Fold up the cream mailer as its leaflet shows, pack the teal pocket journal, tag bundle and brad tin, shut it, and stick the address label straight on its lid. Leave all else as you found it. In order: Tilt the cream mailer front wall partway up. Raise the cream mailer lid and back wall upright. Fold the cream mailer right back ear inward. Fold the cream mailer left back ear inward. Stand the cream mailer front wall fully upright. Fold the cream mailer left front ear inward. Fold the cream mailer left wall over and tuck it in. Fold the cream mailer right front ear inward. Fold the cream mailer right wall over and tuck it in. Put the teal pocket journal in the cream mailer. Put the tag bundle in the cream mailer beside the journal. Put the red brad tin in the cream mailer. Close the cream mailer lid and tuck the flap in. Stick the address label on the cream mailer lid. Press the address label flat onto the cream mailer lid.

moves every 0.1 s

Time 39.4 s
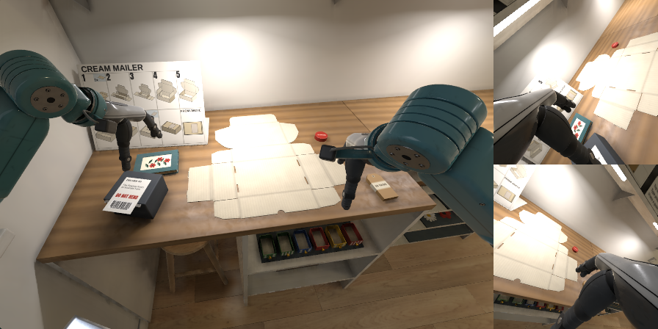C545 R551583321500600500528500596096t515488623i521606624m504606625e599573268 L442583346500600500472500404096t515512623i521394624m504394625e389577286 E516545

hold
B503497504
B510490516
B520481531
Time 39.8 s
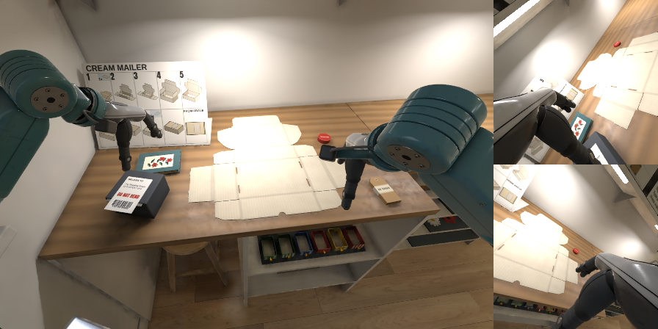C545 R551583321500600500528500596096t515488623i521606624m504606625e599573267 L442583346500600500472500404096t515512623i521394624m504394625e389578287 E516545

B530473544
B538467554
B543463562
B545461566
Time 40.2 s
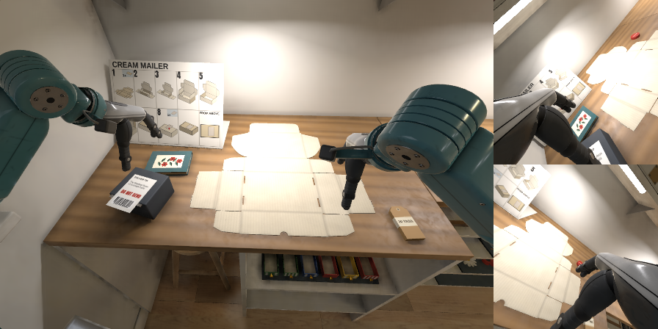C545 R551583321500600500528500596096t515488623i521606624m504606625e597573264 L442583346500600500472500404096t515512623i521394624m504394625e388578287 E516545

B544462565
B541465560
B535470552
B527476540
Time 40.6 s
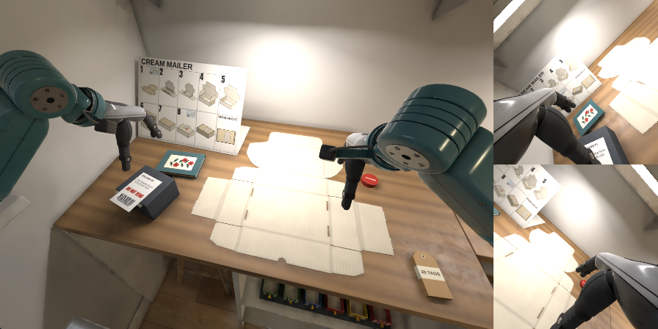C545 R551583321500600500528500596096t515488623i521606624m504606625e598573265 L442583346500600500472500404096t515512623i521394624m504394625e388578286 E516545

B518484527
B508493512
hold
hold
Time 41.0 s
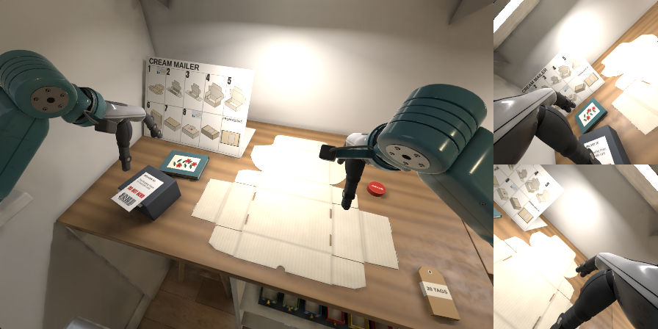C545 R551583321500600500528500596096t515488623i521606624m504606625e599573269 L442583346500600500472500404096t515512623i521394624m504394625e389578286 E516545

hold
hold
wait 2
E499500
E487506
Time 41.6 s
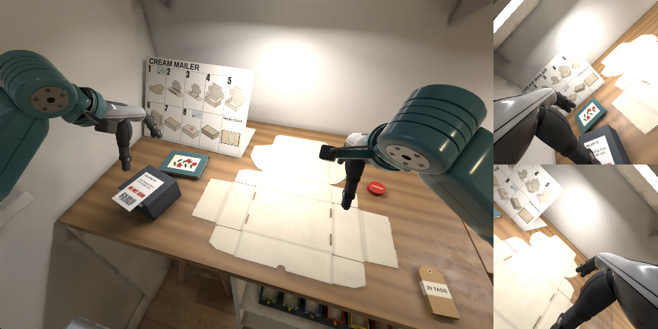C545 R551583321500600500528500596096t515488623i521606624m504606625e599573269 L442583346500600500472500404096t515512623i521394624m504394625e389577286 E516545

E463517
E443526
E439527
E457519
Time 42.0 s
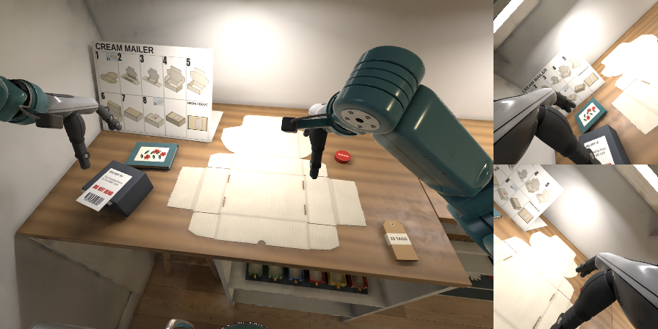C550 R532581330500600500509500600096t515488623i521606624m504606625e590571288 L420581333500600500491500400096t515512623i521394624m504394625e380576264 E504550

hold
hold
hold
hold
hold
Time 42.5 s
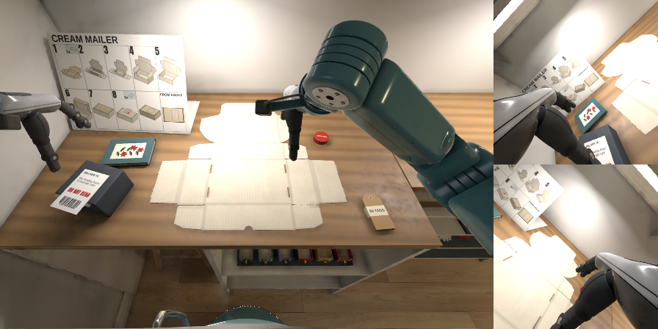C552 R524580333500600500501500600096t515488623i521606624m504606625e585570295 L412580327500600500499500400096t515512623i521394624m504394625e378575255 E500552

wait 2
Ri499500500m500493500
Ri497500500m500467494
Ri495500500m501445473
Ri495500500m502450457
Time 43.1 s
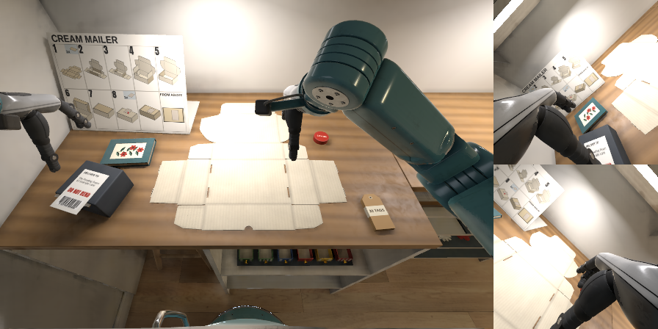C552 R524580333500600500501500600079t515488623i517605624m505559609e585570295 L412580327500600500499500400096t515512623i521394624m504394625e378575255 E500552

Rm502473461
hold
Rm500497492
Rm500500495
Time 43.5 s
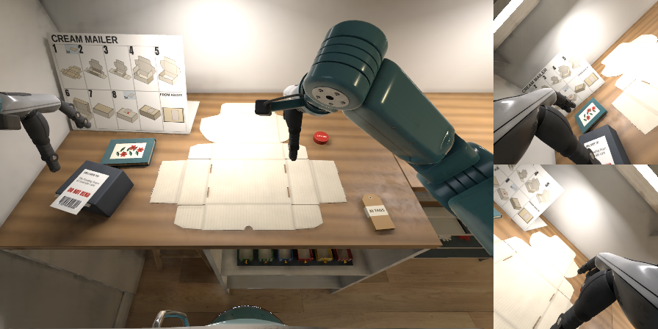C552 R524580333500600500501500600072t515488623i515605624m506543578e585570295 L412580327500600500499500400096t515512623i521394624m504394625e378575255 E500552

hold
Li499500500m500505500
Rm500500499 Li497500500m500529496
Li496500500m501553477
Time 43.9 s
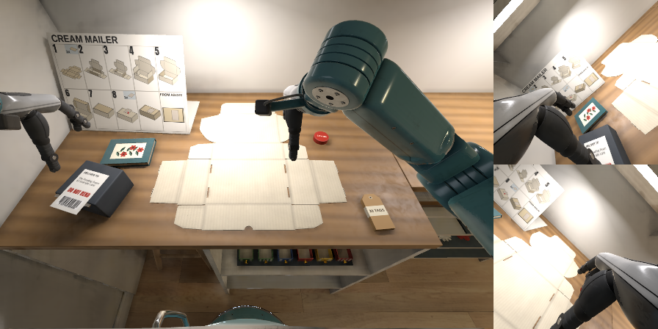C552 R524580333500600500501500600072t515488623i515605624m506544575e585570295 L412580327500600500499500400093t515512623i519394624m504414623e378575255 E500552

Li495500500m502552460
Lm501530456
Lm501510472
Lm501501489
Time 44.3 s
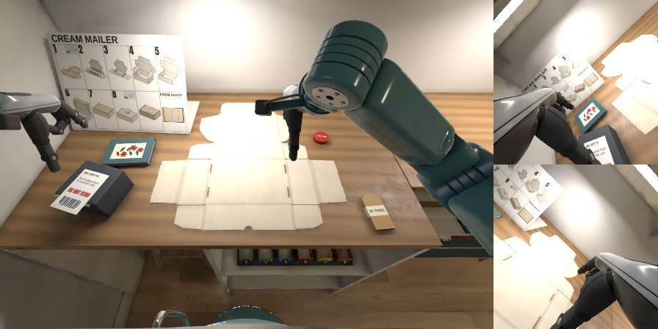C552 R524580333500600500501500600072t515488623i515605624m506544574e585570295 L412580327500600500499500400072t515512623i515395624m506456576e378575255 E500552

Lm500501497
Ri500498501 Li500502501
R499505496t500506502i500489502e503500499 L510503502500504500500t500494502i500511502
R498514490501500500500t500511501i500483499e508501497 L526509505500511500500t500489501i500517499m500500499
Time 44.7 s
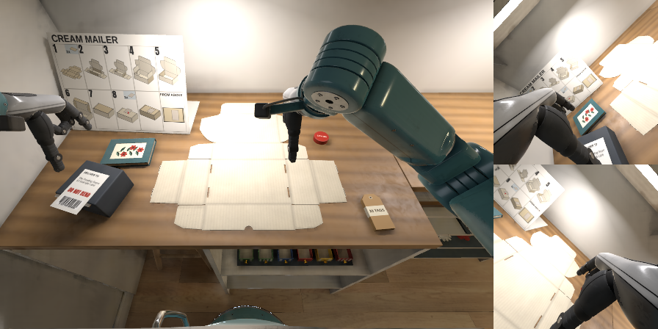C552 R524582331500600500501500600065t515491624i515598626m506544574e585570295 L416581328500600500495500400065t515509624i515402626m506457575e379575256 E500552

R498520487502500500500t500511501i500486497e511501495 L536513507500515500500t500489501i500514497
R497522486502500500500t500510499i500490490e511500495 L538513507500516500500t500490499i500510490
R497521486502500500500t500509495i501490484e510499496 L538514507500516500500t500491495i501510484
R496521485t500511489i501490487e509499497 L538515507500517500500t500489489i501510487
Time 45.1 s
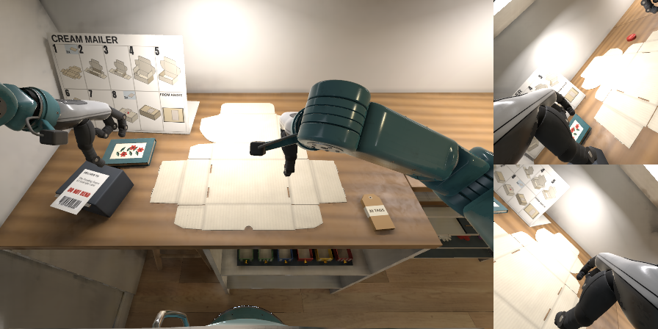C552 R523591325500600504501496600041t516506622i516579612m506544574e590570293 L432588330499600500471499404041t516494622i516421612m506456574e384580262 E500552

R496521485501500500500t500512484i501491493 L539515507500517499500t500488484i501510493
R496521486502500500500t500510487i500497498 L539514507500516499500t501490487i501510498
R496521486502500500500t500508494e502510494 L538514507500516500500t501489492i501511499
R497521486502500500500t500503501i501494498m500500499 L537514507500516500500t501490497i501505500
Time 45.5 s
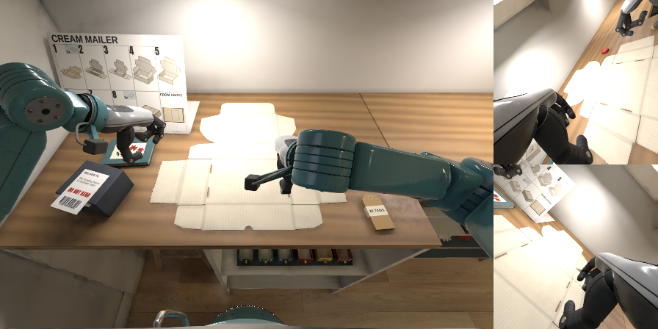C552 R521599320500600506501494600027t516517608i516574608m506544574e591574291 L447593333499600499451499413023t517482607i517432608m506456574e392584269 E500552

R497520486t500500499i500498500m501500500 L538514507500516499500t501489499i501504500
R497521486501500501500t501501498m500499500 L538514507501516499500t499501499i500502499
R497521485502500501500t501500498m500500501 L537515507501516500500t500498498i501507497m500500498
R497521485502500500500t501503499 L536517507500516500500t500499500i500501500m500500501
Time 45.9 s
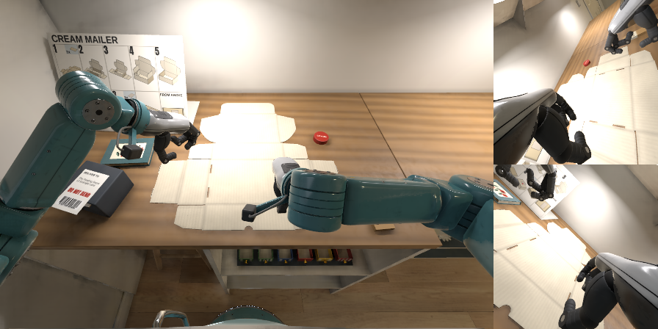C552 R520610313500600509501491600024t517519607i517572608m506543575e591579287 L465600336499600500429499429013t517475605i518438606m506457573e402587276 E500552

R496521485502500500500t500505498i501495498m500500499 L533520506500516499500m500500501
R496521486502500500500t500502500i500501500m500500499 L528526505500516499500t501497501
R496521486i500501500 L524531504500516500500t501496499i501504499m500500499
R496521486501500500500 L522535504501516500500t501491497i502509496m500500497
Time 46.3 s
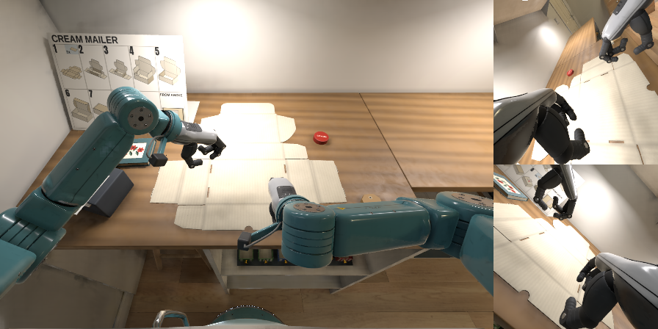C552 R518619307500599511501489599021t517522607i517572607m506544574e590585283 L477612338499600499414499449008t518470606i518438607m506457574e410589279 E500552

R497519487502500500500m500500501 L519534504501515500500t500499500i499499500m500500501
R497516489 L515530502500513500500t500502501m500500501
R498512491501500500500 L511523502500509499500
R499509494 L508517502500507499500
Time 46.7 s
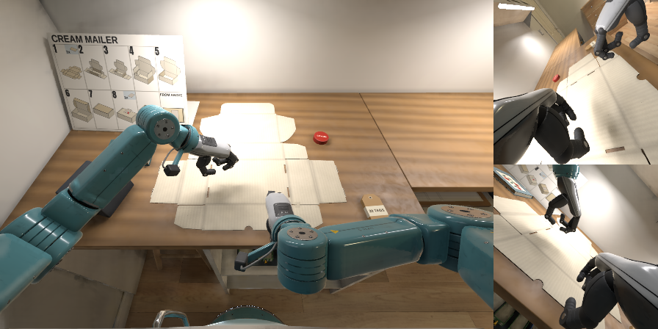C552 R517625303500599514501486599022t517521607i517572607m506543575e589589280 L483624339500600500407500464009t518470606i518436607m506457574e415591280 E500552

R499506496 L506511501
hold
R500500500
hold
L499500500500501500500
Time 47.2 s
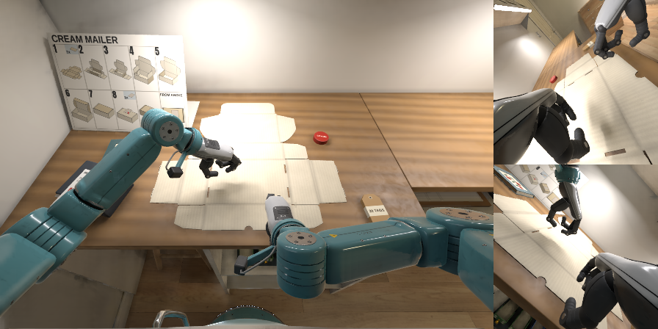C552 R517626302500599513501487599022t517521607i517572607m506543575e589590279 L484626340500600500406500466009t518471606i518436607m506457574e417592280 E500552

R501501501499500500500 L500503500
R501504503496500500500 L500507500
R501506505494500500500 L501511500
R502506505493500500500 L501512500
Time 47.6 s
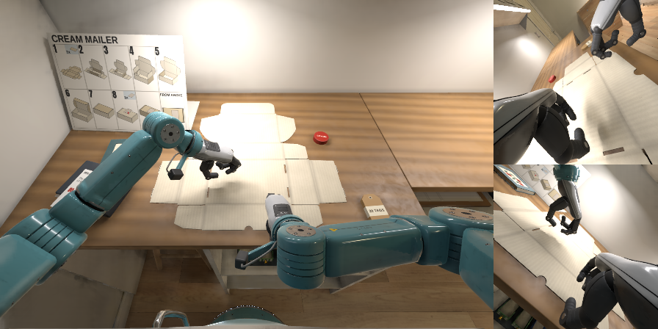C552 R517627303500600508501492600022t517521607i517572607m506543575e589589279 L484629340500600500406500467009t518471606i518436607m506457574e417593280 E500552

R502506504494500500500 L501510500
R501505503495500500500 L501508500501501501500
R501504502496500500500 L500506500
R501503502497500500500 L500505500500500500500
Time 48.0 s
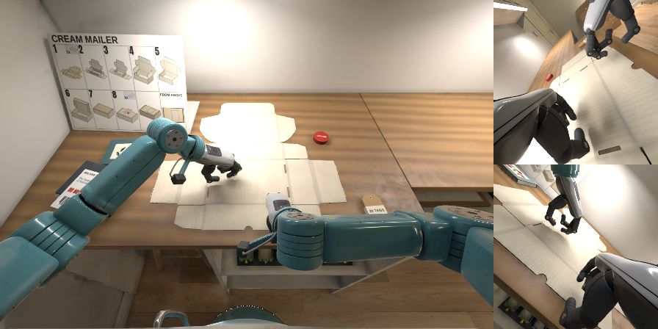C552 R517630304500600501501499600022t517521607i517572607m506543575e590589279 L485633340499600500405499468009t518471606i518436607m506457574e418594279 E500552

R501502501498500500500
L501501500
hold
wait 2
L500501500
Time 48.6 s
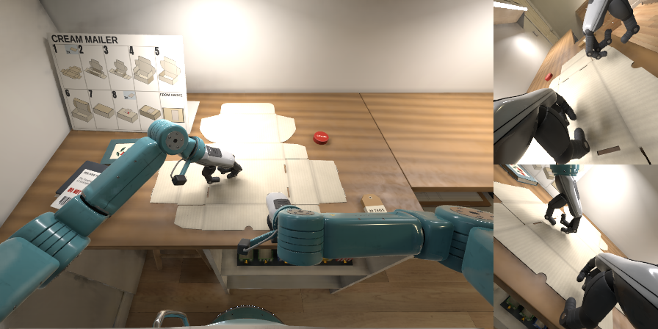C552 R518630304500600499501501600022t517521607i517572607m506543575e591589279 L485633340499600500405500467009t518471606i518436607m506457574e418594279 E500552

L500503500
L500505500
L500505500
L500505500
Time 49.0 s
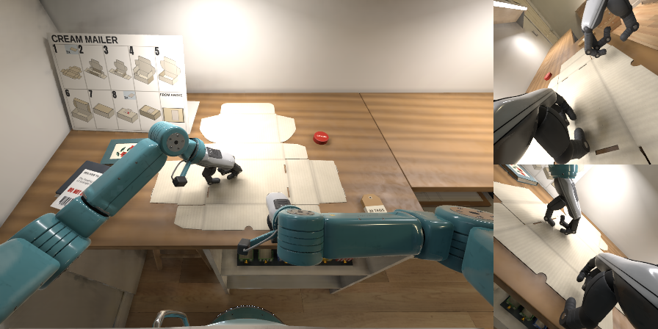C552 R518630304500600499501501600022t517521607i517572607m506543575e591589279 L485635340500600500405500468009t518471606i518436607m506457574e418594278 E500552

L499505499
L499505499
L500505500
L500506500i500500501
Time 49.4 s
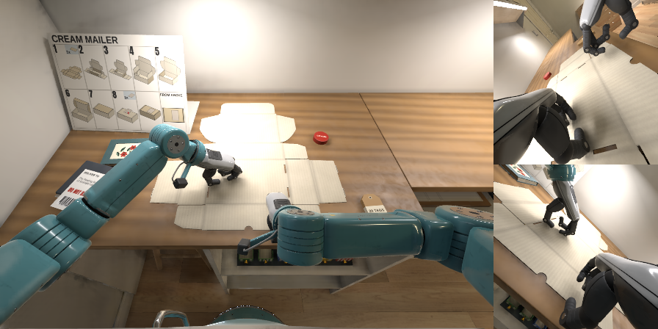C552 R518630304500600499501501600022t517521607i517572607m506543575e591589280 L485636340500600500405500467009t518471606i518436607m506457574e418595278 E500552

hold
Li500499502
R500500501
Lt499500501
Li499498502
hold
Lt499500501
Ri501499501
Ri504494503 Li499497503
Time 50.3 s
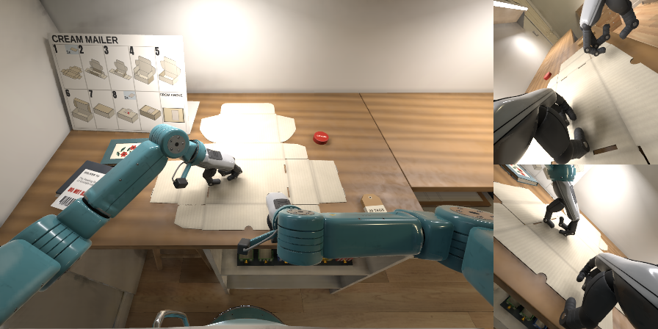C552 R518630305500600499501501600021t517521607i517572608m506543575e591589280 L485636340500600500405500467009t518470606i518436607m506457574e418595278 E500552

hold
Ri503493502 L499505500
Ri502492500
Ri501491499
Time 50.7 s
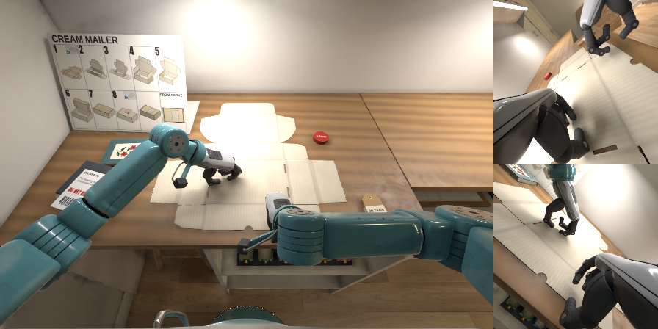C552 R518630305500600499501501600017t517521607i521563610m506543575e590589280 L485636340500600500405500467008t518470606i518436607m506457574e418595278 E500552

Ri501491498 Li499496503
Ri500491497
Ri499491497 Lt500501501
Ri499491496
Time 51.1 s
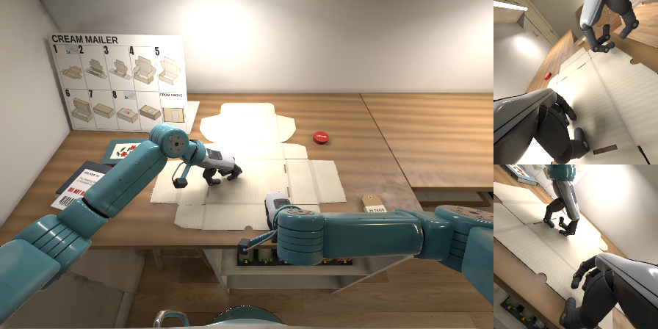C552 R518630305500600499501501600011t517521607i521550607m506543575e590589280 L485636340500600500405500467008t518470606i518436607m506457574e418595278 E500552

Ri499491496
Ri499492496 Li499495503
Ri499492495
Ri499493497 Lt499502501
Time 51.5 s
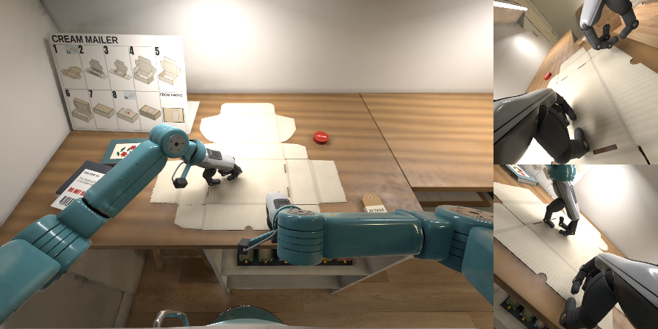C552 R518630305500600499501501600006t517521607i521541602m506543575e591589280 L485636340500600500405500467008t518470606i518436607m506457574e418595278 E500552

Ri499492490
Ri499492490
Ri499493490
Ri499496492
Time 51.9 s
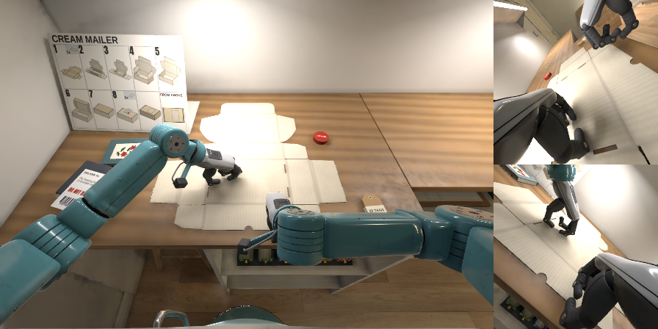C552 R518630305500600499501501600000t517521607i519530590m506543575e591589280 L485636340500600500405500467009t517471606i518436607m506457574e418595278 E500552

Ri500499494 Li498494503
Ri500500495 Li498494504
Ri500501496
Ri500501496
Ri500501496 Lt500501501
Ri500501496
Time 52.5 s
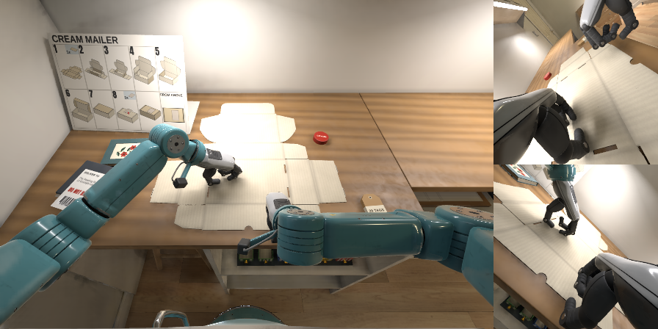C552 R518630305500600499501501600001t517521607i519531580m506543575e591589280 L485636340500600500405500468009t517471607i518436608m506457574e418595278 E500552

Ri500501496
Ri500502496
Ri500502496 Lt501501501i498493504
R500504501499500500500i501502496 L500505500
R500508502i501502496 Lt501502500
R500510502499501500500i501502496 Li498493503
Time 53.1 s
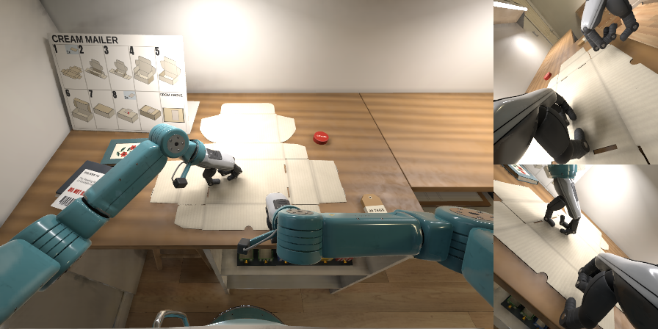C552 R518632305500600498501502600003t517521607i520534573m506543575e591589279 L485636340500600500405500468009t517471607i518436608m506457574e418595278 E500552

R500509501498501500500i500502497
R500507501i500502497
R501505501i500503497 Lt500500501
R501504500i500503497
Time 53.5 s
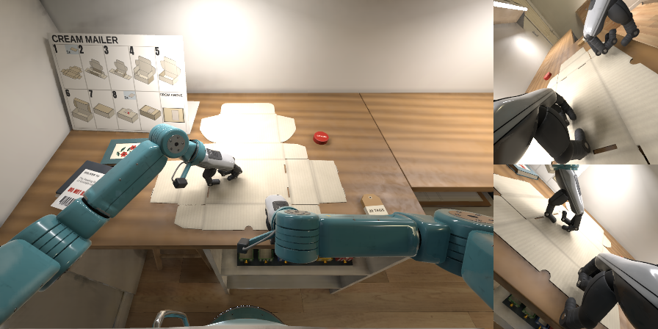C552 R518635305500600496502504600004t517521607i520537568m506543575e591590278 L485636340500600500405500468010t518472607i518435607m506457574e418595278 E500552

Ri500503497
Ri501503497 Lt500499500
R500500501i501503497 L500505500
hold
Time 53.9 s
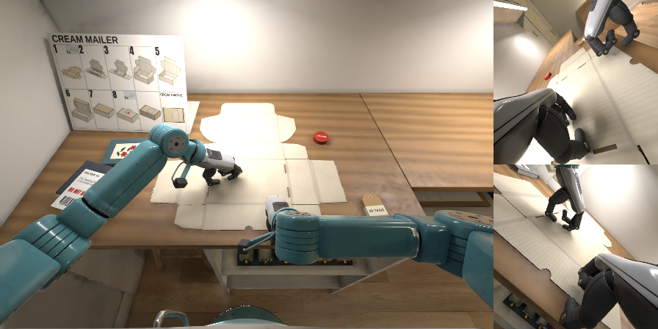C552 R518635305500600496502504600006t517521607i521541565m506543575e591590278 L485636340500600500405500468010t518471607i517435608m506457574e418595278 E500552

hold
R500501501
Lt499499500i498495504
R500502500
R500502500
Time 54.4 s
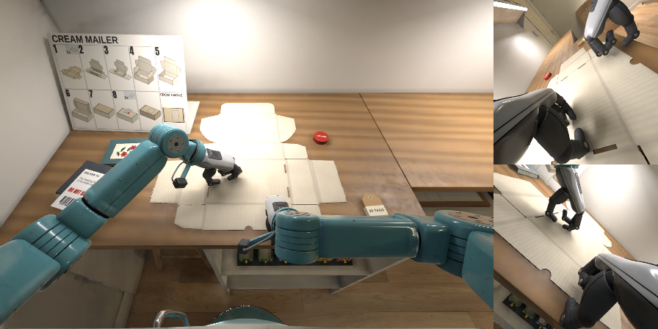C552 R518635305500600496502504600007t517521607i521542563m506543575e591590278 L485636340500600500405500468010t517471607i517435608m506457574e418595278 E500552

R500502501
R500502501
hold
R500501500
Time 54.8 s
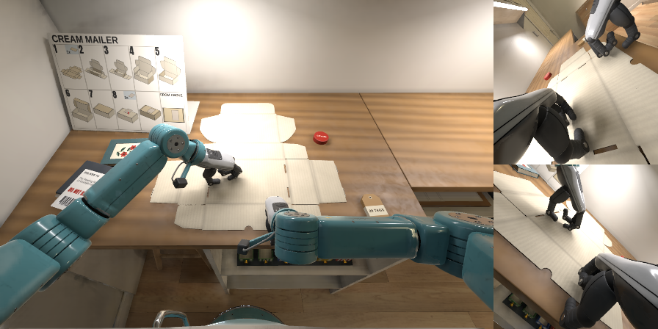C552 R518636305500600496502504600007t517521607i521542563m506543575e591590278 L485636340500600500405500468009t517470607i517435608m506457574e418595278 E500552

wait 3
R500501501
R500501502
R500502503
R500502503
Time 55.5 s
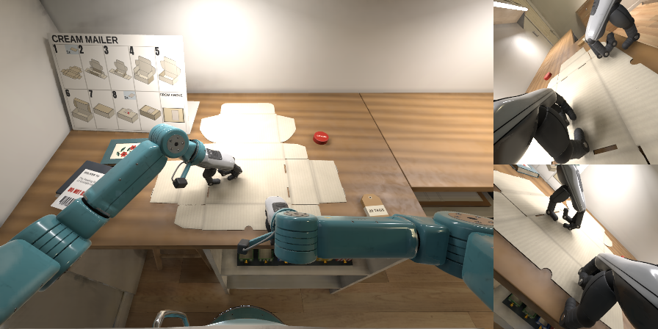C552 R518636305500600496502504600007t517521607i521542563m506543575e591590278 L485636340500600500405500468009t517470607i517435608m506457574e418595278 E500552

R500502503
R501501503
R501502503 Li499495503
R500502503
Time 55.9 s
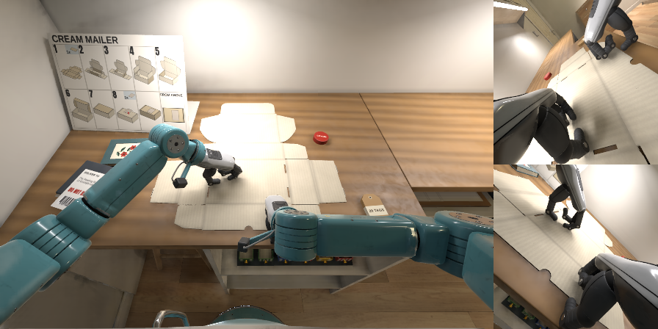C552 R518637306500600496502504600007t517521607i521542563m506543575e591590278 L485636340500600500405500468009t517470607i517435608m506457574e418595278 E500552

R500501503
R500501504 Lt501501500
R501502504
Rt500501500
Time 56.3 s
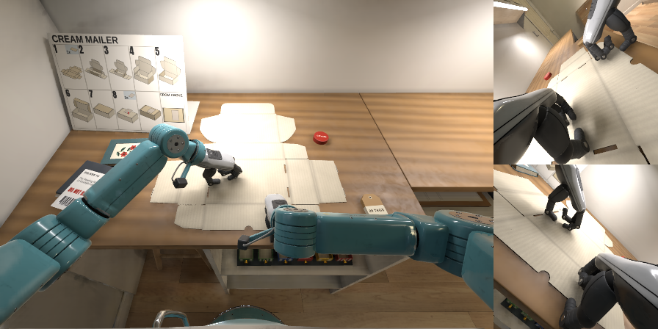C552 R518637307500600496502504600008t517520607i521542563m506543575e591590278 L485636340500600500405500467010t518471607i518435608m506457574e418595279 E500552

R500501503 Li499496503
R500501503
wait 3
R501500502
R501499502
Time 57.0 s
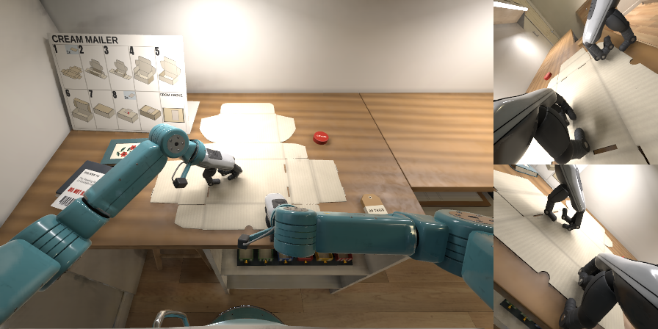C552 R518637308500600496502504600008t517520607i521542563m506543575e591590278 L485636340500600500405500467010t518471607i517435608m506457574e418595278 E500552

R500498502 Li499497503
R500496502
R500495502
R500494502
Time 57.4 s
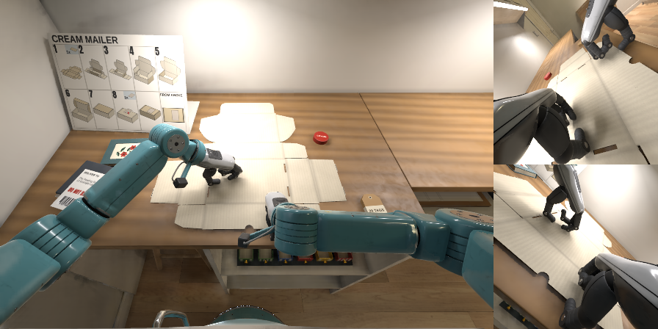C552 R518635308500600496502504600008t517520607i521542563m506543575e591590279 L485636340500600500405500467010t518471607i517435608m506457574e418595278 E500552

R500493502
R499493502
R499493502
R500493502
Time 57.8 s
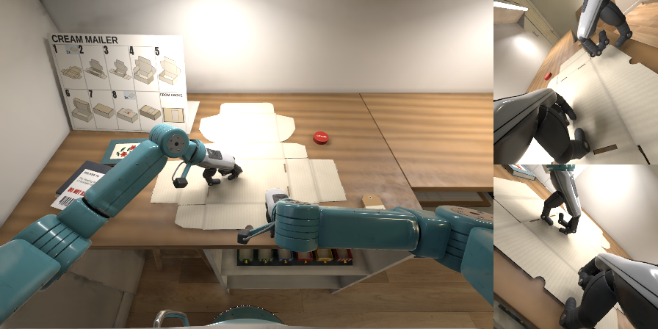C552 R518632308500600496502504600007t517521607i521542563m506543575e590589280 L485636340500600500405501467010t518471607i517435608m506457574e418595278 E500552

R500493503
R500494503 Li499498503
R500494503
R500495503
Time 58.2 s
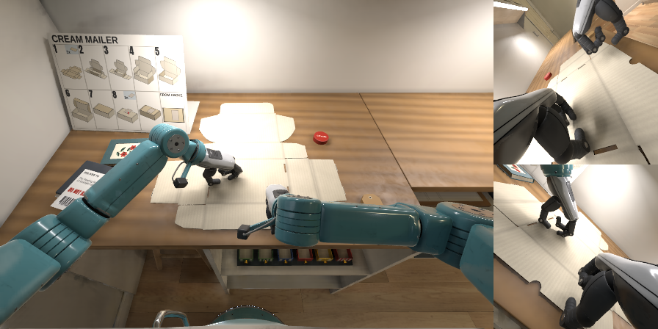C552 R518629310500600496502504600007t517521607i521542563m506543575e590588281 L485636340500600500405501467010t518471607i517435608m506457574e418595278 E500552

R500496503 Li499497502
R500498502
R500499501
Li499498502
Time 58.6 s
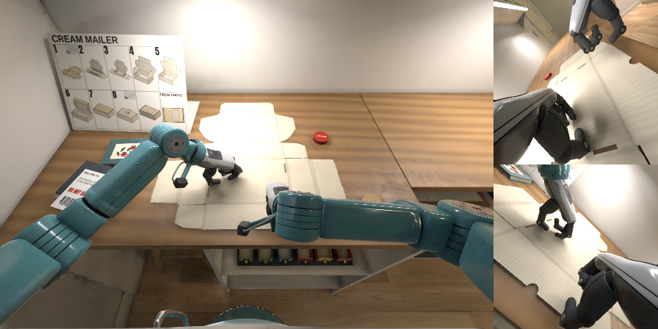C552 R518628310500600496502504600007t517521607i521542563m506543575e590587281 L485636340500600500405500467010t518471607i517435608m506457574e418595278 E500552

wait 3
L499506499
L499508499
Lt499499499
L498509499t499499500
L498510499
hold
hold
Li499498503
L498510499
hold
Li499498504
Lt500500501i499497504
hold
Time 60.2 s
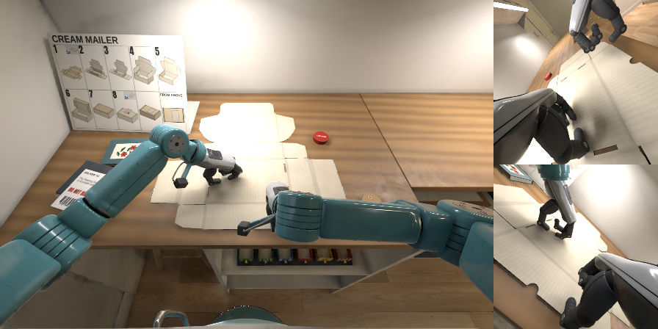C552 R518628310500600496502504600007t517521607i521542563m506543575e590587281 L485636340501600501405501467009t517470606i518436607m506457574e418595278 E500552

R499501500501500500500
R497502498503499500500
R495502496505499500500
R495502495506499500500
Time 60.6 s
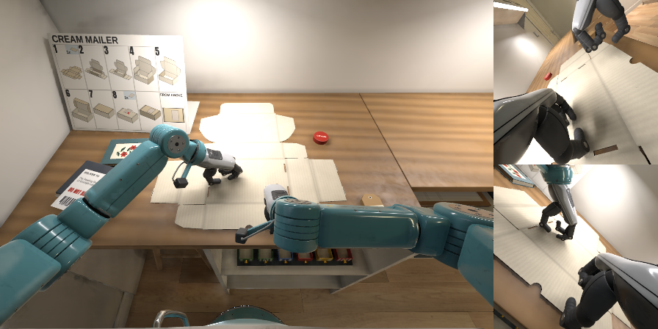C552 R516629309500600502501498600007t517521607i521542563m506543575e589588281 L485636340501600501405501467009t517470606i518436607m506457574e418595279 E500552

R495503495506500500500 Lt500500501
R496504496506500500500
R496505497506499500500
R496506497505499500500
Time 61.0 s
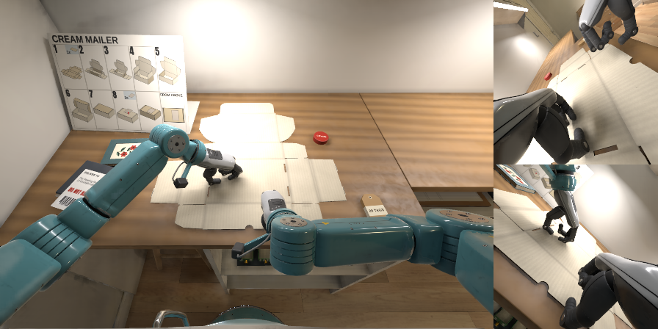C552 R515630308500599511500489599007t517521607i521542563m506543575e588591279 L485636340501600501405501467009t517470606i518436607m506457574e418595279 E500552

R497508498504499500500e498503499 Li498496504
R497510498
R497509499
R498507500
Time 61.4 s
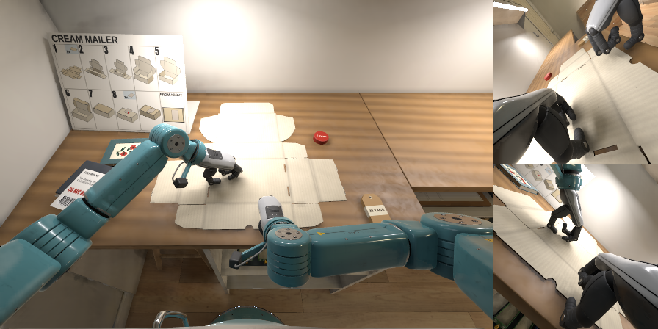C552 R514633307500599514500486599007t517521607i521542563m506543575e587592278 L485636340501600501405501467009t517470606i518436607m506457574e418595278 E500552

R499505501 Lt501501501
hold
Li499495505
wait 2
R500501500 Li498495505
R500502501
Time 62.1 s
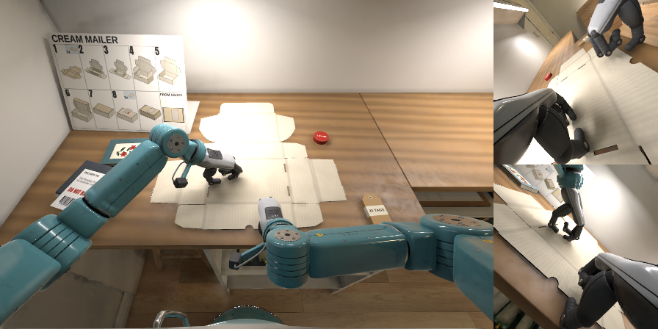C552 R513635306500599514500486599007t517521607i521542563m506543575e587592278 L485636340501600501405501468009t518471606i518436608m506457574e418595279 E500552

R500503501
R500503501 Lt500501501
R500503501 Li498494504
hold
R500500501
hold
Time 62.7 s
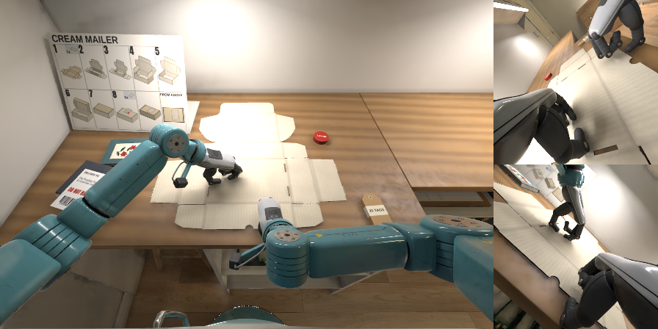C552 R513635307500599514500486599007t517522607i521542563m506543575e587593278 L485636340501600501405501468009t518470606i518435607m506457574e418595279 E500552

hold
Li498494504
hold
Li498493504
hold
R500501501 Li498493505
R500501502
R500501503 Lt500502502
R500501504
hold
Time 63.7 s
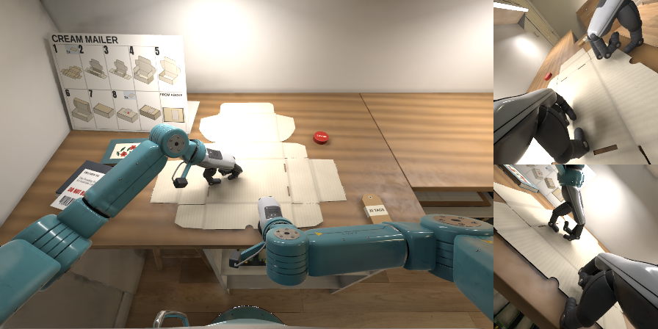C552 R513636307500599513500487599007t517521606i521542563m506543575e587592278 L485636340501600501405501468009t517470606i518435608m506457574e418595279 E500552

R500501503
hold
R500501503 Lt500503501
hold
hold
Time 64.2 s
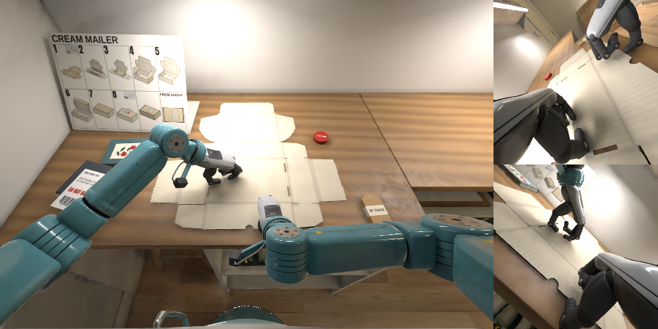C552 R513636308500599513500487599007t517521607i521542563m506543575e587592278 L485636340501600501405501468009t518471606i518435608m506457574e418595279 E500552

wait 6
R500500502
R500499503
Li498492505
R500499502
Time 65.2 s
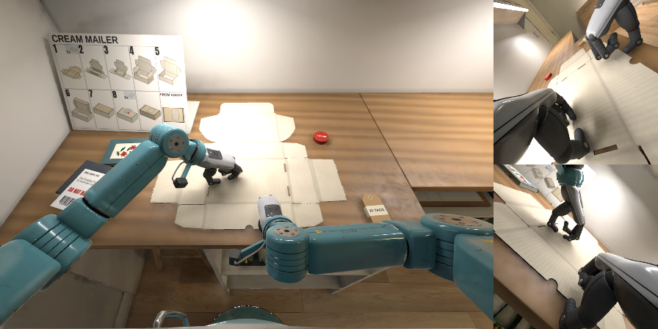C552 R513635308500599513500487599008t517520607i521542563m506543575e587592278 L485636340501600501405501468010t518471606i518436608m506457574e418595279 E500552

R500498502
R500498502
R500497503
R500497503
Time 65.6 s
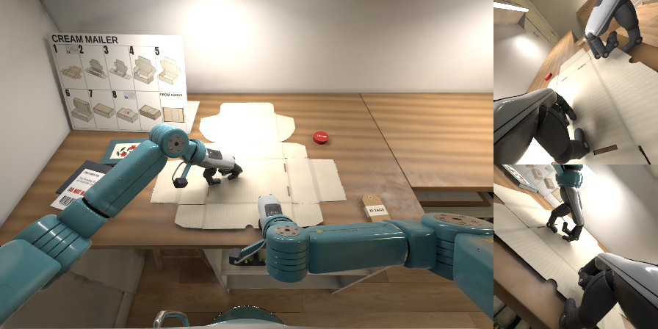C552 R513634308500599513500487599008t517520607i521542563m506543575e587592278 L485636340501600501405501468010t518471606i518435608m506457574e418595279 E500552

R500497502
R500497502
R500497503
R499497503
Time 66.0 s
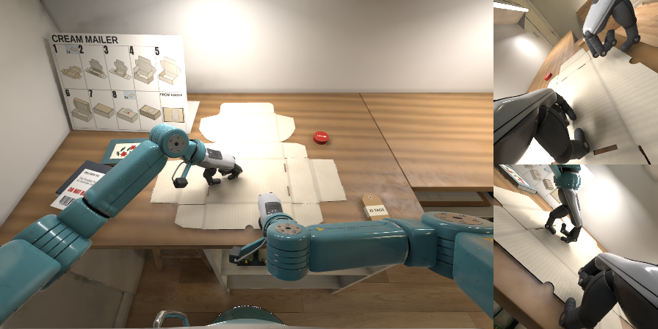C552 R513633309500599514500486599007t517521607i521542563m506543575e587592279 L485636340501600501405501468010t518471606i518435608m506457574e418595279 E500552

R499498501
hold
R500500502 Lt501501501
hold
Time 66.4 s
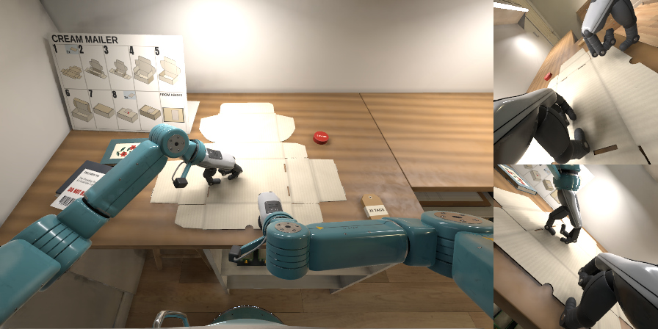C552 R513632309500599514500486599007t517521607i521542563m506543575e587591279 L485636340501600501405501468010t518471606i518435608m506457574e418595279 E500552

R500501502 Lt500501501
R500501502
Li498492505
hold
hold
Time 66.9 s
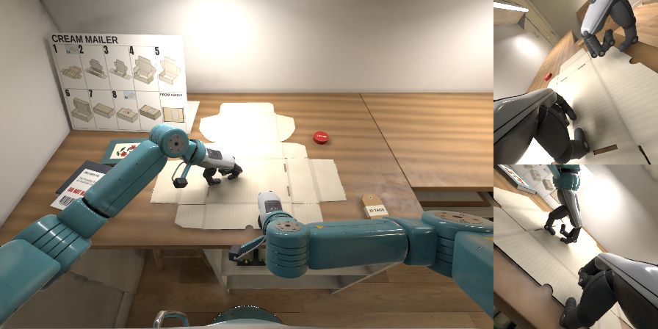C552 R513633309500599514500486599007t517521607i521542563m506543575e587591279 L485636340501600501405501468009t518471606i518435608m506457574e418595279 E500552

L504503504t500507501i497486504
L510496509499499502500t499513502i496478503
L512492511t498517504i496471504
L510490509t497513507i497472505
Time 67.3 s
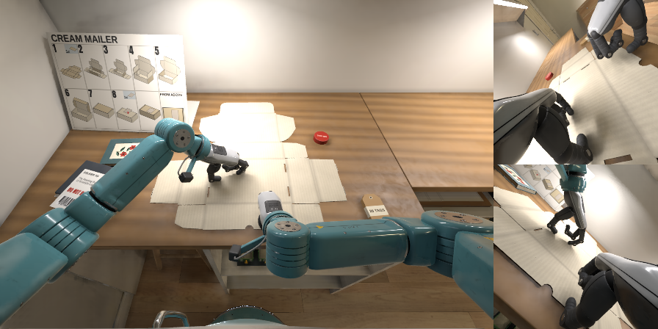C552 R513633309500599513500487599007t517521607i521542563m506543575e587591278 L488634342499600500406499467032t517483609i514414612m506457574e422593281 E500552

L507490507500499501500i500495505
L506492505i502509503
L503496503t499501502i502513501
Lt501501501
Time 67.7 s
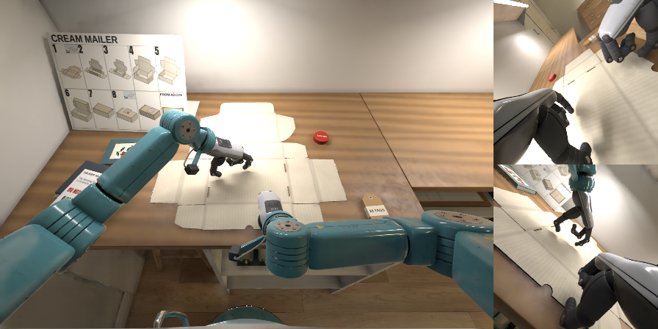C552 R513633309500599513500487599007t517521607i521542563m506543575e587591279 L491631345499600500406499466041t514490615i515411616m506457574e424591284 E500552

R500500500 Li500503500
hold
hold
Lt500502502i500497503m500500504
Lt503508506i502490507m499497520
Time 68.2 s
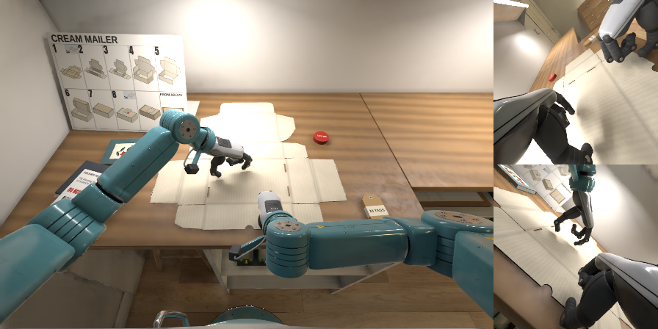C552 R513632309500599513500487599007t517521607i521542563m506543575e587591279 L491631345499600500406499466042t515492617i515413619m506457577e424591284 E500552

Lt498514508i504487508m498477542
Lt498516505i505487504m498445544
Lt500511502i504493502m499448528
Lt502507500m500463509
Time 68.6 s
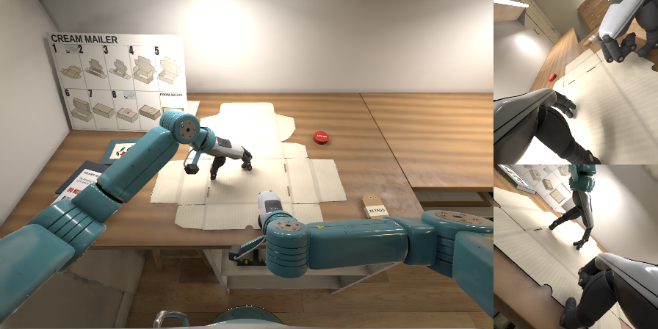C552 R513632309500599513500487599007t517521607i521542563m506543575e587591279 L491631345499600500406499466093t515510624i520397625m504406626e424591284 E500552

Lt500503499i501497499m500482500
hold
Lt499495501i501501500m500500499
Lt500489502i501505500m500509500
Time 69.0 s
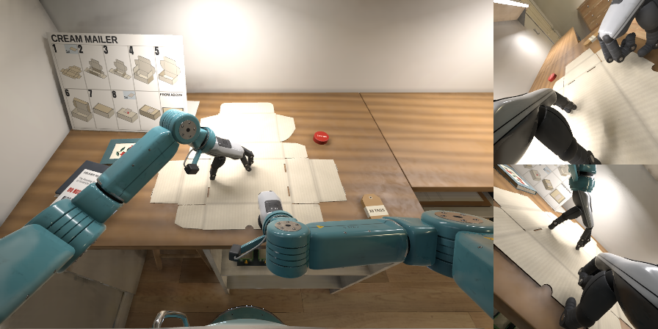C552 R513633309500599513500487599007t517521607i521542563m506543575e587591279 L491631345499600500406499466095t515509623i521401626m504396625e424591284 E500552

L500501501t500490501i500508499m500512500
Li500505499m500512500
L500501501500500499500t500496500i500504498m500505500
Lt500495500i500500499m500504500
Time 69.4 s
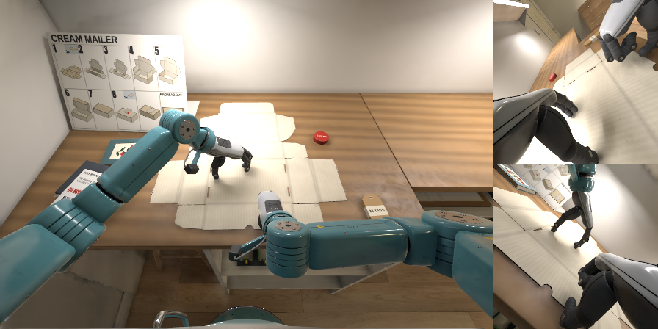C552 R513633309500599513500487599007t517521607i521542563m506543575e587591279 L491631345499600500406499466076t515499624i521409626m504408625e424591284 E500552

Lt500497500i500499500m500501500
L501500501t500491501i500504501m500504500
Lt500484500i500510501m500506500
Lt501483500i500512500m500507500
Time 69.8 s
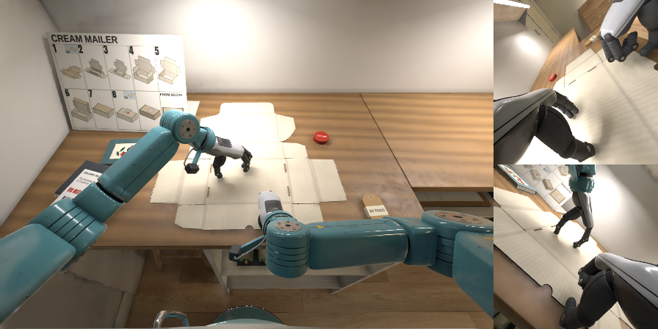C552 R513633309500599513500487599007t517521607i521542563m506543575e587591279 L491631346500600500406499466058t515487625i521414626m504413625e424591284 E500552

Lt500506499i500499499m500499500
Li500494499m500496500
hold
hold
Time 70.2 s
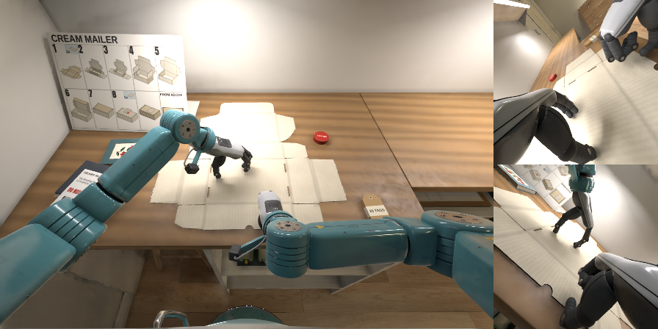C552 R513633309500599513500487599007t517521607i521542563m506543575e587591279 L491631345499600500406499466070t515495624i521411625m504411625e425591284 E500552

L500501500t500501500
L500503500
L500504500
L500505500
L499505500499500500500
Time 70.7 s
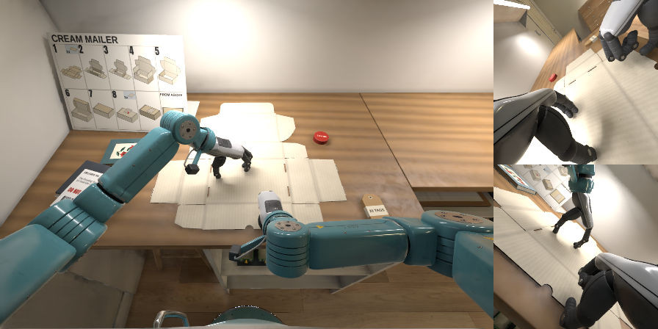C552 R513633309500599513500487599007t517521607i521542563m506543575e587591279 L491631346500600500406500466069t515496624i521411625m504411625e425592284 E500552

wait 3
Lm500498501
L499504499
hold
hold
L500505500
hold
Lt500500501m499498501
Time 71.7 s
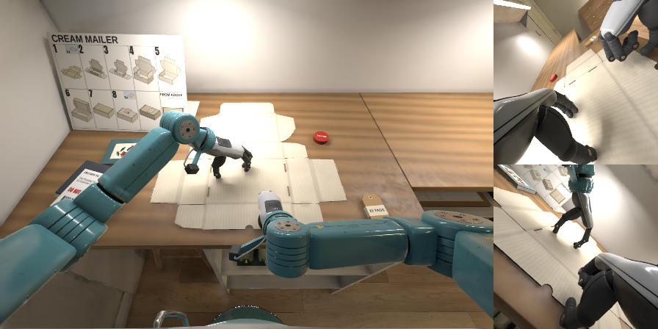C552 R513633309500599513500487599007t517521607i521542563m506543575e587591279 L491631346501600500406501466070t515496624i521410625m504412625e425592284 E500552

hold
Lm499497501
hold
Lt500503500
Lt500499500i500503500m500499500 B495500500
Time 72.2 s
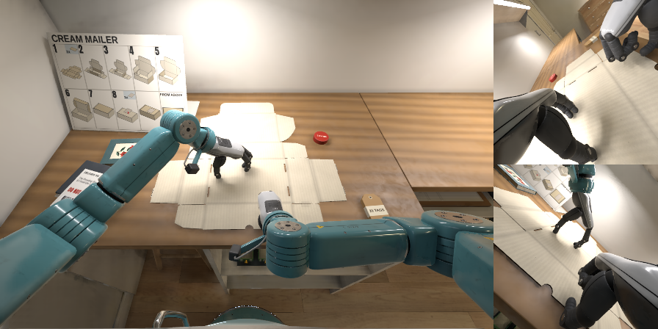C552 R513633309500599513500487599007t517521607i521542563m506543575e587591279 L491631346500600500406500466069t515496625i521410625m504412625e425591284 E500552

Lt500495500i500506500m500501500 B483500500
L499505497t501490500i500508500m500503500 B468500500
Li500505500 B455500500
Lt504495500i500500501m501501500 B449500500
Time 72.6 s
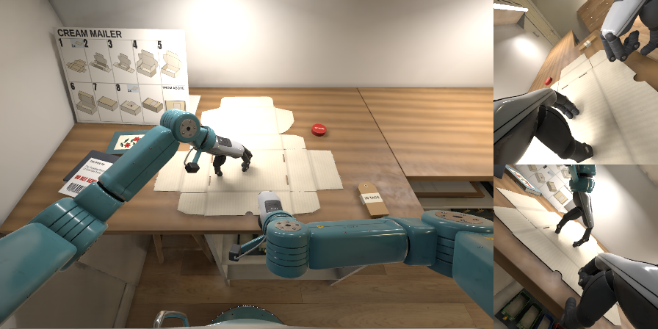C552 R513633309500599513500487599007t517522607i521542563m506543575e587591278 L491631346500600500406500466057t512488625i521418625m504414625e425591284 E500552

Lt503501500i500497500 B449500500
Lt503504500i500496500m500498500 B455500501
Lt502506500 B467500501
Li500498500 B482500500
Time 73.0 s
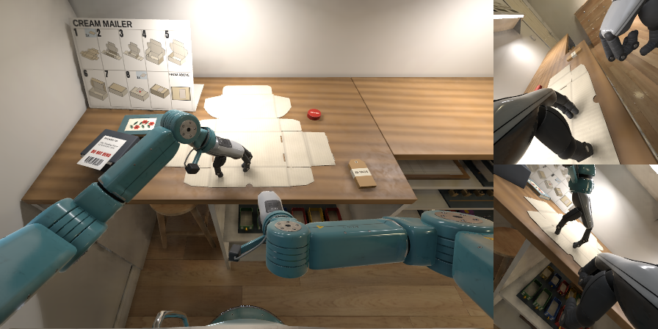C552 R513632310500599514500486599007t517521607i521542563m506543575e587591280 L491631346500600500406500466061t513489624i521414625m504412625e425591285 E500552

Lt502504500m500499500
Lt502503500i500499500
Lt502503500i500498500
hold
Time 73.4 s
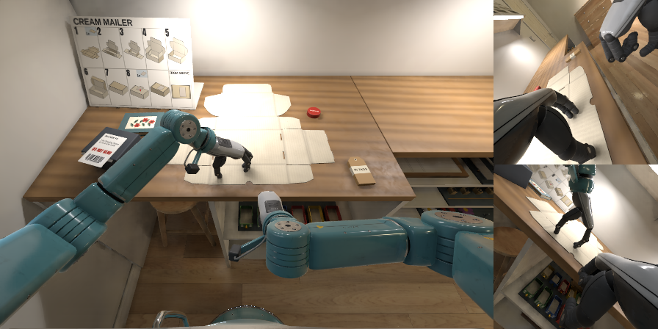C552 R513633309500599513500487599007t517522607i521542563m506543575e587591279 L491631346500600500406500466065t515493624i521413625m504412625e425591284 E500552

hold
hold
L500491504500494500500
L499482508500488500500
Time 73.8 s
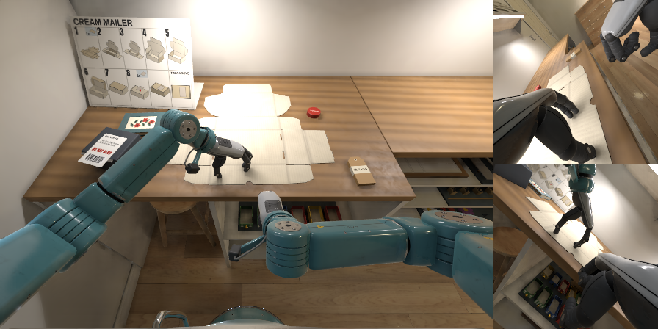C552 R513633309500599513500487599007t517522607i521542563m506543575e587591279 L491630346500600499407500463066t515493624i521412625m504412625e425591284 E500552

L499482511501486500500t500502500i500499500m500499500
L498490510500486501500
L498496510500486500500
L498499510500486500500
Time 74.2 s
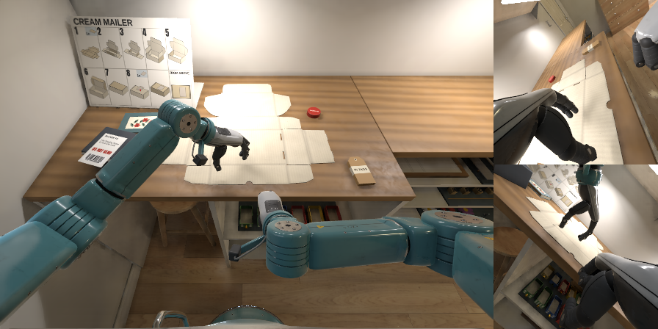C552 R513632309500599513500487599007t517522607i521542563m506543575e587591279 L490625351500600500417500445069t515495624i521411626m504411625e425591285 E500552

L497500510500486500500
L497500509501487500500
L497501508501489500500
L498500507500490500500
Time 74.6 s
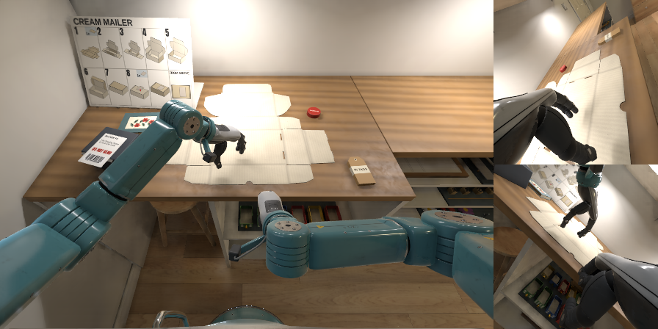C552 R513633309500599513500487599007t517522607i521542563m506543575e587591279 L489625355500600500429500430069t515495624i521411626m504411625e427592284 E500552

L499500505500492500500
L499500504500495500500
hold
hold
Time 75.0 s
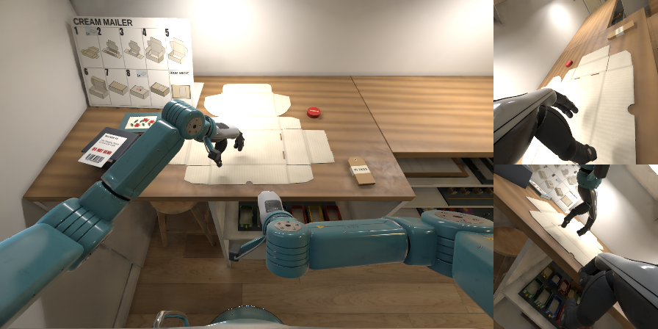C552 R513633309500599513500487599007t517522607i521542563m506543575e587591279 L489625356500600500435500424069t515495624i521411626m504411625e428592285 E500552

hold
Lt504498501i500496499m500499501
Lt531481499i501485497m500491501
Lt552455487i503467488m500473500
Lt549433468i505458479m500451488
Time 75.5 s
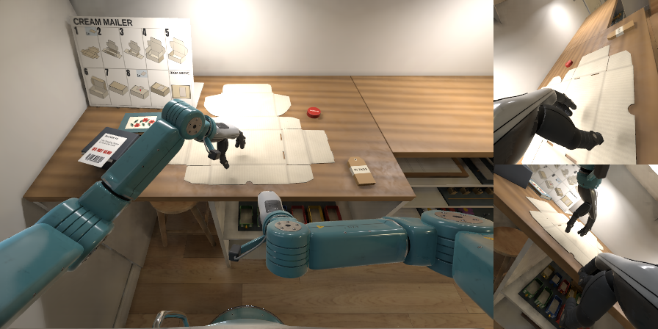C552 R513633309500599513500487599007t517522607i521542563m506543575e587591279 L489625356500600500435500424067t535486625i521401624m504405626e428592284 E500552

Lt517425455i504467480m501450478
Lt488442461m501466478
Lt480468479i501491491
Lt491490493i501494494m500495494
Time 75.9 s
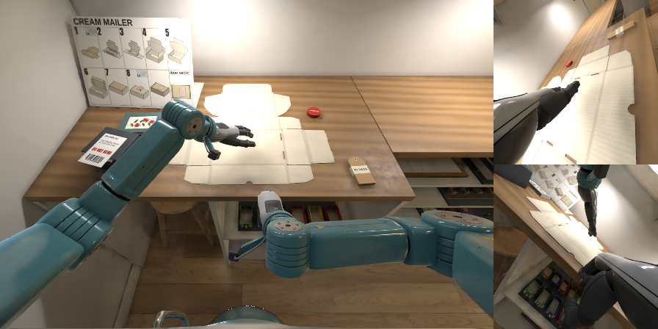C552 R513633309500599513500487599007t517522607i521542563m506543575e587591279 L489625356500600500435500424031t561400577i526361601m505348604e428592284 E500552

Lt494496498
L500503500500499501500m500499499
L499509500499499502500
L499514500498500502500
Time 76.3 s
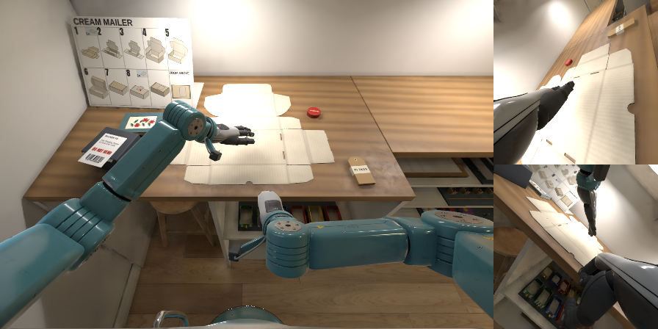C552 R513633309500599513500487599007t517522607i521542563m506543575e587591279 L489626356499600499436499424030t556396575i527357597m505346601e428592284 E500552

L499515500498500502500
L499513500498500502500
L499511500498500502500
L500509500
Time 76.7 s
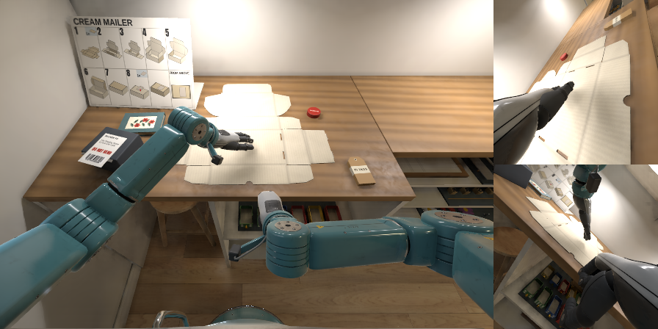C552 R513633309500599513500487599007t517521607i521542563m506543575e587591279 L488632356496600496436494424029t555396575i527357597m505346602e430592284 E500552

L500507499499500501500
L500505499
hold
hold
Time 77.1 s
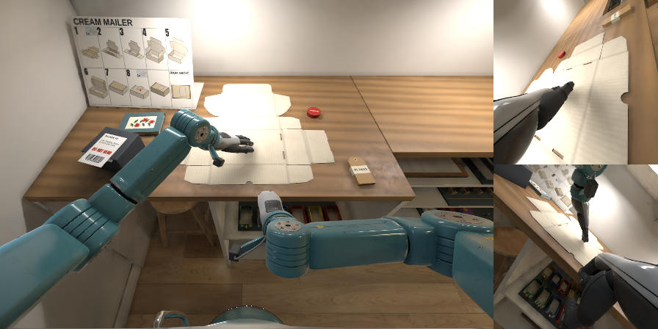C552 R513633309500599513500487599007t517522607i521542563m506543575e587591279 L488634356495600495436493424029t555396575i527357597m505346602e430592284 E500552

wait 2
L500501500
L500502500
L500503500
L500503500
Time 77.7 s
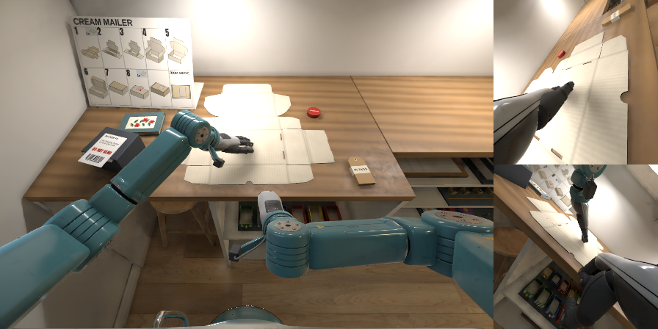C552 R513633309500599513500487599007t517522607i521542563m506543575e587591279 L488635356495600495436493424029t555396575i527357597m505346602e430593284 E500552

L500503500
L500502500
L500503500
hold
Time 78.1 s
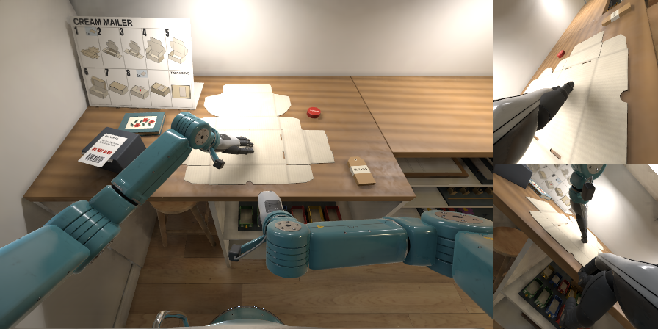C552 R513633309500599513500487599007t517522607i521542563m506543575e587591279 L488636356495600495436493424030t555396575i527357597m505346601e430593284 E500552

L500503500
Lm500501501
hold
Lm499502502
hold
Lm499502503
hold
Lm500503503
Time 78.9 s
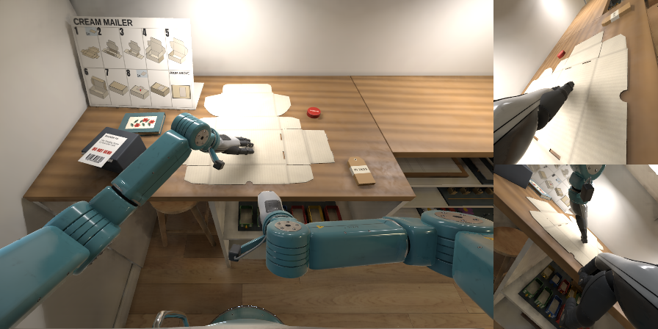C552 R513633309500599513500487599007t517522607i521542563m506543575e587591279 L488636356496600496435494424030t555396575i527357597m504346601e430593284 E500552

L499502499
L499503497m500502502
L499502494
L500502490m500503504
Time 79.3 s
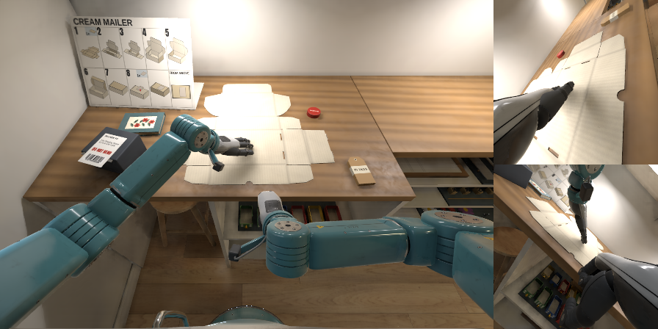C552 R513633309500599513500487599007t517522607i521542563m506543575e587591279 L488636354496600496436494424030t555396575i527357597m504345600e430594283 E500552

L500502488m501504505
L500502485
L500503483m502505505
L500503482
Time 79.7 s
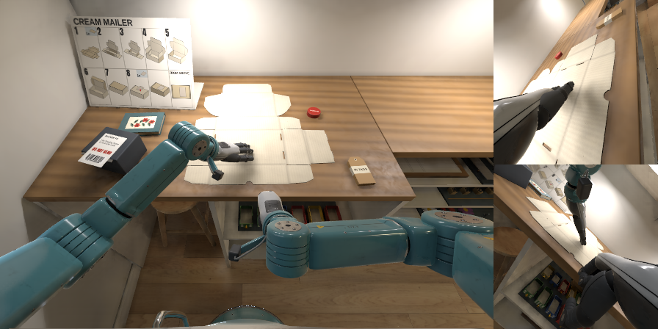C552 R513633309500599513500487599007t517522607i521542563m506543575e587591279 L488637348496600496436495423030t555396575i527357597m503345600e427596279 E500552

L500503480m502505506
L500503479m502505506
L500503478m502506507
L500503478m503506507
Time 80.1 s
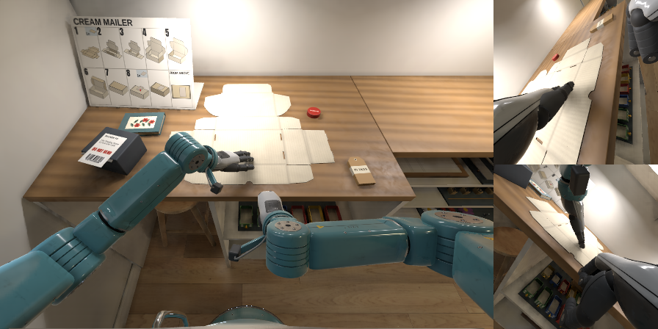C552 R513633309500599513500487599007t517522607i521542563m506543575e587591279 L488637340496600497436495423030t555396575i527357597m503345600e424599274 E500552

L500503478m503507507
L500503479m503507507
L500503479m503507508
L499503480
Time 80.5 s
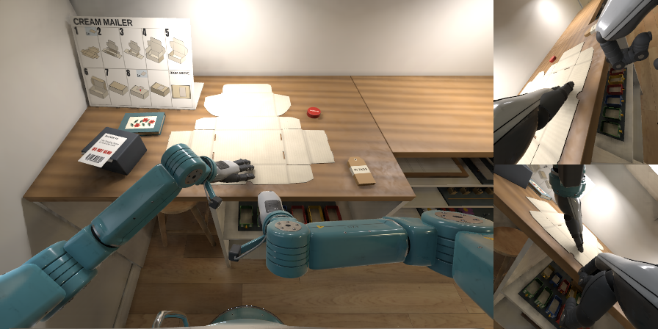C552 R513633309500599513500487599007t517522607i521542563m506543575e587591279 L488637332496600497436495423030t555396575i527357597m504346601e421602269 E500552

L499503480m503507508
L500503482
L500504484m502507507
L500504486
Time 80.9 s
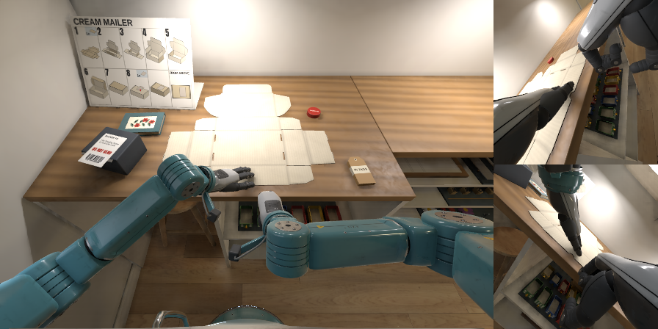C552 R513633309500599513500487599007t517522607i521542563m506543575e587591279 L488637325496600497436495423030t555396575i527357597m505346601e419603265 E500552

L500503489m502507507
L500503493
L499503495m502508508
L499504497m501507508
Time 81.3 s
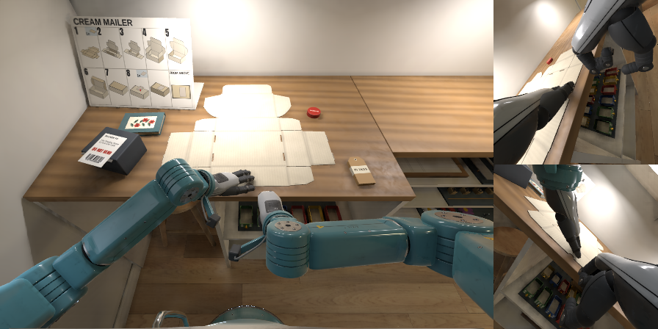C552 R513633309500599513500487599007t517522607i521542563m506543575e587591279 L488637323496600497436495423029t555396575i527357597m505347602e418604263 E500552

hold
hold
R509487506 L490490505497498502500
R518474513 L479479512497496502500m501507507
R523476521499499500500 L472481523498493501500m500506506
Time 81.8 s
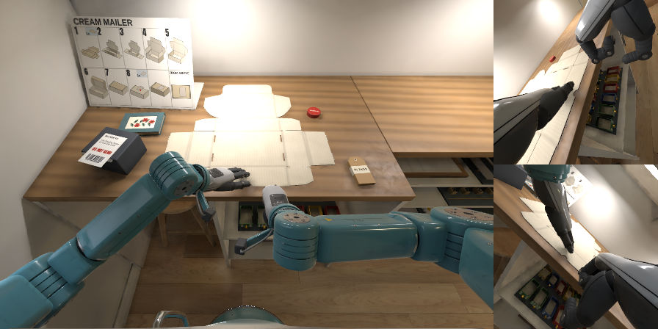C552 R517627312500599513500487599007t517521607i521542563m506543575e590588280 L483632325495600495438493422027t555396575i527357597m506352608e416602265 E500552

R525485527497498500500 L470490529498490501500m499496496
R526494531497498499500e525478502 L469495532498489501500m499494493
R525499534497498499500 L469498532498489500500m499494493
R525501535497498500500 L469499533499489500500
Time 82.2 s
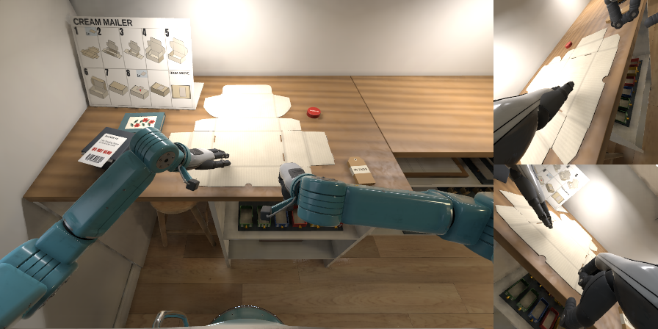C552 R528623324501600509497491600007t517521607i521542563m506543575e601580280 L470630338496600492451491413029t555396575i527357597m505348603e413598270 E500552

R525501534497497500500 L469499533499489501500
R526502534497497500500 L469498533499489501500
R526502534497498500500 L469498533500489501500
R526502534497498500500e509485502 L469499532500489501500
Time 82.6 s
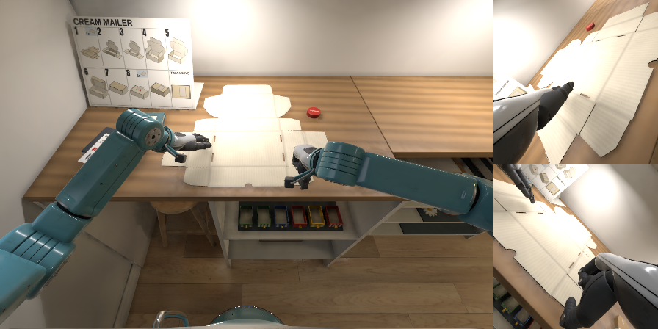C552 R539624339500600504493496600007t517521607i521542563m506543575e607574280 L457629353497599489466489407029t555396575i527357597m505347602e413594275 E500552

R525502534497497500500 L470499531499489501500
R525502534497497500500 L474502527499490500500
R525502533497498500500 L480506521500491500500
R525501533497498500500 L486510514
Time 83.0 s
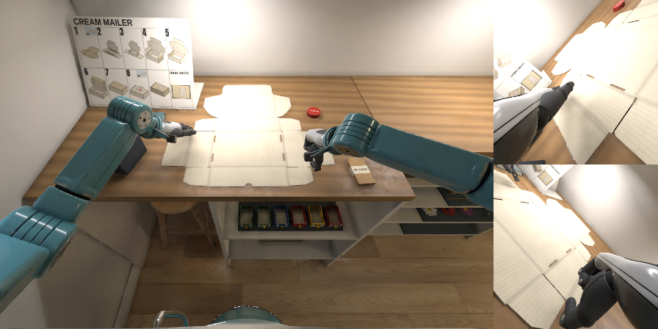C552 R550625353501600499489501599007t517521607i521542563m506543575e608569282 L446630364498599487480487403029t555396575i527357597m505347602e414590281 E500552

R524501534497498500500 L491510510501498501500
R524501534497498500500 L496506505
R524501533497497499500 L499502502500500500500
R521501529
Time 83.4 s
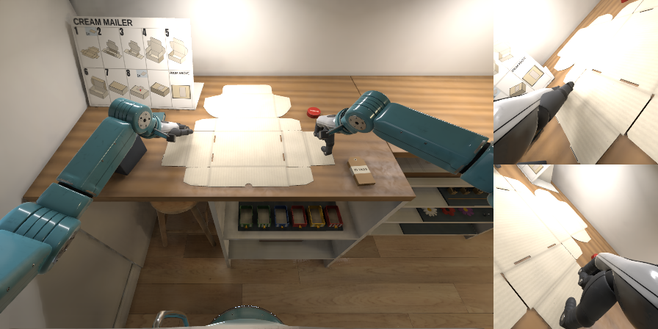C552 R560626366501600494486506599007t517521607i521542563m506543575e604566286 L444633367498599487482487402029t555396575i527357597m505347602e415589282 E500552

R517501524499498500500
R513502518499499500500 L500500499
R509501513499499500500
R505500506
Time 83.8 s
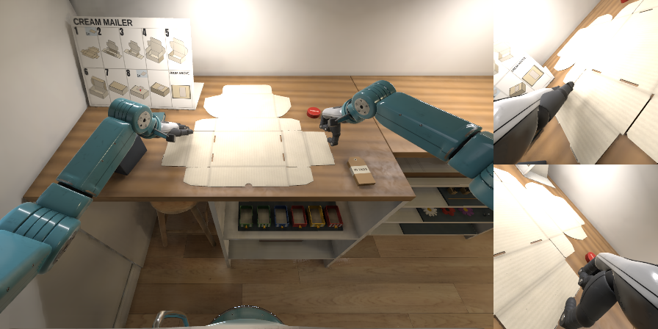C552 R567626376501600491483509598007t517521607i521542563m506543575e599565290 L444633367498599487482487402029t555396575i527357597m505347602e415590282 E500552

R502500502
hold
hold
Ri500497503
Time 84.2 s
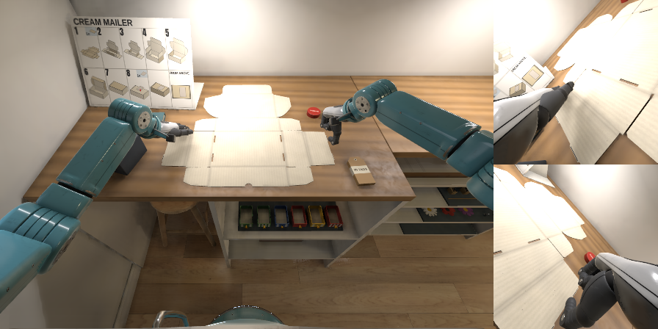C552 R567626376501600492483509598006t517521607i521542564m506543575e599565291 L444633367498599487482487402029t555396575i527357597m505347602e415590282 E500552

Ri500498504
Ri501500507
Ri501501508
Ri501502508
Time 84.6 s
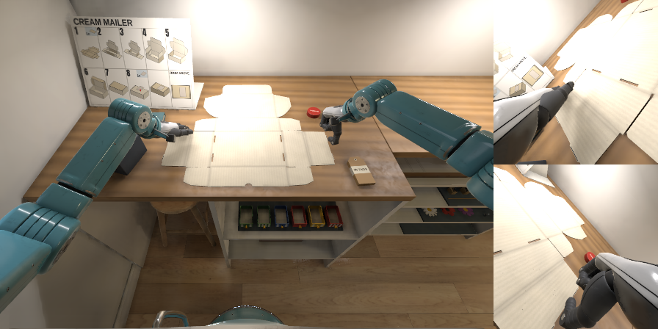C552 R567626376501600492483508598006t517522607i522541572m506543575e599565291 L444633367498599487482487402029t555396575i527357597m505347602e415590282 E500552

Ri501502509
Ri500503509
Ri500504509
Ri500505509
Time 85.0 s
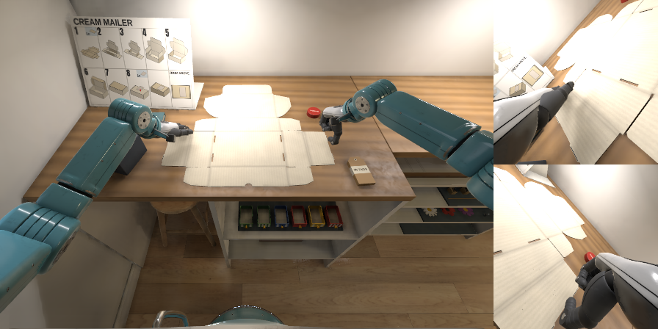C552 R567626376501600492483509598007t517522607i522544582m506543575e599565291 L444633367498599487482487402029t555396575i527357597m505347602e415590282 E500552

Ri500505508
Ri499506508
Ri499507508
Ri499508508
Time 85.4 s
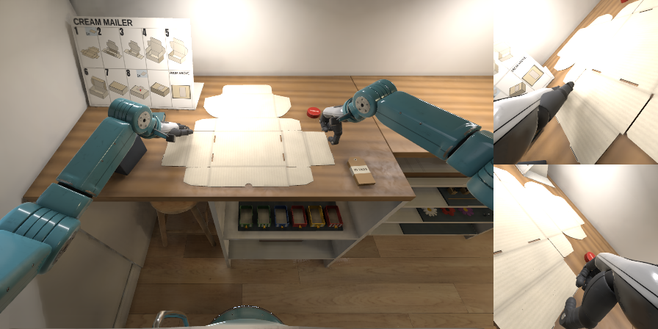C552 R567626376501600492483509598011t517522607i521551593m506544575e599565291 L444633367498599487482487402029t555396575i527357597m505347602e415590282 E500552

Ri500508507 L500502501
Ri500509507 L499503502501500500500
Ri500510506 L500504502
Ri500510506 L500504502502500500500
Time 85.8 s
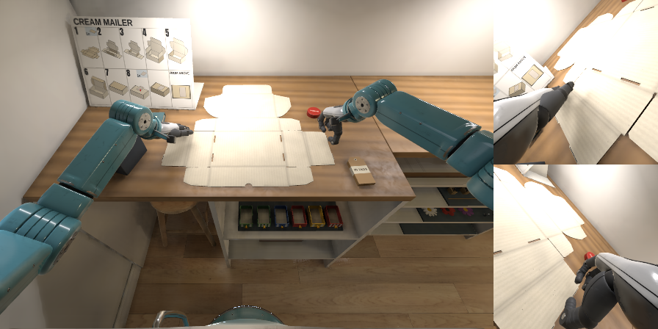C552 R567626376501600492483509598017t517522607i521564604m506544575e599565291 L444634368498599488482488402029t555396575i527357597m505347602e415590282 E500552

Ri500509505 L500503501
Ri500507504 L499502501
Ri500505504 L499502501
Ri500504504 L500501501
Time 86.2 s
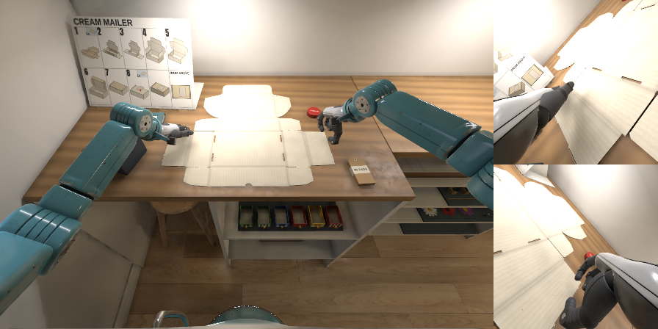C552 R567626376501600492483508598022t517522607i521573610m506544575e599565291 L443635368498599489482489402029t555396575i527357597m505347602e415590282 E500552

Ri500503503
Ri500504503
Ri500504503
Ri500504503
Ri500503503
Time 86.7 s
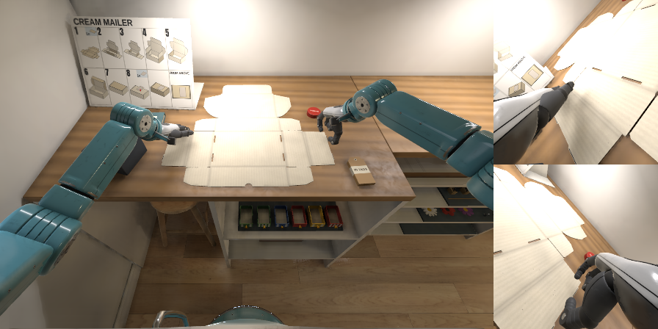C552 R567626376501600492483509598025t517521607i521579615m506544575e599565291 L443635368498599489482489402029t555396575i527357597m505347602e415590282 E500552

R500501500i500504503
Ri500504503
R500502500i500504502
R500502500i500505502
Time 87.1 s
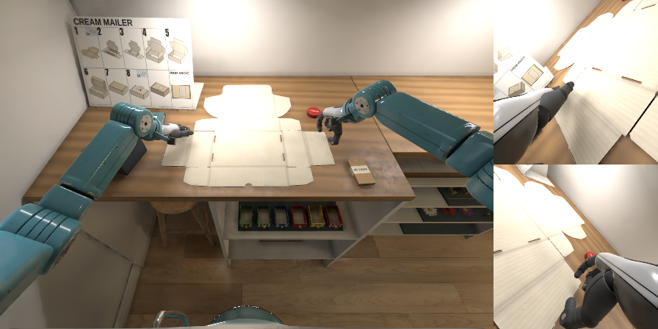C552 R567627376501600492483509598028t517521607i521584618m506544575e599565291 L443635368498599489482489402029t555396575i527357597m505347602e415590282 E500552

R500503501i501505502
Ri501505502
R499502500i500504502
R499502500500500499500i500505501
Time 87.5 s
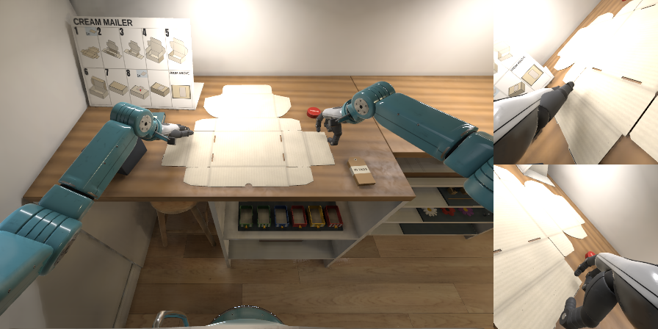C552 R567628376501600492483508598031t517522607i522591621m506544575e598565291 L443635368498599489482489402029t555396575i527357597m505347602e415590282 E500552

R500503500i500505501
R500502500i500505501
R500502500i500505501
R499502500i500505501
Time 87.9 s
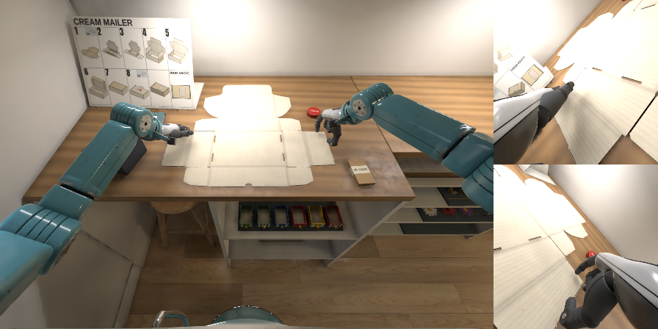C552 R567629376502600492483509598034t517522607i522598622m506544575e598566291 L443635368498599489482489402029t555396575i527357597m505347602e415590282 E500552

R499502500i500505500
R500502501i500506500
R500502501i500506500
Ri500505499
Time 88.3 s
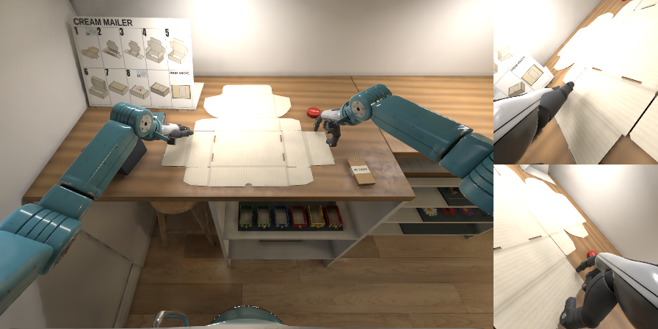C552 R567630377502600491483509598038t517522607i522606622m506544575e597566291 L443635368498599489482489402029t555396575i527357597m505347602e415590282 E500552

R500501500i501506499
Ri501506499
Ri500505499
Ri500506498
Ri500507497
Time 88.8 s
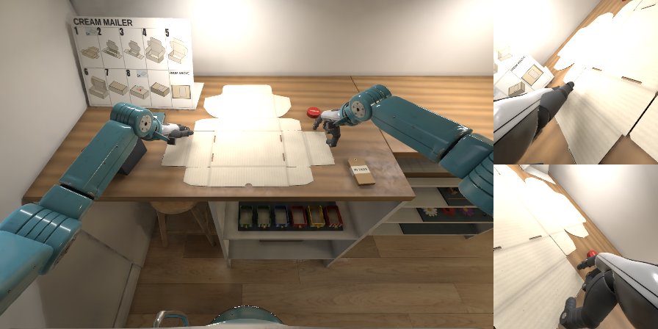C552 R567630377502600492483509598042t517522607i522614620m506544575e597566291 L443635368498599489482489402029t555396575i527357597m505347602e415590282 E500552

Ri500506497
L500501500
R500504500
R500507500 L500502500
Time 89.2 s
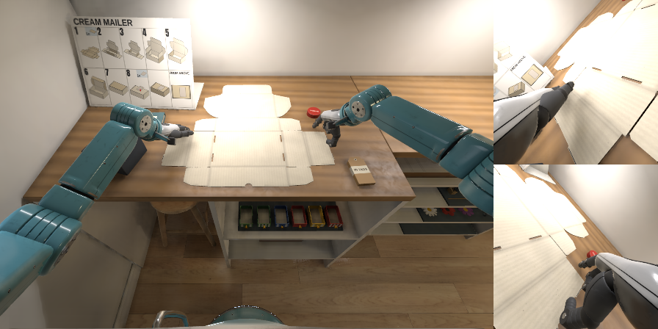C552 R567630377502600492483509598045t517522607i522619618m506544575e597567291 L443635368498599489482489402029t555396575i527357597m505347602e416590282 E500552

hold
hold
Lm499500501
hold
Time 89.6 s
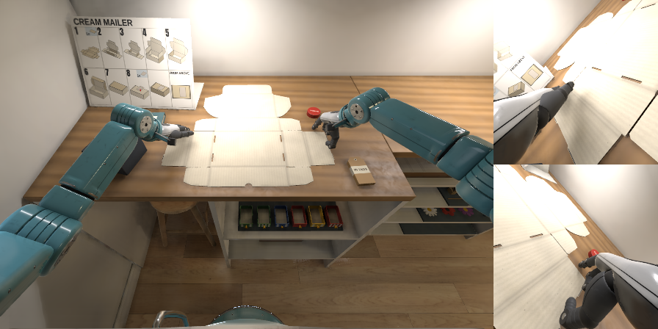C552 R567632377502600492483509598045t517522607i522619618m506544575e597567291 L443636368498599490482489402030t555396575i527357597m505346601e416590282 E500552

hold
Lm500503503
Lm500504504
R500501500 L500501500500500500500m500503502
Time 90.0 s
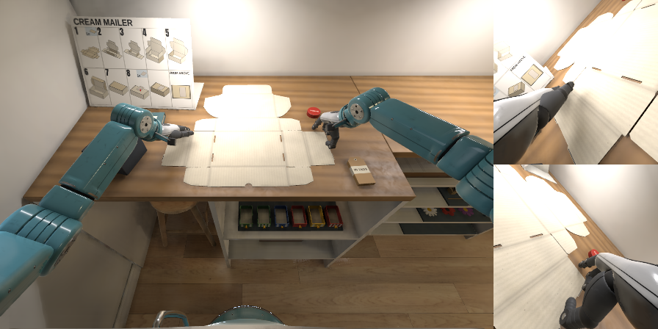C552 R567632377502600492483509598045t517522607i522619618m506544575e597567291 L443635368498599490482490402029t555396575i527357597m504347602e416590282 E500552

Lm500500499
R500502500 Lm500500499
L500501500m500501501
R500501500
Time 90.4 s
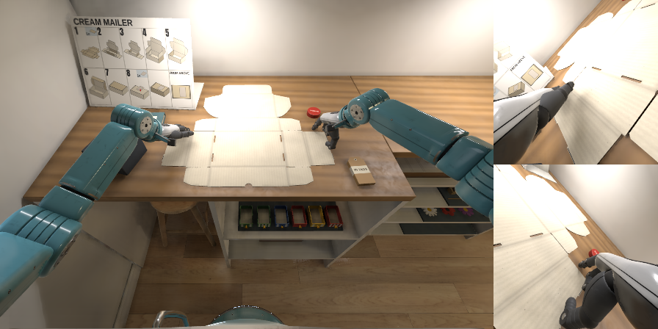C552 R567632377502600492483509598045t517522607i522619618m506544575e596567291 L443636368498599490482490402029t555396575i527357597m504346601e415590281 E500552

R500501500
R500502500
L500501500m500501502
Ri501502499
Ri501505497
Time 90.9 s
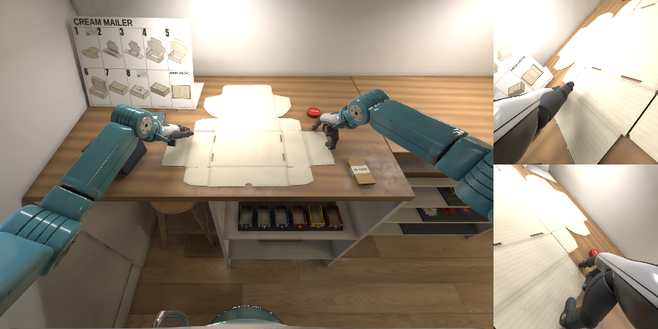C552 R567633377502600492483508598045t517522607i522619618m506544575e596568291 L443636368498600490482490402030t555396575i527357597m504346601e415591281 E500552

Ri502506496
Ri501503498
R500500499i500498501
R500501497 L500501497
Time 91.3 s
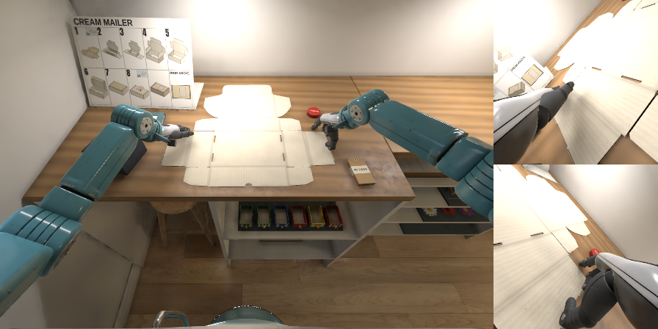C552 R567633376502600492483509598046t517521607i524620617m506544575e597568291 L444636368498600490482490402030t555396575i527357597m504346602e415591281 E500552

R500501494i499499501 L500501494
R500502492i499503498 L500501492
R500502491i499506496 L500501491
R500501490i499503498 L500501491
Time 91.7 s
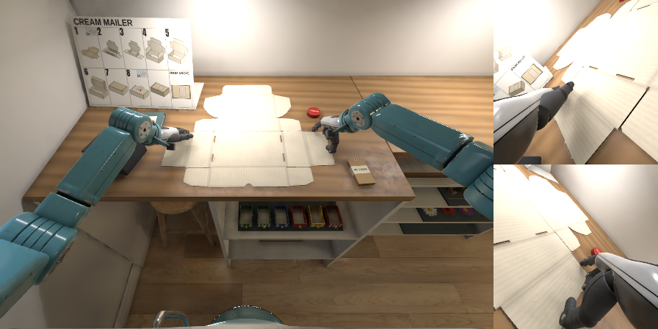C552 R567633373502600492483508598047t517522607i522624615m506544575e599568289 L443636365498600491482490402030t555396575i527357597m504346601e414592279 E500552

R501500490i500498501 L500501491m501502503
R500500489i501492505 L500501489
R500501489i502489507 L500501488m501504504
R500502489 L500501489m500505505
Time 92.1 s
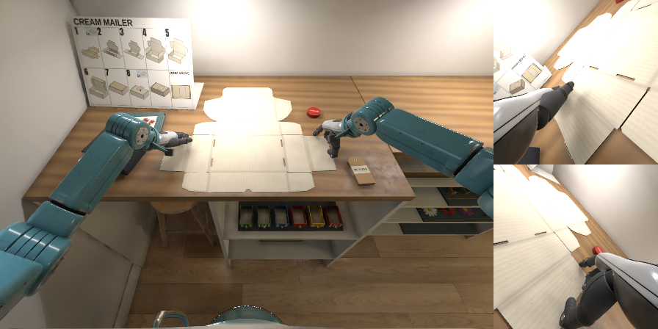C552 R567633369502600492483508598045t517521607i523619618m506544575e603569286 L443636360498600491482491402030t555396575i527357597m505346601e412594275 E500552

R500502490i501489506 L500501491
R500503493i501496502 L500502494m500503502
R501503497i500503499 Lm500502502
Ri499506496
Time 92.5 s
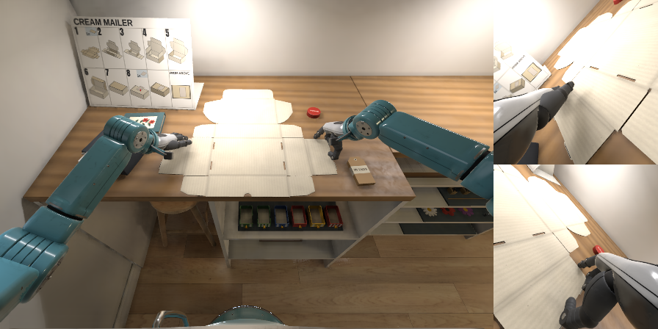C552 R567633367502600493483507598044t517522607i524617619m506544575e605569284 L443636358498600491482491402029t555396575i527357597m504346601e410595273 E500552

Ri498506496 Lm500503504
Ri497506496
Ri497506496
R500502500i498506496
R500501498i501506496 L500501498
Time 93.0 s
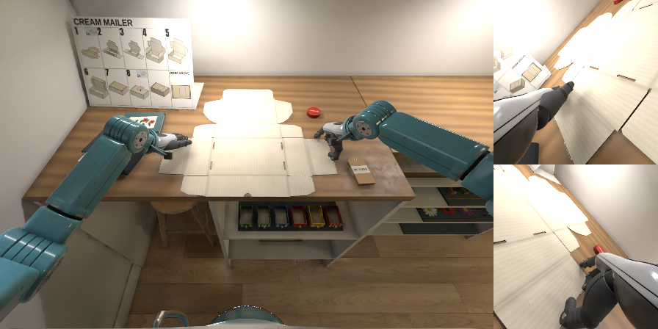C552 R567633366502600492483508598046t517522607i521622616m506544575e605569284 L443636358498600491482491402030t555396575i527357597m504346601e410595273 E500552

R500501495i503506496 L500501494
R500501491i506504497 L500501491
R500500489i506501500 L501501488
R500500487 L501501486
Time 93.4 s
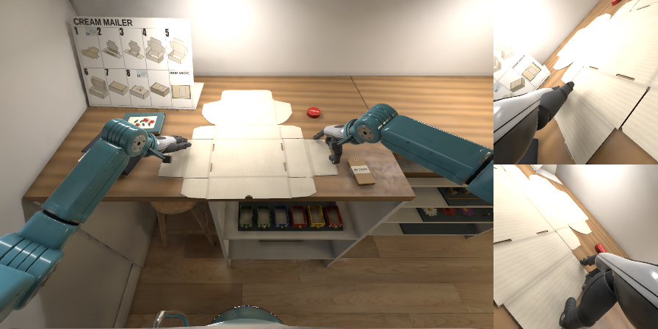C552 R567633363502600492483508598049t517521607i525626613m506544575e608569282 L443636355498600491482491402030t555396575i527357597m504346602e409596271 E500552

R500501486 L500501485
R500501485i502500500 L500502485m501504504
R500501485 L500502484
R500501485 L500501484
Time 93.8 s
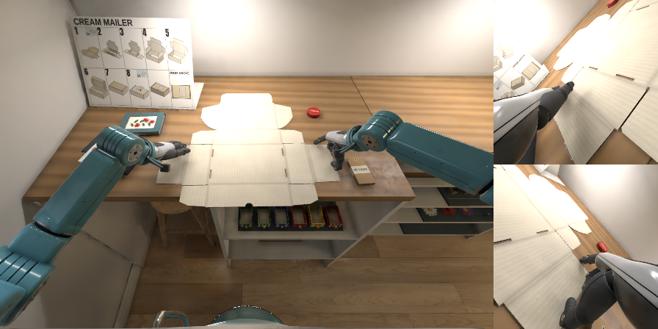C552 R567634356502600492483508598049t517521607i528628612m506544575e612569278 L444636348498600491482491402029t555396575i527357597m504347602e406597266 E500552

R500502485 L500501483
R500502485 L500501484m501504504
R500501485 L500502484m500504505
R500501485 L500502484
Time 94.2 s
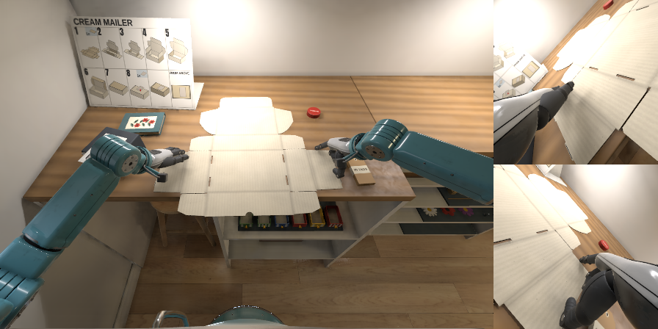C552 R567634350502600492483508598050t517521607i529628612m506544575e615569274 L443636342498600491482491402029t555396575i527357597m505347602e403598261 E500552

R500501485 L500501484
R500501487 L500501486m500503504
R500501489 L500502488
R500501491 L500502491m501503503
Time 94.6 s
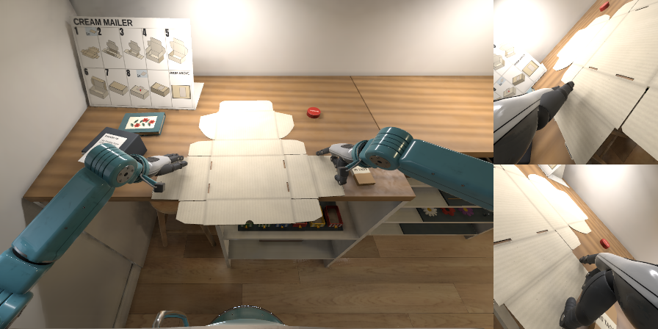C552 R567634344502600492483508598050t517521607i529628612m506544575e618569271 L443636336498600491482491402030t555396575i527357597m504346602e401599256 E500552

R501501494 L500501493m501505505
R500501497 L500501496
Lm500504504
Lm500503503
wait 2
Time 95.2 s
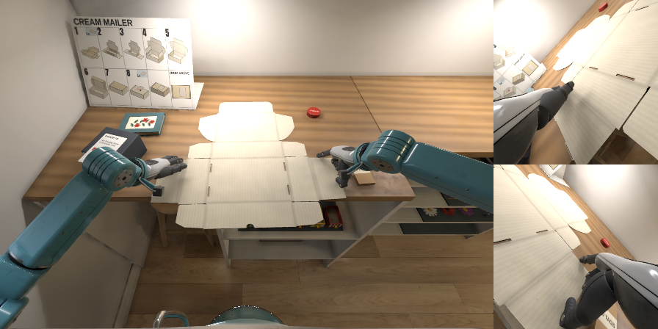C552 R567634343502600492483508598050t517521607i529629612m506544575e618569270 L443636334498600491482491402029t555396575i527357597m505347602e400599255 E500552

R495490498 L504487501499501500500
R489479495 L508475502499504500500
R484478491502498501500 L513477504500509500500m500500501
R481486486505496502500 L515487505501513499500m500498497
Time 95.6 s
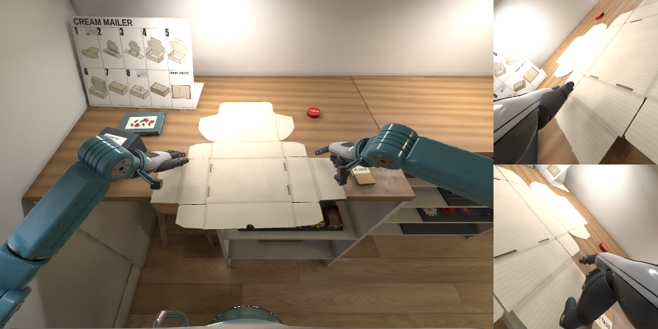C552 R563628341501600493482507598049t517522607i529627613m506544575e619567270 L446629335498600491476490404028t555396575i527357597m505349605e401597259 E500552

R480494482507495503500 L518494505501514499500
R479498480508494503500 L520498506501514499500
R478500478508494503500 L521499506501515499500m500501500
R478501478507494503500 L520500506501515499500m500497496
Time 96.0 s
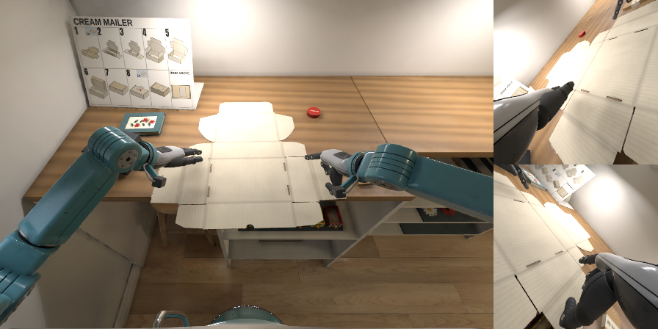C552 R554626333498600505474495596049t517521607i529627613m506544575e621569265 L455627337497600493455492411027t555396575i527357597m505351607e403596264 E500552

R477502478507494503500 L520500506501515499500
R477502478507494503500 L520500506501515499500
R478502478507494503500 L520499506501514499500
R478502479508494503500 L520499506501514498500
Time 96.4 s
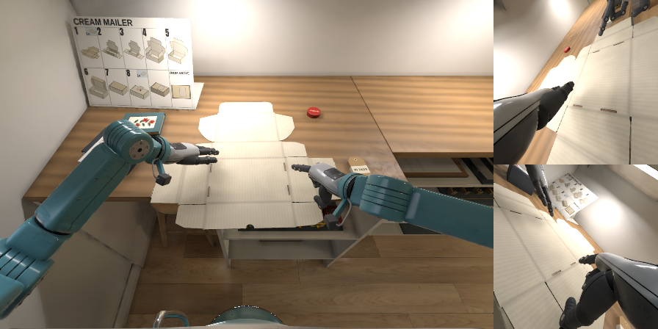C552 R544627324493599515466483593049t517521607i529627613m506544575e621574261 L464627340497600495437494423028t555396575i527357597m505350607e406595269 E500552

R478502478508494503500e498511492 L520499506501515498500
R477502478507495504500 L520500506501515499500
R477503478507495504500 L521500506501514499500
R477503478508494503500 L521499506502514499500
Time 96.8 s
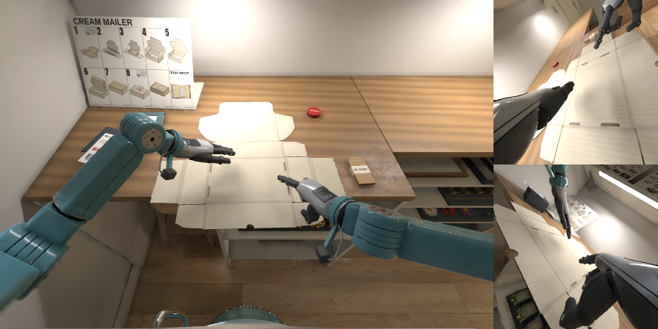C552 R535627316487596524461473588049t517521607i529627613m506544575e619579257 L471627342497600496423496437028t555396575i527357597m505350606e411594275 E500552

R477504479508494503500 L520499506502515499500
R477506482507494503500 L519499505501515499500
R479507487505496502500 L517499505501512499500
R482508492503498501500 L515499504501510499500
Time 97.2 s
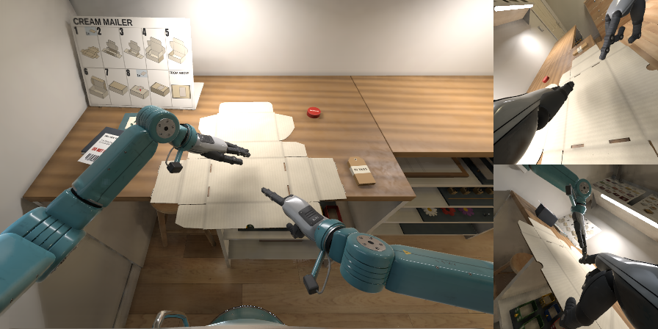C552 R523629308480592534454461580049t517521607i529627613m506544575e615587253 L481626344498600499410498457028t555396575i527357597m505350606e417592281 E500552

R486507495 L511500503500508499500
R490506497 L507499502500505500500
R494503499 L504499501500503500500
R498501499
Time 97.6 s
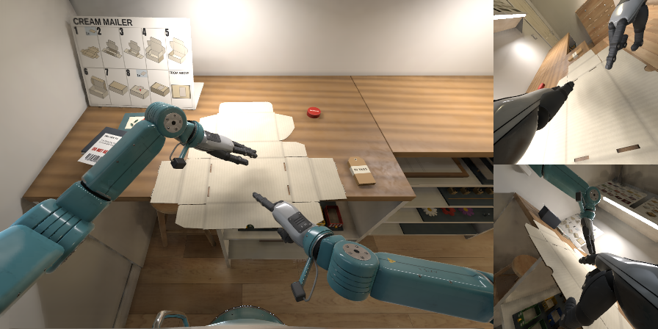C552 R519632306480592535454460579049t517521607i529627613m506544575e611591253 L484626345499600499406499465028t555396575i527357597m505350606e420590283 E500552

hold
hold
hold
Lt502504503i497507508m499500500
Lt501515510i491536526m499544520
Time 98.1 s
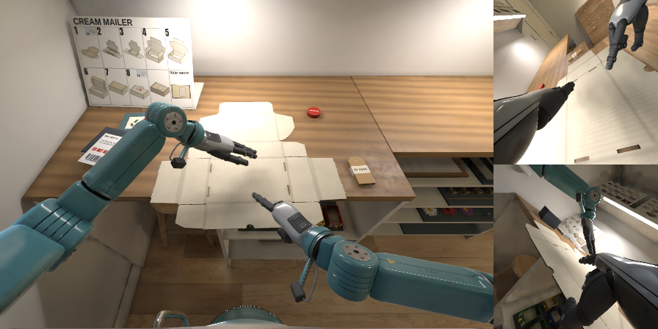C552 R519632306480592535454460579049t517521607i529627613m506544575e611591253 L484626345499600499406499465027t556399577i525361602m504352609e420590284 E500552

Lt493528513i490569530m500590506
Lt480539508i494578518m502595468
Lt469544496i499560502m503558448
Lt477532494m502518463
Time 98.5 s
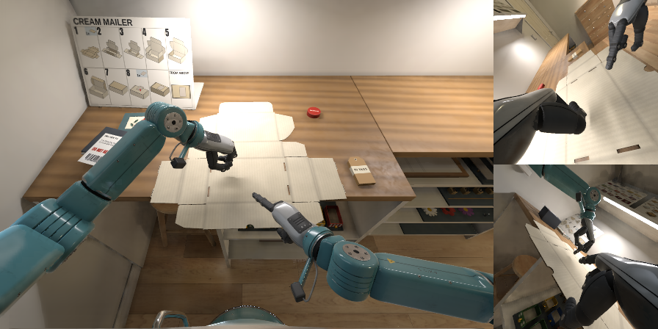C552 R519632306480592535454460579049t517521607i529627613m506544575e611591253 L484626345499600499406499465000t532443584i516445627m506455582e420590283 E500552

Lt487517496i501510498
Lt494505499i501503499m500500496
L500501501t498502499i501503499
R500504500 L500504501t498502499
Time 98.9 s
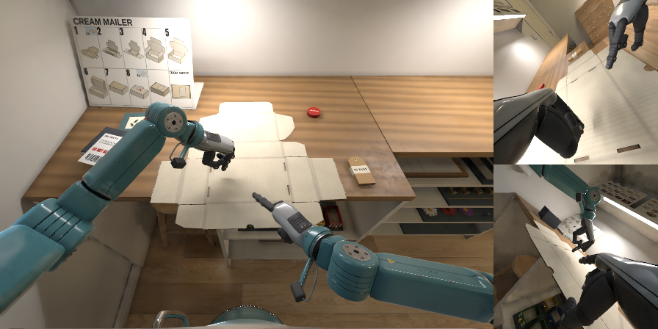C552 R519632306480592535454460579049t517521607i529627613m506544575e611591253 L484626345499600499406499465000t524454581i517451625m506456574e420590284 E500552

R500508500e500499501 L500506501i500501500
R500510500 L500508501501500499500
R501510500 L500508501t499500499
R501509499500499500500 L500507501
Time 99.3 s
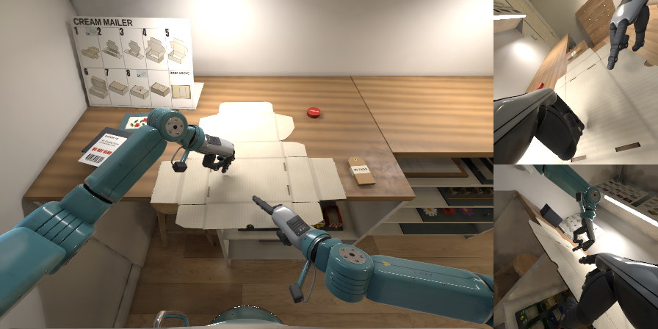C552 R519636306480592535454460579049t517521607i529627613m506544575e611592253 L484630346500600500406500465000t522456580i517452625m506456574e420591283 E500552

R500506500 L500505501
R500505500 L500504500t499500500
R500504500 L500503500
hold
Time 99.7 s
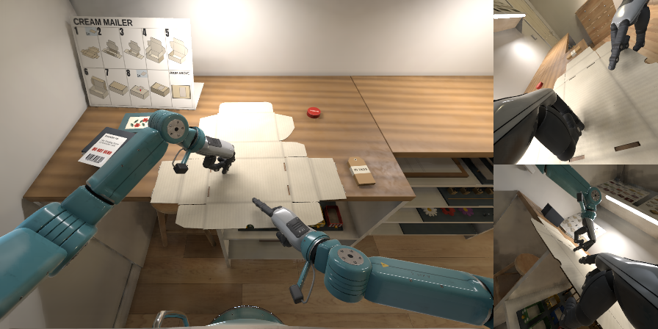C552 R519638306480592534453460579049t517521607i529627613m506544575e611592252 L484631346500600500406500465000t521456580i517452625m506456574e421592282 E500552

hold
R500500500
hold
L500501500
L500502500
L500504500
L500506500
hold
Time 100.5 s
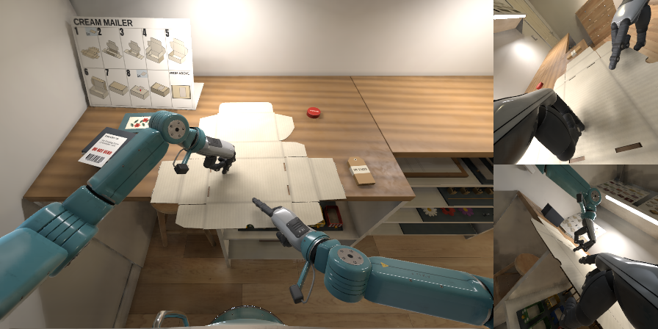C552 R519638306480592534453460579049t517521607i529627613m506544575e610592252 L485632347500600501406501465000t521456580i518454624m506456574e421592283 E500552

L499506499
hold
Li499498501
hold
Li499497501
Li499496501
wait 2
R500500505501501500500
R501500509501501501500 Li499495502
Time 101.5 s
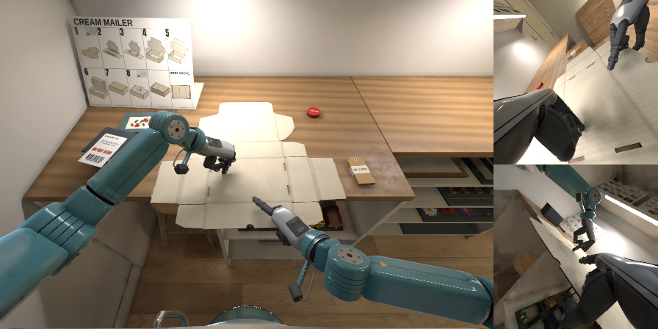C552 R519638307480591535454459579049t517521607i529627613m506544575e610592252 L485632347500600501406501465000t521456580i518454624m506456574e421592283 E500552

R501500511
R500500512
R499500510 Li499494502
R500498507 Li499495502
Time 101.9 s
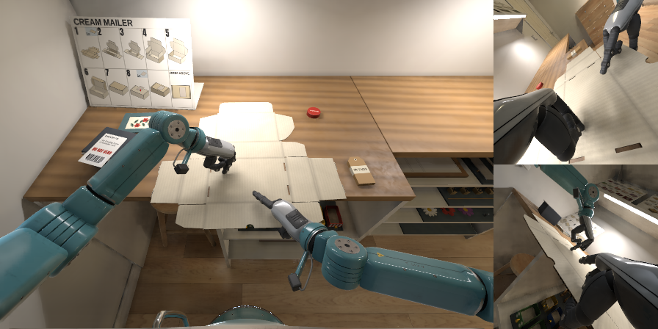C552 R519638312479591536454459579049t517521607i529627613m506544575e610592254 L485631347500600501406501465000t521456580i517454624m506456574e421592283 E500552

R500494504
R500491501
R500489500 Li499494502
R500488501
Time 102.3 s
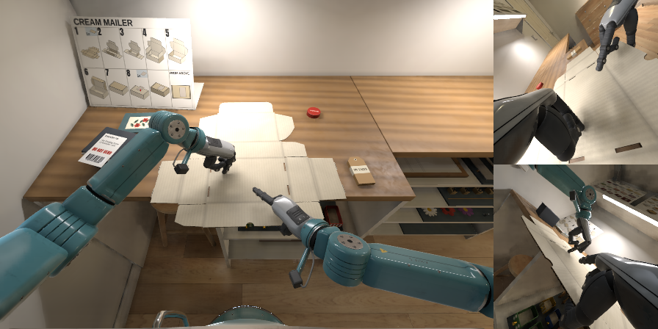C552 R519634312479591536454459579050t517521607i529627613m506544575e610591255 L485631347500600501406501465000t521456580i517453624m506456574e421592283 E500552

R500487502
R500486503
R500486505
R500486506 L498507499i498493502
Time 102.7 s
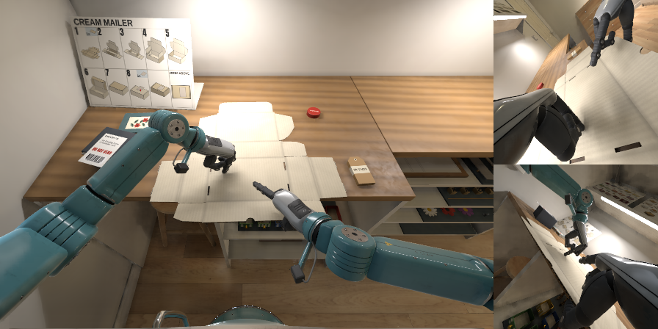C552 R519629313479591536455459579051t517519608i529627613m506544575e611589257 L485631347501600501406501465000t521456580i517454624m506456574e421592283 E500552

R500488507 L498507499
R499489507e501494510 L498507499i498492502
R499492506
R499495505 L499508499
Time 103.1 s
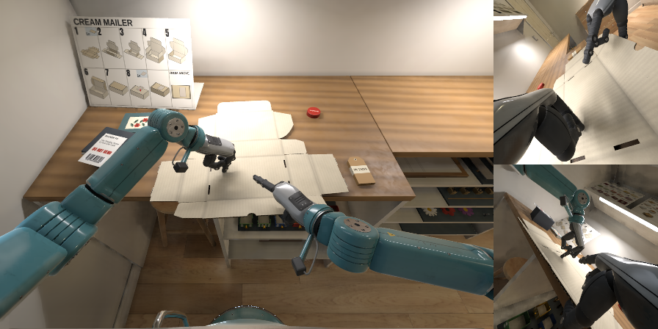C552 R519625316479591536455459579052t516518608i529627613m506544575e611587260 L485630347501600501406501465000t521456580i517453624m506456574e421591283 E500552

R499497503 L499507498i498492502
R499498502 L499507498i498491502
L499507498
L499506498
Li498491502
hold
Li498491502
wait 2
L499509498i498491502
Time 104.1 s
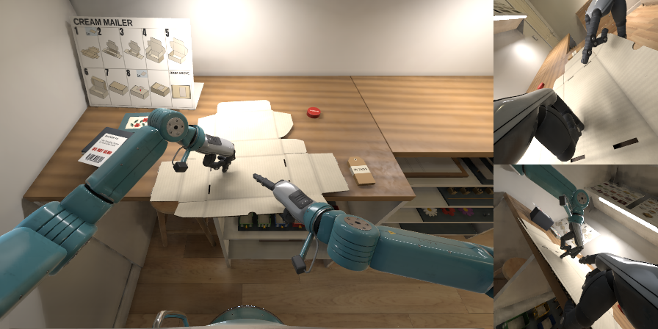C552 R519625316479591536455458579052t516518608i529627613m506544575e611587260 L485630347500600501406501465000t521456580i517452625m506456574e421591283 E500552

L499510498
L499511498i498490503
L499512498
L499512498i498491502
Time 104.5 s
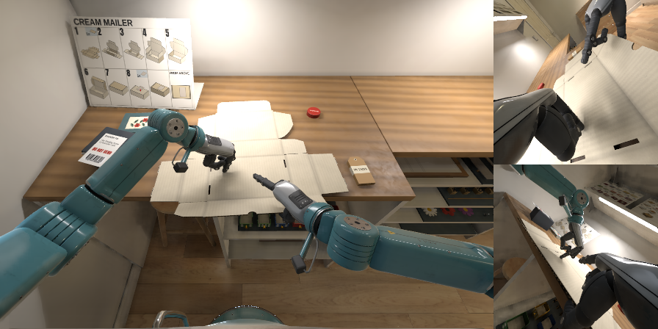C552 R519625316479591536455458579052t516518608i529627613m506544575e611587260 L485630347501600501406501465000t521456580i517452625m506456574e421592283 E500552

hold
L499512498i498489503
L498512498i497486504
L498513498i498492503
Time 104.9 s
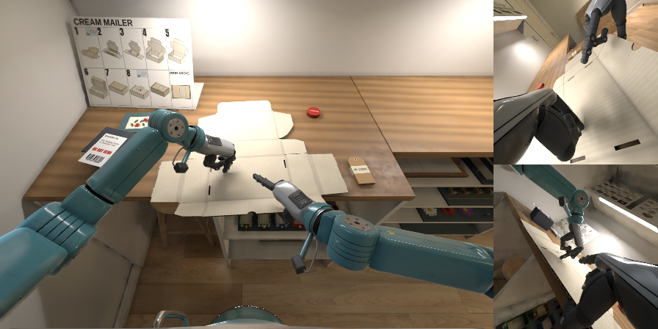C552 R519625316479591536455458579052t516518608i529627613m506544575e611587260 L485630347501600501406501465000t521456580i517451625m506456574e421592283 E500552

Li498491502
Li498493502
Li499494502
hold
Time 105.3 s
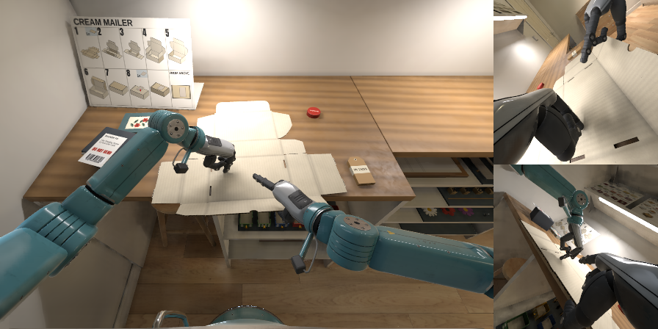C552 R519625316479591536455458579052t516518608i529627613m506544575e611587260 L485631347501600501406501465000t521456580i517451625m506456574e421592283 E500552

Li499496501
Li499494501
Li499495501
R500499501 L498511498
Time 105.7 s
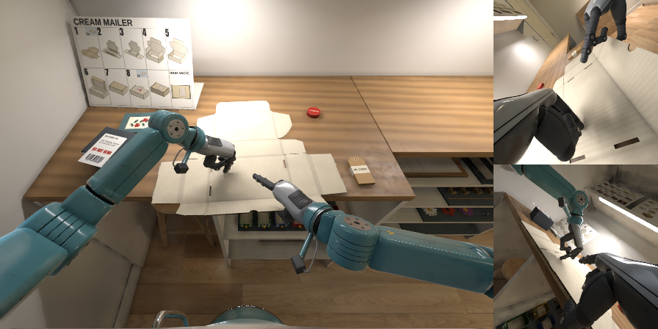C552 R519625316479591536455458579052t516518608i529627613m506544575e611587260 L485631347501600501406501465000t521456580i517451624m506456574e421592283 E500552

R500497506499500499500
R500495511 L498512498
R500493512499500499500
R500493510 L498512498i499497501
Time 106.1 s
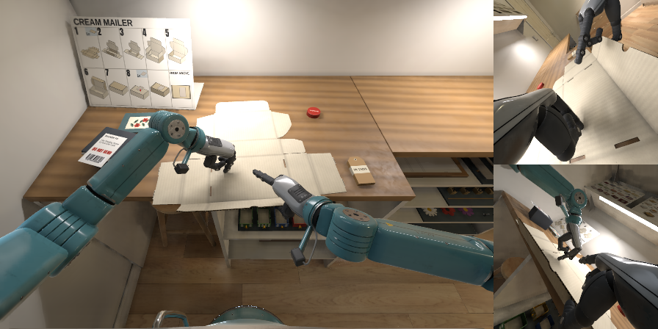C552 R519623319480591535454459579052t517518608i529627613m506544575e611586263 L485631347501600501406501465000t521456580i517451624m506456574e421592283 E500552

R500494510 Li499498501
R500494511 L497513497i500499500
R500495511 L497513497i500501500
R500496511 Li500501500
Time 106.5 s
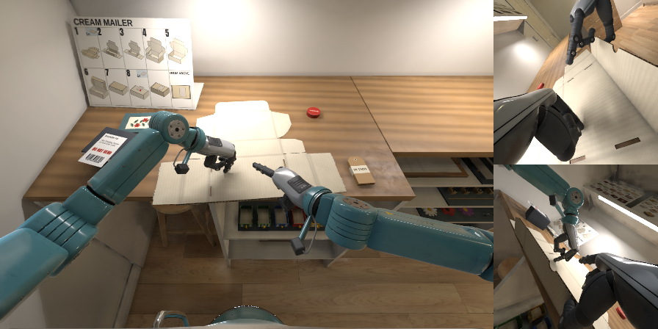C552 R519621322480591535454460579052t517518608i529627613m506544575e610585265 L485631347501600502406502465000t521456580i517452624m506456574e421592283 E500552

R500497511
R500498511 Li501504499
R501498511 L497514497i501504498
R501499509
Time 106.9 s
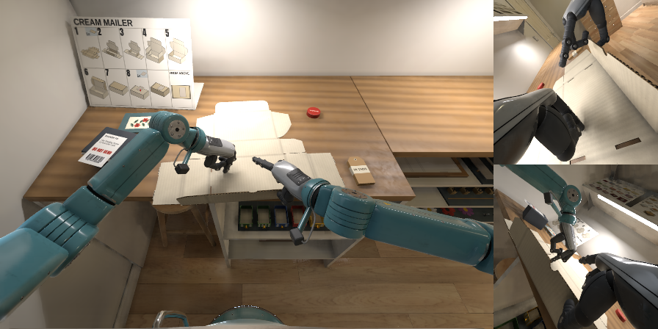C552 R519620327480591535454460579052t518518608i529627613m506544575e610584267 L485631348502600502406502465000t521456580i518454624m506456574e421592283 E500552

R500500506
Li499500500
R500500502 Li499498501
L496513496i500499500
Li500501499
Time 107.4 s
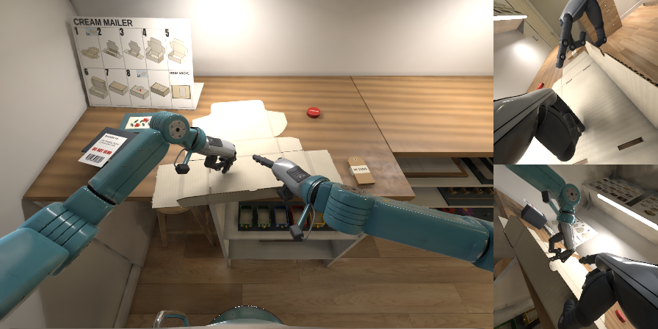C552 R519619328480592535454460579052t517518607i529627613m506544575e609584268 L485632348501600501406502465000t521456580i518457622m506456574e421592283 E500552

hold
L496514496i500499501
Li500503499
R500501501 Li500501500
R500502498 L496514496i500503499
R501503494 Li501504498
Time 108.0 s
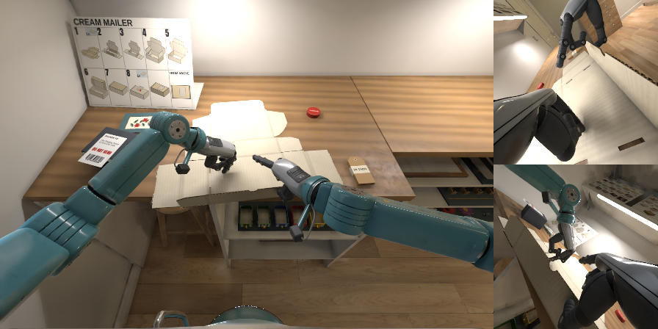C552 R519620327480591535454460579052t517518607i529627613m506544575e609584267 L485632348501600502406502465000t521456580i518458622m506456574e421592283 E500552

R501503491 Li501505498
R500503491
R500503491
R500503490e503500497 L496512497
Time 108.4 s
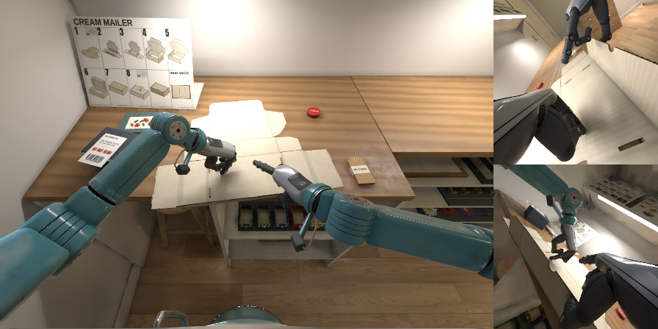C552 R519620323480591535454460579050t517520607i529627613m506544575e610585265 L485632347501600501406501465000t521456580i519463620m506456574e421592283 E500552

R500502489 L496513497
R499502489
R499502491
R499501493 Li499498501
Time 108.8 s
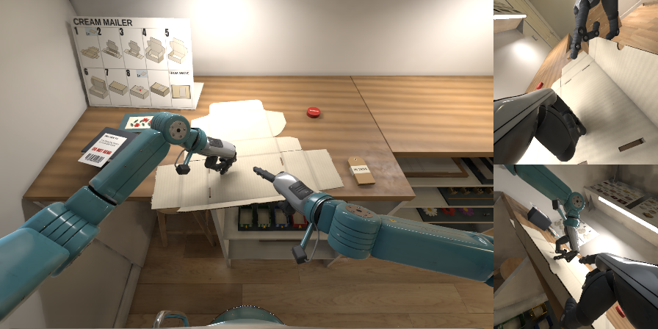C552 R519621319480591535454460579049t517521607i529627613m506544575e611585263 L485632347501600501406501465000t521456580i519464619m506456574e422592283 E500552

L496514497i499497501
hold
R500501501 Li499495502
Li498494503
hold
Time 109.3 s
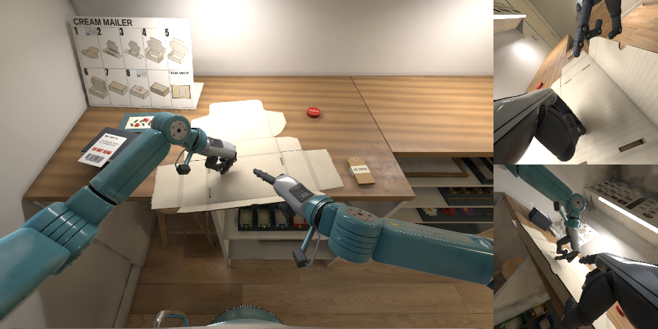C552 R519621317480592535454460579049t517521607i529627613m506544575e611585263 L486632347501600501406501465000t521456580i519464618m506456574e422592283 E500552

hold
hold
R499501502
hold
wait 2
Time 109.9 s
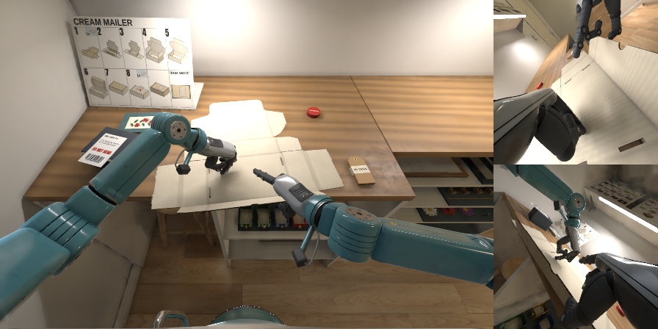C552 R519621318480592535454460579049t517521607i529627613m506544575e611585263 L486632347501600501406501465000t521456580i519463619m506456574e422592283 E500552

R502482500 L495504495i498494503
R505465500 L494495493
R508467503497505503500 L496489491499500499500
R510478507494510506500 L498485490499499497500i499497502
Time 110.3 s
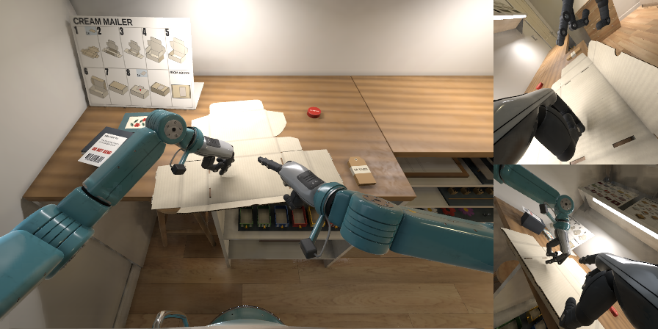C552 R522610318479592533459461582049t517521607i529627613m506544575e614581264 L484629344501600500406501465000t521456580i518457622m506456574e420592282 E500552

R511488512492513507500e501493505 L497488488498499495500i499495503
R512494515491513507500 L496492486497499494500
R512497515491514508500 L495497484496499493500
R512497515492514508500 L495499482496499493500i500499500
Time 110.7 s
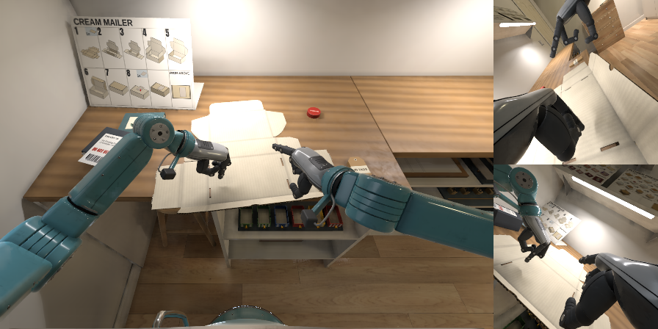C552 R527607324474593526481469593049t517521607i529627613m506544575e614580266 L482626338510599495407507463000t521456580i517453624m506456574e415594277 E500552

R512497515492514507500 L495501480496499493500
R512496515492514507500 L495501480496499493500
R512496515492514508500 L495501479496499493500i500498501
R512497515491514508500 L495501480496499493500i500498501
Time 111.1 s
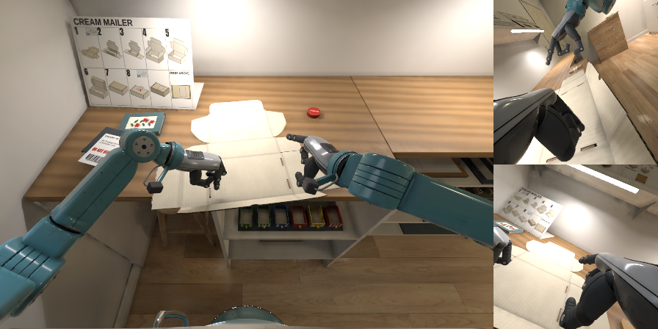C552 R532605330468592521504480598049t517521607i529627613m506544575e613579267 L481626328520597490409515461000t521456580i518454624m506456574e410597270 E500552

R512497516491514508500 L496502482496500494500
R511497516492513507500 L496501486497500495500
R512497515492513507500 L497501489498500496500
R512497514492513507500e499497506 L498501493498499497500
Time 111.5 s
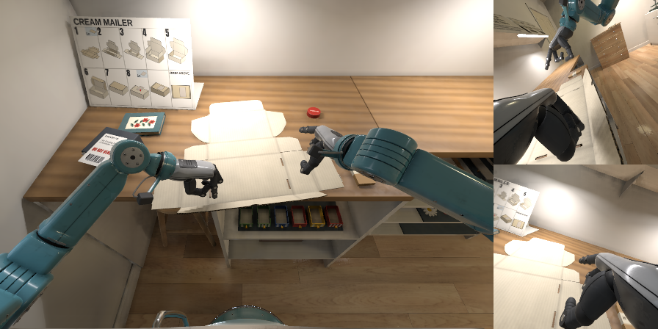C552 R537604336461591516525494597049t517521607i529627613m506544575e612579269 L479627323527595486411520460000t521456580i518452625m506456574e406598264 E500552

R507498509495508505500 L499501496
hold
hold
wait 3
R501501499
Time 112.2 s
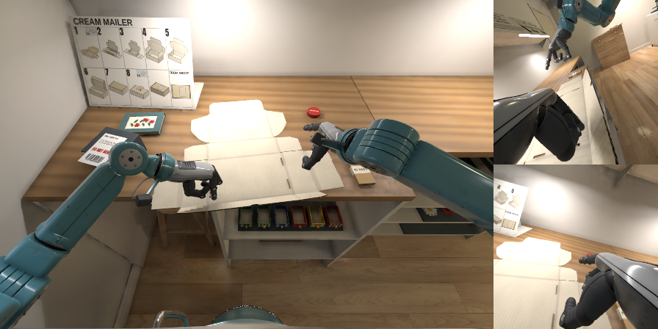C552 R538603338459590515530498595049t517521607i529627613m506544575e612578270 L479627322528595486411520459000t521456580i518452625m506456574e406599263 E500552

L500501501
hold
L501500500
hold
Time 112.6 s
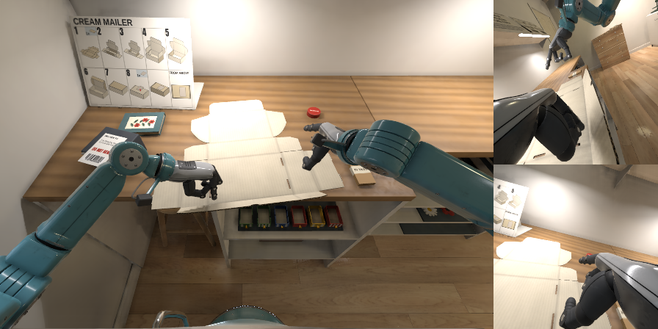C552 R538603338459590515530498595049t517521607i529627613m506544575e612578270 L479627322528595486411520459000t521456580i518452625m506456574e406599263 E500552

Rt499500500 L500500500
Rt498499503i499497502m500500504
Rt499491512i496490506m499501520
Rt501478517i494484509m498529543
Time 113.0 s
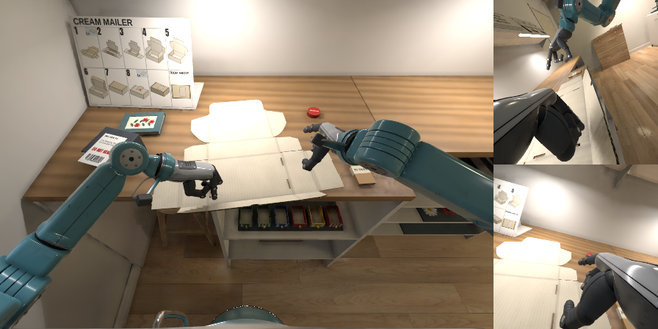C552 R538604338459590515530498595050t515517615i526620617m506543589e612578270 L479627322528595486411520459000t521456580i518452625m506456574e406599263 E500552

Rt500470512i494483509m498555544
Rm499552527
Rm500536506
Rt500496499m500516500
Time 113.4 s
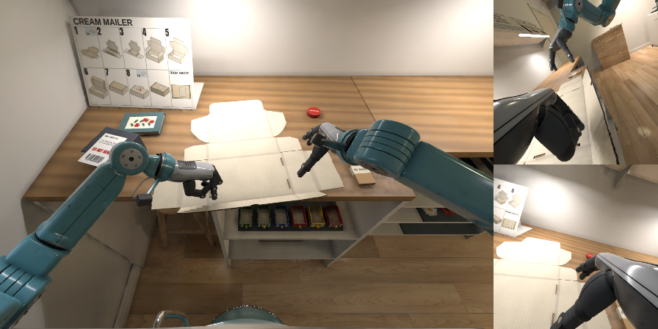C552 R538604338459590515530498595096t515490624i521606624m504598626e612578270 L479627322528595486411520459000t521456580i518452625m506456574e406599263 E500552

Rm500508499
R500500501500501500500t500504501i500495501m500498500
R504498505497506502500t500511501i500488501m500491500
R509496511494511505500t500512501i500485501m500488500
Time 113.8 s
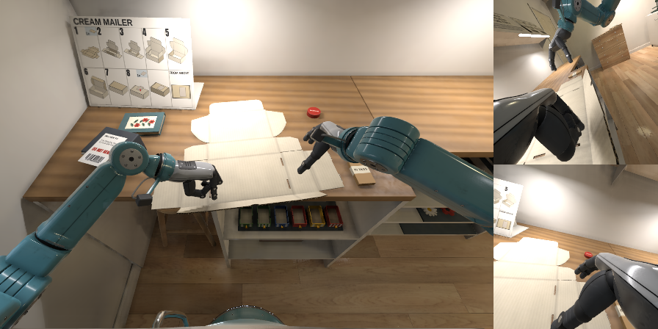C552 R539603339458589515536501593087t515496625i521596625m504599625e612578271 L479627322528595486411520459000t521456580i518452625m506456574e406599263 E500552

R512495514492514507500t500512500i500487500m500488500
R513495515491514508500t500511500i500488500m500488500
R511497515491514508500t500511500i500490500m500488500
R510499515492514507500t500505500i500495500m500490500
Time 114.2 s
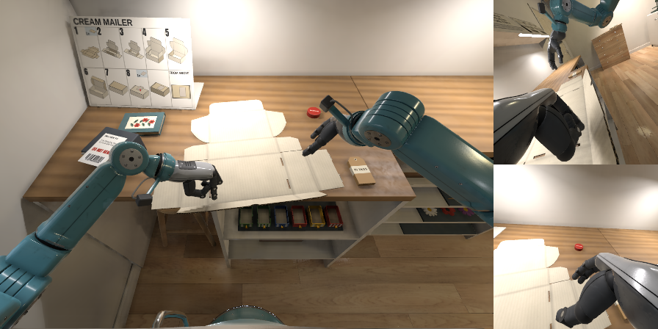C552 R544601345450586513553518583058t515510625i521582625m504584625e609578273 L479627322528595486411520459000t521456580i518452625m506456574e406599263 E500552

R507501515492514507500t500503500i500497500m500495500
R504503515492514508500t500503500i500498500m500497500
R501505514492514508500
R499507514492513507500t500501500i500498500
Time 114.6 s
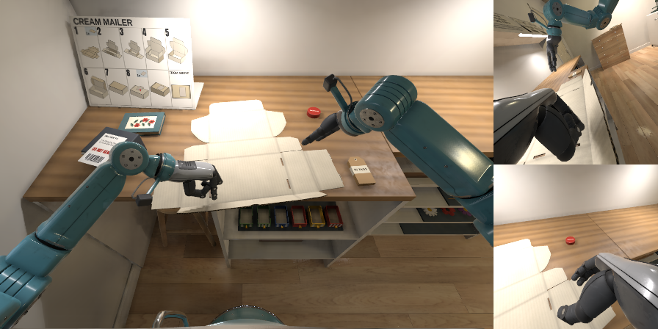C552 R545603352443581514566534567052t515513625i521579625m504580625e605579277 L479627322528595486411520459000t521456580i518452625m506456574e406599263 E500552

R498508514491513507500t500506499i500495499m500497499
R498508514491514508500t500501500i500499500m500499500e487500510
R499507514492514508500i500502500m500501500
R499508514492514507500t500499500
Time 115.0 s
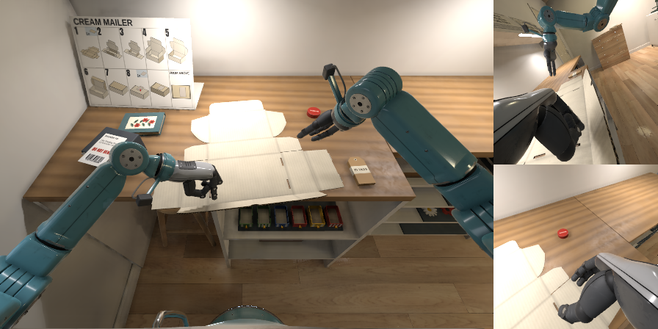C552 R544606357437576515572549550049t515514624i521578625m504578625e599580282 L479627322528595486411520459000t521456580i518452625m506456574e406599263 E500552

R498508514492514507500m500501500
R498507515492514508500
R498507514492514508500
R499508514492514507500
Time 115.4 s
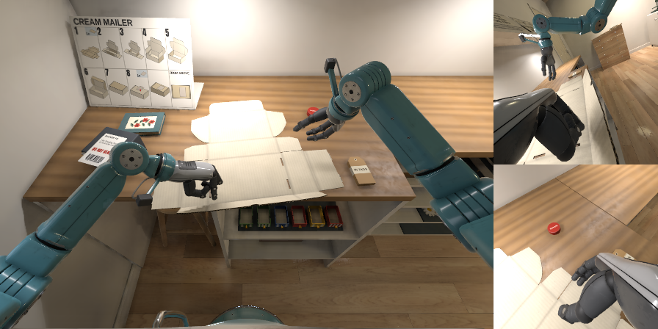C552 R543609363432571520573562528050t515515624i521579625m504579625e592580286 L479627322528595486411520459000t521456580i518452625m506456574e406599263 E500552

R499508514492514507500
R498507515492514508500
R498508514492514508500
R498508514492514507500
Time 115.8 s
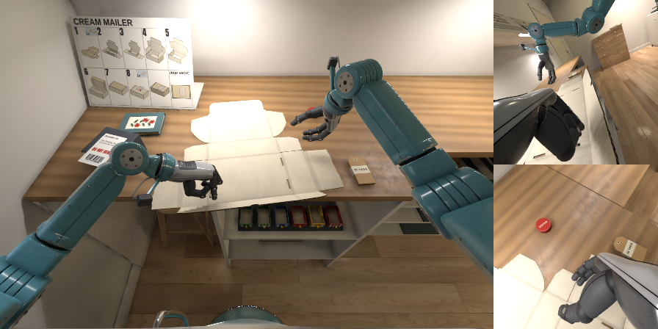C552 R543612371429565527568574501050t515515624i521579625m504579625e585579290 L479627322528595486411520459000t521456580i518452625m506456574e406599263 E500552

R498508514492513507500
R498508514492513507500
R498507512493512507500
R498505509494511506500
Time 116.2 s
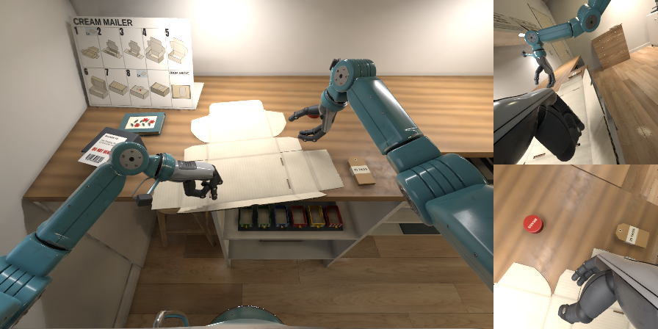C552 R542615376427560533557580481050t515515624i521579625m504579625e578576295 L479627322528595486411520459000t521456580i518452625m506456574e406599263 E500552

R499504507495508504500
R500503506497506503500
hold
R500500501499501500500
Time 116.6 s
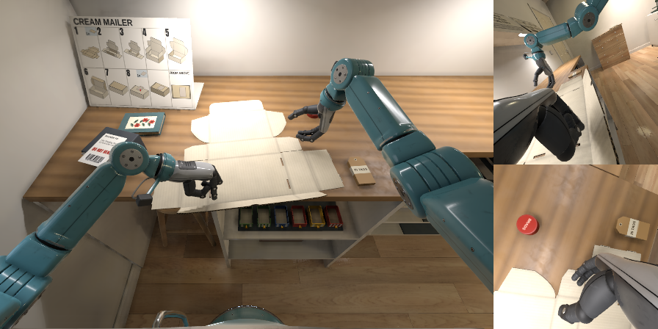C552 R541616379427559536553581474050t515515624i521579625m504579625e575573296 L479627322528595486411520459000t521456580i518452625m506456574e406599263 E500552

R500500500
hold
hold
L500500498 B502500500
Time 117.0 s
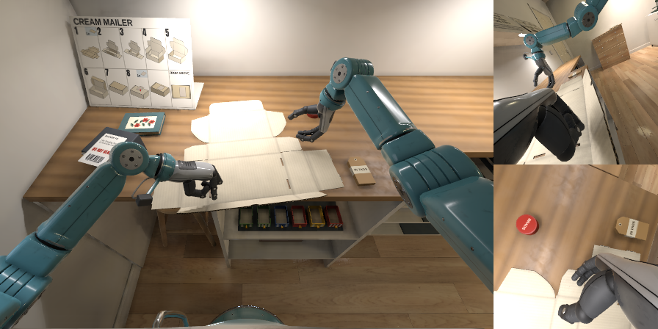C552 R541616379428559535553580473050t515515624i521579625m504579625e575573297 L479627322528595486411520459000t521456580i518452625m506456574e406599263 E500552

L500500496 B504500500
L500500495 B506500500
L500500492 B508500500
L500500489 B510500500
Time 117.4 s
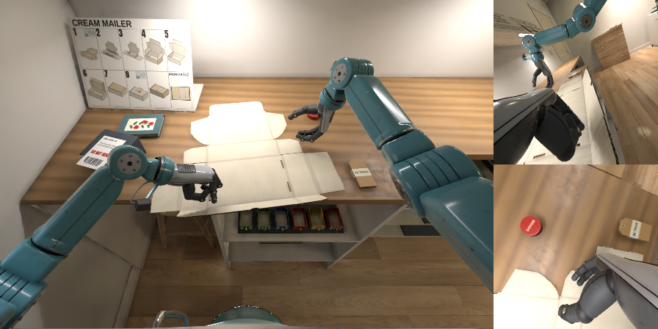C552 R541616379428559535553580473050t515515624i521579625m504579625e575573297 L479627320528595486411520459000t521456580i518452625m506456574e405599261 E500552

L500500488 B512500500
L500501487 B514500500
L500500486 B514500500
L500500485 B514500500
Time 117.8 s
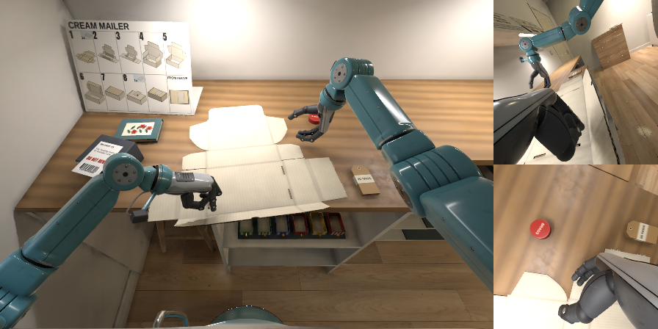C552 R541616378428559535553580473050t515515624i521579625m504579625e575573297 L479627314528595486411520459000t521456580i518452625m506456574e402599256 E500552

L500500484 B514500500
L500500485 B514500500
L500500488 B513500500
L500500490 B511500500
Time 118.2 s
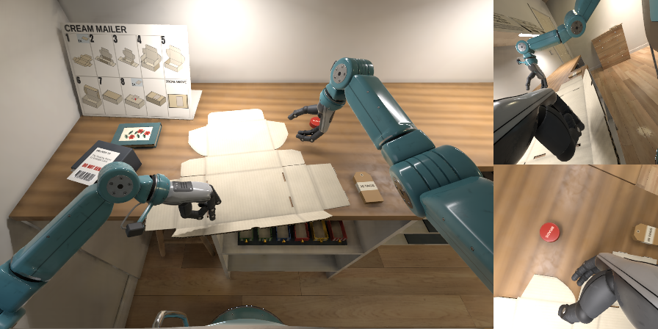C552 R541616378428559535553580473050t515515624i521579625m504579625e575573296 L479627307528595486411520459000t521456580i518452625m506456574e400600251 E500552

L500500491 B508500500
L500500493 B506500500
L500500495 B504500499
hold
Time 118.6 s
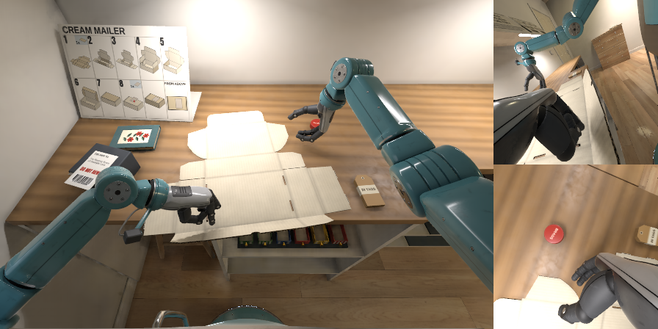C552 R541616379428559535553580473050t515515624i521579625m504579625e575573297 L479627305528595486411520459000t521456580i518452625m506456574e399599250 E500552

hold
hold
hold
hold
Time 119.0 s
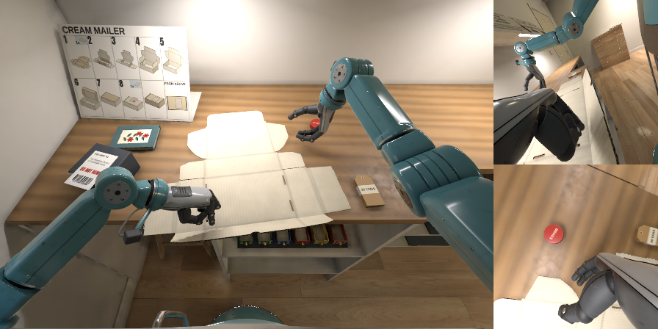C552 R541616379428559535553580473050t515515624i521579625m504579625e575573297 L479627305528595486411520459000t521456580i518452625m506456574e399599250 E500552

R500502501 L501503501
R500504501 L502506501
R499505501 L502507501
R499506501 L501507500
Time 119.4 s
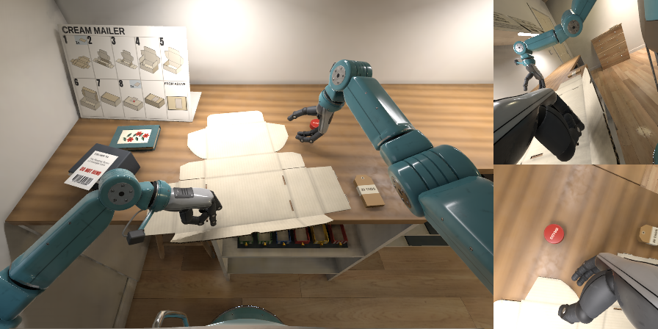C552 R541618379428559535553580473050t515515624i521579625m504579625e574573297 L480629305528595486411520459000t521456580i518452625m506456574e400600250 E500552

R499506501 L500506500
R499506501 L499505500
R499505501 L500504500
R500505501 L500504500
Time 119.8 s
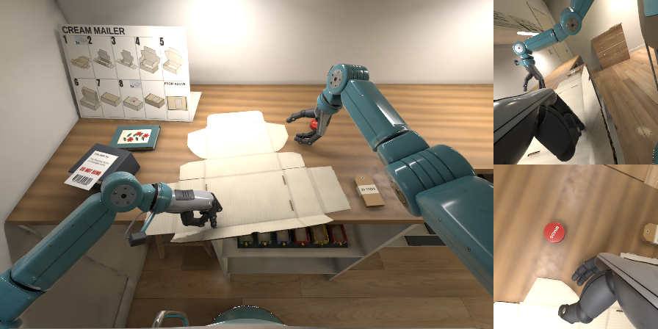C552 R541620379428559535553580473050t515515624i521579625m504579625e573573297 L480631305528595486411520459000t521456580i518452625m506456574e400600249 E500552

R500505502 L500503500
R500506502 L500502500
R499506501 L499503500i499500500
R499506501
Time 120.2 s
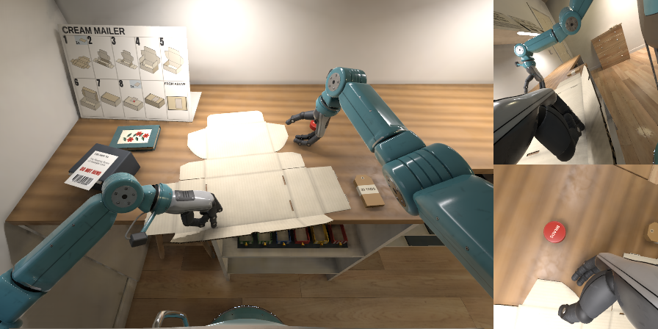C552 R541623380428559535553581473050t515515624i521579625m504579625e572573298 L480632305528595486411520459000t521456580i517453624m506456574e400601249 E500552

R499505501 L499505500i499499500
R499504502
L499506500
R500502501 Li499498501
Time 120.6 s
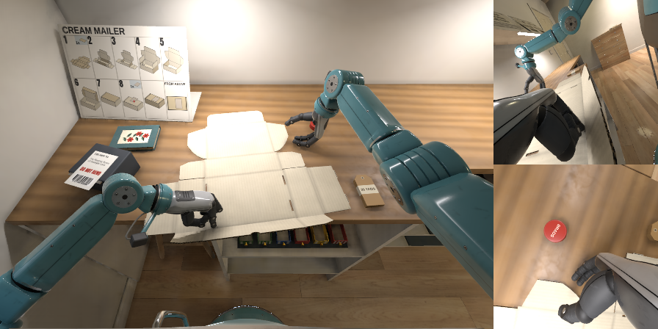C552 R540624381428559535553580473050t515515624i521579625m504579625e570572298 L480632305529595486411521459000t521456580i517454624m506456574e400601249 E500552

hold
Li499497501
hold
hold
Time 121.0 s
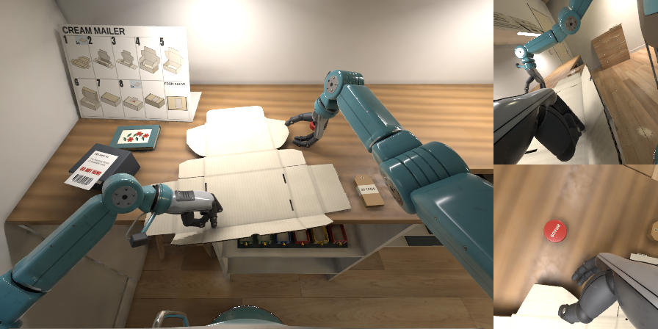C552 R540624381428559535553580473050t515515624i521579625m504579625e570572298 L480632305528595486411521459000t521456580i517453624m506456574e400601249 E500552

hold
R500501501 L499506500
R500502501 Li499497501
R500502501 L499507500
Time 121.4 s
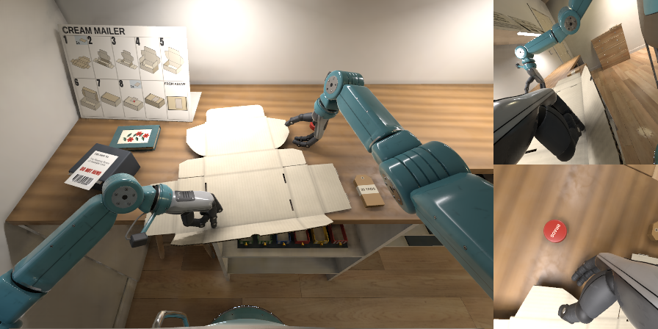C552 R540625381428559535553580473050t515515624i521579625m504579625e570572298 L480632305528595486411521459000t521456580i517453624m506456574e400601249 E500552

R500502500
hold
hold
hold
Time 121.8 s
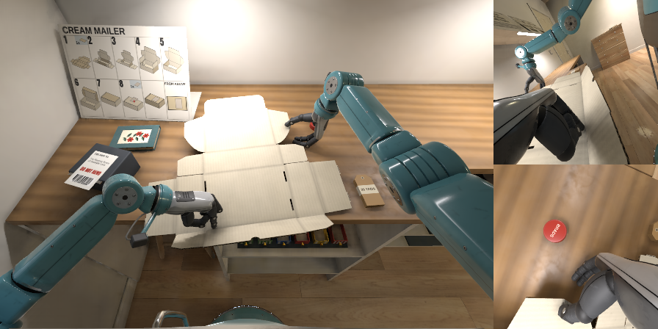C552 R540625381428559535553580473050t515515624i521579625m504579625e570572298 L480632305528595486411521459000t521456580i517453624m506456574e400601249 E500552

R494501501
R489501502501500500500 Li499496501
R486501503503500501500
R487500502504499501500m500502500
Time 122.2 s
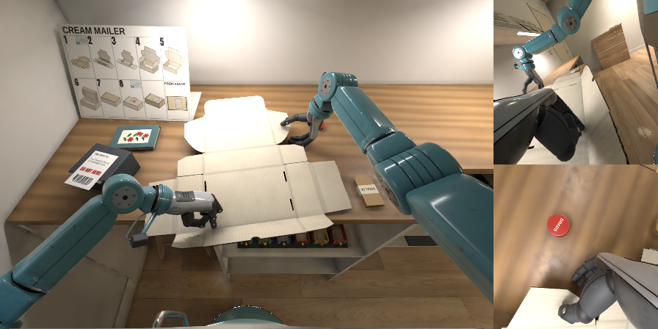C552 R536625381427558537553581475050t515515624i521579625m504578625e569573298 L480632305528595486411521459000t521456580i517453624m506456574e400601249 E500552

R488501502504499501500
R488501502504499502500 Li499495502
R487502502505499502500
R487503502505499501500
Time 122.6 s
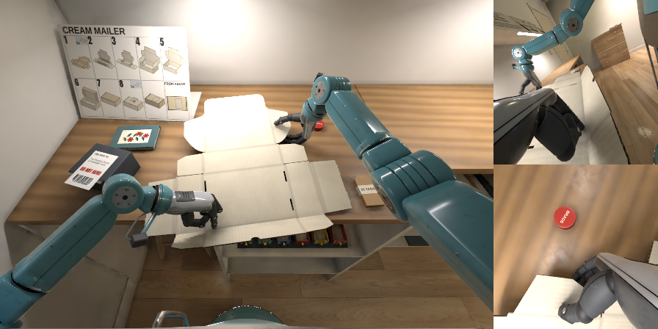C552 R531625382426555539552584482049t515515624i521579625m504578625e568576297 L480632305528595486411521459000t521456580i517452624m506456574e400601249 E500552

R489503501504500501500m499503501 Li499496501
R491504501503500501500 Li499495501
R493504501502500501500 Li499495502
R494504501502499501500m500505501 Li498493502
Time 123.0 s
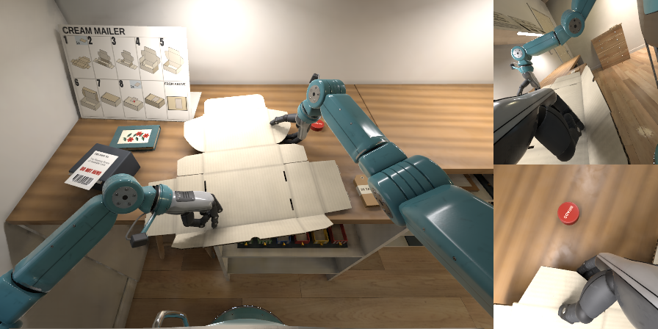C552 R528625383426553541552584485049t515515624i521579625m504577625e567578296 L480632305528595486411521459000t521456580i517452624m506456574e400601249 E500552

R495504501 Li499497501
Rm500506501 Li499494502
Li499494502
Rm499507501 Li499494502
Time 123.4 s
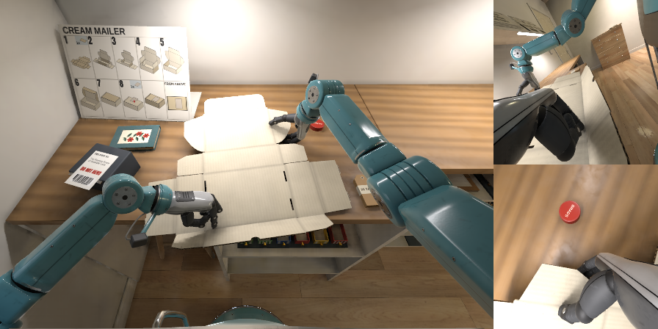C552 R527625383426553541552584486049t515515624i521579625m504577625e567578296 L480632305528595486411521459000t521456580i517452625m506456574e400601249 E500552

Li499497501
Rm499507501 L500504501i499498501
Rm500508501 L500502501
L500500502
L502497504500499500500i500499500
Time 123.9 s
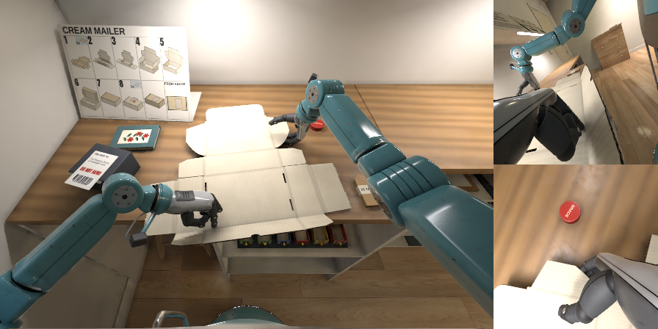C552 R527625383425553541552584486049t515515624i521580625m504578625e567578296 L480632305528595486411520459000t521456580i517452625m506456574e400601249 E500552

Rm500508501 L517491516505494500500
Rm500509501 L532486526510489501500
L534490524512488502500i500501500
L528496517512488501500
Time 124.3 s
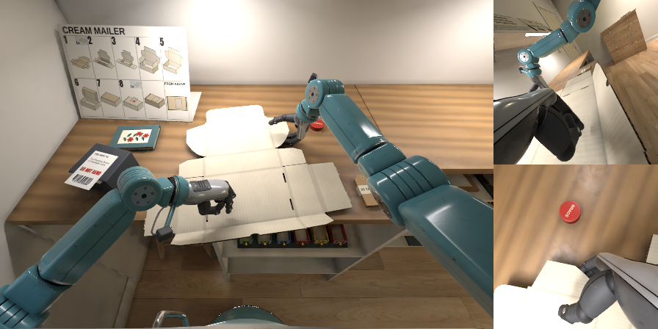C552 R527625382425553541552584486050t515515624i521580625m504578625e567578296 L490628314527596500416524451000t521456580i517451625m506456574e408604253 E500552

Ri500499500m500509501 L525500513511488500500
L525501512511488501500
Ri500499501 L525502512511489501500
Rm500509501 L525502512510489501500
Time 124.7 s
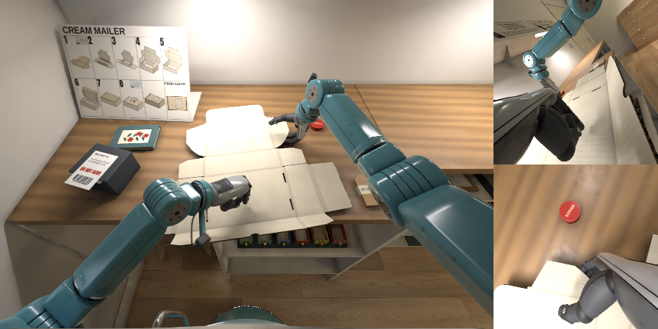C552 R527624383425553541552584486050t515515624i521579625m504579625e567578296 L501628320525595520425532442000t521456580i517452625m506456574e421610249 E500552

L523503510508491501500
L521503507506494501500e524505495
L518505505e512501504
Ri499499499 L514505505501499500500e504498510
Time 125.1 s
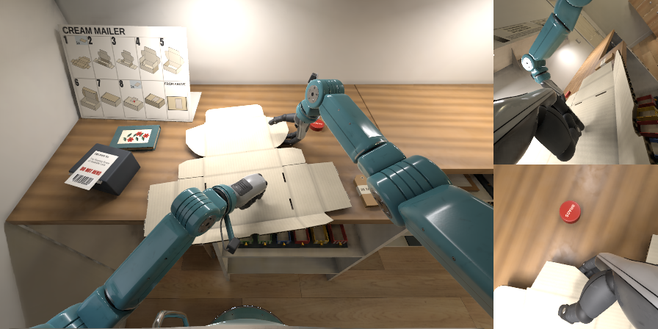C552 R527624383425553541552584486050t515515624i521579626m504579626e567578296 L510629323521593530431536438000t521456580i517452625m506456574e431613248 E500552

L508503504
Ri500500499
hold
hold
L500502500
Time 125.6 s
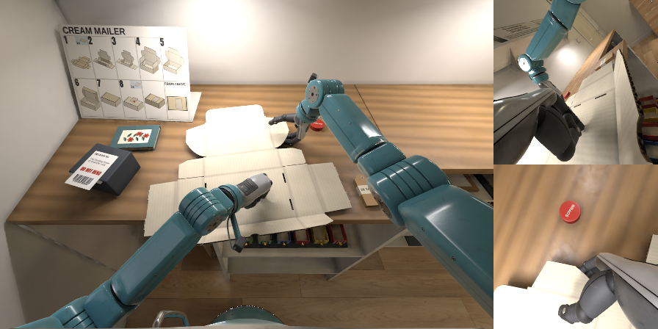C552 R527625383425553541552584486050t515515624i521579625m504579626e567578296 L512630324522593531431537438000t521456580i517452625m506456574e432612249 E500552

L500505500
L500507501
Rm500509500 L500508501
L500509500
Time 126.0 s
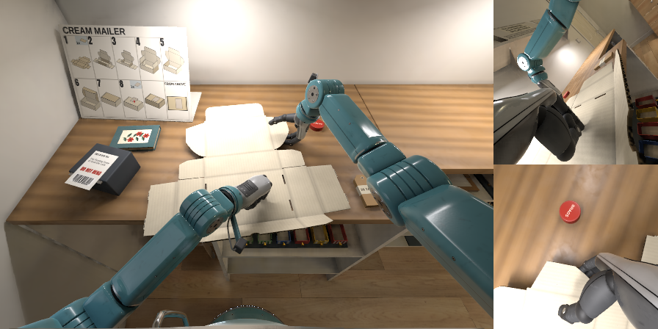C552 R527625383425553541552584486050t515515624i521579625m504579625e567578296 L512632324522593531431537438000t521456580i517452625m506456574e432612249 E500552

Ri500500501 L499508500
Rm499510501 L499507500
L500508501
Ri500498500
Ri500497500 L500509500
hold
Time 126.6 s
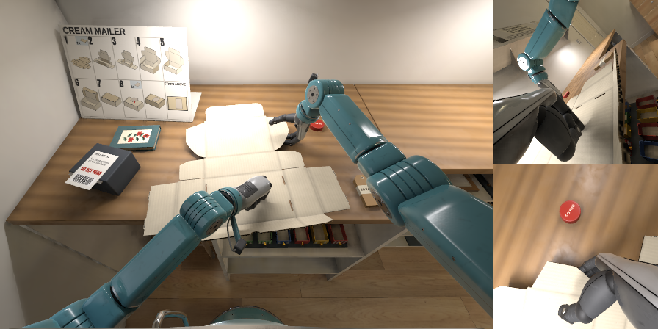C552 R527625383425553541552584486051t515515624i521581626m504579625e567578296 L512632324523592532431538438000t521456580i517452625m506456574e431612249 E500552

Ri500497500
Ri500497500
Ri500497500
hold
Ri500497499
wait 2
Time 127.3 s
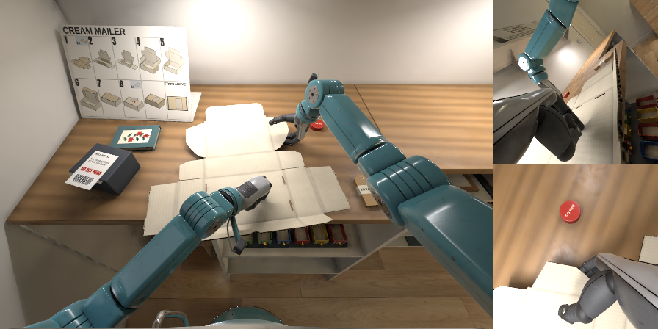C552 R527625383425552541552584486049t515515624i521579625m504579625e567578296 L512632324523592532431538438000t521456580i517452625m506456574e431612248 E500552

R501500499503500502500
R501495497507499504500
R502491496510499504500m499508501
R502488495512498503500i500499501
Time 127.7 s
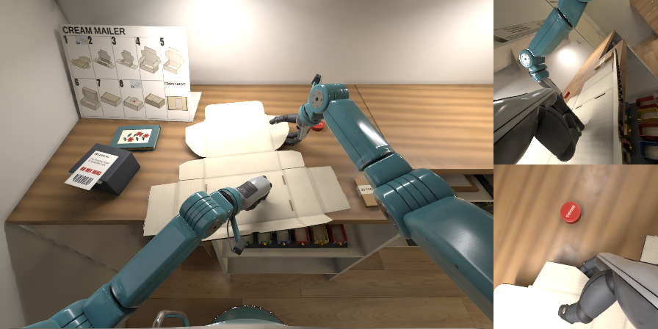C552 R527622381423546545549587494053t515515624i521579625m503587626e571583292 L512632324523592532431538438000t521456580i517452624m506456574e431612248 E500552

R502486493513498503500m500497500
R502486492513497503500m501492499
R502485491514497502500m501492499e520514482
R503485490515497502500
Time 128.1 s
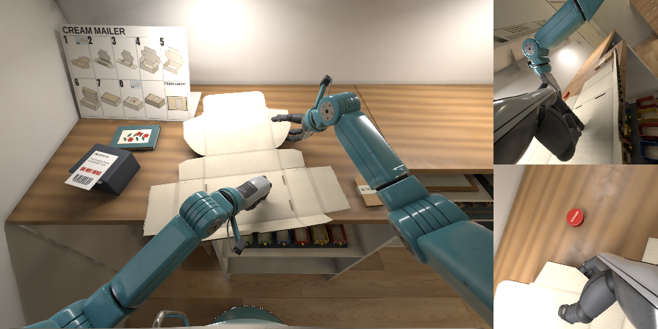C552 R528617378421536549546588511052t515515624i521580626m504583626e579590284 L512632324523592532431538438000t521456580i517452624m506456574e431612248 E500552

R503485488516495502500
R503486487516493503500m500497499
R503487487516492502500m500496499
R503488486517493502500
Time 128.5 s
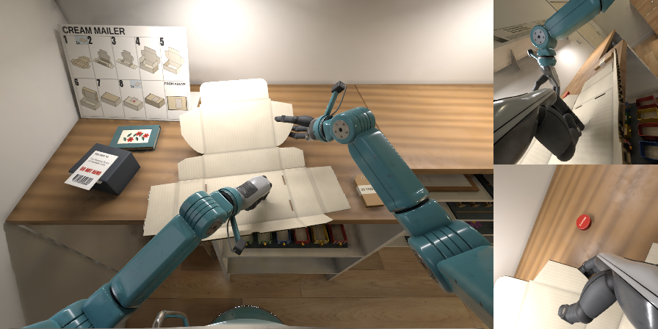C552 R529609372415520549542583538051t515514624i521579626m504582626e587595274 L512632324523592532431538438000t521456580i517452624m506456574e431612248 E500552

R503489485517493501500i500498499m500496499
R503490484516492501500m500496499
R503492483516493501500m500495499
R504493483516493500500
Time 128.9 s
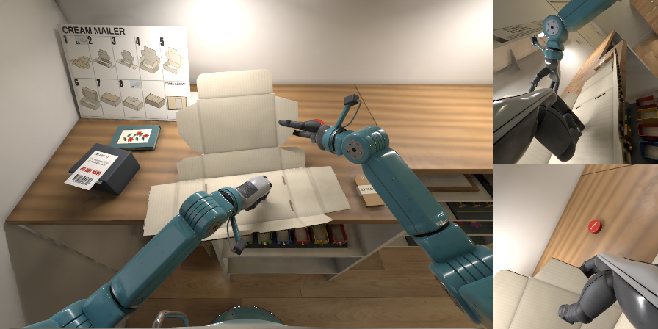C552 R530604366411509544536572559050t515515624i521578625m504581625e593599264 L512632324523592532431538438000t521456580i517452624m506456574e431612248 E500552

R504494484514493500500e519498483
R503495485512494500500
R503496486510495499500i501500500
R503496487509495499500i500501500
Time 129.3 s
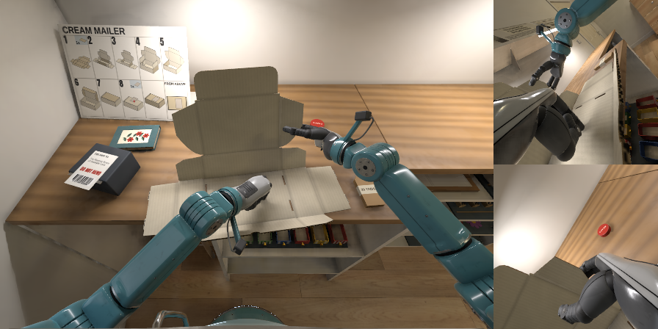C552 R531601358407502536530557577050t515515624i521578625m504580625e600598257 L512632324523592532431538438000t521456580i517452624m506456574e431612248 E500552

R503498489507496499500m501495499
R503499492505497499500
R501499496503498500500
R501500499501499500500
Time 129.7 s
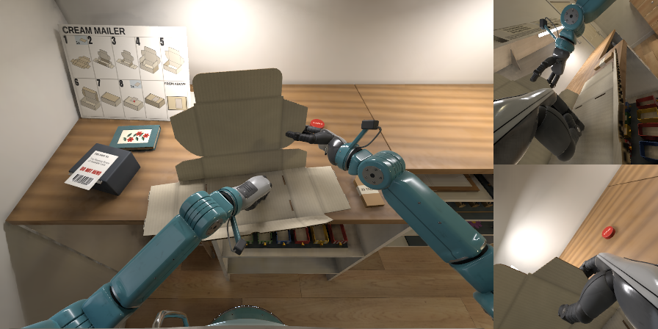C552 R532600354405500531527550582049t515515624i521579625m505579625e604596255 L512632324523592532431538438000t521456580i517452625m506456574e431612248 E500552

Rm500496500
Li500499500
Rm499497500
hold
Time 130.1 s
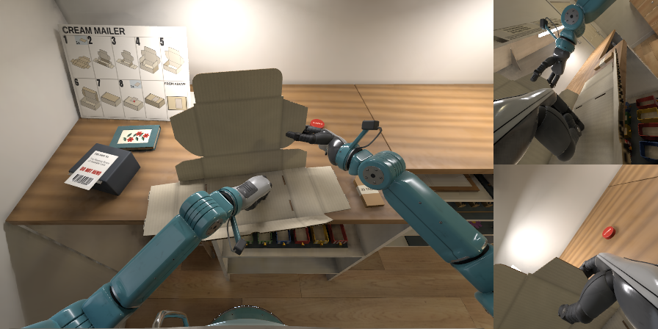C552 R532600354405500531527549583049t515515624i521579625m504579626e605596255 L512632324523592532431538438000t521456580i517452624m506456574e431612248 E500552

R500500500500500500500 Li500498501
R501500495503499499500 Li500497501
R501500490507497498500m500498499 Li500498501
R502500485510495498500 L500509500i500501500
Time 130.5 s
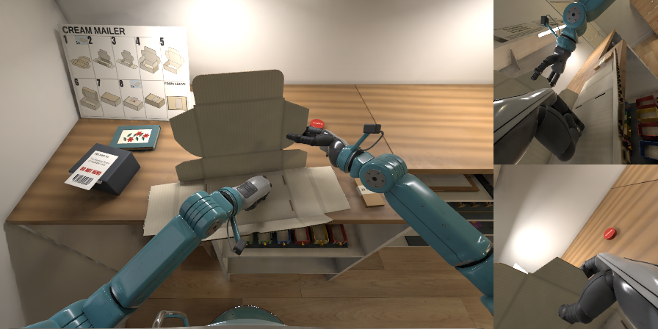C552 R532600352404500529526545586049t515515624i521579625m504579626e606595253 L512632324523592532431538438000t521456580i517452625m506456574e431612248 E500552

R503500483511494497500 Li499500500
R504501482512494497500 Li500501500
R503501481512494498500
R504503482511495498500
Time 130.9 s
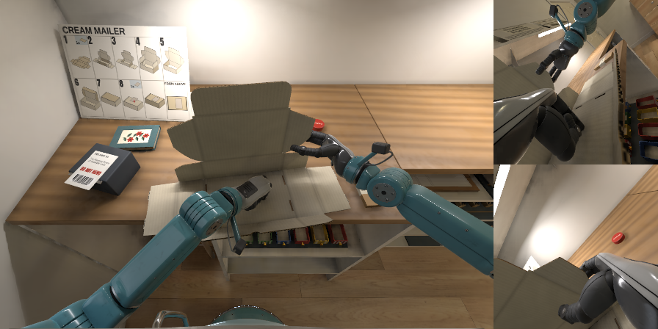C552 R533600345402499522521530593050t515515624i521579625m504579625e616586252 L512632324523592532431538438000t521456580i517452625m506456574e431612248 E500552

R504504482510496499500
R504505482510497499500
R504506482511496499500
R504507482511496499500 Li500499500
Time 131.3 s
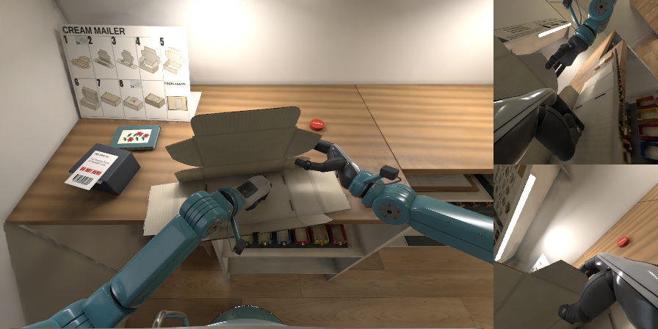C552 R535602336401498516516511598050t515515624i521579625m504579625e622577254 L512632324523592532431538438000t521456580i517452625m506456574e431612248 E500552

R504508483511496499500 Li499500500
R502509483510496500500 Li500501500
R502509485509497499500m501497499
R502508488506498499500
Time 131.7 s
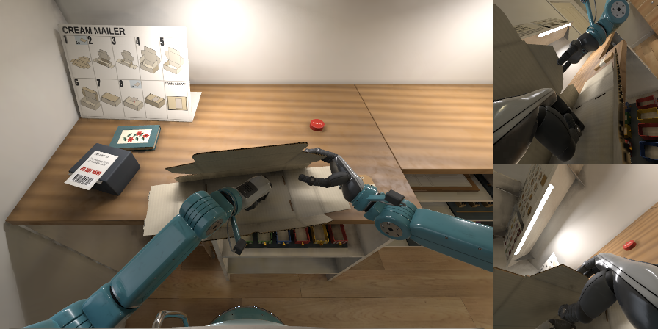C552 R536605328401498511511496599050t515515624i521579625m504579625e623576253 L512632324523592532431538438000t521456580i517452624m506456574e431612248 E500552

R502506490504498500500m501497500
R501505493502499500500
R501504496 Li500500499
Li500499500
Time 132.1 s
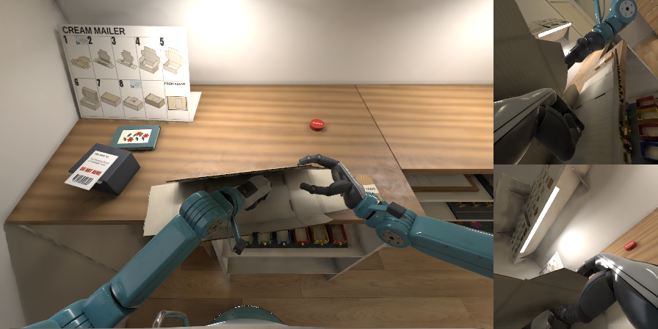C552 R537607325400498509509492599050t515515624i521579625m505579625e623577252 L512632324523592532431538438000t521456580i517452624m506456574e431612248 E500552

Rm499497499
R500501500 Li500501500
Li499497501
Rm499498500 Li500498501
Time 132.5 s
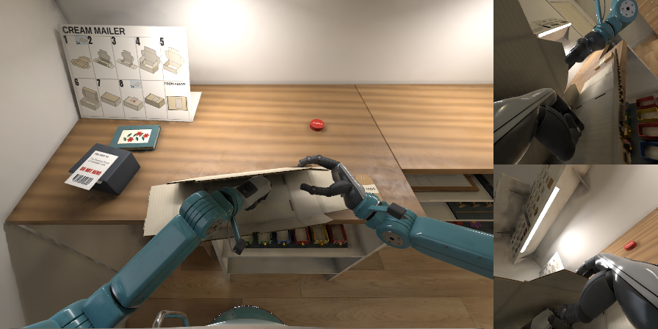C552 R537607325400498509509492599049t515515624i521579625m504579625e623577252 L512632324523592532431538438000t521456580i517452624m506456574e431612248 E500552

Li500499500
R500500501
R500497505499500500500 Li500501500
R499494510498500500500m500499500 Li500497501
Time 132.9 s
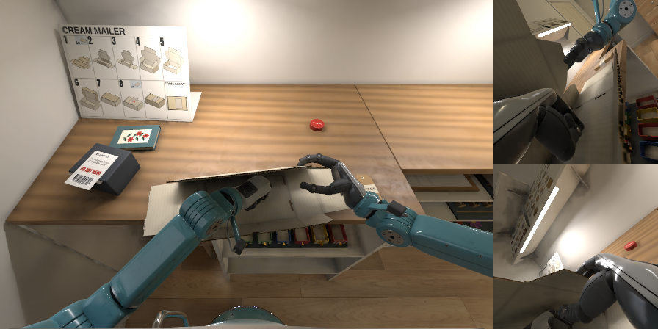C552 R537607325400498509509492599049t515515624i521579625m504579625e623576252 L512632324523592532431538438000t521456580i517451624m506456574e431612248 E500552

R498492514494501501500 Li500498500
R497491517490503501500m501499500 Li500501499
R497491519488504501500 Li499498500
R497492521488504501500 Li501504499
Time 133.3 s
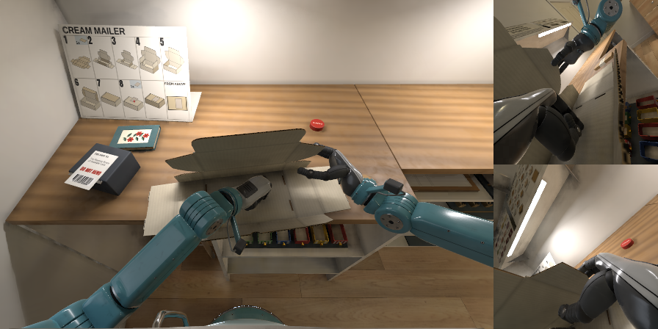C552 R535602333401498514513507599049t515515624i521579625m504578625e623576254 L512632324523592532431538438000t521456580i517451624m506456574e431612248 E500552

R497493522487504501500 Li501505498
R495494522487504501500 Li501507498
R494495521487504501500m499500500 Li500502499
R494496520488504501500 Li501508497
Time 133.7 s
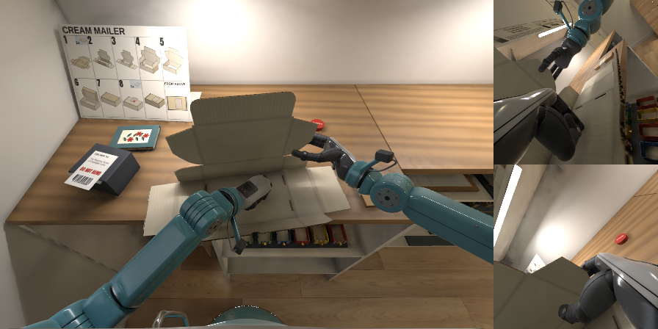C552 R533599342402499519518526595049t515515624i521579625m504578625e619581254 L512632324523592532431538438000t521456580i517452624m506456574e431612248 E500552

R498499519488505502500m500501500 Li501506498
R501502518489506502500 Li501506498
R501502514492505501500 Li502508496
R500502509496504501500 Li502510495
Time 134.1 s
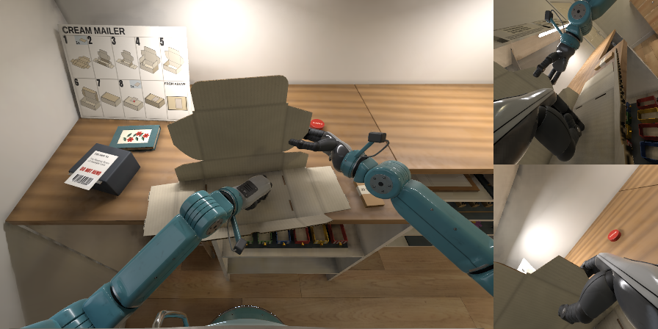C552 R533600349403500526524539589050t515515624i521579625m504579625e609594251 L512632324523592532431539438000t521456580i518453624m506456574e432612248 E500552

R500501504498502501500 Li502509496
Li501508497
Li501509496
Li501511495
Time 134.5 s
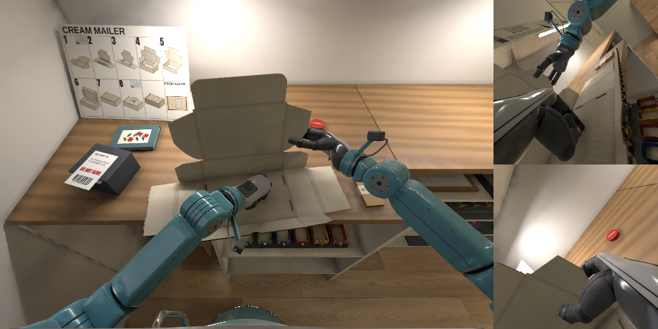C552 R533600350404499527524540588050t515515624i521579625m504579625e607595251 L513632324523592532431539438000t521456580i518454624m506456574e432612248 E500552

Li502512494
Li502512494
R499500500
hold
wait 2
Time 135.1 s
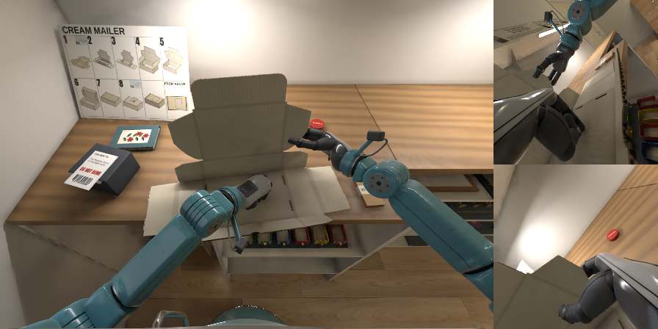C552 R532600349404499527524540588050t515515624i521579625m504579625e607595251 L513632325523592532432539438000t521456580i518454623m506456574e432612248 E500552

R516501503
R532503507500499499500e526474505
R536505510498498498500
R530507510495497497500
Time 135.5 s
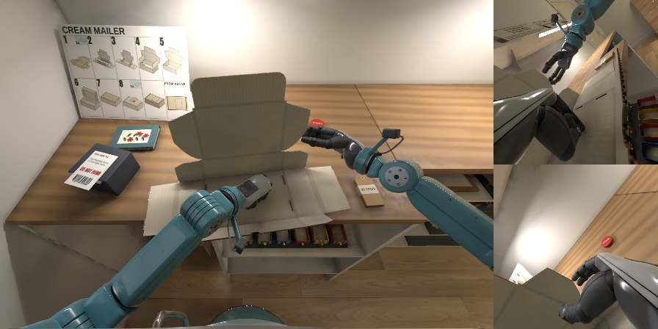C552 R543601352403501525523541588050t515515624i521579625m504579625e615587253 L513632325523592532432539438000t521456580i518455623m506456574e431612248 E500552

R521507509493495496500
R513507507491493495500 Li502511495
R508507507489492494500
R506508507489492494500
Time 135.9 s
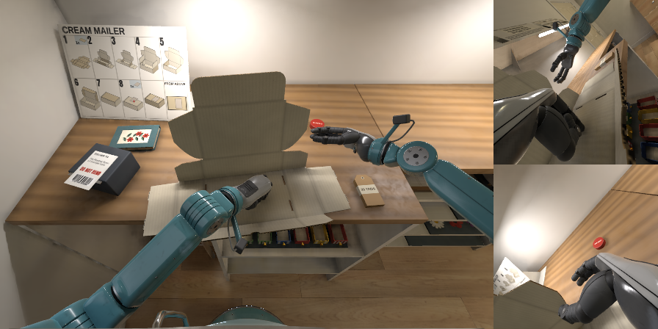C552 R549604354402510515518551584050t515515624i521579625m504579625e616583258 L513632324523592532432539438000t521456580i518455623m506456574e432612248 E500552

R505509507489492494500 Li503512494
R505508507489492493500
R506508507490492493500
R506509507490492494500
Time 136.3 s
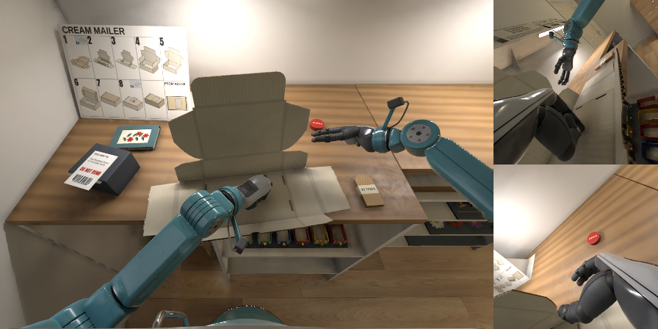C552 R552608357402520501514562577050t515515624i521579625m504579625e613580266 L513632324523592532432539438000t521456580i518455623m506456574e432612248 E500552

R505509507489492494500
R504508507490493493500
R504507506491494494500
R504506505493495495500
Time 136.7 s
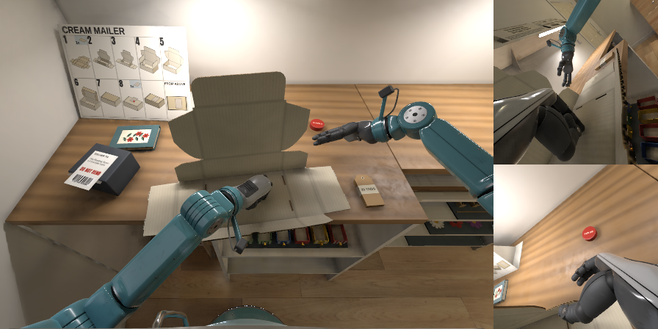C552 R554612359405527487511572568050t515515624i521579625m504579625e608577276 L513632324523592532432539438000t521456580i518455623m506456574e432612248 E500552

R503505504494496496500
R502504503496497497500
R501502501498498499500
hold
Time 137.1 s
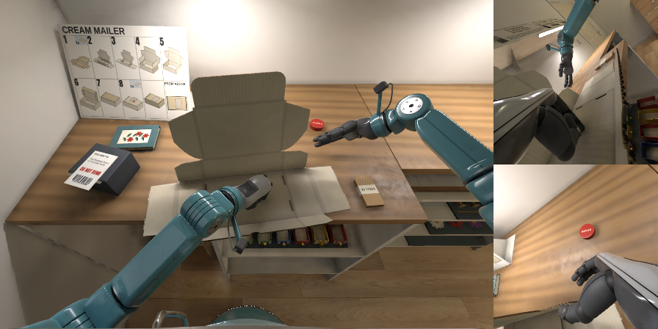C552 R555614359407530480511576564050t515515624i521579625m504579625e605575280 L513632324523592532432539438000t521456580i518455623m506456574e432612248 E500552

hold
hold
Rt504502501i500504501m500501500
Rt529517499i501517499m500512502
Rt549539486i503540490m500538499
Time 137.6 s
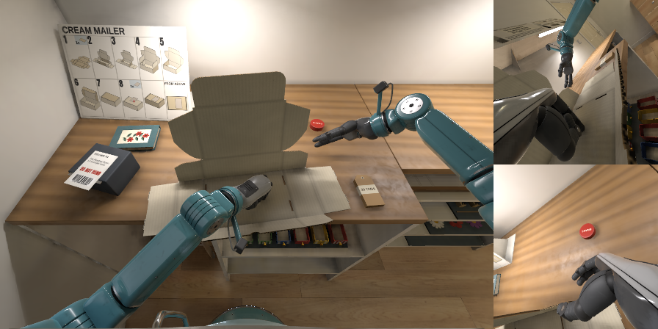C552 R555614359407530480511576564051t525518625i521585626m504583626e605575280 L513632324523592532432539438000t521456580i518455623m506456574e432612248 E500552

Rt548559468i505554476m500558487
Rt519567456i504543475m500555477
Rt489555462m500534479
Rt487529479i501509491m500514489
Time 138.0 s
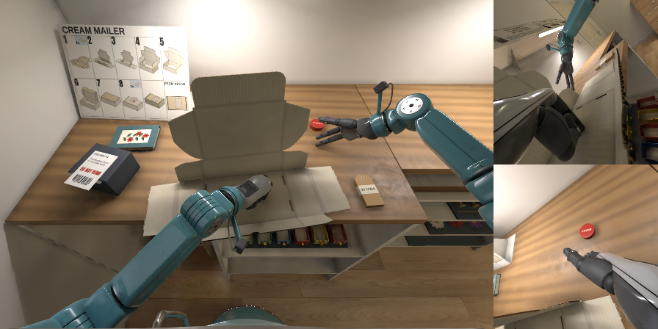C552 R555613360407530480511576564036t569592581i526639601m505646609e605575280 L513632324523592532432539438000t521456580i518455623m506456574e432612248 E500552

Rt492507496i499500501m500504497
Rt499492507i494478519m498481513
R500502501t494479513i491445530m498434517
Rt482466511i492419522m500403487
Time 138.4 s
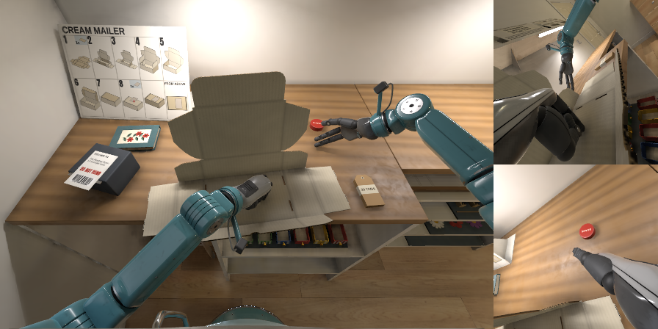C552 R555614360407530480511576564013t559592584i520618618m503622622e605575280 L513632324523592532432539438000t521456580i518456623m506456574e432612248 E500552

Rt469459501i497434508m502423457
Rt471464493m500463453
Ri500490498m500490478
Rt491490497i500497499m501498495
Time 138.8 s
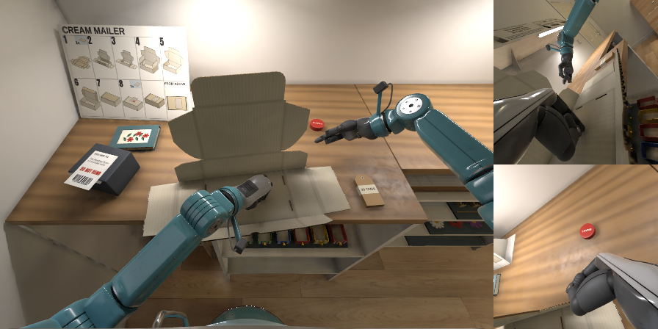C552 R555614360407530480511576564000t527548584i517554626m505544578e605575280 L513632324523592532432539438000t521456580i518456623m506456574e432612248 E500552

Rt495497497i500497499m501499496
R496505499t497498498i500495498
R488513497i500496499
R482519496i501496499
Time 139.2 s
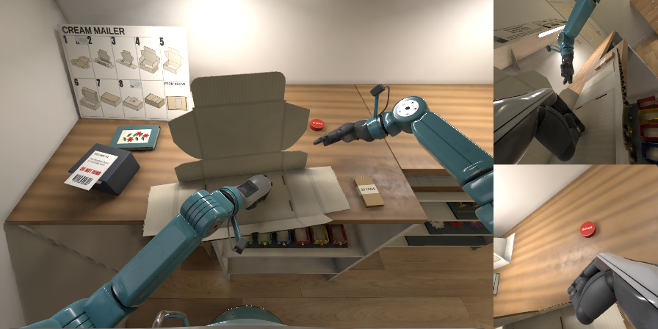C552 R553616359407530480511576564000t521545581i517549625m506543574e604576280 L513632324523592532432539438000t521456580i518456623m506456574e432612248 E500552

R480520496i500498500
R481519496499500499500
R483515498i500501500
R487511498
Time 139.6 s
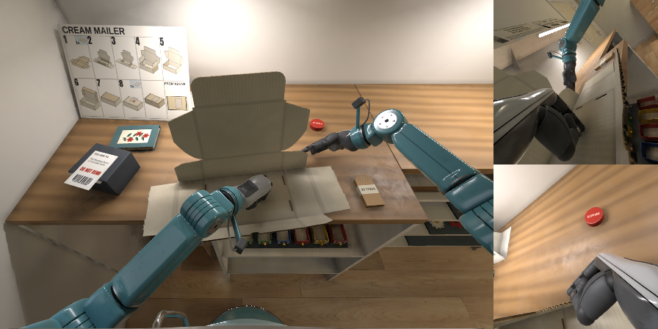C552 R545624358407530480511576564000t521544580i517546624m506543574e601580280 L513632324523592532432539438000t521456580i518456623m506456574e432612248 E500552

R490508499
R493504499i500502501
hold
hold
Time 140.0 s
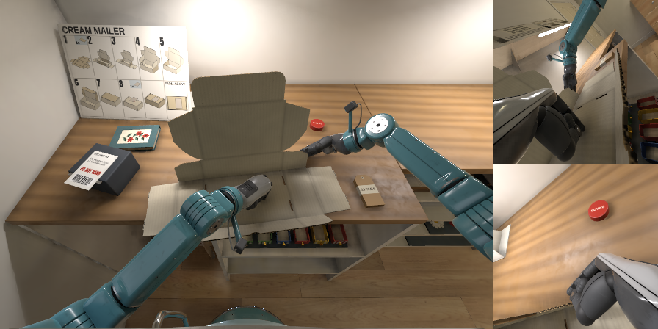C552 R542626357407530480511576563000t521544580i518547624m506543574e599581280 L513632324523592532432539438000t521456580i518456623m506456574e432612248 E500552

hold
R502500496501501501500
R504499490
R505498486e516498488
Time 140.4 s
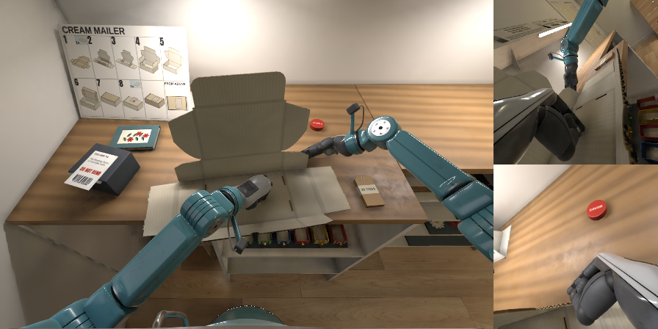C552 R543626355406530481511576564000t521544580i518548625m506543574e602582278 L513632324523592532432539438000t521456580i518456623m506456574e432612248 E500552

R504496485
R501496484
R499496483
R497496483i499499500
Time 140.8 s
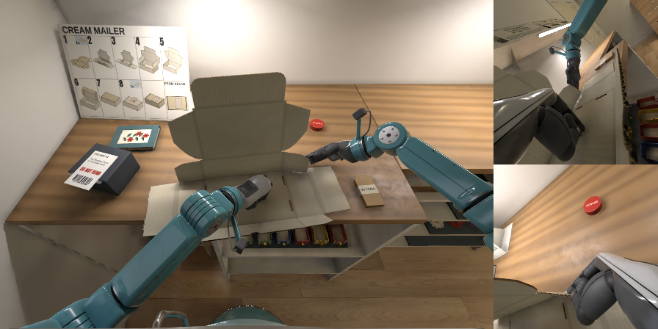C552 R544624348406530481512576564000t521544580i518549625m506543574e608581272 L513632324523592532432539438000t521456580i518456623m506456574e432612248 E500552

R494496483
R491496484 Li502510495
R489497485i500498499
R487498487i500497499
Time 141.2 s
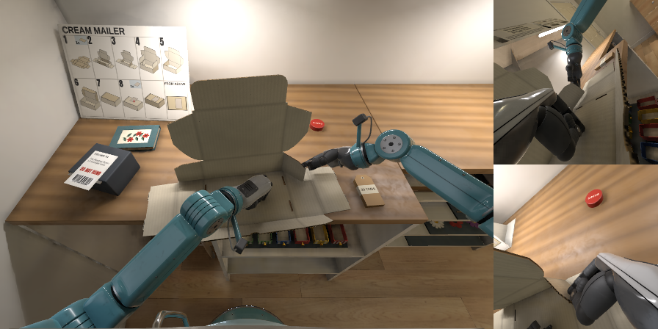C552 R540622341406530481512576564000t521544580i517549625m506543574e612581268 L513632324523592532431539438000t521456580i518457623m506456574e432612248 E500552

R484498488i500499500
R483498491
R483499494i500498499
R482500496i500497499
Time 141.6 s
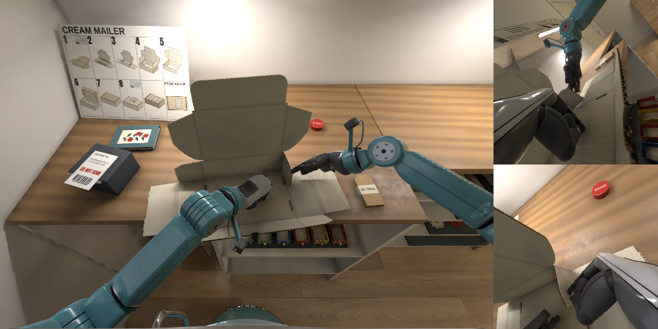C552 R533622337406530481511576564000t521544580i517548624m506543574e612582267 L513632324523592532431539438000t521456580i518457623m506456574e432612248 E500552

R482500499
R483500502
R484501504i500501500
R487502504
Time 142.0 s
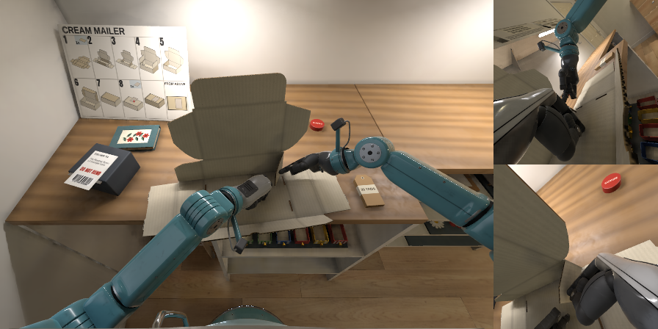C552 R526622338406530481511576564000t521544580i518546624m506543574e608583269 L513632324523592532431539438000t521456580i518457623m506456574e432612248 E500552

R489502504
R492502504
R495501503
Ri499502501
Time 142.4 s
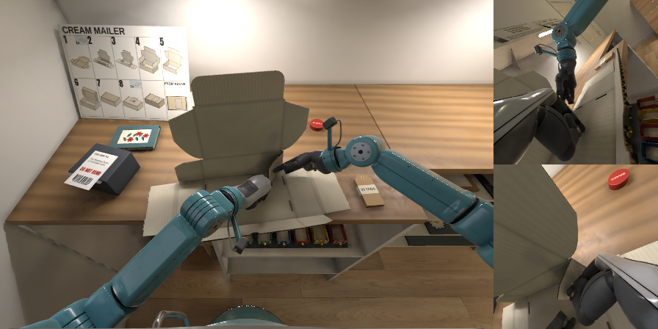C552 R523622339406530481511576564000t521544580i518545623m506543574e606584271 L513632324523592532431539438000t521456580i518457623m506456574e432612248 E500552

R499500501
Ri499503501
Ri499503501
Ri499504501
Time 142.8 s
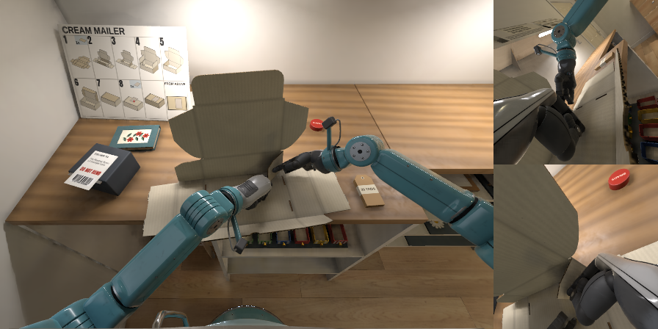C552 R523622339406530481511576564000t521544580i518546624m506543574e606584271 L513632324523592532431539438000t521456580i518457623m506456574e432612248 E500552

Ri499504501
Ri499504501
R500501500
R503500498
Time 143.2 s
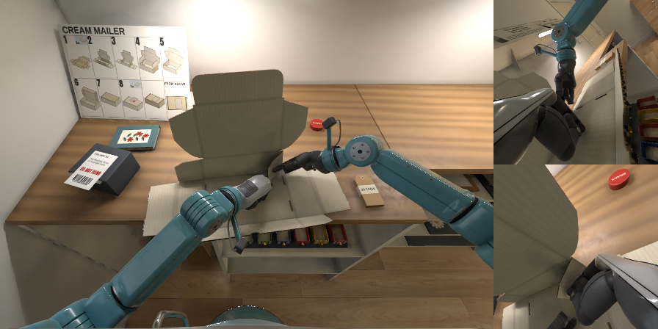C552 R523622339406530481511576564000t521544580i517546624m506543574e606584271 L513632324523592532431539438000t521456580i518457623m506456574e432612248 E500552

R507500496i499505502
R513499495
R517499496
R520499498
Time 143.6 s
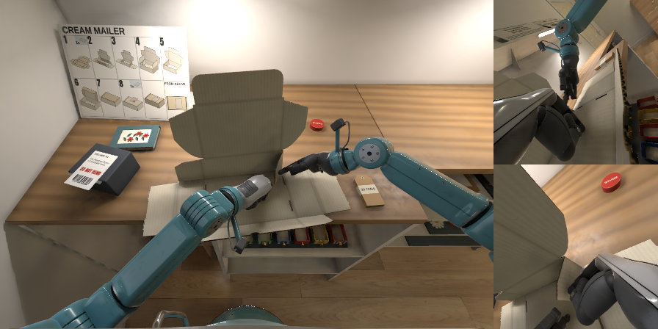C552 R528622337406530481511576564000t521544580i517551625m506543574e609583268 L513632324523592532431539438000t521456580i518457623m506456574e432612248 E500552

R521499501
R521500505i500498499
R520502507i501497499
R515502508
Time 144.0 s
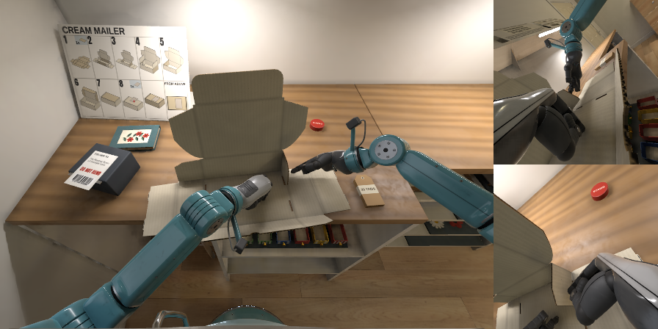C552 R537622338406530481511576564000t521544580i517549625m506543574e612581266 L513632324523592532431539438000t521456580i518457623m506456574e432612248 E500552

R510502508
R505501505i500499500
Ri500498500
Ri500499500
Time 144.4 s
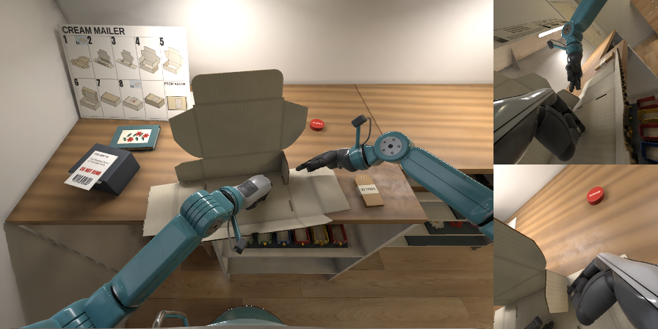C552 R540622340406530481511576564000t521544580i517548625m506543574e612581267 L513632324523592532431539438000t521456580i518457623m506456574e432612248 E500552

hold
R500500500500499499500 L497508498
R501495500504495498500 L495495499e494498506
R503489499509491497500 L492479500
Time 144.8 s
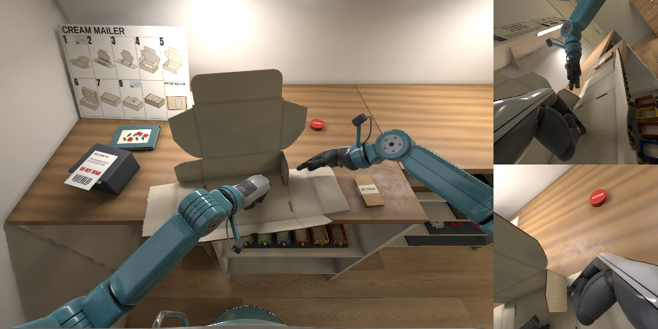C552 R540621340408532478509573568000t521544580i517548625m506543574e612581267 L511630324522593531431537438000t521456580i519464619m506456574e431612249 E500552

R504485499512488496500 L488472501499503499500i500500501
R504485498513488496500 L481478500497506497500i498492504
R503485498513488497500 L474485500496508497500i498492504
R503485498512488497500e505491502 L470490499496509497500i499493503
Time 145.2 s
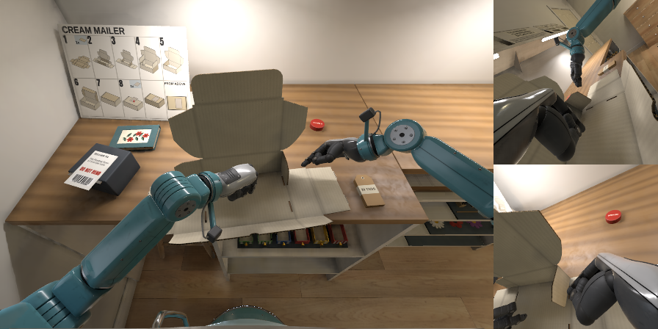C552 R542614339415543469500558581000t521544580i517548625m506543574e614578267 L503621324527593525427537443000t521456580i518456623m506456574e421608254 E500552

R503486498512488496500 L469492498495509496500i499495502
R502487497512488496500 L468493498495509496500
R498489497512488496500 L468492499496509496500
R494491497512488496500 L469493499496509497500
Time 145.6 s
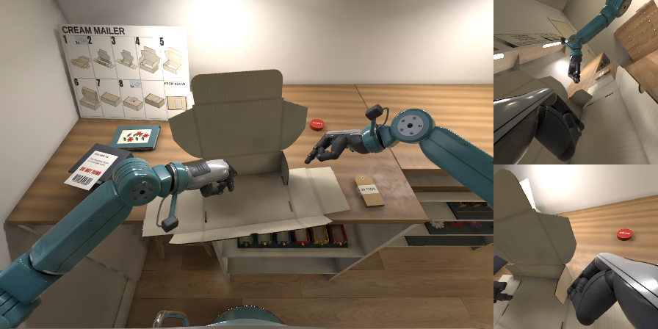C552 R542610338424554464488543589000t521544580i517548625m506543574e616575268 L489618323535593515422538451000t521456580i517452625m506456574e404600257 E500552

R491492497512488497500 L469493499495509497500
R489494497513488497500 L469494499495508496500
R488495496513488496500 L469495500495508496500
R487495495512488496500 L469496501495509497500
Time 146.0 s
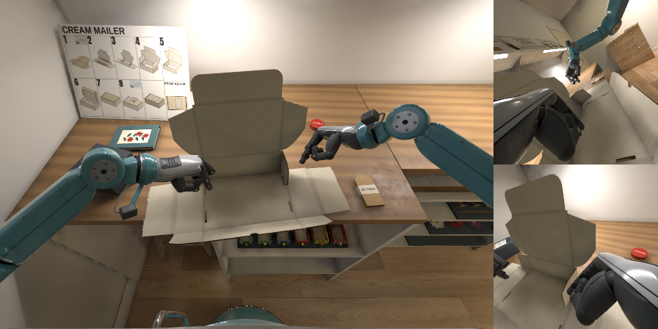C552 R538607336435565462473527593000t521544580i517548625m506543574e615575270 L476615322540591504418538458000t521456580i517452625m506456574e392591257 E500552

R487495496512488496500 L469497503495509497500
R487495496512488496500 L469499506495509496500
R488495495512488497500 L470501508496509496500
R488495495512488497500 L470503510496508497500
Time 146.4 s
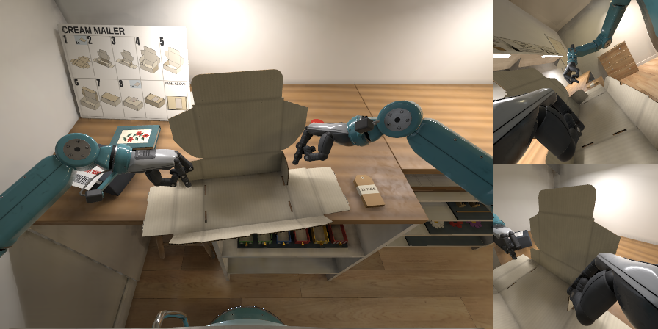C552 R533606334445575464458512590000t521544580i517548625m506543574e613575272 L463615325545589493415541467000t521456580i517452625m506456574e389587259 E500552

R488495496512488496500 L470504511496508497500
R487495496512488496500 L470504512496508497500
R486498496512488496500 L472504514496508497500
R486500496513488496500 L474504516495509497500
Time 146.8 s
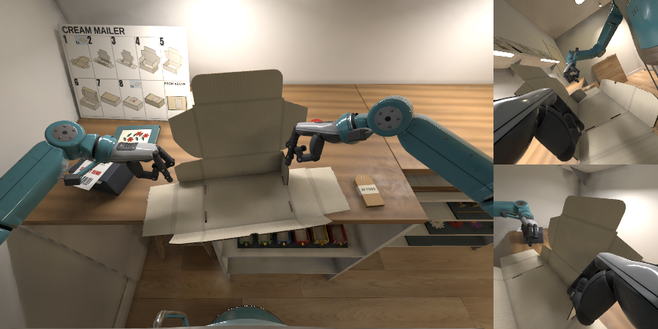C552 R528605333456585470442499582000t521544580i517548625m506543574e611575274 L450616330548586482414543475000t521456580i517452625m506456574e391586265 E500552

R485502497513488497500 L479505520
R483506497512488497500 L484507525498503500500
R482508497512488496500 L492509528
R482509497512488496500 L500511529
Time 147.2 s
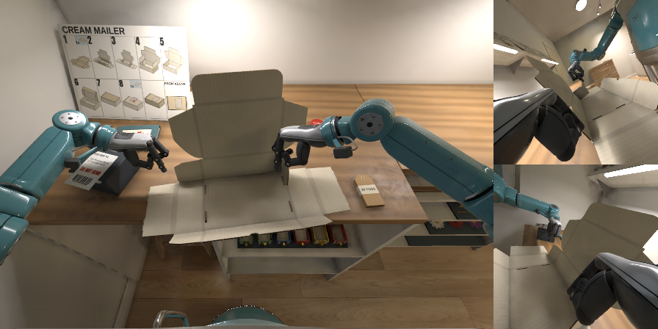C552 R521607332466592480428489569000t521544580i517548625m506543574e607577277 L445619341549584477413544478000t521456580i517452625m506456574e400582278 E500552

R483510497512488496500 L509514524
R482510497513488497500 L516516519
R482510497513488497500 L518514512
R482511497512488496500 L518511506
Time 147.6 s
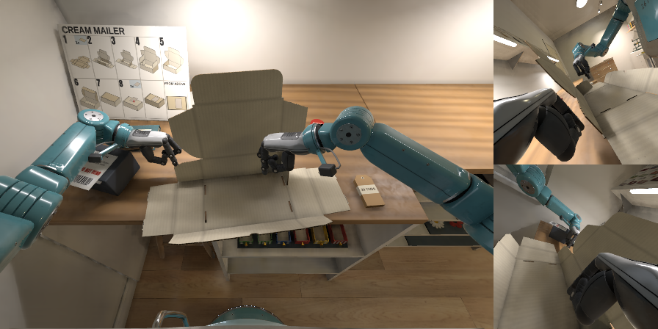C552 R513612331474596492416482552000t521544580i517548625m506543574e602580279 L451625347548584477413544477000t521456580i517452625m506456574e411579288 E500552

R482511497512488496500 L515507503
R483511498512489496500 L511505502
R484517498511490497500 L506503501
R485523498509492498500 L502501500
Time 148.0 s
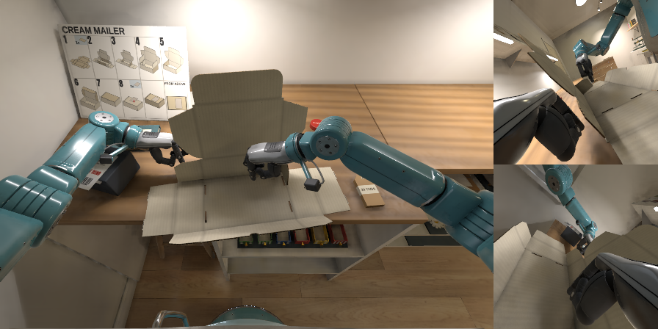C552 R506618331480598505408479534000t521544580i517548625m506543574e597582281 L455627348548585477413543477000t521456580i517452625m506456574e414580289 E500552

R489527498505495499500
R493527498502498499500
R496524499
R497518499
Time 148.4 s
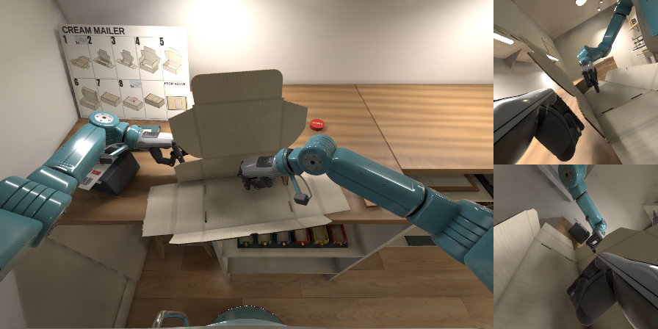C552 R503629330481598507407480531000t521544580i517548625m506543574e593587280 L455627348548585477413543477000t521456580i517452625m506456574e413580289 E500552

R498510500
hold
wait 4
R501500500
hold
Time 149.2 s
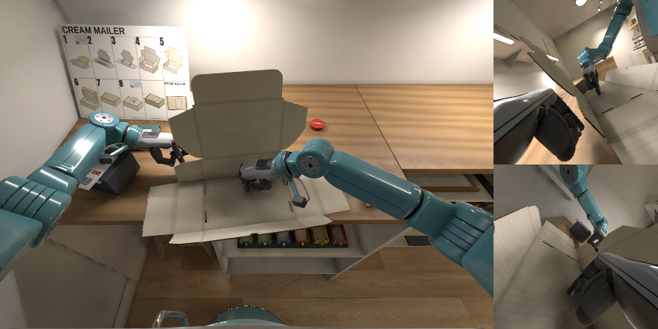C552 R503631330481598507407480531000t521544580i517548625m506543574e593587279 L455627348548585477413543477000t521456580i517452625m506456574e413580289 E500552

hold
hold
R500501500
R500504500
R500506500
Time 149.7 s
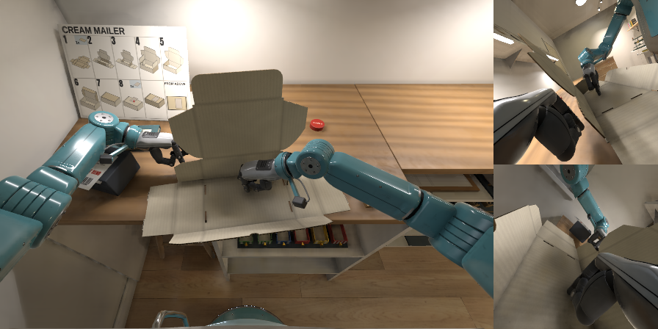C552 R503631331481598507407479531000t521544580i518547624m506543574e593588279 L455627348548585477413543477000t521456580i517452625m506456574e413580289 E500552

R500507500
R500508500
R501509500
Ri499502501
R502508499i499503501
hold
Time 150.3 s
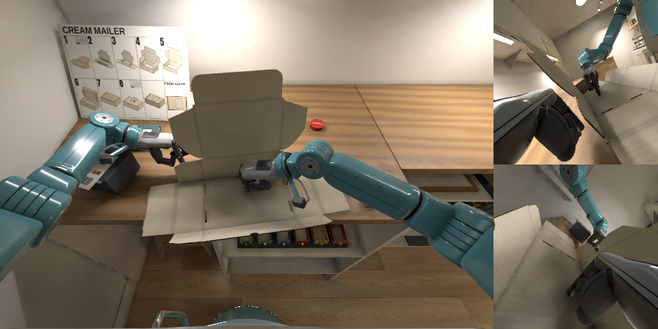C552 R503632331480598507407478531000t521544580i517546624m506543574e592588279 L455627348548585478413543477000t521456580i517452625m506456574e414581289 E500552

Ri499503501
R501508500i499503501
Ri499504501
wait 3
Ri499505502 L499499496500500498500
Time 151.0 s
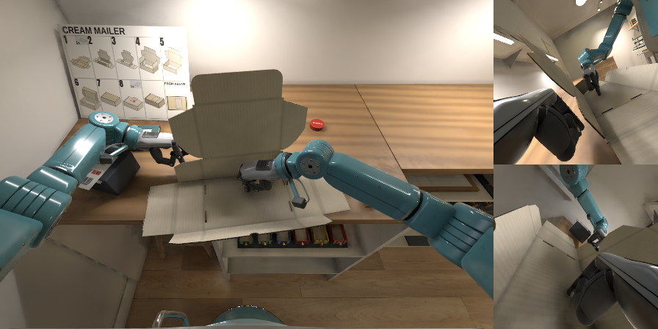C552 R503632331480598507407478531000t521544580i517546624m506543574e592588279 L455627348548585478413544477000t521456580i517452625m506456574e413581289 E500552

L498498492501500497500
Ri499506502 L498497488
L500496485501499499500
Ri499505501 L503495483502498498500
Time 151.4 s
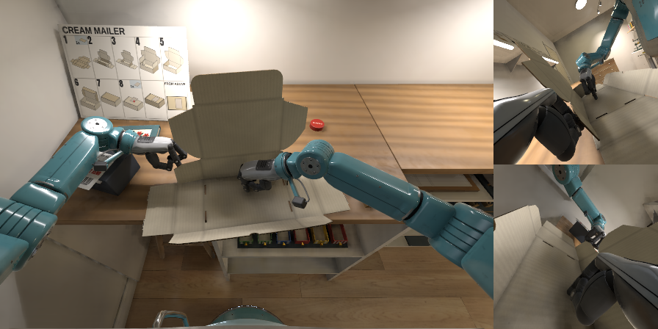C552 R503631331480598507407478531000t521544580i517547624m506543574e592588279 L455625343550584479414546478000t521456580i517452625m506456574e408585282 E500552

Ri499505502 L505495483504497497500e481511474
L507495484505497497500
Ri498508503 L509496484506497497500
Ri498507502 L512496486506497497500
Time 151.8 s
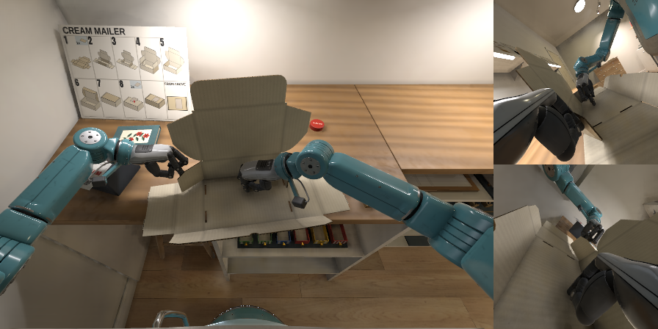C552 R503632331480598507407479531000t521544580i517547624m506543574e592588279 L459623335554583489417551477000t521456580i517452624m506456574e400590271 E500552

Ri499506502 L515496488506497496500
L517496490506497496500
L518497493506497497500
L519499496506497497500
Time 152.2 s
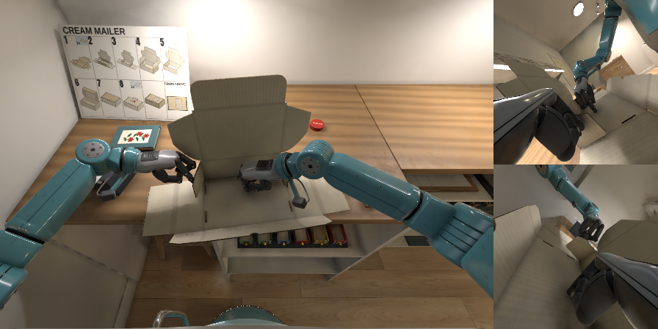C552 R503632331480598507407479531000t521544580i517547624m506543574e592588279 L466621332558581499421557479000t521456580i517453624m506456574e399594263 E500552

L519500498506497497500
L518501501505497497500i500498501
Ri498507502 L517501503504498497500
L516502506
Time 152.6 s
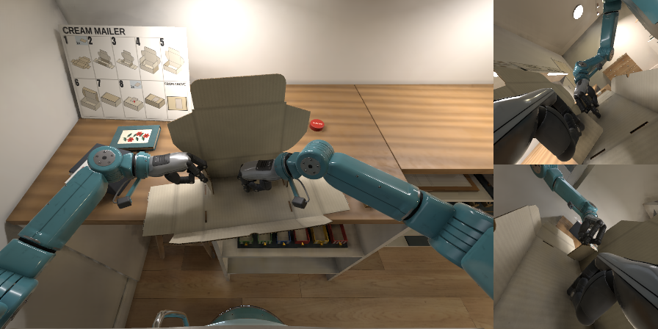C552 R503632331480598507407479531000t521544580i517547624m506543574e592588279 L474621332562578507424562480000t521456580i518453624m506456574e402598261 E500552

L514502507501499500500
L511502507i499497501
L508502506
L506502505
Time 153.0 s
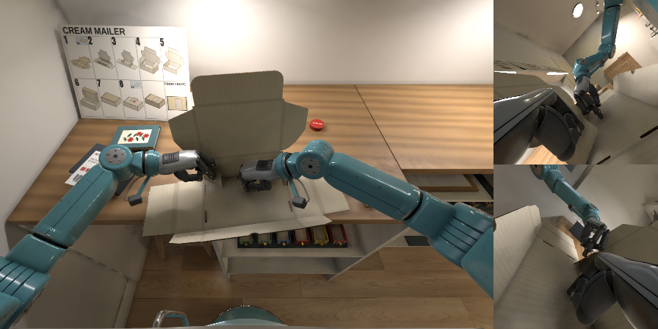C552 R503632331480598507407479531000t521544580i517547624m506543574e592588279 L478622335561579508424562480000t521456580i517452624m506456574e405599263 E500552

Ri498507502 L504501504
Ri498508502
hold
L500501501
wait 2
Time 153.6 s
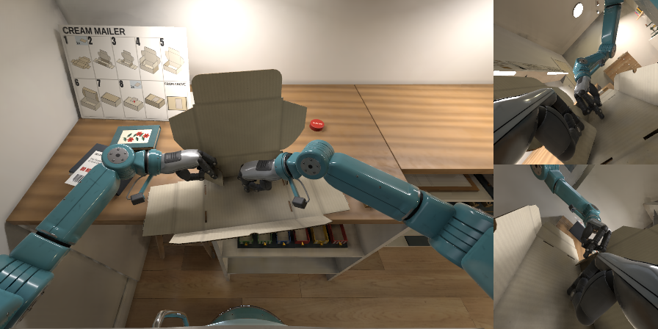C552 R503632331480598507407479531000t521544580i517547624m506543574e592588279 L479622335561579508424562480000t521456580i517452625m506456574e406599264 E500552

L496500497
Ri498509502 L491499494
L485499492499501500500
L481498492498501500500
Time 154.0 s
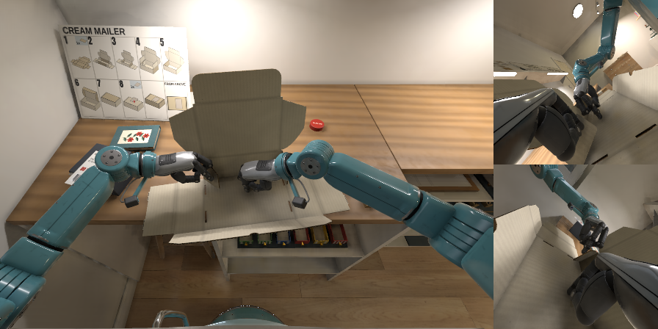C552 R503632331480598507407479531000t521544580i517547624m506543574e592588279 L476621333561579508424562480000t521456580i517451625m506456574e403598261 E500552

Ri498510503 L479494488
L482491482i500501500
L487490477500497501500e476493475
L494490474500493502500
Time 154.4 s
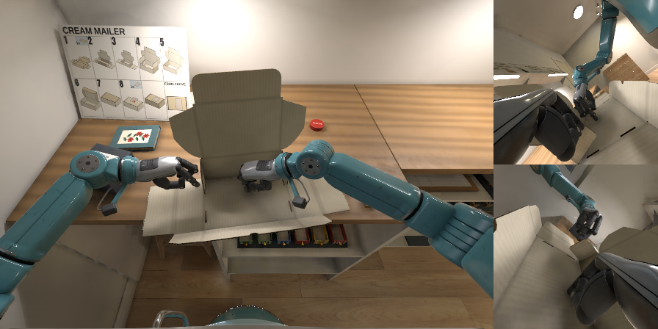C552 R503632331480598507407479531000t521544580i517548624m506543574e592588279 L468618325560579508423561478000t521456580i517452625m506456574e395596253 E500552

L502491473500491502500
L507491472500491502500
R500507500 L510492472501491502500
L511494472501491502500
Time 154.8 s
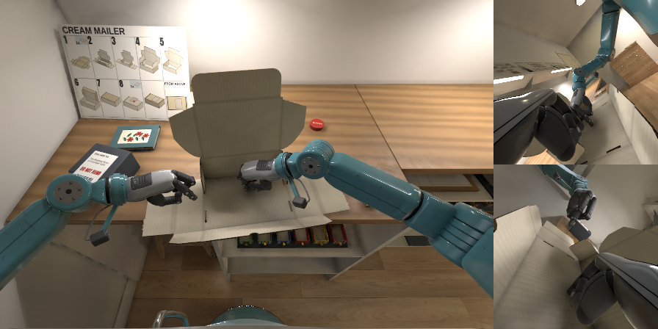C552 R503631331480598507407479531000t521544580i517548625m506543574e593588279 L470614313556581516425558468000t521456580i517452625m506456574e386591240 E500552

L514496472500491502500
R500508500 L517497472500491502500
L519499474501491502500
L520501475501492502500
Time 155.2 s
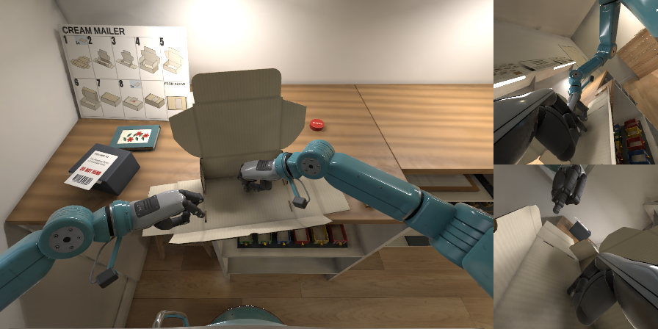C552 R503631331480598507407479531000t521544580i517548625m506543574e593588279 L476612301550583524428556458000t521456580i517452625m506456574e384590230 E500552

L520503476500492502500
L520505477500491502500
L519509479501491502500
L518514482501492503500
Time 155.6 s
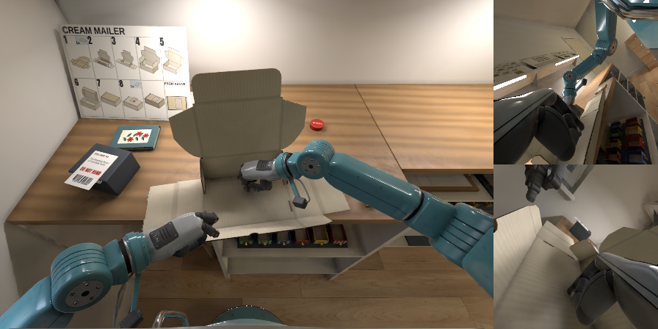C552 R503631331480598507407479531000t521544580i517548625m506543574e593588279 L485614291544584531433554450000t521456580i517452625m506456574e398599213 E500552

L515519487500495502500
Ri498508502 L512523493
L508522501
L506519507
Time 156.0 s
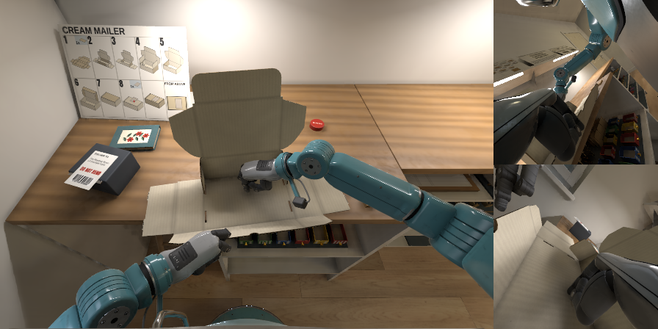C552 R503631331480598507407479531000t521544580i517548625m506543574e593588279 L490623287542585533434553447000t521456580i517452625m506456574e406602206 E500552

L504514509
L502509508
L500505505
hold
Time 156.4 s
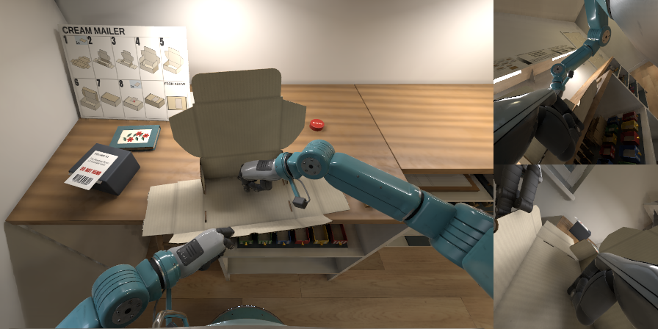C552 R503632331480598507407479531000t521544580i517549625m506543574e593588279 L492627290542584533434554447000t521456580i517452625m506456573e407603209 E500552

hold
L499498504m500501502e506502499
L499495505499499501500
Ri499507502 L499493507
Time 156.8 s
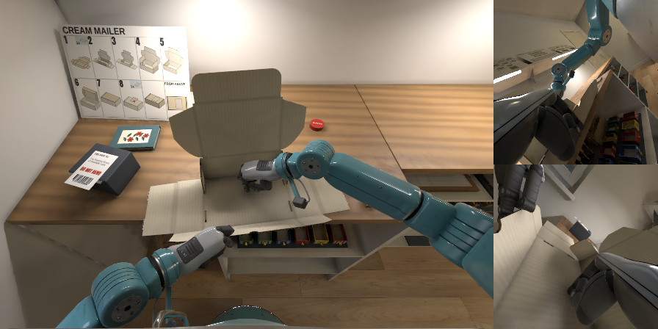C552 R503632331480598507407479531000t521544580i517549625m506543574e593588279 L491626291541585534434553447000t521456580i517452625m506457574e410604208 E500552

L499492508m500500501
L499491509i500501500
Ri499506502 L499492509m500499500
R500508500 L498493510
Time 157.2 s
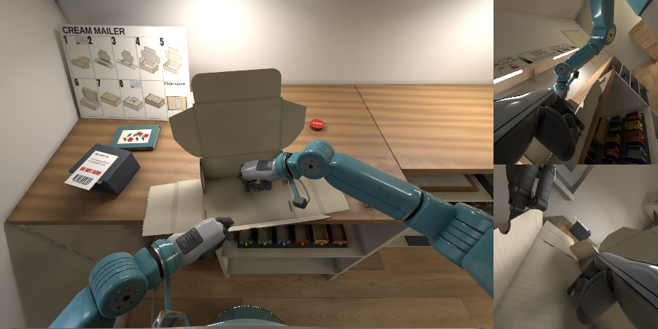C552 R503632331480598508407478531000t521544580i517549625m506543574e593588279 L491623294541585533434552446000t521456580i517453624m506457575e411605211 E500552

L498493511i500499500m500500499
L498494512i500498501
Ri498507502 L498495513
L498497513
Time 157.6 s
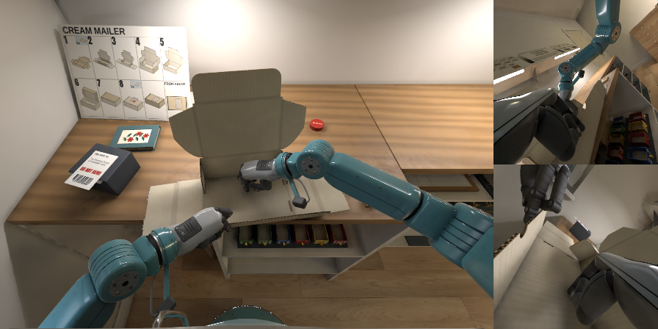C552 R503632331480598508407478531000t521544580i517549625m506543574e593588279 L490620299541585533434552446000t521456580i518455624m506457574e411607216 E500552

Ri499506502 L499498513i499497501
L498499514i499496501
Ri499504501 L498500514
Ri499504501 L498501514
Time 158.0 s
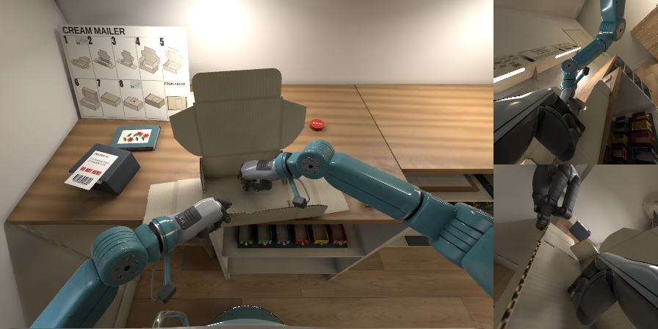C552 R503632331480598508407478531000t521544580i517551625m506543574e593588279 L490619304541585533434552446000t521456580i518456623m506457574e411608221 E500552

L498503514i498492503
Ri499503501 L497504514
L498505513i498491503
Ri499502501 L498505512i499493502
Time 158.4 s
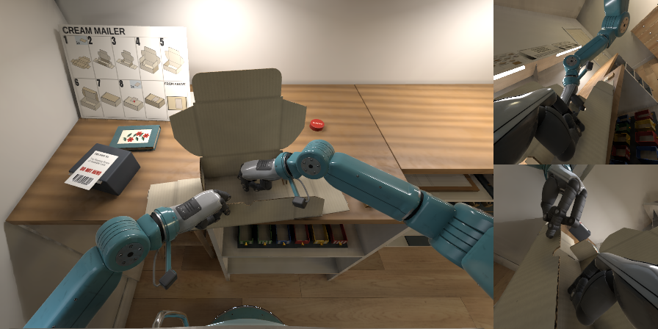C552 R503632331480598508407478531000t521544580i517550625m506543574e593588279 L489620309541585533434552446000t521456580i518455624m506457574e410608226 E500552

L499506510i498492502
Ri499502500 L499506509i499493502
L499506509i498491503
Ri500501500 L499505507i498490503
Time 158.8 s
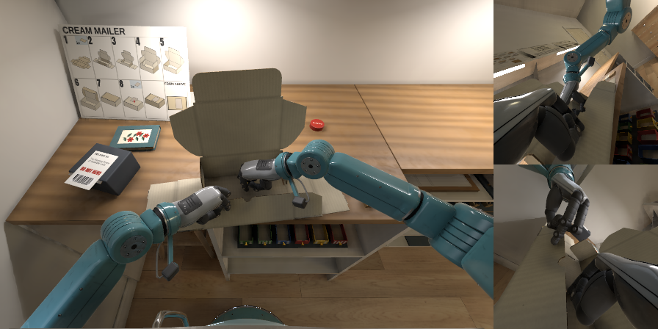C552 R503632331480598508407478531000t521544580i517551625m506543574e593588279 L489622311541585533434553446000t521456580i517453624m506457574e410608229 E500552

Ri500499500 L499504505
Li499496501
L499503503
Li499497501
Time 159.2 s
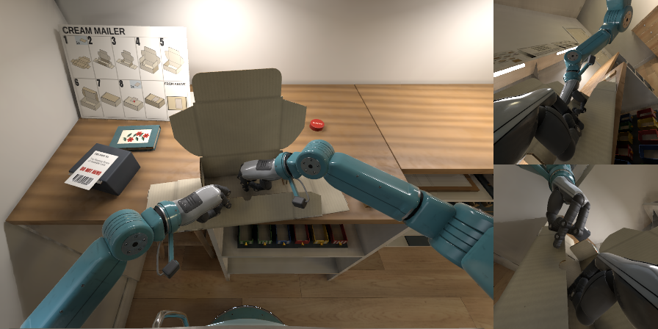C552 R503632331480598508407478531000t521544580i517550625m506543574e592588279 L489622313541585533434553446000t521456580i517450625m506457574e410608229 E500552

Ri500499499
Li499497501
Ri500498499 Li499498501
Ri500496499 L499502501
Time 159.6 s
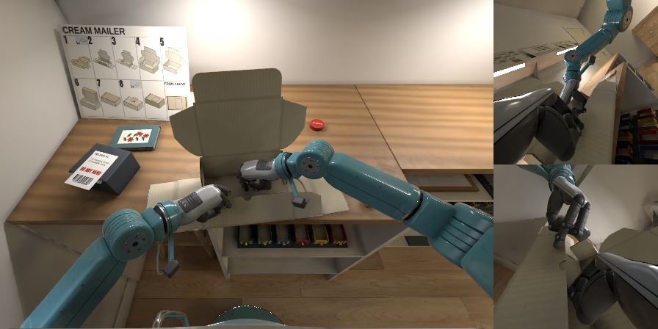C552 R503632331480598508407478531000t521544580i517550625m506543574e592588279 L489622313541585533434553446000t521456580i517450625m506457574e410608229 E500552

Ri501495499 L499500498
Ri501494498 L500498495
Ri501493497 L501496491
Ri501493497 L502495487500501500500
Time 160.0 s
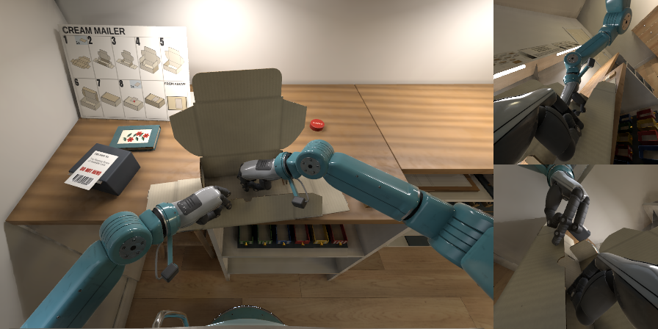C552 R503632331479598508407478531000t521544580i517549625m506543574e592588279 L489620310541585533434553446000t521456580i517449625m506457574e410608227 E500552

R502509498i502491497 L502496483i499500500
L502498481i500501500
Ri502491496 L498502477
Ri501493496 L493505475
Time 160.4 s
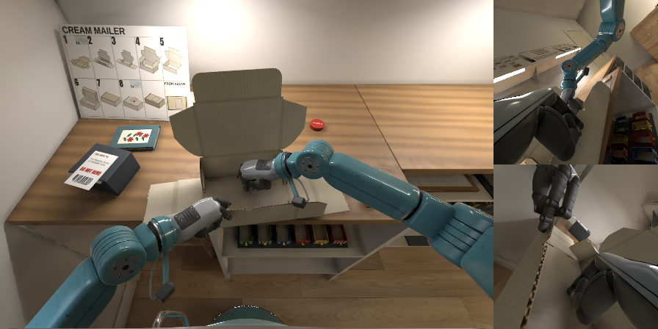C552 R502632331479597508408478531000t521544580i518547624m506543574e592588279 L489620302541585533434553447000t521456580i517449625m506457574e408606220 E500552

L486507476500502500500i500503499
Ri501492496 L480508479501505499500
Ri501493497 L476508484501507498500
Ri501491497 L473507489501507498500
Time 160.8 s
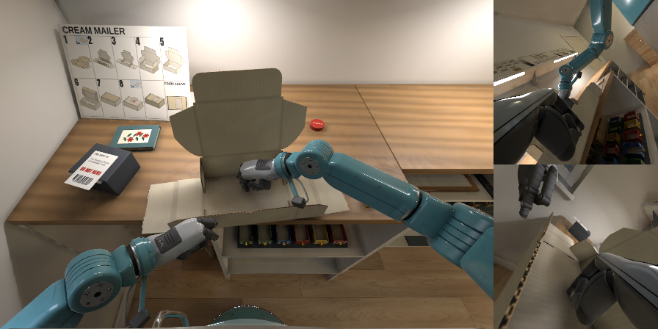C552 R502632331479598508408478531000t521544580i518546623m506543574e592588279 L483622293544584532432554451000t521456580i517452625m506457574e393596216 E500552

L472506493501507498500
Ri501490495 L474505496501507498500
L479504500500504499500
L481504502
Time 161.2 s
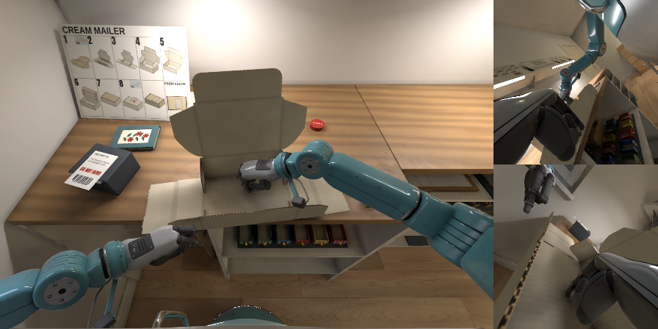C552 R503632331480598508407478531000t521544580i520540621m506543574e592588279 L471624290549582529429557459000t521456580i517452625m506457574e373573232 E500552

Ri499496498 L485503501500501500500
Ri499498499 L487502500500502500500
R502508498 L490502500
L493501500
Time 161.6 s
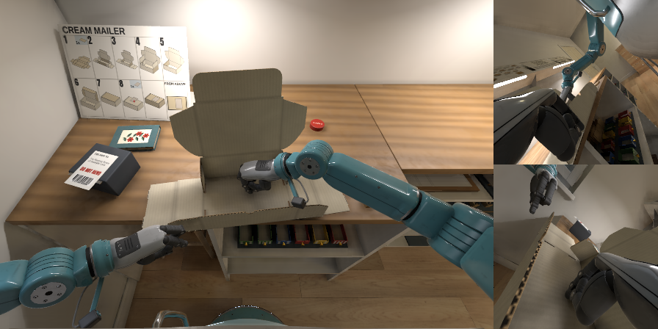C552 R503632331480598507407479531000t521544580i520537619m506543574e592588279 L465625291549582528428557460000t521456580i517452625m506457574e369562241 E500552

Ri500498500 L498501500500501500500
Ri499501500
Ri499500500
Ri500499500
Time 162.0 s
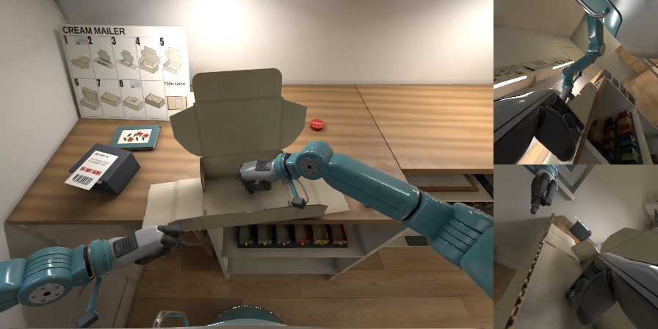C552 R502632331480598507407479531000t521544580i519536619m506543574e592588279 L464626291550582528428557460000t521456580i517452625m506457574e369561241 E500552

Ri499501501
L498501503
Ri497505501 L492502511500502499500
Ri497505501 L487502518
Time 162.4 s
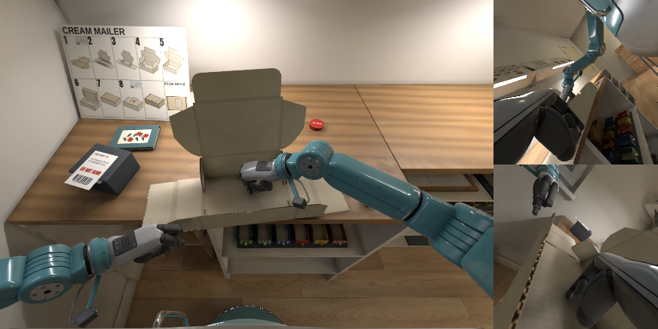C552 R503632331480598507407479531000t521542581i519538621m506543574e592588279 L462626293550582527428557461000t521456580i517452625m506457574e368560243 E500552

Ri496506501 L488502518499502500500
Ri495508503 L493501515
L496500516
Ri496507503 L497500517
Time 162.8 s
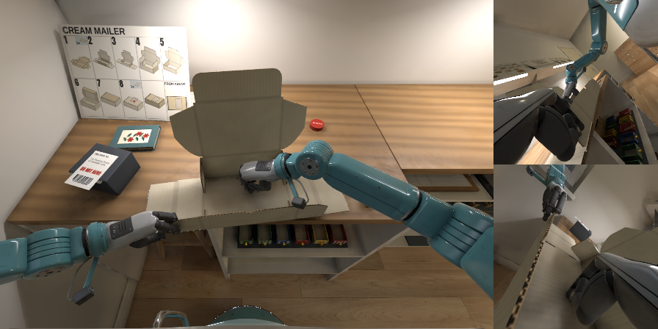C552 R503632331480598507407479531000t521544580i519538619m506543574e592588279 L459626300551582526427557462000t521456580i517452625m506457574e369559247 E500552

Ri496506503 L498501519499503499500
L500501521498506497500
Ri496505503 L503501522497507498500
Ri497505502 L506501520497507498500
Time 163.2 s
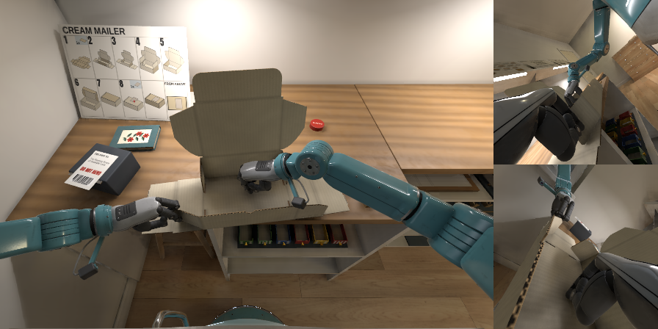C552 R503632331480598507407479531000t521544580i519538619m506543574e592588279 L459626308555581520426558466000t521456580i517453624m506457574e371559255 E500552

Ri497505502 L509501518497507498500
L512501517497507498500i500499500
L515500516498507498500
Ri497504503 L516500514498507498500
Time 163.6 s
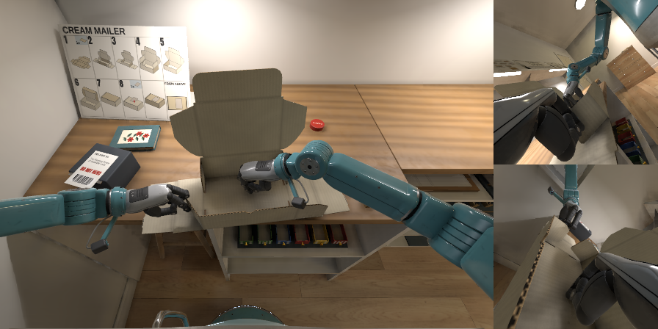C552 R503632331480598507407479531000t521544580i519538619m506543574e592588279 L464626314559580511425559472000t521456580i518454624m506457574e376560266 E500552

Ri497504502 L517501511497507498500i499497501
L518501509497507497500i499496502e515502523
L519501505498506498500i499495502
L518500502498505498500
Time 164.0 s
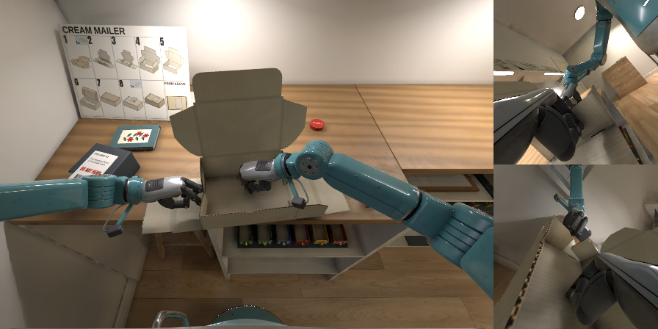C552 R503632330480598507407479531000t521544580i519537619m506543574e592588279 L472626317562578502424561477000t521456580i517451625m506457574e383561275 E500552

L516500499499503499500i500499500
Ri498503502 L514500498i500501499
L511500497
L508501497i500501500
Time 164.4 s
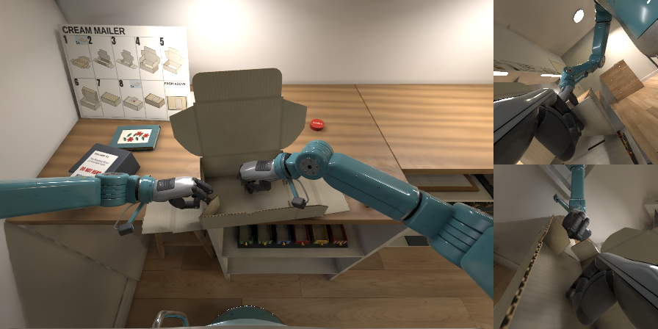C552 R503632331480598507407479531000t521544580i519537619m506543574e592588279 L478626316563578499424562479000t521456580i517452624m506457574e385562278 E500552

L506501498
L504500499
Li500500499
Li500499500
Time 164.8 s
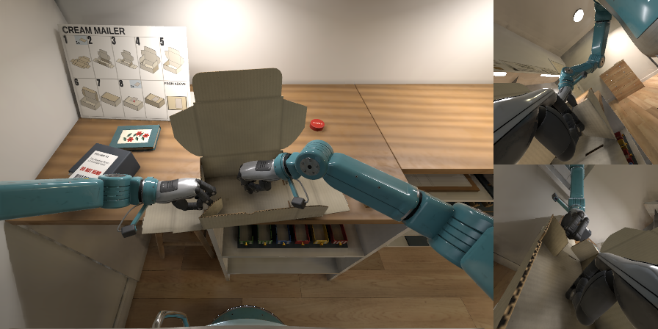C552 R503632331480598507407479531000t521544580i519537619m506543574e592588279 L480626315563578499424562479000t521456580i517454624m506457574e386563278 E500552

Li500501500
Li500499501
Li500501500
Li500499500
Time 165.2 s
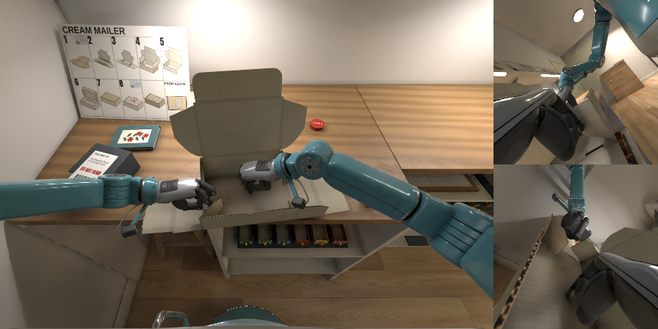C552 R503632331480598507407479531000t521544580i519537619m506543574e592588279 L480626315563578499424562479000t521456580i518454624m506457574e385563278 E500552

L499501501i500498500
L495501504i500498500
L491502506
L486501505500499500500
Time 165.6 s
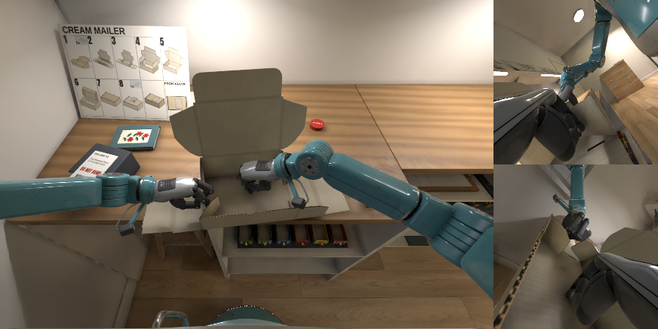C552 R503632331480598507407479531000t521544580i519537619m506543574e592588279 L478626316563578499424562479000t521456580i518455623m506457574e385563278 E500552

L482501504501498501500i499497500
L479500501502495502500
Ri498504502 L479500497502493502500i500498501
L479500492502492502500
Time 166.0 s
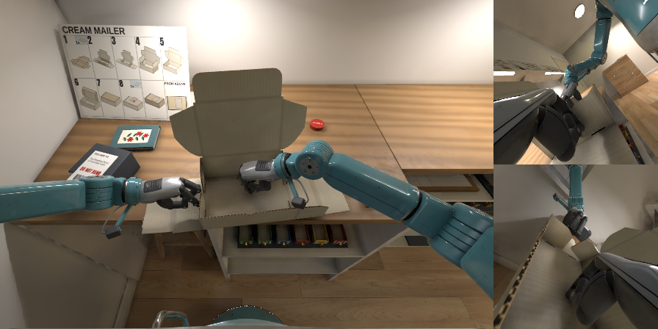C552 R503632331480598507407479531000t521544580i519537619m506543574e592588279 L469627317561579505424561475000t521456580i518455624m506457574e380561272 E500552

L481500490503492503500
L486500491503494503500i499498500
L491500493501496501500
L496500497500498500500
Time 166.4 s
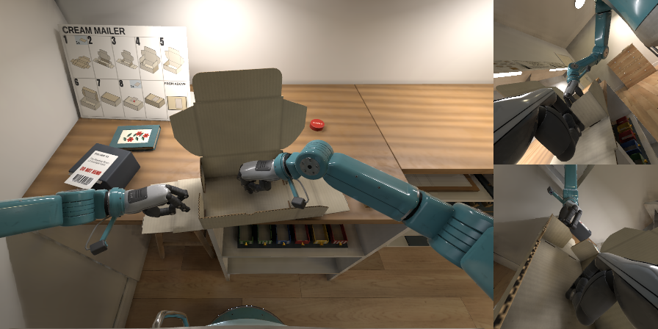C552 R503632331480598507407479531000t521544580i519537619m506543574e592588279 L462626313558580514425559470000t521456580i518454624m506457574e375559264 E500552

Li500498501
Li500498501
hold
hold
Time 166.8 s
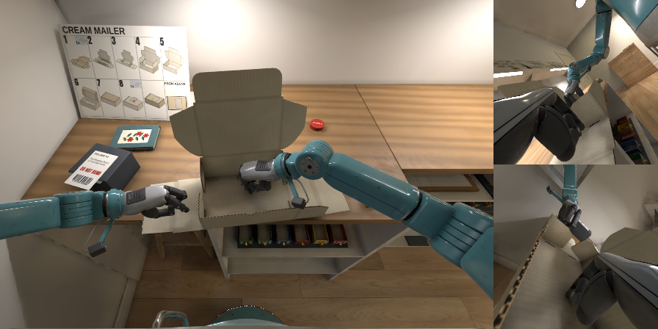C552 R503632331480598507407479531000t521544580i519537619m506543574e592588279 L462626313558580514425559470000t521456580i518452625m506457574e375559263 E500552

hold
L500501501
Ri497505502
L501501501
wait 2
R505501500i498504502 L487494494
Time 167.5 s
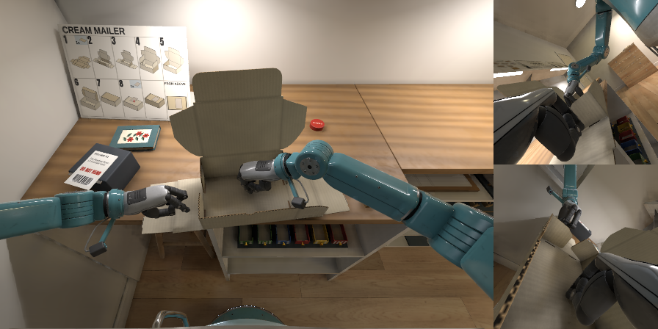C552 R503632331480598507407479531000t521544580i519538619m506543574e592588279 L462627313558580514425559470000t521456580i518452625m506457574e375560263 E500552

R508496499i498503502 L474488487
R510494500 L469487483501499500500
R510493499i498503502 L470488481502498499500
R511496500500501500500i499505503 L470492480503497497500
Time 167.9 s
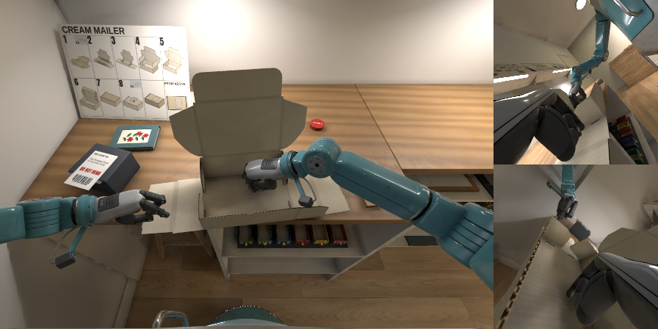C552 R506630330481598507407479531000t521544580i518542622m506543574e596587278 L450621306558580516426560469000t521456580i518452625m506457574e369553252 E500552

R512499501i499505503 L469496479504495496500
R511501501 L469499478505494496500
R511502500499501500500 L470500478505494495500
R510503500 L474500481504494496500
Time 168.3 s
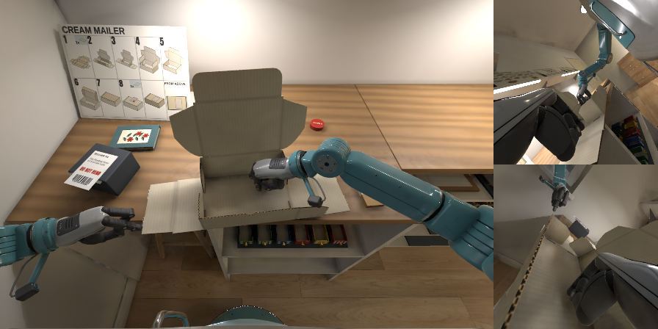C552 R511630330481598507407480532000t521544580i517546624m506543574e599586276 L439620299561576525431565468000t521456580i518452625m506457574e366548240 E500552

R508503500 L478501484503495497500
R507503500 L484500488502497498500
R505502500 L488500491502498498500
hold
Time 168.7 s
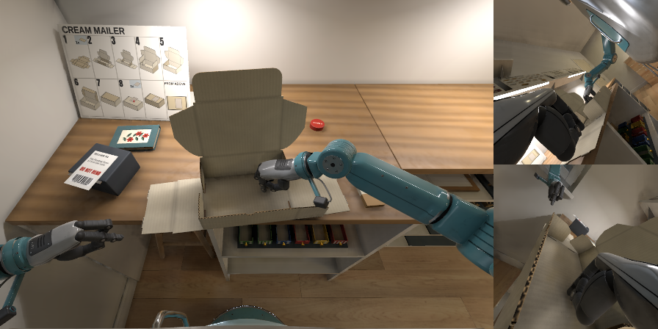C552 R514631330481598507408480533000t521544580i517546624m506543574e601585275 L429619292562571533437570467000t521456580i518452625m506457574e365545236 E500552

L498501499
L500500500500500500500
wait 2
Lt500500508i499491502m500500504
Lt498507528i499472505m499497521
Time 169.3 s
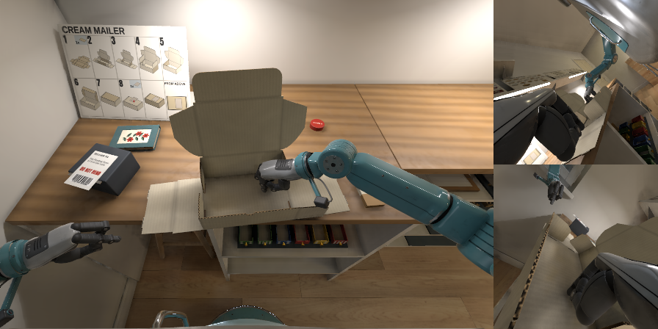C552 R515631330481598506408480533000t521544580i517546624m506543574e601585275 L429620292562571533437571467000t521456582i517451625m506457575e365545236 E500552

Lt496530542i501455502m498476542
Lt495553533i503456499m498445544
Lt497548515i504466495m499448527
Lt499527501m500463508
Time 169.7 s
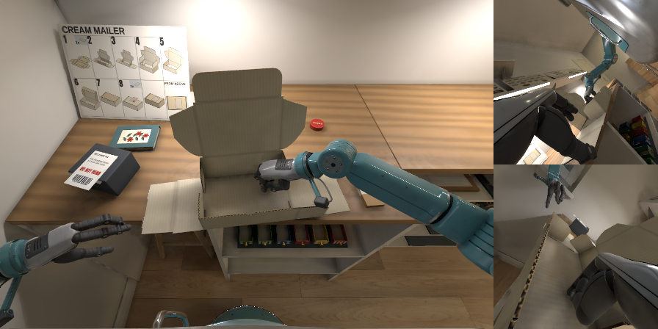C552 R515631330481598507408480533000t521544580i517546624m506543574e601585275 L429620292562571533437571467079t516502625i519404627m504411625e365545236 E500552

Lt499511498i502490497m500483500
hold
hold
R500503500 Lt500501500
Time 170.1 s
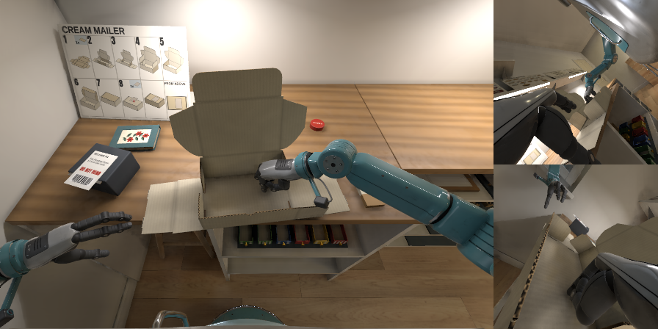C552 R515631330481598507408480533000t521544580i517546624m506543574e601585275 L429620292562571533437571467096t515512623i521398625m504394625e365545236 E500552

R500505500 Lm500499500
R500506500
R500507500
R501508499
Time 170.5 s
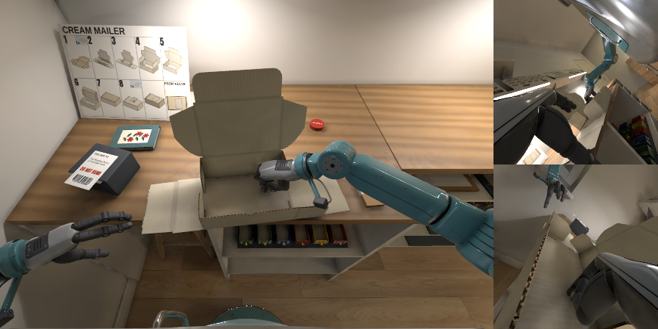C552 R514632331480598507408479533000t521544580i518545624m506543574e601586275 L429620292562571533437571467096t515512623i521398625m504394625e365545236 E500552

R501508499
hold
R501507499i499503501
hold
Ri499504501
Ri499505501
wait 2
L501506506t500495501i500503500m500505500
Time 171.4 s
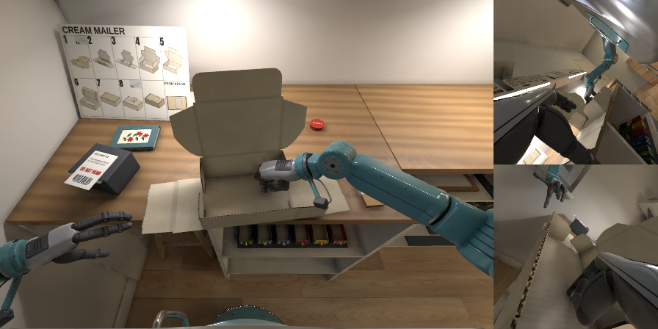C552 R514632330480598507408479533000t521544580i518545624m506543574e601586275 L429620292562571533437571467096t515512623i521398625m504394625e365545236 E500552

L502511511t500490501i500509500m500511500
Ri499506502 L502513513t500488501i500509500m500512500
L502513512t500487500i500506499m500512500
L503513512t500488500i500507499m500512500
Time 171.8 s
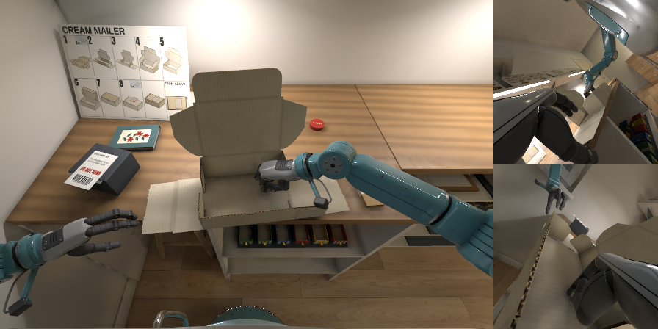C552 R514631330480598507408479533000t521544580i518546624m506543574e601586275 L430625297563571533437571467076t515499624i521408626m504407625e366550241 E500552

Ri499507502 L503513512t500488500i500510500m500512500
Ri499507502 L503513512t500487500i500510500m500512500
Ri499508502 L504513511t500489500i500511500m500512500e505509515
L505511509t500490500i500511500m500512500
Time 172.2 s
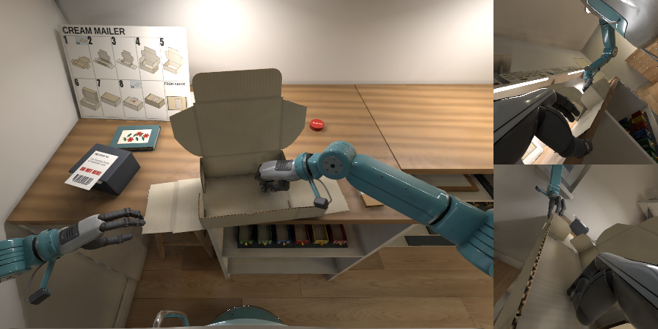C552 R515632331480598507408479533000t521544580i518546624m506543574e601586275 L432631302563571533438571467044t515483624i521422626m504424625e368555247 E500552

L504509508t500491500i500512500m500511500
Ri498509502 L502508505t500492500i500506500m500505500
L501505504t500497500i500505500m500503500
L501503503
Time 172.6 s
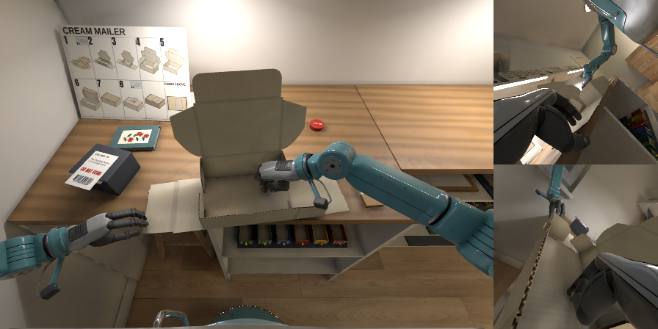C552 R514632331480598507408479533000t521544580i517546624m506543574e601586275 L433634304562571533437571467028t515475624i521432626m504432625e369558250 E500552

Lt500497499i500506499m500503499
Ri498510503 Lt500498500i500501500m500501500
Lt500497499i500502499m500501499
Lt500500501i500498500m500499500
Ri498510502
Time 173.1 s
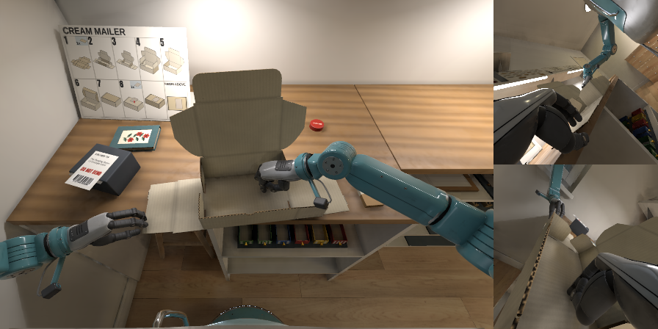C552 R514632331480598507408479533000t521544580i517547624m506543574e601586275 L433634304562571533437571467023t515472624i521435625m504434625e369558251 E500552

L503500501t500501500
Ri498510502 L509500502
Ri498511503 L513501503
L515501503
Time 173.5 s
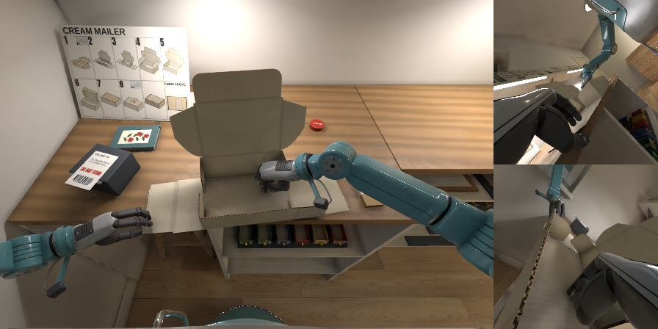C552 R515632331480598507408479533000t521544580i517547624m506543574e601586275 L436634305562571533437571467025t515473624i521433625m504433625e370559251 E500552

L513498503499501500500
L509493503499501501500
R499507500 L505487503498502503500
L503480502497504505500
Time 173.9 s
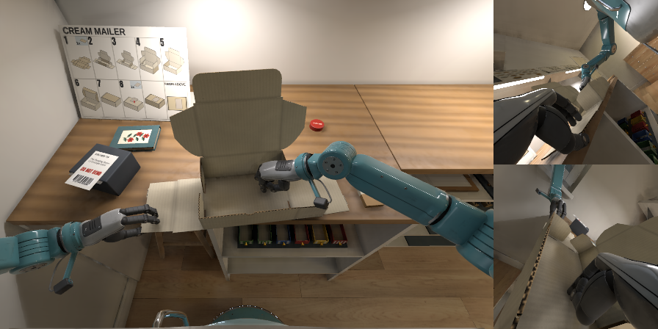C552 R515632331480598507408479533000t521544580i517547624m506543574e601586275 L441631305561573531435569467025t515474624i521433625m504433625e369557251 E500552

L504475504496505506500
L506473506496506507500
L508473510497507508500
Ri498509502 L510473514497507508500t500499500
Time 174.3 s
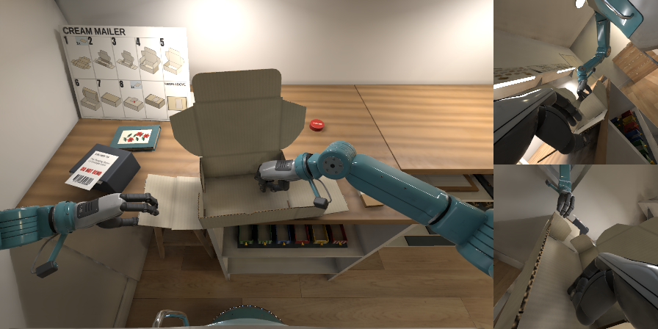C552 R514632331480598507408479533000t521544580i517549625m506543574e601586275 L442622307556579523427561469026t515474624i521433625m504433625e367550249 E500552

L513473516497507507500
Ri498510502 L517474517497508507500
Ri498508502 L519476517497509507500t499497500
L521478515498509507500
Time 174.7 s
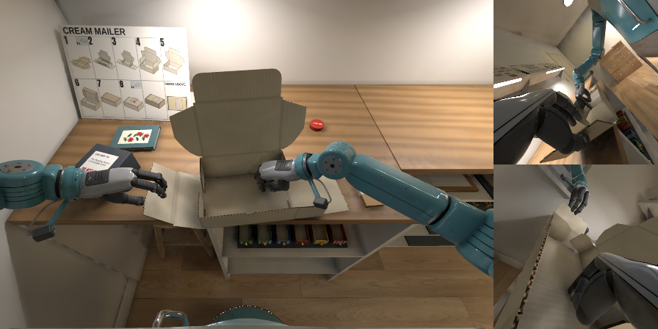C552 R514632331480598507408479533000t521544580i517549624m506543574e601586275 L450609314548587513416550477026t515475624i521433625m504433625e369545255 E500552

L523480514498507507500
Ri499507503 L525482514498504506500t500497500e511483529
L527485512498502506500
Ri499507502 L529487509498500507500
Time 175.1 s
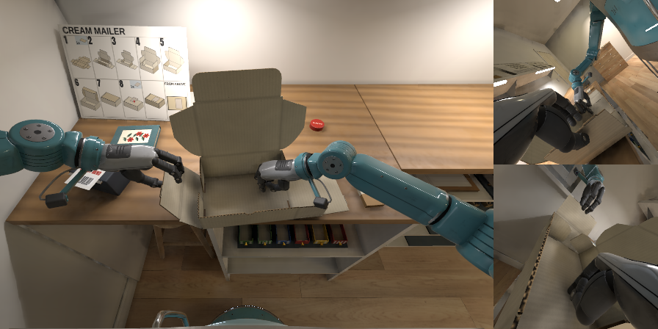C552 R514632331480598507408479533000t521544580i517549625m506543574e601586275 L460601319540591507410540483025t515473625i521433625m504433625e373538267 E500552

Ri498510503 L530490507499500507500
L530493505499500506500
Ri499506502 L523496504499500505500
Ri498509502 L511498502
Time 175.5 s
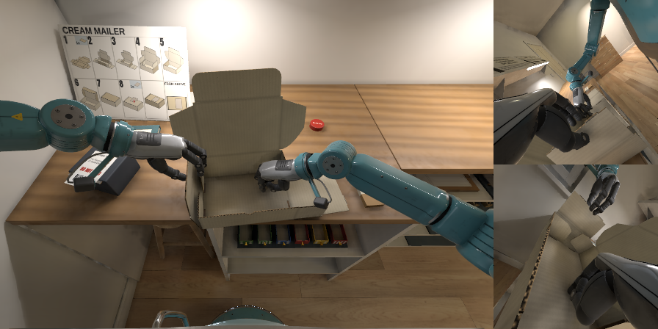C552 R514632330480598507408479533000t521544580i517549625m506543574e601586275 L471598320531595506407531482025t515473625i521433625m504433625e382529279 E500552

Ri498508502
Ri498509502
Ri499505502
L505500501500500501500t500499499
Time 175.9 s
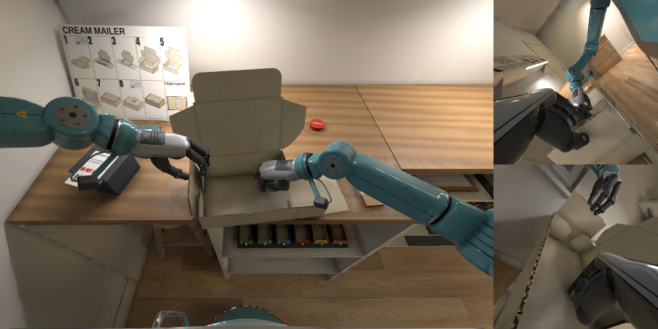C552 R514632331480598507408479533000t521544580i517549624m506543574e601586275 L472598320530595506407531482024t515473625i521433625m504433625e382528279 E500552

L515500503499500503500
Ri499506501 L524501503498500506500
Ri499505501 L527504503498500508500
L524507504499500508500
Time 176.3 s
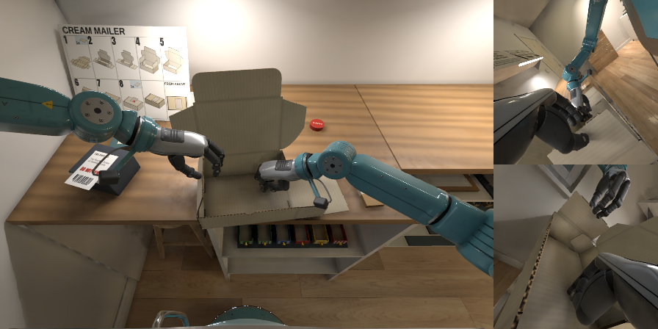C552 R514632330480598507408479533000t521544580i517547624m506543574e601586275 L480599321523597504404523482025t514474624i521433625m504433625e393520288 E500552

Ri499507501 L520509505499500508500
L516510505499500507500
R501507499 L514510505
Ri499508502 L510510505t500497500
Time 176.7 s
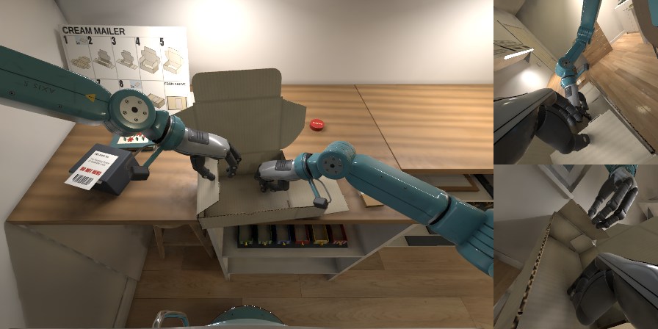C552 R514632331480598507408479533000t521544580i517547624m506543574e600586275 L487603323513599502403514481026t515474624i521433625m504433625e406515295 E500552

L507509503
Ri498509502 L505507502t500496500
hold
hold
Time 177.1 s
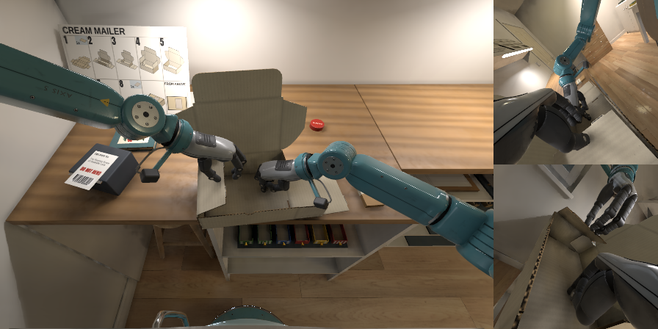C552 R514632331480598507408479533000t521544580i517548624m506543574e601586275 L490605323514599502403514481026t515474625i521433625m504433625e408516297 E500552

L500501501
hold
Ri498509502
hold
Ri498510502 L497499501500500497500t499497499
L490493500501500492500
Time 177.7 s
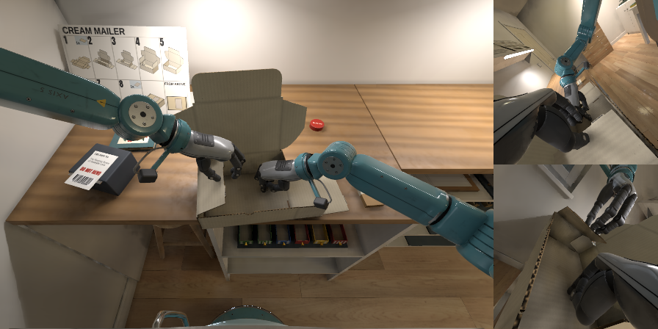C552 R514632330480598507408479533000t521544580i517548625m506543574e600586275 L489604323517599503403517482024t515472624i521433625m504433625e406517296 E500552

L480489498502500490500
L469488497
L463492496
L462497497t500501500
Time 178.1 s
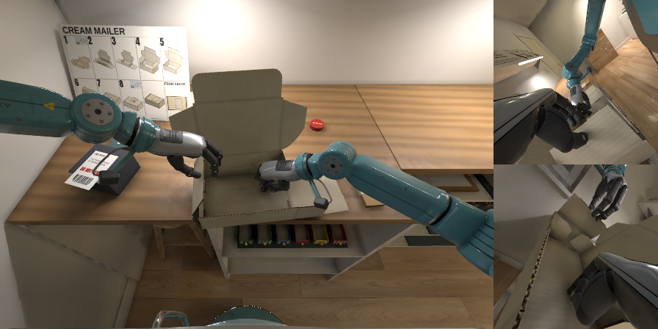C552 R514632331480598507408479533000t521544580i517548625m506543574e601586275 L476600322524597505405524482022t515470624i521433625m504433625e390523286 E500552

L463502497
L465505498t500502500e475517474
Re499502499 L471504498500500500500
L482495499e485510482
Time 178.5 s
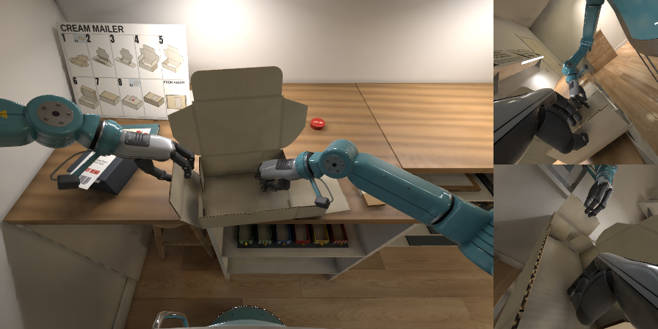C552 R515631330480598507408479533000t521544580i517549625m506543574e601586275 L462600320524597505405525482024t514472624i521433625m504433625e380528275 E500552

Ri498510503e497498498 L490485500
L490487498e491506487
Ri499507502e497499498 L491487500
Ri498509502 L494495500e495506493
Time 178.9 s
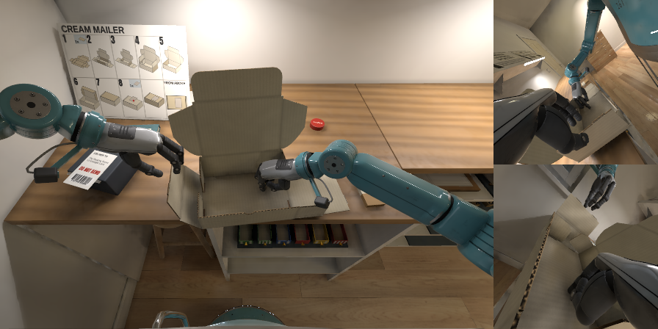C552 R515631330480598507408479533000t521544580i517551625m506543574e601586275 L459595320524597504405524482024t514473624i521433625m504433625e376529270 E500552

Re497499498
Ri499506501 Le499504500
Ri499504501
Ri499503501
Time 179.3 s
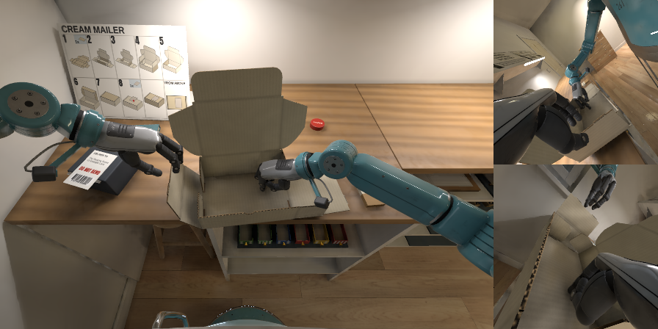C552 R514631330480598507408479533000t521544580i517551626m506543574e601586275 L458594320524597505405524482024t514473624i521433625m504433625e375530269 E500552

L496500501500500499500t501506500i500495500m500495500
Ri499503501 L488500499501501496500t501512500i500489500m500489500
L481501499501502493500t500515500i500486500m500486500
L479503499501503492500
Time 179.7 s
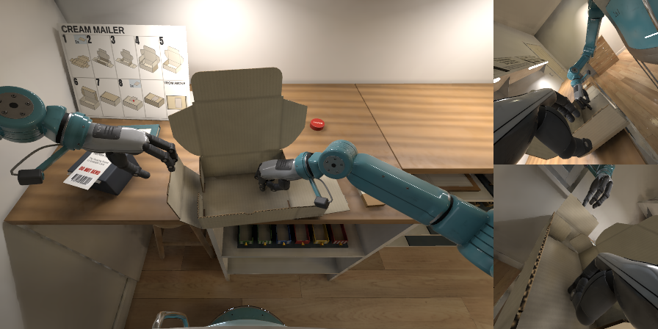C552 R514631330480598507408479533000t521544580i517551625m506543574e601586275 L453594320531595505406531484049t515485624i521421625m504421625e373533265 E500552

R500507499i500501500 L481506499501503492500
Ri500501500 L484508500501503492500
Ri500501500 L487511501501503492500
L490513501501502493500
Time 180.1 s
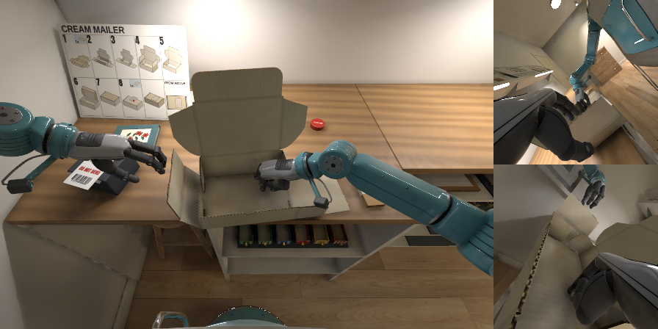C552 R514631330480598507408479533000t521544580i517549625m506543574e601586275 L447597319541591505410541488055t515489624i521418625m504418625e371539261 E500552

R501507498 L493516501501502493500
R501508498 L496518502501502493500
L499519502500502495500
L502517501
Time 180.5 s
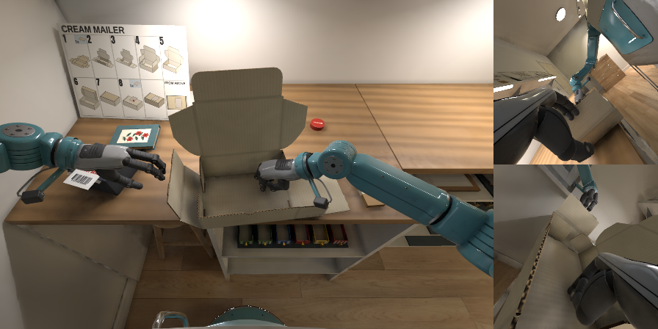C552 R514631330480598507408479533000t521544580i517549625m506543574e601586275 L446605320550587504414550492055t515489624i521418625m504418625e372544263 E500552

Ri500502501 L503514501
L502511501
Ri500501500 L504508501500500500500
Ri500499500 L510502501
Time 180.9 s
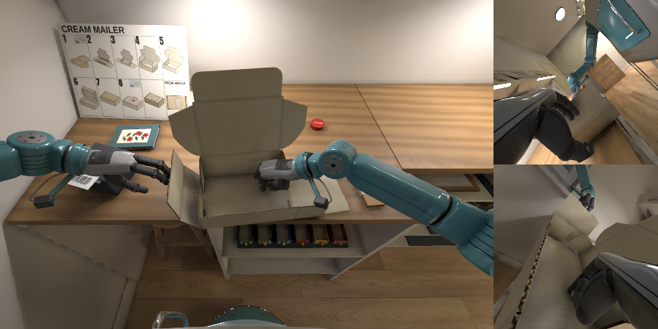C552 R514631330480598507408478533000t521544580i517549625m506543574e601586275 L448609320550587504414550492055t515489624i521418625m504418625e373546265 E500552

R501508498 L517496502
L523494503
Ri500499500 L526494504500500501500
Ri500498499 L528496503
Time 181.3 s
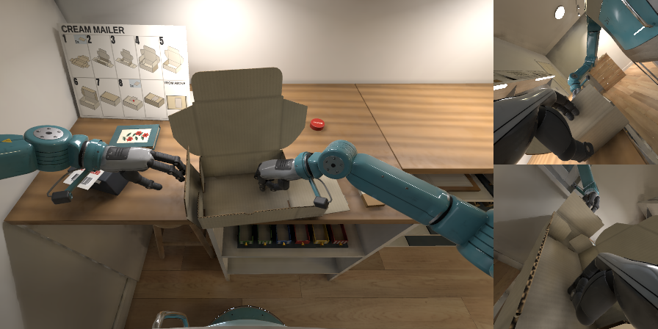C552 R514631330480598507408478533000t521544580i517550625m506543574e601586275 L456607321549587504414550492055t515489624i521418625m504418625e375545269 E500552

L528498503500500501500
L528501503500500501500
Ri500498500 L527504503500500501500e513499518
L523507503500500501500
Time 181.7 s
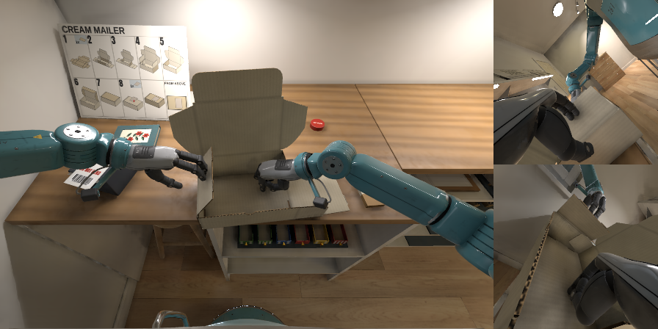C552 R514632331480598507408479533000t521544580i517549625m506543574e601586275 L469608322548588504413548492055t515489624i521419625m504418625e379546276 E500552

Ri500499500 L518508502500500502500
Ri500497499 L513509501500500502500i500498500
L510509502500500502500
L508511501500500503500i501497500
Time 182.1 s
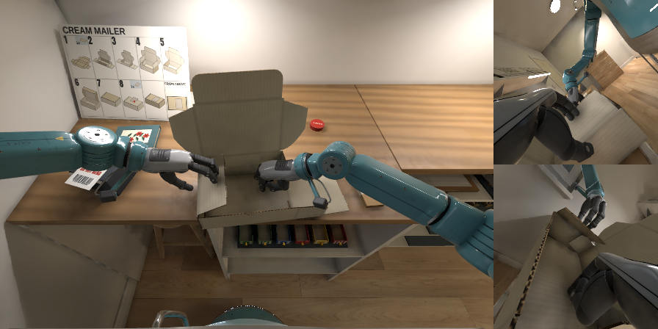C552 R514632331480598507408478533000t521544580i517549625m506543574e601586275 L474612323545589504411546492055t515489624i521418625m504419625e383547281 E500552

L506511501m500499501
Ri501497499 L505511501500500502500i500499500m500498501
Ri501496499 L504511501499500503500i500501500
L503510501499500503500m500496502
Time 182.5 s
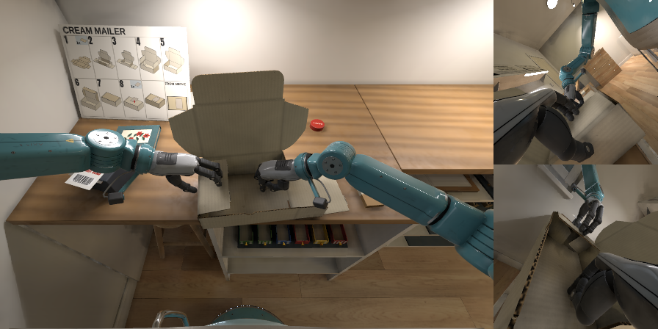C552 R514632331480598508408478533000t521544580i517549625m506543574e601586275 L476615323543590504410543492055t515489624i521417625m504420624e385548283 E500552

L502508501i500501500
L502507501499500502500m500495502
Ri500495498 Lm500495502
Lm500496503
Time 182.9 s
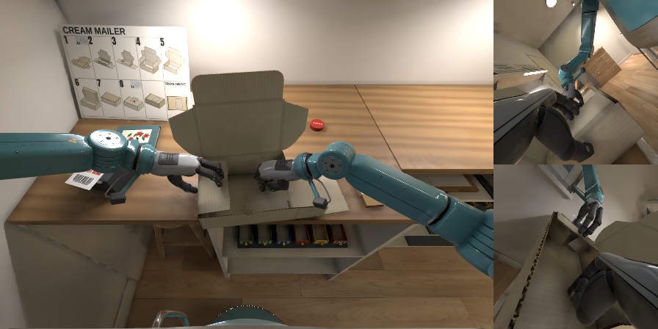C552 R514632331480598508408478533000t521544580i517549625m506543574e601586275 L476616323542590504410543492056t515489624i521418625m504418624e386548284 E500552

Ri501495498
R502509498
Ri501494498 Lm499498502
hold
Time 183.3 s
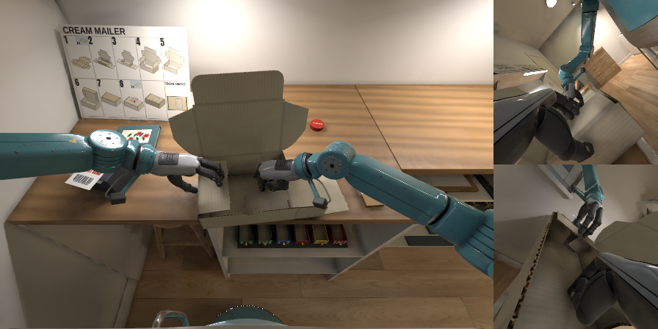C552 R514632331480598508408478533000t521544580i517549625m506543574e601586275 L476616323542590504410543492057t515489624i521418625m504416626e386548284 E500552

Ri501494498 L500503500m499499501
L500501500
L500499500m500501501
L501498500
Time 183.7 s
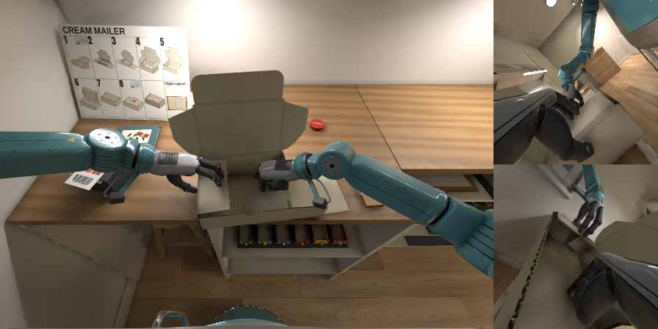C552 R514632331480598507408478533000t521544580i517548625m506543574e600586275 L476615323542591504410542491057t515489624i521418625m504416627e386547283 E500552

L500499500m500502500
L500500500500500501500
L500500500
Lm501502499
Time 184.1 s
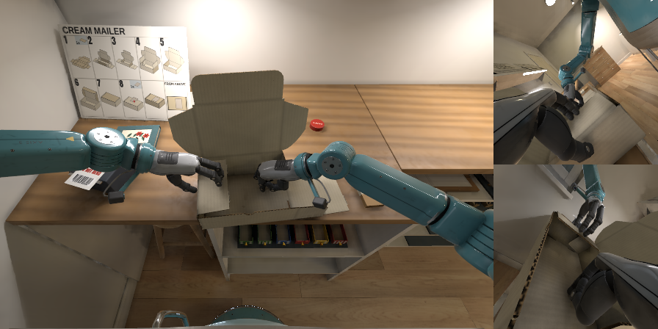C552 R514632331480598507408478533000t521544580i517548625m506543574e600586275 L476615323541591504409541491057t515489624i521418625m503416626e386546283 E500552

hold
Lm501502499
hold
hold
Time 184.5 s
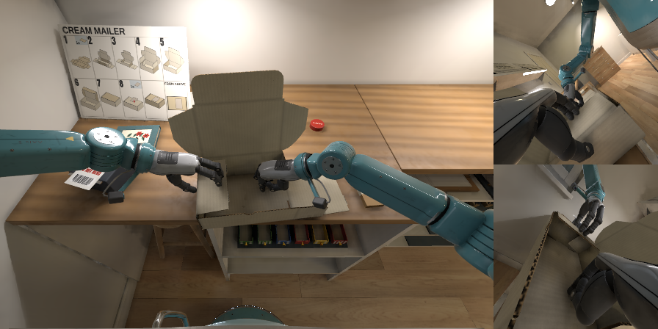C552 R514632331480598507408478533000t521544580i517548625m506543574e600586275 L476615323541591504409541491056t515489624i521418625m504417625e386546283 E500552

R502488500
R502469501i501494498
R501457504i500499500 Lm500502500
R503461503500499500500i500502501
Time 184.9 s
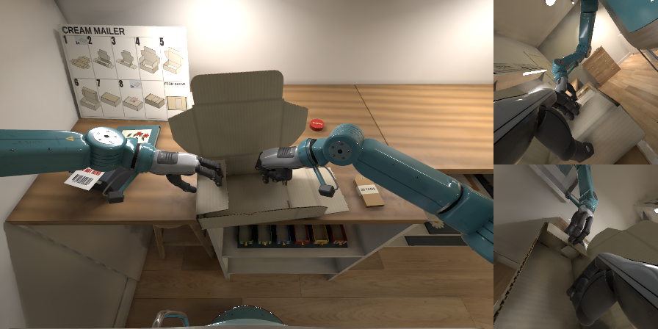C552 R515619331481598507408480533000t521544580i518545623m506543574e602582277 L476614323541591504409541491056t515489624i521418625m504418625e385546283 E500552

R506470505499495498500
R508479507498490496500i500502501
R509485509498488495500i499502501
R511489510498487495500 Lm499501500
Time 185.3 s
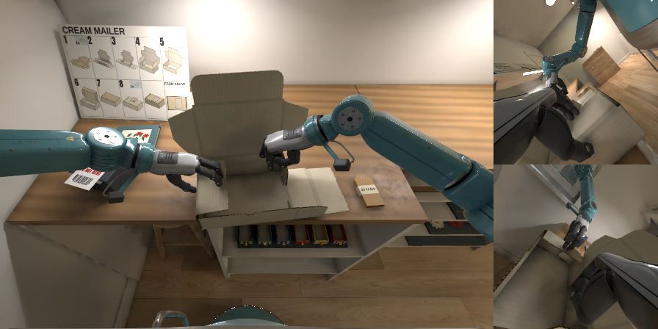C552 R519610334486599502403486520000t521544580i517547624m506543574e602576283 L476614323541591504409541491056t515489624i521418625m504418625e385546283 E500552

R513491510497487495500
R514492509497488495500
R514494507498490496500
R515496506499492497500
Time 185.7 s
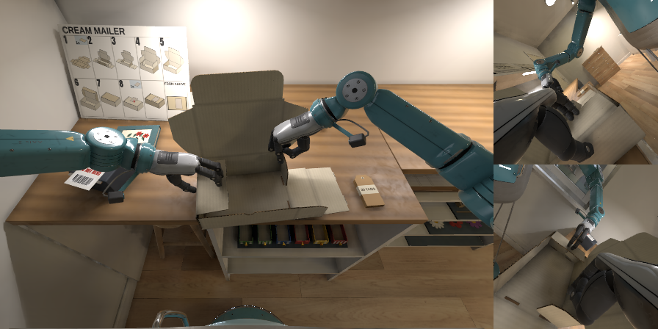C552 R525607337492600497400492503000t521544580i517548625m506543574e599571288 L476614323541591504409541492056t515489624i521418625m504418625e385546283 E500552

R514497504
R512498503
R508499502
hold
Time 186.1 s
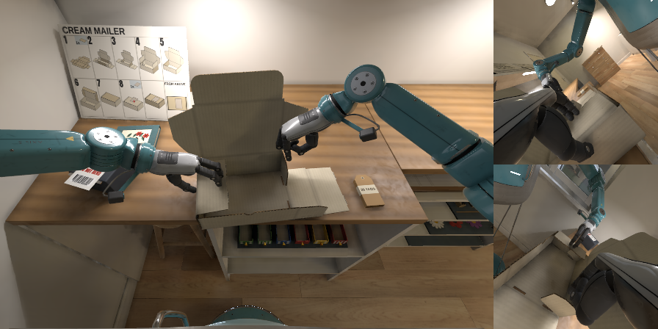C552 R529606338493600497400493501000t521544580i517548625m506543574e600570288 L476615323541591504409541491056t515489624i521418625m504418625e385546283 E500552

Lm501500500
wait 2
Rt500500508i499508502m500500504
Rt498493528i499527505m499503521
Rt496469541i501544502m498525542
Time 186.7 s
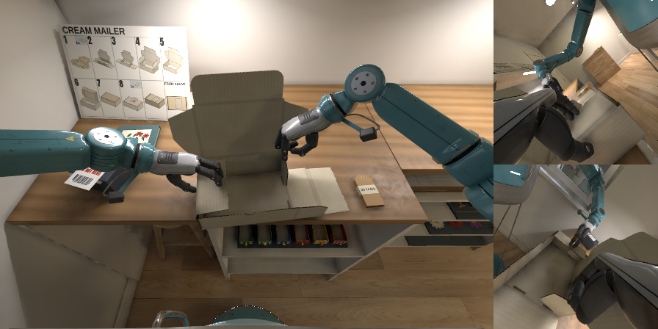C552 R529606339493600497400493501000t520542599i516566629m506544589e600570288 L476615323541591504409541491056t515489624i521418625m504418625e385546283 E500552

Rt495446533i504541499m498549543
Rt496452515i505532495m499557527
Rt498474502m500533510
Rt499490498m500518500
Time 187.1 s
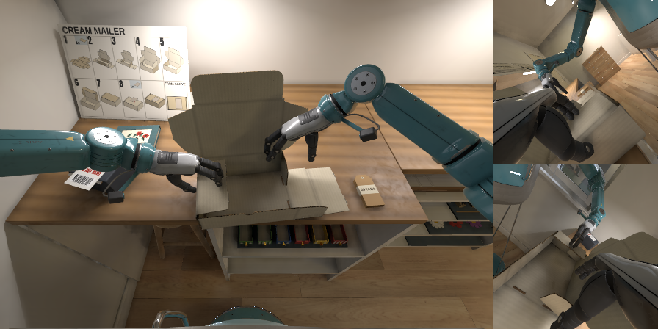C552 R529606338493600497400493501094t515491624i521601626m504600626e600570288 L476615323541591504409541491056t515489624i521418625m504418625e385546283 E500552

Rt500496499m500508499
Rt500504501i500501500m500500499
R500504500t500511501i500495500m500491500
R500510500t500511501i500490500m500488500 Lm499500500
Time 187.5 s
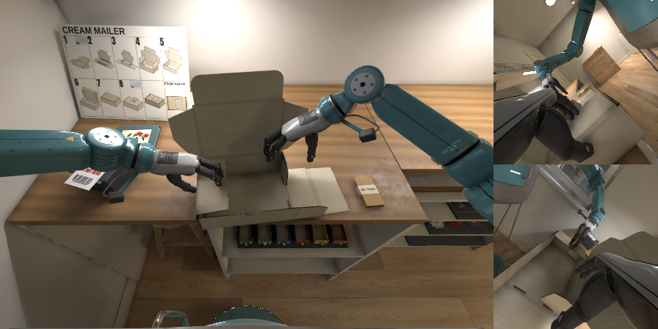C552 R529607339493600497400493501092t515494625i521600626m504601625e600570288 L476615323541591504409541491056t515489624i521418625m504418625e385546283 E500552

R499513501t500511500i500489500m500488500
R499512500t500510500i500490500m500488500
R500512500t500511500i500490500m500488500
R500512500t500511500i500490500m500488500
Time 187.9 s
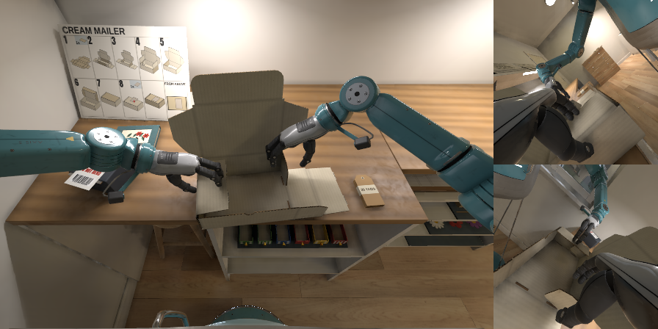C552 R529613339493600497400493501059t515509625i521584626m504583625e599572287 L476615323541591504409541491056t515489624i521418625m504418625e385546283 E500552

R500512501499500501500t500510500i500490500m500488500
R500512500t500510500i500489500m500488500
R500511500t500509500i500493500m500495500 Lm501500500
R500509500t500503500i500494500m500496500
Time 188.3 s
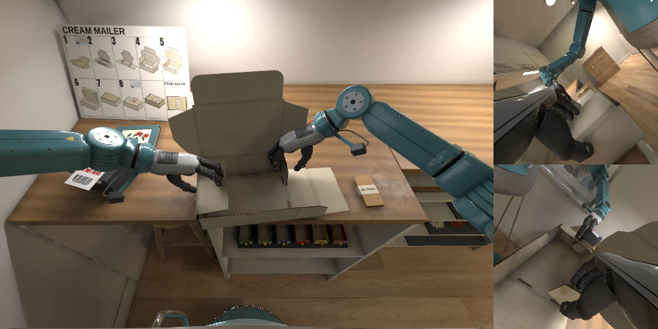C552 R529618339492600496400492501036t515521625i521573626m504571625e598574286 L476615323541591504409541491056t515489624i521418625m504417625e385546283 E500552

R500506500t500504500i500496500 Lm501500501
R500505500t500502499i500497499
Rt500508498i500494498m500497499
Rt500502500i501500500m500499500 Lm500501500
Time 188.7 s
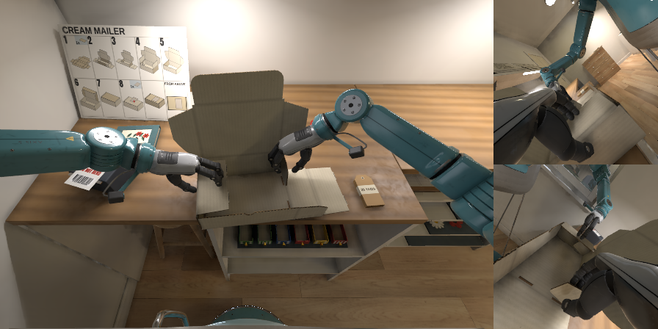C552 R529619339492600496400492501027t515526624i521567624m504568625e598575286 L476615323541591504409541491056t515489624i521418625m505417626e385546283 E500552

hold
Rt500498501i500502501
R500500500t500501500i500499500m500498500
Rt500505500i500495500m500495500
Ri500494500m500495500
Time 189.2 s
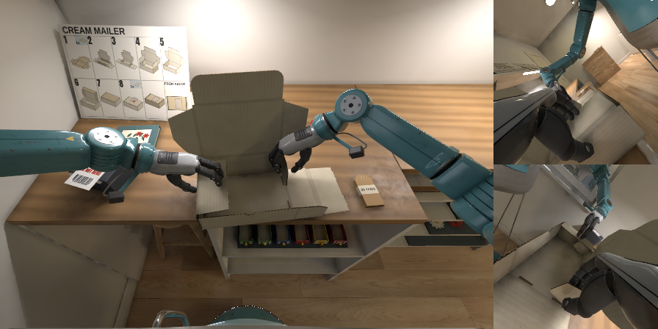C552 R529619339492600496400492501024t515527624i521566626m504565625e598575286 L476615323541591504409541491056t515489624i521418625m504417626e385546283 E500552

Rt500505500i500495500m500495500 Lm499501499
Rt500504500i500494500m500495500
Rt500504500i500494500m500495500
Rt500504500i500494500m500495500 Lm500501500
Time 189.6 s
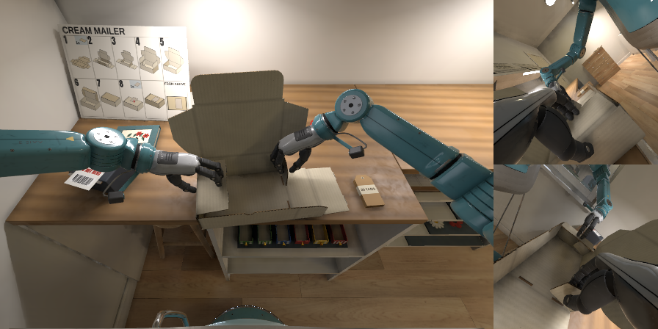C552 R529619339492600496400492501012t515533624i521559626m504559625e598575286 L476615323541591504409541491056t515489624i521418625m504418625e385546283 E500552

Rt500505500i500494500m500495500
Rt500505500i500494500m500495500
Rt500505500i500494500m500495500
Rt500505500m500495500
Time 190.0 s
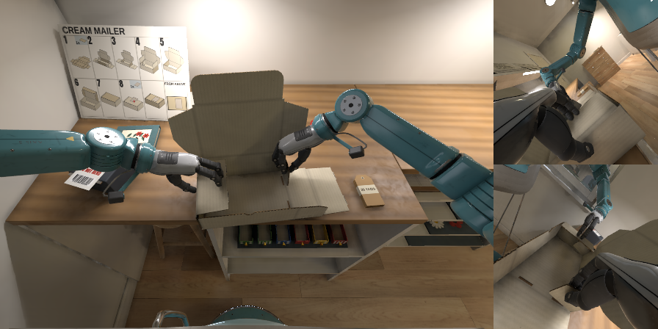C552 R529619339492600496400492501002t515537625i521553626m504554626e598575286 L476615323541591504409541491056t515489624i521418625m504418625e385546283 E500552

Rt500503499i500497499m500499499
Rt501508497i499494497m500497498
Rt501514494i499491495m500495496
Rt501516494i499491496
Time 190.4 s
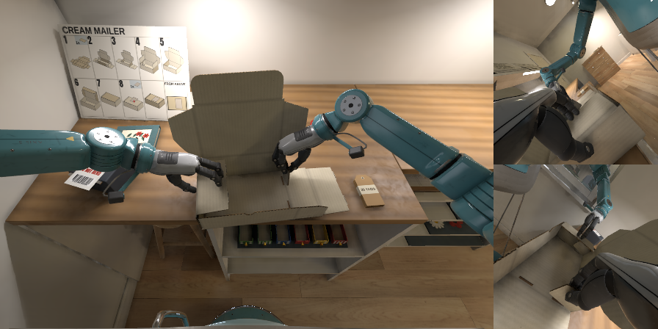C552 R529619339492600496400492501000t515539624i521551625m504554625e598575286 L476615323541591504409541491056t515489624i521418625m504418625e385546283 E500552

Ri499490496m501494497
R500501499503500501500t502515495
R500502498505500501500
R501502496506500501500 Lm501501501
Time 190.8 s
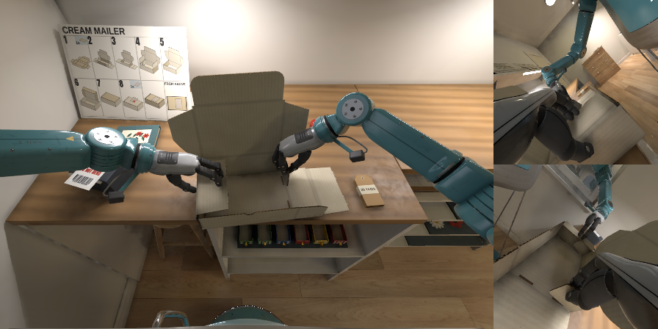C552 R529620338491600501400491501000t515539624i521551625m505554625e599576285 L476615323541591504409541491056t515489624i521418625m504418625e385546283 E500552

R501503496507500501500e511500492
R501503495507500501500
R501503495507500500500
R500503496507500500500
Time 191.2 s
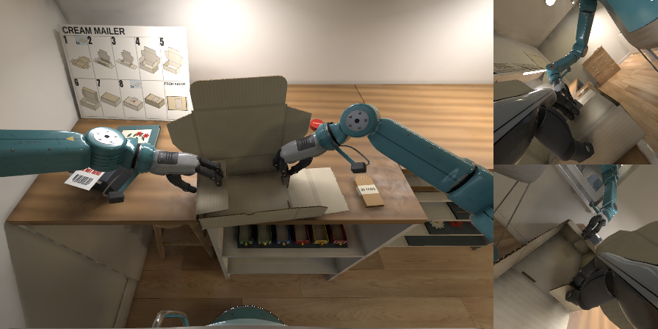C552 R529621337491599511400491500000t515539624i521551625m505554625e603576281 L476615323541591504409541491056t515489624i521418625m505418626e385546283 E500552

R500503496507500501500
R501504496507500501500
R501504496507500501500 Lm500501499
R501503496506500501500
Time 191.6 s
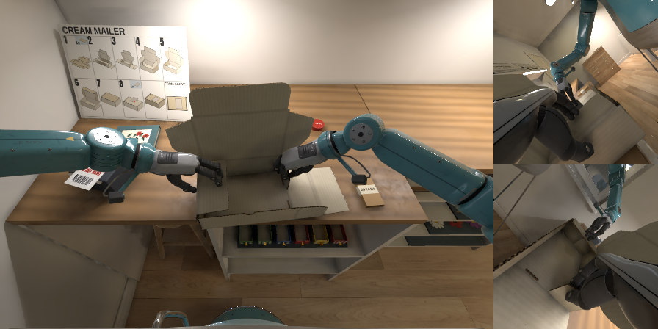C552 R530622335489597522401489499000t515539624i521551625m505554625e607578277 L476615323541591504409541491056t515489624i521418625m505418625e385546283 E500552

R500502497505500501500 Lm499500499
R500502498504500500500
R500502499503500500500
R500502499
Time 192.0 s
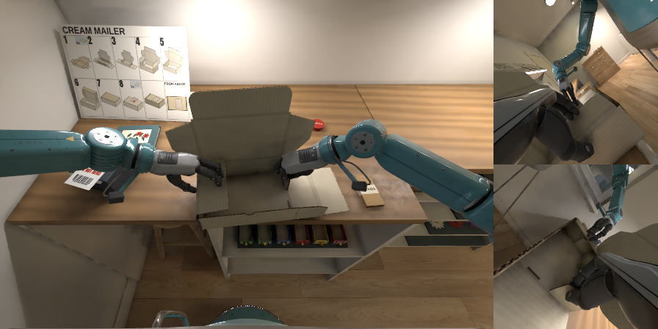C552 R529623335489596527401489498000t515539624i521551625m505554625e608578275 L476615323541591504409541491056t515489624i521418625m504418625e385546283 E500552

hold
hold
L500503500
L501506499m500500501
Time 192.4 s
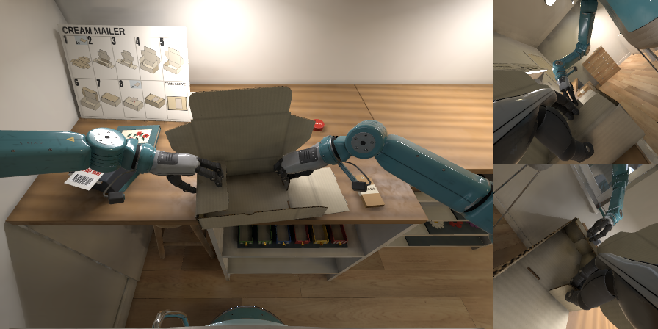C552 R530623335489596527401489498000t515539624i521551625m505554625e608578274 L476615323541591504409541491056t515489624i521418625m504418625e386546283 E500552

L502508499500500503500
L502508500500500506500
L502508500499500508500
L501508500499500509500
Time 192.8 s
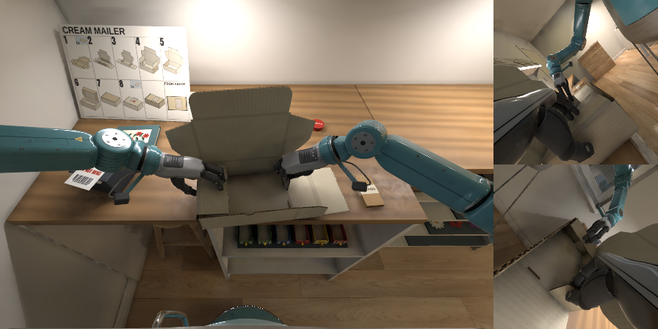C552 R530623335489596527401489498000t515539624i521551625m505554625e608578274 L476619323533594503406533491056t515489624i521418625m504417625e388544286 E500552

L501506500499500507500
Lm501501500
L500501500
hold
Rt503515494i499491496 Lt501498501i500502500m500501500
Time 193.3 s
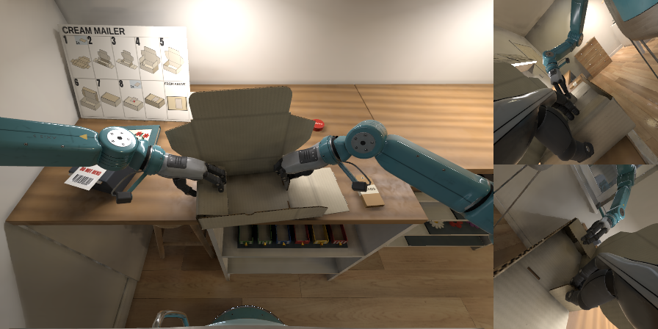C552 R530623335489596527401489498000t515539624i521551625m505554625e608578274 L476620323529596503405529491056t515489624i521418625m504417626e390541289 E500552

L500503500500500503500t501495500i500503500m500502499
L499506499499500506500t501493500i500505500m500503499
L499507500499500507500t500493500
L498507500499500506500i500505500m500503500
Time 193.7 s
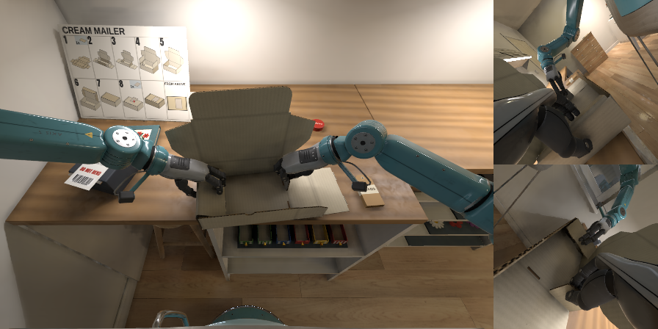C552 R529623335489596527401489498000t515539624i522551625m505554625e608578274 L476622322522598502403522491047t515483624i521421625m504420625e393538291 E500552

Lt500496500m500503501
Lt500498500
L500501500t500500499m500502500
Lt500501500i500501500
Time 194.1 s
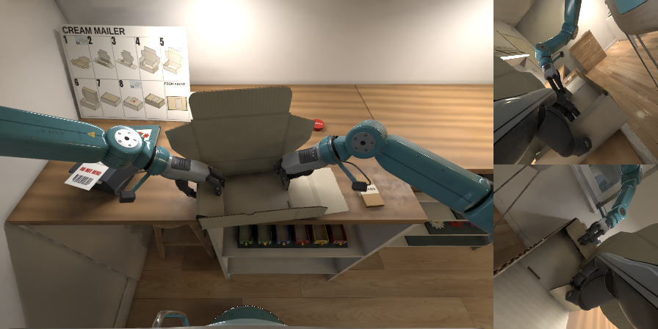C552 R530623335489596527401489498000t515539624i522551625m505554625e608578274 L475623322520598502402520491044t515481624i521422625m504422625e395537292 E500552

L500501500500500501500t500499500i500502500
L500504500500500503500t500497500i500503500m500502500
L500507500500500505500t500496500i500504500
L499508500500500505500t500495500i500505500m500503500
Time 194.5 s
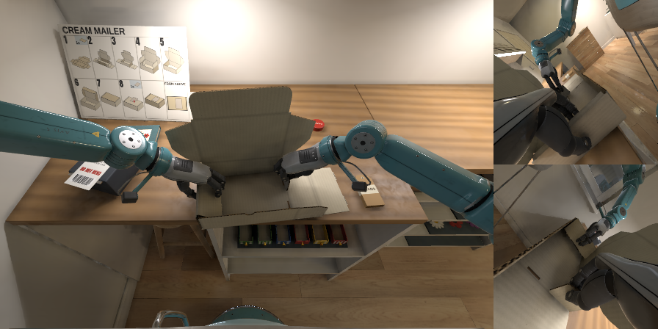C552 R530623335489596527401489498000t515539624i522551625m505554625e608578274 L475625322515599502402515491040t515479624i521425625m504424625e397535293 E500552

L498506500500500505500t500497500i500503500
L499504500t500499500
Lt500501500
hold
Lt500502500i499500500
Lt500499500i500501500
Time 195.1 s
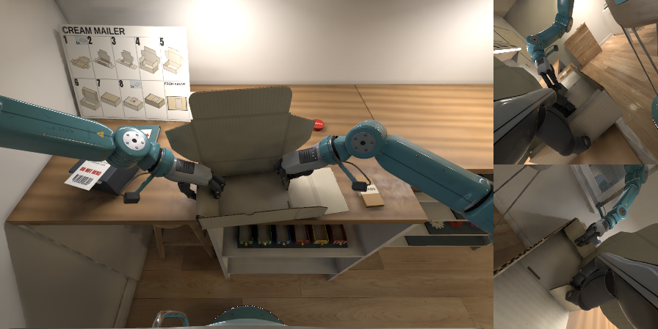C552 R530623335489596527401489498000t515539624i522551625m505554625e608578274 L475626322512599502401512491038t515479624i521426625m504425625e399533295 E500552

L498502501500500501500t500496499i500503499m500502499
R500500500t504515495i498491497m500493497 L500500500500500500500
Lt500495499i500505499m500503500
hold
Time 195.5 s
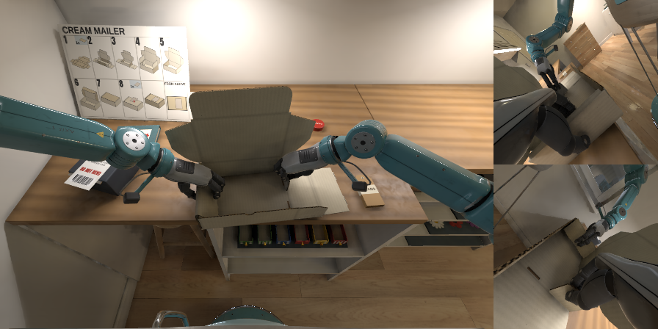C552 R529622335489596527401489498000t516539624i521552626m505554625e608578274 L474626322512599502401512491035t515477624i521427625m504427624e399533295 E500552

Lt500494499m500502500
Lt501493499i500505500m500502500
Lt501492499m500503500
Lt501491498i499506499m500503499
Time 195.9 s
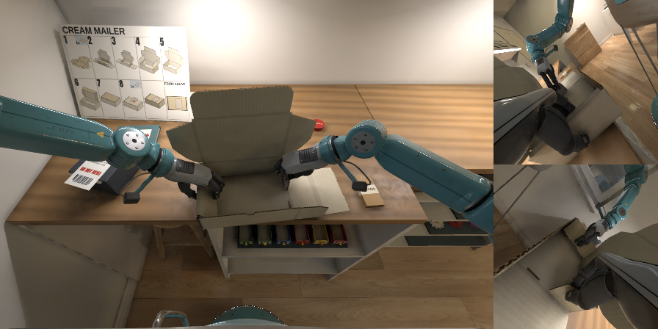C552 R530622335489596527401489498000t516539624i520552626m505553625e608578274 L475626322512599502401512491030t515474624i521430625m504429625e399533295 E500552

Lt501490498i499507498m500504499
Li500507498m500504499
Lt500495499i500505499m500502500
Lt500491498i500507499m500503500
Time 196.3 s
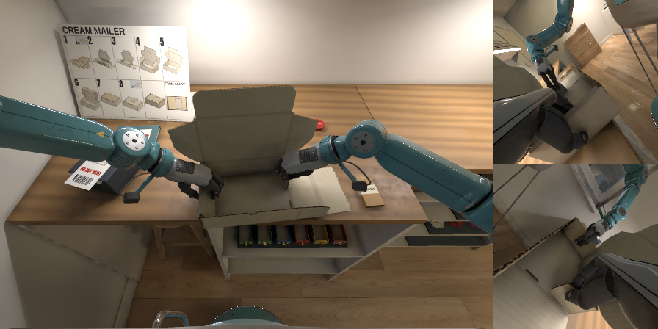C552 R530622335489596527401489498000t516539624i520552626m505553625e608578274 L475626322512599502401512491022t516470623i521433624m505432624e399533295 E500552

Lt500490498
Lt501487497i500509498m500504499
Rt502515494i500490496m500495497 Lt501488497i500509498m500504499
Lt501489497i500509498m500504499
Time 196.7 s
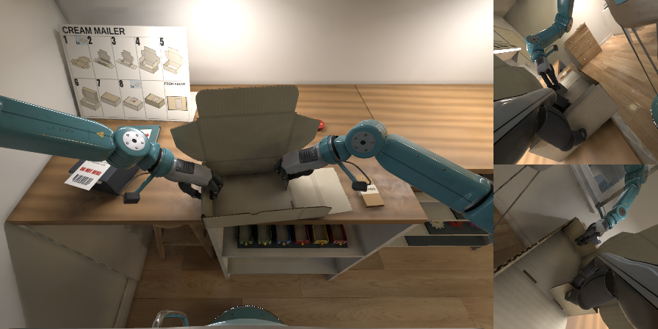C552 R530622335489596527401489498000t516539624i521552626m504552625e608578274 L475626322512599502401512491012t516464622i521438624m505436624e399533295 E500552

Li499508498m500504499
Lt500491497i499508498m500503500
Lt500491497m500503500
Lt501490497
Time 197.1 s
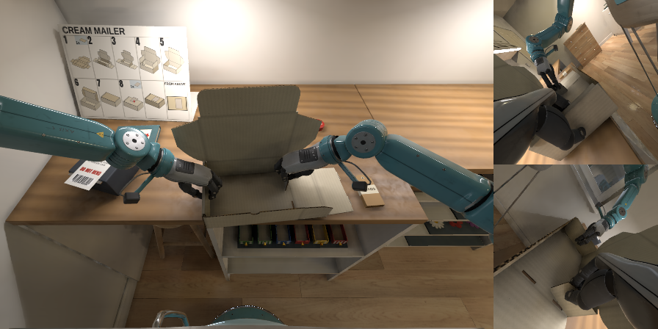C552 R530622335489596527401489498000t517539624i522552626m504551624e608578274 L475626322512599502401512491007t516462622i521441624m505440624e399533295 E500552

Lt501490497i500508498m500503500
Lt501489497m500503499
Li500508497m500504499
Li500509497
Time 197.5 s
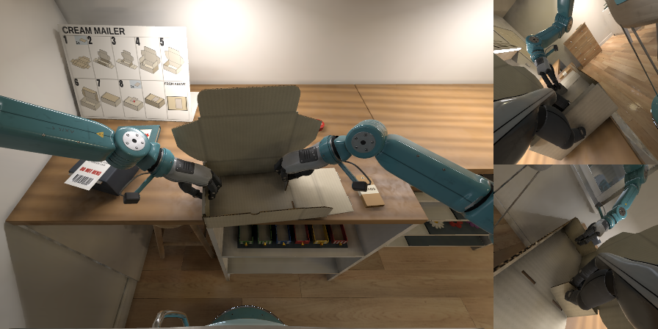C552 R530622335489596527401489498000t517539624i522552626m504551624e608578274 L475626322512599502401512491005t516462622i521442624m504441624e399533295 E500552

Lt501488496m500504499
hold
Rt500515494m500497499 Lt502480492i499514495m500507497
Lt502477490i498516493m500508496
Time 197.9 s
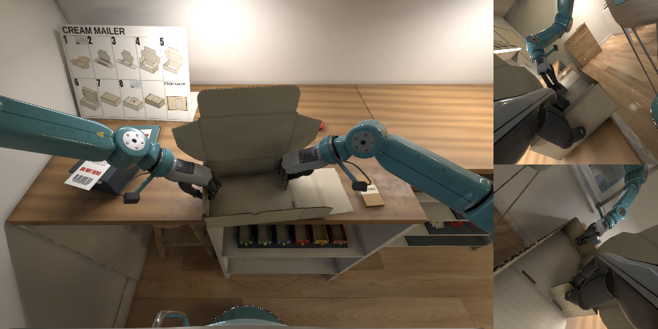C552 R530622335489596527401489498000t517539624i522552626m504551624e608578274 L475626322512599502401512491004t516461623i522442624m504442624e399533295 E500552

Lt502476489i498517493m500508496
Lm500509496
hold
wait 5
L500501500
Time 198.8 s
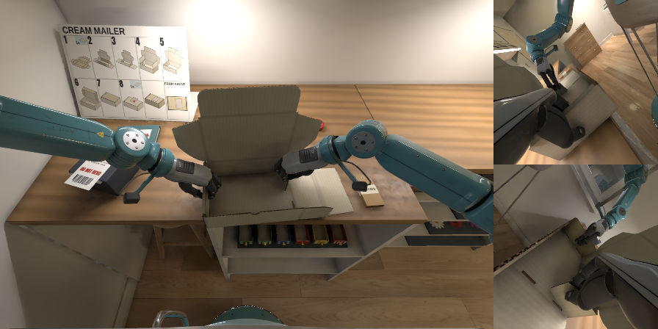C552 R530622335489596527401489499000t516539624i522552626m504551625e608578274 L475626322512599502401512491003t515461623i519443625m503442624e399533295 E500552

L500503500
L500503501
L501503501
L501503500
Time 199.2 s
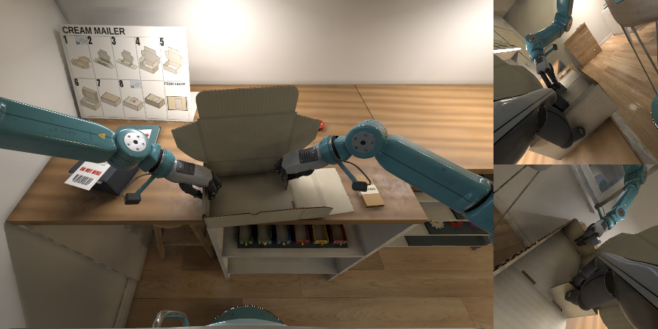C552 R530622335489596527401489499000t516539624i522552626m504551625e609578274 L475627322512599502401512491003t515461623i519443624m503442624e399534295 E500552

L500504500
L500505500
L500506500
hold
hold
Lt503477490m501509495
Rt499515494
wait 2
Rt500508497i499495498m500499499
Rt501500500i500500501m500500501
Rt500499500i500501500m500501500
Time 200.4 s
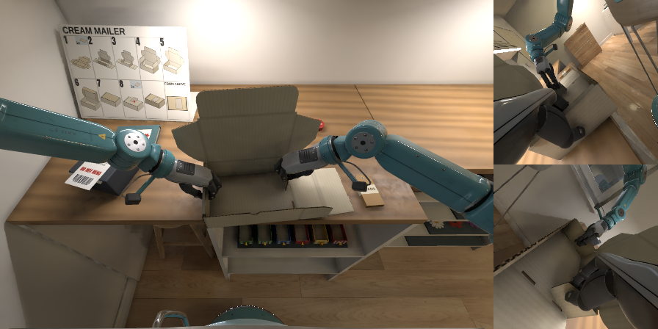C552 R530622335489596527401489498000t516538624i522553626m504552625e608578275 L475627323512599502401512491003t515461623i519443624m504442623e399535295 E500552

Rt500499500i500502500m500502500
Rt500498500i500502500m500503500
Rt500498500i500503500m500503500
Rt500491500i500511500m500509500
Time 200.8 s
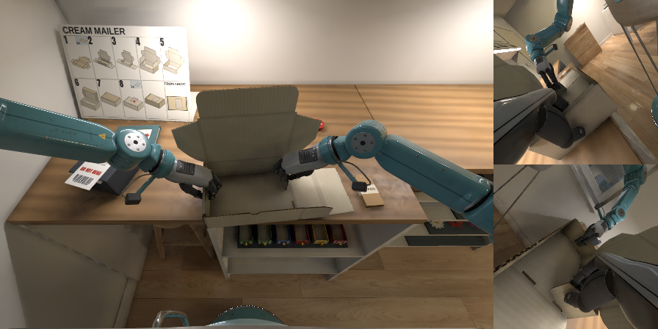C552 R530623335489596527401489498006t516535624i522556626m504555625e608578275 L475627323512599502401512491003t515461623i519443624m504442623e399535295 E500552

Rt500489500i500513500m500512500
Rt499491500i500509499
Rt499496500
Rt499500500 Lt502478490m501510495
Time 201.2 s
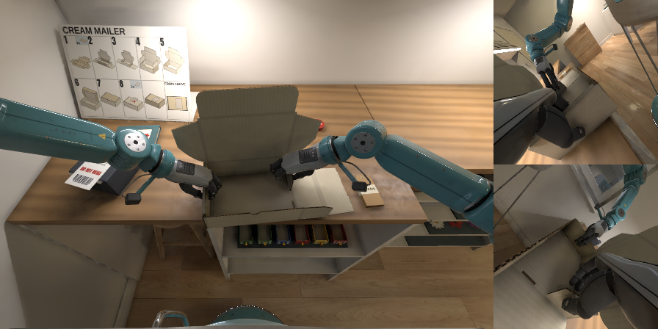C552 R530623335489596527401489498026t515526624i522567625m504567625e608578275 L475627323512599502401512491003t515461623i519443624m504442623e399535295 E500552

Rt500501500
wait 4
R500501501
hold
hold
hold
R501482495
R501465489
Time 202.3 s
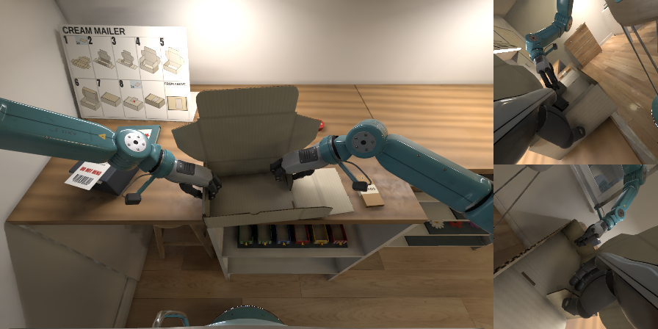C552 R530620334489596527401489498026t515526624i522567625m504567625e609577274 L475627323512599502401512491003t515461623i519443624m504442623e399535295 E500552

R502464484497503503500
R503472482494506507500
R503480482493506508500
R502487484494505507500
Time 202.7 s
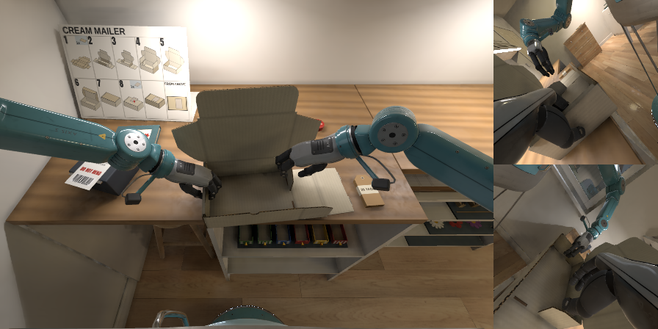C552 R530607326483596522402482506026t515526624i522567625m504567625e615573271 L475627323512599502401512491003t515461623i519443624m504442623e399535295 E500552

R501492487495504505500
R501495491496504504500
R500497495
hold
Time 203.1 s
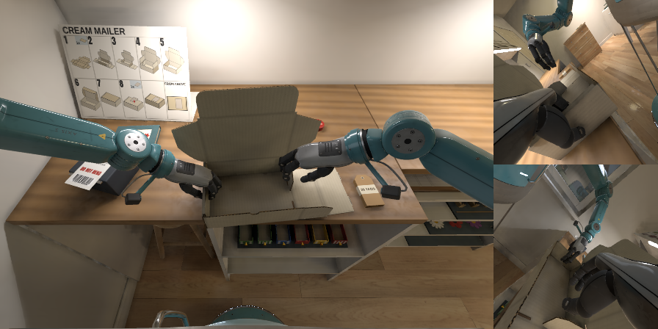C552 R530604322479596518404476512026t515526624i522567625m504567625e618572267 L475627323512599502401512491003t515461623i519443624m504442623e399535295 E500552

hold
hold
Rt504502500i500504501m500501500
Rt528515497i501524501m500512503
Rt547534485i503548492m500545502 Lt501478491m500511494
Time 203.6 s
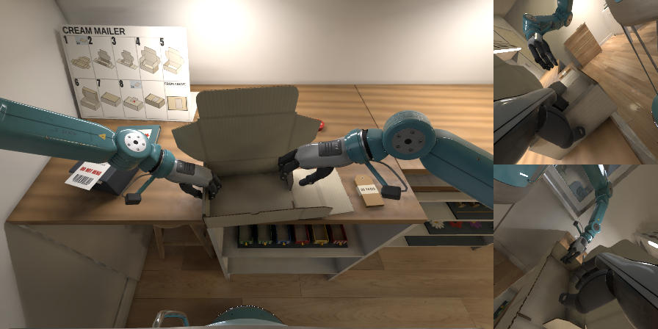C552 R530604321479596518404476512030t533534624i522582627m504575628e618572267 L475627323512599502401512491003t515461623i519443624m504442623e399535295 E500552

Rt545551469i504558480m500563493
Rt519558457i504550473m500567475
Rt494547462i502526483
Rt488526479i501510492m501520484
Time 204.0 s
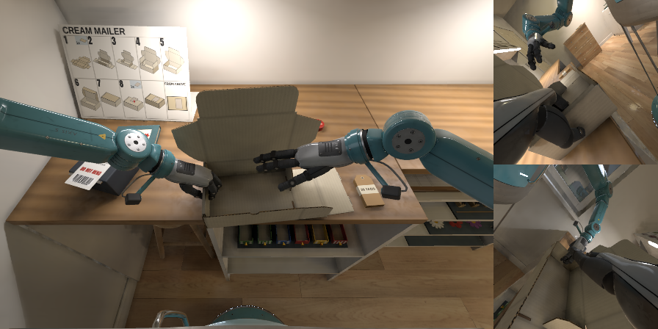C552 R530604322479596518404476512032t564598578i527639602m504649607e618572267 L475627323512599502401512491003t514461623i519443624m503443623e399535295 E500552

Rt491511492i500505494m501507493
Rt494504498
R496504497499501502500t496502500
R488509490497503504500t500500501i500501499m500501499
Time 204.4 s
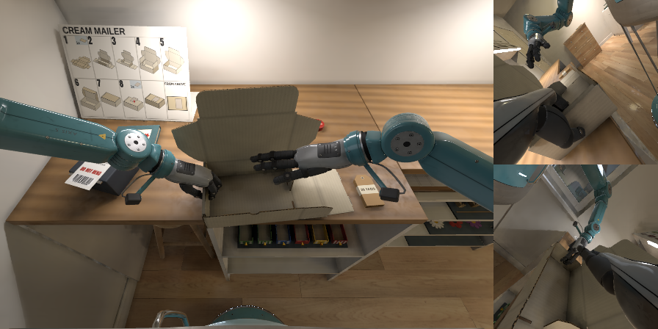C552 R529605320477596517404475514029t556604574i527643597m505653603e618573267 L475627323512599502401512491003t514461623i519443624m503443623e399535295 E500552

R482513485495504505500t499500500
R479515484495504505500t501500500
R479515483496504505500t499500500
R480515483496504505500
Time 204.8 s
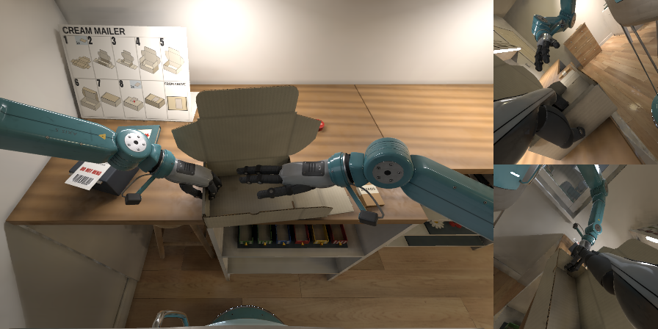C552 R520611313471595512407469522030t556604574i527643597m505654602e616578265 L475627323512599502401512491003t514461623i519443624m503443623e399535295 E500552

R480515483495504505500
R479515484495504506500
R479515485496505506500
R478515486496505505500
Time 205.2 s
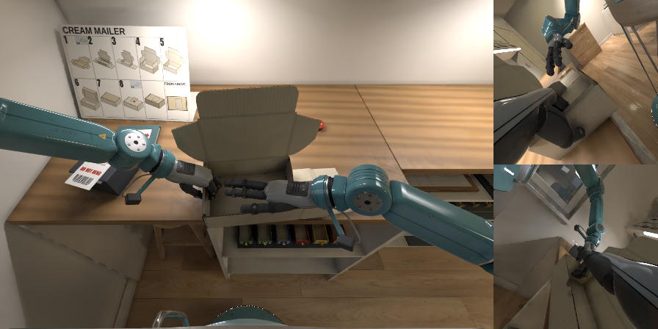C552 R510618306464593508412463530030t555604574i527643597m505654602e612586261 L475627323512599502401512491003t514461623i519443624m503443623e399535295 E500552

R476514490496504504500
R475514495497502503500
R476514498
R481513501
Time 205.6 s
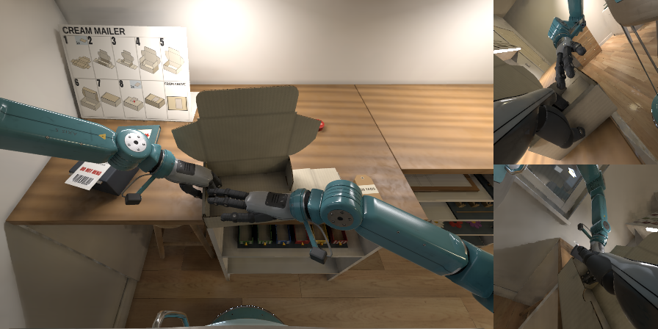C552 R500623303461592506414461534030t555604574i527643597m505654602e604594260 L475627323512599502401512491003t514461623i519443624m503443623e399535295 E500552

R486512502
R489510502
R493507502
hold
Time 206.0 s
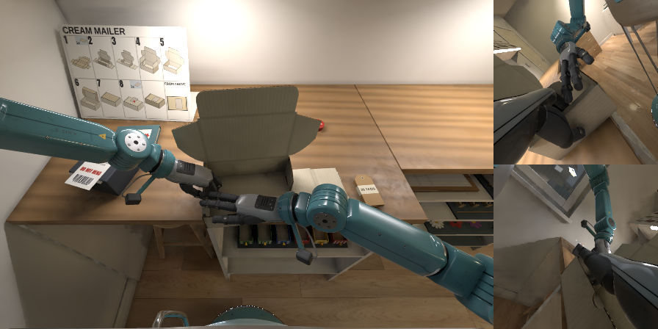C552 R496627304461592506414461534030t555604574i527643597m505654602e599597261 L475627323512599502401512491003t514461623i519443624m503443623e399535295 E500552

hold
hold
R501502500
R502503501
R502504501
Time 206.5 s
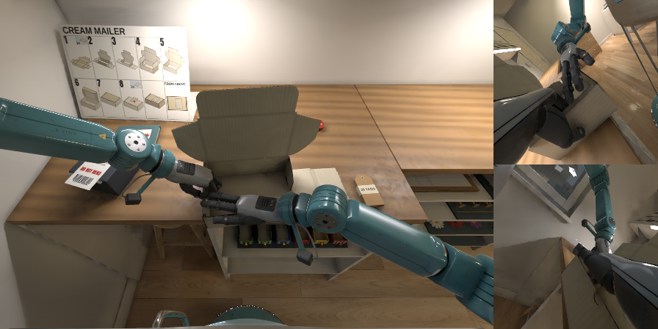C552 R496628304461592506414461534030t555604574i527643597m505654602e599597261 L475627323512599502401512491003t514461623i519443624m503443623e399535295 E500552

R501504501
R500504501
R500503501
hold
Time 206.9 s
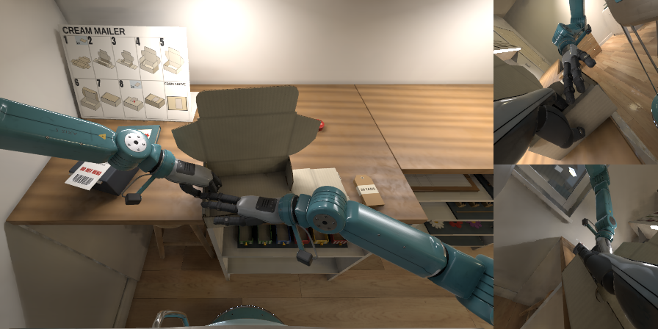C552 R496629304460592506414461533031t555604574i527643597m505654601e599597261 L475627323512599502401512491003t514461623i519443624m503443623e399535295 E500552

hold
R500502501
R500504501m499499501
R500506500m499498502
R500507500
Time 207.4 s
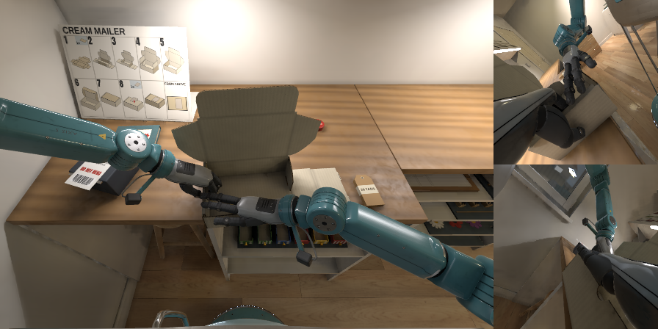C552 R496630304460591506415460533032t555604574i527644596m505656599e599597260 L475627323512599502401512491003t514461623i519443624m503443623e399535295 E500552

R500507501m499496504
R500507501
R500508500i500497503
R501508500i500497504m499494507
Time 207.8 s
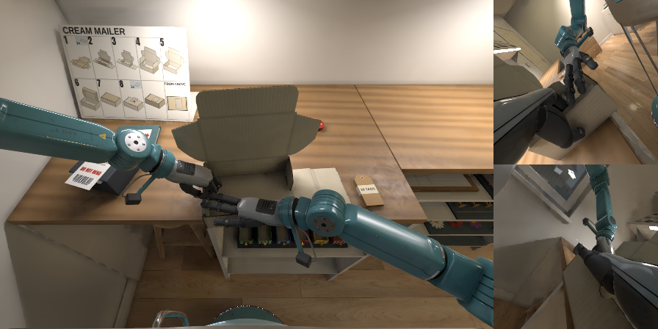C552 R496631304458591507415459533033t555604574i527646594m505657597e599597260 L475627323512599502401512491003t514461623i519443624m503443623e399535296 E500552

R501508501i500496505m499493508 Lt501478491m502511494
R501509501m499493509
R501509500m499492510
R501510500i500495506
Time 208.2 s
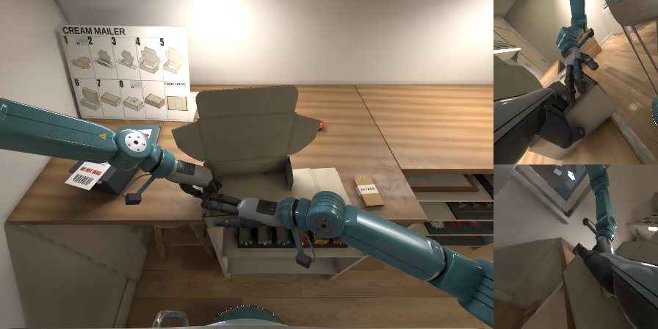C552 R496631304457590508416457533034t555604574i527646593m505657597e600597260 L475627323512599502401512491003t514461623i519443624m504443623e399535296 E500552

Ri500494507
R501510500
R501511500i500493508m498490511
Ri500492509m498489512
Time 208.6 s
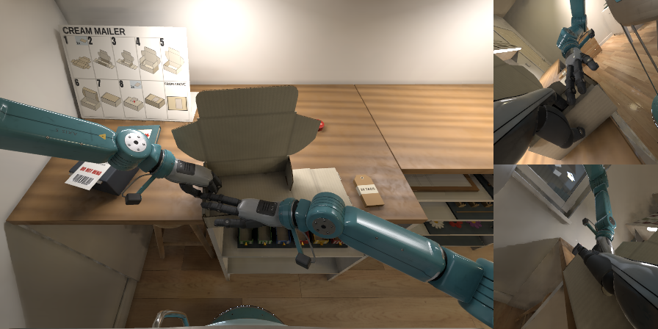C552 R496631305457590508416457533034t555604574i527646593m505657597e600597260 L475627323512599502401512491003t514461623i519443624m504443623e399535296 E500552

Rm498489513
R502512500i499491510m498489513
Ri499490510m498487514
Ri499490511m498488513
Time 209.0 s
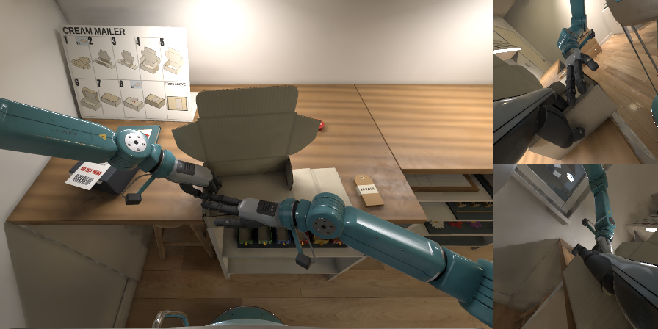C552 R496631305456589508417456532033t555604574i527646594m505657598e600597260 L475627323512599502401512491003t514461623i519443624m504443623e399535296 E500552

Ri499490511m497488513
Rm497486514
Ri499489511m497485515
Ri499489512
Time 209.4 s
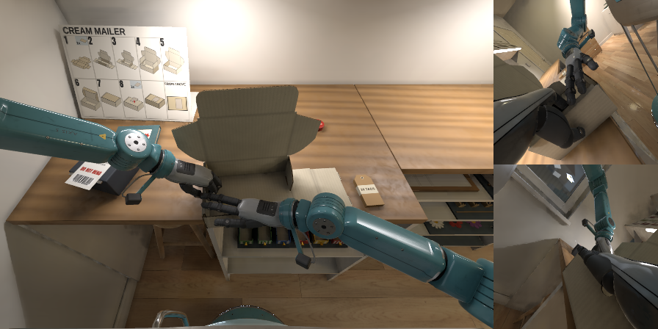C552 R496631305455589509417455532032t555604574i527645595m505656599e600597260 L475627323512599502401512491003t514461623i519443624m504443623e399535296 E500552

Ri499489511m497484516
Ri499489511
Rm498483516
Ri500489511 Lt501479491i501516493m501512493
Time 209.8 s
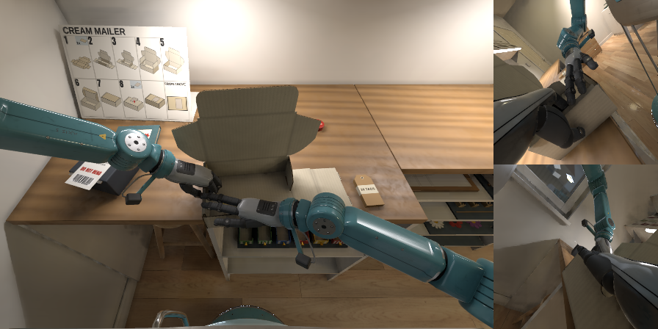C552 R495631305455589509417455532031t555604574i527644596m504655600e600597260 L475627323512599502401512491003t514461623i519443624m504443623e399535296 E500552

hold
Rm497483515
Rm497483516 Li499514494
Lt500482493i498512495m501511494
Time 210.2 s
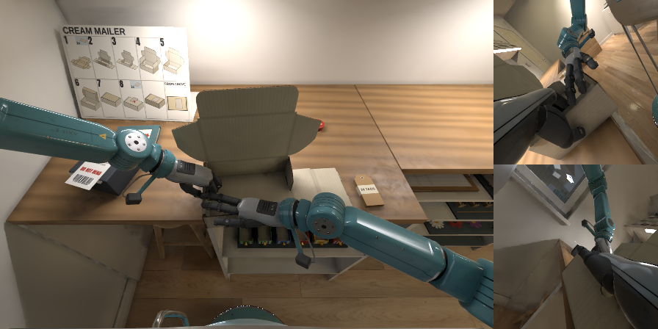C552 R495631305455589509417455532030t555604574i527643597m505654601e600597260 L475627323512599502401512490003t514461623i522443625m504443623e399535296 E500552

Lt500486495i499509496m501509495
Rm497483516 Lt500488496i499508497m501507496
Ri499489510 Lt500490497i500507497m500506497
Rm497483516 L500505499t500492498i499506498
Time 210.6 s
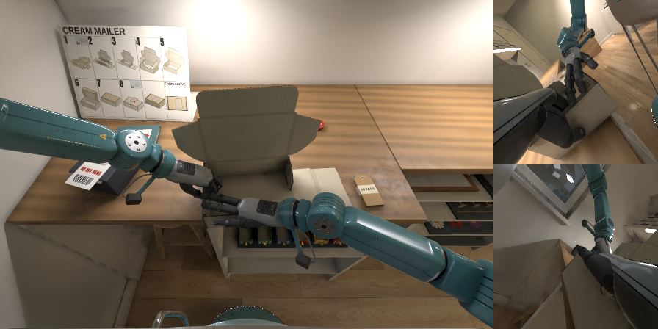C552 R495631305455589509417455532030t555604574i527643597m505654601e600597260 L475628323512599502401512490004t514462623i522443625m504442623e399535296 E500552

Ri499490510 Li499505498m500505498
Ri499490510m497483515 Lt501492498
Lt501493498m500504499
Ri499491509 Li500504499
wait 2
Ri500492508
R502515499
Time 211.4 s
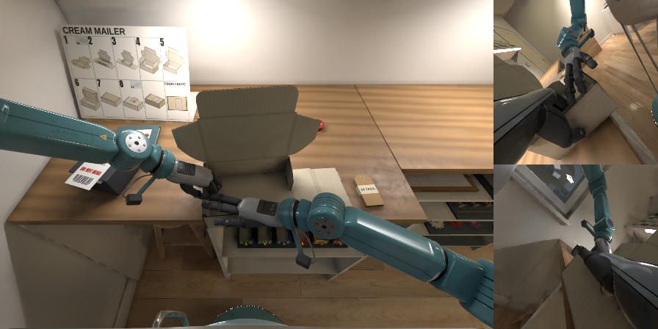C552 R495631305455589509417455532029t555604574i527643598m504653602e600597259 L475628323512599502401512491005t514463624i521443625m504442624e399535296 E500552

R502516499
R503516499 Lt502493498m501503499
R503517499i499492508m498483515
hold
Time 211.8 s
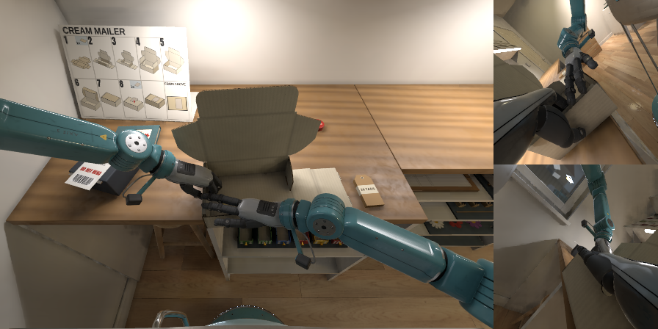C552 R495631305454589509417454532030t555604574i527643597m504654601e600597259 L475628323512599502401512491005t514463624i521442625m504442624e399535296 E500552

Ri499492508m498483515
hold
R503517499
Rm498482516
R503517499
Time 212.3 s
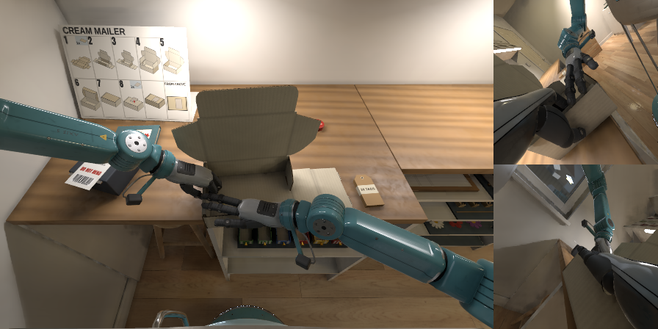C552 R495632305454588509417454532031t555604574i527644596m504654600e600597259 L475628323512599502401512490005t514463624i521442625m504442624e399535296 E500552

Rm498481517
R502517499
Rm498481518
Ri499490509m498480518
R503517499
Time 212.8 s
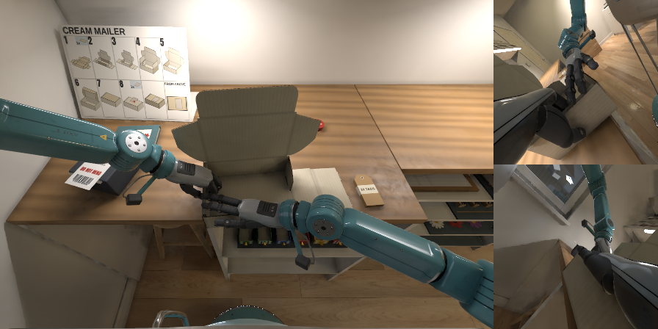C552 R495632305454588510417453532031t555604574i527644596m504655600e600597259 L475628323512599502401512490005t514463624i521442625m504442624e399535296 E500552

Ri499490510
Rm498479519
Ri499491510
R503513498i499489511
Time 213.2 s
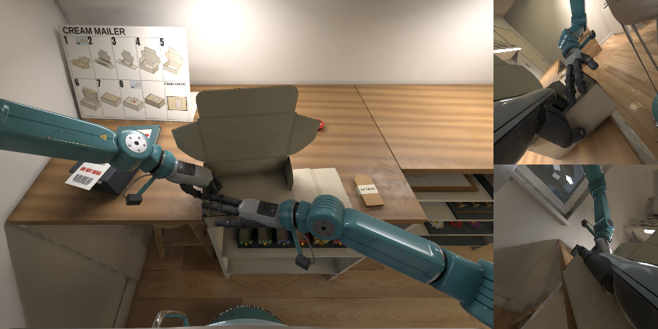C552 R495632305454588510417453532031t555604574i527644596m504655600e600597259 L475628323512599502401512490005t514463624i521442625m504442624e399535296 E500552

R503499498i499490511m498478519 L500502500
R506485497i499490510 L501501500
R516476495i500493507 L501501500
R526472493i501500499m500489509
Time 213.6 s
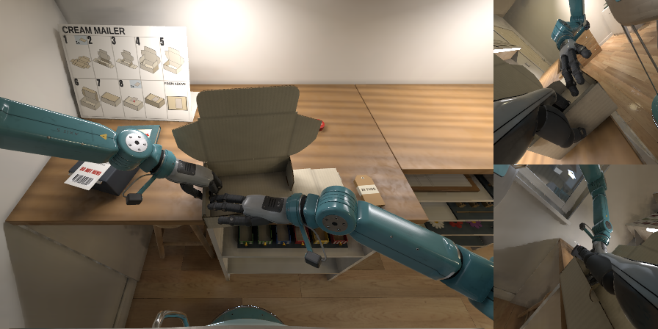C552 R501624303459591507415460533016t555604574i526634606m503634618e603595259 L475628323512599502401512491005t515463624i521442625m505442624e400535295 E500552

R532471493i501506494m501508493 Lt502492498m500504498
R535475494i501508492m502516487 L500501500
R538479495500500500500i500506494m502515487
R540482495500499501500i500503496m501509491
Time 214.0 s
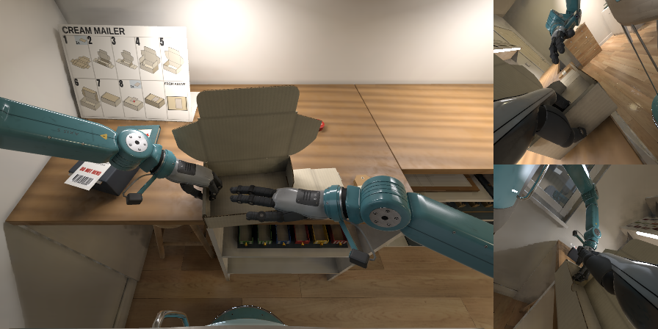C552 R516613300460591507415460533028t556603574i527642598m504650606e617584255 L475628323512599502401512491005t515463624i521442625m504442624e400535295 E500552

R541487495501498503500m500505495
R542490496503497504500i500501499
R544492497503497505500
R544493498503498505500
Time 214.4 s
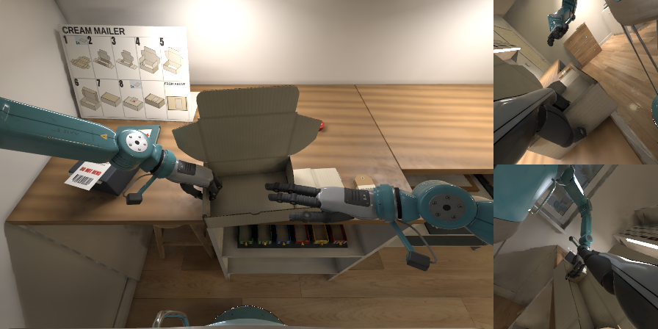C552 R535608298454588509416454528030t555604574i527644596m504654602e630566246 L475628323512599502401512491005t515463624i521442625m504442624e400535295 E500552

R544493498503498505500
R542493497503497504500
R536493497503497504500
R530494498502498504500
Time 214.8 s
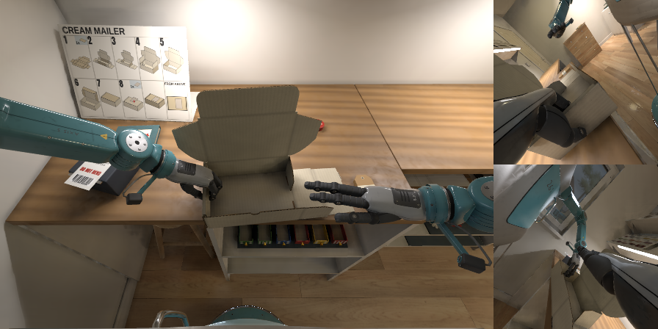C552 R551605297448585511418447523030t555604574i527644597m504654602e635552236 L475628323512599502401512491005t515463624i521442625m504442624e400535295 E500552

R522496500502498503500
R515497500
R508498499
R503500499
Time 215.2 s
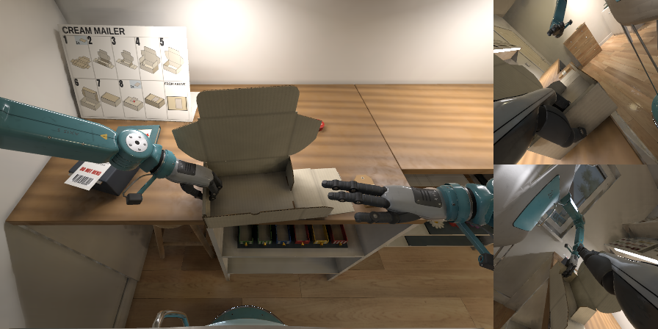C552 R557603296447584512419445521030t555604574i527644597m504654602e636544236 L475628323512599502401512491005t515463624i521442625m504442624e400535295 E500552

hold
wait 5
Ri500500501
Rt512491505i499494506m500497503
Rt523465522i497485515m500485512
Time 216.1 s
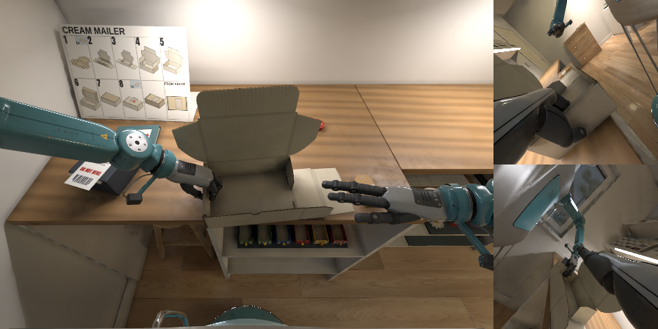C552 R557604296447584512419445521031t558602576i527642599m504653603e636544236 L475628323512599502401512491005t515463624i521442625m504442624e400535295 E500552

Rt512435540i495471523m500469520
Rt475414544i496471519m500468516
Rt445418529m500470510
Rt448446510i499489505m500482504
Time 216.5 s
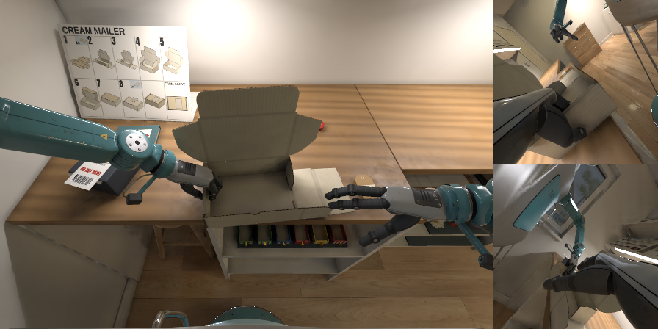C552 R557604296447584512419445521083t548515625i522611622m504616623e636544236 L475628323512599502401512491005t515463624i521442625m504442624e400535295 E500552

Rt472473498
Rt489489497
Rt494496498 Lt502491497i500505498m500505498
L500501499t503486495i499508497m500506497
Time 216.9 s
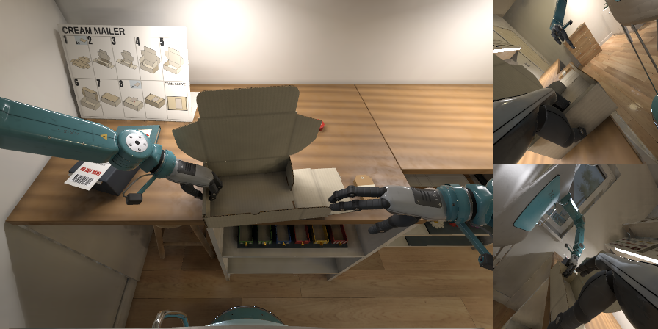C552 R557604296447584512419445521096t518488623i521606624m504607625e636544236 L475628323512599502401512491005t515462624i521442625m504442624e400535295 E500552

L500501498500501500500m500507497
L500501497500502500500t503486495
L499501497500502500500
L498501495500503500500
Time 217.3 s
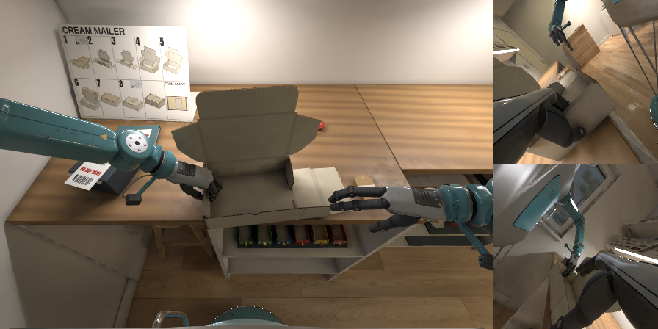C552 R557604296447584512419445521096t515488623i521606624m504607625e636544236 L475628322512599502401512493004t515462624i521442625m504443624e400535295 E500552

L498501495500503500500
L498501495500503500500
L498501495500503500500
L498501495500503500500
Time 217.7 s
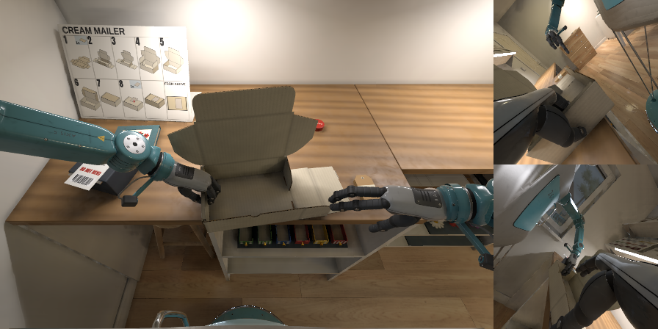C552 R557604296447584512419445521096t515488623i521606624m504607625e636544236 L474628320512599501401512497004t516462624i521442625m504443624e399535295 E500552

L499501496500503500500
L499501497
L499501498
Lt500486495i500510497
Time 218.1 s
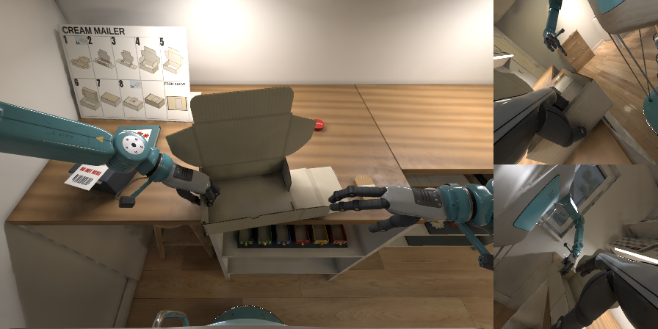C552 R557604296447584512419445521096t515488623i521606624m504607625e636544236 L474628318512599501401512500004t517462624i521442625m504444623e398535294 E500552

L500501499500501500500
hold
hold
hold
hold
hold
hold
hold
hold
hold
hold
Lt499487495
hold
hold
hold
hold
hold
hold
hold
hold
hold
hold
hold
hold
Lt498487495
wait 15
Lt497487495
hold
hold
hold
hold
hold
hold
hold
hold
hold
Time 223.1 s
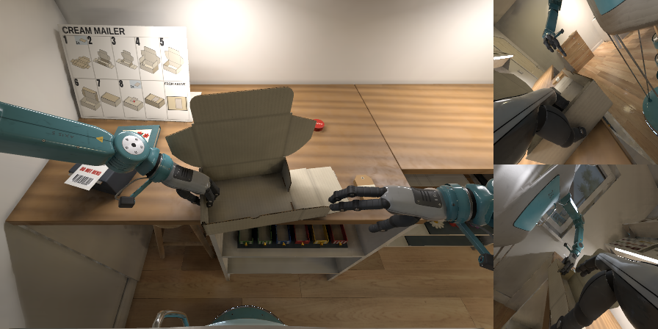C552 R557604296447584512419445521096t515488623i521606624m504607625e636544236 L474628318512599501401512501004t516462624i521442625m504444623e398535294 E500552

R486501512t500509502i500493501m500497500 L500500500
R473503524501501500500t500515502i500487501m500491500
R468505530t500517501i500485500m500487500
R469507529501501500500t500513500i500488500m500487500
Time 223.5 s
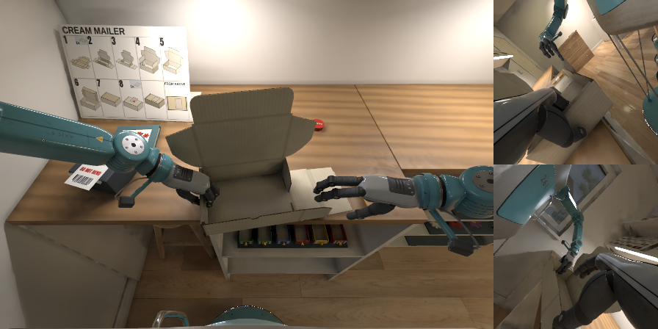C552 R548605305447584513419445521079t515502625i521593625m504598625e632562239 L474628318512599501401512501004t516462624i521442625m504444623e398535294 E500552

R473517523501501500500t500511500i500487500m500488500e483533523
R480528516t500513500i500486500m500488500
R488532508t500515500i500487500m500488500
R494534500t501510500i500488500m500488500
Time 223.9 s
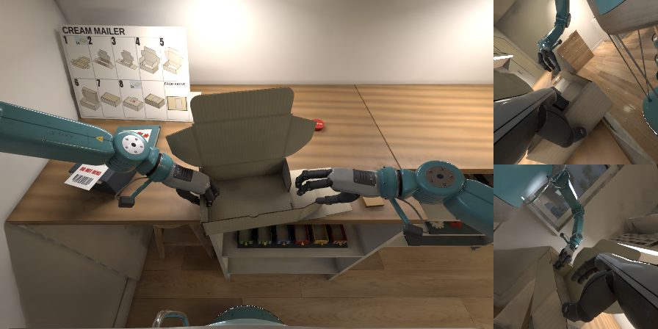C552 R539613313447584515419445521039t511526622i521576625m504583625e626574247 L473628318512599501401512501004t515462624i521442625m504444623e398535295 E500552

R495533497t504496502i500493500m500488500
R498519500t501494501i500496500m500488500
R500509499t500499500i500499500m500501500
R500503500t501511497i500494498m500502499
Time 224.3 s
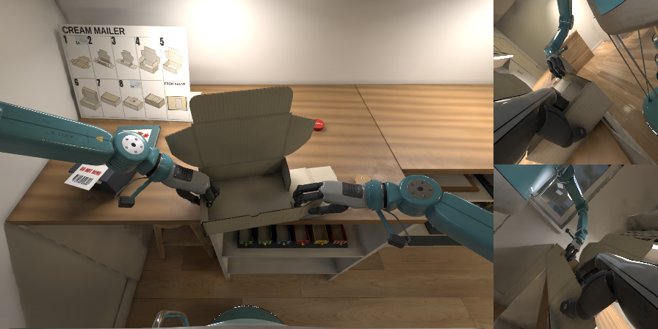C552 R538622312447583514419445521034t516521625i521569625m505570625e623580246 L474628318512599501401512501004t515462624i521442625m504444623e398535294 E500552

Rt501523494i499487496m500499498
Rt502528491i499483495m500493498
Rt501518494i500490497m500495499
Rt500511496i500493498m500495499
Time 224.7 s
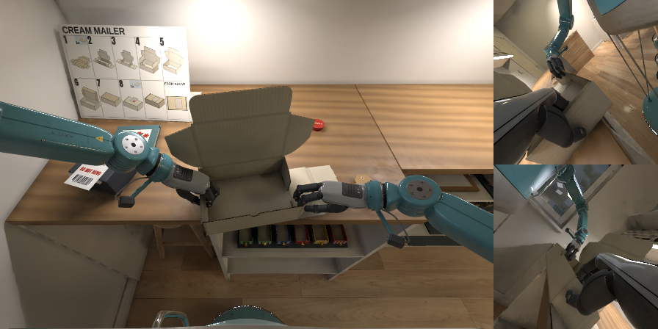C552 R538623312447584514419445522008t518540620i520559622m505568623e622580246 L474628318512599501401512500004t515462624i521442625m504444623e398535294 E500552

Rt500509497i500490497m500495499
Rt499505499i500492498m500497500 L500500499
Rt498501501i500495500m500499501
Rt498498501i500497500
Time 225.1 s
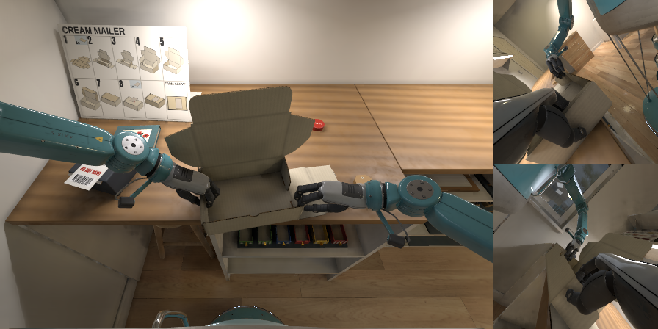C552 R538623312447584514419445522006t518541620i521558623m505564623e623580246 L474628318512599501401512501004t515462624i521442625m504444623e398535294 E500552

Rt498496502i500498500m500501501
Rt498495502i500498500
R501501498t498495502i500499500m500501501
R502502492t499496501i500500501m500502501
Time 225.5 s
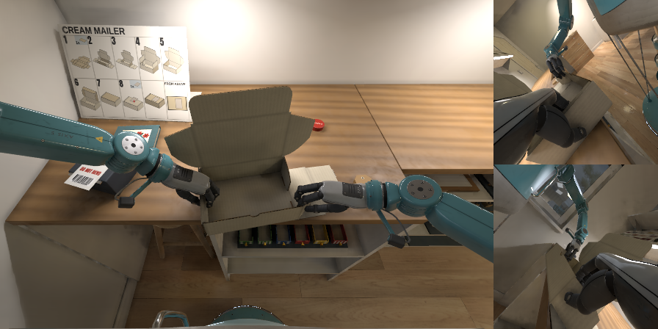C552 R538622312447584514419445522012t517536623i521559624m505565624e623580246 L474628318512599501401512500004t515462624i521442625m504444623e398535294 E500552

R503503488500500499500t499497501
R501503488t500497501i501500500
R499502490i500499499
R498501491
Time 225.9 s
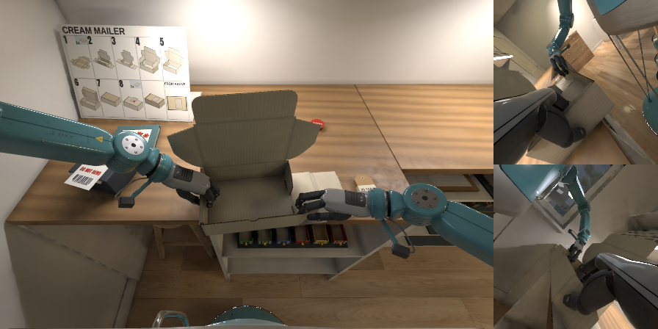C552 R538623307448584514419446522017t517532624i521562625m505566625e624578243 L474628318512599501401512501004t515462624i521442625m504444624e398535294 E500552

R498500491t499499500
R498500491i500499500
R498500491
R498500491
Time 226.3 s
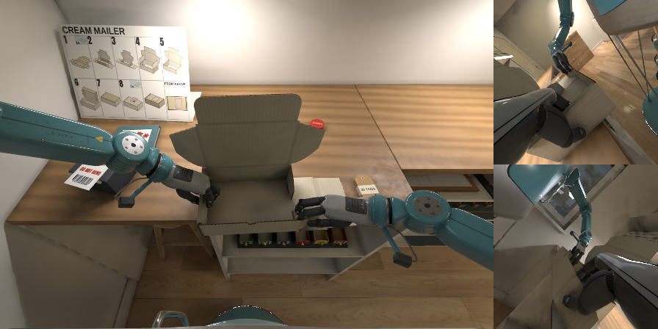C552 R537623303448584514419446522019t517531624i521563625m505566625e625577241 L474628318512599501401512501004t514462623i521443625m504443624e398535294 E500552

R498500492
R497500491e503495498
R497500492 Lm501507496
R499500496
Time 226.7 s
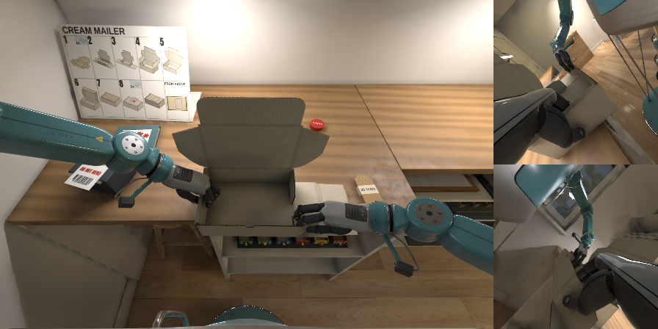C552 R536623300448584514419446522019t517531624i521563625m505566625e627575240 L474628318512599501401512501004t514462623i521443625m504442624e398535294 E500552

Lt500487495
hold
hold
L500499500t500492498i499505498m500505498
L500498499t500499500i500501500m500501500
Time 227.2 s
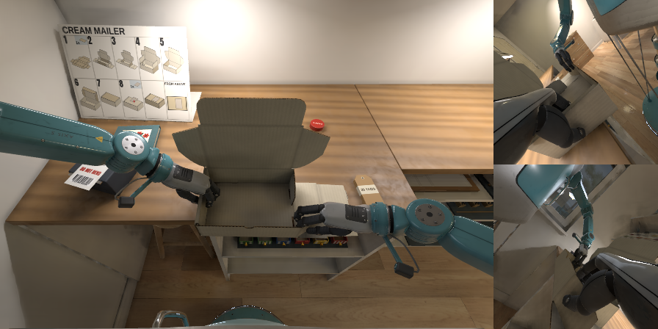C552 R536624299448584514419446522019t517531624i521563625m505566625e627575239 L474628318512599501401512501004t514462623i521443625m505442623e398535294 E500552

L500495499t500501500i500499500m500499500
L500491500t500501500i500498500m500498500
L501482501t500501500i500498500m500498500
L501474500t500502500i500497500m500498500
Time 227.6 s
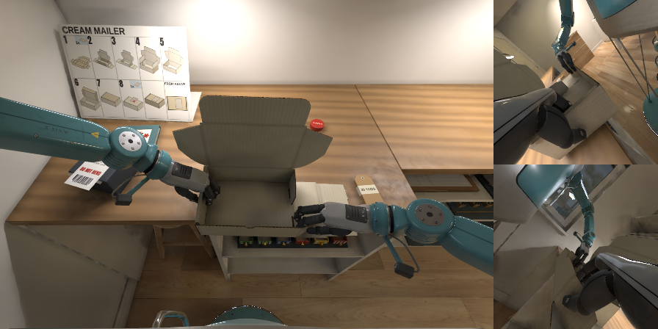C552 R536624299448584514419446522019t517530624i521562625m505566625e627575239 L474623318512599501401512501009t514465624i521441625m505440624e398531294 E500552

L501469499t500509500i500492500m500492500
Rt499500500 L503469499t501511500i500491500m500491501
L512476500t501508500m500494501
L520485500499500500500
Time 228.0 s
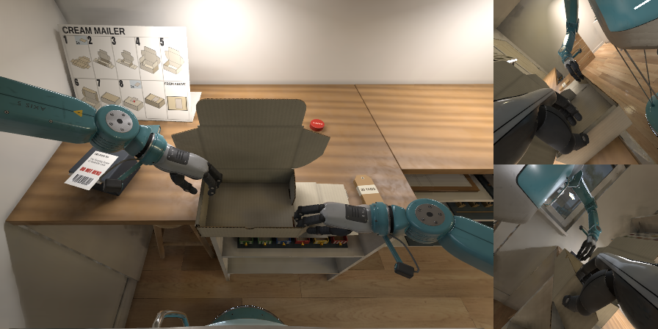C552 R536624299448584514419446522019t517530624i521562625m505566625e627575240 L476611318512599501401512501027t514474624i521432625m505432625e399521292 E500552

L516493500m499499500
hold
hold
hold
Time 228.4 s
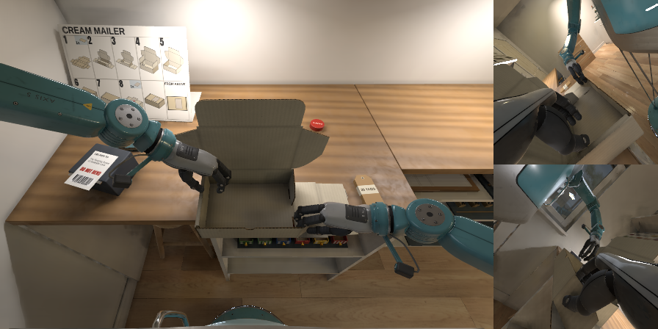C552 R536624299448584514419446522019t516530624i521562625m505566625e627575239 L480609318512599500401512501029t515475624i521431625m504431625e402520294 E500552

L514504500500499497500t500498500i500503500m500502500
L527508500500498495500t500496500i500505500m500504500
L529515500500499495500i500505500
L524521500500499496500t500496500i500505500m500504500
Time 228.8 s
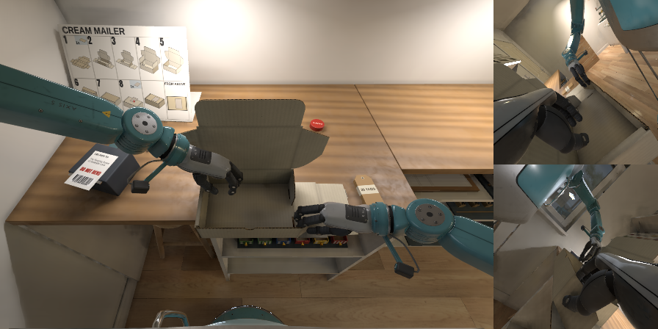C552 R536624299448584514419446522019t516530624i521562625m505566625e627575239 L489613318517599500401517499022t515472624i521435625m504434625e405525297 E500552

L516528499t500497500i500505500m500504500
L509531500t500497501i500505500m500504501
L504529500t500497501i500506500m500504501
L501524499t500496500i500506500m500505500
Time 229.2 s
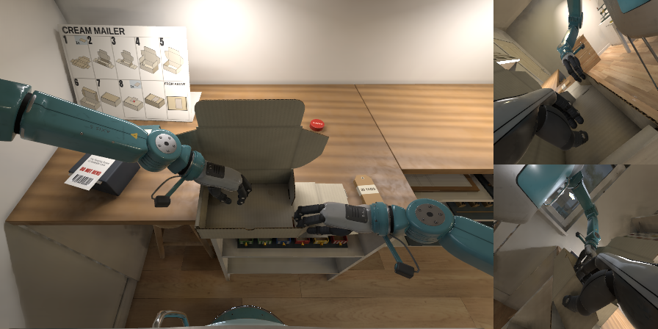C552 R536624299448584514419446522019t516530624i521562625m505566625e627575239 L494625317519598500402519498013t515469625i521441626m504439626e409537301 E500552

L500518499t500494500i500506500m500506500
L500513500t500494500i500506500m500506500
L500507500t500495500m500506500
Lt500494499m500505499
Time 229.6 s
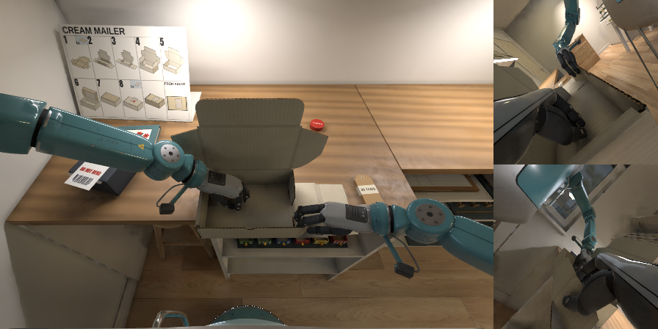C552 R536623299448584514419446522019t516530624i521562625m505566625e627575239 L494630317519598500402519498000t515462625i521448626m504446626e410542301 E500552

Lt500496499i500504499m500502499
Lt501487495i499509496m501504498
L500501500t503478490i498516492m501507496
L500503500t504471485i497520489m501509495
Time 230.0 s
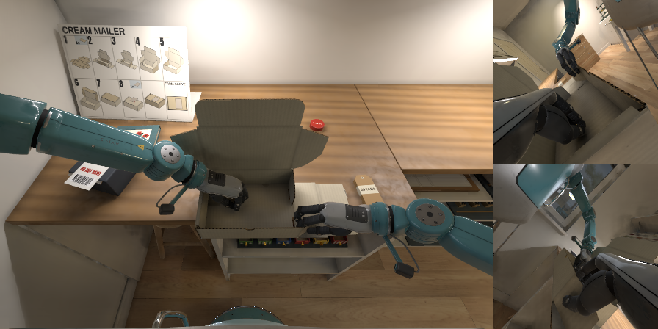C552 R536624299448584514419446522019t516530624i521562625m505566625e627575239 L494631317519598500402519498000t514457623i521451625m505450624e410542301 E500552

L500504500t505473486i498519490
L500506500t505474487
L500506500
Li498519490
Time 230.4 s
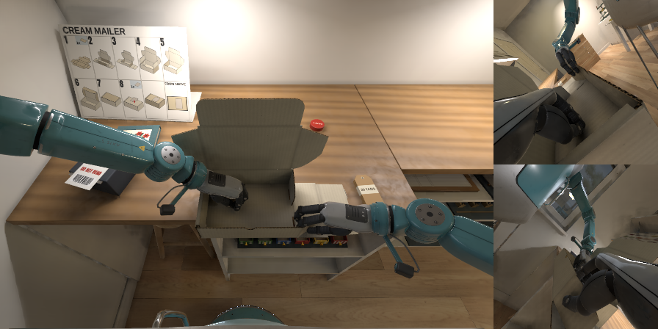C552 R536624299448584514419446522019t516530624i521562625m505566625e627575240 L494632317519598500402519498000t514454622i521450625m505450624e410543301 E500552

hold
L501506500
L501506500
hold
Lt505476488
hold
L501505500
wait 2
R502495503502500505500
R504490507503500510500
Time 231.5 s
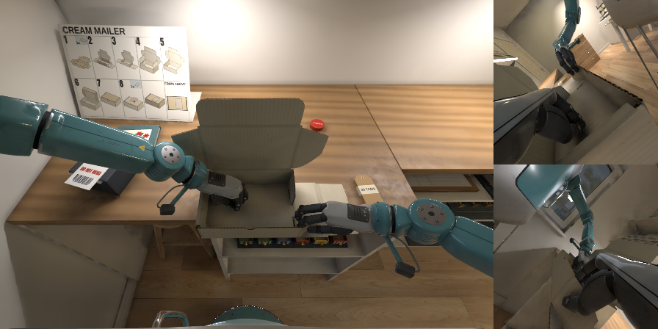C552 R537622300444581515421442521020t516529624i521562625m505566625e627576239 L494632317519598500402519498000t514454622i521450625m505450624e410543301 E500552

R505487509503501512500t500499500i500501500m500501500
R504488509503501511500t500498500i500503500m500502500
R501492509502501508500t500498500i500504500m500503500 L500506499
R497497509501500505500t499498500i500504500m500504500
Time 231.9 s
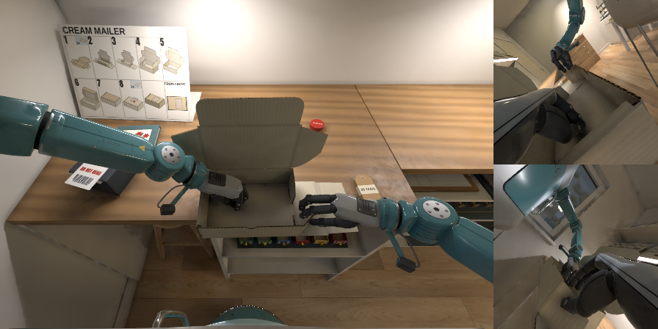C552 R537617304433572518431431519026t518526625i521565625m504569625e624581235 L494632318519598501402519498000t514454622i521450625m505450624e410543301 E500552

R495499509501500504500t498492499i500510500m500509500 L500506499500500500500
R496499509501500503500t497486499i500515500m500513500
R495499508501500502500t497484499i500514500m500511500
R493500507t497487499m500505500
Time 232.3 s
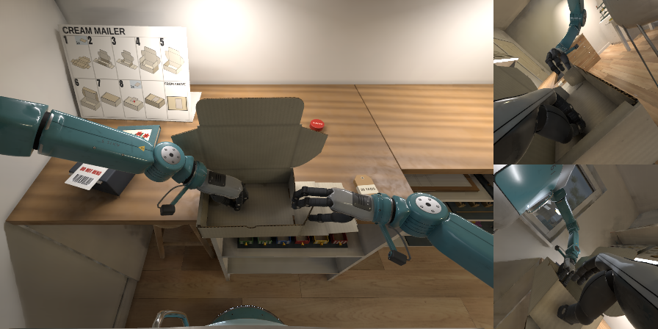C552 R535617307430569519433428518056t516510624i521580625m504582625e621585237 L494632318519598501402519498000t514454622i522450625m505450624e410543301 E500552

R492500506t497492499
R492501506
R491500505500499500500t498500500
R490500504t499502500
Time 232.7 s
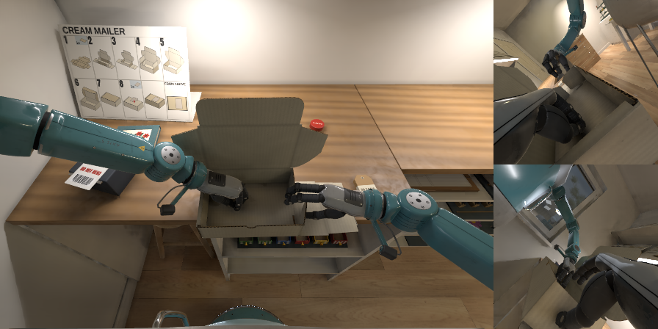C552 R531617309430569518433428518062t514505623i521582625m504582625e619587240 L494632318519598501402519498000t514454622i522450625m505450624e410543301 E500552

R490500504500498500500t499504501
R490500503500497500500t500505501
R490500501500496500500t500506501e496502510
R489500500500496500500
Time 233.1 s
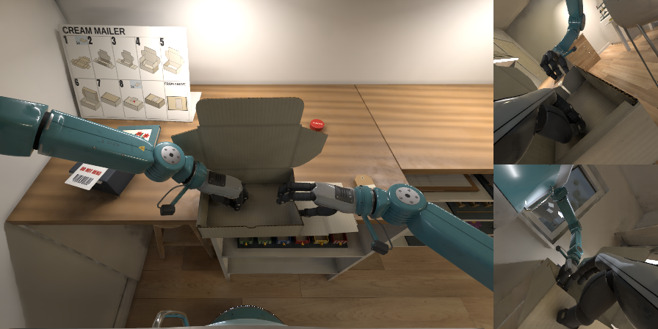C552 R527617309430569515432428515059t514508624i521582625m504582625e617588244 L494632318519598501402519498000t514454622i522450625m505450624e410543301 E500552

R489500499500496500500t501506500
R489500499500495500500
R490501497500495500500t501505500
R491501497500496500500
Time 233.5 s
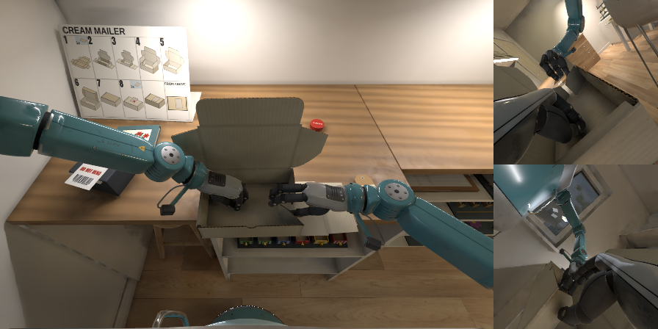C552 R523617309429570511431428510056t514511624i521582625m504582625e615589247 L494632318519598501402519498000t514454622i522450625m505450624e410543301 E500552

R491501495500496501500
R491500496500495501500t501503500
R494500498
Rt502502500
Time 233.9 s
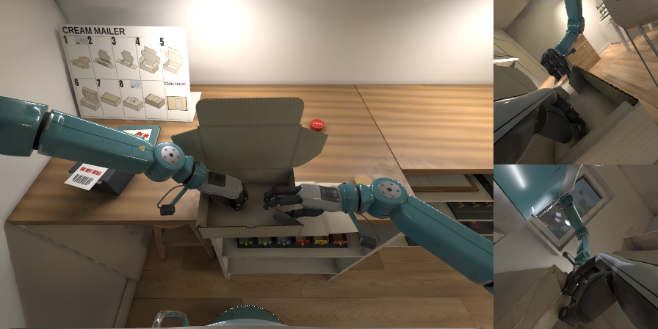C552 R520617307428569507431428506055t513512624i521582625m504582625e613591249 L494632318519598501402519498000t514454622i522450625m505450624e410543301 E500552

hold
R499501499t503503500
R500501500499501500500t504503500
R507500503499504500500
R514500506499508500500
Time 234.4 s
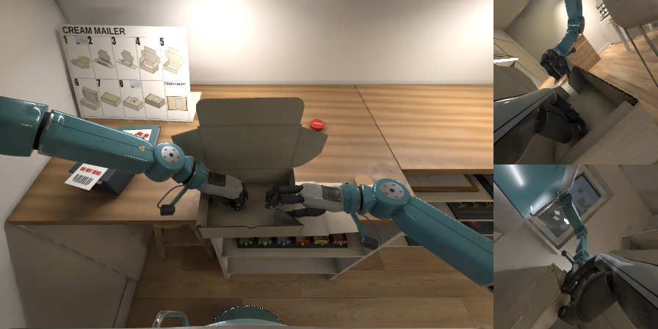C552 R522617308429569509431428509054t515513624i521582625m504582625e614590248 L494632318519598501402519498000t514454622i522450625m505450624e410543301 E500552

R520500506499509500500e512491487
R521500504499509500500t502501501
R521499501500507500500t502500501
R520500498500504500500t500498500
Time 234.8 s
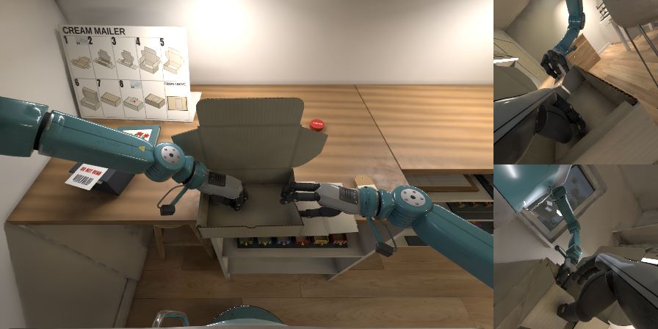C552 R531616309430570517433428517053t517514625i521582625m504582625e618587242 L494632318519598501402519498000t514454622i522450625m505450624e410543301 E500552

R520500498500502500500t498498499
R521500497500503500500
R525500496500505500500
R529500494500508499500t499499500
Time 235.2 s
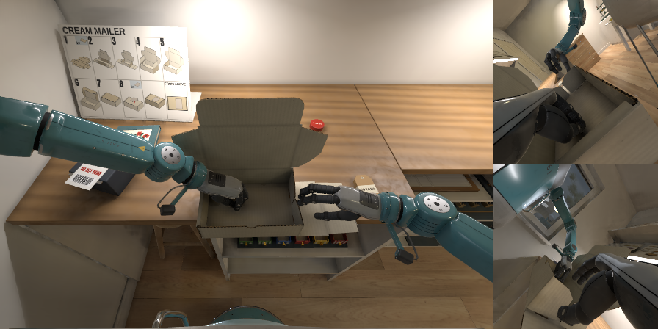C552 R541616307432570521434428522055t515512624i521582625m504582625e622583236 L494632318519598501402519498000t514454622i522450625m505450624e410543301 E500552

R531500493499509499500e508490471
R529501494499508499500e502496470
R518501496500505500500
R506501499500502500500
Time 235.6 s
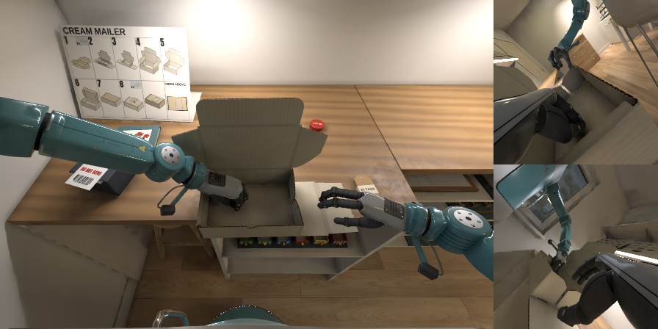C552 R551617305435570528436429528056t515511624i521582625m504582625e624580225 L494632318519598501402519498000t514454622i522450625m505450624e410543301 E500552

hold
hold
hold
hold
R514505498t500506500i500494500m500495500
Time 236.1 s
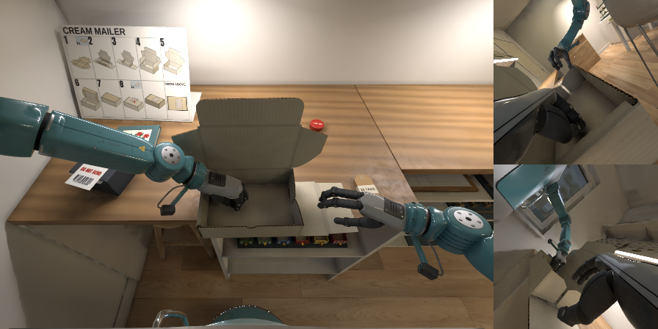C552 R551617305435571528435429528055t515512624i521581625m504582625e624580225 L494632318519598501402519498000t514454622i522450625m505450624e410543301 E500552

R528510495t500512500i500489500m500489500e496504486
R534513494500500500500t500512500i500488500m500488500
R534514495t500510500i500493500m500490500e495506489
R532516495t501506499i500496499m500499499e493509492
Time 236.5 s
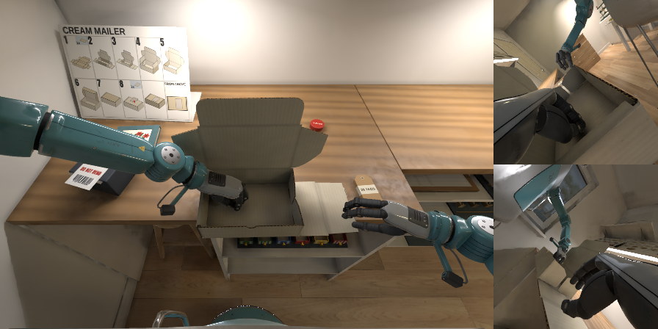C552 R566622302435571528435429528030t515525624i521569625m504569625e622582220 L494632318519598501402519498000t514454622i522450625m505450624e410543301 E500552

R529520496t500499500i500499500m500499500
R520522498t500499500
R511522500t501509498i500494499m500496499
R503519502500500499500t500501500i500499500m500499500
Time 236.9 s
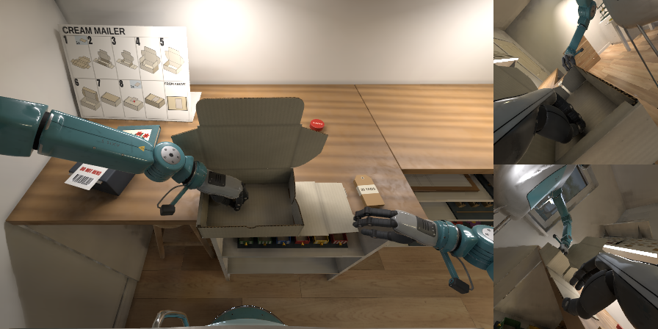C552 R573631301435571528435429528023t516529623i521566625m504567624e619586220 L494632318519598501402519498000t514454622i522450625m505450624e410543301 E500552

R500514502t500504500i500497500m500499500
R499507501t501512497i500492498m500496499
R500503501t500501500i500499500m499500500
Rt499495501i500503501m500501501
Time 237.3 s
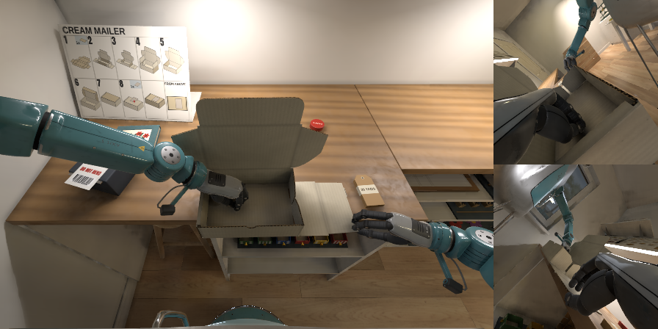C552 R573633302435571528435429528016t516534623i521562624m504566624e618588221 L494632318519598501402519498000t514454622i522450625m505450624e410543301 E500552

Rm500502501
Ri500503501
hold
R501500501
hold
R501500501
hold
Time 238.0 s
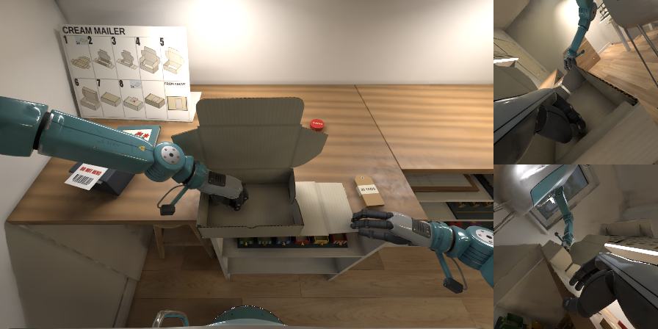C552 R573633302435571528435430528025t515527624i521567626m504567625e618588221 L494632318519598501402519498000t514454622i522450625m505450624e410543301 E500552

hold
R495500502
R489501503500499500500
R486501503500498501500
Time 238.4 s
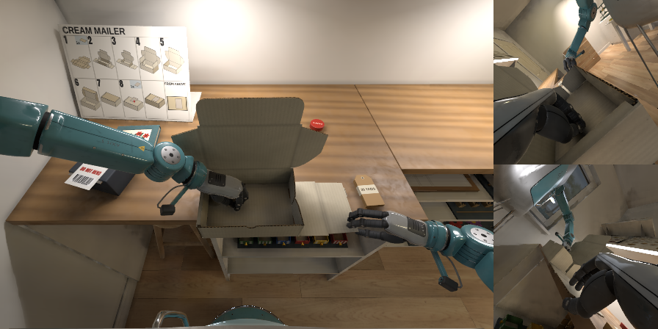C552 R570634303435571527435430528025t515527624i521567626m504567625e617589221 L494632318519598501402519498000t514454622i522450625m505450624e410543301 E500552

R486500503
R491500503500499500500
hold
hold
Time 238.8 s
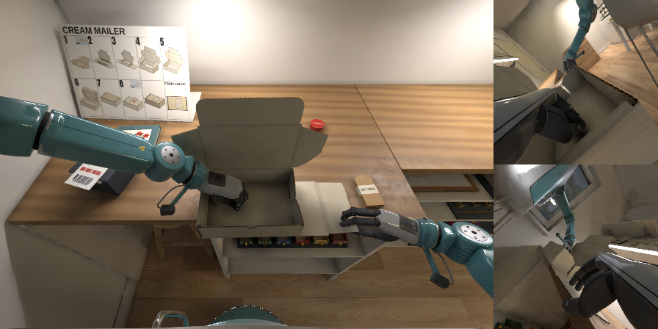C552 R567633303434571527435429527025t515527624i521567626m504567625e616590223 L494632318519598501402519498000t514454622i522450625m505450624e410543301 E500552

hold
R500496500500500499500
R499491501499499498500e509490501
R498484501498497496500
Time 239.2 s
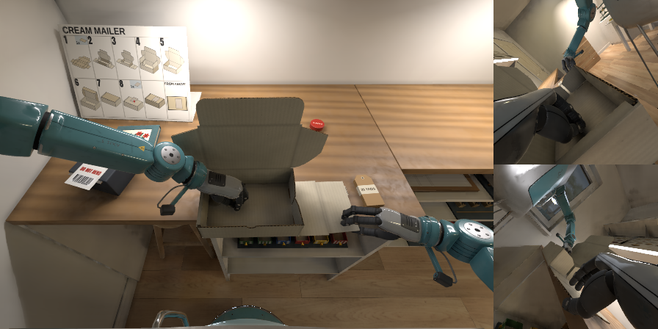C552 R567631303436572525433431527025t515527624i521567626m504567625e618588223 L494632318519598501402519498000t514454622i522450625m505450624e410543301 E500552

R497478502497496494500
R494474504497495492500
R492473507498493492500
R489473511498493492500
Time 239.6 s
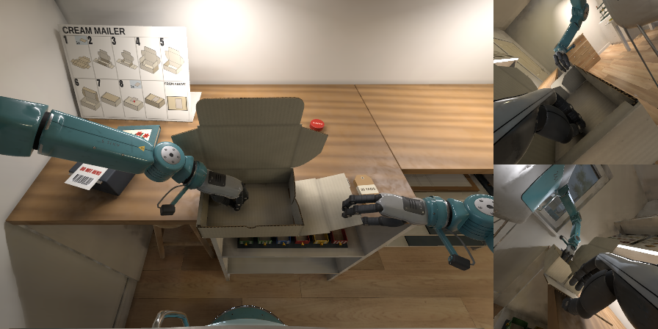C552 R564620305443580517423440523026t515526624i521567626m504567625e625580227 L494632318519598501402519498000t514454622i522450625m505450624e410543301 E500552

R487472514498493493500
R483473514498492493500
R480474514498491493500t500502500
R478476514499491493500
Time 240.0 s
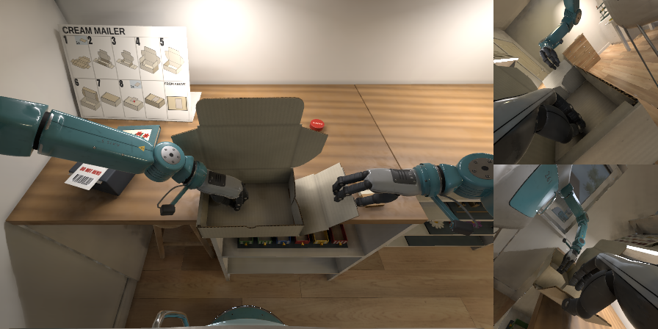C552 R557609311451587508415450515027t515525624i521567626m504567625e627575239 L494632318519598501402519498000t514454622i522450625m505450624e410543301 E500552

R478479512499492493500
R486488507500495496500t500503500
hold
hold
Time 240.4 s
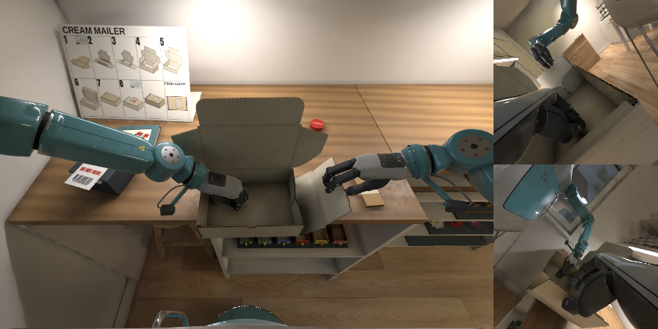C552 R552605313455589505411455509026t515527625i521567626m504567625e625576248 L494632318519598501402519498000t514454622i522450625m505450624e410543301 E500552

hold
R500500501t500502500
hold
R494496503499500498500
R482490506499499496500t500502499
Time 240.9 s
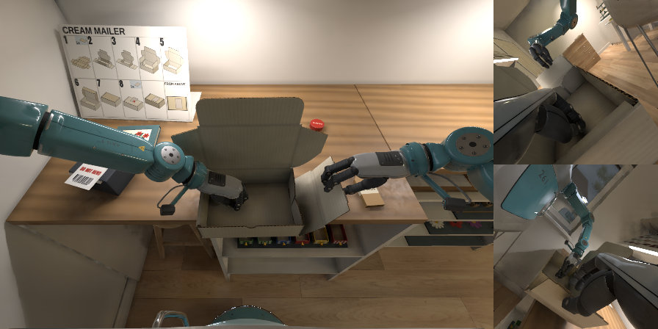C552 R550603314457590504410456510025t515527625i521567626m504567625e625576249 L494632318519598501402519498000t514454622i522451625m505450624e410543301 E500552

R473486507499499494500
R470487505499499493500
R469490503500500493500
R468492501500500494500e488500523
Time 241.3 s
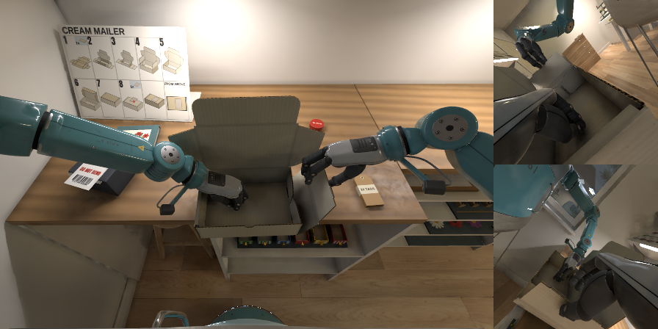C552 R538599316467594503406467509037t514515625i521567626m504567625e620576259 L493631318519598501402519498000t514454622i521451625m505450624e409543301 E500552

R466496499499500495500t502514498
R467498499499500495500t503519498
R469501500500500494500t503523497
R474505501500500493500t502516497 L500505500
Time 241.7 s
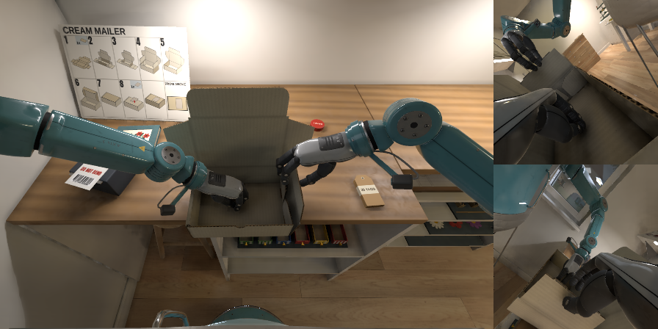C552 R526599315476597502403476509021t516531624i521567626m504567625e614577269 L494632318519598501402519498000t514453622i522451625m505450624e410543301 E500552

R479507500499500492500
R483508500499500492500
R486508501500500494500t499500500 L500506499
R488509501t499498501
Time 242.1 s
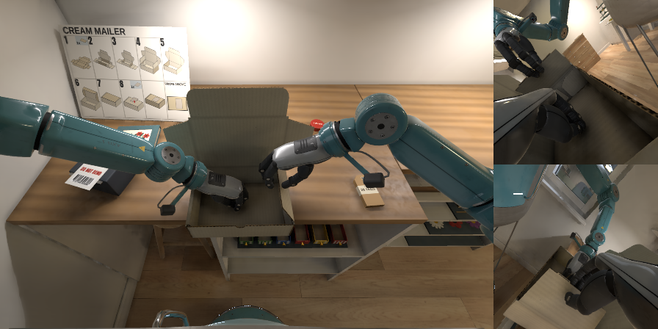C552 R520602315486599501401486509016t516536622i521567626m504567625e607579276 L494632318519598501402519498000t513453622i522451625m505450624e410543301 E500552

R490509501t499496501
R491510500t499495501
R493509500t499494501
Rt499494502
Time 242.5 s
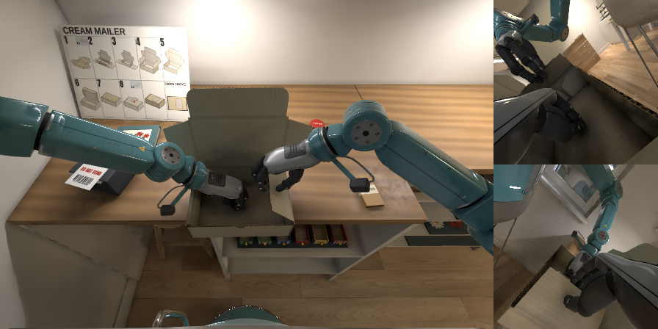C552 R516605315486599501401486509022t515530623i521567626m504567625e604581277 L494632318519598501402519498000t513453622i522451625m505450624e410543301 E500552

Rt500495502
Rt500496501
hold
R499501501500500502500t500498500
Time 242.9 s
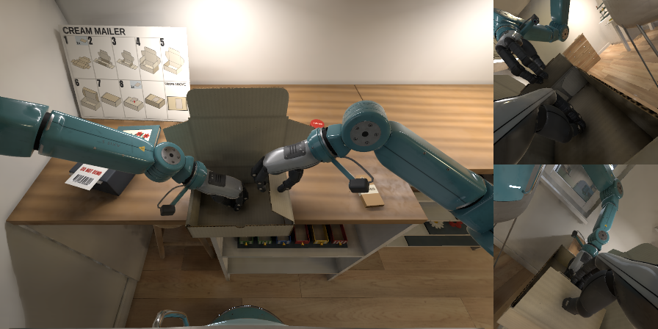C552 R516605315486599501401486509026t515526625i521567626m504567625e604581277 L494632318519598501402519498000t513453622i522451625m505450624e410543301 E500552

R498500503500499505500t501498500
R498500504500499507500
R497500504500499508500t500501500
R498501504500499510500
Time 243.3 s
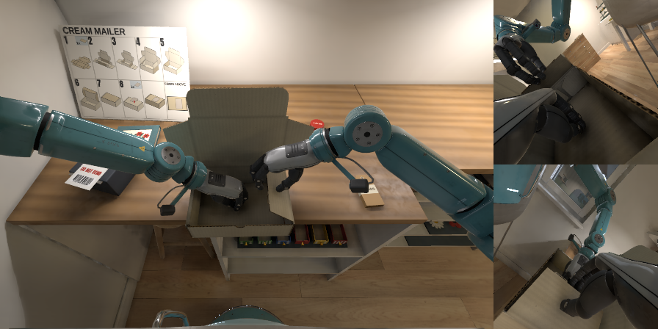C552 R514605316476597501403476508030t516522625i521567626m504567625e604582276 L494632318519598501402519498000t513453622i522451625m505450624e410543301 E500552

R500501503501499513500t499504500
R502500501501499514500t499505499
R503500500501499514500t498506499
R503501501501499515500
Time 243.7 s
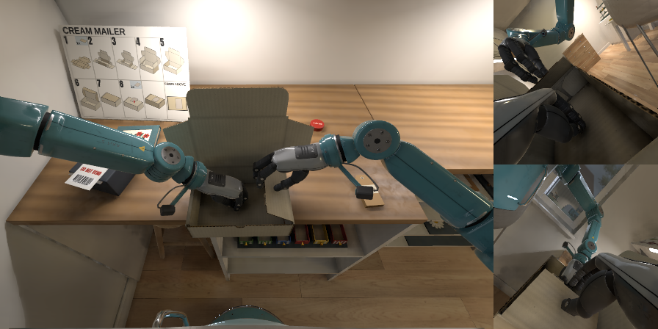C552 R514604317457590502410457506027t515525625i521567626m504567625e606586269 L494632318519598501402519498000t513453622i522451625m505450624e410543301 E500552

R503502501501498515500t499505499
R504502501501498515500
R504501501501498515500
R505503501500499512500
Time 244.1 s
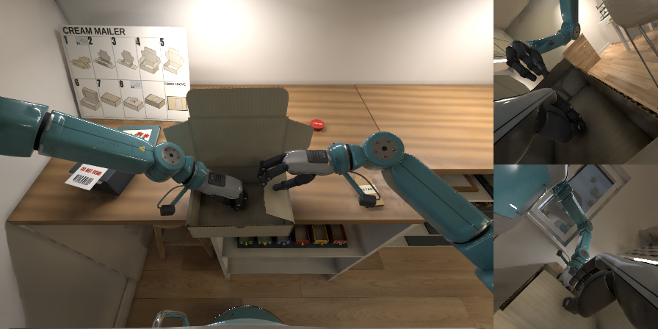C552 R515604317439580501420439503024t514528624i521567626m504567625e605591263 L494632318519598501402519498000t513453622i522451625m505450624e410543301 E500552

R507506501500499507500
R509508501500499501500
R510509501500500496500t500497501
R507508500500500491500
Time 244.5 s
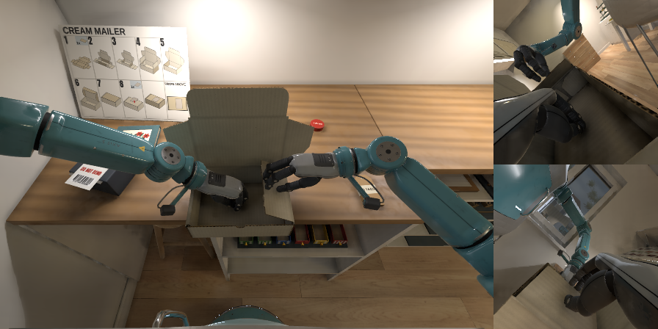C552 R519607317440580501420440502020t515533623i521567626m504567625e606592260 L494632318519598501402519498000t513453622i522451625m505450624e410543301 E500552

R503507500500499488500t501494501
R500506500500498486500t501493502
R499506499500497485500t501492502
R499505499500498489500t500491502
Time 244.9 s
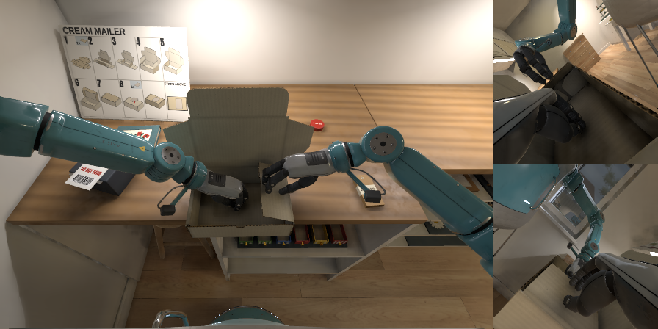C552 R519609316457590499410457500021t515531624i521567626m504567625e607588266 L494632318519598501402519498000t513453622i522451625m505450624e410543301 E500552

R500504500500499495500t500491502
R501503500500500498500t500491502
Rt500491501
Rt500491501
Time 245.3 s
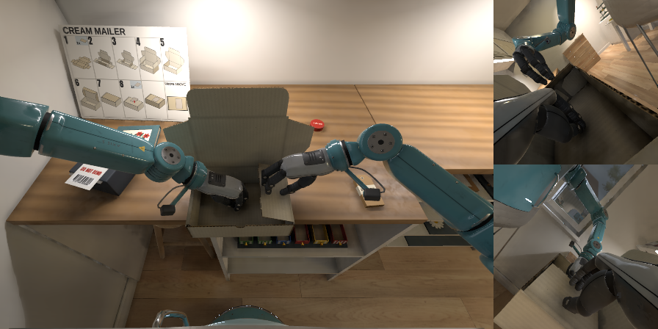C552 R519609316460591499409460500024t515528624i521567626m504567625e607587267 L494632318519598501402519498000t513453622i522451625m505450624e410543301 E500552

R501503501500500497500
R502503502500500490500
R502504503500500485500
R502505503500500484500
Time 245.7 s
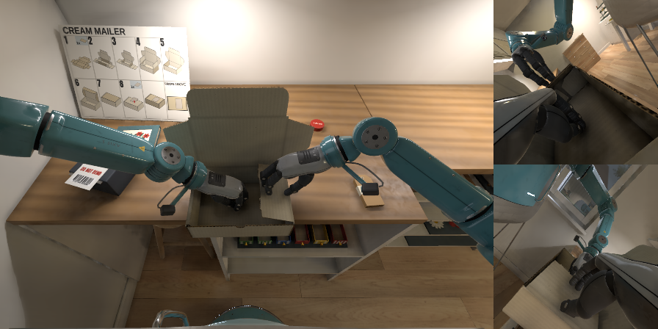C552 R520610316474597499403474500031t515521625i521567626m504567625e606584271 L494632318519598501402519498000t513453622i522451625m505450624e410543301 E500552

R502504503501500488500t500502500
R501503502501500494500t500505499
Rt500506499
Ri500499499
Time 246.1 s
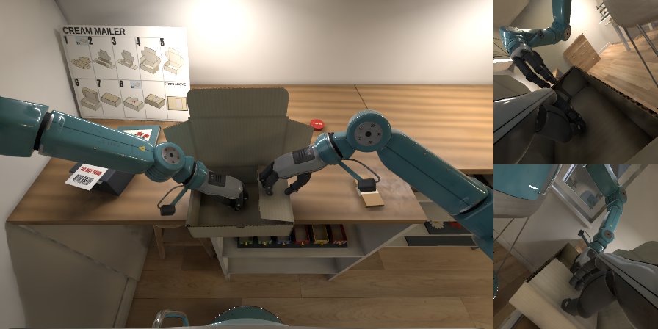C552 R521611317482598500402482499027t515526624i521567626m504567625e605582274 L494632318519598501402519498000t513453622i522451625m505450624e410543301 E500552

hold
R504502502t500495500i500506499m500506500
R511505503500500501500t500489500i500513500m500512500
R512507504500500504500t500486500i500518500m500511500
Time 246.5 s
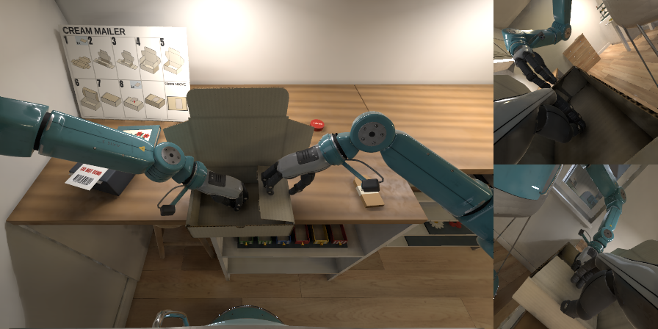C552 R523612317481598500402481499042t515519624i521576625m504576625e606582273 L494632318519598501402519498000t513453622i522451625m505450624e410543301 E500552

R505508503499500509500i500516499m500512500
R499510502499500513500i500511499m500509500
R498512501500500514500i500499500m500508500e502511486
R499510501500500511500t500499500i500495501m500505501
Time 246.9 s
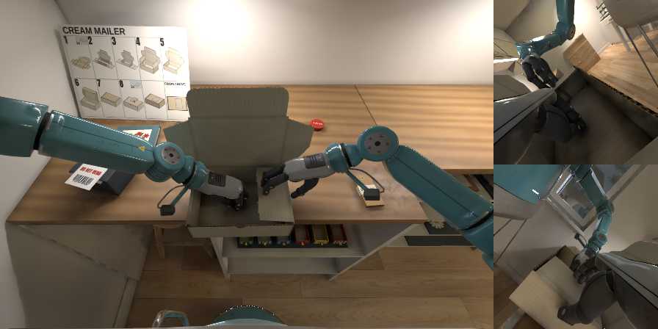C552 R523615318464593499407464499059t515512624i521587624m504585624e608586268 L494632318519598501402519498000t513453622i522451625m505450624e410543301 E500552

R500506501i500494501
Rm499501501
Rm499499500
Rm500498500
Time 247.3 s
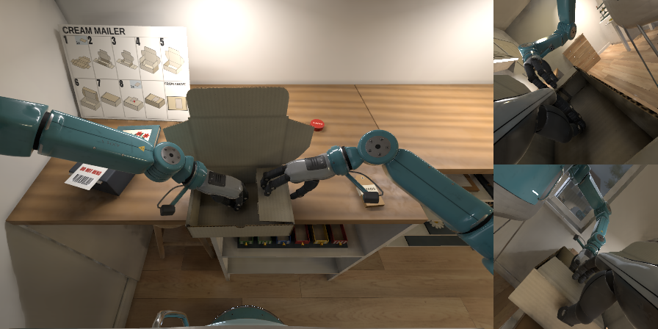C552 R523616318461592499408461499059t515511624i521583625m504587625e608587266 L494632318519598501402519498000t513453622i522451625m505450624e410543301 E500552

R500503501500500499500m500497500
R499505501500500498500m500496500
R499508501500500495500i500499500m500496500
R499509501500501492500m500496500
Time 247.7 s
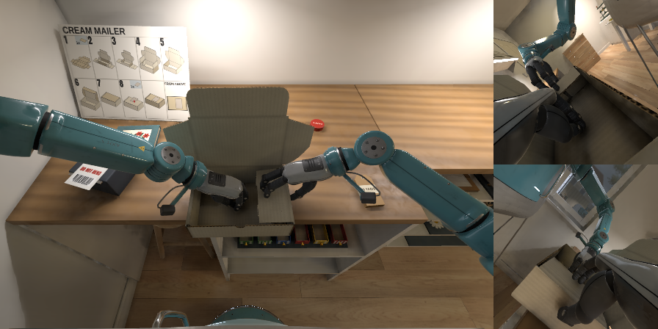C552 R523618318466594499406466499058t515511624i521582625m504585625e607587267 L494632318519598501402519498000t513453622i522451625m505450624e410543301 E500552

R499507501500501492500m500496500
Rm500496500
R500502500m500496500
hold
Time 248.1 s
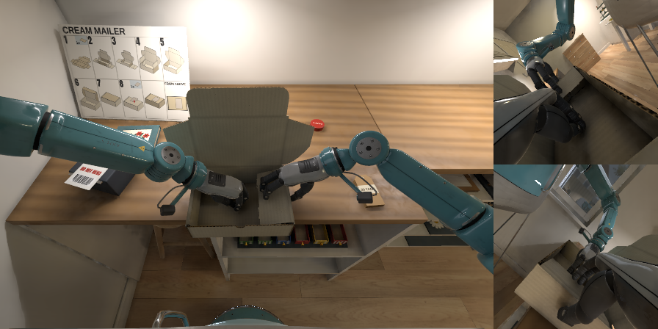C552 R522620318471596500404471500056t515511624i521582625m504583626e606586269 L494632318519598501402519498000t513453622i522451625m505450624e410543301 E500552

hold
R500505500500499497500t500501500i500499500m500498500
R499508500500499493500t500506500i500496500
R500509500500499493500t501507500i500496500m500498500
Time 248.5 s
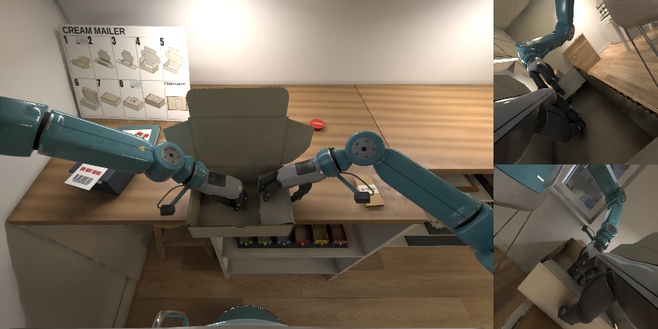C552 R522621318477597500403477499052t515514624i521580625m504581625e606586270 L494632318519598501402519498000t513453622i522451625m505450624e410543301 E500552

R501508501500500494500
R501506501500500496500t500498500i500501500
Rt500496500m501499500
hold
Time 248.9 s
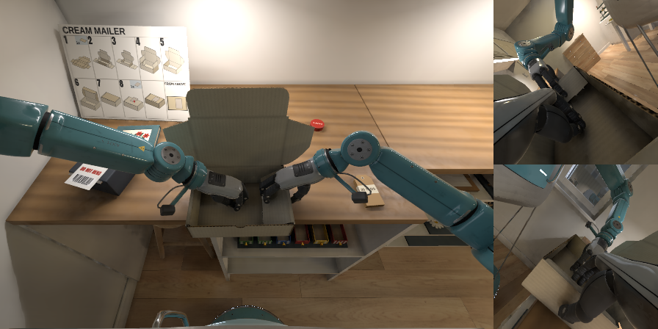C552 R523623318481598500402481499052t515514624i521580625m504580625e605586271 L494632318519598501402519498000t513453622i522451625m505450624e410543301 E500552

hold
R501503500500500498500t500503500
R502506500500501496500t500505500i500497500m500498500
R502507500500501496500t500507499i500495500m500497499
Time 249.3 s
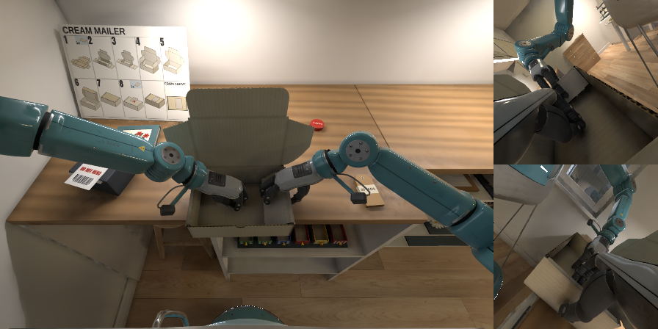C552 R523625318484599500401484500048t515517624i521580625m504580625e605585271 L494632318519598501402519498000t513453622i522451625m505450624e410543301 E500552

R502506500500500496500t500506500
R502504501t500505500i500495500m500497500
Rt500504500m500497500
R501501500500500499500t500496500i500499500m500498501
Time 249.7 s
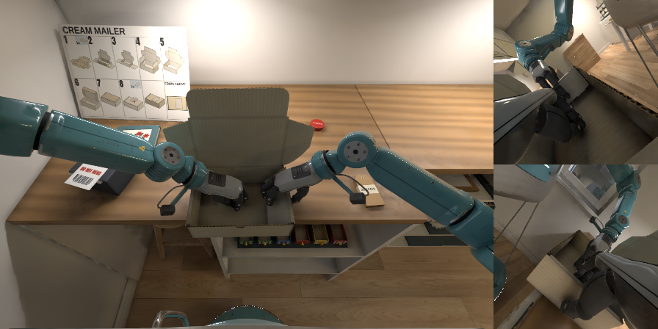C552 R524626318487599500401487499039t515522624i521576625m504576625e605585272 L494632318519598501402519498000t513453622i522451625m505450624e410543301 E500552

hold
hold
R501503501500500499500t500502500
R502504501499500498500t500504500
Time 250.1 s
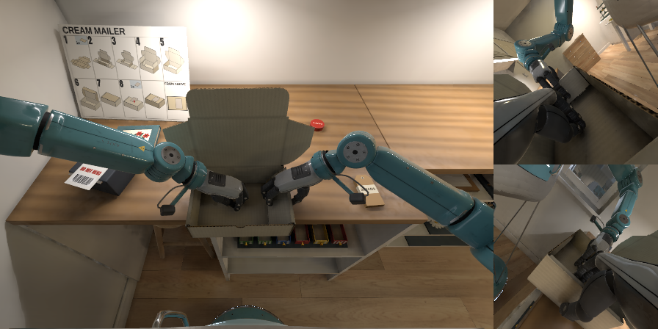C552 R524626318488599500401488500043t515519624i521576625m504576626e605585272 L494632318519598501402519498000t513453622i522451625m505450624e410543301 E500552

R502504501t500504500
R502504501500500498500t500504500
R502503501t500504500
Rt499500500
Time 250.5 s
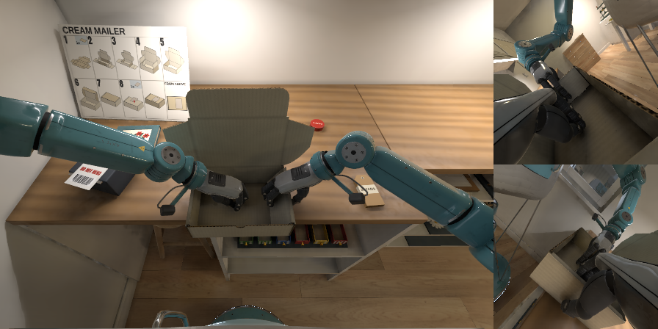C552 R525627318490600500400490499038t516524624i521576625m504577626e604585272 L494632318519598501402519498000t513453622i522451625m505450624e410543301 E500552

Rt500505499i500495499m500497499
Rt501515496i499488498m500493498
Rt502524492i499483496m500490497
R501501500t501512497i500491499m500495499
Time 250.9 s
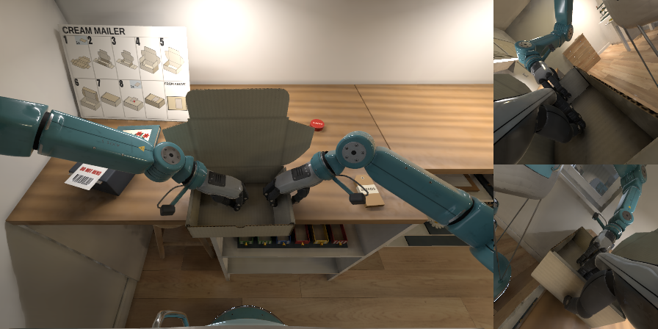C552 R526628318491600499400491500021t516532622i521567624m504569623e604585272 L494632317519598501402519498000t513453622i522451625m505450624e410543301 E500552

R501502500500499500500t500506499i500498500
R501502500500499499500t500504500
R501502500t500505500i500497500m500498501
R502503501500500499500t500505499
R502503501500500499500t500505499i500494499m500496500
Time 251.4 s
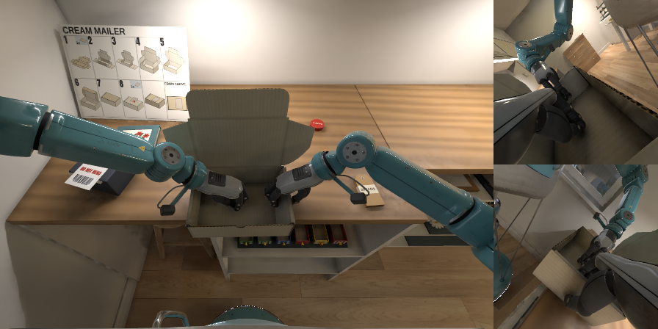C552 R526628318492600500400492499021t516533623i521569625m504569625e605585272 L494632318519598501402519498000t513453622i522451625m505450624e410543301 E500552

Rt500506499m500496499
Ri500493499
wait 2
R502503500500500499500
R502502500500501498500t500511496i500490497m500494498
Rt501514495i500488497m500493498
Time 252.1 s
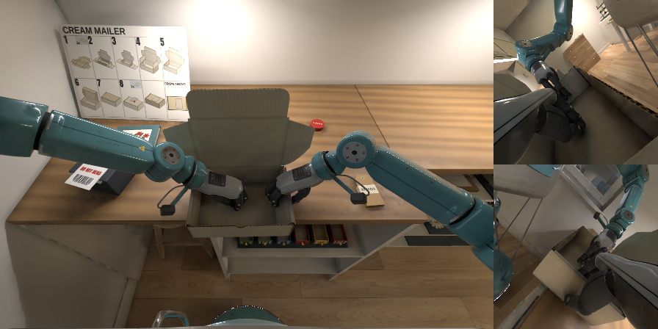C552 R527627318493600500400493500020t515533623i521568625m504569625e605585272 L494632318519598501402519498000t513453622i522451625m505450624e410543301 E500552

Rt501515495i499487497m500492498
Ri499487497
hold
Rm500492497
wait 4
R502501501t502522491i500482494m500489496
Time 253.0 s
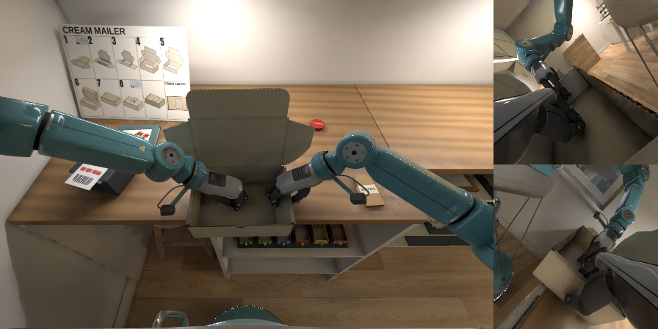C552 R526627318493600500400493500019t515534623i521568625m504568625e605585272 L494632318519598501402519498000t513453622i522451625m505450624e410543301 E500552

Rt502524490i500481494
R501500501
Rm501489496
R501500500
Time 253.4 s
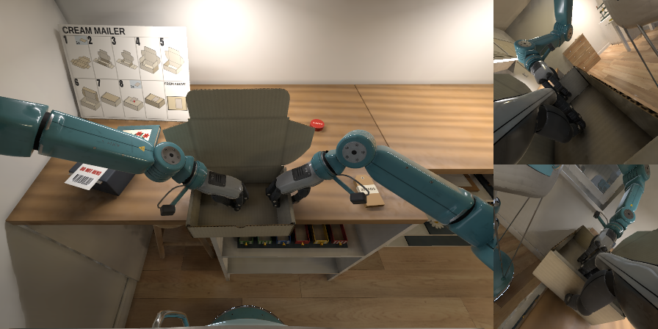C552 R527627318494600500400494500016t515534623i522565625m504566624e605585272 L494632317519598501402519498000t513453622i522451625m505450624e410543301 E500552

hold
hold
hold
hold
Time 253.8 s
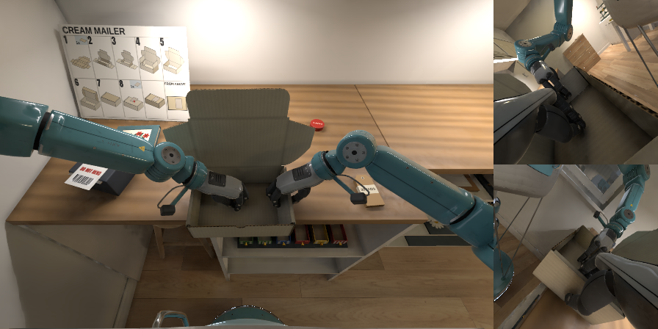C552 R527627318494600500400494500015t515535623i522565625m505565624e605585272 L494632317519598501402519498000t513453622i522451625m505450624e410543301 E500552

hold
hold
hold
hold
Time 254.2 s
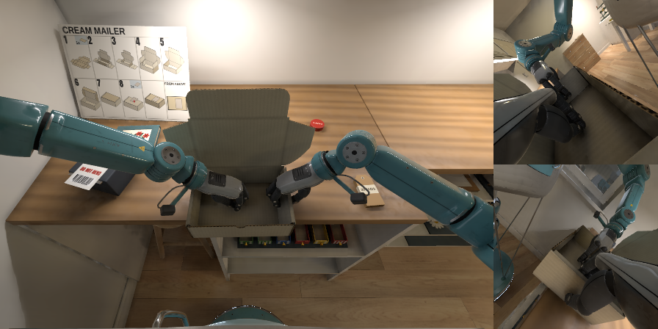C552 R527627318494600500400494500015t515535623i522564625m505565624e605585272 L494632317519598501402519498000t513453622i522451625m505450624e410543301 E500552

hold
hold
hold
hold
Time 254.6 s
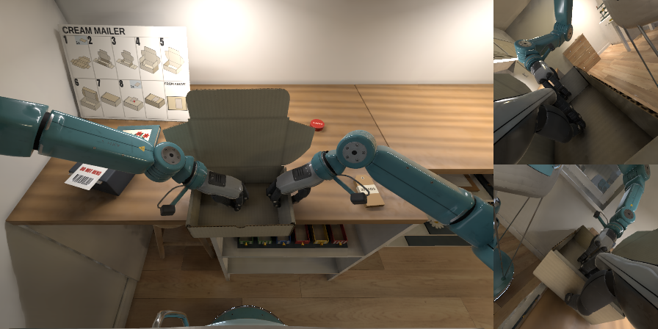C552 R527627318494600500400494500015t515535623i522564624m505565624e605585272 L494632317519598501402519498000t513453622i522451625m505450624e410543301 E500552

hold
hold
Rt503525490i499483494m500489496
hold
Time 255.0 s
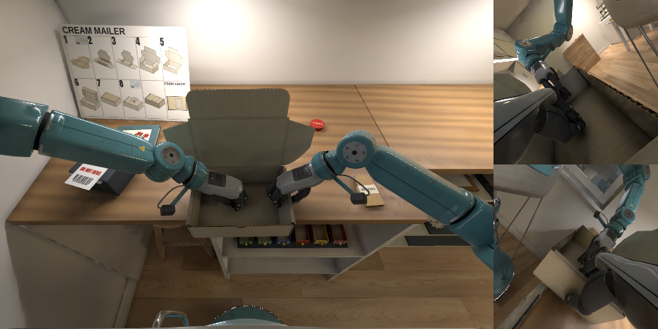C552 R527627318494600500400494500013t516536623i522563624m505564624e605585272 L494632317519598501402519498000t513453622i522451625m505450624e410543301 E500552

hold
hold
hold
R499499500
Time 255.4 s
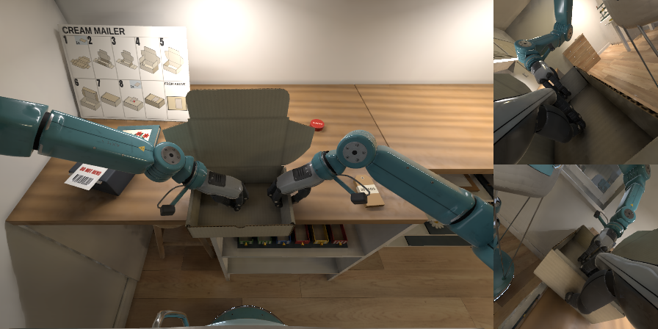C552 R527628318494600500400494500009t516537623i522561624m505561623e605584272 L494632317519598501402519498000t513453622i522451625m505450624e410543301 E500552

hold
Ri499488496
hold
hold
Rt502525489i499486494m500491496
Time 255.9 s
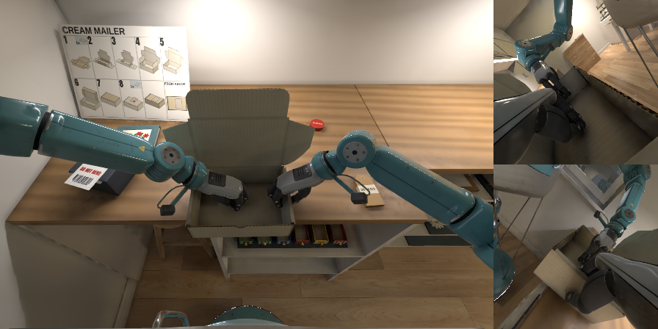C552 R527627318494600500400494500008t516537623i521560624m505561623e605584272 L494632317519598501402519498000t513453622i522451625m505450624e410543301 E500552

R499498500
hold
Ri499488496m500494499
R498497501
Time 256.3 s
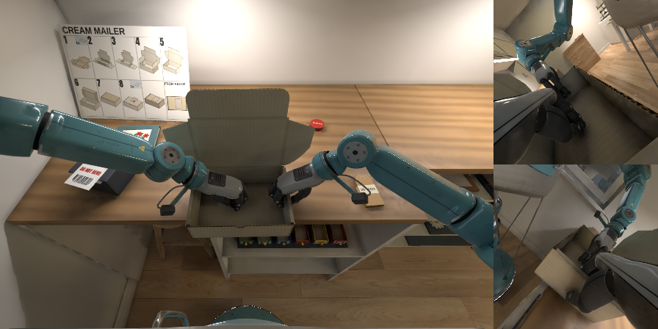C552 R527627318494600500400494500004t515539623i521558623m504558623e605584272 L494632317519598501402519498000t513453622i522451625m505450624e410543301 E500552

hold
Rt503525489i499487495m500493497
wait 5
Rm501492497
hold
hold
R498499501t502520492i499490497m500493497 L499489500t504482492i498516493m500507497
Rt502516494i499493498m500495497 L499472499t504485493i498513494m500506497
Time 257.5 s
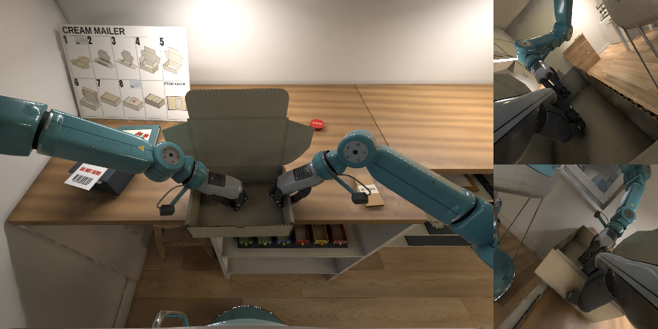C552 R527627318494600500400494500004t515539623i521558624m504558624e605584272 L494630317519598500402519498000t513454622i521450625m505450624e409541301 E500552

Rt502513495i500494498 L500461497t504487495i499512495m500505498
Rt501511496i500495498 L499462493500499499500t504489495i500511495m500504498
Rt501510497m500495498 L497471489499494497500t503490496i499510496
Rt501509497i500496498 L495480485498490495500t502491496i497509496m500503498
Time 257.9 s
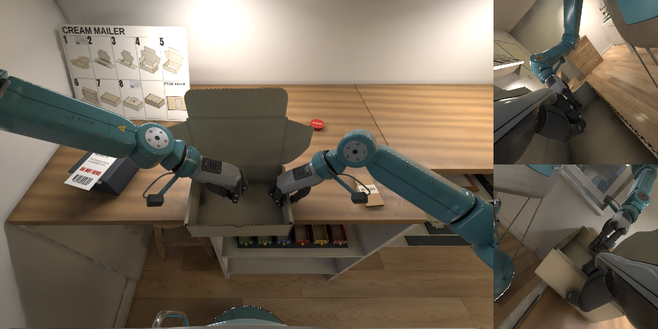C552 R527627318494600500400494500005t515538623i521558624m504559624e605584272 L493615314521598501402521494000t514455623i523451625m505450625e406528298 E500552

Ri500496499m500496498 L495487481498488493500t502492497i497508497
Rt501509497i500497499 L495490478499488493500
L495492477499488493500t503492497m500503499
Rt501508498 L495492478499488493500t503492497
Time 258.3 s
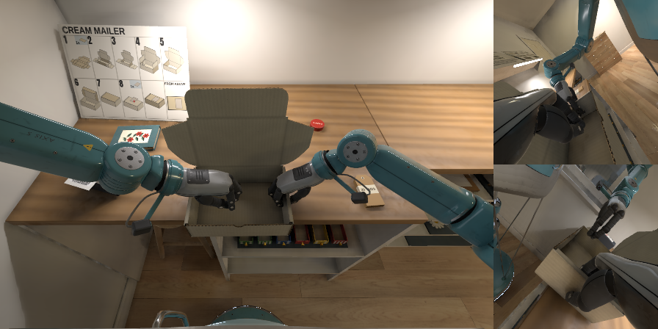C552 R527627318494600500400494500005t515538623i521559625m504559624e605584272 L491610307529596504407529479000t513455623i520449626m505449624e396529292 E500552

Rm501495498 L496493480498489494500i500509496
L496494484499491495500t503492497
R501500500 L497496488499494496500
L498497491499496497500i499507497e495504495
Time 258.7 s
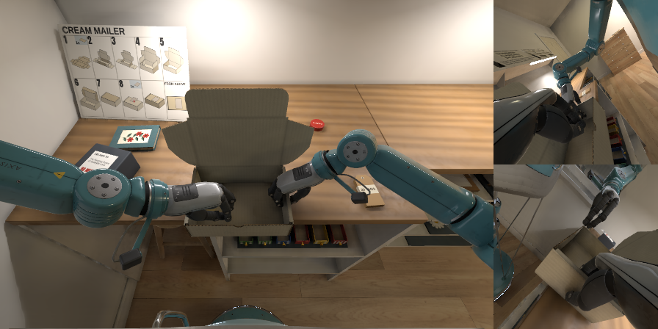C552 R527627318494600500400494500006t515539624i521559625m505559624e605584272 L490607299537593507414537464000t514455623i522450625m505450625e389534287 E500552

L500499495
L500500499500499500500m500502499
hold
hold
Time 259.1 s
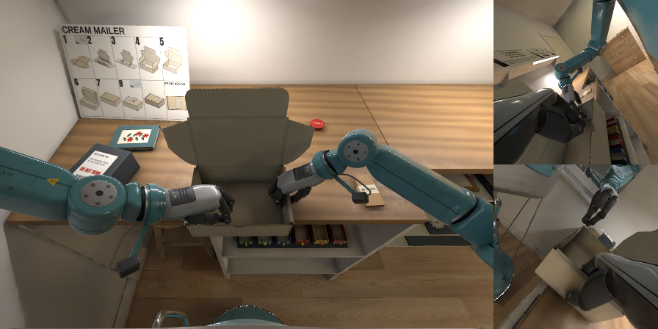C552 R527627318494600500400494500006t515538624i521559625m505559624e605584272 L489606297538592507416537462000t514455623i522450625m504450625e389533287 E500552

hold
hold
hold
R499500499
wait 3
Lt504492498i499502499m500501499
Lt524485494i501476504m499488505
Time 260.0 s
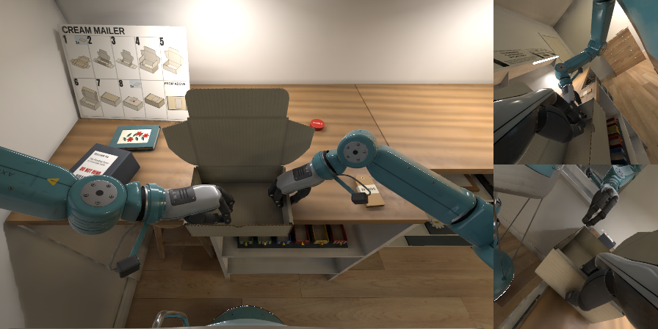C552 R527627317494600500400494500006t515538624i521559625m505559624e605584272 L489606297538592507416537462000t514455623i522450625m504450625e389533287 E500552

Lt541474484i505441497m499451507
Lt544463471i506421477m499415490
Lt524460462i503436470m501420476
Lt501464465i500466476m501452475
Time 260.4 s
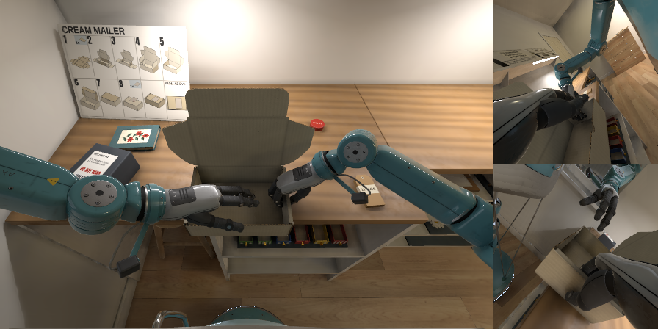C552 R527627317494600500400494500006t515538624i521559625m505559624e605584272 L489606297538592507416537462033t563418596i528370610m503369621e389533287 E500552

Lt493478478m501483487
Lt495491491i500495494m501490491
Lt496498500
L508507498
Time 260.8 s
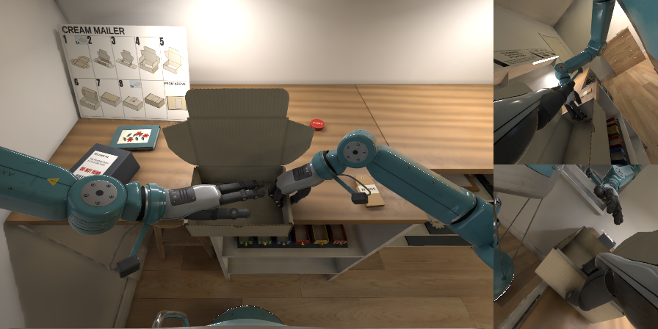C552 R527627317494600500400494500006t515538624i521559625m505559624e605584272 L489606297538592507416537462029t557397574i527357598m505347603e389533287 E500552

L520518495t498499500m500498497
L529526494t501500499
L532529494
L529528496m500499498
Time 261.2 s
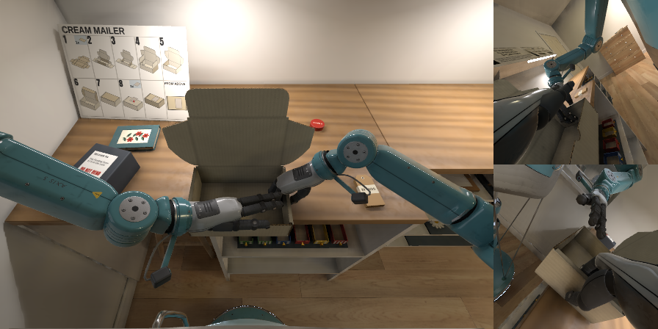C552 R527627317494600500400494500006t515538624i521559625m505559624e605584272 L499615295537592507416537462029t556396574i527357597m505348604e400544295 E500552

L524524499t499500500
L518519501e522517508
L514514502
L509510502
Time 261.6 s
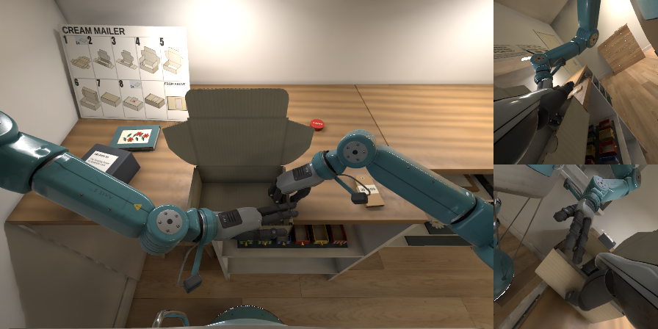C552 R527627318494600500400494500006t515538624i521559625m505559624e605584272 L509625295537592507416537462028t556396574i527357597m505349606e410553299 E500552

hold
hold
hold
hold
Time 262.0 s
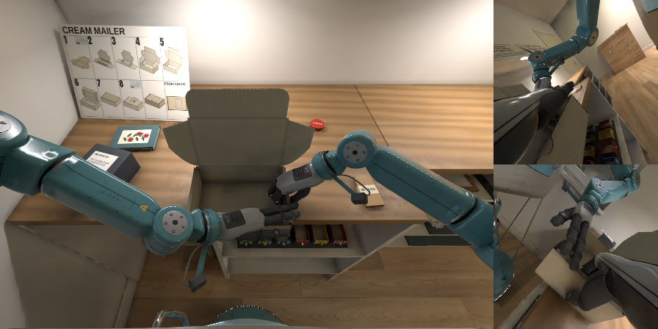C552 R527627318494600500400494500006t515538624i521559625m505559624e605584272 L510627296538592507416537462028t555396574i527357597m505349606e411554300 E500552

L499500505
L499499509
L499499507
hold
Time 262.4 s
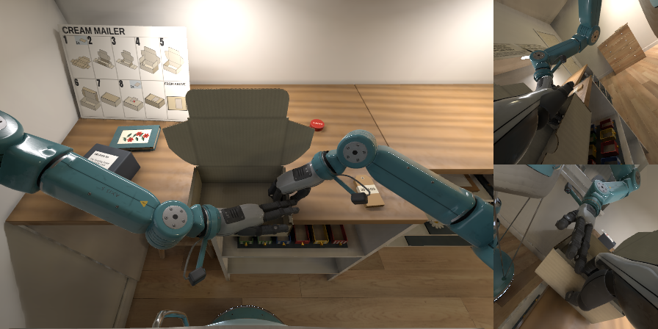C552 R527627318494600500400494500006t515538624i521559625m505559624e605584272 L509626298538592507416537462028t555396574i527357597m505349606e410554299 E500552

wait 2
L500501501
L500504500
L500507500
L500507500
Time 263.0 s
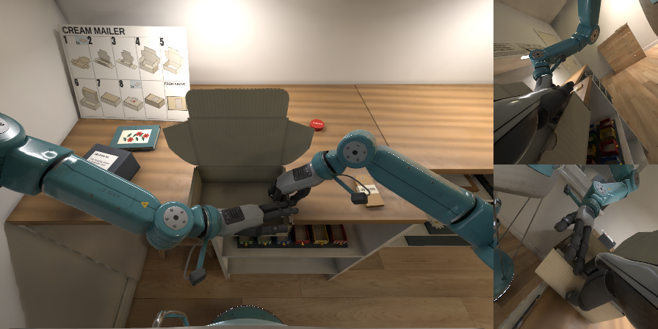C552 R527627318494600500400494500006t515538624i521559625m505559624e605584272 L509628298538592507416537462028t555396574i527357597m505349606e410555299 E500552

L500507500m500499498
L500507500m500498497
L500507500m499498497
L500507500
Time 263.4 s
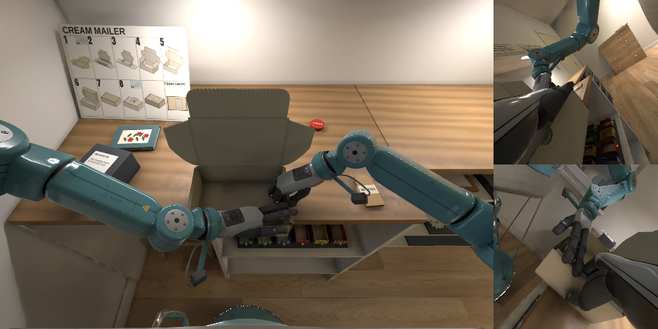C552 R527627318494600500400494500006t515538624i521559625m505559624e605584272 L510630298539592508416539462030t555396574i527357597m505346602e409558298 E500552

L500506500499500502500m499500498
L500507500m499501499
L500507500m498501499
L499507499i500501501m498504502
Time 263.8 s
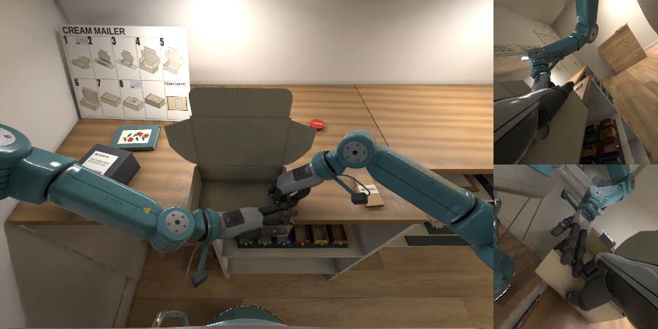C552 R527627318494600500400494500006t515538624i521559624m505558624e605584272 L510631298539592509416539462031t555396574i527356596m505344599e409559298 E500552

L499507500m498503501
L500507500
L500506500i499501502m499501499
Lm499503502
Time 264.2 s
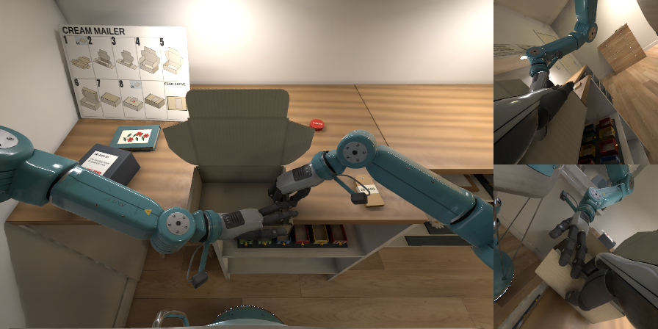C552 R527627318494600500400494500006t515538624i521559624m505558624e605584272 L510632298539592509416539462032t555396574i527354593m505344597e409560298 E500552

L499504500
Li499504506m498504505
Li499505506m498504506
L495495499i499507508
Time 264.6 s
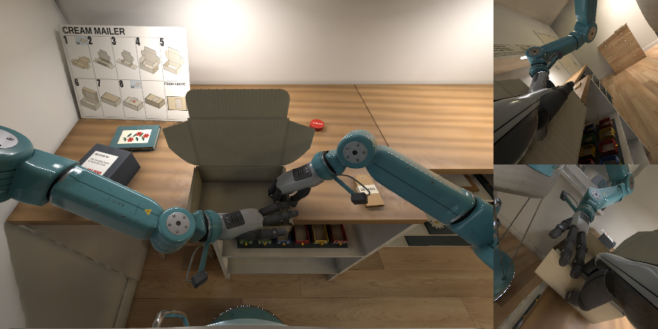C552 R527627318494600500400494500006t515538624i521559624m505559624e605584272 L510632298539592508416539463031t555396574i527354594m504345598e409560298 E500552

L488480496m499504506
L479473491i499505505m499504505
L470479484i500499500m500503504
L463490480i500497497m501501502e459495473
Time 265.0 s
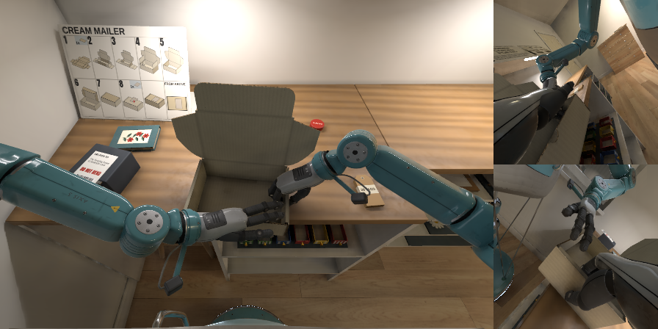C552 R527627318494600500400494500005t516539624i521560625m505558624e605584272 L499623293537592508415537462027t555396574i526358599m503350604e400552295 E500552

L461497479m501499500e453506461
L461502478499499501500m501498498e455510454
L461506478499496502500i500501500m500497498
L462511479498494502500i500501500m500498498e467507452
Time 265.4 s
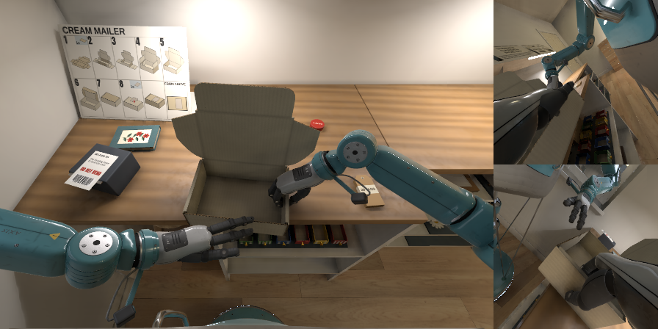C552 R527627318494600500400494500005t516539624i521560625m505558624e605584272 L482624284535593508417536458027t556396574i526361602m504347602e381555276 E500552

L464517482497494503500i501497495e472508451
L469521487498496503500
L477524493
L486523499
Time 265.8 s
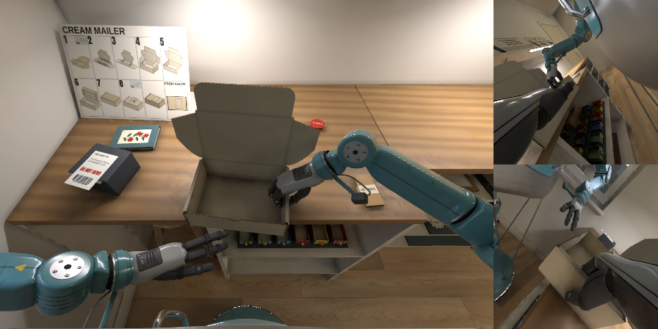C552 R527627318494600500400494500005t516539624i521560625m505558624e605584272 L470633279532594508418532453028t556396574i527360601m504347602e373558259 E500552

L492519502i500497496
L495513502500499500500
hold
Rt499508497i500496499 Li500501500
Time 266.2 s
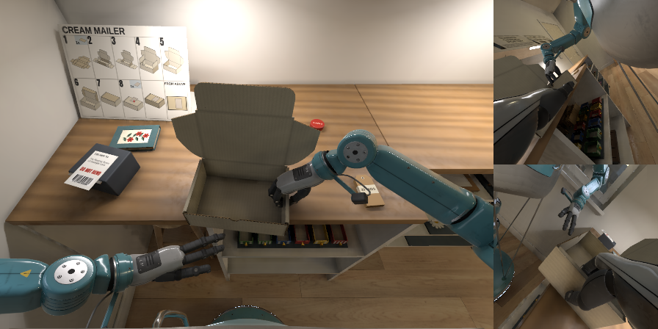C552 R527627318494600500400494500005t516539624i521560625m505558624e605584272 L468638280532594508418532453028t555396574i526360601m504347602e372561257 E500552

Li500497496
hold
R500500502 L500500502
R500500504 L500500506
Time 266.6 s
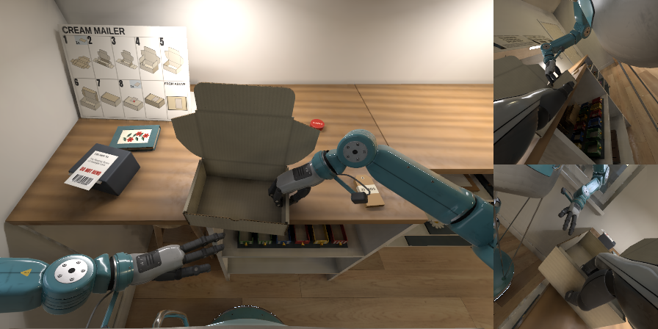C552 R527627318494600500400494500005t516539624i521560625m505558624e605584272 L468638281532594508418532453028t556396574i526359601m504347602e372561257 E500552

R500500508 L500500511
R500500512 L501500514i500501500
R500500515 L500500516i501497496
R500500518 L500500518
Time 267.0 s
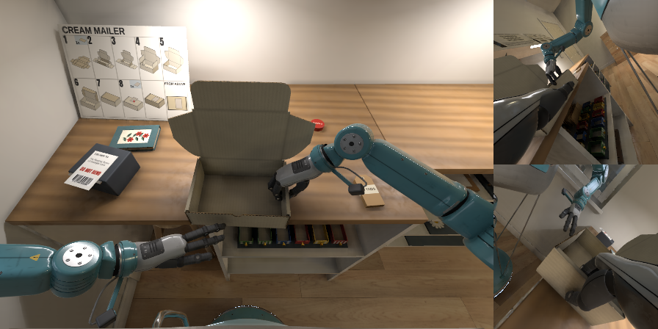C552 R527627324494600500400494500005t516538624i521559625m505558624e603584275 L468637287532594508418532453027t555396574i526361602m504347602e373560260 E500552

R500500514 L500500514
R500500507 L500500507
Li500501500
L500500500i500497496
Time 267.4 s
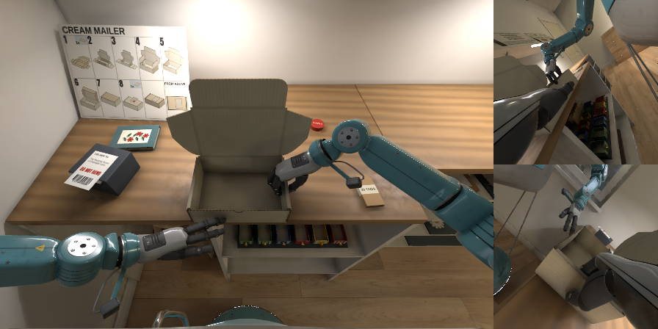C552 R527627326494600500400494500006t515538624i521559625m505558624e601584277 L468637290532594508418532453027t555396574i526361602m504347602e374560262 E500552

hold
B504500500
B516500500
Li500501500 B530500500
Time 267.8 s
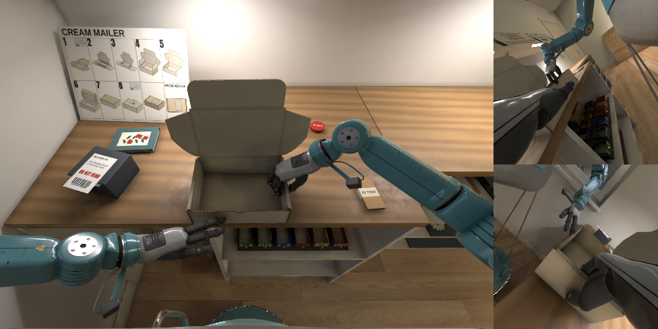C552 R527627327494600500400494500006t515538624i521559625m505559624e601584276 L468637290532594509418533453028t556396574i526359601m504347602e374560261 E500552

L500501503i500497496 B536500500
B531500500
B516500500
hold
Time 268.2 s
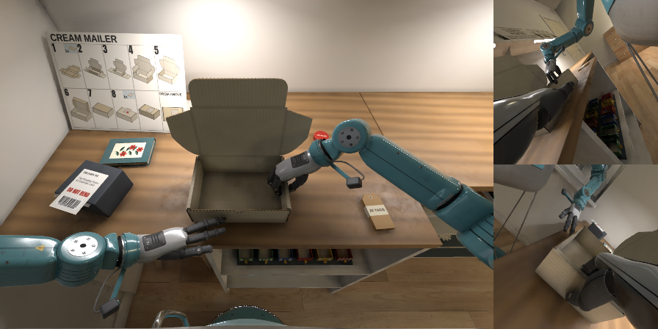C552 R527627326494600500400494500005t515539624i521559625m505559624e601584276 L468638289532594508418532453028t555396574i526359600m504347602e374560261 E500552

hold
Li500501500
Li501497496
hold
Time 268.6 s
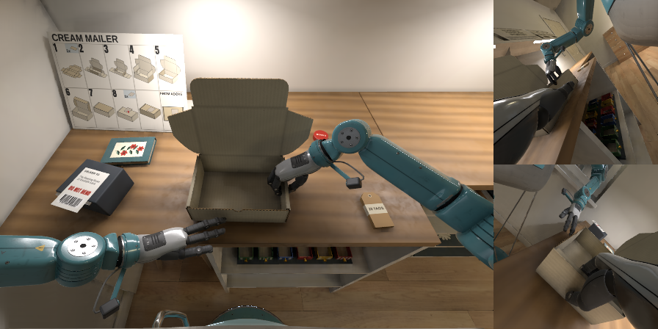C552 R527627326494600500400494500005t515539624i521559625m505558624e601584276 L468637290532594508418532453028t556396574i526360602m504347602e374560261 E500552

hold
R500499500t500505499i500498500m500497499 L493482501i500497496
R500496500t500501500i500499500m500499500 L485465503i500501500
R500486500t500499500i500501500m500501500 L482463506500499501500i500497496
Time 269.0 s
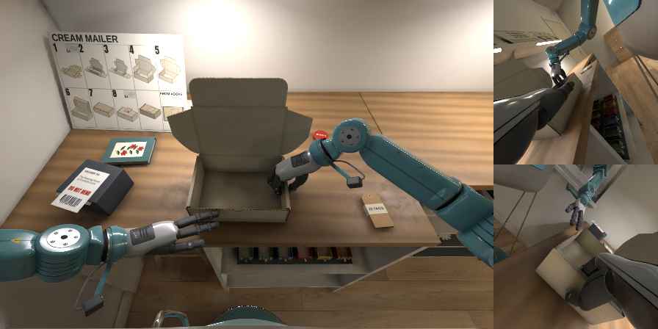C552 R527626326494600500400494500007t515538624i522560625m505559624e601584277 L464628291532594509418532453027t556396574i526361602m504347602e371553259 E500552

R500477500t500499500i500502500m500502500 L483470509499498502500
R501475500t500498500i500502500m500502500 L485475513499498504500e496470497
R503478499t500497500i500503500m500503500 L487481516499498505500
R505480499t500491500i500507500m500507500 L488486516499497505500i500501500
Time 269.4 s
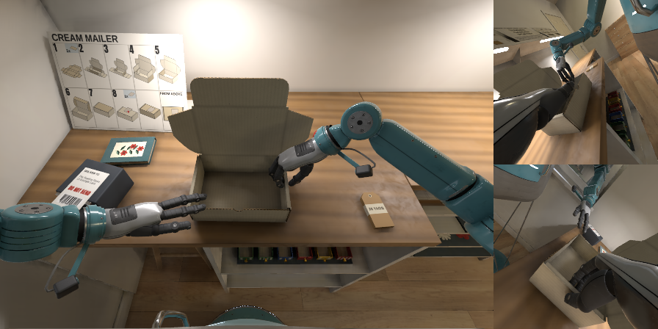C552 R528616326494600500400494500013t515535624i522563625m505562624e603580278 L458618296527596509418527449028t556396574i526359600m504347602e369540257 E500552

R506481499t500485500i500513500m500513500 L488487517499496505500i500497497
R513482497t500481500i500517500m500516501 L486485520498496506500
R524484495t500481500i500518500m500517501 L482482526498495508500
R528489495t500483500i500515500m500516500 L482481527498495508500i500500499e500491498
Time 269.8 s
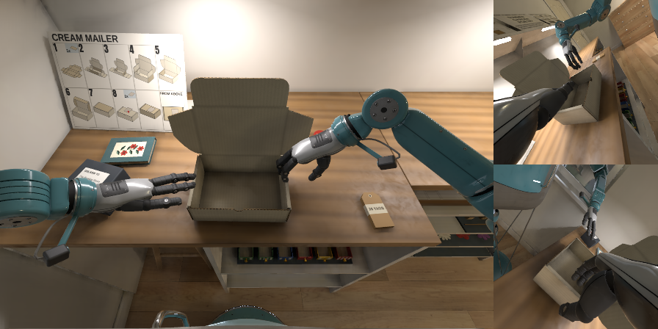C552 R535608325494600500400494500054t515513624i522583625m505582625e608576277 L451611306516598508420518443029t556396574i526357598m504347602e369535256 E500552

R527495494i499508500m500509500 L484483523498496507500i500500499e500495498
R521498495 L487486518499497505500i500500499e500499498
R516499497 L490489514499497504500i501497496
R510500499 L494494509e500501500
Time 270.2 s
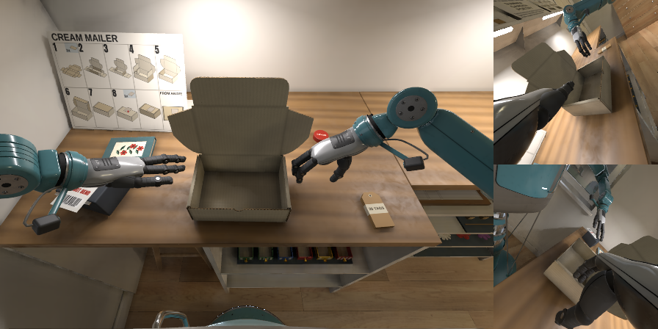C552 R544607323494600500400494500068t515505624i521588625m504588625e614574272 L445605313509599506421511439028t556396574i526360601m504347602e369533255 E500552

Re502496498 L498497504
Le500502499
R500499500 Li500497496
hold
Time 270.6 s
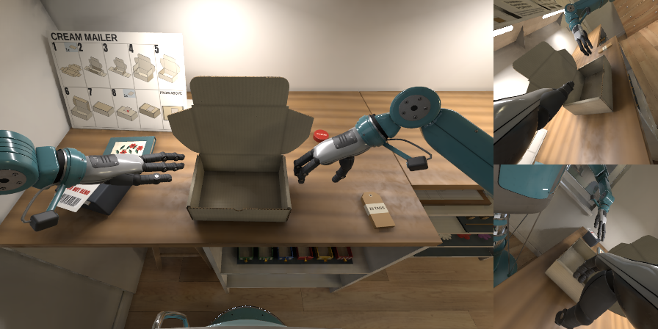C552 R544606322494600500400494500068t515505624i521588625m504588625e615573271 L445605313509599506421511439028t556396574i526360601m504347602e369533255 E500552

L500499501
hold
Lt501500500
Lt516511504i500497496m500501501
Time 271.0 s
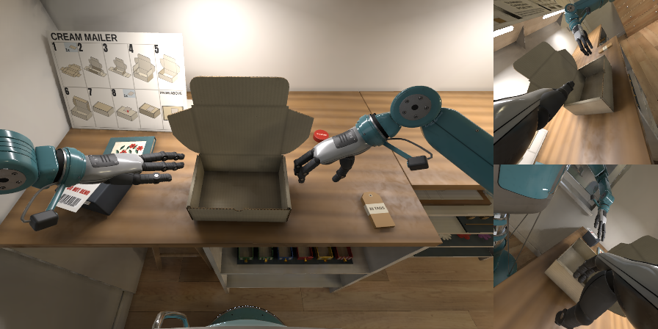C552 R544606322494600500400494500068t515505624i521588625m504588625e615573271 L445605313509599506421511439028t557397575i526360601m504347602e369533255 E500552

Lt529539518i498503501m500507504
Lt520573534i496505503m500513506
Lt484597536i496508505m500518504
Lt441598519i497505503m500515501
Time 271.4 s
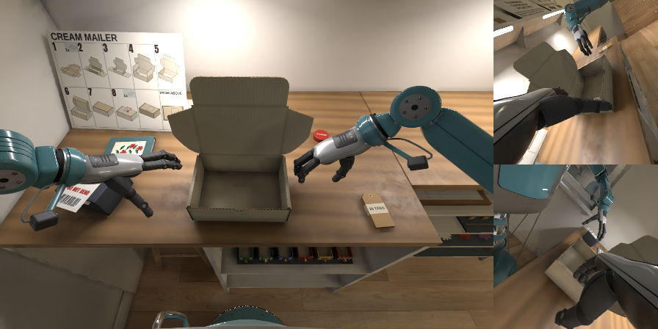C552 R544606322494600500400494500068t515505624i521588625m504588625e614573271 L445605313509599506421511439096t570483615i522366605m504365609e369533255 E500552

Lt437570499i498505503
Lt461535491
Lt485515491
Lt494505496i500503502m500501501
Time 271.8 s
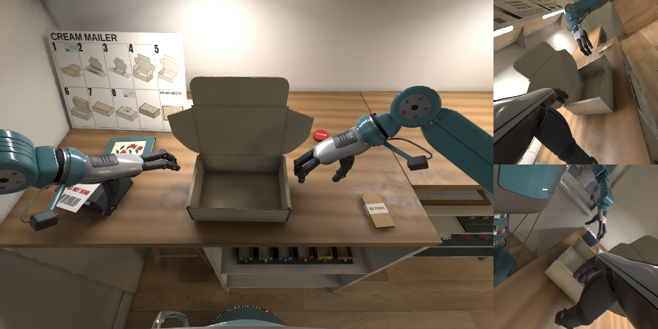C552 R544606322494600500400494500068t515505624i521588625m504588625e614573271 L445605313509599506421511439096t518535609i521370607m504370608e369533255 E500552

R507501498 L492499506499495501500t496493505i500508507m500506506
R517501496500499499500 L482497514498489502500t498488508i500513510m500512510e498507493
R522501495e510492488 L476495519498486502500i500507505m500509507
R523501496500499499500 L474494520498485502500t500496502i500504502m500501500e498508493
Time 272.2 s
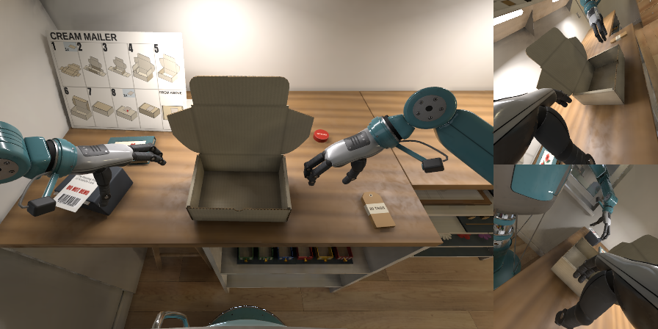C552 R550606321495600500400495499068t515505624i521588625m504588625e618572268 L439604318506600505430508429096t515525616i521380616m504380616e368534253 E500552

R524501496500499499500e510490487 L474494520498485502500t500505497i500503502m500502502
R523504494499498499500 L474497519497485502500t500503498m500503503e499508496
R523500496e509489488 L475493521499485502500t500501499
R523503495500499499500 L474497519498485502500t500497502e500503501
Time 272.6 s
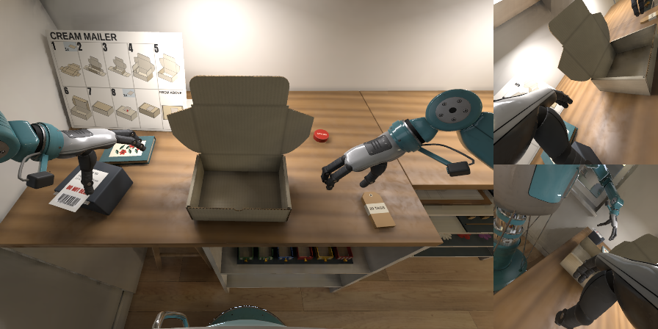C552 R561607319496600500400496497068t515505624i521588625m504588625e622570263 L426601328502600503450504414096t516526615i521383617m504382619e368536252 E500552

R524500496501499498500e508488488 L475493522498485502500t500496502i500502501m500502500
R523504495 L476498521497485502500t500489505i500508504m500505502e502502507
R523501497500499499500e507490490 L478496526499485501500t500499501i500499500m499500500
R522504495499499499500 L480503528499485501500m500498500e506501517
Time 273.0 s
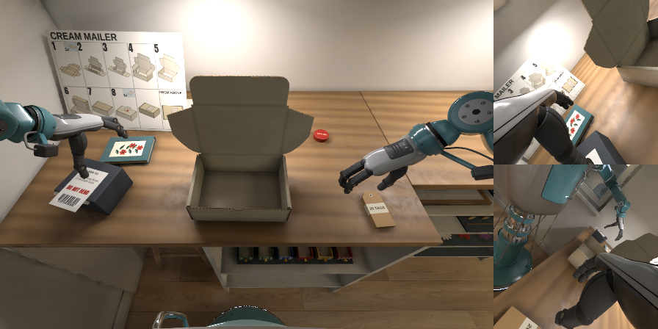C552 R571608317498600500400498495068t515505624i521588625m504588625e626566258 L416600339501600500471500404096t516521618i521386619m504384620e369534256 E500552

R524501496500499498500e506488490 L484502535500485501500
R523506495 L486509538499485501500e513501530
R522506497500499499500e504491491 L489508541501486501500
R520513496 L489515539500486500500e517506531
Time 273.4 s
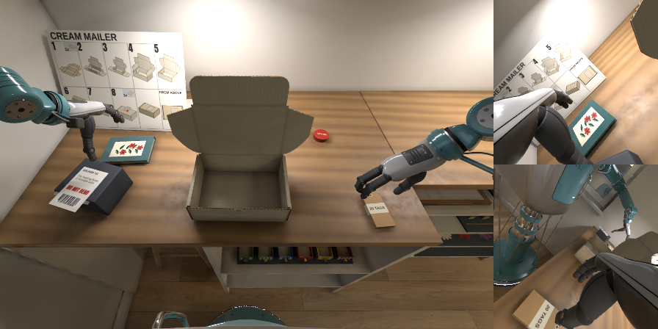C552 R581611315499600500400499494068t515505624i521588625m504588625e629564254 L410603355500600499492499400096t516523617i521383618m504382619e375532268 E500552

R518513498500499499500 L491516537501488500500
R513520497 L492529530500490501500
R510518499 L496529523501495501500
R507516499 L498529512
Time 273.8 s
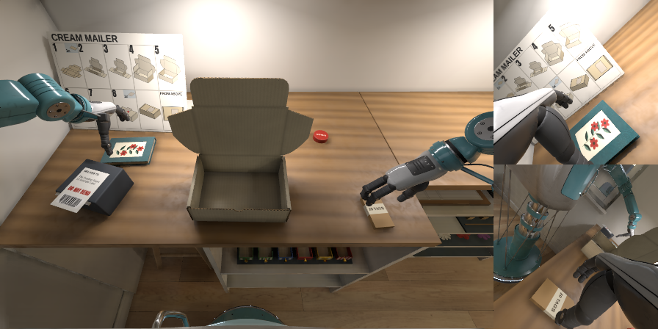C552 R586618314500600499400500493068t515505624i521588625m504588625e629564252 L408613366500600498504498400096t516524617i521383618m504382619e382537280 E500552

R504512499 L499524505501500500500
R502509499 L500519504
R501506500 L501512503
hold
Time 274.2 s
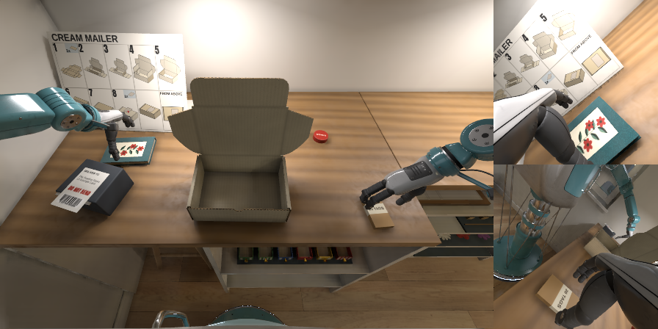C552 R587622314500600499400500493068t515505624i521588625m504588625e629565252 L408622368500600499504499400096t516524617i521383618m504382619e385541283 E500552

hold
R500500500
hold
R500502501 L500502500
R500508501 L500509501
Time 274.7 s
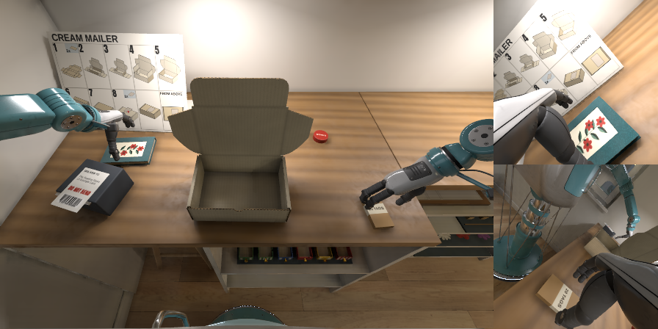C552 R588623314500600499400500493068t515505624i521588625m504588625e628565252 L408622368500600499504499400096t516524617i521383618m504382619e385541283 E500552

R500513501501500500500 L500516501501500500500
R500516502 L500518502
R500515501 L499517501e505506505
R500513501 L499513501
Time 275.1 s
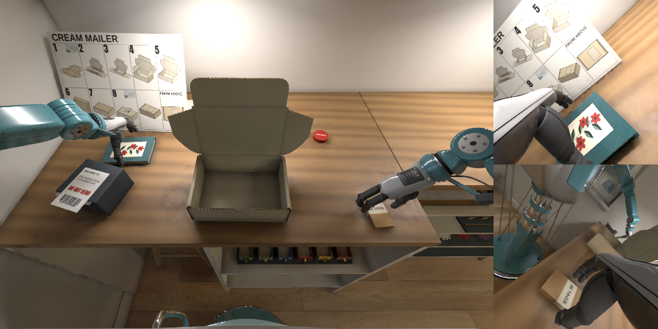C552 R588629315500600500400500493068t515505624i521588625m504588625e627568252 L408629369500600500504500400096t516524617i521383618m504382619e387545285 E500552

R500509500 L500509501
R500504500500501500500
hold
hold
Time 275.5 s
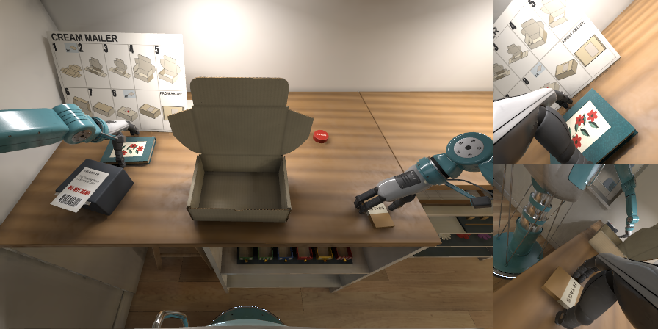C552 R588631315500600500400500494068t515505624i521588625m504588625e627569252 L408631369500600500504500400096t516524617i521383618m504382619e388546286 E500552

Rt500502500i500499500m500499500 Lt500499500i500503501m500502501
Rt500507500i500493500m500493500 Lt500493504i500508505m500508504
Rt500512500i500488500m500489500 Lt500488506i500513507m500513506
Rt500506500i500497500m500498500 Li500512506m500512505
Rt500499500i500499500m500499500 Lt500495503i500507503m500511503
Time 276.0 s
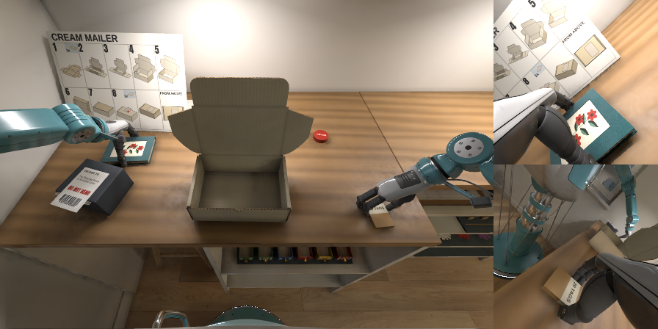C552 R588631315500600500400500494051t515514624i521579625m505580625e627569252 L408631369500600500504500400096t515515621i521393624m504394625e388546286 E500552

Rt500502500i500497500m500496500 Lt500499500i500502500m500498499
Rt500507499i500494499m500496499 Lt500486503i500509502m500500499
Rt500500499i500499500m500499500 Lt501472505i500516504m500504500
Rt500503500i500498500m500498500 Lt501468505i500518504m500508501
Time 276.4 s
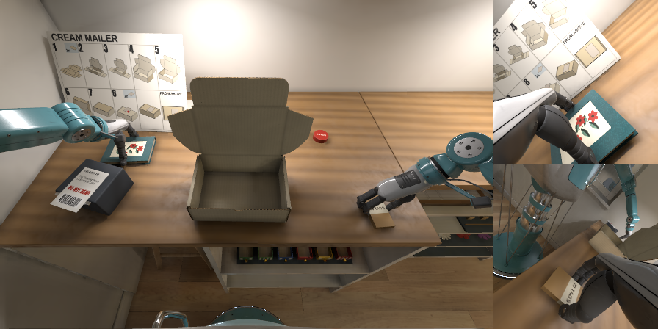C552 R588631315500600500400500494048t515515624i521578625m505578625e627569253 L408630369500600500504500400096t515515620i521395624m504396624e388545286 E500552

Rt501512499i500492499m500495499 Lt501476506i500513503m500504501
Rt501521497i500486498m500492498 Lt501484506i500510503m500502501
Lt501490505i500506502m500501500
R500500500t501517497i500488498m500493499 Lt501494504i500502501m500498500
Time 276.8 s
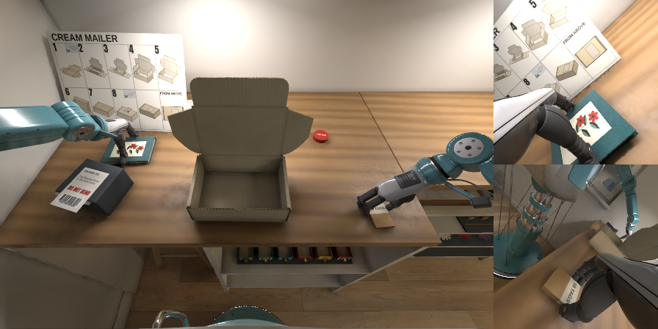C552 R588631315500600500400500494045t515517624i521576625m505577625e627569252 L408630369500600499504499400096t515514619i521395625m504396625e388545286 E500552

Rt501514498i500491499m500494499 L499504499t501494504i500501500m500497499
Rt501511498i500493499m500496499
Rt501509499i500494500 L500500500500500500500
Ri500494499
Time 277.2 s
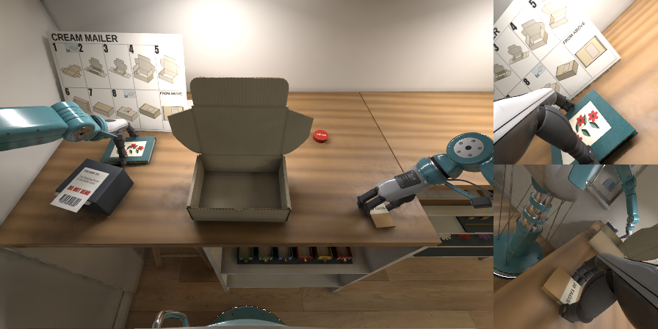C552 R588631315500600500400500494046t515516624i521576625m505577625e627569252 L408630369500600499504499400096t515515621i521395624m504393624e388545286 E500552

Rm500496500
Li500501500
hold
L500500500500500500500
hold
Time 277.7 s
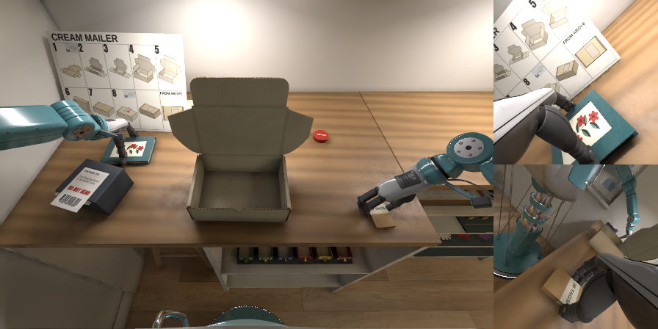C552 R588631315500600500400500494046t515516624i521576625m505577626e627569252 L408630369500600499504499400096t515515621i521395624m504393624e388545286 E500552

hold
hold
L500503500502500500500t501496502
Rt500508499i500496499m500497499 L500504500503501500500t500500501i500499500
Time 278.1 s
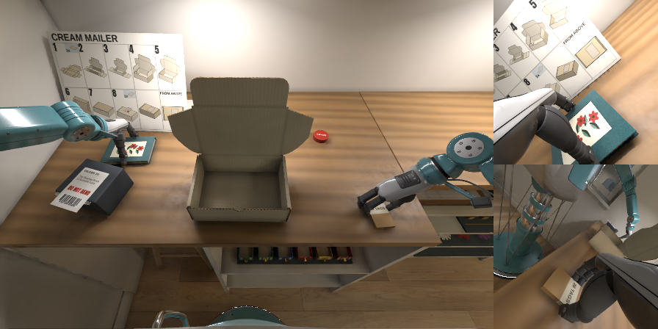C552 R588631315500600500400500494046t515516624i521576625m505577626e627569252 L408630369500600499504499400096t515515621i521395624m504393624e388545286 E500552

Rt500507499m500498499 L499504500505501500500t501500500m500499500
Rt500506500i500497500 L499504499506500500500t500500499i500498499m500498499
Ri500496500 L499505499t500499500i500498499m500497498
Rt500509499i500495500m500497500 L500506500t500500501i500497499m500497498
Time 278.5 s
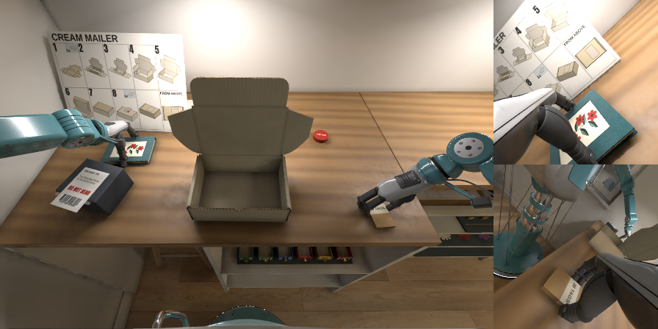C552 R588631315500600500400500494047t515515625i521576625m505577625e627569253 L408631369500600505503505400096t515520618i521394624m504391623e386547284 E500552

L499505500t500503500i500492495m500494496
Lt500501499i501491494m500496498
Rt500507499 Lt500500498i501490494m500498500
Ri499496499 Li500498498
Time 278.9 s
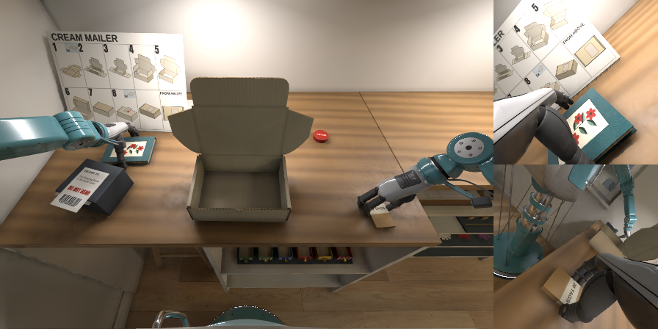C552 R588631315500600500400500494046t515516624i521577625m505577626e627569252 L408632369500600505503505400096t515520618i521384618m504386621e386548284 E500552

Rt500506499 Lt500498500i500502501
Rm500498499 Lt500499501
Ri500496500 Lt500496503i500506504m500505503
Rt501508499m500497499 Lt500491505i500510505m500511504
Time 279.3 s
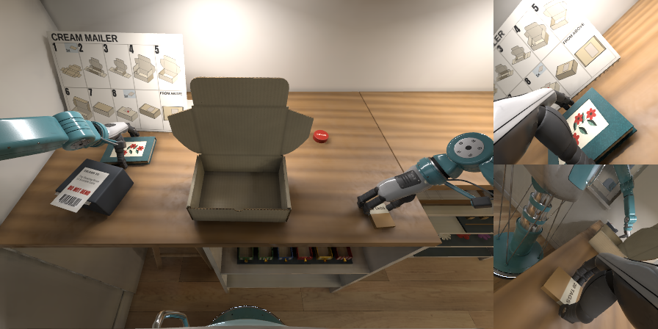C552 R588631315500600500400500494047t515515624i521577625m505577625e627569252 L408632369500600505503505400096t515518620i521388622m504389623e386548284 E500552

Rt501510499i500494500 Lt500490505i500513505m500512504
Lt500496502i500507503m500509502
Ri500494499 Lt500497501i500501500m500501500
Rt500508499i500495499 Lt500484504i500507502m500504500
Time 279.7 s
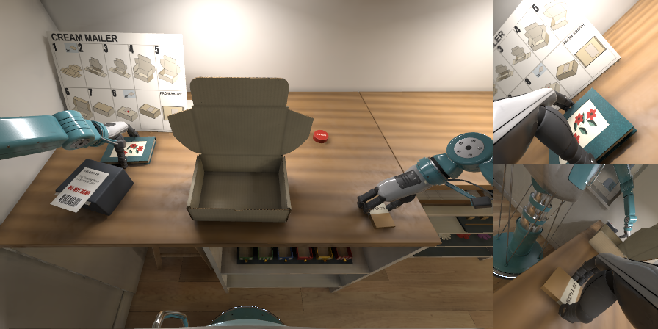C552 R588631315500600500400500494046t515516624i521576625m504577625e627569252 L408632369500600505503505400096t515518621i521394624m504396625e386547284 E500552

Lt500471506i499515504m500508501
Rm500497500 Lt501463505i499521505m500513501
Li499522505
Lt501466505
Lt501469505i499521505
Rt500507499
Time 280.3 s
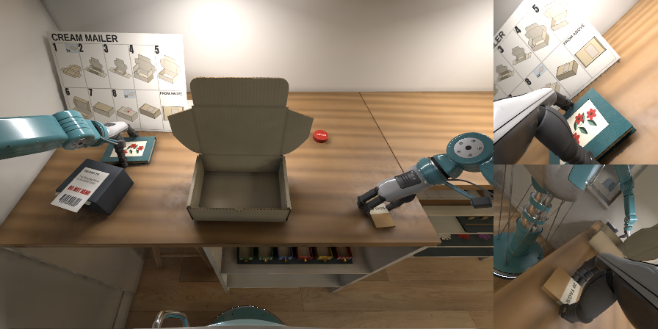C552 R588631315500600500400500494046t515516624i521576625m504577626e627569253 L408632369500600505503505400096t515514622i521394624m504396625e386547284 E500552

Ri500496499
Ri500496500 L500502500
R500498500 L500500500m500511501
R500495500 L500497500
R500493500 L500493500
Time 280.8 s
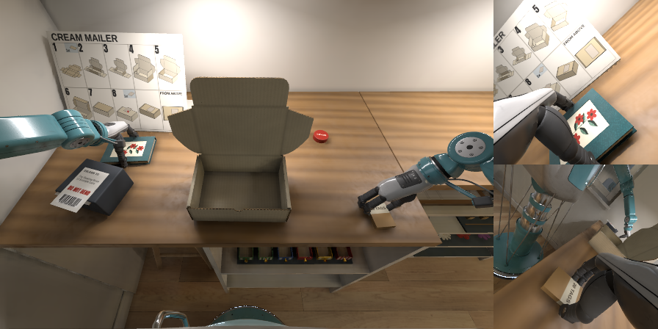C552 R588630314500600500400500494046t515516624i521577626m504577626e627568252 L408631369500600505503505400096t515515622i521394624m504396626e386547283 E500552

R500491500 L500489500
R500488500 L500485501
R500485500t500506499m500498499 L500482501
R500482500i500496499 L500479500
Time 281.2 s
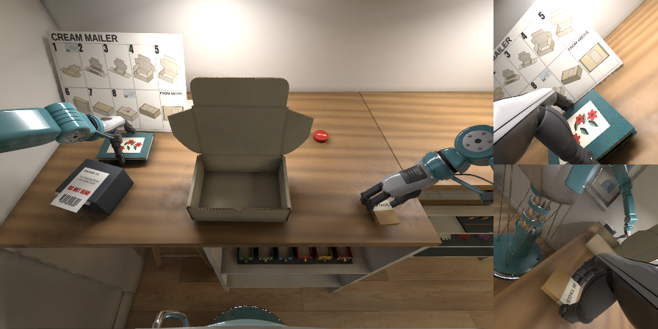C552 R588625314500600500400500494047t515516624i521577626m504577626e628566252 L408625369500600505503505400096t515515622i521394624m504396626e384544282 E500552

R500484500t500506500 L500482500
Rt500507500
Rt501510499i500495499m500497499
Rm500497500
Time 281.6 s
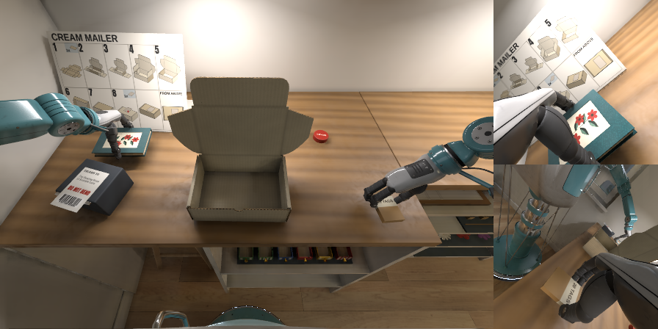C552 R588621314500600500400500494046t515515624i521576625m504577625e629565252 L407621369500600505504505400096t515515622i521394624m504396626e383542281 E500552

hold
R499497500 L501490498e499492499
R498493500 L502474496
R497490500t500508499 L503464492
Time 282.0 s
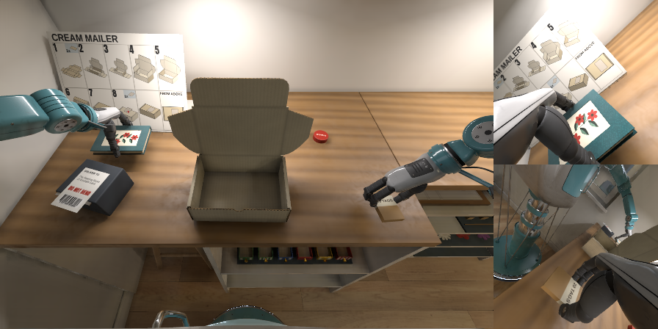C552 R587620315500600500400500494046t515516624i521577625m504577626e629565252 L408616368500600506503506400096t515515622i521394624m504396626e382540280 E500552

R497489500t500507499 L504464487
R497489501 L507470482
R497489501500499500500 L511480474500501500500
R496490501 L514489467500502500500
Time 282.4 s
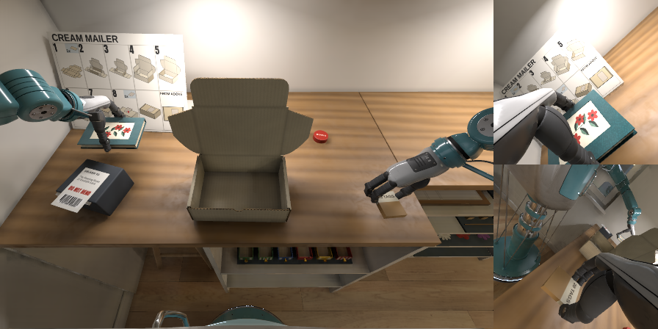C552 R586616315500600500400500493046t515516624i521576625m504577626e629564252 L411604360500600506503506400096t515515622i521394624m504396626e377535272 E500552

R495490501 L515495465499503500500
R495490501t500508499 L516498465499503500500e490499482
R494490501 L517499464499502500500
R493491502 L519500465499502500500
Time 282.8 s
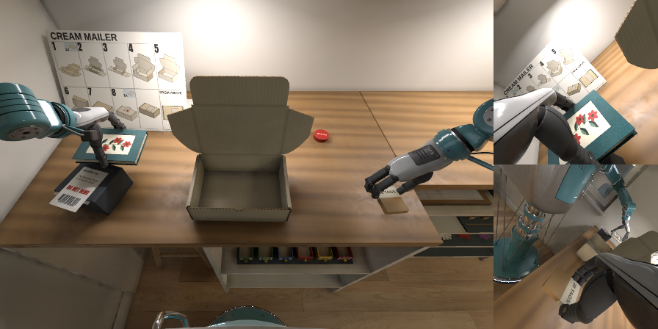C552 R583610315500600500400500493046t515516624i521576625m504577626e629563253 L418601344500600506499506400096t515515622i521395624m504396626e372534263 E500552

R492491502 L521499467499502500500t500468504
R491494502500501500500 L526500472499502500500
R491495503 L532500481
R490495503500502500500 L537501488
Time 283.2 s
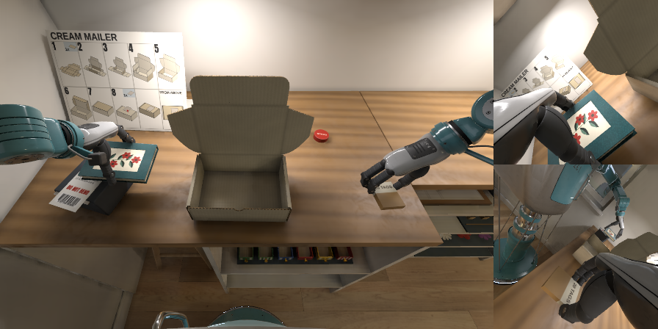C552 R580607316500600500400500494046t515516624i521576625m504577626e628563255 L429601333500600505497505400096t515514622i521394624m504396626e371535262 E500552

R489496502e497498504 L539501492t500470504m501512500e515494529
R489497502500502500500 L539500495
R489499502 L539500495t500469504
R489500503500501501500 L539502495
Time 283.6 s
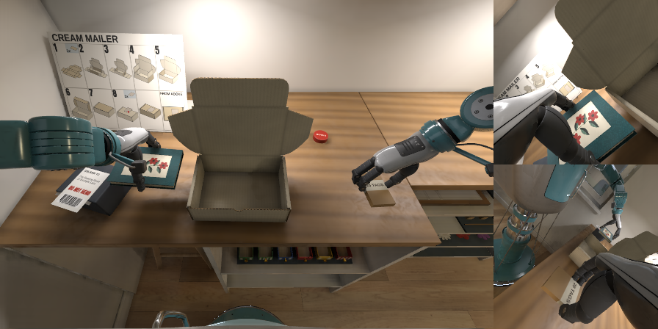C552 R575607318500600500400500497046t515516624i521576625m504577626e627564258 L445603330500600505497505400096t515514622i521394624m504396625e379535276 E500552

R489499503500501500500 L538500495e526497532
R489499502500502500500 L538500494
R489499502 L539499495t499470504
R489499503500501500500 L540500496
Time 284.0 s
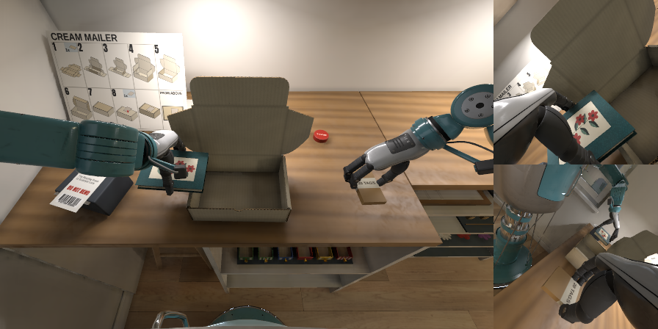C552 R570606319500600500400500499046t515516624i521576625m504577626e625566259 L462603327500600505497505400096t515514622i521394624m504396625e391534289 E500552

R489500503500501500500 L539500498e536500527
R489500502500502500500 L539501499
R489499502 L539501500
R489498503500501500500 L540501501e539503518
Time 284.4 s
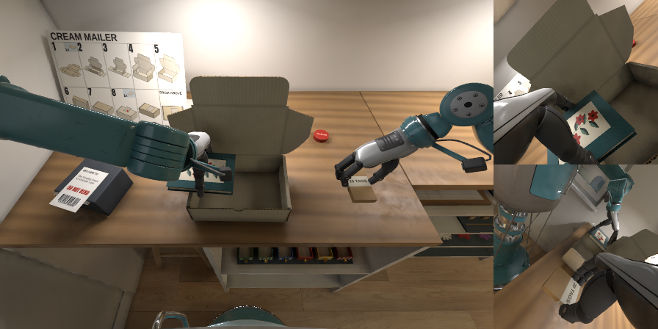C552 R566605319500600500400500501046t515516624i521576625m504577626e624567262 L477603326500600505497505400096t514514622i521394624m504396625e408535300 E500552

R489499503500502500500 L539502501t501471504i499520504
R490500502 L535505500
R491501502501501501500 L528509500
R493499502 L519510502t500469504i499521504m500513500e521506506
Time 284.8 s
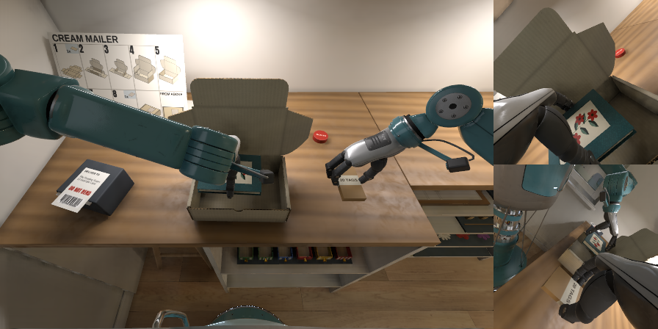C552 R561607321500600500400500503046t515516624i521576625m504577626e622569264 L494606327500600505497505400096t515513622i521394624m504396625e423539305 E500552

R495499501500501500500 L512511501t500468504i499522505m500514501
R497499500 L507508500
hold
hold
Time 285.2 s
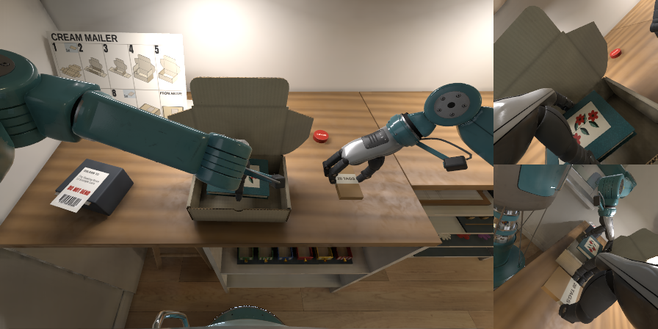C552 R560606321500600500400500504046t515516624i521576625m504577626e621569265 L497609327500600505497505400096t515513622i521394624m504396625e427540306 E500552

R500500500 Lt500469504
hold
Lt500471504i499521504m501513500
L500501500
L500506500
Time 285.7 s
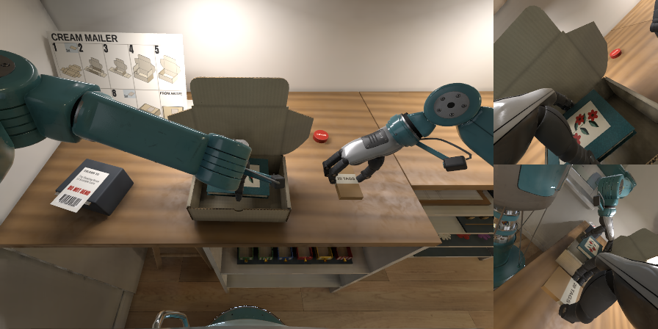C552 R560606321500600500400500504046t515516624i521576625m504577626e621569265 L497610327500600505497505400096t515513622i521395624m504396625e427541306 E500552

L500513500501500499500
L499519499t500469504i499521504m500514501
L499522499500500500500
L500522500e505512500
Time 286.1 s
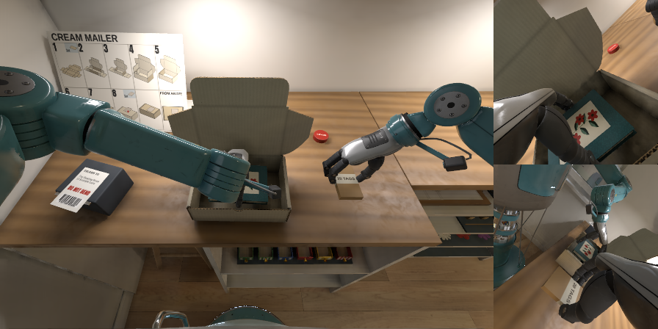C552 R560606321500600500400500504046t515516624i521576625m504577626e621569265 L497618327500600505497505400096t515513622i521395624m504396625e427546306 E500552

L500522500
L500521500
L500519500
L500515500
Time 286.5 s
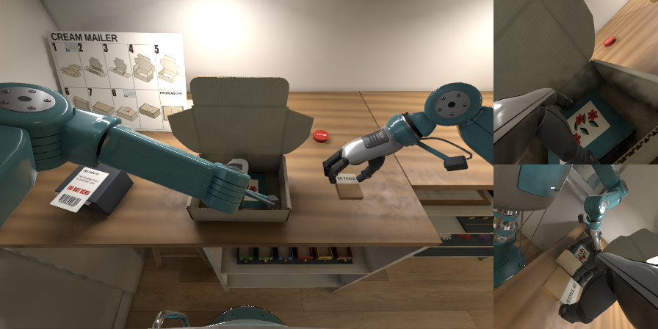C552 R560605321500600500400500504046t515516624i521576625m504577626e621569265 L497627327500600505497505400096t515513622i521395624m504396625e429551305 E500552

L500510500
hold
L500501499
Lt500468504i499522504
hold
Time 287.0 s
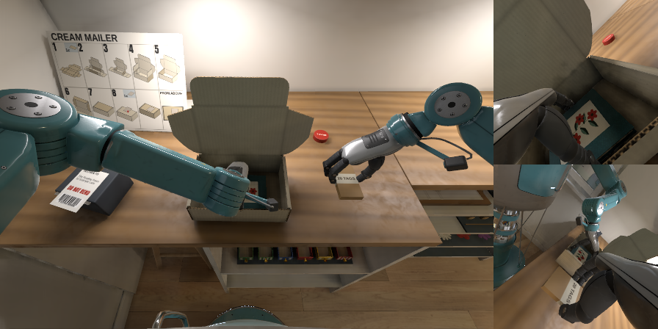C552 R560605321500600500400500504046t515516624i521576625m504577626e621569265 L497629327500600505497505400096t515513622i521395624m504396625e429553305 E500552

hold
L500501500
L500502501e503498500
L500503501
L500503501
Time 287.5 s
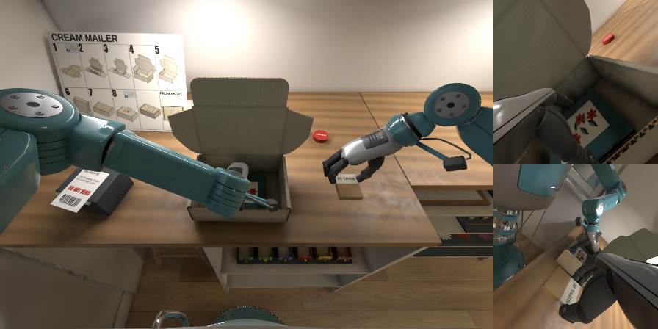C552 R560606322500600500400500504046t515516624i521576625m504577626e621569265 L497630327501600505497505400096t515513622i521395624m504396625e429553305 E500552

hold
L500499500
Rt501508499
hold
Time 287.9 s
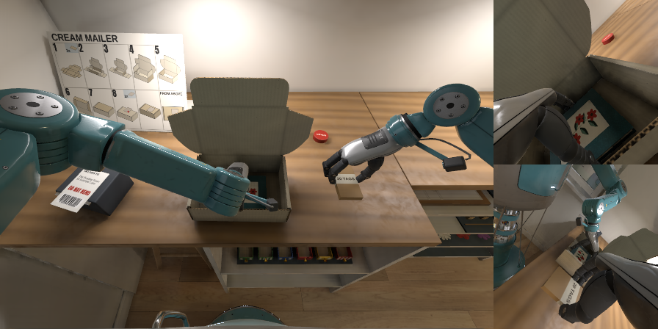C552 R560606321500600500400500504046t515516624i521576625m504577626e621569265 L497630327501600505497505400096t515513622i521395624m504396625e429553305 E500552

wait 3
Lt500484504i500511503m500507501
Lt500499500i500501500m500500501
Lt500501500i500499499m500499500
Li500498499m500498500
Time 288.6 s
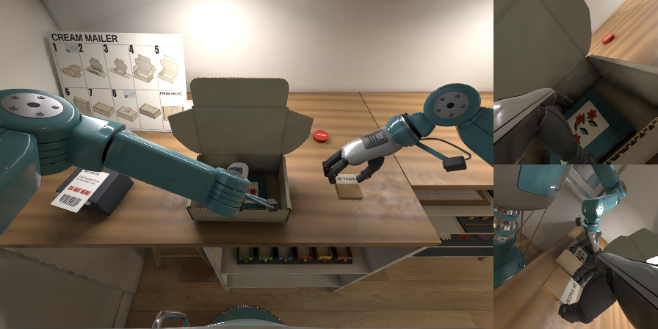C552 R560606321500600500400500504046t515516624i521576625m504577626e621569265 L497630327500600505497505400096t515516622i521394623m504394626e429553305 E500552

Lt500501500i500498499m500498499
Li500497498m500497498
Lt500502499i500497498m500497498
Li500499499m500498499
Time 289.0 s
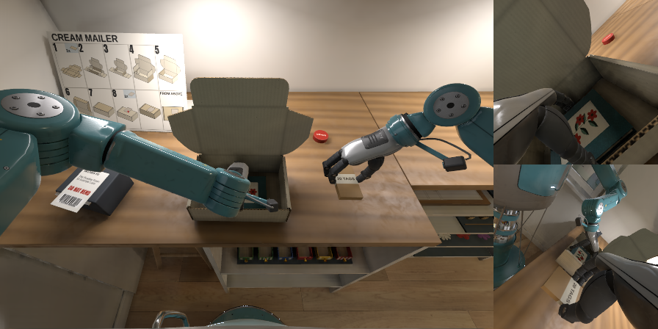C552 R560606321500600500400500504046t515516624i521576625m504577626e621569265 L497630327500600505497505400096t515517621i521391622m504391624e429553305 E500552

Li500502501
Li500503502
Lt500498500i500501501
L499490500t501497501
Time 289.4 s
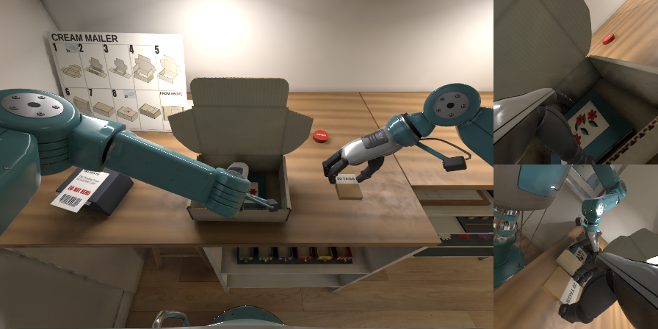C552 R560606321500600500400500504046t515516624i521576625m504577626e621569265 L497630327500600505497505400096t515519620i521392623m504391624e429553305 E500552

L499472500m500501500
L499459500e493474502
L498456499
L492460499500502500500t500499500
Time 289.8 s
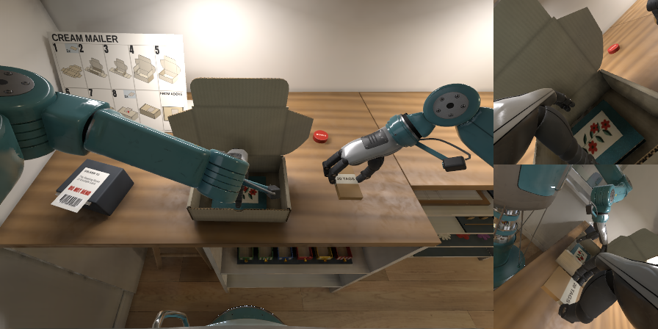C552 R560606322500600500400500504046t515516624i521576625m504577626e621569265 L497615327501600506497506400096t515516621i521392623m504391624e426544306 E500552

L482468498501506500500
L473477498502511500500e462478489
L466485497502514500500
L461490496502515500500
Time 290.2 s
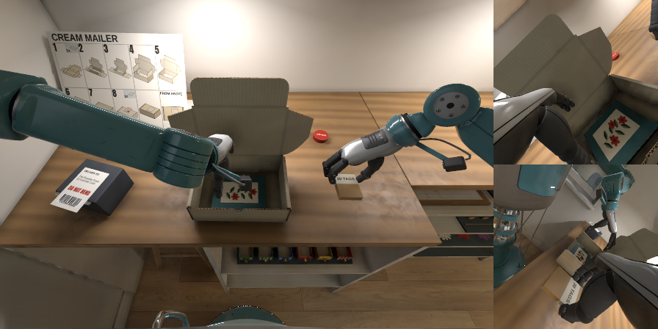C552 R560606321500600500400500504046t515516624i521576625m504577626e621569265 L486604326502600508482508402096t515515621i521392623m504391624e411536301 E500552

L459492496503515499500
L460493497503515499500e448492463
L462492497502515500500
L467492498502515499500
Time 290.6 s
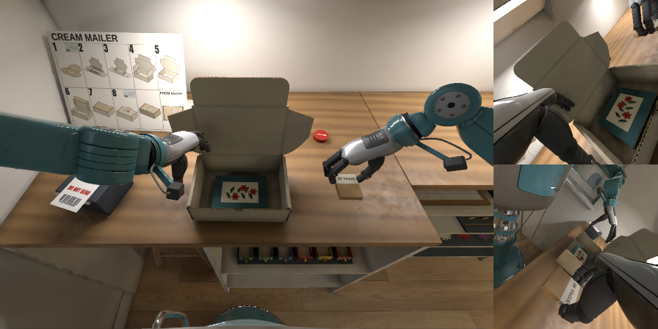C552 R560606321500600500400500504046t515516624i521576625m504577626e621569265 L469600325505599512461512409096t515515621i521392623m504391624e388532286 E500552

L472494499502515498500
L476494500503515497500
L479495501503515497500
R490500501 L482496502502515497500
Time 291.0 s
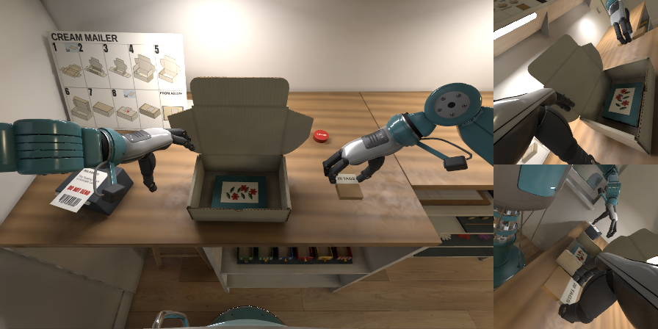C552 R560605321500600500400500504046t515516624i521576625m504577626e621569265 L459598325512598514442518421096t515515621i521392623m504391624e376532270 E500552

R472499503 L483496502502515497500e489498478
R460499505 L483495502502515497500e491499481
R459499505e478510522 L483496501502514497500
R462500505 L485496502503513498500
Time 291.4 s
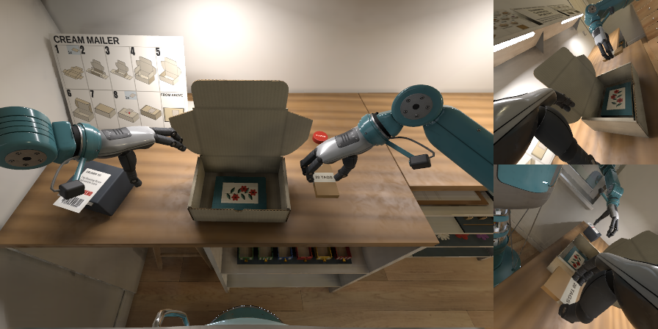C552 R548607324500600500400500504046t515516624i521576625m504577626e614574273 L453598326518597513428523434096t515515621i521392623m504391624e372533262 E500552

R463499505 L486496503503513498500
R462498504 L485495503502513497500
R459499503 L484496501502514497500
R456499505 L484495501503515497500
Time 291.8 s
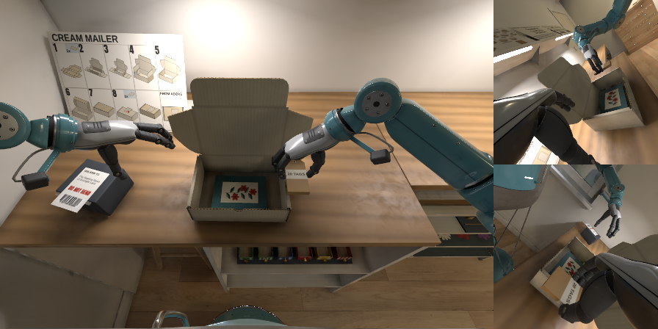C552 R529605325500600500400500504046t515516624i521576625m504577626e603576281 L445594327525596513417528452096t515515621i521392623m504391624e369535258 E500552

R456502506 L486496502503514497500
R457506504 L488496501502512497500
R465517503 L491497500501509498500
R474529503 L493498501501506499500
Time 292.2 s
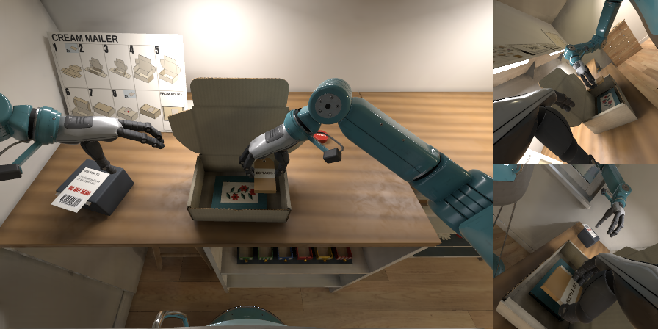C552 R511609327500600500400500504046t515516624i521576625m504577626e590579288 L440592327532594511411533468096t515515621i521392623m504391624e369538257 E500552

R485534502 L496499501501504500500
R493531500
R498525500 L500500500500500500500
R499519500
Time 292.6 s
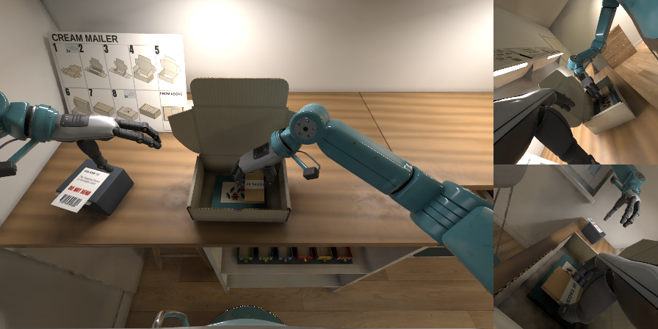C552 R506622328500600500400500504046t515516624i521576625m504577626e586584286 L439592328532594511410534471096t515515621i521392623m504391624e369538257 E500552

R500511500500500500500
hold
hold
hold
R500501499
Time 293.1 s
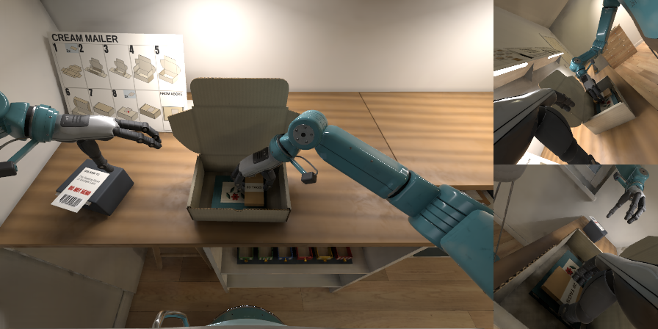C552 R506625328500600500400500504046t515516624i521576625m504577626e585585286 L439592328532594511411534471096t515515621i521392623m504391624e369538257 E500552

R500503498
R500504498
R500505499
R500505500
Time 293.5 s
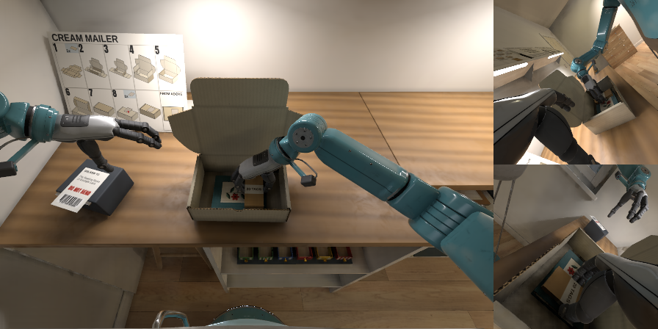C552 R506626328500600500400500504046t515516624i521576625m504577626e585586285 L439592328532594511411534471096t515515621i521392623m504391624e369538258 E500552

R500500500
Rt499509499i500496500m500496499
hold
hold
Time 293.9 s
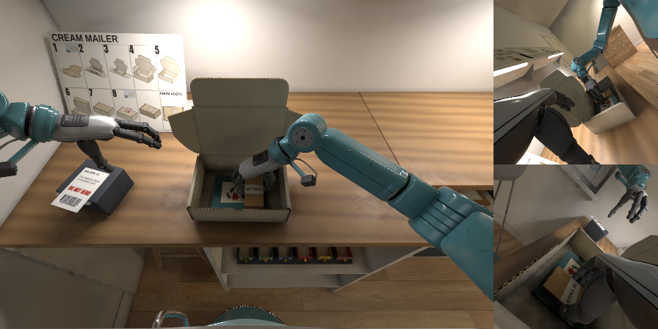C552 R506626327500600500400500504046t515516624i521576625m504577625e585586285 L439592328532594511411534471096t515515621i521392623m504391624e369538257 E500552

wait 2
Rt500508499m500497499
R500499500t500504500i500498500m500498500
R500496500t500499500i500501500m500500501
R500481500m500501500
R501465501t500499500i500502500m500502500
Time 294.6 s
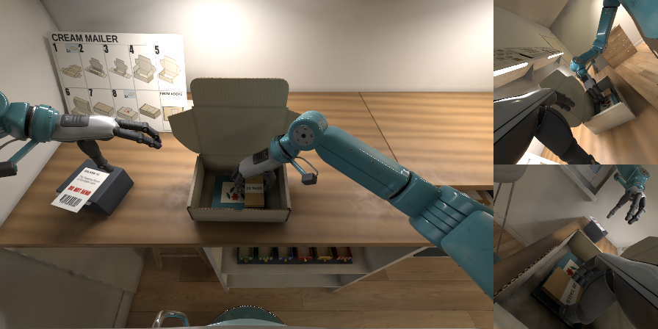C552 R506623327500600500400500504049t515514624i521578625m504578626e586584286 L439592328532594511411534471096t515515621i521392623m504391624e369538257 E500552

R503456501t500498500i500502500m500502499
R507458500500501500500t500497500i500503500m500503500
R520468499499504500500t500492500i500508500m500509500
R534480498499506500500t500494500i500508500m500508500
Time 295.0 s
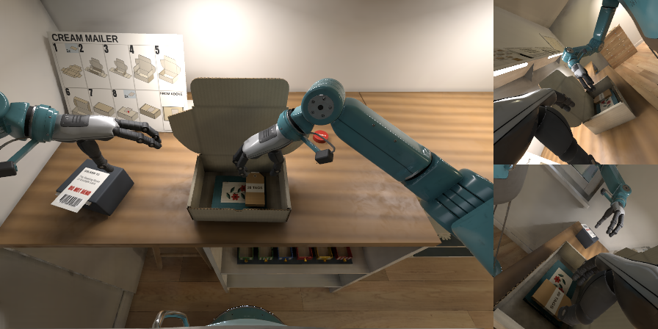C552 R511606327500600500400500506057t515511624i521582625m504582626e590578288 L439592328532594511411534471096t515515621i521392623m504391624e369538257 E500552

R542491498500507500500
R544499498500507500500
R544502497499507500500
R544501497500507500500
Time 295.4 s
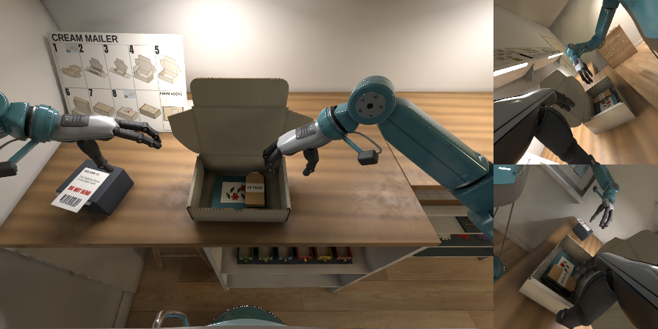C552 R527604326500600500401500516066t514507624i521587625m504588626e604576280 L439592328532594511411534471096t515515621i521392623m504391624e369538257 E500552

R545501497500507500500
R546501499499508500500
R543502505499509500500
R539503512500510500500
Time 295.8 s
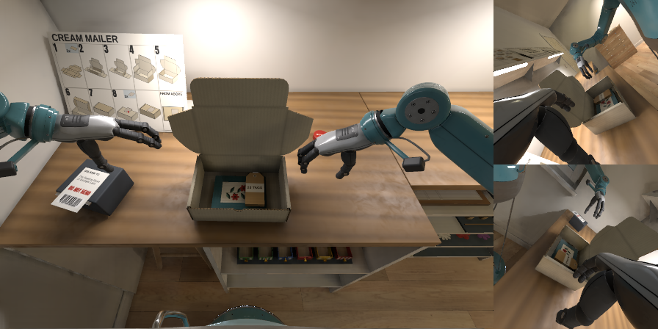C552 R548604326499600500404499529066t514507624i521587625m504588626e617573269 L439592328532594511411534471096t515515621i521392623m504391624e369538258 E500552

R532504522500512500500
R526505530500514499500
R521506535500516499500
R519506536500516500500
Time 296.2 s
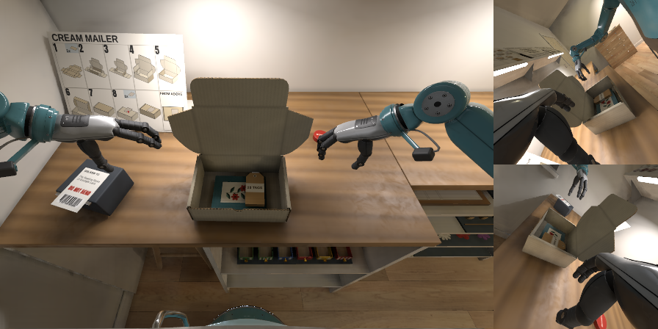C552 R561607338500600500412500548066t514507624i521587625m504588626e618572268 L439592328532594511411534471096t515515621i521392623m504391624e369538257 E500552

R519506537500516500500
R518506538501516499500
R514506539501516499500
R509507540501516500500
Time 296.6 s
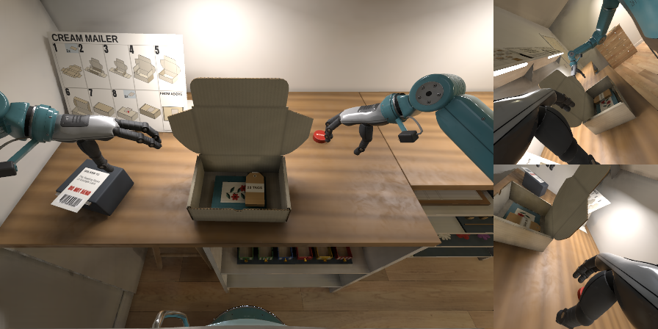C552 R568609354499600500426500567066t514507624i521587625m504588626e613572274 L439592328532594511410534471096t515515621i521392623m504391624e369538257 E500552

R503508541501515500500
R497509542500515499500
R493511542501515499500
R492514539501514499500
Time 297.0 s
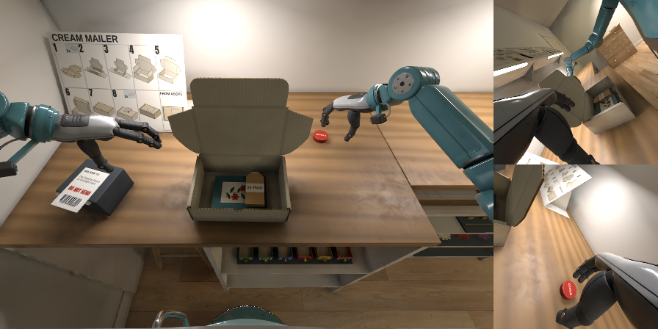C552 R569613371499600499443500582066t515507624i521587625m504588626e602572285 L439592328532594511410534471096t515515621i521392623m504391624e369538257 E500552

R494518530501510500500
R495520521501505500500
R497519512
R498515507
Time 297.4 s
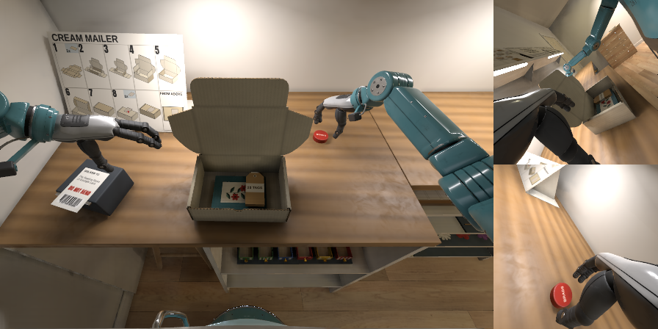C552 R567620381499600499451500587066t515507624i521587625m504588626e592572291 L439592328532594511410534471096t515515621i521392623m504391624e369538257 E500552

R499510503
hold
hold
hold
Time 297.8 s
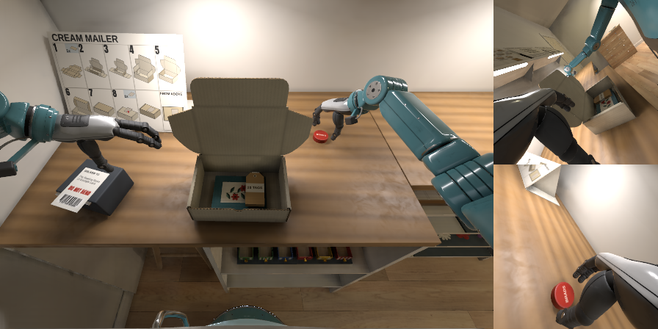C552 R567624382499600500451500587066t515507624i521587625m504588626e590572292 L439592328532594511411534471096t515515621i521392623m504391624e369538257 E500552

R499508500
R498515501500500499500
R498516501
R498513501
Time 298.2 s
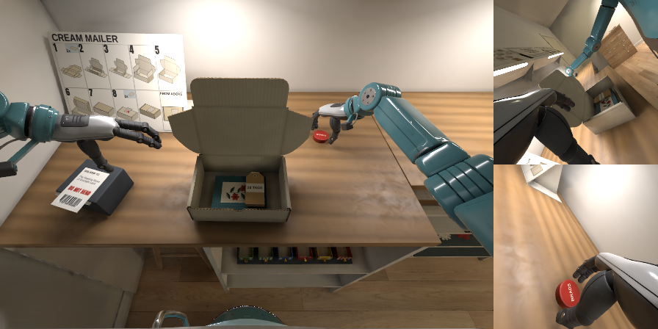C552 R566629382500600500451500587066t515507624i521587625m504588626e588574292 L439592328532594511411534471096t515515621i521392623m504391624e369538257 E500552

R500510500
R500506500
R500503500
hold
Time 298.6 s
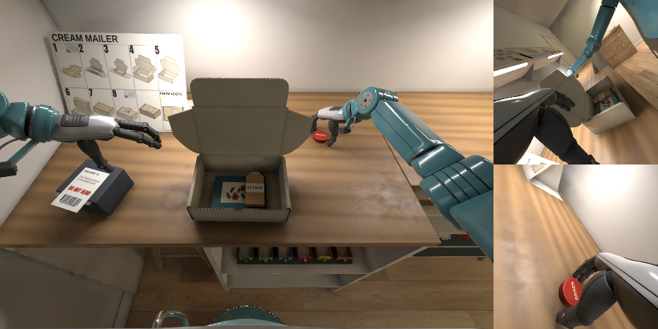C552 R566631382500600500451500587066t515507624i521587625m504588626e587574292 L439592328532594511411534471096t515515621i521392623m504391624e369538257 E500552

R500500500
hold
Rt501505500i500497500m500497500
Rt501510500i500491500m500492500
Rt500512500i500488500m500488500
Rt500505500i500495500m500490500
Rt500503500i500495500
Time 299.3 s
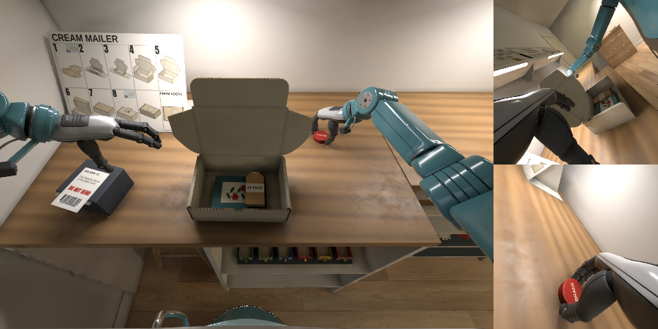C552 R566631382500600500451500587046t515517624i521578625m504577626e587574292 L439592328532594511411534471096t515515621i521392623m504391624e369538257 E500552

Rt500501500i500498500m500500499
Rt501508499i500494499m500499499
Rt501514498i500492499m500497499
Rt501515497i500491498m500496499
Rt501516497i499489498m500494499
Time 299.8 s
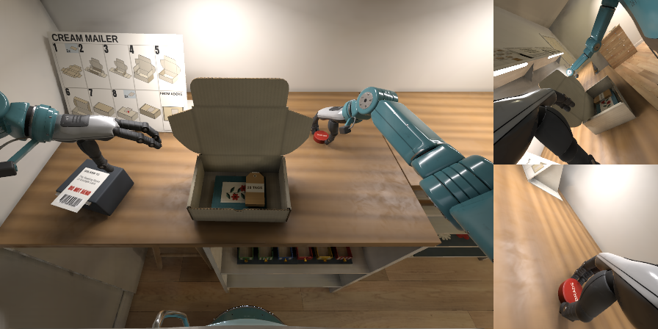C552 R566631382500600500451500587043t515518624i522576625m504577625e587574292 L439592328532594511411534471096t515515621i521392623m504391624e369538257 E500552

hold
hold
R501482498
R503465495e522491495
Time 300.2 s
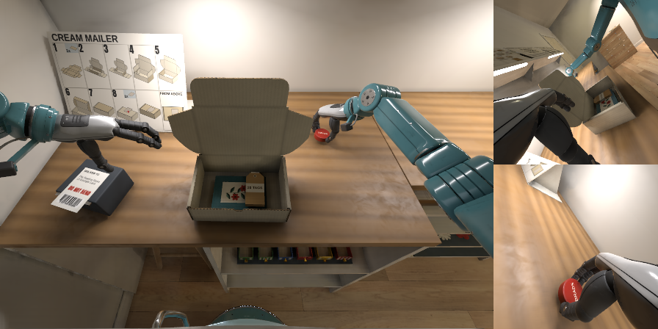C552 R566626382500600500451500587043t516518624i521576625m504576625e588574292 L439592328532594511411534471096t515515621i521392623m504391624e369538257 E500552

R505460486500498500500t500514498
R505466476500495501500
R505475467500492501500
R505483461499490500500t500513498i500491499m500496499
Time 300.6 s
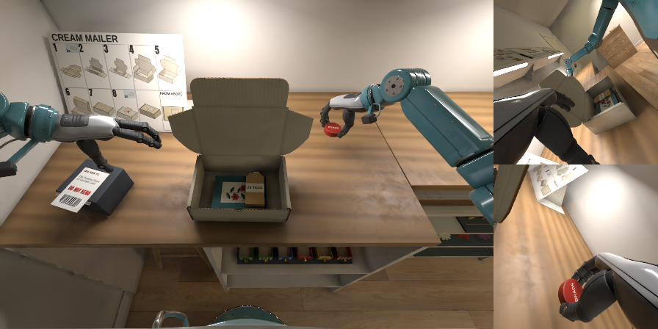C552 R568613371500600501443499582043t515518624i521575625m504576625e602572285 L439592328532594511411534471096t515515621i521392623m504391624e369538257 E500552

R504487458499489500500t501512498i500492499
R501488457499489501500
R496490457499489501500t501511498
R491492458499489501500i499493499m500497500
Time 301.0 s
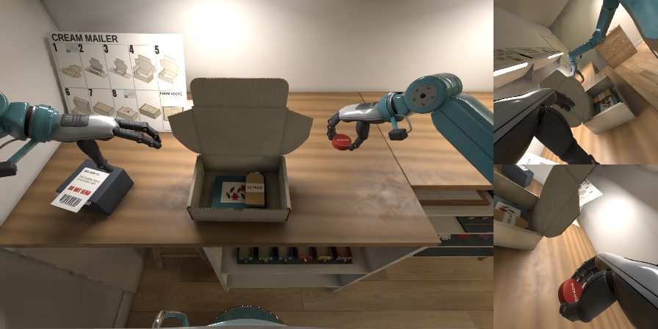C552 R567608352500600501431500572043t515518624i521576625m504576625e614572273 L439592328532594511411534471096t515515621i521392623m504391624e369538257 E500552

R485495460499488501500t500510499
R481496461499488500500t500511498
R478497462499488500500
R477497462499488501500
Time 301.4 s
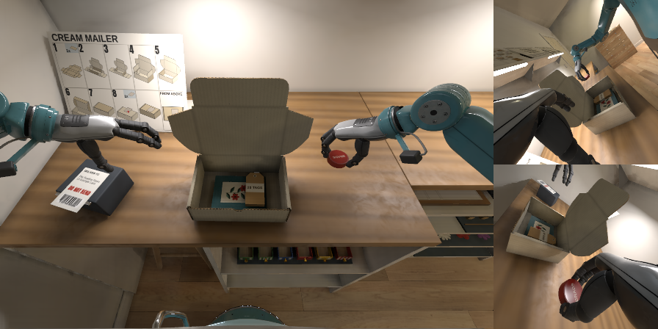C552 R560607338500600500421500561043t515518624i521576625m504576626e619572266 L439592328532594511411534471096t515515621i521392623m504391624e369538257 E500552

R476497464500488501500
R473497468500489500500
R466497477499492500500
R460498487
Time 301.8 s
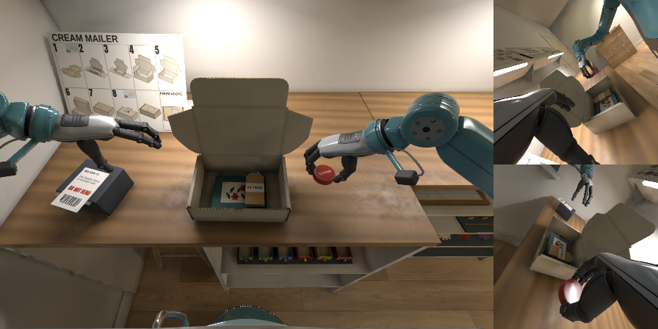C552 R546605324500600500412500548043t515518624i521576625m504576626e619573265 L439592328532594511411534471096t515515621i521392623m504391624e369538258 E500552

R457499495499498500500
R456499500
R456499502500499501500
R456499502
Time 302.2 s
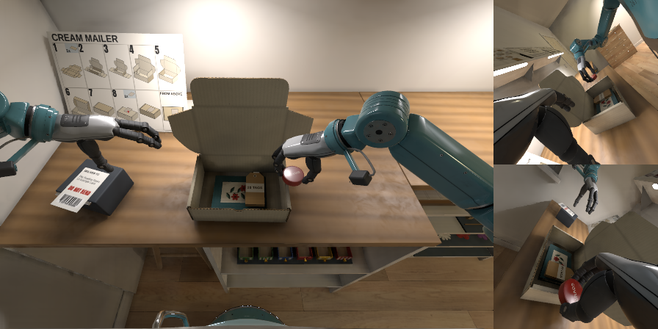C552 R527605324500600500411500546043t515518624i521576625m504576626e607579275 L439592328532594511410534471096t515515621i521392623m504391624e369538257 E500552

R456499502
R456500502500499500500
R456500502
R456501502
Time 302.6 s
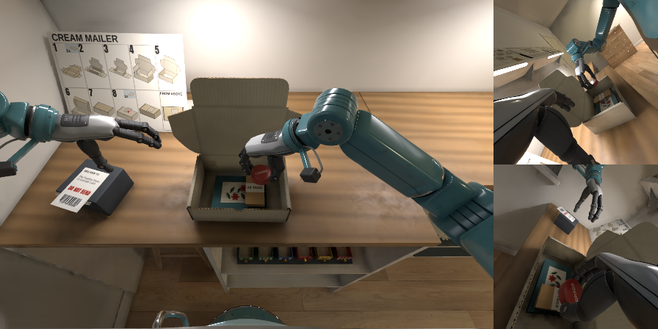C552 R508605325500600499411500545043t515518624i521576625m504576626e592582285 L439592328532594511410534471096t515515621i521392623m504391624e369538257 E500552

R457504502501499500500
R459510503
R466521505
R475530505
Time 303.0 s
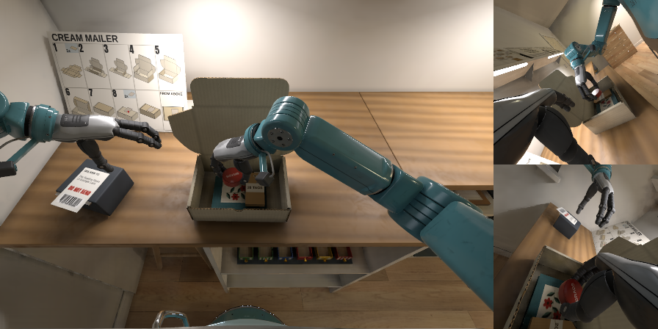C552 R493610326500600500410500544043t515518624i521576625m504576626e577584289 L439592328532594511410534471096t515515621i521392623m504391624e369538257 E500552

R486533504
R494530502
R498524501
R499517501
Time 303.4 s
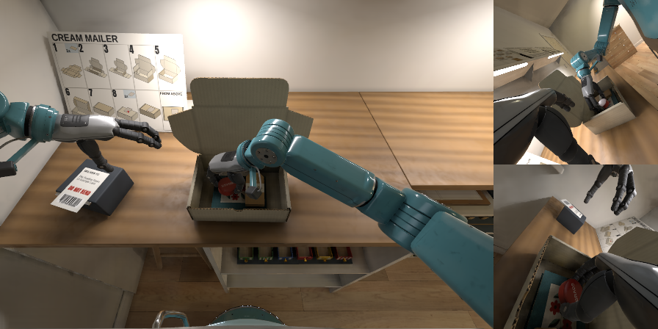C552 R489624328500600500410500545043t515518624i521576625m504576626e574588286 L439592328532594511410534471096t515515621i521392623m504391624e369538257 E500552

R500510500
R500503500
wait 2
R500500500
R499502500
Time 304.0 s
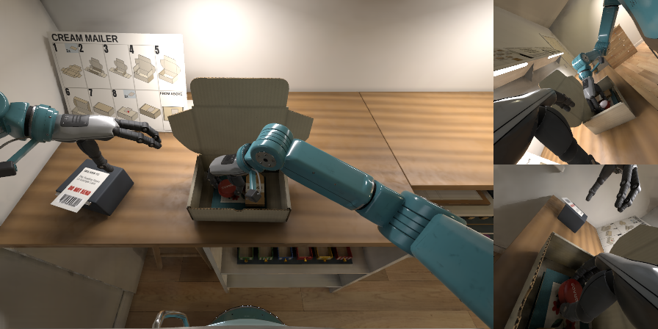C552 R488625328500600500410500545043t515518624i521576625m504576626e574589286 L439592328532594511411534471096t515515621i521392623m504391624e369538257 E500552

R499504500
R499504500
R499503500
R500504500
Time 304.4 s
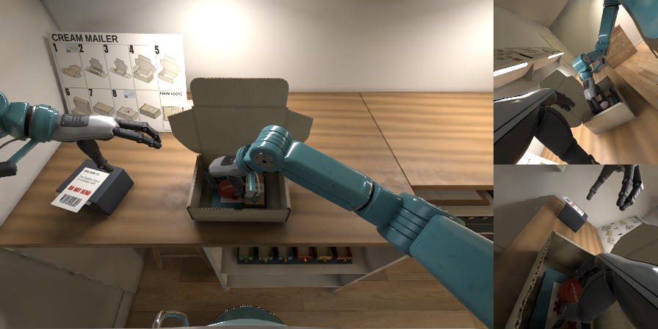C552 R488626328500600500410499545043t515518624i521575625m504576625e573590285 L439592328532594511411534471096t515515621i521392623m504391624e369538258 E500552

R500500500
hold
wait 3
R500500500
Rt501506500i500496500m500498500 Lt500496502i500504502m500504502
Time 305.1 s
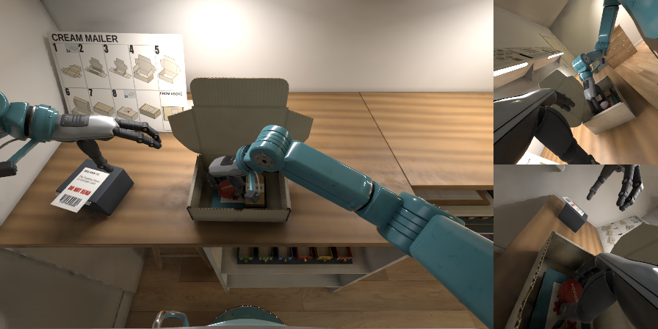C552 R488626328500600500410500545043t514518624i521575625m504576626e573590285 L439592328532594511411534471096t515515621i521392623m504391624e369538257 E500552

Rt500501500i500499500m500499500 Lt500491503i500509503m500510502
Rt500499500i500501500m500501500 Lt500490502i500510502m500511501
Rt500499500i500502500m500502500 Lt500492501i500508501m500511500
R500500500t500498500i500502500m500503500 Lt500495500i500509500m500511500
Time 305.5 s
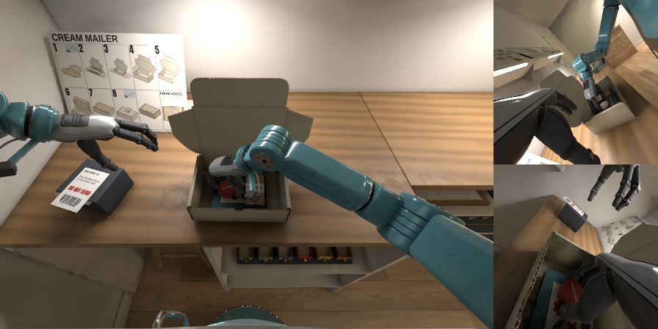C552 R488626328500600500410500545046t514516624i521577625m504577626e573590285 L439592328532594511411534471086t516505624i521403625m504403625e369538257 E500552

Rt500497500i500503500m500503500 Lt499493500i500505500m500505500
Rt500492500i500508500m500510500 Lt500493500i500505500m500504500
Rt500490500i500510500m500511500 Lt500496500i500501500m500501500
Lt500493501i500506501m500504500
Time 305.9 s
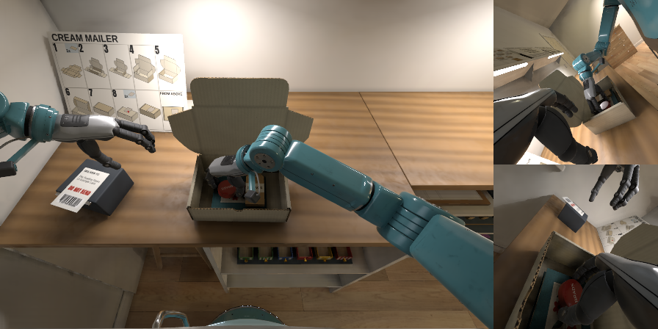C552 R488626328500600500410500545062t514509624i521585626m504586626e573590285 L439592328532594511411534471073t515498624i521409625m504410625e369538257 E500552

Rt501496500 Lt500498500i501502500m500501500
Lt500494500i500503500m500501500
Lt500501500i500499500
R499498501m501500500 Li500499500
R498496501
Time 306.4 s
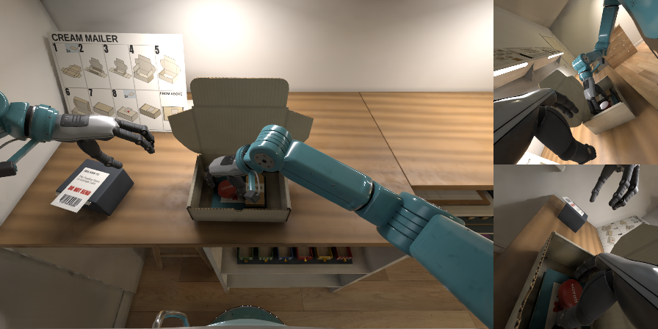C552 R488626328500600500410500544069t515505624i521588626m504589626e573589286 L439592328532594511411534471068t515494624i521411626m504411625e369538257 E500552

R499488501
R501475499
R503465499
R503460498
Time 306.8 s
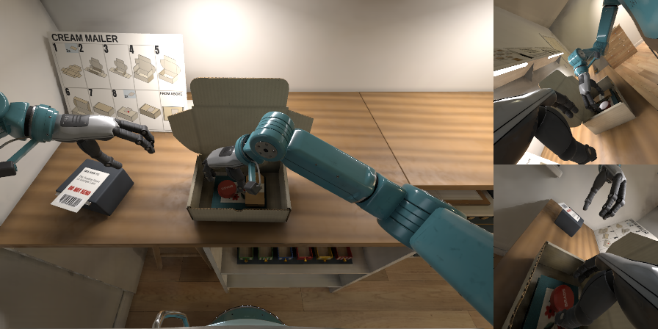C552 R488616328500600500410500545069t515505624i521588626m505589626e573586288 L439592328532594511411534471069t515495625i521411626m504411625e369538257 E500552

R510461498500498501500 L500498502501502499500
R521467497501496503500 L501495506502506498500
R532475496502495505500 L502493508502508498500
R539482496502494507500 L502492509502509498500
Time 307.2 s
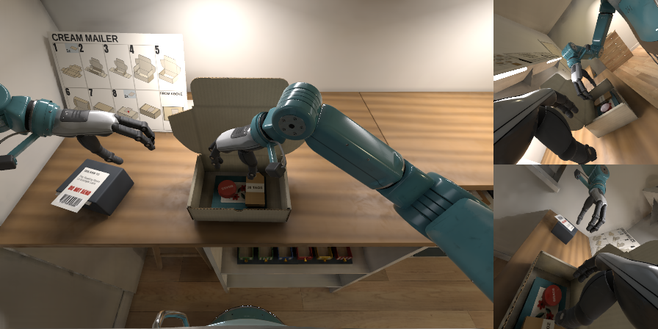C552 R496602326495600502409495540069t515505624i521588626m505589626e581582289 L440590330535593510409536478069t515495625i521411626m504411625e370538260 E500552

R541488495502493507500 L501492509502509497500
R542490494502492507500 L501492509503509497500
R542490495501493507500 L501493509503509498500e507506514
R542489495501493507500 L502493510502509498500
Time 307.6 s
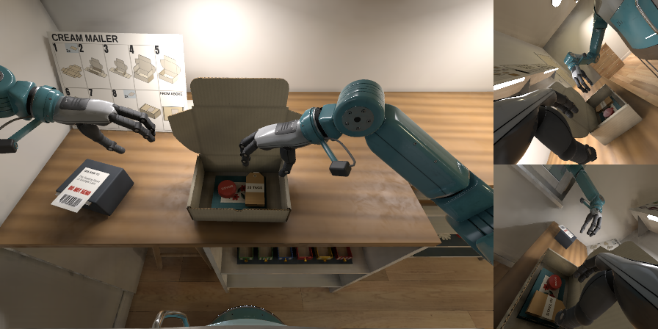C552 R514597324484599505406484530069t515505624i521588626m505589626e599581280 L440587334540591509409541492069t515495625i521411626m504411625e373539266 E500552

R541488497502492507500 L501493510502509497500e508508515
R541488500502492507500 L501493510503509497500
R537487504503491507500 L502494510503509498500e510510515
R533486508503490507500 L504494510502509498500
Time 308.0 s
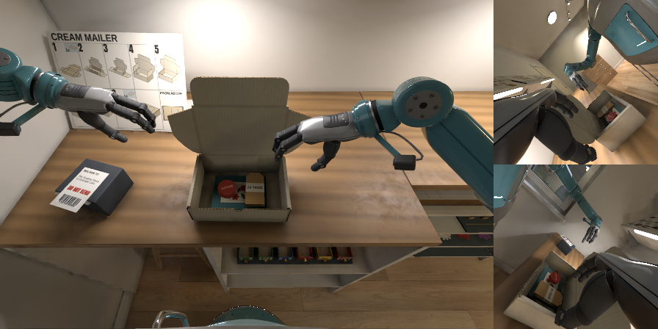C552 R531591324473596506406472517069t515505624i521588626m505589626e612578271 L441583338545589506411544506069t515495625i521411626m504411625e377542273 E500552

R529487511503488508500 L504497510502509497500e513511518
R528487514504488508500 L505498511502509497500
R526487516504488508500 L506499512502508497500e517513519
R523487517504488507500 L508498512502509497500
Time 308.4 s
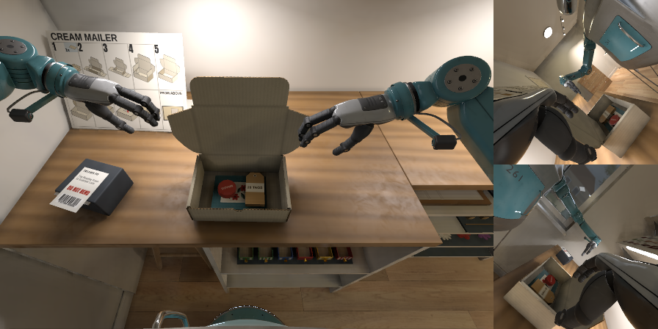C552 R543585329460592506408460499069t515505624i521588626m505589626e613576271 L444582342549587503414548520069t515495625i521411626m504411625e384547281 E500552

R518491518504488507500 L508500512502509497500e523512521
R512495522504487507500 L508501514503509497500
R506498526504487506500 L508502513502508497500
R500500528504487506500 L509501511502508497500
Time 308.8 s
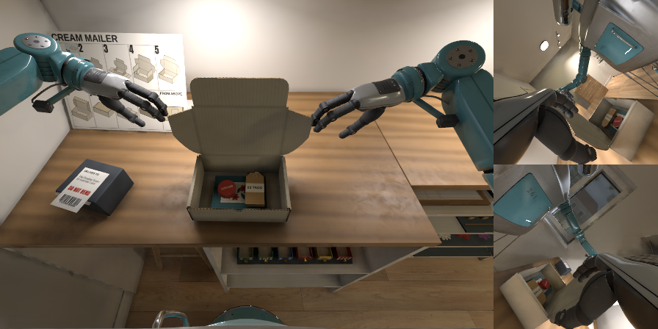C552 R548582338450586502415451479069t515505624i521588626m505589626e606574280 L447582347554584498420551532069t515495625i521411626m504411625e394551290 E500552

R496503524504489505500 L509502509502508497500
R493505519503491504500 L509503508502507497500
R492505514503493502500 L509503506501505498500
R492504511502496501500 L509503504
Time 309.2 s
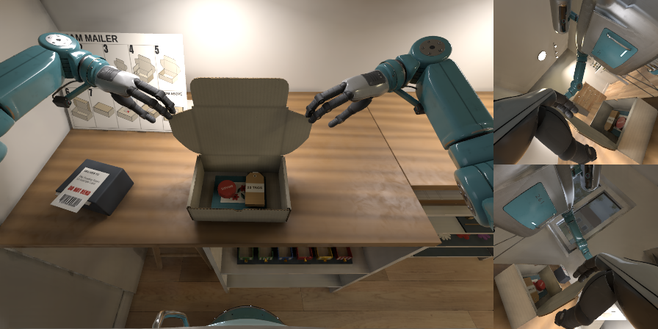C552 R545583347443582499423447465069t515505624i521588626m505589626e595569291 L451583351557582495427554541069t515495625i521411626m504411625e405551297 E500552

R493503507 L507502503
hold
hold
hold
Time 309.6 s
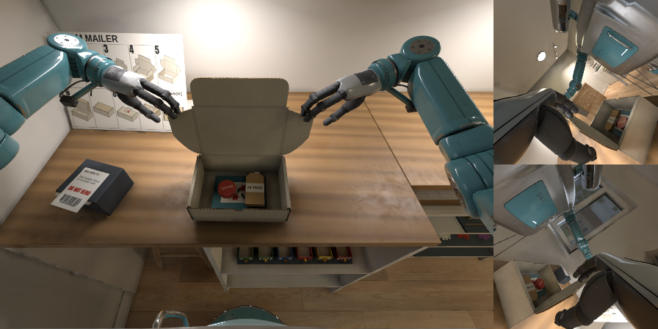C552 R544584348443582498424447463069t515505624i521588626m505589626e592568293 L453584351557582494427554541069t515495625i521411626m504411625e407551299 E500552

hold
hold
R492500501 L512500499
R484500501 L524500498
R480500500 L528500498500499501500e501509498
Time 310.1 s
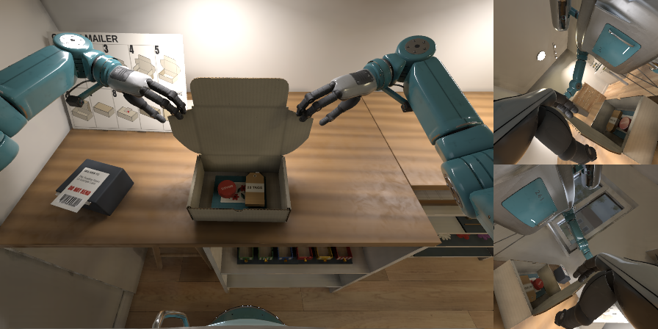C552 R540584349443582499424447463069t515505624i521588626m505589626e591568293 L458584351557582494426554542069t515495625i521411626m504411625e407552298 E500552

R480500500 L526500498
R480500500 L516500499
R481500501 L506500500
R488500501
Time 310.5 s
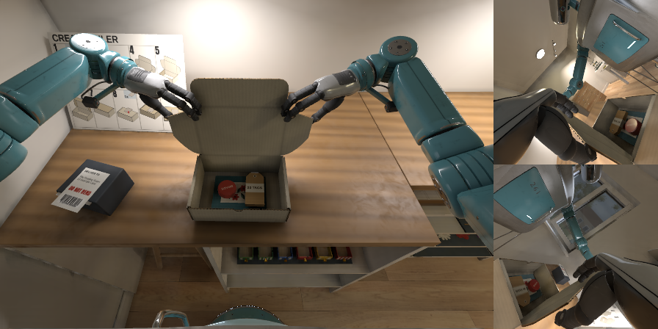C552 R532584349443582499424447464069t515505624i521588626m505589626e587570294 L465584351556583495426553541069t515495625i521411626m504411625e408555298 E500552

hold
hold
hold
R501500499499504500500t500503500i500498500m500497500 L499500500500497500500t500498500i500502500m500503500
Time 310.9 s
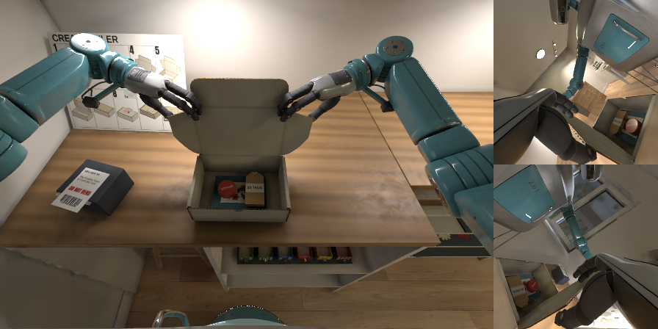C552 R531584349443582499424447464069t515505624i521588626m505589626e587570295 L465584351556583495426553541069t515495625i521411626m504411625e408555298 E500552

R502500497499508500500t500506500i500496500m500495500 L500499500500493499500t500496500i500504500m500505500
R501499495499511500500t500505500i500496500 L500499498499490499500t500496500i500504500
R500499495498512501500t500504500i500498500m500499499 L500499496498488500500t500499500i500500499m499500500
R499499495497512501500t500511500i500493500m500496499e517511485 L500499495498488500500t500493500i500504500m500502500
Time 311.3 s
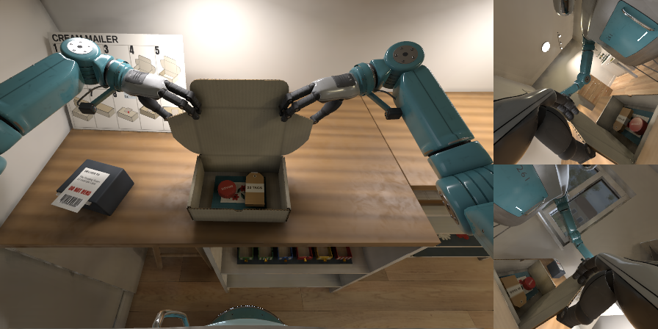C552 R531584348444582505419446476061t515509624i521584625m505585625e593575289 L465584350557582502421554530062t515492624i521415625m504415625e400557293 E500552

R499499495497512500500t501518498i500489499m500494499 L501499495498488500500t501483499i500510500m500506499
R499499495498511500500 L501499496498488500500t502477497i500515499m500509499
R498499496498511500500t501493500i500505500m499501500 L502499496497488501500t502483498i500510499m500507499
R497499496497512499500t502487501m499502501 L502499496497488501500t502495500i500502500m500503500
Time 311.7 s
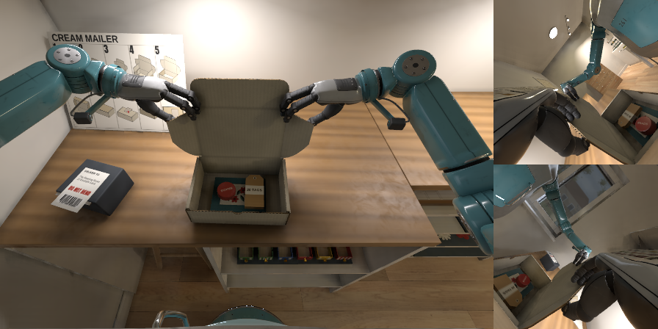C552 R531584346445583512416446492044t514520623i521576625m505581625e599579283 L466583349555583509416553514038t514477623i521428624m505420625e392558287 E500552

R497499495497512499500t502486501m499503501 L503499495497489500500t502503501i500495501m499500500e485495487
R497500496497511500500t503491500 L503499496497489500500t502505500i500494500m499499500
R497500496497510500500t504495500m499502500 L503499496497489500500t502505500i500494500m499498500
R497500497497510500500t504498500m499502500 L503500496497489500500t503505500i500496500
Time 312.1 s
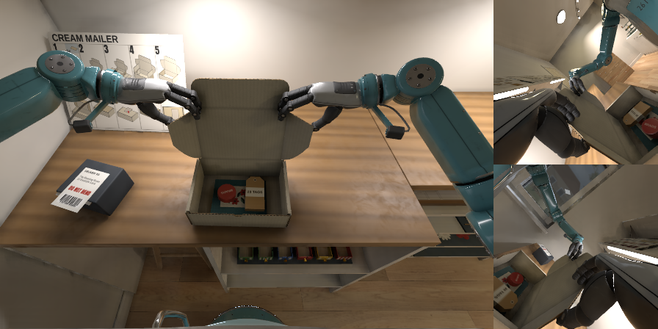C552 R530583345449584517416447509063t513505624i521583625m504583625e603581278 L467583347552584514415553498045t512482624i521422625m505421624e386556282 E500552

R496500497497510500500t503500500i500499500m499500500 L503500496497490500500t503505501i500497501m499496501
R497500498498507500500t502507500i500496500m500499500
Rt502513500i500493500m500497500 L501500499499498500500t504503501i500498500
Rt502516500i500493500 Lt504502500
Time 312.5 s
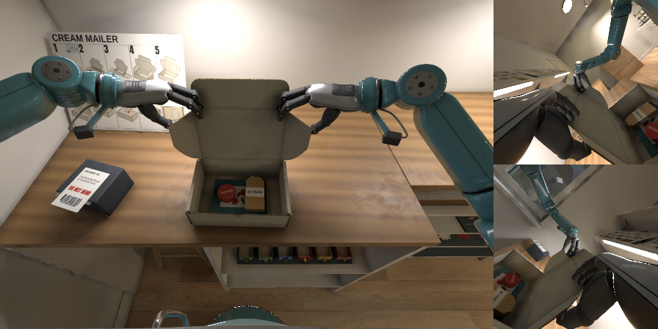C552 R529583344451585519417447518058t513508624i521579625m505582625e605581275 L467583346551585516416553489052t511487624i521419626m505420625e384555279 E500552

Rt502512500i500497500
Rt502506500i500501500m499500500
Rt502502500i500504500 Lt504501500
Rt502500500i500504500m500502500
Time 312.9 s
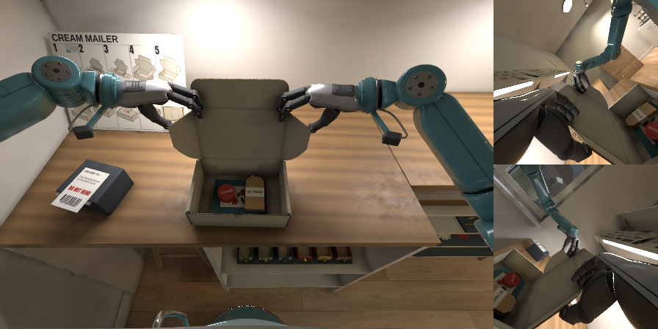C552 R529583344451585519417447518050t513514624i521578625m504580625e605581275 L467583346551585516416553489054t511488624i521418625m505420625e384555279 E500552

R499499498497502500500t502499500i500504500m500502500 L502501499499497501500
R497499496494506500500 L504503496497493502500
R496499495493507500500t502500500 L506502495494490502500
R496500496495507500500t503500500i500501500 L507500495492489500500
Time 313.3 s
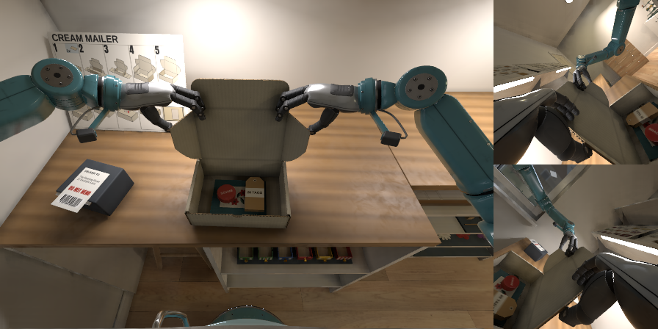C552 R528583342452586517418449526055t512511624i521582625m505581625e606581275 L469583345547587517416550479055t512489624i521418625m505419625e382553278 E500552

R496500498497507500500 L508500496492489499500
R496500497498507499500 L508500496494489499500t504493500i500507500m500507500
R494500497498509499500 L509500497497489499500
R492500497497511500500t503503500i500495500m499496500 L510500497498491499500
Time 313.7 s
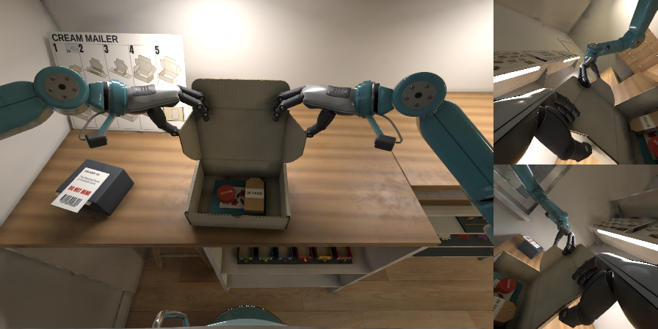C552 R526583341454587519421450537056t512511624i521582625m505581625e607581273 L472583343546587517421549462048t512486624i521423625m505424625e381549277 E500552

R491500497497510500500 L510499498498494500500e501486504
R491500498498508500500 L509499499499496500500t503502500i500495500m500494500
R491500499498507501500i500499500e499500502 L506499499500497500500t503506500i500492500m500491500
R503500500500498500500e501499500 L497500500500501500500t504506501m499491500
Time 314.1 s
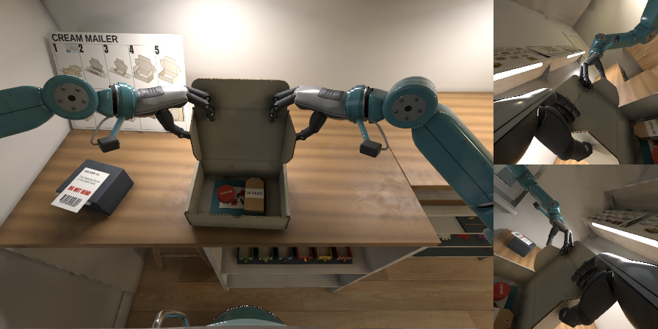C552 R522583341456587522427451548050t512512624i521577625m504576625e607581273 L475583343544588519424548456053t513488624i521420625m505421625e381544278 E500552

Lm499494500
R503500501 Lm499496500
hold
Lt502499500
Rt502498501i500506500m500507501 Lt502498500
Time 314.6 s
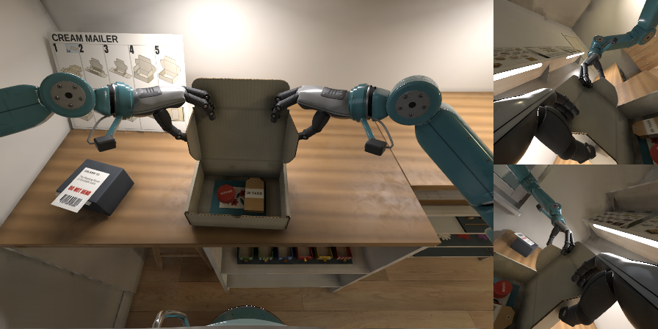C552 R524583341456587521425451545050t513512624i521578625m504577625e608581273 L474583343545588518423548457061t515492625i521417625m504416625e381546278 E500552

Rt503498501
Rt503498500m500505500 Lt502497500
Rt503499500m500502500
R499500500 L500500501500500500500
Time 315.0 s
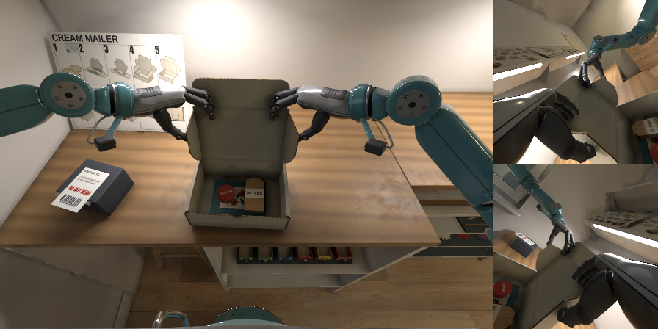C552 R524583341456587521425451545059t514509624i521583625m504583625e608581273 L474583343545588518423548457060t515491625i521417625m504415625e381546278 E500552

R497500499499504500500t503500500m500501500 L500499502501500501500t502497500m499500501
R494500497497507501500 L500497502501500502500
R493500497498506501500t503501500 L502497501500500501500t501496499
R493500499499504500500 L504499500498499499500
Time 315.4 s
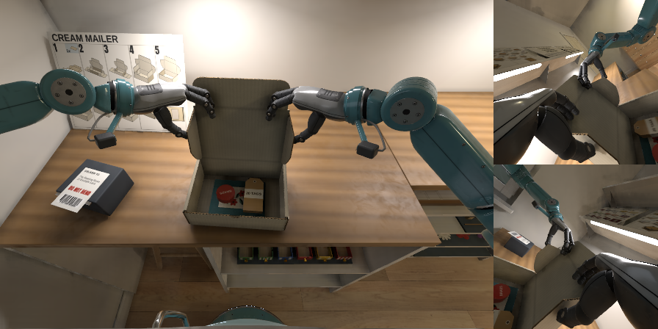C552 R522582340457588522428452551060t515508624i521583625m504583625e607582273 L474582343543588519422547458059t516491624i521417625m503416626e381545278 E500552

R494500500t503502500 L505500499
R495500500 L505500499499499499500
Rt503503500 Lm501501499
hold
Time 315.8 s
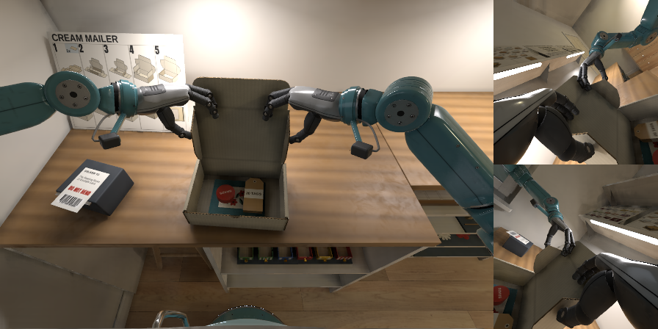C552 R520583340457588522429452552060t515509624i521583625m504583625e606582273 L476583343544588518424547456058t515490624i521417625m503416626e382545279 E500552

hold
R500498501504498503500 L500498502504504497500t501497501
R500496501508496506500t503503501 L500496503508508494500
R500495501510495507500t503504501 L499496503509510492500
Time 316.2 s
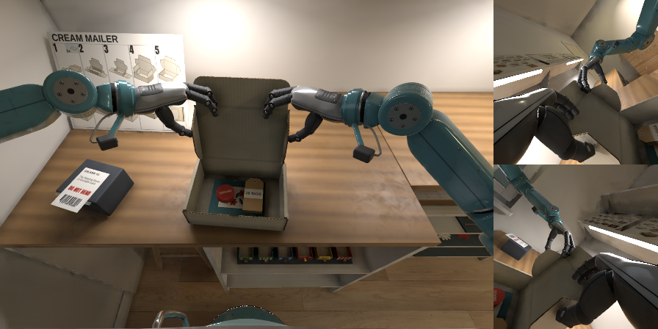C552 R520581340452583527430445545061t516508625i521583625m504584625e606583272 L476581344551584520423554466058t516490625i521417625m504417625e382549278 E500552

R500495501510494506500 L499496503509510492500
R500497501510493504500t502505500 L499498503510509494500
R500500501510493502500t501505499 L500500502510509496500
R499501501510493501500t500505499 L501501501510508498500
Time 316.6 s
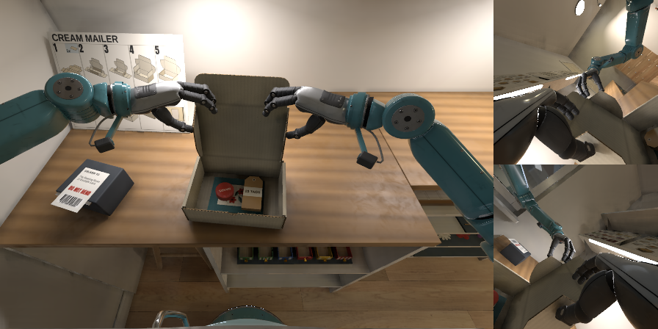C552 R520580341445576534429436529058t517510625i521583625m504584625e607585269 L476580345560576524425564485058t516490625i521417625m504417625e384560277 E500552

R499501501509493500500 L502501500509507499500t500497500
R499500500506495500500t499504500 L501501500506505499500
R500500500t499503500
Rt499503500 L501501500500500500500
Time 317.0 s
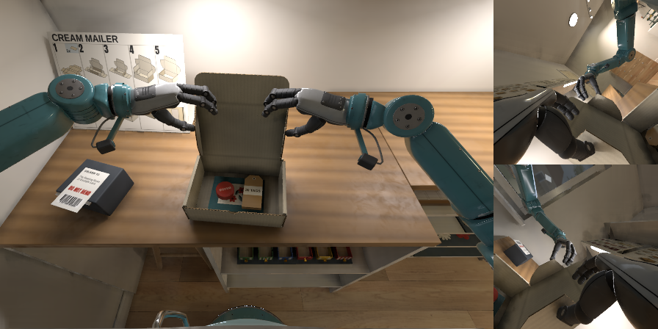C552 R520580341443574536427434520058t516511624i521583625m504584625e606586269 L476580345562574526425566494057t516489625i521417625m504417625e385563277 E500552

hold
Lt499499499
Rt499500500i500502500m500502500 L499500500t499502499i500497500m500497500
R503501498t499493500i500508500m500508500 L496500501500502499500t499509500i500492500m500491500
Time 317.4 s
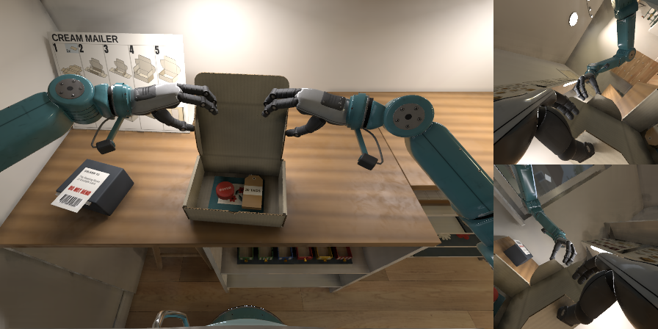C552 R520580341443574536427434520059t515511624i521584625m504585625e606586269 L476580345562574526425566494060t515490624i521415625m504415625e385563277 E500552

R506501496t499485500i500513500m500513500 L492500501499504499500t499516500i500487500m500486500
R509501497t500482499i500513500m500513500 L489500501t500517499i500488500m500487500
R513501499t500485499 L487501502500502500500t500514499
R518502502t500493499 L482502506t501505500i500497500m500497500
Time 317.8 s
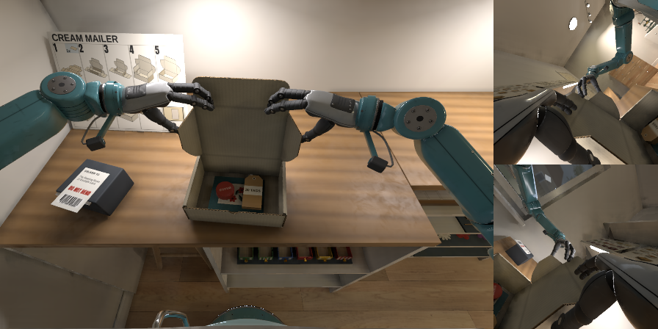C552 R524580340443574536427434520091t515492624i521599625m504598625e609586266 L472580345564574523425566496092t515508624i521402625m504401625e385564277 E500552

R521503505499500501500t500501500 L480502509499500499500t500498501
R521501506496499504500t500504501 L481500509495500496500
R518498503492498508500 L483498506491502493500
R516496501491498511500 L484497505489502492500e507509504
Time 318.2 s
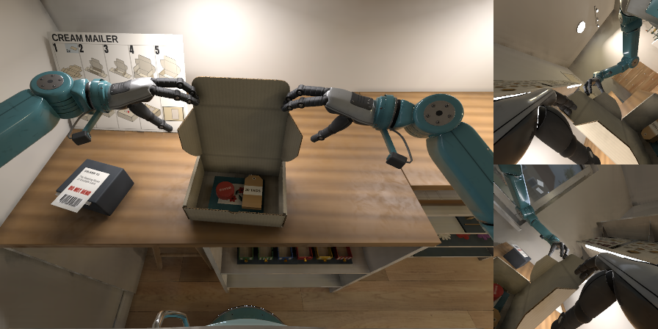C552 R533580341436571529433430524091t515494624i521599625m504599625e610586264 L463580349569571515430571491090t515506625i521401626m504401625e386565277 E500552

R516496501490498511500t500501500 L484497505488502492500t500499500
R516497502490498510500 L485497505488502492500e510511505
R515497503490498510500 L486496506489502492500
R512497505490498511500 L490497508488502492500e515510509
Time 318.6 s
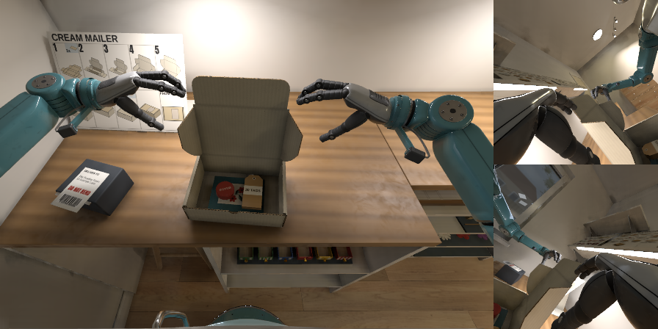C552 R539579342426564519442425532090t515494624i521599625m504599625e609587263 L458578350577564503437576482089t515505625i521401626m504401625e390569279 E500552

R509497508491499511500 L493497510488502491500
R505498513491499510500 L498499513488501491500e522508515
R502498515490498510500 L501498515489501492500
R500498515491498509500 L503499514490502493500e525503517
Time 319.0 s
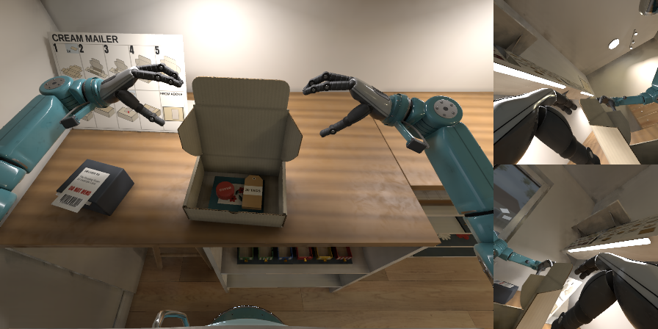C552 R541577346416553508454421541090t515494624i521599625m504599625e605589267 L456577355584553490447579469090t515505625i521401626m504401625e399572285 E500552

R499499513493499507500 L503498512492502494500
R499499510495499506500 L503499509494501496500
R500499506497500504500 L502499507496500497500
R500499503499500502500
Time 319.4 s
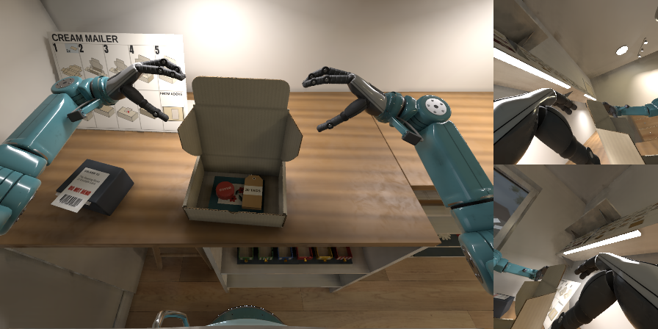C552 R541576350411546503461421547090t515494624i521599625m504599625e601589271 L458576359588545484452579462090t515505625i521401626m504401625e406571291 E500552

L501500501
hold
hold
R491500500 L508500499
R483500500501499500500 L516500497501500500500
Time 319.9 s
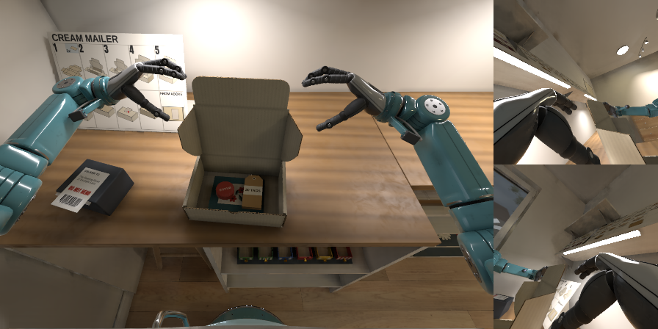C552 R539576351411546503461421547090t515494624i521599625m504599625e600589272 L459576359588545484452579462090t515505625i521401626m504401625e406572291 E500552

R479499500 L520500496502500500500
R479499501502500500500e493501504 L519499496502500499500
R480499501502500500500 L519499496502500499500
R481499500502499501500 L518500496
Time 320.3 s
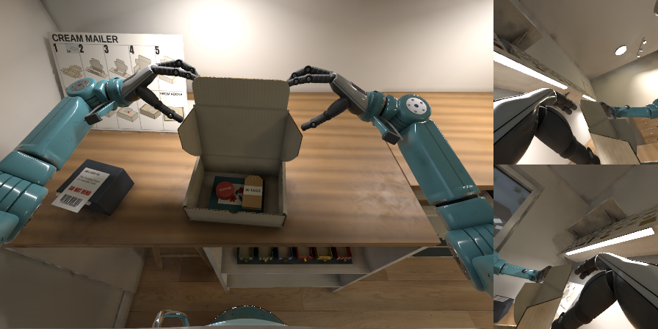C552 R530576351411545503461420545090t515494624i521599625m504599625e597590273 L468576357588545485453581465090t515505625i521401626m504401625e407575289 E500552

R486500498501501504500 L512500495501499497500e503513494
R493500497500503505500 L506500495500498495500
R496500496499503505500 L504500495498497495500
R495499496499502503500 L504499496497498497500e501511492
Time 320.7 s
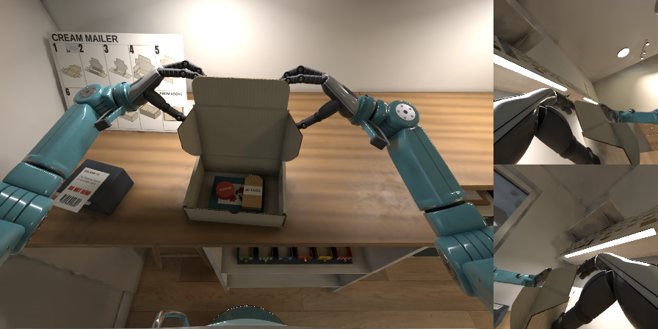C552 R526576350409540506467417545091t515494624i521599625m504599625e594593272 L472576355591540487458583463090t515506624i521401626m504401625e407580286 E500552

R494500497498501502500 L505500497498499498500
R494500498498501501500 L506501497498499499500
R495500499t501502501 L505500498t501499500
hold
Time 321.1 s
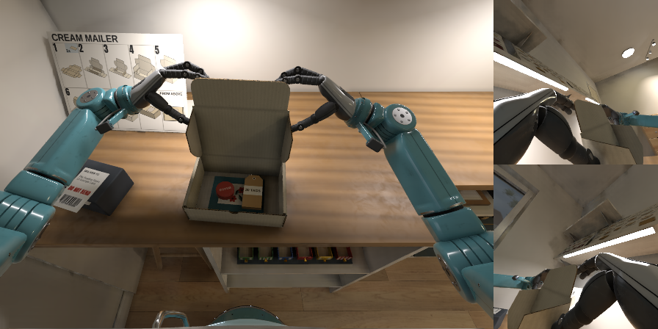C552 R524575349408539506468418548093t514492624i521599625m504599625e594594270 L473575354591539487459582460092t514508624i521401626m504401625e408583284 E500552

Lt502497501
Rt501504501 L502501500
Rt501504501 Lt502496501
R499501500t501505501 Lt502496501
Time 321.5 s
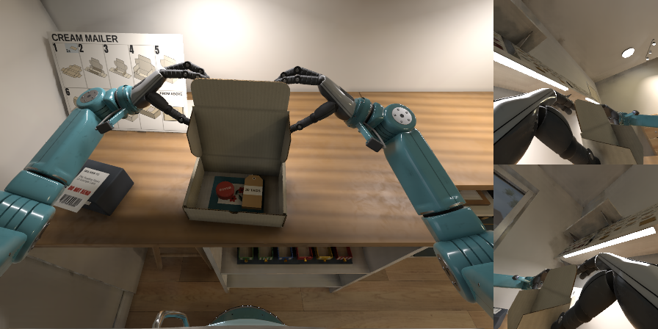C552 R524575349408539506468418548092t515492624i521599625m504599625e594594270 L473575354591539487459582460092t514508624i521401626m504401625e408583284 E500552

Lt502496501
Lt502495501
Rt502505501
hold
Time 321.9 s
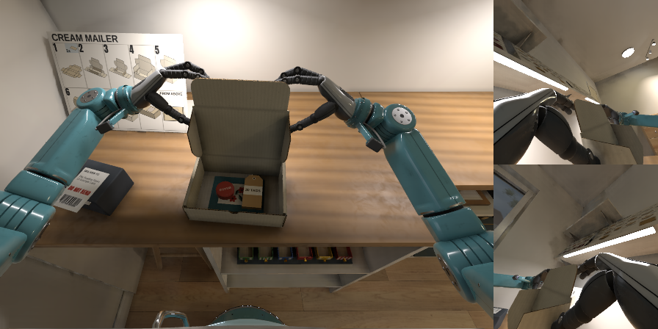C552 R524575349408539506468418548091t515493624i521599625m504599625e594594270 L473575354591539487459582460091t515507624i521401626m504401625e408583284 E500552

hold
Rt501505501 Lt502495501
R498500499501501501500 L503500499501499499500
R496500498502501502500 L504501496502499498500
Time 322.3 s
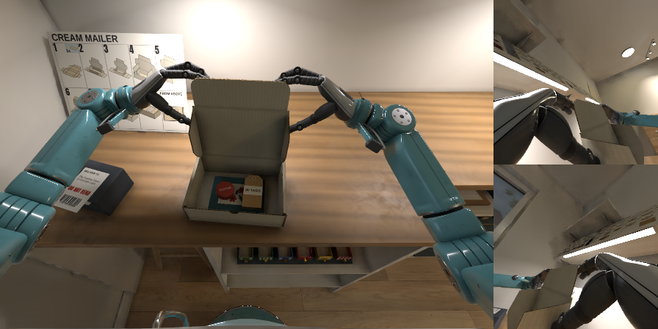C552 R524575349408539507469417547091t515494624i521599625m504599625e594594270 L473575354591539488460583461091t515506624i521401626m504401625e408583284 E500552

R495501495505500501500t502506501 L505501493505499498500t503495502
R495500491508498499500 L504500490508501499500
R495500488510497498500 L503501487510503500500t503495501
R495500487511497498500 L503501486511504500500t503495501
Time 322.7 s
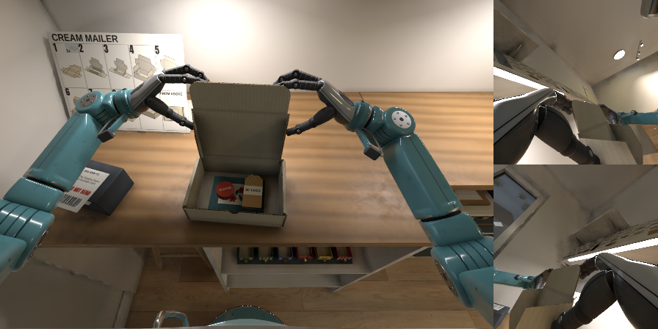C552 R523575346409540509466414538090t515494624i521599625m504599625e593596269 L474575351591540491460586470089t515505625i521401626m504401625e407585282 E500552

R495500486512496498500 L503501485512505500500
R495502484513495499500 L503502482513505499500
R495503482514494499500 L502504480513506499500
R495504481514494499500t500504501e499503495 L501505479514506499500
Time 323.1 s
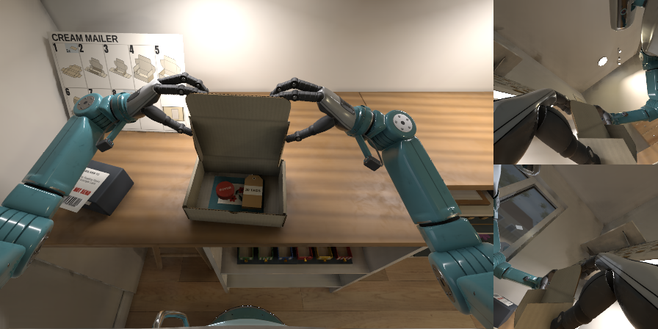C552 R521576338410541510461410517090t517495624i521599625m504599625e592597267 L473576343590542492458590492089t516505625i521401626m504401625e407587280 E500552

R496503484511495499500t499504501 L501504483511505499500
R497502492506497500500 L502503491506503499500t502497500
Rt498504501 Lt501497500
hold
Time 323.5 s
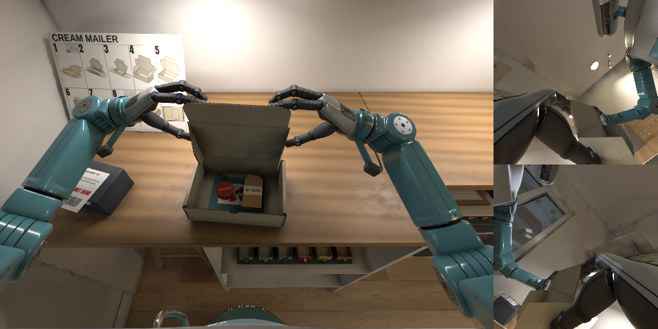C552 R521577335410542510459409509089t517495625i521599625m504599625e593598266 L473577339590542493458591501089t517505624i521400625m504401625e406588278 E500552

Rt497504501 Lt500498500
Rt497503500
R498502498502500500500t496503500 L502502497501501499500t500498501
R497504491507498499500 L501504491506503499500
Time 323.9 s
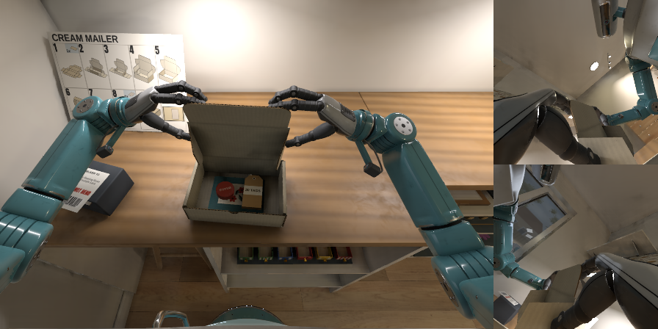C552 R521577334410542511458409507089t516495625i521599625m504599625e593598266 L473577339590542493458591502089t516505624i521400625m504401625e406588278 E500552

R497506485511496498500 L500506485510505499500t500498501
R496507483513494498500 L501508483512506500500
R496507483513494498500t497502500i501500500 L501509483512506500500e498502496
R496509484513494497500t496501500 L501510483512506500500t499499500
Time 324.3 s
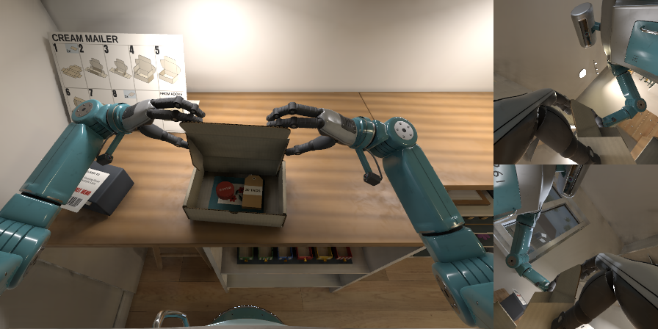C552 R520580327411544512455412488089t516495624i520599625m504599625e593599263 L472580332590544493458588521089t516505625i521400625m504401625e405589276 E500552

R496511484512495497500 L502511483512506500500i501501500
R496511485512495497500 L502512484513506501500
R496512485513494496500 L501512485513506501500
R496513486512494495500i501499500 L501513485512505502500t498498500
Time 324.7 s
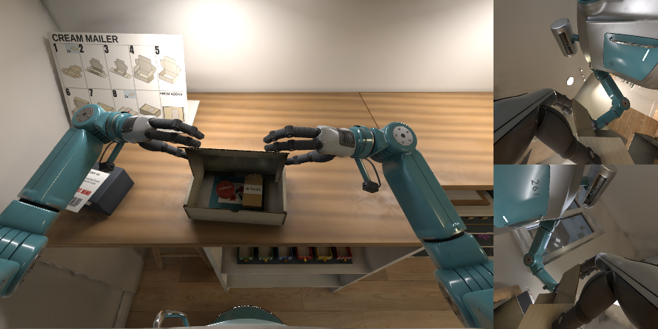C552 R519584320413547513451418470090t515494624i521600625m504599625e593600261 L472584325588547495459582540090t517506624i521401625m504401625e404590274 E500552

R497512487512495495500 L502512486512505502500
R497512487512495495500 L502513486512505503500t497498500i500501500
R497511490510496496500 L502512489511505502500
R497507494506497498500 L501507494
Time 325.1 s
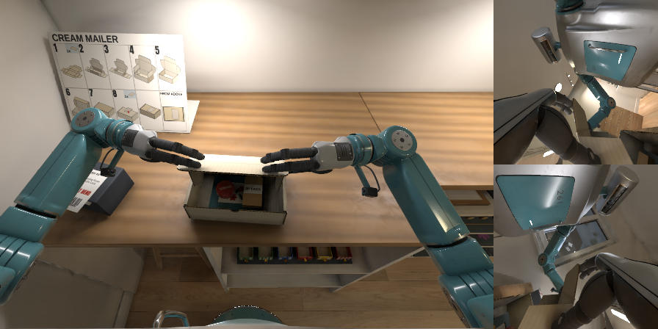C552 R518589316415551516448427456091t515493624i521599625m504599625e595600259 L472589320586551497459573554090t516506624i521401625m504401625e403591272 E500552

L501502498502502500500t497498501
Lt496497501
Rt497504501
R499501500501499501500t499503501i500496501m500497500 L501501500501501499500t497495500i500504500m500503500
R502502500503496505500t500508501m500498500 L499503500502502494500t499494501i500504501m500502500
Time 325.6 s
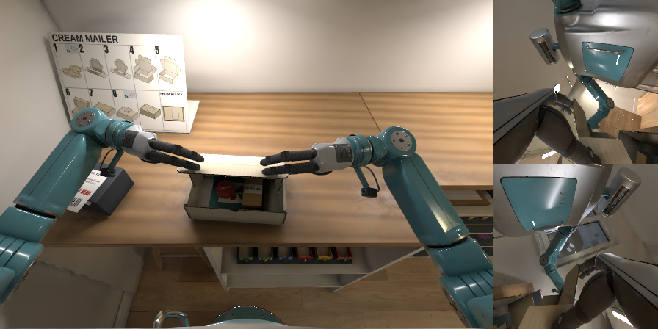C552 R518589315415551515448427455091t515493624i521598625m504599625e595600259 L472589320586551497459573555090t516506624i521402625m504401625e403591271 E500552

R506504500505493510500t500509502i500495501 L496504499504504490500t499481502i500512501m500507500
R507504501506492512500t500509501m500499500 L495504499504505488500t500468501i500520501m500511500
R505504500506492511500t499509501i500496500m500498500 L496504498505505488500
R501503499507496504500t498508501i500496500 L500502497506503494500t498479499i500510500e503501502
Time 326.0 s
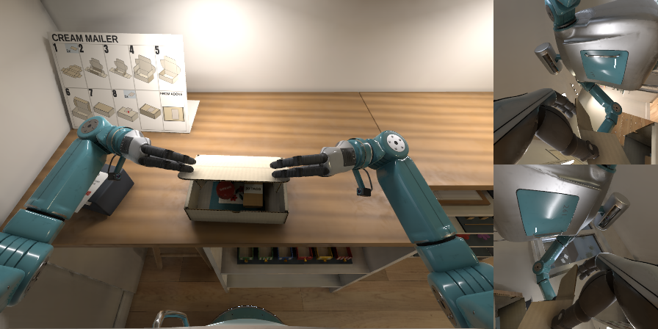C552 R521590315408539511462425446083t517498625i521594626m504597625e591602260 L470590319592539495471575559067t519494626i520414626m504410625e406594271 E500552

R497503498507500497500t498509500i500495500m500497500 L504502497508500501500t496491499i501501500m500499500
R495503498507502494500t498510500i500495500m500497500 L505501497509498504500t494499499i501497500m500496500
R494503497507502494500t498511500i500494500m500497500 L505501497509498505500t494503499i501495500m500495500
R494502497507502494500t498513500m500496500 L506501497509498505500t494506500i501494500m500496500
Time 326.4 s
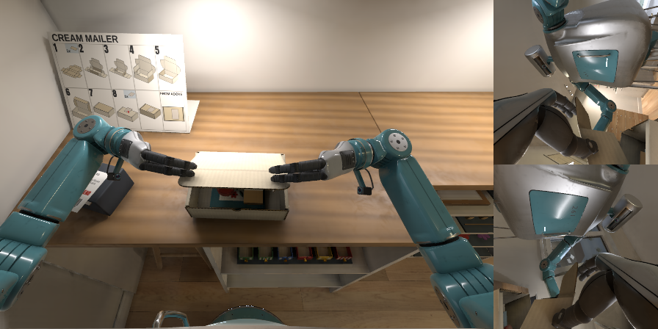C552 R520591314411542516457433439075t518502625i520590626m504593625e592601260 L470591318591542502468567567064t521491625i520414626m504409625e404593270 E500552

R494502498507503493500t498510501i501497501m500498500 L506502497508497506500t494505500i501494500m500497500
R494502498508503493500t497506500i501500500m501500500e508497498 L506503498508497506500t495504500i501495500
R494502498508503493500t496502500i501501500m500502500 L506503498508497506500t495502499
R494502499507504493500t495500500i501502500 L506503498508496506500t496501499i501498499m500499500
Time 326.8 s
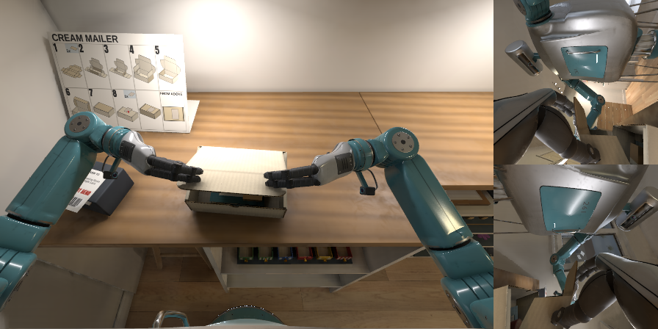C552 R519592314417550525447445436074t520502625i520590626m504592625e596600258 L472592318586550511458555572077t519500625i520408626m504407625e401593267 E500552

R494502499506504492500t495500500i501503500m500502500 L505503497508495507500t496494500i501506499m500506500
R494502498506505492500t495504500i501499500m500499500 L505503498507495507500
R495502499506505493500t495504500m500499500 L505503499507496506500t496493500
R497502500504503496500i500499500 L504502499m500501500
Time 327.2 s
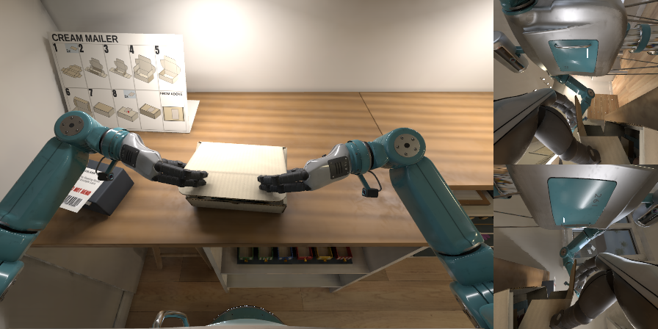C552 R517593314426557535436456436079t520498624i521591626m504592625e598599257 L473594317579556523448544573074t519501624i520410625m504412625e398592264 E500552

R498501500 L502501499502499501500t496494500
Rt496505500 L501501500501500501500
R499500500501499500500
Rt496504500i501500500
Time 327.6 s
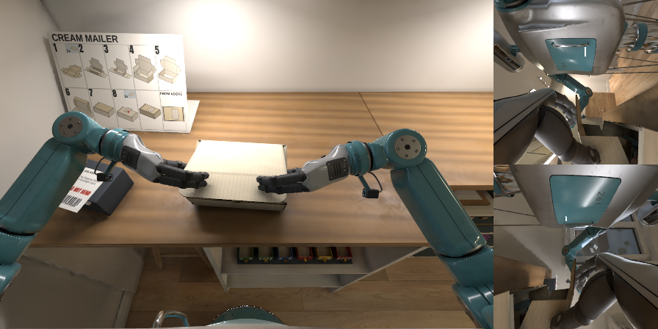C552 R517594314426557537435458437079t519498624i520591626m504592625e598599256 L474594317578557524447542573074t519501624i520410625m504412625e397592264 E500552

hold
hold
R500499503499500502500 L501500503498500498500
R502499506496500504500 L500499505495500497500
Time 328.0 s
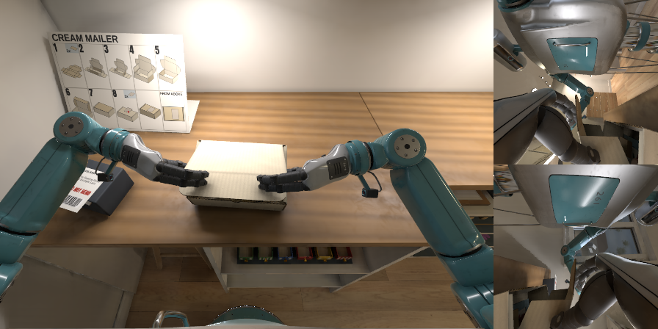C552 R517594314425556536436455437080t519497624i521591626m504592625e598600257 L474594318579556523447545572074t518500624i520410625m504412625e398592264 E500552

R503499507495500505500 L500499507494500496500
R502498507495500505500 L500499507494500495500
R502498506495499505500 L499498507495501495500
R502497506496498506500 L499497507496502495500
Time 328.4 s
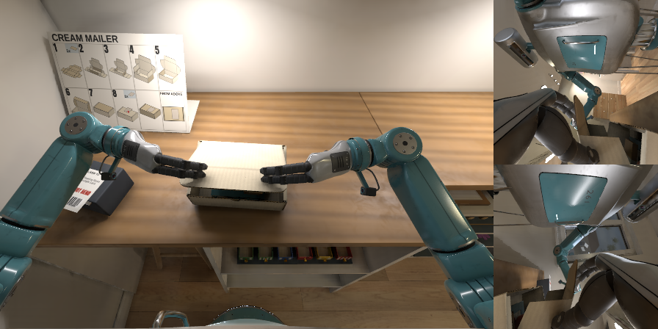C552 R518593317421553531440445441079t517498624i521592626m504592625e596600258 L473593321583553518450555567072t517499624i521412625m504412625e400593266 E500552

R503497507497497506500 L499497507496503495500
R503497507497497506500 L499498507496503494500
R502498507497498507500 L499498507496503494500
R502498507497498508500 L499498507496503493500
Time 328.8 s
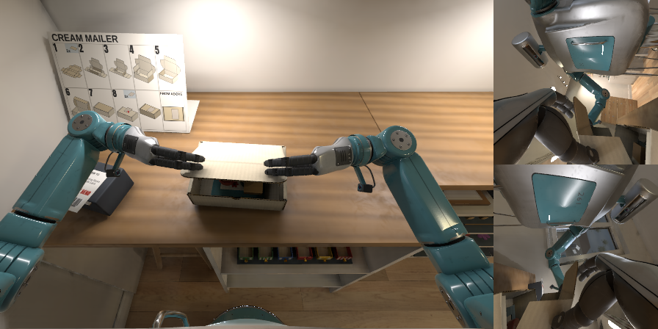C552 R520591320415546526448437443079t517498624i521592626m504592625e594601260 L472591323588547512457563565072t517499624i520412625m504412625e403593269 E500552

R503498508497497508500 L498498507496503493500
R503498508497497508500t498501501i500503500m500503500 L498498508496503493500
R503498507497498508500 L499498507496502493500t498502500i501493500m500493500
R502499506498499507500 L499499505497502492500
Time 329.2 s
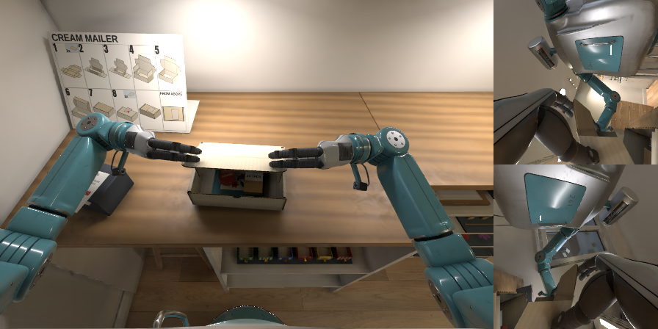C552 R521590322410538522457429445083t517497624i521594626m504595625e590601262 L471590326592538507466571561077t517501624i521409625m504408625e407593273 E500552

R502499505498499507500 L499499505497502492500
R502499505498498508500t499505500i500499500m500499500 L499499505497502493500e506498507
R502499505497498507500t499509501i500496500m500498500 L499498505496502494500
R502498506496498506500t499510501 L498498505495502495500
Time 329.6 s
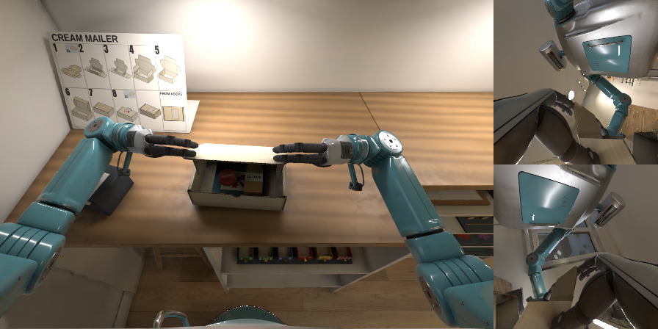C552 R522590325406529519465423447081t517498624i521593626m504594625e587602263 L471589328595530503474578557082t516503624i521405625m504405625e410593275 E500552

R501498504497498504500t499507501i500498500 L500499503497502496500
Rt498504500i501500500 L501500502
Rt498503500i501501500m500501500
Rt498502500i500502500
Rt498506500i500497500m500498500 L501500500t499493501i500505501m500504500
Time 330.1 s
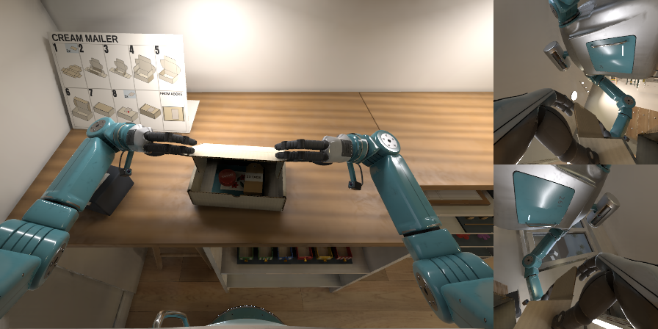C552 R523589325405528517467421448080t517499624i521593626m504594625e586602265 L470589329596528502476579556082t516502624i521405625m504405625e411593277 E500552

R502499499t498512501i500493501m500496500 L497501501500501500500t499488501i500508501m500506500
R505499499500500500500t499519500i500488500m500494499 L494501502500502500500t499482501i500512501m500507500
R503498498499502497500t499520500i500489500m500494500 L496499500500500503500t499482500i500511500m500506500
R499497497498505494500t499511500i500496500m500497500 L500497497500496506500t499491500i500505500m500502500
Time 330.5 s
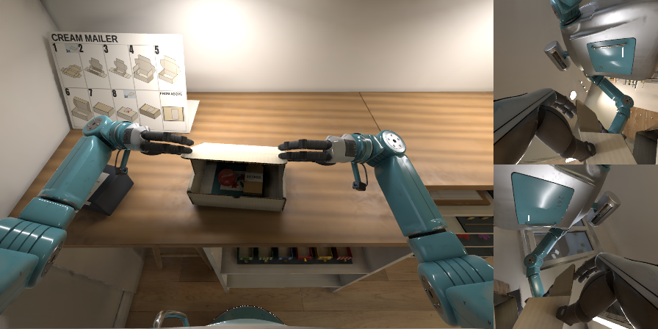C552 R524589325407531519464421451057t517512625i520582626m504587625e588601263 L468589329595531502473579555059t517489625i521416626m504413625e410592277 E500552

R497496496498506493500t499502500i500502500m500500501 L502496495499494508500t499498500i501500500m500499500
R496496495498506493500t499497500i501505500m500502500 L503497495499494508500t499503500i500497500m500497500
R497495495500504494500t499495500i501505500m500502500 L502495495501496506500t499505500i500496500
R498494494501502496500t499495500i500504500m500502500 L501494494502498503500t499505500m500498500
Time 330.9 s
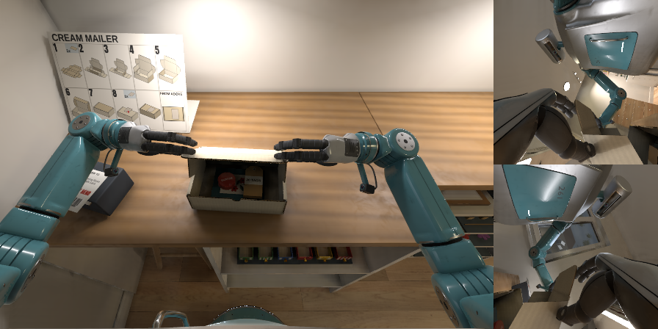C552 R523587323412540525452425455063t516509625i521586626m504589625e592602259 L469588327591541509461575553065t516492625i521413626m504411625e405592272 E500552

R499496495501501498500t500495500i500503500m500502500 L501496495502499501500t499504500i500497500
Ri500503500 L500499498t500505499i500496499m500498500
R500500500t500495500i500504500m500502500 L500500500500500500500
Ri500504499
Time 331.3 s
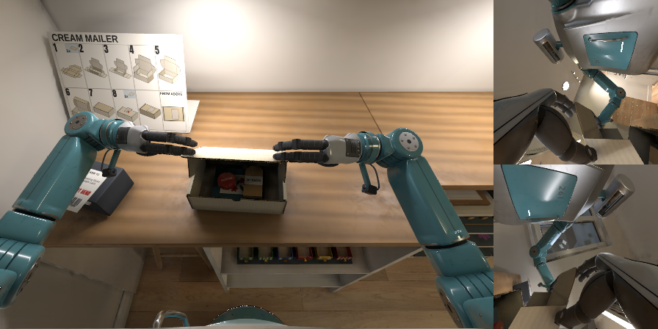C552 R523587322413541526451425455072t515504625i521590626m504591625e593602258 L469587327591541510460575553072t515497624i521409625m504409625e404593270 E500552

Rt500497499i501503499
Ri500501500
hold
Ri500499500
R500499499497501502500 L499499497497498499500
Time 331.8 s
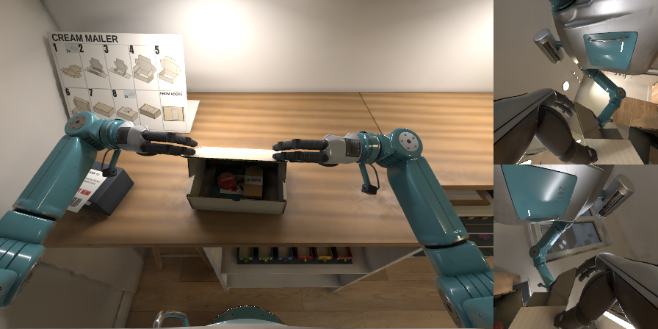C552 R523586322413541526452425455075t515502624i521592625m504591625e593602258 L469587327591541510460575553073t515497624i521408625m504409625e404593270 E500552

R501499496493502504500 L498497493493495497500
R500499495494501505500 L499497493493495496500
R497499497498500504500 L502498496497498496500
R495501500 L505500499
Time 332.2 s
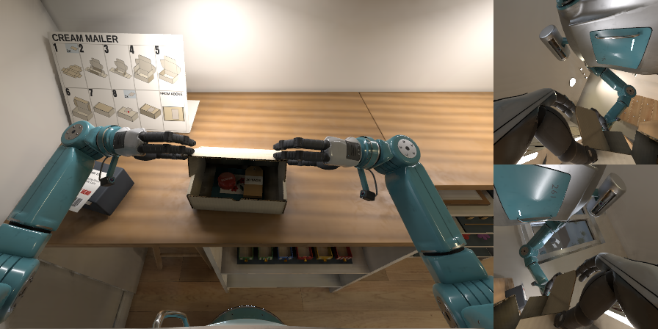C552 R522586321411537525456419461074t515502624i521591625m504591625e592603256 L470586324592537512462580545073t515497624i521408625m504409625e402595266 E500552

R494501500501501500500 L507501500501499499500
R495501500502501500500 L505501499
L503500499501499499500t499500501
R497501500502500499500t499501501 L502501499503500501500
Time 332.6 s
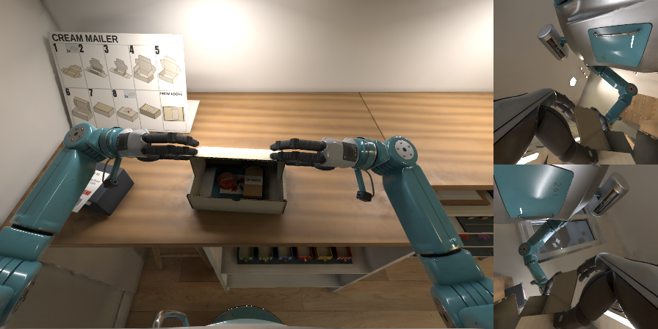C552 R521586321411537526455420460075t516501624i521591625m504591625e591604256 L471586324592537514461580546075t515499624i521408625m504409625e403596265 E500552

R497501498505500496500t499502501 L502502498506500503500
R496502497508500494500 L503502497508500505500
R496502498509500494500 L503502497509501506500t499498500i501501501
R496502498508500494500 L503503498508501506500
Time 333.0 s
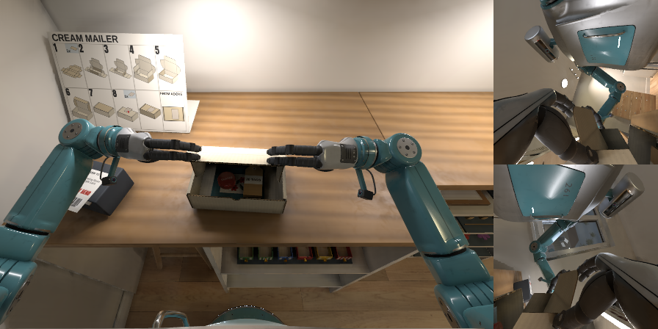C552 R520587320414541530449428453076t516500625i521591625m504591625e592603256 L471587323589541518456572554076t516500625i521408625m504409625e402595265 E500552

R496502498507500493500t498503501 L503503498508500505500t499497500
R496502498507500493500t498504500i501500501 L503502498508500505500
R497502498507500494500t497505500 L503502498508500506500t498496500
R497502498507500494500 L503502498508499506500
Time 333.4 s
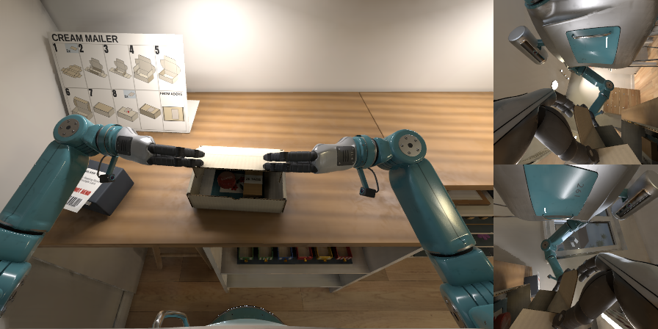C552 R519588319419547536441439447076t517500624i521592626m504591625e594602256 L472588322585547524450561562075t517499624i521409626m504409625e400594264 E500552

R496502498507501493500t497505500 L503502498507499506500t497495500
R495502499507502492500t497506500 L504503498507498507500
R496502499506502492500t496506500 L504503498507498507500t496495500
R497501499505501495500 L503502498506499505500t496494500
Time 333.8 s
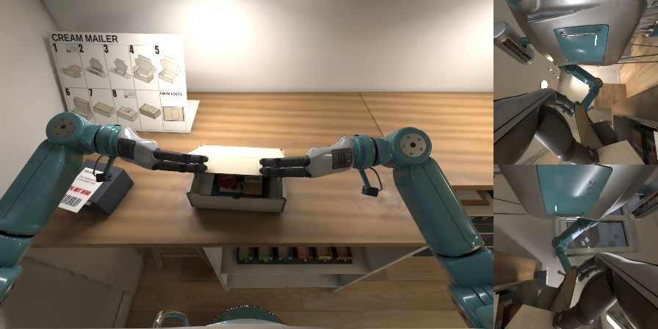C552 R518589319426552542434450444076t516501624i521592626m504591625e597601256 L473589322580552531442550565075t517500624i521409626m504409625e398593263 E500552

R498501499i501499499
Rt496506500 Lt495494500
Rt495507500 Lt495493500i501501499
Ri501499500
R498499500500498497500 L502500500500501503500t495493501
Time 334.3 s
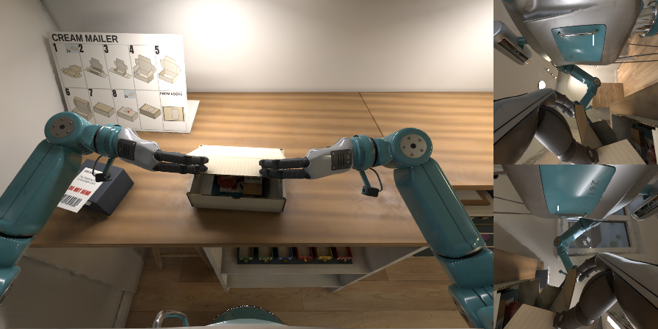C552 R518589319426552543433451444076t516501624i521592625m504591625e597601256 L473589322579552532442548565075t516499624i521409625m504409625e397593263 E500552

R496499501497496491500i501498500 L503500500498503508500e496489511
R494499502495495488500t495507500 L504501500497505512500t495492501i501501501
R493500502495494487500i501498501 L505501500497505514500
R494501501497495487500t495509501 L506501499498504513500
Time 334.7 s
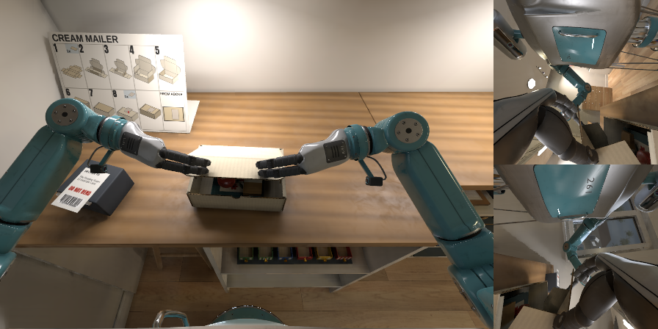C552 R517590319433565535429458443077t516499624i521590625m504591625e598596264 L473590322571565526438542566075t516500625i521409625m504409625e396588268 E500552

R495501500502498489500t495510501i500500501 L506502498503502510500t495491500
R495503498506499491500t495511501 L505503498507501508500
R495503497508500492500t495512501 L505503497509501507500t494489500
R495503498508500492500t495513500 L505503498509500507500
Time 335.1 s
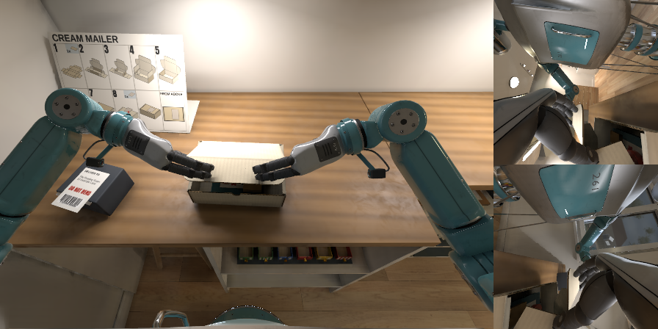C552 R516592319443573538424472441077t515499624i521591626m504591625e599593268 L474592321562572530433529569076t516500624i521409625m504409625e395586270 E500552

R495503499509501493500 L505503498509499506500i501500500
R495503499509502494500t495513500 L505503499510498506500t494488500
R494504499509502494500t495513500i501499499 L505503498510498506500
R494503499509502494500t495513500 L505503498510498505500t494487500
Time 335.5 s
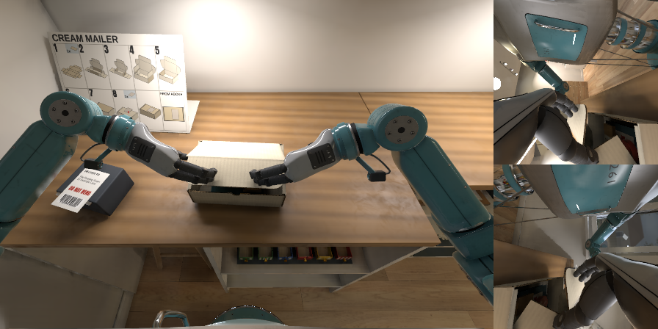C552 R516593319452573549420487441076t516500624i521591626m504591625e600592268 L475593321554573542428513569076t516500624i522408625m504409625e393585269 E500552

R495504499510503494500t495514500 L505504498510497504500
R495504499511503495500 L505504499511497503500
R495504499511503496500 L505504499511497503500t493486500
R495503500509503497500t494514500i500499501 L505503499509498502500i500501500
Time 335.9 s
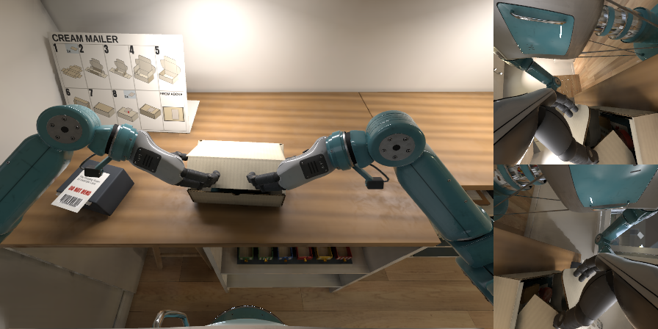C552 R515595319461569561416501445075t516501624i522591625m504591625e601593266 L475595321547569556424500565076t516500624i522408625m504409625e391585265 E500552

R496501500 L504501499505499501500
Lt493485499i499501500
Rt494515500i499499500
hold
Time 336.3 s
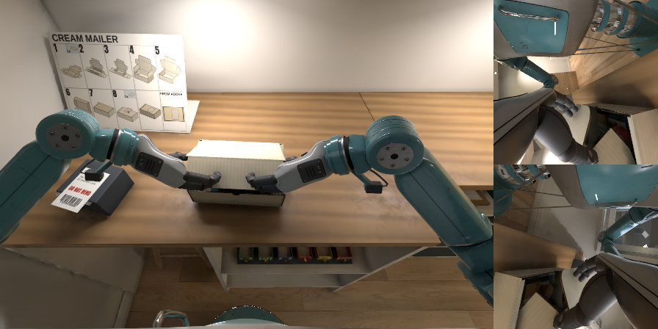C552 R515595319463567564415504447075t516501624i521591625m504591625e601593265 L475595322545567559423496563075t516499624i521409625m504409625e390586264 E500552

R497501500502500499500 L504501499502501501500t493485500
R496503501504501497500 L505503501505499503500t493485500
R495504503505503495500t494515500 L506504502506496505500
R494504504506505494500 L506504503507495505500
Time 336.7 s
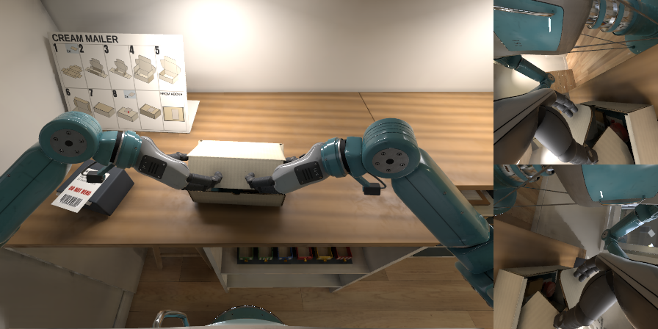C552 R515596320468566568414509450075t515501624i521591625m504591625e600593265 L476597322541566564421490560074t515499624i521409625m504409625e391586264 E500552

R494504504507505495500t494516500 L507504504507495505500t493485500
R494504504506505495500 L507504504507495504500t493484500
R494503505505506495500i501500501 L507503504506494504500i500500501
R494503505505506495500 L507503504506494504500
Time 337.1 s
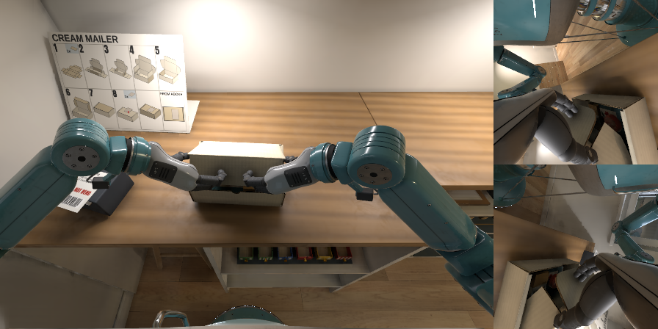C552 R515598323480562576411520460075t515502624i521591625m504591625e597595266 L476598325530562573416480551074t515498624i521409626m504409625e392587264 E500552

R494503503505505496500 L506503503505495503500
L505501501t492484500
R496500500t494516500i500500499 L505500500501500501500i500500499
hold
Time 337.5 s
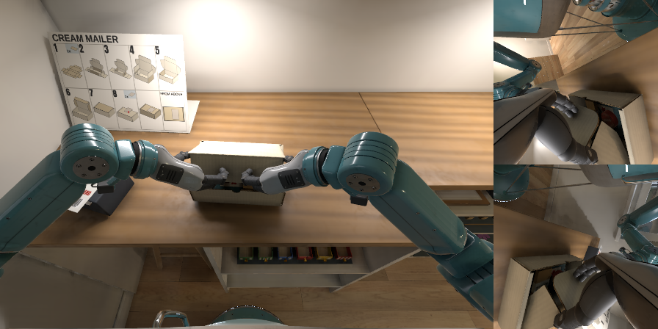C552 R514599324486560579409524466073t515503624i522591626m504591625e595596266 L477599326524560577414476546073t514497624i521409626m504409625e393589264 E500552

R497500500
Lt494485500
R497500500500500500500
R497502500502504499500 L504502500502497502500
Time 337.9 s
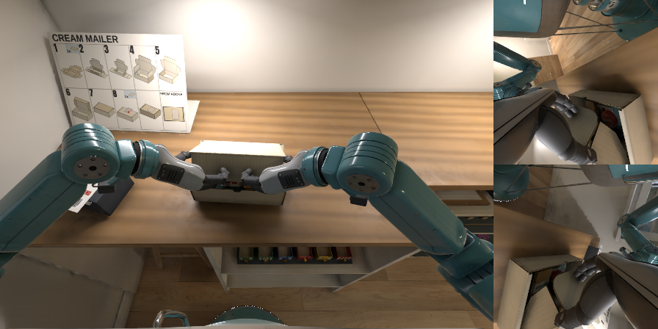C552 R514599324486560579409524466073t515503625i522591625m504591625e595596266 L477599326524559577414476546073t514497625i521409625m504409625e393589264 E500552

R496505501504507497500 L505504501503494503500
R496507501504507497500t496512499 L505507501505494503500t496488499
R496508499505505497500t496511499 L505508499506495503500t496489499
R496509498506504497500 L504509498506496502500t497489499
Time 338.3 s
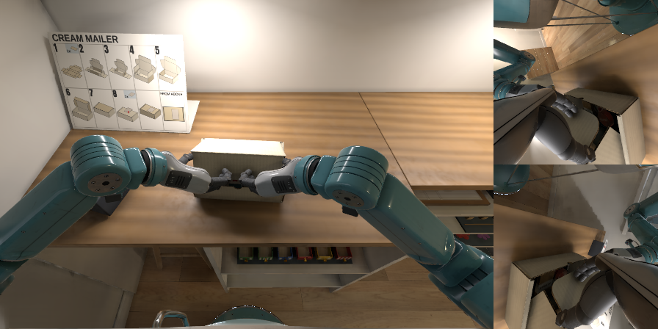C552 R514601324497556583407529477072t514505624i522591625m504591625e592599264 L478602327515555582412470536071t513495625i521409625m504409625e396592262 E500552

R496509497505503498500t497510500 L503508497505497501500t497489499
R497505498503502499500 L503505498503498501500t498490500m499500501
Rt497510500
Rt498509500 L503500499
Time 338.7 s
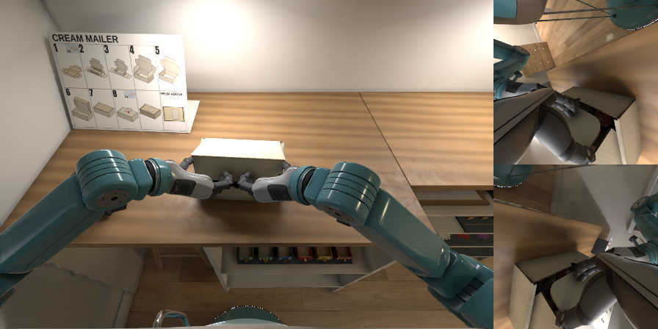C552 R514604324500552586407532481072t513504624i522591625m504591625e592601261 L478604326512552585411468532071t513496624i521409625m504409625e396594260 E500552

Lt499491500
Rm499501501
R497500500t499508500 L503500500t500491500
R496500500 L504500500
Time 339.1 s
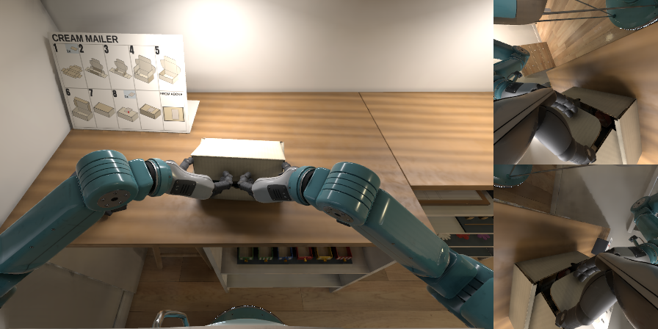C552 R514604324500552586407532481072t514504624i522591625m504591625e591601262 L478604326512552585411468532072t514496624i521409625m504409625e396594260 E500552

Lt499491500
Rt499508500 Lt499491500m500499500
hold
hold
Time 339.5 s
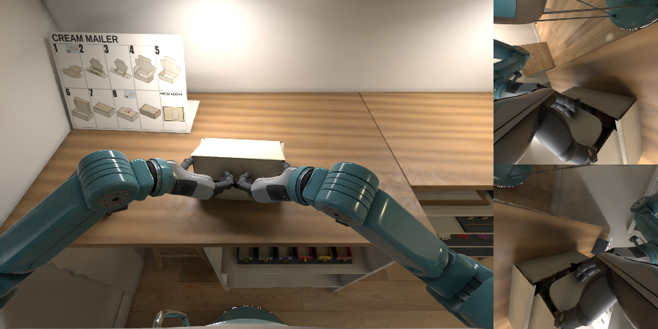C552 R513604324500552586407532481074t515503624i522591625m504591626e591601262 L478604326512552585411467532073t515497624i521409625m504409625e397594260 E500552

Lm499498500
Rm500502500 Li500507500
Li500515500
Li500514500
Lt498491500i500510500m500500501
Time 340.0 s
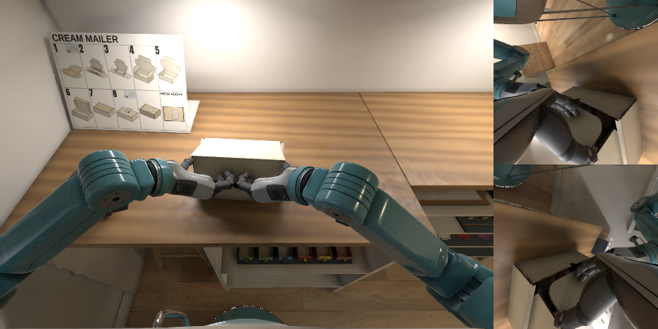C552 R513604324500552586407532481074t515503624i522591625m504592625e591601262 L478604326512552585411467532067t515497624i521422625m503408625e397594260 E500552

Lm500501501
hold
Rm499500499
hold
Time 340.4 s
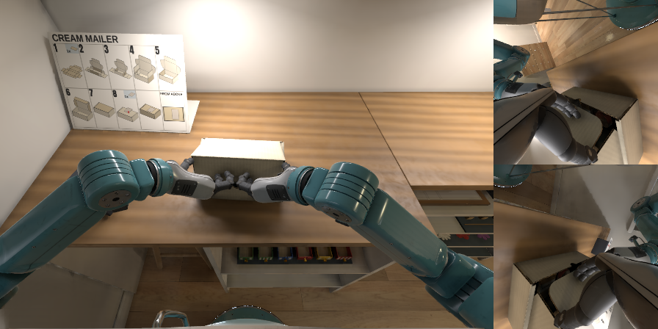C552 R513604324500552586407532481075t515502624i522591625m504593625e591601262 L479604326512552585411468532065t515497624i521426625m504408626e397594260 E500552

Rm500499500
L502500500
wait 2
Ri500485500
hold
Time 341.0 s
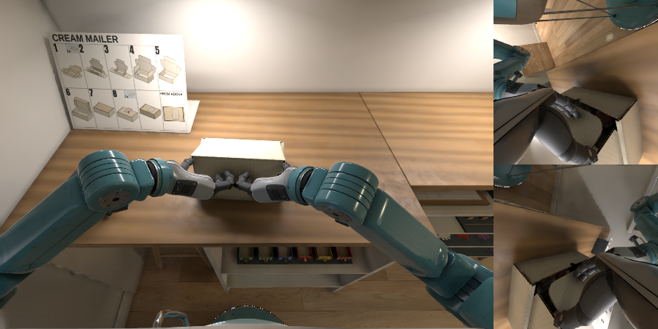C552 R513604324500552586407532481073t515502624i522587625m504592625e591601262 L479604326512552585411468532065t515497624i521426625m504408626e397594260 E500552

Ri500486500
hold
hold
hold
hold
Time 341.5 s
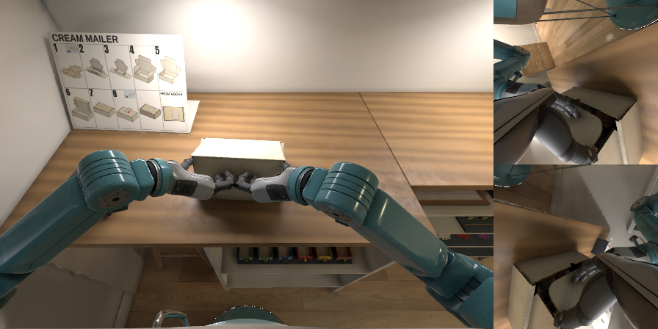C552 R513604324500552586407532481066t515502624i521574625m504592625e591601262 L479604326512552585411468532065t515497624i521426625m504408626e397594260 E500552

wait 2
L503500500501500500500
R498500500502500499500 L503501501502500500500
R498502500505500499500 L503502501504500500500
R498503500506500500500 L502503501506500500500
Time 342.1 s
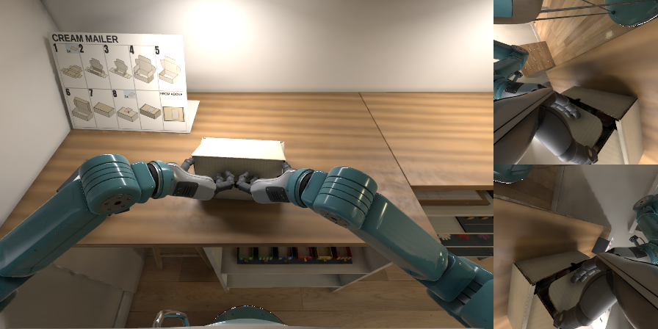C552 R513604324501548588407533483066t516502624i521573625m504592625e591601261 L479604326512548587411467531065t515498624i521426625m504409626e397594259 E500552

R498503500507500500500 L502504501507500500500
R498504501508500499500 L502505501508499500500
R498504501508500499500 L502505501508500499500
R499504500507500499500i499500500 L501504501507500499500
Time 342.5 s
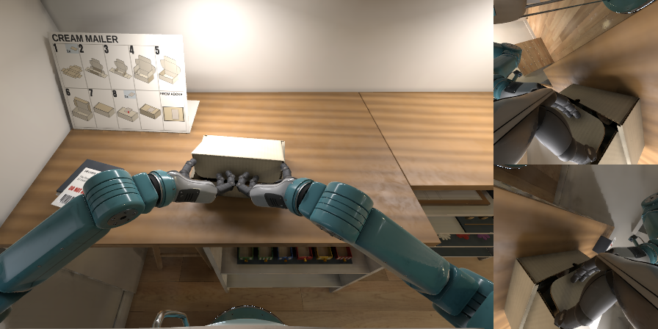C552 R513605324501538592407535487064t515503624i521574625m504592625e592603257 L479605327512538592410465527062t515495624i521426625m504409626e396596254 E500552

R499502500505500499500 L501503500505500500500
R500499500498500500500i499500500 L500499500498500500500
hold
Ri500499500
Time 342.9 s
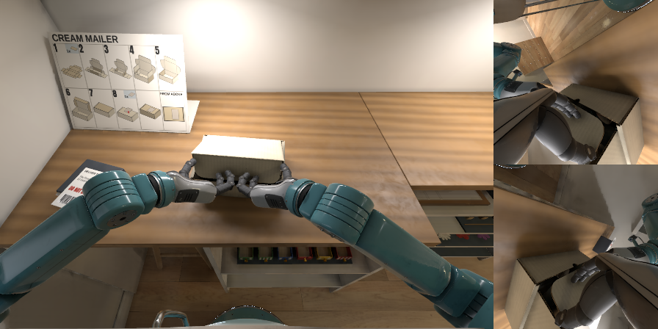C552 R513605324501539592407535486064t515504624i520574625m504592625e593603256 L479605327512539591410465526061t515494624i521426625m503409626e396596254 E500552

hold
R499500501
Ri501500500
hold
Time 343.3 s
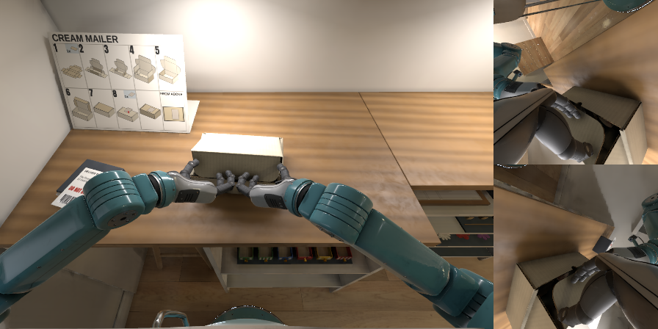C552 R513605324501539592407535486057t513511624i521573625m504592625e592603256 L479605327512539591410465527056t513489624i521426625m503409626e396596254 E500552

Ri502501500
Ri502501500 L499498500499500500500t502504500i500488500m501505499
Ri501502500 L491488497493500502500t502509500i500482500m501500499
Ri499501500 L484476495487498503500t501514500i500479500m500493499
Ri498501500 L486470499485495504500t500517499i500485500m500486500
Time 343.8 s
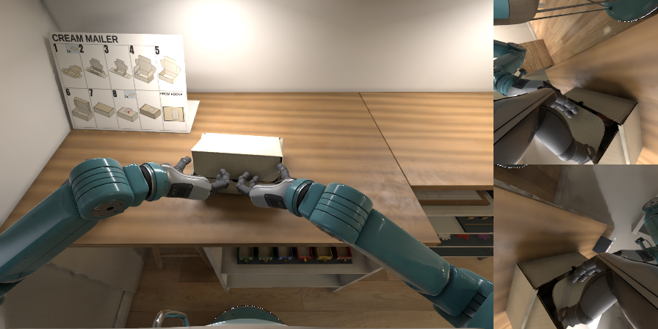C552 R513605324501539592407535486057t513511624i522574625m504592625e592603256 L476601326510547587411466529073t515497625i521409626m504408625e394592259 E500552

Ri497501501 L492469504486491504500t500515498i500486498m500485500
Ri497500501 L499470509487489504500i500491499
L503473513488488503500
Ri500499500 L507480516490486503500i500498500
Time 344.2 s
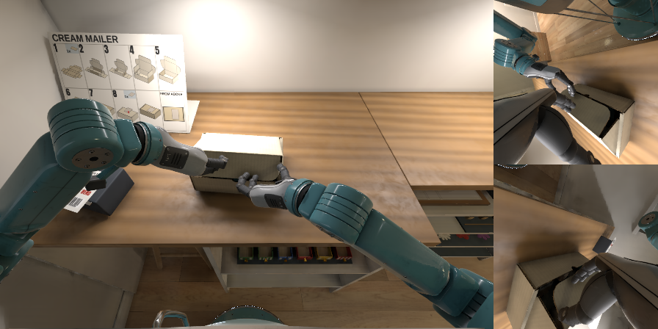C552 R513605324501539592407535486057t513511624i519574626m504592625e592603256 L474589329495564577409466522096t515511623i521394624m504394625e402587276 E500552

Ri503499499 L509488517492485502500t500501500
Ri505499499 L512493518494484502500
Ri505500499 L512495520494484502500
Ri504500499 L513495520494484502500
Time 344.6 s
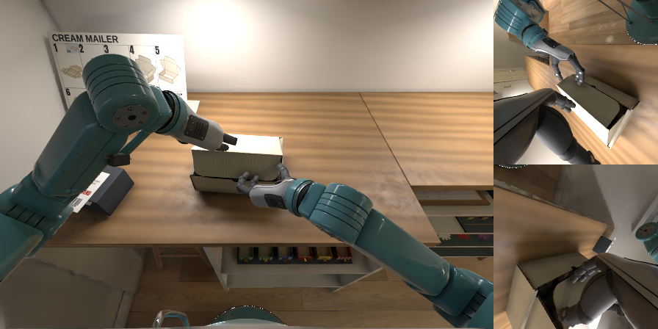C552 R513605324501539592407535486057t513511624i523573625m504592625e592603256 L477585336476571566407464505096t515512623i521395624m504394625e415582288 E500552

Ri501501499 L513496520494484502500
Ri498502500 L514497520495484502500
Ri495502501 L514499521495484502500
Ri495499501 L515502522495484502500e523481516
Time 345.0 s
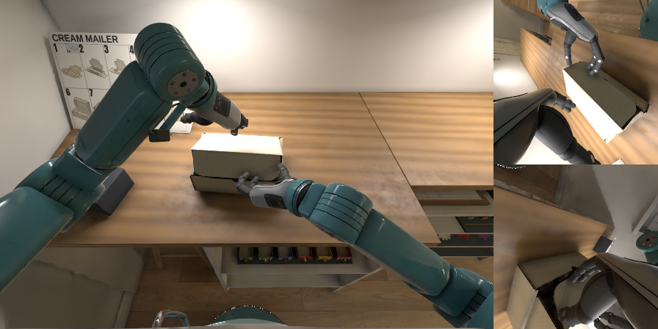C552 R513605324501539592407535486057t513511624i523574624m504592625e592603256 L482584343461575554409461488096t515512623i521395624m504394625e428577296 E500552

Ri495496501 L516506523495484501500e519477515
L516510524495484500500e518477513
Ri499498501 L518514524495484500500e520477512
Ri503502501 L518515525495484500500e523476511
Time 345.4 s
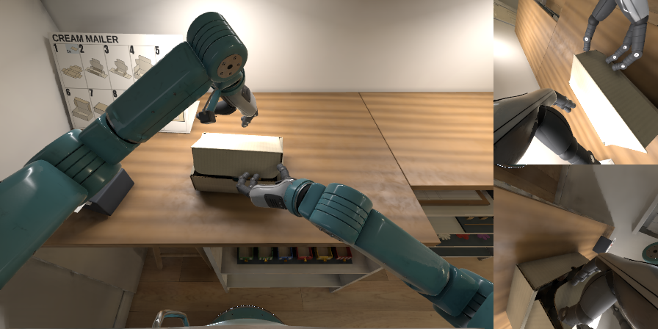C552 R513605324501539592407535486055t513511624i517571626m504592625e592603256 L489588354447578533416457467096t515512623i521395624m504394625e437567302 E500552

Ri505505501 L518515526495484499500
Ri505507499 L517517524495484499500e533482504
Ri506506499 L516520520495485499500e532480503
Ri505506498 L513524513496485499500e528483501
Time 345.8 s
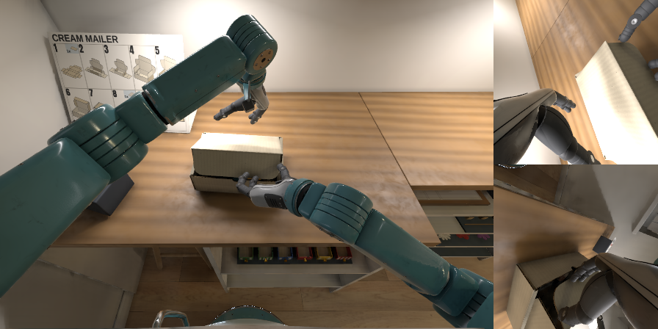C552 R513605324501539592407535487058t513511624i523576625m504592625e592603256 L496596363441579513427453451096t515512623i521395624m504394625e451558304 E500552

Ri502502499 L509528507496485499500e525489498
Ri497498499 L505528501496487499500
Ri494492500 L502525496497490499500e510501498
Ri494493501 L500522494498495499500
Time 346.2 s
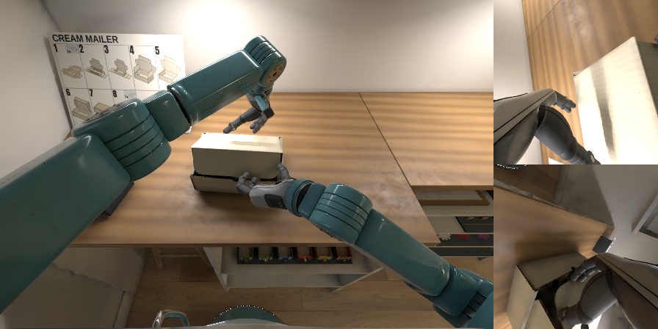C552 R513605324501539592407535486058t513511624i522576624m504592625e592603256 L499607363440580496437450441096t515512623i521395624m504394625e460555303 E500552

Ri495493501 L500516496e496502501
Ri497493501 L500511497
Ri499496501
Ri503500501 L500504498499500500500i503501501
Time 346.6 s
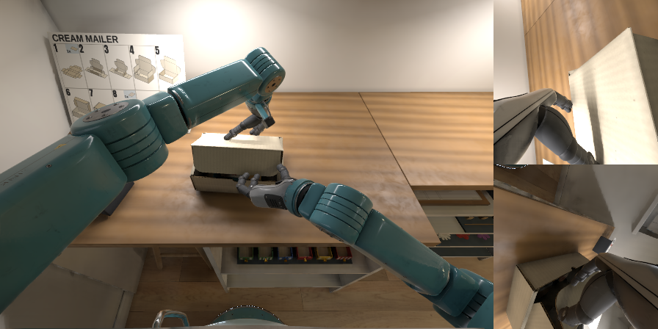C552 R513605324501539592407535486055t513511624i518569626m504592625e592603256 L499611362441580495438450439096t514514622i519393624m504394625e459555303 E500552

Ri505505500 Lt502498501
Ri505507499 L500503498i504501501
Ri506507499 Lt502497501
Ri504507498 Li504501501
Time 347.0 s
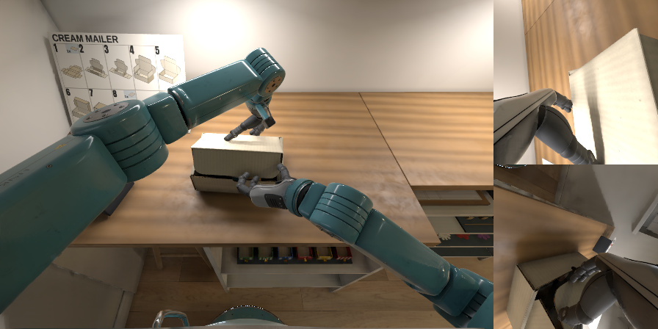C552 R513605324501539592407535486057t513511624i524575625m504592625e592603256 L499611362441580495438451439096t515512623i520394624m504394625e459555303 E500552

Ri501505499
Ri496501499 Lt500501500
Ri494496501 Li504501500
Ri494493501
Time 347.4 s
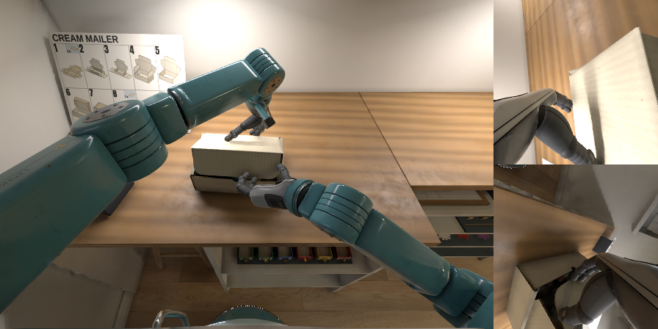C552 R513605324501539592407535486059t513511624i522578624m504592625e592603256 L499611362441580495438451439096t515512623i521395624m504394625e459556303 E500552

R499500500501502500500i495493501 L500502498501501500500i503500500
R498500500501504500500i497493501 L500503497504501500500i503499500e489501502
R497501500501504500500i501494501 L500503496504501500500
R498502501503504500500i504497501 L500503496503501500500
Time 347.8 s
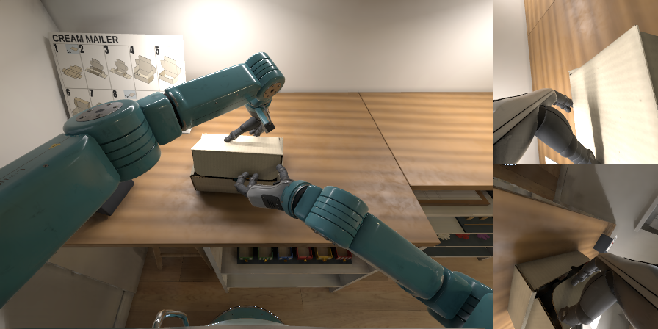C552 R512605324505538592407535490055t513511624i518570626m504592625e590604255 L499612362441581499438454437096t515513623i522394624m504394625e456556304 E500552

R500504502505505499500i505502500 L500504497502501500500i501500500e491500502
R500504503507505499500i505507499 L500503498501501500500
R500503503508504499500i505507499 L500502499500501500500
R500503503509503498500i503507499
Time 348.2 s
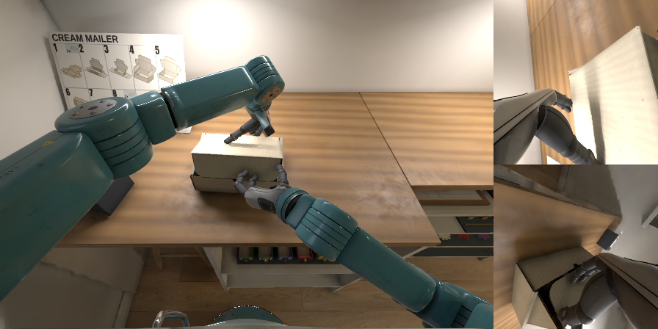C552 R512606325511529595407537500057t513511624i524574625m504592625e587607251 L499612361441581501438456435096t515513623i522394624m504394625e454555305 E500552

R500504503508502498500i500507498 Li501501500
R500503504507501498500i496503499 Li501502500
R500502504505500499500i496498500 Li501503500
Ri498495501 Li501504501
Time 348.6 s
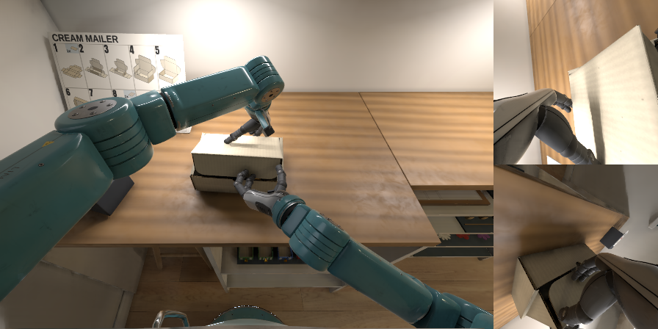C552 R512607326513519597408539505059t513511624i522579624m504591625e587608248 L499612361441581501438456435096t515513623i522396624m504394625e454555305 E500552

R501501502 Lt500499500i501504501
Li501506502
Li501507502
L500502498501500499500t501499500i501509502
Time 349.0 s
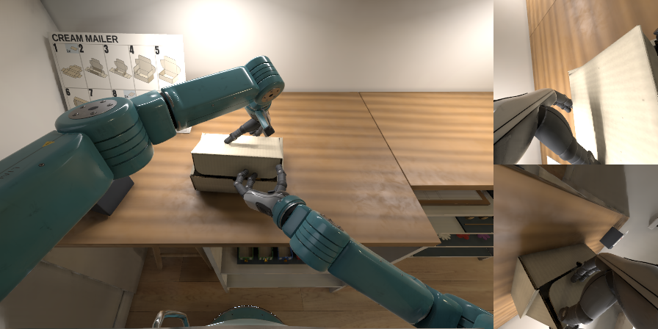C552 R512607326513519597408539505057t513511624i522574625m504591625e587608248 L499612362441581501438456435096t515512623i521398624m504394625e454555305 E500552

R501503501 L500503497502500498500i501509503
R500504501 L499504497502500497500i500510503
R500504501 L499504497501499497500i500511502
L499504497501499497500t503498500i501511502
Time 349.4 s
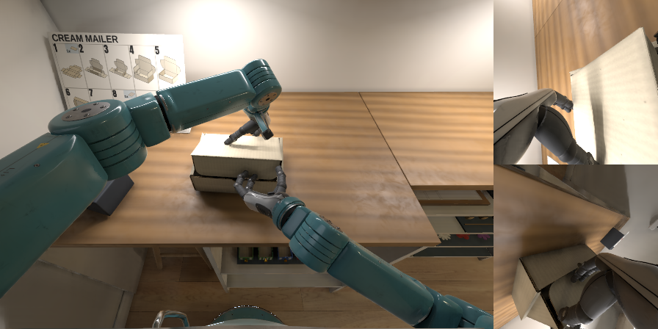C552 R512608326513519597408539505057t513511624i522574625m504592625e587608247 L499612361444583503437461433096t513513622i520401626m504394625e451556305 E500552

R501501501 L499504497502499497500
R500499501500501500500 L498504497502500496500t505496501i501510502
R500497501 L498505497502500496500t505495501i501510502
L498504497502500497500t506494502i501509502
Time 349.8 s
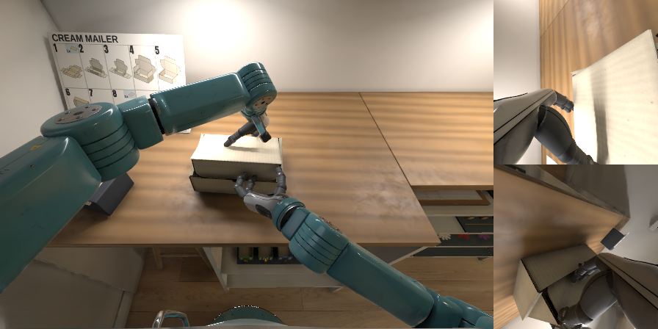C552 R512608326513519597408539505058t513511624i522574625m505593625e587608247 L499613361448585505437465431096t513513622i520404626m504394625e447558305 E500552

Li501507502
R500499502 L499504498t507494502i501507501
Lt507495501i502507501
R500499501 Lt508495501i502506501
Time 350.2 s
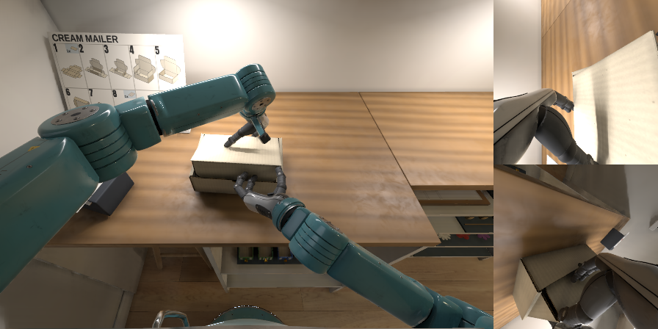C552 R512608325513519597408539505058t513511624i522574625m505593625e587608247 L499613361449586505437467430096t513513622i521403626m504394625e446558305 E500552

R504496496495504501500 L500504498500500498500
R508493490488507503500 L500504499501499497500t508496501
R512491490485510505500 L500504499502499496500i501505501
R515491493486511506500 L499504499503500495500
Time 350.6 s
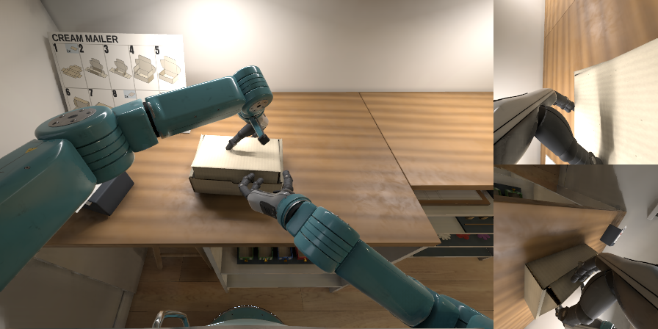C552 R516606322522535591407535508057t513511624i522574625m504592625e585609248 L499614361452588506437470429095t518510622i522407627m504394625e445559305 E500552

R518491497487512507500 L499504499504500495500
R520492501487512507500 L499504499504499495500t502498500i499500500
R522492503487512507500 L500504499503499494500i499498499
R522492503488512507500 L500504499503499494500t501498501i499499500
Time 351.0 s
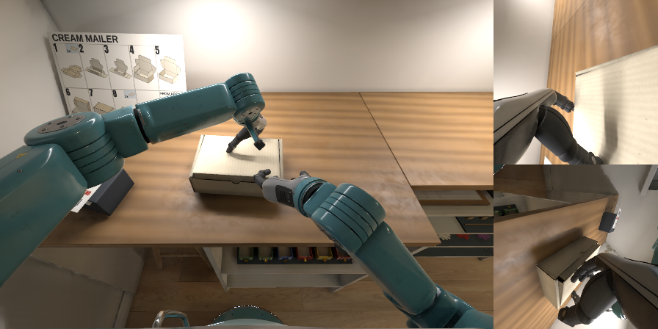C552 R526603321531554578406528519057t513511624i522574625m504592625e582609250 L499615361459591509436478427095t518510622i521406627m504394625e440561304 E500552

R521492505488513507500 L500504499504499494500t501498501
R521493507488513507500 L499503499504500495500t500498500i500492498
R521493510489512508500 L499503499503500495500i500490497
R521493513490512509500 L499503500503500496500t500498500i500490497
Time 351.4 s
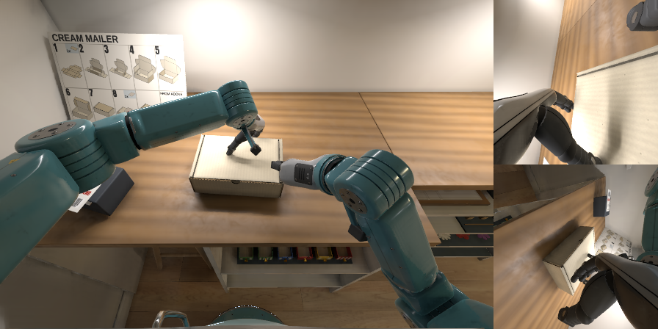C552 R535601324537570561407521532057t513511624i522574625m504592625e579608255 L499616360465593513435486425096t517510622i521397625m504394625e436564303 E500552

R521494516491513509500 L500503500503500496500t501498501i500495499
R520495517491514509500 L499503500502500497500t500498501
R520495517491513510500 L499503500502500498500
R520495516491513510500 L498504500502500498500
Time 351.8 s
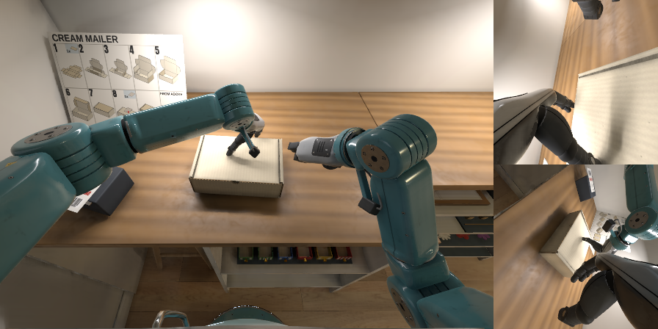C552 R544599330535583543413513547057t513511624i522574625m504592625e576607261 L499616360468594515435490425096t515511622i521394624m504394625e434565303 E500552

R518495514492511508500e505491515 L498504500
R514496512493509506500
R512497510495507505500
R508498508497506504500
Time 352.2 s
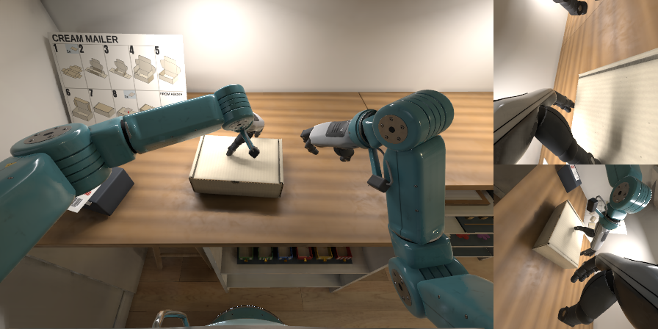C552 R550598334532590531418509557057t513511624i522574625m504592625e577604267 L499616360469594515435490425096t515511622i521394624m504394625e433565303 E500552

R505499504498504502500
Lt502497500
R500500501
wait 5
R500501502
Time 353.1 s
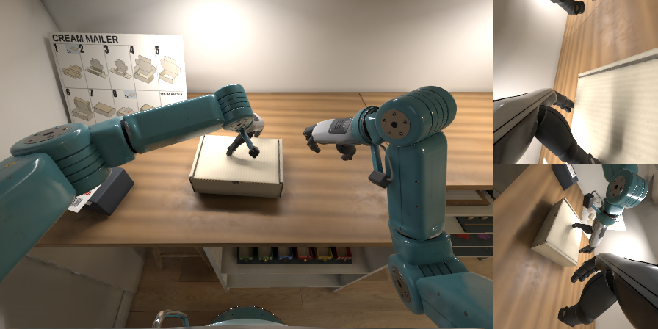C552 R551597335532590529420509559057t513511624i522574625m504592625e577603268 L499616360468594515435490425096t515510622i521394624m504394625e433565303 E500552

hold
R500500501
hold
L497497501502502499500t503498501
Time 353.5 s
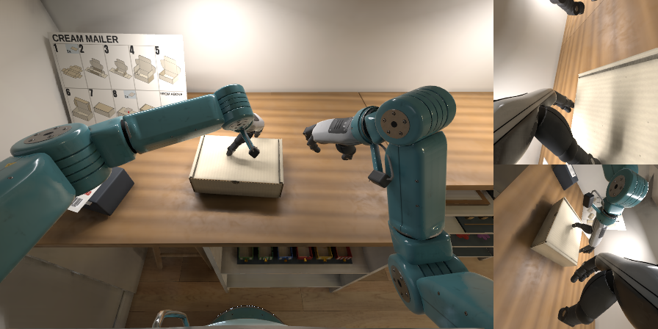C552 R551597335532590529420509559057t513511624i522574625m504592625e577603268 L499616360468594515435490425096t515510622i521394624m504394625e433565303 E500552

L494481500503504500500
L489469498504508502500t501500501
L483474494504512504500t498503500
L477485492505516506500
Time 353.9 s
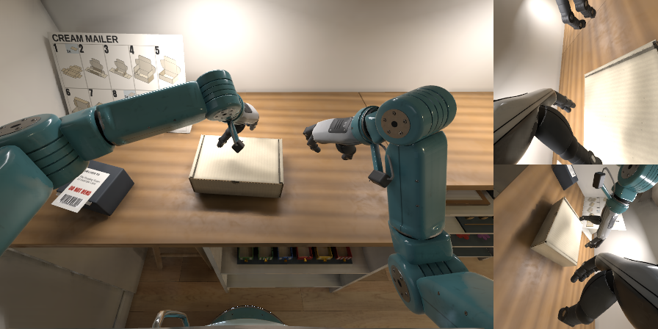C552 R551597335532590529420509559057t513511624i522574625m504592625e577603268 L493606359467591525425491434096t517510623i521394624m504394625e426561303 E500552

L474491491506517507500t498502500e467490494
L478494492504514506500t499501500
L488497496502508503500
hold
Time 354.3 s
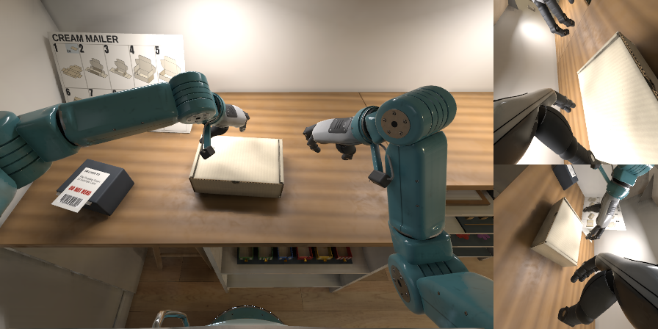C552 R551597335532590529420509559057t513511624i522574625m504592625e577603267 L486603357467587536416490447096t515512623i521394624m504394625e415558300 E500552

hold
hold
Le502504499
Le504517496
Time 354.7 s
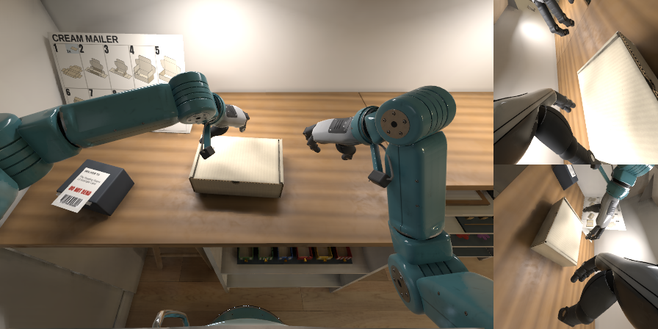C552 R551598335532590529420509559057t513511624i522574625m504592625e577603267 L486604357467587535416489447096t515512623i521394624m504394625e415559300 E500552

Le507528493
Le510532492
L500500500e512532491
Le515531489
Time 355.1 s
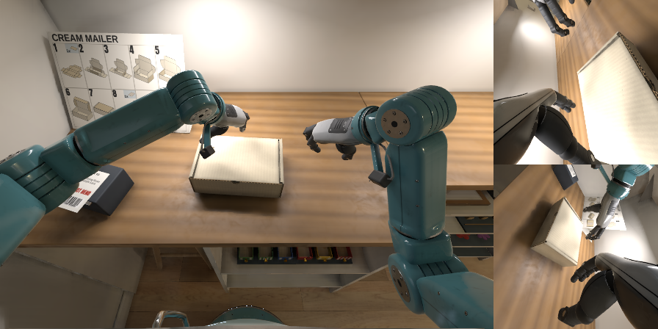C552 R551597335532590529420509559057t513511624i522574625m504592625e577603267 L486603357467588535416489447096t515512623i521394624m504394625e418571297 E500552

Le517529488
Le520528488
Le522527488
L498500500501501502500t500492501i500503501m500503500e519523488
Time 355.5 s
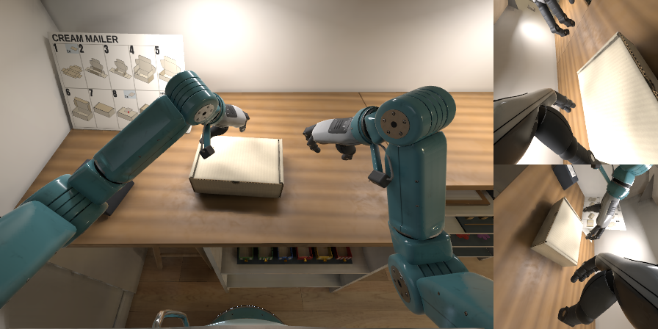C552 R551598335532590529420509559057t513511624i522574625m504592625e577603267 L486604357467588535416489447096t515512623i521394624m504394625e426584291 E500552

L488497496502506505500t500486501i500509501m500509500
L478494493504512508500t500484501i500511501m500512500
L472493491505515508500t500486500i500511500m500512500
L473494490505517508500t500487500i500511500m500512500
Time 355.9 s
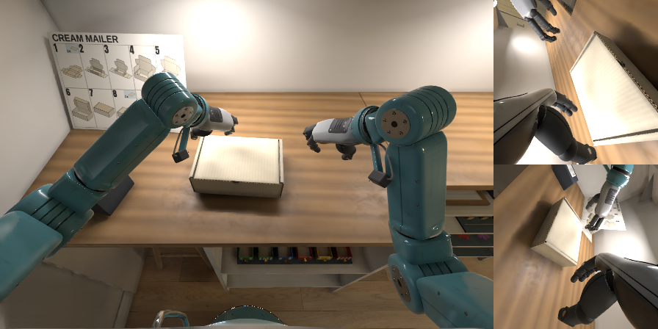C552 R551597335532590529420509559057t513511624i522574625m504592625e577603267 L477601354465581547409483462070t515493624i521408625m504407625e420586288 E500552

L473495489506517507500t500486500i500512500m500512500
L472496487506516507500t500487500i500512500m500512500
L470497484507515508500t500495500i500511500m500512500
L469498482508515508500t500498500i500511500m500512500e462497474
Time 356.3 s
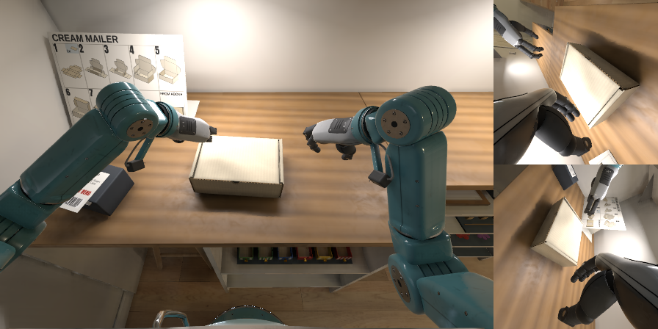C552 R551597335532590529420509559057t513511624i522574625m504592625e577603267 L464599349470572563405475483043t515481624i521423626m504423625e404584281 E500552

L469500481509515507500t500499500i500505500m500505500
L470501480509515507500t500498500i500504500m500504500
L470501480509514508500t500501500i500501500m499500500
L469501480509514508500t500495499i500505499m500503499
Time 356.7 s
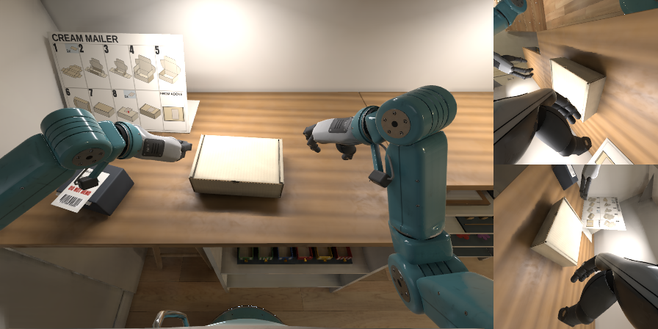C552 R551597335532590529420509559057t513511624i522574625m504592625e577603267 L451598341478559578406466500037t515480624i521428626m504428625e387579267 E500552

L469501480509515508500t500498500i500501500m500501500
L470501480509515508500t500496500i500503500m500502500
L470501480509515507500t500491499i500506499m500503500
L469501479509515508500t500501500i500499500m500499500
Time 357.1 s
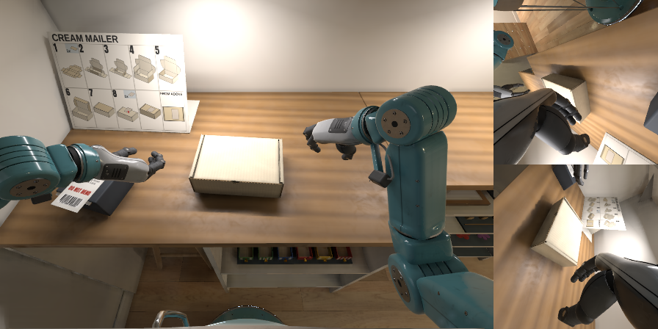C552 R551597335532590529420509559057t513511624i522574625m504592625e577603267 L439598332492545589412454515026t515473624i521433625m504431625e371564250 E500552

L469501478509514509500m500499500
L470502476508513510500
L471504474507513511500
L471505473508513512500
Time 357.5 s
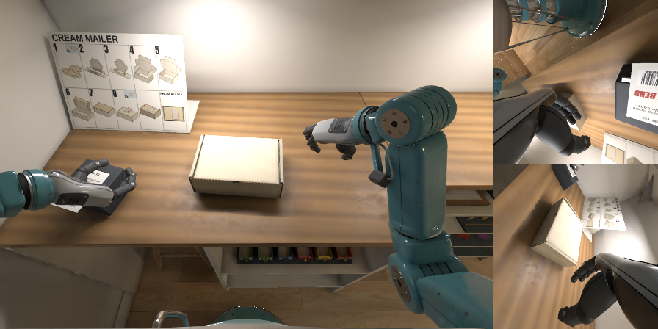C552 R551597335532590529420509559057t513511624i522574625m504592625e577603267 L426599322504533594425439525033t515478624i521429625m504429625e365536238 E500552

L471505472508513512500
L471505471507513512500
L470505471507512513500
L471505473507512513500
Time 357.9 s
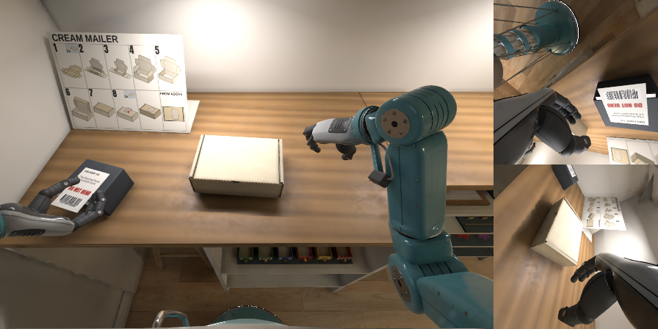C552 R551597335532590529420509559057t513511624i522574625m504592625e577603267 L414601310516524596443423529034t515478624i521429625m504429625e367520228 E500552

L472506476507512513500
L474508479508511513500
L477510484509508514500
L479513489510505515500
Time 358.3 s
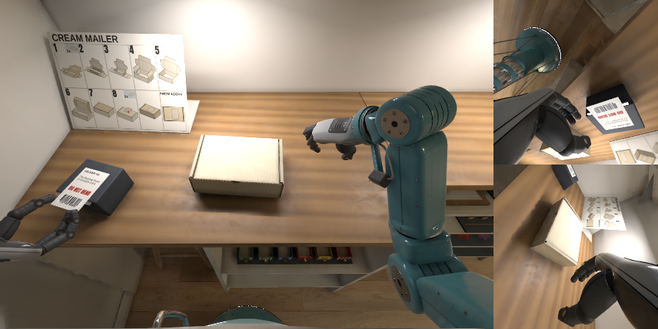C552 R551597335532590529420509559057t513511624i522574625m504592625e577603267 L403604302526516595464410525034t515478624i521429625m504429625e369518219 E500552

L481515493510503516500
L482516494510503516500
L482516495510503515500
L483516496510503515500
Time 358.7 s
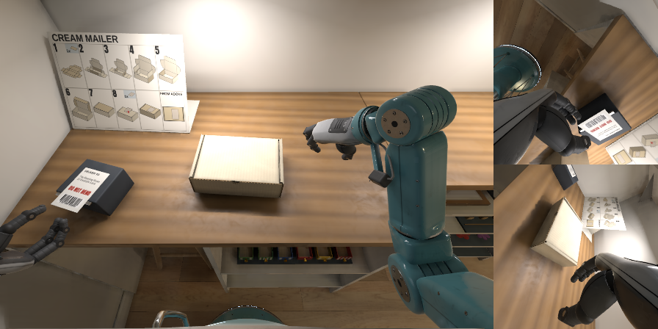C552 R551597335532590529420509559057t513511624i522574625m504592625e577603267 L395610300528507596487402511034t515478624i521429625m504429625e369530208 E500552

L486516498509503513500
L490515500507502510500
L492513503506501506500
L494511504505500502500
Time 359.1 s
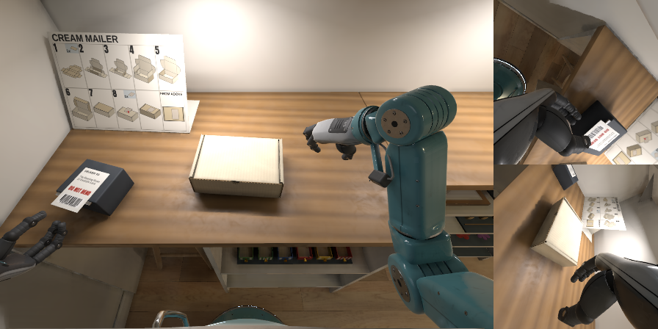C552 R551597335532590529420509559057t513511624i522574625m504592625e577603267 L391616300531500595500400500034t515478624i521429625m504429625e371543201 E500552

L497507502
hold
hold
hold
L503500507
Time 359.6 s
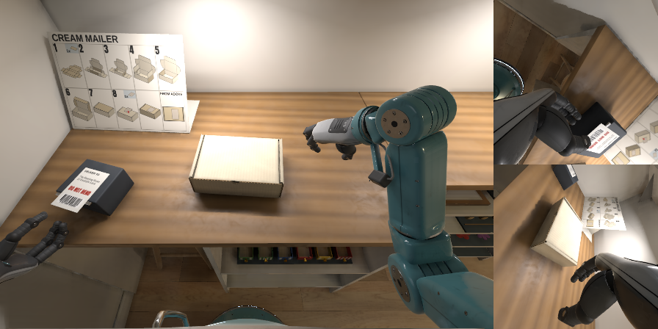C552 R551597335532590529420509559057t513511624i522574625m504592625e577603267 L391617300530499595499400499034t515478624i521429625m504429625e372546200 E500552

L505500514
L507500517499501500500
L507500516
L506500514500500500500
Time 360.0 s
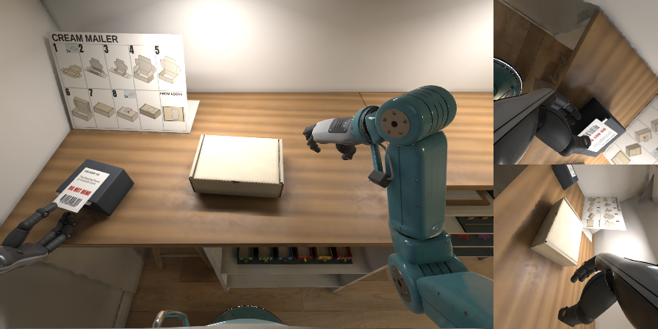C552 R551597335532590529420509559057t513511624i522574625m504592625e577603267 L393617307531500595499400500034t515478624i521429625m504429625e370547206 E500552

L505500511
L504499508
L502500505
hold
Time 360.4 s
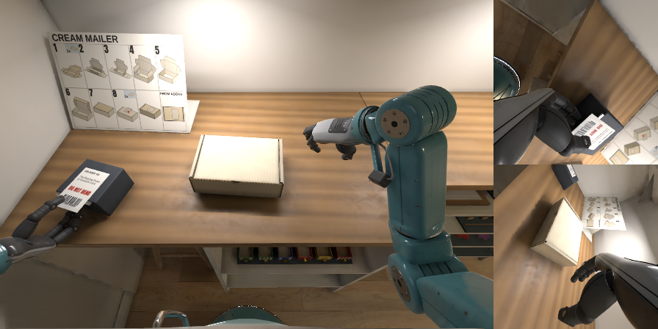C552 R551597335532590529420509559057t513511624i522574625m504592625e577603267 L395617310531499595500400500034t515478624i521429625m504429625e369548210 E500552

L501500500
hold
hold
L500499499t500498500i500503500m500502500
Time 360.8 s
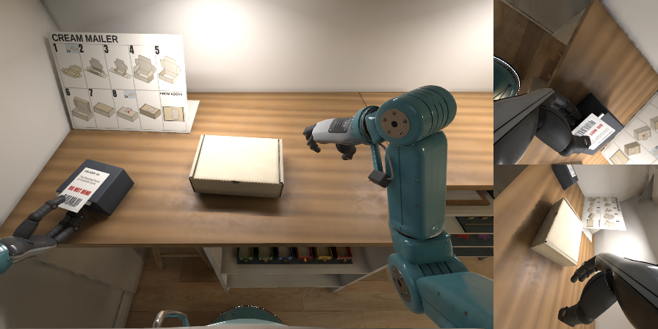C552 R551597335532590529420509559057t513511624i522574625m504592625e577603267 L395617311531500595500400500034t515478624i521429625m504429625e369549210 E500552

L500498499500499501500t500495500i500505500m500505500
hold
Lt500496500i500505500m500505500
Lt500497500i500505500m500505500
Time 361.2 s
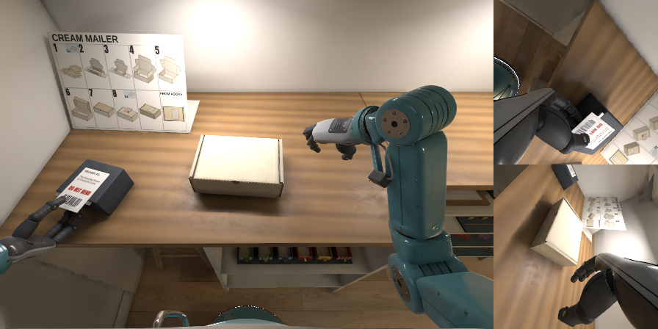C552 R551597335532590529420509559057t513511624i522574625m504592625e577603267 L395617310530500595500400500025t516474624i521434625m504434625e369548209 E500552

Lt500497500i500505500m500505500
Lt499497500i500505500m500505500
Lt499496500i500505500m500505500
Li500505500m500505500
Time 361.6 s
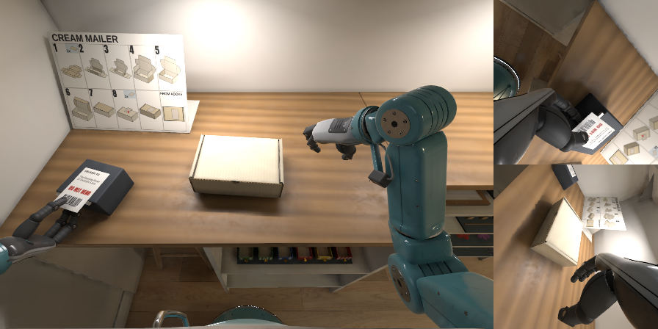C552 R551597335532590529420509559057t513511624i522574625m504592625e577603267 L395617310530500595500400500014t515470624i521441626m504441625e369548209 E500552

Lt500496500i500505500m500505500
Lt500496500i500506500m500505500
Lt500496500i500506500m500505500
Lt500496500m500504500
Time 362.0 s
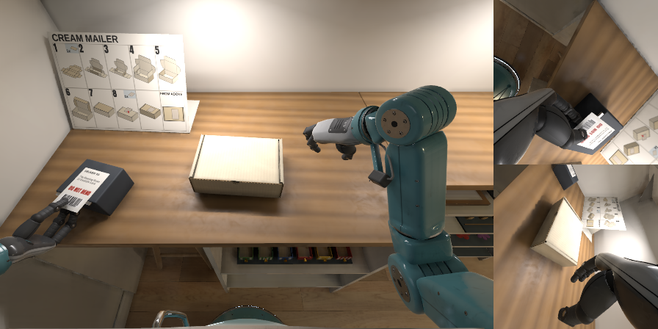C552 R551597335532590529420509559057t513511624i522574625m504592625e577603267 L395617310530500595500400500003t515465624i521447626m504447625e369548209 E500552

Lt500496500m500503500
Lt500496500m500499500
Lt500499500i500503499m500501500
Lt501495498i500507498m500503499
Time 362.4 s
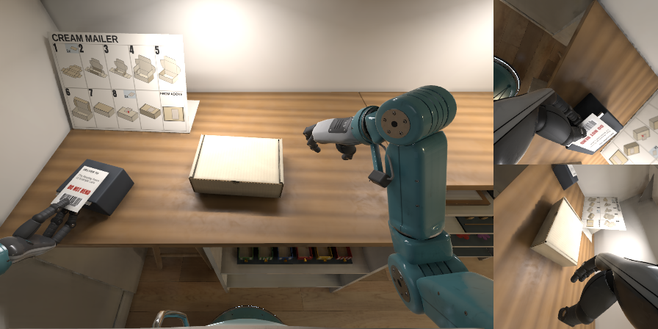C552 R551597335532590529420509559057t513511624i522574625m504592625e577603267 L395617310530500595500400500000t515462625i521449626m504448626e369548209 E500552

Lt501490496i499510496m500505498
Lt501487495i499510496
Li499507497
R498500501t502504500i500497500m500495500 L500499499t502486495i500505498
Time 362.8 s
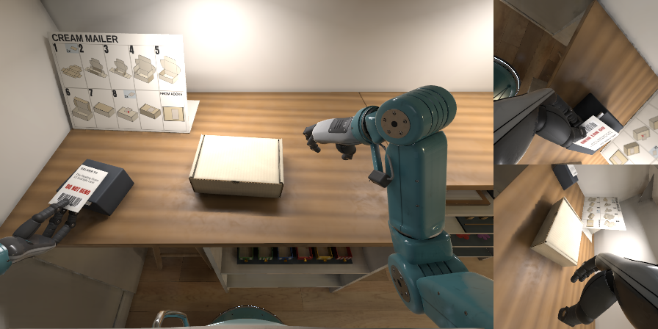C552 R551597335532590529420509559057t513511624i522574625m504592625e577603267 L395617310530500595500400500000t515463624i520453624m504450625e369548209 E500552

R492500504499499501500i500496500e500497504 L500495497t502487496
R487500507499498502500t502504500m500495500e503494508 L500491496
R486500509499498502500t501504500i500496500m500495500e504493510 L500487497
R486500509499498502500t500504500m500495500 L499484499
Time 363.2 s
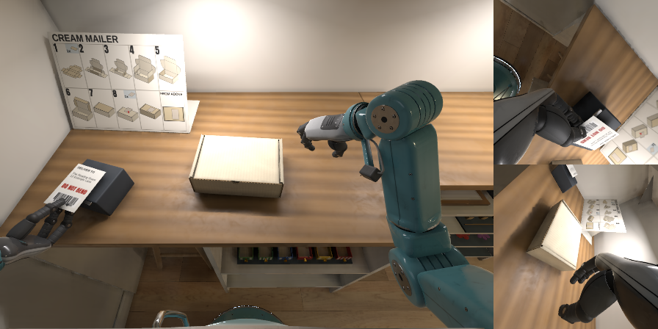C552 R546597338529591529418508557047t515516624i521570625m504585625e578601270 L395613309530500595501400500000t515463624i521453624m504450625e369545208 E500552

R486499508498498503500t500504500i500496500m500495500 L500481501
R485499508498498503500t500504500i500497500m500495500 L503479506
R486500508499498502500t500504500i500496500m500495500e500493509 L511474514500502499500
R486500509499498502500t500504500i500496500m500495500e504492509 L521475521500503499500e494486520
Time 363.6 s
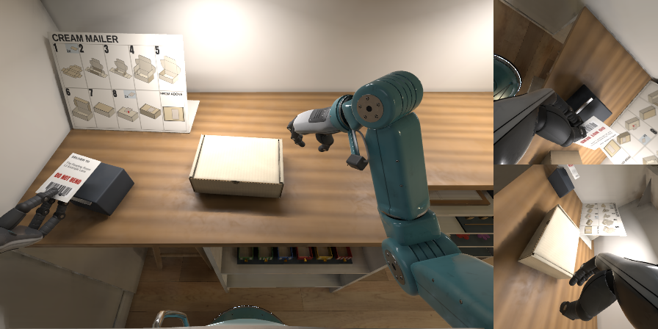C552 R540597341526593527416507554037t515520624i521565625m504579625e576599275 L397604312531500595500400500000t515463624i521453624m504450625e368537211 E500552

R487500509498498502500t500504500i500496500m500495500 L530485525500504500500
R486500508498498503500t500504500i500496500m500495500 L534493526500504500500
R486499508499498503500t500504500i500496500m500495500e500493508 L536499526500504500500
R486500508499498502500t500505500i500496500m500495500e504491509 L537500524500503500500
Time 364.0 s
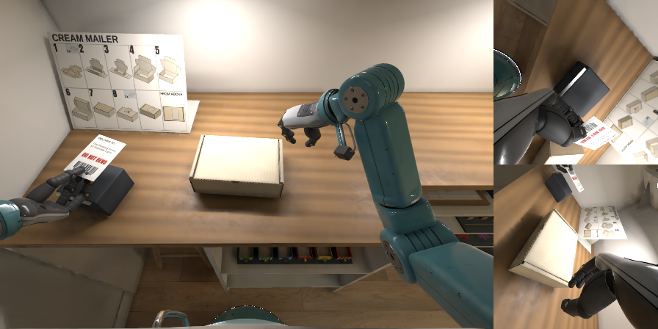C552 R534597345521594525415506552027t515525625i521560625m504573625e575596278 L412600322537500593500400501000t515463624i521453624m504450625e365539224 E500552

R487500508499498502500t500505500i500496500m500495500 L540500522499501500500
R486501507499498502500t500505500i500496500m500495500 L541501520
R485501507499498502500t500505500i500496500m500495500e499493508 L541501519498499500500
R486501507499498502500t500505500i500496500m500495500e503492509 L541500518t502486495i499504498m501504498
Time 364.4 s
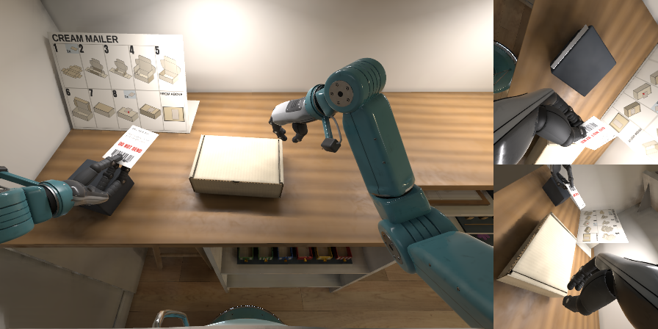C552 R528598348519595524413504549015t516531625i521556625m504566625e574593282 L429600331537502593500400502000t515463624i521453624m504450625e366544244 E500552

R487501506499499502500t500505500i500495500m500495500 L543500516499499500500e513508551
R485502505499499502500t499505500m500495500e499493507 L543500514498499499500
R484501505499498502500t499505500m500495500e501491509 L543500511496497500500
R485502506t500505500m500495500 L545500507495495500500
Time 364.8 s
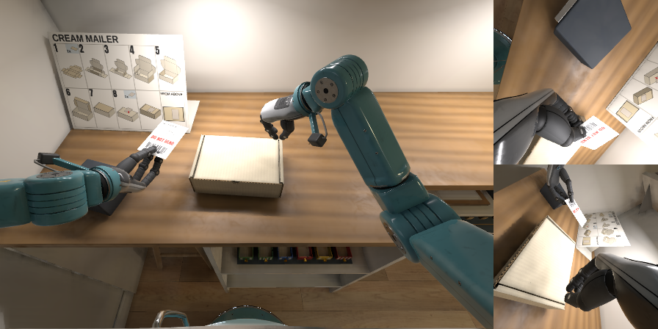C552 R521598351516596523412503547004t515537625i522551625m504560625e575589286 L447601337535505594500400506000t515462624i520453624m504450625e374548266 E500552

R485502506499499502500t500505500m500495500e498492507 L547498503494494500500
R485502505499499502500t500505500m500495500 L546499500494494500500
R486502505499499502500m500495500e498492507 L546498500494494500500e544504547
R484503505499498502500t500502499m500497500e499491508 L546499499493494500500
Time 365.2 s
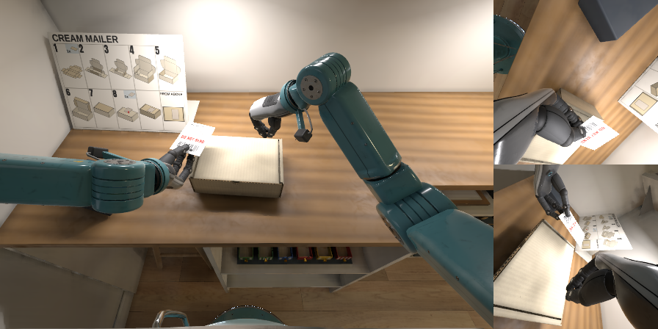C552 R515599353513597521411502546000t515541625i522552626m504554626e573586289 L467600338526513596499401514000t515462624i520453624m504450625e390551287 E500552

R485502505t501508497i499494498m500498499e500489508 L547500498492493500500
R485502505499499501500t502518493i498488495m500496497e499489508 L546502496492493499500
R485502505499499502500t503528487i498481491m500493495e497490508 L545503494491493498500
R486502504499498502500t505530485i498479490m500492496 L542506493491493498500
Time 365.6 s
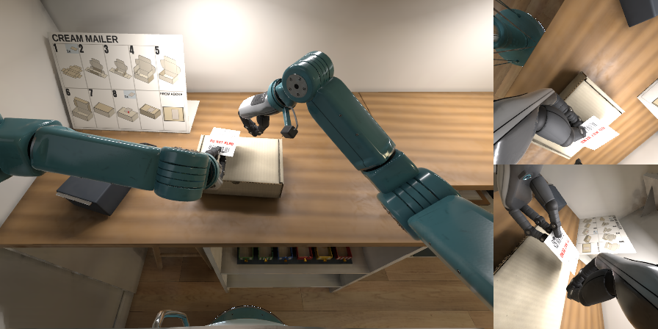C552 R508600355511597520410501544000t513545624i520551625m504551624e572581292 L487601336516525595495404526000t515462624i520453624m504450625e412553300 E500552

R488501504 L536508494493495499500
R490502503499499501500t506527486 L528508496496497500500
R492501502 L520507498
R495500502t506526487i498481490 L513506499
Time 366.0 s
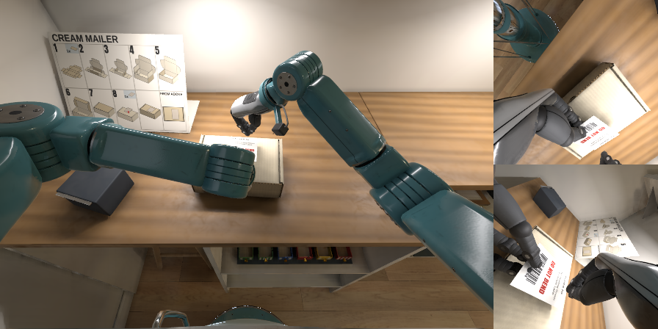C552 R503601357509598519410500543000t512547623i521550625m503551624e569580294 L499605334511531594493406532000t515462624i520453624m504450625e427557304 E500552

Rt506525487 L506504499
hold
Rt506526487 L500500500
Rt506526486i497481490m502493496 Lt503486495i500504499
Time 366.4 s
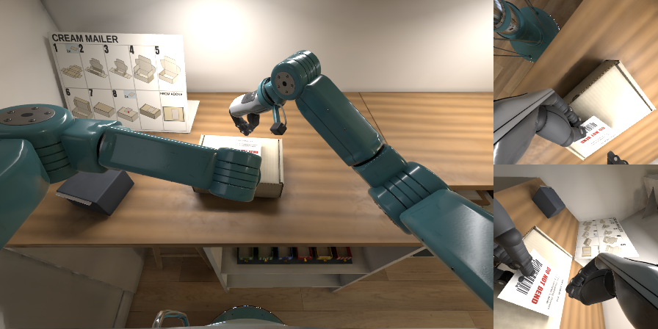C552 R503601357509598519410500543000t513547623i522549625m503551624e568580294 L501606334511531594493406532000t515462624i520453624m504450625e428557304 E500552

hold
Rt506526486
R500500499
Li499507497
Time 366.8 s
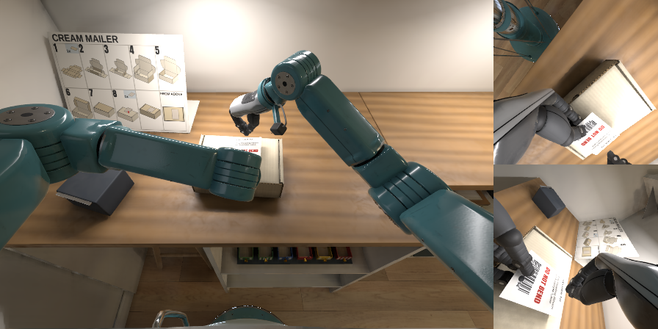C552 R503601357509598519410500543000t513547623i522549625m505552624e568580294 L501606334511531594493406532000t516461624i521451625m504450625e428557304 E500552

hold
hold
R500505501 L500503501498500504500
R501509502 L501505501496500508500
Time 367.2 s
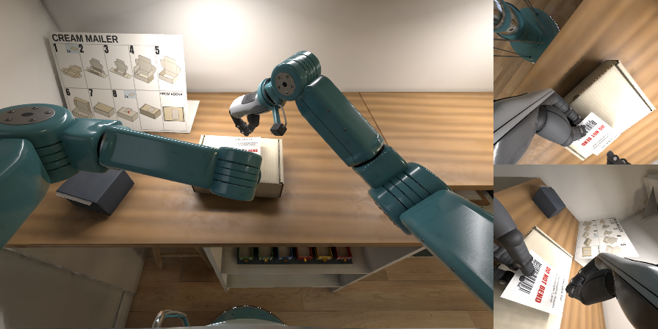C552 R503602357509598519410500543000t513547623i522549625m505552624e568580294 L501606334511533594495406533000t516461624i521451625m504450625e429557304 E500552

R502512503 L502506501496501507500
R502513503 L501506501497500503500
R501513503 L499506501
R502512503 L499504500
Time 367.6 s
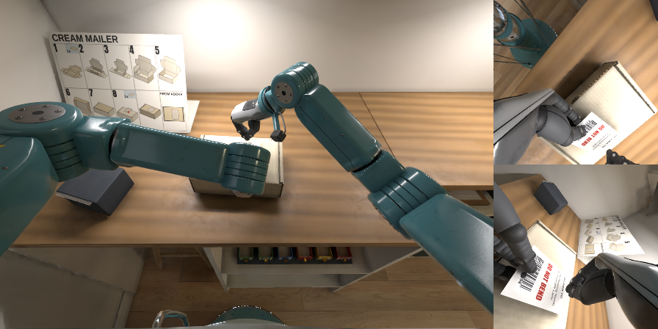C552 R504607358509598519410500543000t513547623i522549625m505552624e568582292 L501609334509537592501407537000t516461624i521450625m504450625e432557305 E500552

R501509503 L500502500
R501507502
R500504501
hold
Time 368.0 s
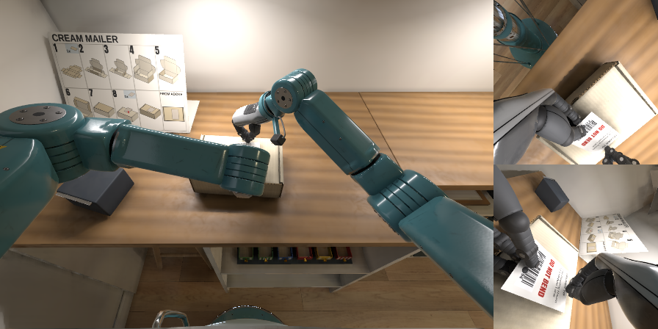C552 R504610359509598519410500543000t513547623i522549625m505552624e568583292 L501610334509537592501407537000t516461624i521450625m504450625e432558305 E500552

hold
R500501500 L500501500500502500500
R499503500 L501501500500503500500
hold
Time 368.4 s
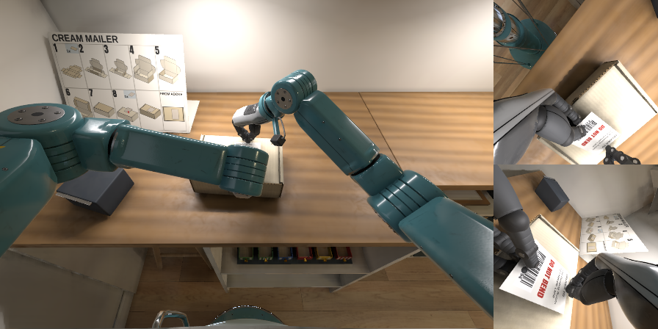C552 R504611359509598519410500543000t513547623i522549625m505552624e568583292 L501610334511537592502407537000t516461624i521450625m504450625e431558305 E500552

L500500500
hold
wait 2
R500501500
hold
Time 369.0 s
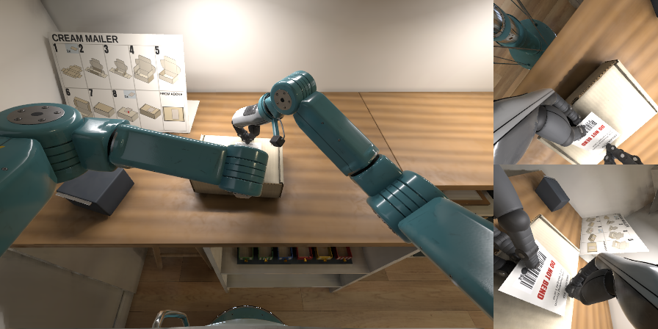C552 R504611359509598519410500543000t513547623i522549625m505552624e568583292 L501610334511537592502407537000t516461624i521450625m504450625e431557305 E500552

R500502500
hold
R500502500
hold
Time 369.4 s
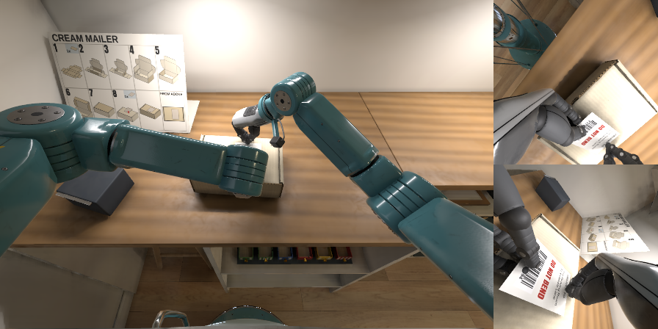C552 R504612359509598519410500543000t513547623i522549625m505552624e568584291 L501610334511537592502407537000t516461624i521451625m504450625e431557305 E500552

R500502500
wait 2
L500499500t501494498i500504499m500502499
L500497500t500501500i500501500m500501500
L500496500i500499500m500499500
L500496500t500501500i500496501m500498500
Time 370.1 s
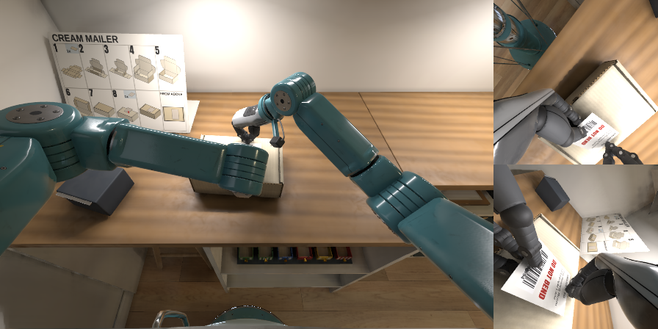C552 R504612359509598519410500543000t513547623i522549625m505552624e568584291 L501609334511537592502407537000t515463624i521450626m504449626e431557305 E500552

L500496497t500501500i500497500m500497500
R500502500 L499497493t500502500i500493501m500497500
R500501499 L499496489t500507500i500486500m500490500
L498496488t500507500i500484498
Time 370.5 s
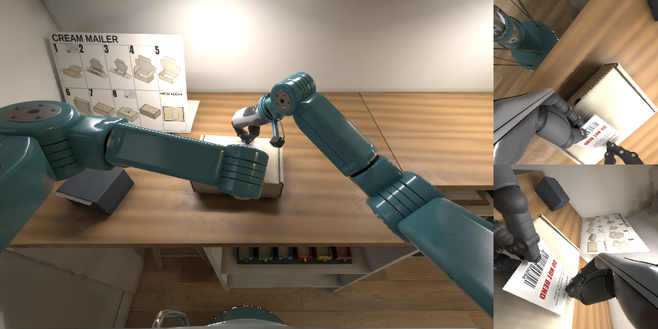C552 R504612359509598519410500543000t513547623i522549625m505552624e568584291 L501607331511537592502407537006t515466624i521445627m504444625e431557305 E500552

R500501500 L499494486t500504500i500490498
R500501500 L499493484t500500501i500498499
L499493484t500499500i500502501
L498494486t500499500
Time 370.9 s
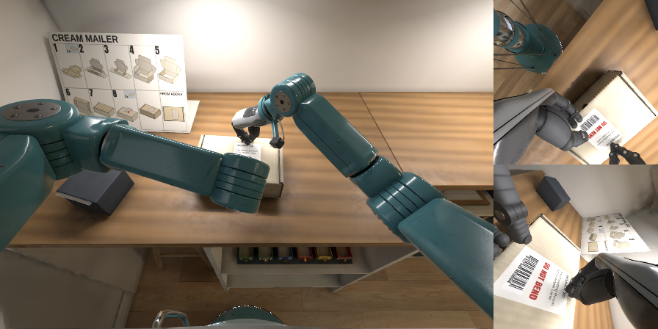C552 R504612359509598519410500543000t513548623i522549625m505552624e568584291 L500605325511537592502407537017t515469625i521437625m504438625e431556305 E500552

R500501501 L499496492
L500499497
hold
R500500500
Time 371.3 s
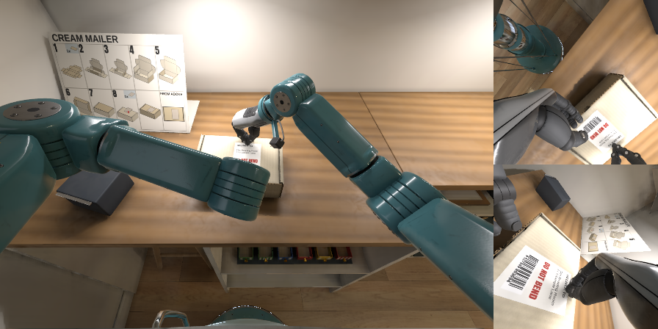C552 R504612359509598519410500543000t513548623i522549625m505552624e568584291 L500604323511537592502407537016t515469624i521438625m504438625e431556305 E500552

R500501500 L497499501501501500500t500503500i500497500m500497500
L484494506505503500500t500508500i500491500m500491500
L470489512509506499500t500513500i500486500m500486500
R500501500 L463489514511508499500t500517500i500484500m500485500
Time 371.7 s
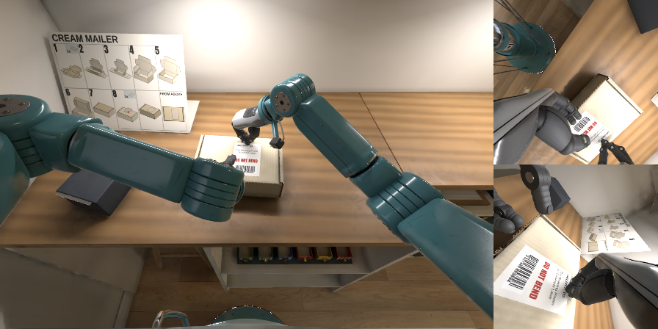C552 R504613359509598519410500543000t513547623i522549625m505552624e568584291 L492600326517529594503404528037t515479624i521427626m504427626e423554304 E500552

L461491513512509499500t500518500i500483500m500483500
R500502500 L461493513511509498500t500515500i500487500m500486500
L459496513510510497500t500509500i500492500
R500501500 L456499514510510497500
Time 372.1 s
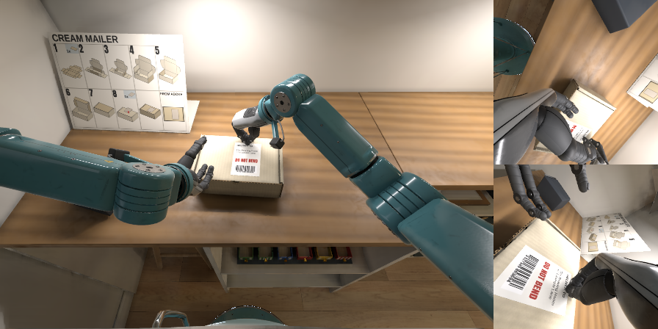C552 R504613359509598519410500543000t513547623i522549625m505552624e568584291 L477597331530514594503401514068t515495625i521412626m504411626e399550294 E500552

L455500513510510497500t500501500m500499500
L455501510508510498500
L455500506506510498500
L454499502504510499500
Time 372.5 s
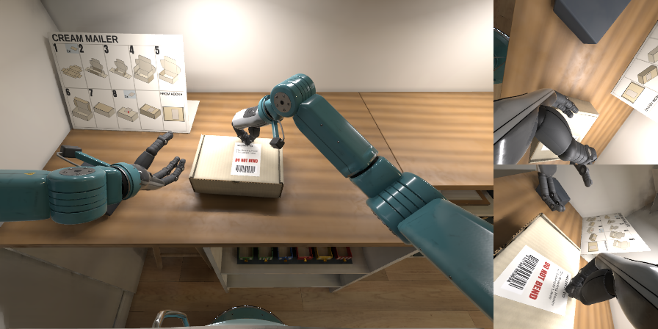C552 R504613359509598519410500543000t513548623i522549625m505552624e568584291 L456597336545501589500400501070t515496625i521411626m504410626e377547272 E500552

L454498498501510500500
L459498497500509500500
L467498497500507499500
R500502500 L475499498500505499500
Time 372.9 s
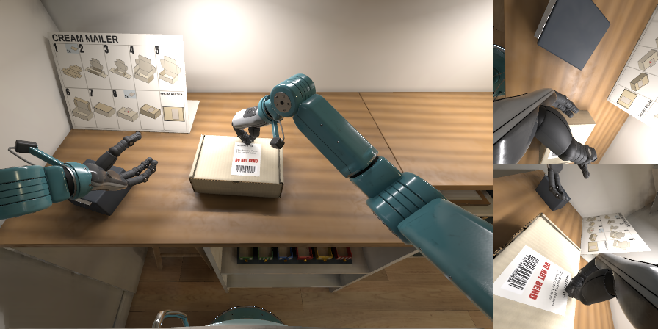C552 R504613359509598519410500543000t513548623i522549625m505552624e568584291 L440596334555500583500400501070t515496625i521411626m504410626e367542252 E500552

L482499498500504500500
R500501500 L490499499
hold
hold
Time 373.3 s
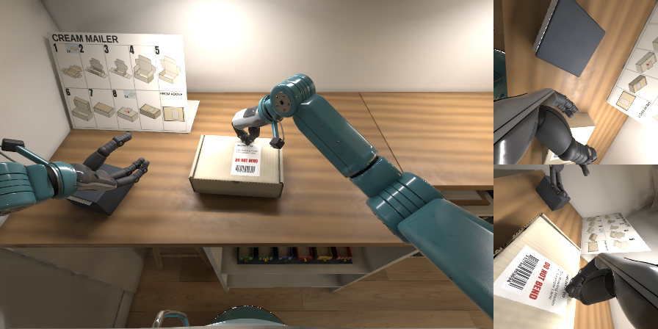C552 R504613359509598519410500543000t513548623i522549625m505552624e568584291 L436596334558500582500400501070t515496625i521411626m504410626e366542246 E500552

hold
R500502500
hold
R500503500
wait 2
R500504500
R500504498498500501500
R500504494494500503500i497482491
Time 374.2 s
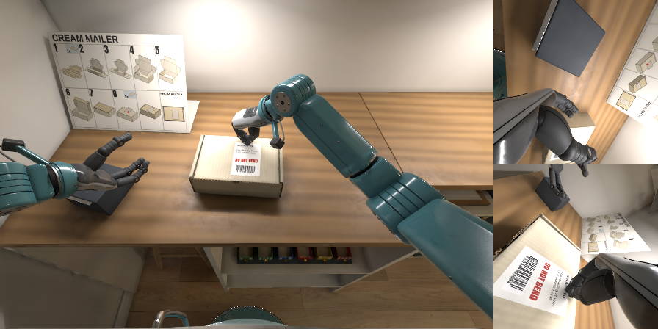C552 R503613359508598517410499543000t513548623i522548625m505552624e568584291 L436596334558501582500400501070t515496625i521411626m504410626e366542246 E500552

R500504492491500504500
R500504491491500504500
R500503490493500503500
R500503489496500501500
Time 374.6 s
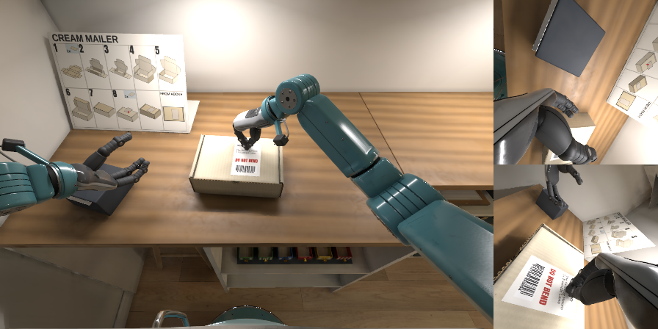C552 R503613355502600507410499543000t513548623i522548625m505552624e568584291 L436596334558501582500400501070t515496625i521411626m504410626e366542246 E500552

R500503492
R500503496
hold
R500503499
hold
R500503495
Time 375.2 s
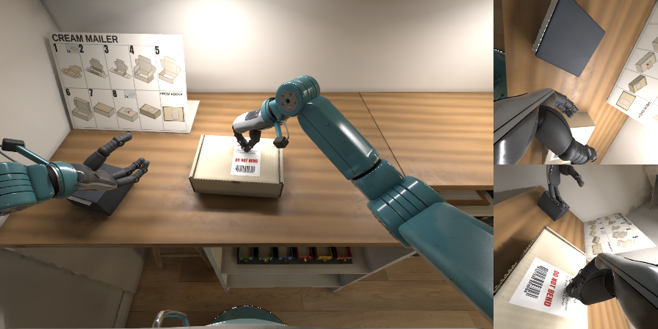C552 R503613353502600506410499543000t513548623i522548625m505552624e569585290 L436596334558500582500400501070t515496625i521411626m504410626e366542246 E500552

R499504489
R499504485
R499504483
R499505483499499499500
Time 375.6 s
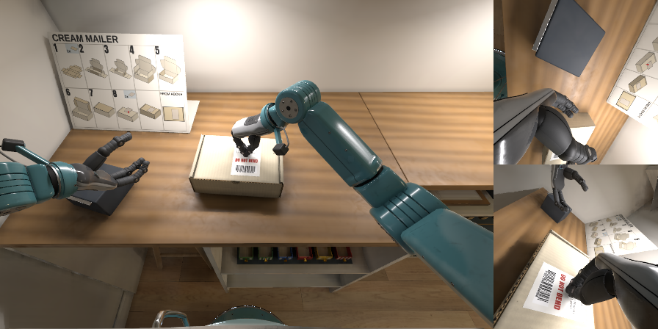C552 R502613348502600507410499543000t513548623i522548625m505552624e570588288 L436596334558500582500400501070t515496625i521411626m504410626e366542246 E500552

R499505483
R499505482
R499504482
R500505482
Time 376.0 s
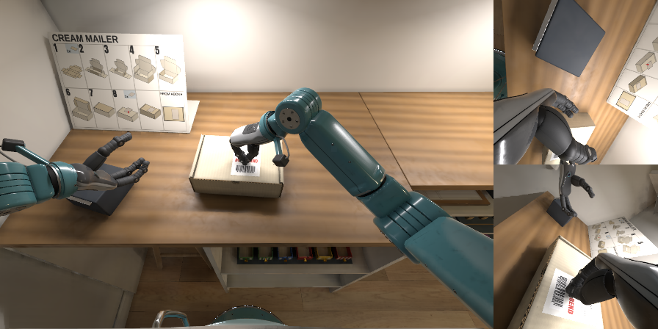C552 R502614341503600506409500542000t513548623i522548625m505552624e572590285 L436596334558500582500400501070t515496625i521411626m504410626e366542246 E500552

R500505483
R496504487
R490504493
R486504498
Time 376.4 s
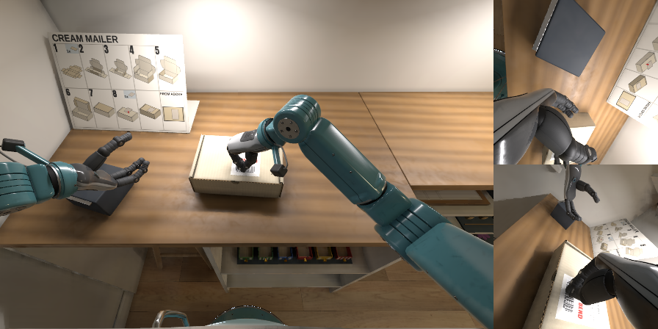C552 R500614336503600506409500542000t512547623i521547624m505552625e572592283 L436596334558501582500400501070t515496625i521411626m504410626e366542246 E500552

R485504500
R488503504
R494503510
R500503516
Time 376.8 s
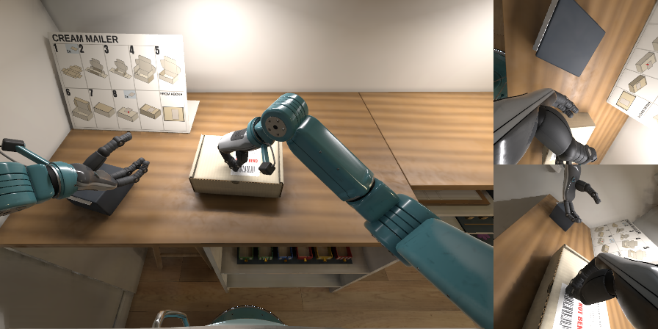C552 R495614338503600505409500542000t512548623i521547624m505552625e568591285 L436596334558500582500400501070t515496625i521411626m504410626e366542247 E500552

R502503518 L500501501
R502503518
R503504517
R503504517
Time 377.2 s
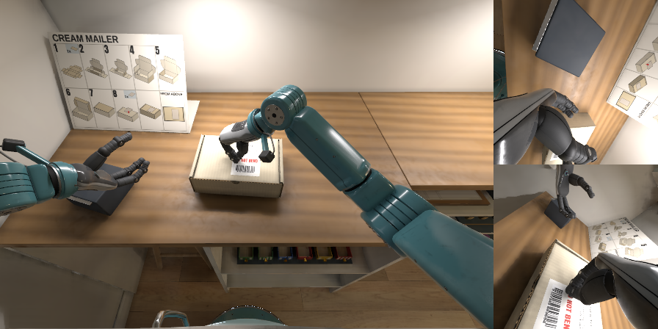C552 R495614345503600505409500542000t513548623i521547624m505552625e566588288 L436596334558500582500400500070t515496625i521411626m504410626e366542247 E500552

R503504518
R503504518
R503504518
R503504518
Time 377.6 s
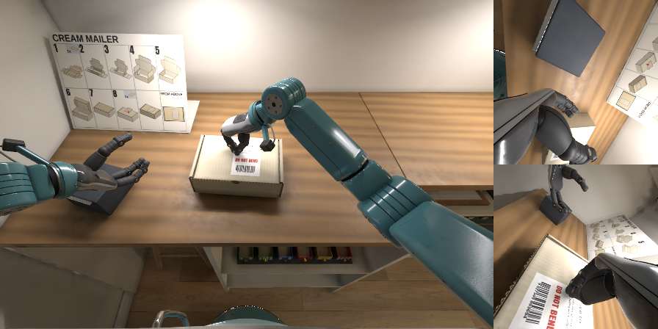C552 R496613351503600505409500542000t513548623i521547624m505552625e564585291 L436596334558500582500400501070t515496625i521411626m504410626e366542247 E500552

R503504518
R506504514
R511504507
R516504502
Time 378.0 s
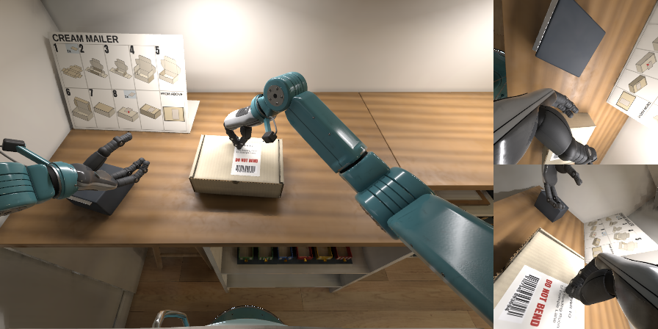C552 R498613356502600505409500542000t513548623i522547624m505552625e564582293 L436596334558500582500400501070t515496625i521411626m504410626e366542247 E500552

R518504500
R518505500
R517505499
R518505499
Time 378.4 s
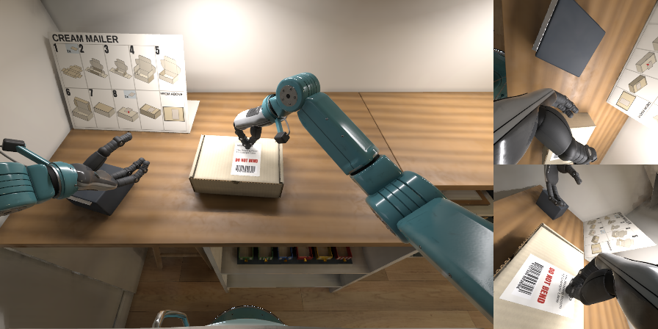C552 R504613356502600506409499542000t513548623i522547625m505552625e569584291 L436596334558500582500400501070t515496625i521411626m504410626e366542247 E500552

R518505499
R515505496
R508505490
R503505485
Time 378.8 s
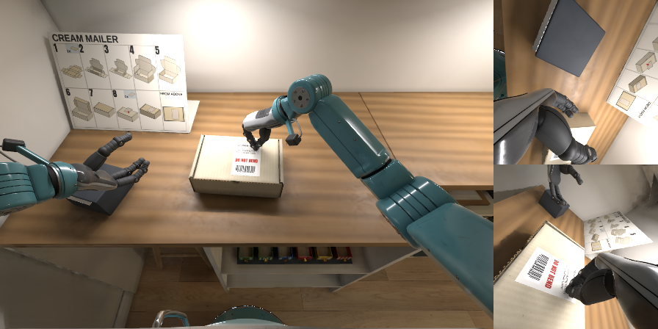C552 R509613355502600506409500542000t513548623i522547624m505552625e573585289 L436596334558500582500400501070t515496625i521411626m504410626e366542246 E500552

R500505483
R499505482
R499505483
R499505483
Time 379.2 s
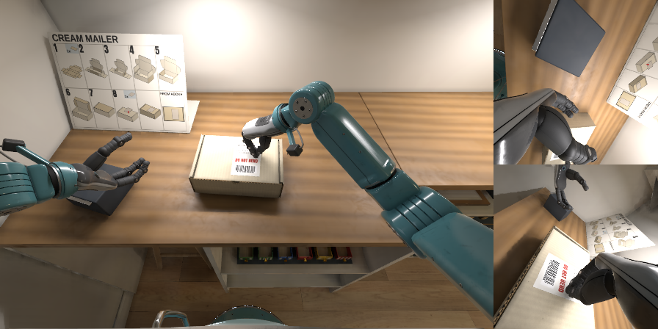C552 R509613348503600506409500542000t513548623i521547624m505552625e575588286 L436596334558500582500400501070t515496625i521411626m504410626e366542246 E500552

R499505482
R500505482
R500505483
R499505483
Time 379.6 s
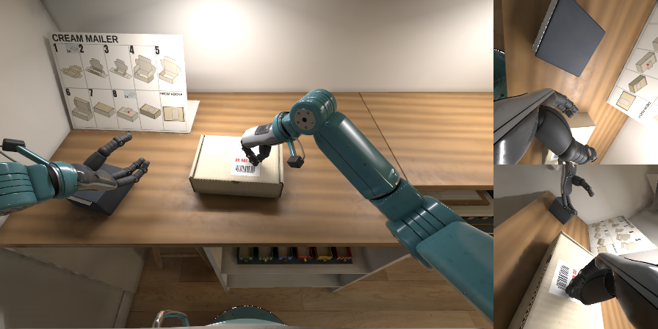C552 R508614340503600506409500542000t513548623i521547624m505552625e578591283 L436596334558500582500400501070t515496625i521411626m504410626e366542246 E500552

R499505483
R499504486
R500504492
hold
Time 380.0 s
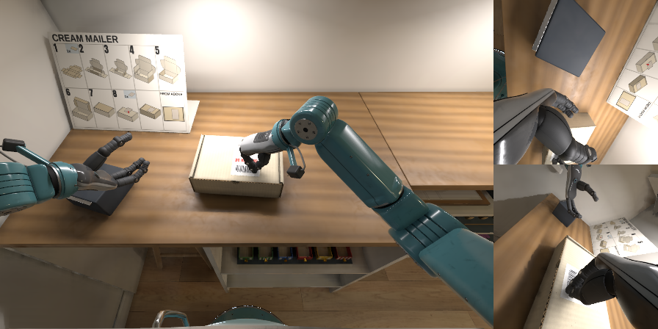C552 R508614335503600506409500542000t513548623i521547624m505552625e579593281 L436596334558500582500400501070t515496625i521411626m504410626e366542246 E500552

R501504499
hold
R504495499t505520490i498489494m500495497
R509479498t503495500i500510502m499512501
R517469499502501499500t502468503i500532502m499526502
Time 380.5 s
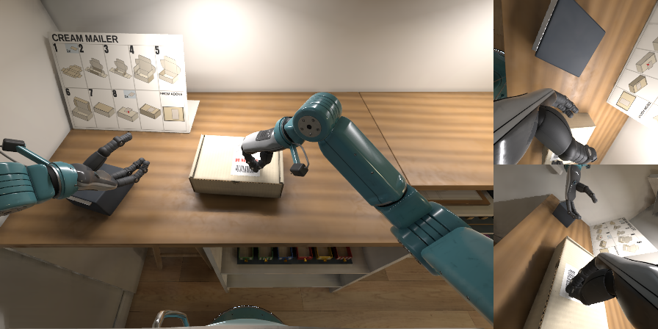C552 R509610335503600506409500542000t513548622i522551625m504555624e580591282 L436596334558501582500400501070t515496625i521411626m504410626e366542246 E500552

R527473498504503497500t501457503i502536501m500529502
R534481497504504495500t501464501i499525500m500520500
R538486497504504495500i499515498m500514498
R539489497505503495500m500508499
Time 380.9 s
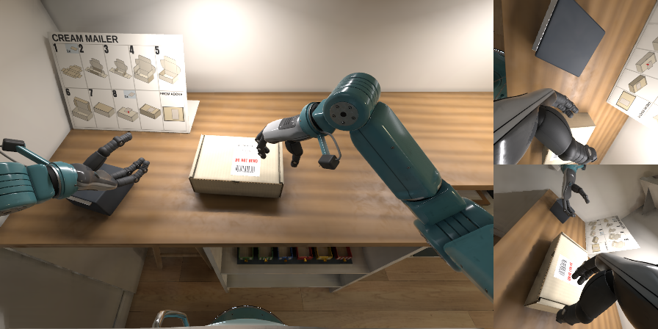C552 R523601334509599512412503547063t515507625i522585626m504585626e589588281 L436596334558500582500400501070t515496625i521411626m504410626e366542246 E500552

R539490496505503495500
R539490496504503495500
R539490497504503495500
R536491497504503495500
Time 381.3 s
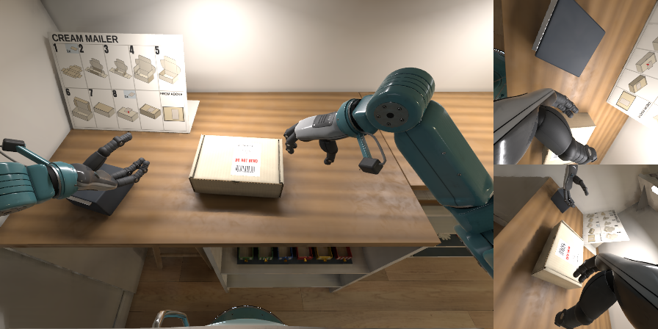C552 R541596332517597518414505551070t515504625i521589625m504589625e601585275 L436596334558500582500400501070t515496625i521411626m504410626e366542246 E500552

R531493497503503496500
R524494499502503497500
R518495500502502497500
R512497499
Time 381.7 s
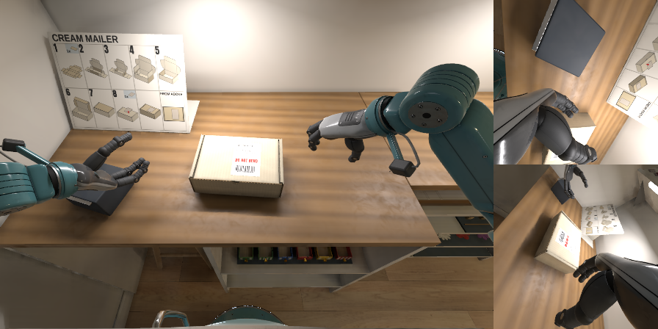C552 R552593332522595521417507555070t515504625i521590625m504589625e609581271 L436596334558500582500400501070t515496625i521411626m504410626e366542246 E500552

hold
hold
hold
hold
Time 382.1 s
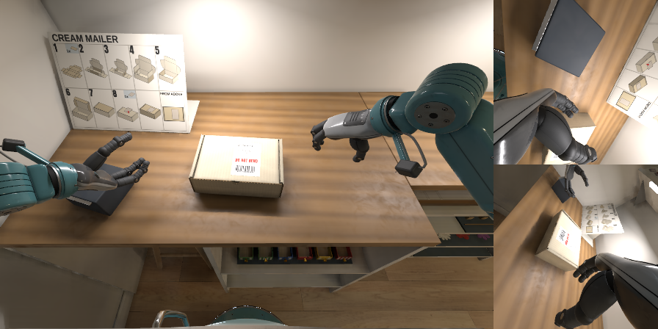C552 R553593331523595522417508555070t515504625i521590625m504589625e610581270 L436596334558501582500400501070t515496625i521411626m504410626e366542246 E500552

hold
hold
hold
hold
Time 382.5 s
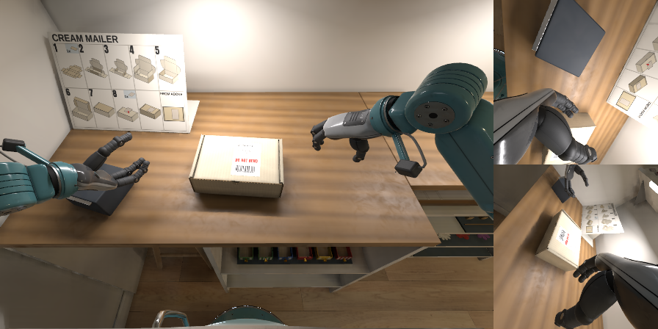C552 R553593331523595522417508555070t515504625i521590625m504589625e610581270 L436596334558501582500400501070t515496625i521411626m504410626e366542246 E500552

hold
hold
hold
hold
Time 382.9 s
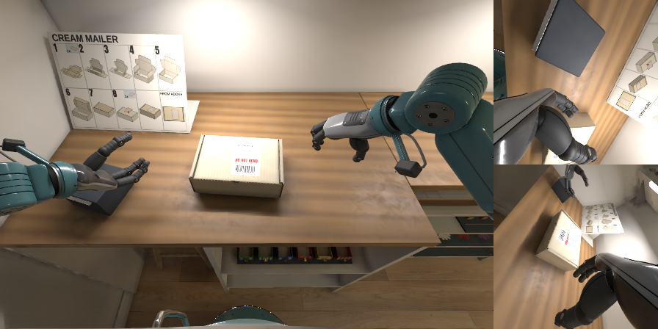C552 R553593331523595522417508555070t515504625i521590625m504589625e610581270 L436596334558501582500400501070t515496625i521411626m504410626e366542246 E500552

done
